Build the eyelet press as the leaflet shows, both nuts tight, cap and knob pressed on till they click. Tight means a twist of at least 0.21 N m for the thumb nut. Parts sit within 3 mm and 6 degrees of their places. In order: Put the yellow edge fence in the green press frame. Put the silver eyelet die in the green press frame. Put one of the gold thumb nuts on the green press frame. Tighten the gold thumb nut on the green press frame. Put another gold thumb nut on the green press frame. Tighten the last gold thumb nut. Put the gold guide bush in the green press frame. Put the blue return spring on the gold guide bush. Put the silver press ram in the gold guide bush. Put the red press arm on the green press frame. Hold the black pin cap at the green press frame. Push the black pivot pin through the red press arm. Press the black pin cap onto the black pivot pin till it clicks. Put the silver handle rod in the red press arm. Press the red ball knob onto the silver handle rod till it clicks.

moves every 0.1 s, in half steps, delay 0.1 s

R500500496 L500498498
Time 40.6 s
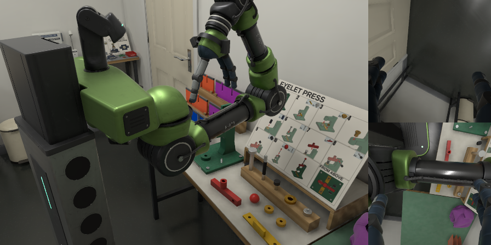C528 R522575424500600500573500568126t500425646i512574647m488574647e566595458 L416703646501588548427533441126t500575645i512426647m488426647e420675548

R500498496 L500496498
R500492496e500496502 L500490498e502492502
R500486496e500488502 L500482498e500484502
R498476496e500480502 L500474498e500474500
R498468496e500472502 L498466498e500466500
R498458496e500462502 L498456498e500458500
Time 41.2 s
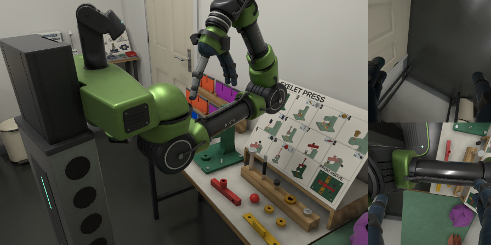C528 R522571424500600500573500568126t500425646i512574647m488574647e566591458 L416700646501588548427533441126t500575645i512426647m488426647e420671548

R500450498e500454502 L500448498e500450502
R500442498e500446500 L500440498e502444502
R500434498e500440500 L500432498e502440504
R500432496e500436500 L500430498e502440504
R500438496e500442500 L500434498e502442502
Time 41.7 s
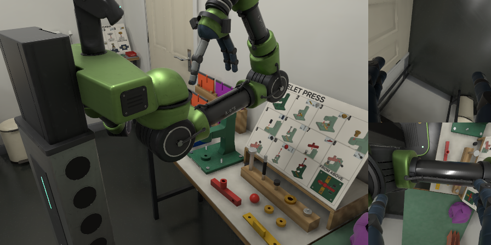C528 R522560424500600500573500568126t500425646i512574647m488574647e565580458 L416688646501588548427533441126t500575645i512426647m488426647e420661548

R500442496e500446500 L500440498e502442502
R500446496e500448502 L500442498e502442500
R500442496e500444502 L500438498e502440502
R498444496e500446502 L500440498e500442500
R498442496e500446502 L498440496e500442500
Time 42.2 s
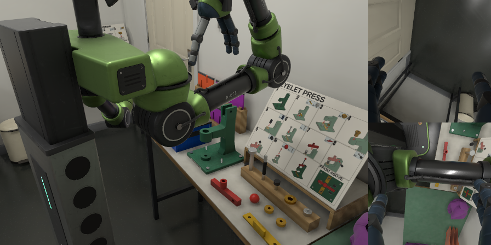C528 R522549424500600500573500568126t500425646i512574647m488574647e565569458 L416677646501588548427533441126t500575645i512426647m488426647e420650548

R498442496e500444502 L498440496e500442500
R500442496e500446502 L500442496e500442500
R500444496e500448502 L500442498e502442500
R500442496e500446500 L500440498e502442502
R500442496e500446502 L500440498e502442502
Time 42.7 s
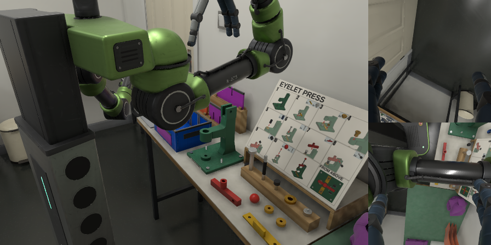C528 R522537424500600500573500568126t500425646i512574647m488574647e565557458 L416666646501588548427533441126t500575645i512426647m488426647e420639548

R500444496e500446502 L500440498e502442502
R500444496e500448502 L500442498e502442500
R500446496e500450502 L500442498e502442500
R500446496e500448502 L500444498e502442500
R500442496e500446502 L500440498e502442500
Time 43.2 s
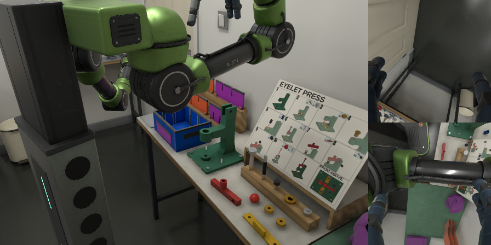C528 R522526424500600500573500568126t500425646i512574647m488574647e565546458 L416655646501588548427533441126t500575645i512426647m488426647e420628548

R498442496e500446502 L500440496e502442502
R498442496e500446502 L498440496e502442502
R498444496e500448502 L498442496e500442500
R500442496e500446502 L498440498e500440502
R500442496e500448502 L500440498e502440502
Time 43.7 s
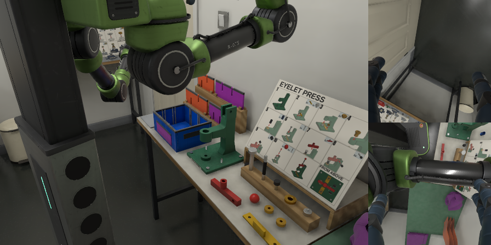C528 R522515424500600500573500568126t500425646i512574647m488574647e565535458 L416644646501588548427533441126t500575645i512426647m488426647e420617548

R500442496e500446502 L500438498e502440502
R500440496e500444502 L500438498e502440502
R500444496e500446502 L500440498e502442500
R500444496e500448502 L500442496e502442500
R500444496e500448502 L500442496e502442500
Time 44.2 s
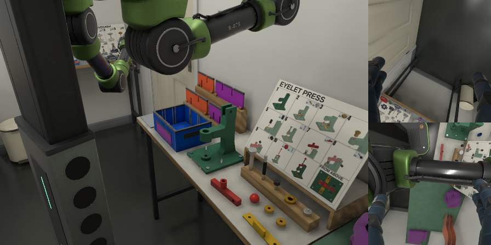C528 R522504424500600500573500568126t500425646i512574647m488574647e565524458 L416632646501588548427533441126t500575645i512426647m488426647e420605548

R498442496e500446502 L500440496e502440502
R498440496e500444502 L500438498e502440502
R498442496e500446502 L500440498e502440502
R500442496e500446502 L498440498e502440502
R500442496e500446502 L498440498e502440502
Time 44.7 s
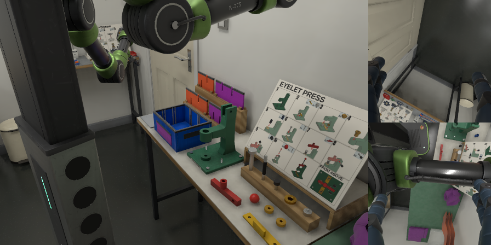C528 R522493424500600500573500568126t500425646i512574647m488574647e565513458 L416621646501588548427533441126t500575645i512426647m488426647e420594548

R500442496e500446502 L500440496e502440502
R500442496e500446502 L500440496e502440500
R500444496e500448502 L500442496e502440500
R500450496e500454502 L500448496e502442498
R500458496e502462502 L500456498e502448498
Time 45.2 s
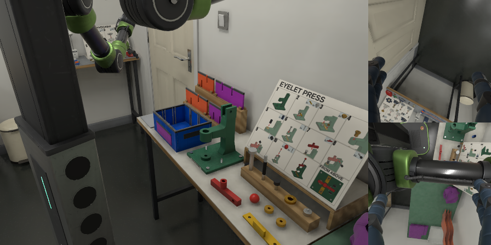C528 R522482424500600500573500568126t500425646i512574647m488574647e565502458 L416610646501588548427533441126t500575645i512426647m488426647e420583548

R498468496e500472502 L500466498e502460500
R498478496 L500474498
R498486496e500490500 Le502484502
hold
hold
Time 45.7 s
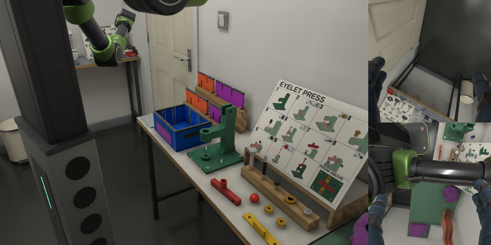C528 R522477424500600500573500568126t500425646i512574647m488574647e565497458 L416606646501588548427533441126t500575645i512426647m488426647e420577548

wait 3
R500500496500502502500
R500502500500506504500
R502506504499510510500
R502510508497516514500
R503516512497522520500
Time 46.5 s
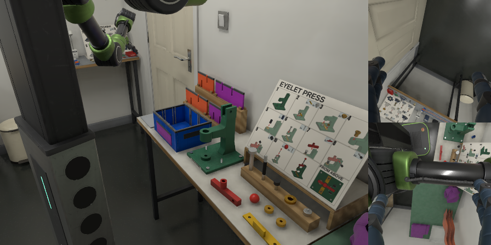C528 R522478425497600500575503566126t500425646i512574647m488574647e567500457 L416606646501588548427533441126t500575645i512426647m488426647e420577548

R505520516497528526500 L500496496
R509524521496536530500
R513526527496542534500
R518530531496548538500
R524534535496554544500
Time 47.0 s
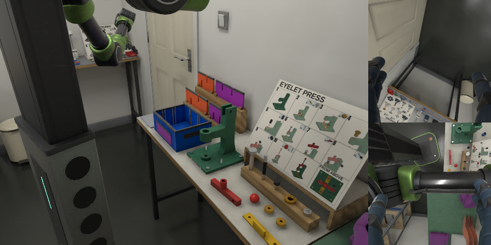C528 R523482430478598499586519548126t500425646i512574647m488574647e572514449 L416605646501588548427533441126t500575645i512426647m488426647e420577548

R530538540495558548500
R540542542497564550500
R552548545497570550500
R564556546495576552500
R576564542495580554500
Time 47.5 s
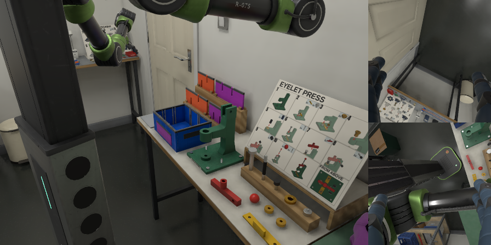C528 R529490439450586512587549510126t500425646i512574647m488574647e574538432 L416605646501588548427533441126t500575645i512426647m488426647e420577548

R588572539495584556500
R598582532495586556500
R609594522493590556500
R616608510491590556500
R620622497491592558500
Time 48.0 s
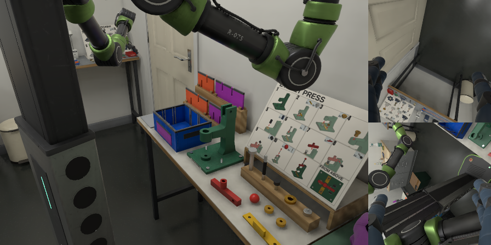C528 R547504447436564542554577465126t500425646i512574647m488574647e564566411 L416605646501588548427533441126t500575645i512426647m488426647e420577548

R621636483489592555500
R618648469487592555500
R611660454485590553500
R604676440483588553500
R603702422477590551500
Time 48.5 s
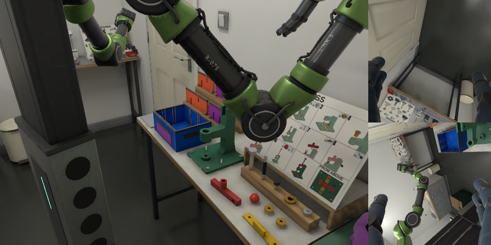C528 R570531444451546574492582443126t500425646i512574647m488574647e540588397 L416605646501588548427533441126t500575645i512426647m488426647e420577548

R602736398469590548500
R591764375459586546500
R568782358452576543500
R532782352448564541500
R496772354448550541500
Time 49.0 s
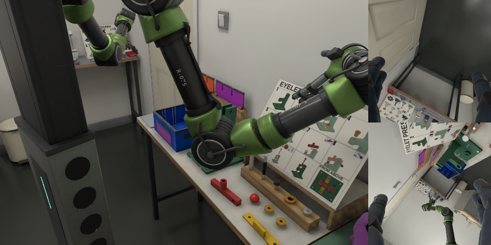C528 R590579423481553583436558449126t500425646i512574647m488574647e515598393 L416605646501588548427533441126t500575645i512426647m488426647e420577548

R462752364450538541500
R435728380456528540500
R418702397460520538500
R409672417466512536500
R410642433472508532500
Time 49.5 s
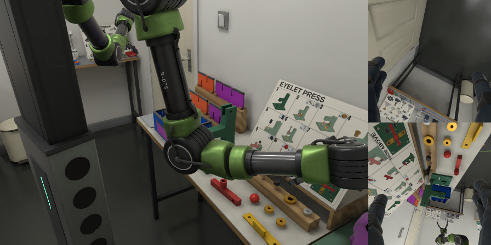C528 R581627398482570569413522455126t500425646i512574647m488574647e502601396 L416605646501588548427533441126t500575645i512426647m488426647e420577548

R417614449478504529500
R430586462485502523500
R447562475489500517500
R467538484
hold
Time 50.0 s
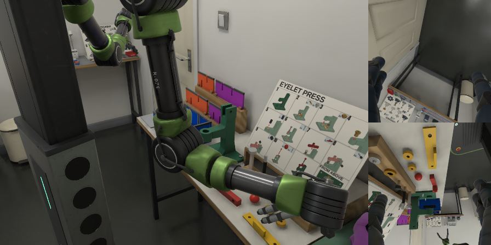C528 R566647390472574561410501456126t500425646i512574647m488574647e497602398 L416605646501588548427533441126t500575645i512426647m488426647e420577548

hold
hold
R498500498
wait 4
R498498496
hold
hold
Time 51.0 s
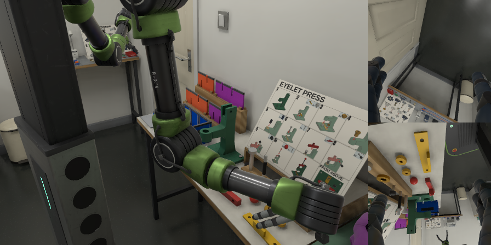C528 R565648389470574560410500456126t500425646i512574647m488574647e497602398 L416605646501588548427533441126t500575645i512426647m488426647e420577548

hold
R496512502t500501500i500499500m500499500
R493526510t500510500i500490500m500490500
R489546517t500512500i500488500m500488500
R489562523t500511499i500489499m500489499
R486574527t500510499i500490499m500490499
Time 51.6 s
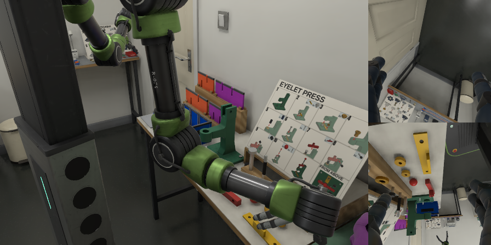C528 R564653391470574560410500456111t500435646i512563647m488563647e495602399 L416605646501588548427533441126t500575645i512426647m488426647e420577548

R486578529t500511500i500489500m500489500
R484574527t500512500i500488500m500488500
R485564523t500513500i500487500m500487500
R487552519t500512500i500488500m500488500
R491540514t500512500i500488500m500488500
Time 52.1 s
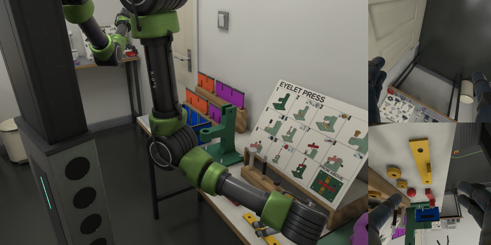C528 R561667396470574560410500456076t500453645i512546646m488546646e493602401 L416605646501588548427533441126t500575645i512426647m488426647e420577548

R496526508t500512500i500488500m500488500
Rt500512500i500488500m500488500
Rt500512500i500488500m500488500
Rt500502500i500499500m500499500
Rt500509498i500493499m500493499
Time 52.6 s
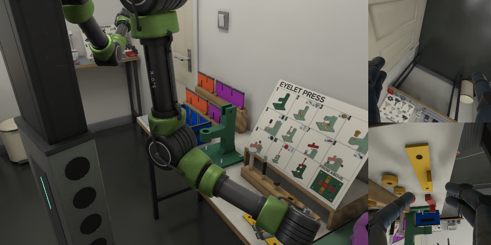C528 R560671398470574560410500456041t500471646i512528647m488528647e493602401 L416605646501588548427533441126t500575645i512426647m488426647e420577548

Rt500504500i500496500m500496500
Rt500504500i500495500m500495500
Rt500504499i500496499m500496499
Rt500502500i500497500m500497500
R498504500t500504500i500496500m500496500
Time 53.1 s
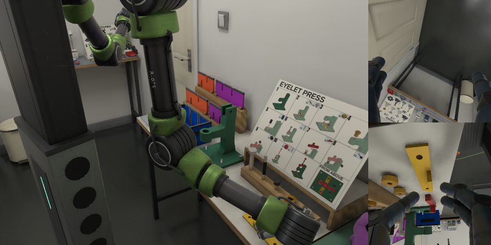C528 R560671398470574560410500456029t500477644i512523646m488523646e493602401 L416605646501588548427533441126t500575645i512426647m488426647e420577548

R496508502t500503501
R494512504t500505499i500496499m500496499
R494512506t500500501i500499500m500499500
R494514506t500505498i500496499m500496499
R494514506t500499501i500500501m500500501
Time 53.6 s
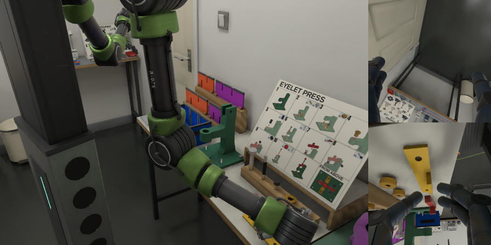C528 R560673399471574560410500456021t500481645i512519646m488519646e493602401 L416605646501588548427533441126t500575645i512426647m488426647e420577548

R494514506t500504499i500498500m500498500
R496514506t500498501i500501501m500501501
R496514506
R496514504
R496514504
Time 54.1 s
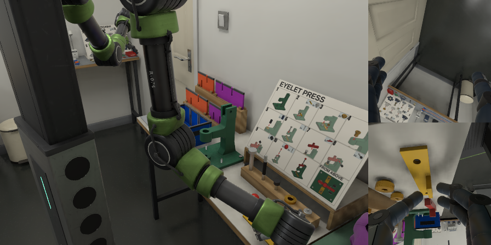C528 R559676400470574560410500456021t500481645i512519647m488519647e493602402 L416605646501588548427533441126t500575645i512426647m488426647e420577548

R496514504
R496514506
R496514506
R496514506
R496512506
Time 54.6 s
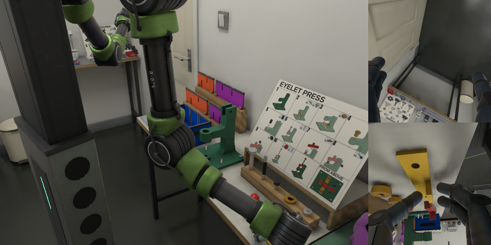C528 R558679402470574560410500456022t500480645i512519647m488519647e492603402 L416605646501588548427533441126t500575645i512426647m488426647e420577548

R496512506
R496508504
hold
hold
hold
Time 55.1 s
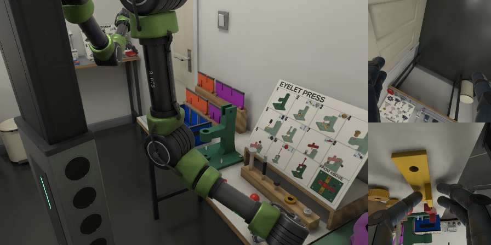C528 R557680403470574560410500456022t500480645i512519647m488519647e492603402 L416605646501588548427533441126t500575645i512426647m488426647e420577548

Rt500504500i500496500m500496500
Rt500505500i500495500m500495500
Ri500495500m500495500
Rt500505500i500495500m500495500
Rt500505500i500495500m500495500
Rt500505500i500495500m500495500
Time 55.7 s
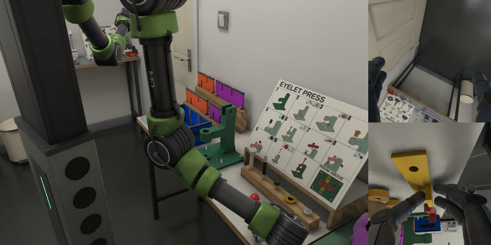C528 R558680403470574560410500456008t500487645i512512647m488512647e492603402 L416605646501588548427533441126t500575645i512426647m488426647e420577548

Rt500499500i500494500m500494500
Rt500501499i500499499m500499499
Rt500512495i500491496m500491496
Rt500524488i500484492m500484492
Rt500530482i500478488m500478488
Rt500528483
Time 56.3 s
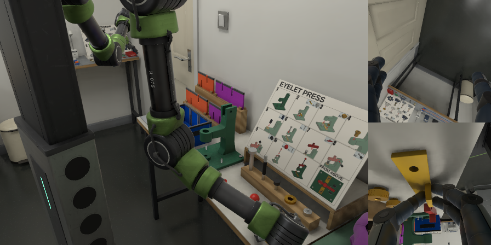C528 R558680403470574560410500456002t500490645i512509646m488509646e492603402 L416605646501588548427533441126t500575645i512426647m488426647e420577548

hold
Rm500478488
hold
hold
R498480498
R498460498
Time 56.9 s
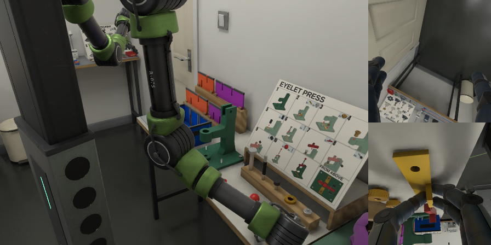C528 R557680403470574560410500456002t500491644i512509646m488509646e492603402 L416605646501588548427533441126t500575645i512426647m488426647e420577548

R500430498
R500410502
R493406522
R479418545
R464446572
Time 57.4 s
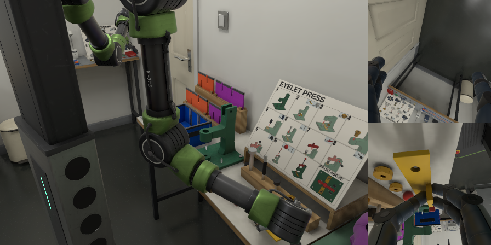C528 R557666404471575560410500456001t500491644i512509646m488509646e486602406 L416605646501588548427533441126t500575645i512426647m488426647e420577548

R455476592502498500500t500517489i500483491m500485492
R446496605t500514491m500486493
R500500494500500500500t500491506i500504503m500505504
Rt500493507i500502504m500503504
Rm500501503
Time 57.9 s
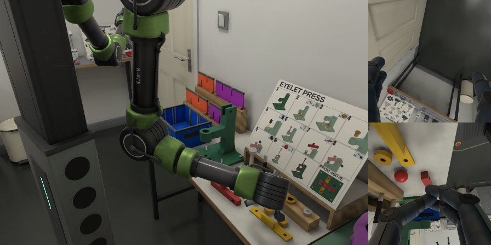C528 R551662416470575559410500455000t500499641i512504645m488504645e478602409 L415606646501588548427533441126t500575645i512426647m488426647e420577548

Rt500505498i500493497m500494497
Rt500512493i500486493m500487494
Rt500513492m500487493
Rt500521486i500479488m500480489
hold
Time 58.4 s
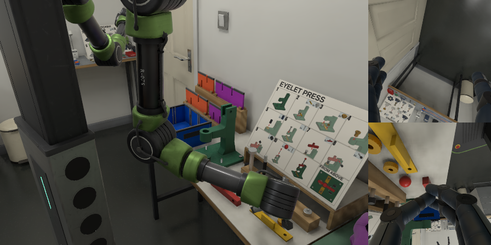C528 R554662411470575559410500456000t500500642i512502646m488502645e480602409 L416605646501588548427533441126t500575645i512426647m488426647e420577548

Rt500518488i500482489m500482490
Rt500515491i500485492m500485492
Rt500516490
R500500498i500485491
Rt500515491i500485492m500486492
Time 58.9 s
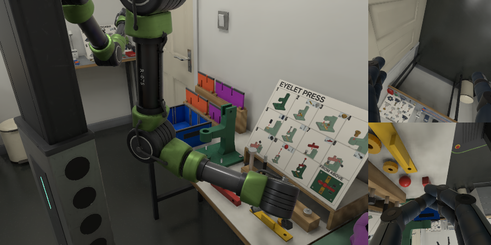C528 R554662412470575559410500456000t500501642i512501645m488501645e480602409 L416605646501588548427533441126t500575645i512426647m488426647e420577548

hold
hold
Ri500486492
Rt500514491
hold
Rt500515491i500485492
Rm500485492
Rm500486492
Ri500486492
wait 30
R512504495500498500500t500512493i500488493m500489494
R527508491500496500500t500500499i500499498m500500498
R545516486502492500500t500485503i500512501m500512501
R557524483502488500500t500481503i500516501m500516501
R565532482502486500500t500482504m500514502
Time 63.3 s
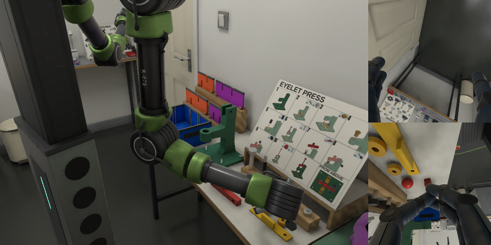C528 R558663411469575559411500454000t500495642i512506645m488506645e486603405 L416605646501588548427533441126t500575645i512426647m488426647e420577548

R565538482500486500500
R549544489
R526548497500494500500
R508546502
R500538504
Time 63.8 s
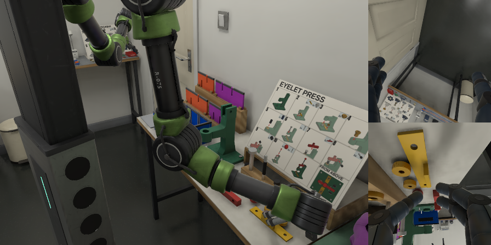C528 R568672408464574557415499447020t500481646i512518647m488517647e499602399 L416605646501588548427533441126t500575645i512426647m488426647e420577548

R498524502
hold
R500504500
hold
hold
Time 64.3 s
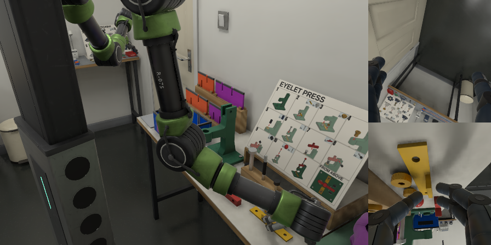C528 R567676409464574557415499447020t500481646i512518647m488517647e500602399 L416605646501588548427533441126t500575645i512426647m488426647e420577548

hold
R498502498
R498506498
R498512500
R498514500
R496514502
R496514502
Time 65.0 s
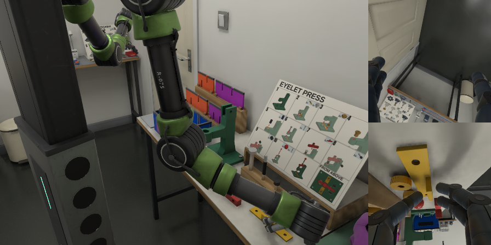C528 R567677409464574557415499447020t500481646i512518647m488517647e500602399 L416605646501588548427533441126t500575645i512426647m488426647e420577548

R494514502
R494514502
hold
hold
hold
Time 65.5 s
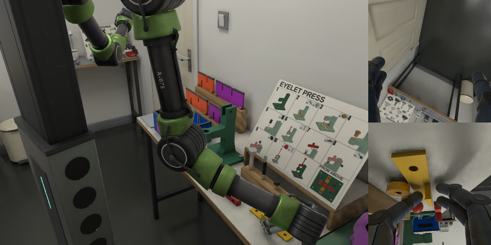C528 R566680410464574557415499447020t500481646i512518647m488517647e500602399 L416605646501588548427533441126t500575645i512426647m488426647e420577548

hold
Rt500505500i500495500m500495500
hold
Rt500505500i500495500m500495500
Rt500505500i500495500m500495500
Rt500505500i500495500m500495500
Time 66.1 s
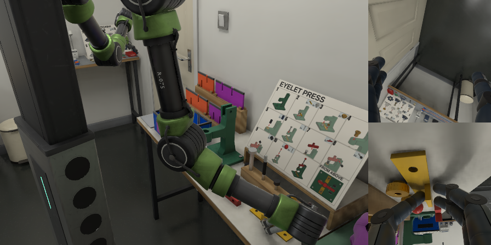C528 R566680410464574557415499447009t500486646i512512647m488512647e500602399 L416605646501588548427533441126t500575645i512426647m488426647e420577548

Rt500501500i500495500m500495500
Rt500499500i500495500m500499500
Rt500504498i500498499m500497499
Rt500509497i500496498m500495498
Rt500513495i500494497m500493497
Ri500493497
Rt500510496m500492497
hold
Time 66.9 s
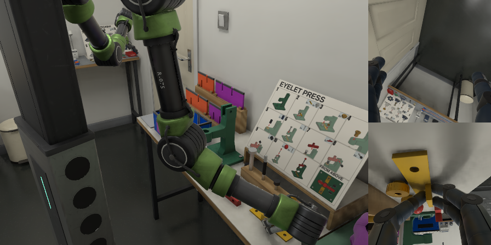C528 R566680410464574557415499447004t500489645i512510647m488510647e500602399 L416605646501588548427533441126t500575645i512426647m488426647e420577548

hold
R500498498
R500496498
R498492498
R496488496
R496486496
R496486494
R496488496
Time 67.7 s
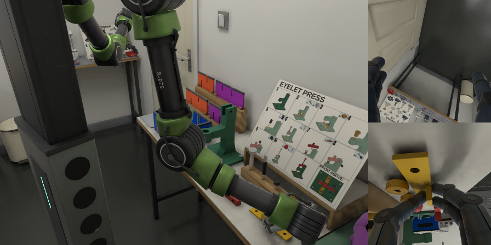C528 R566679410464574557415499447004t500489645i512510647m488509647e499602399 L416605646501588548427533441126t500575645i512426647m488426647e420577548

R496490496
hold
hold
hold
hold
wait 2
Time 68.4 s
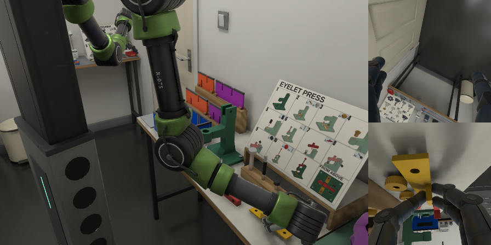C528 R566678409464574557415499447004t500489645i512510647m488509647e499602400 L416605646501588548427533441126t500575645i512426647m488426647e420577548

hold
R500492498502502500500
R502486498504502500500i500492496m500491496
R502474500506504502500
R502466504508506504500
R500458508508508504500
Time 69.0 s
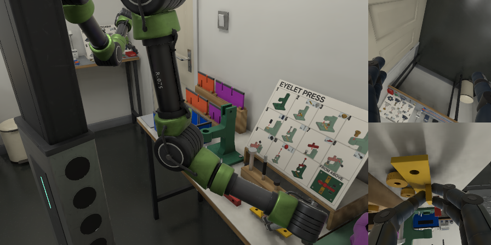C528 R566675410464573559414500449004t500489645i512510646m488509647e498602400 L416605646501588548427533441126t500575645i512426647m488426647e420577548

R495458516510508505500
R488466529
R484478543506504502500
R479488553
R479492557
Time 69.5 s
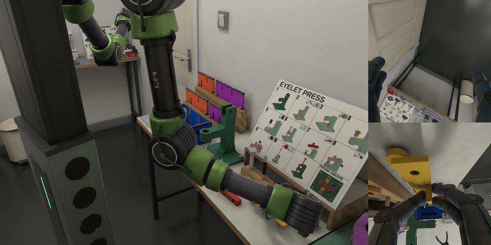C528 R564669416465569563412500452004t500489645i512510646m488509647e493603402 L416605646501588548427533441126t500575645i512426647m488426647e420577548

R479494557
R479496557
R477498557
R477500555
R477500557
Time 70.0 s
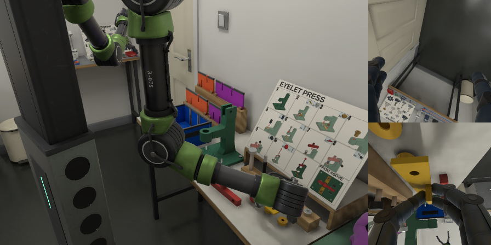C528 R560668428465569563412500452004t500489645i512510646m488509647e486602405 L416605646501588548427533441126t500575645i512426647m488426647e420577548

R479500557
R477498559
R477498559
R477498557
R477500555
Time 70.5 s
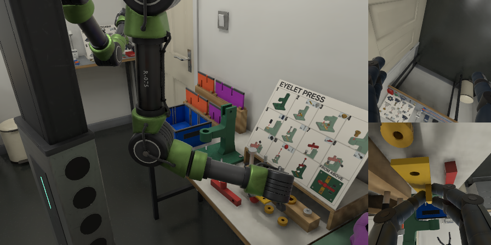C528 R556669440465569563412500452004t500489645i512510646m488509647e479602405 L416605646501588548427533441126t500575645i512426647m488426647e420577548

R477498553
R477498555
R479496557
R479498559
R479500557
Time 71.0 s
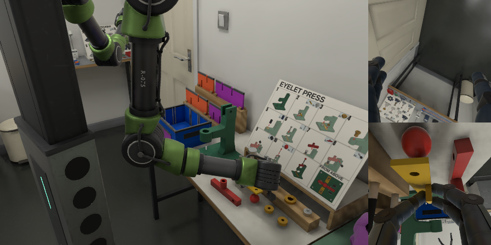C528 R552669451465569563412500452004t500489645i512510646m488509647e475601403 L416605646501588548427533441126t500575645i512426647m488426647e420577548

R479500555
R477500555
R477500555
R473502557
R473502559
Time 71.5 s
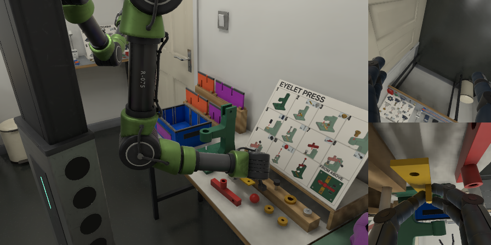C528 R547669463465569563412500452004t500489645i512510646m488509647e473601400 L416605646501588548427533441126t500575645i512426647m488426647e420577548

R473500557
R475498555
R475496555
R475494555
R477494555
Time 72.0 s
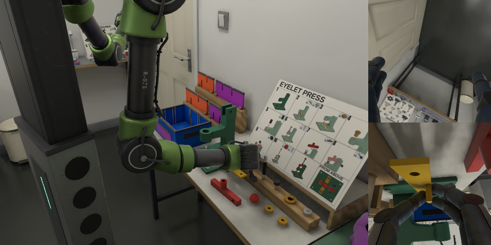C528 R542669474465569563412500452000t500491645i512510646m488506645e473601396 L416605646501588548427533441126t500575645i512426647m488426647e420577548

R477496557t500507497m500496498
R477498557t500505498i500496499m500498499
R475500557
R505500486
Ri500497499m500497499
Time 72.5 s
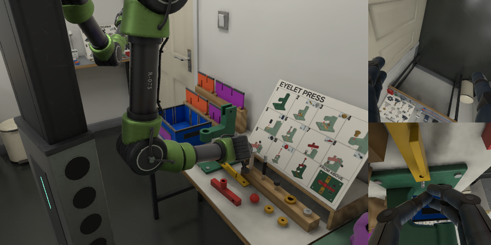C528 R538669485465569563412500452000t500496643i512505645m488504644e476601394 L416605646501588548427533441126t500575645i512426647m488426647e420577548

hold
hold
hold
Ri500498499m500498499
Rt500497500i500504500m500504500
Rt500487502i500513502m500513502
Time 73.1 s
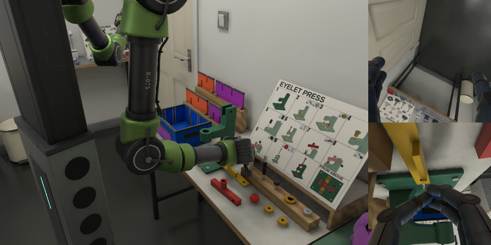C528 R540669480465569564412500452000t500496643i512505645m488504644e474601395 L416605646501588548427533441126t500575645i512426647m488426647e420577548

Rt500482502i500517502m500518502
Rt500485502
hold
hold
hold
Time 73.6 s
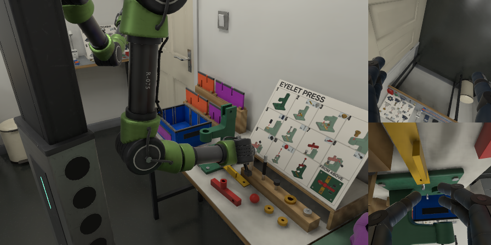C528 R540669480465569564412500452028t500477645i512522647m488522646e474601395 L416605646501588548427533441126t500575645i512426647m488426647e420577548

Rt500499500i500501500
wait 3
R502500494500498500500
R502504492
R505506488500496500500
R507508486500496500500
R509508486500496500500
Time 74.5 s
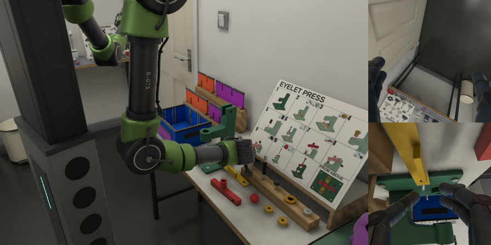C528 R541670479464569563413500451029t500476645i512523647m488523646e475601396 L416605646501588548427533441126t500575645i512426647m488426647e420577548

R509508486500496500500
R507510488500496500500
R505508488
R505510488502496502500
R505510490
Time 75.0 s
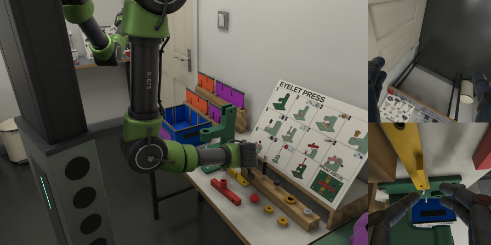C528 R542672477463569562414500449029t500476645i512523647m488523646e476601397 L416605646501588548427533441126t500575645i512426647m488426647e420577548

R504514492
R502514492500500500500
R502514494
R502514494
R502514496
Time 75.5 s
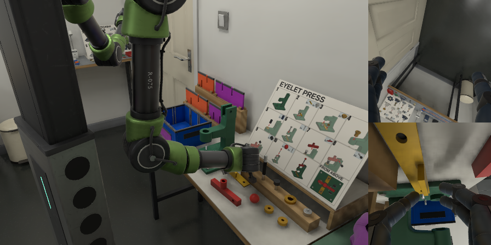C528 R543674476462568562415500448029t500476645i512523647m488523646e477602398 L416605646501588548427533441126t500575645i512426647m488426647e420577548

R502514496
R502514496
hold
hold
R500502496
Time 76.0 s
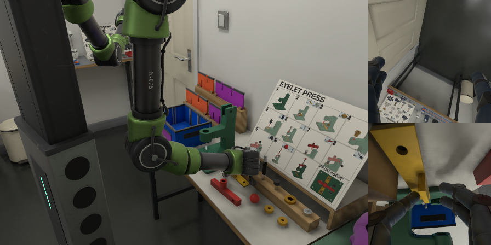C528 R543677476462568562415500448029t500476645i512523647m488523646e479602399 L416605646501588548427533441126t500575645i512426647m488426647e420577548

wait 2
R500500498t500501500i500499500m500499500
Rt500505500i500495500m500495500
hold
Rt500505500i500495500m500495500
Rt500505500i500495500m500495500
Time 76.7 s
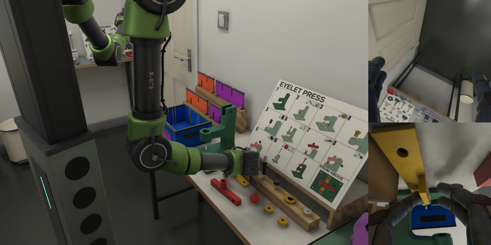C528 R543677476462569562415500448020t500481645i512518647m488518647e479602399 L416605646501588548427533441126t500575645i512426647m488426647e420577548

Rt500505500i500495500m500495500
Rt500501500i500495500m500495500
Rt500499500i500495500m500495500
Ri500495500m500495500
Ri500495500m500495500
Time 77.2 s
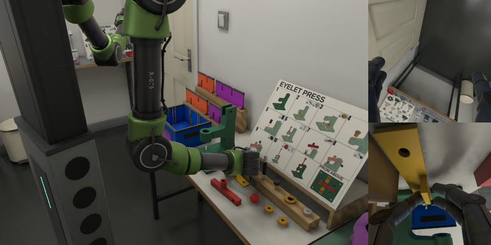C528 R543677476462569562415500448011t500483646i512511647m488511647e479602399 L416605646501588548427533441126t500575645i512426647m488426647e420577548

Ri500495500m500495500
Ri500495500m500495500
Rt500504499i500498499m500498499
Rt500508498i500496498m500497498
Rt500511496i500494497m500495497
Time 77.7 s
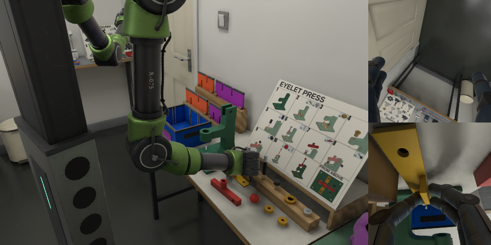C528 R543677476462569562415500448005t500485645i512506646m488507646e479602399 L416605646501588548427533441126t500575645i512426647m488426647e420577548

Ri500494497m500494497
Ri500493497m500492497
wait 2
R494498496m500493497
R488498493
R481498489
R475498485
R471498488
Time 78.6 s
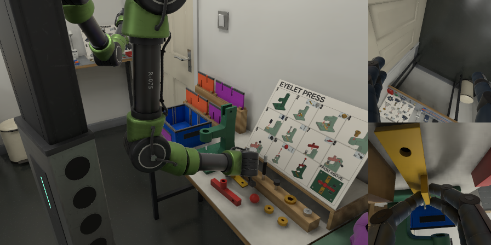C528 R541677475462569562415499448004t500486645i512506646m488506646e476601398 L416605646501588548427533441126t500575645i512426647m488426647e420577548

R470496494
R473496509
R479496521
R483496525
R487496523
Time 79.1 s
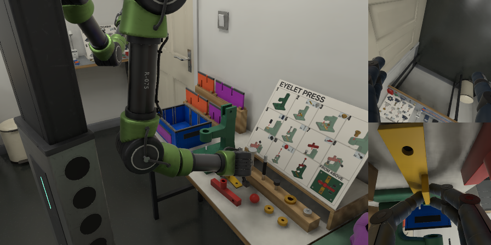C528 R536677476462569562415500448004t500486645i512506646m488506646e474601395 L416605646501588548427533441126t500575645i512426647m488426647e420577548

R491498518
R493500512
R496500506
hold
hold
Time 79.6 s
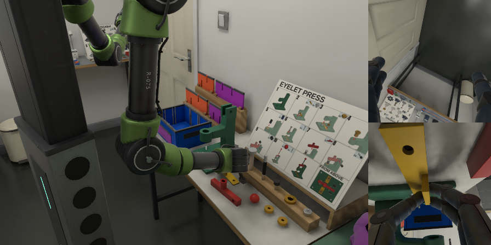C528 R535677479462569562415500448004t500486645i512506646m488506646e474601395 L416605646501588548427533441126t500575645i512426647m488426647e420577548

hold
Rt500506498i500494497m500495498
Rt500502499i500498499m500498499
Rt500499500i500501500m500501500
Rt500498500i500502500m500502500
Rt500497500i500504500m500504500
Rt500496500i500505500m500505500
Rt500491500i500512500m500512500
Rt500495500i500511500m500511500
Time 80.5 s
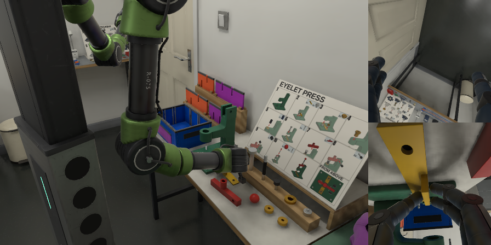C528 R534677479462569562415500448013t500481645i512511646m488511646e474601395 L416605646501588548427533441126t500575645i512426647m488426647e420577548

Rt500499500
hold
hold
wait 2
R500500494502500502500
R502500492504502502500
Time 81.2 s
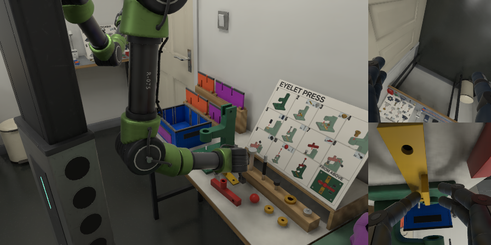C528 R534677479462569562415500448026t500478645i512521646m488520646e474601395 L416605646501588548427533441126t500575645i512426647m488426647e420577548

R505502490508504504500
R505502488510504505500
R505502486510504505500
R505502486510504505500
R505502488510504507500
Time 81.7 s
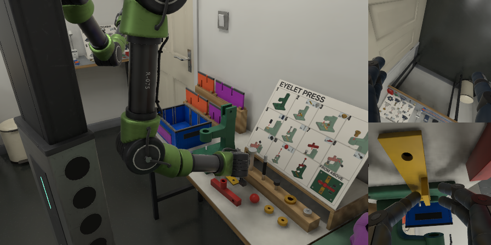C528 R535677478461564566414500450026t500478645i512521646m488520646e474601396 L416605646501588548427533441126t500575645i512426647m488426647e420577548

R505502490508504504500
R502502492506504504500
R500502494504502502500
hold
R500500496
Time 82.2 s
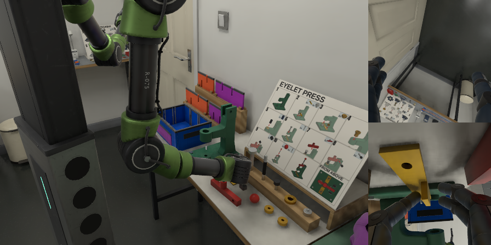C528 R536677477461560570412499452026t500478645i512521646m488520646e474601397 L416605646501588548427533441126t500575645i512426647m488426647e420577548

hold
hold
hold
Rt500504500i500495500m500496500
hold
Rt500504500i500495500
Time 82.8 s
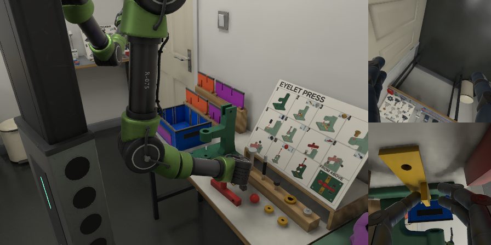C528 R536678476461560570412499452020t500481645i512518647m488518646e474601397 L416605646501588548427533441126t500575645i512426647m488426647e420577548

Rt500504500i500495500m500496500
Rt500504500i500495500
Rt500499500i500495500m500496500
Ri500495500m500496500
Rt500498500i500495500m500496500
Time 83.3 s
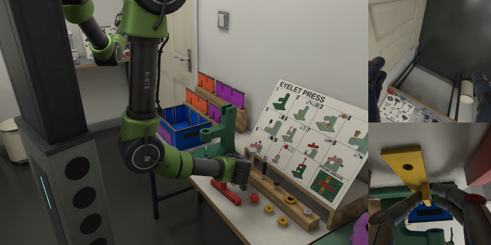C528 R536678476461560570412499452013t500482645i512511647m488513646e474601397 L416605646501588548427533441126t500575645i512426647m488426647e420577548

Ri500495500m500496500
Ri500495500m500496500
Ri500496500m500496500
Rm500496500
Ri500500499m500496500
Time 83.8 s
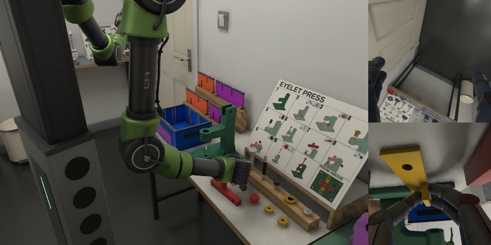C528 R536678476461560570412499452008t500482645i512506647m488507646e474601397 L416605646501588548427533441126t500575645i512426647m488426647e420577548

Rt500502500i500497499m500500499
Rt500507498i500494497m500497498
Rt500512496i500490496m500494497
Rt500513495i500489495m500492497
Rt500511495i500489495m500492497
Rt500512495i500488495m500492497
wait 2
R500494498498500500500
R500488500496500498500
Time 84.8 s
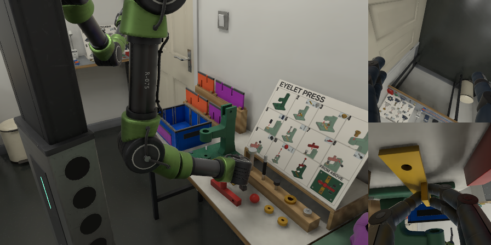C528 R536678476461560570412499452003t500485645i512505647m488505646e474601397 L416605646501588548427533441126t500575645i512426647m488426647e420577548

R500480500494502496500
R498476500490502493500
R496472498488502493500
R498466498488502493500
R496466502488502493500
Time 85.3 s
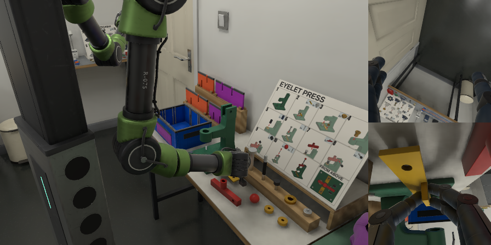C528 R535674477464566566412499453003t500485645i512505647m488505646e471600394 L416605646501588548427533441126t500575645i512426647m488426647e420577548

R496468506488502493500
R493476514
R489484517
R487492521
R489496523
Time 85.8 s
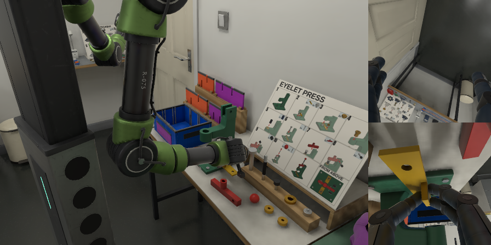C528 R534670479466571562411499454003t500485645i512505647m488505646e470600391 L416605646501588548427533441126t500575645i512426647m488426647e420577548

R491498524
R491498522
R491498518
R493498512
R496498506
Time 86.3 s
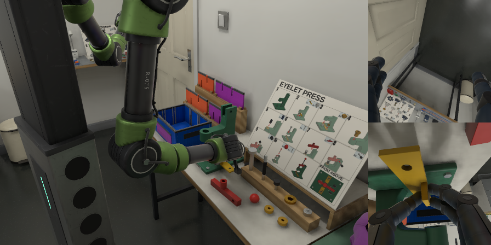C528 R532670484466571562411499454003t500485645i512505647m488505646e472600390 L416605646501588548427533441126t500575645i512426647m488426647e420577548

R498498502
hold
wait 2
R500498500
R500496504500500498500
R497496510
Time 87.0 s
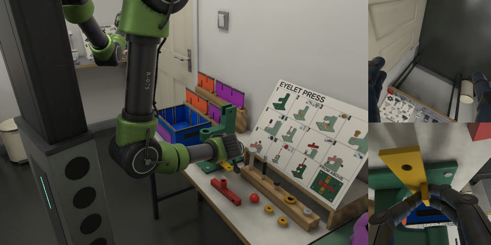C528 R532670485467571562411499454003t500485645i512505647m488505646e472600390 L416605646501588548427533441126t500575645i512426647m488426647e420577548

R497496512
R497498512
R497498512
R497498512
R497500512t500511496i500487494m500491496
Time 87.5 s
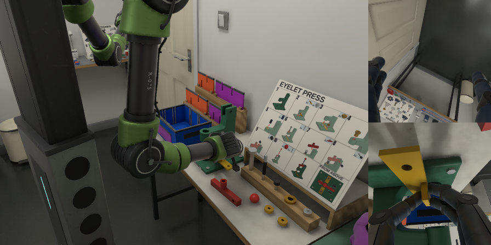C528 R531670488467571562411500454003t500485645i512505647m488505646e474600390 L416605646501588548427533441126t500575645i512426647m488426647e420577548

R497500514
R497498514
R499498514
R499498514
R499498514
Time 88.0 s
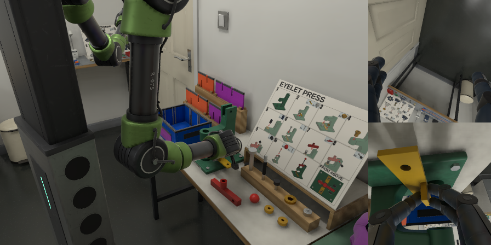C528 R531670491467571562412500453003t500484645i512504646m488505646e476601391 L416605646501588548427533441126t500575645i512426647m488426647e420577548

R497498514
R495498512
R495498512
R495498512
R495498512
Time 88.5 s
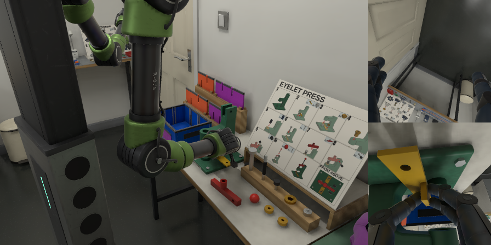C528 R530670494467571562411500453003t500484645i512504646m488505646e478601391 L416605646501588548427533441126t500575645i512426647m488426647e420577548

R495498512
R495498514
R495498514
R495498514
R495496514
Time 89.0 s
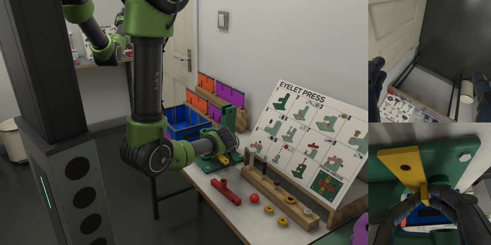C528 R529670497467571562411500453003t500484645i512504646m488505646e479601392 L416605646501588548427533441126t500575645i512426647m488426647e420577548

R495496514
R495498512
R495498512
R495500512
R495498512
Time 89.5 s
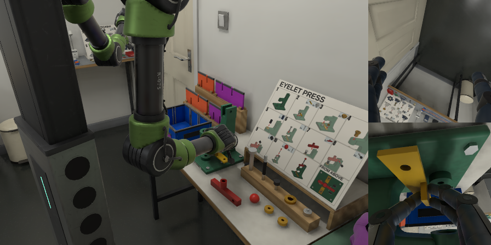C528 R529670500467571562411500454003t500484645i512504646m488505646e481602393 L416605646501588548427533441126t500575645i512426647m488426647e420577548

R495498510
R495498510
R493500512
R493500512
R495500512
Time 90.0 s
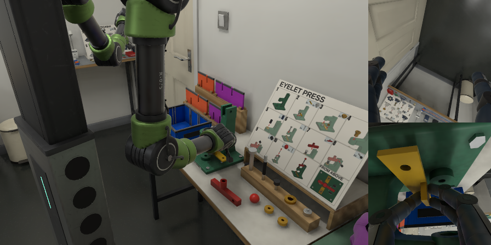C528 R527671503467571562412500453003t500484645i512504646m488505646e482602394 L416605646501588548427533441126t500575645i512426647m488426647e420577548

R495500512
hold
hold
hold
hold
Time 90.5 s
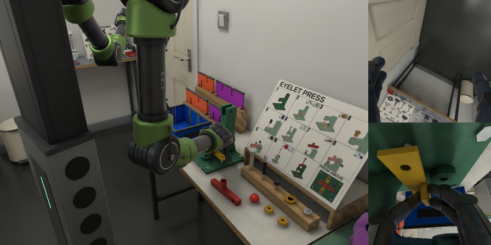C528 R527671505467571562411500453003t500484645i512504646m488505646e483602395 L416605646501588548427533441126t500575645i512426647m488426647e420577548

hold
R500498498500502500500
R498498498
R498500498
R498500498500502500500
R498502498
hold
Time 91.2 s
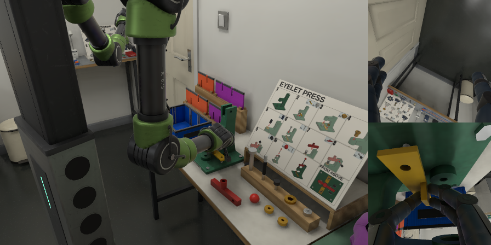C528 R527671505468571563411499455003t500484645i512504646m488505646e483602394 L416605646501588548427533441126t500575645i512426647m488426647e420577548

R498502498
R498502498
hold
R500500498
R500502498
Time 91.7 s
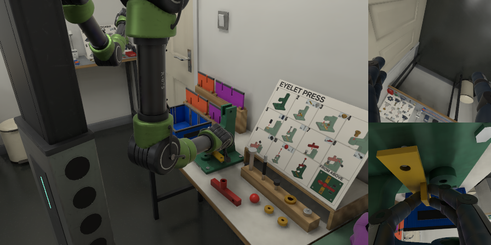C528 R526672505468571563411499455003t500484645i512504646m488505646e483602394 L416605646501588548427533441126t500575645i512426647m488426647e420577548

R500502500
R500502498
R500502498
hold
hold
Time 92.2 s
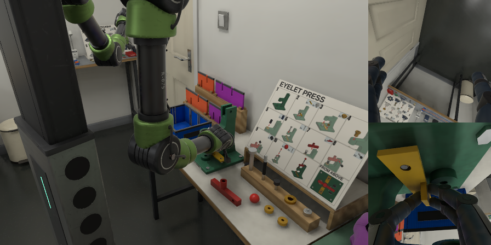C528 R526673505468571563411499455003t500484645i512504646m488505646e483602395 L416605646501588548427533441126t500575645i512426647m488426647e420577548

R500498498
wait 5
Rt500508497i500492496m500495497
Rt500502499i500498499m500499499
Rt500499500i500501500m500501500
Rt500498500i500503500m500502500
R498500498t500497500i500503500m500504500
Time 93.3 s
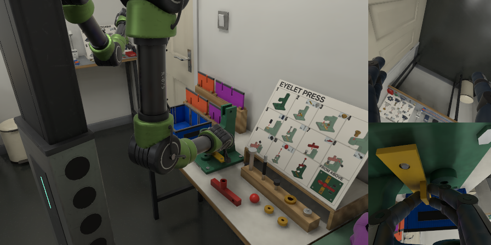C528 R527673505468571563411499455006t500483645i512505647m488505645e483602395 L416605646501588548427533441126t500575645i512426647m488426647e420577548

Rt500494500i500507500m500508501
Rt500494500i500513500m500512501
Rt500497500i500513500m500510501
Rt500501500i500511500m500507500
Ri500508500m500504500
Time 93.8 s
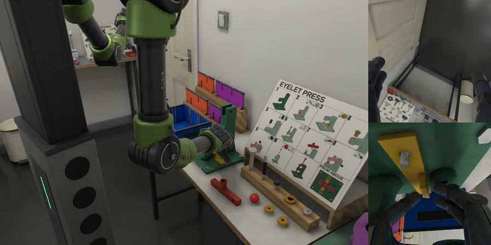C528 R526673505468571563411499455024t500477645i512518646m488517646e483602395 L416605646501588548427533441126t500575645i512426647m488426647e420577548

R500498498i500503500
Ri500499500
hold
Ri500498500
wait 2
R505490486t500495500i500505500m500505500
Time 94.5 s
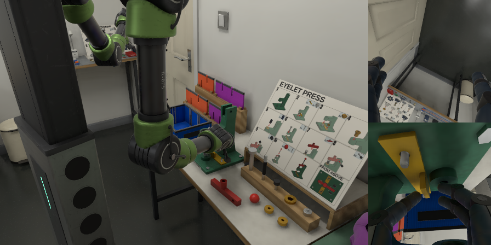C528 R526673505468571563411499455025t500479645i512520646m488520646e483602395 L416605646501588548427533441126t500575645i512426647m488426647e420577548

R511478475
R520462457i500504500
R525448445
R522440431
R510438420
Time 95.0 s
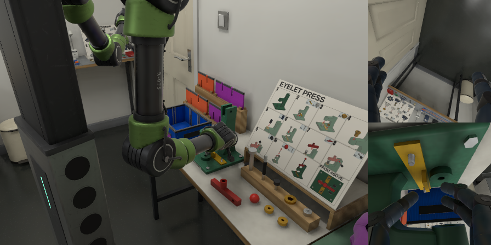C528 R530666498468571563411499455034t500474645i512525646m488525646e479601391 L416605646501588548427533441126t500575645i512426647m488426647e420577548

R499438412
R487442409
R481448415
R478454425
R481464441
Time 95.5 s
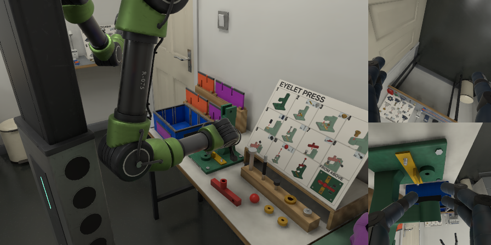C528 R528655481468571563411500455034t500474645i512525646m488525646e465597384 L416605646501588548427533441126t500575645i512426647m488426647e420577548

R486472455
R494482472
hold
hold
hold
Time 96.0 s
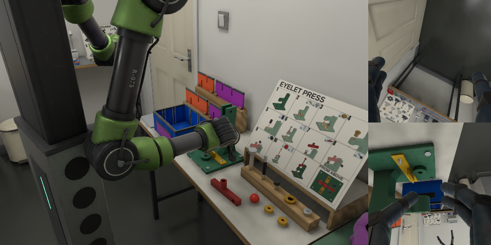C528 R526651476468571563411500455034t500474645i512525646m488525646e460595383 L416605646501588548427533441126t500575645i512426647m488426647e420577548

hold
hold
R500500496
hold
R500500494
hold
R500500496
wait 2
R502498498
R506496500502500498500
R512490505506500494500
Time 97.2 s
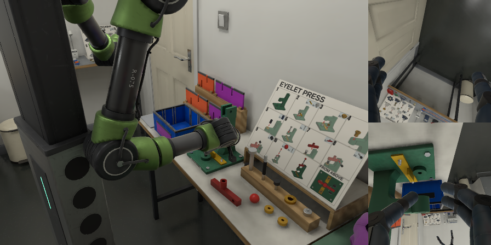C528 R526651475468571563411499455034t500474645i512525646m488525646e460595383 L416605646501588548427533441126t500575645i512426647m488426647e420577548

R521482511513502491500
R535474518517504485500
R549466523521508479500
R563456524526512473500
R577448522530516470500
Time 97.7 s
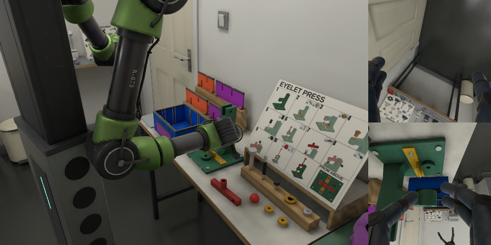C528 R533647479475567570410511457034t500474645i512525646m488525646e461596384 L416605646501588548427533441126t500575645i512426647m488426647e420577548

R593440517530522466500
R608436510530530464500
R622434499526538463500
R633436481524546463500
R642440462520554467500
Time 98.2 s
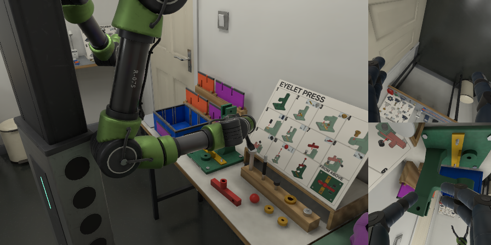C528 R553635482504555583411539478034t500474645i512525646m488525646e462597388 L416605646501588548427533441126t500575645i512426647m488426647e420577548

R646452440514560473500
R649466412509568482500
R647486376506576496500
R637506341505582510500
R619526314507584520500
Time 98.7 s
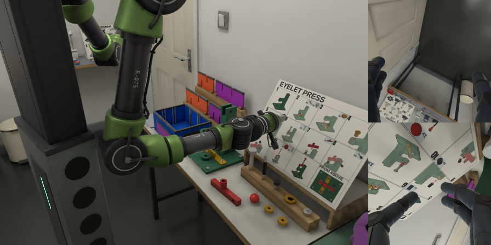C528 R583627467545546576416552519034t500474645i512525646m488525646e464599393 L416605646501588548427533441126t500575645i512426647m488426647e420577548

R595542303506582530500
R567558303508576538500
R540570314509568547500
R513578330511558549500
R492578351513548551500
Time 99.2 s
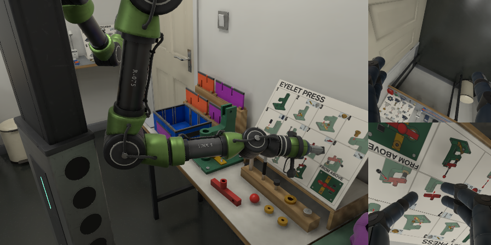C528 R600637430567555549428532562034t500474645i512525646m488525646e465599401 L416605646501588548427533441126t500575645i512426647m488426647e420577548

R477576377515538549500
R467568402519530547500
R460560424522522543500
R459548444524514539500
R460538460522508533500
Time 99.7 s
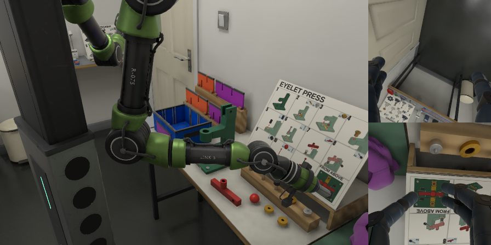C528 R594651409558570542439502580034t500474645i512525646m488525646e466600406 L416605646501588548427533441126t500575645i512426647m488426647e420577548

R464528472523504527500
R469520480519500521500
R475514487517498515500
R480508491513498511500
R486506495510498507500
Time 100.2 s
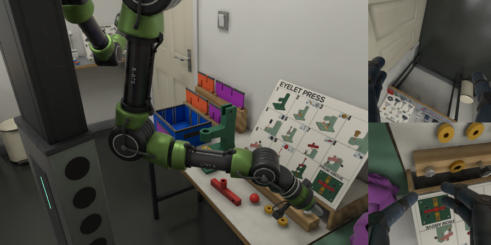C528 R588656405547572551442481579034t500474645i512525646m488525646e468600409 L416605646501588548427533441126t500575645i512426647m488426647e420577548

R492502496
R496500498504500502500
hold
hold
hold
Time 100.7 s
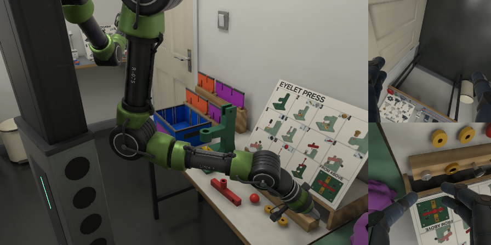C528 R586657404545571554442477578034t500474645i512525646m488525646e468600410 L416605646501588548427533441126t500575645i512426647m488426647e420577548

R506508502
R511518511
R523534521
R532542530
R536548530
R536544528
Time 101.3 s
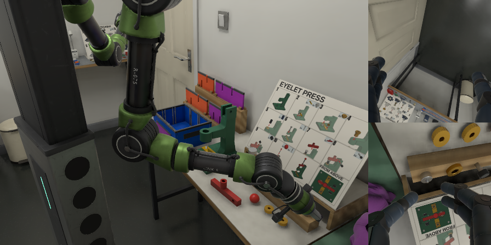C528 R590662408545571554442477578034t500474645i512525646m488525646e472601407 L416605646501588548427533441126t500575645i512426647m488426647e420577548

R529536522
R521528517
R513518511
hold
R502502500
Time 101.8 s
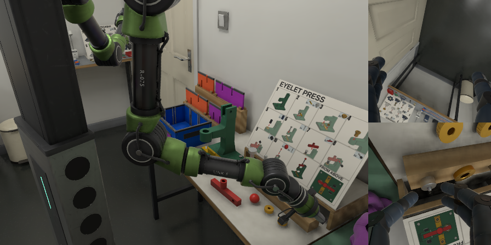C528 R595668412545571554442477578034t500474645i512525646m488525646e477602405 L416605646501588548427533441126t500575645i512426647m488426647e420577548

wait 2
R500500498
R500502498
R500506500
R502510502
R502512502
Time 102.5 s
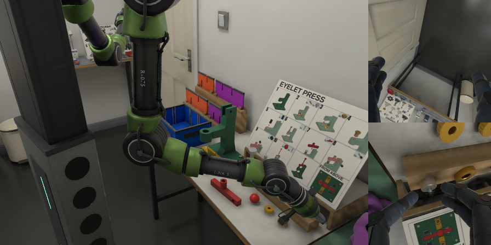C528 R595669413545571554442477578034t500474645i512525646m488525646e477602405 L416605646501588548427533441126t500575645i512426647m488426647e420577548

R504512502
R504510500
R502508500
R500506500
R500500498
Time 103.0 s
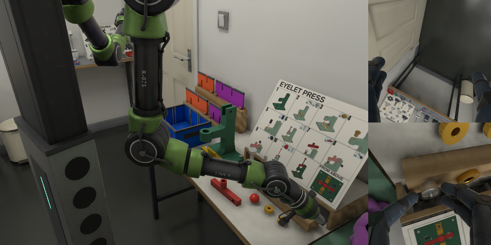C528 R596671413545571554442477578034t500474645i512525646m488525646e478602405 L416605646501588548427533441126t500575645i512426647m488426647e420577548

hold
Rt500500501
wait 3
R498500498t500501500
Rt500502500i500499500
R498502500500498500500t500506498i500496499m500496499
R498502500t500511496i500492498m500492498
Rt500513496i500490498m500490498
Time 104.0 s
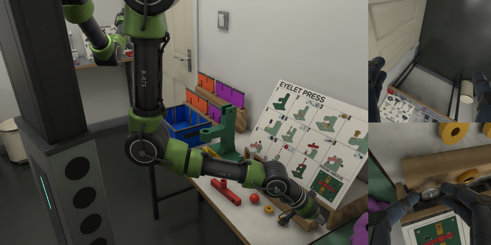C528 R596671413545571554442477578028t500478645i512523646m488523646e478602405 L416605646501588548427533441126t500575645i512426647m488426647e420577548

R498500500t500510497i500492498m500492498
R498502500t500508498i500492498m500494499
Rt500506499m500497500
Rt500504500i500494499m500500501
Rt500502500i500496499m500503501
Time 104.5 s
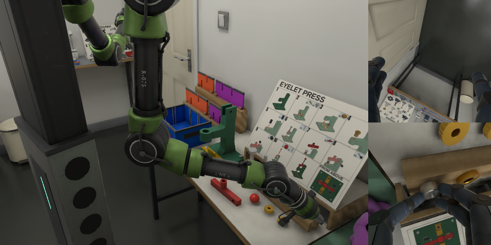C528 R596671413545571554442477578016t500483644i512520646m488513644e478602405 L416605646501588548427533441126t500575645i512426647m488426647e420577548

Rt500501500i500498500m500504501
Rt500501500i500499500m500505501
Rt500499500
Ri500500501m500503501
Ri500501500m500502501
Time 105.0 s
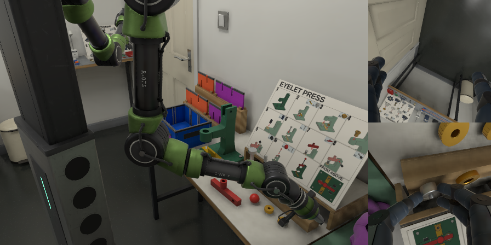C528 R595671414545571554442477578021t500481645i512520646m488519646e478602405 L416605646501588548427533441126t500575645i512426647m488426647e420577548

hold
Rt500500501m500501500
Rt500499501i500496501m500501500
Rt500504502
Ri500496501
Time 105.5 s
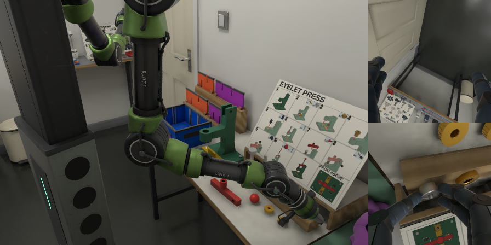C528 R595671414545571554442477578023t500480645i512519647m488520646e478602405 L416605646501588548427533441126t500575645i512426647m488426647e420577548

Ri500496501
Rt500504501
R500504500t500505501i500496501
Rt500506500i500495500
Rt500509498i500494499
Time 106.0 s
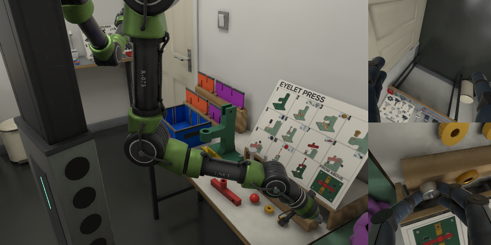C528 R596671413545571554442477578021t500482648i512519650m488521646e478602405 L416605646501588548427533441126t500575645i512426647m488426647e420577548

Rt500513495i500494499
Rt500513495
hold
hold
hold
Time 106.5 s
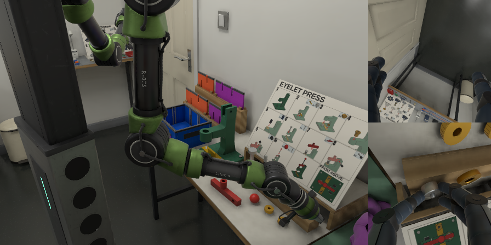C528 R596671413545571554442477578019t500485647i512521650m488521646e478602405 L416605646501588548427533441126t500575645i512426647m488426647e420577548

R496502502
R496502500
R498500500
R498498500
R498496500
R498492498
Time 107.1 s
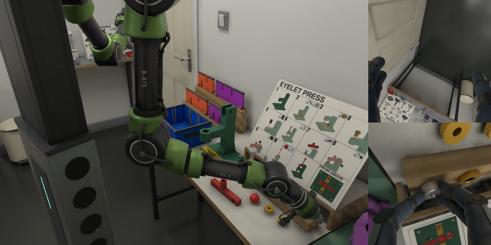C528 R596671413545571554442477578019t500485647i512521651m488521646e478602405 L416605646501588548427533441126t500575645i512426647m488426647e420577548

R498490498
R498486500
R498484500
R498486500
R496486498t500502499
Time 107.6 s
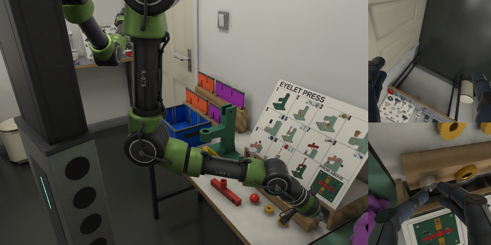C528 R596668413545571554442477578010t500491645i512517650m488521646e477602405 L416605646501588548427533441126t500575645i512426647m488426647e420577548

R498486498
R500484498t500498501i500498500
R502482498
R500502498i500499500
hold
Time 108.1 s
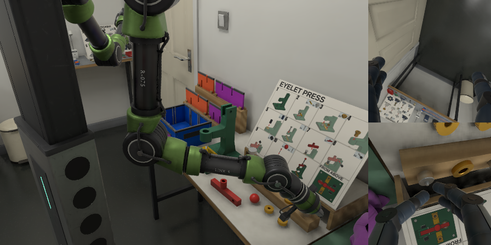C528 R596666413545571554442477578009t500491646i512513649m488521646e477602405 L416605646501588548427533441126t500575645i512426647m488426647e420577548

hold
hold
hold
R498502498502500498500t500492500i500504498m500496501
R498502498504500496500t500485500i500510498m500502501
R496504498506500494500m500503500
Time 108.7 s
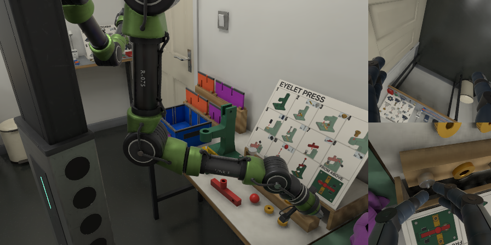C528 R596667413545570555442477578014t500487646i512514648m488519647e477602405 L416605646501588548427533441126t500575645i512426647m488426647e420577548

R498504498508500492500i500507499
R496506498511500491500
R498506496513502491500
R498506496513502491500
R498504496511502491500
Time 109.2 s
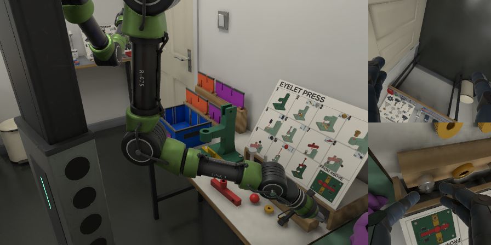C528 R595668413549564559441475577030t500476646i512523647m488523647e476602406 L416605646501588548427533441126t500575645i512426647m488426647e420577548

R498504496508500492500
R498502496506500494500
R498502496504500496500
hold
hold
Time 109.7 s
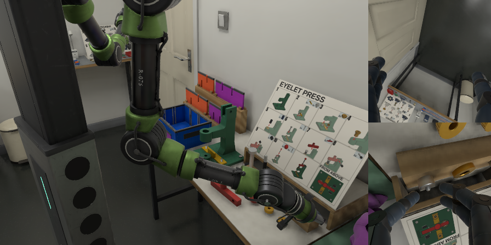C528 R595668413552559562440474575031t500476646i512523647m488523647e475601406 L416605646501588548427533441126t500575645i512426647m488426647e420577548

hold
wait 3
R500500500
hold
hold
hold
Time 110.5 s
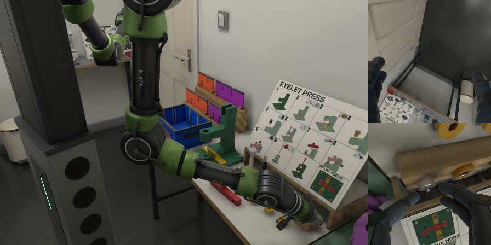C528 R595668413552559562440474575031t500476646i512523647m488523647e475601406 L416605646501588548427533441126t500575645i512426647m488426647e420577548

hold
R498502498
R498504498
R498506496
R498510496
R500510496
R500510498
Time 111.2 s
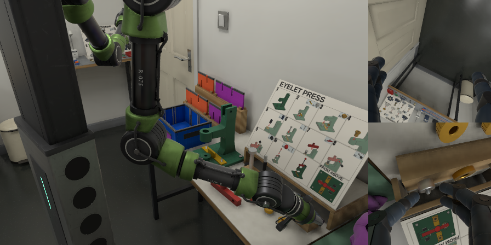C528 R595670413552559562440474575031t500476646i512523647m488523647e476602406 L416605646501588548427533441126t500575645i512426647m488426647e420577548

R502508498
hold
hold
R500502498
hold
hold
R500500498
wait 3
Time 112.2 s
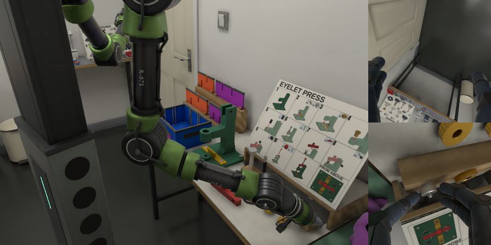C528 R595671413552559562440474575030t500476646i512523647m488523647e476602406 L416605646501588548427533441126t500575645i512426647m488426647e420577548

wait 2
R498500498502500500500t500502500i500499500m500499500
R500500496t500508498i500494499m500494499
Rt500518493i500486496m500486496
Rt500527487i500479492m500479492
R500500496t500521490i500483493m500485494
Rt500513496i500485496m500495499
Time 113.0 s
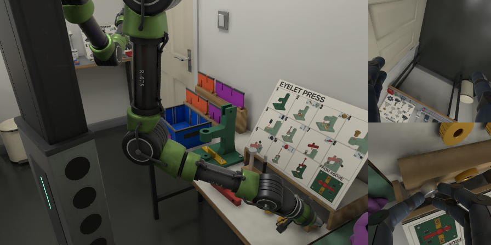C528 R595671413552559562440474575009t500487642i512521646m488505640e477602406 L416605646501588548427533441126t500575645i512426647m488426647e420577548

Rt500504500i500488497m500506503
R498500498t500501501i500489497m500508504
Rt500500501i500491497m500508503
Rt500499500i500493498m500506502
Ri500496499m500505502
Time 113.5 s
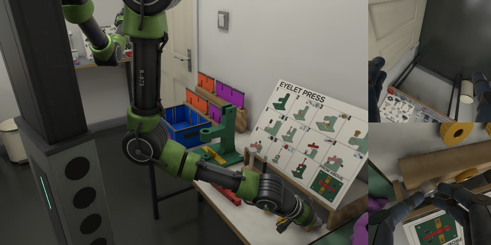C528 R595671413552559562440474575017t500482645i512520646m488513644e477602406 L416605646501588548427533441126t500575645i512426647m488426647e420577548

Rt500499500i500497499m500505501
Rt500501500i500497499m500503501
hold
hold
hold
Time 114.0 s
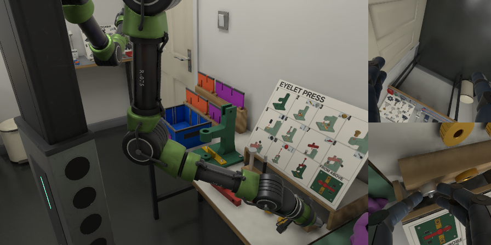C528 R595671413552559562440474575020t500481645i512519646m488517646e477602406 L416605646501588548427533441126t500575645i512426647m488426647e420577548

hold
hold
R500500496
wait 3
Rt500503499i500496499m500499500
Rt500507498i500494498m500497499
Ri500493498m500496499
hold
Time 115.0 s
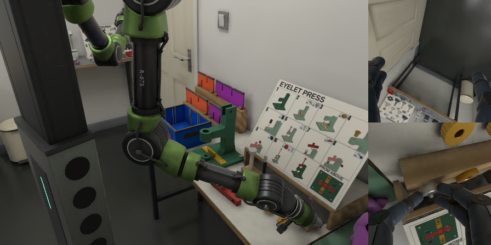C528 R595671413552559562440474575018t500483645i512519646m488515645e477602406 L416605646501588548427533441126t500575645i512426647m488426647e420577548

hold
hold
Rt500505499
Rt500504499
Rm500501500
Ri500494499
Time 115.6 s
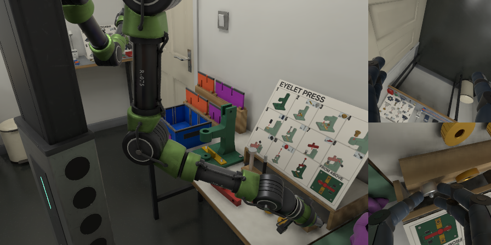C528 R595671413552559562440474575017t500482645i512519646m488513645e477602406 L416605646501588548427533441126t500575645i512426647m488426647e420577548

Rt500503499
hold
hold
R500498498
Ri500495498
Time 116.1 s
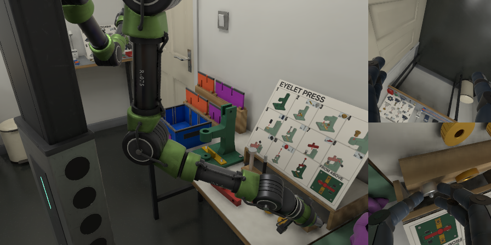C528 R595671413552559562440474575018t500482645i512519647m488514645e477602406 L416605646501588548427533441126t500575645i512426647m488426647e420577548

R500496498t500503499m500501500
R500494498
hold
R498494498t500504499i500494499
R498494498m500499501
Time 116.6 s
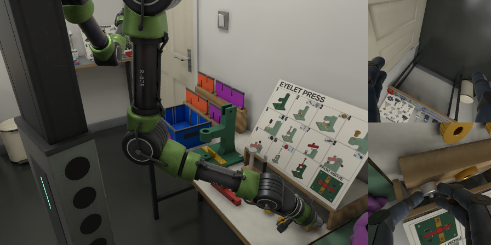C528 R595670413552559562440474575018t500482645i512519646m488515645e476602406 L416605646501588548427533441126t500575645i512426647m488426647e420577548

R498492498m500499500
R498492496i500493498
R498492496
R498492496
R498492498
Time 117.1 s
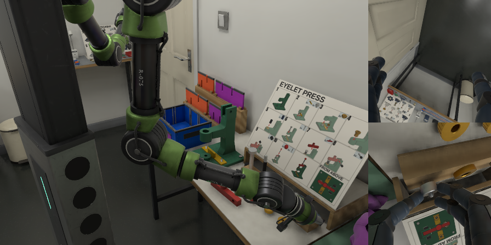C528 R595669413552559562440474575017t500482645i512519647m488514645e476602406 L416605646501588548427533441126t500575645i512426647m488426647e420577548

R498492498t500505499m500499500
R498492500t500505498i500492498
R500492500t500506498
R500492500m500499500
R502490498t500505499
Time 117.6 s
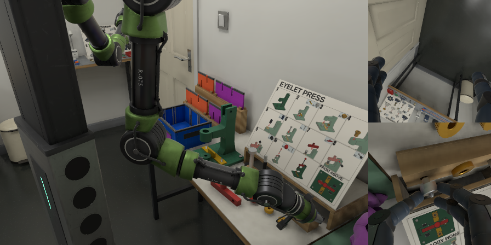C528 R595667413552559562440474575017t500483645i512519647m488513645e475601407 L416605646501588548427533441126t500575645i512426647m488426647e420577548

R500490498t500504499i500493498
R500490496t500503499m500501500
R498490496i500494498m500502501
R500490496t500502500i500495499
Rm500502501
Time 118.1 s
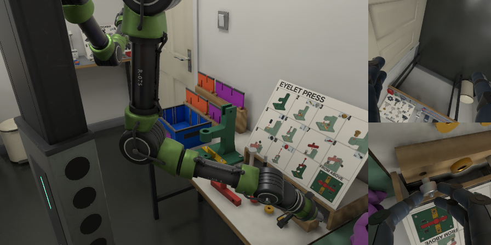C528 R595665413552559562440474575018t500482645i512519647m488514646e475601407 L416605646501588548427533441126t500575645i512426647m488426647e420577548

R500494498
Rt500502499i500496498
Ri500497499m500502500
hold
Rt500502499
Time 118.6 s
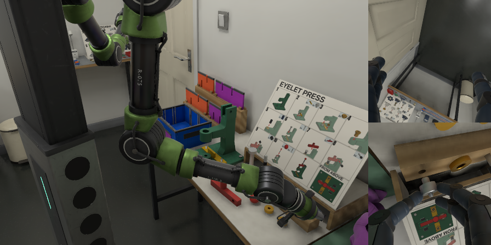C528 R595665413552559562440474575019t500481646i512519647m488516646e474601407 L416605646501588548427533441126t500575645i512426647m488426647e420577548

Rt500503499i500495499m500499500
R498500496t500505498i500493498m500497499
R488498495t500506498
R474498497
R454492497
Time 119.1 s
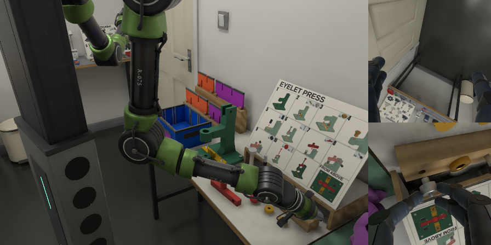C528 R594665413552559562440474575017t500482645i512519647m488514645e473601407 L416605646501588548427533441126t500575645i512426647m488426647e420577548

R438490499
R428484506
R425484512
R443486515t500504499i500494498
R465492512
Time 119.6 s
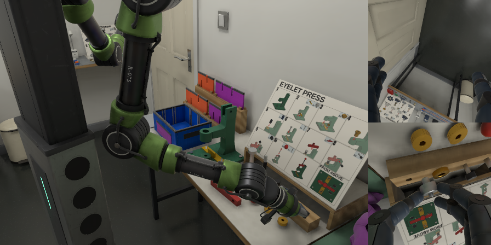C528 R581662414552559562440474575017t500482645i512519647m488514645e461598410 L416605646501588548427533441126t500575645i512426647m488426647e420577548

hold
hold
hold
hold
Rt500504499
hold
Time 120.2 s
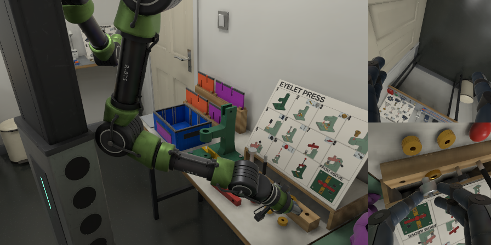C528 R579662416552559562440474575017t500482645i512519647m488514645e459597410 L416605646501588548427533441126t500575645i512426647m488426647e420577548

Rm500501500
R498504502500494500500
R498508506500488500500t500503499
R495512514500480500500
R495514522500472500500t500504499
R492518528502466500500t500505499i500493498m500499500
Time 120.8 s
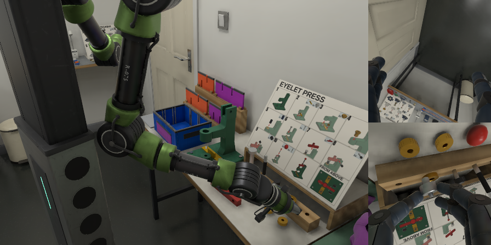C528 R579663418546559566433474570018t500482645i512519647m488514645e461598410 L416605646501588548427533441126t500575645i512426647m488426647e420577548

R490520530502464500500
R488518535502462500500
R484514541500462498500t500504498i500494498
R477510551500462500500t500503499i500495499m500501501
R473504559500464500500t500502500i500496499m500502501
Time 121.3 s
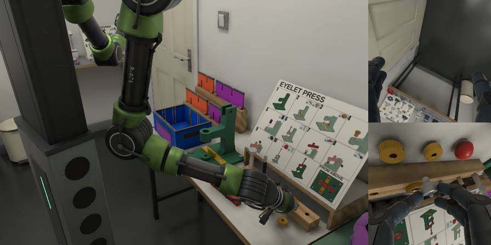C528 R575667426528559576418474551018t500482645i512519647m488514645e466599409 L416605646501588548427533441126t500575645i512426647m488426647e420577548

R468502564500464500500
R466502566500466500500t500502499
R464502566502466500500i500496499m500501500
R464502566502466500500t500502499i500497499
R464502564502468500500m500501500
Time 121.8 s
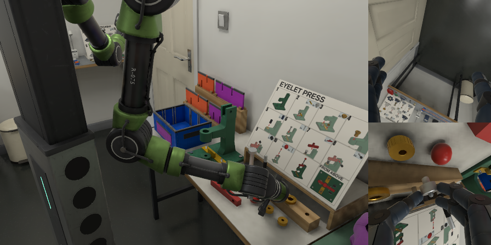C528 R569667439510559580409474531019t500482646i512519647m488516646e466600406 L416605646501588548427533441126t500575645i512426647m488426647e420577548

R462504564500472500500t500503499i500495498m500499500
R460504564500476500500t500504499
R458504566500478500500i500494498
R456502568502480500500
R456500568502480500500i500495499
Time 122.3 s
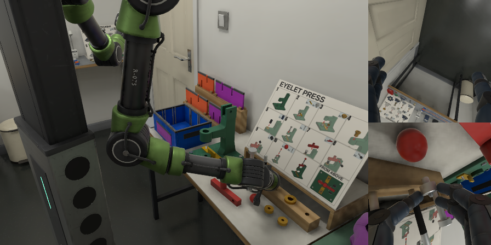C528 R561668453496559581405474514018t500482646i512519647m488515646e466600401 L416605646501588548427533441126t500575645i512426647m488426647e420577548

R458498568502482500500
R460496566502482500500t500503499
R458496564i500496499m500501500
R456496564500496500500t500502499
R452498563500504500500
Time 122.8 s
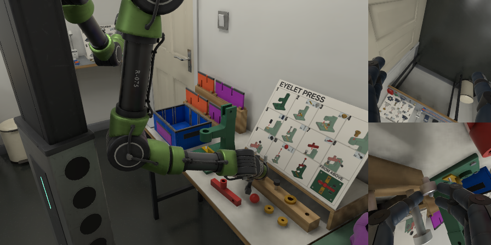C528 R552668466488559580404473505019t500482645i512519647m488515646e466599396 L416605646501588548427533441126t500575645i512426647m488426647e420577548

R450498561500510500500
R449500559502514500500t500504499i500495498m500499500
R451498559502516500500t500505499i500494498m500498500
R451496559502516500500i500493498m500498499
R451496559502518500500
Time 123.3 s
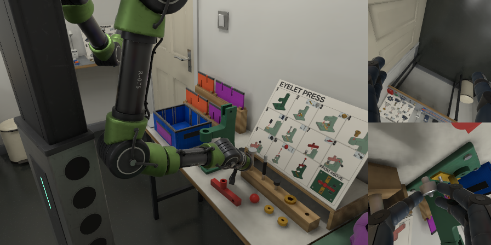C528 R543668479494559580405473513018t500482645i512519647m488514646e467598386 L416605646501588548427533441126t500575645i512426647m488426647e420577548

R453498549502522500500t500503499i500495499
R456498540502528500500t500502500i500496499m500502501
R460500530502534498500
R463500524502538498500t500501500i500496499
R463500520502540498500i500497499m500502500
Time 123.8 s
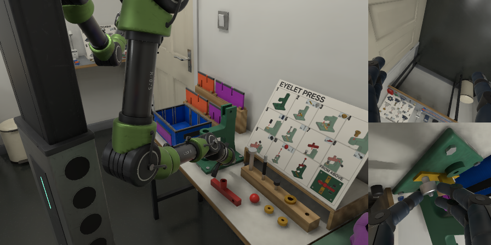C528 R534669487509560580409473530019t500482646i512519647m488515646e475598377 L416605646501588548427533441126t500575645i512426647m488426647e420577548

R465498520504540498500t500503499i500497499m500501500
R463498520502540498500t500500499m500501500
R463500520502540498500t500499500
R508500492500490500500
hold
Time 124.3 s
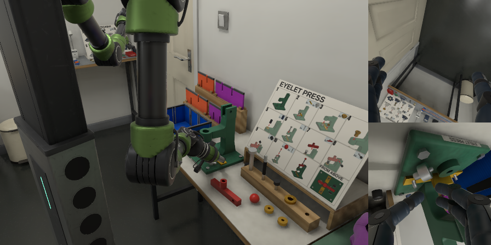C528 R528669491527559576418473550017t500483645i512516646m488516646e485599378 L416605646501588548427533441126t500575645i512426647m488426647e420577548

hold
hold
hold
Rt500490500i500510500m500483494
Rm500481491
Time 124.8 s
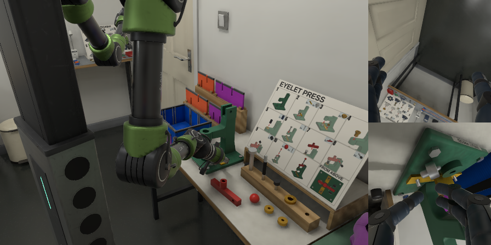C528 R531669489519559578413473541019t500480646i512518646m488513645e480598376 L416605646501588548427533441126t500575645i512426647m488426647e420577548

Rm500481491
Rm500483489
Rm500484488
Rm500485488
Rm500490489
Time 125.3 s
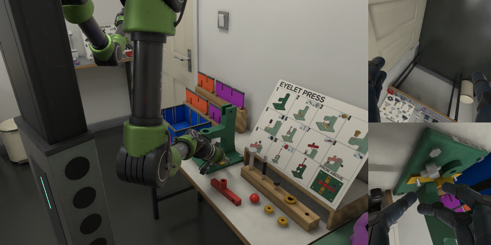C528 R531669489519559578413473541016t500472646i512526646m488485628e480598376 L416605646501588548427533441126t500575645i512426647m488426647e420577548

Rm500494491
Rm500497493
Rm500498493
Rm500499493
Rm500499493
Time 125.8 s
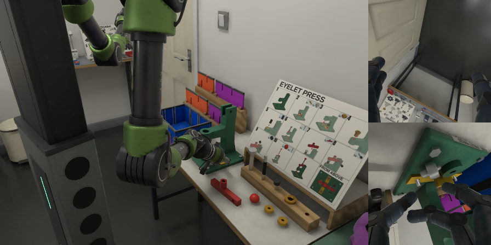C528 R531669489519559578413473541013t500472646i512526646m488478615e480598376 L416605646501588548427533441126t500575645i512426647m488426647e420577548

Rm500499493
Rm500500493
Rt500502500i500498500m500503501
hold
hold
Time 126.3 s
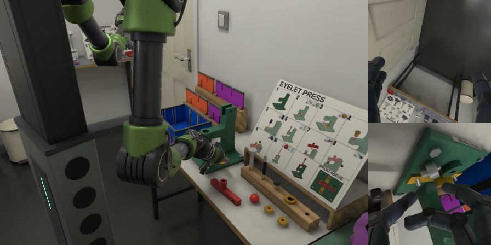C528 R531669489519559578413473541012t500474646i512525646m488479610e480598376 L416605646501588548427533441126t500575645i512426647m488426647e420577548

hold
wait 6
R496500496496498498500
R494502496492496494500
R488502493487492487500
R484504493481490481500
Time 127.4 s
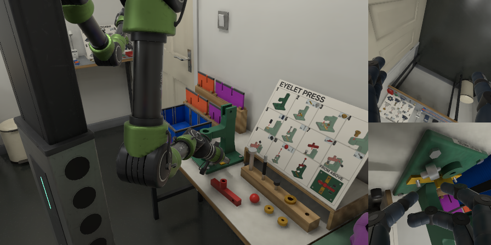C528 R530670489519561577411477540011t500474646i512524646m488480612e481598376 L416605646501588548427533441126t500575645i512426647m488426647e420577548

R484504491477486477500
R484506491475484475500
R486506491475484475500
R486504491475484475500
R486502491475484475500
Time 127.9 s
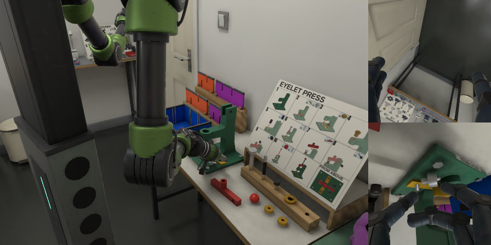C528 R528671487522570568406498533011t500474646i512524646m488480612e484598376 L416605646501588548427533441126t500575645i512426647m488426647e420577548

R484502491473482476500
R484502493473482476500
R484502495473484476500
R486502495473484474500
R486502495473484474500
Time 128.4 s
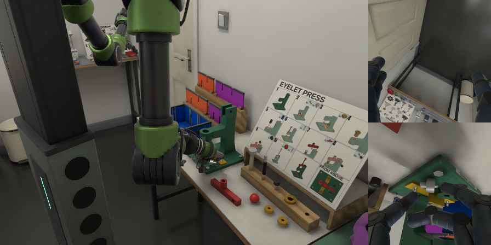C528 R525672486527577557404519521011t500474646i512524646m488480612e488599377 L416605646501588548427533441126t500575645i512426647m488426647e420577548

R488502495473484474500
R488502495473484476500
R488502493473484476500
R488502493473484476500
R490500495471484476500
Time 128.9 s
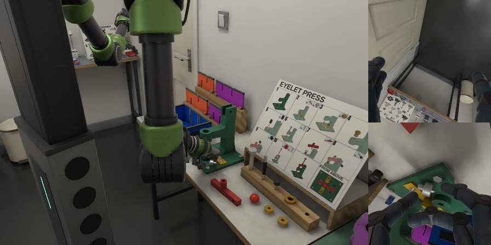C528 R523673485535582546407537505011t500474646i512524646m488480612e491599380 L416605646501588548427533441126t500575645i512426647m488426647e420577548

R490500495471484476500
R490502497471484476500
R490502497471484476500
R490502499473484476500
R492502498471484476500
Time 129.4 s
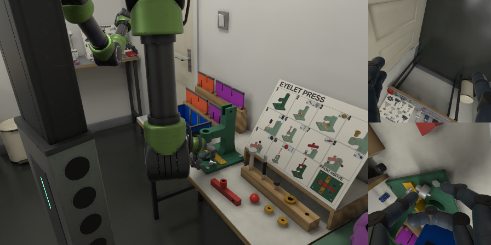C528 R521673484544583534415551486011t500474646i512524646m488480612e492600384 L416605646501588548427533441126t500575645i512426647m488426647e420577548

R492504498471484478500
R492502500471484478500
R492502502471484478500
R492502502471484478500
R492504502471486478500
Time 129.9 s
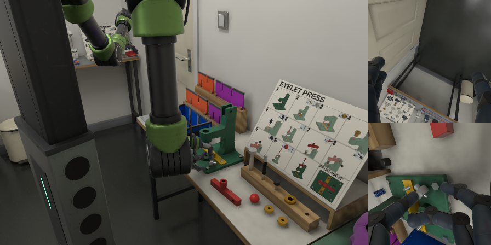C528 R520674484553582522426558467011t500474646i512524646m488480612e493601389 L416605646501588548427533441126t500575645i512426647m488426647e420577548

R492504502471486478500
R494504502469486478500
R494504502469484478500
R496504504469484480500
R498504504469484480500
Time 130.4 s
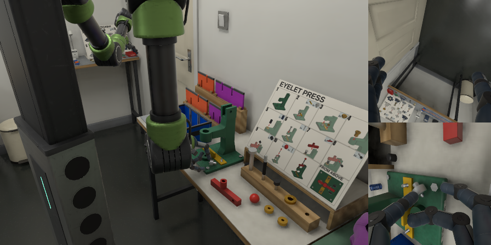C528 R519675485563577512439559448011t500474646i512524646m488480612e492602394 L416605646501588548427533441126t500575645i512426647m488426647e420577548

R500502506469486482500
R500502506469486482500
R502504508467486482500
R503504510467484484500
R505504510467486486500
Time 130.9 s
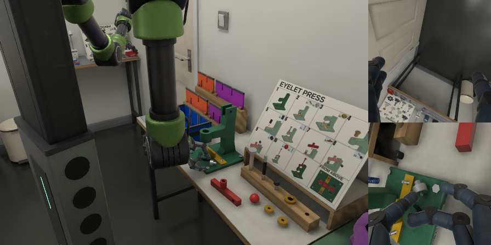C528 R519675486572570502452552430011t500474646i512524646m488480612e491602400 L416605646501588548427533441126t500575645i512426647m488426647e420577548

R507502510467486488500
R509502513468488492500
R511502511470490494500
R509500511476492499500
R508500506480494499500
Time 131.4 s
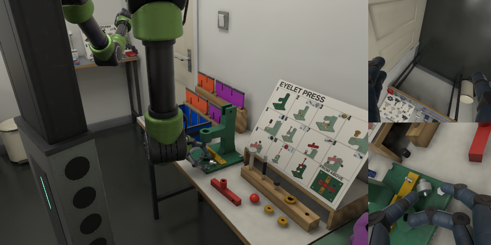C528 R521676489575565494460538416011t500474646i512524646m488480612e489603404 L416605646501588548427533441126t500575645i512426647m488426647e420577548

hold
hold
hold
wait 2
R500500500500500502500
R502500500498500502500
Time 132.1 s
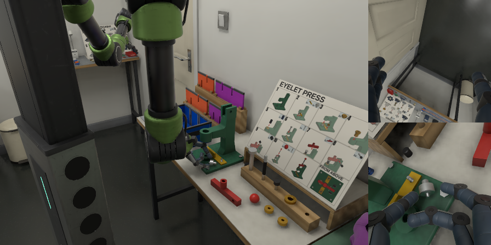C528 R522676489576565491462533414011t500474646i512524646m488480612e489603405 L416605646501588548427533441126t500575645i512426647m488426647e420577548

R504500502494500504500
R508500504492500504500
R510502505490500505500
R512506503490500507500
R512508501490502507500
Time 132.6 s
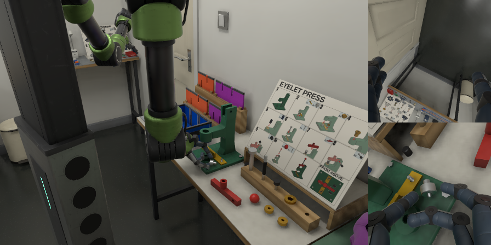C528 R523676490574566488461528412011t500474646i512524646m488480612e489603407 L416605646501588548427533441126t500575645i512426647m488426647e420577548

R510508501489502509500
R508506500
R506506498494500506500
R504502498496500504500
hold
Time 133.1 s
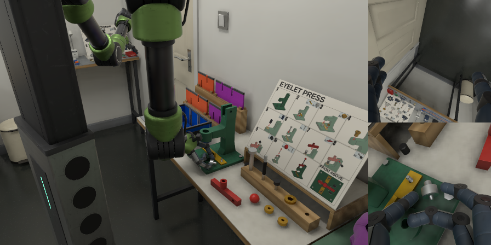C528 R525678490571569483459521411011t500474646i512524646m488480612e489602408 L416605646501588548427533441126t500575645i512426647m488426647e420577548

hold
hold
hold
Rt500510500i500490500
hold
hold
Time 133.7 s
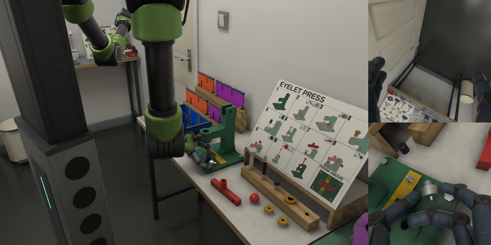C528 R525678490570569483459520411004t500479646i512520646m488480612e489602408 L416605646501588548427533441126t500575645i512426647m488426647e420577548

R500500498t500505499i500494500
Rt500507499i500490499
Rt500510498i500486498
Rt500512497i500484496
Rt500513496i500481493
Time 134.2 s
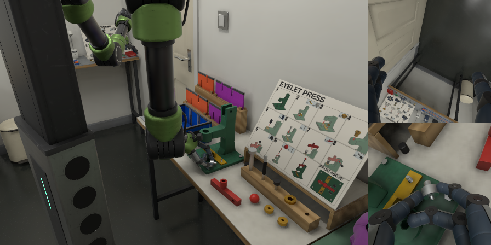C528 R525678490570569483459520411000t500483647i512518649m488481612e489602408 L416605646501588548427533441126t500575645i512426647m488426647e420577548

Rt500514495
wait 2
R498496494502502500500
R496492492504502496500
R493490488511504491500
R491490485515504487500
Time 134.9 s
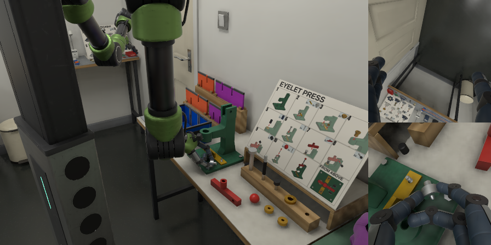C528 R525678490570569483458521412000t500483647i512518649m488481612e489603407 L416605646501588548427533441126t500575645i512426647m488426647e420577548

R489490483519508483500
R489490481521510481500
R489490481523510481500
R487490481525510483500
R487490481527512485500
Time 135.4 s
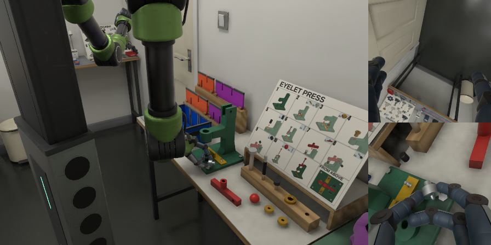C528 R523676487577562488457537418000t500483646i512518649m488481612e489603407 L416605646501588548427533441126t500575645i512426647m488426647e420577548

R485490483527514487500
R487490487527514489500
R487490489527514491500
R488490493528514494500
R488490495528514496500
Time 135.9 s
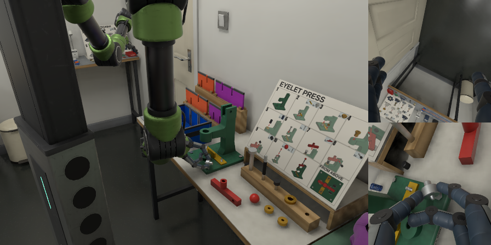C528 R520674485581558492454554430000t500483646i512518649m488481612e488602408 L416605646501588548427533441126t500575645i512426647m488426647e420577548

R488490495528514498500
R488492495528514500500
R488492495528514500500
R490492495530514500500
R490494495530514502500
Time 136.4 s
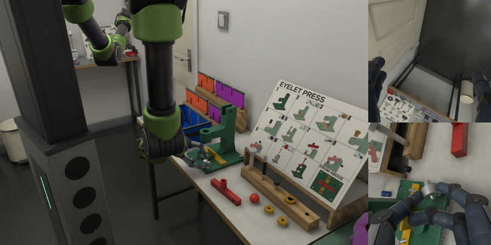C528 R518672485581558495449567447000t500483646i512518649m488481612e487602410 L416605646501588548427533441126t500575645i512426647m488426647e420577548

R490494495530514502500
R490494497530514504500
R490494499530512504500
R490496499530512504500
R492498500528512504500
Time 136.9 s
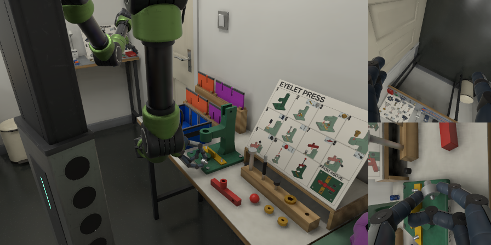C528 R516671485580560500444575466000t500483646i512518649m488481612e486602411 L416605646501588548427533441126t500575645i512426647m488426647e420577548

R494498498528512506500
R494496500530512506500
R494496500530512506500
R496494502530512506500
R496494502530512506500
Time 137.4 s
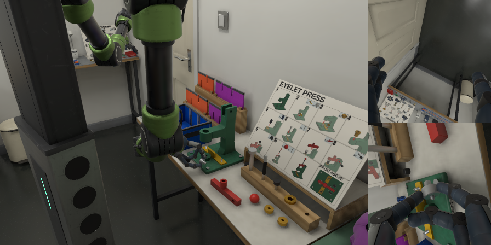C528 R515671485578562506439578486000t500483646i512518649m488481612e486602412 L416605646501588548427533441126t500575645i512426647m488426647e420577548

R496496504530512508500
R496496502530512508500
R496496502530510508500
R496496502528512508500
R496496502528512508500
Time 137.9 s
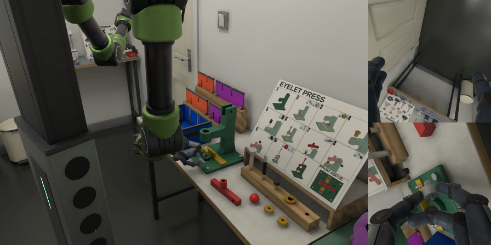C528 R514670486576564513435576507000t500483646i512518649m488481612e486602411 L416605646501588548427533441126t500575645i512426647m488426647e420577548

R496496504528512508500
R498496504530512508500
R498496504530512508500
R500496506530512508500
R500496506528512510500
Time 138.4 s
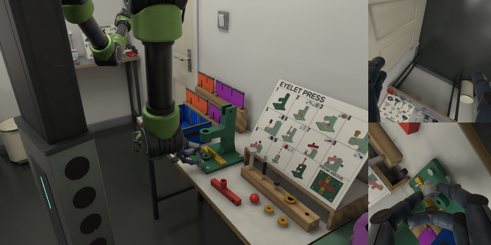C528 R513670488574565519433569526000t500483646i512518649m488481612e486602411 L416605646501588548427533441126t500575645i512426647m488426647e420577548

R502496506528512510500
R502498506528514510500
R502498506528514508500
R502498508528514508500
R502496508528514510500
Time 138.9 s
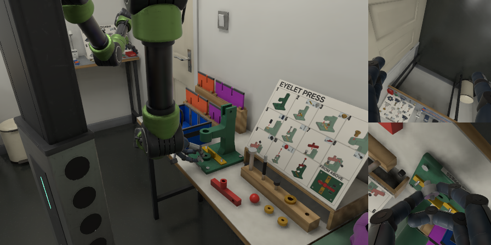C528 R513670490572565525432559544000t500483646i512518649m488481612e487602412 L416605646501588548427533441126t500575645i512426647m488426647e420577548

R503496510530514510500
R503498510528514510500
R504498508528514510500
R504498508528514510500
R504498508528514510500
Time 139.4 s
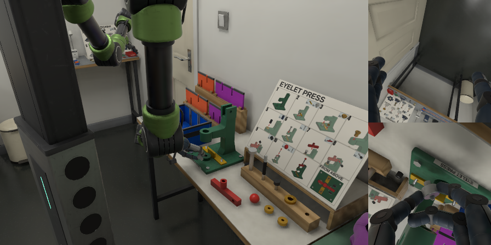C528 R514669492571564530434545561000t500483646i512518649m488481612e487602412 L416605646501588548427533441126t500575645i512426647m488426647e420577548

R504500508528514510500
R506498508526512509500
R506498506522512509500
R506500504518510507500
R504500502514508505500
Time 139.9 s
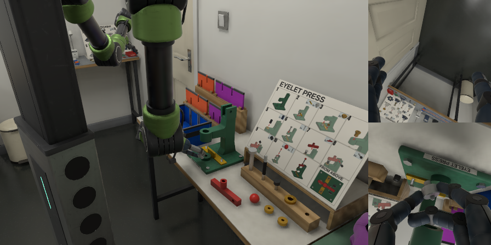C528 R515669494570563535438529573000t500483646i512518649m488481612e487602412 L416605646501588548427533441126t500575645i512426647m488426647e420577548

hold
R500500500504502502500
hold
hold
hold
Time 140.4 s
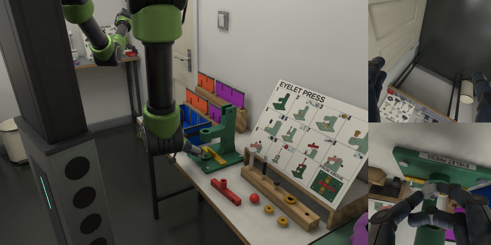C528 R515669495570562536439525575000t500483646i512518649m488481612e487602412 L416605646501588548427533441126t500575645i512426647m488426647e420577548

R500498498504502502500
R502498498506504502500
R504500500512508505500
R504500502514510507500
R506500504517512511500
R506498506519512511500
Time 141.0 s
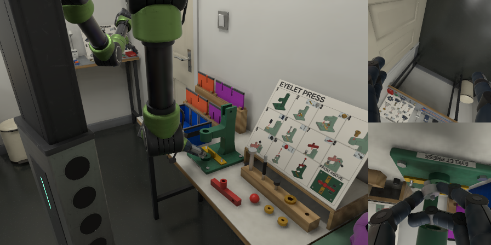C528 R516670495569562537442518579000t500483646i512518649m488481612e487602412 L416605646501588548427533441126t500575645i512426647m488426647e420577548

R506498506519514511500
R506498506519514511500
R504498504519514511500
R504498504521514511500
R506500504521514511500
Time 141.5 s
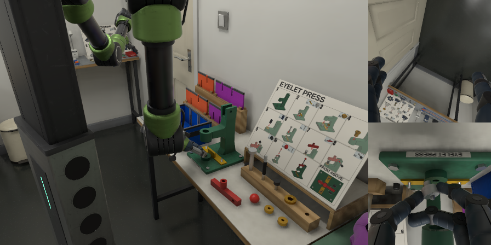C528 R517669497568562538448503586000t500483646i512518649m488481612e487602412 L416605646501588548427533441126t500575645i512426647m488426647e420577548

R506500504521514511500
R508500504519514511500
R508500506519514511500
R510502509519514513500
R509502511519514511500
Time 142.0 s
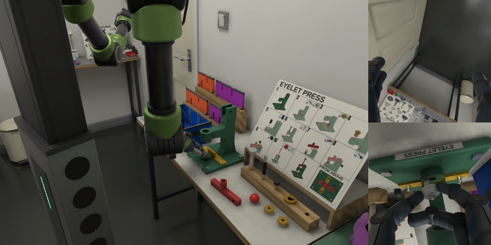C528 R518670499567562541457488590000t500483646i512518649m488481612e488602412 L416605646501588548427533441126t500575645i512426647m488426647e420577548

R509502511519512511500
R508502508518510509500
R506502504514508509500
R506500502510506507500
R504500500506504504500
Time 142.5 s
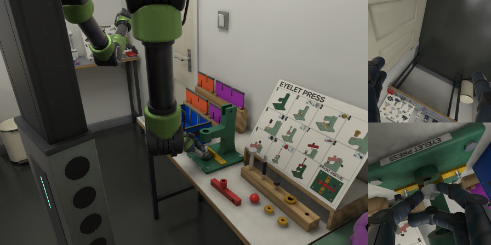C528 R520670501566562543465475590000t500483646i512518649m488481612e488602412 L416605646501588548427533441126t500575645i512426647m488426647e420577548

hold
R500498500502502500500
hold
hold
hold
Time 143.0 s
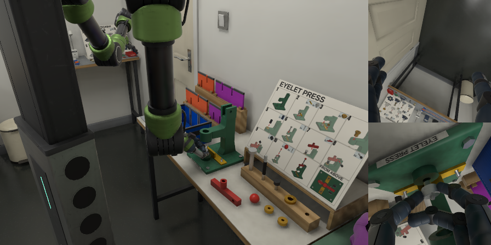C528 R520670501566562543467473590000t500483646i512518649m488481612e488602412 L416605646501588548427533441126t500575645i512426647m488426647e420577548

hold
R500500498500500502500
hold
R502502498498500504500
R502504500496500506500
R502506500496500508500
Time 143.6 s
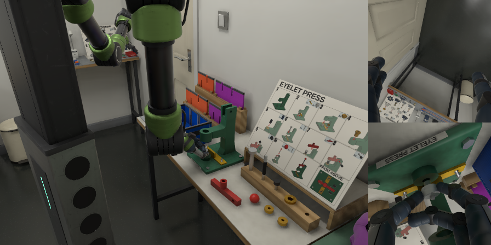C528 R520671501565563542468473591000t500483646i512518649m488481612e488602412 L416605646501588548427533441126t500575645i512426647m488426647e420577548

R502506500493500510500
R502506498493500510500
R504504498496500508500
R502504498496500508500
R502504500496500506500
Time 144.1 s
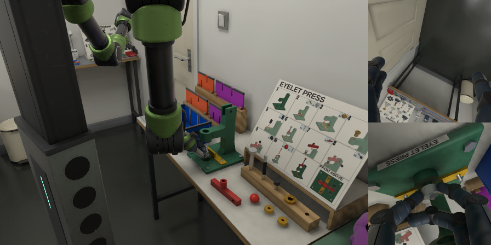C528 R521672502561568539469475592000t500483646i512518649m488481612e488602413 L416605646501588548427533441126t500575645i512426647m488426647e420577548

hold
R500502500498500504500
hold
R500500498
hold
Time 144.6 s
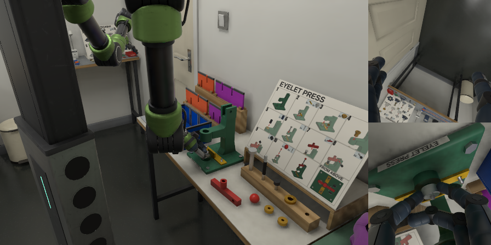C528 R521673502560571538470475592000t500483646i512518649m488481612e489602414 L416605646501588548427533441126t500575645i512426647m488426647e420577548

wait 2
R500500498500500502500
R500502498
R502502498498500502500
hold
R500502498500500502500t500501499i500495497
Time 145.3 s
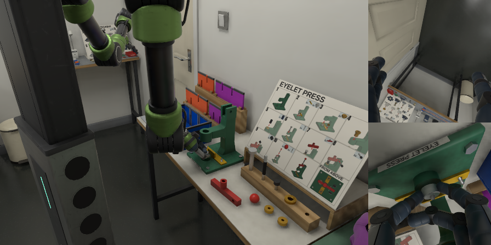C528 R521673502559571538470476592000t500484646i512518649m488481612e489602415 L416605646501588548427533441126t500575645i512426647m488426647e420577548

R500498498500500500500t500502498i500494496
Ri500492496
Rt500504497i500489495
Rt500506497i500485494
Rt500509497i500482493
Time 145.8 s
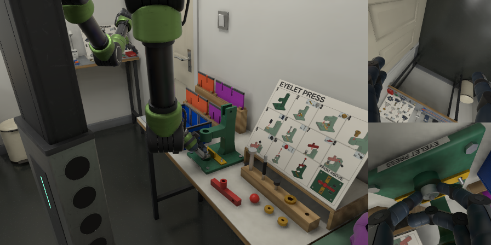C528 R521673502559572538470476592000t500482645i512518647m488481612e489602415 L416605646501588548427533441126t500575645i512426647m488426647e420577548

hold
Rt500501500i500501500
R500500496502500500500t500483499i500513500
Rt500485498i500511499
Rt500485498i500511499
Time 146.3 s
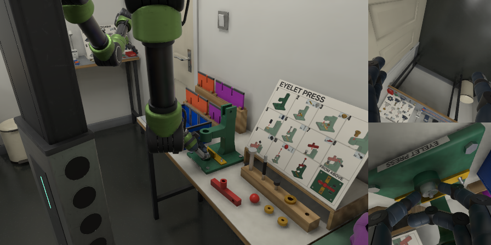C528 R521673502559571538470476592016t500470645i512526646m488481612e489602414 L416605646501588548427533441126t500575645i512426647m488426647e420577548

Rt500495500
Rt500501501i500502500
Rt500504502i500500501
Ri500499501
hold
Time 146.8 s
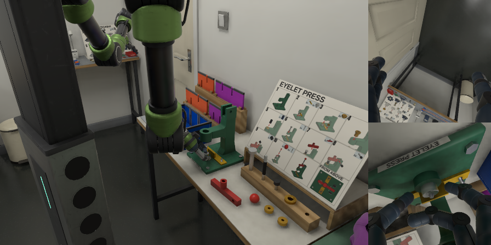C528 R521674502559571538470475592020t500469645i512530647m488481612e489602414 L416605646501588548427533441126t500575645i512426647m488426647e420577548

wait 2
R485494487
R469486474
R459474450496496504500
R458464426489492509500
R477456407481486517500
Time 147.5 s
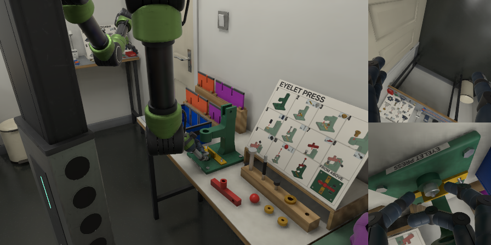C528 R517671498558572538470476592019t500469646i512530647m488481612e489602408 L416606646501588548427533441126t500575645i512426647m488426647e420577548

R498452398475482523500
R516450393472480527500
R528448391470480526500
R538452392470480526500
R548460391473480525500
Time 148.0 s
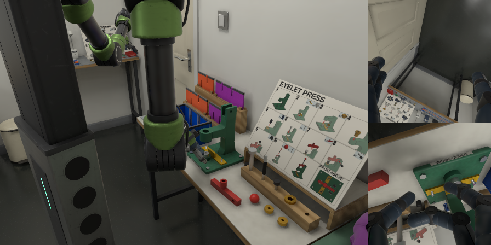C528 R517662478541586531461486591019t500469646i512530647m488481612e490601389 L416605646501588548427533441126t500575645i512426647m488426647e420577548

R566472390475482523500
R580484390479484519500
R592494391479486517500
R598500395481488515500
R600502399481488515500
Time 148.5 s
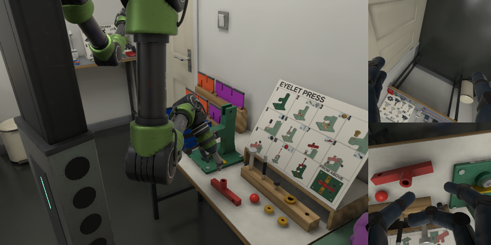C528 R530658457523595520452493588019t500469646i512530647m488481612e480599378 L416605646501588548427533441126t500575645i512426647m488426647e420577548

R602502404483488513500
R600500401481488513500
R600500399481488513500
R604502400483488513500
R606506402483490511500
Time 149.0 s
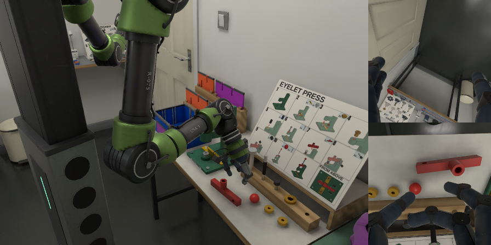C528 R549659437511599511445497584019t500469646i512530647m488481612e471599387 L416605646501588548427533441126t500575645i512426647m488426647e420577548

R608512404488492507500
R605518408490494503500
R597522417
R586524431
R569522446
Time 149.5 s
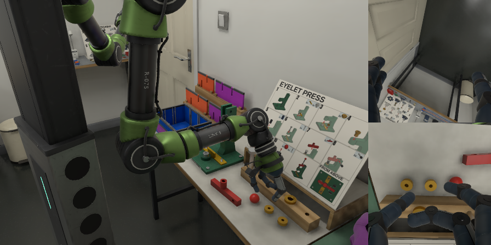C528 R568662420505600504441500581019t500469646i512530647m488481612e476601398 L416605646501588548427533441126t500575645i512426647m488426647e420577548

R554518459
R536512472
R519506485500500500500
hold
hold
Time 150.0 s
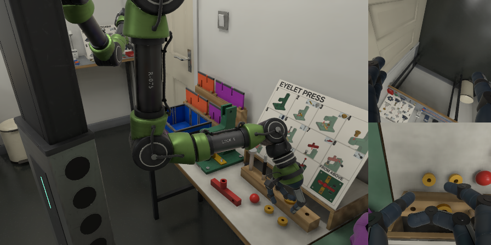C528 R577664413505600504441500581019t500469646i512530647m488481612e480602401 L416605646501588548427533441126t500575645i512426647m488426647e420577548

hold
Rm500500501
Rt500494502i500506502m500508513
Rt500479504i500521504m500534533
Rt500465502i500535502m500566537
Rt500466498i500535498m500576521
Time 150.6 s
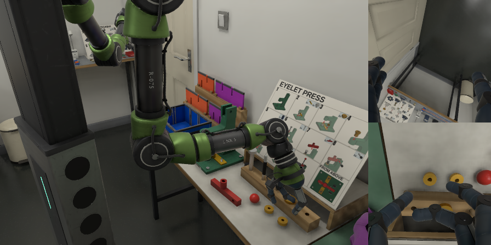C528 R577664413505600504441500581048t500456649i512543650m488498636e480602401 L416605646501588548427533441126t500575645i512426647m488426647e420577548

Rt500476496i500525496m500558505
Rt500488497m500536495
Ri500505498m500517495
Rt500498499
R500502496t500503500i500496500m500499499
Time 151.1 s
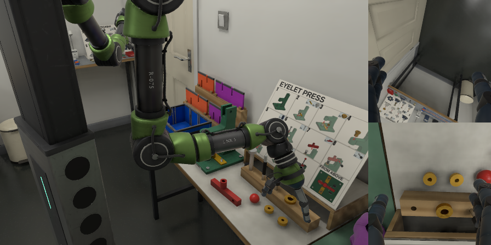C528 R577664413506600504441500581126t500425646i512574647m488572648e480602401 L416605646501588548427533441126t500575645i512426647m488426647e420577548

R500506498t500511500i500488500m500489500
R500510498t500512500m500489500
R500516498t500510499i500490499m500490499
R500522498t500510499i500490499m500490499
R500528498500502500500t500511500i500489500m500489500
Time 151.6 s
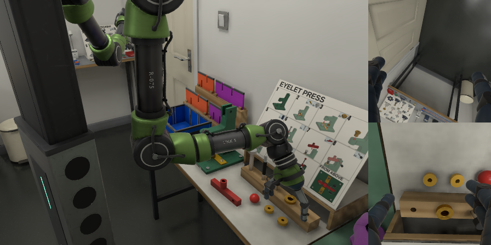C528 R577666413505600504441500581104t500439646i512559647m488559647e481602401 L416605646501588548427533441126t500575645i512426647m488426647e420577548

R500530498t500512500i500488500m500488500
R500532498t500512500i500488500m500488500
R500534498t500512500i500488500m500488500
R500534498t500512500i500488500m500488500
R500532500t500512500i500488500m500488500
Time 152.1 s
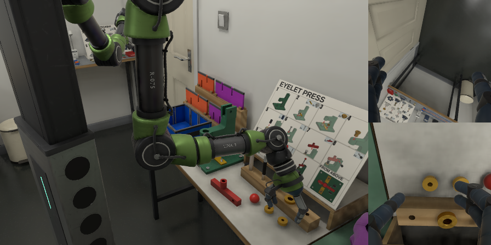C528 R577672413505600504442500581068t500457646i512542647m488542647e482602401 L416605646501588548427533441126t500575645i512426647m488426647e420577548

R502528500t500512500i500488500m500488500
R500526500t500508499i500494499m500494499
R502520498500500498500t500502500i500497500m500497500
R500516498t500507499i500495499m500495499
Rt500516496i500488498m500487498
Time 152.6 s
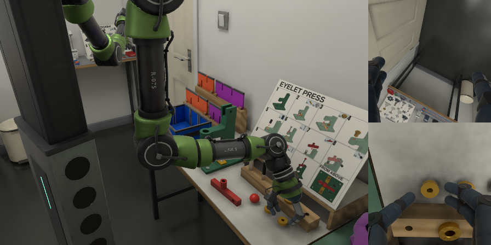C528 R577678414506600504442500581044t500469645i512530646m488530646e483602402 L416605646501588548427533441126t500575645i512426647m488426647e420577548

Rt500504500i500497500m500497500
R500502498t500495501i500502501m500503501
hold
hold
Rm500501500
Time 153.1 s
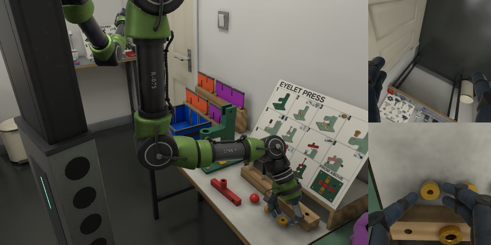C528 R577679414506600504442501581038t500472645i512527647m488527647e483602402 L416605646501588548427533441126t500575645i512426647m488426647e420577548

Ri500501500
R500502498
R498504498
R498508498
R498508496
R498508496
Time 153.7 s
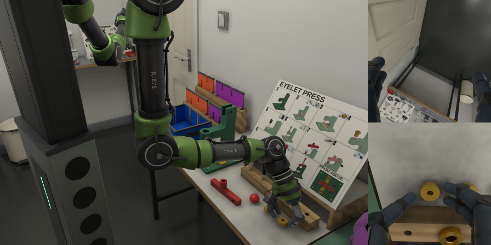C528 R577680413506600504442501581040t500471645i512528647m488528647e483602402 L416605646501588548427533441126t500575645i512426647m488426647e420577548

R500506496
R500506496
R500508496
R500508498
R500508498
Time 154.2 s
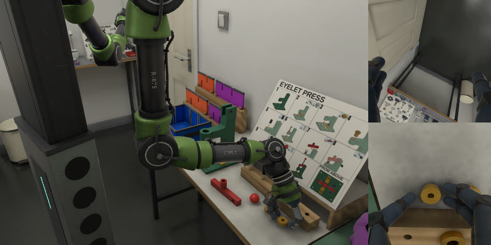C528 R577681413506600504442501581040t500471645i512528647m488528647e483602402 L416605646501588548427533441126t500575645i512426647m488426647e420577548

hold
hold
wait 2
Rt500504500i500495500m500495500
R498498498
Rt500504500i500495500m500495500
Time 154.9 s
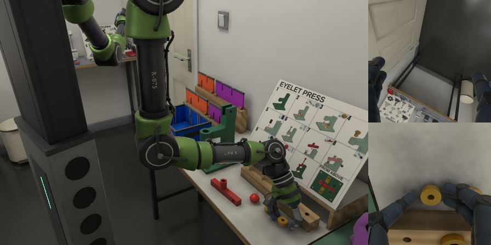C528 R577682413506600504442501581036t500473645i512526647m488526647e483602402 L416605646501588548427533441126t500575645i512426647m488426647e420577548

Rt500504500i500495500m500495500
R500498498t500504500i500495500m500495500
Rt500504500i500495500m500495500
Rt500504500i500495500m500495500
Rt500501500i500495500m500495500
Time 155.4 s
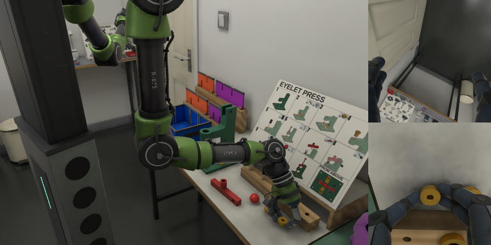C528 R577681413506600504442501581024t500478645i512519647m488519647e483602402 L416605646501588548427533441126t500575645i512426647m488426647e420577548

Rt500502499i500498499m500498499
Rt500508497i500495497m500494497
Rt500514495i500492496m500491496
Ri500491497m500490497
Rm500490497
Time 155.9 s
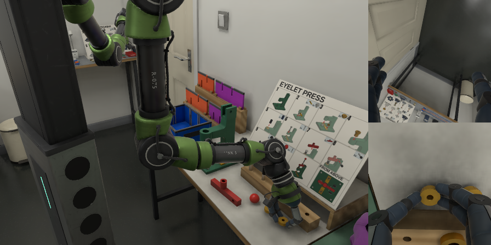C528 R577681413506600504442501581020t500481644i512517646m488517646e483602402 L416605646501588548427533441126t500575645i512426647m488426647e420577548

Ri500491497
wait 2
R498486498
R498472498
R492452500502496500500
R484438507502494500500
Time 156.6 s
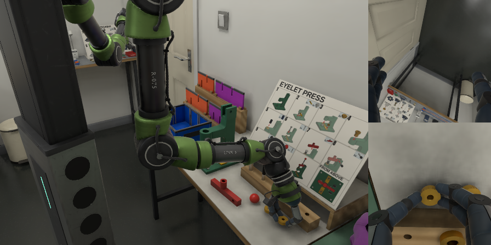C528 R577679413506600504442501581020t500481644i512517646m488518646e482602402 L416605646501588548427533441126t500575645i512426647m488426647e420577548

R465438522500486502500
R450446539500478502500
R439456551500472500500
R435462556500468500500
R435464558502468500500
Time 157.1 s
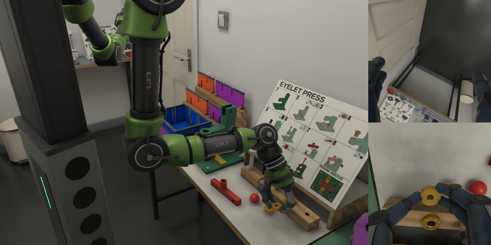C528 R569668420506600504432500574020t500481644i512517646m488517646e474601397 L416605646501588548427533441126t500575645i512426647m488426647e420577548

R437468559502466502500
R447474555502466502500
R457482552502464502500
R467488546502462500500
R472494542502462500500
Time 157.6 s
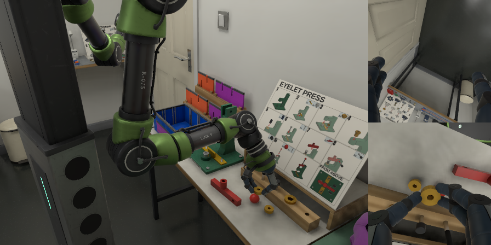C528 R558663431504600506417500556020t500481644i512517646m488517646e469599390 L416605646501588548427533441126t500575645i512426647m488426647e420577548

R472496542500462500500
R472498542500462500500
R471496544500462500500
R471496544502460500500
R471496544502460500500
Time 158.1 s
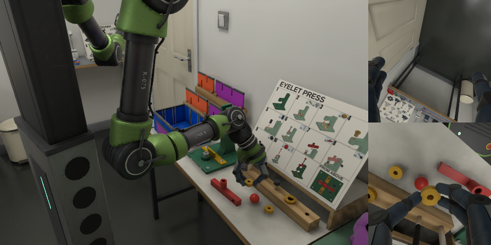C528 R553662440503600506406500533020t500481644i512517646m488517646e469599386 L416605646501588548427533441126t500575645i512426647m488426647e420577548

R469496544502462500500
R471496544502462500500
R471494546502462502500
R471496544500462502500
R471496544500462500500
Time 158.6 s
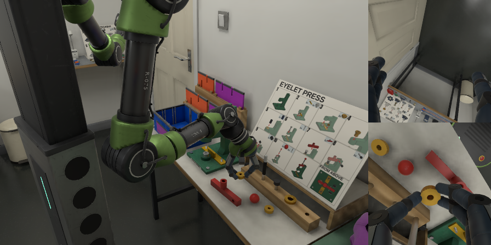C528 R547662450500600507400500507020t500481644i512517646m488517646e471599384 L416605646501588548427533441126t500575645i512426647m488426647e420577548

R471498544502462500500
R473500545502460500500
R479502549502460500500
R485504555500462500500
R488506563500462500500
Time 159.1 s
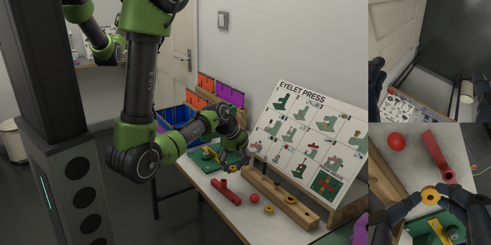C528 R542662459499600507402500481020t500481644i512517646m488517646e474599383 L416605646501588548427533441126t500575645i512426647m488426647e420577548

R490508572500462502500
R490510574502462502500
R490510574502462502500
R492510574502462500500
R494508578502462500500
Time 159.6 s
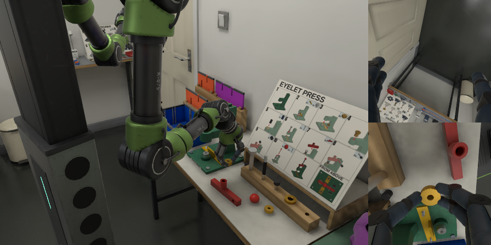C528 R540664473497600506410499456020t500481644i512517646m488517646e481601390 L416605646501588548427533441126t500575645i512426647m488426647e420577548

R491510582502466500500m500489496
R489512584502472500500
R488518577
R488524567
R489530547
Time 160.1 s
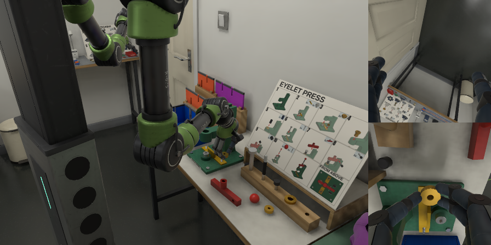C528 R539667489496600505420500440020t500481644i512517646m488517646e488602400 L416605646501588548427533441126t500575645i512426647m488426647e420577548

R495530526
R497522510
hold
hold
hold
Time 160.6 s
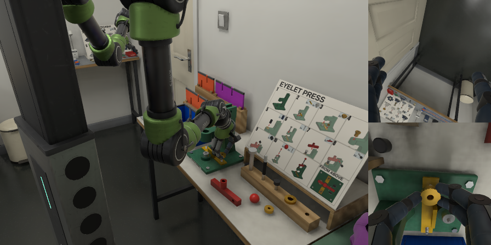C528 R538671494495600505421500439020t500481644i512517646m488517646e489603403 L416605646501588548427533441126t500575645i512426647m488426647e420577548

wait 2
R498500496
R498502496
R496504496
R496504498
R498504498
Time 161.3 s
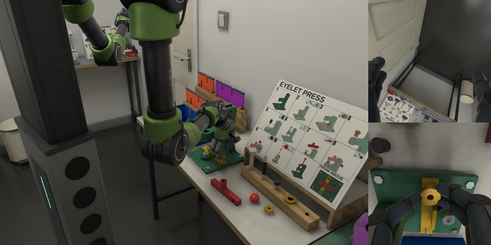C528 R537672494495600506421500439020t500481644i512517646m488517646e489603403 L416605646501588548427533441126t500575645i512426647m488426647e420577548

R498504498
R500504498
R500506498
R500506498
R498506498
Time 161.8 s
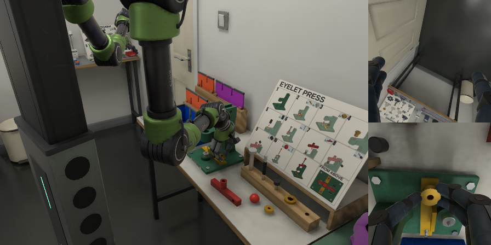C528 R537673494496600506421500439020t500481644i512517646m488517646e489603403 L416605646501588548427533441126t500575645i512426647m488426647e420577548

R498504498
R498504498
R500506498
R500506498
R500506498
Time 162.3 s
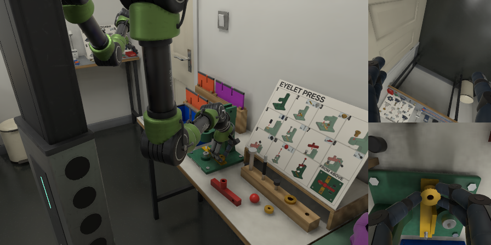C528 R537675494496600506421500439020t500481644i512517646m488517646e489603403 L416605646501588548427533441126t500575645i512426647m488426647e420577548

R500504498
R500498498
hold
hold
hold
hold
hold
Rt500510497i500492498m500492498
Rt500508497i500493498m500493498
Rt500507498i500494498m500494498
Ri500495498m500494498
Rt500506498m500495498
hold
Ri500495499
Rt500505499
hold
Rm500495499
hold
Ri500496499
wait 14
R498498498500504500500
R498498498500516500500
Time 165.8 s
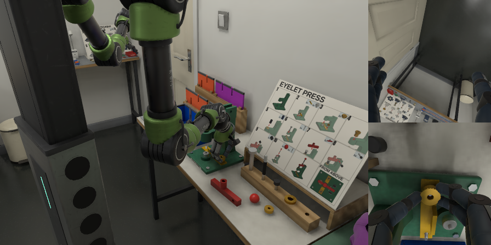C528 R537675494495600506421500439021t500480645i512518646m488518647e489603403 L416605646501588548427533441126t500575645i512426647m488426647e420577548

R500498498498526502500
R500500498498532502500
R500500498498536502500
R500500498498536502500
R500498498498538502500
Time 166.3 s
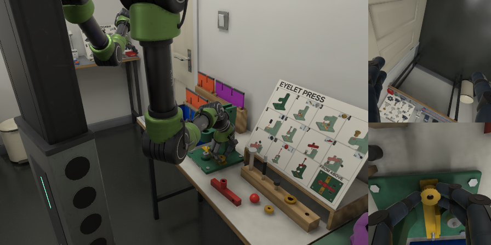C528 R537675494495600505411498454021t500480645i512517646m488518647e490603405 L416605646501588548427533441126t500575645i512426647m488426647e420577548

R500498498498536502500
R500498498498536502500
R498498498500536502500
R500500498500538502500
R500500498498538502500
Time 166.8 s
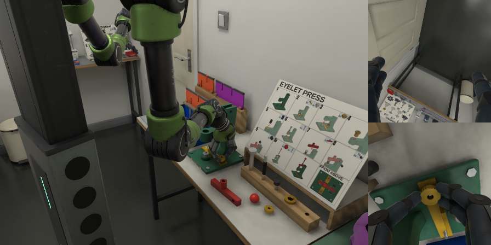C528 R537675494495600505403497478021t500480645i512517647m488518647e491602408 L416605646501588548427533441126t500575645i512426647m488426647e420577548

R500500498498532502500
hold
hold
hold
hold
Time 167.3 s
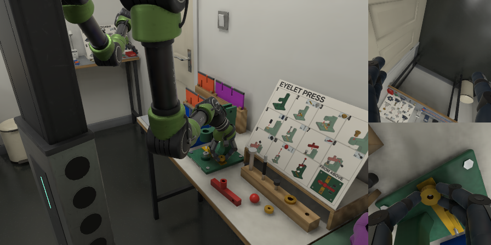C528 R537675494495600505400496494021t500480645i512517647m488518647e492602410 L416605646501588548427533441126t500575645i512426647m488426647e420577548

hold
Rt500502499i500498499m500498499
Rt500501500i500499500m500499500
Rt500498500i500502500m500502500
Rt500497500i500503500m500503500
Rt500496500i500504500m500504500
hold
Rt500499500
Ri500502500m500502500
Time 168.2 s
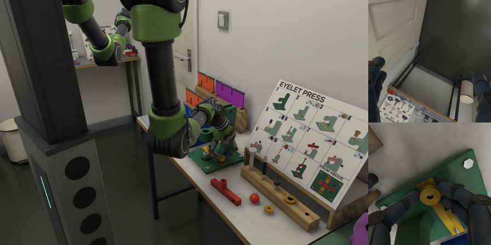C528 R537675494495600505400496494030t500476645i512523647m488523647e492602410 L416605646501588548427533441126t500575645i512426647m488426647e420577548

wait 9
Rt500499501
hold
R500498498500494498500t500499500
R500498498502484498500
R500498498502472496500
R500498498504466496500
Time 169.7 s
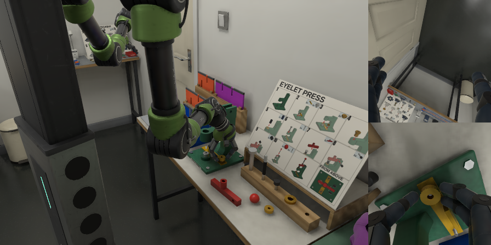C528 R537675494496600505401497487032t500475645i512523647m488524647e492602409 L416605646501588548427533441126t500575645i512426647m488426647e420577548

R500498498504462496500
R502500498504458496500
R502500498504456496500
R502500496502456496500
R502498496502456496500
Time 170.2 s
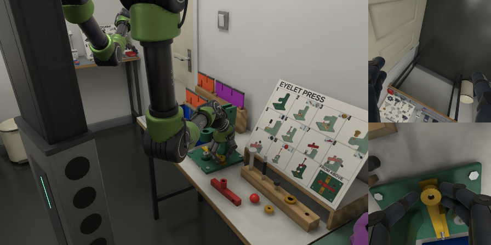C528 R538675494497600506408499460032t500475645i512523647m488524647e490603405 L416605646501588548427533441126t500575645i512426647m488426647e420577548

R500498498502456498500
R498500498502456500500
R500500498502458500500
R500498498500458500500
R502498498500460500500
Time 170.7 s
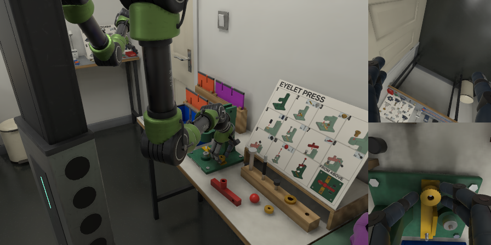C528 R537675494496600505424500435032t500475645i512523647m488524647e489603403 L416605646501588548427533441126t500575645i512426647m488426647e420577548

R502498498500468500500
R502498498502480500500
R500498498
hold
hold
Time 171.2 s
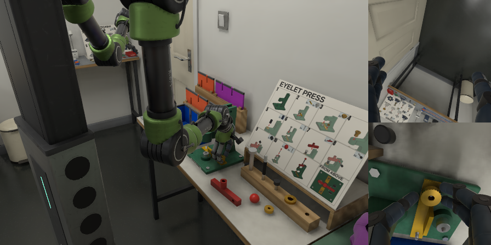C528 R538675494495600505434500425032t500475645i512523647m488524647e489603403 L416605646501588548427533441126t500575645i512426647m488426647e420577548

hold
Rt500504500i500495500m500495500
Rt500505500m500494500
Rt500505500i500495500m500494500
Rt500505500i500494500m500499500
Rt500505500i500494500m500500499
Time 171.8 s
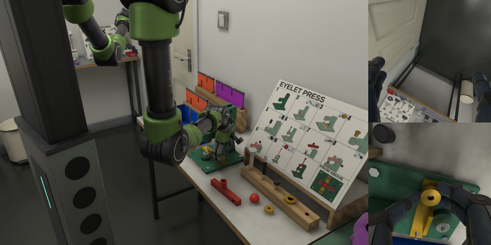C528 R538675494495600505434500425023t500479646i512518647m488520647e489603403 L416605646501588548427533441126t500575645i512426647m488426647e420577548

Rt500502499i500498499m500496498
Rt500505498i500496498m500492498
Rt500507497i500494497m500491498
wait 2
R500498498500502500500
R500498498500510500500
R500500498500520500500
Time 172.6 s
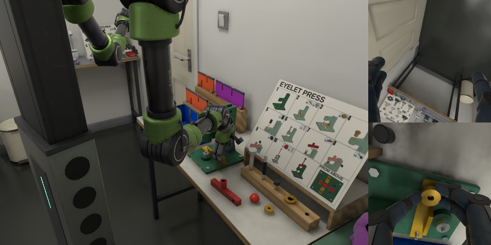C528 R538675494495600505433500426021t500481645i512517646m488519647e489603403 L416605646501588548427533441126t500575645i512426647m488426647e420577548

R502500498500530500500
R502500498500536500500
R500500498500538500500
R500500498500540498500
R500500498500542498500t500508497i500493498m500491497
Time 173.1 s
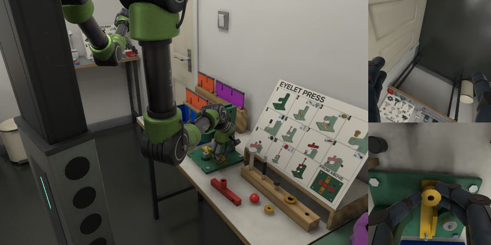C528 R538675494496600506418500443020t500481645i512517646m488519647e489603404 L416605646501588548427533441126t500575645i512426647m488426647e420577548

R500498498500542500500t500509497m500490497
R500498498500542500500t500510497i500492498
R500498500500544500500i500492497
R500498500500544500500t500509497
R500498500500542500500
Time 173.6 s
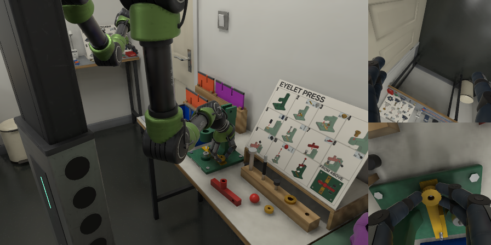C528 R538675494498600507405500469020t500481645i512517646m488519647e490603406 L416605646501588548427533441126t500575645i512426647m488426647e420577548

R500498500500540500500
R500498500500538498500
R498498500500538498500
R498498500500534500500
R500498500500526500500
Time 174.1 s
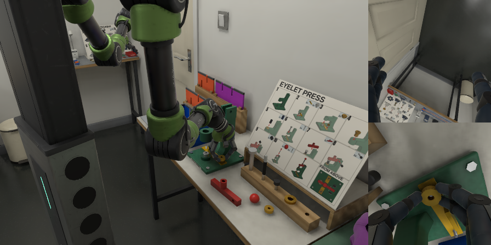C528 R538675494500600507400500494020t500481645i512517646m488519647e491602409 L416605646501588548427533441126t500575645i512426647m488426647e420577548

hold
hold
hold
R500498500
hold
R500500498 L500498498
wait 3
Rt500508497i500493498m500491497
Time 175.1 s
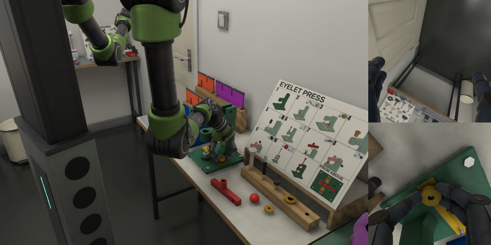C528 R538675494500600507400500501022t500480645i512518646m488520647e492602410 L416605646501588548427533441126t500575645i512426647m488426647e420577548

Rt500503499i500497499m500496499
Rt500499500i500501500m500501500
Rt500498500i500502500m500502500
Rt500497500i500503500m500503500
Rt500496500i500504500m500504500
Rt500497500
hold
Ri500501500
R500498496500492500500i500501500
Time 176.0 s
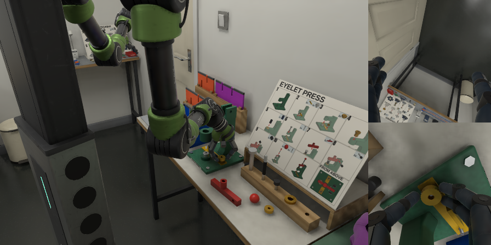C528 R538675494500600507400500501030t500476645i512523647m488524647e492602410 L416605646501588548427533441126t500575645i512426647m488426647e420577548

R500498496500480500500t500499500i500501500
R500498498500470500500
R500500498502466500500
R500498500502462500500
R502498500502462500500
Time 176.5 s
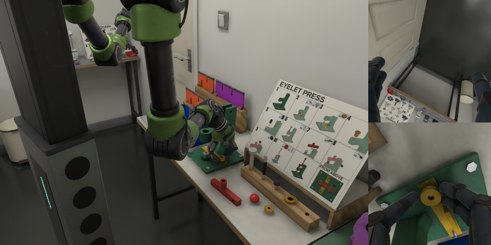C528 R538675494499600507401500483032t500475645i512524647m488524647e491602407 L416605646501588548427533441126t500575645i512426647m488426647e420577548

R502498498500460500500
R500500496500458500500
R500500496500456500500
R502500498502456500500
R502498498502458500500
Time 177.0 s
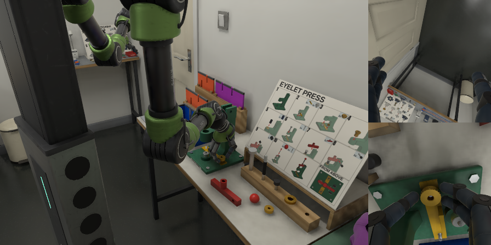C528 R538675494497600506410500456032t500475645i512524647m488524647e490603405 L416605646501588548427533441126t500575645i512426647m488426647e420577548

R502498500502458500500
R500498498502460500500
R500498498500462500500
R498498498500462500500
R500498498500464500500
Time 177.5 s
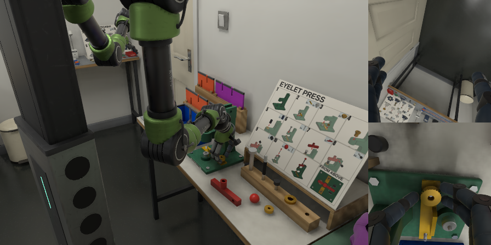C528 R538675494495600505425500433032t500475645i512524647m488524647e489603403 L416605646501588548427533441126t500575645i512426647m488426647e420577548

R500498498502472500500
hold
hold
hold
R500500498500500500500
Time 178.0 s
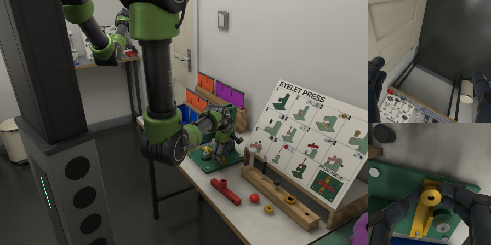C528 R538675494495600505434500425032t500475645i512524647m488524647e489603403 L416605646501588548427533441126t500575645i512426647m488426647e420577548

hold
Rt500502500i500497500m500496499
Rt500504500i500495500m500494499
Ri500495500m500494500
Rt500504500i500495500m500499500
R500498498t500504501i500495500m500501500
Ri500495500
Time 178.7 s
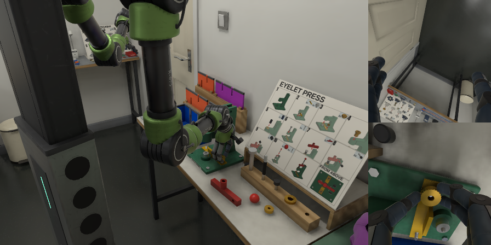C528 R538675494495600505434500425023t500480646i512518647m488522647e489603403 L416605646501588548427533441126t500575645i512426647m488426647e420577548

Rt500502499i500498499m500495499
Rt500506497i500494497m500492498
Rt500508496i500493496m500491497
Rt500506498i500494498m500494499
Rt500506498m500493499
R500498498500508500500
R498498498500520500500i500494498m500493498
R498498498500530500500
R500498498500534500500
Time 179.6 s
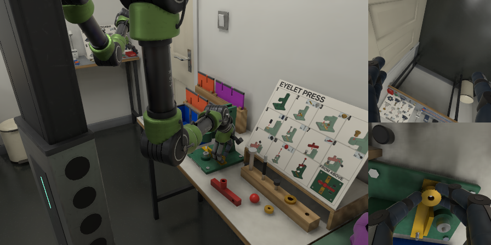C528 R538675494495600505430500429020t500481645i512517646m488520647e489603403 L416605646501588548427533441126t500575645i512426647m488426647e420577548

R500498500500536500500
R500498498500538500500
R500498498500542498500t500508497i500493498m500493498
R500498498500544498500t500509497i500492498m500492498
R500500498500544498500i500493498
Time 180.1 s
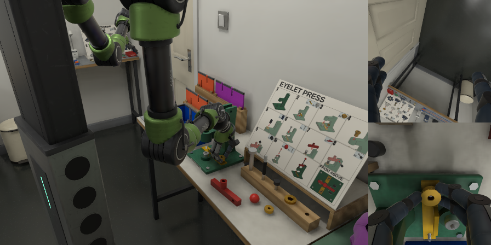C528 R538675494496600506414500449020t500481645i512517646m488520647e490603404 L416605646501588548427533441126t500575645i512426647m488426647e420577548

R500498500502544500500i500492498
R500500500502542500500t500509497i500492497m500491497
R500500500500542500500
R500500500500540500500
R500498500500540500500
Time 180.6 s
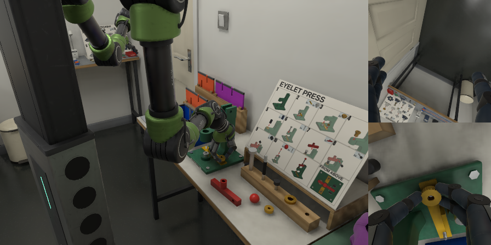C528 R538675494498600507403500475020t500481645i512517646m488519647e491602407 L416605646501588548427533441126t500575645i512426647m488426647e420577548

R500498500500538500500
R500498500500536500500
R500498500500528500500
hold
hold
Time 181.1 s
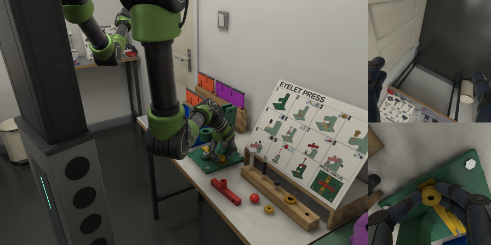C528 R538675494500600507400500499020t500481645i512517646m488519647e492602410 L416605646501588548427533441126t500575645i512426647m488426647e420577548

R500498500
hold
hold
R500500498
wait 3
Rt500507498i500494498m500494498
Rt500502500i500498500m500498500
Rt500499500i500501500m500501500
Rt500498500i500502500m500502500
Rt500497500i500503500m500503500
Rt500496500i500503500m500503500
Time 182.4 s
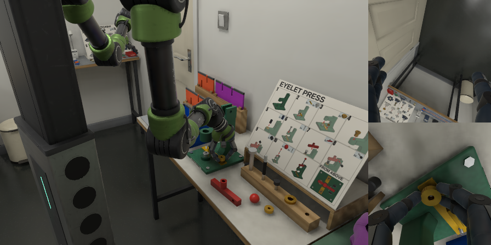C528 R538675494500600507400500501024t500479645i512519647m488521647e492602410 L416605646501588548427533441126t500575645i512426647m488426647e420577548

Rt500498500i500503500m500503500
hold
hold
Rt500499500i500502500
R500498498500498500500
R500498498500488500500
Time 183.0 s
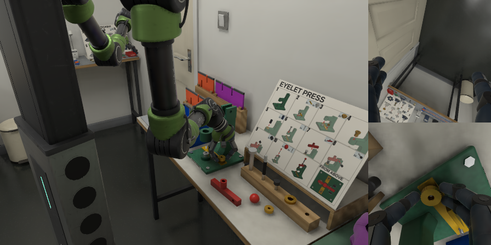C528 R538675494500600507400500500031t500476645i512523647m488524647e492602410 L416605646501588548427533441126t500575645i512426647m488426647e420577548

R500496500500478500500t500499501
R500498498500470500500
R500498498500466500500t500499500
R500498498502462500500
R502498498502460500500
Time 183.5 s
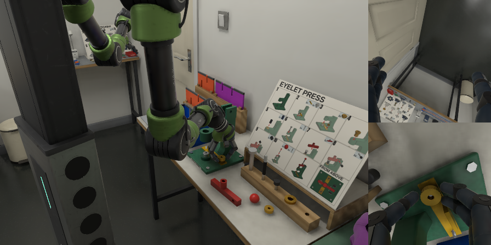C528 R537675494499600506402500482032t500475646i512524647m488524647e491602408 L416605646501588548427533441126t500575645i512426647m488426647e420577548

R502498498502458500500
R502500498500458500500
R500500500500458498500m500499500
R500498500502458498500
R500498500502458500500
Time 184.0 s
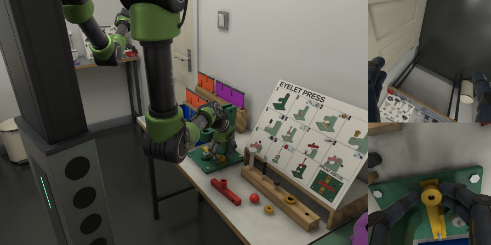C528 R538675495497600506411500455032t500475645i512524647m488524647e490603405 L416605646501588548427533441126t500575645i512426647m488426647e420577548

R500498498502458500500
R500500498500460500500
R500500496500460500500
R500500498500462500500
R502500498502466500500
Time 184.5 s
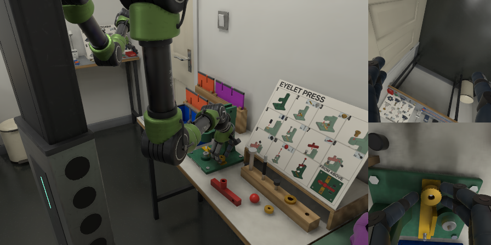C528 R538675494495600505427500432032t500475645i512524647m488524647e489603404 L416605646501588548427533441126t500575645i512426647m488426647e420577548

R502498498502476500500
hold
hold
hold
hold
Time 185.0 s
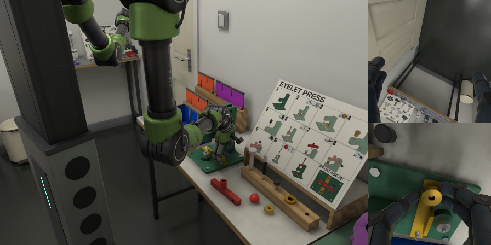C528 R538675495495600505434500425032t500475645i512524647m488524647e489603403 L416605646501588548427533441126t500575645i512426647m488426647e420577548

Rt500501500i500499500m500498500
Rt500505500i500495500m500494500
hold
Rt500505500i500495500m500499499
Rt500505500i500495500
Rt500505500i500495500m500500499
Rt500502499i500498499m500496499
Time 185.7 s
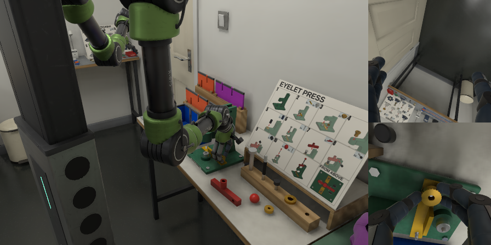C528 R538675495495600505434500425022t500482646i512519647m488522647e489603403 L416605646501588548427533441126t500575645i512426647m488426647e420577548

Rt500505498i500495498m500492498
Rt500509496i500492496m500489497
Ri500491497
Rt500507497i500493498m500491498
R500498498500508500500t500505498i500495498m500493498
R500498498500518500500
R498498500500528500500
R500498500500532500500t500506498
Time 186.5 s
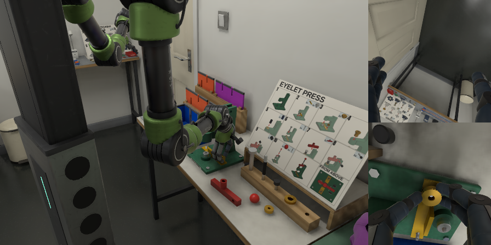C528 R538675494495600505430500428021t500482645i512518646m488521647e489603403 L416605646501588548427533441126t500575645i512426647m488426647e420577548

R500498500500536500500
R500498498500538500500t500507498i500494498
R498498498500542500500t500508497i500493498m500492498
R498498498500542500500t500509497i500492498m500491498
R498498498500544500500
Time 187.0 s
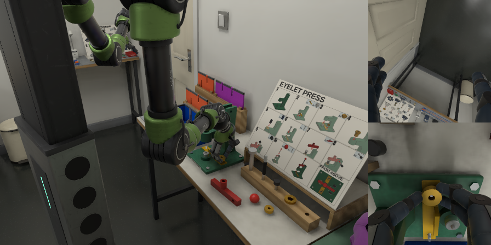C528 R538675494496600506415500448020t500482645i512518646m488520647e490603404 L416605646501588548427533441126t500575645i512426647m488426647e420577548

R498498498502544500500
R498498498500544498500
R498498498500542498500
R498498498500542500500
R500498500500540500500
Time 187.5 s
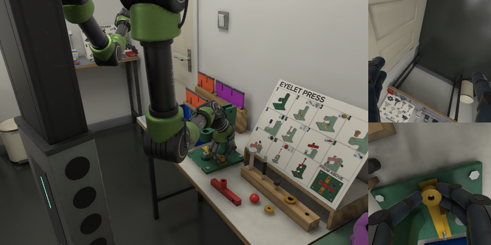C528 R538675494498600507403500474020t500482645i512517646m488520647e491603407 L416605646501588548427533441126t500575645i512426647m488426647e420577548

R500500500500538500500
R498500500500536500500
R498498500500530500500
hold
hold
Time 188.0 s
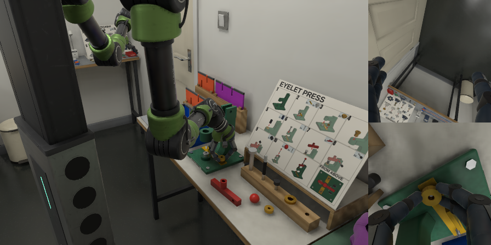C528 R538675494500600507400500498020t500482645i512518646m488520647e492602410 L416605646501588548427533441126t500575645i512426647m488426647e420577548

hold
hold
R500498498
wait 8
Rt500506498i500495498m500495498
Rt500501500i500499500m500499500
Rt500499500i500501500m500501500
Rt500498500i500502500m500502500
Rt500497500i500503500m500503500
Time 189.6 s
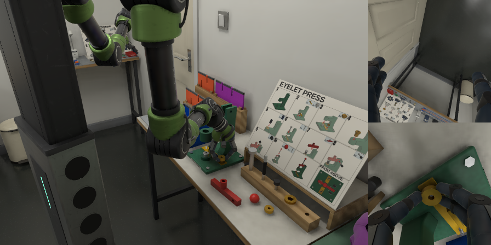C528 R538675494500600507400500501024t500480645i512520647m488521647e492602410 L416605646501588548427533441126t500575645i512426647m488426647e420577548

Rt500496500i500503500m500504500
R500500496t500497500i500503500m500502500
Rm500501500
Rt500499500
Rt500499500
R500500498500496500500t500499500
R500498498500486500500t500499500
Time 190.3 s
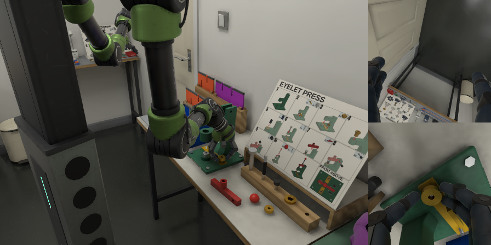C528 R538675494500600507400500500031t500476645i512523647m488524647e492602410 L416605646501588548427533441126t500575645i512426647m488426647e420577548

R500498500500476500500
R500498500502466500500
R500500500502462500500
R500498500502458500500
R500498500502456500500
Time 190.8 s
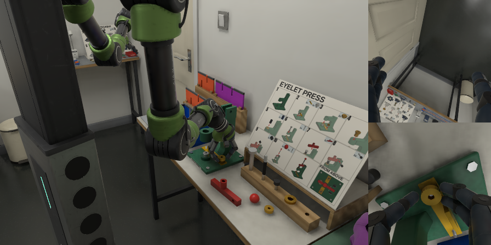C528 R538675495499600507402500482032t500475645i512523647m488524647e491602407 L416605646501588548427533441126t500575645i512426647m488426647e420577548

R500498498500454500500
R500500498500452500500
R502496498502452500500
R502494498502454500500
R500494498502456500500
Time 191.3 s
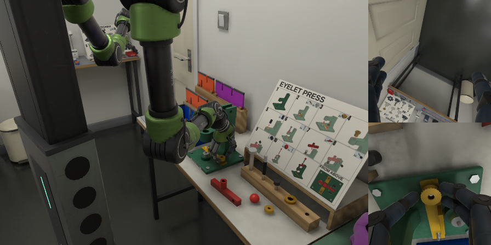C528 R538675495496600506412500452032t500475645i512523647m488524647e490603404 L416605646501588548427533441126t500575645i512426647m488426647e420577548

R500494498502458498500
R498494498500460500500
R500494498500464500500
R500494500500474500500
hold
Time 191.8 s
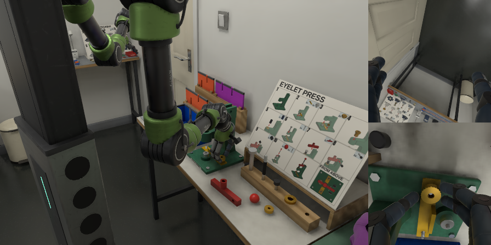C528 R537674495495600505428500430032t500475645i512523647m488524647e489603403 L416605646501588548427533441126t500575645i512426647m488426647e420577548

hold
hold
R500500498502500500500
hold
hold
hold
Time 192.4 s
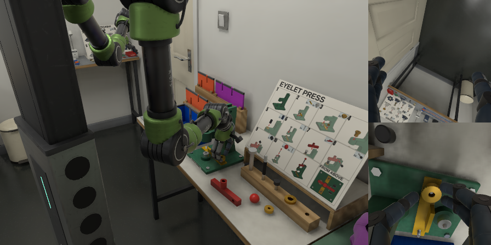C528 R537674495495600505431500427032t500475645i512523647m488524647e489603403 L416605646501588548427533441126t500575645i512426647m488426647e420577548

R498498494t500494500i500506499m500505499
R494498492t500486500i500514499m500513499
R493496488t500479500i500522500m500521500
R489496485t500475500i500526500m500526500
R485498481t500473500i500527500m500527500
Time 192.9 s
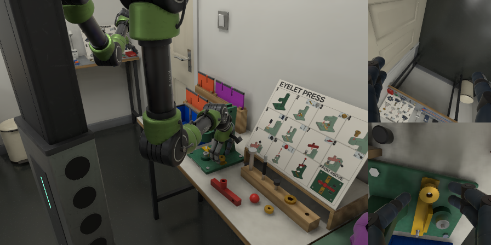C528 R537673494495600505431500427072t500455646i512544647m488544647e488603402 L416605646501588548427533441126t500575645i512426647m488426647e420577548

R483498479t500475500i500525500m500523500
R483500477t500479500i500518500m500518500
R483498479i500512500m500513500
R483500479i500507499m500508499
R481502477
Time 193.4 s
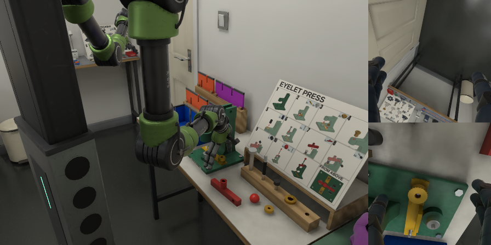C528 R533673490495600505431500427126t500425646i512573647m488573647e486602398 L416605646501588548427533441126t500575645i512426647m488426647e420577548

R483504477i500501500
R483504477
R485506481
R489506485
R493506490
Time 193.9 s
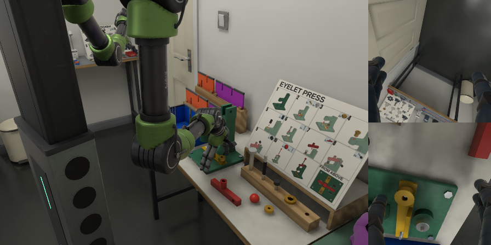C528 R530674487495600505431501427126t500425646i512574647m488574646e485602394 L416605646501588548427533441126t500575645i512426647m488426647e420577548

R494506494
hold
R498502496
hold
hold
R499498486
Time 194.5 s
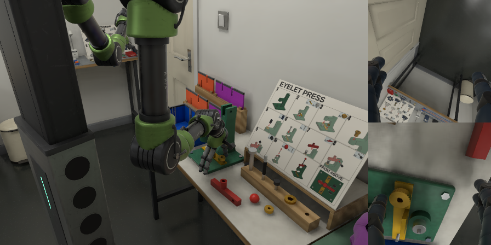C528 R529675486495600505431500427126t500425646i512574647m488574646e484602393 L416605646501588548427533441126t500575645i512426647m488426647e420577548

R499500474
R498500466
R498502466
R498502466t500501500
R496502466
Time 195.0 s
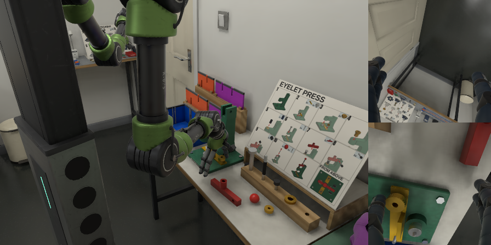C528 R529675482495600505431501427126t500422645i512574647m488574646e482601389 L416605646501588548427533441126t500575645i512426647m488426647e420577548

R494500468498500500500t500504501
R490498469
R485498473t500505502
R481500479
R477500485
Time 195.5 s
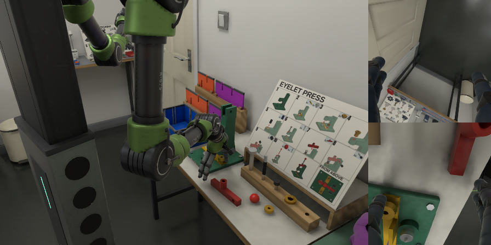C528 R528675476495600505431500428126t500426645i512574647m488574646e480600385 L416605646501588548427533441126t500575645i512426647m488426647e420577548

R476500491t500499500
R476498497
R476498501
R474498507t500499500
R473500513
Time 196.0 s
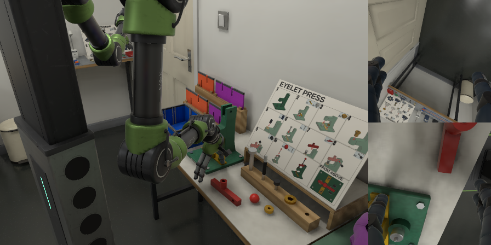C528 R523675475495600504431500428126t500426646i512574647m488574646e480600382 L416605646501588548427533441126t500575645i512426647m488426647e420577548

R477500517t500498499
R481500519
R485500521t500497498
R491498522t500496498
R495498526
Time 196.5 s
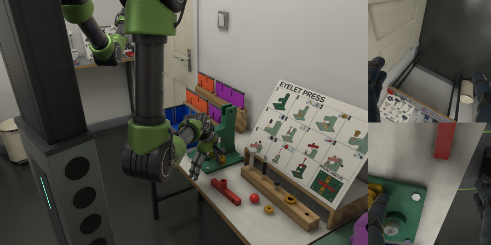C528 R519676478495600504431500427126t500427646i512574647m488574646e482600384 L416605646501588548427533441126t500575645i512426647m488426647e420577548

R501498526t500495498
R507500526
R511500525
R517500521t500494498
R521500515t500495498
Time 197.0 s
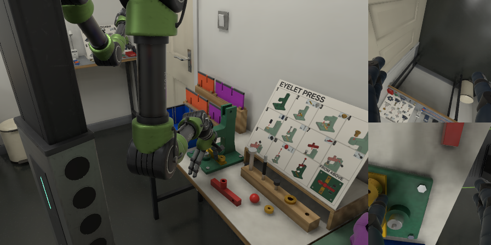C528 R519676483495600504432500427126t500426646i512574647m488574646e484601388 L416605646501588548427533441126t500575645i512426647m488426647e420577548

R526500509
R528498506
R528498500t500498499
R528500494t500499499
R527502489t500501500
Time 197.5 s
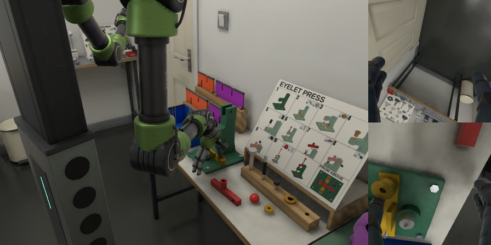C528 R524675486495600505432500427126t500421644i512574647m488574646e484602391 L416605646501588548427533441126t500575645i512426647m488426647e420577548

R523502487t500503501
hold
Rt500504502
hold
R500500494t500505502
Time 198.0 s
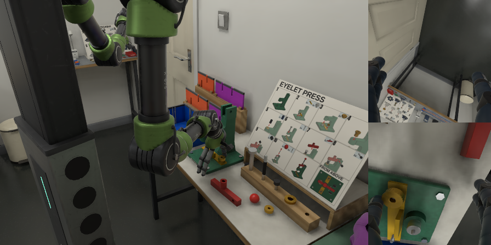C528 R528676484495600505432500427126t500421644i512574647m488574646e484602391 L416605646501588548427533441126t500575645i512426647m488426647e420577548

Rt500506503
Rt500506503
R500500494t500506503
R503498488t500507503
R507496480t500507503
R509498474t500507503
R508500470t500507503
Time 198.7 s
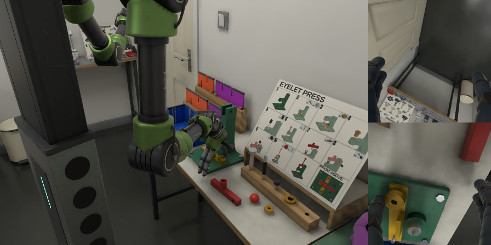C528 R529675483495600505431500427126t500423645i512574647m488574646e483601391 L416605646501588548427533441126t500575645i512426647m488426647e420577548

R502500468t500507503
R498500468t500507503
R494500470
R490502471
R491500479
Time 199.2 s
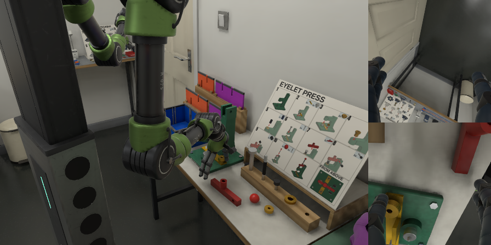C528 R529675477495600505431500428126t500427647i512574647m488574646e481601387 L416605646501588548427533441126t500575645i512426647m488426647e420577548

Rt500503501
Rt500499499
Rt500496498
Rt500495498
hold
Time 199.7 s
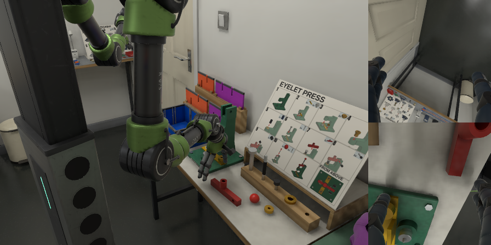C528 R528675476495600504431500427126t500427646i512574647m488574646e480600386 L416605646501588548427533441126t500575645i512426647m488426647e420577548

R498500496
R492500494t500498499
R486500491
R483498489
R478498491502500500500
R476498495t500501500
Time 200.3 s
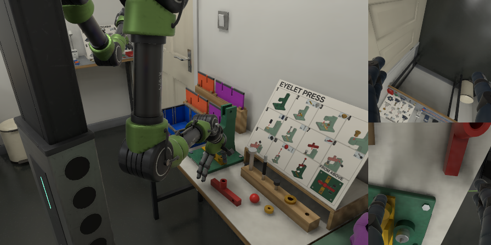C528 R526675475495600504431500427126t500424645i512574647m488574646e480600384 L416605646501588548427533441126t500575645i512426647m488426647e420577548

R474498499
R472498504
R471500508
hold
R488500505t500499500
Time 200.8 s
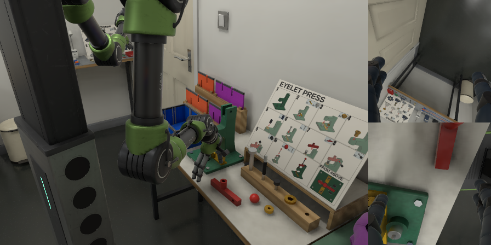C528 R522675475495600505431500428126t500426646i512574647m488574646e481600382 L416605646501588548427533441126t500575645i512426647m488426647e420577548

hold
Rt500498500
hold
hold
R498498506
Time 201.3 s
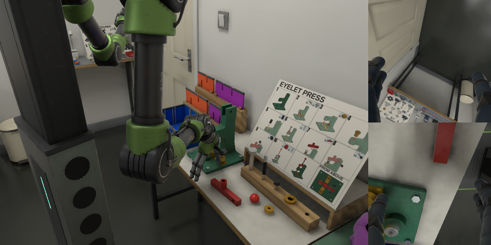C528 R521675476495600505431500427126t500426646i512574647m488574646e481600382 L416605646501588548427533441126t500575645i512426647m488426647e420577548

R493498514t500498499
R491498520
R493500524
R497500524t500496498
R503498526t500495497
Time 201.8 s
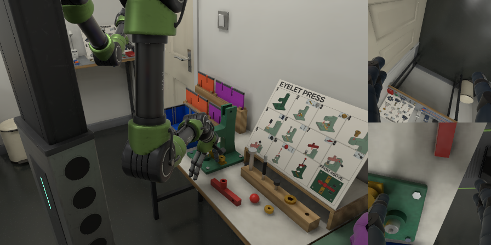C528 R519675479495600505431500428126t500428647i512574647m488574646e483600384 L416605646501588548427533441126t500575645i512426647m488426647e420577548

R509498527t500493497
R511500523t500492496
R511500515500500500500t500491496
Rt500491496
R506498500
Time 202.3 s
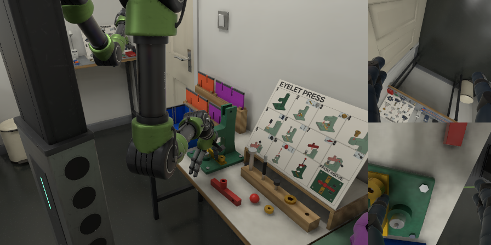C528 R520676483495600505432500427126t500426646i512574647m488574646e484601388 L416606646501588548427533441126t500575645i512426647m488426647e420577548

hold
hold
hold
R512498503
R520498507t500497499
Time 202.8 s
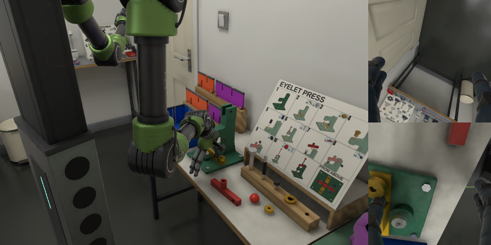C528 R520675484494600505432500427126t500423644i512574647m488574646e484601388 L416605646501588548427533441126t500575645i512426647m488426647e420577548

R526498507
R528498506t500499499
R528500500t500501500
R526500495t500502501
R525500491t500503501
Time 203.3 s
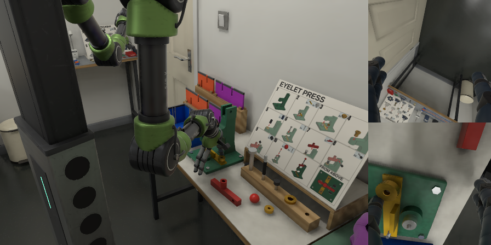C528 R525675485495600505432500427126t500421644i512574647m488574646e484602391 L416605646501588548427533441126t500575645i512426647m488426647e420577548

R521500489t500503502
R515500489t500503502
Rt500503502
Rt500504501
Rt500505501
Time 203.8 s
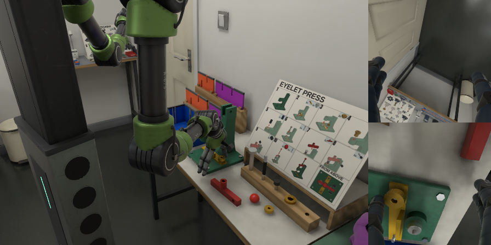C528 R528675484495600505431500427126t500422645i512574647m488574646e484602391 L416606646501588548427533441126t500575645i512426647m488426647e420577548

hold
Rt500505502
hold
R500498492
R503498486
R505500480t500505502
R505500476
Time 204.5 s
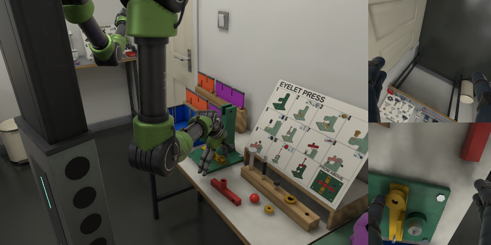C528 R529675483495600505431500427126t500424645i512574647m488574646e483601391 L416605646501588548427533441126t500575645i512426647m488426647e420577548

R504500472t500505503
R500500470
R494500472
R489502473t500506502
R483502477t500506502
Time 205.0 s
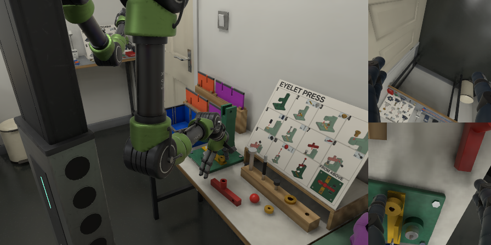C528 R529675479495600505431500428126t500424646i512574647m488574646e481601387 L416605646501588548427533441126t500575645i512426647m488426647e420577548

R481502479
R477500485
R476500491
R476500497t500501500
R476498503t500499499
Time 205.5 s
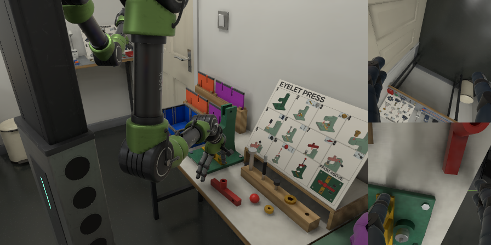C528 R526676475495600505431500428126t500429647i512574647m488574646e480600384 L416605646501588548427533441126t500575645i512426647m488426647e420577548

R476498507t500498499
R477498513t500497499
R481498515t500496499
R483498519t500495498
R487498521t500494498
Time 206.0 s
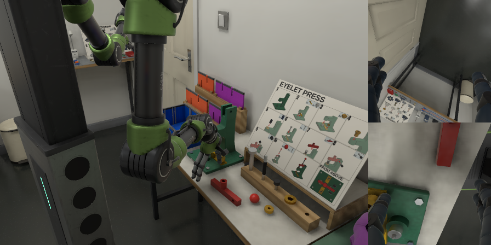C528 R522676477495600505431500428126t500429647i512574647m488574646e481600383 L416605646501588548427533441126t500575645i512426647m488426647e420577548

R489498523t500493497
R495498526
R500496528t500491496
R507496526t500489495
R511498525t500488495
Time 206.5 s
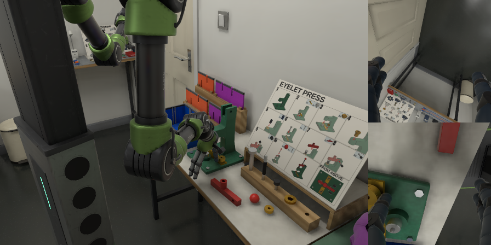C528 R519676481495600505431500428126t500431648i512574647m488574646e483601386 L415605646501588548427533441126t500575645i512426647m488426647e420577548

R517498523t500487494
R523498517t500487494
R528500510
R530498504
R526498499t500498499
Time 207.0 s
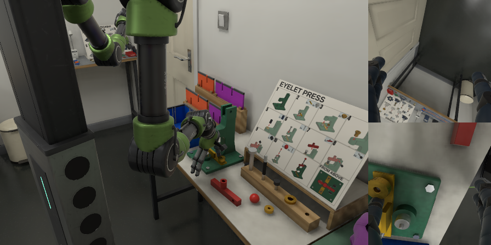C528 R523676485494600505432500427126t500418642i512574647m488574646e484601390 L416606646501588548427533441126t500575645i512426647m488426647e420577548

R524498497t500501501
R520498495t500506503
R519498491t500507504
R517498487t500506503
R515500483t500506502
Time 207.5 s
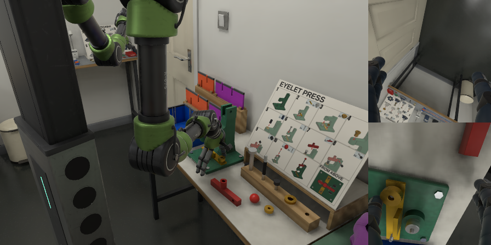C528 R527676485495600505431500427126t500421644i512574647m488574646e484602391 L416605646501588548427533441126t500575645i512426647m488426647e420577548

R513500479t500505502
R509500476t500505502
R505500474
R500500472t500505502
R495500474
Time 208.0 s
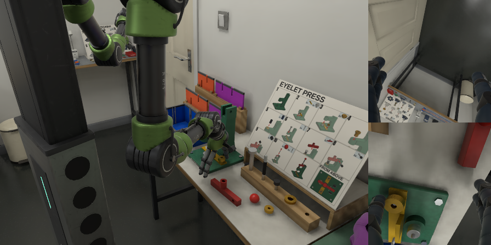C528 R530676481495600505431500427126t500423645i512574647m488574646e482601389 L416605646501588548427533441126t500575645i512426647m488426647e420577548

R489500475t500506502
R485500477
R483500479t500505502
R479500485t500504502
R477500489
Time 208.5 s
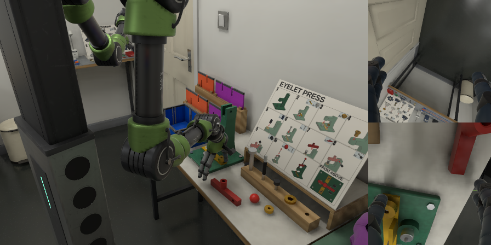C528 R528676477495600505431500428126t500426646i512574647m488574646e480600385 L416605646501588548427533441126t500575645i512426647m488426647e420577548

R474500495
R474500501t500502501
R473498509500498500500t500502501
R473498513
R477498519t500498500
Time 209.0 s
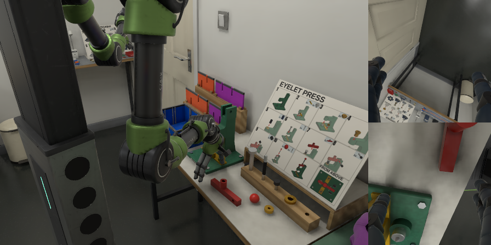C528 R524676476495600505430500429126t500430647i512574647m488574646e481600383 L416605646501588548427533441126t500575645i512426647m488426647e420577548

R481498521t500496499
R487496523t500495498
R491496524t500494497
R495496526t500493496
R501498526t500490496
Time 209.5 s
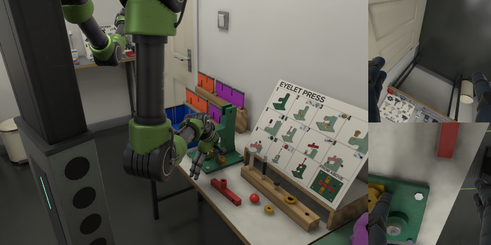C528 R520676479495600504431500428125t500432648i512574647m488574646e483600385 L416605646501588548427533441126t500575645i512426647m488426647e420577548

R505498526t500488495
R511498525t500487494
R519498523t500486494
R523498517t500487494
R525498511t500489495
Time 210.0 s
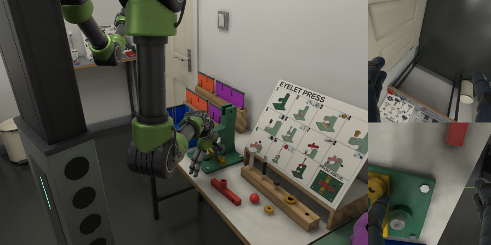C528 R521676484495600504432500427126t500425645i512574647m488574646e484601389 L415606646501588548427533441126t500575645i512426647m488426647e420577548

R528498506
R526500501t500498499
R522500497t500505502
R520500493t500508504
R519500489
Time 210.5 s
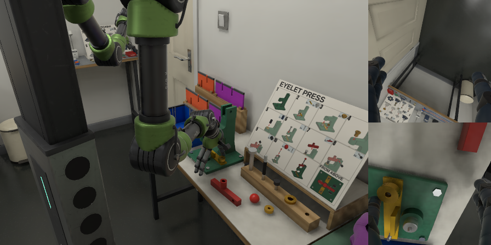C528 R526676485495600505431500427126t500419643i512574647m488574646e484602391 L416605646501588548427533441126t500575645i512426647m488426647e420577548

R519500485t500505502
R515502479t500505502
R513500477t500505502
R509500474
R503500474t500505502
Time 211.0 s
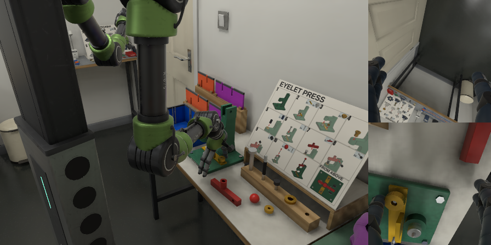C528 R529676483495600505431500427126t500423644i512574647m488574646e483601390 L416605646501588548427533441126t500575645i512426647m488426647e420577548

R500502472
R493500474t500505503
R489498475t500505502
R485498479t500504502
R481498481
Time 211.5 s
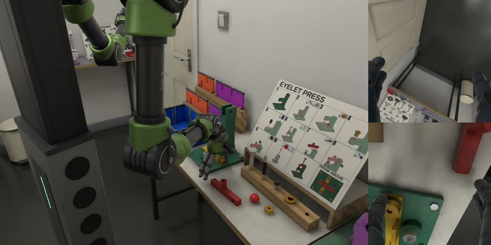C528 R529676478495600505431500428126t500426646i512574647m488574646e481601387 L416605646501588548427533441126t500575645i512426647m488426647e420577548

R479498487
R474498491t500502501
R474498495
R474498501t500501500
R474498507t500501500
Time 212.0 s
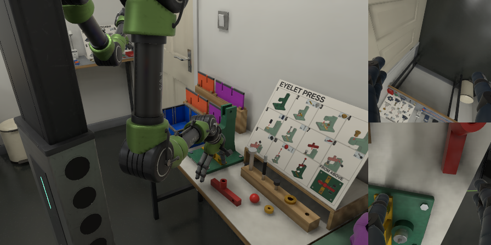C528 R525676475495600504430500428126t500427647i512574647m488574646e480600383 L416605646501588548427533441126t500575645i512426647m488426647e420577548

R475498513t500499499
Rt500497499
Rt500496498
Rt500495498
Rt500494498
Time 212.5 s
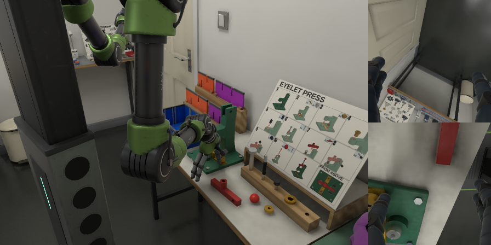C528 R522676477495600504431500428126t500429647i512574647m488574646e481600383 L416605646501588548427533441126t500575645i512426647m488426647e420577548

R500496502t500494498
Rt500493497
R500496504t500493497
R497494510t500493497
R493494514t500492496
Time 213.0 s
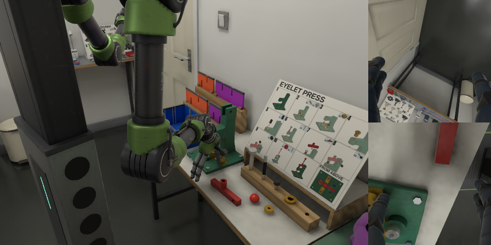C528 R521676476495600504431499428126t500428647i512574647m488574646e481600383 L416605646501588548427533441126t500575645i512426647m488426647e420577548

R491494520t500492496
R493494526t500491496
R496496530t500491496
R502496532t500490495
R510498531t500488494
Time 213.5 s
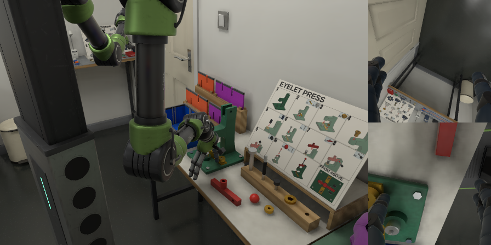C528 R519676480495600504431499428126t500430647i512574647m488574646e483601385 L416605646501588548427533441126t500575645i512426647m488426647e420577548

R516498529t500486494
R523498523t500485494
R527498518t500485493
R527498512
R526498505
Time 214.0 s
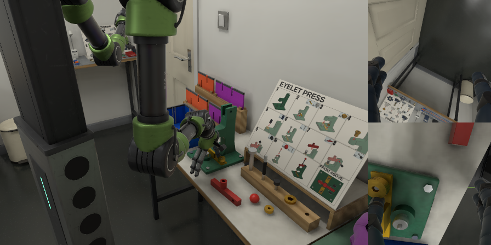C528 R522676485495600504432499427126t500417642i512574647m488574646e484601390 L416606646501588548427533441126t500575645i512426647m488426647e420577548

R524498501t500503502
R522496495t500508504
R522498493t500509505
R523498489502500500500
R521500485t500505502
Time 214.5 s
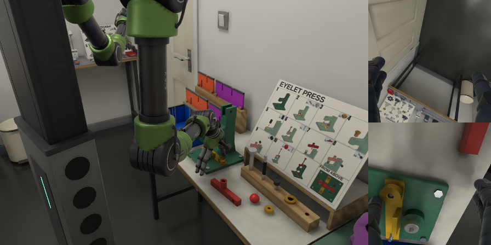C528 R527676485495600505431500427126t500422644i512574647m488574646e484602392 L416605646501588548427533441126t500575645i512426647m488426647e420577548

R517500481
R511500479t500503501
R505500476
R501500476t500502501
R499500474
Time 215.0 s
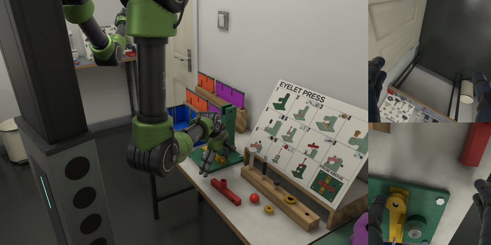C528 R530676482495600506431500427126t500424645i512574647m488574646e482601390 L416605646501588548427533441126t500575645i512426647m488426647e420577548

R495500476
R491500475t500503501
R485500477
R481500479
R477500483
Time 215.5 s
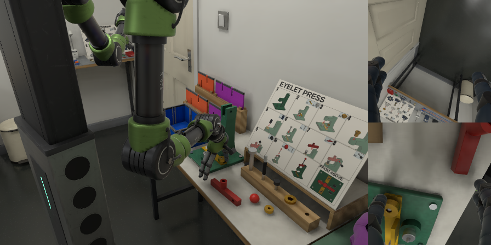C528 R528676477495600505431500428126t500424645i512574647m488574646e480600386 L416605646501588548427533441126t500575645i512426647m488426647e420577548

R475498489t500503502
R472500494
R472498500
R471498508t500504501
R473498515
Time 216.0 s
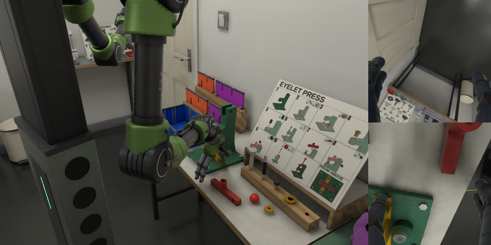C528 R525676475496600505430501429126t500426646i512574647m488574646e480600383 L416605646501588548427533441126t500575645i512426647m488426647e420577548

hold
Rt500497499
Rt500496498
Rt500494498
Rt500493497
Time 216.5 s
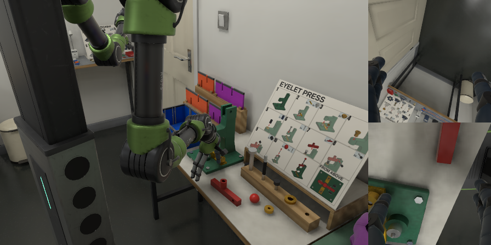C528 R522676477495600505431500428126t500430647i512574647m488574646e481600383 L415606646501588548427533441126t500575645i512426647m488426647e420577548

R500498502t500492497
Rt500492497
R496498508t500491497
R491498514t500491496
R491498520t500491496
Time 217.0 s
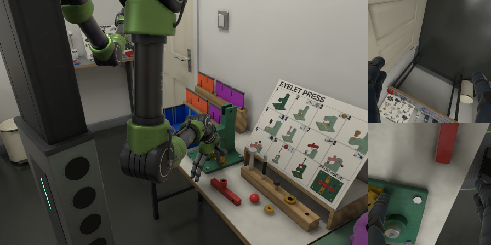C528 R521676477495600505431500428126t500428647i512574647m488574646e481600383 L416605646501588548427533441126t500575645i512426647m488426647e420577548

R493498526t500490495
R496496528
R500498532t500489495
R506498532t500487494
R512496531t500486494
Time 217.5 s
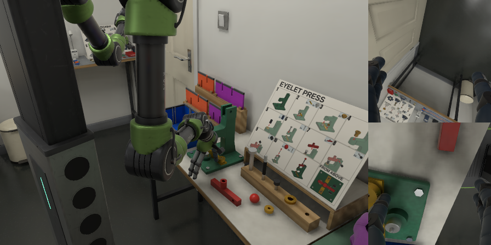C528 R519676481495600505431500427126t500429647i512574647m488574646e483601386 L415605646501588548427533441126t500575645i512426647m488426647e420577548

R521496527t500486493
R525494521t500486493
R529496516t500486493
R528498508t500496498
R524498499t500506503
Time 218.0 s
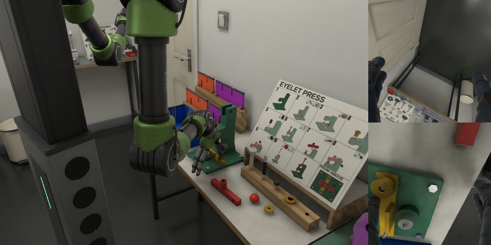C528 R524676486495600505431500427126t500415640i512574647m488574646e485602391 L416606646501588548427533441126t500575645i512426647m488426647e420577548

R522498493t500509505
R521498489t500508504
R521500487
R519500485t500503501
R517502481t500503501
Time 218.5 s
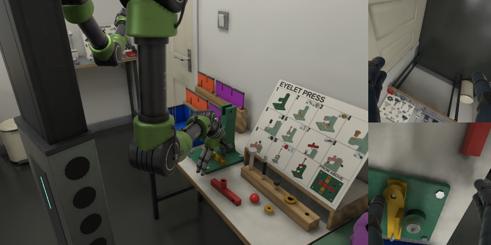C528 R528676485495600505431500427126t500423645i512574647m488574646e484602391 L416606646501588548427533441126t500575645i512426647m488426647e420577548

R513500477
R509498474t500503501
R503498474
R499498474
R495500476t500504502
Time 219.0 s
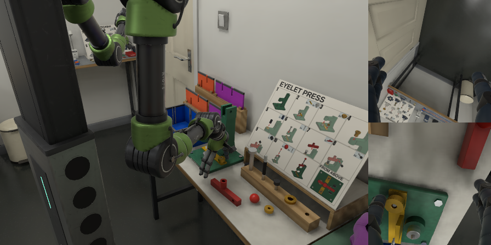C528 R530676480495600506431500428126t500424645i512574647m488574646e482601389 L416605646501588548427533441126t500575645i512426647m488426647e420577548

R491500475
R487500477
R481500479
R477500485
R475500489500498500500t500505502
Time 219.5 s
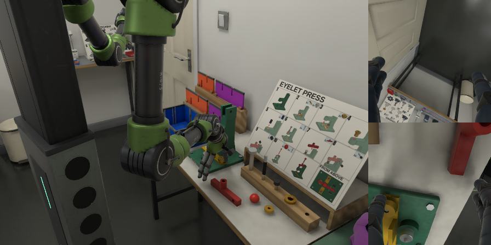C528 R527676476495600505431500428126t500426646i512574647m488574646e480600385 L416605646501588548427533441126t500575645i512426647m488426647e420577548

R476498497
R476498503
R473498509t500502501
R471498514
R469496520t500502501
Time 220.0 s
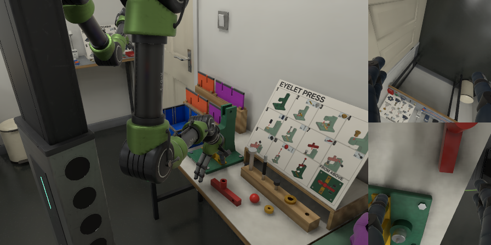C528 R524676475496600504429500430126t500424645i512574647m488574646e481600383 L417605646501588548427533441126t500575645i512426647m488426647e420577548

R468496526t500503501
R468496532
R470496538
R473494547t500505502
R477494551
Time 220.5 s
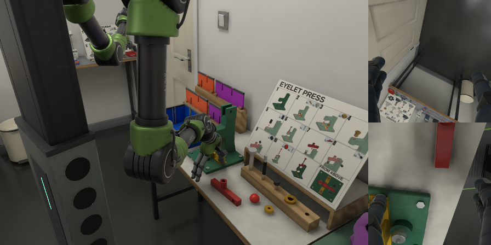C528 R523676476497600504424500435126t500425645i512574647m488574646e482600384 L417605645501587548426533441126t500575645i512426647m488426647e420577548

R481494555
R483496557
R487498559
R491498562t500496499
R493502560t500492497
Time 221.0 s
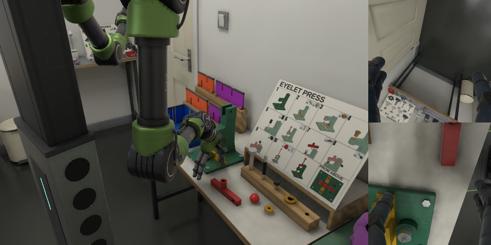C528 R525675478501600503425503434121t500436650i512574647m488574646e484601386 L416604644501587549427533441126t500575645i512426647m488426647e420577548

R497504558t500487495
R496502506498500500500t500482493m500499500
Rt500477492
Rt500473490
Rt500474489
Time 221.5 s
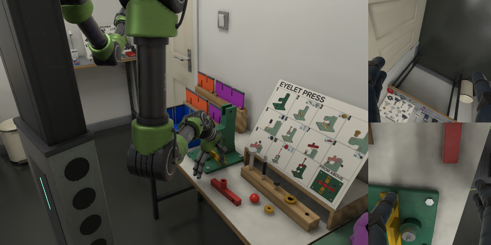C528 R525675478502600502422503438120t500436649i512574647m488573646e483601386 L415605646501588548427533440126t500575645i512426647m488426647e419577548

R501498510t500474488
R503496510t500474488
R503496510t500474487
R503494510t500475487
Rt500482489
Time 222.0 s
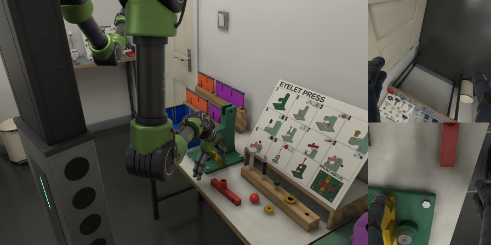C528 R525675478501600502424502436126t500414640i512574647m488573646e483601386 L416605646501588548427533441126t500575645i512426647m488426647e420577548

R498498502t500494496
R498498496t500512507
R503498490t500517510
R508498492t500515508
R512500493t500510505
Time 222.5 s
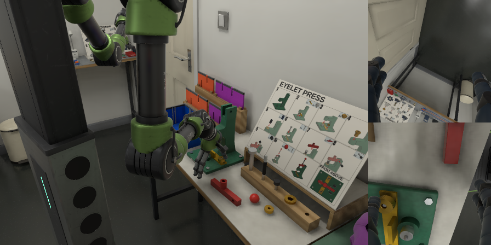C528 R525675478502600502425503434126t500419643i512574647m488573646e483601386 L415605646501588548427533441126t500575645i512426647m488426647e420577548

R512500493t500509504
R510496493t500508503
R508492494t500506502
R506488496502498502500t500501500
R506486498502496502500t500498499
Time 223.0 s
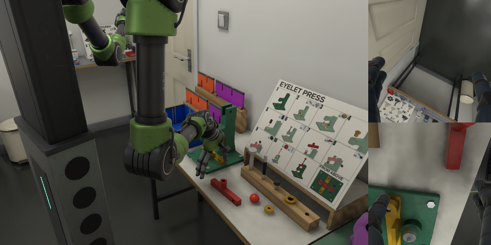C528 R527674477501600502425502434126t500429647i512574647m488573646e482601386 L416605646501588548427533441126t500575645i512426647m488426647e420577548

R504486500504494504500t500497499
R504486502504494504500
R504488502504492506500t500498500
R504488502504492506500
R504488502504492506500
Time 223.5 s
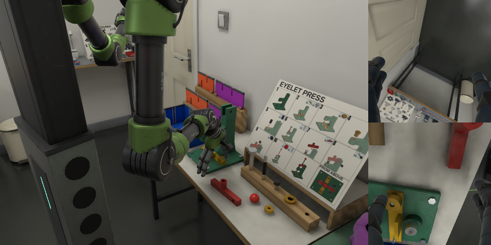C528 R528671478498600504428501431126t500425646i512574647m488573646e481601386 L416605646501588548427533441126t500575645i512426647m488426647e420577548

R502488502504494504500
R500490502
R500494500502498502500
hold
hold
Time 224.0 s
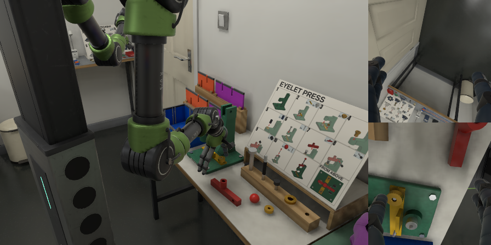C528 R528670479495600506430501429126t500425646i512574647m488573646e481601386 L416605646501588548427533441126t500575645i512426647m488426647e420577548

hold
hold
R504500502t500508500i500492500m500491500
R508500508t500512500i500488500m500488500
R513498515i500489500m500488500
R515498521t500510499i500490499m500489499
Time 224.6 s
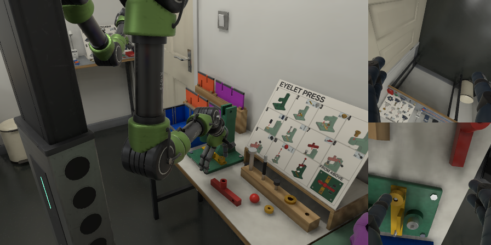C528 R529670480495600506430501429109t500436646i512563647m488561647e481601388 L416605646501588548427533441126t500575645i512426647m488426647e420577548

R519496523t500510500i500489500m500489500
R519496523t500511500i500489500m500488500
R521496523500498500500t500511500i500488500m500487500
R521496525t500511500i500489500m500488500
R519498527t500511500i500489500m500488500
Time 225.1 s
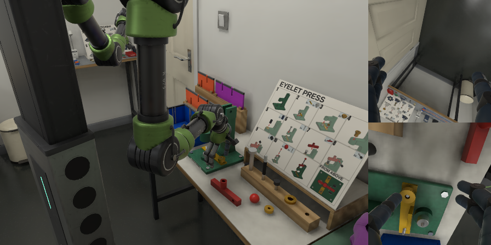C528 R533669485495600506430501428076t500452646i512546647m488543646e484602393 L416605646501588548427533441126t500575645i512426647m488426647e420577548

R519498527500500500500t500511500i500488500m500488500
R517500527t500511500i500488500m500488500
R514502529t500512500i500488500m500488500
R513506527t500512500i500489500m500495500
R511506527500500500500t500506500i500494500m500495500
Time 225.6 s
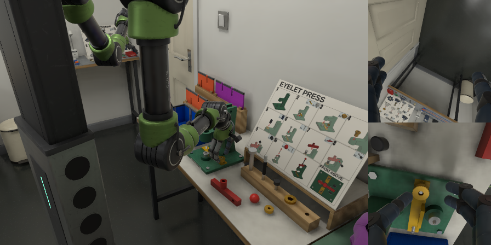C528 R536670491495600505430500428042t500469646i512529647m488527647e487602399 L416605646501588548427533441126t500575645i512426647m488426647e420577548

R507508518i500499500m500499500
R503508512t500505498i500497499m500495499
R502510504t500501500i500499500m500499500
R502510500t500504499i500496499m500498500
R502512500t500500501i500499500m500501500
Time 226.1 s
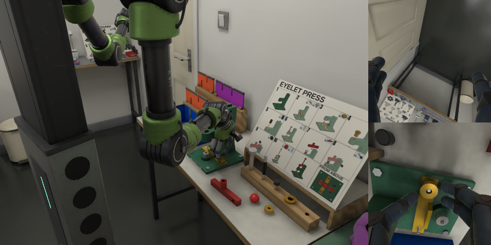C528 R537672494495600505430500428034t500474645i512525647m488524646e489603402 L416605646501588548427533441126t500575645i512426647m488426647e420577548

R502512500
R502512500t500499500i500501500m500501500
R502512500
R500512500
R500512500
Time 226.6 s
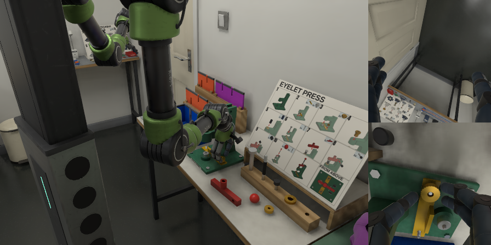C528 R538674494495600505430500428034t500474645i512525646m488525646e489603403 L416605646501588548427533441126t500575645i512426647m488426647e420577548

R500510500
hold
hold
hold
hold
hold
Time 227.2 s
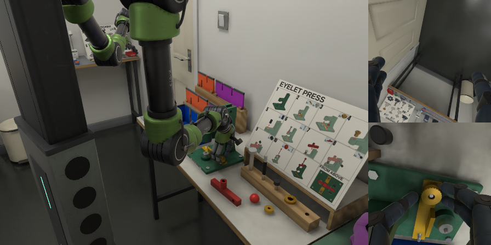C528 R538676494495600505430500428034t500474645i512525646m488525646e489603404 L416605646501588548427533441126t500575645i512426647m488426647e420577548

hold
R500500496
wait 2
R498500494t500504500i500496500m500496500
hold
Rt500504500i500496500m500496500
Rt500504500i500496500m500496500
Rt500504500i500496500m500496500
Rt500499500i500496500m500496500
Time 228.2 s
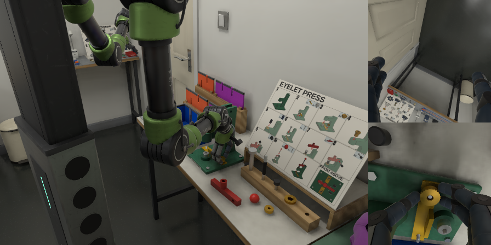C528 R537676494495600505430500428025t500478645i512520646m488520646e489603403 L416605646501588548427533441126t500575645i512426647m488426647e420577548

Ri500496500m500501500
Ri500496500m500501500
Rt500506498i500498499m500497499
Rt500512496i500493497m500491497
Rt500511497m500492498
Rt500511496i500492497m500491497
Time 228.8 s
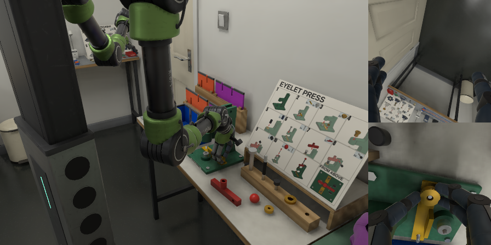C528 R537676494495600505430500428021t500480645i512516646m488518646e489603403 L416605646501588548427533441126t500575645i512426647m488426647e420577548

Rt500513496i500490497m500490497
Rt500514495i500489496m500489496
Rt500515495m500488496
Rt500517493i500487495m500486495
Rt500520492i500485494m500484494
R498498496500504500500t500519492
R498498496500506500500
R498498496500510500500
R498498496500510500500
R498498498500512500500
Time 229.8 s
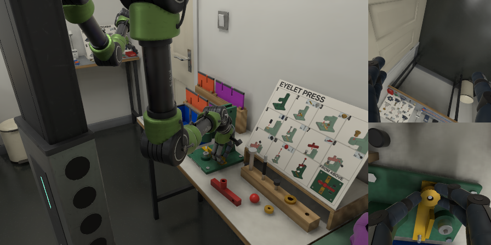C528 R537676494495600505428500431019t500480644i512515646m488518646e489603403 L416605646501588548427533441126t500575645i512426647m488426647e420577548

R498500498500512500500
R498500498500512500500
R498500498500512500500
R498498498500512500500
R498498498500514500500
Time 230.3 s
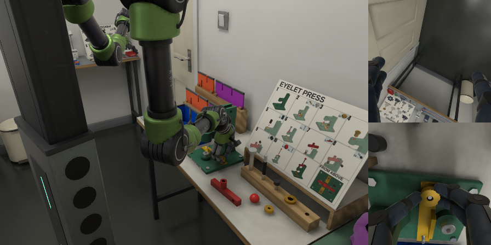C528 R537676494495600505423500437019t500480644i512514645m488518646e489603403 L416605646501588548427533441126t500575645i512426647m488426647e420577548

R498498498500514500500
R498498498502514500500i500488495
hold
R498498500502508500500
R498498500500508500500
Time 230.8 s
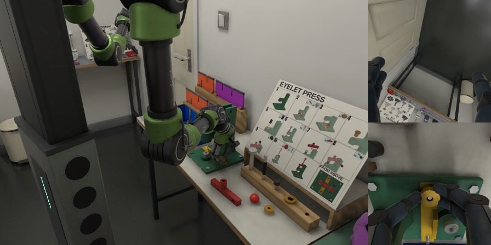C528 R537676494496600506418500443019t500480644i512514645m488518646e489603403 L416605646501588548427533441126t500575645i512426647m488426647e420577548

hold
R498498500500506500500
R498498500500506500500
R498496500500506500500
R498496500500506500500i500490496m500482493
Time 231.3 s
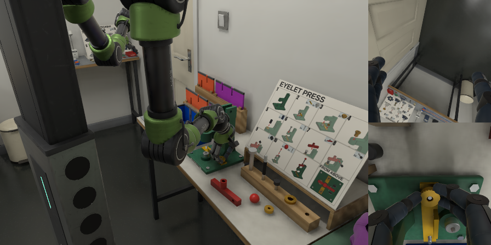C528 R537676494496600506416500446019t500481644i512514645m488518646e489603404 L416605646501588548427533441126t500575645i512426647m488426647e420577548

R498496500502506500500
R500496500502506500500
R500496500502506500500
R500496500500506500500
R500496500500506500500
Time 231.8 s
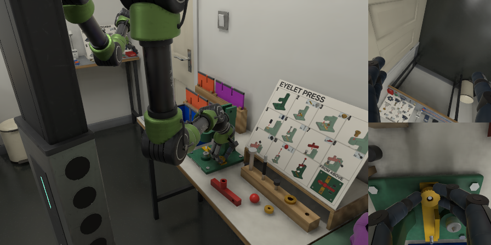C528 R537676494496600506414500448019t500481644i512513645m488518646e490603404 L416605646501588548427533441126t500575645i512426647m488426647e420577548

R500496500500506500500
R500496500502506500500
R500496500502506500500
R500498500502506500500
R500498500500506500500
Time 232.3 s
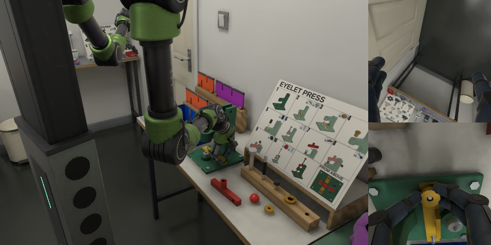C528 R537676494496600506413500451019t500481644i512513645m488519646e490603404 L416605646501588548427533441126t500575645i512426647m488426647e420577548

R500496500500506500500
R498496500500506500500
R498496500502508500500
hold
R500498500502506498500
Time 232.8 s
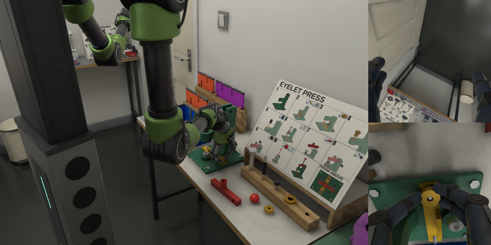C528 R537676494496600506411500454018t500481644i512513645m488519646e490603404 L416605646501588548427533441126t500575645i512426647m488426647e420577548

R500498500500506498500
R498496500500510500500
R498496500500512500500
R498498500500514500500
R498498500500516500500
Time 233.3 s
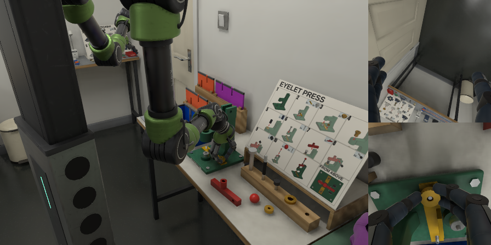C528 R537676494497600506409500458018t500481644i512513645m488519646e490603405 L416605646501588548427533441126t500575645i512426647m488426647e420577548

R498498500502516500500
R498498500502516500500
R498498500502516500500
R500498500500514500500
R500498500500512500500
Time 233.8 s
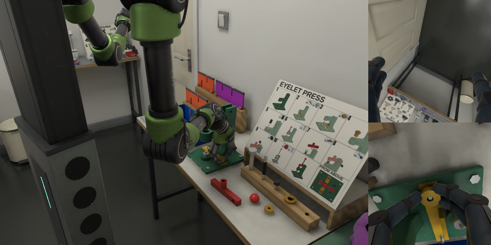C528 R537676494498600507406500467018t500481644i512513645m488519646e490603405 L416605646501588548427533441126t500575645i512426647m488426647e420577548

R500498498500498500500i500492497m500481492
hold
hold
hold
hold
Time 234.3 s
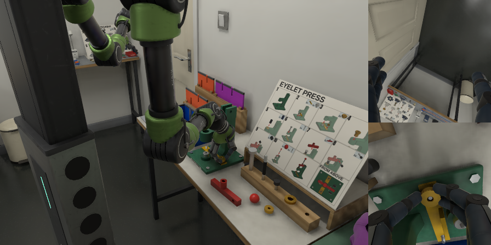C528 R537676494498600506406500466018t500481644i512513645m488519646e490603405 L416605646501588548427533441126t500575645i512426647m488426647e420577548

hold
Rt500523489i500487495m500476489
Rt500525489
Ri500486495m500475489
R498498498500504500500
R498498498500508500500
R498498498502510500500
R498498498502510500500
R498498498502510500500
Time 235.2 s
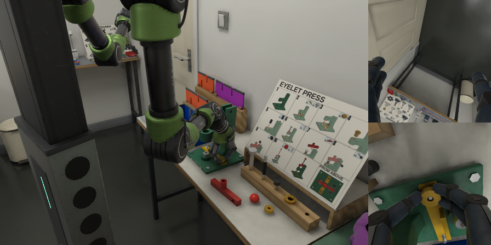C528 R538676494498600507405500470018t500481644i512513645m488519646e490603406 L416605646501588548427533441126t500575645i512426647m488426647e420577548

R498498498500510500500
hold
R500498498500506500500
R500498498500506500500
hold
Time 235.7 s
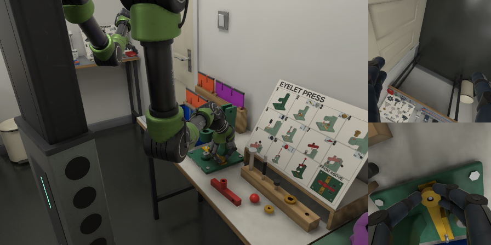C528 R537676494498600506404500473018t500481644i512513645m488519646e490603406 L416605646501588548427533441126t500575645i512426647m488426647e420577548

R500498498500506500500
hold
hold
R500498498502506500500
hold
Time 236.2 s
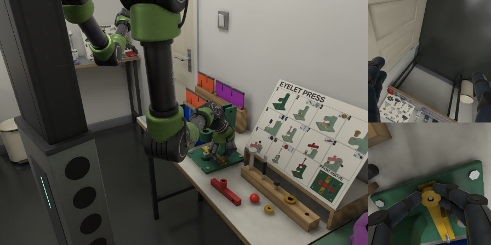C528 R538676494498600506403500475018t500481644i512513645m488519646e490603406 L416605646501588548427533441126t500575645i512426647m488426647e420577548

hold
R500498498500500500500
hold
hold
hold
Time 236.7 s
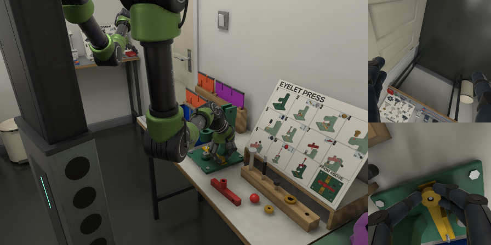C528 R538676494498600506403500475018t500481644i512513645m488519646e490603406 L416605646501588548427533441126t500575645i512426647m488426647e420577548

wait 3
Rt500524489i500487495m500474488
hold
hold
Rt500519492i500490496m500480491
Rt500506498i500497499m500493498
Rt500499500i500501500m500501500
Rt500498500i500502500m500502500
Rt500497500i500503500m500502500
Rt500496500i500504500m500503500
Rt500494500i500511500m500505500
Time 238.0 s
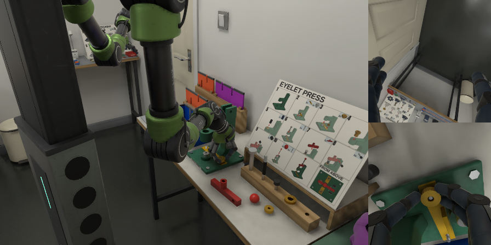C528 R538676494498600507403500476026t500477644i512517646m488522646e490603406 L416605646501588548427533441126t500575645i512426647m488426647e420577548

Rt500496501i500512501
hold
Ri500503500m500501500
hold
Ri500499500
Rt500499500
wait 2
R500486496
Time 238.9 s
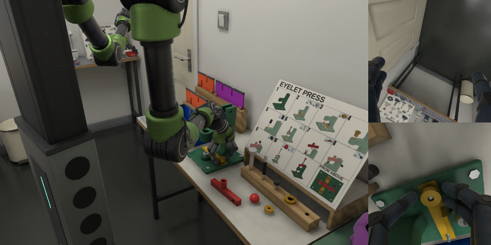C528 R538676494498600507403500476038t500472645i512527647m488526646e491603406 L416605646501588548427533441126t500575645i512426647m488426647e420577548

R500472492
R501458476500504500500
R502452458502508500500
R502456434502514500500
R499464416504520500500
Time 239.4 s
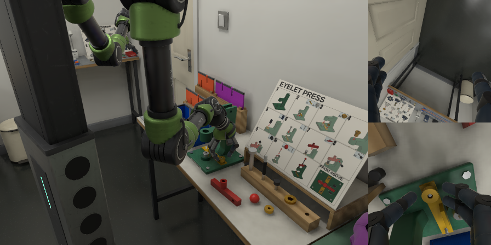C528 R538669489499600507402500479038t500472645i512527647m488526646e488603401 L416606646501588548427533441126t500575645i512426647m488426647e420577548

R501470406504526500500
R505472406502530500500
R513476415502532500500
R516482425500536500500
R520488431500538500500
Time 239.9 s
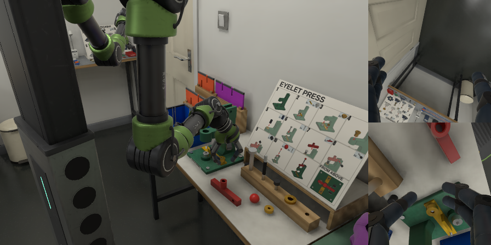C528 R539664472500600510400500499038t500472645i512527647m488526646e482601389 L416605646501588548427533441126t500575645i512426647m488426647e420577548

R520490433500540500500
R522490433500540500500
R524488433502540498500
R524488435502540498500
R524490435500540498500
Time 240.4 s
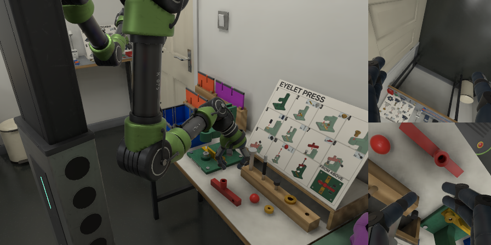C528 R543662459503599510403500526038t500472645i512527647m488526646e477600385 L416605646501588548427533441126t500575645i512426647m488426647e420577548

R530494438500540500500
R535502440500540500500
R541510440500538500500
R544516438500538498500
R546516438500540498500
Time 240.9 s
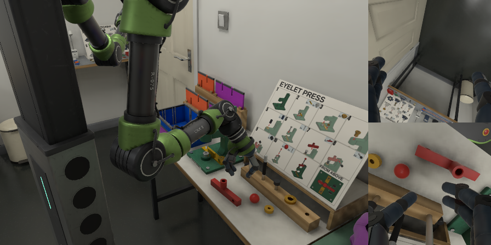C528 R550662448506599510414500550038t500472645i512527647m488526646e474600387 L416605646501588548427533441126t500575645i512426647m488426647e420577548

R546516438500540498500
R545514440500540498500
R545514440500540498500
R547514441500540498500
R547518441500540500500
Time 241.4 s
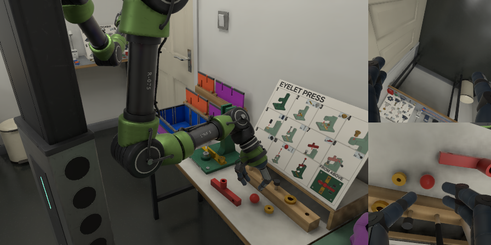C528 R559665436509599508430500572038t500472645i512527647m488526646e474600392 L416605646501588548427533441126t500575645i512426647m488426647e420577548

R549526445500534500500
R551534451500530500500
R546546463
R538552472
R525550483500504498500
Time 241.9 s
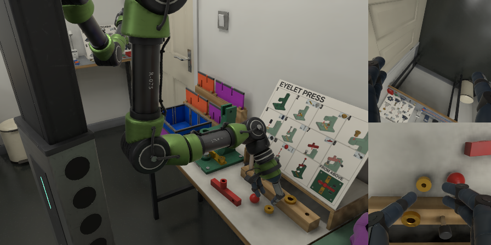C528 R569673428510599507444500583038t500472645i512527647m488526646e478602398 L416605646501588548427533441126t500575645i512426647m488426647e420577548

R515542489
R506528494
hold
hold
hold
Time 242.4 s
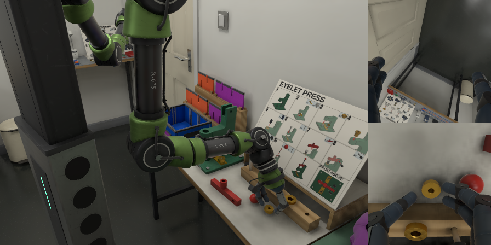C528 R571678427511599507445500584038t500472645i512527647m488526646e480602399 L416605646501588548427533441126t500575645i512426647m488426647e420577548

hold
hold
hold
hold
R500500500
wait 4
R498500498
R498502496
R496504496
R496506496
R496508496
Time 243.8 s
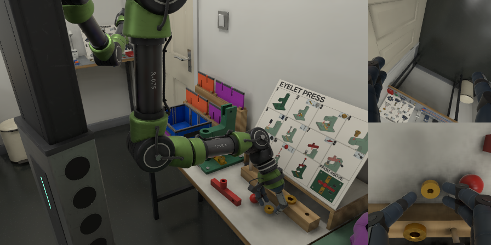C528 R570679427511599507445500583038t500472645i512527647m488526646e480602399 L416605646501588548427533441126t500575645i512426647m488426647e420577548

R496510496
R496510496
R496508496
R496506496
R496506498
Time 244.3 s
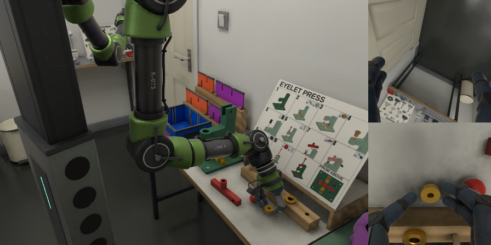C528 R570681426511599507445500583038t500472645i512527647m488526646e480602399 L416605646501588548427533441126t500575645i512426647m488426647e420577548

hold
hold
hold
hold
Rt500505500i500495500m500495500
R500500498
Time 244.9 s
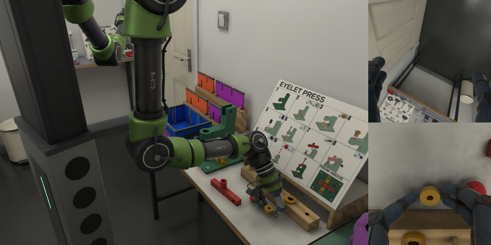C528 R569681427511599507445500583036t500473645i512526647m488526646e480602398 L416605646501588548427533441126t500575645i512426647m488426647e420577548

Rt500505500i500495500
Rt500505500i500495500m500495500
Rt500505500i500495500m500495500
Rt500505500i500495500
Rt500499500i500495500m500501500
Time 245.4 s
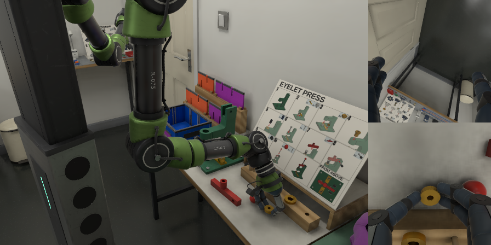C528 R569681427511599507445500583023t500480646i512518647m488520647e480602399 L416605646501588548427533441126t500575645i512426647m488426647e420577548

Rt500499500i500495500
Rt500504499i500499499m500497499
Rt500510497i500496498m500493498
Rt500511497i500496498m500492498
Rt500508497m500494498
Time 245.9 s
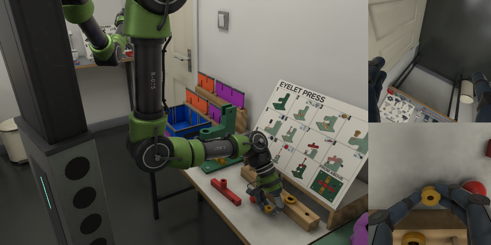C528 R569681427511599507445500583020t500481645i512516646m488520647e480602399 L416605646501588548427533441126t500575645i512426647m488426647e420577548

Rt500508497i500494498m500492498
Rt500510497i500493498m500491498
hold
Rt500510497m500490497
hold
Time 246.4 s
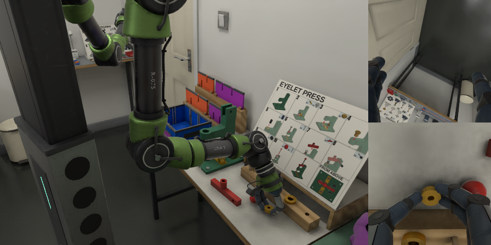C528 R569681427511599507445500583020t500481645i512516646m488520647e480602399 L416605646501588548427533441126t500575645i512426647m488426647e420577548

Rt500510496i500492497
hold
Rt500511496m500489496
hold
hold
R500488496
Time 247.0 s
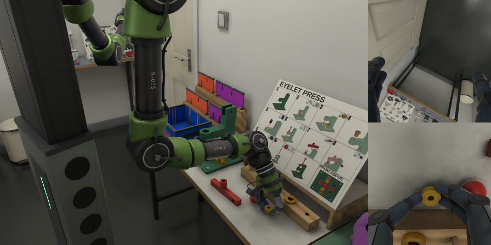C528 R569681427511599507445500583020t500482645i512516646m488520647e480602399 L416605646501588548427533441126t500575645i512426647m488426647e420577548

R500472498i500492497
R492454502502498502500
R481444509502496504500t500512496i500491497m500488496
R463444522504492506500
R448452537506488508500
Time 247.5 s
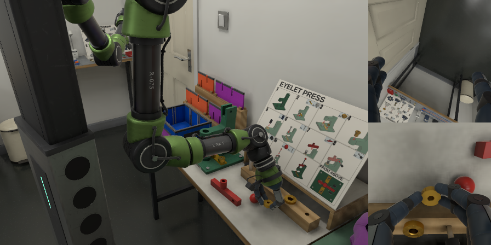C528 R567673428509599508444499583019t500482645i512516646m488520647e477602397 L416605646501588548427533441126t500575645i512426647m488426647e420577548

R437464547508486508500t500513495i500490497m500487496
R433472550508486508500
R433478552508488506500
R433480554508490504500
R431480554508492502500
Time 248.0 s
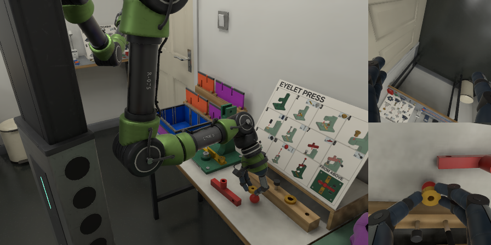C528 R554668438504599512437493577019t500482645i512516646m488520647e474600391 L416605646501588548427533441126t500575645i512426647m488426647e420577548

R427480554510496503500
R427480556510498501500
R429482560510500499500
R429488560510504497500
R430492562512506495500
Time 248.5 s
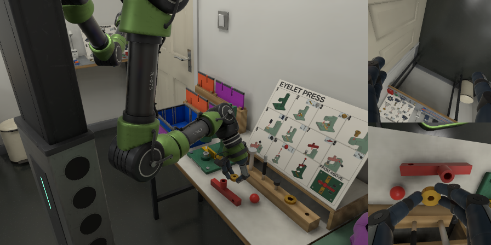C528 R540664450505598518436489576019t500482645i512516646m488520647e475599384 L416605646501588548427533441126t500575645i512426647m488426647e420577548

R432496562514510495500
R434500562516512493500
R435502560516514493500
R436504563516516493500
R440506567516520493500
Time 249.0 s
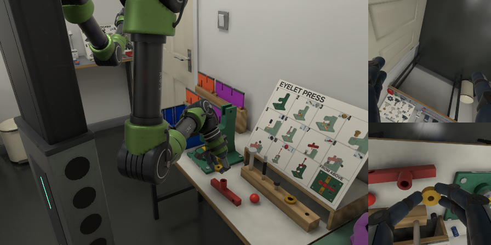C528 R528664463512596526441485580019t500482645i512516646m488520647e481599381 L416605646501588548427533441126t500575645i512426647m488426647e420577548

R444506571518522493500
R448508571518524493500
R450508569518526493500
R452510563516526495500
R456508562516528495500
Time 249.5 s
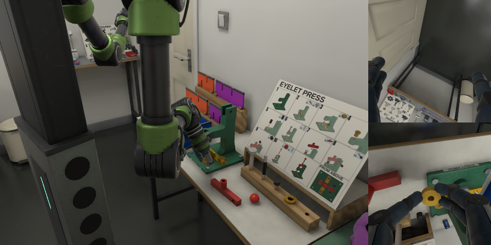C528 R518666478523591535454479586019t500482645i512516646m488520647e488601388 L416605646501588548427533441126t500575645i512426647m488426647e420577548

R463508558514528497500
R467506556514528499500
R475506553514528499500
R479508549514530501500
R483506547512530501500
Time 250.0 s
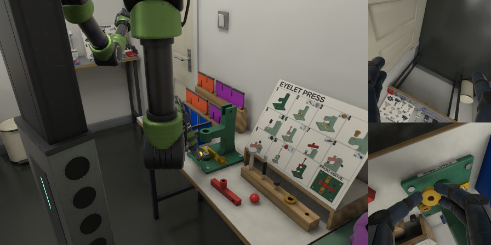C528 R512667489532587538471471591019t500482645i512515646m488520647e489602398 L416605646501588548427533441126t500575645i512426647m488426647e420577548

R485506547512530503500
R491504548510530503500
R494504544510530505500
R498502544508532506500
R502502542508532506500
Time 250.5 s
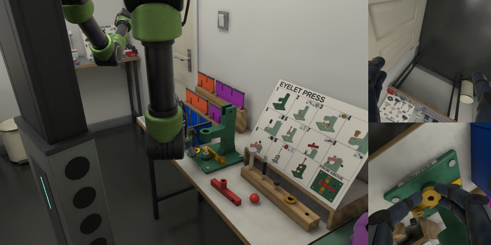C528 R510668499538585536491464593019t500482645i512515646m488520647e489602409 L416605646501588548427533441126t500575645i512426647m488426647e420577548

R504502540506532508500t500512496m500486495
R508502537506530508500
R510500537506530508500
R512498537506530508500
R512498537503530510500
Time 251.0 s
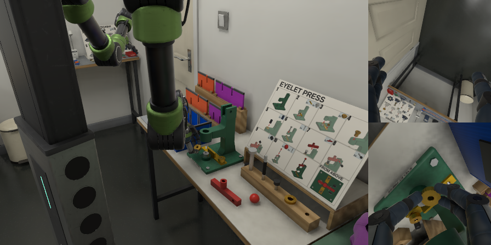C528 R512669507541586531513461591019t500481645i512515646m488519646e490601419 L416605646501588548427533441126t500575645i512426647m488426647e420577548

R514496535501530512500
R516498535501530512500
R518498533499530512500
R520500533499530514500
R522498533497530514500
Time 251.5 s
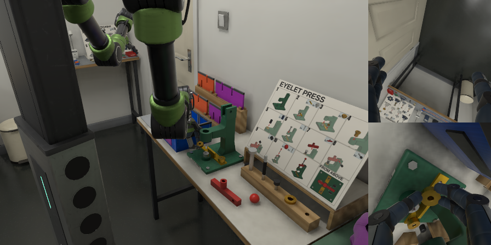C528 R515669514539589523534462586019t500481645i512515646m488519646e492599430 L416605646501588548427533441126t500575645i512426647m488426647e420577548

R522500531495528516500
R523500527493526516500
R523502521489524517500
R523502519487522519500
R523500515485518521500
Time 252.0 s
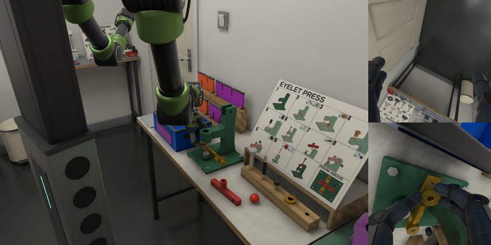C528 R520670519532594512553472580019t500481645i512515646m488519646e496594443 L416605646501588548427533441126t500575645i512426647m488426647e420577548

R521500513483514521500
R518500509481506523500
R514500505481500523500
R510500501483496523500
R506498498485494521500
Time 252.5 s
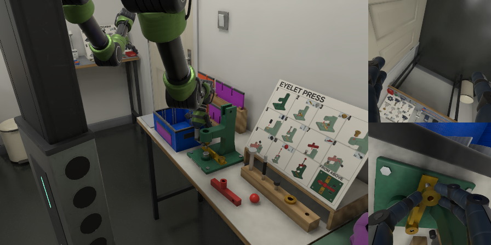C528 R522671521518598498559490580019t500481645i512515646m488519646e502585456 L416605646501588548427533441126t500575645i512426647m488426647e420577548

R504498496489492517500
R502496496493492512500
R502496496496496508500
R502496496498498504500
hold
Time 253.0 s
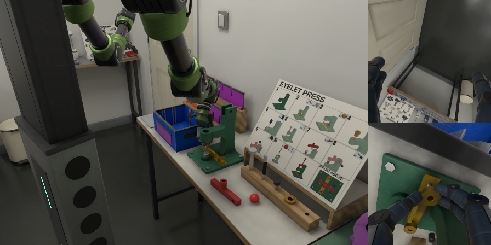C528 R523671521510599494557500582019t500481645i512515646m488519646e506581462 L416605646501588548427533441126t500575645i512426647m488426647e420577548

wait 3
R498498496
hold
hold
R498498496
hold
hold
R498498496
hold
R496498496
R494498498
R494500498
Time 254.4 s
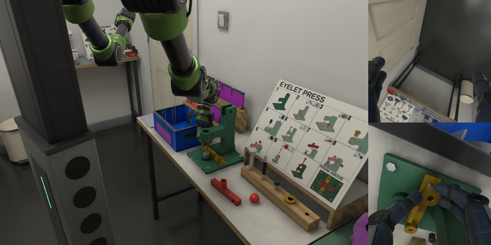C528 R523671521510599493556500583019t500481645i512515646m488519646e505581462 L416605646501588548427533441126t500575645i512426647m488426647e420577548

R496502498
hold
hold
hold
hold
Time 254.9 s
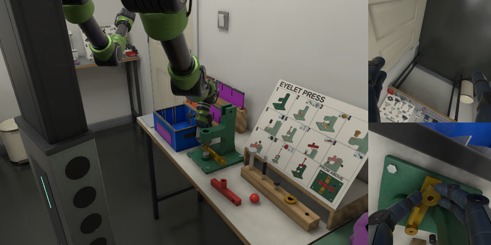C528 R522672521510599493556500583019t500481645i512515646m488519646e505580462 L416605646501588548427533441126t500575645i512426647m488426647e420577548

R498498496
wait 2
R500498498
R500500498
R502502498
R502504496
R502506496
R502506496
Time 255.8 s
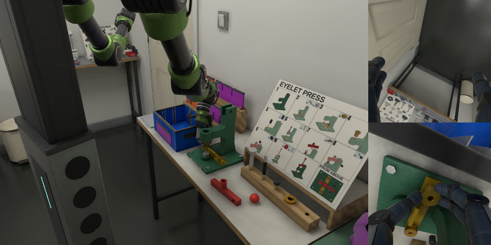C528 R522673521510599493556500583019t500481645i512515646m488519646e506580463 L416605646501588548427533441126t500575645i512426647m488426647e420577548

R500504496
R500506496
R500506496
R498506496
R498504494
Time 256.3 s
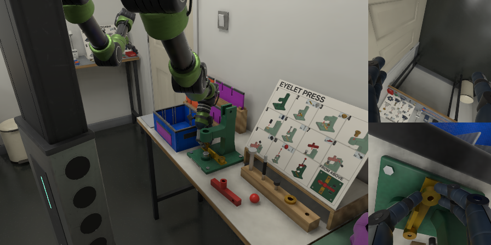C528 R522674521510599493556500583019t500481645i512515646m488519646e506578465 L416605646501588548427533441126t500575645i512426647m488426647e420577548

R498504496
R500504496
R500496496
Rt500511496i500491496
hold
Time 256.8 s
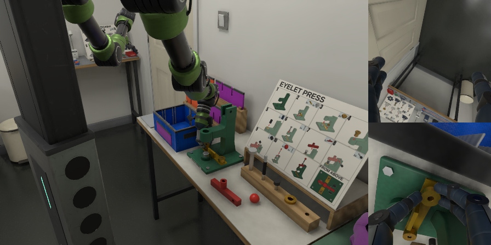C528 R522675521510599494556500583019t500481645i512515646m488519646e506578465 L416605646501588548427533441126t500575645i512426647m488426647e420577548

hold
hold
hold
R500498496500510500500
R500498496500520500500
R500500496500528500500
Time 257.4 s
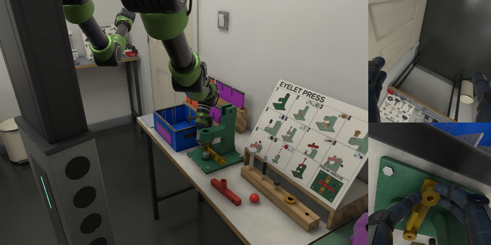C528 R522675521510599493558500581019t500481645i512515646m488519646e507578465 L416605646501588548427533441126t500575645i512426647m488426647e420577548

R500500496500530500500
R500500496500532500500
R500498496500532500500
R500500496500532500500
R500500496500532500500
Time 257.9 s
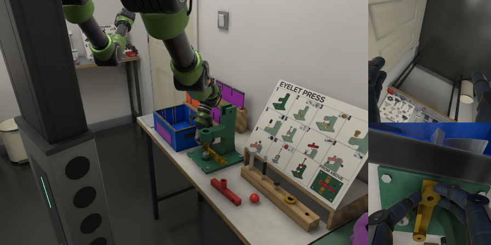C528 R522675521508599491574500568019t500481645i512515646m488519646e508578465 L416605646501588548427533441126t500575645i512426647m488426647e420577548

R500500498500532500500
R500500498500532500500
R498500498502532500500
R498498498502532500500
R498498496502532500500
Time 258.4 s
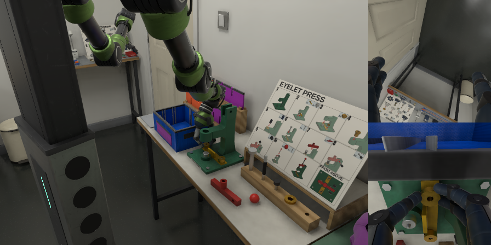C528 R522675521506599489587500550019t500481645i512514645m488519646e509579463 L416605646501588548427533441126t500575645i512426647m488426647e420577548

R500498496500532500500
R500500496500532500500
R500500496500530500500
R500500496500522500500
hold
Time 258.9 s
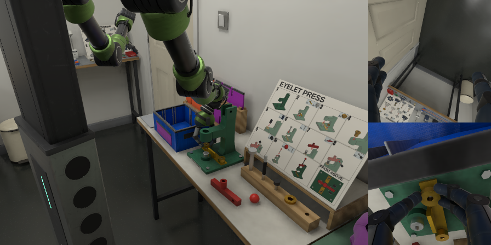C528 R523675521504599488595500531019t500481645i512514645m488519646e510581460 L416605646501588548427533441126t500575645i512426647m488426647e420577548

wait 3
Rt500509497i500494498m500490496
Rt500503499i500498499m500496499
Rt500499500i500501500m500501500
Rt500498500i500502500m500502500
Rt500497500i500503500m500503500
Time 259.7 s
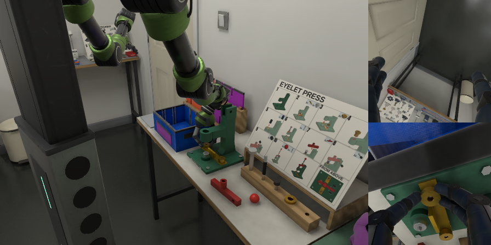C528 R523675521504599488596500527023t500479645i512516646m488521646e510581459 L416605646501588548427533441126t500575645i512426647m488426647e420577548

Rt500497500i500503500m500503500
hold
Ri500503500m500501500
Rt500499500i500504500
R500498496502490500500t500499500i500504501
R500498496502478500500
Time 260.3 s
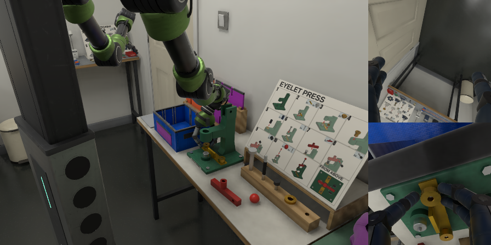C528 R523675521504599488596500528030t500476645i512522646m488524646e510581459 L416605646501588548427533441126t500575645i512426647m488426647e420577548

R498498494500466500500
R498498496500462500500i500501500
R498498494500458500500
R498498494500456500500
R500498494500454500500
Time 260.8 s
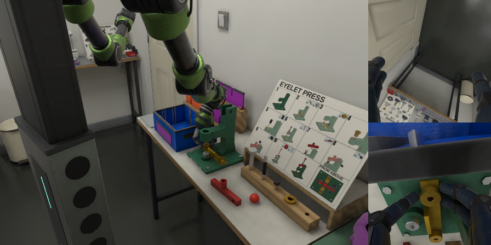C528 R523675521506599490586500551031t500476645i512523646m488524646e509579463 L416605646501588548427533441126t500575645i512426647m488426647e420577548

R498498494500454500500
R498498494500454500500
R498498494500452500500
R500496494500452500500
R500496494500454500500
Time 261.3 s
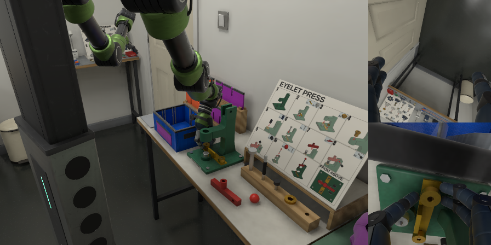C528 R523675521509599492565500576031t500476645i512524646m488524646e507577465 L416605646501588548427533441126t500575645i512426647m488426647e420577548

R500496494500456500500
R498496494500458500500
R500496494500460498500
R500496494500462498500
hold
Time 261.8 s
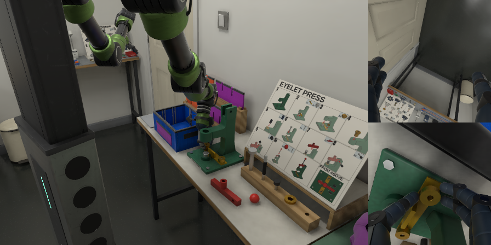C528 R523675521511599495541500591031t500476645i512524646m488524646e505579464 L416605646501588548427533441126t500575645i512426647m488426647e420577548

R498498496500484500500
hold
hold
hold
hold
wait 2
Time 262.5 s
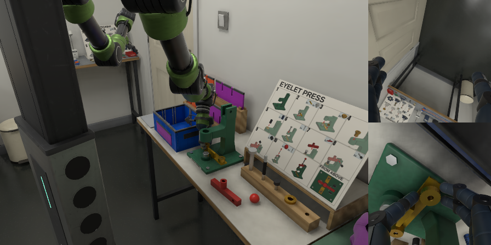C528 R523675521511599496535500594031t500476645i512524646m488524646e504579464 L416605646501588548427533441126t500575645i512426647m488426647e420577548

R502496496
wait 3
Rt500504500i500496500m500496500
Rt500505500i500495500
Rm500496500
Rt500499500i500495500m500496500
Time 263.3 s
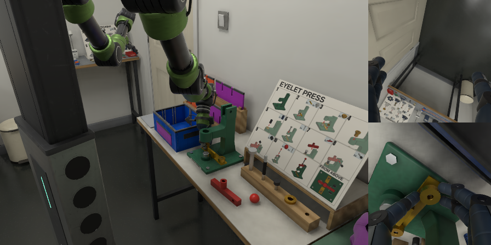C528 R523675520511599496535500594024t500478646i512520647m488520646e504579464 L416605646501588548427533441126t500575645i512426647m488426647e420577548

Rt500499500i500495500m500496500
Ri500500499m500495500
Rt500504499i500499499m500499500
Rt500509497i500496498m500497498
Rt500510497i500494499m500496498
hold
R498498496500502500500t500507498
R498498498500512500500i500494498
R498498500500524500500m500495498
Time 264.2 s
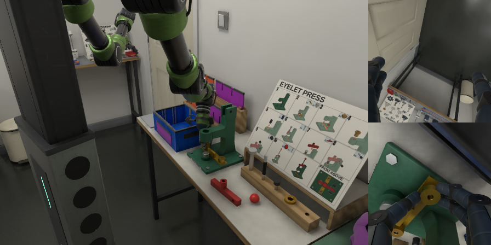C528 R523675520511599496535500594022t500479645i512518647m488518646e504579464 L416605646501588548427533441126t500575645i512426647m488426647e420577548

R498496500500532500500
R498496498500538500500
R498496498500542500500t500508498m500494499
R498496498500544500500m500493498
R498496498500546500500
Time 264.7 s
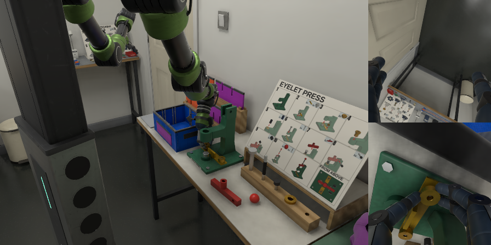C528 R523675521510599493556500583021t500480645i512517646m488519646e506577465 L416605646501588548427533441126t500575645i512426647m488426647e420577548

R498496498500546500500
R500498498500548500500
R500498498500548500500
R500498498502548500500
R500498496502546500500
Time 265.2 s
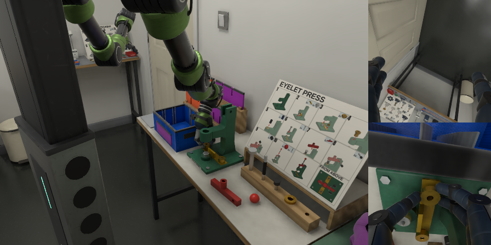C528 R523675521508599490579500561021t500480645i512517646m488519646e509578464 L416605646501588548427533441126t500575645i512426647m488426647e420577548

R500496496502544500500
R500496496500542502500
R500496496500540502500
R500498498500538500500
R500498496500528500500
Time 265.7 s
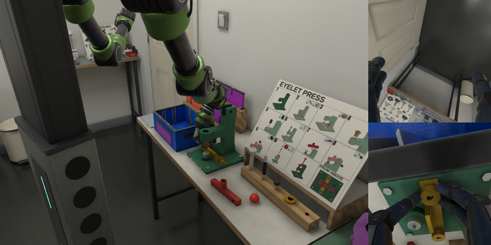C528 R523675521504599488593500536021t500480645i512517646m488519646e510581460 L416606646501588548427533441126t500575645i512426647m488426647e420577548

hold
hold
hold
hold
Rt500506498i500496499m500494498
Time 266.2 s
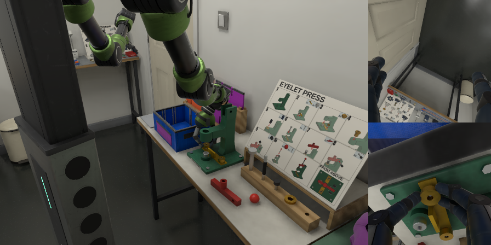C528 R523675521503599488596500527022t500480646i512517646m488519647e510582459 L416605646501588548427533441126t500575645i512426647m488426647e420577548

Rt500502500i500499500m500498500
Rt500499500i500501500m500501500
Rt500498500i500502500m500502500
Rt500497500i500503500m500503500
Rt500497500i500503500m500503500
Rt500498500
Ri500503500
R498498498502498500500
R498498498502488500500i500502500
R498498498502476500500t500499500
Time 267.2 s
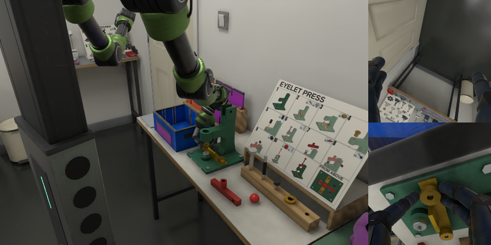C528 R523675521503599488596500528030t500476645i512523646m488523647e510582459 L416605646501588548427533441126t500575645i512426647m488426647e420577548

R500496498500468500500
R498496496500462500500
R498496494500458500500
R498498494500456500500
R498498494500454500500
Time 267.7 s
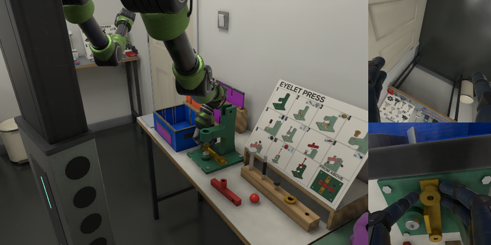C528 R523675521506599490586500551032t500475646i512523646m488523647e509580462 L416605646501588548427533441126t500575645i512426647m488426647e420577548

R498496494500454500500
R496498494500454500500
R496498494500454500500
R498498494500454500500
R498498494500454498500
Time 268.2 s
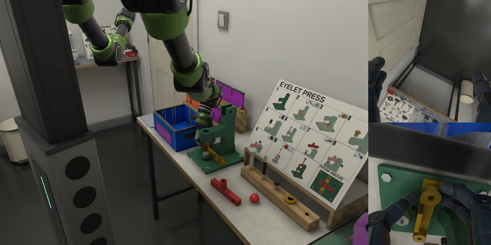C528 R522675521509599492566500575032t500475646i512523646m488523647e507578464 L416605646501588548427533441126t500575645i512426647m488426647e420577548

R498498494500454498500
R498498494500456500500
R500498496500460500500
R500498496500462500500
hold
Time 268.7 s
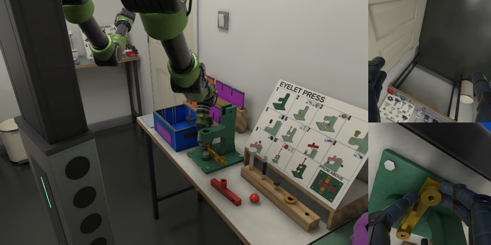C528 R523675521511599495541500591032t500475646i512523646m488523647e505579464 L416605646501588548427533441126t500575645i512426647m488426647e420577548

R500498496500484500500
hold
R500496496
hold
hold
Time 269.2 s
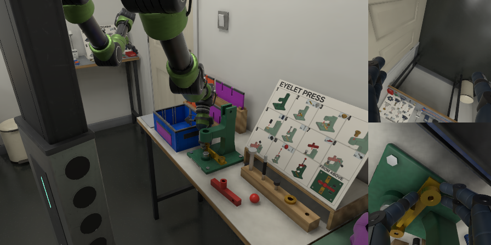C528 R523675520511599496535500594032t500475646i512523646m488523647e504579464 L416605646501588548427533441126t500575645i512426647m488426647e420577548

hold
Rt500504500i500496500m500495500
Rt500505500i500495500
Rt500505500m500495500
Rt500505500i500495500m500499500
Rt500501500i500495500
Rt500502499i500499500m500497499
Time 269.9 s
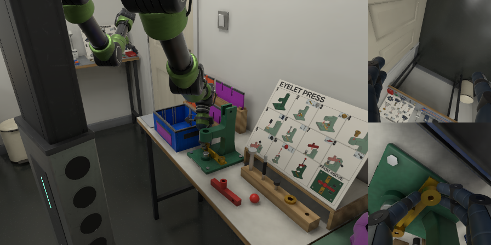C528 R522675521511599496535500594023t500479646i512518647m488520647e504579464 L416605646501588548427533441126t500575645i512426647m488426647e420577548

R500498496500502500500t500506498i500497499m500493498
R500500496500512500500t500509497i500495498m500492498
R500500496500524500500
R500498498500532500500i500494498
R500498498500538500500m500492498
R500496498500542500500t500509497
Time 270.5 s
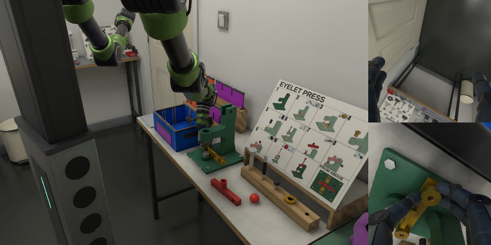C528 R523675521511599494548500588021t500480645i512518646m488519647e505578465 L416605646501588548427533441126t500575645i512426647m488426647e420577548

R500496498500544500500
R500496498500546500500i500494498m500492497
R500496498500546500500t500510497m500491497
R500496498500548500500
R500496498500548500500t500511496i500493498m500490497
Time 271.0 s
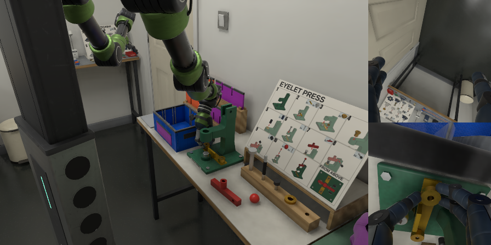C528 R522675521509599491572500569021t500481645i512517646m488519647e508578465 L416605646501588548427533441126t500575645i512426647m488426647e420577548

R500496498502548500500
R500496498502546500500
R500496498502544500500
R500496498500542500500
R500496498500540500500
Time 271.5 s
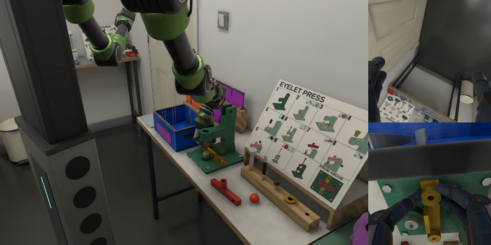C528 R523675521506599489590500543021t500481645i512517646m488519647e509580461 L416605646501588548427533441126t500575645i512426647m488426647e420577548

R500496498500538500500
R500496496500528500500
hold
hold
hold
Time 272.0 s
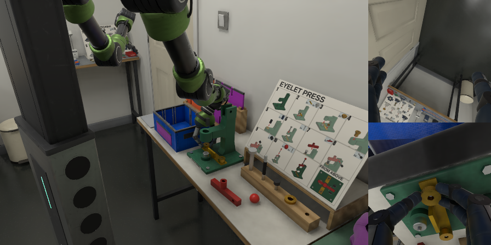C528 R523675521504599488596500527021t500481645i512517646m488519647e510582459 L416605646501588548427533441126t500575645i512426647m488426647e420577548

hold
Rt500508498i500495498m500492498
Rt500503499i500498499m500497499
Rt500499500i500501500m500501500
R500496496t500498500i500502500m500502500
Rt500497500i500503500m500503500
Rt500497500i500504500m500504500
hold
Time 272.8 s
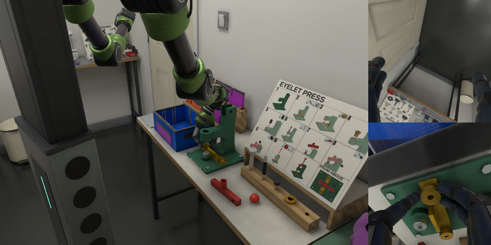C528 R523675521504599488596500527028t500477646i512521647m488523647e510582459 L416605646501588548427533441126t500575645i512426647m488426647e420577548

Ri500503500
R500498498502498500500t500499500m500500499
R498498498502488500500
R498498496500478500500
R498498496500468500500
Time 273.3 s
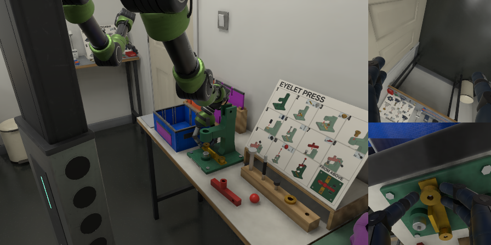C528 R523675521504599488595500531031t500476646i512524647m488524646e510582459 L416605646501588548427533441126t500575645i512426647m488426647e420577548

R498498496500462500500
R498496496500458500500
R498498494500456500500
R498496494500454500500
R498498494500454500500
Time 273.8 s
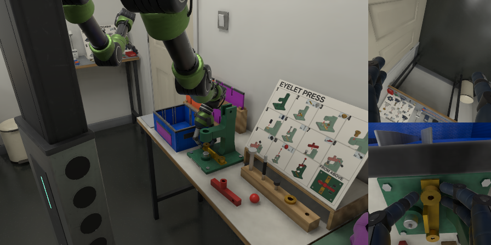C528 R523675521507599490583500556031t500475646i512524647m488524646e509579463 L416605646501588548427533441126t500575645i512426647m488426647e420577548

R498496496500452500500
R498498494500452500500
R500498496500454500500
R500498496500454500500
R500498496500456500500
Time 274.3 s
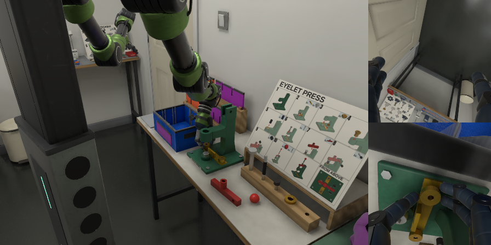C528 R523675521510599493561500579031t500475646i512524647m488524646e507578465 L416605646501588548427533441126t500575645i512426647m488426647e420577548

R500496494500458500500
R500496494500460500500
R500496494500462500500
R498496496500472500500
R498498496
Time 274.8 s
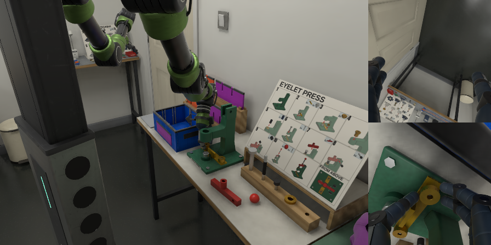C528 R523675521511599496538500593031t500475646i512524647m488524646e504579464 L416605646501588548427533441126t500575645i512426647m488426647e420577548

hold
hold
hold
Rt500505500i500496500m500496500
Ri500495500
Rt500505500i500495500m500496500
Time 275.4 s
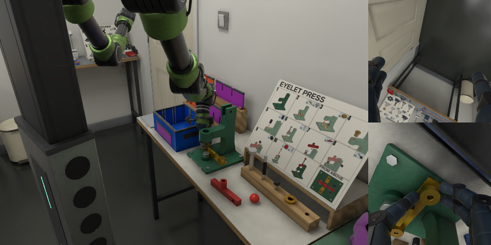C528 R523675521511599496535500594026t500478646i512521647m488521646e504579464 L416605646501588548427533441126t500575645i512426647m488426647e420577548

Rt500500499i500495500m500496500
Ri500495500m500496500
Rt500499500i500500499m500499500
Rt500506499i500498499m500499500
Rt500511497i500495498m500496498
Rt500514496i500492498m500493498
Rt500512496i500492497m500493497
R500496498500502500500
R500496498500512500500i500491497
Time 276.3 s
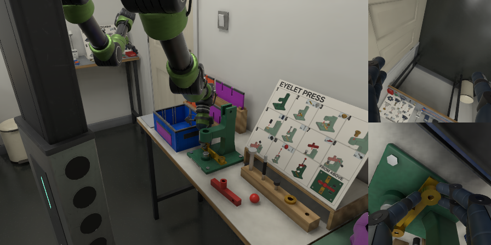C528 R523675521511599496535500594021t500480645i512518646m488519646e504579464 L416605646501588548427533441126t500575645i512426647m488426647e420577548

R500498498500522500500
R500498498500532500500i500492498
R500498498500538500500
R500498498500542500500
R500498498500544500500
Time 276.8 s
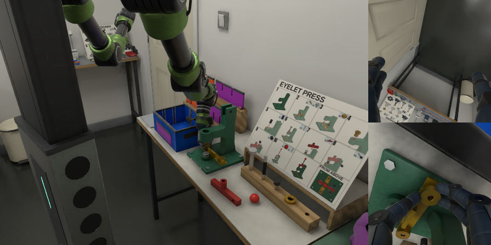C528 R523675521510599494550500586021t500480645i512518646m488519646e506577465 L416605646501588548427533441126t500575645i512426647m488426647e420577548

R500498498500546500500
R500496498500548500500
R500496498500548500500
R500498498500548500500
R500496496500548500500t500509497i500494498m500494498
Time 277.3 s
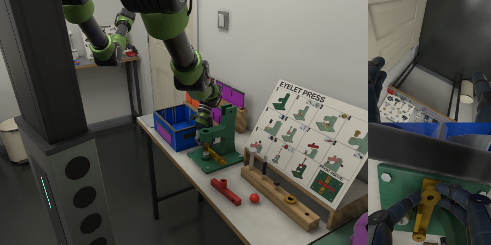C528 R522675521508599491575500567021t500480645i512517646m488519646e508578465 L416605646501588548427533441126t500575645i512426647m488426647e420577548

R500496496500546500500t500507498i500496499
R500496496502544500500m500494499
R498498496502542500500t500508497i500495498m500493498
R500498494500542500500t500507498i500496499m500494499
R500498494500538500500m500494498
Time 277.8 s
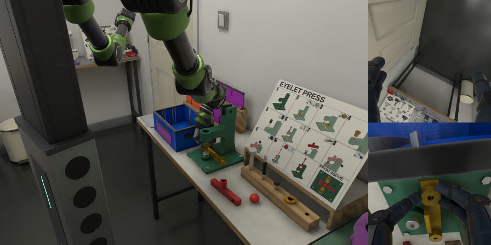C528 R522675521505599489591500541021t500480645i512517646m488519646e510581460 L416605646501588548427533441126t500575645i512426647m488426647e420577548

R500498494500528500500t500508498i500495498m500493498
Rt500509497i500494498m500492497
Rt500510497i500493498m500491497
hold
hold
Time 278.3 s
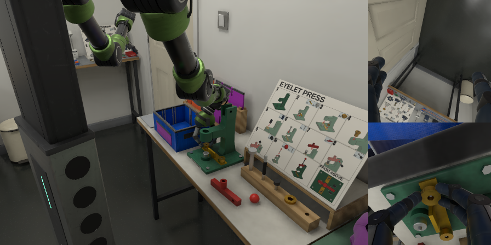C528 R522675521503599488596500527021t500481645i512517646m488519646e510582458 L416606646501588548427533441126t500575645i512426647m488426647e420577548

Rt500507498i500495498m500493498
Rt500502499i500498499m500498499
Rt500499500i500501500m500501500
Rt500498500i500502500m500502500
Rt500497500i500503500m500503500
Rt500497500i500503500m500503500
Ri500503500m500502500
hold
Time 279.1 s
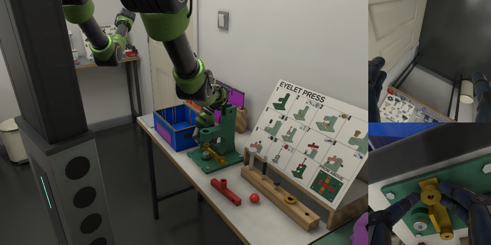C528 R523675520503599488596500527029t500476645i512521647m488523647e510583458 L416605646501588548427533441126t500575645i512426647m488426647e420577548

R498498498500498500500t500499500i500502500
R500498498500490500500
R500498498500480500500i500501500
R498500496500470500500
R498498496500466500500
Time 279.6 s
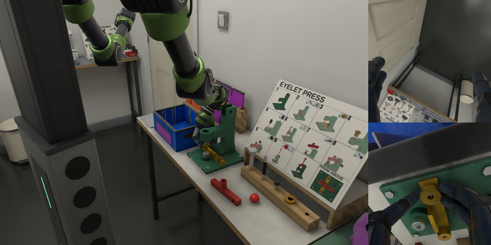C528 R523675521504599488594500535031t500476645i512523647m488523647e510581460 L416605646501588548427533441126t500575645i512426647m488426647e420577548

R498498496500462500500
R500496496500462500500
R500496496500460500500
R500496496500458500500
R498498494500458500500
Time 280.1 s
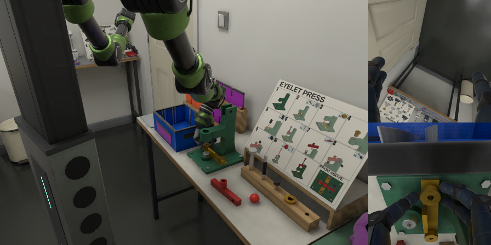C528 R523675521507599490581500558031t500476645i512523647m488523647e509579463 L416605646501588548427533441126t500575645i512426647m488426647e420577548

R498498494500456500500
R498496494500456500500
R498496496500458500500
R498496496500458500500
R498496496500460500500
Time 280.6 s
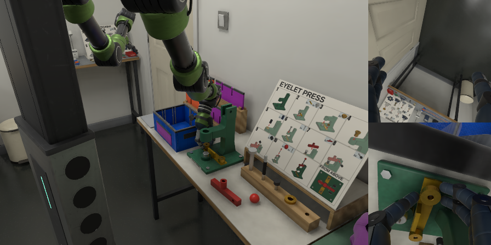C528 R523675521509599492561500579031t500476645i512523647m488523647e507578465 L416605646501588548427533441126t500575645i512426647m488426647e420577548

R500496494500460500500
R500496494500462500500
R500498494500464500500
R498498496500466500500
R498498496500476500500
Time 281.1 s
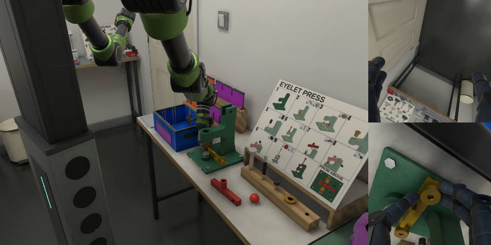C528 R523675521511599495539500592031t500476645i512523647m488523647e504579464 L416605646501588548427533441126t500575645i512426647m488426647e420577548

hold
hold
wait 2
Rt500504500i500495500m500496500
Rt500505500m500495500
Rt500505500i500495500m500495500
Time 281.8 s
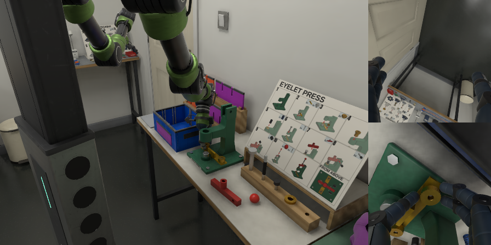C528 R523675521511599496533500594027t500477645i512521647m488522647e504579464 L416605646501588548427533441126t500575645i512426647m488426647e420577548

Rt500499500i500495500m500495500
Rt500502499i500498499m500499499
Rt500507498i500496499m500496499
Rt500511496i500493497m500494497
R500498496500512498500t500512496i500492497m500492497
R500498496500524498500i500491497
R500496496500534500500
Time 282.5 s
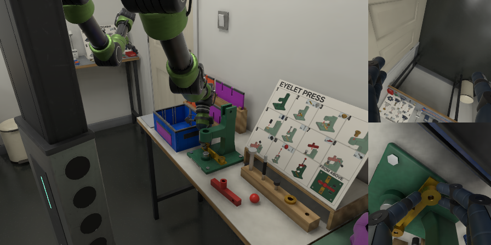C528 R523675520511599495536500593021t500480645i512518646m488519646e504579465 L416605646501588548427533441126t500575645i512426647m488426647e420577548

R502496496500540500500
R502496496500542500500
R500498498500546500500
R500498498502548500500
R500496496502550500500
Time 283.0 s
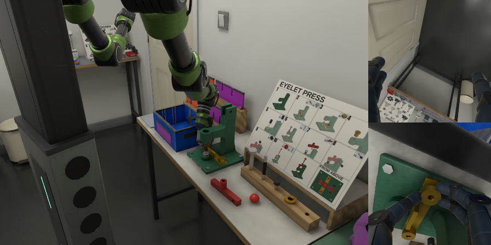C528 R523675521510599492560500580021t500480645i512518646m488519646e507577465 L416605646501588548427533441126t500575645i512426647m488426647e420577548

R500498496502550500500
R500498496500548500500
R502498496500548500500
R502498496500548500500
R502498496500546500500
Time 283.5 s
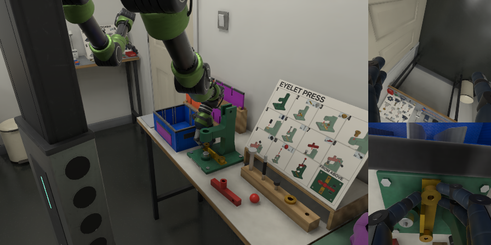C528 R523675521507599490583500556021t500480645i512518646m488519646e509579462 L416606646501588548427533441126t500575645i512426647m488426647e420577548

R502496496500544500500
R502498496500544500500
R502498496500540500500
R500498496500530500500
hold
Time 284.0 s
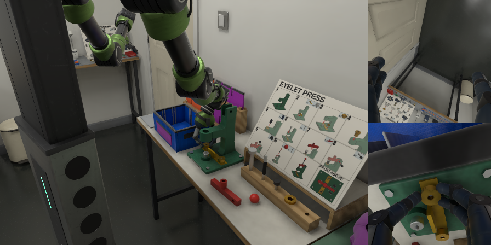C528 R523675521504599488595500530021t500480645i512518646m488519646e510582459 L416605646501588548427533441126t500575645i512426647m488426647e420577548

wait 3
Rt500508498i500494498m500494499
Rt500503499i500498499m500498499
Rt500499500i500501500m500501500
Rt500498500i500502500m500502500
R500498496t500497500i500503500m500503500
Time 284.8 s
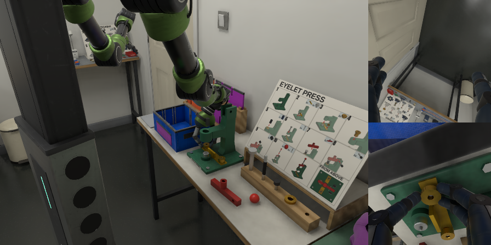C528 R523675521503599488597500525025t500478645i512520647m488520646e510582458 L416605646501588548427533441126t500575645i512426647m488426647e420577548

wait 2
Rt500499500i500502500m500501500
R500498498502498500500t500499500m500501500
R500498498502488500500
R500498498502478500500m500501500
R498496498500470500500
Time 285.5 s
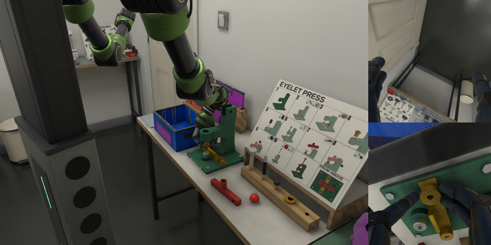C528 R523675521504599488595500530031t500476645i512523647m488523646e510582459 L416605646501588548427533441126t500575645i512426647m488426647e420577548

R498496498500466500500
R498496496500462500500
R498496496500460500500
R498496496500458500500
R500496496500458500500
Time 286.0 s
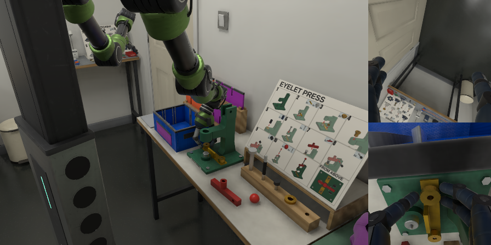C528 R523675521506599490585500553031t500476645i512523647m488523646e509579462 L416605646501588548427533441126t500575645i512426647m488426647e420577548

R500498496500458500500
R500498494500456500500
R498498494500456500500
R500498496500456500500
R498498496500458500500
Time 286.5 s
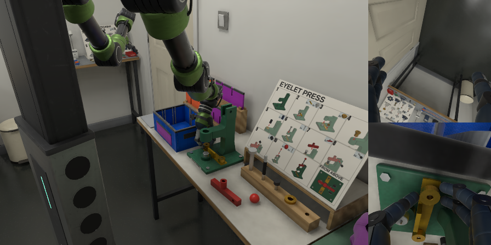C528 R523675521509599492566500575031t500476645i512523647m488523646e507578465 L416605646501588548427533441126t500575645i512426647m488426647e420577548

R498498496500458500500
R498498496500460500500
R498496494500462500500
R500496494500464500500
R498498494500466500500
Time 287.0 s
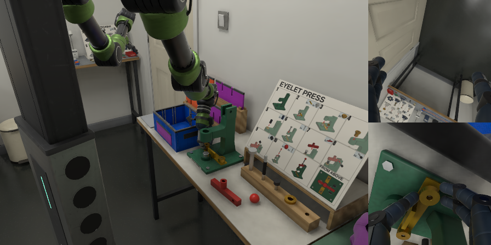C528 R523675521510599495543500590031t500476645i512523647m488523646e505578465 L416605646501588548427533441126t500575645i512426647m488426647e420577548

R500498496500474498500
hold
hold
hold
hold
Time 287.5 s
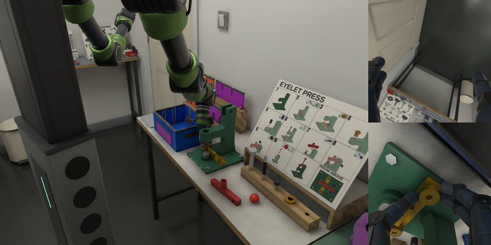C528 R523675521512599496533500594031t500476645i512523647m488523646e504579465 L416605646501588548427533441126t500575645i512426647m488426647e420577548

Rt500504500i500496500m500496500
Ri500495500
Rt500504500i500495500m500496500
Rt500499500i500495500m500496500
Ri500495500m500496500
Ri500500499m500496500
Ri500501499m500495500
Rt500501500i500498500m500500499
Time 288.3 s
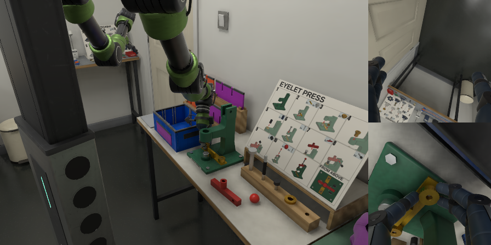C528 R523675521512599496533500594024t500476646i512519646m488516647e504579465 L416606646501588548427533441126t500575645i512426647m488426647e420577548

R498498494500502500500t500505499i500495499m500498499
R498498494500512500500t500507498i500493499m500497499
R498498496500524500500t500505499i500495499m500496499
R500496496500534500500t500505498i500494498m500495498
R500496496500540500500t500506498i500493498m500494498
R500496496500544502500m500494498
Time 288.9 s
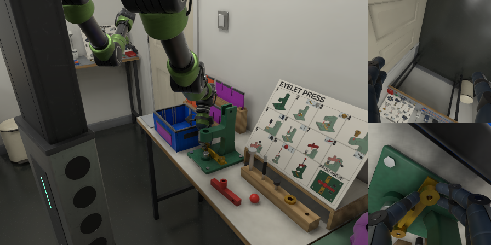C528 R523675521511599494544500590022t500479645i512517647m488517646e505578465 L416605646501588548427533441126t500575645i512426647m488426647e420577548

R500496498500546502500t500507498i500492497m500494498
R500496498500548500500t500508498i500491497m500493498
R498496496500548500500
R498496496502548500500t500508497
R498496498502550500500
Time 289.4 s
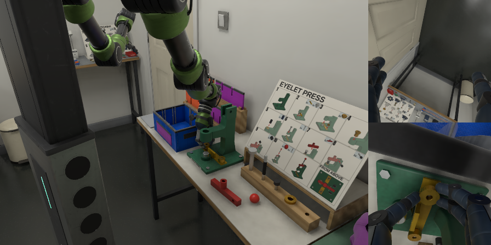C528 R523675521509599491570500571021t500479645i512517647m488516646e508577465 L416605646501588548427533441126t500575645i512426647m488426647e420577548

R500496498502548500500
R500496496500548500500t500509497i500491497m500492497
R500496498500546502500
R500498498500544502500
R500496498500542500500
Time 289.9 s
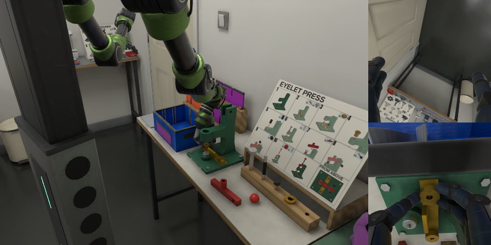C528 R523675521506599489589500545021t500479645i512517647m488516646e510580462 L416605646501588548427533441126t500575645i512426647m488426647e420577548

R500496498502540500500
R500496496502530500500
hold
hold
R500496498500502500500
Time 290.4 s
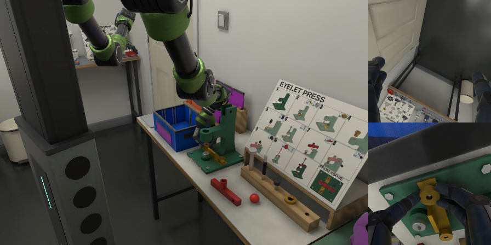C528 R523675521503599488597500526021t500479645i512517646m488516646e510582458 L416605646501588548427533441126t500575645i512426647m488426647e420577548

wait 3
Rt500507498i500493497m500495498
Rt500502499i500498499m500498499
Rt500499500i500501500m500501500
Rt500498500i500502500m500502500
Rt500497500i500503500m500503500
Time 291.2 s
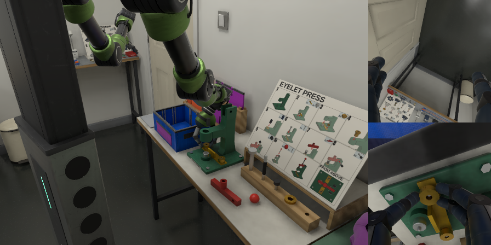C528 R523675521503599488597500525024t500477645i512518647m488517646e510582458 L416605646501588548427533441126t500575645i512426647m488426647e420577548

R498498496i500503500m500503500
hold
Rt500501500i500504500m500504500
R500498496500498500500
R500498496500488500500t500501500m500503500
R498498496500478500500
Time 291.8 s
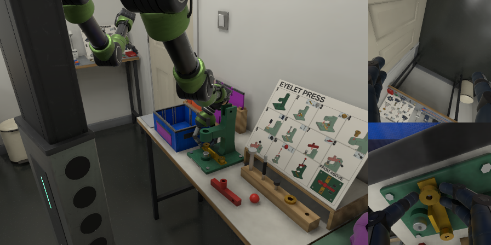C528 R523675521503599488596500527031t500476645i512523647m488523646e510582459 L416605646501588548427533441126t500575645i512426647m488426647e420577548

R498498496500470500500
R498496496500466500500
R498496494500462500500
R496496494500460500500
R496498496500460500500
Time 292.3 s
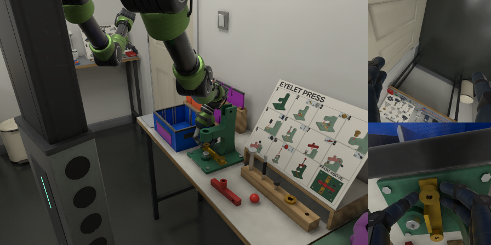C528 R523675521506599489588500548031t500476645i512524647m488523646e509580462 L416605646501588548427533441126t500575645i512426647m488426647e420577548

R496496496500458500500
R498498496500458500500
R498498496500456500500
R498498496500456500500
R498496496500456500500
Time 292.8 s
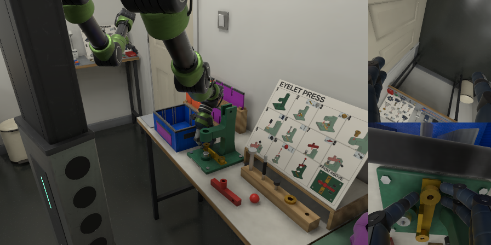C528 R523675521508599492570500571031t500476645i512524647m488523646e508578465 L416605646501588548427533441126t500575645i512426647m488426647e420577548

R498496496500458500500
R498496494500458500500
R498496494500460500500
R498496494500460500500
R500498496500462498500
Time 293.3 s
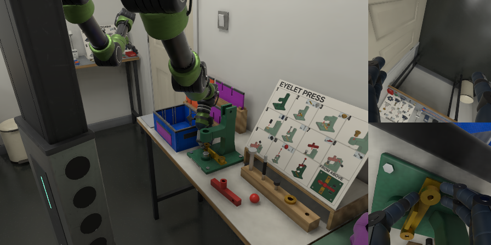C528 R523675521510599494548500588031t500476645i512524647m488523646e505578465 L416605646501588548427533441126t500575645i512426647m488426647e420577548

R500498496500466498500
R500500496500476500500
R498498496500486500500
R500498496
hold
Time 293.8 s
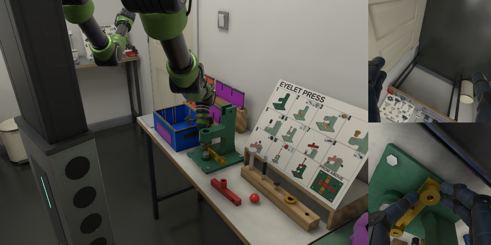C528 R522675521511599496533500594031t500476645i512524647m488523646e504579464 L416605646501588548427533441126t500575645i512426647m488426647e420577548

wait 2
Rt500504500i500495500m500496500
hold
Ri500495500m500496500
Rt500499500i500495500m500496500
Ri500495500m500496500
Ri500495500m500501500
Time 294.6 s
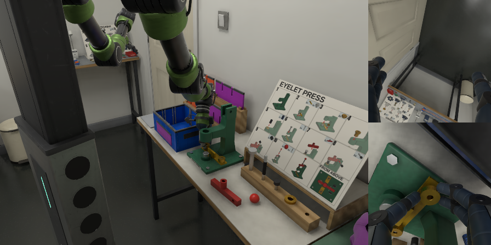C528 R523675521511599496533500594024t500477645i512517647m488519647e504579464 L416605646501588548427533441126t500575645i512426647m488426647e420577548

Rt500502500i500499500m500499500
Rt500506498i500496498m500496498
R498498494500506500500t500508498i500495498m500494498
R498498496500518500500t500505499
R500498496500530500500t500505499i500495498
R500498496500538500500
R500498496500542500500
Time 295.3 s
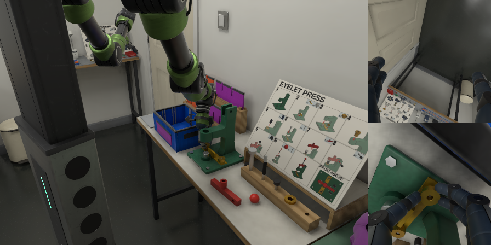C528 R523675521511599495542500591021t500479645i512516646m488519646e505578465 L416605646501588548427533441126t500575645i512426647m488426647e420577548

R500498496500544500500t500505498
R498498496500546500500t500506498i500494498m500494498
R498498496500548500500t500507498i500493498m500493498
R498498496500548500500
R500498496500550500500t500507498m500492498
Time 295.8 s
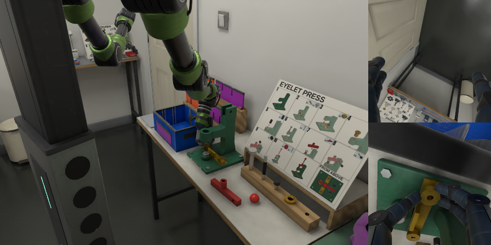C528 R523675521509599491567500574020t500480645i512516646m488518646e508577465 L416605646501588548427533441126t500575645i512426647m488426647e420577548

R500498496500550500500t500508497i500492497
R500496496502548500500
R500496496502546500500
R500498496502546500500
R500498496500544502500
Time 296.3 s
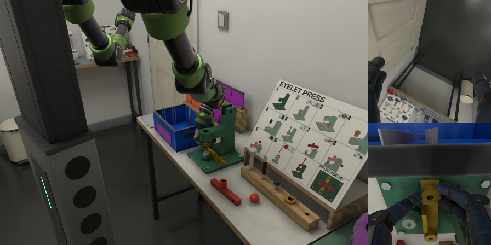C528 R523675521506599489588500548020t500480644i512516646m488518646e509580461 L416606646501588548427533441126t500575645i512426647m488426647e420577548

R500498496500542502500
R500496496500534500500
R500496494500522500500
hold
hold
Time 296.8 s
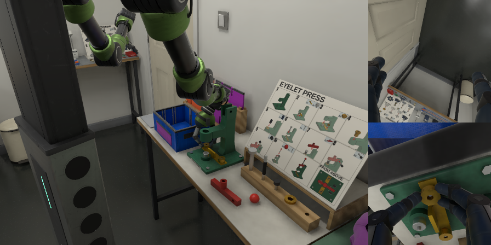C528 R523675521503599488596500526020t500480644i512516646m488518646e510582458 L416606646501588548427533441126t500575645i512426647m488426647e420577548

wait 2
Rt500504499i500496499m500496499
Rt500499500i500499500m500499500
Rt500498500i500501500m500502500
Rt500497500i500503500m500503500
Ri500503500m500503500
hold
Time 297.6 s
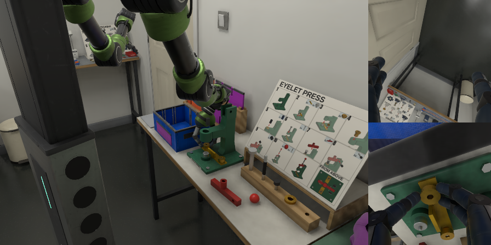C528 R523675521503599488597500525026t500478645i512519647m488521647e510582458 L416605646501588548427533441126t500575645i512426647m488426647e420577548

Rt500501500
Ri500500499
R498498498500494500500i500500499
R498500498500484500500
R496498500502474500500
R496498498502468500500
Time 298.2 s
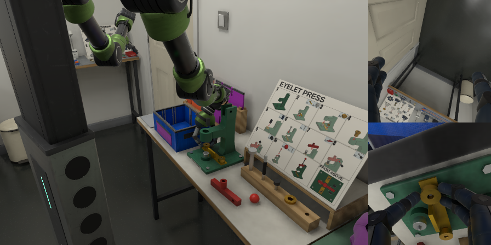C528 R523675521504599488595500532027t500478645i512521646m488522647e510581459 L416605646501588548427533441126t500575645i512426647m488426647e420577548

R498498498500464500500
R498498496500462500500t500499500i500502500m500501499
R500498496500460500500
R500498496500458500500t500498501i500502501m500501500
R500496496500456500500
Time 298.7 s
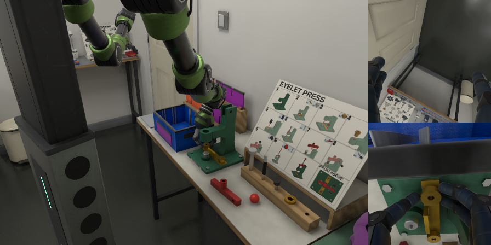C528 R523675521506599490584500555029t500477645i512522646m488523646e509579463 L416605646501588548427533441126t500575645i512426647m488426647e420577548

R498498494500456500500
R496496494500456500500t500499500i500501500
R498496494500456500500
R498496496500458500500
R500498496500458500500
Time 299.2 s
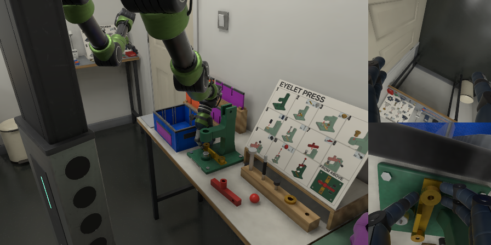C528 R523675521509599492564500577031t500475645i512524647m488523647e507578465 L416605646501588548427533441126t500575645i512426647m488426647e420577548

R500498496500460500500
R500498496500460500500
R498496494500462500500
R498496494500464500500
R498496494500470498500
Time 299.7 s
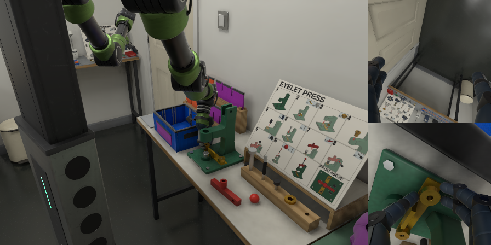C528 R523675521510599495541500591032t500475645i512524647m488523647e505578465 L416605646501588548427533441126t500575645i512426647m488426647e420577548

hold
R500498496500490500500
R500498496500496500500
hold
hold
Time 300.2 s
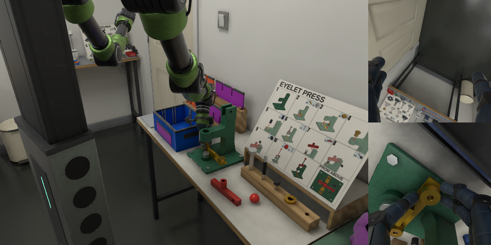C528 R523675521511599496533500594032t500475645i512524647m488523647e504579464 L416605646501588548427533441126t500575645i512426647m488426647e420577548

Rt500504500i500496500m500496500
Rt500505500i500495500m500495500
Ri500495500m500495500
Rt500505500i500495500m500495500
Rt500499500i500495500m500500499
Rt500499500i500495500
R500498496500502500500t500503499i500499499m500497499
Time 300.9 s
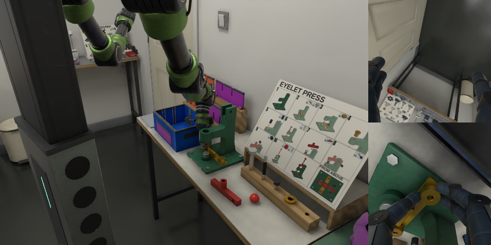C528 R523675521511599496533500594024t500478646i512517647m488520646e504579464 L416605646501588548427533441126t500575645i512426647m488426647e420577548

R498498496500512500500t500508498i500497499m500494499
R498498496500524500500i500497498m500494499
R498498496500534500500t500508497i500495498m500493498
R500498498500540500500i500494498m500492498
R500498498500544500500
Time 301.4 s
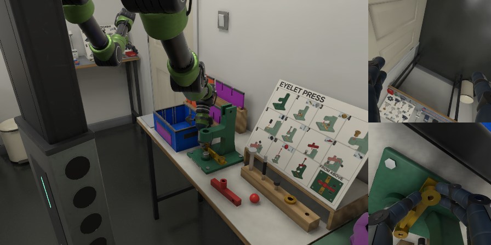C528 R522675521511599494547500588021t500481645i512517646m488520647e505578466 L416605646501588548427533441126t500575645i512426647m488426647e420577548

R500496498502546500500t500507498
R500498498502548500500
R498498498500548500500
R498498498500548500500
R498498498500548500500
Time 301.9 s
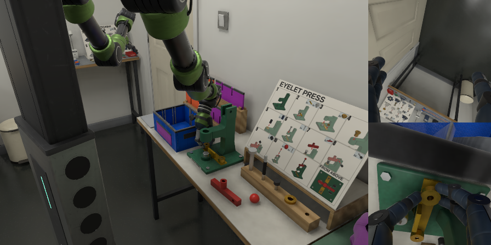C528 R522675521509599491572500569021t500480645i512516646m488519647e508577465 L416605646501588548427533441126t500575645i512426647m488426647e420577548

R498498498502548500500
R500498498502548500500t500509497m500492498
R500498498502546502500t500510497i500494498m500491498
R500496496500544502500m500490497
R502496496500544502500i500493498
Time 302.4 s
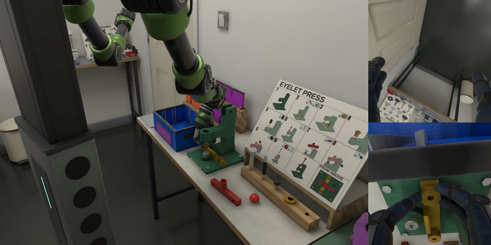C528 R522675521505599489590500543020t500481645i512517646m488520647e510580461 L416605646501588548427533441126t500575645i512426647m488426647e420577548

R502496496500540500500i500492497
R500496496500528500500t500510496
R500496496500516500500
hold
hold
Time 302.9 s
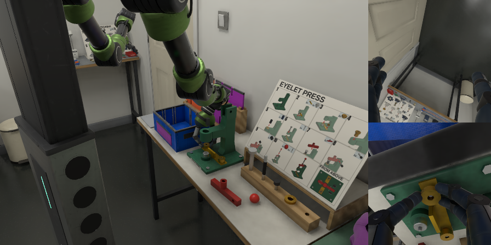C528 R523675521503599488597500526020t500481645i512516646m488520647e510582459 L416605646501588548427533441126t500575645i512426647m488426647e420577548

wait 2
Rt500505499i500496499m500495499
Rt500501500i500499500m500499500
Rt500499500i500502500m500502500
Rt500498500i500503500m500503500
Rt500496500i500504500m500504500
hold
Ri500504500
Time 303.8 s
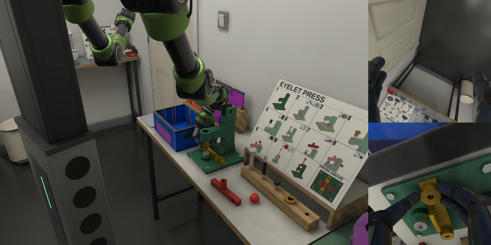C528 R523675521503599488597500525029t500477646i512521647m488524647e510582459 L416605646501588548427533441126t500575645i512426647m488426647e420577548

hold
Rm500500499
hold
R500498496502494500500m500499500
R500498496502484500500
R498500496500474500500
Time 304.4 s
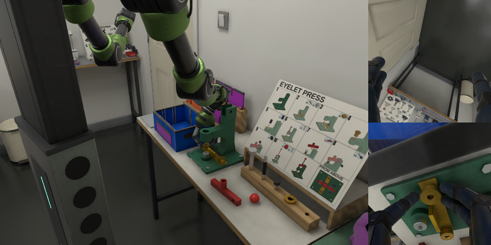C528 R523675521503599488596500528031t500476646i512524647m488524647e510582459 L416605646501588548427533441126t500575645i512426647m488426647e420577548

R498498496500468500500
R498498498500464500500
R498498496500462500500
R498498496500460500500
R498496494500458500500
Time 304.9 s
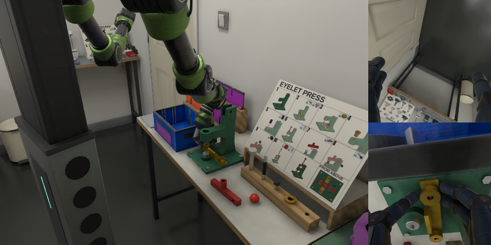C528 R523675521506599489587500550031t500476646i512524647m488524647e509579462 L416605646501588548427533441126t500575645i512426647m488426647e420577548

R498496494500458500500
R496496494500456500500
R496496496500456500500
R496498496500456500500
R498498496500458500500
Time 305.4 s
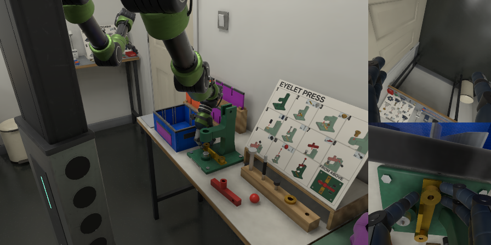C528 R522675521508599492568500573031t500476646i512524647m488524647e508578465 L416605646501588548427533441126t500575645i512426647m488426647e420577548

R500498494500458500500
R500496494500458500500
R500498494500460500500
R500498494500462500500
R500498496500464498500
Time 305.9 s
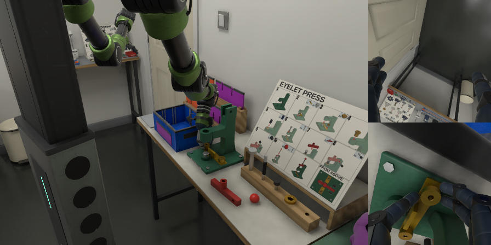C528 R523675521510599494546500589031t500476646i512524647m488524647e505578465 L416605646501588548427533441126t500575645i512426647m488426647e420577548

R498496496500470498500
R498496496
hold
hold
R500498496
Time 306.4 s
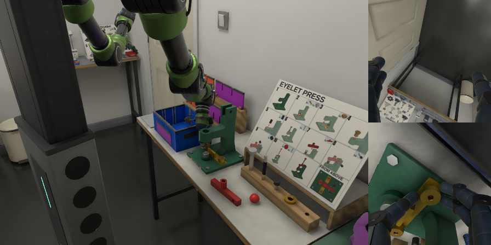C528 R522675521512599496533500594031t500476646i512524647m488524647e504579464 L416605646501588548427533441126t500575645i512426647m488426647e420577548

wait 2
Rt500505500i500495500m500494500
hold
Rt500505500i500495500m500494500
Rt500501500i500495500m500499500
Ri500495500m500499499
Rt500503499i500499500m500497499
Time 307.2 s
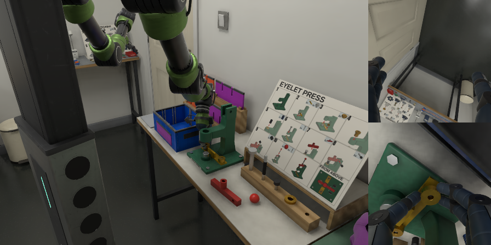C528 R523675521512599496534500594023t500479646i512518647m488520647e504579464 L416605646501588548427533441126t500575645i512426647m488426647e420577548

R500498496500506500500t500507497i500497498m500494498
R500500496500518500500t500511496i500494497m500491497
R500500498502528500500t500512496i500492497m500489497
R500498498502536500500
R500498498500542500500
R500498498500544502500
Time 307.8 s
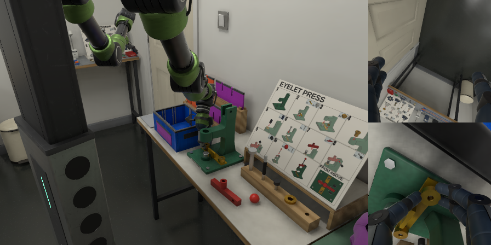C528 R522675521511599494547500588020t500480645i512517646m488519647e505578465 L416605646501588548427533441126t500575645i512426647m488426647e420577548

R500498498500546502500
R500498498500548500500
R500498496500550500500
R500498496502550500500
R500496496502548500500
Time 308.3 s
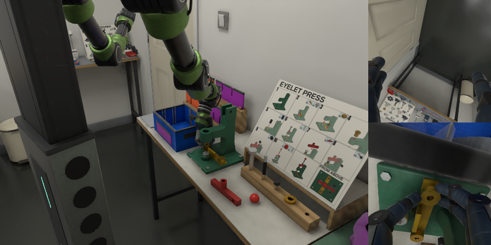C528 R523675521509599491572500569020t500480645i512517646m488519647e508578465 L416605646501588548427533441126t500575645i512426647m488426647e420577548

R500496496502548500500
R500496496500546500500
R500498498500546502500
R500498498500544502500
R500498496500542500500
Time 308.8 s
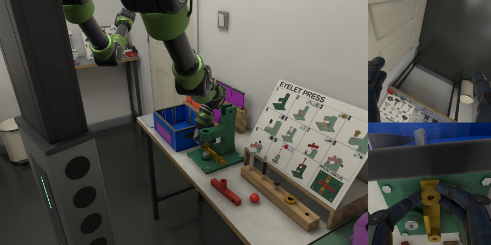C528 R523675521505599489590500543020t500481645i512517646m488519647e510580461 L416605646501588548427533441126t500575645i512426647m488426647e420577548

R500498496500534500500
hold
hold
R498498496502504500500
hold
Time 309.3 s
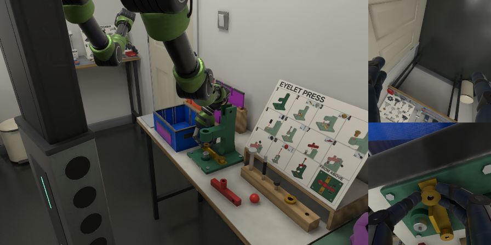C528 R523675521503599488597500526020t500481645i512517646m488519647e510582459 L416606646501588548427533441126t500575645i512426647m488426647e420577548

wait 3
Rt500505498i500496499m500494498
Rt500499500i500499500m500499500
Rt500498500i500501500m500501500
Rt500497500i500503500m500503500
R500498496t500497500i500504500m500504500
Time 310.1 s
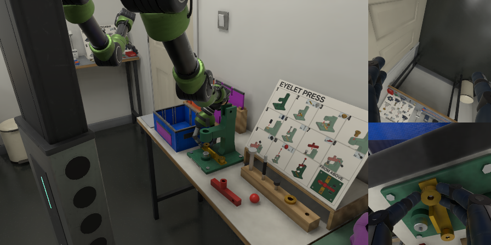C528 R522675521503599489597500526025t500479645i512519647m488521647e510583458 L416605646501588548427533441126t500575645i512426647m488426647e420577548

Rt500497500
Ri500502500
Ri500502500
R500498498500494500500m500500499
R498498496500484500500
R498496496500474500500i500501500
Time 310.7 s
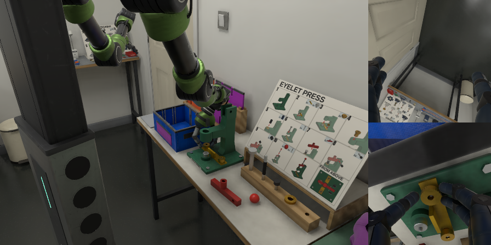C528 R523675521503599489596500527031t500476645i512523647m488524647e510582459 L416605646501588548427533441126t500575645i512426647m488426647e420577548

R498496496500468500500
R500496498500464500500
R500496496500462500500
R500498496500460500500
R500496496500458500500
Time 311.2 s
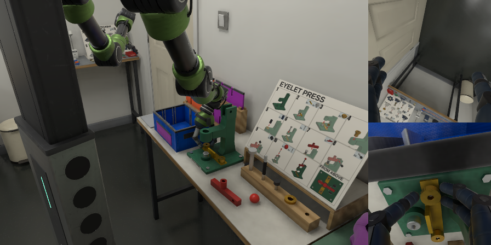C528 R523675521506599490588500548031t500476645i512524647m488524647e509580462 L416605646501588548427533441126t500575645i512426647m488426647e420577548

R500496496500458500500
R498496496500456500500
R496498494500456500500
R496498496500456500500
R498498496500458500500
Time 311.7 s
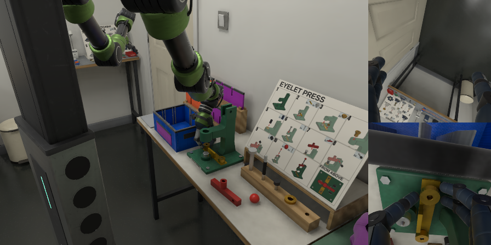C528 R523675521508599492570500571031t500476645i512524647m488524647e508578465 L416605646501588548427533441126t500575645i512426647m488426647e420577548

R498498496500458500500
R498498496500458500500
R498498496500460500500
R498496494500462500500
R500496494500464498500
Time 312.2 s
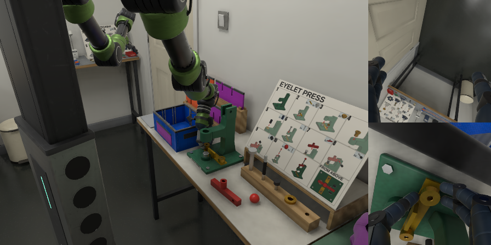C528 R522675521510599494548500588031t500476645i512524647m488524647e505578465 L416605646501588548427533441126t500575645i512426647m488426647e420577548

R498496494500470498500
hold
R500498496
hold
hold
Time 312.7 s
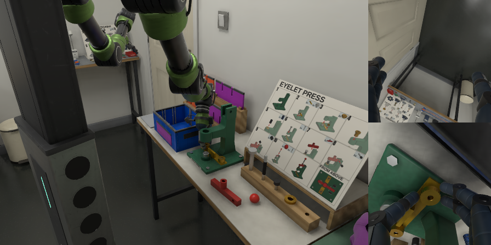C528 R522675521512599496533500594031t500476645i512524647m488524647e504579464 L416605646501588548427533441126t500575645i512426647m488426647e420577548

hold
hold
Rt500504500i500494500m500495500
hold
R498498496t500504500i500494500m500495500
Rt500499500i500494500m500495500
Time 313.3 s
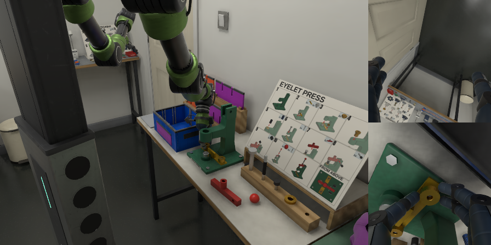C528 R523675521512599496533500594025t500478645i512519647m488520647e504579464 L416605646501588548427533441126t500575645i512426647m488426647e420577548

Ri500499500m500495500
Rt500503499i500498499m500499499
Rt500509498i500496498m500497499
Rt500513496i500492497m500494497
Ri500492497m500493497
Ri500491497m500492497
R500496496500506500500
R500496498500518500500
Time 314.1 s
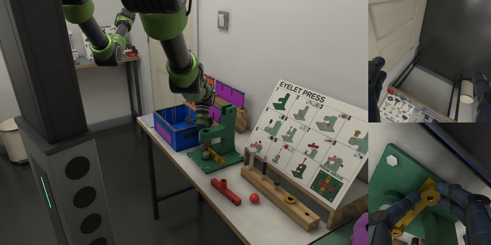C528 R522675521512599496534500594021t500479645i512517647m488518646e504579464 L416605646501588548427533441126t500575645i512426647m488426647e420577548

R500496498500528500500t500509497i500493498m500493498
R500496496500536500500t500507498i500494498m500494498
R502496496500542500500
R502498496500544500500
R502498496500546500500t500508498i500494498m500493498
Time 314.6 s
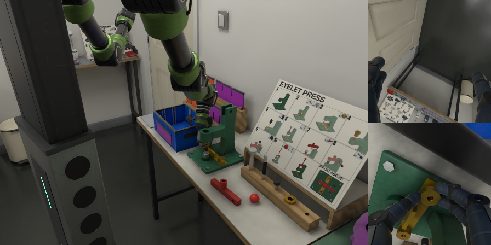C528 R522675521511599493552500585021t500479645i512517646m488519646e506577466 L416605646501588548427533441126t500575645i512426647m488426647e420577548

R502498494500548500500t500509497i500493498m500492498
R502498494502550502500t500510497m500491498
R502498494502550500500
R500498494500550500500m500491497
R500498494500548500500
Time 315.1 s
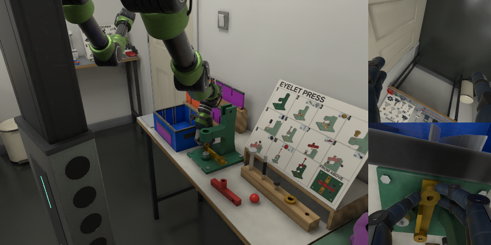C528 R523675521508599491577500564021t500480645i512516646m488518647e508578464 L416606646501588548427533441126t500575645i512426647m488426647e420577548

R500498496500548500500
R502498496500546500500
R502498494500544500500
R502500494500542500500
R502500494500534500500
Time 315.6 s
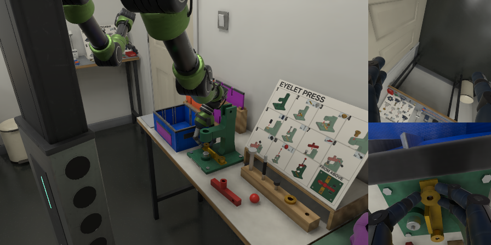C528 R523675521505599489593500538021t500480645i512516647m488518646e510581460 L416605646501588548427533441126t500575645i512426647m488426647e420577548

R500500494500522502500
hold
hold
R500500494500502500500
hold
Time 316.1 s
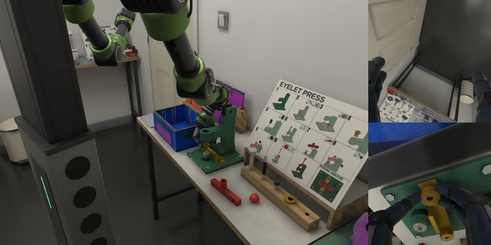C528 R523675521503599488597501526021t500480645i512516646m488518646e510582459 L416605646501588548427533441126t500575645i512426647m488426647e420577548

hold
Rt500505499i500496499m500496499
Rt500499500i500499500m500499500
Rt500499500i500502500m500501500
Rt500498500i500503500m500503500
Rt500497500i500504500m500504500
hold
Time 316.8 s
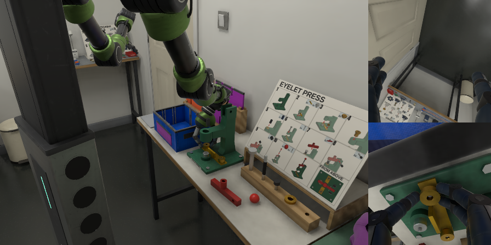C528 R523675521503599488597500525027t500477645i512519647m488521647e510582459 L416605646501588548427533441126t500575645i512426647m488426647e420577548

Ri500503500
Ri500504500
R500496498502494500500i500503500m500501500
R500496498502484500500
R500496498502474500500
R498498496500468500500
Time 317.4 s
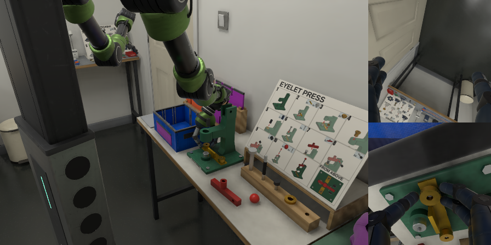C528 R523675521503599489596500530032t500475645i512524647m488523647e510581460 L416605646501588548427533441126t500575645i512426647m488426647e420577548

R498498496500464500500
R498498496500462500500
R498496494500460500500
R498496496500458498500
R498498494500456498500
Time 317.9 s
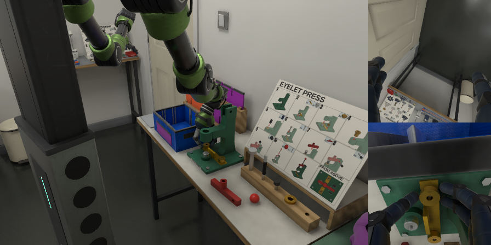C528 R523675521506599490585500552032t500475645i512524647m488523647e509579463 L416605646501588548427533441126t500575645i512426647m488426647e420577548

R498498494500456500500
R498498494500456500500
R498498494500456500500
R498496494500458500500
R498496494500458500500
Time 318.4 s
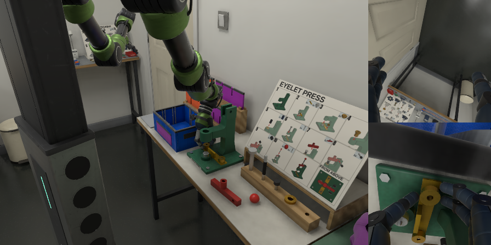C528 R523676521509599492566500575032t500475645i512524647m488523647e507577465 L416605646501588548427533441126t500575645i512426647m488426647e420577548

R498496496500460500500
R500496496500460500500
R500496496500462500500
R498498496500464498500
R498498496500470498500
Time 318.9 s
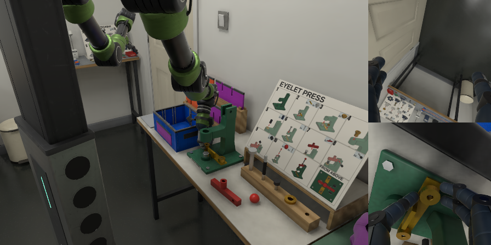C528 R523675521510599495543500590032t500475645i512524647m488523647e505578465 L416605646501588548427533441126t500575645i512426647m488426647e420577548

hold
R498498496500490500500
hold
hold
hold
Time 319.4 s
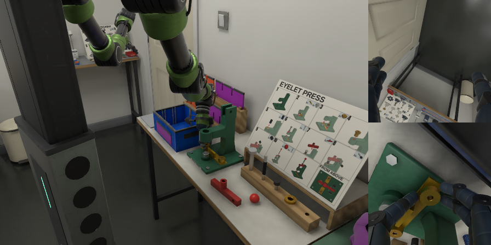C528 R523675521511599496533500594032t500475645i512524647m488523647e504579464 L416605646501588548427533441126t500575645i512426647m488426647e420577548

Rt500504500i500495500m500495500
Rt500505500i500494500
Rt500505500m500495500
Rt500499500i500494500m500494500
Rt500501500i500499500m500499500
Rt500505498i500496498m500497498
R500498496500502500500t500511497i500494498m500495498
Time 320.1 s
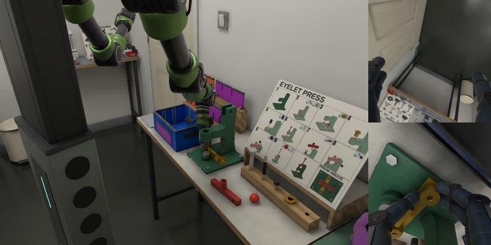C528 R523675521511599496533500594024t500478646i512518647m488518647e504579465 L416605646501588548427533441126t500575645i512426647m488426647e420577548

R500496496500512500500t500513496i500492497m500492497
R500496496500524500500t500511496i500492497
R500494496500534500500
R502494498500540500500i500491497
R502494498500544500500m500491497
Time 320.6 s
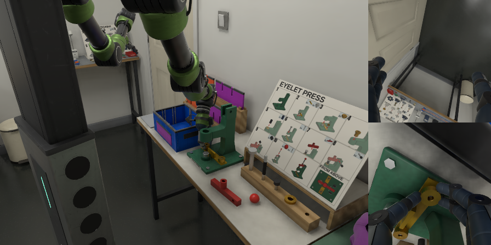C528 R523675521511599494547500588021t500480645i512518647m488518646e505578465 L416606646501588548427533441126t500575645i512426647m488426647e420577548

R500496498500546500500
R500496498500548500500
R500494496500548500500
R500496496500550500500
R500496496502550500500
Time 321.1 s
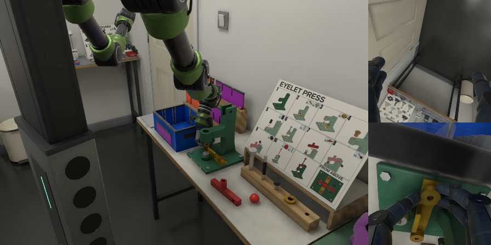C528 R523675521509599491572500569021t500480645i512518647m488518646e508577465 L416605646501588548427533441126t500575645i512426647m488426647e420577548

R500496496502550500500
R502494496502548500500
R502496496500546500500
R502496496500544500500
R502496498500542500500
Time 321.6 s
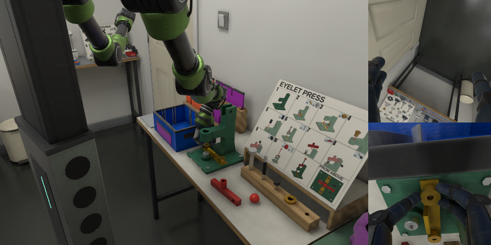C528 R523675521505599489591500542021t500480645i512518647m488518646e510580461 L416605646501588548427533441126t500575645i512426647m488426647e420577548

R500496498500540500500
R500496496500528500500
hold
hold
hold
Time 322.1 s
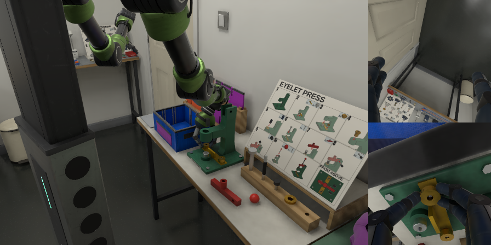C528 R523675521503599488597500526021t500480645i512518647m488517646e510582459 L416605646501588548427533441126t500575645i512426647m488426647e420577548

hold
Rt500508498i500494498m500495499
Rt500503499i500498499m500498499
R500496496t500499500i500501500m500501500
Rt500498500i500502500m500502500
Rt500497500i500503500m500503500
Rm500503500
Rt500498500i500502500
Rt500499500i500503500m500503500
hold
R500496498502490500500
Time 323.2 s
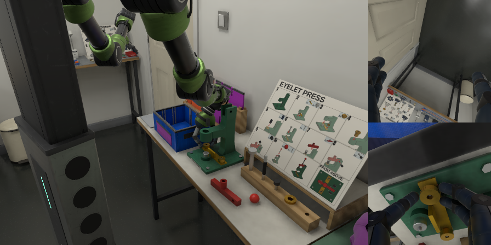C528 R523675521503599488597500526031t500475645i512523647m488523647e510582458 L416606646501588548427533441126t500575645i512426647m488426647e420577548

R498496496502480500500
R498496496500470500500
R496498496500466500500
R498498496500462500500
R496498496500460500500
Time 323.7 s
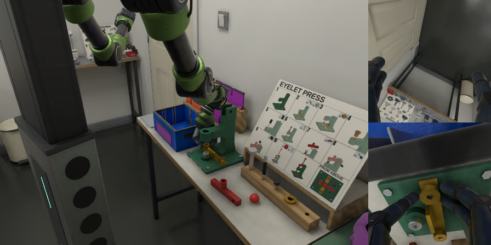C528 R523675521505599489591500542032t500475645i512524647m488524647e509581461 L416605646501588548427533441126t500575645i512426647m488426647e420577548

R498498496500458500500
R498498496500458500500
R500496496500456500500
R498496496500456500500
R498496494500456500500
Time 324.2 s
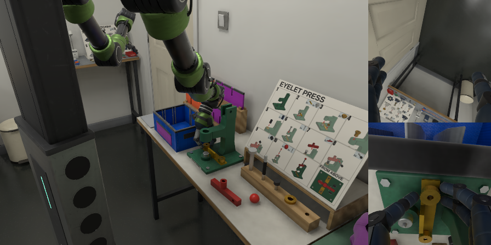C528 R523675521508599491575500567032t500475645i512524647m488524647e508578464 L416605646501588548427533441126t500575645i512426647m488426647e420577548

R498496494500456500500
R500498494500458500500
R500498496500458500500
R500498496500460500500
R500496496500462500500
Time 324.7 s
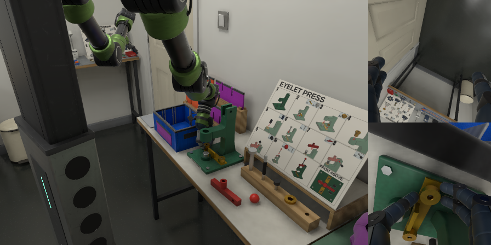C528 R523675521510599494552500585032t500475645i512524647m488524647e506578465 L416605646501588548427533441126t500575645i512426647m488426647e420577548

R500496494500464500500
R500496494500466500500
R500498494500476500500
hold
R500498496500494498500
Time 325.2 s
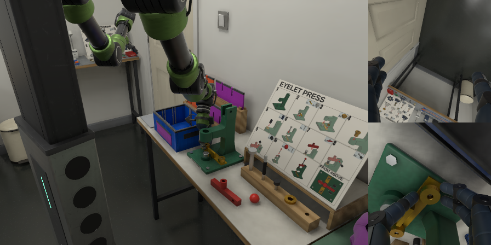C528 R523675521511599496534500594032t500475645i512524647m488524647e504579464 L416605646501588548427533441126t500575645i512426647m488426647e420577548

hold
hold
R498498496500500500500
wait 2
Rt500504500i500495500m500496500
Rt500505500m500495500
Ri500495500m500495500
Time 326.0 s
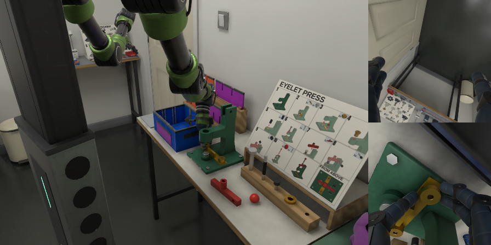C528 R523675521511599496533500594028t500477645i512522647m488522647e504579464 L416605646501588548427533441126t500575645i512426647m488426647e420577548

Rt500505500i500494500m500495500
Rt500499500i500499500m500495500
Rt500502499i500498499m500498499
R500498496500502500500t500507498i500495498m500496498
R500498496500512500500t500511496i500492497m500493497
R500496496500524500500t500511496i500491497m500492497
R500496498500534500500
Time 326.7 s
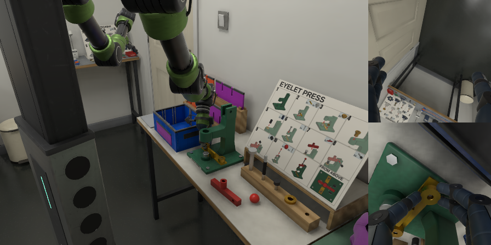C528 R523675521511599496536500593021t500481645i512519647m488518646e504579464 L416605646501588548427533441126t500575645i512426647m488426647e420577548

R500496498500540500500
R500498498500544500500
R500498500500546500500
R500496498500546500500
R500496498500548500500
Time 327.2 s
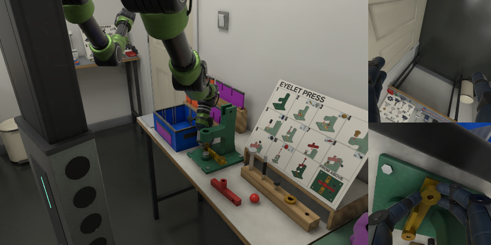C528 R523675521510599492560500580020t500481645i512518646m488518646e507577466 L416605646501588548427533441126t500575645i512426647m488426647e420577548

R500496498502548500500
R500496496502550500500
R500496496502550500500
R500496496500548500500
R500498496500546500500
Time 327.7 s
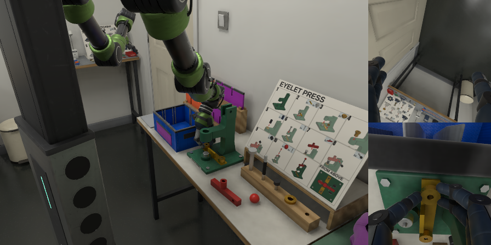C528 R523675521507599490583500556020t500481645i512518646m488518646e509579462 L416605646501588548427533441126t500575645i512426647m488426647e420577548

R500496498500544502500
R500496498500542502500
R500496498500540500500
R500496498500528500500
hold
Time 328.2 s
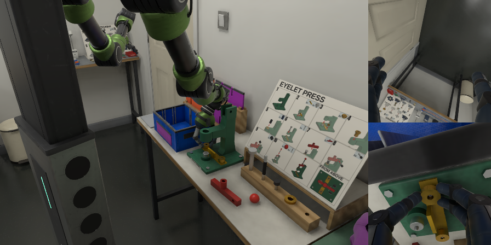C528 R523675521504599488595500530020t500481645i512518646m488518646e510582459 L416605646501588548427533441126t500575645i512426647m488426647e420577548

hold
R500496498502502500500
hold
hold
hold
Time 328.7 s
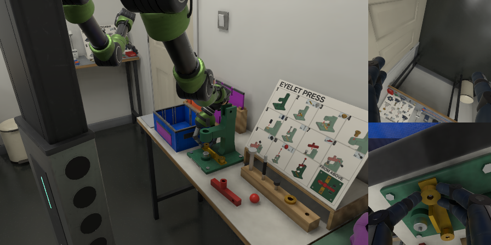C528 R523675521503599488597500525020t500481645i512518646m488518646e510582458 L416605646501588548427533441126t500575645i512426647m488426647e420577548

Rt500508497i500494498m500494498
Rt500503499i500498499m500498499
Rt500499500i500501500m500501500
Rt500498500i500502500m500502500
Rt500497500i500503500m500503500
Ri500503500m500503500
hold
Ri500502500m500502500
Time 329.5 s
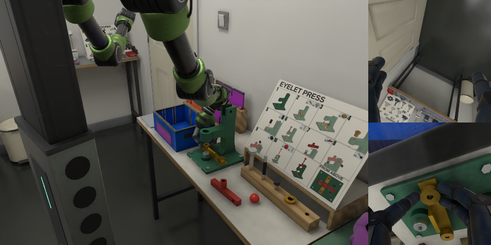C528 R523675521503599488597500525028t500477645i512522647m488522646e510582458 L416605646501588548427533441126t500575645i512426647m488426647e420577548

R498498494500498500500t500499500i500502500m500502500
R498498494500490500500
R498498496500480500500
R498500496500470500500
R498498496500466500500t500499500
R498498496500462500500
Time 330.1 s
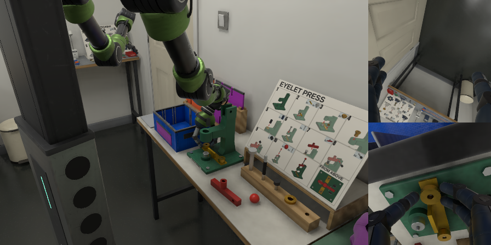C528 R523675521504599489593500536031t500476645i512524647m488523646e510581460 L416605646501588548427533441126t500575645i512426647m488426647e420577548

R498496496500460500500
R498496496500458500500
R500496496500458500500
R500496496500458500500
R500498496500456500500
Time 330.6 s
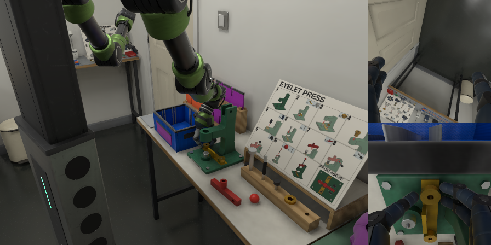C528 R523675521507599490580500560032t500475645i512524647m488523646e509578464 L416605646501588548427533441126t500575645i512426647m488426647e420577548

R498498496500456500500
R498496494500456500500
R498496494500458498500
R500498494500458498500
R498498494500460500500
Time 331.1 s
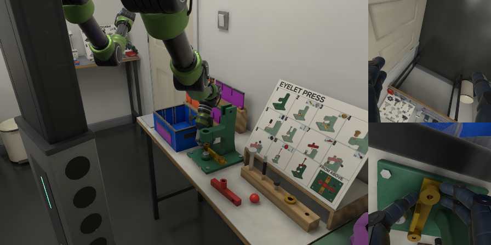C528 R523675521509599493559500580032t500475645i512524647m488523646e506578465 L416605646501588548427533441126t500575645i512426647m488426647e420577548

R498498494500462500500
R498498496500464500500
R498498496500466500500
R500498496500474500500
hold
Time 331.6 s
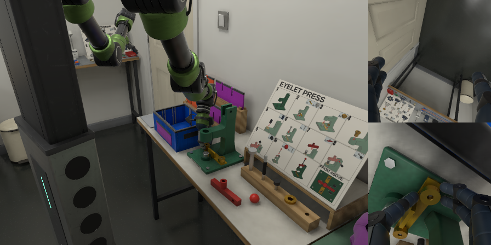C528 R523675521511599495537500593032t500475645i512524647m488523646e504579465 L416605646501588548427533441126t500575645i512426647m488426647e420577548

hold
hold
hold
Rt500503500i500496500m500496500
Rt500504500i500495500
Rt500504500i500495500m500495500
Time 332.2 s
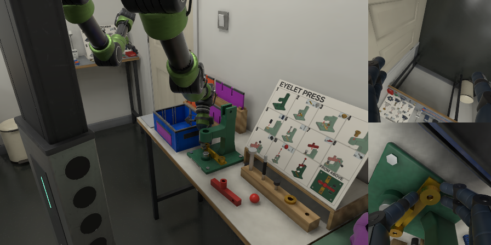C528 R523675521511599496533500594029t500476645i512522647m488522646e504579465 L416605646501588548427533441126t500575645i512426647m488426647e420577548

Rt500504500i500495500m500495500
Rt500504500i500495500m500500501
Rt500499500i500495500m500501500
Rt500502499i500498499m500497499
Rt500506498i500496498m500493498
Rm500494498
Rt500507498i500495498
R498496496500502500500t500507498m500494498
R500496496500512500500i500494498
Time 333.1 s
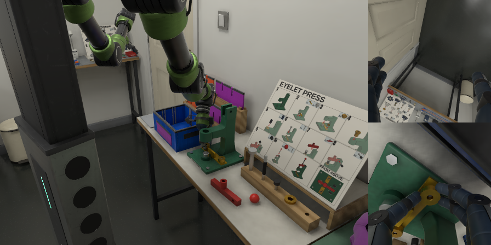C528 R523675521511599496533500594021t500480645i512517646m488519647e504579465 L416605646501588548427533441126t500575645i512426647m488426647e420577548

R500496496500524500500t500507498
R502496496500534500500m500493498
R500496496500540498500t500508497
R500496496500544498500
R500496496500546500500t500509497i500493498m500493498
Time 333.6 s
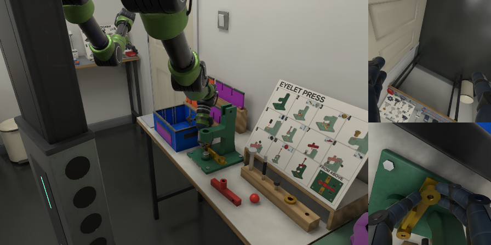C528 R523675521511599493552500585020t500481645i512517646m488519647e506578465 L416606646501588548427533441126t500575645i512426647m488426647e420577548

R500496498500548500500i500492497
R500496498500548500500t500509497m500492498
R500496498500548500500
R500496498502550500500
R502496498502550500500
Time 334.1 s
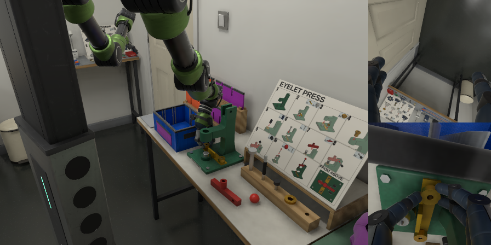C528 R523675521508599490577500564020t500481645i512517646m488518647e508578465 L416605646501588548427533441126t500575645i512426647m488426647e420577548

R502496496502548500500
R502496498500546500500
R502496498500544500500
R500496498500542500500
R500496498502540500500
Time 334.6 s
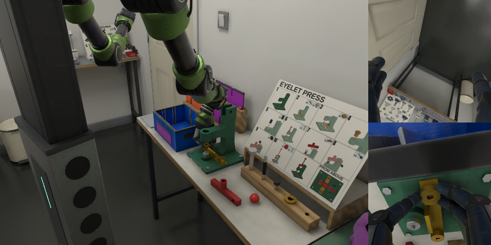C528 R523675521505599488593500537020t500480645i512516646m488518647e510580461 L416605646501588548427533441126t500575645i512426647m488426647e420577548

R500496498502528500500
hold
hold
R500496498500502500500
hold
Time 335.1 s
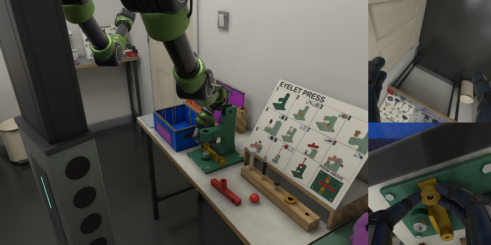C528 R523675521503599488597500526020t500480645i512517646m488518647e510582458 L416605646501588548427533441126t500575645i512426647m488426647e420577548

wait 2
Rt500507497i500494498m500494498
Rt500503499i500498499m500498499
Rt500499500i500501500m500501500
Rt500498500i500502500m500502500
Rt500497500i500504500m500503500
R498498496t500497500m500503500
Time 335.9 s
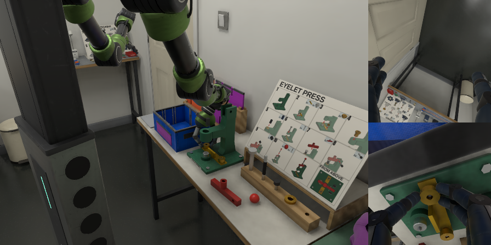C528 R523675521503599488597500525025t500477645i512519646m488520647e510582459 L416605646501588548427533441126t500575645i512426647m488426647e420577548

hold
Rt500499500i500503500m500503500
Ri500503500
R498498496500490500500
R498498496500478500500
R498498496500470500500
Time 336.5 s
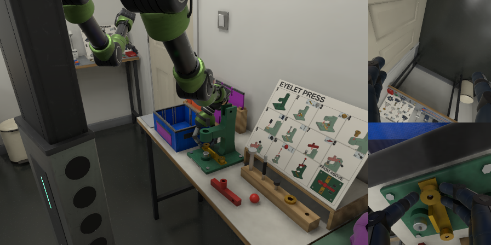C528 R523675521504599488596500529031t500476645i512523646m488524647e510582459 L416605646501588548427533441126t500575645i512426647m488426647e420577548

R498498498500466500500
R498498496500462500500
R498498496500460500500
R500498494500458500500
R500498494500458500500
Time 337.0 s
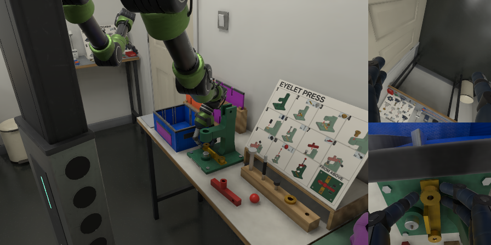C528 R523675521507599490585500552031t500476645i512524646m488524647e509579463 L416605646501588548427533441126t500575645i512426647m488426647e420577548

R498498494500458500500
R498498494500456500500
R498498496500456500500
R500496496500456500500
R500496496500458500500
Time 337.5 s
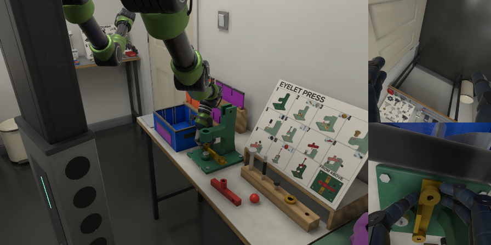C528 R523675521509599492566500575031t500476645i512524646m488524647e508577466 L416605646501588548427533441126t500575645i512426647m488426647e420577548

R498498494500458500500
R498498494500460500500
R498498494500462500500
R498496494500464500500
R498496494500466500500
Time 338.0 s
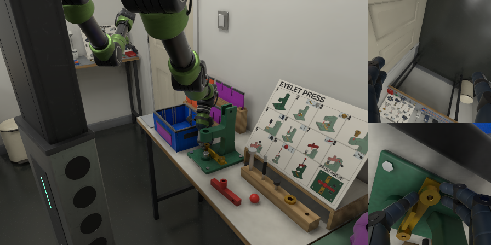C528 R523675521511599495544500590031t500476645i512524646m488524647e505578465 L416605646501588548427533441126t500575645i512426647m488426647e420577548

R500498496500474500500
R500498496
hold
hold
hold
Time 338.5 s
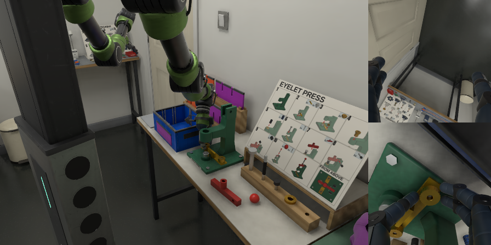C528 R523675521511599496533500594031t500476645i512524646m488524647e504578465 L416605646501588548427533441126t500575645i512426647m488426647e420577548

Rt500503500i500496500m500495499
Rt500504500m500494499
Ri500496501m500495500
Rt500504500i500496500m500496500
Rt500499500i500495500m500501500
Ri500494500m500501500
R500498496500502500500t500501500i500499500m500499500
R500498496500512500500t500505499i500497499m500496499
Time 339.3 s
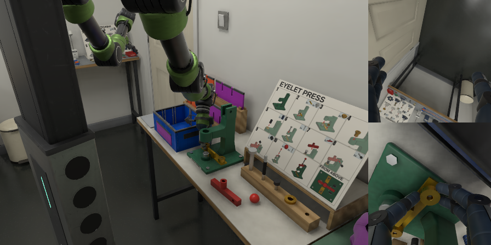C528 R523675521511599496533500594024t500477645i512517647m488520647e504578465 L416605646501588548427533441126t500575645i512426647m488426647e420577548

R500496496500524500500t500507498i500496498m500494498
R500496496500534500500
R500496498500540500500t500506498i500495498
R500496498500544500500t500507498i500494498m500494498
R500494498502546500500i500495498
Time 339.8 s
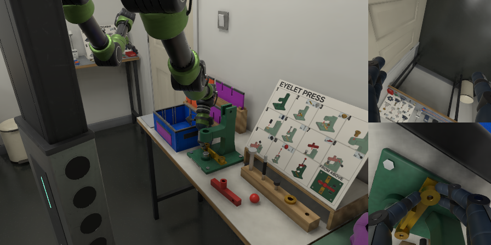C528 R523675521510599493550501587021t500480645i512516646m488519646e506576467 L416605646501588548427533441126t500575645i512426647m488426647e420577548

R500494498502548500500
R500494498502548500500
R500496498500548500500
R498496498500548500500
R500496498500548500500
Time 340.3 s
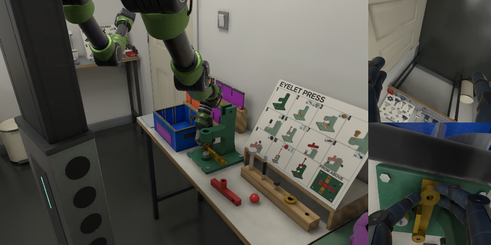C528 R523675521508599491575500567021t500480645i512516646m488519646e509577465 L416605646501588548427533441126t500575645i512426647m488426647e420577548

R498494496500548500500
R498494498500546500500
R498494496500546500500
R500496496500544500500
R500496496502540500500t500507498i500494498m500491498
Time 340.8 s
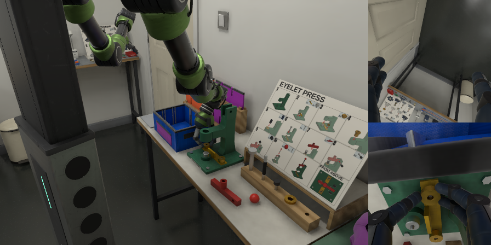C528 R523675521505599488592500540021t500480645i512516646m488520646e510581461 L416605646501588548427533441126t500575645i512426647m488426647e420577548

R500496496502528500500t500509497i500493498m500490497
hold
hold
hold
hold
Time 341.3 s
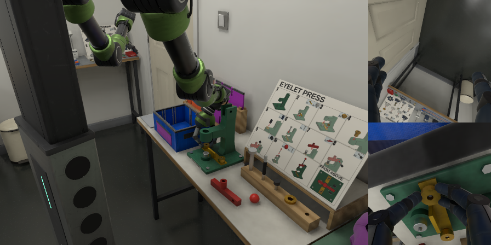C528 R523675521503599488597500525020t500481645i512516646m488519647e510582458 L416605646501588548427533441126t500575645i512426647m488426647e420577548

Rt500507498i500495498m500492498
Rt500502499i500498499m500497499
Rt500499500i500501500m500501500
Rt500498500i500502500m500502500
Rt500497500i500503500m500503500
Rt500497500i500503500m500503500
Rt500498500i500503500
Ri500504500
R500498498500498500500
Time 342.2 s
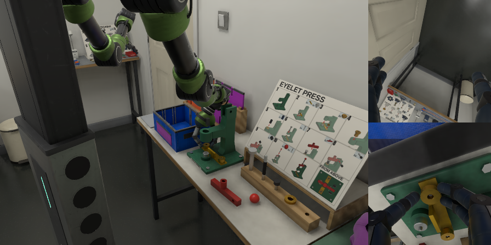C528 R523675521503599488597500525029t500476645i512521647m488524647e510582458 L416605646501588548427533441126t500575645i512426647m488426647e420577548

R500498496500490500500t500499500
R500498496500480500500
R498498496500470500500
R498498496500464500500
R498496496500462500500
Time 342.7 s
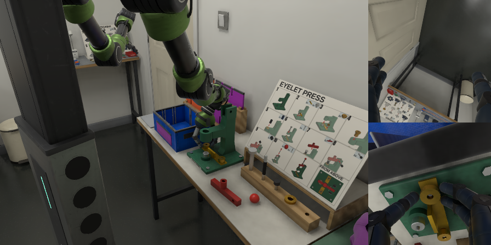C528 R523675521504599489593500536031t500475645i512523647m488524647e510581460 L416605646501588548427533441126t500575645i512426647m488426647e420577548

R498498496500460500500
R498498496500460500500
R498498494500458500500
R498498494500458500500
R496498494500456500500
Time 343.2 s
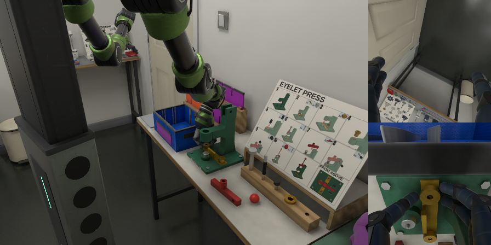C528 R523675521507599490580500560032t500475645i512523647m488524647e509578464 L416605646501588548427533441126t500575645i512426647m488426647e420577548

R498498496500456500500
R498498496500456500500
R500498496500458500500
R500498496500458498500
R500498496500460498500
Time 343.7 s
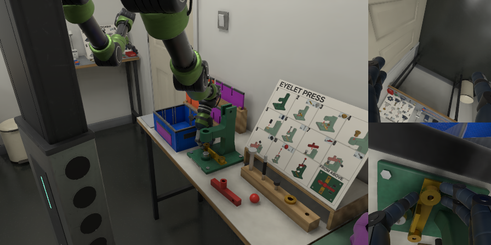C528 R523675521509599493560500580032t500475645i512523647m488524647e507577466 L416605646501588548427533441126t500575645i512426647m488426647e420577548

R500496496500462500500
R500496496500462500500
R500496496500466500500
R498498496500474500500
hold
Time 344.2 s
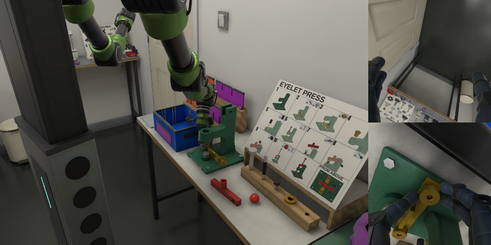C528 R523675521511599496537500593032t500475645i512523647m488524647e504578465 L416605646501588548427533441126t500575645i512426647m488426647e420577548

hold
hold
hold
Rt500503501i500496500m500495500
Rt500504501i500495500m500494500
Rt500505500i500495500m500494500
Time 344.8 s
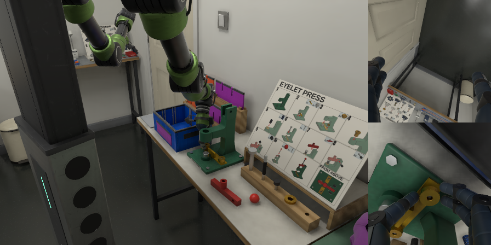C528 R523675521511599496533500594028t500477646i512522647m488522647e504578465 L416605646501588548427533441126t500575645i512426647m488426647e420577548

Rt500501500i500495500m500494500
Ri500495500m500499499
Ri500495500m500499499
Rt500502499i500499500m500497499
Rt500507498i500497499m500494499
R500498494500502500500t500511496i500494497m500491497
R500498496500512498500t500511496i500493497m500491497
R500496496500524498500i500493497m500491497
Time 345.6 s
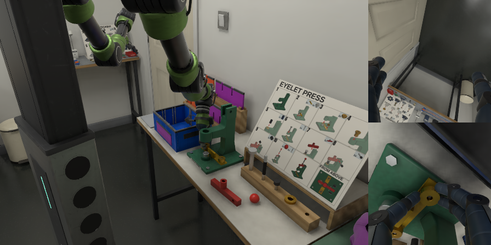C528 R522675521511599496534500594021t500479645i512516647m488518647e504578465 L416605646501588548427533441126t500575645i512426647m488426647e420577548

R502496496500534500500m500490497
R502496496500540500500t500510497
R502496496500544500500t500511496i500492497
R500496496500546500500
R500496496500548500500m500489497
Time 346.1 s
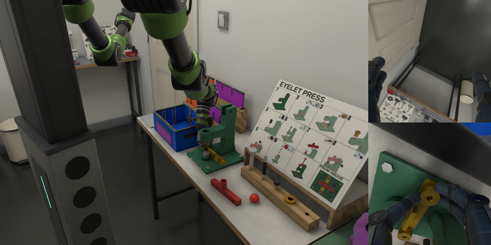C528 R523676521511599493555500584020t500480645i512516646m488518647e507577466 L416605646501588548427533441126t500575645i512426647m488426647e420577548

R500496496500548500500t500511497
R500496496500550500500
R500496494500550500500
R500496494500550500500
R500496496500548500500
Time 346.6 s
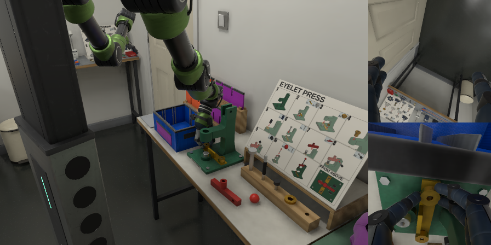C528 R523675521508599490579500561020t500480645i512516646m488518647e509578464 L416606646501588548427533441126t500575645i512426647m488426647e420577548

R500496496500546500500
R500496496502544502500
R500496496502544500500
R500496496502540500500
R500496496500530500500
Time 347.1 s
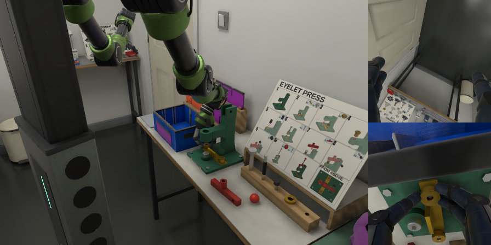C528 R523675521505599488594500535020t500480645i512516646m488518647e510581460 L416605646501588548427533441126t500575645i512426647m488426647e420577548

hold
hold
hold
hold
Rt500508497i500494498m500491497
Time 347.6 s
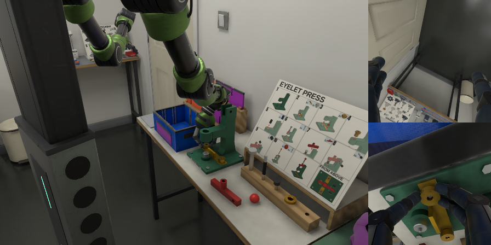C528 R523675521503599488597500525023t500478646i512517647m488519648e510582459 L416605646501588548427533441126t500575645i512426647m488426647e420577548

Rt500503499i500498499m500497499
Rt500499500i500501500m500501500
Rt500498500i500502500m500502500
Rt500497500i500503500m500503500
Rt500496500i500504500m500504500
Ri500506500m500504499
Rt500499500i500504500
R500498498500498500500
R500498496500488500500
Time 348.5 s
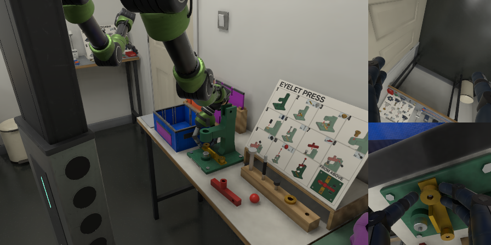C528 R523675521503599488597500525032t500475646i512523647m488524647e510582459 L416605646501588548427533441126t500575645i512426647m488426647e420577548

R498498496500478500500
R498498496502470500500
R498498496502466500500m500499500
R498498496500462500500
R496498496500460500500
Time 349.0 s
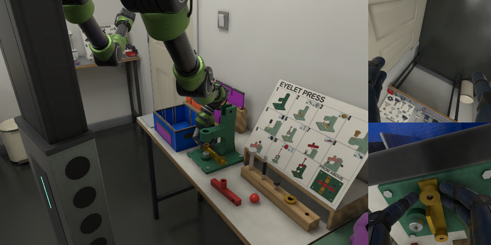C528 R523675521505599489592500540032t500475646i512523647m488524647e510580461 L416605646501588548427533441126t500575645i512426647m488426647e420577548

R496496496500458500500
R498496496500458500500
R498496494500458500500
R498496494500456500500
R498496494500456500500
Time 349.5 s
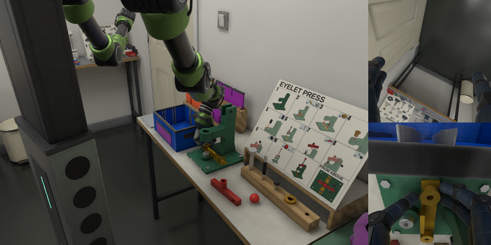C528 R523675521508599491577500564032t500475646i512523647m488523647e508578464 L416605646501588548427533441126t500575645i512426647m488426647e420577548

R498496494500456500500
R498498494500458500500
R498498496500458500500
R500498496500460500500
R500498496500462500500
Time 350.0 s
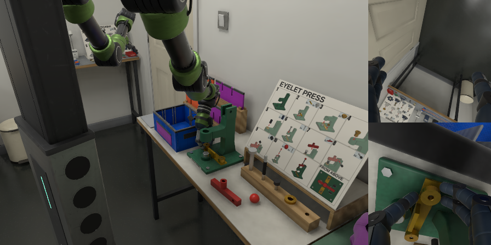C528 R522675521510599493555500584032t500475646i512523647m488523647e506578465 L416605646501588548427533441126t500575645i512426647m488426647e420577548

R502496496500464500500
R500496496500466498500
R500496496500474498500
hold
hold
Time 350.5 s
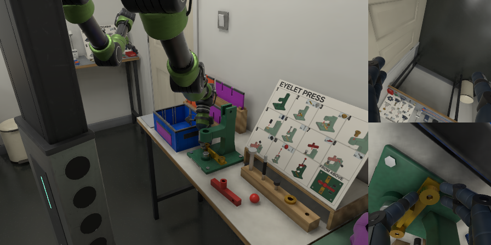C528 R523675521511599496535500594032t500475646i512523647m488523647e504579465 L416605646501588548427533441126t500575645i512426647m488426647e420577548

hold
hold
Rt500505500i500496500m500496500
Ri500495500m500495500
Rt500505500i500495500m500495500
Rt500500499i500495500m500495500
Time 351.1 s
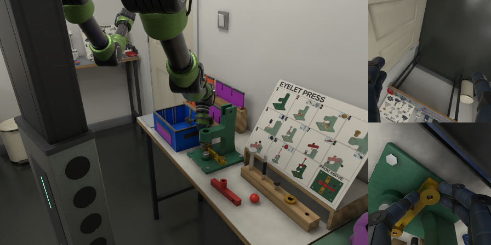C528 R523675521512599496533500594025t500478646i512520647m488520647e504579464 L416605646501588548427533441126t500575645i512426647m488426647e420577548

Rt500499500i500495500m500495500
Rt500504499i500498499m500498499
Rt500510497i500497498m500497498
Rt500514496i500494498m500494498
Rt500513496i500493498m500493498
Rt500511496i500492497m500492497
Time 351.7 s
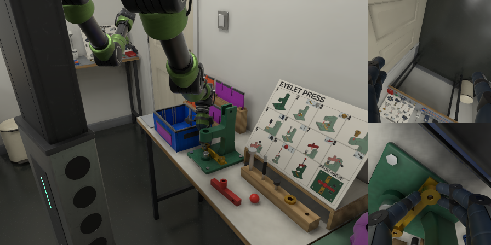C528 R523675521512599496533500594021t500480645i512518647m488518647e504579464 L416605646501588548427533441126t500575645i512426647m488426647e420577548

R500496498500502500500
R500496498500512500500
R500496496500524500500
R500496496500534500500
R500496496500540500500
R500498498500544500500
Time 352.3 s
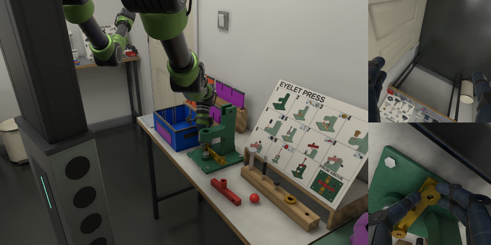C528 R523675521511599494544500590021t500480645i512518646m488518646e505578465 L416605646501588548427533441126t500575645i512426647m488426647e420577548

R500498498500546500500
R498498498502548500500
R498498496502548502500
R498498498502548502500
R498498498500548502500
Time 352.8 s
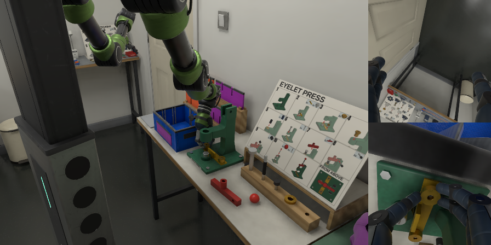C528 R523675521509599491570500571021t500480645i512518646m488518646e508578465 L416605646501588548427533441126t500575645i512426647m488426647e420577548

R500498498500548500500
R498498496500548500500
R498498496500546500500
R500498496500546500500
R500498498500544500500
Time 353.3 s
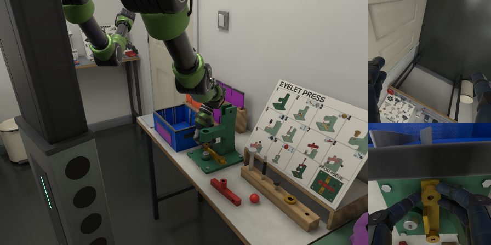C528 R522675521506599489589500545021t500480645i512518646m488519646e510580462 L416605646501588548427533441126t500575645i512426647m488426647e420577548

R500498498500540500500
R498498498502528500500
hold
hold
hold
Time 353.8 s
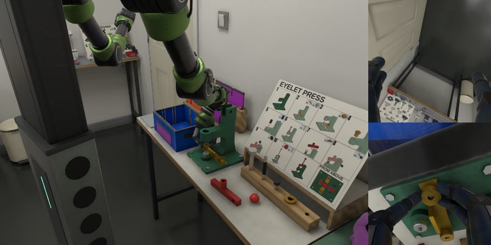C528 R522675521503599488597500526021t500480645i512518646m488519646e510582458 L416605646501588548427533441126t500575645i512426647m488426647e420577548

R498498496
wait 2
Rt500507498i500494498m500493498
Rt500502499i500498499m500498499
Rt500499500i500501500m500501500
Rt500498500i500502500m500502500
Rt500497500i500503500m500503500
Ri500502500m500502500
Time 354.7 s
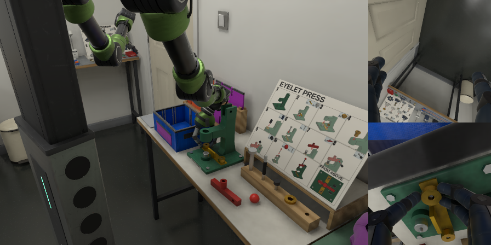C528 R522675521503599489597500525026t500478645i512521646m488522646e510583458 L416605646501588548427533441126t500575645i512426647m488426647e420577548

Rt500499500
Ri500501500
R500498496500498500500t500499500i500502500m500501500
R500496496500490500500
R502496496500480500500
R500496496500470500500
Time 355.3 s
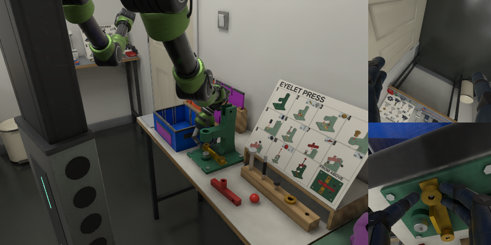C528 R522675521504599488596500529031t500476645i512523646m488523646e510582459 L416605646501588548427533441126t500575645i512426647m488426647e420577548

R500496498500466500500
R498496498500462500500
R498498496500460500500
R498498496500458500500
R500498496500458500500
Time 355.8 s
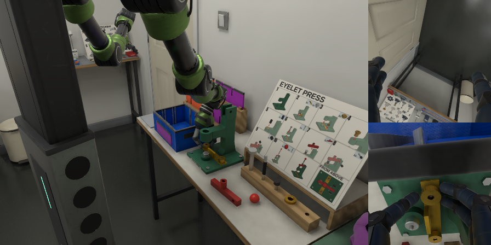C528 R522675521506599490585500552031t500476645i512524646m488523646e509579463 L416605646501588548427533441126t500575645i512426647m488426647e420577548

R500496496500456500500
R498498496500456500500
R498498496500456500500
R500496496500456500500
R500498494498458500500
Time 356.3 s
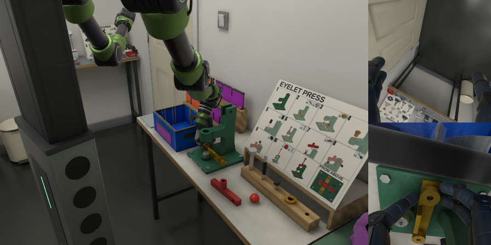C528 R523675521509599492566500575031t500476645i512524646m488523646e508577466 L416605646501588548427533441126t500575645i512426647m488426647e420577548

R498498494498458500500
R498498494500460500500
R498498496500462500500
R500498494500464500500
R498498494500466500500
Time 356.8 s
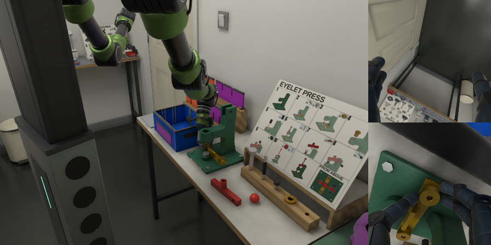C528 R523676521510599494543501590031t500476645i512524646m488523646e505577467 L416605646501588548427533441126t500575645i512426647m488426647e420577548

R500498494500474498500
hold
hold
hold
hold
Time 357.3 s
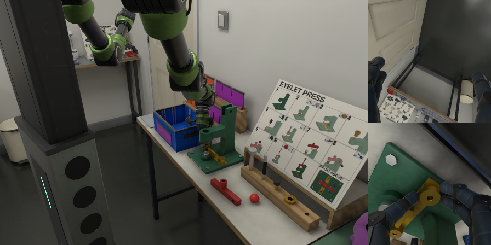C528 R523676521512599496533500594031t500476645i512524646m488523646e504578466 L416605646501588548427533441126t500575645i512426647m488426647e420577548

Rt500503500i500496500m500496500
Rm500495500
R498496496t500503500i500496500
Rt500499500i500496500m500495500
Ri500496500m500495500
Ri500496500m500499500
Ri500499500m500499499
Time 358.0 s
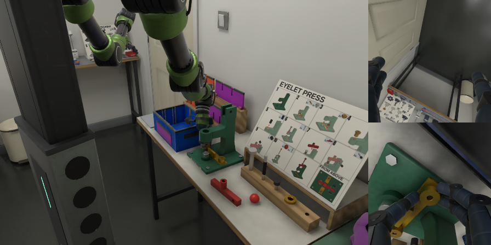C528 R523675521512599496533500594025t500476645i512518647m488518647e504578465 L416606646501588548427533441126t500575645i512426647m488426647e420577548

Rt500504499i500498499m500497498
R500498496500502500500t500507498i500496498m500494498
R500498496500512500500t500507498i500495498m500493498
R500496496500524500500i500495498
R498496496500534500500
R498496496500540500500t500506498m500493498
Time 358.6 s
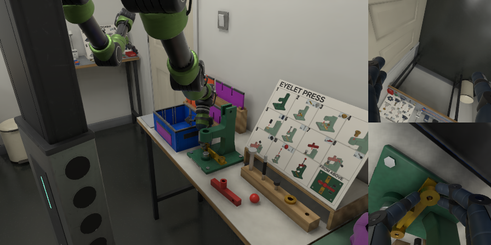C528 R523676521511599494542500591022t500479644i512517646m488517646e505577466 L416605646501588548427533441126t500575645i512426647m488426647e420577548

R498496494502544500500i500495499
R498496494502546500500
R498496494502548502500
R500496496500548502500t500507498i500494498m500492497
R500496496500550502500t500508498i500492497m500490497
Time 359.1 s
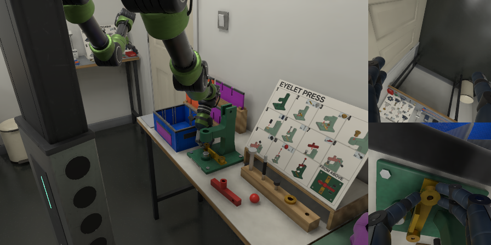C528 R523676521509599492568500574021t500479644i512517646m488518646e508577465 L416605646501588548427533441126t500575645i512426647m488426647e420577548

R500496496500550500500
R500496494500550500500
R498496494500548500500
R498496494500546500500
R498496494500544500500
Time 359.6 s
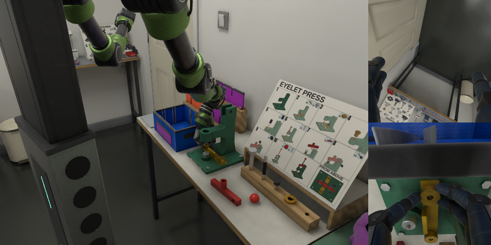C528 R523675521506599489588500548021t500480644i512517646m488517647e509579462 L416606646501588548427533441126t500575645i512426647m488426647e420577548

R498496494500542500500
R500496494500540500500
R500496494500528500500
hold
hold
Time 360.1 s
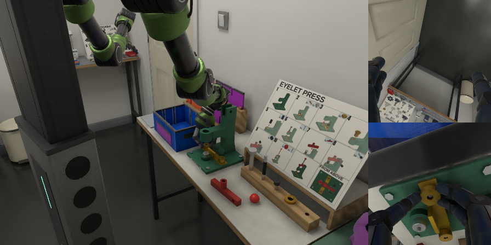C528 R523675521503599488596500526021t500480644i512517646m488517647e510582459 L416606646501588548427533441126t500575645i512426647m488426647e420577548

hold
hold
R498498496
hold
hold
hold
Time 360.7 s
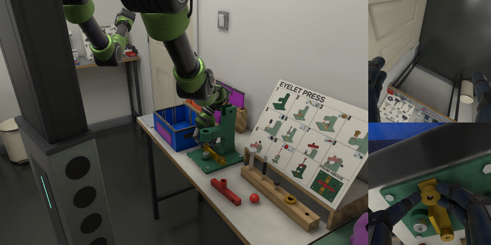C528 R523676521503599488597500525022t500479644i512518646m488518647e510582459 L416606646501588548427533441126t500575645i512426647m488426647e420577548

Rt500506498i500494498m500491497
Rt500502499i500497499m500496499
Rt500499500i500501500m500501500
Rt500498500i500502500m500502500
Rt500497500i500503500m500503500
hold
Rt500499500
Rt500501500
hold
R500496496502492500500
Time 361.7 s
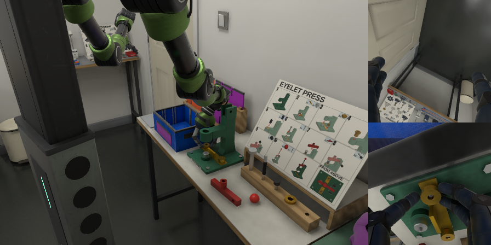C528 R523676521503599488597500526027t500477644i512521646m488521647e510582459 L416605646501588548427533441126t500575645i512426647m488426647e420577548

R500496496502482500500
R498498496500472500500i500502500m500503500
R498498498500466500500t500499501
R498498498500462500500
R498498496500462500500t500499500
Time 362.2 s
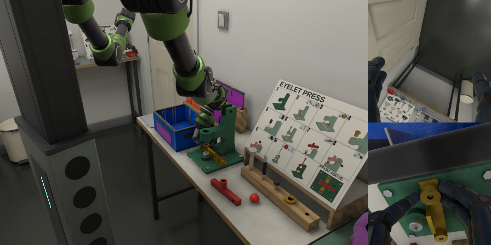C528 R523675521505599489591500542030t500477645i512523646m488524647e510580461 L416605646501588548427533441126t500575645i512426647m488426647e420577548

R498498494500460500500t500499500
R500496494500458500500
R498496492500456500500
R498498494500456500500
R498498494500456500500
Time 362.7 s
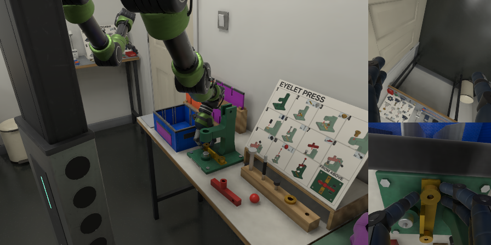C528 R523676520508599491575500566031t500476645i512523646m488524647e508578464 L416605646501588548427533441126t500575645i512426647m488426647e420577548

R500498496500456500500
R500496496500458500500t500499500
R500496496500458500500
R498496496500460500500
R498498494500462500500
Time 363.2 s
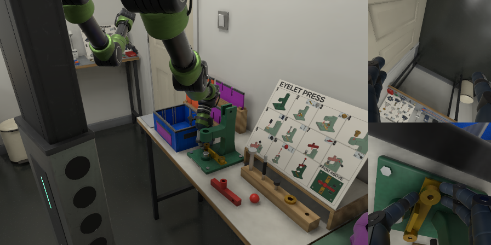C528 R523676521510599494553500585032t500475645i512523646m488524647e506578465 L416605646501588548427533441126t500575645i512426647m488426647e420577548

R500498496500464500500
R500498496500464500500
R500496498500472500500i500501500
R498496496
hold
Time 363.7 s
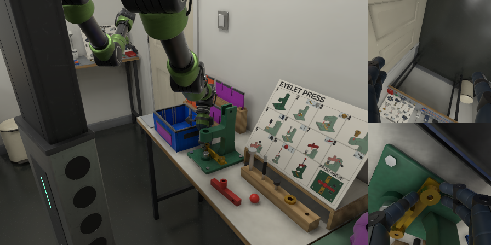C528 R523675521511599496534500594032t500475645i512524646m488524647e504578465 L416605646501588548427533441126t500575645i512426647m488426647e420577548

hold
R500498496
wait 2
Rt500502500i500498500m500496499
Rt500504500i500495500m500494499
hold
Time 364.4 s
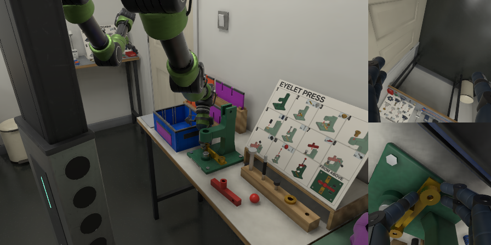C528 R523675521511599496533500594030t500476645i512523646m488522647e504578465 L416605646501588548427533441126t500575645i512426647m488426647e420577548

Rt500504500i500495500m500495500
Rt500504500i500495500m500501500
Rt500499500i500495500
Rt500501500i500499500m500499500
Rt500504499i500498499m500495499
Rt500509497i500495498m500493498
R500498496500510498500t500507498m500495499
R500498496500522498500t500507497m500494498
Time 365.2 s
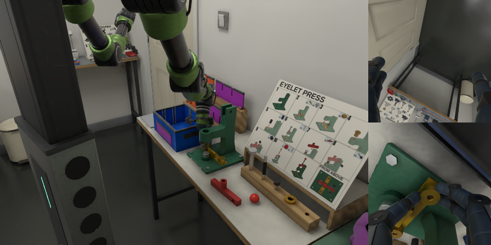C528 R523675521511599496534500594021t500480645i512517646m488519646e504578465 L416605646501588548427533441126t500575645i512426647m488426647e420577548

R500498496500532500500t500507498
R500498496500538500500
R500498496500542500500i500495498
R500498496500546500500
R500498496500548500500
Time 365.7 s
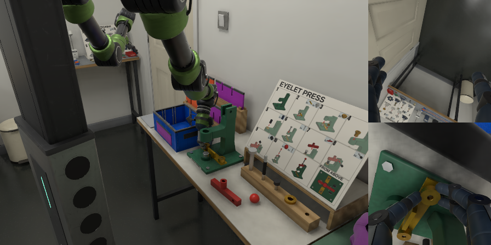C528 R523676521510599493554500584021t500480645i512517646m488519646e507577466 L416605646501588548427533441126t500575645i512426647m488426647e420577548

R500498496500548500500i500494498
R500498496500548500500t500508497m500493498
R500496496500550500500t500510497i500493498m500492498
R500496496500550500500
R500496496502548500500
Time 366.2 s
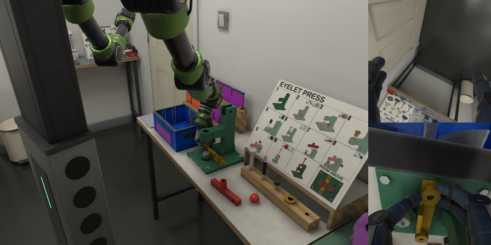C528 R523676521508599490578500562020t500481645i512517646m488518646e509578464 L416605646501588548427533441126t500575645i512426647m488426647e420577548

R500496496502546500500t500509497i500492498
R500496496502544500500
R500496498500542500500
R500496498500540500500
R500496496500532500500
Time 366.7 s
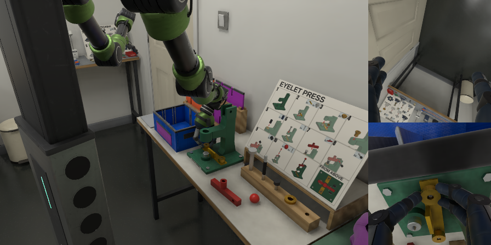C528 R523676521505599488593500536020t500481645i512517646m488518646e510581460 L416605646501588548427533441126t500575645i512426647m488426647e420577548

hold
hold
hold
hold
Rt500508498i500493498m500493498
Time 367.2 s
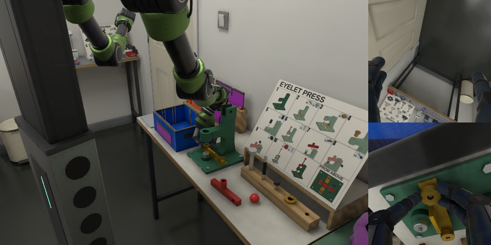C528 R523675521503599488597500525023t500479645i512519647m488520647e510582458 L416605646501588548427533441126t500575645i512426647m488426647e420577548

Rt500503499i500497499m500497499
Rt500499500i500501500m500501500
Rt500498500i500502500m500502500
Rt500497500i500503500m500503500
Rt500497500i500503500m500504500
Ri500503500m500503500
Rt500499500
Ri500502500
R500498498500492500500
R500498498500480500500t500499500
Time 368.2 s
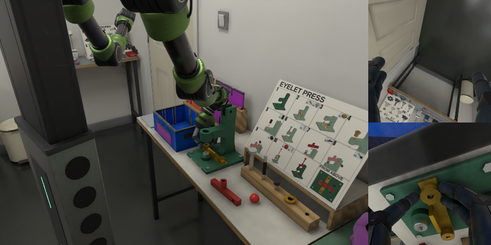C528 R523675521503599488597500526030t500476645i512523647m488523647e510582458 L416605646501588548427533441126t500575645i512426647m488426647e420577548

R500498498500470500500
R498498498500466500500
R498498496500462500500
R496498494500460502500
R498498494500460502500
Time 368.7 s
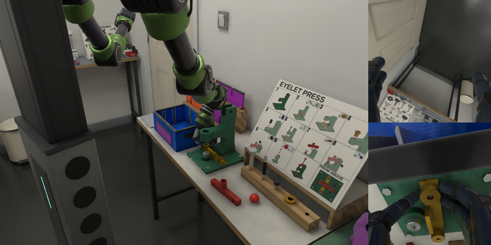C528 R523676521506599489588500547031t500475645i512523647m488523647e510579462 L416605646501588548427533441126t500575645i512426647m488426647e420577548

R498498494500458500500
R498498494500458500500
R498496494500456500500
R498494496500456500500
R498494496500456500500
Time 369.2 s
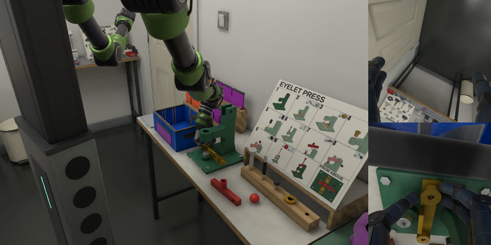C528 R523676521508599491571500570031t500475645i512523647m488523647e508577465 L416605646501588548427533441126t500575645i512426647m488426647e420577548

R498496496500458500500
R498496494500458500500
R498496494500460500500
R498496494500460500500
R500498496500462500500
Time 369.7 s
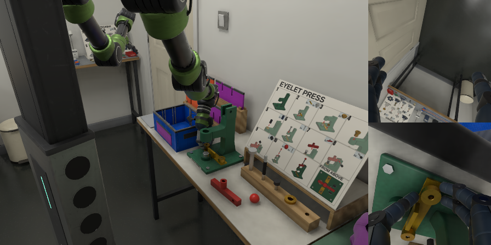C528 R522675520510599494549501587031t500475645i512523647m488523647e506578465 L416605646501588548427533441126t500575645i512426647m488426647e420577548

R500498498500464498500
R500498496500474498500
hold
R500498496500494500500
hold
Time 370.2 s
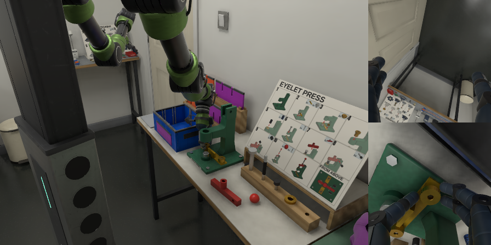C528 R523675521512599495534500594031t500475645i512523647m488523647e504578465 L416605646501588548427533441126t500575645i512426647m488426647e420577548

hold
hold
Rt500502500i500497500m500497500
Rt500505500i500494500m500495500
Rm500495500
Rt500505500i500494500m500494500
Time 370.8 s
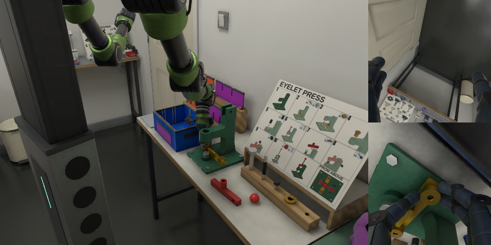C528 R523675521511599495534501594024t500479645i512519647m488520647e504578465 L416605646501588548427533441126t500575645i512426647m488426647e420577548

Rt500499500i500494500m500499500
Rt500501499i500498499m500498499
Rt500506498i500496498m500495498
R500498494500508500500t500510497i500495497m500493497
R500498494500520500500m500493498
R500496496502532500500t500507498i500494498
R500496496502540500500m500492498
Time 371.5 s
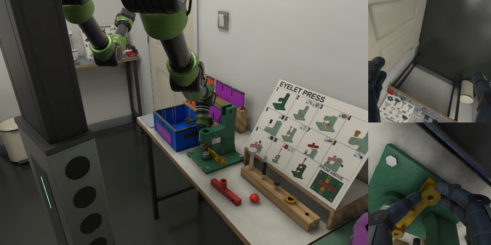C528 R523676521511599495539501592021t500481645i512517646m488520647e505578466 L416605646501588548427533441126t500575645i512426647m488426647e420577548

R500496496500544500500t500508497i500493498
R500498498500546500500t500509497i500492498m500490497
R500498496500546500500t500510497
R500498496500548500500t500508497i500493498m500491497
R500496496500548500500t500509497i500493497m500490497
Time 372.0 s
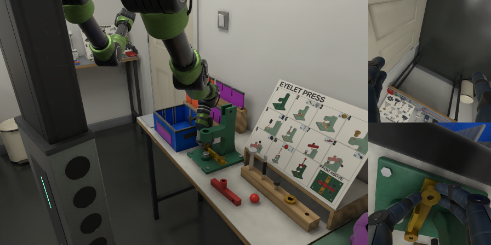C528 R523676521509599492564500577020t500481645i512516647m488519647e508577466 L416605646501588548427533441126t500575645i512426647m488426647e420577548

R500496496500550500500t500510497i500492497
R500498496500550500500
R500498498502548500500
R502498498502546500500
R502498496502544500500t500509497i500493498m500491497
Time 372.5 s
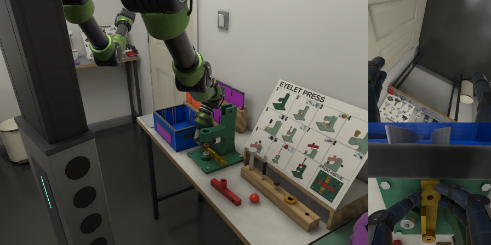C528 R523676521507599489586500552020t500481645i512516646m488519647e509579463 L416605646501588548427533441126t500575645i512426647m488426647e420577548

R502498496500544500500t500507498i500495499m500493498
R502498496500542500500t500508497i500494498m500492497
R502498496500532500500t500509497i500493498m500491497
Rt500510496i500492497m500490497
hold
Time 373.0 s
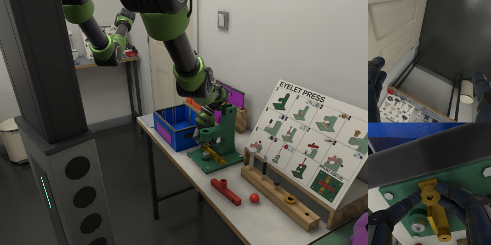C528 R523676521503599488596500527020t500480645i512516646m488519647e510582459 L416606646501588548427533441126t500575645i512426647m488426647e420577548

hold
Ri500493498m500491497
hold
Rt500509497i500494498m500492497
Rt500504499i500497499m500497499
Rt500499500i500501500m500501500
Rt500498500i500502500m500502500
Rt500497500i500503500m500503500
Rt500497500i500503500m500503500
hold
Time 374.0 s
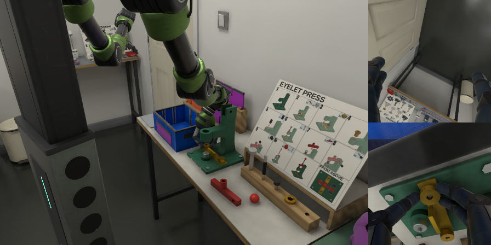C528 R523676521503599488597500525026t500477645i512519647m488521647e510582459 L416605646501588548427533441126t500575645i512426647m488426647e420577548

Rt500499500i500504500m500502500
hold
R498498498500490500500i500503500
R498498498500480500500
R498496496500470500500
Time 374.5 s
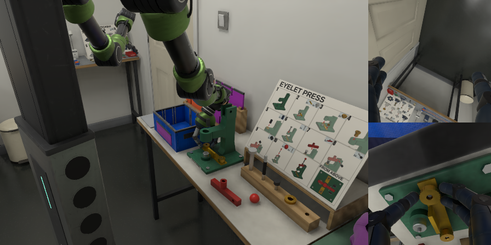C528 R523676521504599488596500529031t500476645i512523647m488524647e510581460 L416605646501588548427533441126t500575645i512426647m488426647e420577548

R498496496500466500500
R496498496500462500500
R496498496500462500500
R496498496500460500500
R498498496500458500500
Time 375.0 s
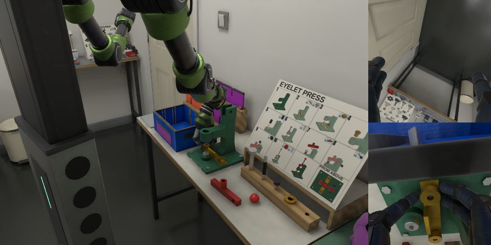C528 R523676521506599489586500551031t500476645i512523647m488524647e509579463 L416605646501588548427533441126t500575645i512426647m488426647e420577548

R498498496500456500500
R498496494500456500500
R498496494500456500500
R498496494500456500500
R500496494500458500500
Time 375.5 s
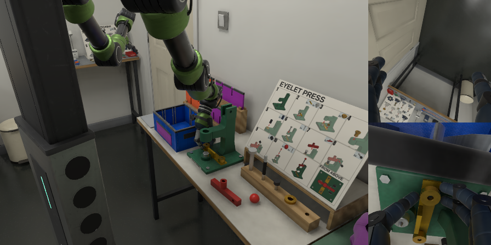C528 R523676521509599492567500574031t500476645i512523647m488524647e508577466 L416605646501588548427533441126t500575645i512426647m488426647e420577548

R500496494500458500500
R500496494500460500500
R500498494500460500500
R498498494500462500500
R498498496500464500500
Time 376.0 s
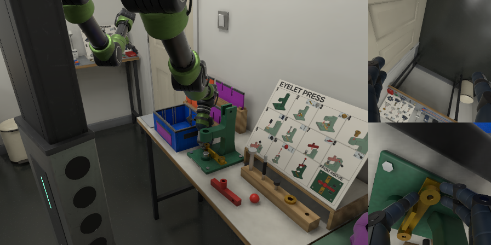C528 R523676521510599495544500590031t500476645i512523647m488524647e505578465 L416605646501588548427533441126t500575645i512426647m488426647e420577548

R498496496500474500500
hold
hold
hold
hold
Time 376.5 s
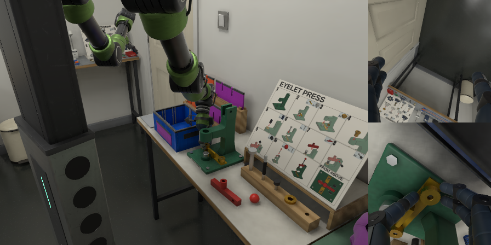C528 R523675521511599496533500594030t500476645i512523647m488523647e504578465 L416605646501588548427533441126t500575645i512426647m488426647e420577548

Rt500502500i500497500m500497500
Rt500504500i500495500m500495500
R500498496i500495500m500495500
Rt500504501i500495500m500495500
Rt500499500i500495500m500499500
Ri500498500
Rt500505499i500497499m500496499
Rt500510497i500495498m500493498
Rt500513496i500492497m500491497
Rt500511496m500491497
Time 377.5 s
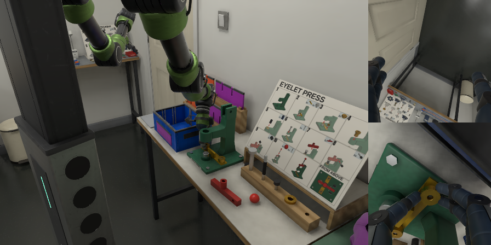C528 R523675521511599496533500594021t500480645i512517647m488519647e504578465 L416605646501588548427533441126t500575645i512426647m488426647e420577548

Ri500492497
R500498496500508498500
R500498498500520498500
R500496498500532500500
R500496498500538500500
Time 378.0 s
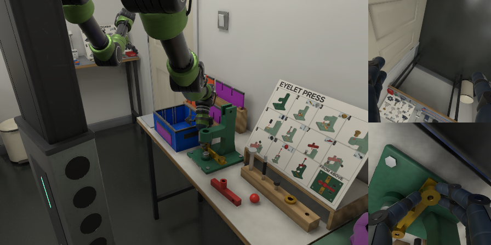C528 R522676521511599495541500591021t500480645i512517646m488518647e505577466 L416605646501588548427533441126t500575645i512426647m488426647e420577548

R500496496500542500500
R500496496500544500500
R500498496502548500500
R500498496502548500500
R500496496502550500500
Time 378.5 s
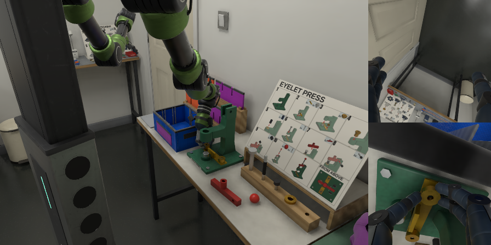C528 R523676521509599492566500575021t500480645i512517646m488518647e507577465 L416606646501588548427533441126t500575645i512426647m488426647e420577548

R500496498500550500500
R500496498500550500500
R500496498500548500500
R500496496500546500500
R500496496500544500500
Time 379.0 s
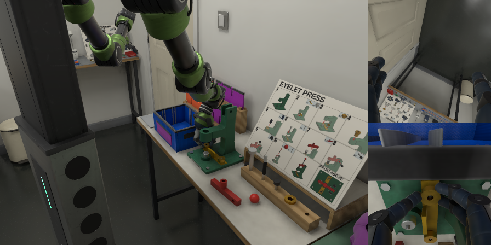C528 R523676521507599489587500549021t500480645i512517646m488519647e509579463 L416606646501588548427533441126t500575645i512426647m488426647e420577548

R500498496500542502500
R500496496502540500500
R500496496502532500500
hold
hold
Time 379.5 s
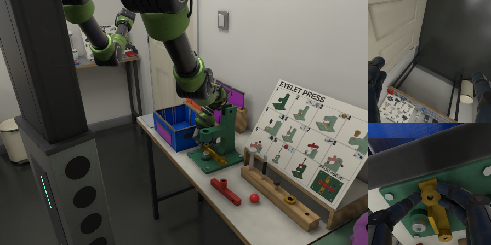C528 R523676521504599488596500527021t500480645i512517646m488519647e510582459 L416605646501588548427533441126t500575645i512426647m488426647e420577548

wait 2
Rt500509497i500494498
Rt500504499i500497499m500496499
Rt500499500i500501500m500501500
Rt500498500i500502500m500502500
Rt500497500i500503500m500503500
Rt500497500i500503500m500503500
hold
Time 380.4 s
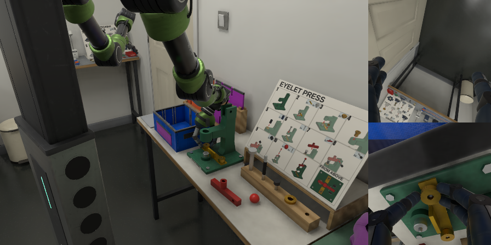C528 R523675521503599488597500525026t500477645i512520647m488521647e510582458 L416605646501588548427533441126t500575645i512426647m488426647e420577548

Rt500499500i500503500m500502500
hold
R500498498500492500500i500502500
R500500498500480500500
R498498496500470500500t500499500
R498498496500466500500
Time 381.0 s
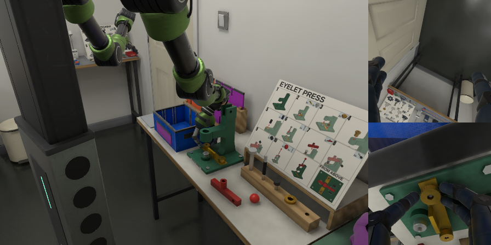C528 R523676521504599488595500531031t500476645i512523647m488524647e510581460 L416605646501588548427533441126t500575645i512426647m488426647e420577548

R498498496500462500500
R498498496500460500500
R500498496500460500500
R500498496500458500500
R498498494500458500500
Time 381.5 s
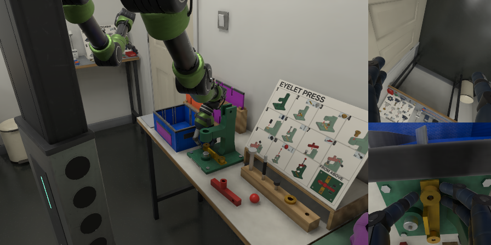C528 R523676521507599490584500554032t500475645i512523647m488524647e509578464 L416605646501588548427533441126t500575645i512426647m488426647e420577548

R498498494500456500500
R498496494500456500500
R498496494500456500500
R498498494498458500500
R498498494500458500500
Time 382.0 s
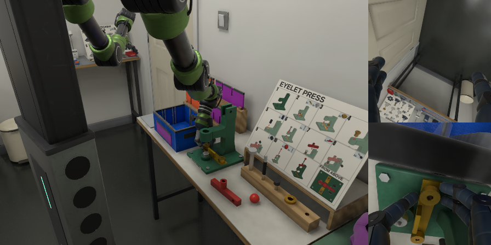C528 R523676521509599492564500576032t500475645i512523647m488524647e507577466 L416605646501588548427533441126t500575645i512426647m488426647e420577548

R500498496500460500500
R500498494500460500500
R500496494500462500500
R500496494500464500500
R500496496500474500500
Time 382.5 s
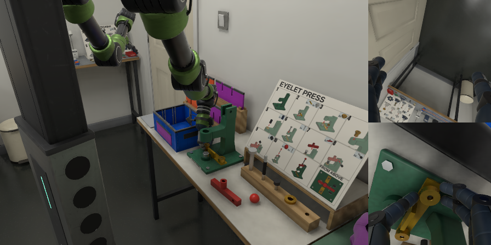C528 R523676521511599495542500591032t500475645i512523647m488524647e505578465 L416605646501588548427533441126t500575645i512426647m488426647e420577548

R500496496500484498500
hold
hold
hold
hold
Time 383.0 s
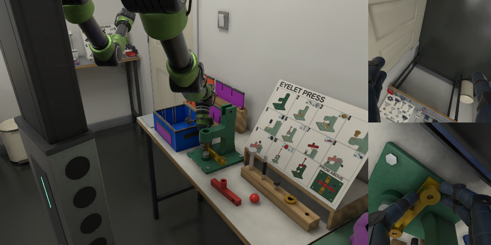C528 R523676521512599496533500594032t500475645i512523647m488524647e504579465 L416605646501588548427533441126t500575645i512426647m488426647e420577548

Rt500504500i500495500m500494499
hold
Rt500504500i500495500m500494500
Rt500504500i500495500m500495500
Rt500501500i500499500m500499500
Rt500504498i500496498m500497498
R498498496500504500500t500508497i500493497m500494497
R498498496500516500500t500511496i500491497m500492497
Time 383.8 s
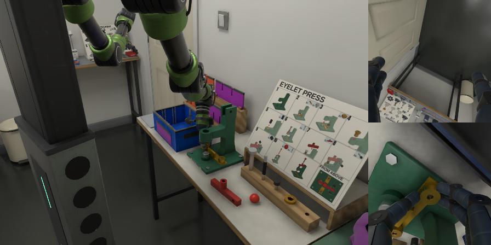C528 R523676521512599496533500594023t500479645i512519647m488518646e504579465 L416605646501588548427533441126t500575645i512426647m488426647e420577548

R498498498500528500500t500510497
R498498498500536500500
R498496500500540500500t500509497
R498496498502544502500
R500496498502546502500
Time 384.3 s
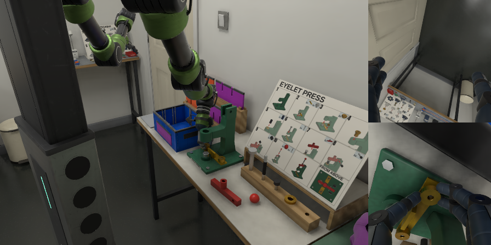C528 R523676521511599493551500586021t500480645i512518646m488518646e506576467 L416605646501588548427533441126t500575645i512426647m488426647e420577548

R500496498502548502500
R500496500500550500500
R500496500500550500500
R500494500500550500500
R500496498502548500500
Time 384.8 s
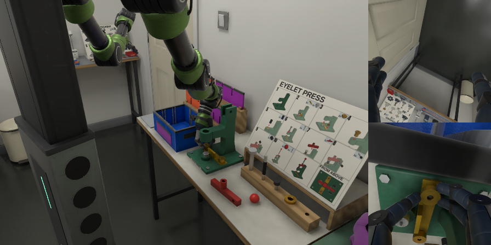C528 R523676521508599490576500565021t500480645i512518646m488518646e509577465 L416605646501588548427533441126t500575645i512426647m488426647e420577548

R498496498502546500500
R500496498500546500500
R500496498500544500500
R500496498500542500500
R500496498502536500500
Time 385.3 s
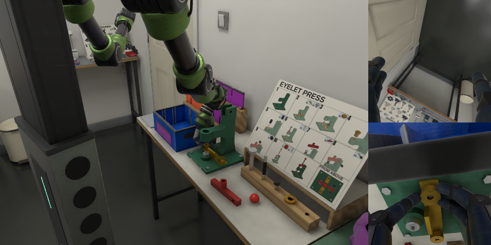C528 R523676521505599488592500538021t500480645i512518646m488518646e510580461 L416605646501588548427533441126t500575645i512426647m488426647e420577548

R500496498502524500500
hold
hold
R498496498500502500500
hold
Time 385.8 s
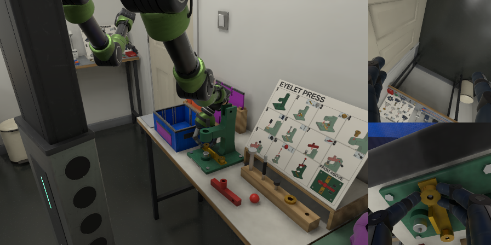C528 R523676521503599488597500526021t500480645i512518646m488518646e510582459 L416605646501588548427533441126t500575645i512426647m488426647e420577548

hold
Rt500506499i500495499m500495499
Rt500501500i500499500m500499500
Rt500499500i500501500m500501500
R500498498t500498500i500502500m500502500
Rt500497499i500503499m500503499
hold
Rt500499500
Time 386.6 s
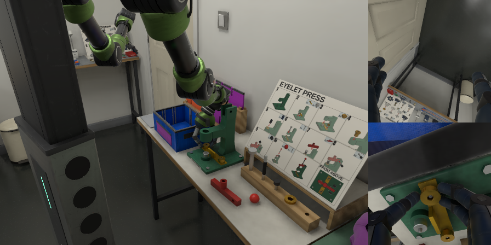C528 R523676521503599488597500526028t500476645i512521646m488521646e510582459 L416606646501588548427533441126t500575645i512426647m488426647e420577548

Ri500502500m500502500
R498498496500496500500t500500501m500502501
R498498496500486500500
R498498496500476500500t500499500
R498498496500468500500
R498496496500464500500
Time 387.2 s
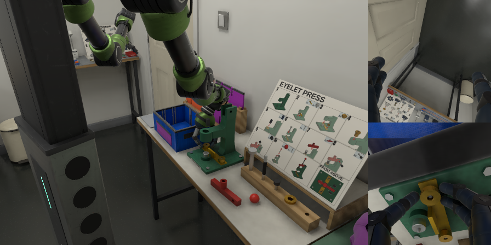C528 R523676521504599488594500533031t500476645i512523646m488524647e510580461 L416605646501588548427533441126t500575645i512426647m488426647e420577548

R498498496500462500500
R498496496500460500500
R498496496500460500500
R498496494500458500500
R498496494500456500500
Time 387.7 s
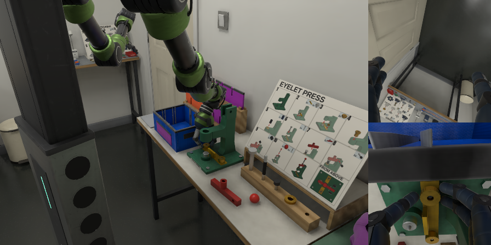C528 R523676521507599490583500556032t500475645i512523646m488524647e509578464 L416605646501588548427533441126t500575645i512426647m488426647e420577548

R498496494500456500500
R498498494500456500500
R500498494500458500500
R498498494500458500500
R498496496500460500500
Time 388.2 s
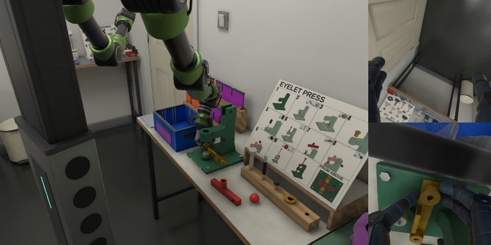C528 R523676521509599492563500578032t500475645i512523646m488524647e507577466 L416605646501588548427533441126t500575645i512426647m488426647e420577548

R498496496500460500500
R498496496500462500500
R498496494500462500500
R498496494500468500500
R500496496500478500500
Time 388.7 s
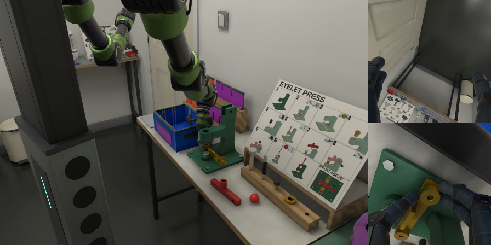C528 R522676521511599495540500592032t500475645i512523646m488524647e504578465 L416605646501588548427533441126t500575645i512426647m488426647e420577548

R500498496
hold
hold
hold
Rt500504501i500496501m500495500
hold
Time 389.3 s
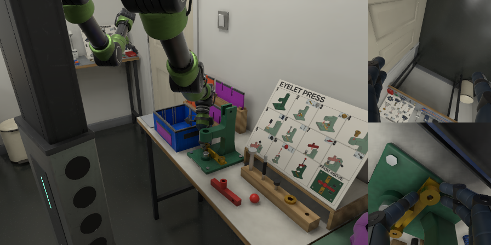C528 R523676521511599496533500594030t500476645i512523646m488523647e504578465 L416605646501588548427533441126t500575645i512426647m488426647e420577548

Rt500505500i500495500m500495500
Rt500506500i500494500m500495500
Rt500501500i500494500m500499500
Rt500503499i500498499m500498499
Rt500507497i500496498m500495498
Rt500510496i500495497m500493497
Rt500509497m500493498
hold
R498496496500504500500
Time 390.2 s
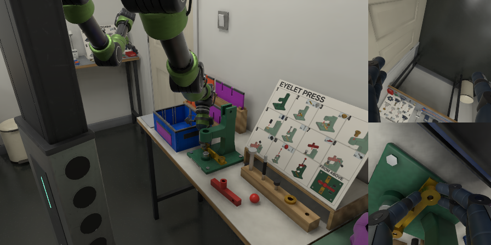C528 R522676521511599496533500594021t500480645i512517646m488518647e504578465 L416605646501588548427533441126t500575645i512426647m488426647e420577548

R498498496500516500500i500494498
R498498496500528500500
R500498496500536500500
R500498496500542500500m500492497
R500498496500544500500t500509497
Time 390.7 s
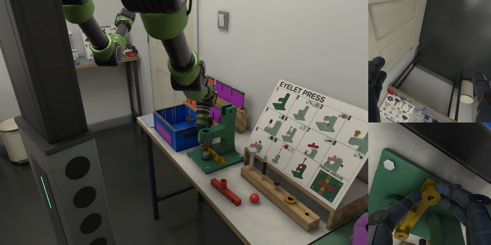C528 R522676521511599494549500587021t500480645i512517646m488518647e506577466 L416605646501588548427533441126t500575645i512426647m488426647e420577548

R498498496500546500500
R498498496500548500500m500492498
R498498498502548500500
R500498498500550500500i500493498
R500498498500550500500t500509497m500491497
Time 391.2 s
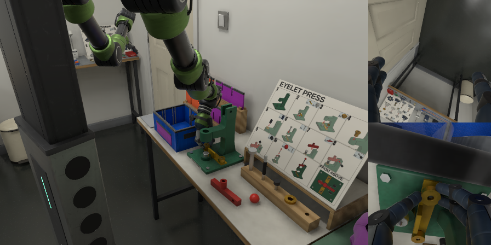C528 R522676521509599491574500568021t500481645i512517646m488519647e508577465 L416605646501588548427533441126t500575645i512426647m488426647e420577548

R500496498500548500500
R500496496502548500500t500510497
R500496496502546500500
R500496496502544500500
R500496496500542500500i500492498
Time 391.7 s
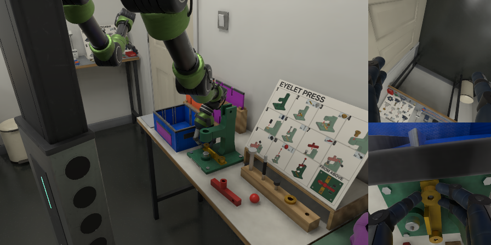C528 R522676521505599489591500541020t500481645i512517646m488518647e510580461 L416606646501588548427533441126t500575645i512426647m488426647e420577548

R500498496500536502500
R500498496500524502500
hold
hold
hold
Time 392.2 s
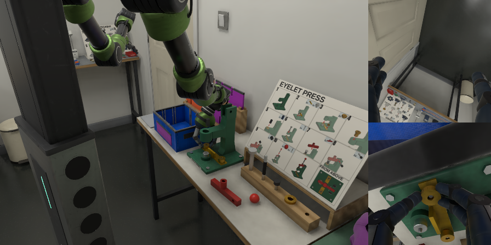C528 R523676521503599488597500526020t500481645i512517646m488518647e510582459 L416605646501588548427533441126t500575645i512426647m488426647e420577548

hold
Rt500506498i500495498m500494498
Rt500501500i500499500m500499500
Rt500499500i500501500m500501500
Rt500498500i500503500m500503500
Rt500497500i500504500m500504500
Rt500496500i500504500
Rt500497500
Ri500502500
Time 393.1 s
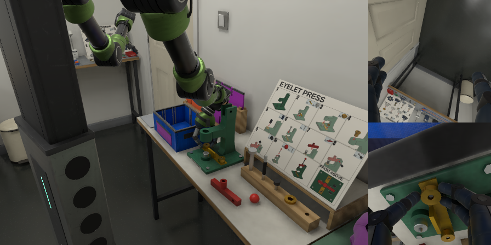C528 R523676521503599488597501526029t500476646i512522647m488523647e510582459 L416605646501588548427533441126t500575645i512426647m488426647e420577548

R500496498500496500500
R500498498500486500500
R498498498500476500500
R498498498500468498500
R498498496502464500500
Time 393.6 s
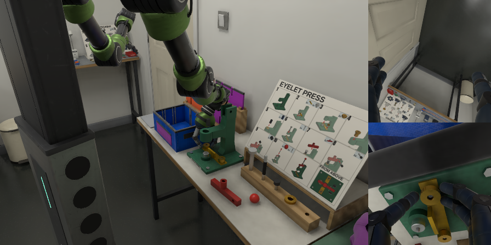C528 R523676521504599488594500535031t500475646i512524647m488523647e510580461 L416605646501588548427533441126t500575645i512426647m488426647e420577548

R498498496502462500500
R498498496500462500500
R498498494500460500500
R498498494500458500500
R498496494500456500500
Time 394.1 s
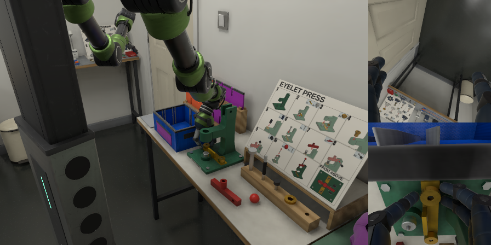C528 R523676521507599490581500558031t500475646i512524647m488523647e509578464 L416605646501588548427533441126t500575645i512426647m488426647e420577548

R498496496500456500500
R498496496500456500500
R498498494500458500500
R500496494500458500500
R500496494500458498500
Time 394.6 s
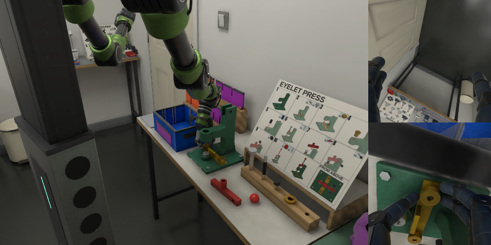C528 R523676521509599493561500580031t500475646i512524647m488523647e507576466 L416605646501588548427533441126t500575645i512426647m488426647e420577548

R500496494500460498500
R498498494500462500500
R498498494500464500500
R498498496500468500500
hold
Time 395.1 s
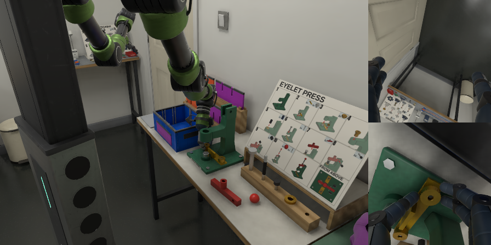C528 R523676521511599495538500592031t500475646i512524647m488523647e505578465 L416605646501588548427533441126t500575645i512426647m488426647e420577548

R500498496500488500500
R500498496
hold
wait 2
Rt500505500i500495500m500494500
hold
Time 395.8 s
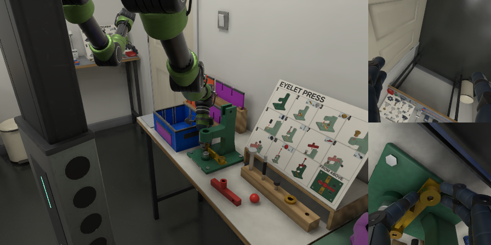C528 R523676521511599496533500594031t500476646i512524647m488523647e504578465 L416605646501588548427533441126t500575645i512426647m488426647e420577548

Rt500505500i500495500m500494500
Rt500501500i500495500m500499500
Ri500495500
Ri500494500
R500498496500504500500t500505498i500498499m500495498
R500498496500516500500t500509497i500496498m500492497
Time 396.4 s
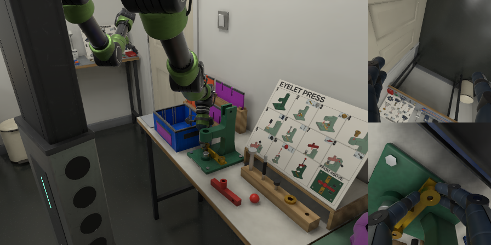C528 R523676521511599496533500594022t500479646i512516647m488520647e504578466 L416605646501588548427533441126t500575645i512426647m488426647e420577548

R500496496500528500500t500509497i500495497m500492497
R500496498500536500500m500492498
R500494498500542500500
R500494498500544500500
R500494498502546500500t500509497i500495498
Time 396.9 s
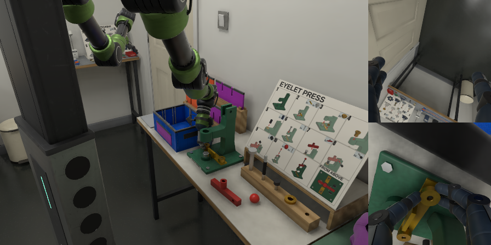C528 R523676521510599493554500584020t500480645i512516646m488519647e506576467 L416605646501588548427533441126t500575645i512426647m488426647e420577548

R500494496502548500500i500494498
R500494496502548500500
R500496498500550500500
R498496498500550500500t500510497m500492497
R500496498500548500500i500493498m500491497
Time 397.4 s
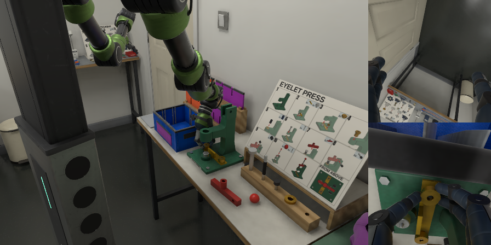C528 R523676521508599490578500562020t500480645i512516646m488518647e509577465 L416605646501588548427533441126t500575645i512426647m488426647e420577548

R500494498500546500500
R500494498500546500500
R500494498500544500500t500511496
R500496498502542500500
R500496498502536500500i500492497
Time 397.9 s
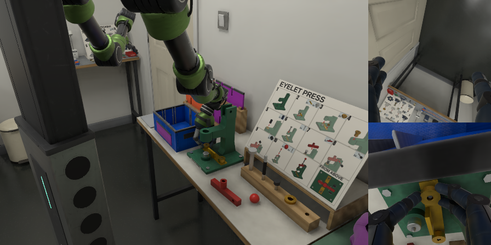C528 R523676521505599488593500536020t500481645i512516647m488518647e510580461 L416606646501588548427533441126t500575645i512426647m488426647e420577548

R500496498502524500500
R500494498500514500500
hold
hold
hold
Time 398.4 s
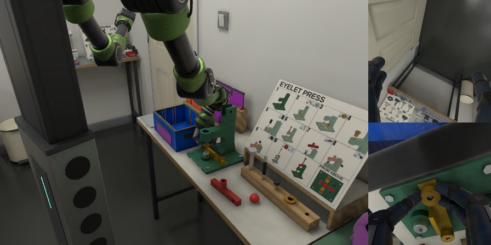C528 R523676521503599488597500525020t500481645i512516646m488518647e510582459 L416606646501588548427533441126t500575645i512426647m488426647e420577548

hold
Rt500507498i500495498m500494498
Rt500501500i500499500m500499500
Rt500499500i500501500m500501500
Rt500498500i500503500m500503500
Rt500497500i500504500m500504500
Rt500497500i500504500
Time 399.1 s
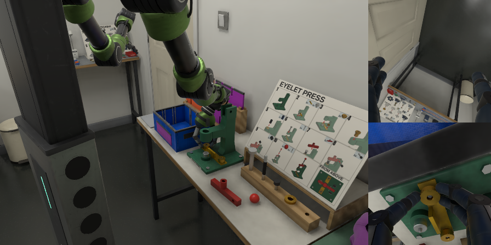C528 R523675521503599488597500525026t500478646i512519647m488522647e510582459 L416605646501588548427533441126t500575645i512426647m488426647e420577548

Ri500504500m500503500
Ri500503500
hold
hold
R498498496500496500500i500501500m500500499
R498498496500486500500
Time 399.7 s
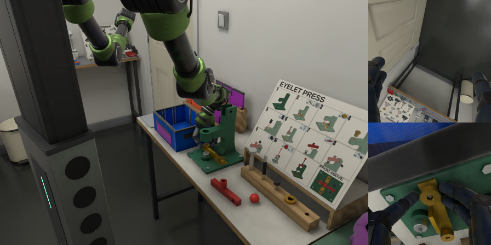C528 R523675521503599488597500525031t500475646i512523647m488524647e510582459 L416605646501588548427533441126t500575645i512426647m488426647e420577548

R498498496500476500500
R498498496500468500500
R498498496502464500500
R498498494500462500500
R498496494500460500500
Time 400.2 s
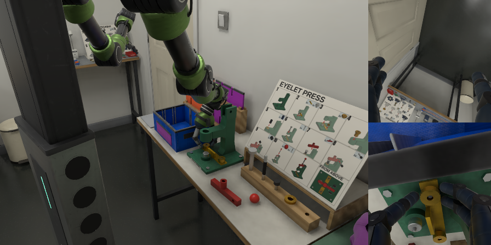C528 R523676521506599489590500544032t500475646i512524647m488524646e510580462 L416606646501588548427533441126t500575645i512426647m488426647e420577548

R498496496500458500500
R498498496500456500500
R498498496500456500500
R498498496500456500500
R498496494500456500500
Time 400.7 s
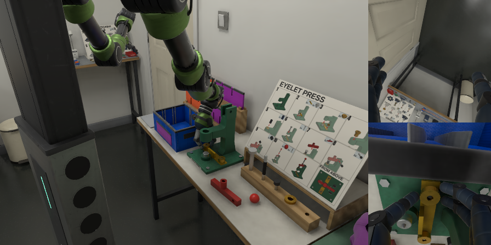C528 R523676521509599491573500568032t500475646i512524647m488524646e508577466 L416605646501588548427533441126t500575645i512426647m488426647e420577548

R498496494500458500500
R498496494500458500500
R498498494500460500500
R498498494500460500500
R500498494500462500500
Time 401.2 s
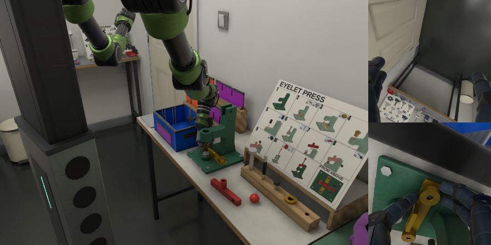C528 R523676521510599494551500586032t500475646i512524647m488524646e506577466 L416605646501588548427533441126t500575645i512426647m488426647e420577548

R500498496500462500500
R498498496500468500500
R498496498500478500500
hold
R500496496
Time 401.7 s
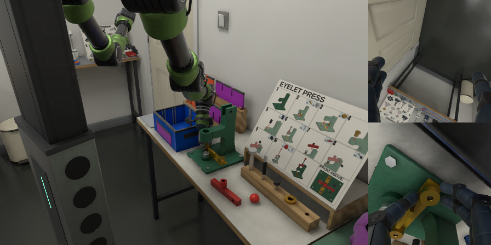C528 R522676521511599496534500594032t500475646i512524647m488524646e504578465 L416605646501588548427533441126t500575645i512426647m488426647e420577548

R500498496
hold
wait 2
Rt500506500i500495500m500496500
hold
Rt500506500i500495500m500496500
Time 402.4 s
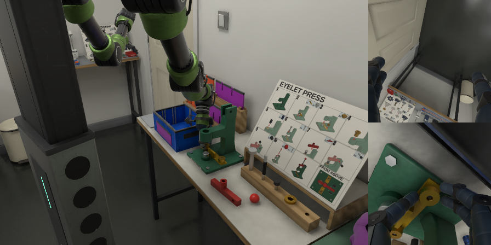C528 R522676521511599496533500594027t500478646i512522647m488523646e504578465 L416605646501588548427533441126t500575645i512426647m488426647e420577548

Rt500500499i500495500m500496500
Ri500495500m500496500
Ri500495500m500501500
Ri500497500m500501500
Rt500505499i500498499m500497499
R500498496500504500500t500509497i500495497m500494498
R500498496500516500500t500506498i500497498m500496499
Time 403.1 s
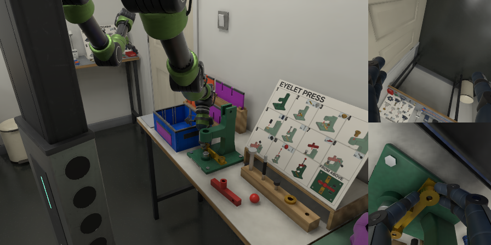C528 R522676521511599496533500594022t500478645i512516647m488519646e504578466 L416605646501588548427533441126t500575645i512426647m488426647e420577548

R500496496500528500500t500506498i500496498m500496499
R500496498500536500500t500507499i500495499m500495499
R500496496500540500500t500508498
R500496496500544500500i500494498m500494498
R500496496500546500500t500509497m500493498
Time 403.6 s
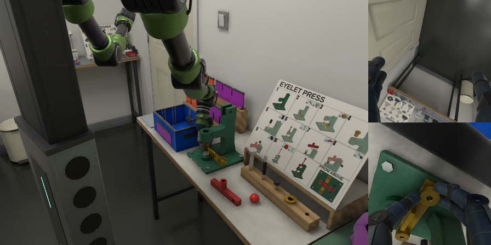C528 R522676521510599493551500586021t500479645i512515647m488519646e506576467 L416606646501588548427533441126t500575645i512426647m488426647e420577548

R500496496500548500500
R500496496502548500500i500494498
R500496496502550500500t500509497i500493498m500492498
R500496494502550500500t500510496i500492497
R500496494500548500500m500492497
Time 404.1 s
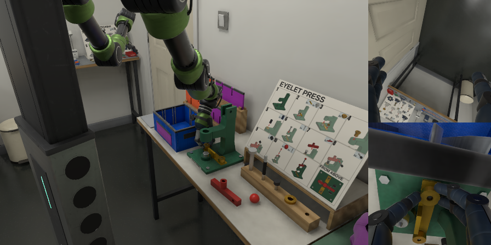C528 R523676521508599491576500565020t500480645i512515647m488519646e509578465 L416606646501588548427533441126t500575645i512426647m488426647e420577548

R500496494500546500500
R500496494500546500500t500509497m500491497
R500496494500544500500
R500496494500542502500
R500494494500536502500
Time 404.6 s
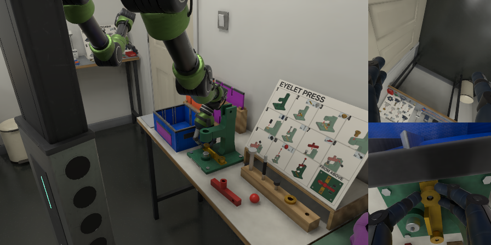C528 R523676521505599489592499538020t500480645i512515647m488519646e510581460 L416606646501588548427533441126t500575645i512426647m488426647e420577548

R500496494500524502500
R500496494500514500500
hold
hold
hold
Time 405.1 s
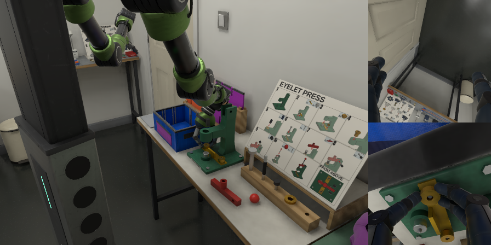C528 R523676521503599488597500525020t500480645i512515647m488519646e510582459 L416606646501588548427533441126t500575645i512426647m488426647e420577548

R500498496
hold
hold
hold
R500498496500500500500
hold
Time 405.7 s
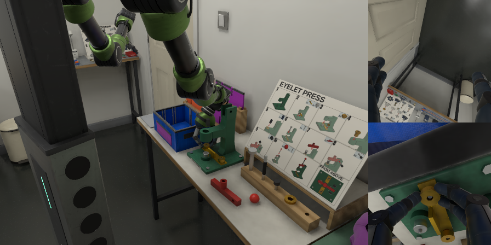C528 R523676521503599488597500525020t500480645i512515646m488519646e510582459 L416605646501588548427533441126t500575645i512426647m488426647e420577548

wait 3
Rt500505499i500496499m500495499
Rt500501500i500499500m500499500
Rt500499500i500501500m500501500
Rt500498500i500503500m500503500
Rt500497500i500504500m500504500
hold
hold
Ri500505500
R498496498500494500500
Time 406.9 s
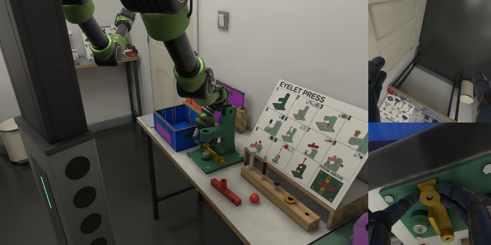C528 R523676521503599488597500525029t500476645i512520647m488523647e510581459 L416605646501588548427533441126t500575645i512426647m488426647e420577548

R498496496500484500500
R498496494500474500500
R498496494500468500500
R498498494500464500500
R496498494500462500500
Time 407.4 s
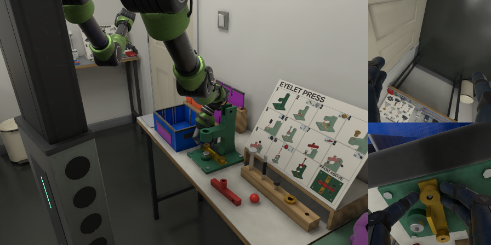C528 R523676521505599488593500537031t500476645i512524647m488523647e510580461 L416605646501588548427533441126t500575645i512426647m488426647e420577548

R498498494500460500500
R498498494500458500500
R498498496500456500500
R498498496500456500500
R498496496500456500500
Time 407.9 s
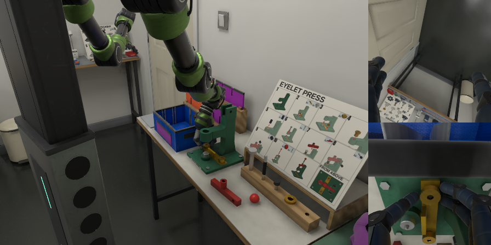C528 R523676521508599490579500562031t500476645i512524647m488523647e509577465 L416605646501588548427533441126t500575645i512426647m488426647e420577548

R498496496500456500500
R498496496500456500500
R498496496500458500500
R498496494500460500500
R500498494500460500500
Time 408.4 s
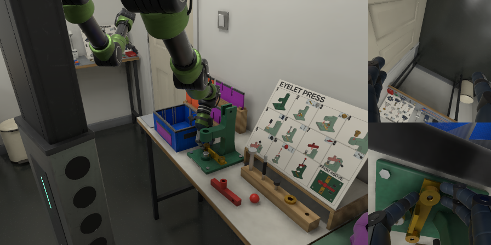C528 R523676521510599493557500582031t500476645i512524647m488523647e506577466 L416605646501588548427533441126t500575645i512426647m488426647e420577548

R500498494500462500500
R500496496500462500500
R498496496500470500500
R498496496500480500500
hold
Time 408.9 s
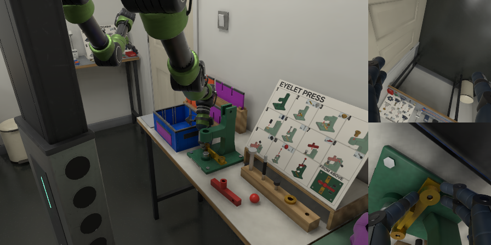C528 R523676521511599495536500593031t500476645i512524647m488523647e504578465 L416605646501588548427533441126t500575645i512426647m488426647e420577548

hold
hold
hold
Rt500505500i500494500m500495500
hold
Rt500505500m500495500
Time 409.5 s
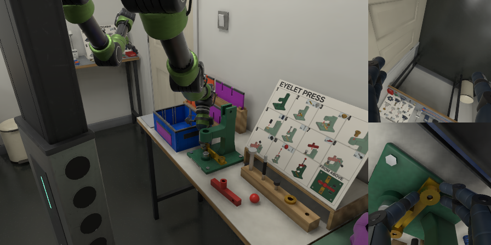C528 R523676521511599496533500594025t500478646i512520647m488520647e504578465 L416605646501588548427533441126t500575645i512426647m488426647e420577548

Rt500499500i500494500m500495500
Ri500494500m500499500
Rt500503499i500499499m500498499
Rt500509497i500498498m500496498
Rt500513496i500495497m500493497
Rt500513496i500492497m500492497
Rm500491497
R500496496500504500500
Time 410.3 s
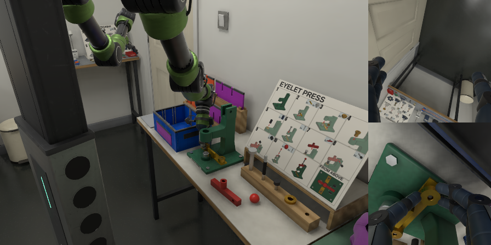C528 R523676521511599496533500594021t500480645i512517646m488518646e504578465 L416605646501588548427533441126t500575645i512426647m488426647e420577548

R502498498500516500500
R502498498500528500500
R502498498500536500500
R500498496502542500500
R500496496502544500500
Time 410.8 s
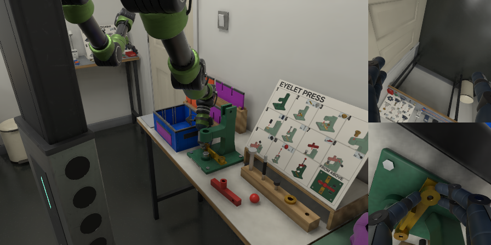C528 R523676521510599494549500587021t500480645i512517646m488518646e506576467 L416605646501588548427533441126t500575645i512426647m488426647e420577548

R500496496500546500500
R502498496500548500500
R502498496500550500500
R500498496500550500500
R500498496500550500500
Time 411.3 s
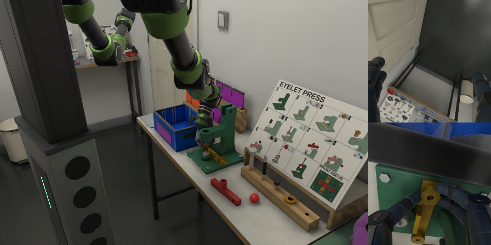C528 R523676521508599491574500567021t500480645i512517646m488518646e509577466 L416605646501588548427533441126t500575645i512426647m488426647e420577548

R500498496500550500500
R500498496500548500500
R500496496500546500500
R500496496500544500500
R500496496502542500500
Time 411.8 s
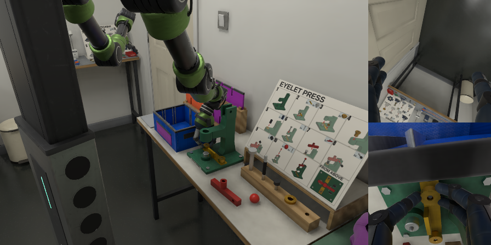C528 R523676521505599488591500541021t500480645i512517646m488518646e510580462 L416606646501588548427533441126t500575645i512426647m488426647e420577548

R500496496502536500500
hold
R500496496500512500500
hold
hold
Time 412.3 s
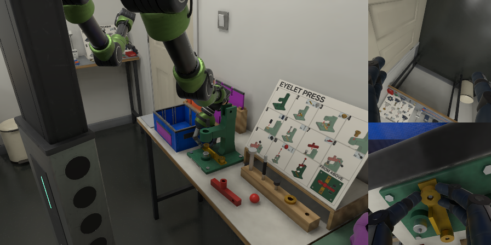C528 R523676521503599488597500526021t500480645i512517646m488518646e510582459 L416605646501588548427533441126t500575645i512426647m488426647e420577548

hold
Rt500508497i500494498m500492498
Rt500503499i500498499m500497499
Rt500499500i500501500m500501500
Rt500498500i500502500m500502500
Rt500497500i500503500m500503500
Rt500497500i500503500m500503500
hold
Rt500499500i500503500m500502500
Ri500503500
R498498496500490500500
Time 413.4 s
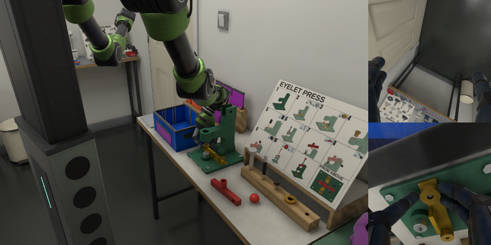C528 R523676521503599488597500525030t500475645i512522646m488523647e510582459 L416605646501588548427533441126t500575645i512426647m488426647e420577548

R498498496500480500500
R498498496500470500500
R498498496500466500500
R498498496500462500500
R496500494500460500500
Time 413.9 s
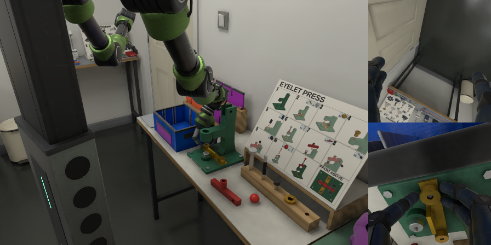C528 R523676521505599489592500540031t500475645i512524646m488524647e510580462 L416605646501588548427533441126t500575645i512426647m488426647e420577548

R498498496500460500500
R498498496500458500500
R500496496500458500500
R498496494500456500500
R498496494500456500500
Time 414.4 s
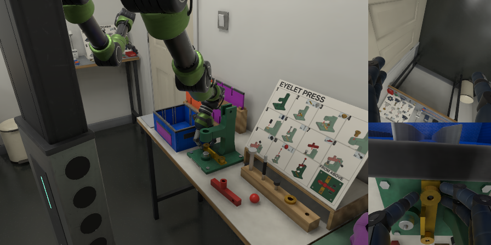C528 R523676521508599491577500564031t500475645i512524646m488524647e509577465 L416605646501588548427533441126t500575645i512426647m488426647e420577548

R498498494500456500500
R500498494500458500500
R500498494500458500500
R500496494500460500500
R498496494500460500500
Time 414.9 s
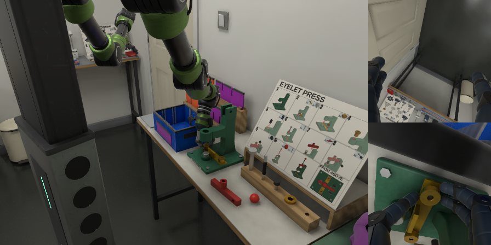C528 R523676521510599493555500583031t500475645i512524646m488524647e506577466 L416605646501588548427533441126t500575645i512426647m488426647e420577548

R498496494500462500500
R498496494500464500500
R500496494500474498500
hold
hold
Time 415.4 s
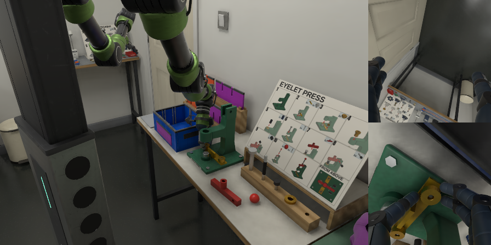C528 R523676520511599496534500594031t500475645i512524646m488524647e504579464 L416605646501588548427533441126t500575645i512426647m488426647e420577548

hold
hold
Rt500503500i500497500m500496500
Rt500505500i500495500m500495500
Rm500495500
Rt500505500i500495500m500494500
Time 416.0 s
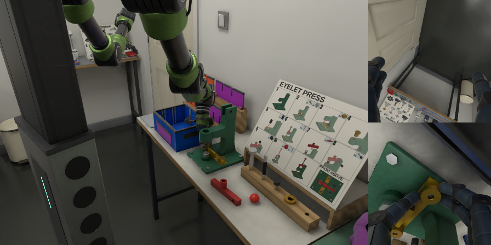C528 R523676520512599496533500594025t500479645i512521647m488520647e504579464 L416605646501588548427533441126t500575645i512426647m488426647e420577548

Rt500501500i500499500m500499500
Rt500504499i500497499m500496499
R498498496500502502500t500508497i500494498m500494498
R498498496500512502500t500511496i500492497m500491497
R498498498500522500500i500492497
R498498498500534500500t500511496i500491497m500490496
R498498498500540500500m500491497
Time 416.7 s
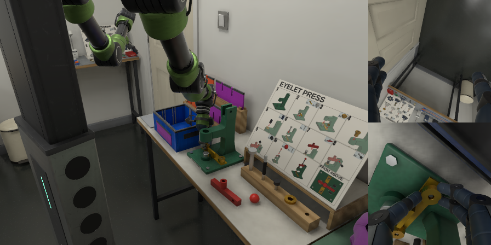C528 R523676520511599495539500592021t500481645i512519646m488518647e505578465 L416605646501588548427533441126t500575645i512426647m488426647e420577548

R498498500502542500500
R496498500502544500500
R498498498502546500500
R498498498500548500500
R498498498500550502500
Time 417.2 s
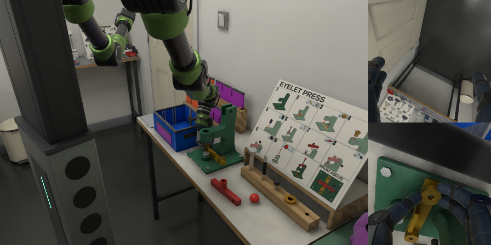C528 R523676520510599492564500577021t500481645i512519646m488518647e507577465 L416605646501588548427533441126t500575645i512426647m488426647e420577548

R498498498500550502500
R500498498502550500500
R500498498502548500500
R500498498500546500500
R500498498500544500500
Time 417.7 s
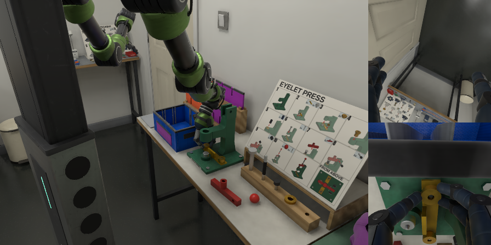C528 R522676520507599490586500551021t500481645i512519646m488518647e509579462 L416605646501588548427533441126t500575645i512426647m488426647e420577548

R500498500500544500500
R500498498502540500500
R500498498502530500500
R500498498
hold
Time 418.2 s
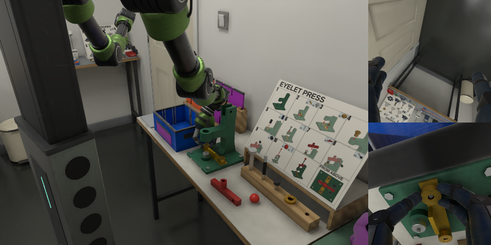C528 R522676521504599488596500527021t500481645i512519646m488518647e510582459 L416605646501588548427533441126t500575645i512426647m488426647e420577548

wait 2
Rt500508497i500493498m500493497
Rt500503499i500497499m500497499
Rt500499500i500501500m500501500
Rt500498500i500502500m500502500
Rt500497500i500503500m500503500
Ri500503500m500503500
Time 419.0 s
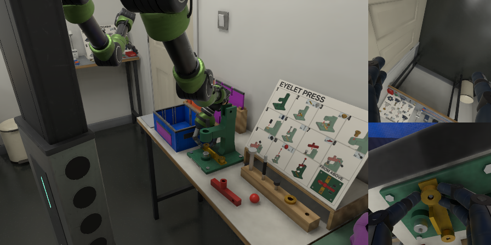C528 R523676521503599489597500525025t500478645i512521646m488520647e510582459 L416605646501588548427533441126t500575645i512426647m488426647e420577548

Rt500498500i500502500
Rm500502500
Rt500499500
R500498496500490500500t500499500i500501500
R498498496500480500500
R498498498500470500500
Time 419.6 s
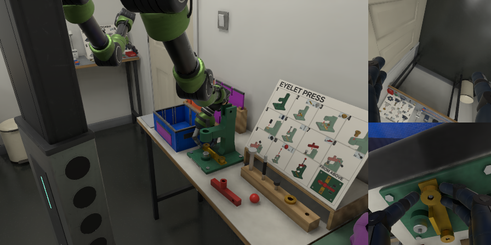C528 R523676521504599489596500529031t500476645i512524646m488523647e510582459 L416605646501588548427533441126t500575645i512426647m488426647e420577548

R498498496500466500500
R498496496500462500500
R496496494500460500500
R498496496500460500500
R500496496500458500500
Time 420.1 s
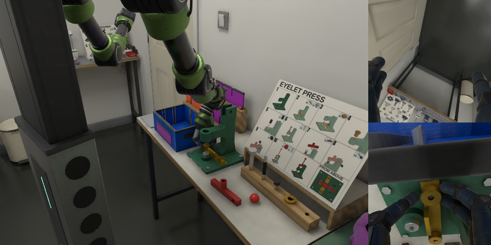C528 R522676521506599490585500552031t500475645i512524646m488523647e509579463 L416605646501588548427533441126t500575645i512426647m488426647e420577548

R500498496500458500500
R498498496498456500500
R498498496500456500500
R498496496500456500500
R498496494500458500500
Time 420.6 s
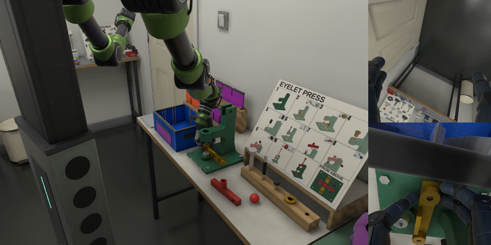C528 R522676521509599492567500575031t500475645i512524646m488523647e508576466 L416606646501588548427533441126t500575645i512426647m488426647e420577548

R498496494500458500500
R498496494500460500500
R500496494500462500500
R500496496500462500500
R500496496500464500500
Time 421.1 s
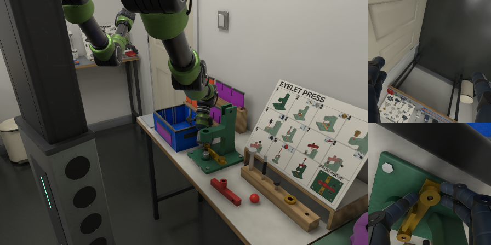C528 R522676521510599495544500590031t500475645i512524646m488523647e505577466 L416605646501588548427533441126t500575645i512426647m488426647e420577548

R498498496500474498500
hold
hold
R500496496500498500500
hold
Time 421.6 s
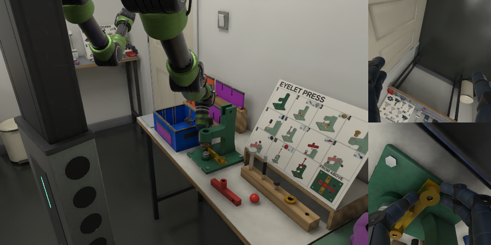C528 R522676521511599496533500594031t500475645i512524646m488523647e504578465 L416605646501588548427533441126t500575645i512426647m488426647e420577548

hold
Rt500503500i500497500m500496500
Rt500504500i500495500m500495500
Rt500504500m500495500
Rt500499500i500495500m500495500
Rt500499500i500495500m500499500
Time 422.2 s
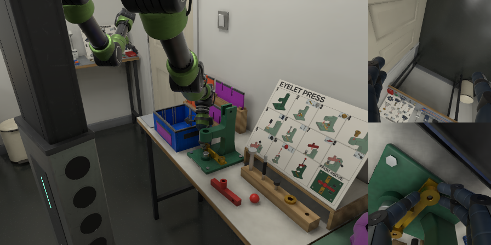C528 R522676521511599496533500594025t500477645i512517646m488519647e504578465 L416605646501588548427533441126t500575645i512426647m488426647e420577548

Ri500495500
Ri500495500
R500498496500510500500t500502499i500499499m500497499
R500500496500522500500t500506498i500497498m500494498
R500500496500534500500t500509497i500494497m500491497
R500498496500540500500t500507498i500495498m500493498
R500498494500544500500i500496499
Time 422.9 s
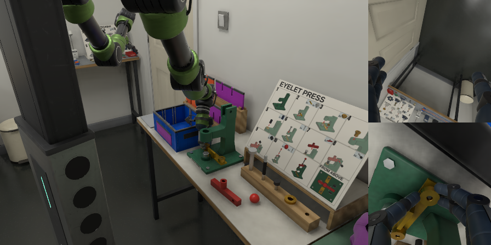C528 R522676521511599495544500590021t500478645i512515646m488518646e506576467 L416605646501588548427533441126t500575645i512426647m488426647e420577548

R500496494500546500500
R500496494500548500500
R500498494500548500500
R500498494500548500500t500507498i500494498m500493498
R500498494500548500500t500508498i500493498m500492498
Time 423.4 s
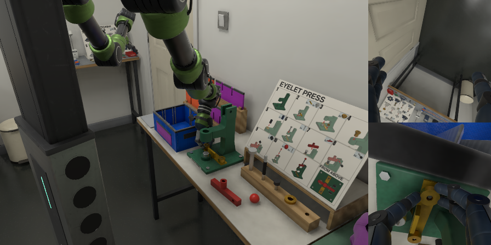C528 R523676521509599491570500572021t500479645i512516646m488518647e508576466 L416605646501588548427533441126t500575645i512426647m488426647e420577548

R500498494500548500500t500509497m500491497
R500498494500548500500
R500498494500548500500
R500498494500546500500
R500498494502544502500
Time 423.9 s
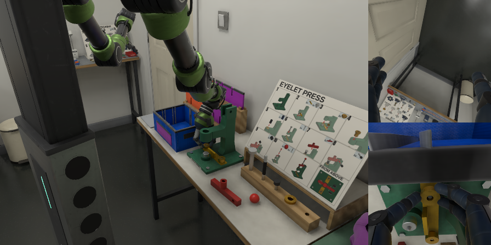C528 R523676521506599489589500546020t500480644i512515646m488518647e510579462 L416606646501588548427533441126t500575645i512426647m488426647e420577548

R500498494502540502500
R500498494500530500500
hold
hold
R498498494500502500500
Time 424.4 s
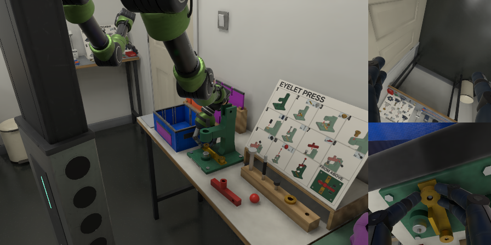C528 R523676521503599488597500526020t500480644i512516646m488518647e510582459 L416605646501588548427533441126t500575645i512426647m488426647e420577548

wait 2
Rt500506498i500494498m500492497
Rt500502499i500498499m500497499
Rt500499500i500501500m500501500
Rt500498500i500502500m500502500
Rt500497500i500503500m500503500
hold
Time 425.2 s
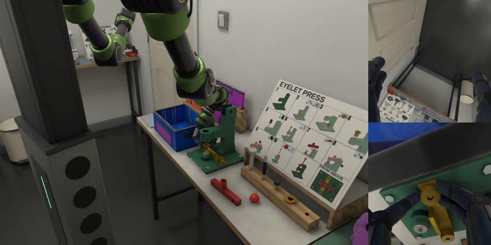C528 R523676521503599488597500525024t500478644i512518646m488520647e510582459 L416605646501588548427533441126t500575645i512426647m488426647e420577548

R500498496t500499500
Rt500501500i500501500
hold
R500498496500490500500
R500496496500480500500t500501500
R500498496500470500500
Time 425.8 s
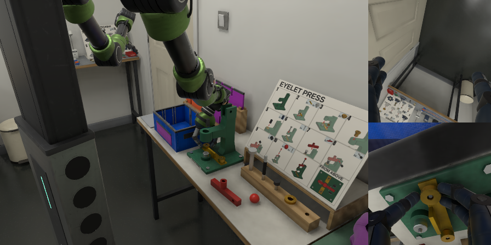C528 R523676521503599488596500527027t500477644i512520646m488522647e510581460 L416605646501588548427533441126t500575645i512426647m488426647e420577548

R498498496500466500500i500499500
R498500496500462500500t500499500i500503500m500502500
R498498498502460500500
R498498498500458500500t500499501
R498498496500458500500t500499501
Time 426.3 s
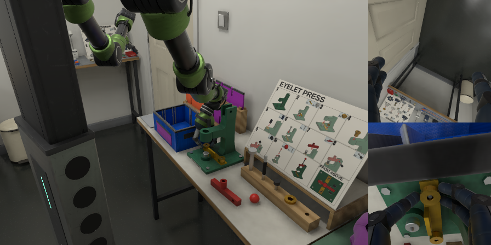C528 R523676521506599490587500550029t500477644i512523646m488523647e510578464 L416605646501588548427533441126t500575645i512426647m488426647e420577548

R498496494500458500500t500499501
R498496494500456500500t500499500
R496496492500456500500t500499500
R498496492500456500500
R498496492500458500500
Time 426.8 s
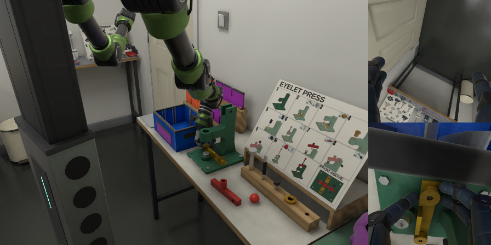C528 R523676521509599492569500573031t500475645i512523647m488524647e508577466 L416605646501588548427533441126t500575645i512426647m488426647e420577548

R498496492500458500500
R498496494500460500500
R498498496500462500500
R500498496500462500500
R500498496500464500500
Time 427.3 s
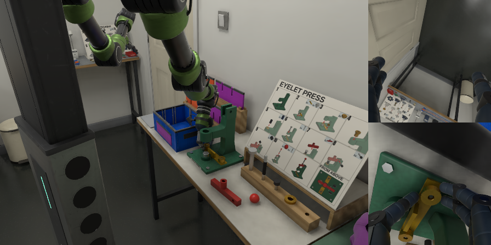C528 R522676520510599494546500589031t500475645i512523647m488524647e505577466 L416605646501588548427533441126t500575645i512426647m488426647e420577548

R500496496500474500500
hold
R500496496500494498500
hold
hold
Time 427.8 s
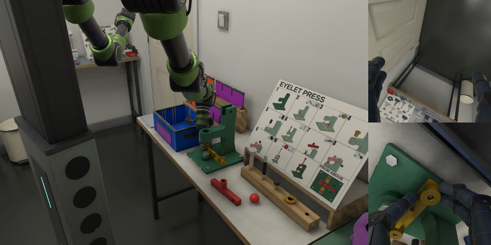C528 R523676521511599496533500594031t500475645i512523647m488524647e504578465 L416605646501588548427533441126t500575645i512426647m488426647e420577548

R498498496500500500500
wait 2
R500498496t500503500i500497500m500496500
Rt500505500i500495500m500494500
hold
Rt500505500i500495500m500499500
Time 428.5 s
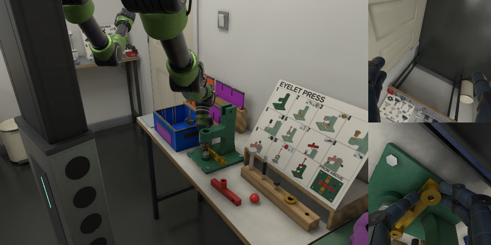C528 R523676521511599496533500594025t500479645i512520647m488521647e504578465 L416605646501588548427533441126t500575645i512426647m488426647e420577548

Rt500500501i500495500
Rt500501500i500499500m500498499
Rt500504498i500498499m500494498
Rt500509497i500495498m500492498
Rt500508497m500492498
Ri500494498
hold
R498496496500510500500m500492498
R498496498500522500500t500508497
R500496498500534500500i500494498
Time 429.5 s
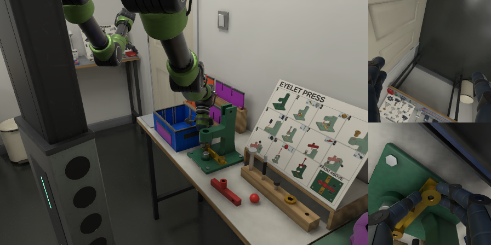C528 R523676520511599495537500593021t500481645i512518646m488519647e504578466 L416605646501588548427533441126t500575645i512426647m488426647e420577548

R500496498500540500500
R500496498500544500500i500494498
R500496498502546500500t500509497
R500496498502546500500m500492497
R502496498502548500500
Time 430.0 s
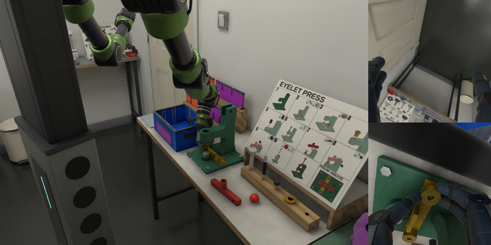C528 R523676521510599492562500578020t500481645i512517646m488519647e507576466 L416605646501588548427533441126t500575645i512426647m488426647e420577548

R502496498500548500500t500510497i500493498m500491497
R502498498500550500500t500510496
R502498498500550500500
R500498498500548500500
R500496498502546500500
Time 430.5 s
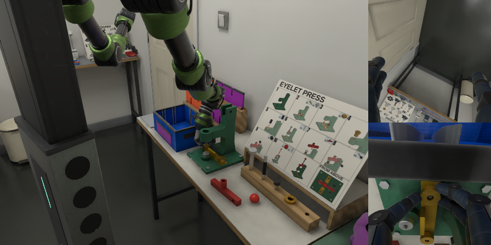C528 R523676521507599489584500554020t500481645i512517646m488518647e510577464 L416605646501588548427533441126t500575645i512426647m488426647e420577548

R500496498502544500500
R500496498502542500500
R500496498500540500500
R500496498500530500500
hold
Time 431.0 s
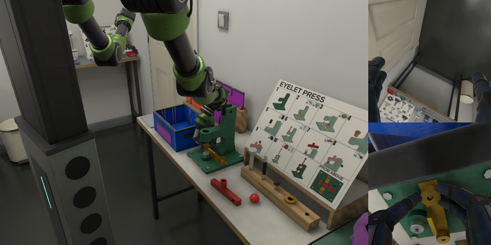C528 R523676521504599488596500529020t500481645i512517646m488518647e510581460 L416605646501588548427533441126t500575645i512426647m488426647e420577548

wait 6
R500494498
hold
hold
hold
Rt500506499i500496499m500496499
Rt500501500i500499500m500499500
Rt500499500i500501500m500501500
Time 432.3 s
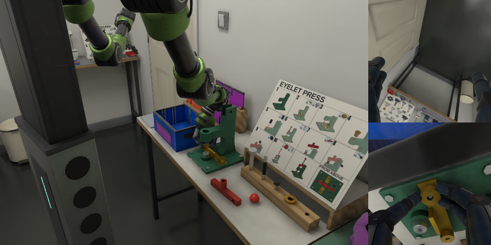C528 R523676521503599488597500526021t500480645i512517646m488519647e510582459 L416605646501588548427533441126t500575645i512426647m488426647e420577548

Rt500498500i500503500m500503500
Rt500497499i500504499m500504499
Ri500503500
Ri500502500m500502500
Rt500499500i500503500
R498498496500496500500i500503500m500501500
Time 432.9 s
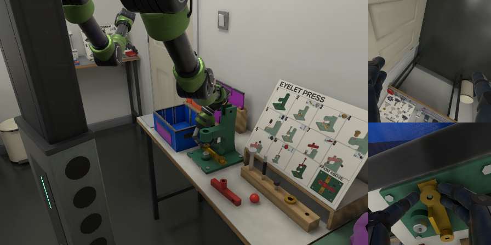C528 R523676521503599488597500526029t500476645i512521646m488523647e510582459 L416606646501588548427533441126t500575645i512426647m488426647e420577548

R498498496500486500500t500499501
R498498496500476500500
R498498496500468500500
R498496496500464500500
R498496496500462500500
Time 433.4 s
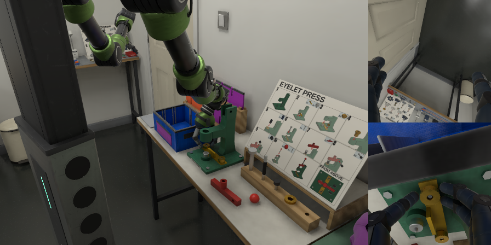C528 R523676521505599489592500540032t500475646i512524646m488524646e510580462 L416605646501588548427533441126t500575645i512426647m488426647e420577548

R498496496500460500500
R498498496500458502500
R498498494500458500500
R500498494500456500500
R498496494500456500500
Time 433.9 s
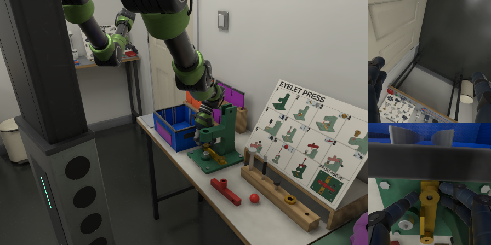C528 R523676521508599491577500564032t500475646i512524646m488524646e509577465 L416605646501588548427533441126t500575645i512426647m488426647e420577548

R498496494500456500500
R498498494500456500500
R498498494500458500500
R496498494500460500500
R498496494500462500500
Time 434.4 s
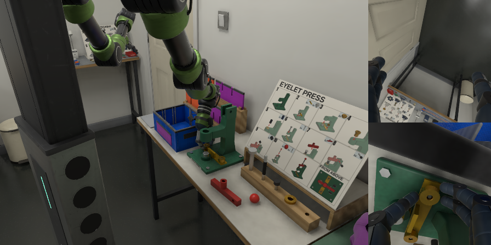C528 R523676521510599493555500583032t500475646i512524646m488524646e507576467 L416605646501588548427533441126t500575645i512426647m488426647e420577548

R498498494500462500500
R500496496500462500500
R500498496500468500500
R500496496
hold
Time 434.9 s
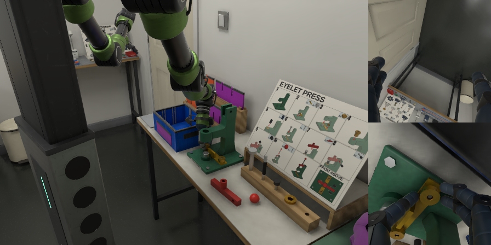C528 R523676521511599496535500594032t500475646i512524646m488524646e504578466 L416605646501588548427533441126t500575645i512426647m488426647e420577548

hold
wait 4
R498500494
hold
hold
R500498496
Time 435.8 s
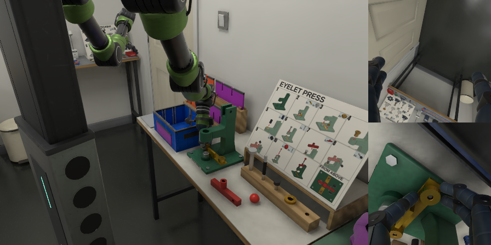C528 R523676521511599496533500594032t500475646i512524646m488524646e504578465 L416605646501588548427533441126t500575645i512426647m488426647e420577548

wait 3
Rt500505500i500496500m500495500
hold
Rt500505500i500496500
Rt500501500i500496500m500495500
Ri500496500m500501500
Ri500496501m500501500
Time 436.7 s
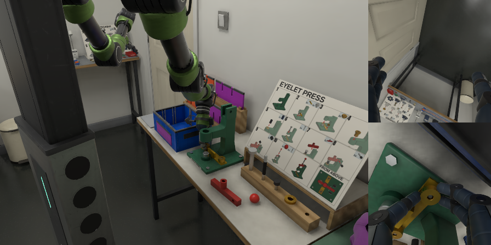C528 R523676521511599496533500594024t500479646i512518647m488521647e504578465 L416605646501588548427533441126t500575645i512426647m488426647e420577548

R500498496500504500500i500499501
R500498496500516500500t500505498i500498499m500495499
R500498496500528500500t500509497i500495497m500492498
R500498498500536500500t500506498i500497498m500495498
R498496498500542500500i500497499m500495499
R498496498500544500500t500507498i500496499m500494499
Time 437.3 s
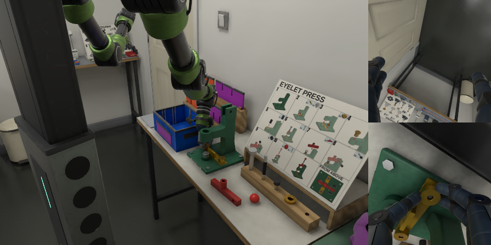C528 R523676521510599494549500587021t500480645i512517646m488519646e506576467 L416605646501588548427533441126t500575645i512426647m488426647e420577548

R500496498500546500500t500508497i500495498m500493498
R500496498500548500500
R502496498500548500500t500509497m500492497
R500494498502550500500t500510497i500494498
R500494498502546500500m500492497
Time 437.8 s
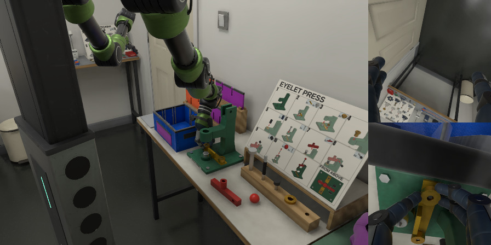C528 R523676521508599490574500567020t500480645i512516646m488519646e509576467 L416605646501588548427533441126t500575645i512426647m488426647e420577548

R500494498502536500500
R500496496500526500500
R498498496500500500500
hold
hold
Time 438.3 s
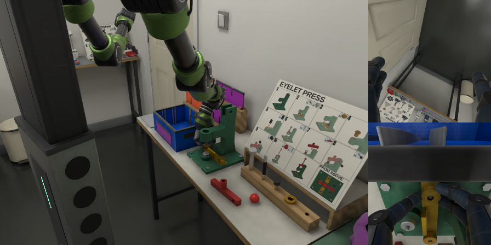C528 R522676521507599490582500557020t500481645i512516646m488519646e509577465 L416605646501588548427533441126t500575645i512426647m488426647e420577548

hold
R500496496
Rt500511496m500491497
Rt500519492i500488495m500485494
Rt500526487i500481492m500478491
Rt500526487
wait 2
R500496496500504500500
R500496496500506500500
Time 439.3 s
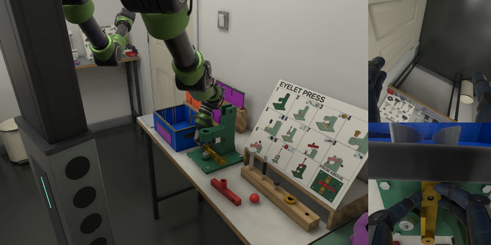C528 R522676521507599490581500558018t500482644i512515645m488518646e509577465 L416605646501588548427533441126t500575645i512426647m488426647e420577548

R500496496500510500500
R500496496500510500500
R500496496500510500500
R500496496500510500500
R500496496500510500500
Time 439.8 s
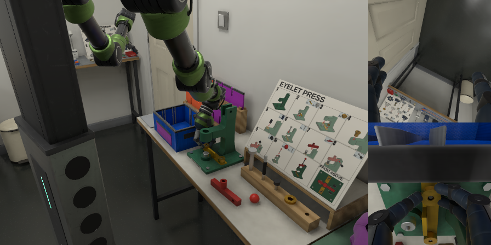C528 R522676521506599489584500554018t500482644i512515645m488518646e509578464 L416605646501588548427533441126t500575645i512426647m488426647e420577548

hold
R500496496500506500500
R502496496500506500500
hold
hold
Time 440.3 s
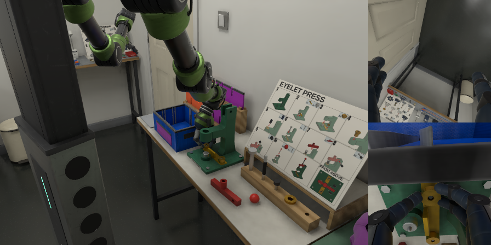C528 R522676521506599489586500551018t500482644i512515645m488518646e510578464 L416605646501588548427533441126t500575645i512426647m488426647e420577548

R502496496500504500500
hold
R502496496502506500500
hold
hold
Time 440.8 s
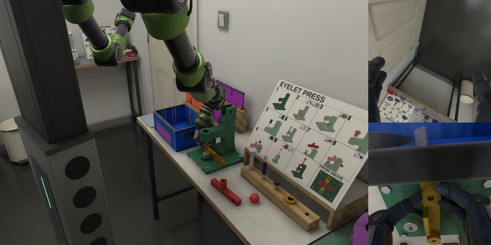C528 R523676521506599490587500549018t500482644i512515645m488518646e510579463 L416606646501588548427533441126t500575645i512426647m488426647e420577548

R502496496500504500500
hold
R500496496500506500500
hold
R500496496500506500500
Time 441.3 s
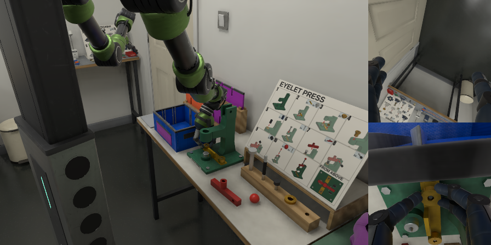C528 R522676521506599490588500547018t500482644i512515645m488518646e510579463 L416606646501588548427533441126t500575645i512426647m488426647e420577548

hold
R500496496500504500500
R500496496500504500500
R500496496500504500500
R500496496500504500500
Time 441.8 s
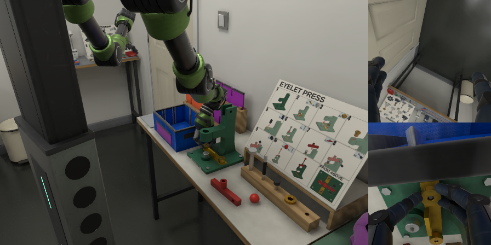C528 R522676521505599489589500545018t500482644i512515645m488518646e510579462 L416605646501588548427533441126t500575645i512426647m488426647e420577548

R500496496500504500500
R500496496500506500500
hold
hold
R500496496500504500500
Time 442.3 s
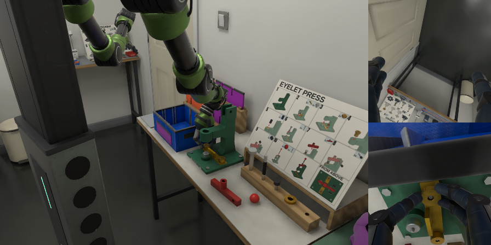C528 R522676521505599489590500544018t500482644i512515645m488518646e510579462 L416605646501588548427533441126t500575645i512426647m488426647e420577548

R500496496500504500500
R500496496500506500500
hold
hold
R500496496500504500500
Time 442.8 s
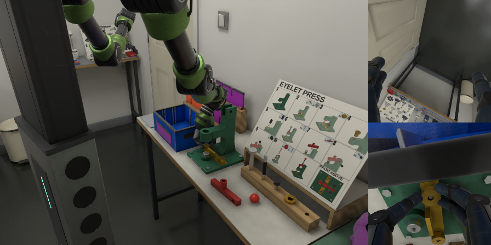C528 R522676521505599489591500542018t500482644i512515645m488518646e510580462 L416605646501588548427533441126t500575645i512426647m488426647e420577548

R500496496500504500500
R500496496500506500500
hold
hold
R502496496500504500500
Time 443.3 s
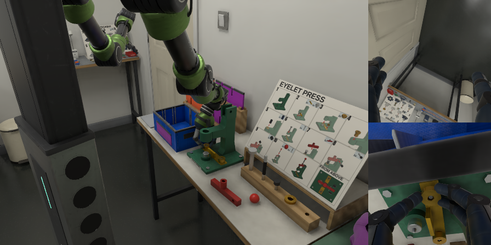C528 R522676521505599489592500540018t500482644i512515645m488518646e510580462 L416605646501588548427533441126t500575645i512426647m488426647e420577548

R502496496500504500500
R502496496500506500500
hold
R502496496500506500500
hold
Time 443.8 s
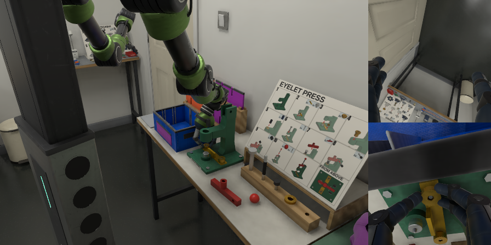C528 R523676521505599489592500538018t500482644i512515645m488518646e510580462 L416606646501588548427533441126t500575645i512426647m488426647e420577548

hold
R500498496500500500500
Rt500525489i500481492m500478491
hold
hold
hold
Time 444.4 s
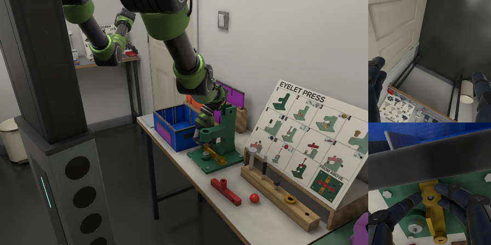C528 R523676521504599489592500538018t500482645i512515645m488518646e510579462 L416605646501588548427533441126t500575645i512426647m488426647e420577548

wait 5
R500498496500504500500
R500498494500506500500
R498498494500508500500
R498498494500508500500
R500498494500508500500
R500498496500508500500
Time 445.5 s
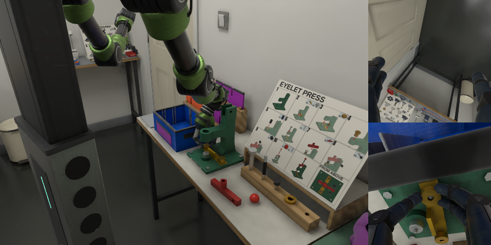C528 R523676521504599488593500536018t500482645i512515645m488518646e510580461 L416606646501588548427533441126t500575645i512426647m488426647e420577548

R500498496500508500500
hold
R500498494500506500500
hold
R498496494
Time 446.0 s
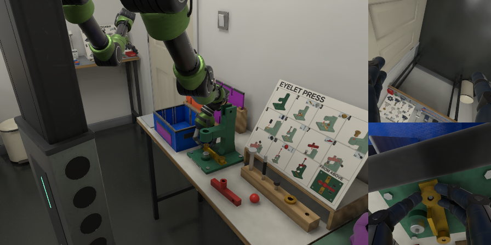C528 R523676521504599488594500533018t500482645i512515645m488518646e510580461 L416605646501588548427533441126t500575645i512426647m488426647e420577548

R498496494500504500500
R498496494500506500500
hold
hold
R500498496500504500500
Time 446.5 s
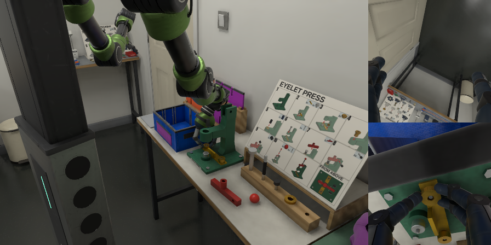C528 R522676521504599488595500531018t500482645i512515645m488518646e510581460 L416606646501588548427533441126t500575645i512426647m488426647e420577548

R500498496500504500500
R500498496500506500500
hold
R500496496m500477490
R500496496500504500500
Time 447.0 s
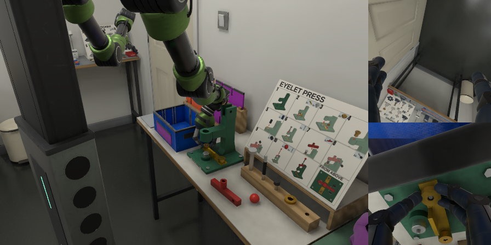C528 R523676521504599488596500530018t500482645i512515645m488518646e510581460 L416605646501588548427533441126t500575645i512426647m488426647e420577548

R500496496500504500500
R500496496500506500500
hold
R500496496500506500500
R500496496500508500500
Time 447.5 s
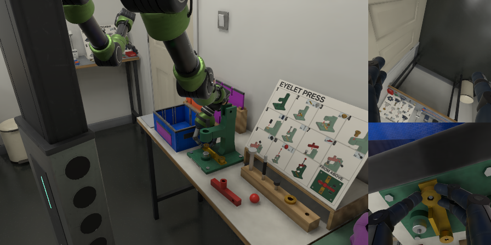C528 R523676521503599488596500528018t500482645i512515645m488518646e510581460 L416605646501588548427533441126t500575645i512426647m488426647e420577548

R500496494500510500500
hold
R500498496500500500500
hold
hold
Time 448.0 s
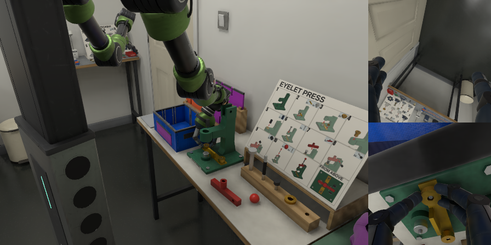C528 R523676521503599488596500526018t500482645i512515645m488518646e510581460 L416605646501588548427533441126t500575645i512426647m488426647e420577548

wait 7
Rt500522490i500483493m500479491
Rt500510496i500492497m500490496
Rt500499500i500501500m500501500
Rt500498500i500502500m500502500
Rt500498500i500503500m500503500
Rt500497500i500504500m500503500
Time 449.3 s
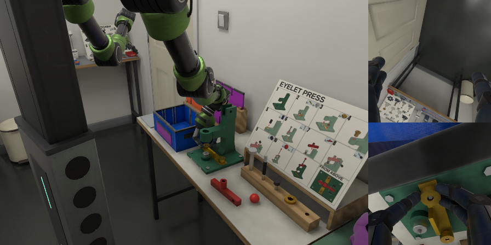C528 R523676521503599488596500527024t500479645i512517646m488521646e510581460 L416605646501588548427533441126t500575645i512426647m488426647e420577548

Rt500492500i500510500m500508500
Ri500512501
Ri500509501
Ri500503500
Ri500500501
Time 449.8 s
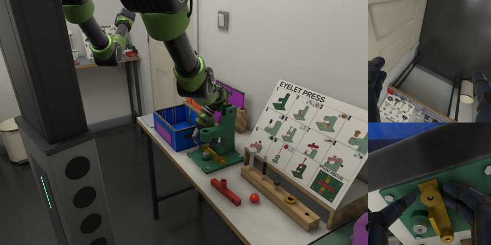C528 R523676521503599488597500526041t500471645i512529647m488528646e510581460 L416605646501588548427533441126t500575645i512426647m488426647e420577548

Ri500499500
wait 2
R498496496
R498486496
R496474496
R492466496502494496500
R488468491504486492500
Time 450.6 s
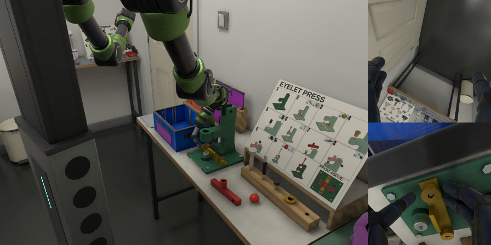C528 R522673521503599488596500527041t500471645i512528646m488528646e509583457 L416605646501588548427533441126t500575645i512426647m488426647e420577548

R485476485507478486500
R483484483507474484500
R481490481509472482500
R481494481509472482500
R481496479507470482500
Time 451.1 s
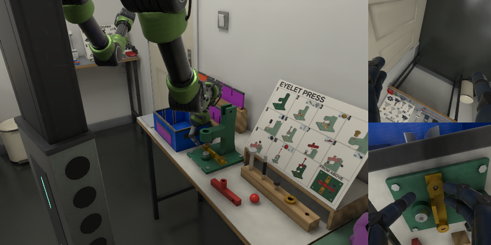C528 R519670519515599495590489542041t500471645i512528646m488528646e503590449 L416605646501588548427533441126t500575645i512426647m488426647e420577548

R483498479507470482500
R483498479507470482500
R483498479507470482500
R483496479507470482500
R483498477507470482500
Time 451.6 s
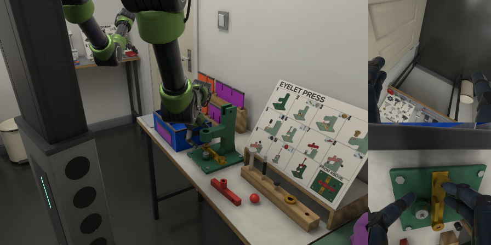C528 R516670515527596504578476558041t500471645i512528646m488528646e497595440 L416605646501588548427533441126t500575645i512426647m488426647e420577548

R481498477505468482500
R481498475505468484500
R481498475505468484500
R483498473503468486500
R485498473503468486500
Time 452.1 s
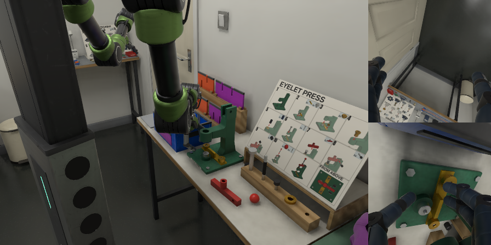C528 R513670512535593514560467572041t500471645i512528646m488528646e493598431 L416605646501588548427533441126t500575645i512426647m488426647e420577548

R485500473503468486500
R486500471501468486500
R486500469501466486500
R488500465499466486500
R490502465499466488500
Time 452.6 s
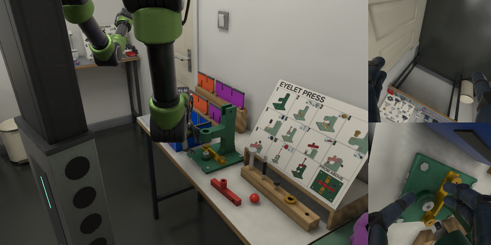C528 R510670507539589523539461583041t500471645i512528646m488528646e490601423 L416605646501588548427533441126t500575645i512426647m488426647e420577548

R492502465499468488500
R494502468499468488500
R496500466497466490500
R498500462497466490500
R502500460494466492500
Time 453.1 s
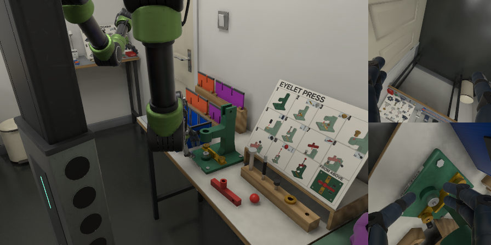C528 R509670501540587530516461591041t500471645i512528646m488528646e489602413 L416605646501588548427533441126t500575645i512426647m488426647e420577548

R506498458494466492500
R510496459492466492500
R512494457492466492500
R515494455492466494500
R519494453492466496500
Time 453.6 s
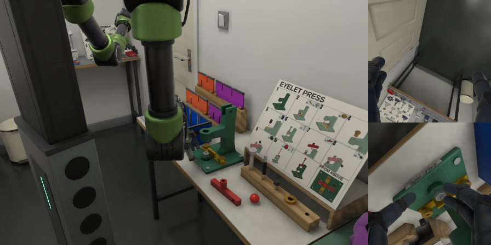C528 R511669493537586535493465593041t500471645i512528646m488528646e489603404 L416605646501588548427533441126t500575645i512426647m488426647e420577548

R523492449490466495500
R527492447490466495500
R531490446488468497500
R533490444488468497500
R535488444486468499500
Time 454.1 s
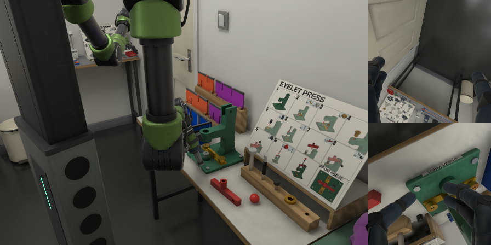C528 R516668483530588537471472591041t500471645i512528646m488528646e489602393 L416605646501588548427533441126t500575645i512426647m488426647e420577548

R539486442486468499500
R545484442484468501500
R550484439484468501500
R554484437484470503500
R558486433482470503500
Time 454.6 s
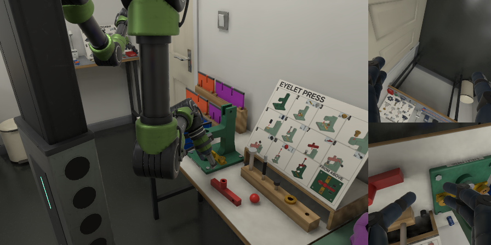C528 R524665472521592533452480585041t500471645i512528646m488528646e485600384 L416605646501588548427533441126t500575645i512426647m488426647e420577548

R562486433482470503500
R566486434482470503500
R570486432482472505500
R572488428480474505500
R576488428482476503500
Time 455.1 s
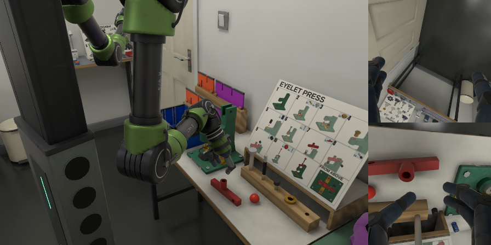C528 R537663459511596525436488576041t500471645i512528646m488528646e478599382 L416605646501588548427533441126t500575645i512426647m488426647e420577548

R578490428482478503500
R580492432484480503500
R582494436484480503500
R581496440486480503500
R583498441486482503500
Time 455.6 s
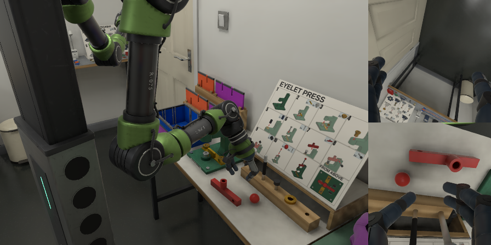C528 R552662446505599515426494567041t500471645i512528646m488528646e474600389 L416605646501588548427533441126t500575645i512426647m488426647e420577548

R585502443488484501500
R589504443488484501500
R591506445488486501500
R591508449488488501500
R591508455488490501500
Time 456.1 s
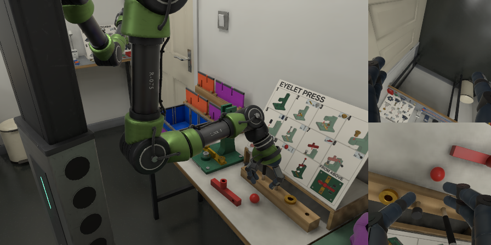C528 R569662435502600507419497559041t500471645i512528646m488528646e479602398 L416605646501588548427533441126t500575645i512426647m488426647e420577548

R590510461488490501500
R586510467490492501500
R578512472490494501500
R559518481
R537524488
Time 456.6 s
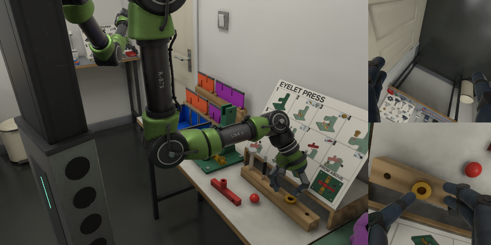C528 R585665429500600501416499555041t500471645i512528646m488528646e491603404 L416605646501588548427533441126t500575645i512426647m488426647e420577548

R518522495498498500500
hold
hold
hold
hold
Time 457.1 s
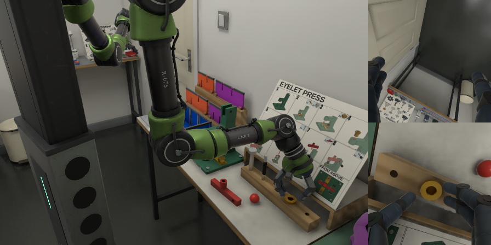C528 R587668428500600500416500554041t500471645i512528646m488528646e493602405 L416605646501588548427533441126t500575645i512426647m488426647e420577548

hold
hold
R500502498
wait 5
R498502498
hold
R498504498
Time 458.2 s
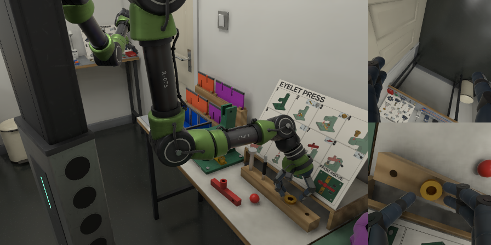C528 R587668428500600500416500554041t500471645i512528646m488528646e493602405 L416605646501588548427533441126t500575645i512426647m488426647e420577548

R498504498
R498506500
hold
R498506498
R498506498
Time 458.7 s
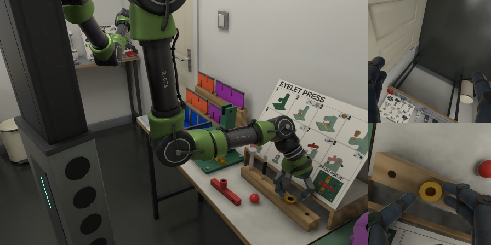C528 R587669429500600500416500554041t500471645i512528646m488528646e493602405 L416605646501588548427533441126t500575645i512426647m488426647e420577548

R498508498
R500508498
R500508498
R502506498
R502506498
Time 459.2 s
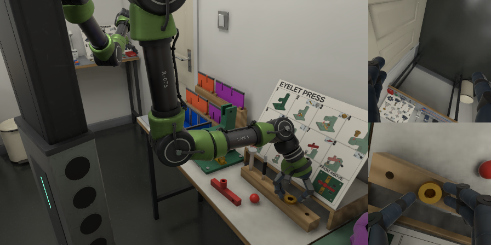C528 R587671429500600500416500554041t500471645i512528646m488528646e493602405 L416605646501588548427533441126t500575645i512426647m488426647e420577548

R502506498
R502506498
R500506498
R500506498
R498506498
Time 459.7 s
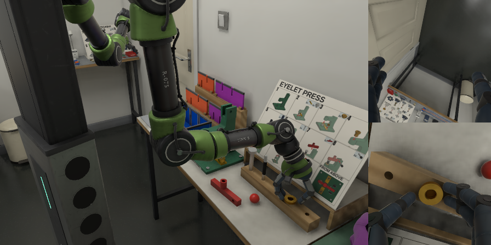C528 R587672429500600500416500554041t500471645i512528646m488528646e494602405 L416605646501588548427533441126t500575645i512426647m488426647e420577548

R498506496
hold
R500500498t500500501
Ri500501501
Rm500500501
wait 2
Rt500499500
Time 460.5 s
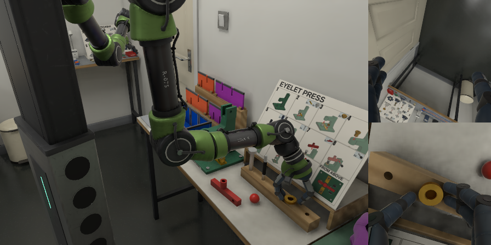C528 R587672429500600500416500554041t500471646i512529647m488528647e494602405 L416605646501588548427533441126t500575645i512426647m488426647e420577548

R498502496t500505500i500494500m500494500
hold
Rt500506500i500494500m500494500
Rt500506500i500494500m500498500
Rt500504499i500497499m500497499
Rt500508497i500493498m500492498
R498502498t500513495i500489496m500489496
Rm500489496
Rt500513496i500489497m500488497
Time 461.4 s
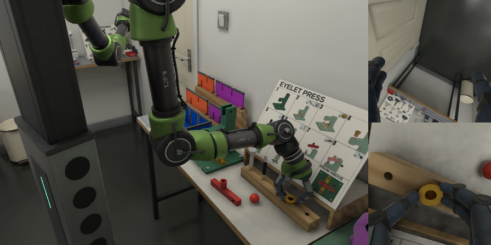C528 R587672429500600500416500554030t500477645i512523646m488524646e493602405 L416605646501588548427533441126t500575645i512426647m488426647e420577548

Rt500509498i500493498m500492498
R500502498
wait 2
Rt500511497i500491498m500490498
R500500498t500512496i500490497m500489497
R500498498t500513496
R500494498
R500490498t500511497i500491498m500490498
R500488498t500508498i500493499m500491498
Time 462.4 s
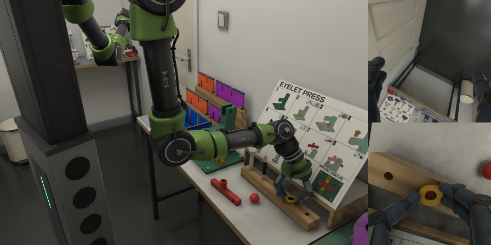C528 R587671429500600500416500554021t500482643i512519645m488521646e493602405 L416605646501588548427533441126t500575645i512426647m488426647e420577548

R502490496t500499500i500499500m500497499
R502488496t500501500i500499500
R502486496i500498499m500498499
R500488496i500498499
R498490498t500504499i500496499m500495499
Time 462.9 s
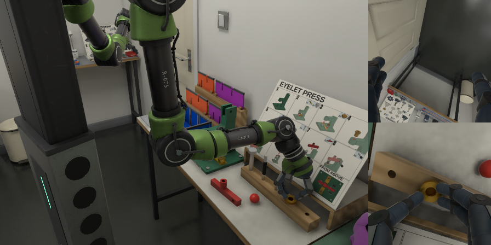C528 R587669428500600500416500554018t500483644i512517645m488518645e493602405 L416605646501588548427533441126t500575645i512426647m488426647e420577548

R500500498t500505498i500496499
R500504498t500505498i500495499m500495499
Rt500505499i500495499m500495499
R500502498t500504499i500496499
Rt500505499i500496499m500495499
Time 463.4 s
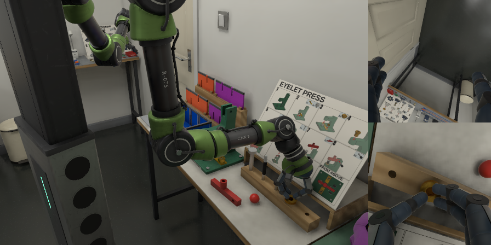C528 R587669428500600500416500554004t500490642i512511644m488511644e493602405 L416605646501588548427533441126t500575645i512426647m488426647e420577548

Rt500497504i500501503m500501503
Rt500496504i500501503m500501503
Rt500498503i500500502m500500502
Rt500502501i500496501m500496501
Rt500504500i500495500m500496500
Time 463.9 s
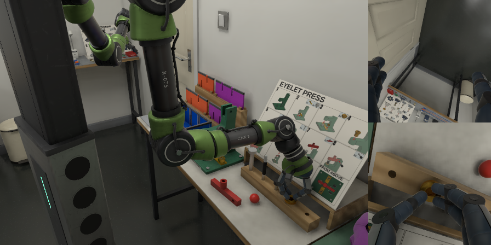C528 R587669429500600500416500554005t500489645i512510647m488510647e493602405 L416605646501588548427533441126t500575645i512426647m488426647e420577548

Rt500497500i500503500m500503500
R500498498502502498500t500487500i500513500m500513500
R500494496506504494500t500479500i500521500m500521500
R498490496513508491500m500517500
R498486496517510487500
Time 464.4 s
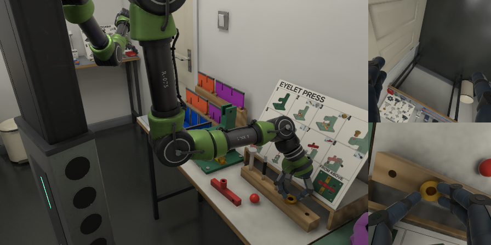C528 R587669428502600502417500555036t500473645i512525647m488526647e492603405 L416605646501588548427533441126t500575645i512426647m488426647e420577548

R498484496521514483500
R498484496523516481500
R496488496523516479500
R496492496523516479500
R496498496523516479500
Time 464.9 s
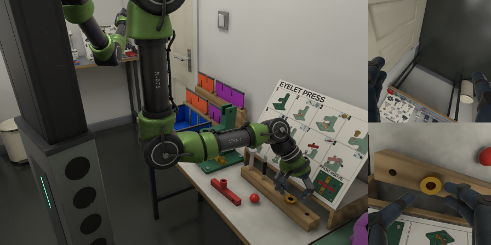C528 R587666429515598516423502563043t500469645i512529647m488530647e484602402 L416605646501588548427533441126t500575645i512426647m488426647e420577548

R496500494525516479500
R496502494525516479500
R494502494525516479500
R496500496525518479500
R496502496525518479500
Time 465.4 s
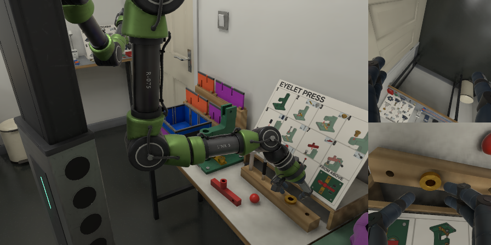C528 R587666428531591529431501572043t500469645i512529647m488530647e476601400 L416605646501588548427533441126t500575645i512426647m488426647e420577548

R496502496525516479500
R494502496523516479500
R494502496523516479500
R494502496523516479500
R494502496525516479500
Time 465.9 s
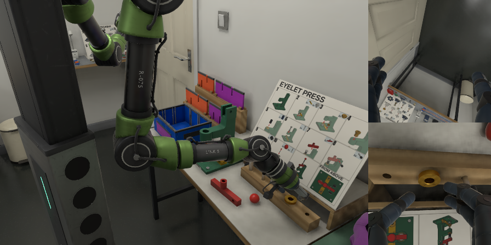C528 R587666428547580538439498579043t500469645i512529647m488530647e469600398 L416605646501588548427533441126t500575645i512426647m488426647e420577548

R496502496525516479500
R496502496525518479500
R496504498525518479500
R498504498525516479500
R498504498525516477500
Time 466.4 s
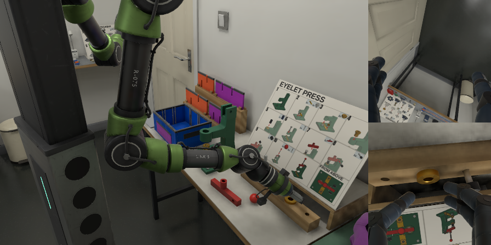C528 R587666428562565544448492585043t500469645i512529647m488530647e464599397 L416605646501588548427533441126t500575645i512426647m488426647e420577548

R498504498523516479500
R496504498523516479500
R496502498525516479500
R498502496525516479500
R498502496525516479500
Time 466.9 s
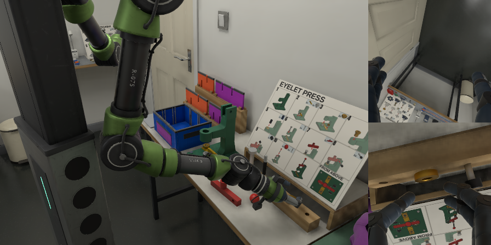C528 R587666428575548546456485588043t500469645i512529647m488530647e462598396 L416605646501588548427533441126t500575645i512426647m488426647e420577548

R498502496525518479500
R498504498523516481500
R498506500521514481500
R498510500517510487500
R498514500511506491500
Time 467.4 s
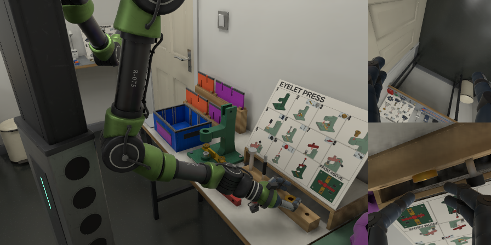C528 R587667428584532543462477590043t500469645i512529647m488530647e464599395 L416605646501588548427533441126t500575645i512426647m488426647e420577548

R498514498
R498510498502502498500
hold
hold
hold
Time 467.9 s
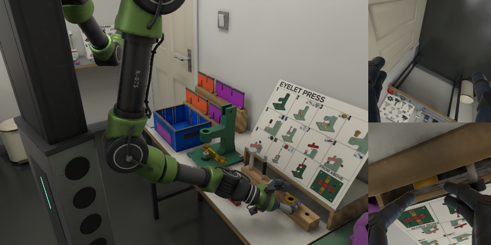C528 R586669428586529543463476590043t500469645i512529647m488530647e465599395 L416605646501588548427533441126t500575645i512426647m488426647e420577548

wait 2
R502502496
R502504496
R502506498
R500506498
R500506498
R500508498
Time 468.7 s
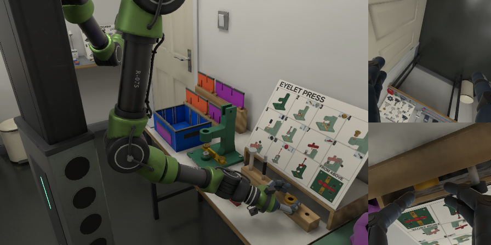C528 R587670428586529543464476590043t500469645i512529647m488530647e466599395 L416605646501588548427533441126t500575645i512426647m488426647e420577548

hold
R500506498
R500504498
R500504496
R500504496
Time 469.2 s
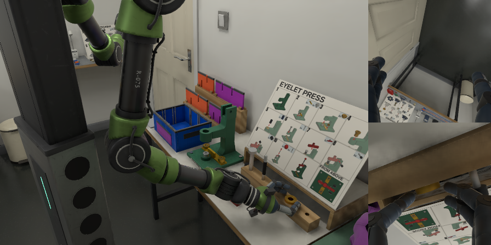C528 R587671428586529543463476590043t500469645i512529647m488530647e467599395 L416605646501588548427533441126t500575645i512426647m488426647e420577548

R500506496
R500506496
R500508496
hold
R500500498
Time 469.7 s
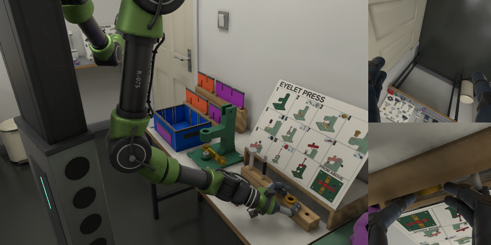C528 R587671428586529542463476590043t500470645i512529647m488530647e467600395 L416605646501588548427533441126t500575645i512426647m488426647e420577548

Rt500499501
hold
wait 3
Rt500501500i500499500m500499500
R500502498500500500500t500503499i500498499m500498499
R500502498498500500500t500510497i500493498m500493498
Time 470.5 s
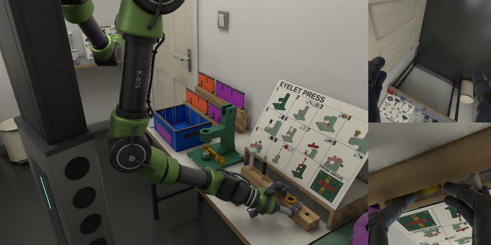C528 R587671428586529542464476590042t500470646i512529647m488529647e467600395 L416605646501588548427533441126t500575645i512426647m488426647e420577548

R500502498496500498500t500517495i500487497m500488497
Rt500518494i500486497m500486497
R500502500496500498500t500508498i500491498m500495499
Rt500500501i500494500m500502502
R500504500496500498500t500496502i500496500m500508503
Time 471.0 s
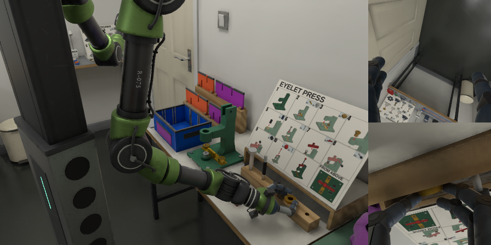C528 R587672428586529542463479591026t500479643i512527646m488517644e468600395 L416605646501588548427533441126t500575645i512426647m488426647e420577548

R500504500
hold
Rt500501500i500496499m500501500
hold
Rt500501500
Ri500497499
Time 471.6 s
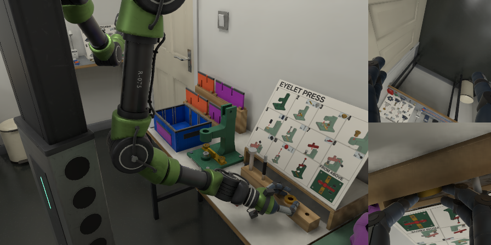C528 R587672428586529541463480591033t500475645i512526647m488524646e468600395 L416605646501588548427533441126t500575645i512426647m488426647e420577548

Rm500501500
Ri500498500
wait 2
Rt500504501i500489500
Rt500507501
Rt500509500
Rt500510499
Rt500511497
Rt500511495
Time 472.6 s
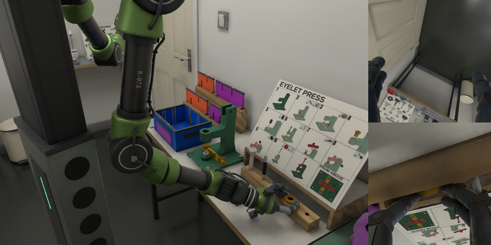C528 R587672428586529541463480591031t500477647i512525649m488525646e468600395 L416605646501588548427533441126t500575645i512426647m488426647e420577548

Rt500510494
Rt500509493
hold
Rt500508495
hold
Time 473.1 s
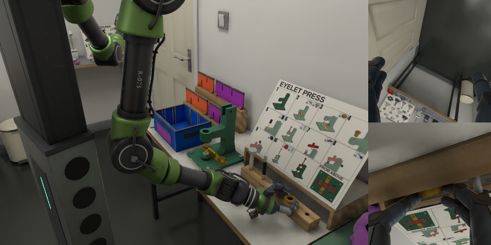C528 R587672428586529541463480591030t500479643i512526649m488525646e468600395 L416605646501588548427533441126t500575645i512426647m488426647e420577548

hold
R500502498
R500500498
R500498498
R500494498
R500492498
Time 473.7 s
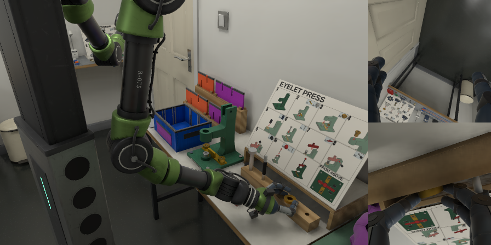C528 R587672428586529541463480591030t500479642i512526649m488525646e468600395 L416605646501588548427533441126t500575645i512426647m488426647e420577548

R500488498
R500486498t500498505
R498488498t500501506
R498492496t500498506
R500494496t500498502i500493499
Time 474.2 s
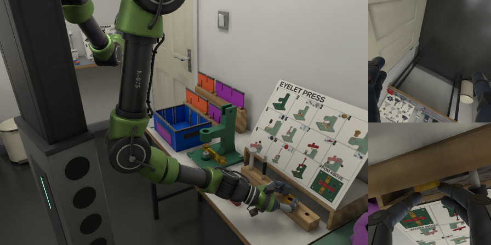C528 R587669428586529541463480591025t500480647i512519648m488525646e467599395 L415606646501588548427533441126t500575645i512426647m488426647e420577548

R500500496t500497499i500494499
R500502498t500498498i500495500
hold
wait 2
Ri500504499m500497500
R502502498t500492500i500517498m500504500
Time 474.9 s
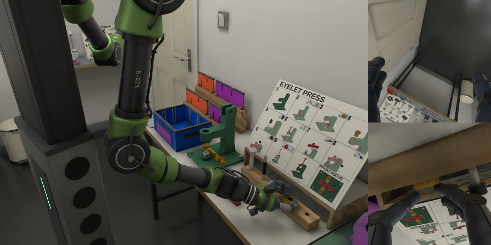C528 R587669428586529541463480591025t500478645i512515648m488524646e466599394 L416606646501588548427533441126t500575645i512426647m488426647e420577548

R500500498i500519498
Ri500518498
R498496498i500505500
Ri500498501m500501500
hold
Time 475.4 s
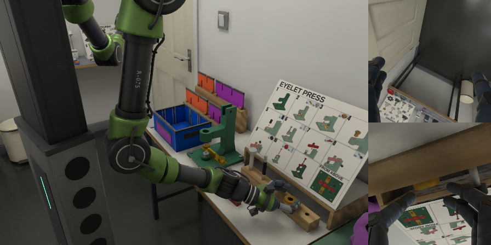C528 R587669428586529541463480591044t500470646i512533646m488528646e466599394 L416605646501588548427533441126t500575645i512426647m488426647e420577548

hold
Ri500498500
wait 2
R500500496502500500500
R502504496504500502500
R502508496506500502500
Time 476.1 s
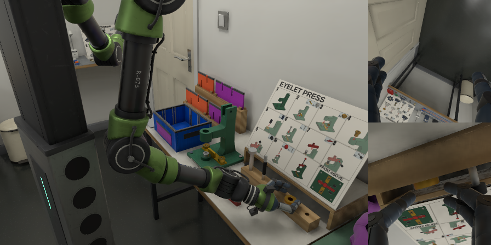C528 R587669428586529541463480591042t500470646i512529647m488528646e466599394 L416605646501588548427533441126t500575645i512426647m488426647e420577548

R500510496506500504500
R498510496506500504500
R500508496
R500508496504500502500
R500510498
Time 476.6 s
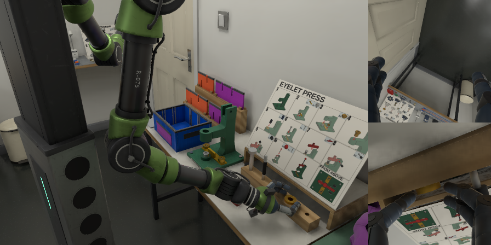C528 R587671428586530542464476590042t500470646i512529647m488528646e467599395 L416605646501588548427533441126t500575645i512426647m488426647e420577548

hold
R500506498
R500500498
hold
hold
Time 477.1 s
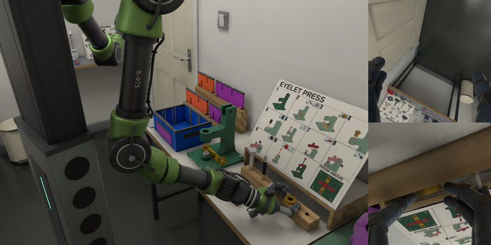C528 R587671428586529542464476590042t500470645i512529647m488528646e467599395 L416605646501588548427533441126t500575645i512426647m488426647e420577548

hold
Rt500499500
hold
Rt500502500i500499500m500499500
R498502498t500507498i500495499m500495499
Rt500513497i500490498m500491498
R498502500t500515495i500488497m500489497
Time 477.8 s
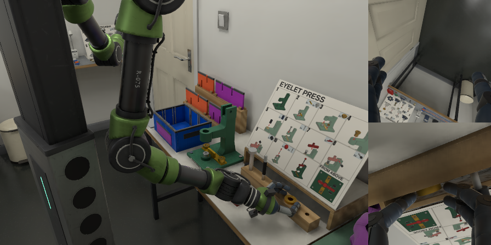C528 R587671428585530543464475590035t500474644i512527646m488526646e467599395 L416605646501588548427533441126t500575645i512426647m488426647e420577548

Rt500496502i500502501m500503501
R498502500t500493502
R498502500502500498500t500492502
hold
Rt500495501
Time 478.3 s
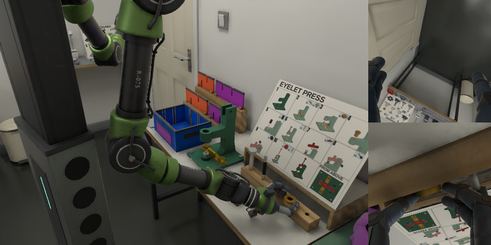C528 R586672429586529543464475590037t500473645i512527647m488526646e467599395 L416605646501588548427533441126t500575645i512426647m488426647e420577548

hold
hold
R500502496500500502500t500495501
hold
hold
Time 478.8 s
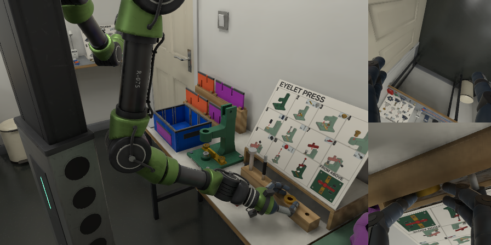C528 R586671429586529543463475590038t500472645i512527647m488527646e467599395 L416605646501588548427533441126t500575645i512426647m488426647e420577548

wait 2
R500504494
hold
R500506494
R500506494
R502508494
hold
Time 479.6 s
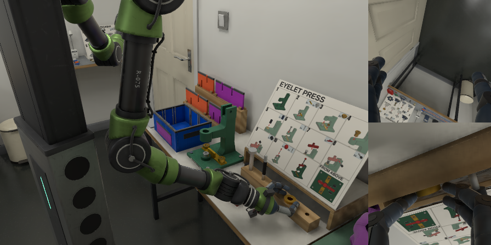C528 R586671428586529543463475590038t500472645i512527647m488527646e467599395 L416605646501588548427533441126t500575645i512426647m488426647e420577548

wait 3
Rt500493501
hold
Rt500493502
hold
Rt500492502
hold
hold
R500508496500500500500t500491501
R500508498498500500500
hold
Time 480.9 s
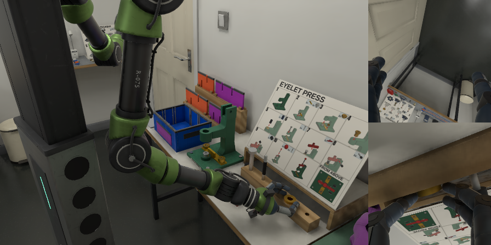C528 R586672428586528543463476590037t500473645i512527647m488527646e467600395 L416606646501588548427533441126t500575645i512426647m488426647e420577548

R500508496498500500500
R500508496498500500500
R500508496496500500500t500491501
R500508496
hold
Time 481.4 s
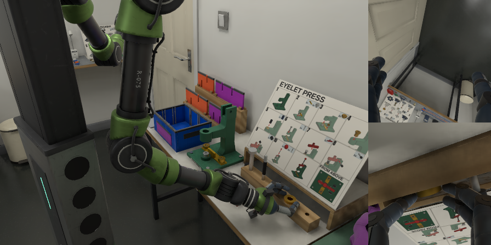C528 R586672429586528542463479590039t500472645i512527647m488527646e468600395 L416605646501588548427533441126t500575645i512426647m488426647e420577548

hold
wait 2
Rt500506500i500491500
Rt500513500
Rt500512500i500490499
Ri500486498
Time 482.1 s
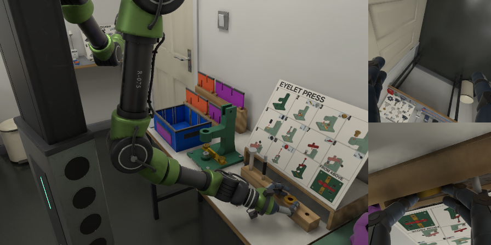C528 R586672428586528542463479591032t500477647i512525648m488527646e468600395 L416605646501588548427533441126t500575645i512426647m488426647e420577548

Rt500508499i500483497
hold
hold
Ri500485496
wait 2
R500506498
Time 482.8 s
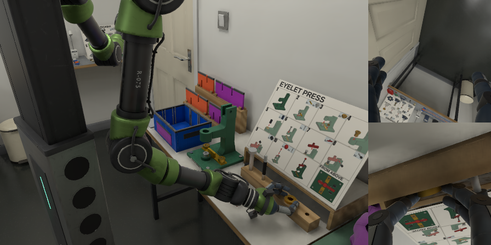C528 R586672428586528542463479591032t500476647i512524649m488527646e468600395 L416605646501588548427533441126t500575645i512426647m488426647e420577548

hold
R500504500
hold
R498502500
hold
R500502500
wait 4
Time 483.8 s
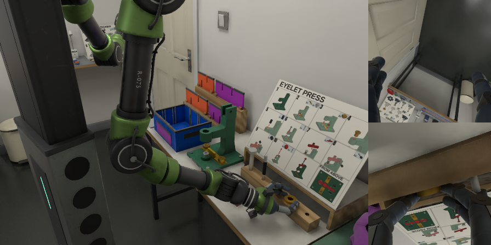C528 R586672428586529542463479591032t500476648i512524649m488527646e468600395 L416605646501588548427533441126t500575645i512426647m488426647e420577548

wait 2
Rt500509496i500489497
Rt500513493i500488496
Rt500516492
Rt500519491
R498500500t500522491
R498500500t500523492
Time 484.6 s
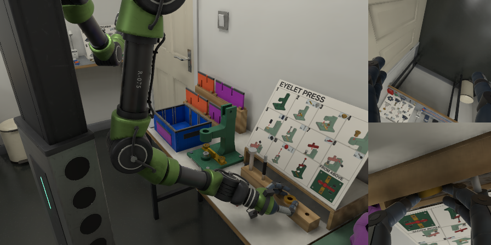C528 R587672428586529541464479591030t500479644i512526649m488527646e468600395 L416605646501588548427533441126t500575645i512426647m488426647e420577548

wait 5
R498498504
R498496504
hold
R498494504
R498494502
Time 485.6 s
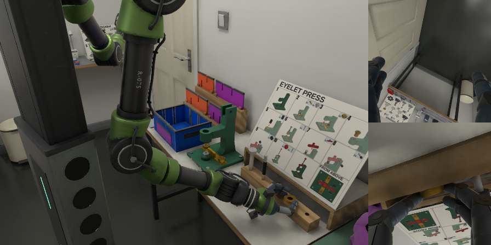C528 R587672428586529541464479591029t500482644i512528649m488527646e467600395 L416605646501588548427533441126t500575645i512426647m488426647e420577548

R498492502
hold
R498492504
hold
Rt500487505
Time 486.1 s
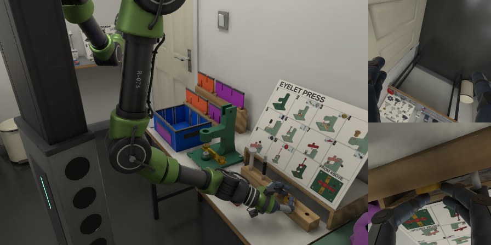C528 R586670429586529542463479590008t500499638i512521647m488527646e467599395 L415605646501588548427533441126t500575645i512426647m488426647e420577548

Rt500481508
R500500496t500484506
Rt500492503i500491497
Rt500491503
Rt500490503i500491497
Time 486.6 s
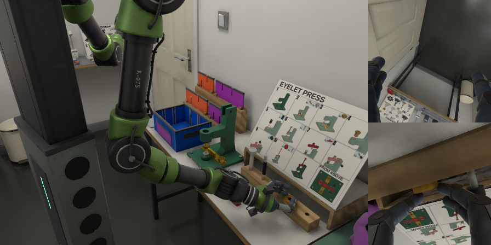C528 R586670429586529542463479590025t500481646i512518647m488527646e467599395 L416605646501588548427533441126t500575645i512426647m488426647e420577548

Rt500491502i500491497
Rt500497500i500494498
R500504494500500502500t500504499i500499500
R500502494i500501500m500501500
R500502494500500504500t500503499i500502500m500503500
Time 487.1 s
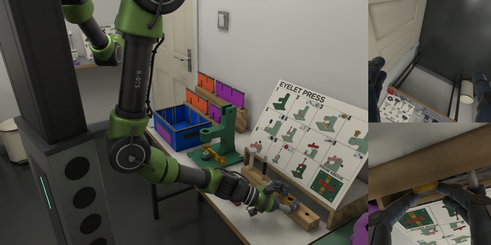C528 R586670429586529542463478590031t500476647i512520647m488527646e467599395 L416605646501588548427533441126t500575645i512426647m488426647e420577548

R500502494t500499499i500503500m500504500
Rt500495499i500506499m500506500
Rt500491499i500508499m500505500
Ri500507499m500502500
Rt500497500i500503500m500498500
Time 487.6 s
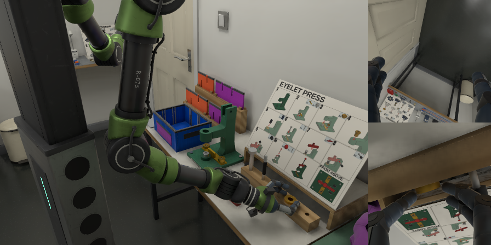C528 R586671428586530542464478590045t500469646i512529646m488533646e466599395 L416605646501588548427533441126t500575645i512426647m488426647e420577548

Rm500496500
Rt500501500
Rt500501500
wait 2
R500502498
R500504498
R500506498
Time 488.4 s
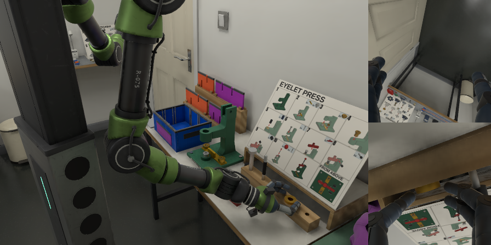C528 R586671428586530542464478590043t500469646i512529646m488529646e466599395 L416605646501588548427533441126t500575645i512426647m488426647e420577548

R500506498
hold
R500502498500498502500
hold
hold
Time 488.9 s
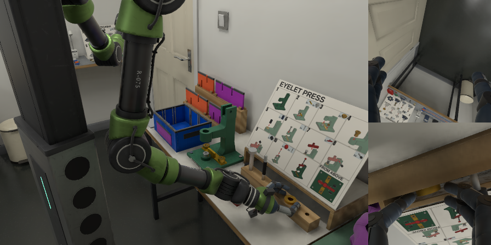C528 R586671428585531542463478590043t500469646i512529646m488529646e467599395 L416605646501588548427533441126t500575645i512426647m488426647e420577548

R500502498500500500500
hold
Rt500501500
hold
hold
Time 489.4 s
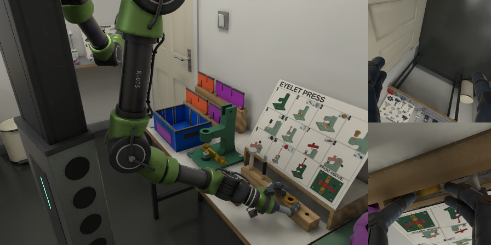C528 R586671428585531542463478590043t500470646i512529646m488529646e467599395 L416605646501588548427533441126t500575645i512426647m488426647e420577548

Rt500506498i500496499m500496499
R500502498t500513496i500491498m500491498
R500502498t500517495i500487497m500487497
Rt500497501i500501501m500501501
Rt500494502
R500502496t500493502i500502501
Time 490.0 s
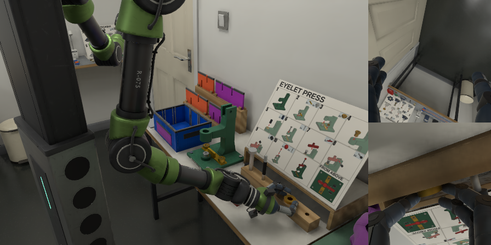C528 R586672428585531542463478590032t500476644i512526646m488522645e467599395 L416605646501588548427533441126t500575645i512426647m488426647e420577548

Rt500494502
R500504496i500500501
Ri500499500
Ri500499500
Rt500495501
R502506494
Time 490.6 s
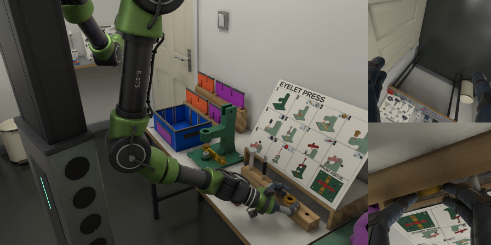C528 R586672428585530542463478590037t500473646i512527647m488526646e467599395 L416605646501588548427533441126t500575645i512426647m488426647e420577548

hold
hold
Rt500494501
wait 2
R500504496t500506500i500487500
Rt500510500i500488501
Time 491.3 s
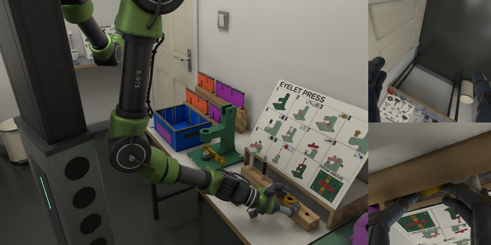C528 R587672428585530542463478590035t500474645i512526647m488526646e467600395 L416605646501588548427533441126t500575645i512426647m488426647e420577548

Rt500513499i500489501
Rt500513498i500485498
Rt500513497
Rt500511496
Rt500510495
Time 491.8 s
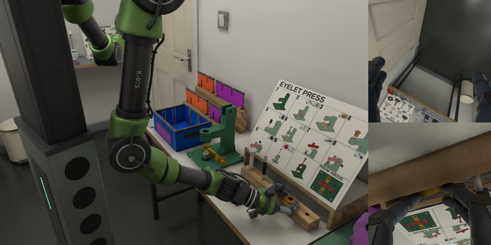C528 R587672428585531542463478590030t500479647i512526650m488526646e467599395 L416605646501588548427533441126t500575645i512426647m488426647e420577548

Rt500508494
Rt500506494
Rt500505495
hold
hold
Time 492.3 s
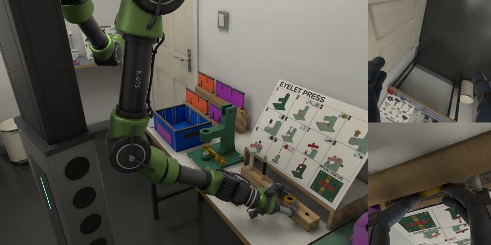C528 R587672428585530543463477590031t500478642i512525650m488526646e467599395 L416605646501588548427533441126t500575645i512426647m488426647e420577548

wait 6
R500504498
R500506498500500502500
hold
R500508498
R500510498500500502500
R500512498502500504500
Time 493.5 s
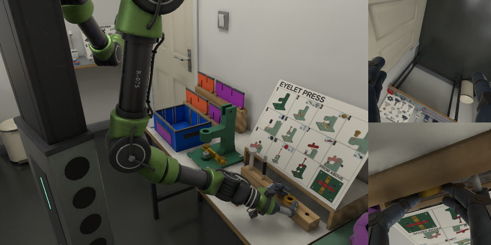C528 R587672428585531543463476590031t500478642i512525650m488526646e467599396 L416605646501588548427533441126t500575645i512426647m488426647e420577548

R500514498t500501505
R502500498500500500500t500506504
Rt500510504
Rt500506504
Rt500505502
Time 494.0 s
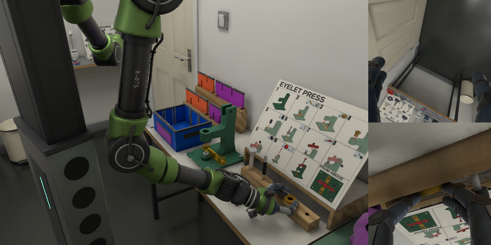C528 R586672428585530543463476590030t500479648i512526651m488526646e467599396 L416605646501588548427533441126t500575645i512426647m488426647e420577548

R502504500t500503498
Rt500500495
Rt500492495
R498504498t500491495
R496502496t500496494
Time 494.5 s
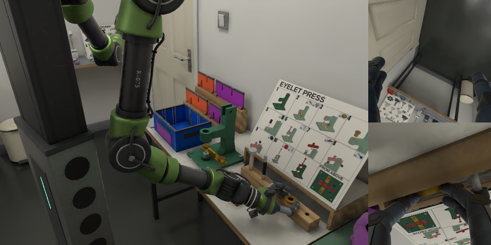C528 R587672429585530543463476590034t500473644i512522650m488526646e467600396 L416606646501588548427533441126t500575645i512426647m488426647e420577548

Rt500501497
R500500496500500500500t500505500
Rt500504501
Rt500502500
Rt500502499
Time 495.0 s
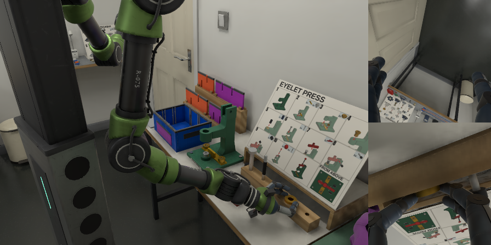C528 R586672429585530543463476590034t500474642i512522650m488526646e467599395 L416605646501588548427533441126t500575645i512426647m488426647e420577548

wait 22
Rt500501500i500494499
Rt500499500i500499500
R502500496500502500500t500498500i500501500m500502500
R502500496i500501499m500501500
hold
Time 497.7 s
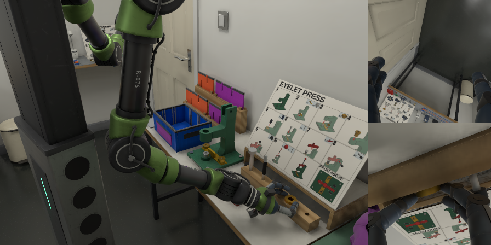C528 R587672428585530543463476590036t500472642i512524650m488527647e467599395 L416605646501588548427533441126t500575645i512426647m488426647e420577548

R500500496498502498500
R500500496t500499500i500499500
R500502496
R500502496500500500500
R500504496i500498500
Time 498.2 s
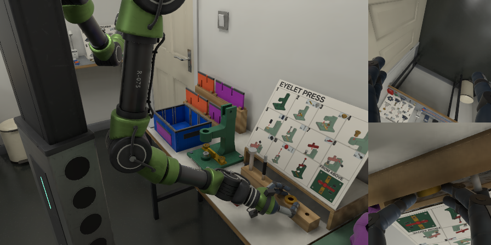C528 R587672428586530542464477590038t500472642i512525650m488527647e467600395 L416605646501588548427533441126t500575645i512426647m488426647e420577548

hold
Ri500497500
R500504498t500499501i500497499
Rt500498501
Ri500496499
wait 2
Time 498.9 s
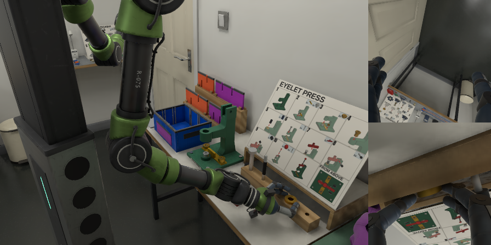C528 R587672428586530542464477590038t500472642i512525650m488527647e467600395 L416605646501588548427533441126t500575645i512426647m488426647e420577548

Rt500500503i500490496m500495500
hold
R502506496i500492497m500495500
Rt500502502i500494498m500495500
R502508496t500503501i500495498m500495500
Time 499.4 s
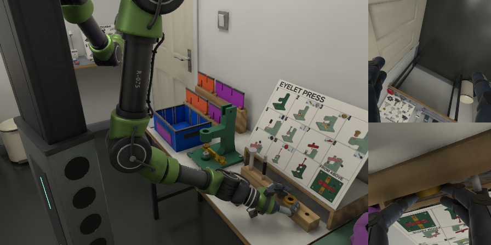C528 R587672428586530542464478590033t500473645i512524648m488522647e468600395 L415606646501588548427533441126t500575645i512426647m488426647e420577548

Rt500503501i500495498m500495500
Rt500504500m500495500
Rt500504500i500496498m500495500
Rt500499500m500495500
Rt500499500i500496499m500495500
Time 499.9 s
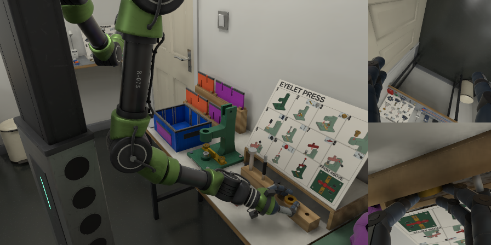C528 R587672428586530542464478591027t500477645i512526648m488514647e468600395 L416605646501588548427533441126t500575645i512426647m488426647e420577548

Ri500497499m500495500
Rm500495500
Rm500495500
Ri500498499m500495500
Ri500497499m500499499
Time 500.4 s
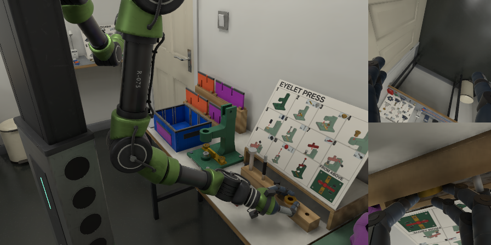C528 R587672428586530542464478590024t500476645i512526647m488507647e468600396 L416605646501588548427533441126t500575645i512426647m488426647e420577548

Rt500504499i500494498m500498498
Rt500508498i500491498m500496498
Rt500510497i500489497m500494497
Rm500495498
hold
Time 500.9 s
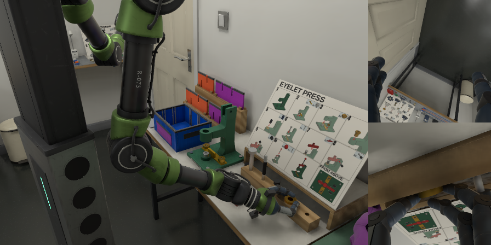C528 R587672428586530542464478590019t500478644i512526647m488502643e468600396 L416605646501588548427533441126t500575645i512426647m488426647e420577548

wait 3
R496502498
hold
R496500498
R496498498
R496496498
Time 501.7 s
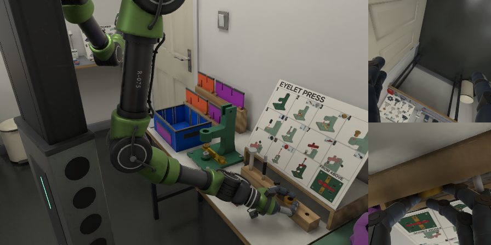C528 R587672428586530542464477590018t500478644i512526647m488501643e467600395 L416605646501588548427533441126t500575645i512426647m488426647e420577548

hold
R498494498
R498492498t500504499i500491498m500502501
R500492498t500501500i500493498m500504502
Rt500503500
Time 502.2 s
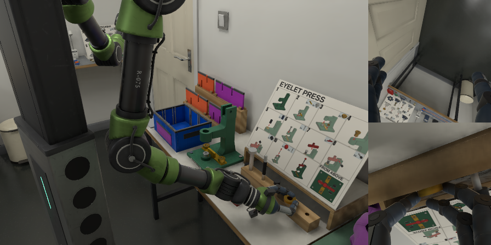C528 R587671428585530542464477590020t500478645i512526647m488502644e466599395 L416605646501588548427533441126t500575645i512426647m488426647e420577548

Rt500503500
Ri500494499
Rt500504499
hold
R500498498
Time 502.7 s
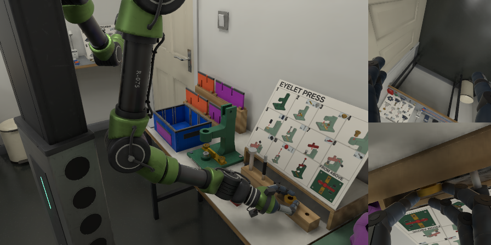C528 R587671428585530542464477590021t500477645i512525647m488504645e466599395 L416605646501588548427533441126t500575645i512426647m488426647e420577548

hold
hold
Rt500507498i500492498m500498499
Rt500509497i500491498m500497499
Ri500490497
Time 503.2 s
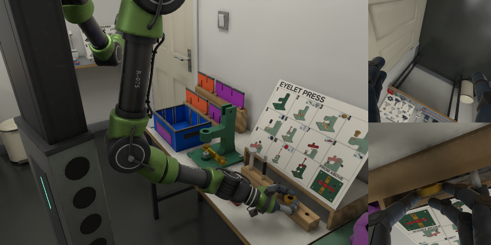C528 R587671428585530542464477590020t500478645i512526647m488503644e466599395 L416605646501588548427533441126t500575645i512426647m488426647e420577548

Rm500498499
Ri500489497
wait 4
R500498498t500509498i500487497m500498500
R500494496t500509497m500498499
R500492496
R500492496t500509497i500486496
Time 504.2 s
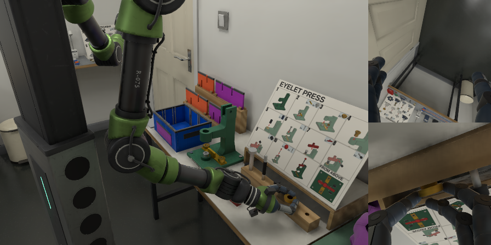C528 R587670428585530542464477590017t500479644i512527647m488499643e466599395 L416605646501588548427533441126t500575645i512426647m488426647e420577548

R500492498i500485496m500499500
R500492498
R500492498
R500492496
R498490496t500510497i500484496m500499500
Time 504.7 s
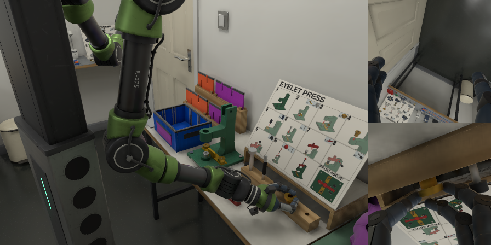C528 R587669428585530542464477590016t500479644i512527647m488499643e465599395 L416605646501588548427533441126t500575645i512426647m488426647e420577548

R498490496t500513496i500482495m500497499
R498490498t500515495i500480494m500495498
R498490500t500517493i500477492m500494496
Rt500519492i500475491m500494496
Rt500521490i500473490m500495496
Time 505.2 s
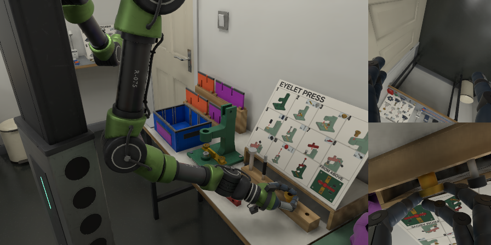C528 R587667428585530542464477590012t500481644i512527647m488493640e464599394 L416605646501588548427533441126t500575645i512426647m488426647e420577548

Rt500520491i500472490m500497498
Rt500517492i500480493m500495498
Rt500514494i500494499m500492497
Rt500492506i500511508m500509507
Rt500494505i500508507
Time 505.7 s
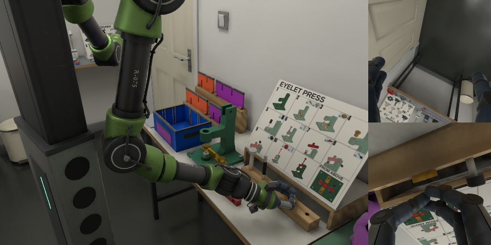C528 R587667428585530542464477590000t500491642i512504641m488496642e464599394 L416605646501588548427533441126t500575645i512426647m488426647e420577548

Rt500497504i500505505
Rt500502501i500499502
Rt500504500i500496500
Rt500501500i500501500m500507500
R500502498t500491500i500511500m500516500
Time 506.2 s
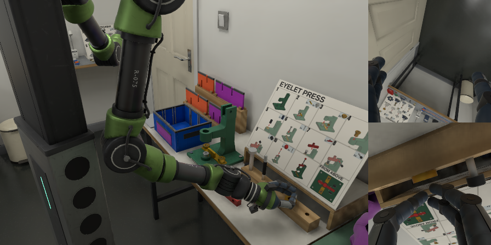C528 R587667428585530542464477590000t500489645i512507646m488504647e464599394 L416605646501588548427533441126t500575645i512426647m488426647e420577548

R500504498t500482500i500520500m500522500
R500508498t500483500i500518500m500520500
R500510498
R500512500m500506500
R498512500
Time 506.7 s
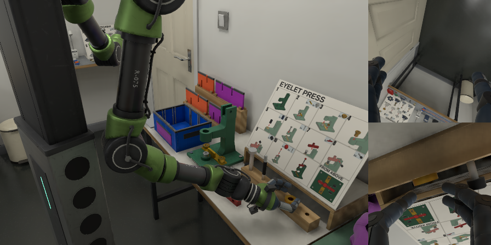C528 R587668428585530542464477590040t500471645i512528646m488528647e465599394 L416605646501588548427533441126t500575645i512426647m488426647e420577548

R498514498
R498512496
R498510496
hold
hold
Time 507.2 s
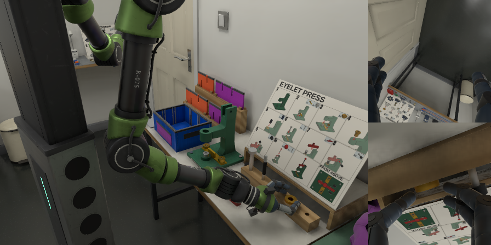C528 R586670428585530542464477590041t500470645i512528646m488528647e466599395 L416605646501588548427533441126t500575645i512426647m488426647e420577548

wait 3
R500502498
R502504498
R502506496
R502506496
R500506496
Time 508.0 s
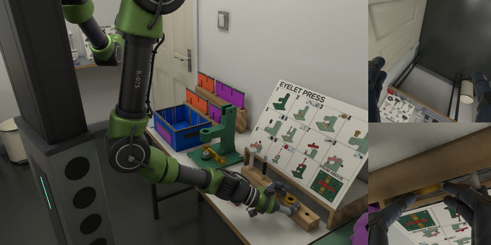C528 R586671428585530542464477590041t500470645i512528646m488528647e467599395 L416605646501588548427533441126t500575645i512426647m488426647e420577548

hold
R500504498
hold
R500500498
hold
hold
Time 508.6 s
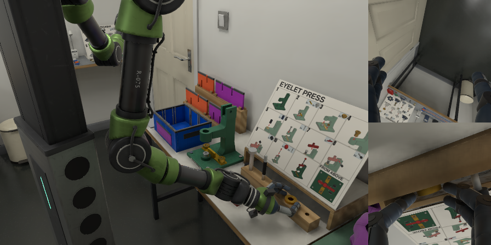C528 R587671428586530542464477590041t500471645i512528646m488528647e467599395 L416605646501588548427533441126t500575645i512426647m488426647e420577548

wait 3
R500502496
hold
R500506498
hold
Rt500499501
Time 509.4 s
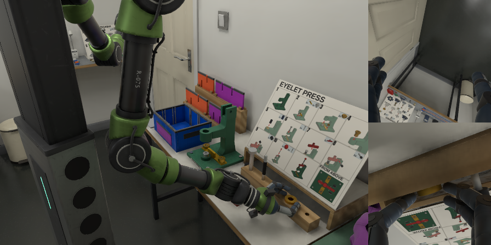C528 R587672428586530542464477590040t500471645i512528646m488528647e467599395 L416605646501588548427533441126t500575645i512426647m488426647e420577548

hold
hold
R500506500t500505500i500495500m500495500
R500508500
Rt500506500m500495500
Rt500506500i500501500m500495500
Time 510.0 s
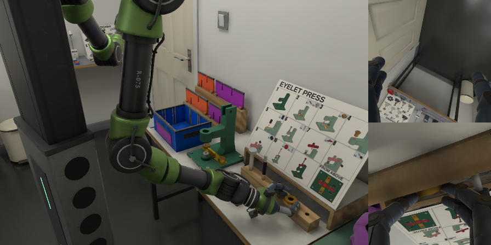C528 R587672428586530542464478590033t500475646i512526647m488524647e467600395 L416605646501588548427533441126t500575645i512426647m488426647e420577548

Rt500506500m500495500
Rt500500499m500495500
Rm500495500
R500506500m500495500
R498508498m500495500
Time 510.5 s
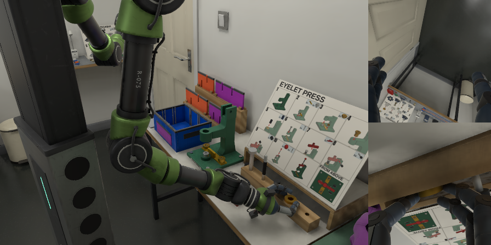C528 R587672428586530542464478590029t500476645i512527647m488517647e468600395 L416605646501588548427533441126t500575645i512426647m488426647e420577548

R498508498m500495500
Rt500499501m500495500
Rm500495500
Rm500494500
R498508500m500494500
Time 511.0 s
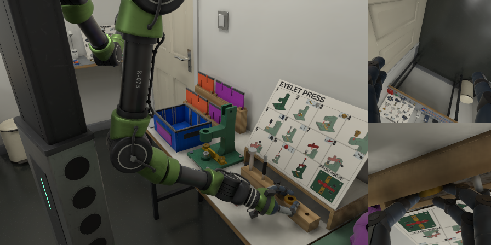C528 R587672428586530542464478590025t500476645i512528647m488509647e468600395 L416605646501588548427533441126t500575645i512426647m488426647e420577548

Rm500497500
Rt500507498i500493498m500495497
Rt500515495i500487497m500491495
Rt500521491i500483495m500487492
Rt500519492i500483495
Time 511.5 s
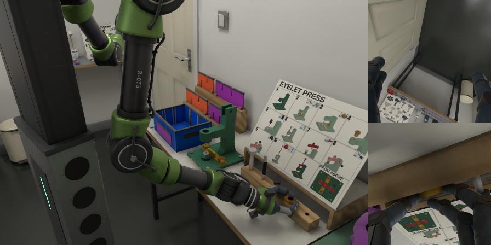C528 R587672428586530542464478590016t500480644i512527646m488499642e468600395 L416605646501588548427533441126t500575645i512426647m488426647e420577548

Rt500517493i500481494m500494497
Rt500516494m500498500
Ri500480494
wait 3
R496504500
R496502498
hold
R496500498
R496500498
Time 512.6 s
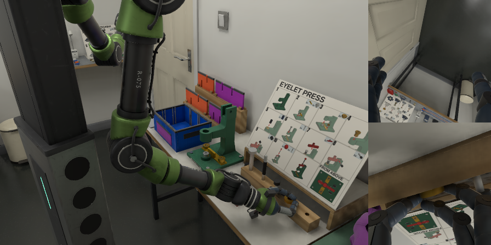C528 R587672428586530542464477590012t500481643i512527646m488493640e468600396 L416605646501588548427533441126t500575645i512426647m488426647e420577548

R496498498
hold
R498496500
R498494500
R498492500
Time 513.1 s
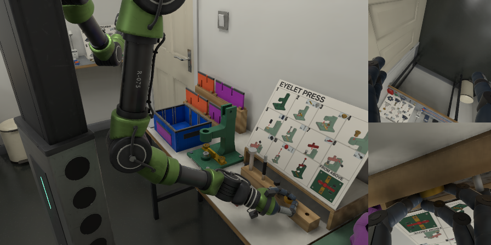C528 R587672428586530542464477590012t500481643i512528647m488493640e467600395 L416605646501588548427533441126t500575645i512426647m488426647e420577548

R498492500
hold
hold
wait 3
Rt500515495i500479493
hold
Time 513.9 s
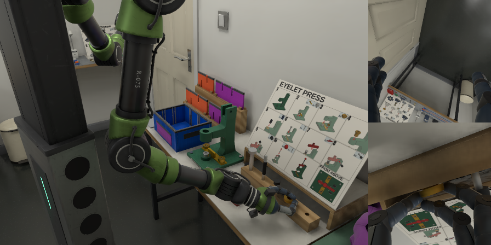C528 R587671428585530542464477590012t500481643i512528647m488493640e467599395 L416605646501588548427533441126t500575645i512426647m488426647e420577548

hold
hold
R500496498
hold
R502494496
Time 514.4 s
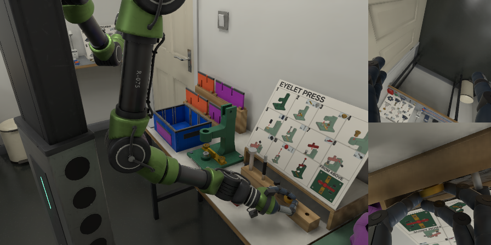C528 R587671428585530542464477590012t500481644i512528647m488493640e466599395 L416605646501588548427533441126t500575645i512426647m488426647e420577548

R502494498
R502494498
R500494498t500508498i500482495m500504502
Rt500502500i500487497m500508504
R500496496
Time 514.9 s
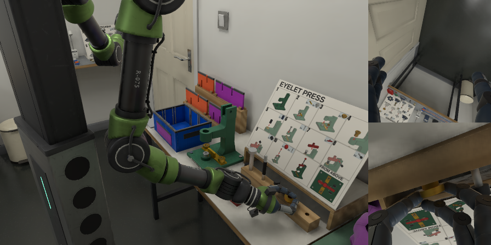C528 R587670428585530542464477590015t500480644i512528647m488496642e466599395 L416605646501588548427533441126t500575645i512426647m488426647e420577548

R498496496t500504499
Rt500507498m500501501
hold
R500498498
hold
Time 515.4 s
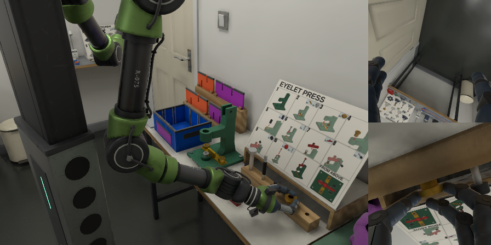C528 R587670427585530542464477590018t500479645i512527647m488500644e466599395 L416605646501588548427533441126t500575645i512426647m488426647e420577548

hold
hold
hold
R498498496
R498496496
R498494496
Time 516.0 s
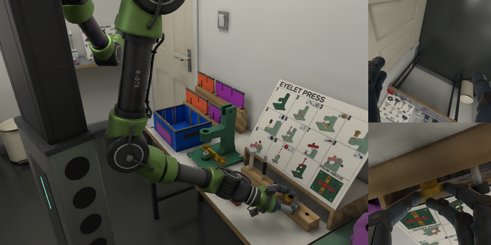C528 R587670427585530542464477590018t500479645i512527647m488500644e465599395 L416605646501588548427533441126t500575645i512426647m488426647e420577548

R498492496
R498492496
R498490496
Rt500509497i500487496m500498499
R500496498t500512496i500485495m500496498
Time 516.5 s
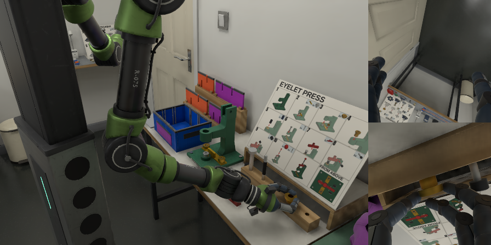C528 R587668427585530542464477590018t500479645i512527647m488500644e464599395 L416605646501588548427533441126t500575645i512426647m488426647e420577548

Rt500514495i500484495m500495497
Rt500515494i500482494m500495497
Rt500516494i500479493m500495497
Rt500516494i500478493
hold
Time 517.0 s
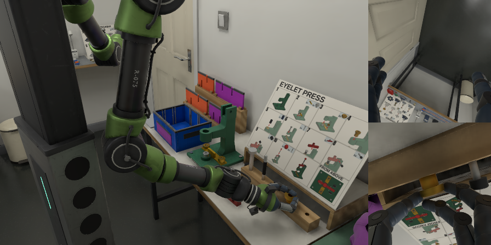C528 R587668427585530542464477590013t500481644i512528646m488493640e465599395 L416605646501588548427533441126t500575645i512426647m488426647e420577548

Ri500477493m500499500
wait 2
R500496498t500513496i500480494m500501501
R500494498t500512496i500481494
R500492498t500511497m500502501
R500490498t500510497i500480494
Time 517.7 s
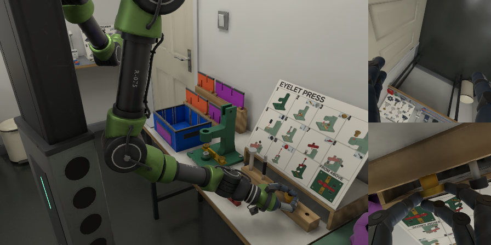C528 R587668427585530542464477590012t500481644i512528647m488493641e464599395 L416605646501588548427533441126t500575645i512426647m488426647e420577548

R500490498i500481494m500502501
R500490498
hold
Rt500510497i500482495
R500498498m500501500
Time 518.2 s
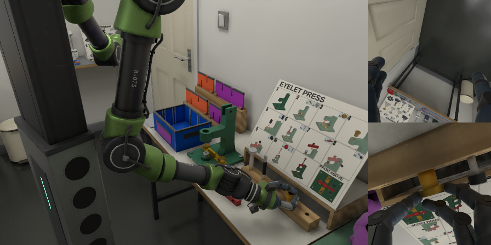C528 R587666427585530542464477590014t500481645i512528646m488495641e464598394 L416605646501588548427533441126t500575645i512426647m488426647e420577548

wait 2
R500498498
R500496498
R500492498
R500490496
R502490494
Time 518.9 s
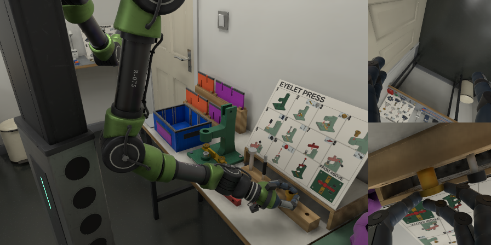C528 R587665427585530542464477590014t500481645i512528646m488496641e463598394 L416605646501588548427533441126t500575645i512426647m488426647e420577548

R505492490
R505494488
R505496486
R505498486
R505500486
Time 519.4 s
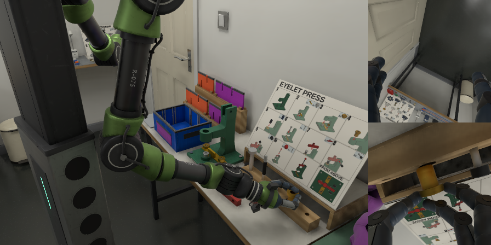C528 R588664426585530542464477590014t500481645i512528646m488496641e463598395 L416605646501588548427533441126t500575645i512426647m488426647e420577548

R507500484
R507500484
R507500486
R505502490
R502504492
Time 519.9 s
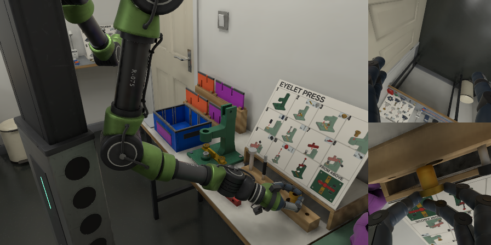C528 R589664424585530542464477590014t500481645i512528646m488496641e463598397 L416605646501588548427533441126t500575645i512426647m488426647e420577548

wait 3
R500502498
hold
R498504498
R500506496
hold
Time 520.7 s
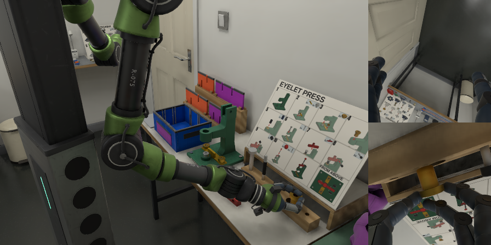C528 R589665423586530542464477590014t500481645i512528646m488496641e463599397 L416605646501588548427533441126t500575645i512426647m488426647e420577548

R500500498
R500498498
hold
hold
hold
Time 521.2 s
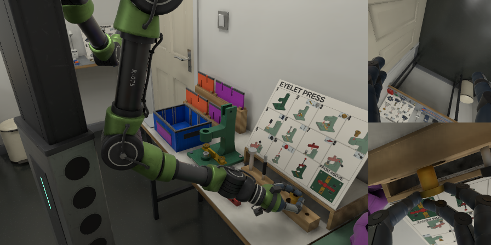C528 R589665423585530542464477590014t500481645i512528646m488496641e463599397 L416605646501588548427533441126t500575645i512426647m488426647e420577548

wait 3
R500502498
R500504498
hold
R502506496
hold
R502506494
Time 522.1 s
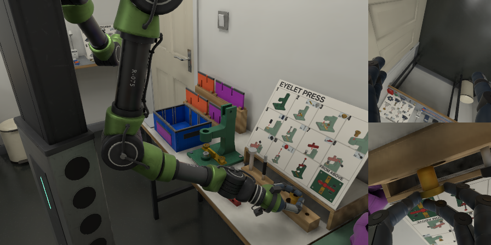C528 R589665423586530542463477590014t500481645i512528646m488496641e464599397 L416605646501588548427533441126t500575645i512426647m488426647e420577548

R500506496
R500508496
hold
R500508496
R498508494
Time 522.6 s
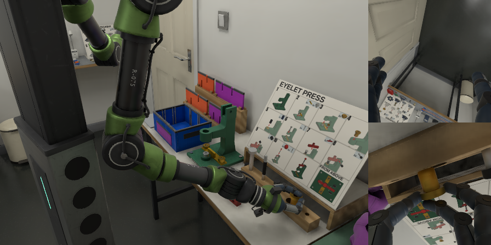C528 R589666423585530542463477590014t500481645i512528646m488496641e464599397 L416605646501588548427533441126t500575645i512426647m488426647e420577548

hold
hold
R500506496
hold
hold
Ri500480494m500499500
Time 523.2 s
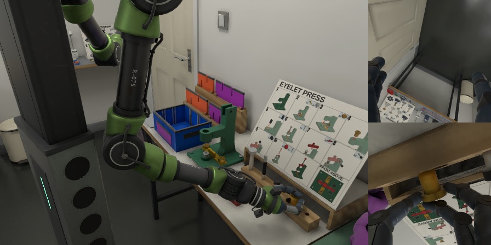C528 R589666423586530542463477590014t500481645i512528647m488496641e464599398 L416605646501588548427533441126t500575645i512426647m488426647e420577548

R500500496t500511496i500479494m500498500
R500498498500502502500t500512496
R500494498m500498499
R502490498
R502488498500502500500
R500488498
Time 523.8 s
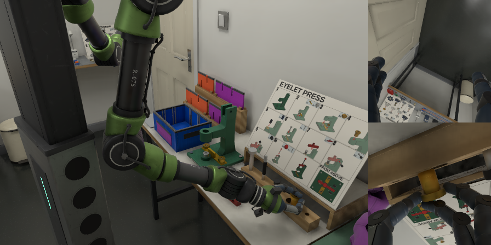C528 R590666423586531542464477590013t500481645i512528647m488494641e464599397 L416605646501588548427533441126t500575645i512426647m488426647e420577548

hold
R500494498
hold
hold
hold
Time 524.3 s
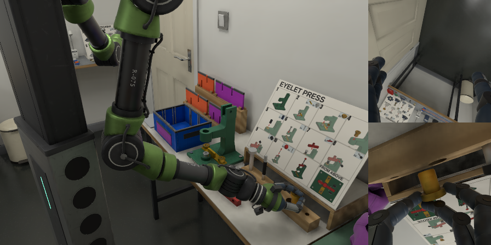C528 R590664423586531541465477591013t500481645i512528647m488494641e463599397 L416605646501588548427533441126t500575645i512426647m488426647e420577548

R500494498502504500500
R502488498502508500500
R504478500500516500500
R506468504500520500500
R509454511500524500500
R511444519500524500500
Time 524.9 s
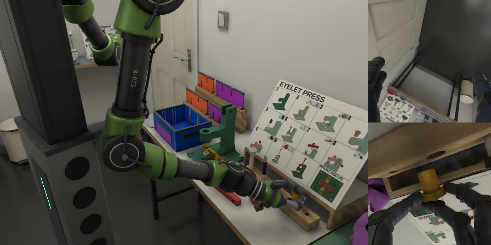C528 R591661423589530534472477593013t500481645i512528647m488494641e464599394 L416605646501588548427533441126t500575645i512426647m488426647e420577548

R513434525500524500500
R510432529500520500500
R504434538502516500500
R499438546502512500500
R491444554
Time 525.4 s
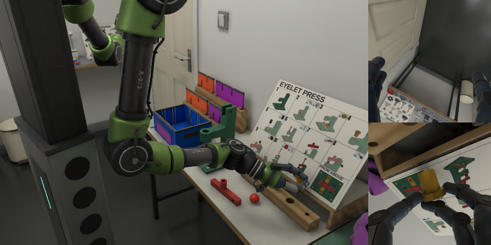C528 R593648429593530521486477596013t500481645i512528647m488494641e469599390 L416605646501588548427533441126t500575645i512426647m488426647e420577548

R483450559
R479456559
R479460559
R477468561500496500500
R470474562500492500500
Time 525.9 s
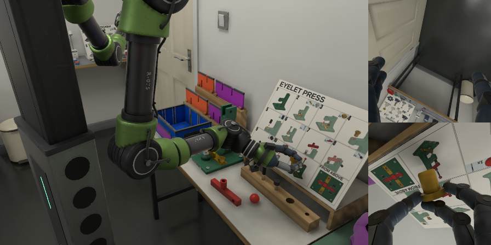C528 R590639440593530519488476596013t500481645i512528647m488494641e474600388 L416605646501588548427533441126t500575645i512426647m488426647e420577548

R466482564500490500500
R464488564500488500500
R462490564500486500500
R462492566500486500500
R458492566502484500500
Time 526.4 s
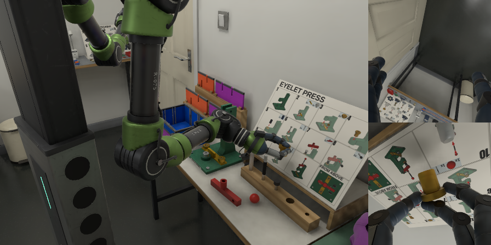C528 R583636454592531525482477596013t500481645i512528647m488494641e478600387 L416605646501588548427533441126t500575645i512426647m488426647e420577548

R456494564502484500500
R453496559502482500500
R451496555500482500500
R447496553500482500500
R445494551500482500500
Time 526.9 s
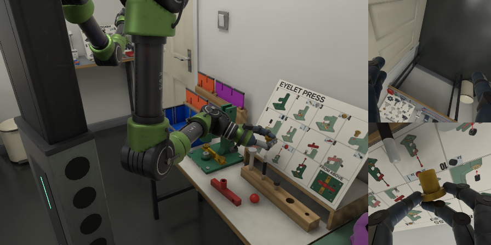C528 R574635467589530535472477593013t500481645i512528647m488494641e481601386 L416605646501588548427533441126t500575645i512426647m488426647e420577548

R443494551500482500500
R441494549500482500500
R441496547500482500500
R440498543502482500500
R438496541502482500500
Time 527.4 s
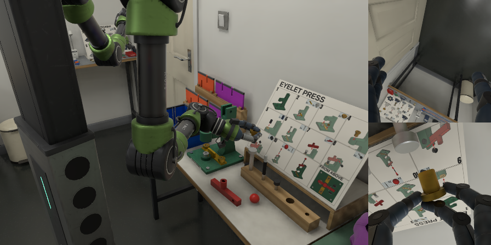C528 R563635477584530545461477589013t500481645i512528647m488494641e484601385 L416605646501588548427533441126t500575645i512426647m488426647e420577548

R436496536500484500500
R434496534500484500500
R434498534500484500500
R434498534500484500500
R436498534500486500500
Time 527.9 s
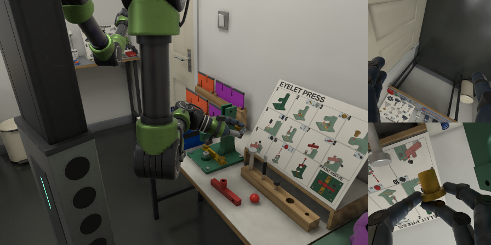C528 R550634485579530554451477584013t500481645i512528647m488494641e488601385 L416605646501588548427533441126t500575645i512426647m488426647e420577548

R434498532500486500500
R432498532502488500500
R428498532502488500500
R428498536500488500500
R428500538500490500500
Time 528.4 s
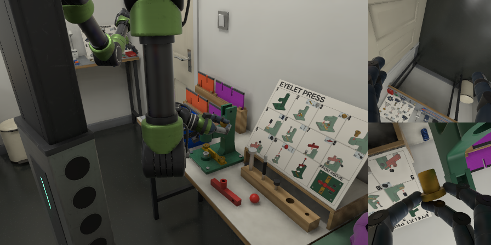C528 R536634493574530560444477580013t500481645i512528647m488494641e491601388 L416605646501588548427533441126t500575645i512426647m488426647e420577548

R430502540500490500500
R436504536500492502500
R446506531500492502500
R463510522
R477516513500496500500
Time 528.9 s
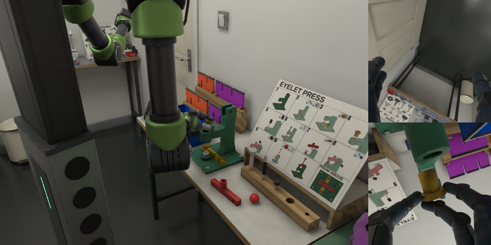C528 R524635501570530564440477576013t500481645i512528647m488494641e492602394 L416605646501588548427533441126t500575645i512426647m488426647e420577548

R488514505
hold
hold
hold
hold
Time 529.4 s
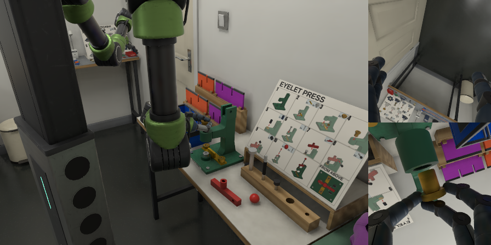C528 R522637502569530565439477576013t500481645i512528647m488494641e491602395 L416605646501588548427533441126t500575645i512426647m488426647e420577548

R500500494
R502502492
R503504490
R505502490
hold
hold
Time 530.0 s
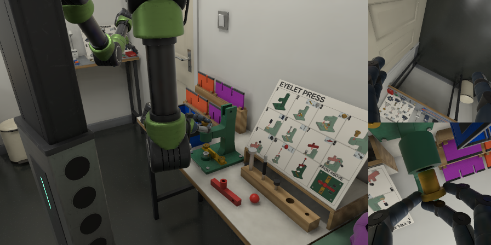C528 R522638501569530565439477576013t500481645i512528647m488494641e492602394 L416605646501588548427533441126t500575645i512426647m488426647e420577548

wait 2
R498500498
R498502498
R498504498
R498506498
R498506498
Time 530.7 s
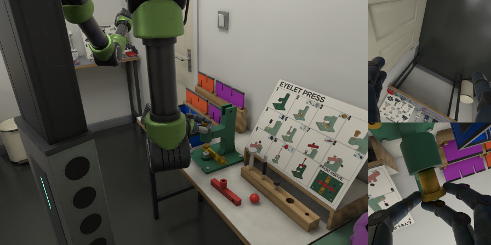C528 R522639501569530565439477576013t500481645i512528647m488494641e492602394 L416605646501588548427533441126t500575645i512426647m488426647e420577548

R498506498
R498506496
R500508496
R500508496
R500508496
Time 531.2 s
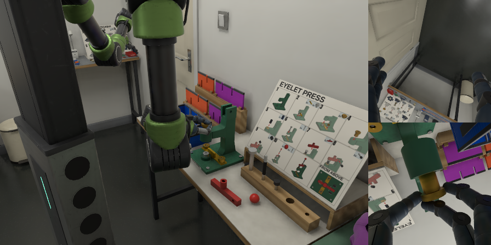C528 R522640501569530565439477576013t500481645i512528647m488494641e492602395 L416605646501588548427533441126t500575645i512426647m488426647e420577548

R500508496
R500508496
R498510496
R500510496
R500510496
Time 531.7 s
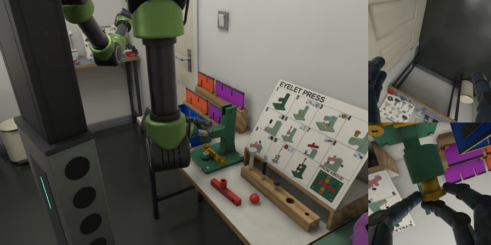C528 R522642501569530565439477576013t500481645i512528647m488494641e492602395 L416605646501588548427533441126t500575645i512426647m488426647e420577548

R500508498
R500508496
R500508496
R500508496
R500508496
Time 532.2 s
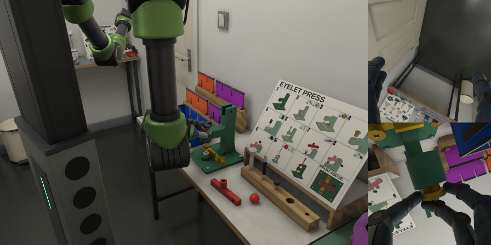C528 R522644501569530565439477576013t500481645i512528647m488494641e491602395 L416605646501588548427533441126t500575645i512426647m488426647e420577548

hold
hold
hold
Rt500508497i500484495
Rt500503499i500494499
R500500498t500499500i500501500m500501500
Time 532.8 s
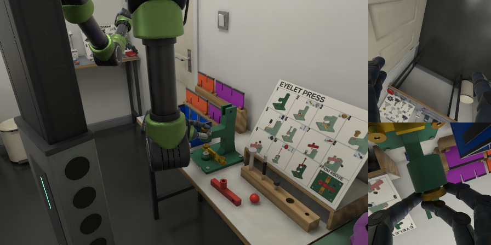C528 R522645501569530565439477576013t500481645i512528647m488494641e491602396 L416605646501588548427533441126t500575645i512426647m488426647e420577548

Rt500498500i500502500m500502500
Rt500497500i500503500m500504501
Rt500496500i500503500m500505501
Rt500486500i500512500m500523504
Rt500480500i500514500m500530505
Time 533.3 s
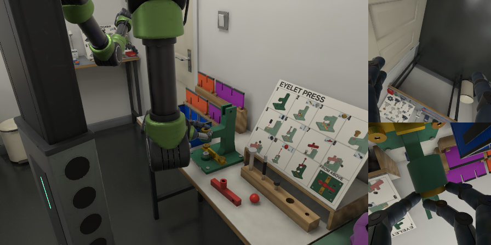C528 R522645501569530565439477576022t500477645i512533647m488498642e491602396 L416605646501588548427533441126t500575645i512426647m488426647e420577548

Rt500486500i500509500m500527504
Rt500496501i500501500m500521502
Rt500502501i500496500m500513501
Rt500503500i500494499
Ri500493500
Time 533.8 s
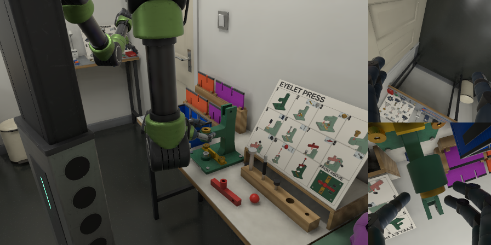C528 R522645501569530565439477576057t500463646i512541647m488532647e491602396 L416605646501588548427533441126t500575645i512426647m488426647e420577548

hold
hold
Ri500499500
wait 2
R498492496
R498486494
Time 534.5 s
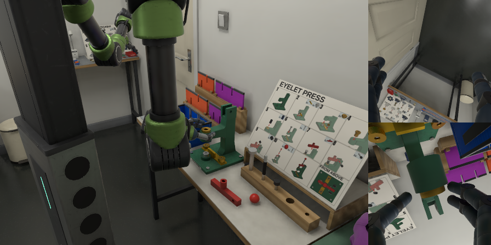C528 R522645501569530565439477576054t500464645i512535647m488534647e491602396 L416605646501588548427533441126t500575645i512426647m488426647e420577548

R496482494
R496480494
R494480494
R494480494
hold
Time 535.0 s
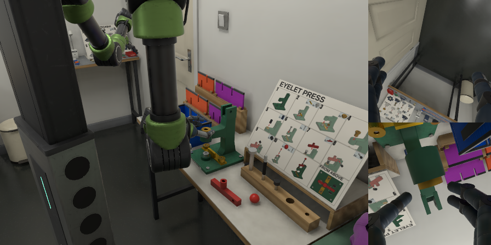C528 R521641500569530565439477576054t500464645i512535647m488534647e492602394 L416605646501588548427533441126t500575645i512426647m488426647e420577548

R498490496
hold
hold
hold
R498488504498500500500t500504500i500496500m500497500
R495476514494500502500i500496499
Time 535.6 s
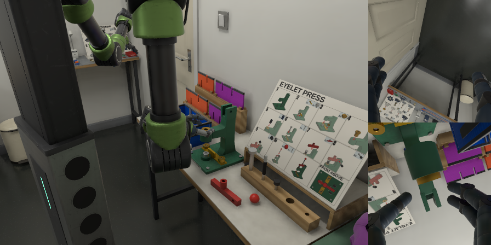C528 R521640500569530565439477576054t500464645i512535647m488534647e492602394 L416605646501588548427533441126t500575645i512426647m488426647e420577548

R496470528484498501500t500503500i500497500m500497500
R502472542474498503500t500505499i500496499m500495499
R507478550466498502500t500501500i500499500m500499500
R509480559462498504500
R509482561460498504500
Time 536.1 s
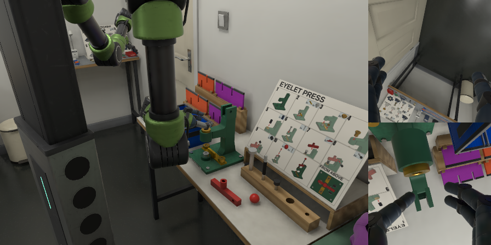C528 R521636507568540561438487578044t500469645i512530646m488530647e489603403 L416605646501588548427533441126t500575645i512426647m488426647e420577548

R511480563460498506500
R509480563460498506500t500499500
R509480563460496508500
R511482563459496510500
R513482561459496512500
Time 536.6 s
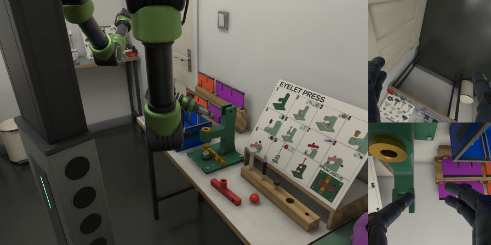C528 R523633519565558548437506577046t500468645i512530646m488531647e487601422 L416605646501588548427533441126t500575645i512426647m488426647e420577548

R519484561461496512500
R521488561461496514500
R529490558463494516500
R535492554463494518500
R543496547465494520500
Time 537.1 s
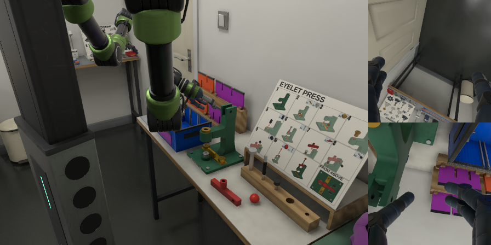C528 R527632531558575532433520572046t500468645i512530646m488531647e488595441 L416605646501588548427533441126t500575645i512426647m488426647e420577548

R550500543467494522500
R558504535468494526500
R567508528468496528500
R573510514472496530500
R578514504474498533500
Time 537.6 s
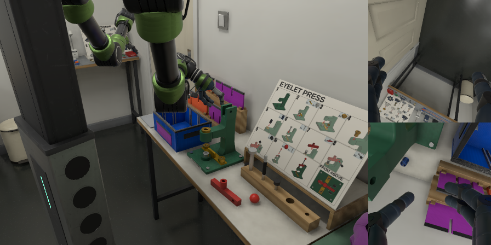C528 R537633539543589515427525564046t500468645i512530646m488531647e494587456 L416605646501588548427533441126t500575645i512426647m488426647e420577548

R587520493478498535500
R593526485482500537500
R600534476486502537500
R602540470488504537500
R602546464492506538500
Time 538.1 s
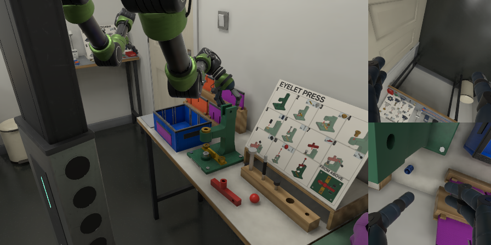C528 R554639537520598502422515561046t500468645i512530646m488531647e507579463 L416605646501588548427533441126t500575645i512426647m488426647e420577548

R600548460494506538500
R591548457496506534500
R580544458496506530500
R566536464497506522500
R550526471499506516500
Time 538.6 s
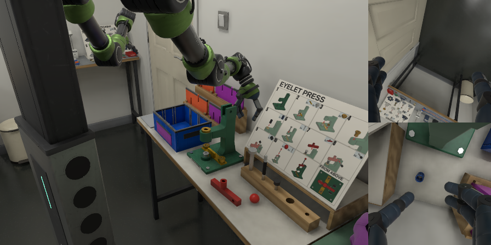C528 R571649530496600497423499564046t500468645i512530646m488531647e523569468 L416605646501588548427533441126t500575645i512426647m488426647e420577548

R531514480499504510500
hold
hold
hold
hold
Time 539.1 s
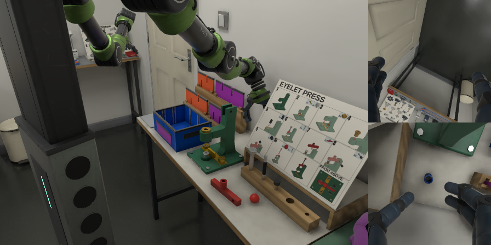C528 R576651527490599496424495565046t500468645i512530646m488531647e528563470 L416605646501588548427533441126t500575645i512426647m488426647e420577548

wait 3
R498500494e502498502 L500500496
R498512494e502510502 L500512496e502512502
R498528494e502526502 L500528496e502528502
R498546494e506534508 L500548496e502544502
R498562496e509528517 L500562498e502554500
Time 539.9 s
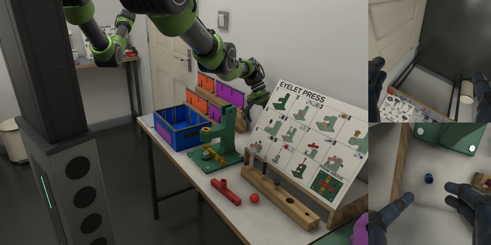C528 R576654527491599497424495565046t500468645i512530646m488531647e528567470 L416608646501588548427533441126t500575645i512426647m488426647e420581548

R498566496e509532517 L500566498e502556500
R498564496e509534515 L500564498e502558500
R498556496e504548506 L500558496e502556502
R498554494e502552504 L498556496e502556502
R498554494e502552504 L498554496e502556502
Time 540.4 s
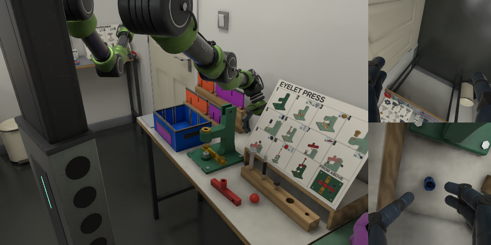C528 R577667527491599496424495565046t500468645i512530646m488531647e529576471 L416621646501588548427533441126t500575645i512426647m488426647e420593547

R498556494e502552504 L498556496e502556504
R498552494e500562498 L500552496e502556504
R498542494e495574490 L500542496e502552506
hold
hold
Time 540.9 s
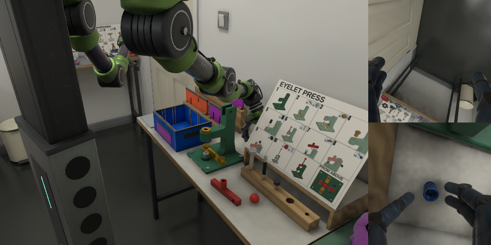C528 R576678527491599496425495565046t500468645i512530646m488531647e528589470 L416632646501588548427533441126t500575645i512426647m488426647e420604547

L500500498
hold
hold
hold
hold
R496500496
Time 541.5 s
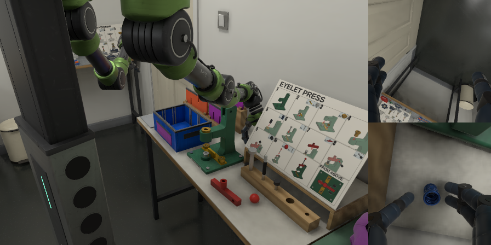C528 R576678527491599496424495565046t500468645i512530646m488531647e528590470 L416632646501588548427533441126t500575645i512426647m488426647e420604548

R494500496
hold
hold
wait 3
R498498494
R498496492
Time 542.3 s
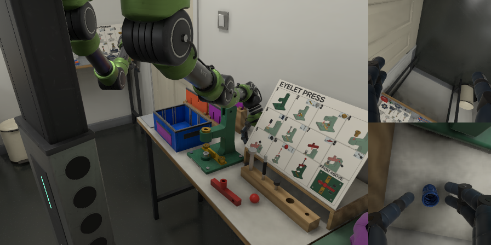C528 R576679527491599496424495565046t500468645i512530646m488531647e527591470 L416632646501588548427533441126t500575645i512426647m488426647e420604548

hold
R498496492
hold
hold
hold
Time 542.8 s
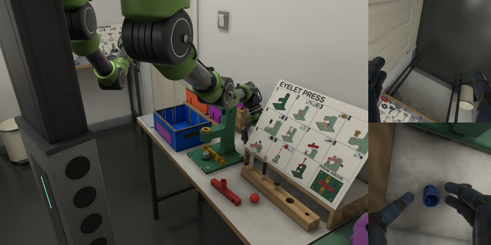C528 R576678527491599497424495565046t500468645i512530646m488531647e527592469 L416632646501588548427533441126t500575645i512426647m488426647e420604548

hold
Rt500505500i500496500m500495500
hold
Rt500505500i500496500m500495500
Rt500505500i500496500m500495500
Rt500505500i500496500m500495500
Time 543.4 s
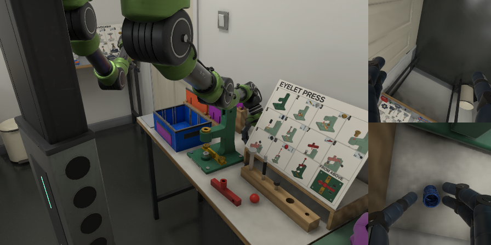C528 R576679527491599497424495565035t500474645i512526646m488525647e527592469 L416632646501588548427533441126t500575645i512426647m488426647e420604548

Rt500505500i500496500m500495500
Rt500505500i500496500m500495500
Rt500505500i500496500m500495500
Rt500505500i500496500m500495500
Rt500505500i500496500m500494500
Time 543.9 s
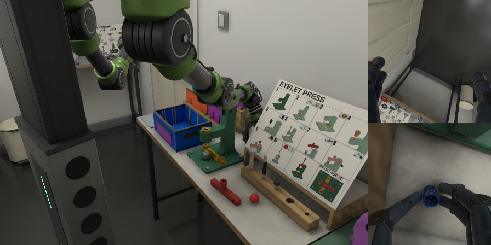C528 R576679527491599496424495565021t500481645i512520646m488518647e527592469 L416632646501588548427533441126t500575645i512426647m488426647e420604548

Rt500499500i500496500m500499499
Ri500496500m500500499
Rt500503499i500499500m500497499
Rt500508498i500498499m500494499
Rt500506498m500495499
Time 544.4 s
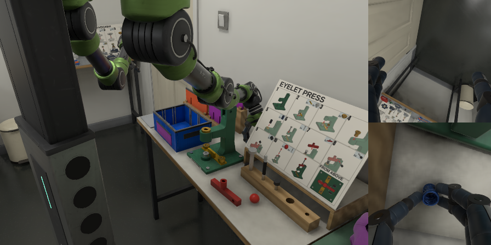C528 R576679527491599496424495565017t500483645i512517646m488516647e527592469 L416632646501588548427533441126t500575645i512426647m488426647e420604548

Rt500505499i500497499m500495499
Ri500496498m500494498
hold
Rt500506498i500496499
Ri500497499
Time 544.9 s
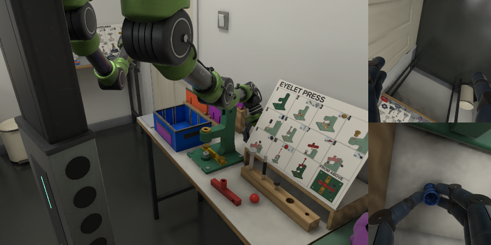C528 R576679527491599497424495565016t500483646i512517646m488515646e527592469 L416632646501588548427533441126t500575645i512426647m488426647e420604548

hold
hold
R498494496 L500494496
R498486496i500496499m500494498e502488502 L500486496e502488502
R498474496t500507498e502474502 L500474496e502476502
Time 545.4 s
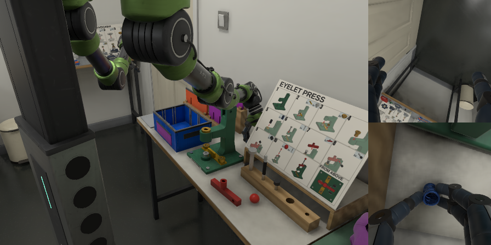C528 R576678527491599496424495565016t500483645i512517646m488515646e527592468 L416632646501588548427533441126t500575645i512426647m488426647e420604548

R498460496e502456504 L500460498e502460502
R498446496e502448502 L498448496e502448504
R498434494m500493498e500448498 L498434496e502440506
R498432494e500446498 L498432496e502438504
R498432494e500442500 L500432496e502438506
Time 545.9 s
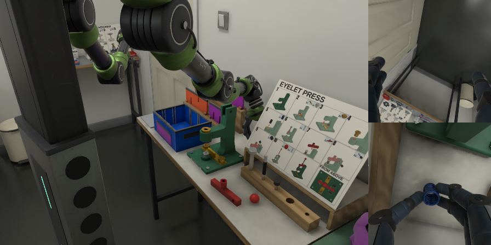C528 R576668527491599497424495565016t500483645i512517646m488515647e526585468 L416622646501588548427533441126t500575645i512426647m488426647e420595548

R500436496t500507497e502438504 L500436496e502438504
R498440496e504436506 L500440498e502440504
R498442496e504436506 L500442498e502440504
R498440496e504436504 L500442496e502440502
R498442496e504434506 L500442496e502440502
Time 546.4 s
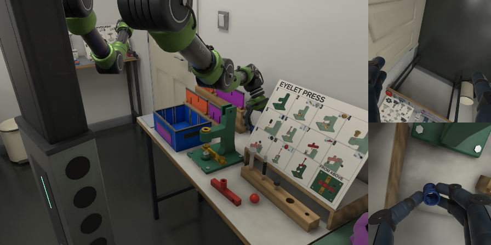C528 R576657527491599496424495565016t500484645i512517646m488516647e526574467 L416611646501588548427533441126t500575645i512426647m488426647e420584548

R500440496e504434506 L500440496e502440502
R500440496e504436504 L500440496e502440502
R500442496e504436506 L500442496e502442502
R498444496e504436504 L500444496e502442502
R498442496e504438504 L500442496e502442502
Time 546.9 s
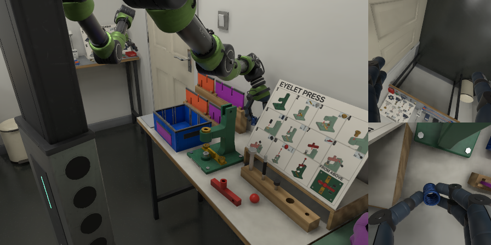C528 R576646527491599497424495565016t500484645i512517646m488516647e526563467 L416600646501588548427533441126t500575645i512426647m488426647e420573548

R498442496e504438504 L500444496e502442502
R498442496e504436504 L498444496e502442502
R498442494m500492497e504436504 L498442496e502440502
R498442494e504432506 L498442498e502440502
R500448494e505426510 L500448498e502440502
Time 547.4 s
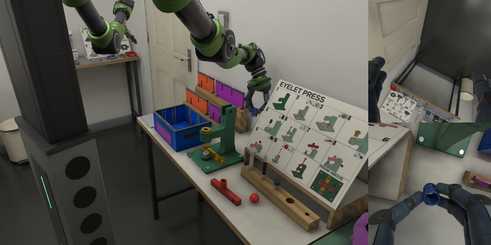C528 R576635527491599497424495565016t500484645i512517646m488515647e526552467 L416589646501588548427533441126t500575645i512426647m488426647e420562548

R500458496e507428512 L500458496e502448500
R500472496 L500472496
hold
hold
hold
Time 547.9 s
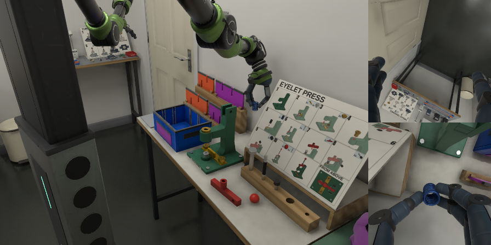C528 R576630527491599496424495565016t500484645i512517646m488515647e527544468 L416584646501588548427533441126t500575645i512426647m488426647e420556548

hold
hold
R482490497502498500500
R466484500504496500500
R444478507506492498500
R429470510508490498500
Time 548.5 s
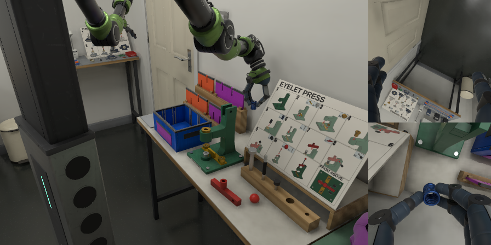C528 R572628528491600498423494564016t500484645i512517646m488515647e523550465 L416584646501588548427533441126t500575645i512426647m488426647e420556548

R413466513508488498500
R405462513508486498500
R399462512508486498500
R397462506508486500500
R396466496506484500500
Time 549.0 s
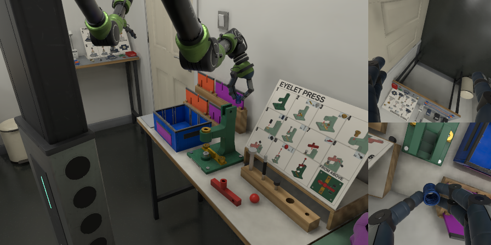C528 R554622531492600503418492557016t500484645i512517646m488515647e511560458 L416584646501588548427533441126t500575645i512426647m488426647e420556548

R397472482504484500500
R398482468500482500500
R400492454498482500500
R411504443496482500500
R422516432496482502500
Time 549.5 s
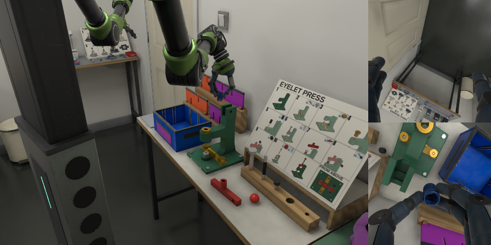C528 R534618526493600503412492546016t500484645i512517646m488515647e501569448 L416584646501588548427533441126t500575645i512426647m488426647e420556548

R438528422496482502500
R449538417496480502500
R461550416496480502500
R469556418496482504500t500506498m500491496
R476562429496484504500
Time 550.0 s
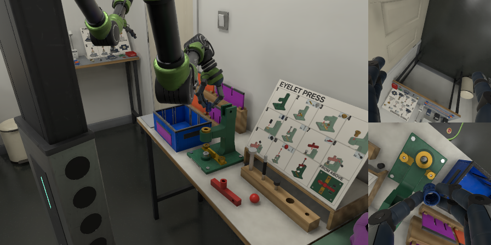C528 R524626511492600499407493535016t500484645i512517646m488515646e495576432 L416584646501588548427533441126t500575645i512426647m488426647e420556548

R481562441496488504500
R486556459498492502500
R491546475
R497530488
hold
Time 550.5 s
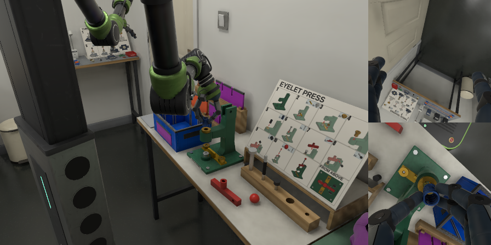C528 R521637503490599497405492530016t500483645i512517646m488515646e493579425 L416584646501588548427533441126t500575645i512426647m488426647e420556548

hold
hold
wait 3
R500498500
hold
R500500500
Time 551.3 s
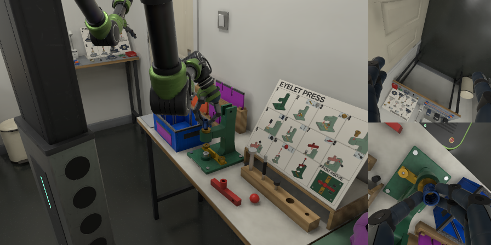C528 R521637503490599497405492530016t500483645i512517646m488515646e494579425 L416584646501588548427533441126t500575645i512426647m488426647e420556548

hold
hold
R500498498
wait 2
R502500496
R504500496
R504502494
hold
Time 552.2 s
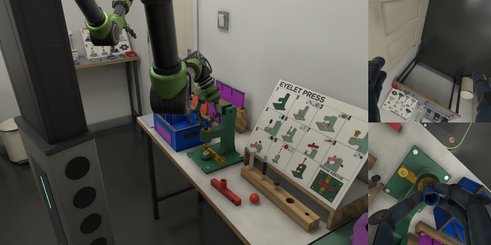C528 R522638503490599497405492530016t500483645i512517646m488515646e494579425 L416584646501588548427533441126t500575645i512426647m488426647e420556548

R502502496
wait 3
R500498496
hold
R500500494
R502500492
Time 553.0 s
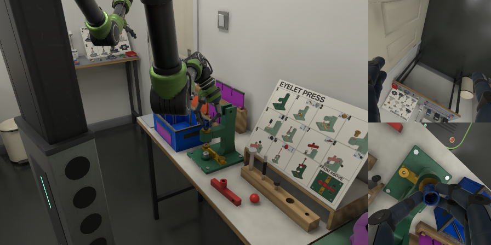C528 R522638503490599497405492530016t500483645i512517646m488515646e494579425 L416584646501588548427533441126t500575645i512426647m488426647e420556548

hold
R502502494
hold
R500504496
R500504496
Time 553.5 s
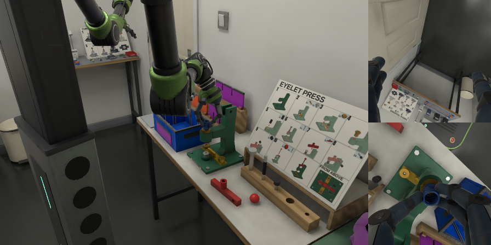C528 R522639502490599497405492530016t500483645i512517646m488515646e494579424 L416584646501588548427533441126t500575645i512426647m488426647e420556548

R500504496
R500504496
R500498496
hold
hold
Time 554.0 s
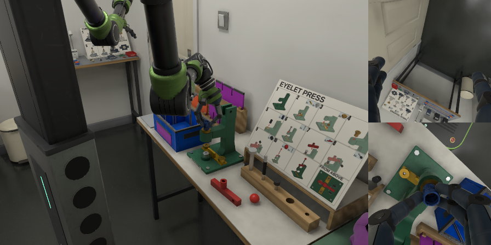C528 R522639502490599497405492530016t500483645i512517646m488515646e494579424 L416584646501588548427533441126t500575645i512426647m488426647e420556548

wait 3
R498498498
R498498500
hold
R498500498
hold
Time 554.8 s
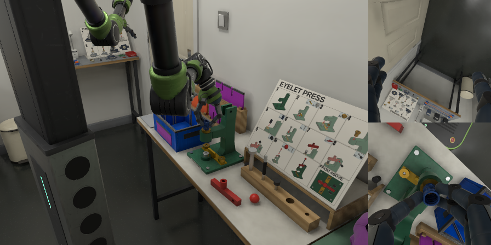C528 R522639503490599497405492530016t500483645i512517646m488515646e494579424 L416584646501588548427533441126t500575645i512426647m488426647e420556548

R498498498
R498498498
hold
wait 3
Rt500503499i500498500m500496499
Rt500501500i500499500m500499500
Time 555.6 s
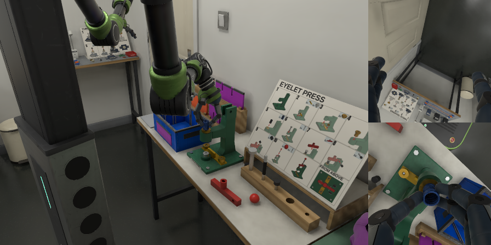C528 R522639503490599497405492530016t500483645i512517646m488515646e494579424 L416584646501588548427533441126t500575645i512426647m488426647e420556548

Rt500499500i500502500m500502500
Rt500497500i500503500m500503500
Rt500496500i500504500m500504500
Rt500492500i500508500m500509500
Rt500487500i500512500m500514500
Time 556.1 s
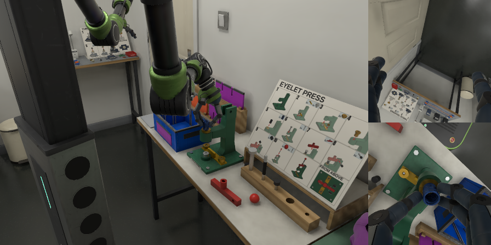C528 R522639503490599497405492530026t500478645i512522646m488520646e494579424 L416584646501588548427533441126t500575645i512426647m488426647e420556548

hold
hold
Ri500503500
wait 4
R498482496
R500466494
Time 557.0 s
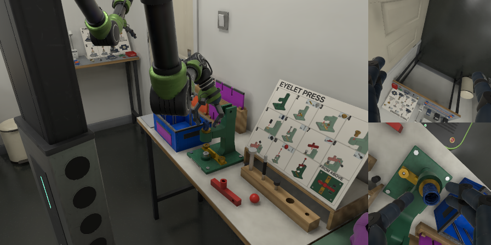C528 R522639503490599497405492530048t500467645i512532646m488532646e494579424 L416584646501588548427533441126t500575645i512426647m488426647e420556548

R509450480502496498500
R522448465502490498500
R539458442502484496500
R554476427502478494500
R568498422502476494500
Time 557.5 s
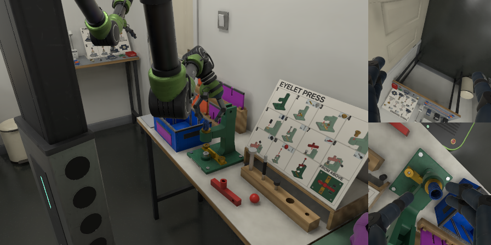C528 R525631497492600497403493525048t500467645i512532646m488532646e493580417 L416584646501588548427533441126t500575645i512426647m488426647e420556548

R580512426502478492500
R588522433502480494500
R592526439504480494500
R591528441504480494500
R591528443504480492500
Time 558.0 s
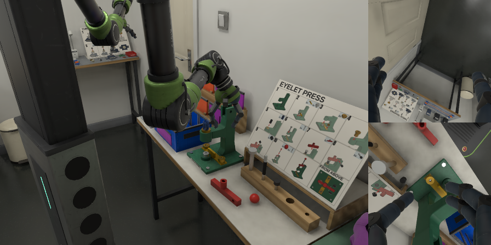C528 R542634484495600498401496510048t500467645i512532646m488532646e491581407 L416584646501588548427533441126t500575645i512426647m488426647e420556548

R591534445502482492500
R587540449502482492500
R578546458502486494500
R566550470502488496500
R545548480
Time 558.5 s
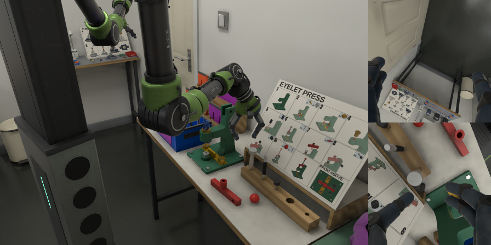C528 R559641475499600500400499498048t500467645i512532646m488532646e490581405 L416584646501588548427533441126t500575645i512426647m488426647e420556548

R527542487
R512528493
R504516494
hold
hold
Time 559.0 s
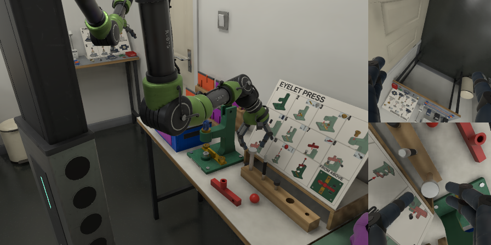C528 R563648473500600500400500495048t500467645i512532646m488532646e491581405 L416584646501588548427533441126t500575645i512426647m488426647e420556548

hold
hold
R500502500
R502508500
R502514500
R500518498
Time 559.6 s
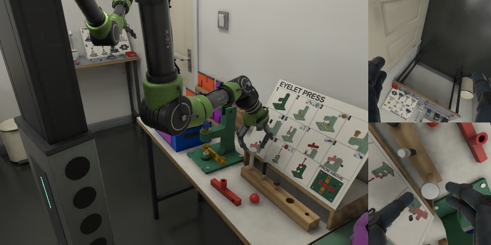C528 R563649473500600500400500495048t500467645i512532646m488532646e491581406 L416584646501588548427533441126t500575645i512426647m488426647e420556548

R500522498
R500522498
R500518498
R500516498
hold
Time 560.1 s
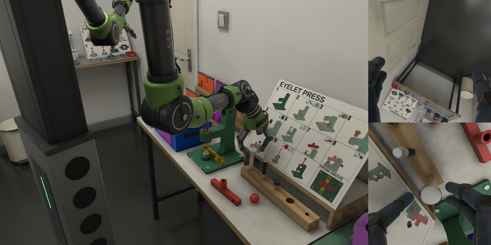C528 R564653473500600500400500495048t500467645i512532646m488532646e492581406 L416584646501588548427533441126t500575645i512426647m488426647e420556548

hold
hold
R500500498
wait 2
Rt500505500i500495500m500495500
hold
Rt500505500
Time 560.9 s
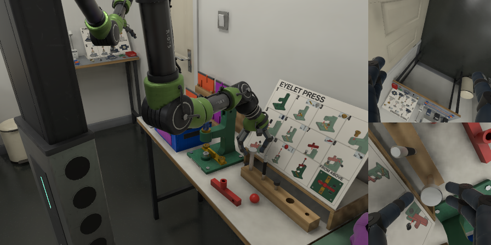C528 R564654473500600500400500495044t500469645i512530646m488530646e492581407 L416584646501588548427533441126t500575645i512426647m488426647e420556548

Rt500505500i500495500m500496500
Rt500505500i500495500m500496500
Rt500505500m500496500
Rt500505500i500495500m500496500
Rt500505500i500495500m500496500
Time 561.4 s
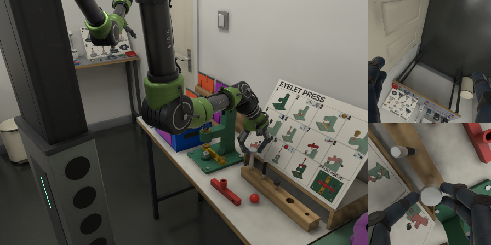C528 R564654473500600500400500495030t500477645i512523646m488524646e492581407 L416584646501588548427533441126t500575645i512426647m488426647e420556548

Rt500502500i500500501m500496500
Rt500499500i500501500m500496500
Rt500503499i500497499m500499500
Rt500509497i500492498m500496499
Rt500513496i500490497m500494498
hold
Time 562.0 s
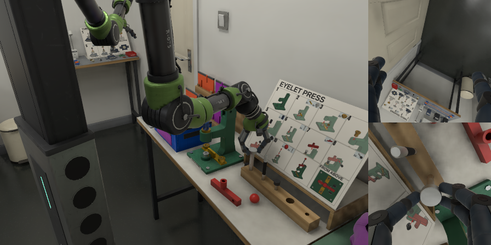C528 R564654473500600500400500495025t500480645i512522647m488521647e492581407 L416584646501588548427533441126t500575645i512426647m488426647e420556548

Rm500493497
hold
Rt500510497
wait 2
R500496496t500513495i500488496m500490497
R500492496
R500488498
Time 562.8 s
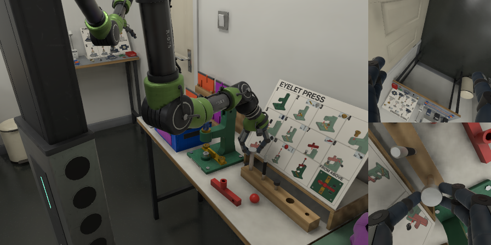C528 R564654473500600500400500495023t500481645i512522647m488520646e492581406 L416584646501588548427533441126t500575645i512426647m488426647e420556548

R498486498
R498484498
R498484498t500514495i500487496m500489497
R500486498t500516494i500485495m500487496
Rt500518493i500483495m500486496
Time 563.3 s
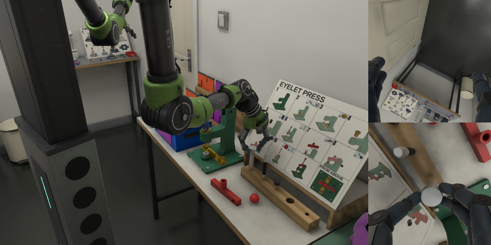C528 R563651473500600500400500495023t500481645i512522647m488520646e491581406 L416584646501588548427533441126t500575645i512426647m488426647e420556548

Rt500519492i500483494m500485495
hold
hold
R500494498
R500490496
R500486496
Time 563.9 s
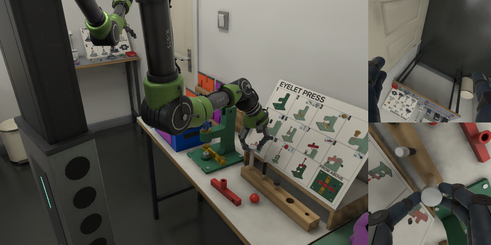C528 R564650473500600500400500495023t500481645i512521647m488520646e491581406 L416584646501588548427533441126t500575645i512426647m488426647e420556548

R500482496
R500480498
R502478498
R502476496
R502476496
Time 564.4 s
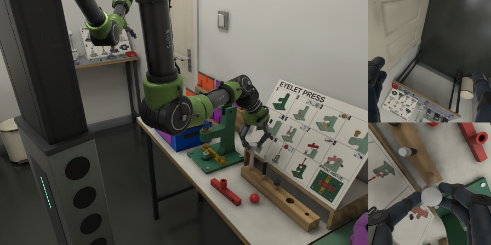C528 R564647473500600500400500495023t500481645i512521647m488520646e491581406 L416584646501588548427533441126t500575645i512426647m488426647e420556548

R500476496
R500478498
R500478498
R500478498
R500480498
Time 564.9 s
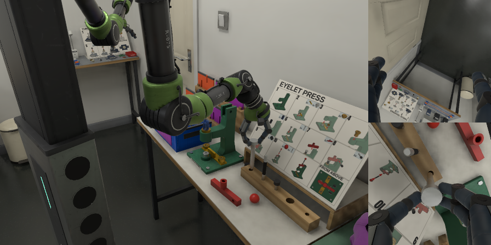C528 R564643473500600500400500495023t500481645i512521647m488520646e491581405 L416584646501588548427533441126t500575645i512426647m488426647e420556548

R500482498
R498484498
R498488498
hold
hold
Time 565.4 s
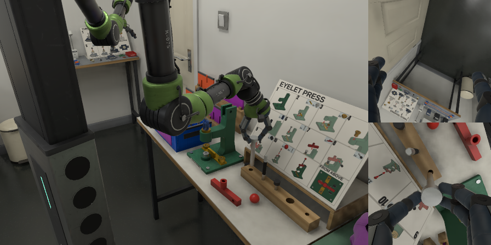C528 R564641473500600500400500495023t500481645i512521647m488520646e491581405 L416584646501588548427533441126t500575645i512426647m488426647e420556548

hold
R498482498
R496464498
R488442499
R480426505
R467416516500498500500
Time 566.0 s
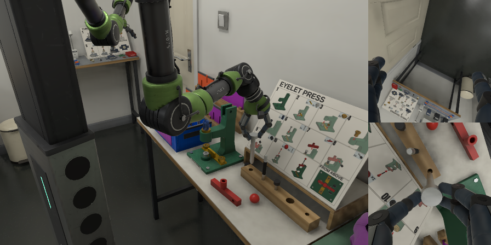C528 R563635474500600500400500496023t500481645i512521647m488520646e490581405 L416584646501588548427533441126t500575645i512426647m488426647e420556548

R453414525
R442416527
R437420524500498502500
R437420522
R437422524500498502500
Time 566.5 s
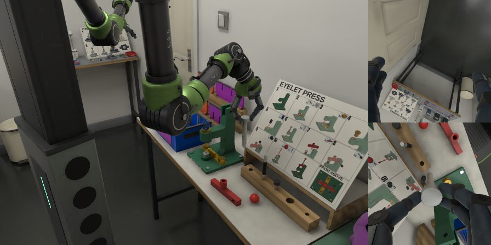C528 R553619479500600500400500494023t500481645i512521647m488520646e491581405 L416584646501588548427533441126t500575645i512426647m488426647e420556548

R434430534500498502500t500518493i500483494m500485494
R429442544
R425450552500498502500
R421456556500498504500
R419458558
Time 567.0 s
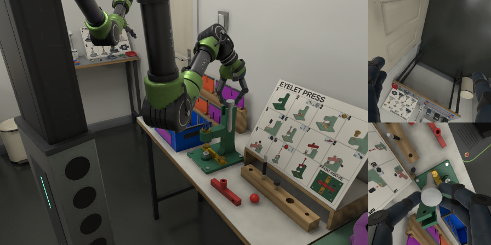C528 R540607487500600500400500493023t500481645i512521647m488519646e492581411 L416584646501588548427533441126t500575645i512426647m488426647e420556548

R419464558
R427478556500498502500
R437490553
R453502545
R468508536
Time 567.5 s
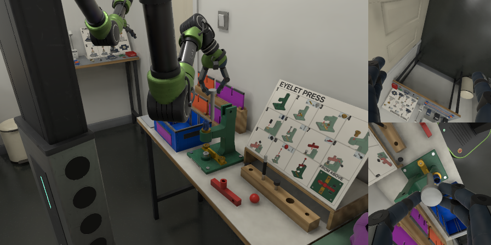C528 R525602499499600500400499492022t500481645i512521647m488519646e493580420 L416584646501588548427533441126t500575645i512426647m488426647e420556548

R483508521
R491504510
hold
hold
hold
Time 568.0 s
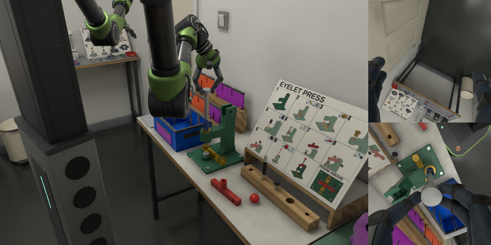C528 R522604503498600500400498492022t500481645i512521647m488519646e492579422 L416584646501588548427533441126t500575645i512426647m488426647e420556548

hold
R500502498
R498506498
R498510498
R498512496
R498512496
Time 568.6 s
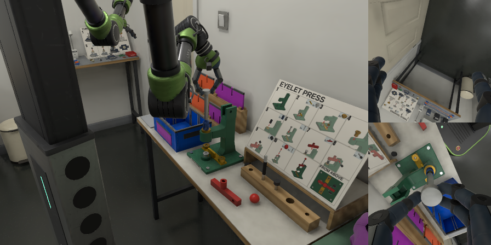C528 R522605503498600500400498492022t500481645i512521647m488519646e492579421 L416584646501588548427533441126t500575645i512426647m488426647e420556548

R500512498
R500512498
R500510498
R500510496
R500510496
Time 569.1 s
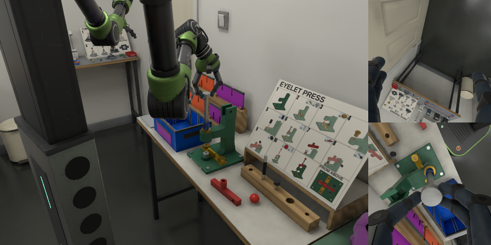C528 R522608503498600500400498492022t500481645i512521647m488519646e492580421 L416584646501588548427533441126t500575645i512426647m488426647e420556548

R498512496
R498514498
R498514498
R500514498
R500512498
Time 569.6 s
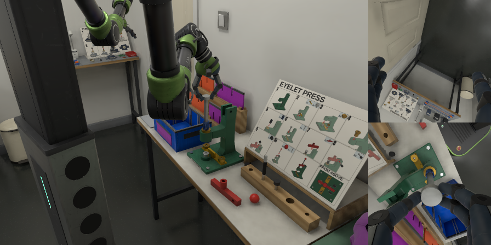C528 R522611503498600500400498492022t500481645i512521647m488519646e492580420 L416584646501588548427533441126t500575645i512426647m488426647e420556548

R500512496
R498512496
R498512496
R500512496
R500512496
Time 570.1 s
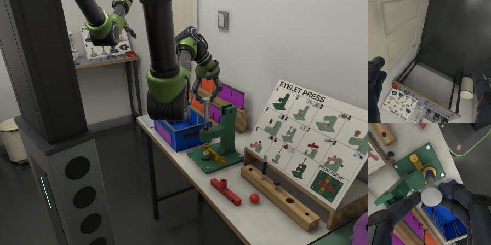C528 R522614503498600500400498492022t500481645i512521647m488519646e492580419 L416584646501588548427533441126t500575645i512426647m488426647e420556548

R502512496
R502512496
R502514496
R500514496
R498514496
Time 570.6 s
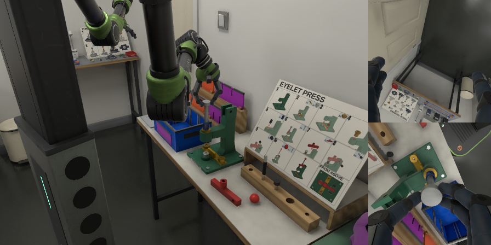C528 R522617503498600500400498492022t500481645i512521647m488519646e492580418 L416584646501588548427533441126t500575645i512426647m488426647e420556548

R498512498
hold
hold
hold
Rt500517493i500482493
hold
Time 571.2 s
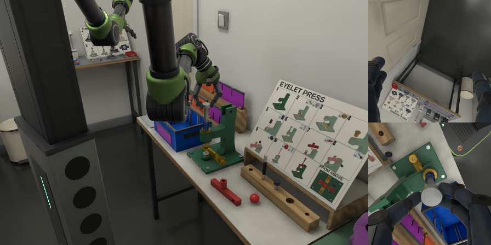C528 R522619503498600500400498492022t500481645i512521646m488519646e492580418 L416584646501588548427533441126t500575645i512426647m488426647e420556548

hold
R500500496
R500506498
R498510498
R498512498
R498512496
R500512496
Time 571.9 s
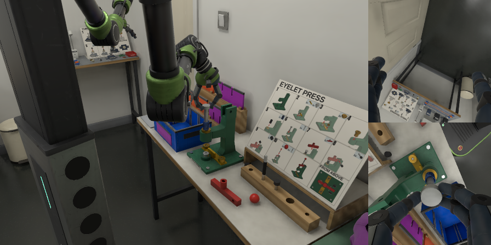C528 R522621503498600500400498492022t500481645i512521646m488519646e492580417 L416584646501588548427533441126t500575645i512426647m488426647e420556548

R500512496
R500512498
R500512498
R500514496
R500514496
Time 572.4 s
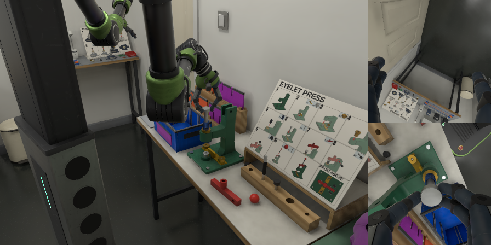C528 R522624503498600500400498492022t500481645i512521646m488519646e492580417 L416584646501588548427533441126t500575645i512426647m488426647e420556548

R498514496
R498512498
R498512498
R500512498
R502514496
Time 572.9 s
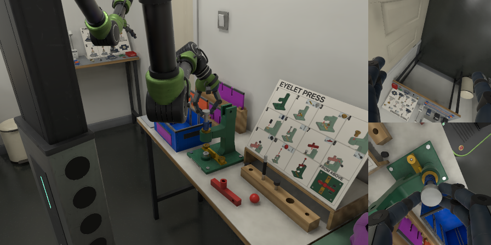C528 R522627503498600500400498492022t500481645i512521646m488519646e491580416 L416584646501588548427533441126t500575645i512426647m488426647e420556548

R502514496
R502512496
R500512496
R500512498
R498512498
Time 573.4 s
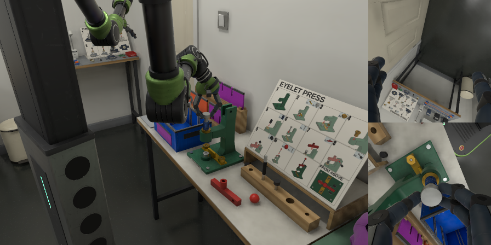C528 R522630503498600500400498492022t500481645i512521646m488519646e491580416 L416584646501588548427533441126t500575645i512426647m488426647e420556548

R498512498
R498512496
R498512496
R498512496
R500512496
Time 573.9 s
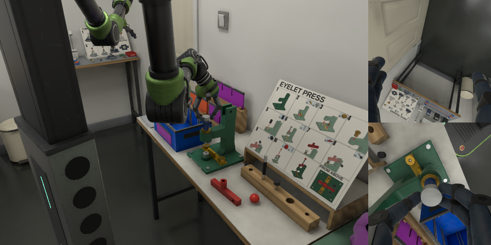C528 R522633503498600500400498492022t500481645i512521646m488519646e491580416 L416584646501588548427533441126t500575645i512426647m488426647e420556548

R500512496
R500512496
hold
R500504496
hold
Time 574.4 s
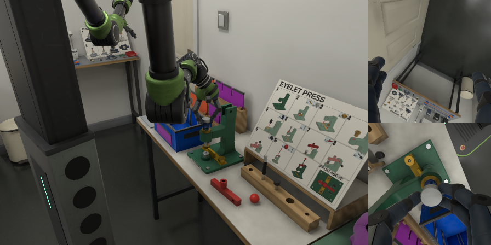C528 R522635503498600500400498492022t500481645i512521646m488519646e491580416 L416584646501588548427533441126t500575645i512426647m488426647e420556548

hold
R500498498
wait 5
Rt500511496i500488496m500490496
Rt500503499i500497499m500498499
R500500498t500499500i500501500m500501500
Rt500498500i500502500m500502500
Rt500497500i500503500m500503500
Rt500494500i500505500m500505500
Rt500489501i500510500m500510501
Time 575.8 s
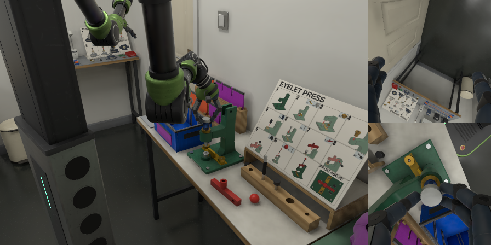C528 R522635503498600500400498492031t500476645i512525647m488523646e491580416 L416584646501588548427533441126t500575645i512426647m488426647e420556548

Ri500507500
Rt500494500
hold
hold
Rm500501500
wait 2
R498484496
R498468494
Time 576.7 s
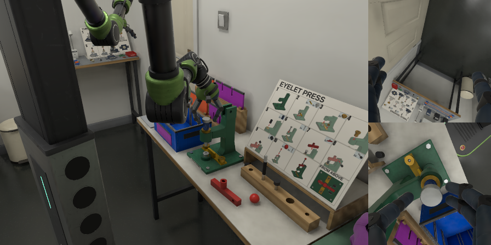C528 R522635503498600500400498492048t500467645i512532647m488532647e491580416 L416584646501588548427533441126t500575645i512426647m488426647e420556548

R503456478500508500500
R510456461500518500500
R520474435500532500500
R525492419500540500500
R525510413500544500500
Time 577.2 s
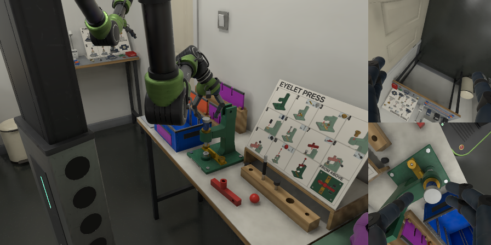C528 R523629497498600500400498502048t500467645i512532647m488532647e491581411 L416584646501588548427533441126t500575645i512426647m488426647e420556548

R523520417500546500500
R520530427500548498500
R516536437498548498500
R513538445498548498500
R511540445498548500500
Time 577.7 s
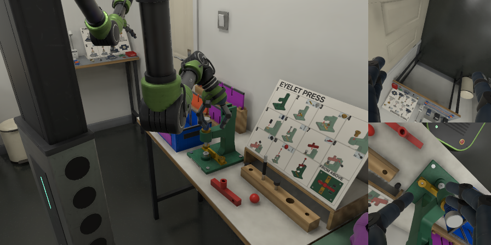C528 R527633483499600501406499533048t500467645i512532647m488532647e489581404 L416584646501588548427533441126t500575645i512426647m488426647e420556548

R511540445498548500500
R511542443500548500500
R511542443500548500500
R513542443500548500500
R513544445498546498500
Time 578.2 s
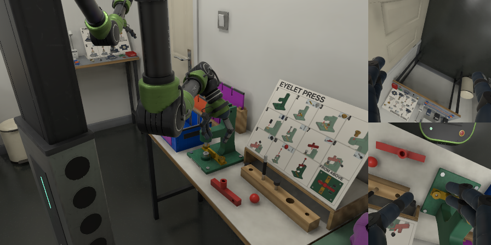C528 R530642472499600501421499562048t500467645i512532647m488532647e488581400 L416584646501588548427533441126t500575645i512426647m488426647e420556548

R515546447498546498500
R515546447498548498500
R515546447500548500500
R511544453500548500500
R508544456500548500500
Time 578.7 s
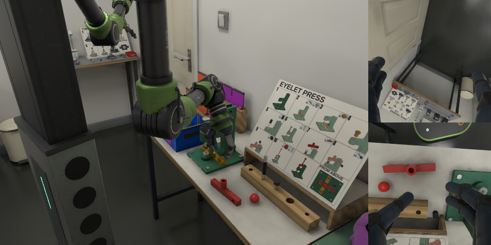C528 R533651462500600500445500584048t500467645i512532647m488532647e487581398 L416584646501588548427533441126t500575645i512426647m488426647e420556548

R506544464500548500500
R506542468500548500500
R506540472500546500500
R506538470498546500500
R506536472498542498500
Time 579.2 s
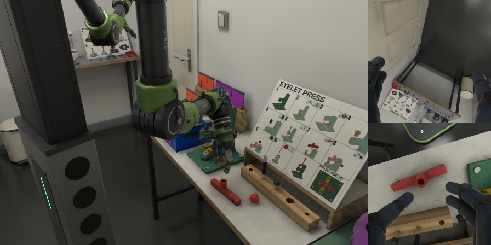C528 R534659456500600500475500597048t500467645i512532647m488532647e487581400 L416584646501588548427533441126t500575645i512426647m488426647e420556548

R505536476500538498500
R505536482500528500500
R505536488500518500500
R502526494
R500516496
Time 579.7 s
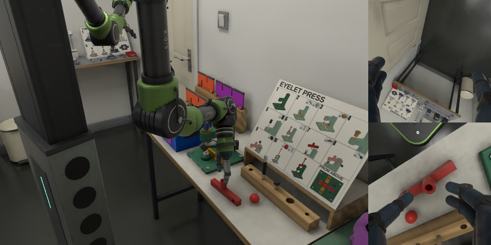C528 R535667452500600500496500600048t500467645i512532647m488532647e488581402 L416584646501588548427533441126t500575645i512426647m488426647e420556548

hold
hold
hold
R500502496
R498506496
R498512496
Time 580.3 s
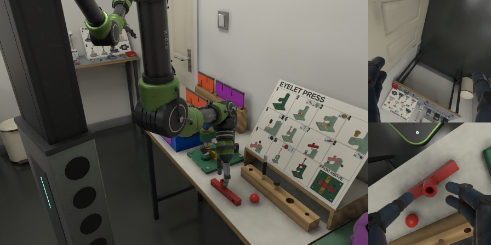C528 R535668452500600500497500600048t500467645i512532647m488532647e489581402 L416584646501588548427533441126t500575645i512426647m488426647e420556548

R498518494
R498522494
R500524494
R500522496
R498520496
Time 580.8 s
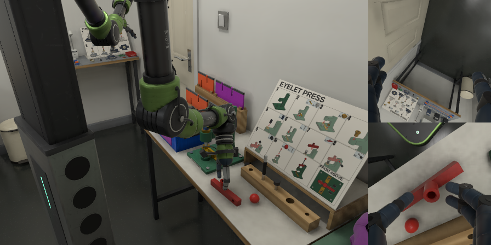C528 R535672452500600500497500600048t500467645i512532647m488532647e489581403 L416584646501588548427533441126t500575645i512426647m488426647e420556548

R498516498
R498512498
R498506498
hold
hold
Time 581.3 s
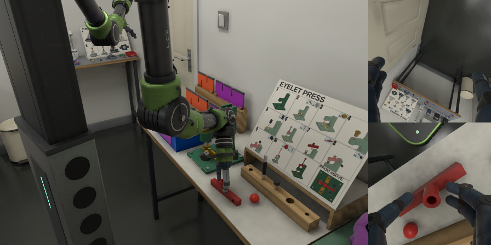C528 R534675452500600500496500600048t500467645i512532647m488532647e490581404 L416584646501588548427533441126t500575645i512426647m488426647e420556548

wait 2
Rt500505500i500495500m500495500
hold
Ri500495500m500495500
Rt500505500i500495500m500495500
Rt500505500i500495500m500495500
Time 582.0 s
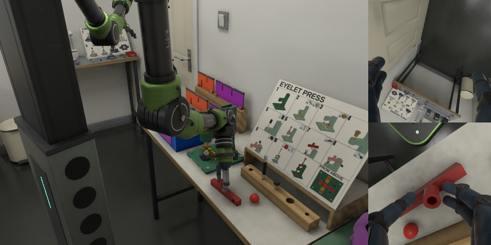C528 R534675452500600500496500600037t500472645i512526647m488526647e490581404 L416584646501588548427533441126t500575645i512426647m488426647e420556548

Rt500505500i500495500m500495500
Rt500505500i500495500m500495500
Rt500504500i500495500m500495500
Rt500505500i500495500m500495500
Rt500504500i500495500m500495500
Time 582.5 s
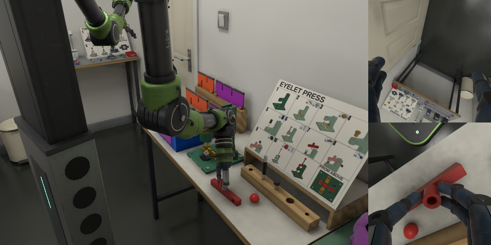C528 R534675452500600500496500600023t500480645i512519647m488519647e490581404 L416584646501588548427533441126t500575645i512426647m488426647e420556548

Rt500504500i500495500m500500499
Rt500504500i500500499m500501500
Rt500501500i500499500m500498500
Rt500509496i500492497m500490497
Rt500517492i500483494m500482494
Rt500519491i500482493m500481493
Rt500515494i500486495m500485495
Ri500487495
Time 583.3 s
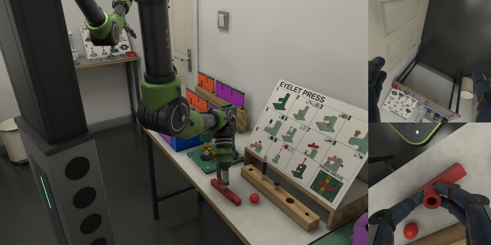C528 R534675452500600500497500600014t500485644i512515646m488517646e490581404 L416584646501588548427533441126t500575645i512426647m488426647e420556548

Rt500517492i500486494m500484493
Rt500519490i500484493m500482492
Rt500522489i500482492m500480491
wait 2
R500494498
R500490498
R500484498
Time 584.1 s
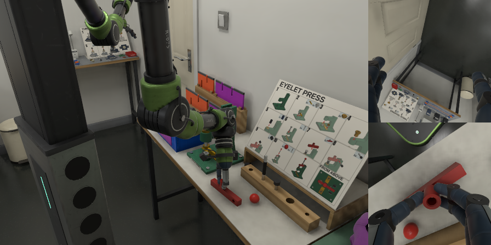C528 R534675452500600500497500600014t500485644i512514646m488517646e490581404 L416584646501588548427533441126t500575645i512426647m488426647e420556548

R500476498
R500472498
R500470498
R500468496
R500470498
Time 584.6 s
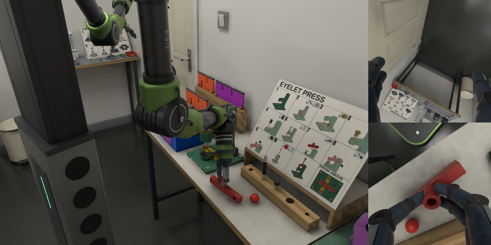C528 R534670451500600500496500600014t500485644i512514646m488517646e489581402 L416584646501588548427533441126t500575645i512426647m488426647e420556548

R500474498
R500480498500502500500
hold
hold
hold
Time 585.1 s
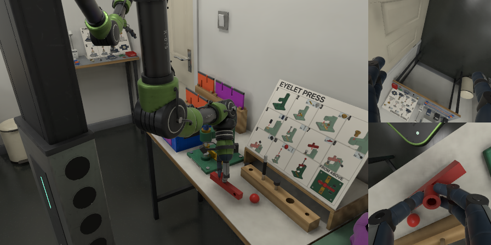C528 R534667452500600500497500600014t500485644i512514646m488517646e488581401 L416584646501588548427533441126t500575645i512426647m488426647e420556548

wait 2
R500488502500494500500
R498478508500490500500
R497466518500482500500
R497458524500476498500
R498452530502470498500
R500448534502468498500
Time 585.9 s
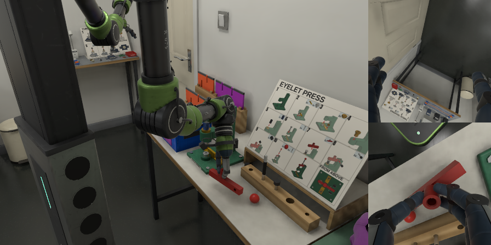C528 R534663455500600500488500599014t500485644i512514646m488517646e488581401 L416584646501588548427533441126t500575645i512426647m488426647e420556548

R500444536502466498500
R500444536500466498500
R498442534500464500500
R498444534500464500500t500521490i500484494m500479491
R498442534502466500500
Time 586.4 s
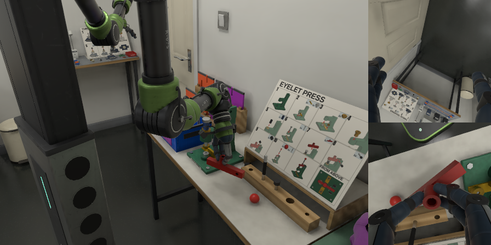C528 R534652462501600500465500594014t500485644i512514646m488517646e488581402 L416584646501588548427533441126t500575645i512426647m488426647e420556548

R498444536502466498500
R496444536502466498500
R496444536500466498500
R498444538500466498500
R498442540502466498500
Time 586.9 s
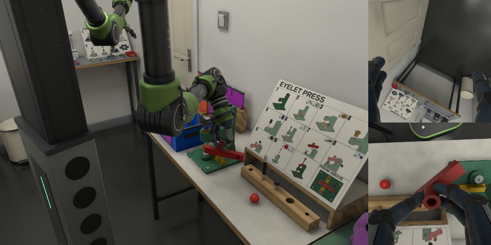C528 R534642469502600501444500583014t500485644i512514646m488517646e489581403 L416584646501588548427533441126t500575645i512426647m488426647e420556548

R498442538502464498500
R498442538502464500500
R496442538500466500500
R496442540500466498500
R496448540502466498500
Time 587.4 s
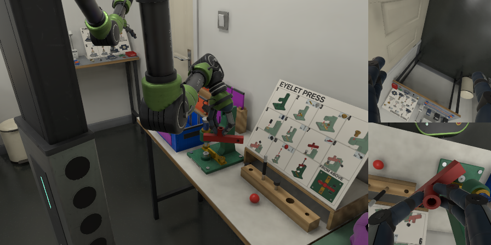C528 R533632478501600502426500567014t500485644i512514646m488517646e491581407 L416584646501588548427533441126t500575645i512426647m488426647e420556548

R498452538502466498500
R498454536502466498500
R498452538502464498500
R496452542502464500500
R496454544500466500500
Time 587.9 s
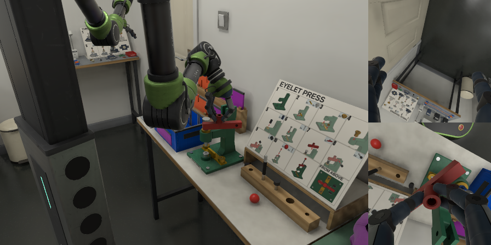C528 R533623486502600503412500548014t500485644i512514646m488517646e492581411 L416584646501588548427533441126t500575645i512426647m488426647e420556548

R493458546500466498500
R491460546502466498500
R491464546502466498500
R491466550502466498500
R491472554502470498500
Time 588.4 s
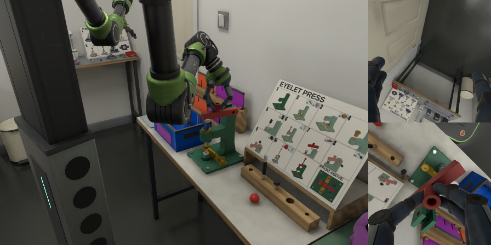C528 R531616495501600504404500527014t500485644i512514646m488517646e493580417 L416584646501588548427533441126t500575645i512426647m488426647e420556548

R489478555502476500500
R493488550502484500500
R496500538
R499502522
hold
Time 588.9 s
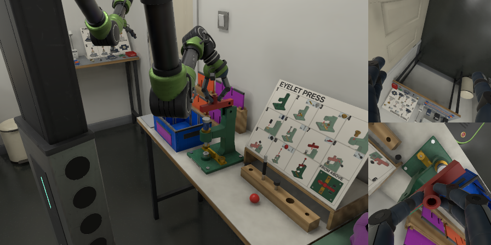C528 R530614505501600504401501513014t500485644i512514646m488517646e494579423 L416584646501588548427533441126t500575645i512426647m488426647e420556548

R498496502
R498496498
hold
hold
hold
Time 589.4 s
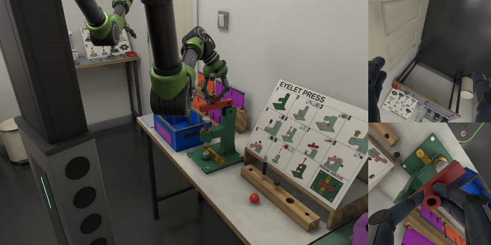C528 R530614507501600505401501513014t500485644i512514646m488517646e494579424 L416584646501588548427533441126t500575645i512426647m488426647e420556548

R500496498502500500500
R500498496t500520490i500484493m500478490
R500498496504502500500
R500500496
R500498496504502500500
R500498498
R500498496504502500500
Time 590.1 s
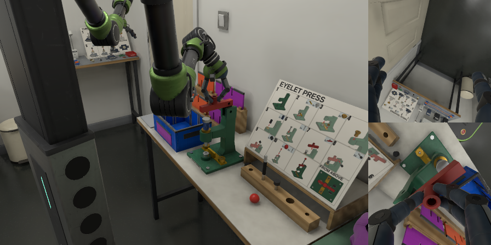C528 R530615507501600506401500514014t500485644i512514646m488517646e494579423 L416584646501588548427533441126t500575645i512426647m488426647e420556548

R500500496
hold
R498498496502500500500
hold
hold
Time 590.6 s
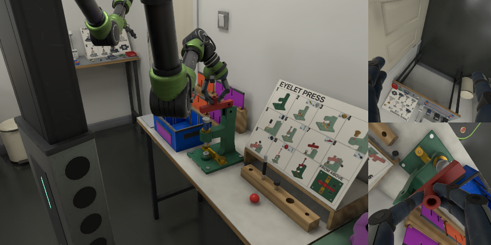C528 R530615507501600508401500515014t500485644i512514646m488517646e494579422 L416584646501588548427533441126t500575645i512426647m488426647e420556548

hold
R500494498
hold
R500496500
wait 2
R498496498
R498496498
R498498498
hold
R500498498
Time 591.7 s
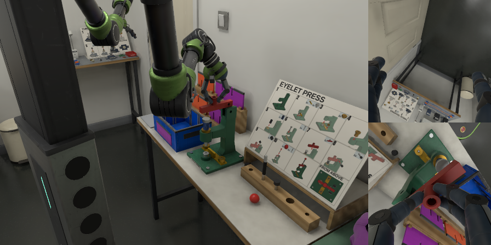C528 R530616507501600508401500515014t500485644i512514646m488517646e494579422 L416584646501588548427533441126t500575645i512426647m488426647e420556548

R500498496
R500498496
R500500496
hold
R500500496
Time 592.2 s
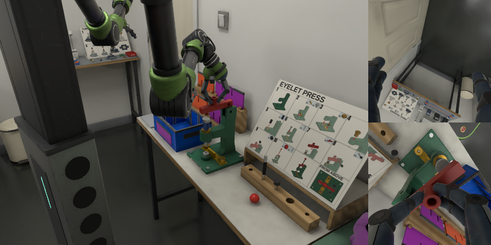C528 R530616507501600508401500515013t500485644i512514646m488517646e494579422 L416584646501588548427533441126t500575645i512426647m488426647e420556548

hold
hold
hold
hold
R500500496
R500504496
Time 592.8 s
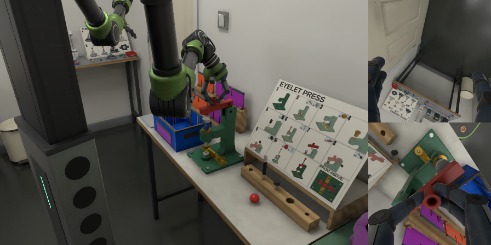C528 R530616507501600508401500515013t500485644i512514646m488517646e494579422 L416584646501588548427533441126t500575645i512426647m488426647e420556548

R500508496
R500508498t500519491m500477489
R498508498
R498508498
R500496498
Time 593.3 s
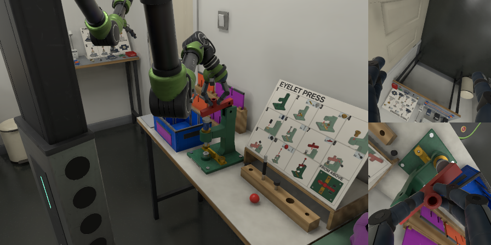C528 R530618507501600508401500515013t500485644i512514646m488517646e493579422 L416584646501588548427533441126t500575645i512426647m488426647e420556548

R500492498
hold
hold
hold
hold
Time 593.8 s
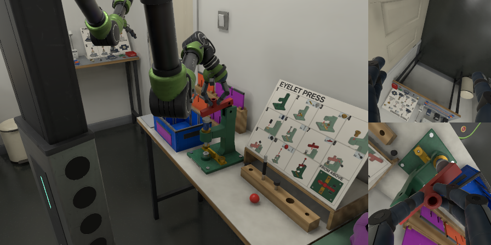C528 R530618507501600508401500515013t500485644i512514646m488517646e493579422 L416584646501588548427533441126t500575645i512426647m488426647e420556548

hold
hold
R500496496
hold
hold
R502498494
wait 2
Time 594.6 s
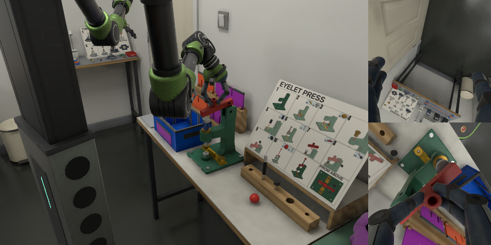C528 R530618507501600508401500515013t500485644i512514646m488517646e493579422 L416584646501588548427533441126t500575645i512426647m488426647e420556548

R502496494t500518493
hold
hold
Rt500520491
hold
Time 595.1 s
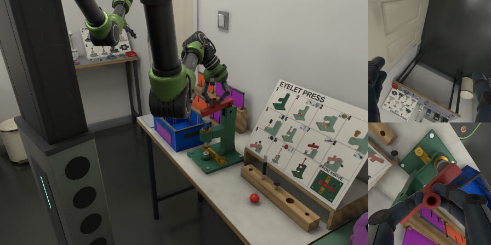C528 R530618506501600508401500515013t500484644i512513646m488516646e493579421 L416584646501588548427533441126t500575645i512426647m488426647e420556548

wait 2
R500494496
R498492498
R498488496
R498486496
R498484496
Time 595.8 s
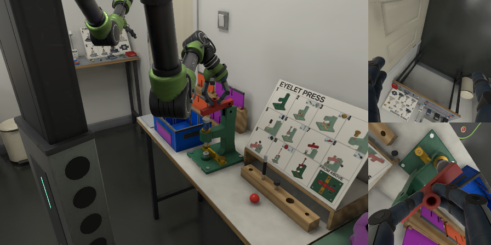C528 R530617506501600508401500515013t500484644i512513646m488516646e494579421 L416584646501588548427533441126t500575645i512426647m488426647e420556548

R498484496
R498484498
R498486498
hold
hold
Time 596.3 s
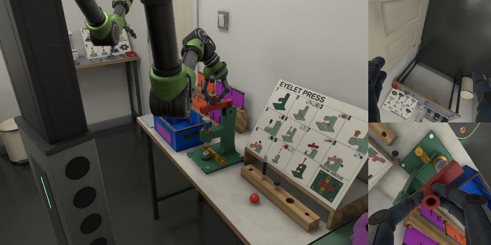C528 R530615506501600508401499515013t500484644i512512646m488516646e494579422 L416584646501588548427533441126t500575645i512426647m488426647e420556548

hold
R500494496
Ri500487494
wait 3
R500496496500502500500
hold
hold
R500496496502502500500
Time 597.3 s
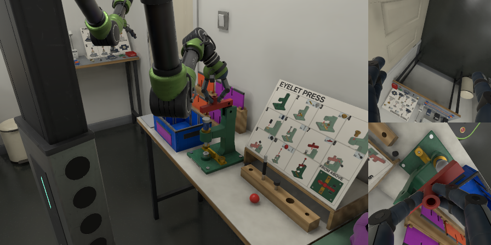C528 R530615506501600508401499516013t500484644i512512646m488516646e494579422 L416584646501588548427533441126t500575645i512426647m488426647e420556548

R500496496502504500500
R500498496
hold
hold
hold
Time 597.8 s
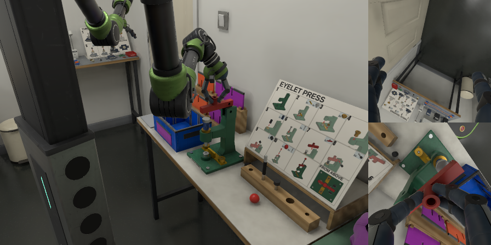C528 R530615506501600508402499517013t500484644i512512646m488516646e494579422 L416584646501588548427533441126t500575645i512426647m488426647e420556548

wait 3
R500496496
R500498496
R500500496
R500502496
hold
R500500496
R498500498
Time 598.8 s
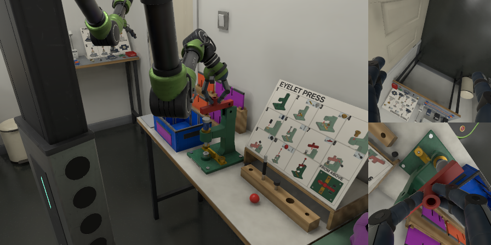C528 R530616506501600508402499517013t500484644i512512645m488516646e494579422 L416584646501588548427533441126t500575645i512426647m488426647e420556548

R498502498
hold
R500494496
hold
hold
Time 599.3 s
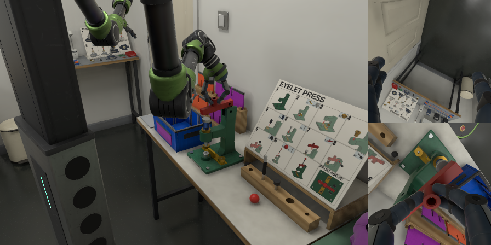C528 R530616506501600508402499517013t500484644i512512645m488516646e494579422 L416584646501588548427533441126t500575645i512426647m488426647e420556548

hold
hold
hold
R500496496
R500498496
R500502498
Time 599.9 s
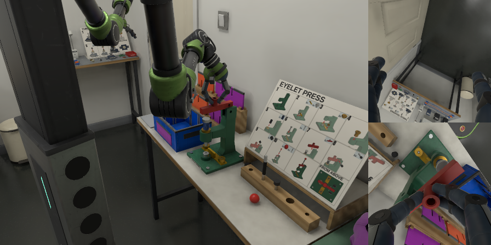C528 R530616506501600508401499517013t500484645i512512645m488516646e494579422 L416584646501588548427533441126t500575645i512426647m488426647e420556548

R500506498
R500508498
R500510496
R500510496
R498510496t500521490i500488495
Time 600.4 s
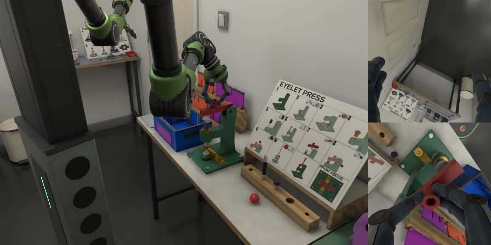C528 R530619506501600508401499517013t500484645i512512645m488516646e494579421 L416584646501588548427533441126t500575645i512426647m488426647e420556548

R498510498
R498508498
R500506496
R500504496
R500502496
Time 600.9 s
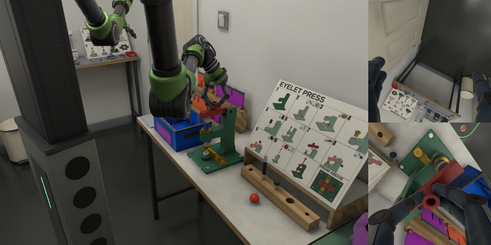C528 R530621506501600508401499517013t500484644i512512645m488516646e493579421 L416584646501588548427533441126t500575645i512426647m488426647e420556548

hold
hold
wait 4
R500498498
R500500496
hold
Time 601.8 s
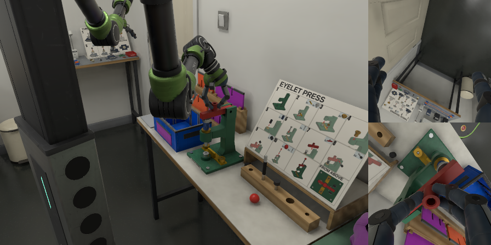C528 R530622506501600508401499517013t500484644i512512645m488516646e493579421 L416584646501588548427533441126t500575645i512426647m488426647e420556548

R498500496
hold
R500500496
hold
hold
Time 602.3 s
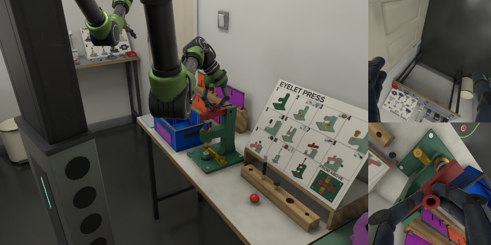C528 R530623506501600508401499517013t500484644i512512645m488516646e493580421 L416584646501588548427533441126t500575645i512426647m488426647e420556548

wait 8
R500496498
hold
R502498500
hold
hold
R504498498
hold
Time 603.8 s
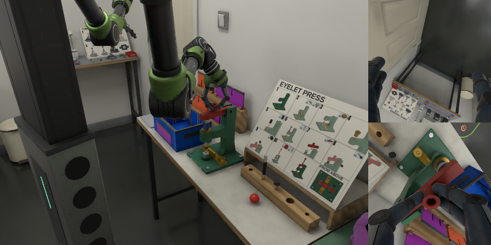C528 R530623506501600508401499517013t500484644i512513646m488516646e493579421 L416584646501588548427533441126t500575645i512426647m488426647e420556548

hold
R502500498
hold
hold
hold
hold
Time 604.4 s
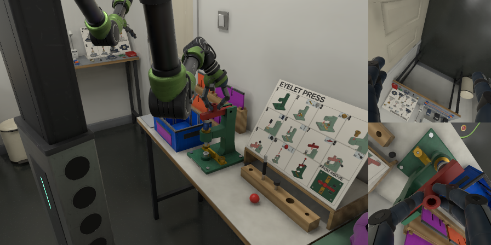C528 R530623507500600508401499517013t500485644i512513646m488517646e494579421 L416584646501588548427533441126t500575645i512426647m488426647e420556548

hold
hold
R504498498
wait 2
R504496498
hold
R504496500
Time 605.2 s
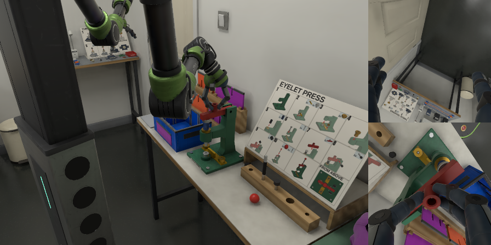C528 R531623507500600508401499517013t500485644i512513646m488517646e494579421 L416584646501588548427533441126t500575645i512426647m488426647e420556548

hold
R504498500
hold
hold
hold
Rm500476488
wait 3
R500496498 L500498498
hold
R500496498500500500500
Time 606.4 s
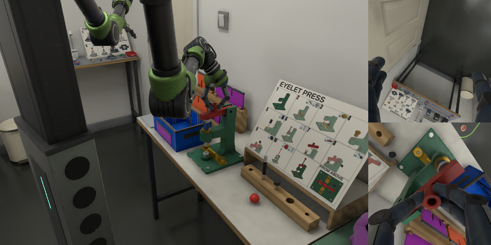C528 R531623507500600508401499517013t500485644i512513646m488517646e494579422 L416584646501588548427533441126t500575645i512426647m488426647e420556548

hold
hold
hold
R500496496
L500498496
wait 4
R500498498t500516493i500490497m500480491
R500500498t500506498i500496499m500492497
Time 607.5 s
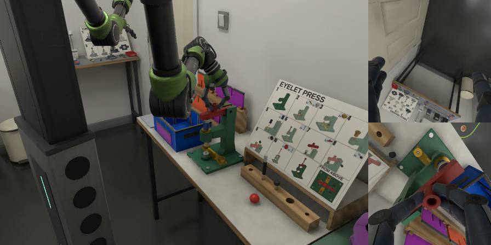C528 R531623507500600508401499517013t500485644i512513646m488517646e494579422 L416584646501588548427533441126t500575645i512426647m488426647e420556548

Rt500499500i500501500m500501500
Rt500498500i500502500m500502500
R500502498t500497500i500503500m500503500
Rt500496500i500504500m500503500
Rt500493500i500509500m500506500
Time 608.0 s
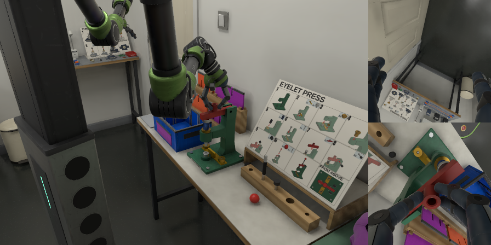C528 R530623507500600508401499517020t500482644i512517646m488520646e494579422 L416584646501588548427533441126t500575645i512426647m488426647e420556548

Rt500494501i500510500m500504500
Rt500495501i500507500
Ri500502500
hold
R500498496
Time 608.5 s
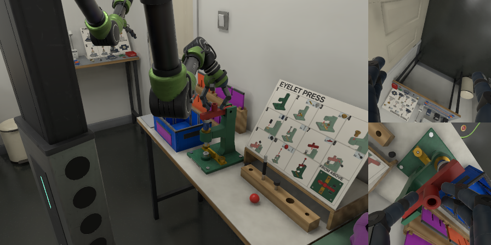C528 R531623507500600508401499517034t500474645i512525646m488525646e494579422 L416584646501588548427533441126t500575645i512426647m488426647e420556548

hold
R500498496
hold
R500498496
R500496496
R500490496
R500486496
R498478498
R498474498
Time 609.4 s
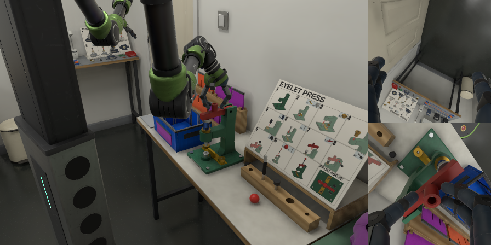C528 R531621507500600508401499517034t500474645i512525646m488525646e494579422 L416584646501588548427533441126t500575645i512426647m488426647e420556548

R498470498
R500468498
R500474498
R500480496
R500488496
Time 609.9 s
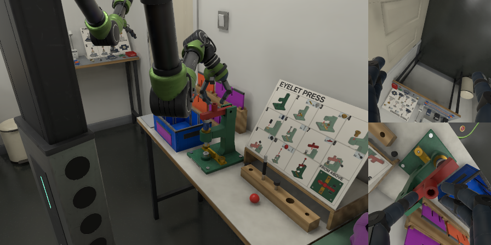C528 R530616507500600508401499517034t500474645i512525646m488525646e494579423 L416584646501588548427533441126t500575645i512426647m488426647e420556548

hold
hold
hold
R503498480502504498500t500496500i500503500m500504500
R508496458504510496500t500488500i500512500m500512500
R518496427508518494500t500480500i500520500m500520500
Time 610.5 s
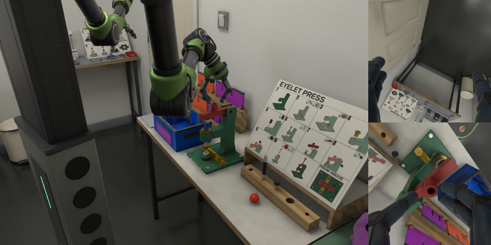C528 R531615506501600508402499518038t500472646i512527646m488527646e494579421 L416584646501588548427533441126t500575645i512426647m488426647e420556548

R525496403510524493500t500475500i500525500m500525500
R526502397513532491500t500473500i500527500m500527500
R519510405515536491500t500473500i500525500m500527500
R512518423514540493500t500479499i500522499m500522499
R510526436516542493500t500488499m500513499
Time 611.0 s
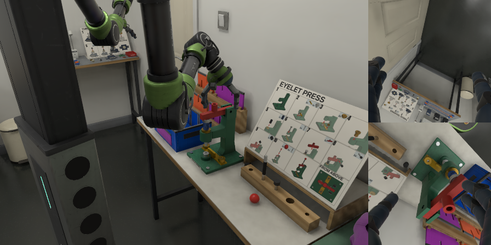C528 R535616489508598515407502536114t500433646i512564647m488565647e490581404 L416584646501588548427533441126t500575645i512426647m488426647e420556548

R511530447516544495500t500495500i500507500
R513534449518544495500t500498500
R515536449518544495500
R513536451516544495500
R510534457516544497500
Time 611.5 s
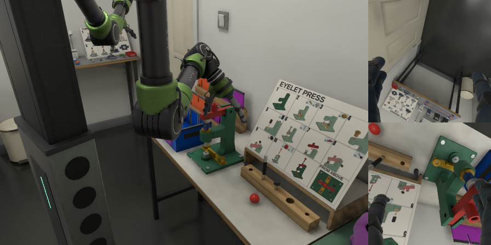C528 R537622479517596523421499562126t500425645i512575647m488574646e486581395 L416584646501588548427533441126t500575645i512426647m488426647e420556548

R508534464514544499500
R505534474514546501500
R503534484514546505500
R503532490514546507500
R502532492514544507500
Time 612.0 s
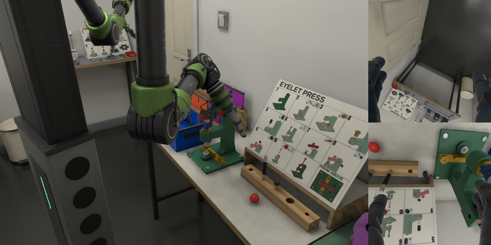C528 R539629474525593526444492582126t500425645i512574647m488574646e485580392 L416584646501588548427533441126t500575645i512426647m488426647e420556548

R502532492514544507500
R503532490514544509500
R502532492514544509500
R500532492512546509500
R500534492512546509500
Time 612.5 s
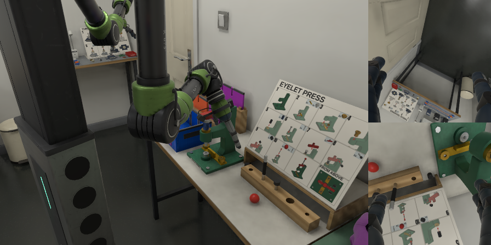C528 R540635473528592527471482594126t500425645i512574647m488574646e486581394 L416584646501588548427533441126t500575645i512426647m488426647e420556548

R500532492514546509500
R500532492514544509500
R500528494514544509500
R500530496512544509500
R500530498510544509500
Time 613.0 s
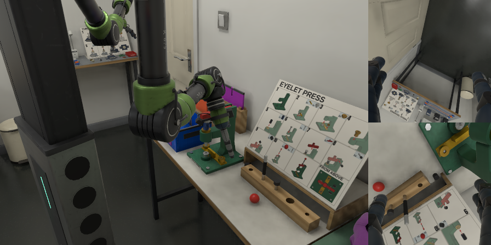C528 R540642472531592525503473596126t500425645i512574647m488574646e486581396 L416584646501588548427533441126t500575645i512426647m488426647e420556548

R500530500507544510500
R500530502507544512500
R500530504505546516500
R498530504503546516500
R498528506503544516500
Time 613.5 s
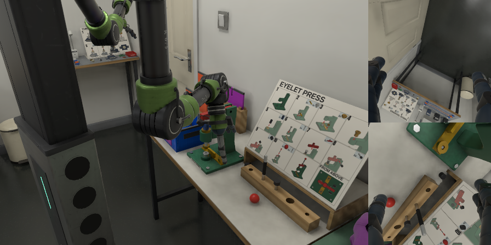C528 R540648473531593520533469589126t500425645i512574647m488574646e488581401 L416584646501588548427533441126t500575645i512426647m488426647e420556548

R500528506503544516500
R500530506503544516500
R500530506503544516500
R500530504503544516500
R500528504503544516500
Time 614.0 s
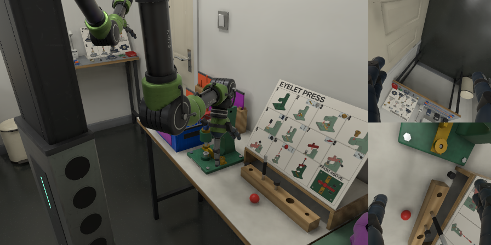C528 R540654474526596513562473574126t500425645i512574647m488574646e491581407 L416584646501588548427533441126t500575645i512426647m488426647e420556548

R500528504503544516500
R500526506503544516500
R500524506503540516500
R500522504503536514500
R500518504503530510500
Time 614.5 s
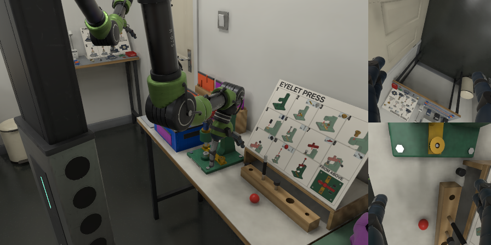C528 R539659475519598508583480552126t500425645i512574647m488574646e495581411 L416584646501588548427533441126t500575645i512426647m488426647e420556548

R500514502502522508500
R498508500502514504500
hold
hold
hold
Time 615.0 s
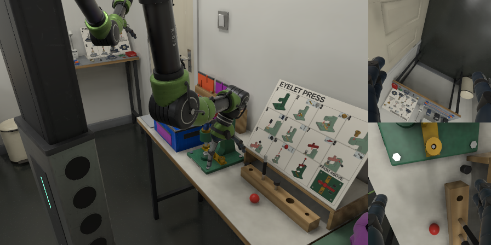C528 R539662476516599507589483541126t500425645i512574647m488574646e496581412 L416584646501588548427533441126t500575645i512426647m488426647e420556548

hold
Rt500498499i500501499m500502499
Rt500491495i500509495m500509496
Rt500482489i500519489m500519490
Rt500477484i500524484m500524485
Rt500481486i500520486m500520486
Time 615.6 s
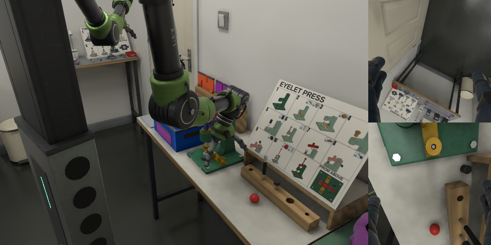C528 R539662476516598507590483541126t500408636i512591638m488591638e496581412 L416584646501588548427533441126t500575645i512426647m488426647e420556548

hold
hold
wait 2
R500504498 L500502496
R500518498e504518504 L500516496e500518500
R500534498e504536504 L500532496e500534502
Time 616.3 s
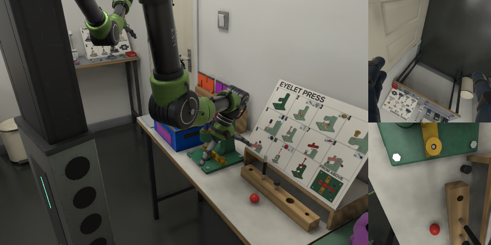C528 R539662476516598507590483541126t500397627i512602629m488602629e496581412 L416584646501588548427533441126t500575645i512426647m488426647e420556548

R500546496e502550502 L500546496e500550502
R500546498e502550502 L500544498e502548502
R500534498 L500532498
hold
hold
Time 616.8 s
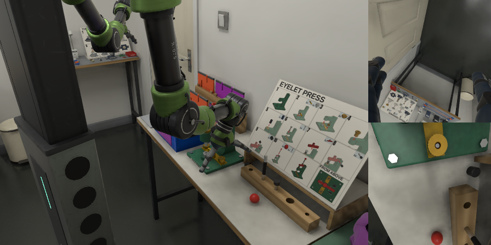C528 R539670476516599507590483541126t500397627i512602629m488602629e496589412 L416592646501588548427533441126t500575645i512426647m488426647e420564548

R500502496
hold
hold
hold
R498504500500500504500
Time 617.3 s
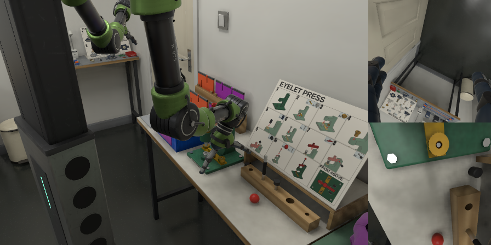C528 R539671476516598507590483541126t500397627i512602629m488602629e496589412 L416593646501588548427533441126t500575645i512426647m488426647e420564548

R496508500498500506500
R496516502496500508500
R496522502495500510500
R498528502495500512500
R502530504495500514500
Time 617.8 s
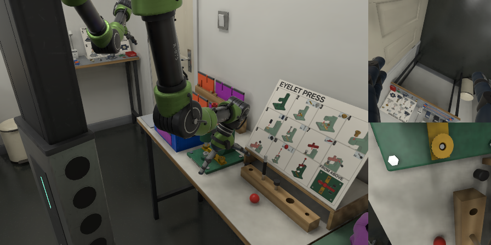C528 R538674477510599505590488541126t500397627i512602629m488602629e499588416 L416593646501588548427533441126t500575645i512426647m488426647e420564548

R508530504495500512500
R514530507495500510500
R516526505496500508500
R518520503
R516516501
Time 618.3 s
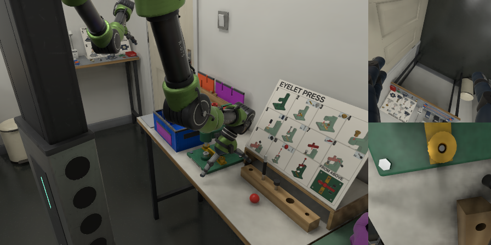C528 R541680478504600502591496542126t500397627i512602629m488602629e505586423 L416593646501588548427533441126t500575645i512426647m488426647e420564548

R512512501
R510506501
hold
R502500498
hold
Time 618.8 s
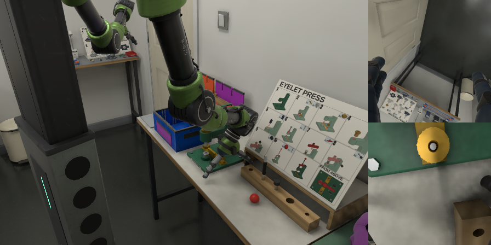C528 R542681478503600502591496542126t500397627i512602629m488602629e507585425 L416593646501588548427533441126t500575645i512426647m488426647e420564548

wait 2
R500500498
R502502500
R506504502
R508504504
R510504505
R508506502
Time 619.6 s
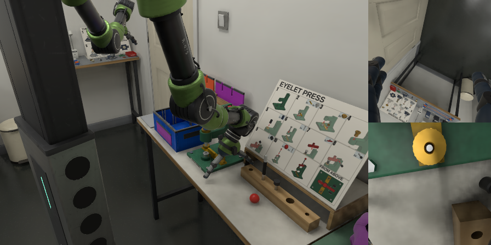C528 R543682479503600502591496542126t500397627i512602629m488602629e508585427 L416593646501588548427533441126t500575645i512426647m488426647e420564548

R508506502
R508506502
R508506502
R508506502
R506506500
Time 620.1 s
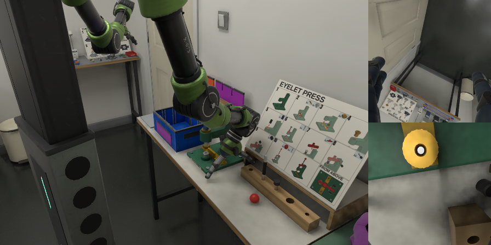C528 R545684480503600502591496542126t500397627i512602629m488602629e511583429 L416593646501588548427533441126t500575645i512426647m488426647e420564548

R506506500
hold
R504502498
R502500498
hold
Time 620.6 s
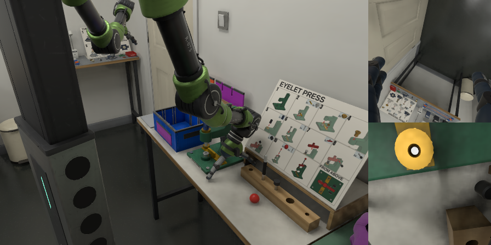C528 R546684481503600502591496542126t500397627i512602629m488602629e512583430 L416593646501588548427533441126t500575645i512426647m488426647e420564548

hold
R496498496
R492498492500498500500
R491498487500494502500
R489498485500492502500
R487498485500492502500
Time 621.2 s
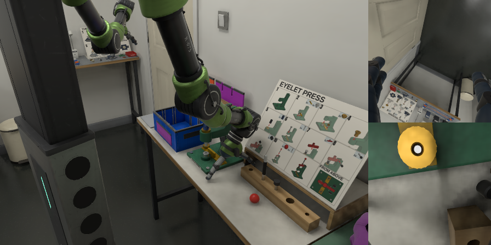C528 R545684480503600501590497543126t500397627i512602629m488602629e511583429 L416593646501588548427533441126t500575645i512426647m488426647e420564548

R485500483500492502500
R483500485498492502500
R481498485498492502500
R481498487
R481498487500496500500
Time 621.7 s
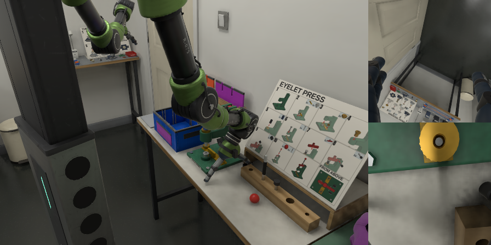C528 R542684477502600501588498548126t500397627i512602629m488602629e508585427 L416593646501588548427533441126t500575645i512426647m488426647e420564548

R481500487
R481500489500498500500
R479498489
R479498489
R479500487
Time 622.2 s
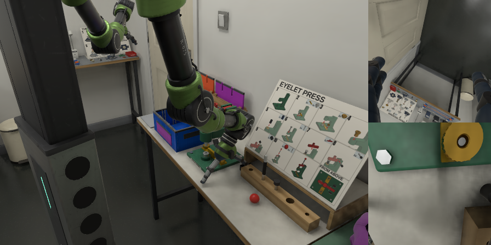C528 R538684475502600501587498549126t500397627i512602629m488602629e505586423 L416593646501588548427533441126t500575645i512426647m488426647e420564548

R481500487
R479502487
R479500485
R481500487
R481500485
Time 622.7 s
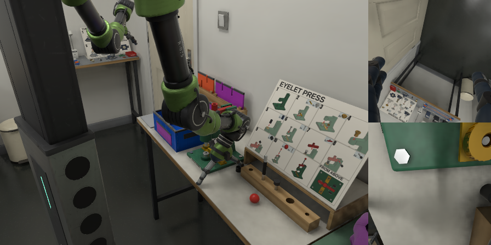C528 R534684473502600500587498549126t500397627i512602629m488602629e502587420 L416593646501588548427533441126t500575645i512426647m488426647e420564548

R481500487
R481500487
R481500487
R479498485
R481496485
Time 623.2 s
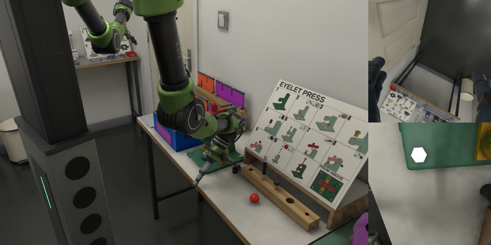C528 R530685471502600501587498549126t500397627i512602629m488602629e499588417 L416593646501588548427533441126t500575645i512426647m488426647e420564548

R481496485
R481498485
R483498485
R483498485
R483500485
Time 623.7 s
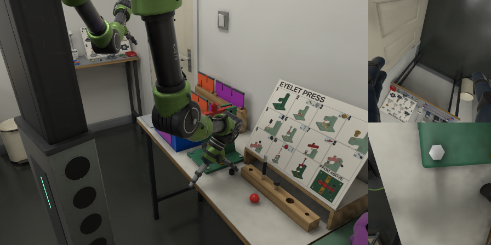C528 R527684469502600501587498549126t500397627i512602629m488602629e496589413 L416593646501588548427533441126t500575645i512426647m488426647e420564548

R481500485
R481500485
R481500485
R485498487
R488498491
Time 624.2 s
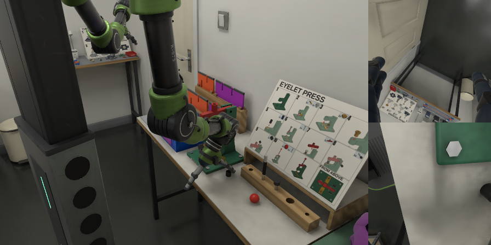C528 R523684466502600500587498549126t500397627i512602629m488602629e494589410 L416593646501588548427533441126t500575645i512426647m488426647e420564548

R492498494
hold
R498500496
hold
hold
hold
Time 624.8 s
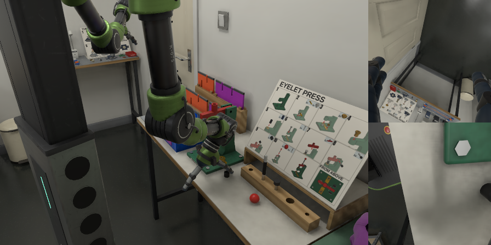C528 R522684465501600501587498549126t500397627i512602629m488602629e493589409 L416593646501588548427533441126t500575645i512426647m488426647e420564548

R506494500
R510488503502498498500
R514472501502494496500
R514458497504488492500
R512452495505486490500
R512452493505486490500
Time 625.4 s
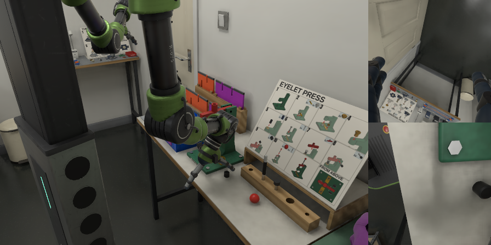C528 R524680466504600502585496553126t500397627i512602629m488602629e491589407 L416593646501588548427533441126t500575645i512426647m488426647e420564548

R510460495505490490500
R508468496502492492500
R506480498
hold
R500496498500498500500
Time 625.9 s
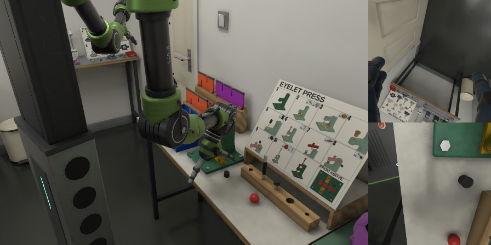C528 R526673465509599505581490558126t500397627i512602629m488602629e490589404 L416593646501588548427533441126t500575645i512426647m488426647e420564548

R500498498
hold
hold
R504496494500494498500t500505503i500495503m500495503
R509492490500488496500t500513509i500487508m500487508
R515486485500478492500t500513509i500487508m500487508
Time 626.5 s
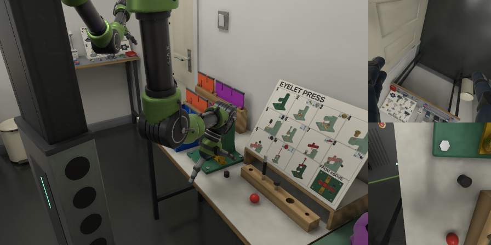C528 R526673465509599505580490559126t500401630i512599631m488599631e489589404 L416593646501588548427533441126t500575645i512426647m488426647e420564548

R519480481501470488500t500512509i500488508m500488508
R525476479501462486500t500512509i500490507m500490507
R529474480501458486500t500512508i500487508m500487508
R531472480501456486500t500514506i500487507m500487507
R533472480499456484500t500516503i500487505m500487505
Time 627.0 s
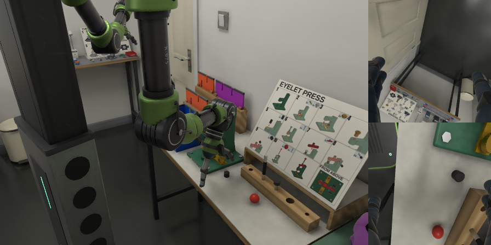C528 R531669462515599508564484575126t500420643i512580643m488580643e487589400 L416593646501588548427533441126t500575645i512426647m488426647e420564548

R531472480499456484500i500489502m500489502
R529472480499456484500t500512500i500489501m500489501
R529474480499456486500t500512500i500488500m500488500
R529474480499454486500t500512500i500488500m500488500
R531478476495454490500t500512500i500488500m500488500
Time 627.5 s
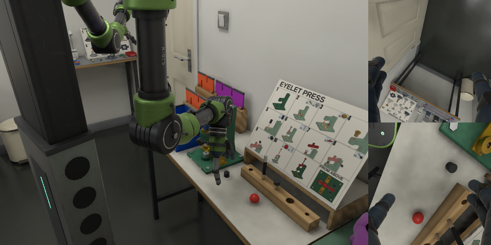C528 R537663459522597513537479591103t500442646i512561647m488561647e484589395 L416593646501588548427533441126t500575645i512426647m488426647e420564548

R534478474492454492500t500512500i500488500m500488500
R536480470490456495500t500512500i500488500m500488500
R536480468488456497500t500512500i500488500m500488500
R534480466486456497500t500512500i500488500m500488500
R534480468486456497500t500512500i500488500m500488500
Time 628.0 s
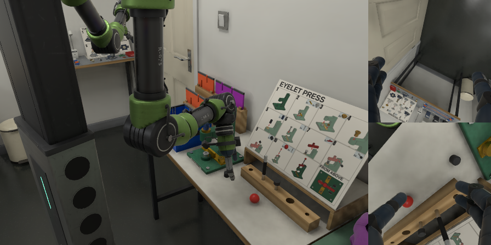C528 R543659454521597515506483598066t500460646i512543647m488543647e482588393 L416593646501588548427533441126t500575645i512426647m488426647e420564548

R536482470486456497500t500512500i500488500m500488500
R536484472486456497500t500505500i500488500m500488500
R536484470486454499500t500505500i500495500m500495500
R534482468486454499500i500495500m500495500
R534482468486454499500t500504499i500498500m500498500
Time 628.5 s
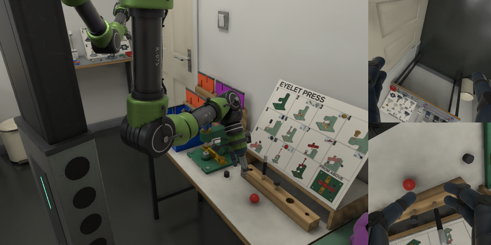C528 R550656449517598512476492597039t500472646i512528647m488528647e480588393 L416593646501588548427533441126t500575645i512426647m488426647e420564548

R534482468486456497500t500510497i500492498m500492498
R536482470488456497500t500503500i500498500m500498500
R542480472488456499500t500498501
R545482477490456503500
R551484479490456505500
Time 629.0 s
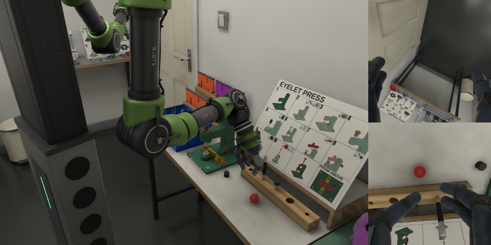C528 R557652443514599508448500585031t500476645i512524646m488524646e478588393 L416593646501588548427533441126t500575645i512426647m488426647e420564548

R555486481490456507500
R557486481490454507500
R557488483490454507500
R559488487490456507500
R562490497490460507500
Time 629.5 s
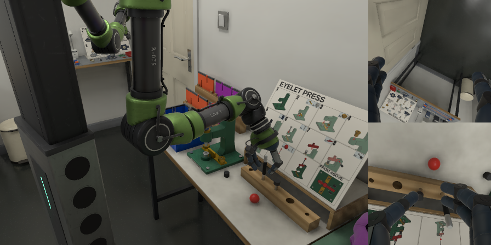C528 R568650440507600505424502565033t500475646i512525647m488525647e481589398 L416593646501588548427533441126t500575645i512426647m488426647e420564548

R564494508492466508500
R559498517494474508500
R549500521496482506500
R533500516
hold
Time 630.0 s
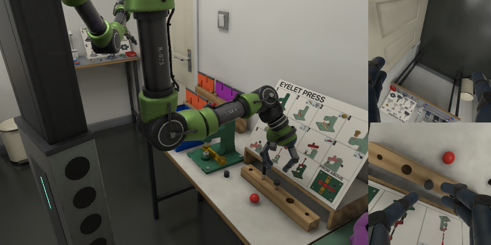C528 R579649442501600500413500549033t500475646i512525647m488525647e490589404 L416593646501588548427533441126t500575645i512426647m488426647e420564548

hold
R502498498500500500500
R500498498
hold
R500502498
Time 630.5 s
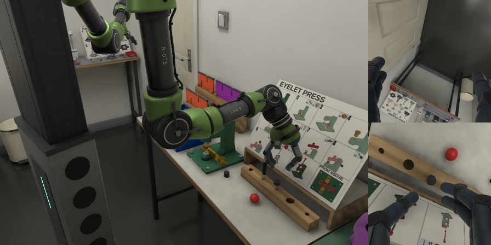C528 R580649443500600500412500548033t500475646i512525647m488525647e491589405 L416593646501588548427533441126t500575645i512426647m488426647e420564548

R500510498e502514502 L500508498e502514502
R500526498e502532502 L500524496e502530502
R500544498e502548502 L498544496e500548500
R498556498e502556502 L500554496e500556500
R500558498e502558502 L500556498e500558500
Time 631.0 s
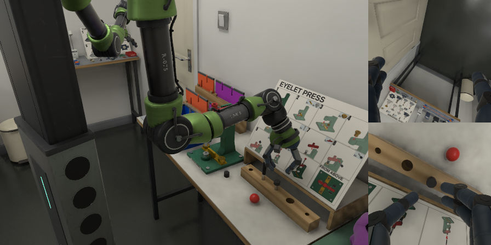C528 R580655443500600500412500548033t500475646i512525647m488525647e491595405 L416598646501588548427533441126t500575645i512426647m488426647e420570548

R500548498e502552502 L500546498e502550502
R500530498 L500528498
hold
hold
hold
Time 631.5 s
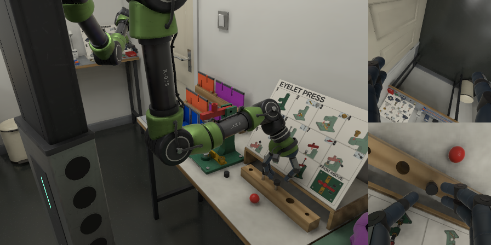C528 R580661443500600500412500548033t500475646i512525647m488525647e491602405 L416604646501588548427533441126t500575645i512426647m488426647e420576548

L507506486502506504500t500496500i500504500m500504500
L517514477502512508500t500488500i500512500m500512500
L526524461503520514500t500488500i500512500m500512500
L535532450505528520500t500489500i500511500m500511500
R500500496 L541540442505534522500t500489500i500511500m500511500
L546544438505538526500t500489500i500511500m500511500
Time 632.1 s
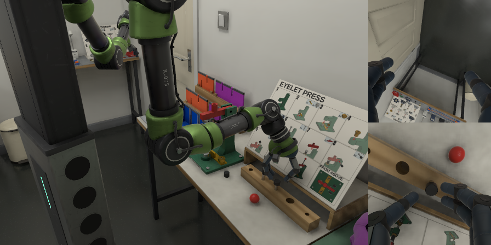C528 R580661443500600500412500548033t500475646i512525647m488525647e491602405 L420609641500587550418528450103t500561646i512441647m488441647e422583539

L552544437505538526500t500489500i500511500m500511500
L556542433505540526500t500489500i500511500m500511500
L560538425503542522500t500489500i500511500m500511500
L563536419499544518500t500489500i500511500m500511500
L567534416493544514500t500489500i500512500m500512500
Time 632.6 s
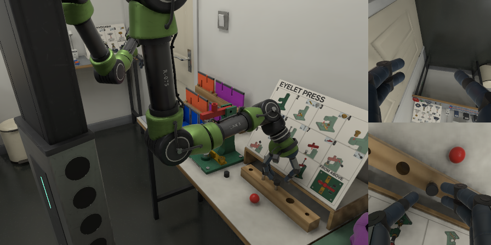C528 R580661443500600500412500548033t500475646i512525647m488525647e491602405 L430617628499585552404514475069t500543646i512458647m488458647e425593522

L571532414491546512500t500488500i500512500m500512500
L575532414489546511500t500488500i500512500m500512500
L575532412489546509500t500496499i500503499m500503499
L573532410489546509500t500486496i500511497m500511497
L571532408489546509500t500497499i500502499m500502499
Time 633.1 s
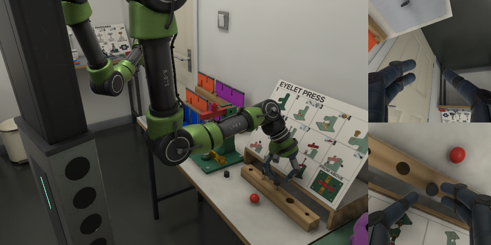C528 R580661443500600500412500548033t500475646i512525647m488525647e491602405 L445624611507589546400505505040t500529645i512472646m488472646e424598508

L571530408489546509500t500487497i500510498m500510498
L571526406489546509500t500502502i500500502m500500502
L570524400489546509500t500495499i500504500m500504500
L566522392490546507500t500506502i500497501m500497501
L563520383492546508500
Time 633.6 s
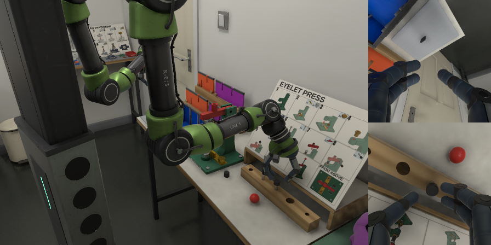C528 R580661443500600500412500548033t500475646i512525647m488525647e491602405 L459630592513592536406500535025t500520644i512478646m488478646e421601495

L559516377492546506500
L555516375494546506500
L553514375494544506500
L553514377494544508500
L555510377494544506500
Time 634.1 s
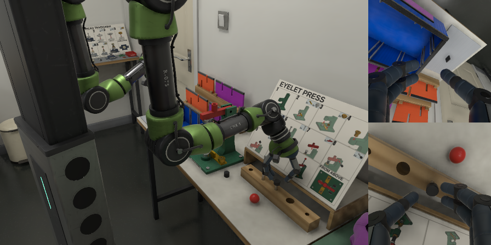C528 R580661443500600500412500548033t500475646i512525647m488525647e491602405 L470633568519594527421498562032t500525646i512476646m488476646e413602483

L559510377492544506500
L561512377492544506500
L559518375494544508500
L553526373494544508500
L547536372493544510500
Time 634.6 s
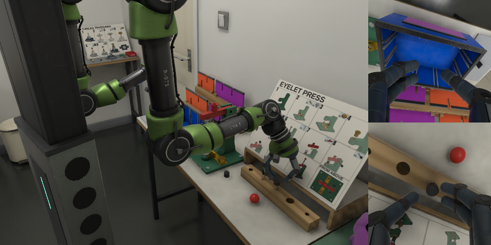C528 R580661443500600500412500548033t500475646i512525647m488525647e491602405 L482636544520596518443497582032t500525646i512476646m488476646e406601480

L541544372493542510500
L539544374493542512500
L539542374495542512500
L541538372495542512500
L541536372495542512500
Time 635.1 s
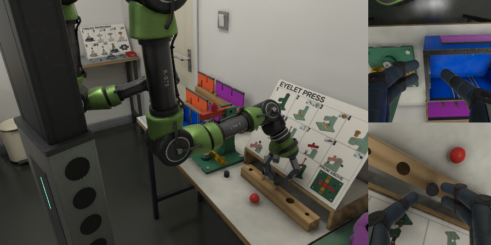C528 R580661443500600500412500548033t500475646i512525647m488525647e491602405 L490644519516598510469496595032t500525646i512476646m488476646e403601482

L541534372493542512500
L541534376495542512500
L544534386495544510500
L546536400498546508500
L551536415498548506500
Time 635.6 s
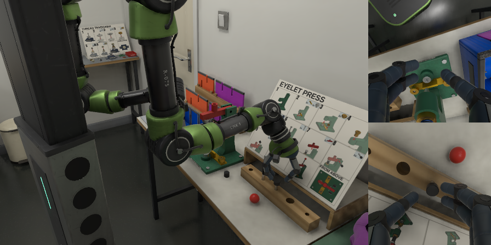C528 R580661443500600500412500548033t500475646i512525647m488525647e491602405 L498651495510599504498496600032t500525646i512476646m488476646e409602484

L552536425500548506500
L556536431500548504500
L554536433500548504500
L554536435500548504500
L554536437500548506500
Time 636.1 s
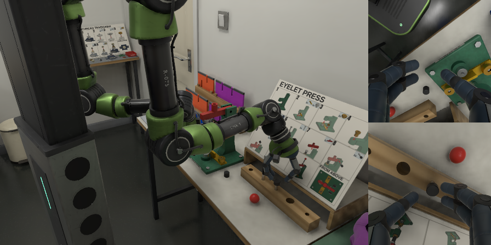C528 R580661443500600500412500548033t500475646i512525647m488525647e491602405 L509658480506600501530497595032t500525646i512476646m488476646e417602483

L559538441500548506500
L569538450500548506500
L584542475500544504500
L598544499500538504500
L603542522498530504500
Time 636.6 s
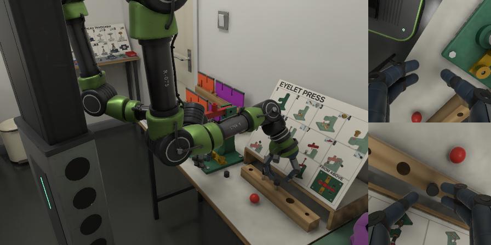C528 R580661442500600500412500548033t500475646i512525647m488525647e491602405 L522666471502600500559499581032t500525646i512476646m488476646e430600479

L600536530498526502500
L582530533498520502500
L561524527500516500500
L535514518
hold
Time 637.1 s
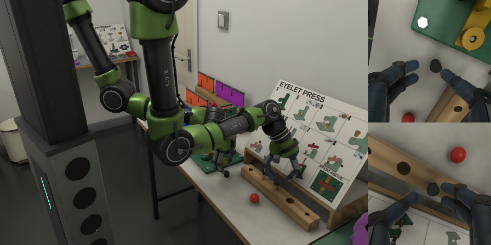C528 R580661442500600500412500548033t500475646i512525647m488525647e491602405 L539673476499600499571501571032t500525646i512476646m488476646e445596478

hold
hold
hold
hold
hold
hold
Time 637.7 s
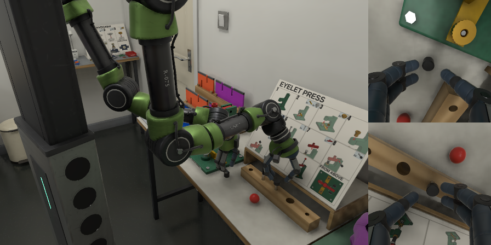C528 R580661442500600500412500548033t500475646i512525647m488525647e491602405 L541674477500600500572500570032t500525646i512476646m488476646e446596478

L496498500
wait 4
L498502500
L498504500
L498508500
L496512500
L496514500
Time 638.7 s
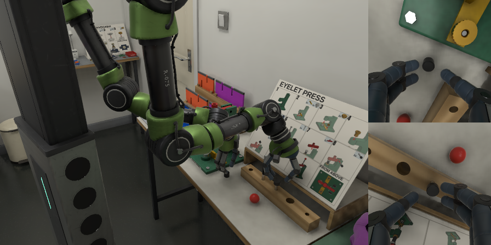C528 R580661442500600500412500548033t500475646i512525647m488525647e491602405 L541675477500600500572500570032t500525646i512476646m488476646e446596478

L496516498
L496514498
L498514498
L498514498
L498514500
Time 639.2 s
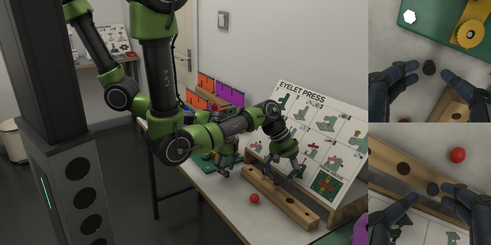C528 R580661442500600500412500548033t500475646i512525647m488525647e491602405 L540678476500600500572500570032t500525646i512476646m488476646e447595478

L498514500
L498510502
hold
hold
hold
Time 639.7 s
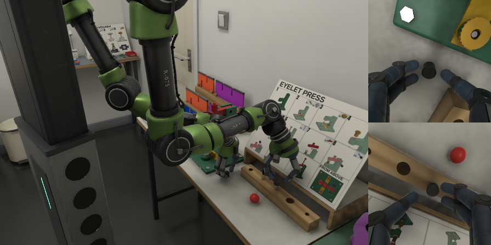C528 R580661442500600500412500548033t500475646i512525647m488525647e491602405 L541680476500600500572500570032t500525646i512476646m488476646e448595478

L498500500t500499500
Lt500495500i500504500m500504500
L498502500
Lt500495500i500504500m500504500
Lt500495500i500504500m500504500
Lt500495500i500504500m500504500
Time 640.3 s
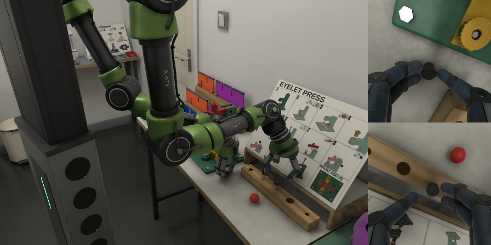C528 R580661442500600500412500548033t500475646i512525647m488525647e491602405 L541681476500600500572500570022t500519646i512480646m488480646e448595478

Lt500495500i500504500m500504500
Lt500495500i500504500m500504500
Lt500499500i500499500m500504500
Lt500499499i500501500m500499500
Lt500493498i500505499m500503499
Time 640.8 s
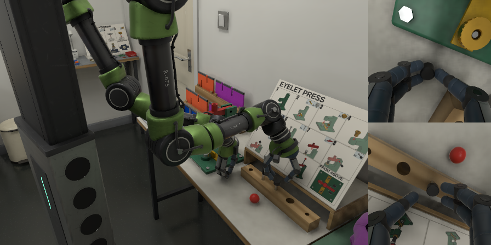C528 R580661442500600500412500548033t500475646i512525647m488525647e491602405 L541681476500600500572500570016t500516646i512482647m488484647e448595478

Lt500488495i500509497m500507497
Lm500508497
Li500510497m500508497
hold
Lm500508498
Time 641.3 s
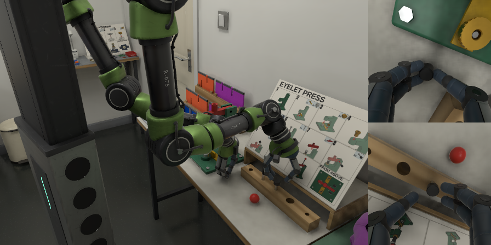C528 R580661442500600500412500548033t500475646i512525647m488525647e491602405 L541681476500600500572500570011t500512644i512483647m488485646e448595478

Li500510496m500509497
L498496500t500490496i500511496
L496484500
L494472498
L494462496i500511496m500509497
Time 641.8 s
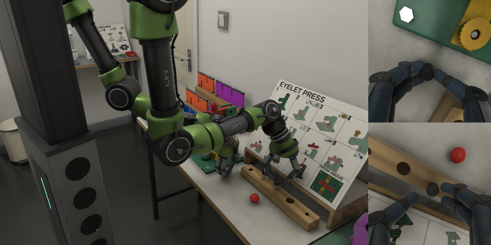C528 R580661442500600500412500548033t500475646i512525647m488525647e491602405 L540679476500600500572500570011t500512644i512484646m488485646e447595478

L494460496t500489496
L496470498i500512496
hold
Lm500510496
Lt500488495i500512495
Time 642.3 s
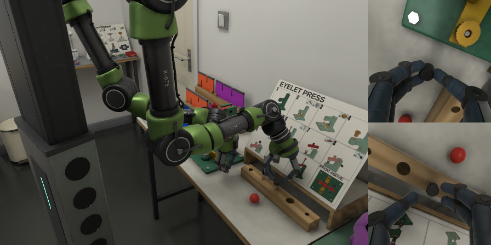C528 R580661442500600500412500548033t500475646i512525647m488525647e491602405 L540674476500600500572500570011t500513645i512484646m488485646e445596478

hold
hold
L480488493500496498500
L461478488500492498500
L433462480500484496500
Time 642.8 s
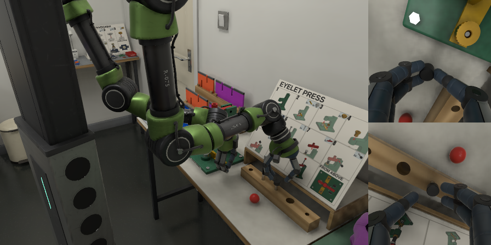C528 R580661442500600500412500548033t500475646i512525647m488525647e491602405 L538673475500600500570500571010t500513645i512484646m488486646e443597478

L413448475500478494500
L397438474500472494500
L391434480498468492500
L398436502496464492500
L410442529492460492500
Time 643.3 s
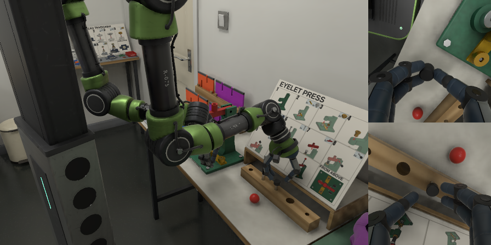C528 R580661442500600500412500548033t500475646i512525647m488525647e491602405 L520662471506600500556497582010t500513645i512484646m488486646e424601481

L423448548490458491500
L431452558488456491500
L435456560488456491500
L439458561486454491500
L438460563486454491500
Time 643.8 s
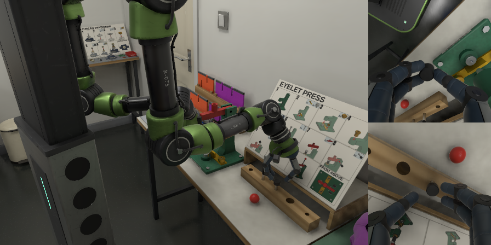C528 R580661443500600500412500548033t500475646i512525647m488525647e491602405 L507652482513599495530501595010t500513645i512484646m488486646e410602484

L440462565486456491500
L448466569481462489500
L460468572475468489500
L474470575467478486500
L486472575463484484500
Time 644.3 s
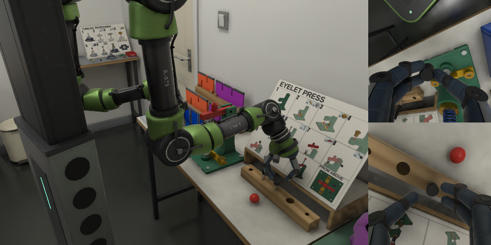C528 R580661443500600500412500548033t500475646i512525647m488525647e491602405 L498646495522596484506515599010t500513645i512484646m488486646e400601483

L494472576461490482500
L498470576459492482500
L500470576459492480500
L500472578459492480500
L498472578459492480500
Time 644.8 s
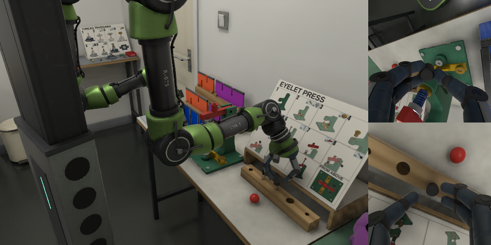C528 R580661443500600500412500548033t500475646i512525647m488525647e491602405 L498640510535585459503542591010t500513645i512484646m488486645e402601478

L498470578459492480500
L500472576459494482500
L504474572459494482500
L519480561459498484500
L535486550457502484500
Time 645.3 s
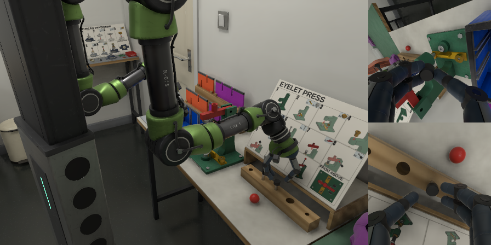C528 R580661443500600500412500548033t500475646i512525647m488525647e491602405 L500635524546565440506566575010t500512645i512485646m488486645e413602483

L552490541457504484500
L560492535457506484500
L562492534457506486500
L562490534457506486500
L562492534457506486500
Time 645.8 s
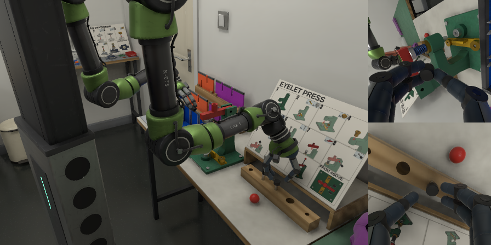C528 R580661443500600500412500548033t500475646i512525647m488525647e491602405 L511633530549539422517584552010t500512645i512485646m488486645e426600499

L562492532457506486500
L567494526457508486500
L573492518457508484500
L580496506463510484500
L582498495467510486500
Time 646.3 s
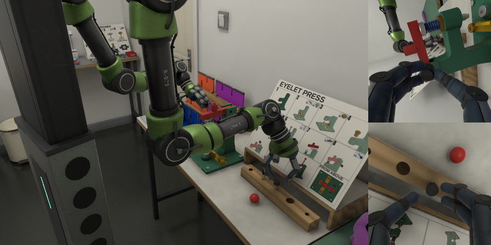C528 R580661443500600500412500548033t500475646i512525647m488525647e491602405 L525631535546509412528593524010t500512645i512485646m488486645e440592515

L573500486475510489500
L557500483482508493500
L535498488490504495500
L517498491
hold
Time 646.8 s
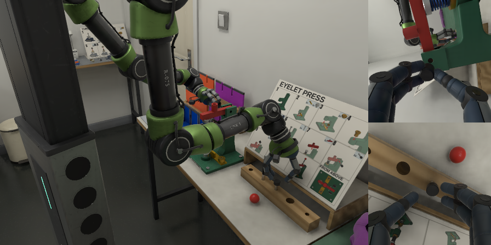C528 R580661443500600500412500548033t500475646i512525647m488525647e491602405 L536631533541495409534593510010t500512645i512485646m488486645e451584524

hold
hold
hold
R498502500
R498506500
R498510500
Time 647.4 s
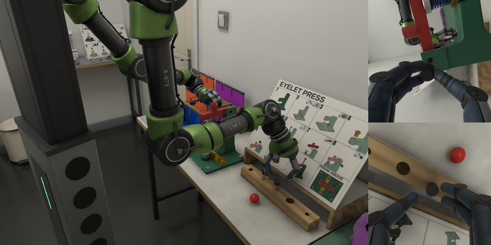C528 R580661443500600500412500548033t500475646i512525647m488525647e491602405 L536631533542495409534593511010t500512645i512485646m488486645e452584524

R496514500
R496516500
R496516500
R498514500
R498514500
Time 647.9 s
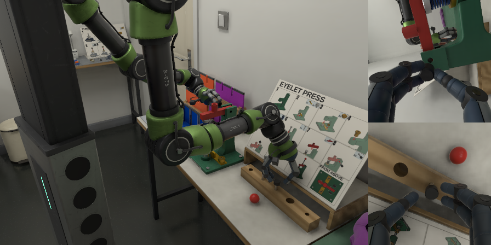C528 R580664443500600500412500548033t500475646i512525647m488525647e491602405 L536631533542495409534593511010t500512645i512485646m488486645e452584524

R498514500
R498512500500498500500 Lt500489496i500513495
R498508500
hold
hold
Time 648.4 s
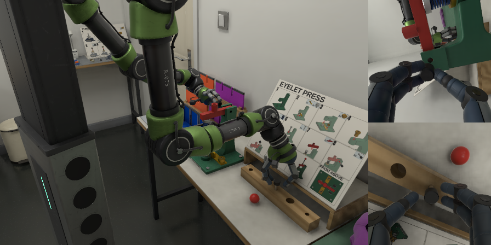C528 R580667443500600500412500547033t500475646i512525647m488525647e491602405 L536631533542495409534593511010t500513645i512485646m488486645e452584524

hold
hold
hold
R496498500
hold
hold
R498500500
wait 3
Rt500505500i500495500m500495500
hold
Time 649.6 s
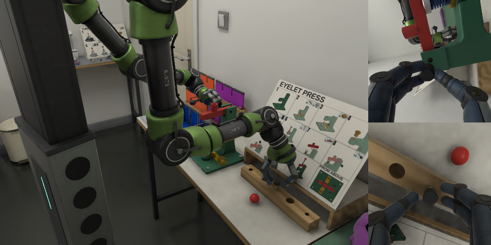C528 R579667443500600500412500547033t500475646i512525647m488525647e491602405 L536631533542495409534593511010t500513645i512485646m488487645e452584524

Rt500505500i500495500m500495500
Rt500505500i500495500m500495500
Rt500505500i500495500m500495500
Rt500505500i500495500m500495500
Rt500505500i500495500m500495500
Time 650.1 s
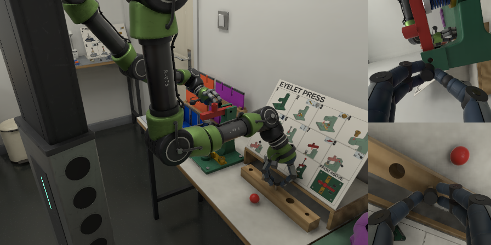C528 R579667443500600500412500547017t500483646i512517647m488517647e491602405 L536631533542495409534593511010t500513645i512485646m488487645e452584524

Rt500501500i500499500m500499500
Rt500507497i500495498m500495498
Rt500514494i500490496m500490496
Rt500519491i500485494m500485494
hold
Ri500485494m500485494
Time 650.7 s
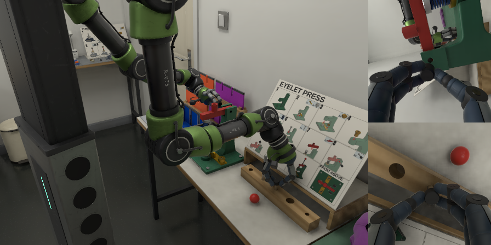C528 R579667443500600500412500547011t500486645i512515646m488515646e491602405 L536631533542495409534593511010t500513645i512485646m488487645e452584524

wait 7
R498494500
R498488500
R498482500
R498476500
R498472500
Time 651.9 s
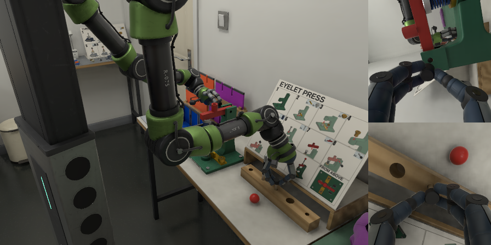C528 R579666443500600500412500547011t500487645i512515646m488515646e491602405 L536631533542495409534593511010t500513645i512485646m488487645e452584524

R500470498
R500468498
R500468496
R498468496
R498470496
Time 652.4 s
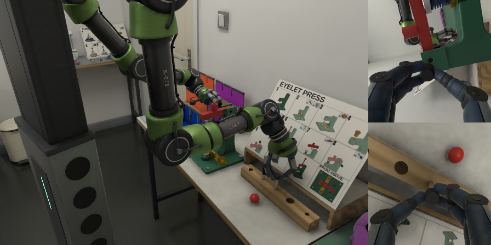C528 R579660443500600500412500547011t500487645i512515646m488515646e491602404 L536631533542495409534593511010t500513645i512485646m488487645e452584524

R498472498
R498474498
R498480500
R498484500
hold
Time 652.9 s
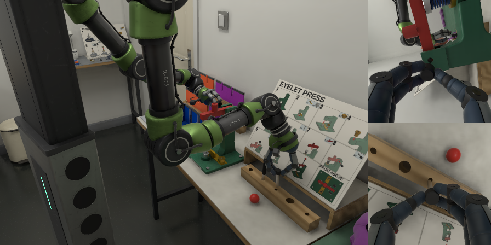C528 R579655443500600500412500547011t500487645i512515646m488515646e491602404 L536631533542495409534593511010t500513645i512485646m488487645e452584524

hold
hold
hold
R500480496504502502500
R500460492510502505500
R501428486516504509500
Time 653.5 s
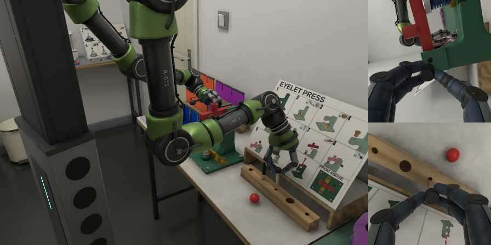C528 R579653443499600501412499547011t500487645i512515646m488515646e491602404 L536631533542495409534593511010t500513645i512485646m488487645e452584524

R501404480521506511500t500516493i500484493m500484493
R499396480527508516500
R495402486533508520500
R490424495537506524500
R486446505539506526500
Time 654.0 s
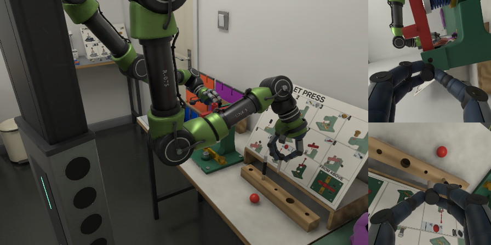C528 R579636441491598518415483550011t500486645i512514646m488514646e494602405 L536631533542495409534593511010t500513645i512485646m488487645e452584524

R485460513539506526500
R483466519539506526500
R483470521541506526500
R483474523541506526500
R483474523541506526500
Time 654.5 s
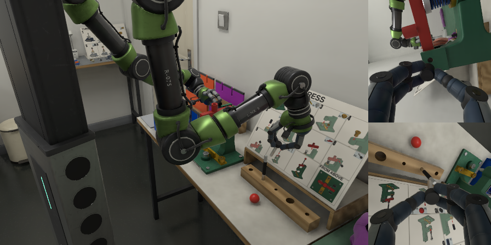C528 R576628444476587543422456545011t500486645i512514646m488514646e498601406 L536631533542495409534593511010t500513645i512485646m488487645e452584524

R483474525541506526500
R480478531541508526500
R480486539539506526500
R477494553539506526500
R476504565538504528500 Lt500488495m500508498
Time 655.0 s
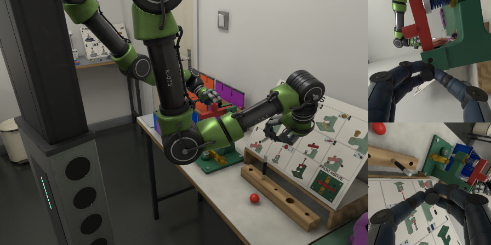C528 R572624452465566566434432533011t500486645i512514646m488514646e500601405 L536631533542495409534593511010t500513645i512485646m488487645e452584524

R474508573538504528500
R472512575538504528500
R470514576538504528500
R468516576538504528500
R470516576540504528500
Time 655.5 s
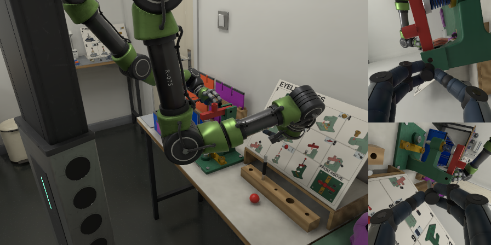C528 R567625466456540581449415514011t500486645i512514646m488514646e499601406 L536631533542495409534593511010t500513645i512485646m488487646e452584524

R472518577540502528500
R472520577540500528500
R472524577539498526500
R470524576535498524500
R470522576529498520500
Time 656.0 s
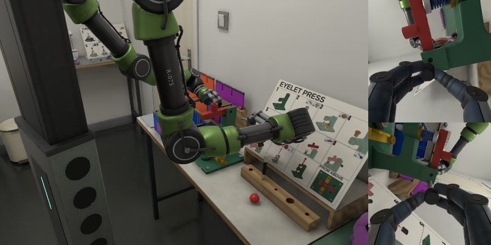C528 R562628482451508587467406490011t500486645i512514646m488514646e501601407 L536631533542495409534593511010t500513645i512485646m488487646e452584524

R468516568521498513500
R469510554
R476506535
hold
R494500506500500500500
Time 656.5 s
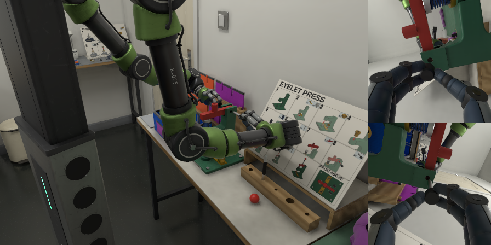C528 R557631494450494587474406478011t500486645i512514646m488514646e501601408 L536631533542495409534593511010t500513645i512485646m488487646e451584524

hold
hold
R498500500
R496500502
R494500504
R492500504498500500500
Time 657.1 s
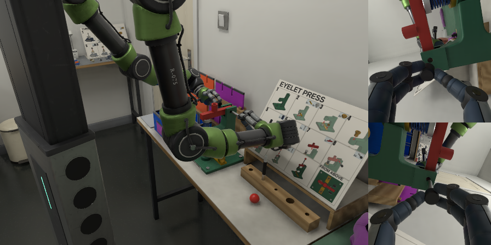C528 R556631494450494587474406478011t500486645i512514646m488514646e501601409 L536631533542495409534593511010t500513645i512485646m488487646e452584524

R492500504
R494500504
Rt500515494 Lm500509496
R496498502
hold
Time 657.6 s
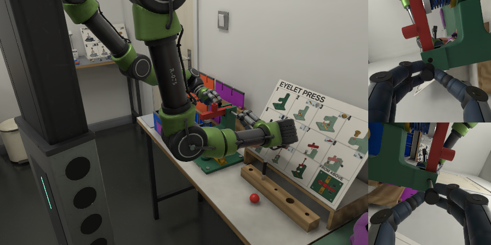C528 R556631495450495587474406479011t500486645i512514646m488514646e501601409 L536631533542495409534593511010t500513645i512485646m488487646e451584524

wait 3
R498498500
R498498502
R496500506
R494500508
R491500510
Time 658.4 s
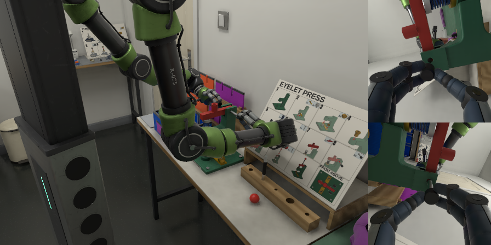C528 R555631496450495587474406479011t500486645i512514646m488514646e501601409 L536631533542495409534593511010t500513645i512485646m488487646e451584524

R491498510
R491500512
R491500512
R489500511
R489500511
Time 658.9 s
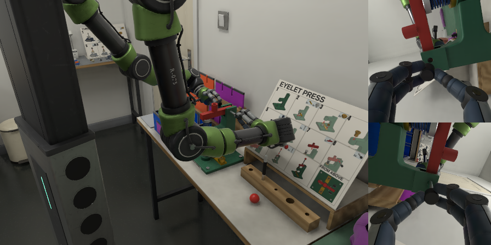C528 R554631498450495587474406479011t500486645i512514646m488514646e500601409 L536631533542495409534593511010t500513645i512485646m488487646e451584524

R489498511
R489498511
R491498512
R491498512
R491498514
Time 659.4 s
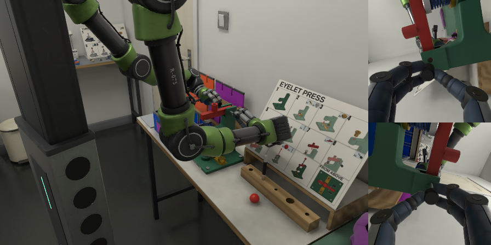C528 R552631501450495587474406479011t500486645i512514646m488514646e500601409 L536631533542495409534593511010t500513645i512485646m488487646e451584524

R491498512
R491498512
R491498512
R491498512
R489498513
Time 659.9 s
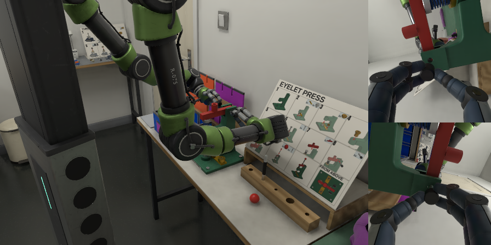C528 R551631504450495587474406479011t500486645i512514646m488514646e500601409 L536631533542495409534593511010t500513645i512485646m488487646e451584524

R491498514
R491498512
R493498510
R494500508
R494500508
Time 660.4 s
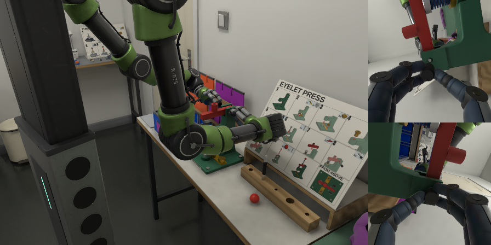C528 R550631506450495587474406479011t500486645i512514646m488514646e500601410 L536631533542495409534593511010t500513645i512485646m488487646e451584524

R494498506
hold
R496498500
hold
hold
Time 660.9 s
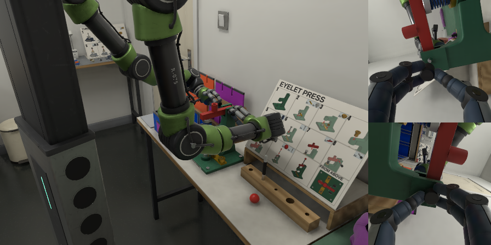C528 R549631507450495587474406479011t500486645i512514646m488514646e500601410 L536631533542495409534593511010t500513645i512485646m488487646e451584524

Rt500508497i500492497m500492497
Rt500501500i500499500m500499500
R500498498t500499500i500502500m500502500
Rt500498500i500503500m500503500
Rt500497500i500504500m500504500
Rt500493500i500506500m500506500
Rt500493500i500506500m500506500
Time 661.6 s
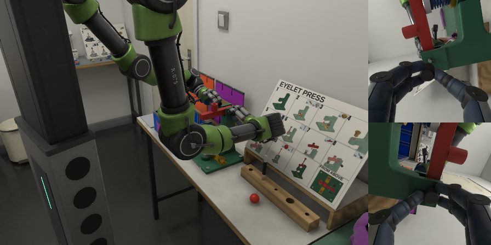C528 R549631507450495587474406479019t500482645i512518646m488518646e500601410 L536631533542495409534593511010t500513645i512485646m488487646e451584524

Ri500504500m500504500
hold
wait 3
R498498496
R498498494
R501498490
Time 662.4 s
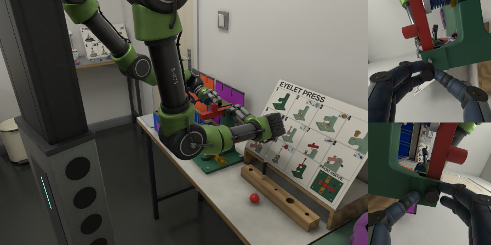C528 R549631507450495587474406479030t500476645i512523646m488523646e500601410 L536631533542495409534593511010t500513645i512485646m488487646e451584524

R505498486
R509498482
R511498481
R509496480
R507496482
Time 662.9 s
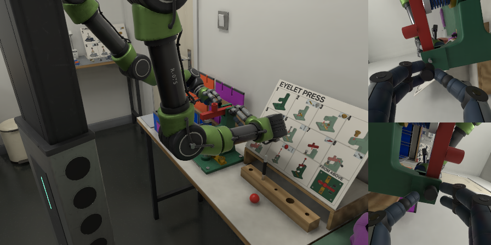C528 R551631504450495587474406479030t500476645i512523646m488523646e500601409 L536631533542495409534593511010t500513645i512485646m488487646e451584524

hold
R500498492
hold
hold
hold
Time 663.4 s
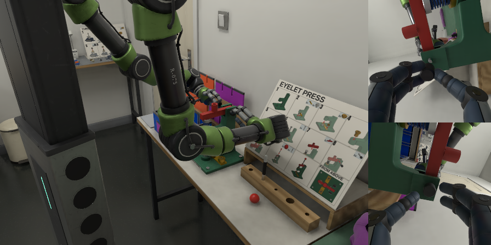C528 R552631502450495587474406479030t500476645i512523646m488523646e500601409 L536631533542495409534593511010t500513645i512485646m488487646e452584524

Rt500504500i500496500m500496500
Rt500505500i500495500
Rt500505500m500495500
Rt500505500i500495500m500495500
Rt500505500i500495500m500495500
Rt500505500i500495500m500495500
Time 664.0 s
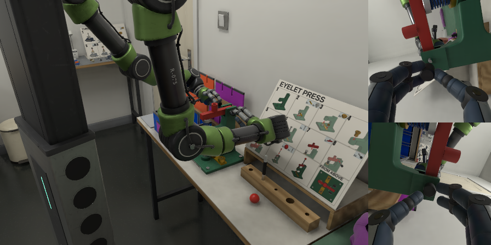C528 R552631502450495587474406479016t500483645i512516647m488516646e500601409 L536631533542495409534593511010t500513645i512485646m488487646e452584524

Rt500505500i500495500m500495500
Rt500505500i500495500m500495500
Rt500505500i500495500m500495500
Rt500505500i500495500m500495500
Rt500505500i500495500m500495500
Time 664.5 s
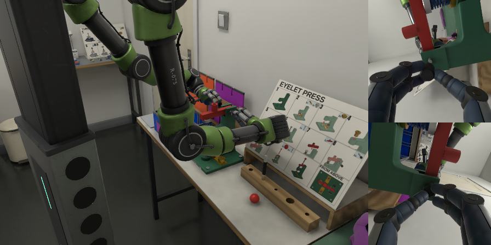C528 R552631502450495587474406479002t500491646i512509647m488509647e500601409 L536631533542495409534593511010t500513645i512485646m488487646e452584524

Rt500504500i500495500m500495500
Rt500504498i500497499m500497499
R502500500t500513493i500490495m500490495
Rt500522487i500483491m500483491
R502500500t500526483i500479488m500479488
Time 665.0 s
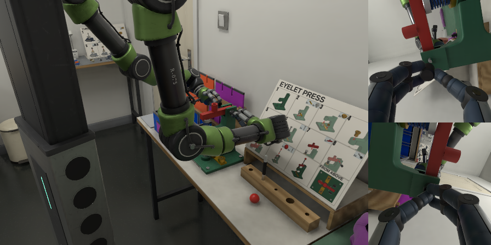C528 R552631502450495587474406479000t500498643i512503645m488503645e500601409 L536631533542495409534593511010t500513645i512485646m488487646e452584524

R500500500i500480489m500480489
hold
R498500502t500520487
R496498504
R494498506
R494496508
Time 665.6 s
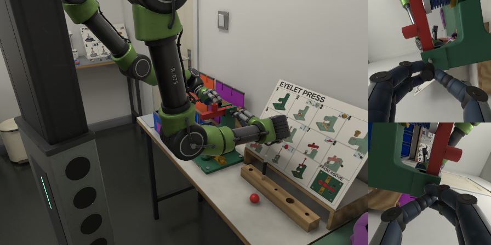C528 R552631503450495587474406479000t500502641i512501644m488501644e500601410 L536631533542495409534593511010t500513645i512485646m488487646e451584524

R492496508
R494498508
R494498506
R494498506
R494498506
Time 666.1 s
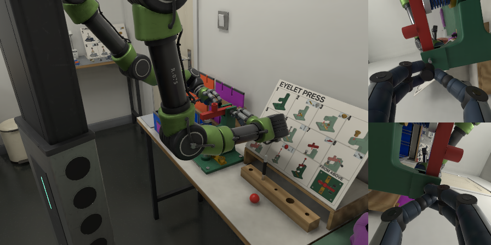C528 R551631504450495587474406479000t500502641i512501644m488501644e500601410 L536631533542495409534593511010t500513645i512485646m488487646e451584524

hold
R496498504
R496498504
R494498504
R494498504
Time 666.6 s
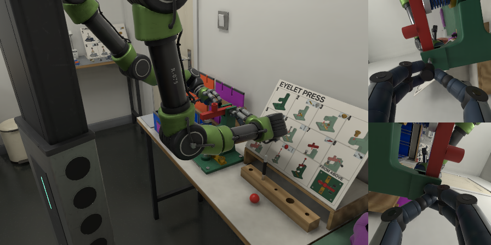C528 R550631505450495587474406479000t500502641i512501644m488501644e500601410 L536631533542495409534593511010t500513645i512485646m488487646e452584524

hold
R494498504
hold
R498498500
hold
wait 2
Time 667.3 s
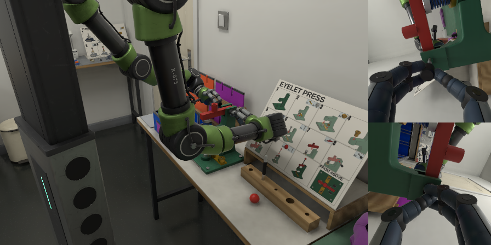C528 R550631505450495587474406479000t500502641i512501644m488501644e500601410 L536631533542495409534593511010t500513645i512485646m488487646e452584524

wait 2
R496500500
L498498496
L498500492500498500500
L499500488
L499502486498496500500
L501500484498496498500
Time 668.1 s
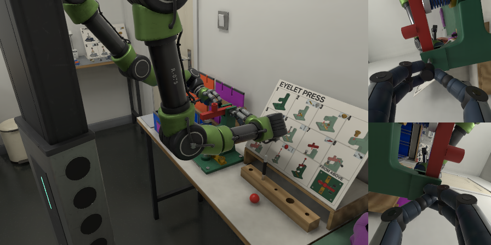C528 R550631505450495587474406479000t500502641i512501644m488501644e500601410 L536631532542495410534593511010t500513645i512485646m488487646e451585522

L503502482498496498500
L503500484
L503500486
L503500488500498500500
L503500490
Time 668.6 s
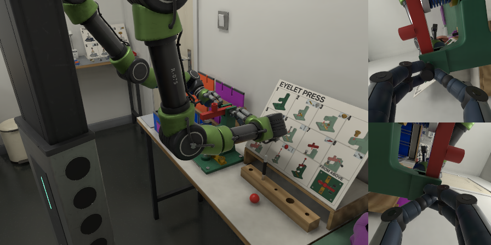C528 R550631505450495587474406479000t500502641i512501644m488501644e500601410 L537631529544494410534593511010t500513645i512485646m488487646e449587520

hold
hold
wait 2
L498498498
L498498496
hold
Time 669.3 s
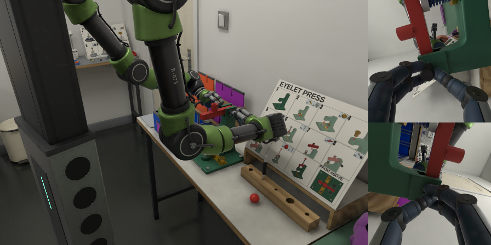C528 R550631505450495587474406479000t500502641i512501644m488501644e500601410 L538632528545494411534593511010t500513645i512485646m488487646e449587519

L500498494
L500498494
L502498492
L502498492
L500500492
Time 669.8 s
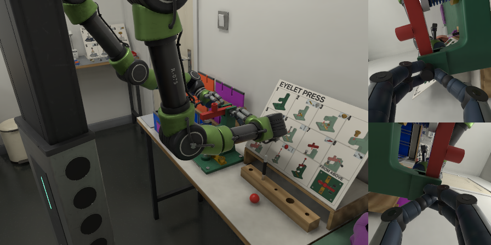C528 R550631505450495587474406479000t500502641i512501644m488501644e500601410 L538631527545494411534593511010t500513645i512485646m488487646e449587518

L500500494
L500498494
L500498494
L502496494
L502498494
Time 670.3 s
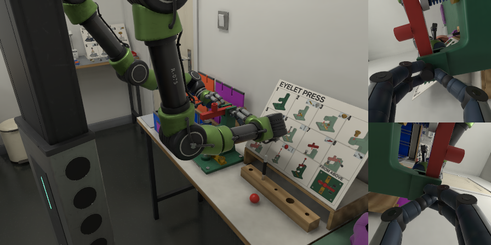C528 R550631505450495587474406479000t500502641i512501644m488501644e500601410 L539631526545494411534593511010t500513645i512485646m488487646e449588518

L502498494
L502498494
L500498494
L500498494
hold
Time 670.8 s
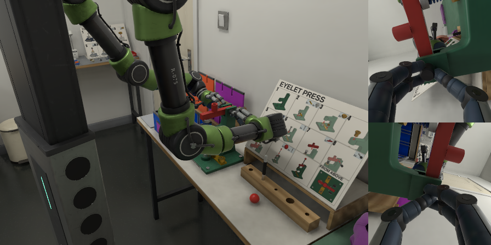C528 R550631505450495587474406479000t500502641i512501644m488501644e500601410 L540631525545494411534593511010t500513645i512485646m488487646e449588517

L498498496
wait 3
Lt500481492i500518492m500515494
Lt500475487i500523489m500519491
Lm500520490
Lt500475486i500524488
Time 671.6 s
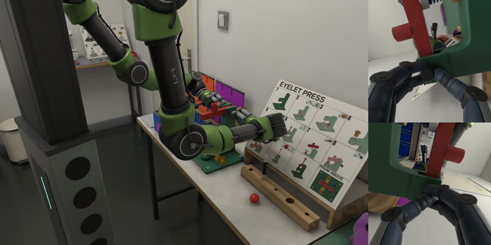C528 R550631505450495587474406479000t500502641i512501644m488501644e500601410 L540631525545494411534593511008t500512645i512486645m488487645e449588517

Lt500475487
R496500502 L500498496
R496500504
L498498494
R496498506
L498500494
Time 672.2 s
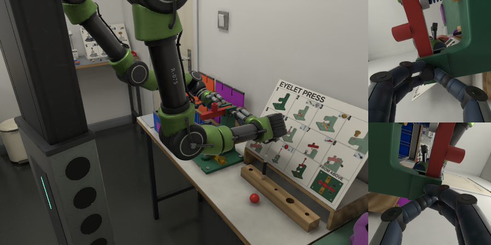C528 R550631505450495587474406479000t500502641i512501644m488501644e500601410 L540631524545494411534593511008t500512645i512486645m488488645e449588517

L500498494
R494498506
L500498492
R492498508 L500498492
L502498492
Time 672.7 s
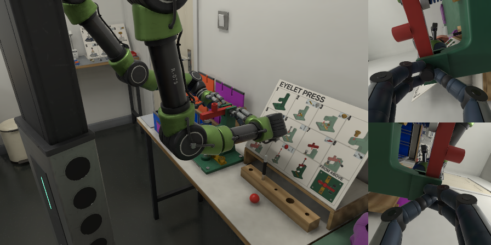C528 R550631505450495587474406479000t500502641i512500644m488500644e500601410 L540631524545494411534593511008t500512645i512486645m488488645e449588517

L502498492
hold
Rm500484491
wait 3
R494500506 L500498494
R496500504 L498498496
R496500502
R496498500
R498498496 L496498498
R500498494
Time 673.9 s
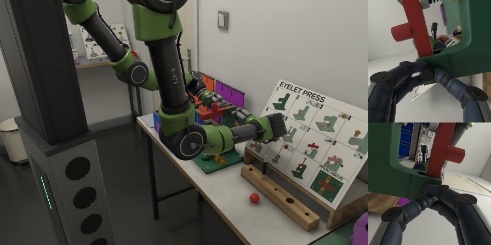C528 R550631505450495587474406479000t500502641i512500644m488500643e500601410 L540631524545494411534593511008t500512645i512486645m488488645e449588517

R500498494
R502498492 L496498500
R502498492 L496498502
R500500492
L496498502
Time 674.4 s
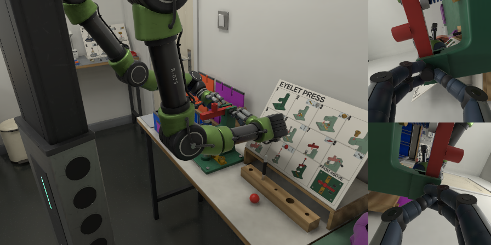C528 R551631504450495587474406479000t500502641i512500644m488500644e500601410 L540631524545494411534593511008t500512645i512486645m488488645e449588517

R498500496
R498498498
hold
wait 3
R499494488500504504500t500515489i500487492m500487492 L496498500t500487494i500512495m500510496
R502488472501506512500t500499498i500501499m500501499 Lt500499500i500501500m500501500
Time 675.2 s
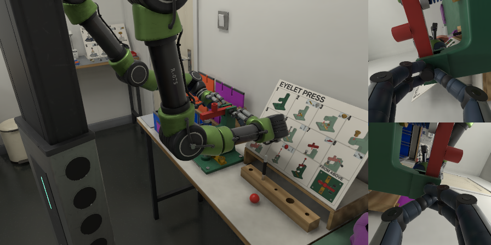C528 R551631504450495587474406479000t500502641i512500644m488500644e500601409 L540631524545494411534593511008t500512645i512486645m488488645e449588517

R505482452503510522500t500479503i500518502m500518502 Lt500501500i500499500m500499500
R506476436502512532500t500477504i500519502m500519502 Lt500502500i500498500m500498500
R504480434502514538500t500475505i500520503m500521503 L494498508t500503499i500497499m500497499
R501488438504516542500i500512501 L487498519t500509500i500492500m500491500
R499494446504516544500t500494501i500507501 L480498535t500513500i500488501m500487501
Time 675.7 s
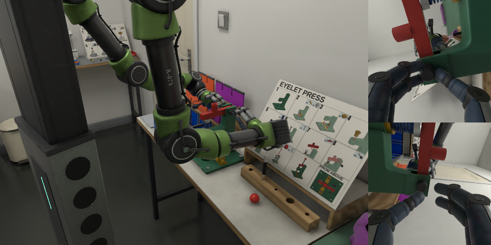C528 R552628494459486590489403480025t500478645i512520646m488520646e495602406 L539631525545494411534593511017t500517645i512482645m488484645e449588518

R497500450503516546500 L471498546i500492501m500490501
R497500452503516546500 L465494550504498500500t500505500i500497501m500496501
R497500454503518546500 L461490550508496500500
R497500454504518544500 L460486538514494501500t500499500i500501500
R495500454504518544500 L462482526518492499500
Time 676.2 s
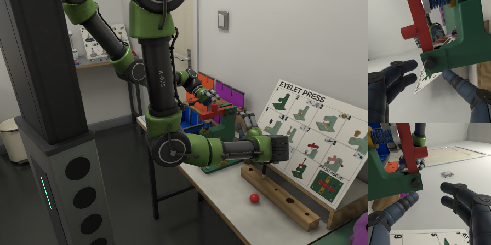C528 R553627485476474593517404477033t500474646i512525647m488524646e488602403 L534631534546496411534593514037t500528645i512474647m488474646e446588521

R493498452504516544500 L465480518522490499500
R493498452503516546500 L467480516522488499500
R493498452503516546500 L469482514522488499500
R493500452503518546500 L469484514522488499500
R497502454504518544500 L467484514522488499500
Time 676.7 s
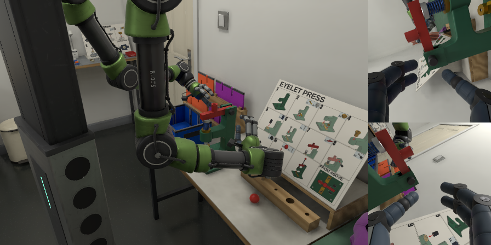C528 R552627475497467594543414472033t500474646i512525647m488524646e480601402 L528628538552509415532590529036t500527645i512474647m488474646e438593514

R497506454504518544500 L465482514522490499500
R503514454504516544500 L465480514522490499500
R507522452504516544500 L467480514520488499500
R511530455503518546500 L469480514520488501500
R508534456503518546500 L469480512522488501500
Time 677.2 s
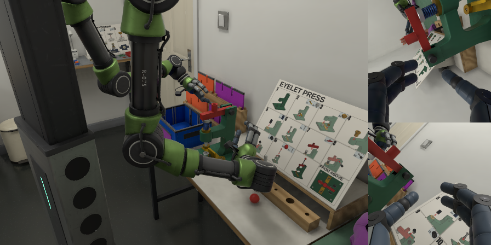C528 R553629466518468593563431464033t500474646i512525647m488524646e475601403 L521625541559521422530584545036t500527645i512474647m488474646e431597508

R504534458503518546500 L469480512522490499500
R502534456504518544500 L469482512522490499500
R502534456504518544500 L469484512522488499500
R505534454504518544500 L469484514522488499500
R507534454504516544500 L469482514522488499500
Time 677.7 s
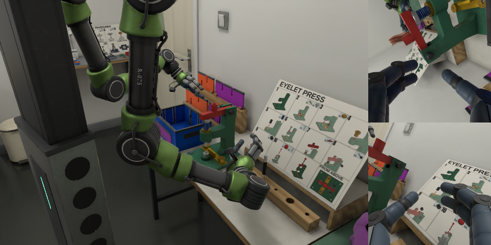C528 R555637458538474589576454454033t500474646i512525647m488524646e472600405 L516622545564532431526576559036t500527645i512474647m488474646e426599502

R507532454503516546500 L469480514522488499500
R507530454503518546500 L467480514522488501500
R506532458503516546500 L467480512522490501500
R516550467502514544500 L467484512522490501500
R527568477502508544500 L469484512522490499500
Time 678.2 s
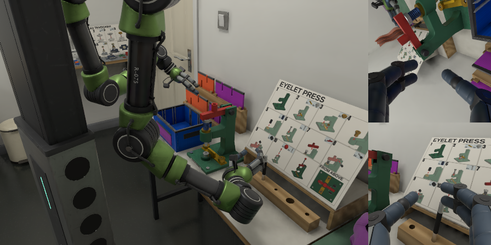C528 R557644449554487583580479444033t500474646i512525647m488524646e471600408 L510618548569542442520567572036t500527645i512474647m488474646e422601496

R540582492500500540500 L471486512520490499500
R548580505500494534500 L475484511518490499500
R545562517499490522500 L480486507514492501500
R539540524499490514500 L486488505510494501500
R525520519498492506500 L490492503
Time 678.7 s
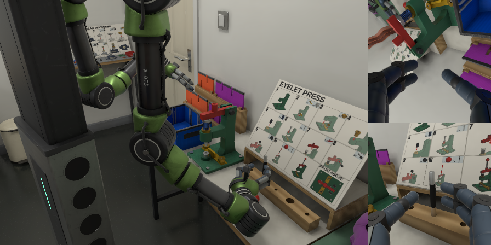C528 R565658449555499584584499445033t500474646i512525647m488524646e486602404 L505616551573549452515557581036t500527645i512474647m488474646e419601492

L492496502504498498500
hold
hold
R498498500 L498498498500500500500
hold
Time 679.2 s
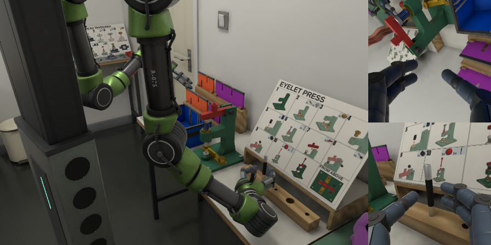C528 R568660451553501585585500447033t500474646i512525647m488524646e489602404 L504615551574549454515555582036t500527645i512474647m488474646e418601491

hold
R500500504
R502500506 L498500500
R505500510
R507500510
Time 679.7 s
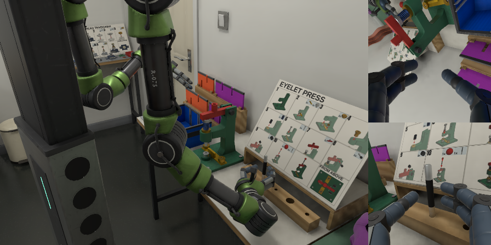C528 R568660452552501585585500448033t500474646i512525647m488524646e490602404 L504616551574550454514555582036t500527645i512474647m488474646e418601491

R507500512
R507500512502500500500
R505498514
R505498514
R507498512
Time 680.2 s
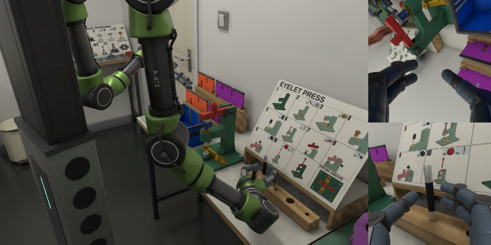C528 R570660455552500585585500448033t500474646i512525647m488524646e491602403 L504616551574550454514555582036t500527645i512474647m488474646e418601491

R507498512
R507498510
R506500508
hold
hold
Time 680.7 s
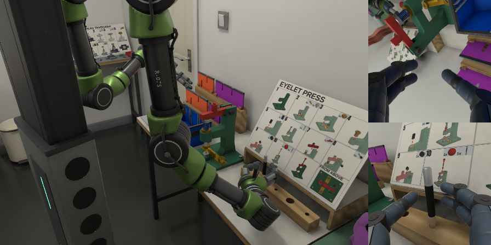C528 R571660457552500585585500448033t500474646i512525647m488524646e493602403 L504616551574550454514555582036t500527645i512474647m488474646e418601491

hold
Rt500503500i500497500m500498500
Rt500505500i500494500m500495500
Rt500505500
Rt500505500i500494500m500495500
Rt500505500i500494500m500495500
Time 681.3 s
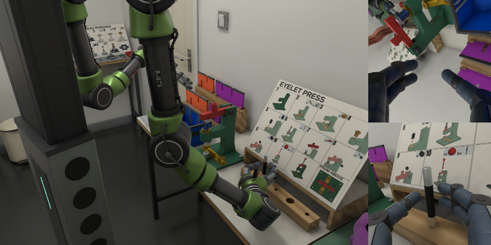C528 R571660457552500585585500448023t500480646i512519647m488520646e493602403 L504616551574550454514555582036t500527645i512474647m488474646e418601491

Rt500505500i500494500m500495500
Rt500505500i500494500m500495500
Rt500505500i500494500m500495500
Rt500505500i500494500m500495500
Rt500501500i500499499m500495500
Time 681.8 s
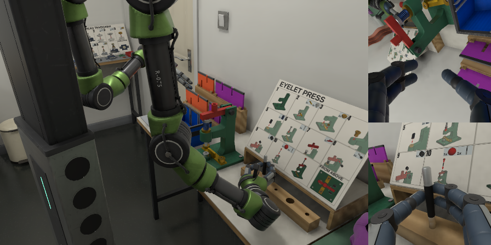C528 R571660457552500585585500448009t500486646i512512648m488513647e493602403 L504616551574550454514555582036t500527645i512474647m488474646e418601491

Rt500502499i500497499m500499500
Rt500507497i500494497m500497498
Rt500512495i500491497m500494497
Rt500515494i500488496m500490496
Ri500488495
Rt500512495
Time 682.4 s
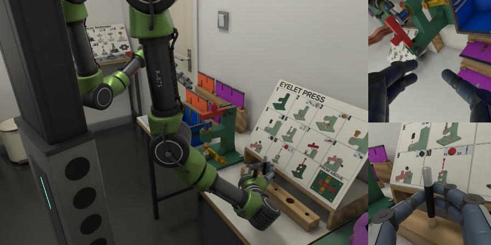C528 R571660457553500585585500447004t500490645i512510647m488511646e493602403 L504616551574550454514555582036t500527645i512474647m488474646e418601491

Rm500490496
Ri500490496
Rt500509496
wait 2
R498498498
hold
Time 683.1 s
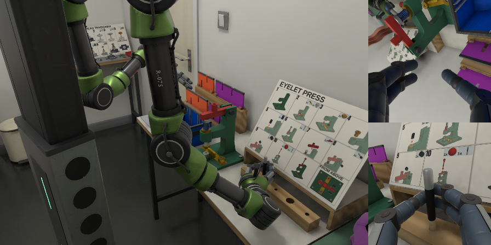C528 R572660458552500585585500448000t500491644i512507646m488509646e493602403 L504616551574550454514555582036t500527645i512474647m488474646e418601491

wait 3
Rt500505498i500497499m500496499
Rt500499500i500501500m500501500
Rt500498500i500502500m500502500
Rt500497500i500503500m500503500
Rt500497500i500503500m500503500
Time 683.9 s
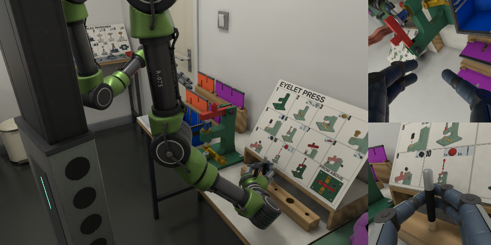C528 R572660458552500585585500448002t500490645i512508646m488509646e493602403 L504616551574550454514555582036t500527645i512474647m488474646e418601491

Rt500493500i500508500m500507500
Rt500492500i500510500m500508500
Rt500494501i500508500m500505501
Rt500498501i500503501
hold
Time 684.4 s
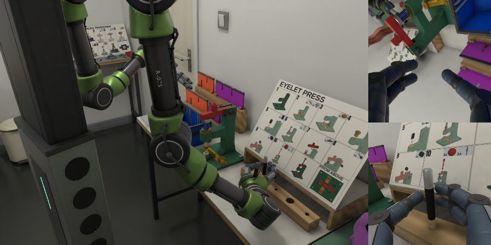C528 R572660457553500585585500447020t500481645i512518646m488518646e493602403 L504616551574550454514555582036t500527645i512474647m488474646e418601491

R498498496
R496498492
R495498490
hold
hold
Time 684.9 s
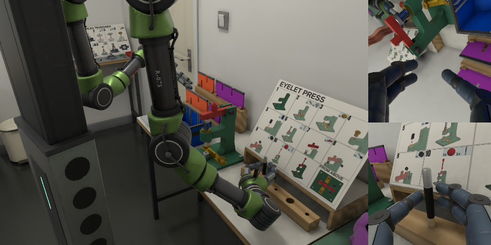C528 R571660456553500585585500447019t500481646i512518647m488518647e493602403 L504616551574550454514555582036t500527645i512474647m488474646e418601491

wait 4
R498500498
R498500496
hold
R498498496
hold
hold
hold
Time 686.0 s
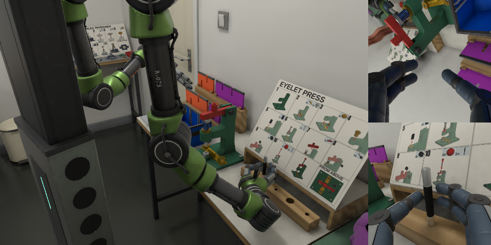C528 R571660456552500585585500448019t500481646i512518647m488518647e493602403 L504616551574550454514555582036t500527645i512474647m488474646e418601491

Rt500505500i500494500m500495500
R496498498
Rt500505500i500494500m500495500
Rt500505500i500493499m500495500
Rt500501500i500498499m500495500
Rt500502499i500497499m500499499
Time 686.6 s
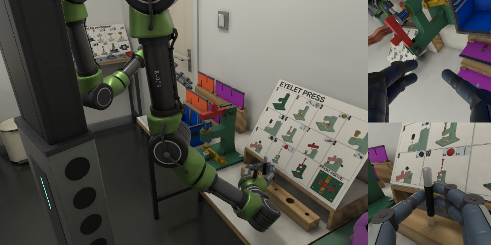C528 R571660456552500585585500448009t500486646i512512648m488512647e492602403 L504616551574550454514555582036t500527645i512474647m488474646e418601491

Rt500507497i500494498m500496498
Rt500512494i500491496m500493496
Rt500515494i500489496m500490496
Rt500513494i500489495
hold
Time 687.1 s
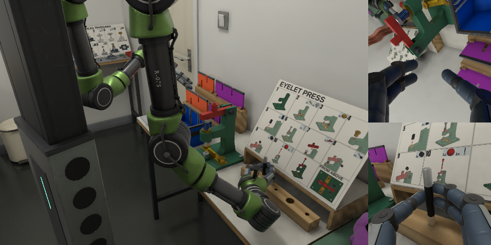C528 R571660456552500585585501448007t500488645i512511647m488511646e492602403 L504616551574550454514555582036t500527645i512474647m488474646e418601491

hold
R498496498
R498492498
R498486498
R496480498
R496478500
R498476500
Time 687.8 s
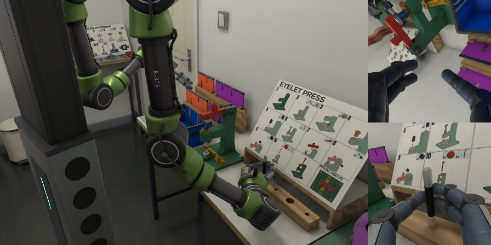C528 R571658455552500585585500448007t500488645i512511647m488511646e490602404 L504616551574550454514555582036t500527645i512474647m488474646e418601491

R498476500
R498478500
R500482498
R500488498
R500492498
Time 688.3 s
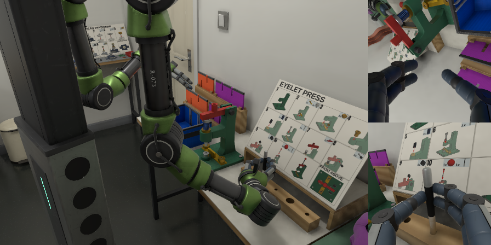C528 R571654456552500585585500448007t500488645i512511647m488511646e487602404 L504616551574550454514555582036t500527645i512474647m488474646e418601491

hold
R498496500
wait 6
R498496498
R498492498
R498488498
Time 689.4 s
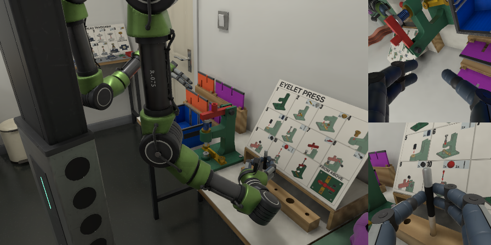C528 R571654456552500585585500448007t500488645i512511647m488511646e487602404 L504616551574550454514555582036t500527645i512474647m488474646e418601491

R498482500
R498478500
R498476500
R498476498
R496478498
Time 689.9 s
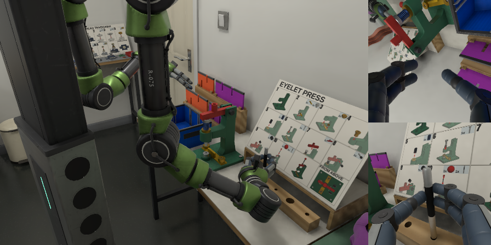C528 R571650456553500585585500447007t500488645i512511647m488511646e484602404 L504616551574550454514555582036t500527645i512474647m488474646e418601491

R496482496
R496486498
R498490498
hold
Rt500512496m500489496
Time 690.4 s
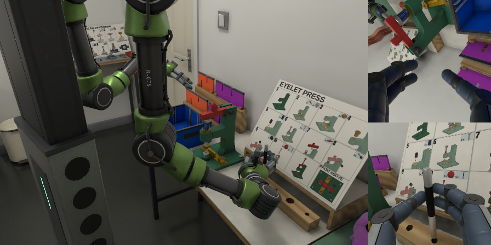C528 R570648455553500585585500447007t500488645i512511647m488511646e483602404 L504616551574550454514555582036t500527645i512474647m488474646e418601491

hold
hold
R496488500500498500500
R496474500500496500500
R494456504500494500500
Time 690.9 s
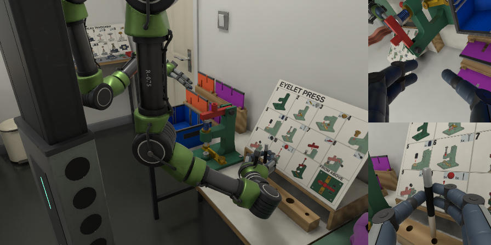C528 R570647455552500585585500448007t500487646i512511647m488511647e482601404 L504616551574550454514555582036t500527645i512474647m488474646e418601491

R494440506500492500500
R492428508500490500500
R494420508500488500500
R496418506500488500500
R496418506500488500500
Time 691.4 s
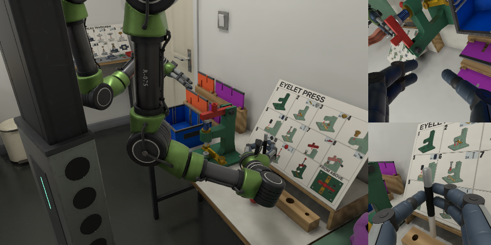C528 R569635457547501588588500453007t500487646i512511647m488511647e478601404 L504616551574550454514555582036t500527645i512474647m488474646e418601491

R494420508500488500500
R489420511500488500500
R483424521500486500500
R476428531500486500500
R472434540500486500500
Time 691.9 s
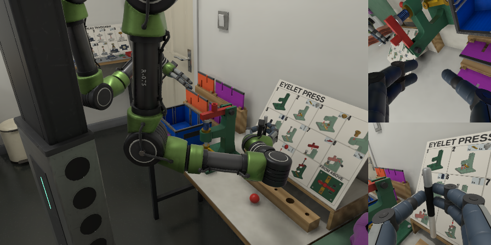C528 R568620460539502592592501461007t500487646i512511647m488511647e477601404 L504616551574550454514555582036t500527645i512474647m488474646e418601491

R467438546500486500500
R465440548500486500500
R463440548500486500500
R463440548500486500500
R463440548500486500500
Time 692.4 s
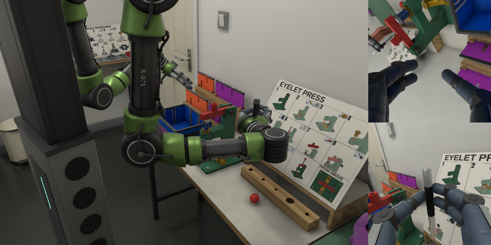C528 R561608469531503595595501469007t500487646i512511647m488511647e474601402 L504616551574550454514555582036t500527645i512474647m488474646e418601491

R465442548500486500500
R465444548500486500500
R465446550500486500500
R463450552500488500500
R459460554500488500500
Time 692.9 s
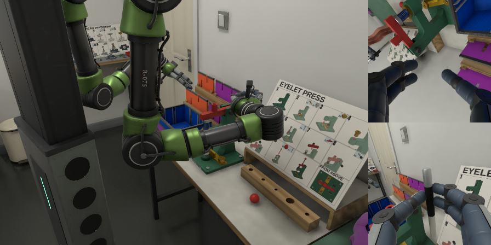C528 R555597479522504598598501478007t500487646i512511647m488511647e476601400 L504616551574550454514555582036t500527645i512474647m488474646e418601491

R453470555500488500500
R449480557500488500500
R447486557500488500500
R445490555500488500500
R443490555500488500500
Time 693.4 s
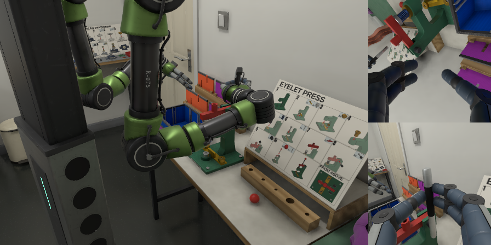C528 R545592491514504599599501486007t500487646i512511647m488511647e476601398 L504616551574550454514555582036t500527645i512474647m488474646e418601491

R441492553500490500500
R439492551500490500500
R445498547
R453504543500494500500t500513494i500490496m500489495
R464508536
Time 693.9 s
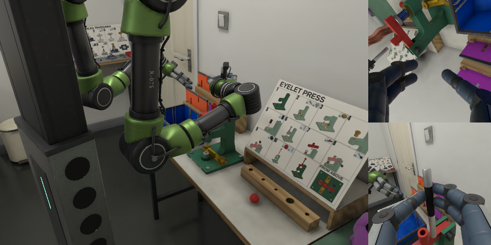C528 R534591502508505600600501492007t500487646i512511647m488511647e477601395 L504616551574550454514555582036t500527645i512474647m488474646e418601491

R472508528
R483506517
hold
hold
hold
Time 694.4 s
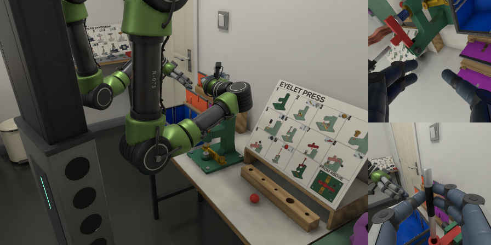C528 R530593507507505600600501493007t500488645i512511647m488511646e478601394 L504616551574550454514555582036t500527645i512474647m488474646e418601491

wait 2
R500500498
R500504498500500498500
R500506498
R500508498
R498508498500500498500
R498506498
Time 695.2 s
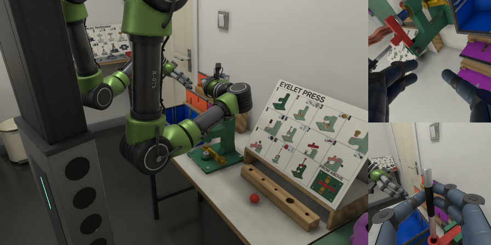C528 R530594507507505600600500493007t500488645i512511647m488511646e478601394 L504616551574550454514555582036t500527645i512474647m488474646e418601491

R498504498
R498504498
hold
hold
hold
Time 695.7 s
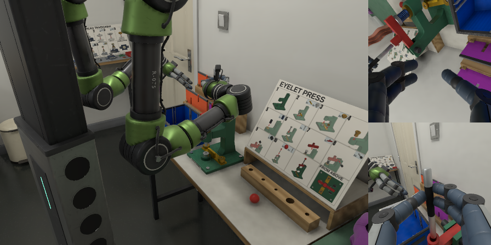C528 R530595507507505600600500493007t500488645i512511647m488511646e478601394 L504616551574550454514555582036t500527645i512474647m488474646e418601491

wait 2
R498500498
R498502498
R498506498
R498508498
R498508498
R498510498
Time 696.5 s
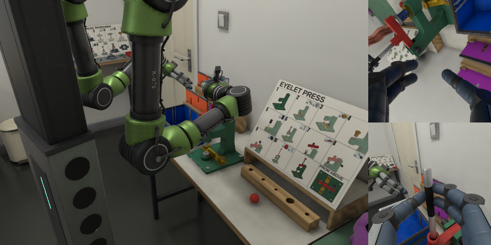C528 R530597507507505600600500493007t500488645i512511647m488511646e478601394 L504616551574550454514555582036t500527645i512474647m488474646e418601491

R500510498
R500510498
R500510500
R500510500
R498510500
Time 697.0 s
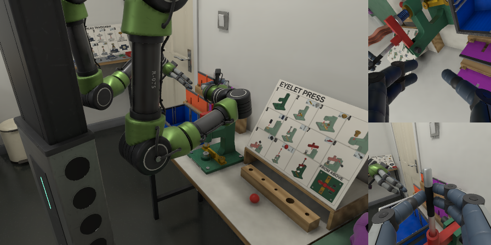C528 R530599507507505600600500493007t500488645i512511647m488511646e478601394 L504616551574550454514555582036t500527645i512474647m488474646e418601491

R498510498
R498510498
R498510498
R498510498
R498510498
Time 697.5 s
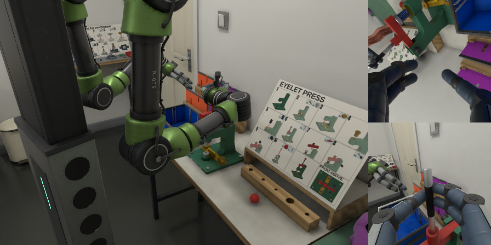C528 R530601507507505600600500493007t500488645i512511647m488511646e478600394 L504616551574550454514555582036t500527645i512474647m488474646e418601491

R498510498
R498510498
R498510498
R498510498
R498510498
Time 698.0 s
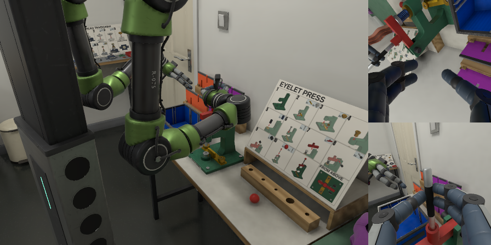C528 R530604507507505600600500493007t500488645i512511647m488511646e477600394 L504616551574550454514555582036t500527645i512474647m488474646e418601491

R498510498
R498498498
hold
hold
hold
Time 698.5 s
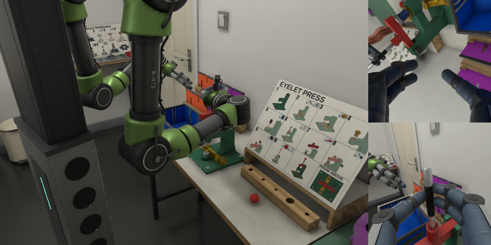C528 R530604507507505600600500493007t500488645i512511647m488511646e478600394 L504616551574549454514555582036t500527645i512474647m488474646e418601492

hold
R498498498
Rt500509497i500493498m500492497
Rt500503499i500498499m500498499
Rt500499500i500501500m500501500
Rt500498500i500502500m500502500
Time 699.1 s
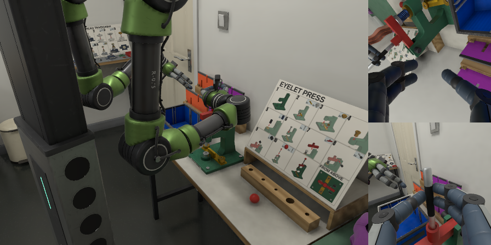C528 R530604507507505600600500493010t500486646i512513647m488513647e477600394 L504616551574550454514555582036t500527645i512474647m488474646e418601491

Rt500497500i500503500m500503500
Rt500496500i500505500m500504500
Rt500488500i500512500m500512500
Rt500484500i500516500m500516500
hold
hold
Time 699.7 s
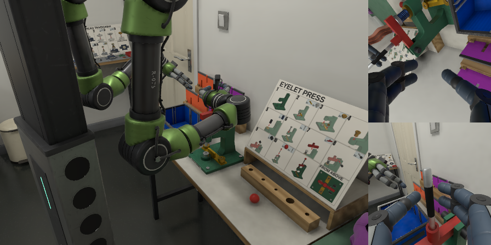C528 R530604507507505600600500493037t500472646i512526647m488526647e478600394 L504616551574549454514555582036t500527645i512474647m488474646e418601491

hold
hold
R498498494
R499498478
R500498458498500498500
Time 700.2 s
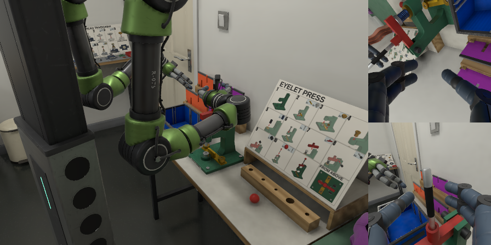C528 R530604506507505600600500493046t500468646i512531647m488531647e477600393 L504616551574549454514555582036t500527645i512474647m488474646e418601491

R501502438494500492500
R502508428489498483500
R506514436483498475500
R511520453480498469500
R514524465476498463500
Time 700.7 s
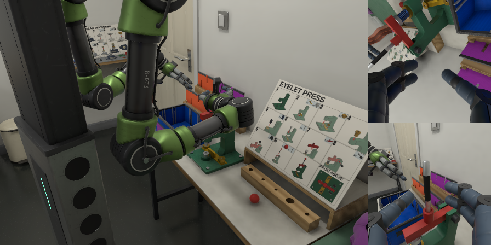C528 R531605495507510599599490494046t500468646i512531647m488531647e471599392 L504616551574549454514555582036t500527645i512474647m488474646e418601491

R516526471474496460500
R516526473472496460500
R515524475474496460500
R517524475474498460500
R517522475474498460500
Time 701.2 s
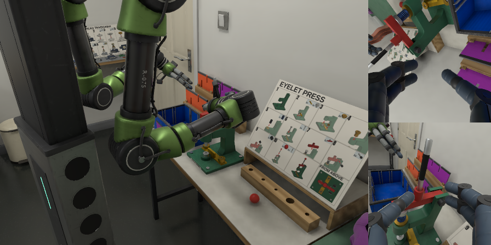C528 R534611490509525596593464501046t500468646i512531647m488531647e470599393 L504616551574550454514555582036t500527645i512474647m488474646e418601491

R517524475474498460500
R515524475472498458500
R514524473472496458500
R514524473472496458500
R516526473474496460500
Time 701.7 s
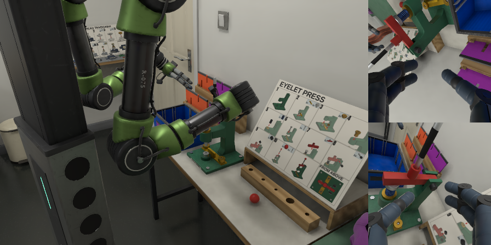C528 R538616485516538591580441511046t500468646i512531647m488531647e469599392 L504616551574549454514555582036t500527645i512474647m488474646e418601491

R515526475474496460500
R518526473472492464500
R518526471472486466500
R518528469470482470500
R518532469470478472500
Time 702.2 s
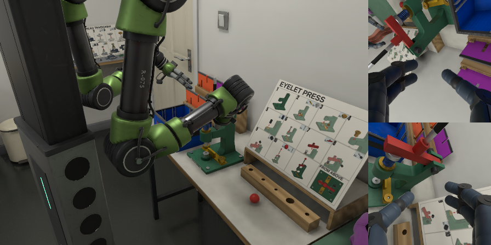C528 R541622480522550584562427527046t500468646i512531647m488531647e469599390 L504616551574549454514555582036t500527645i512474647m488474646e418601491

R516532471467476474500
R516534471467476474500
R516534471467476474500
R516534469467476474500
R518534469467476474500
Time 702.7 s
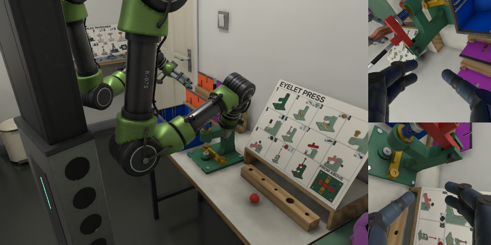C528 R545629474519563575542426552046t500468646i512531647m488531647e473599392 L504616551574550454514555582036t500527645i512474647m488474646e418601491

R518532469467474474500
R516532471467474476500
R516532471467476476500
R514532473467476474500
R514532473467476474500
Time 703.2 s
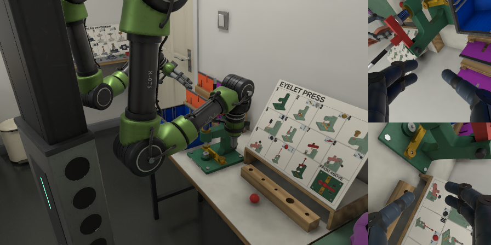C528 R548636468518575563520434573046t500468646i512531647m488531647e475600392 L504616551574550454514555582036t500527645i512474647m488474646e418601491

R514532473467474474500
R514534473467474474500
R514534473467474474500
R514534473467476474500
R514534473469476474500
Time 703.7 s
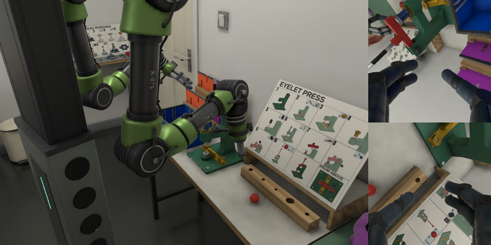C528 R551643462522584549496451587046t500468646i512531647m488531647e476600390 L504616551574550454514555582036t500527645i512474647m488474646e418601491

R514534473469474476500
R512534469471470482500
R512532467472466490500
R514532467474462497500
R514530467474460501500
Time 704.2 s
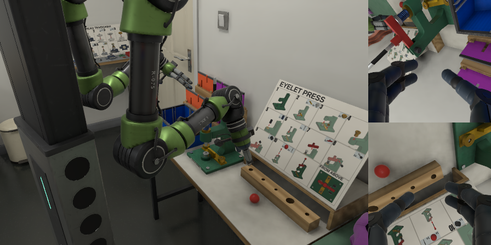C528 R554650456525590536473471592046t500468646i512531647m488531647e476600389 L504616551574550454514555582036t500527645i512474647m488474646e418601491

R514530469476460503500
R514528469476460503500
R514528469476460503500
R514526469476460503500
R514528469476458503500
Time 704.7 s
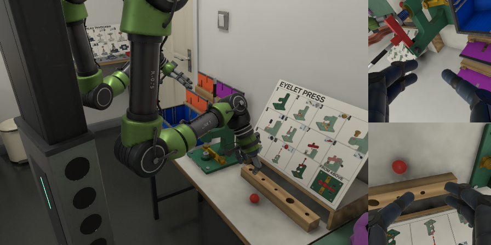C528 R556656450514596526448485584046t500468646i512531647m488531647e476600391 L504616551574550454514555582036t500527645i512474647m488474646e418601491

R514530471476458503500
R512532471476458503500
R512530473476460503500
R511532475476460503500
R511534475476460503500
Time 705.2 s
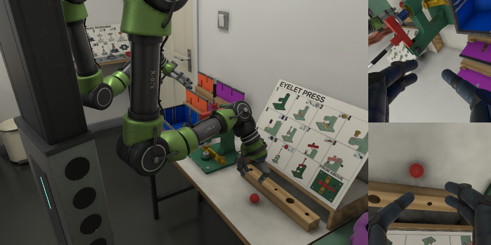C528 R559662444506599513427496568046t500468646i512531647m488531647e477600393 L504616551574550454514555582036t500527645i512474647m488474646e418601491

R509542476480462503500
R507546478484466505500
R505544482490472505500
R505536486492480504500
R503522490496488502500
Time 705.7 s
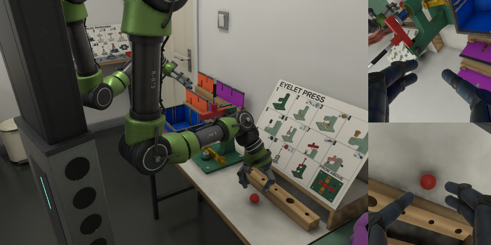C528 R560671440501600501413500549046t500468646i512531647m488531647e478601394 L504616551574550454514555582036t500527645i512474647m488474646e418601491

hold
R500504498
hold
hold
hold
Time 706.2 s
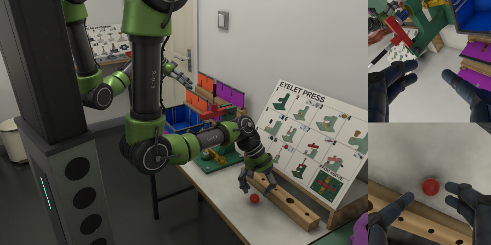C528 R561673439500600500411500546046t500468646i512531647m488531647e478601395 L504616551574550454514555582036t500527645i512474647m488474646e418601491

hold
R498504500
R498508500
R498512500
R498514498
R498514498
R498514496
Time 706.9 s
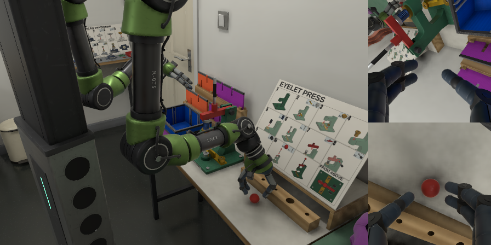C528 R560675439500600500411500546046t500468646i512531647m488531647e478601395 L504616551574550454514555582036t500527645i512474647m488474646e418601491

R498514498
R498516498
R498516500
R498514500
R498514500
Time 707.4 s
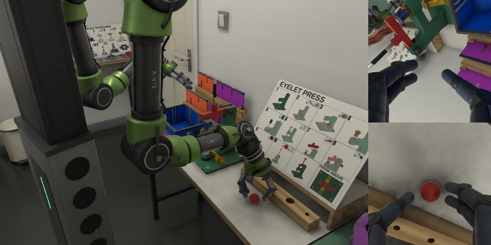C528 R560678439500600500411500546046t500468646i512531647m488531647e479601395 L504616551574550454514555582036t500527645i512474647m488474646e418601491

R498514500
hold
R500506500
R500504500
hold
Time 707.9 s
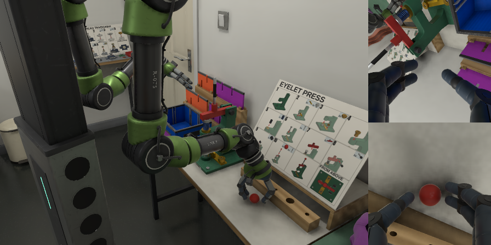C528 R560680439500600500411500546046t500468646i512531647m488531647e479601395 L504616551574550454514555582036t500527645i512474647m488474646e418601491

hold
hold
R500500500
R500502500
hold
R500502498
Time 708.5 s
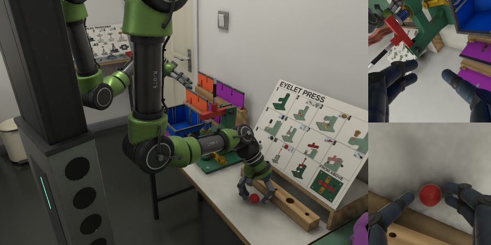C528 R560681439500600500411500546046t500468646i512531647m488531647e479601396 L504616551574550454514555582036t500527645i512474647m488474646e418601491

hold
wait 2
Rt500505500i500495500m500496500
Ri500494500m500495500
Rt500506500i500494500m500495500
Rt500506500i500494500m500495500
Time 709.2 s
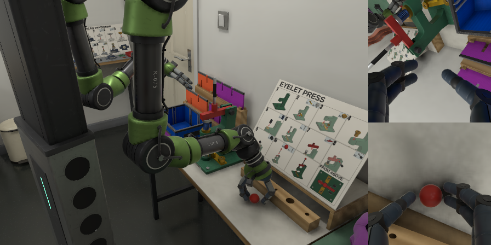C528 R561681439500600500411500546038t500472646i512527647m488527647e479601396 L504616551574550454514555582036t500527645i512474647m488474646e418601491

Rt500506500i500494500m500495500
Rt500506500i500494500m500495500
Rt500501500i500498499m500495500
Rt500502499i500497499m500499500
Rt500506498i500495498m500497499
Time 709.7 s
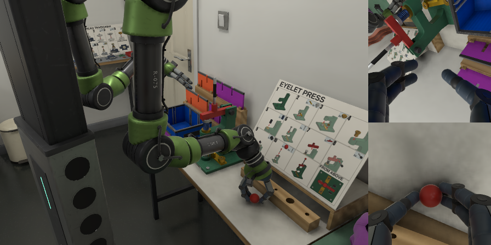C528 R561681439500600500411500546029t500476646i512522647m488522647e479601396 L504616551574550454514555582036t500527645i512474647m488474646e418601491

Rt500510497i500493498m500495498
hold
Ri500493498m500494498
hold
hold
hold
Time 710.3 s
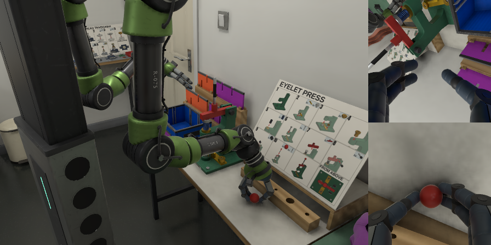C528 R561681439500600500411500546027t500478645i512521647m488522646e479601396 L504616551574550454514555582036t500527645i512474647m488474646e418601491

hold
R500494500 L498494498
R500482500e502484500 L498482498e500484500
R500466500e502466500 L498466498e500466500
R498446498e500450500 L498446500e502450502
R498432498e498444498 L498432498e502444504
R498434498e498442498 L498434498e502442504
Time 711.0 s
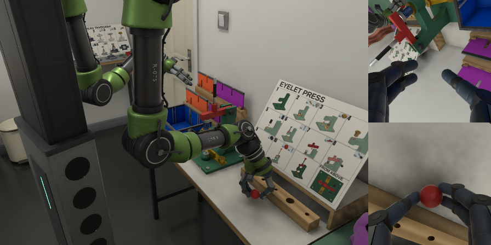C528 R561674439500600500411500546027t500478645i512521647m488522646e479595396 L504609551574549454514555582036t500527645i512474647m488474646e418595492

R498434498e500442500 L498434498e502442502
R498440498e500442500 L500440498e502442502
R500442500e502442500 L500442500e500442502
R500446500e502442502 L500446500e500442500
R500454500e504442502 L498454498e498442498
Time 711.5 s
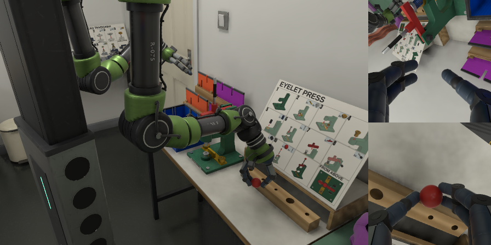C528 R561662439500600500411500546027t500478645i512521647m488522646e479583396 L504597551574550454514555582036t500527645i512474647m488474646e418584492

R498470498 L498470498
hold
hold
hold
hold
hold
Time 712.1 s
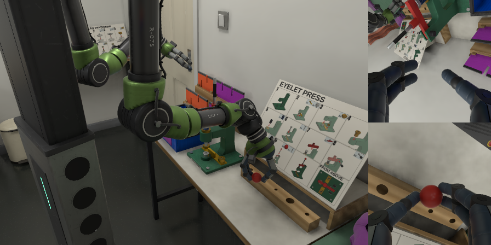C528 R561659439500600500411500546027t500478645i512521647m488522646e479579396 L504593551574550454514555582036t500527645i512474647m488474646e418579491

R498480504500496500500
R496462508500494500500
R491436516500490500500
R489414521500488500500
R485396525500484500500
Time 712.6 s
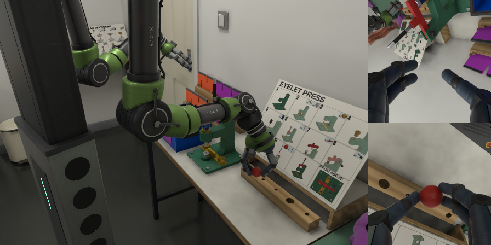C528 R560651442501600500409500542027t500478645i512521647m488522646e478578394 L504593551574550454514555582036t500527645i512474647m488474646e418579491

R482386527500482500500
R482380529500482500500
R482378531500482502500
R482376531500482502500
R482376531500482502500
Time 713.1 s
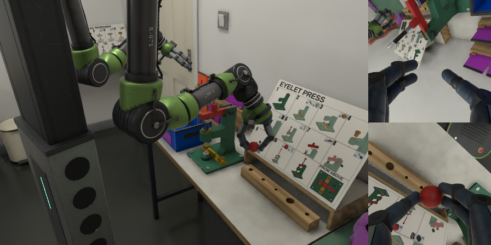C528 R557628448500600500405500531026t500478645i512521647m488522646e478578393 L504593551574549454514555582036t500527645i512474647m488474646e418579491

R480378531500482500500
R478382537500480500500
R471392548500480502500
R466404562500478502500
R462412576500476502500
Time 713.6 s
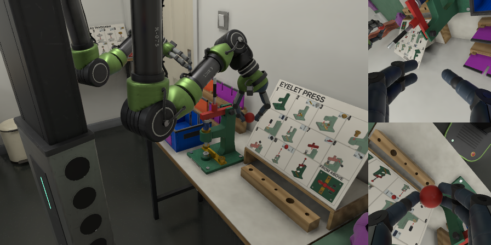C528 R552605456500600500402501518026t500478645i512521647m488522646e484579396 L504593551574550454514555582036t500527645i512474647m488474646e418579491

R459414584500476500500
R459418588502476500500
R459420590502476500500
R461424590502476502500
R461430592500476502500
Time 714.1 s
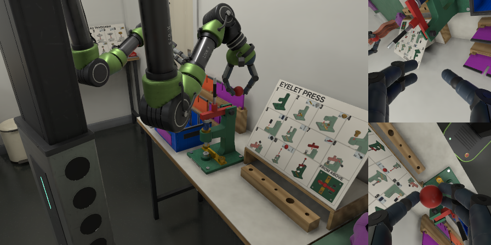C528 R545590473501600500400501502026t500478645i512521647m488522646e492579409 L504593551574550454514555582036t500527645i512474647m488474646e418579491

R458446598500474502500
R456464604500474502500
R454482610500472500500
R452496613502474500500 L498498498
R454504608502476500500
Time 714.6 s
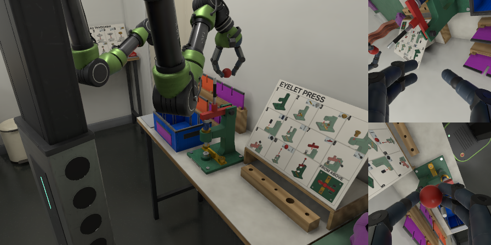C528 R537583494500600499401500484026t500478645i512521647m488522646e497577425 L504593551574550454514555582036t500527645i512474647m488474646e418579491

R459510594502480500500
R468516568502486502500
R476522543
R485518519502496500500
R492510506
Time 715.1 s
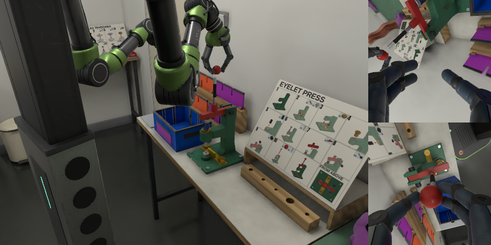C528 R531586508500600500403500475026t500478645i512521647m488522646e496575432 L504593551574549454514555582036t500527645i512474647m488474646e418579491

hold
hold
hold
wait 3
R502498496i500495499m500493498
hold
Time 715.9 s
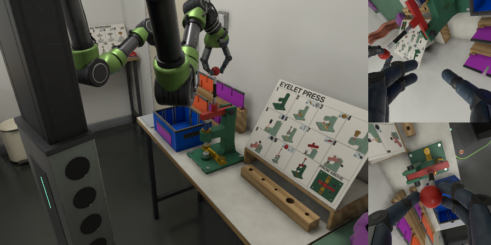C528 R531587508500600500403500474026t500478645i512521647m488522646e496575432 L504593551574549454514555582036t500527645i512474647m488474646e418579491

hold
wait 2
R496500496502500500500
R494504492504500500500
R495506490508500498500
R495506488508500498500
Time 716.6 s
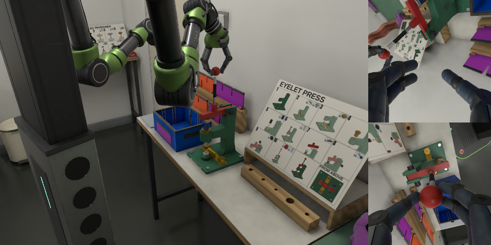C528 R531587508500600501403501474026t500478645i512521647m488522646e496575430 L504593551574549454514555582036t500527645i512474647m488474646e418579491

hold
hold
hold
hold
hold
R498502500
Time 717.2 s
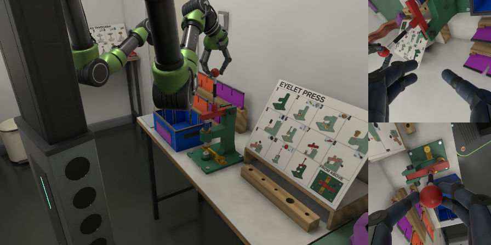C528 R530588507501600504403502475026t500478645i512521647m488522646e495576428 L504593551574549454514555582036t500527645i512474647m488474646e418579491

R498502500
R498504500
R500504500
R500504500
R500504500
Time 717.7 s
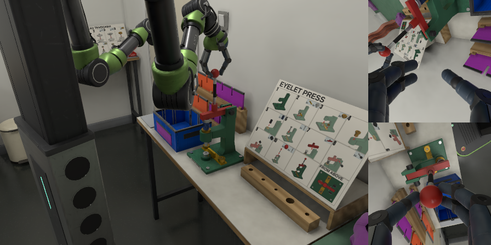C528 R530589508501600504403502474026t500478645i512521647m488522646e495576428 L504593551574549454514555582036t500527645i512474647m488474646e418579491

R498504498
R498506498
R498506498
R498506498
hold
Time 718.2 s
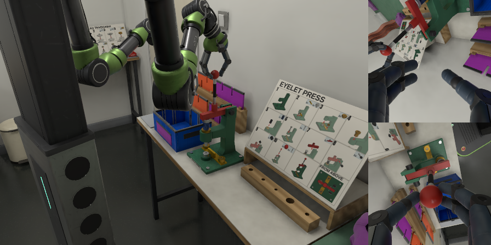C528 R530590508501600504403502475026t500478645i512521647m488522646e495576427 L504593551574549454514555582036t500527645i512474647m488474646e418579491

R500504498
R500502498
hold
hold
Rt500510496i500492498m500491497
R500500498t500520492i500485495m500484494
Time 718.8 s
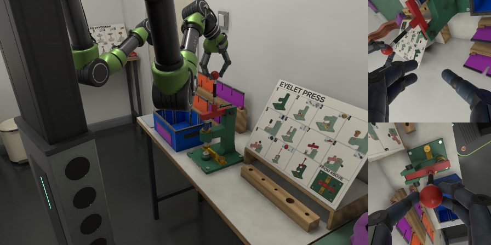C528 R530591508501600504403502475026t500478645i512521647m488522646e495576427 L504593551574549454514555582036t500527645i512474647m488474646e418579491

R500502498t500529486i500477492m500476490
R500504498i500477491
R500504496m500476490
R498506496m500475490
R498506496
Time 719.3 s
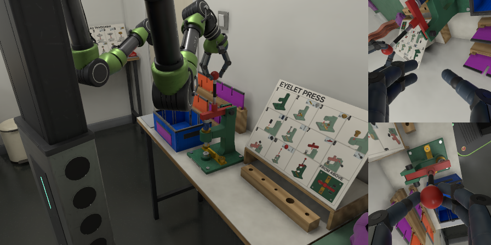C528 R530591508501600504403502475023t500481644i512520647m488521646e495576427 L504593551574549454514555582036t500527645i512474647m488474646e418579491

R498506496
R498506496
R500506496
R500506496
R500506498
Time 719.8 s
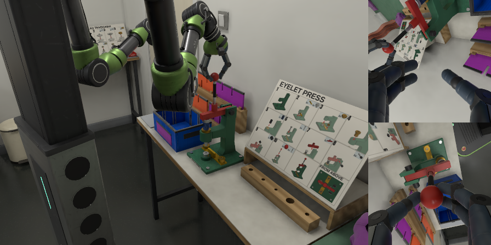C528 R530593508501600504403502475023t500481644i512520647m488521646e495577426 L504593551574549454514555582036t500527645i512474647m488474646e418579491

R500508498
hold
R500498498
hold
hold
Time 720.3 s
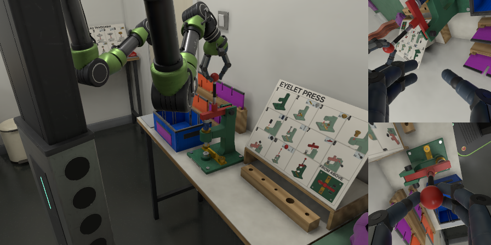C528 R530593508501600504403502475023t500481644i512520646m488521646e495577426 L504593551574549454514555582036t500527645i512474647m488474646e418579491

hold
hold
hold
hold
hold
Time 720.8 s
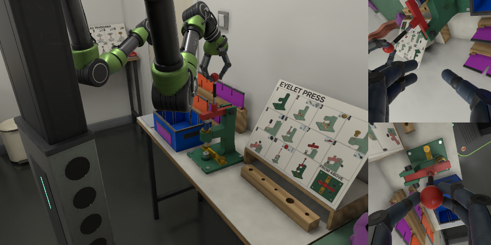C528 R530593508501600504403502475023t500481644i512520646m488521646e495577426 L504593551574549454514555582036t500527645i512474647m488474646e418579491

R500500498
R500500500
R500502500
hold
R498504498
hold
R498506496
hold
R500498498
R500498498
hold
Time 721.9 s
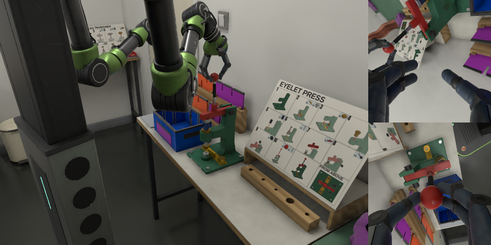C528 R530593508501600504403502475023t500481644i512520646m488521646e495576426 L504593551574549454514555582036t500527645i512474647m488474646e418579491

hold
hold
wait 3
R498498498502500498500
hold
R500496498
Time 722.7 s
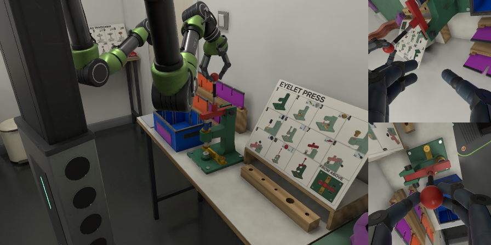C528 R530593508501600505403502475023t500481644i512520646m488521646e495577426 L504593551574549454514555582036t500527645i512474647m488474646e418579491

R500496496
R500494496
hold
R500492496
hold
hold
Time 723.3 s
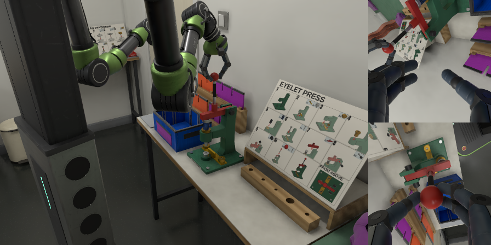C528 R530592508501600505403502475023t500481644i512520646m488521646e495577426 L504593551574549454514555582036t500527645i512474647m488474646e418579491

hold
Rt500526488m500475489
hold
R500500496
hold
R500502498
R500502498
R498504498
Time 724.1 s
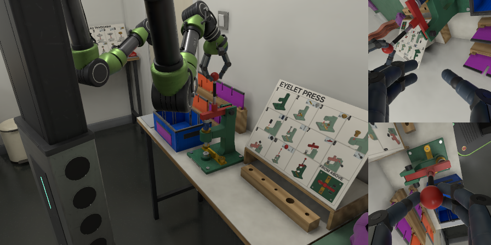C528 R530592508501600505403502475023t500480644i512520646m488521646e495577426 L504593551574549454514555582036t500527645i512474647m488474646e418579491

R498504498
R498504498
R500502498
hold
R500504498
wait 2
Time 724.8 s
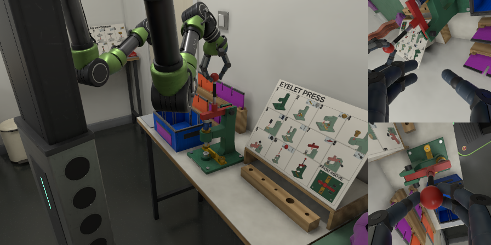C528 R530593508501600505403502475023t500480644i512520646m488521645e495577426 L504593551574549454514555582036t500527645i512474647m488474646e418579491

R500498498
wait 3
Rt500520492i500483494m500481493
Rt500507498i500494498m500493498
Rt500499500i500501500m500501500
Rt500498500i500502500m500502500
Rt500498500i500503500m500503500
Rt500497500i500504500m500504500
Rt500487500i500514500m500513500
Rt500479501i500520500m500519501
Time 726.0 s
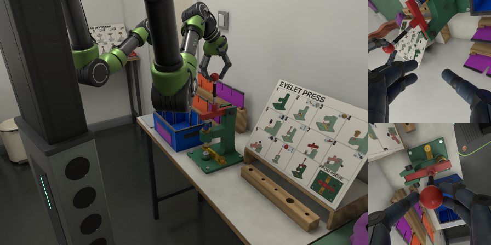C528 R530593508501600505403503475033t500476645i512524647m488526646e495577426 L504593551574549454514555582036t500527645i512474647m488474646e418579491

Rm500515501
hold
Rm500503500
hold
hold
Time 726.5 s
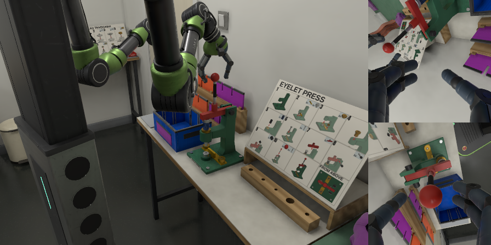C528 R530593508501600505403503475070t500456646i512543646m488543647e495577426 L504593551574549454514555582036t500527645i512474647m488474646e418579491

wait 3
R500486498t500492500i500509500m500509500
R500470496t500483500i500517500m500517500
R503444490498502500500t500481500i500519500m500519500
R507430478498504502500
R519436451494510502500
R530454424492516504500
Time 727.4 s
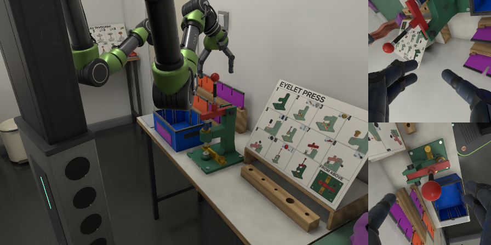C528 R531585506501600504403502476109t500436646i512563647m488562647e496576429 L504593551574549454514555582036t500527645i512474647m488474646e418579491

R536478400492522502500
R536496390494524502500
R534510386496526502500
R533516384496528500500
R532516386498528500500
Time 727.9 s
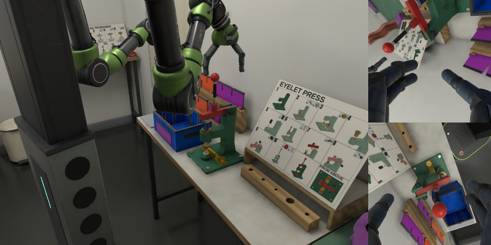C528 R538582487500600501400500490111t500435646i512563647m488563647e496578419 L504593551574549454514555582036t500527645i512474647m488474646e418579491

R528516387498528500500
R526516395498524500500
R521518405498522500500
R518516421498518500500
R513512439500514500500
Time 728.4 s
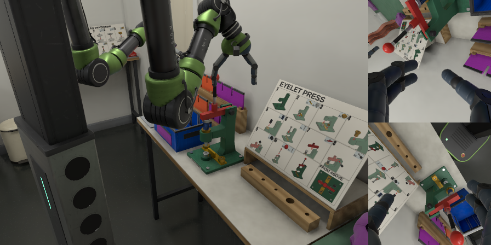C528 R543585467499600500400499507111t500435646i512563647m488563647e491579406 L504593551574549454514555582036t500527645i512474647m488474646e418579491

R508506460
R503502480
hold
hold
hold
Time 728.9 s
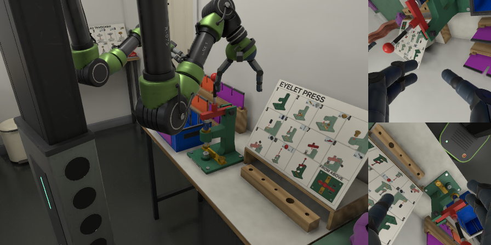C528 R544587461499600500401499512111t500435646i512563647m488563647e489579403 L504593551574549454514555582036t500527645i512474647m488474646e418579491

hold
hold
hold
hold
hold
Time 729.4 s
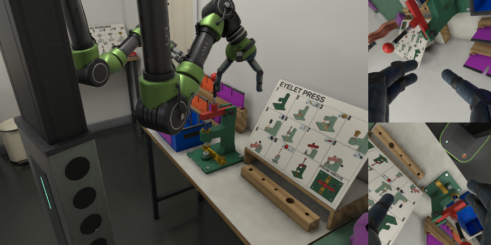C528 R544587461499600500401499512111t500435646i512563647m488563647e489579403 L504593551574549454514555582036t500527645i512474647m488474646e418579491

hold
hold
hold
hold
hold
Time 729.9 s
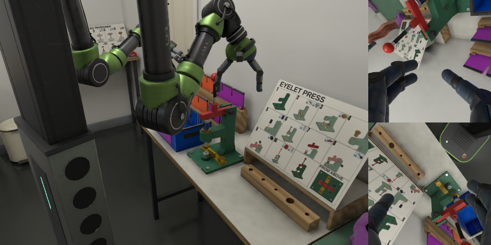C528 R544587461499600500401499512111t500435646i512563647m488563647e489579403 L504593551574550454514555582036t500527645i512474647m488474646e418579491

done
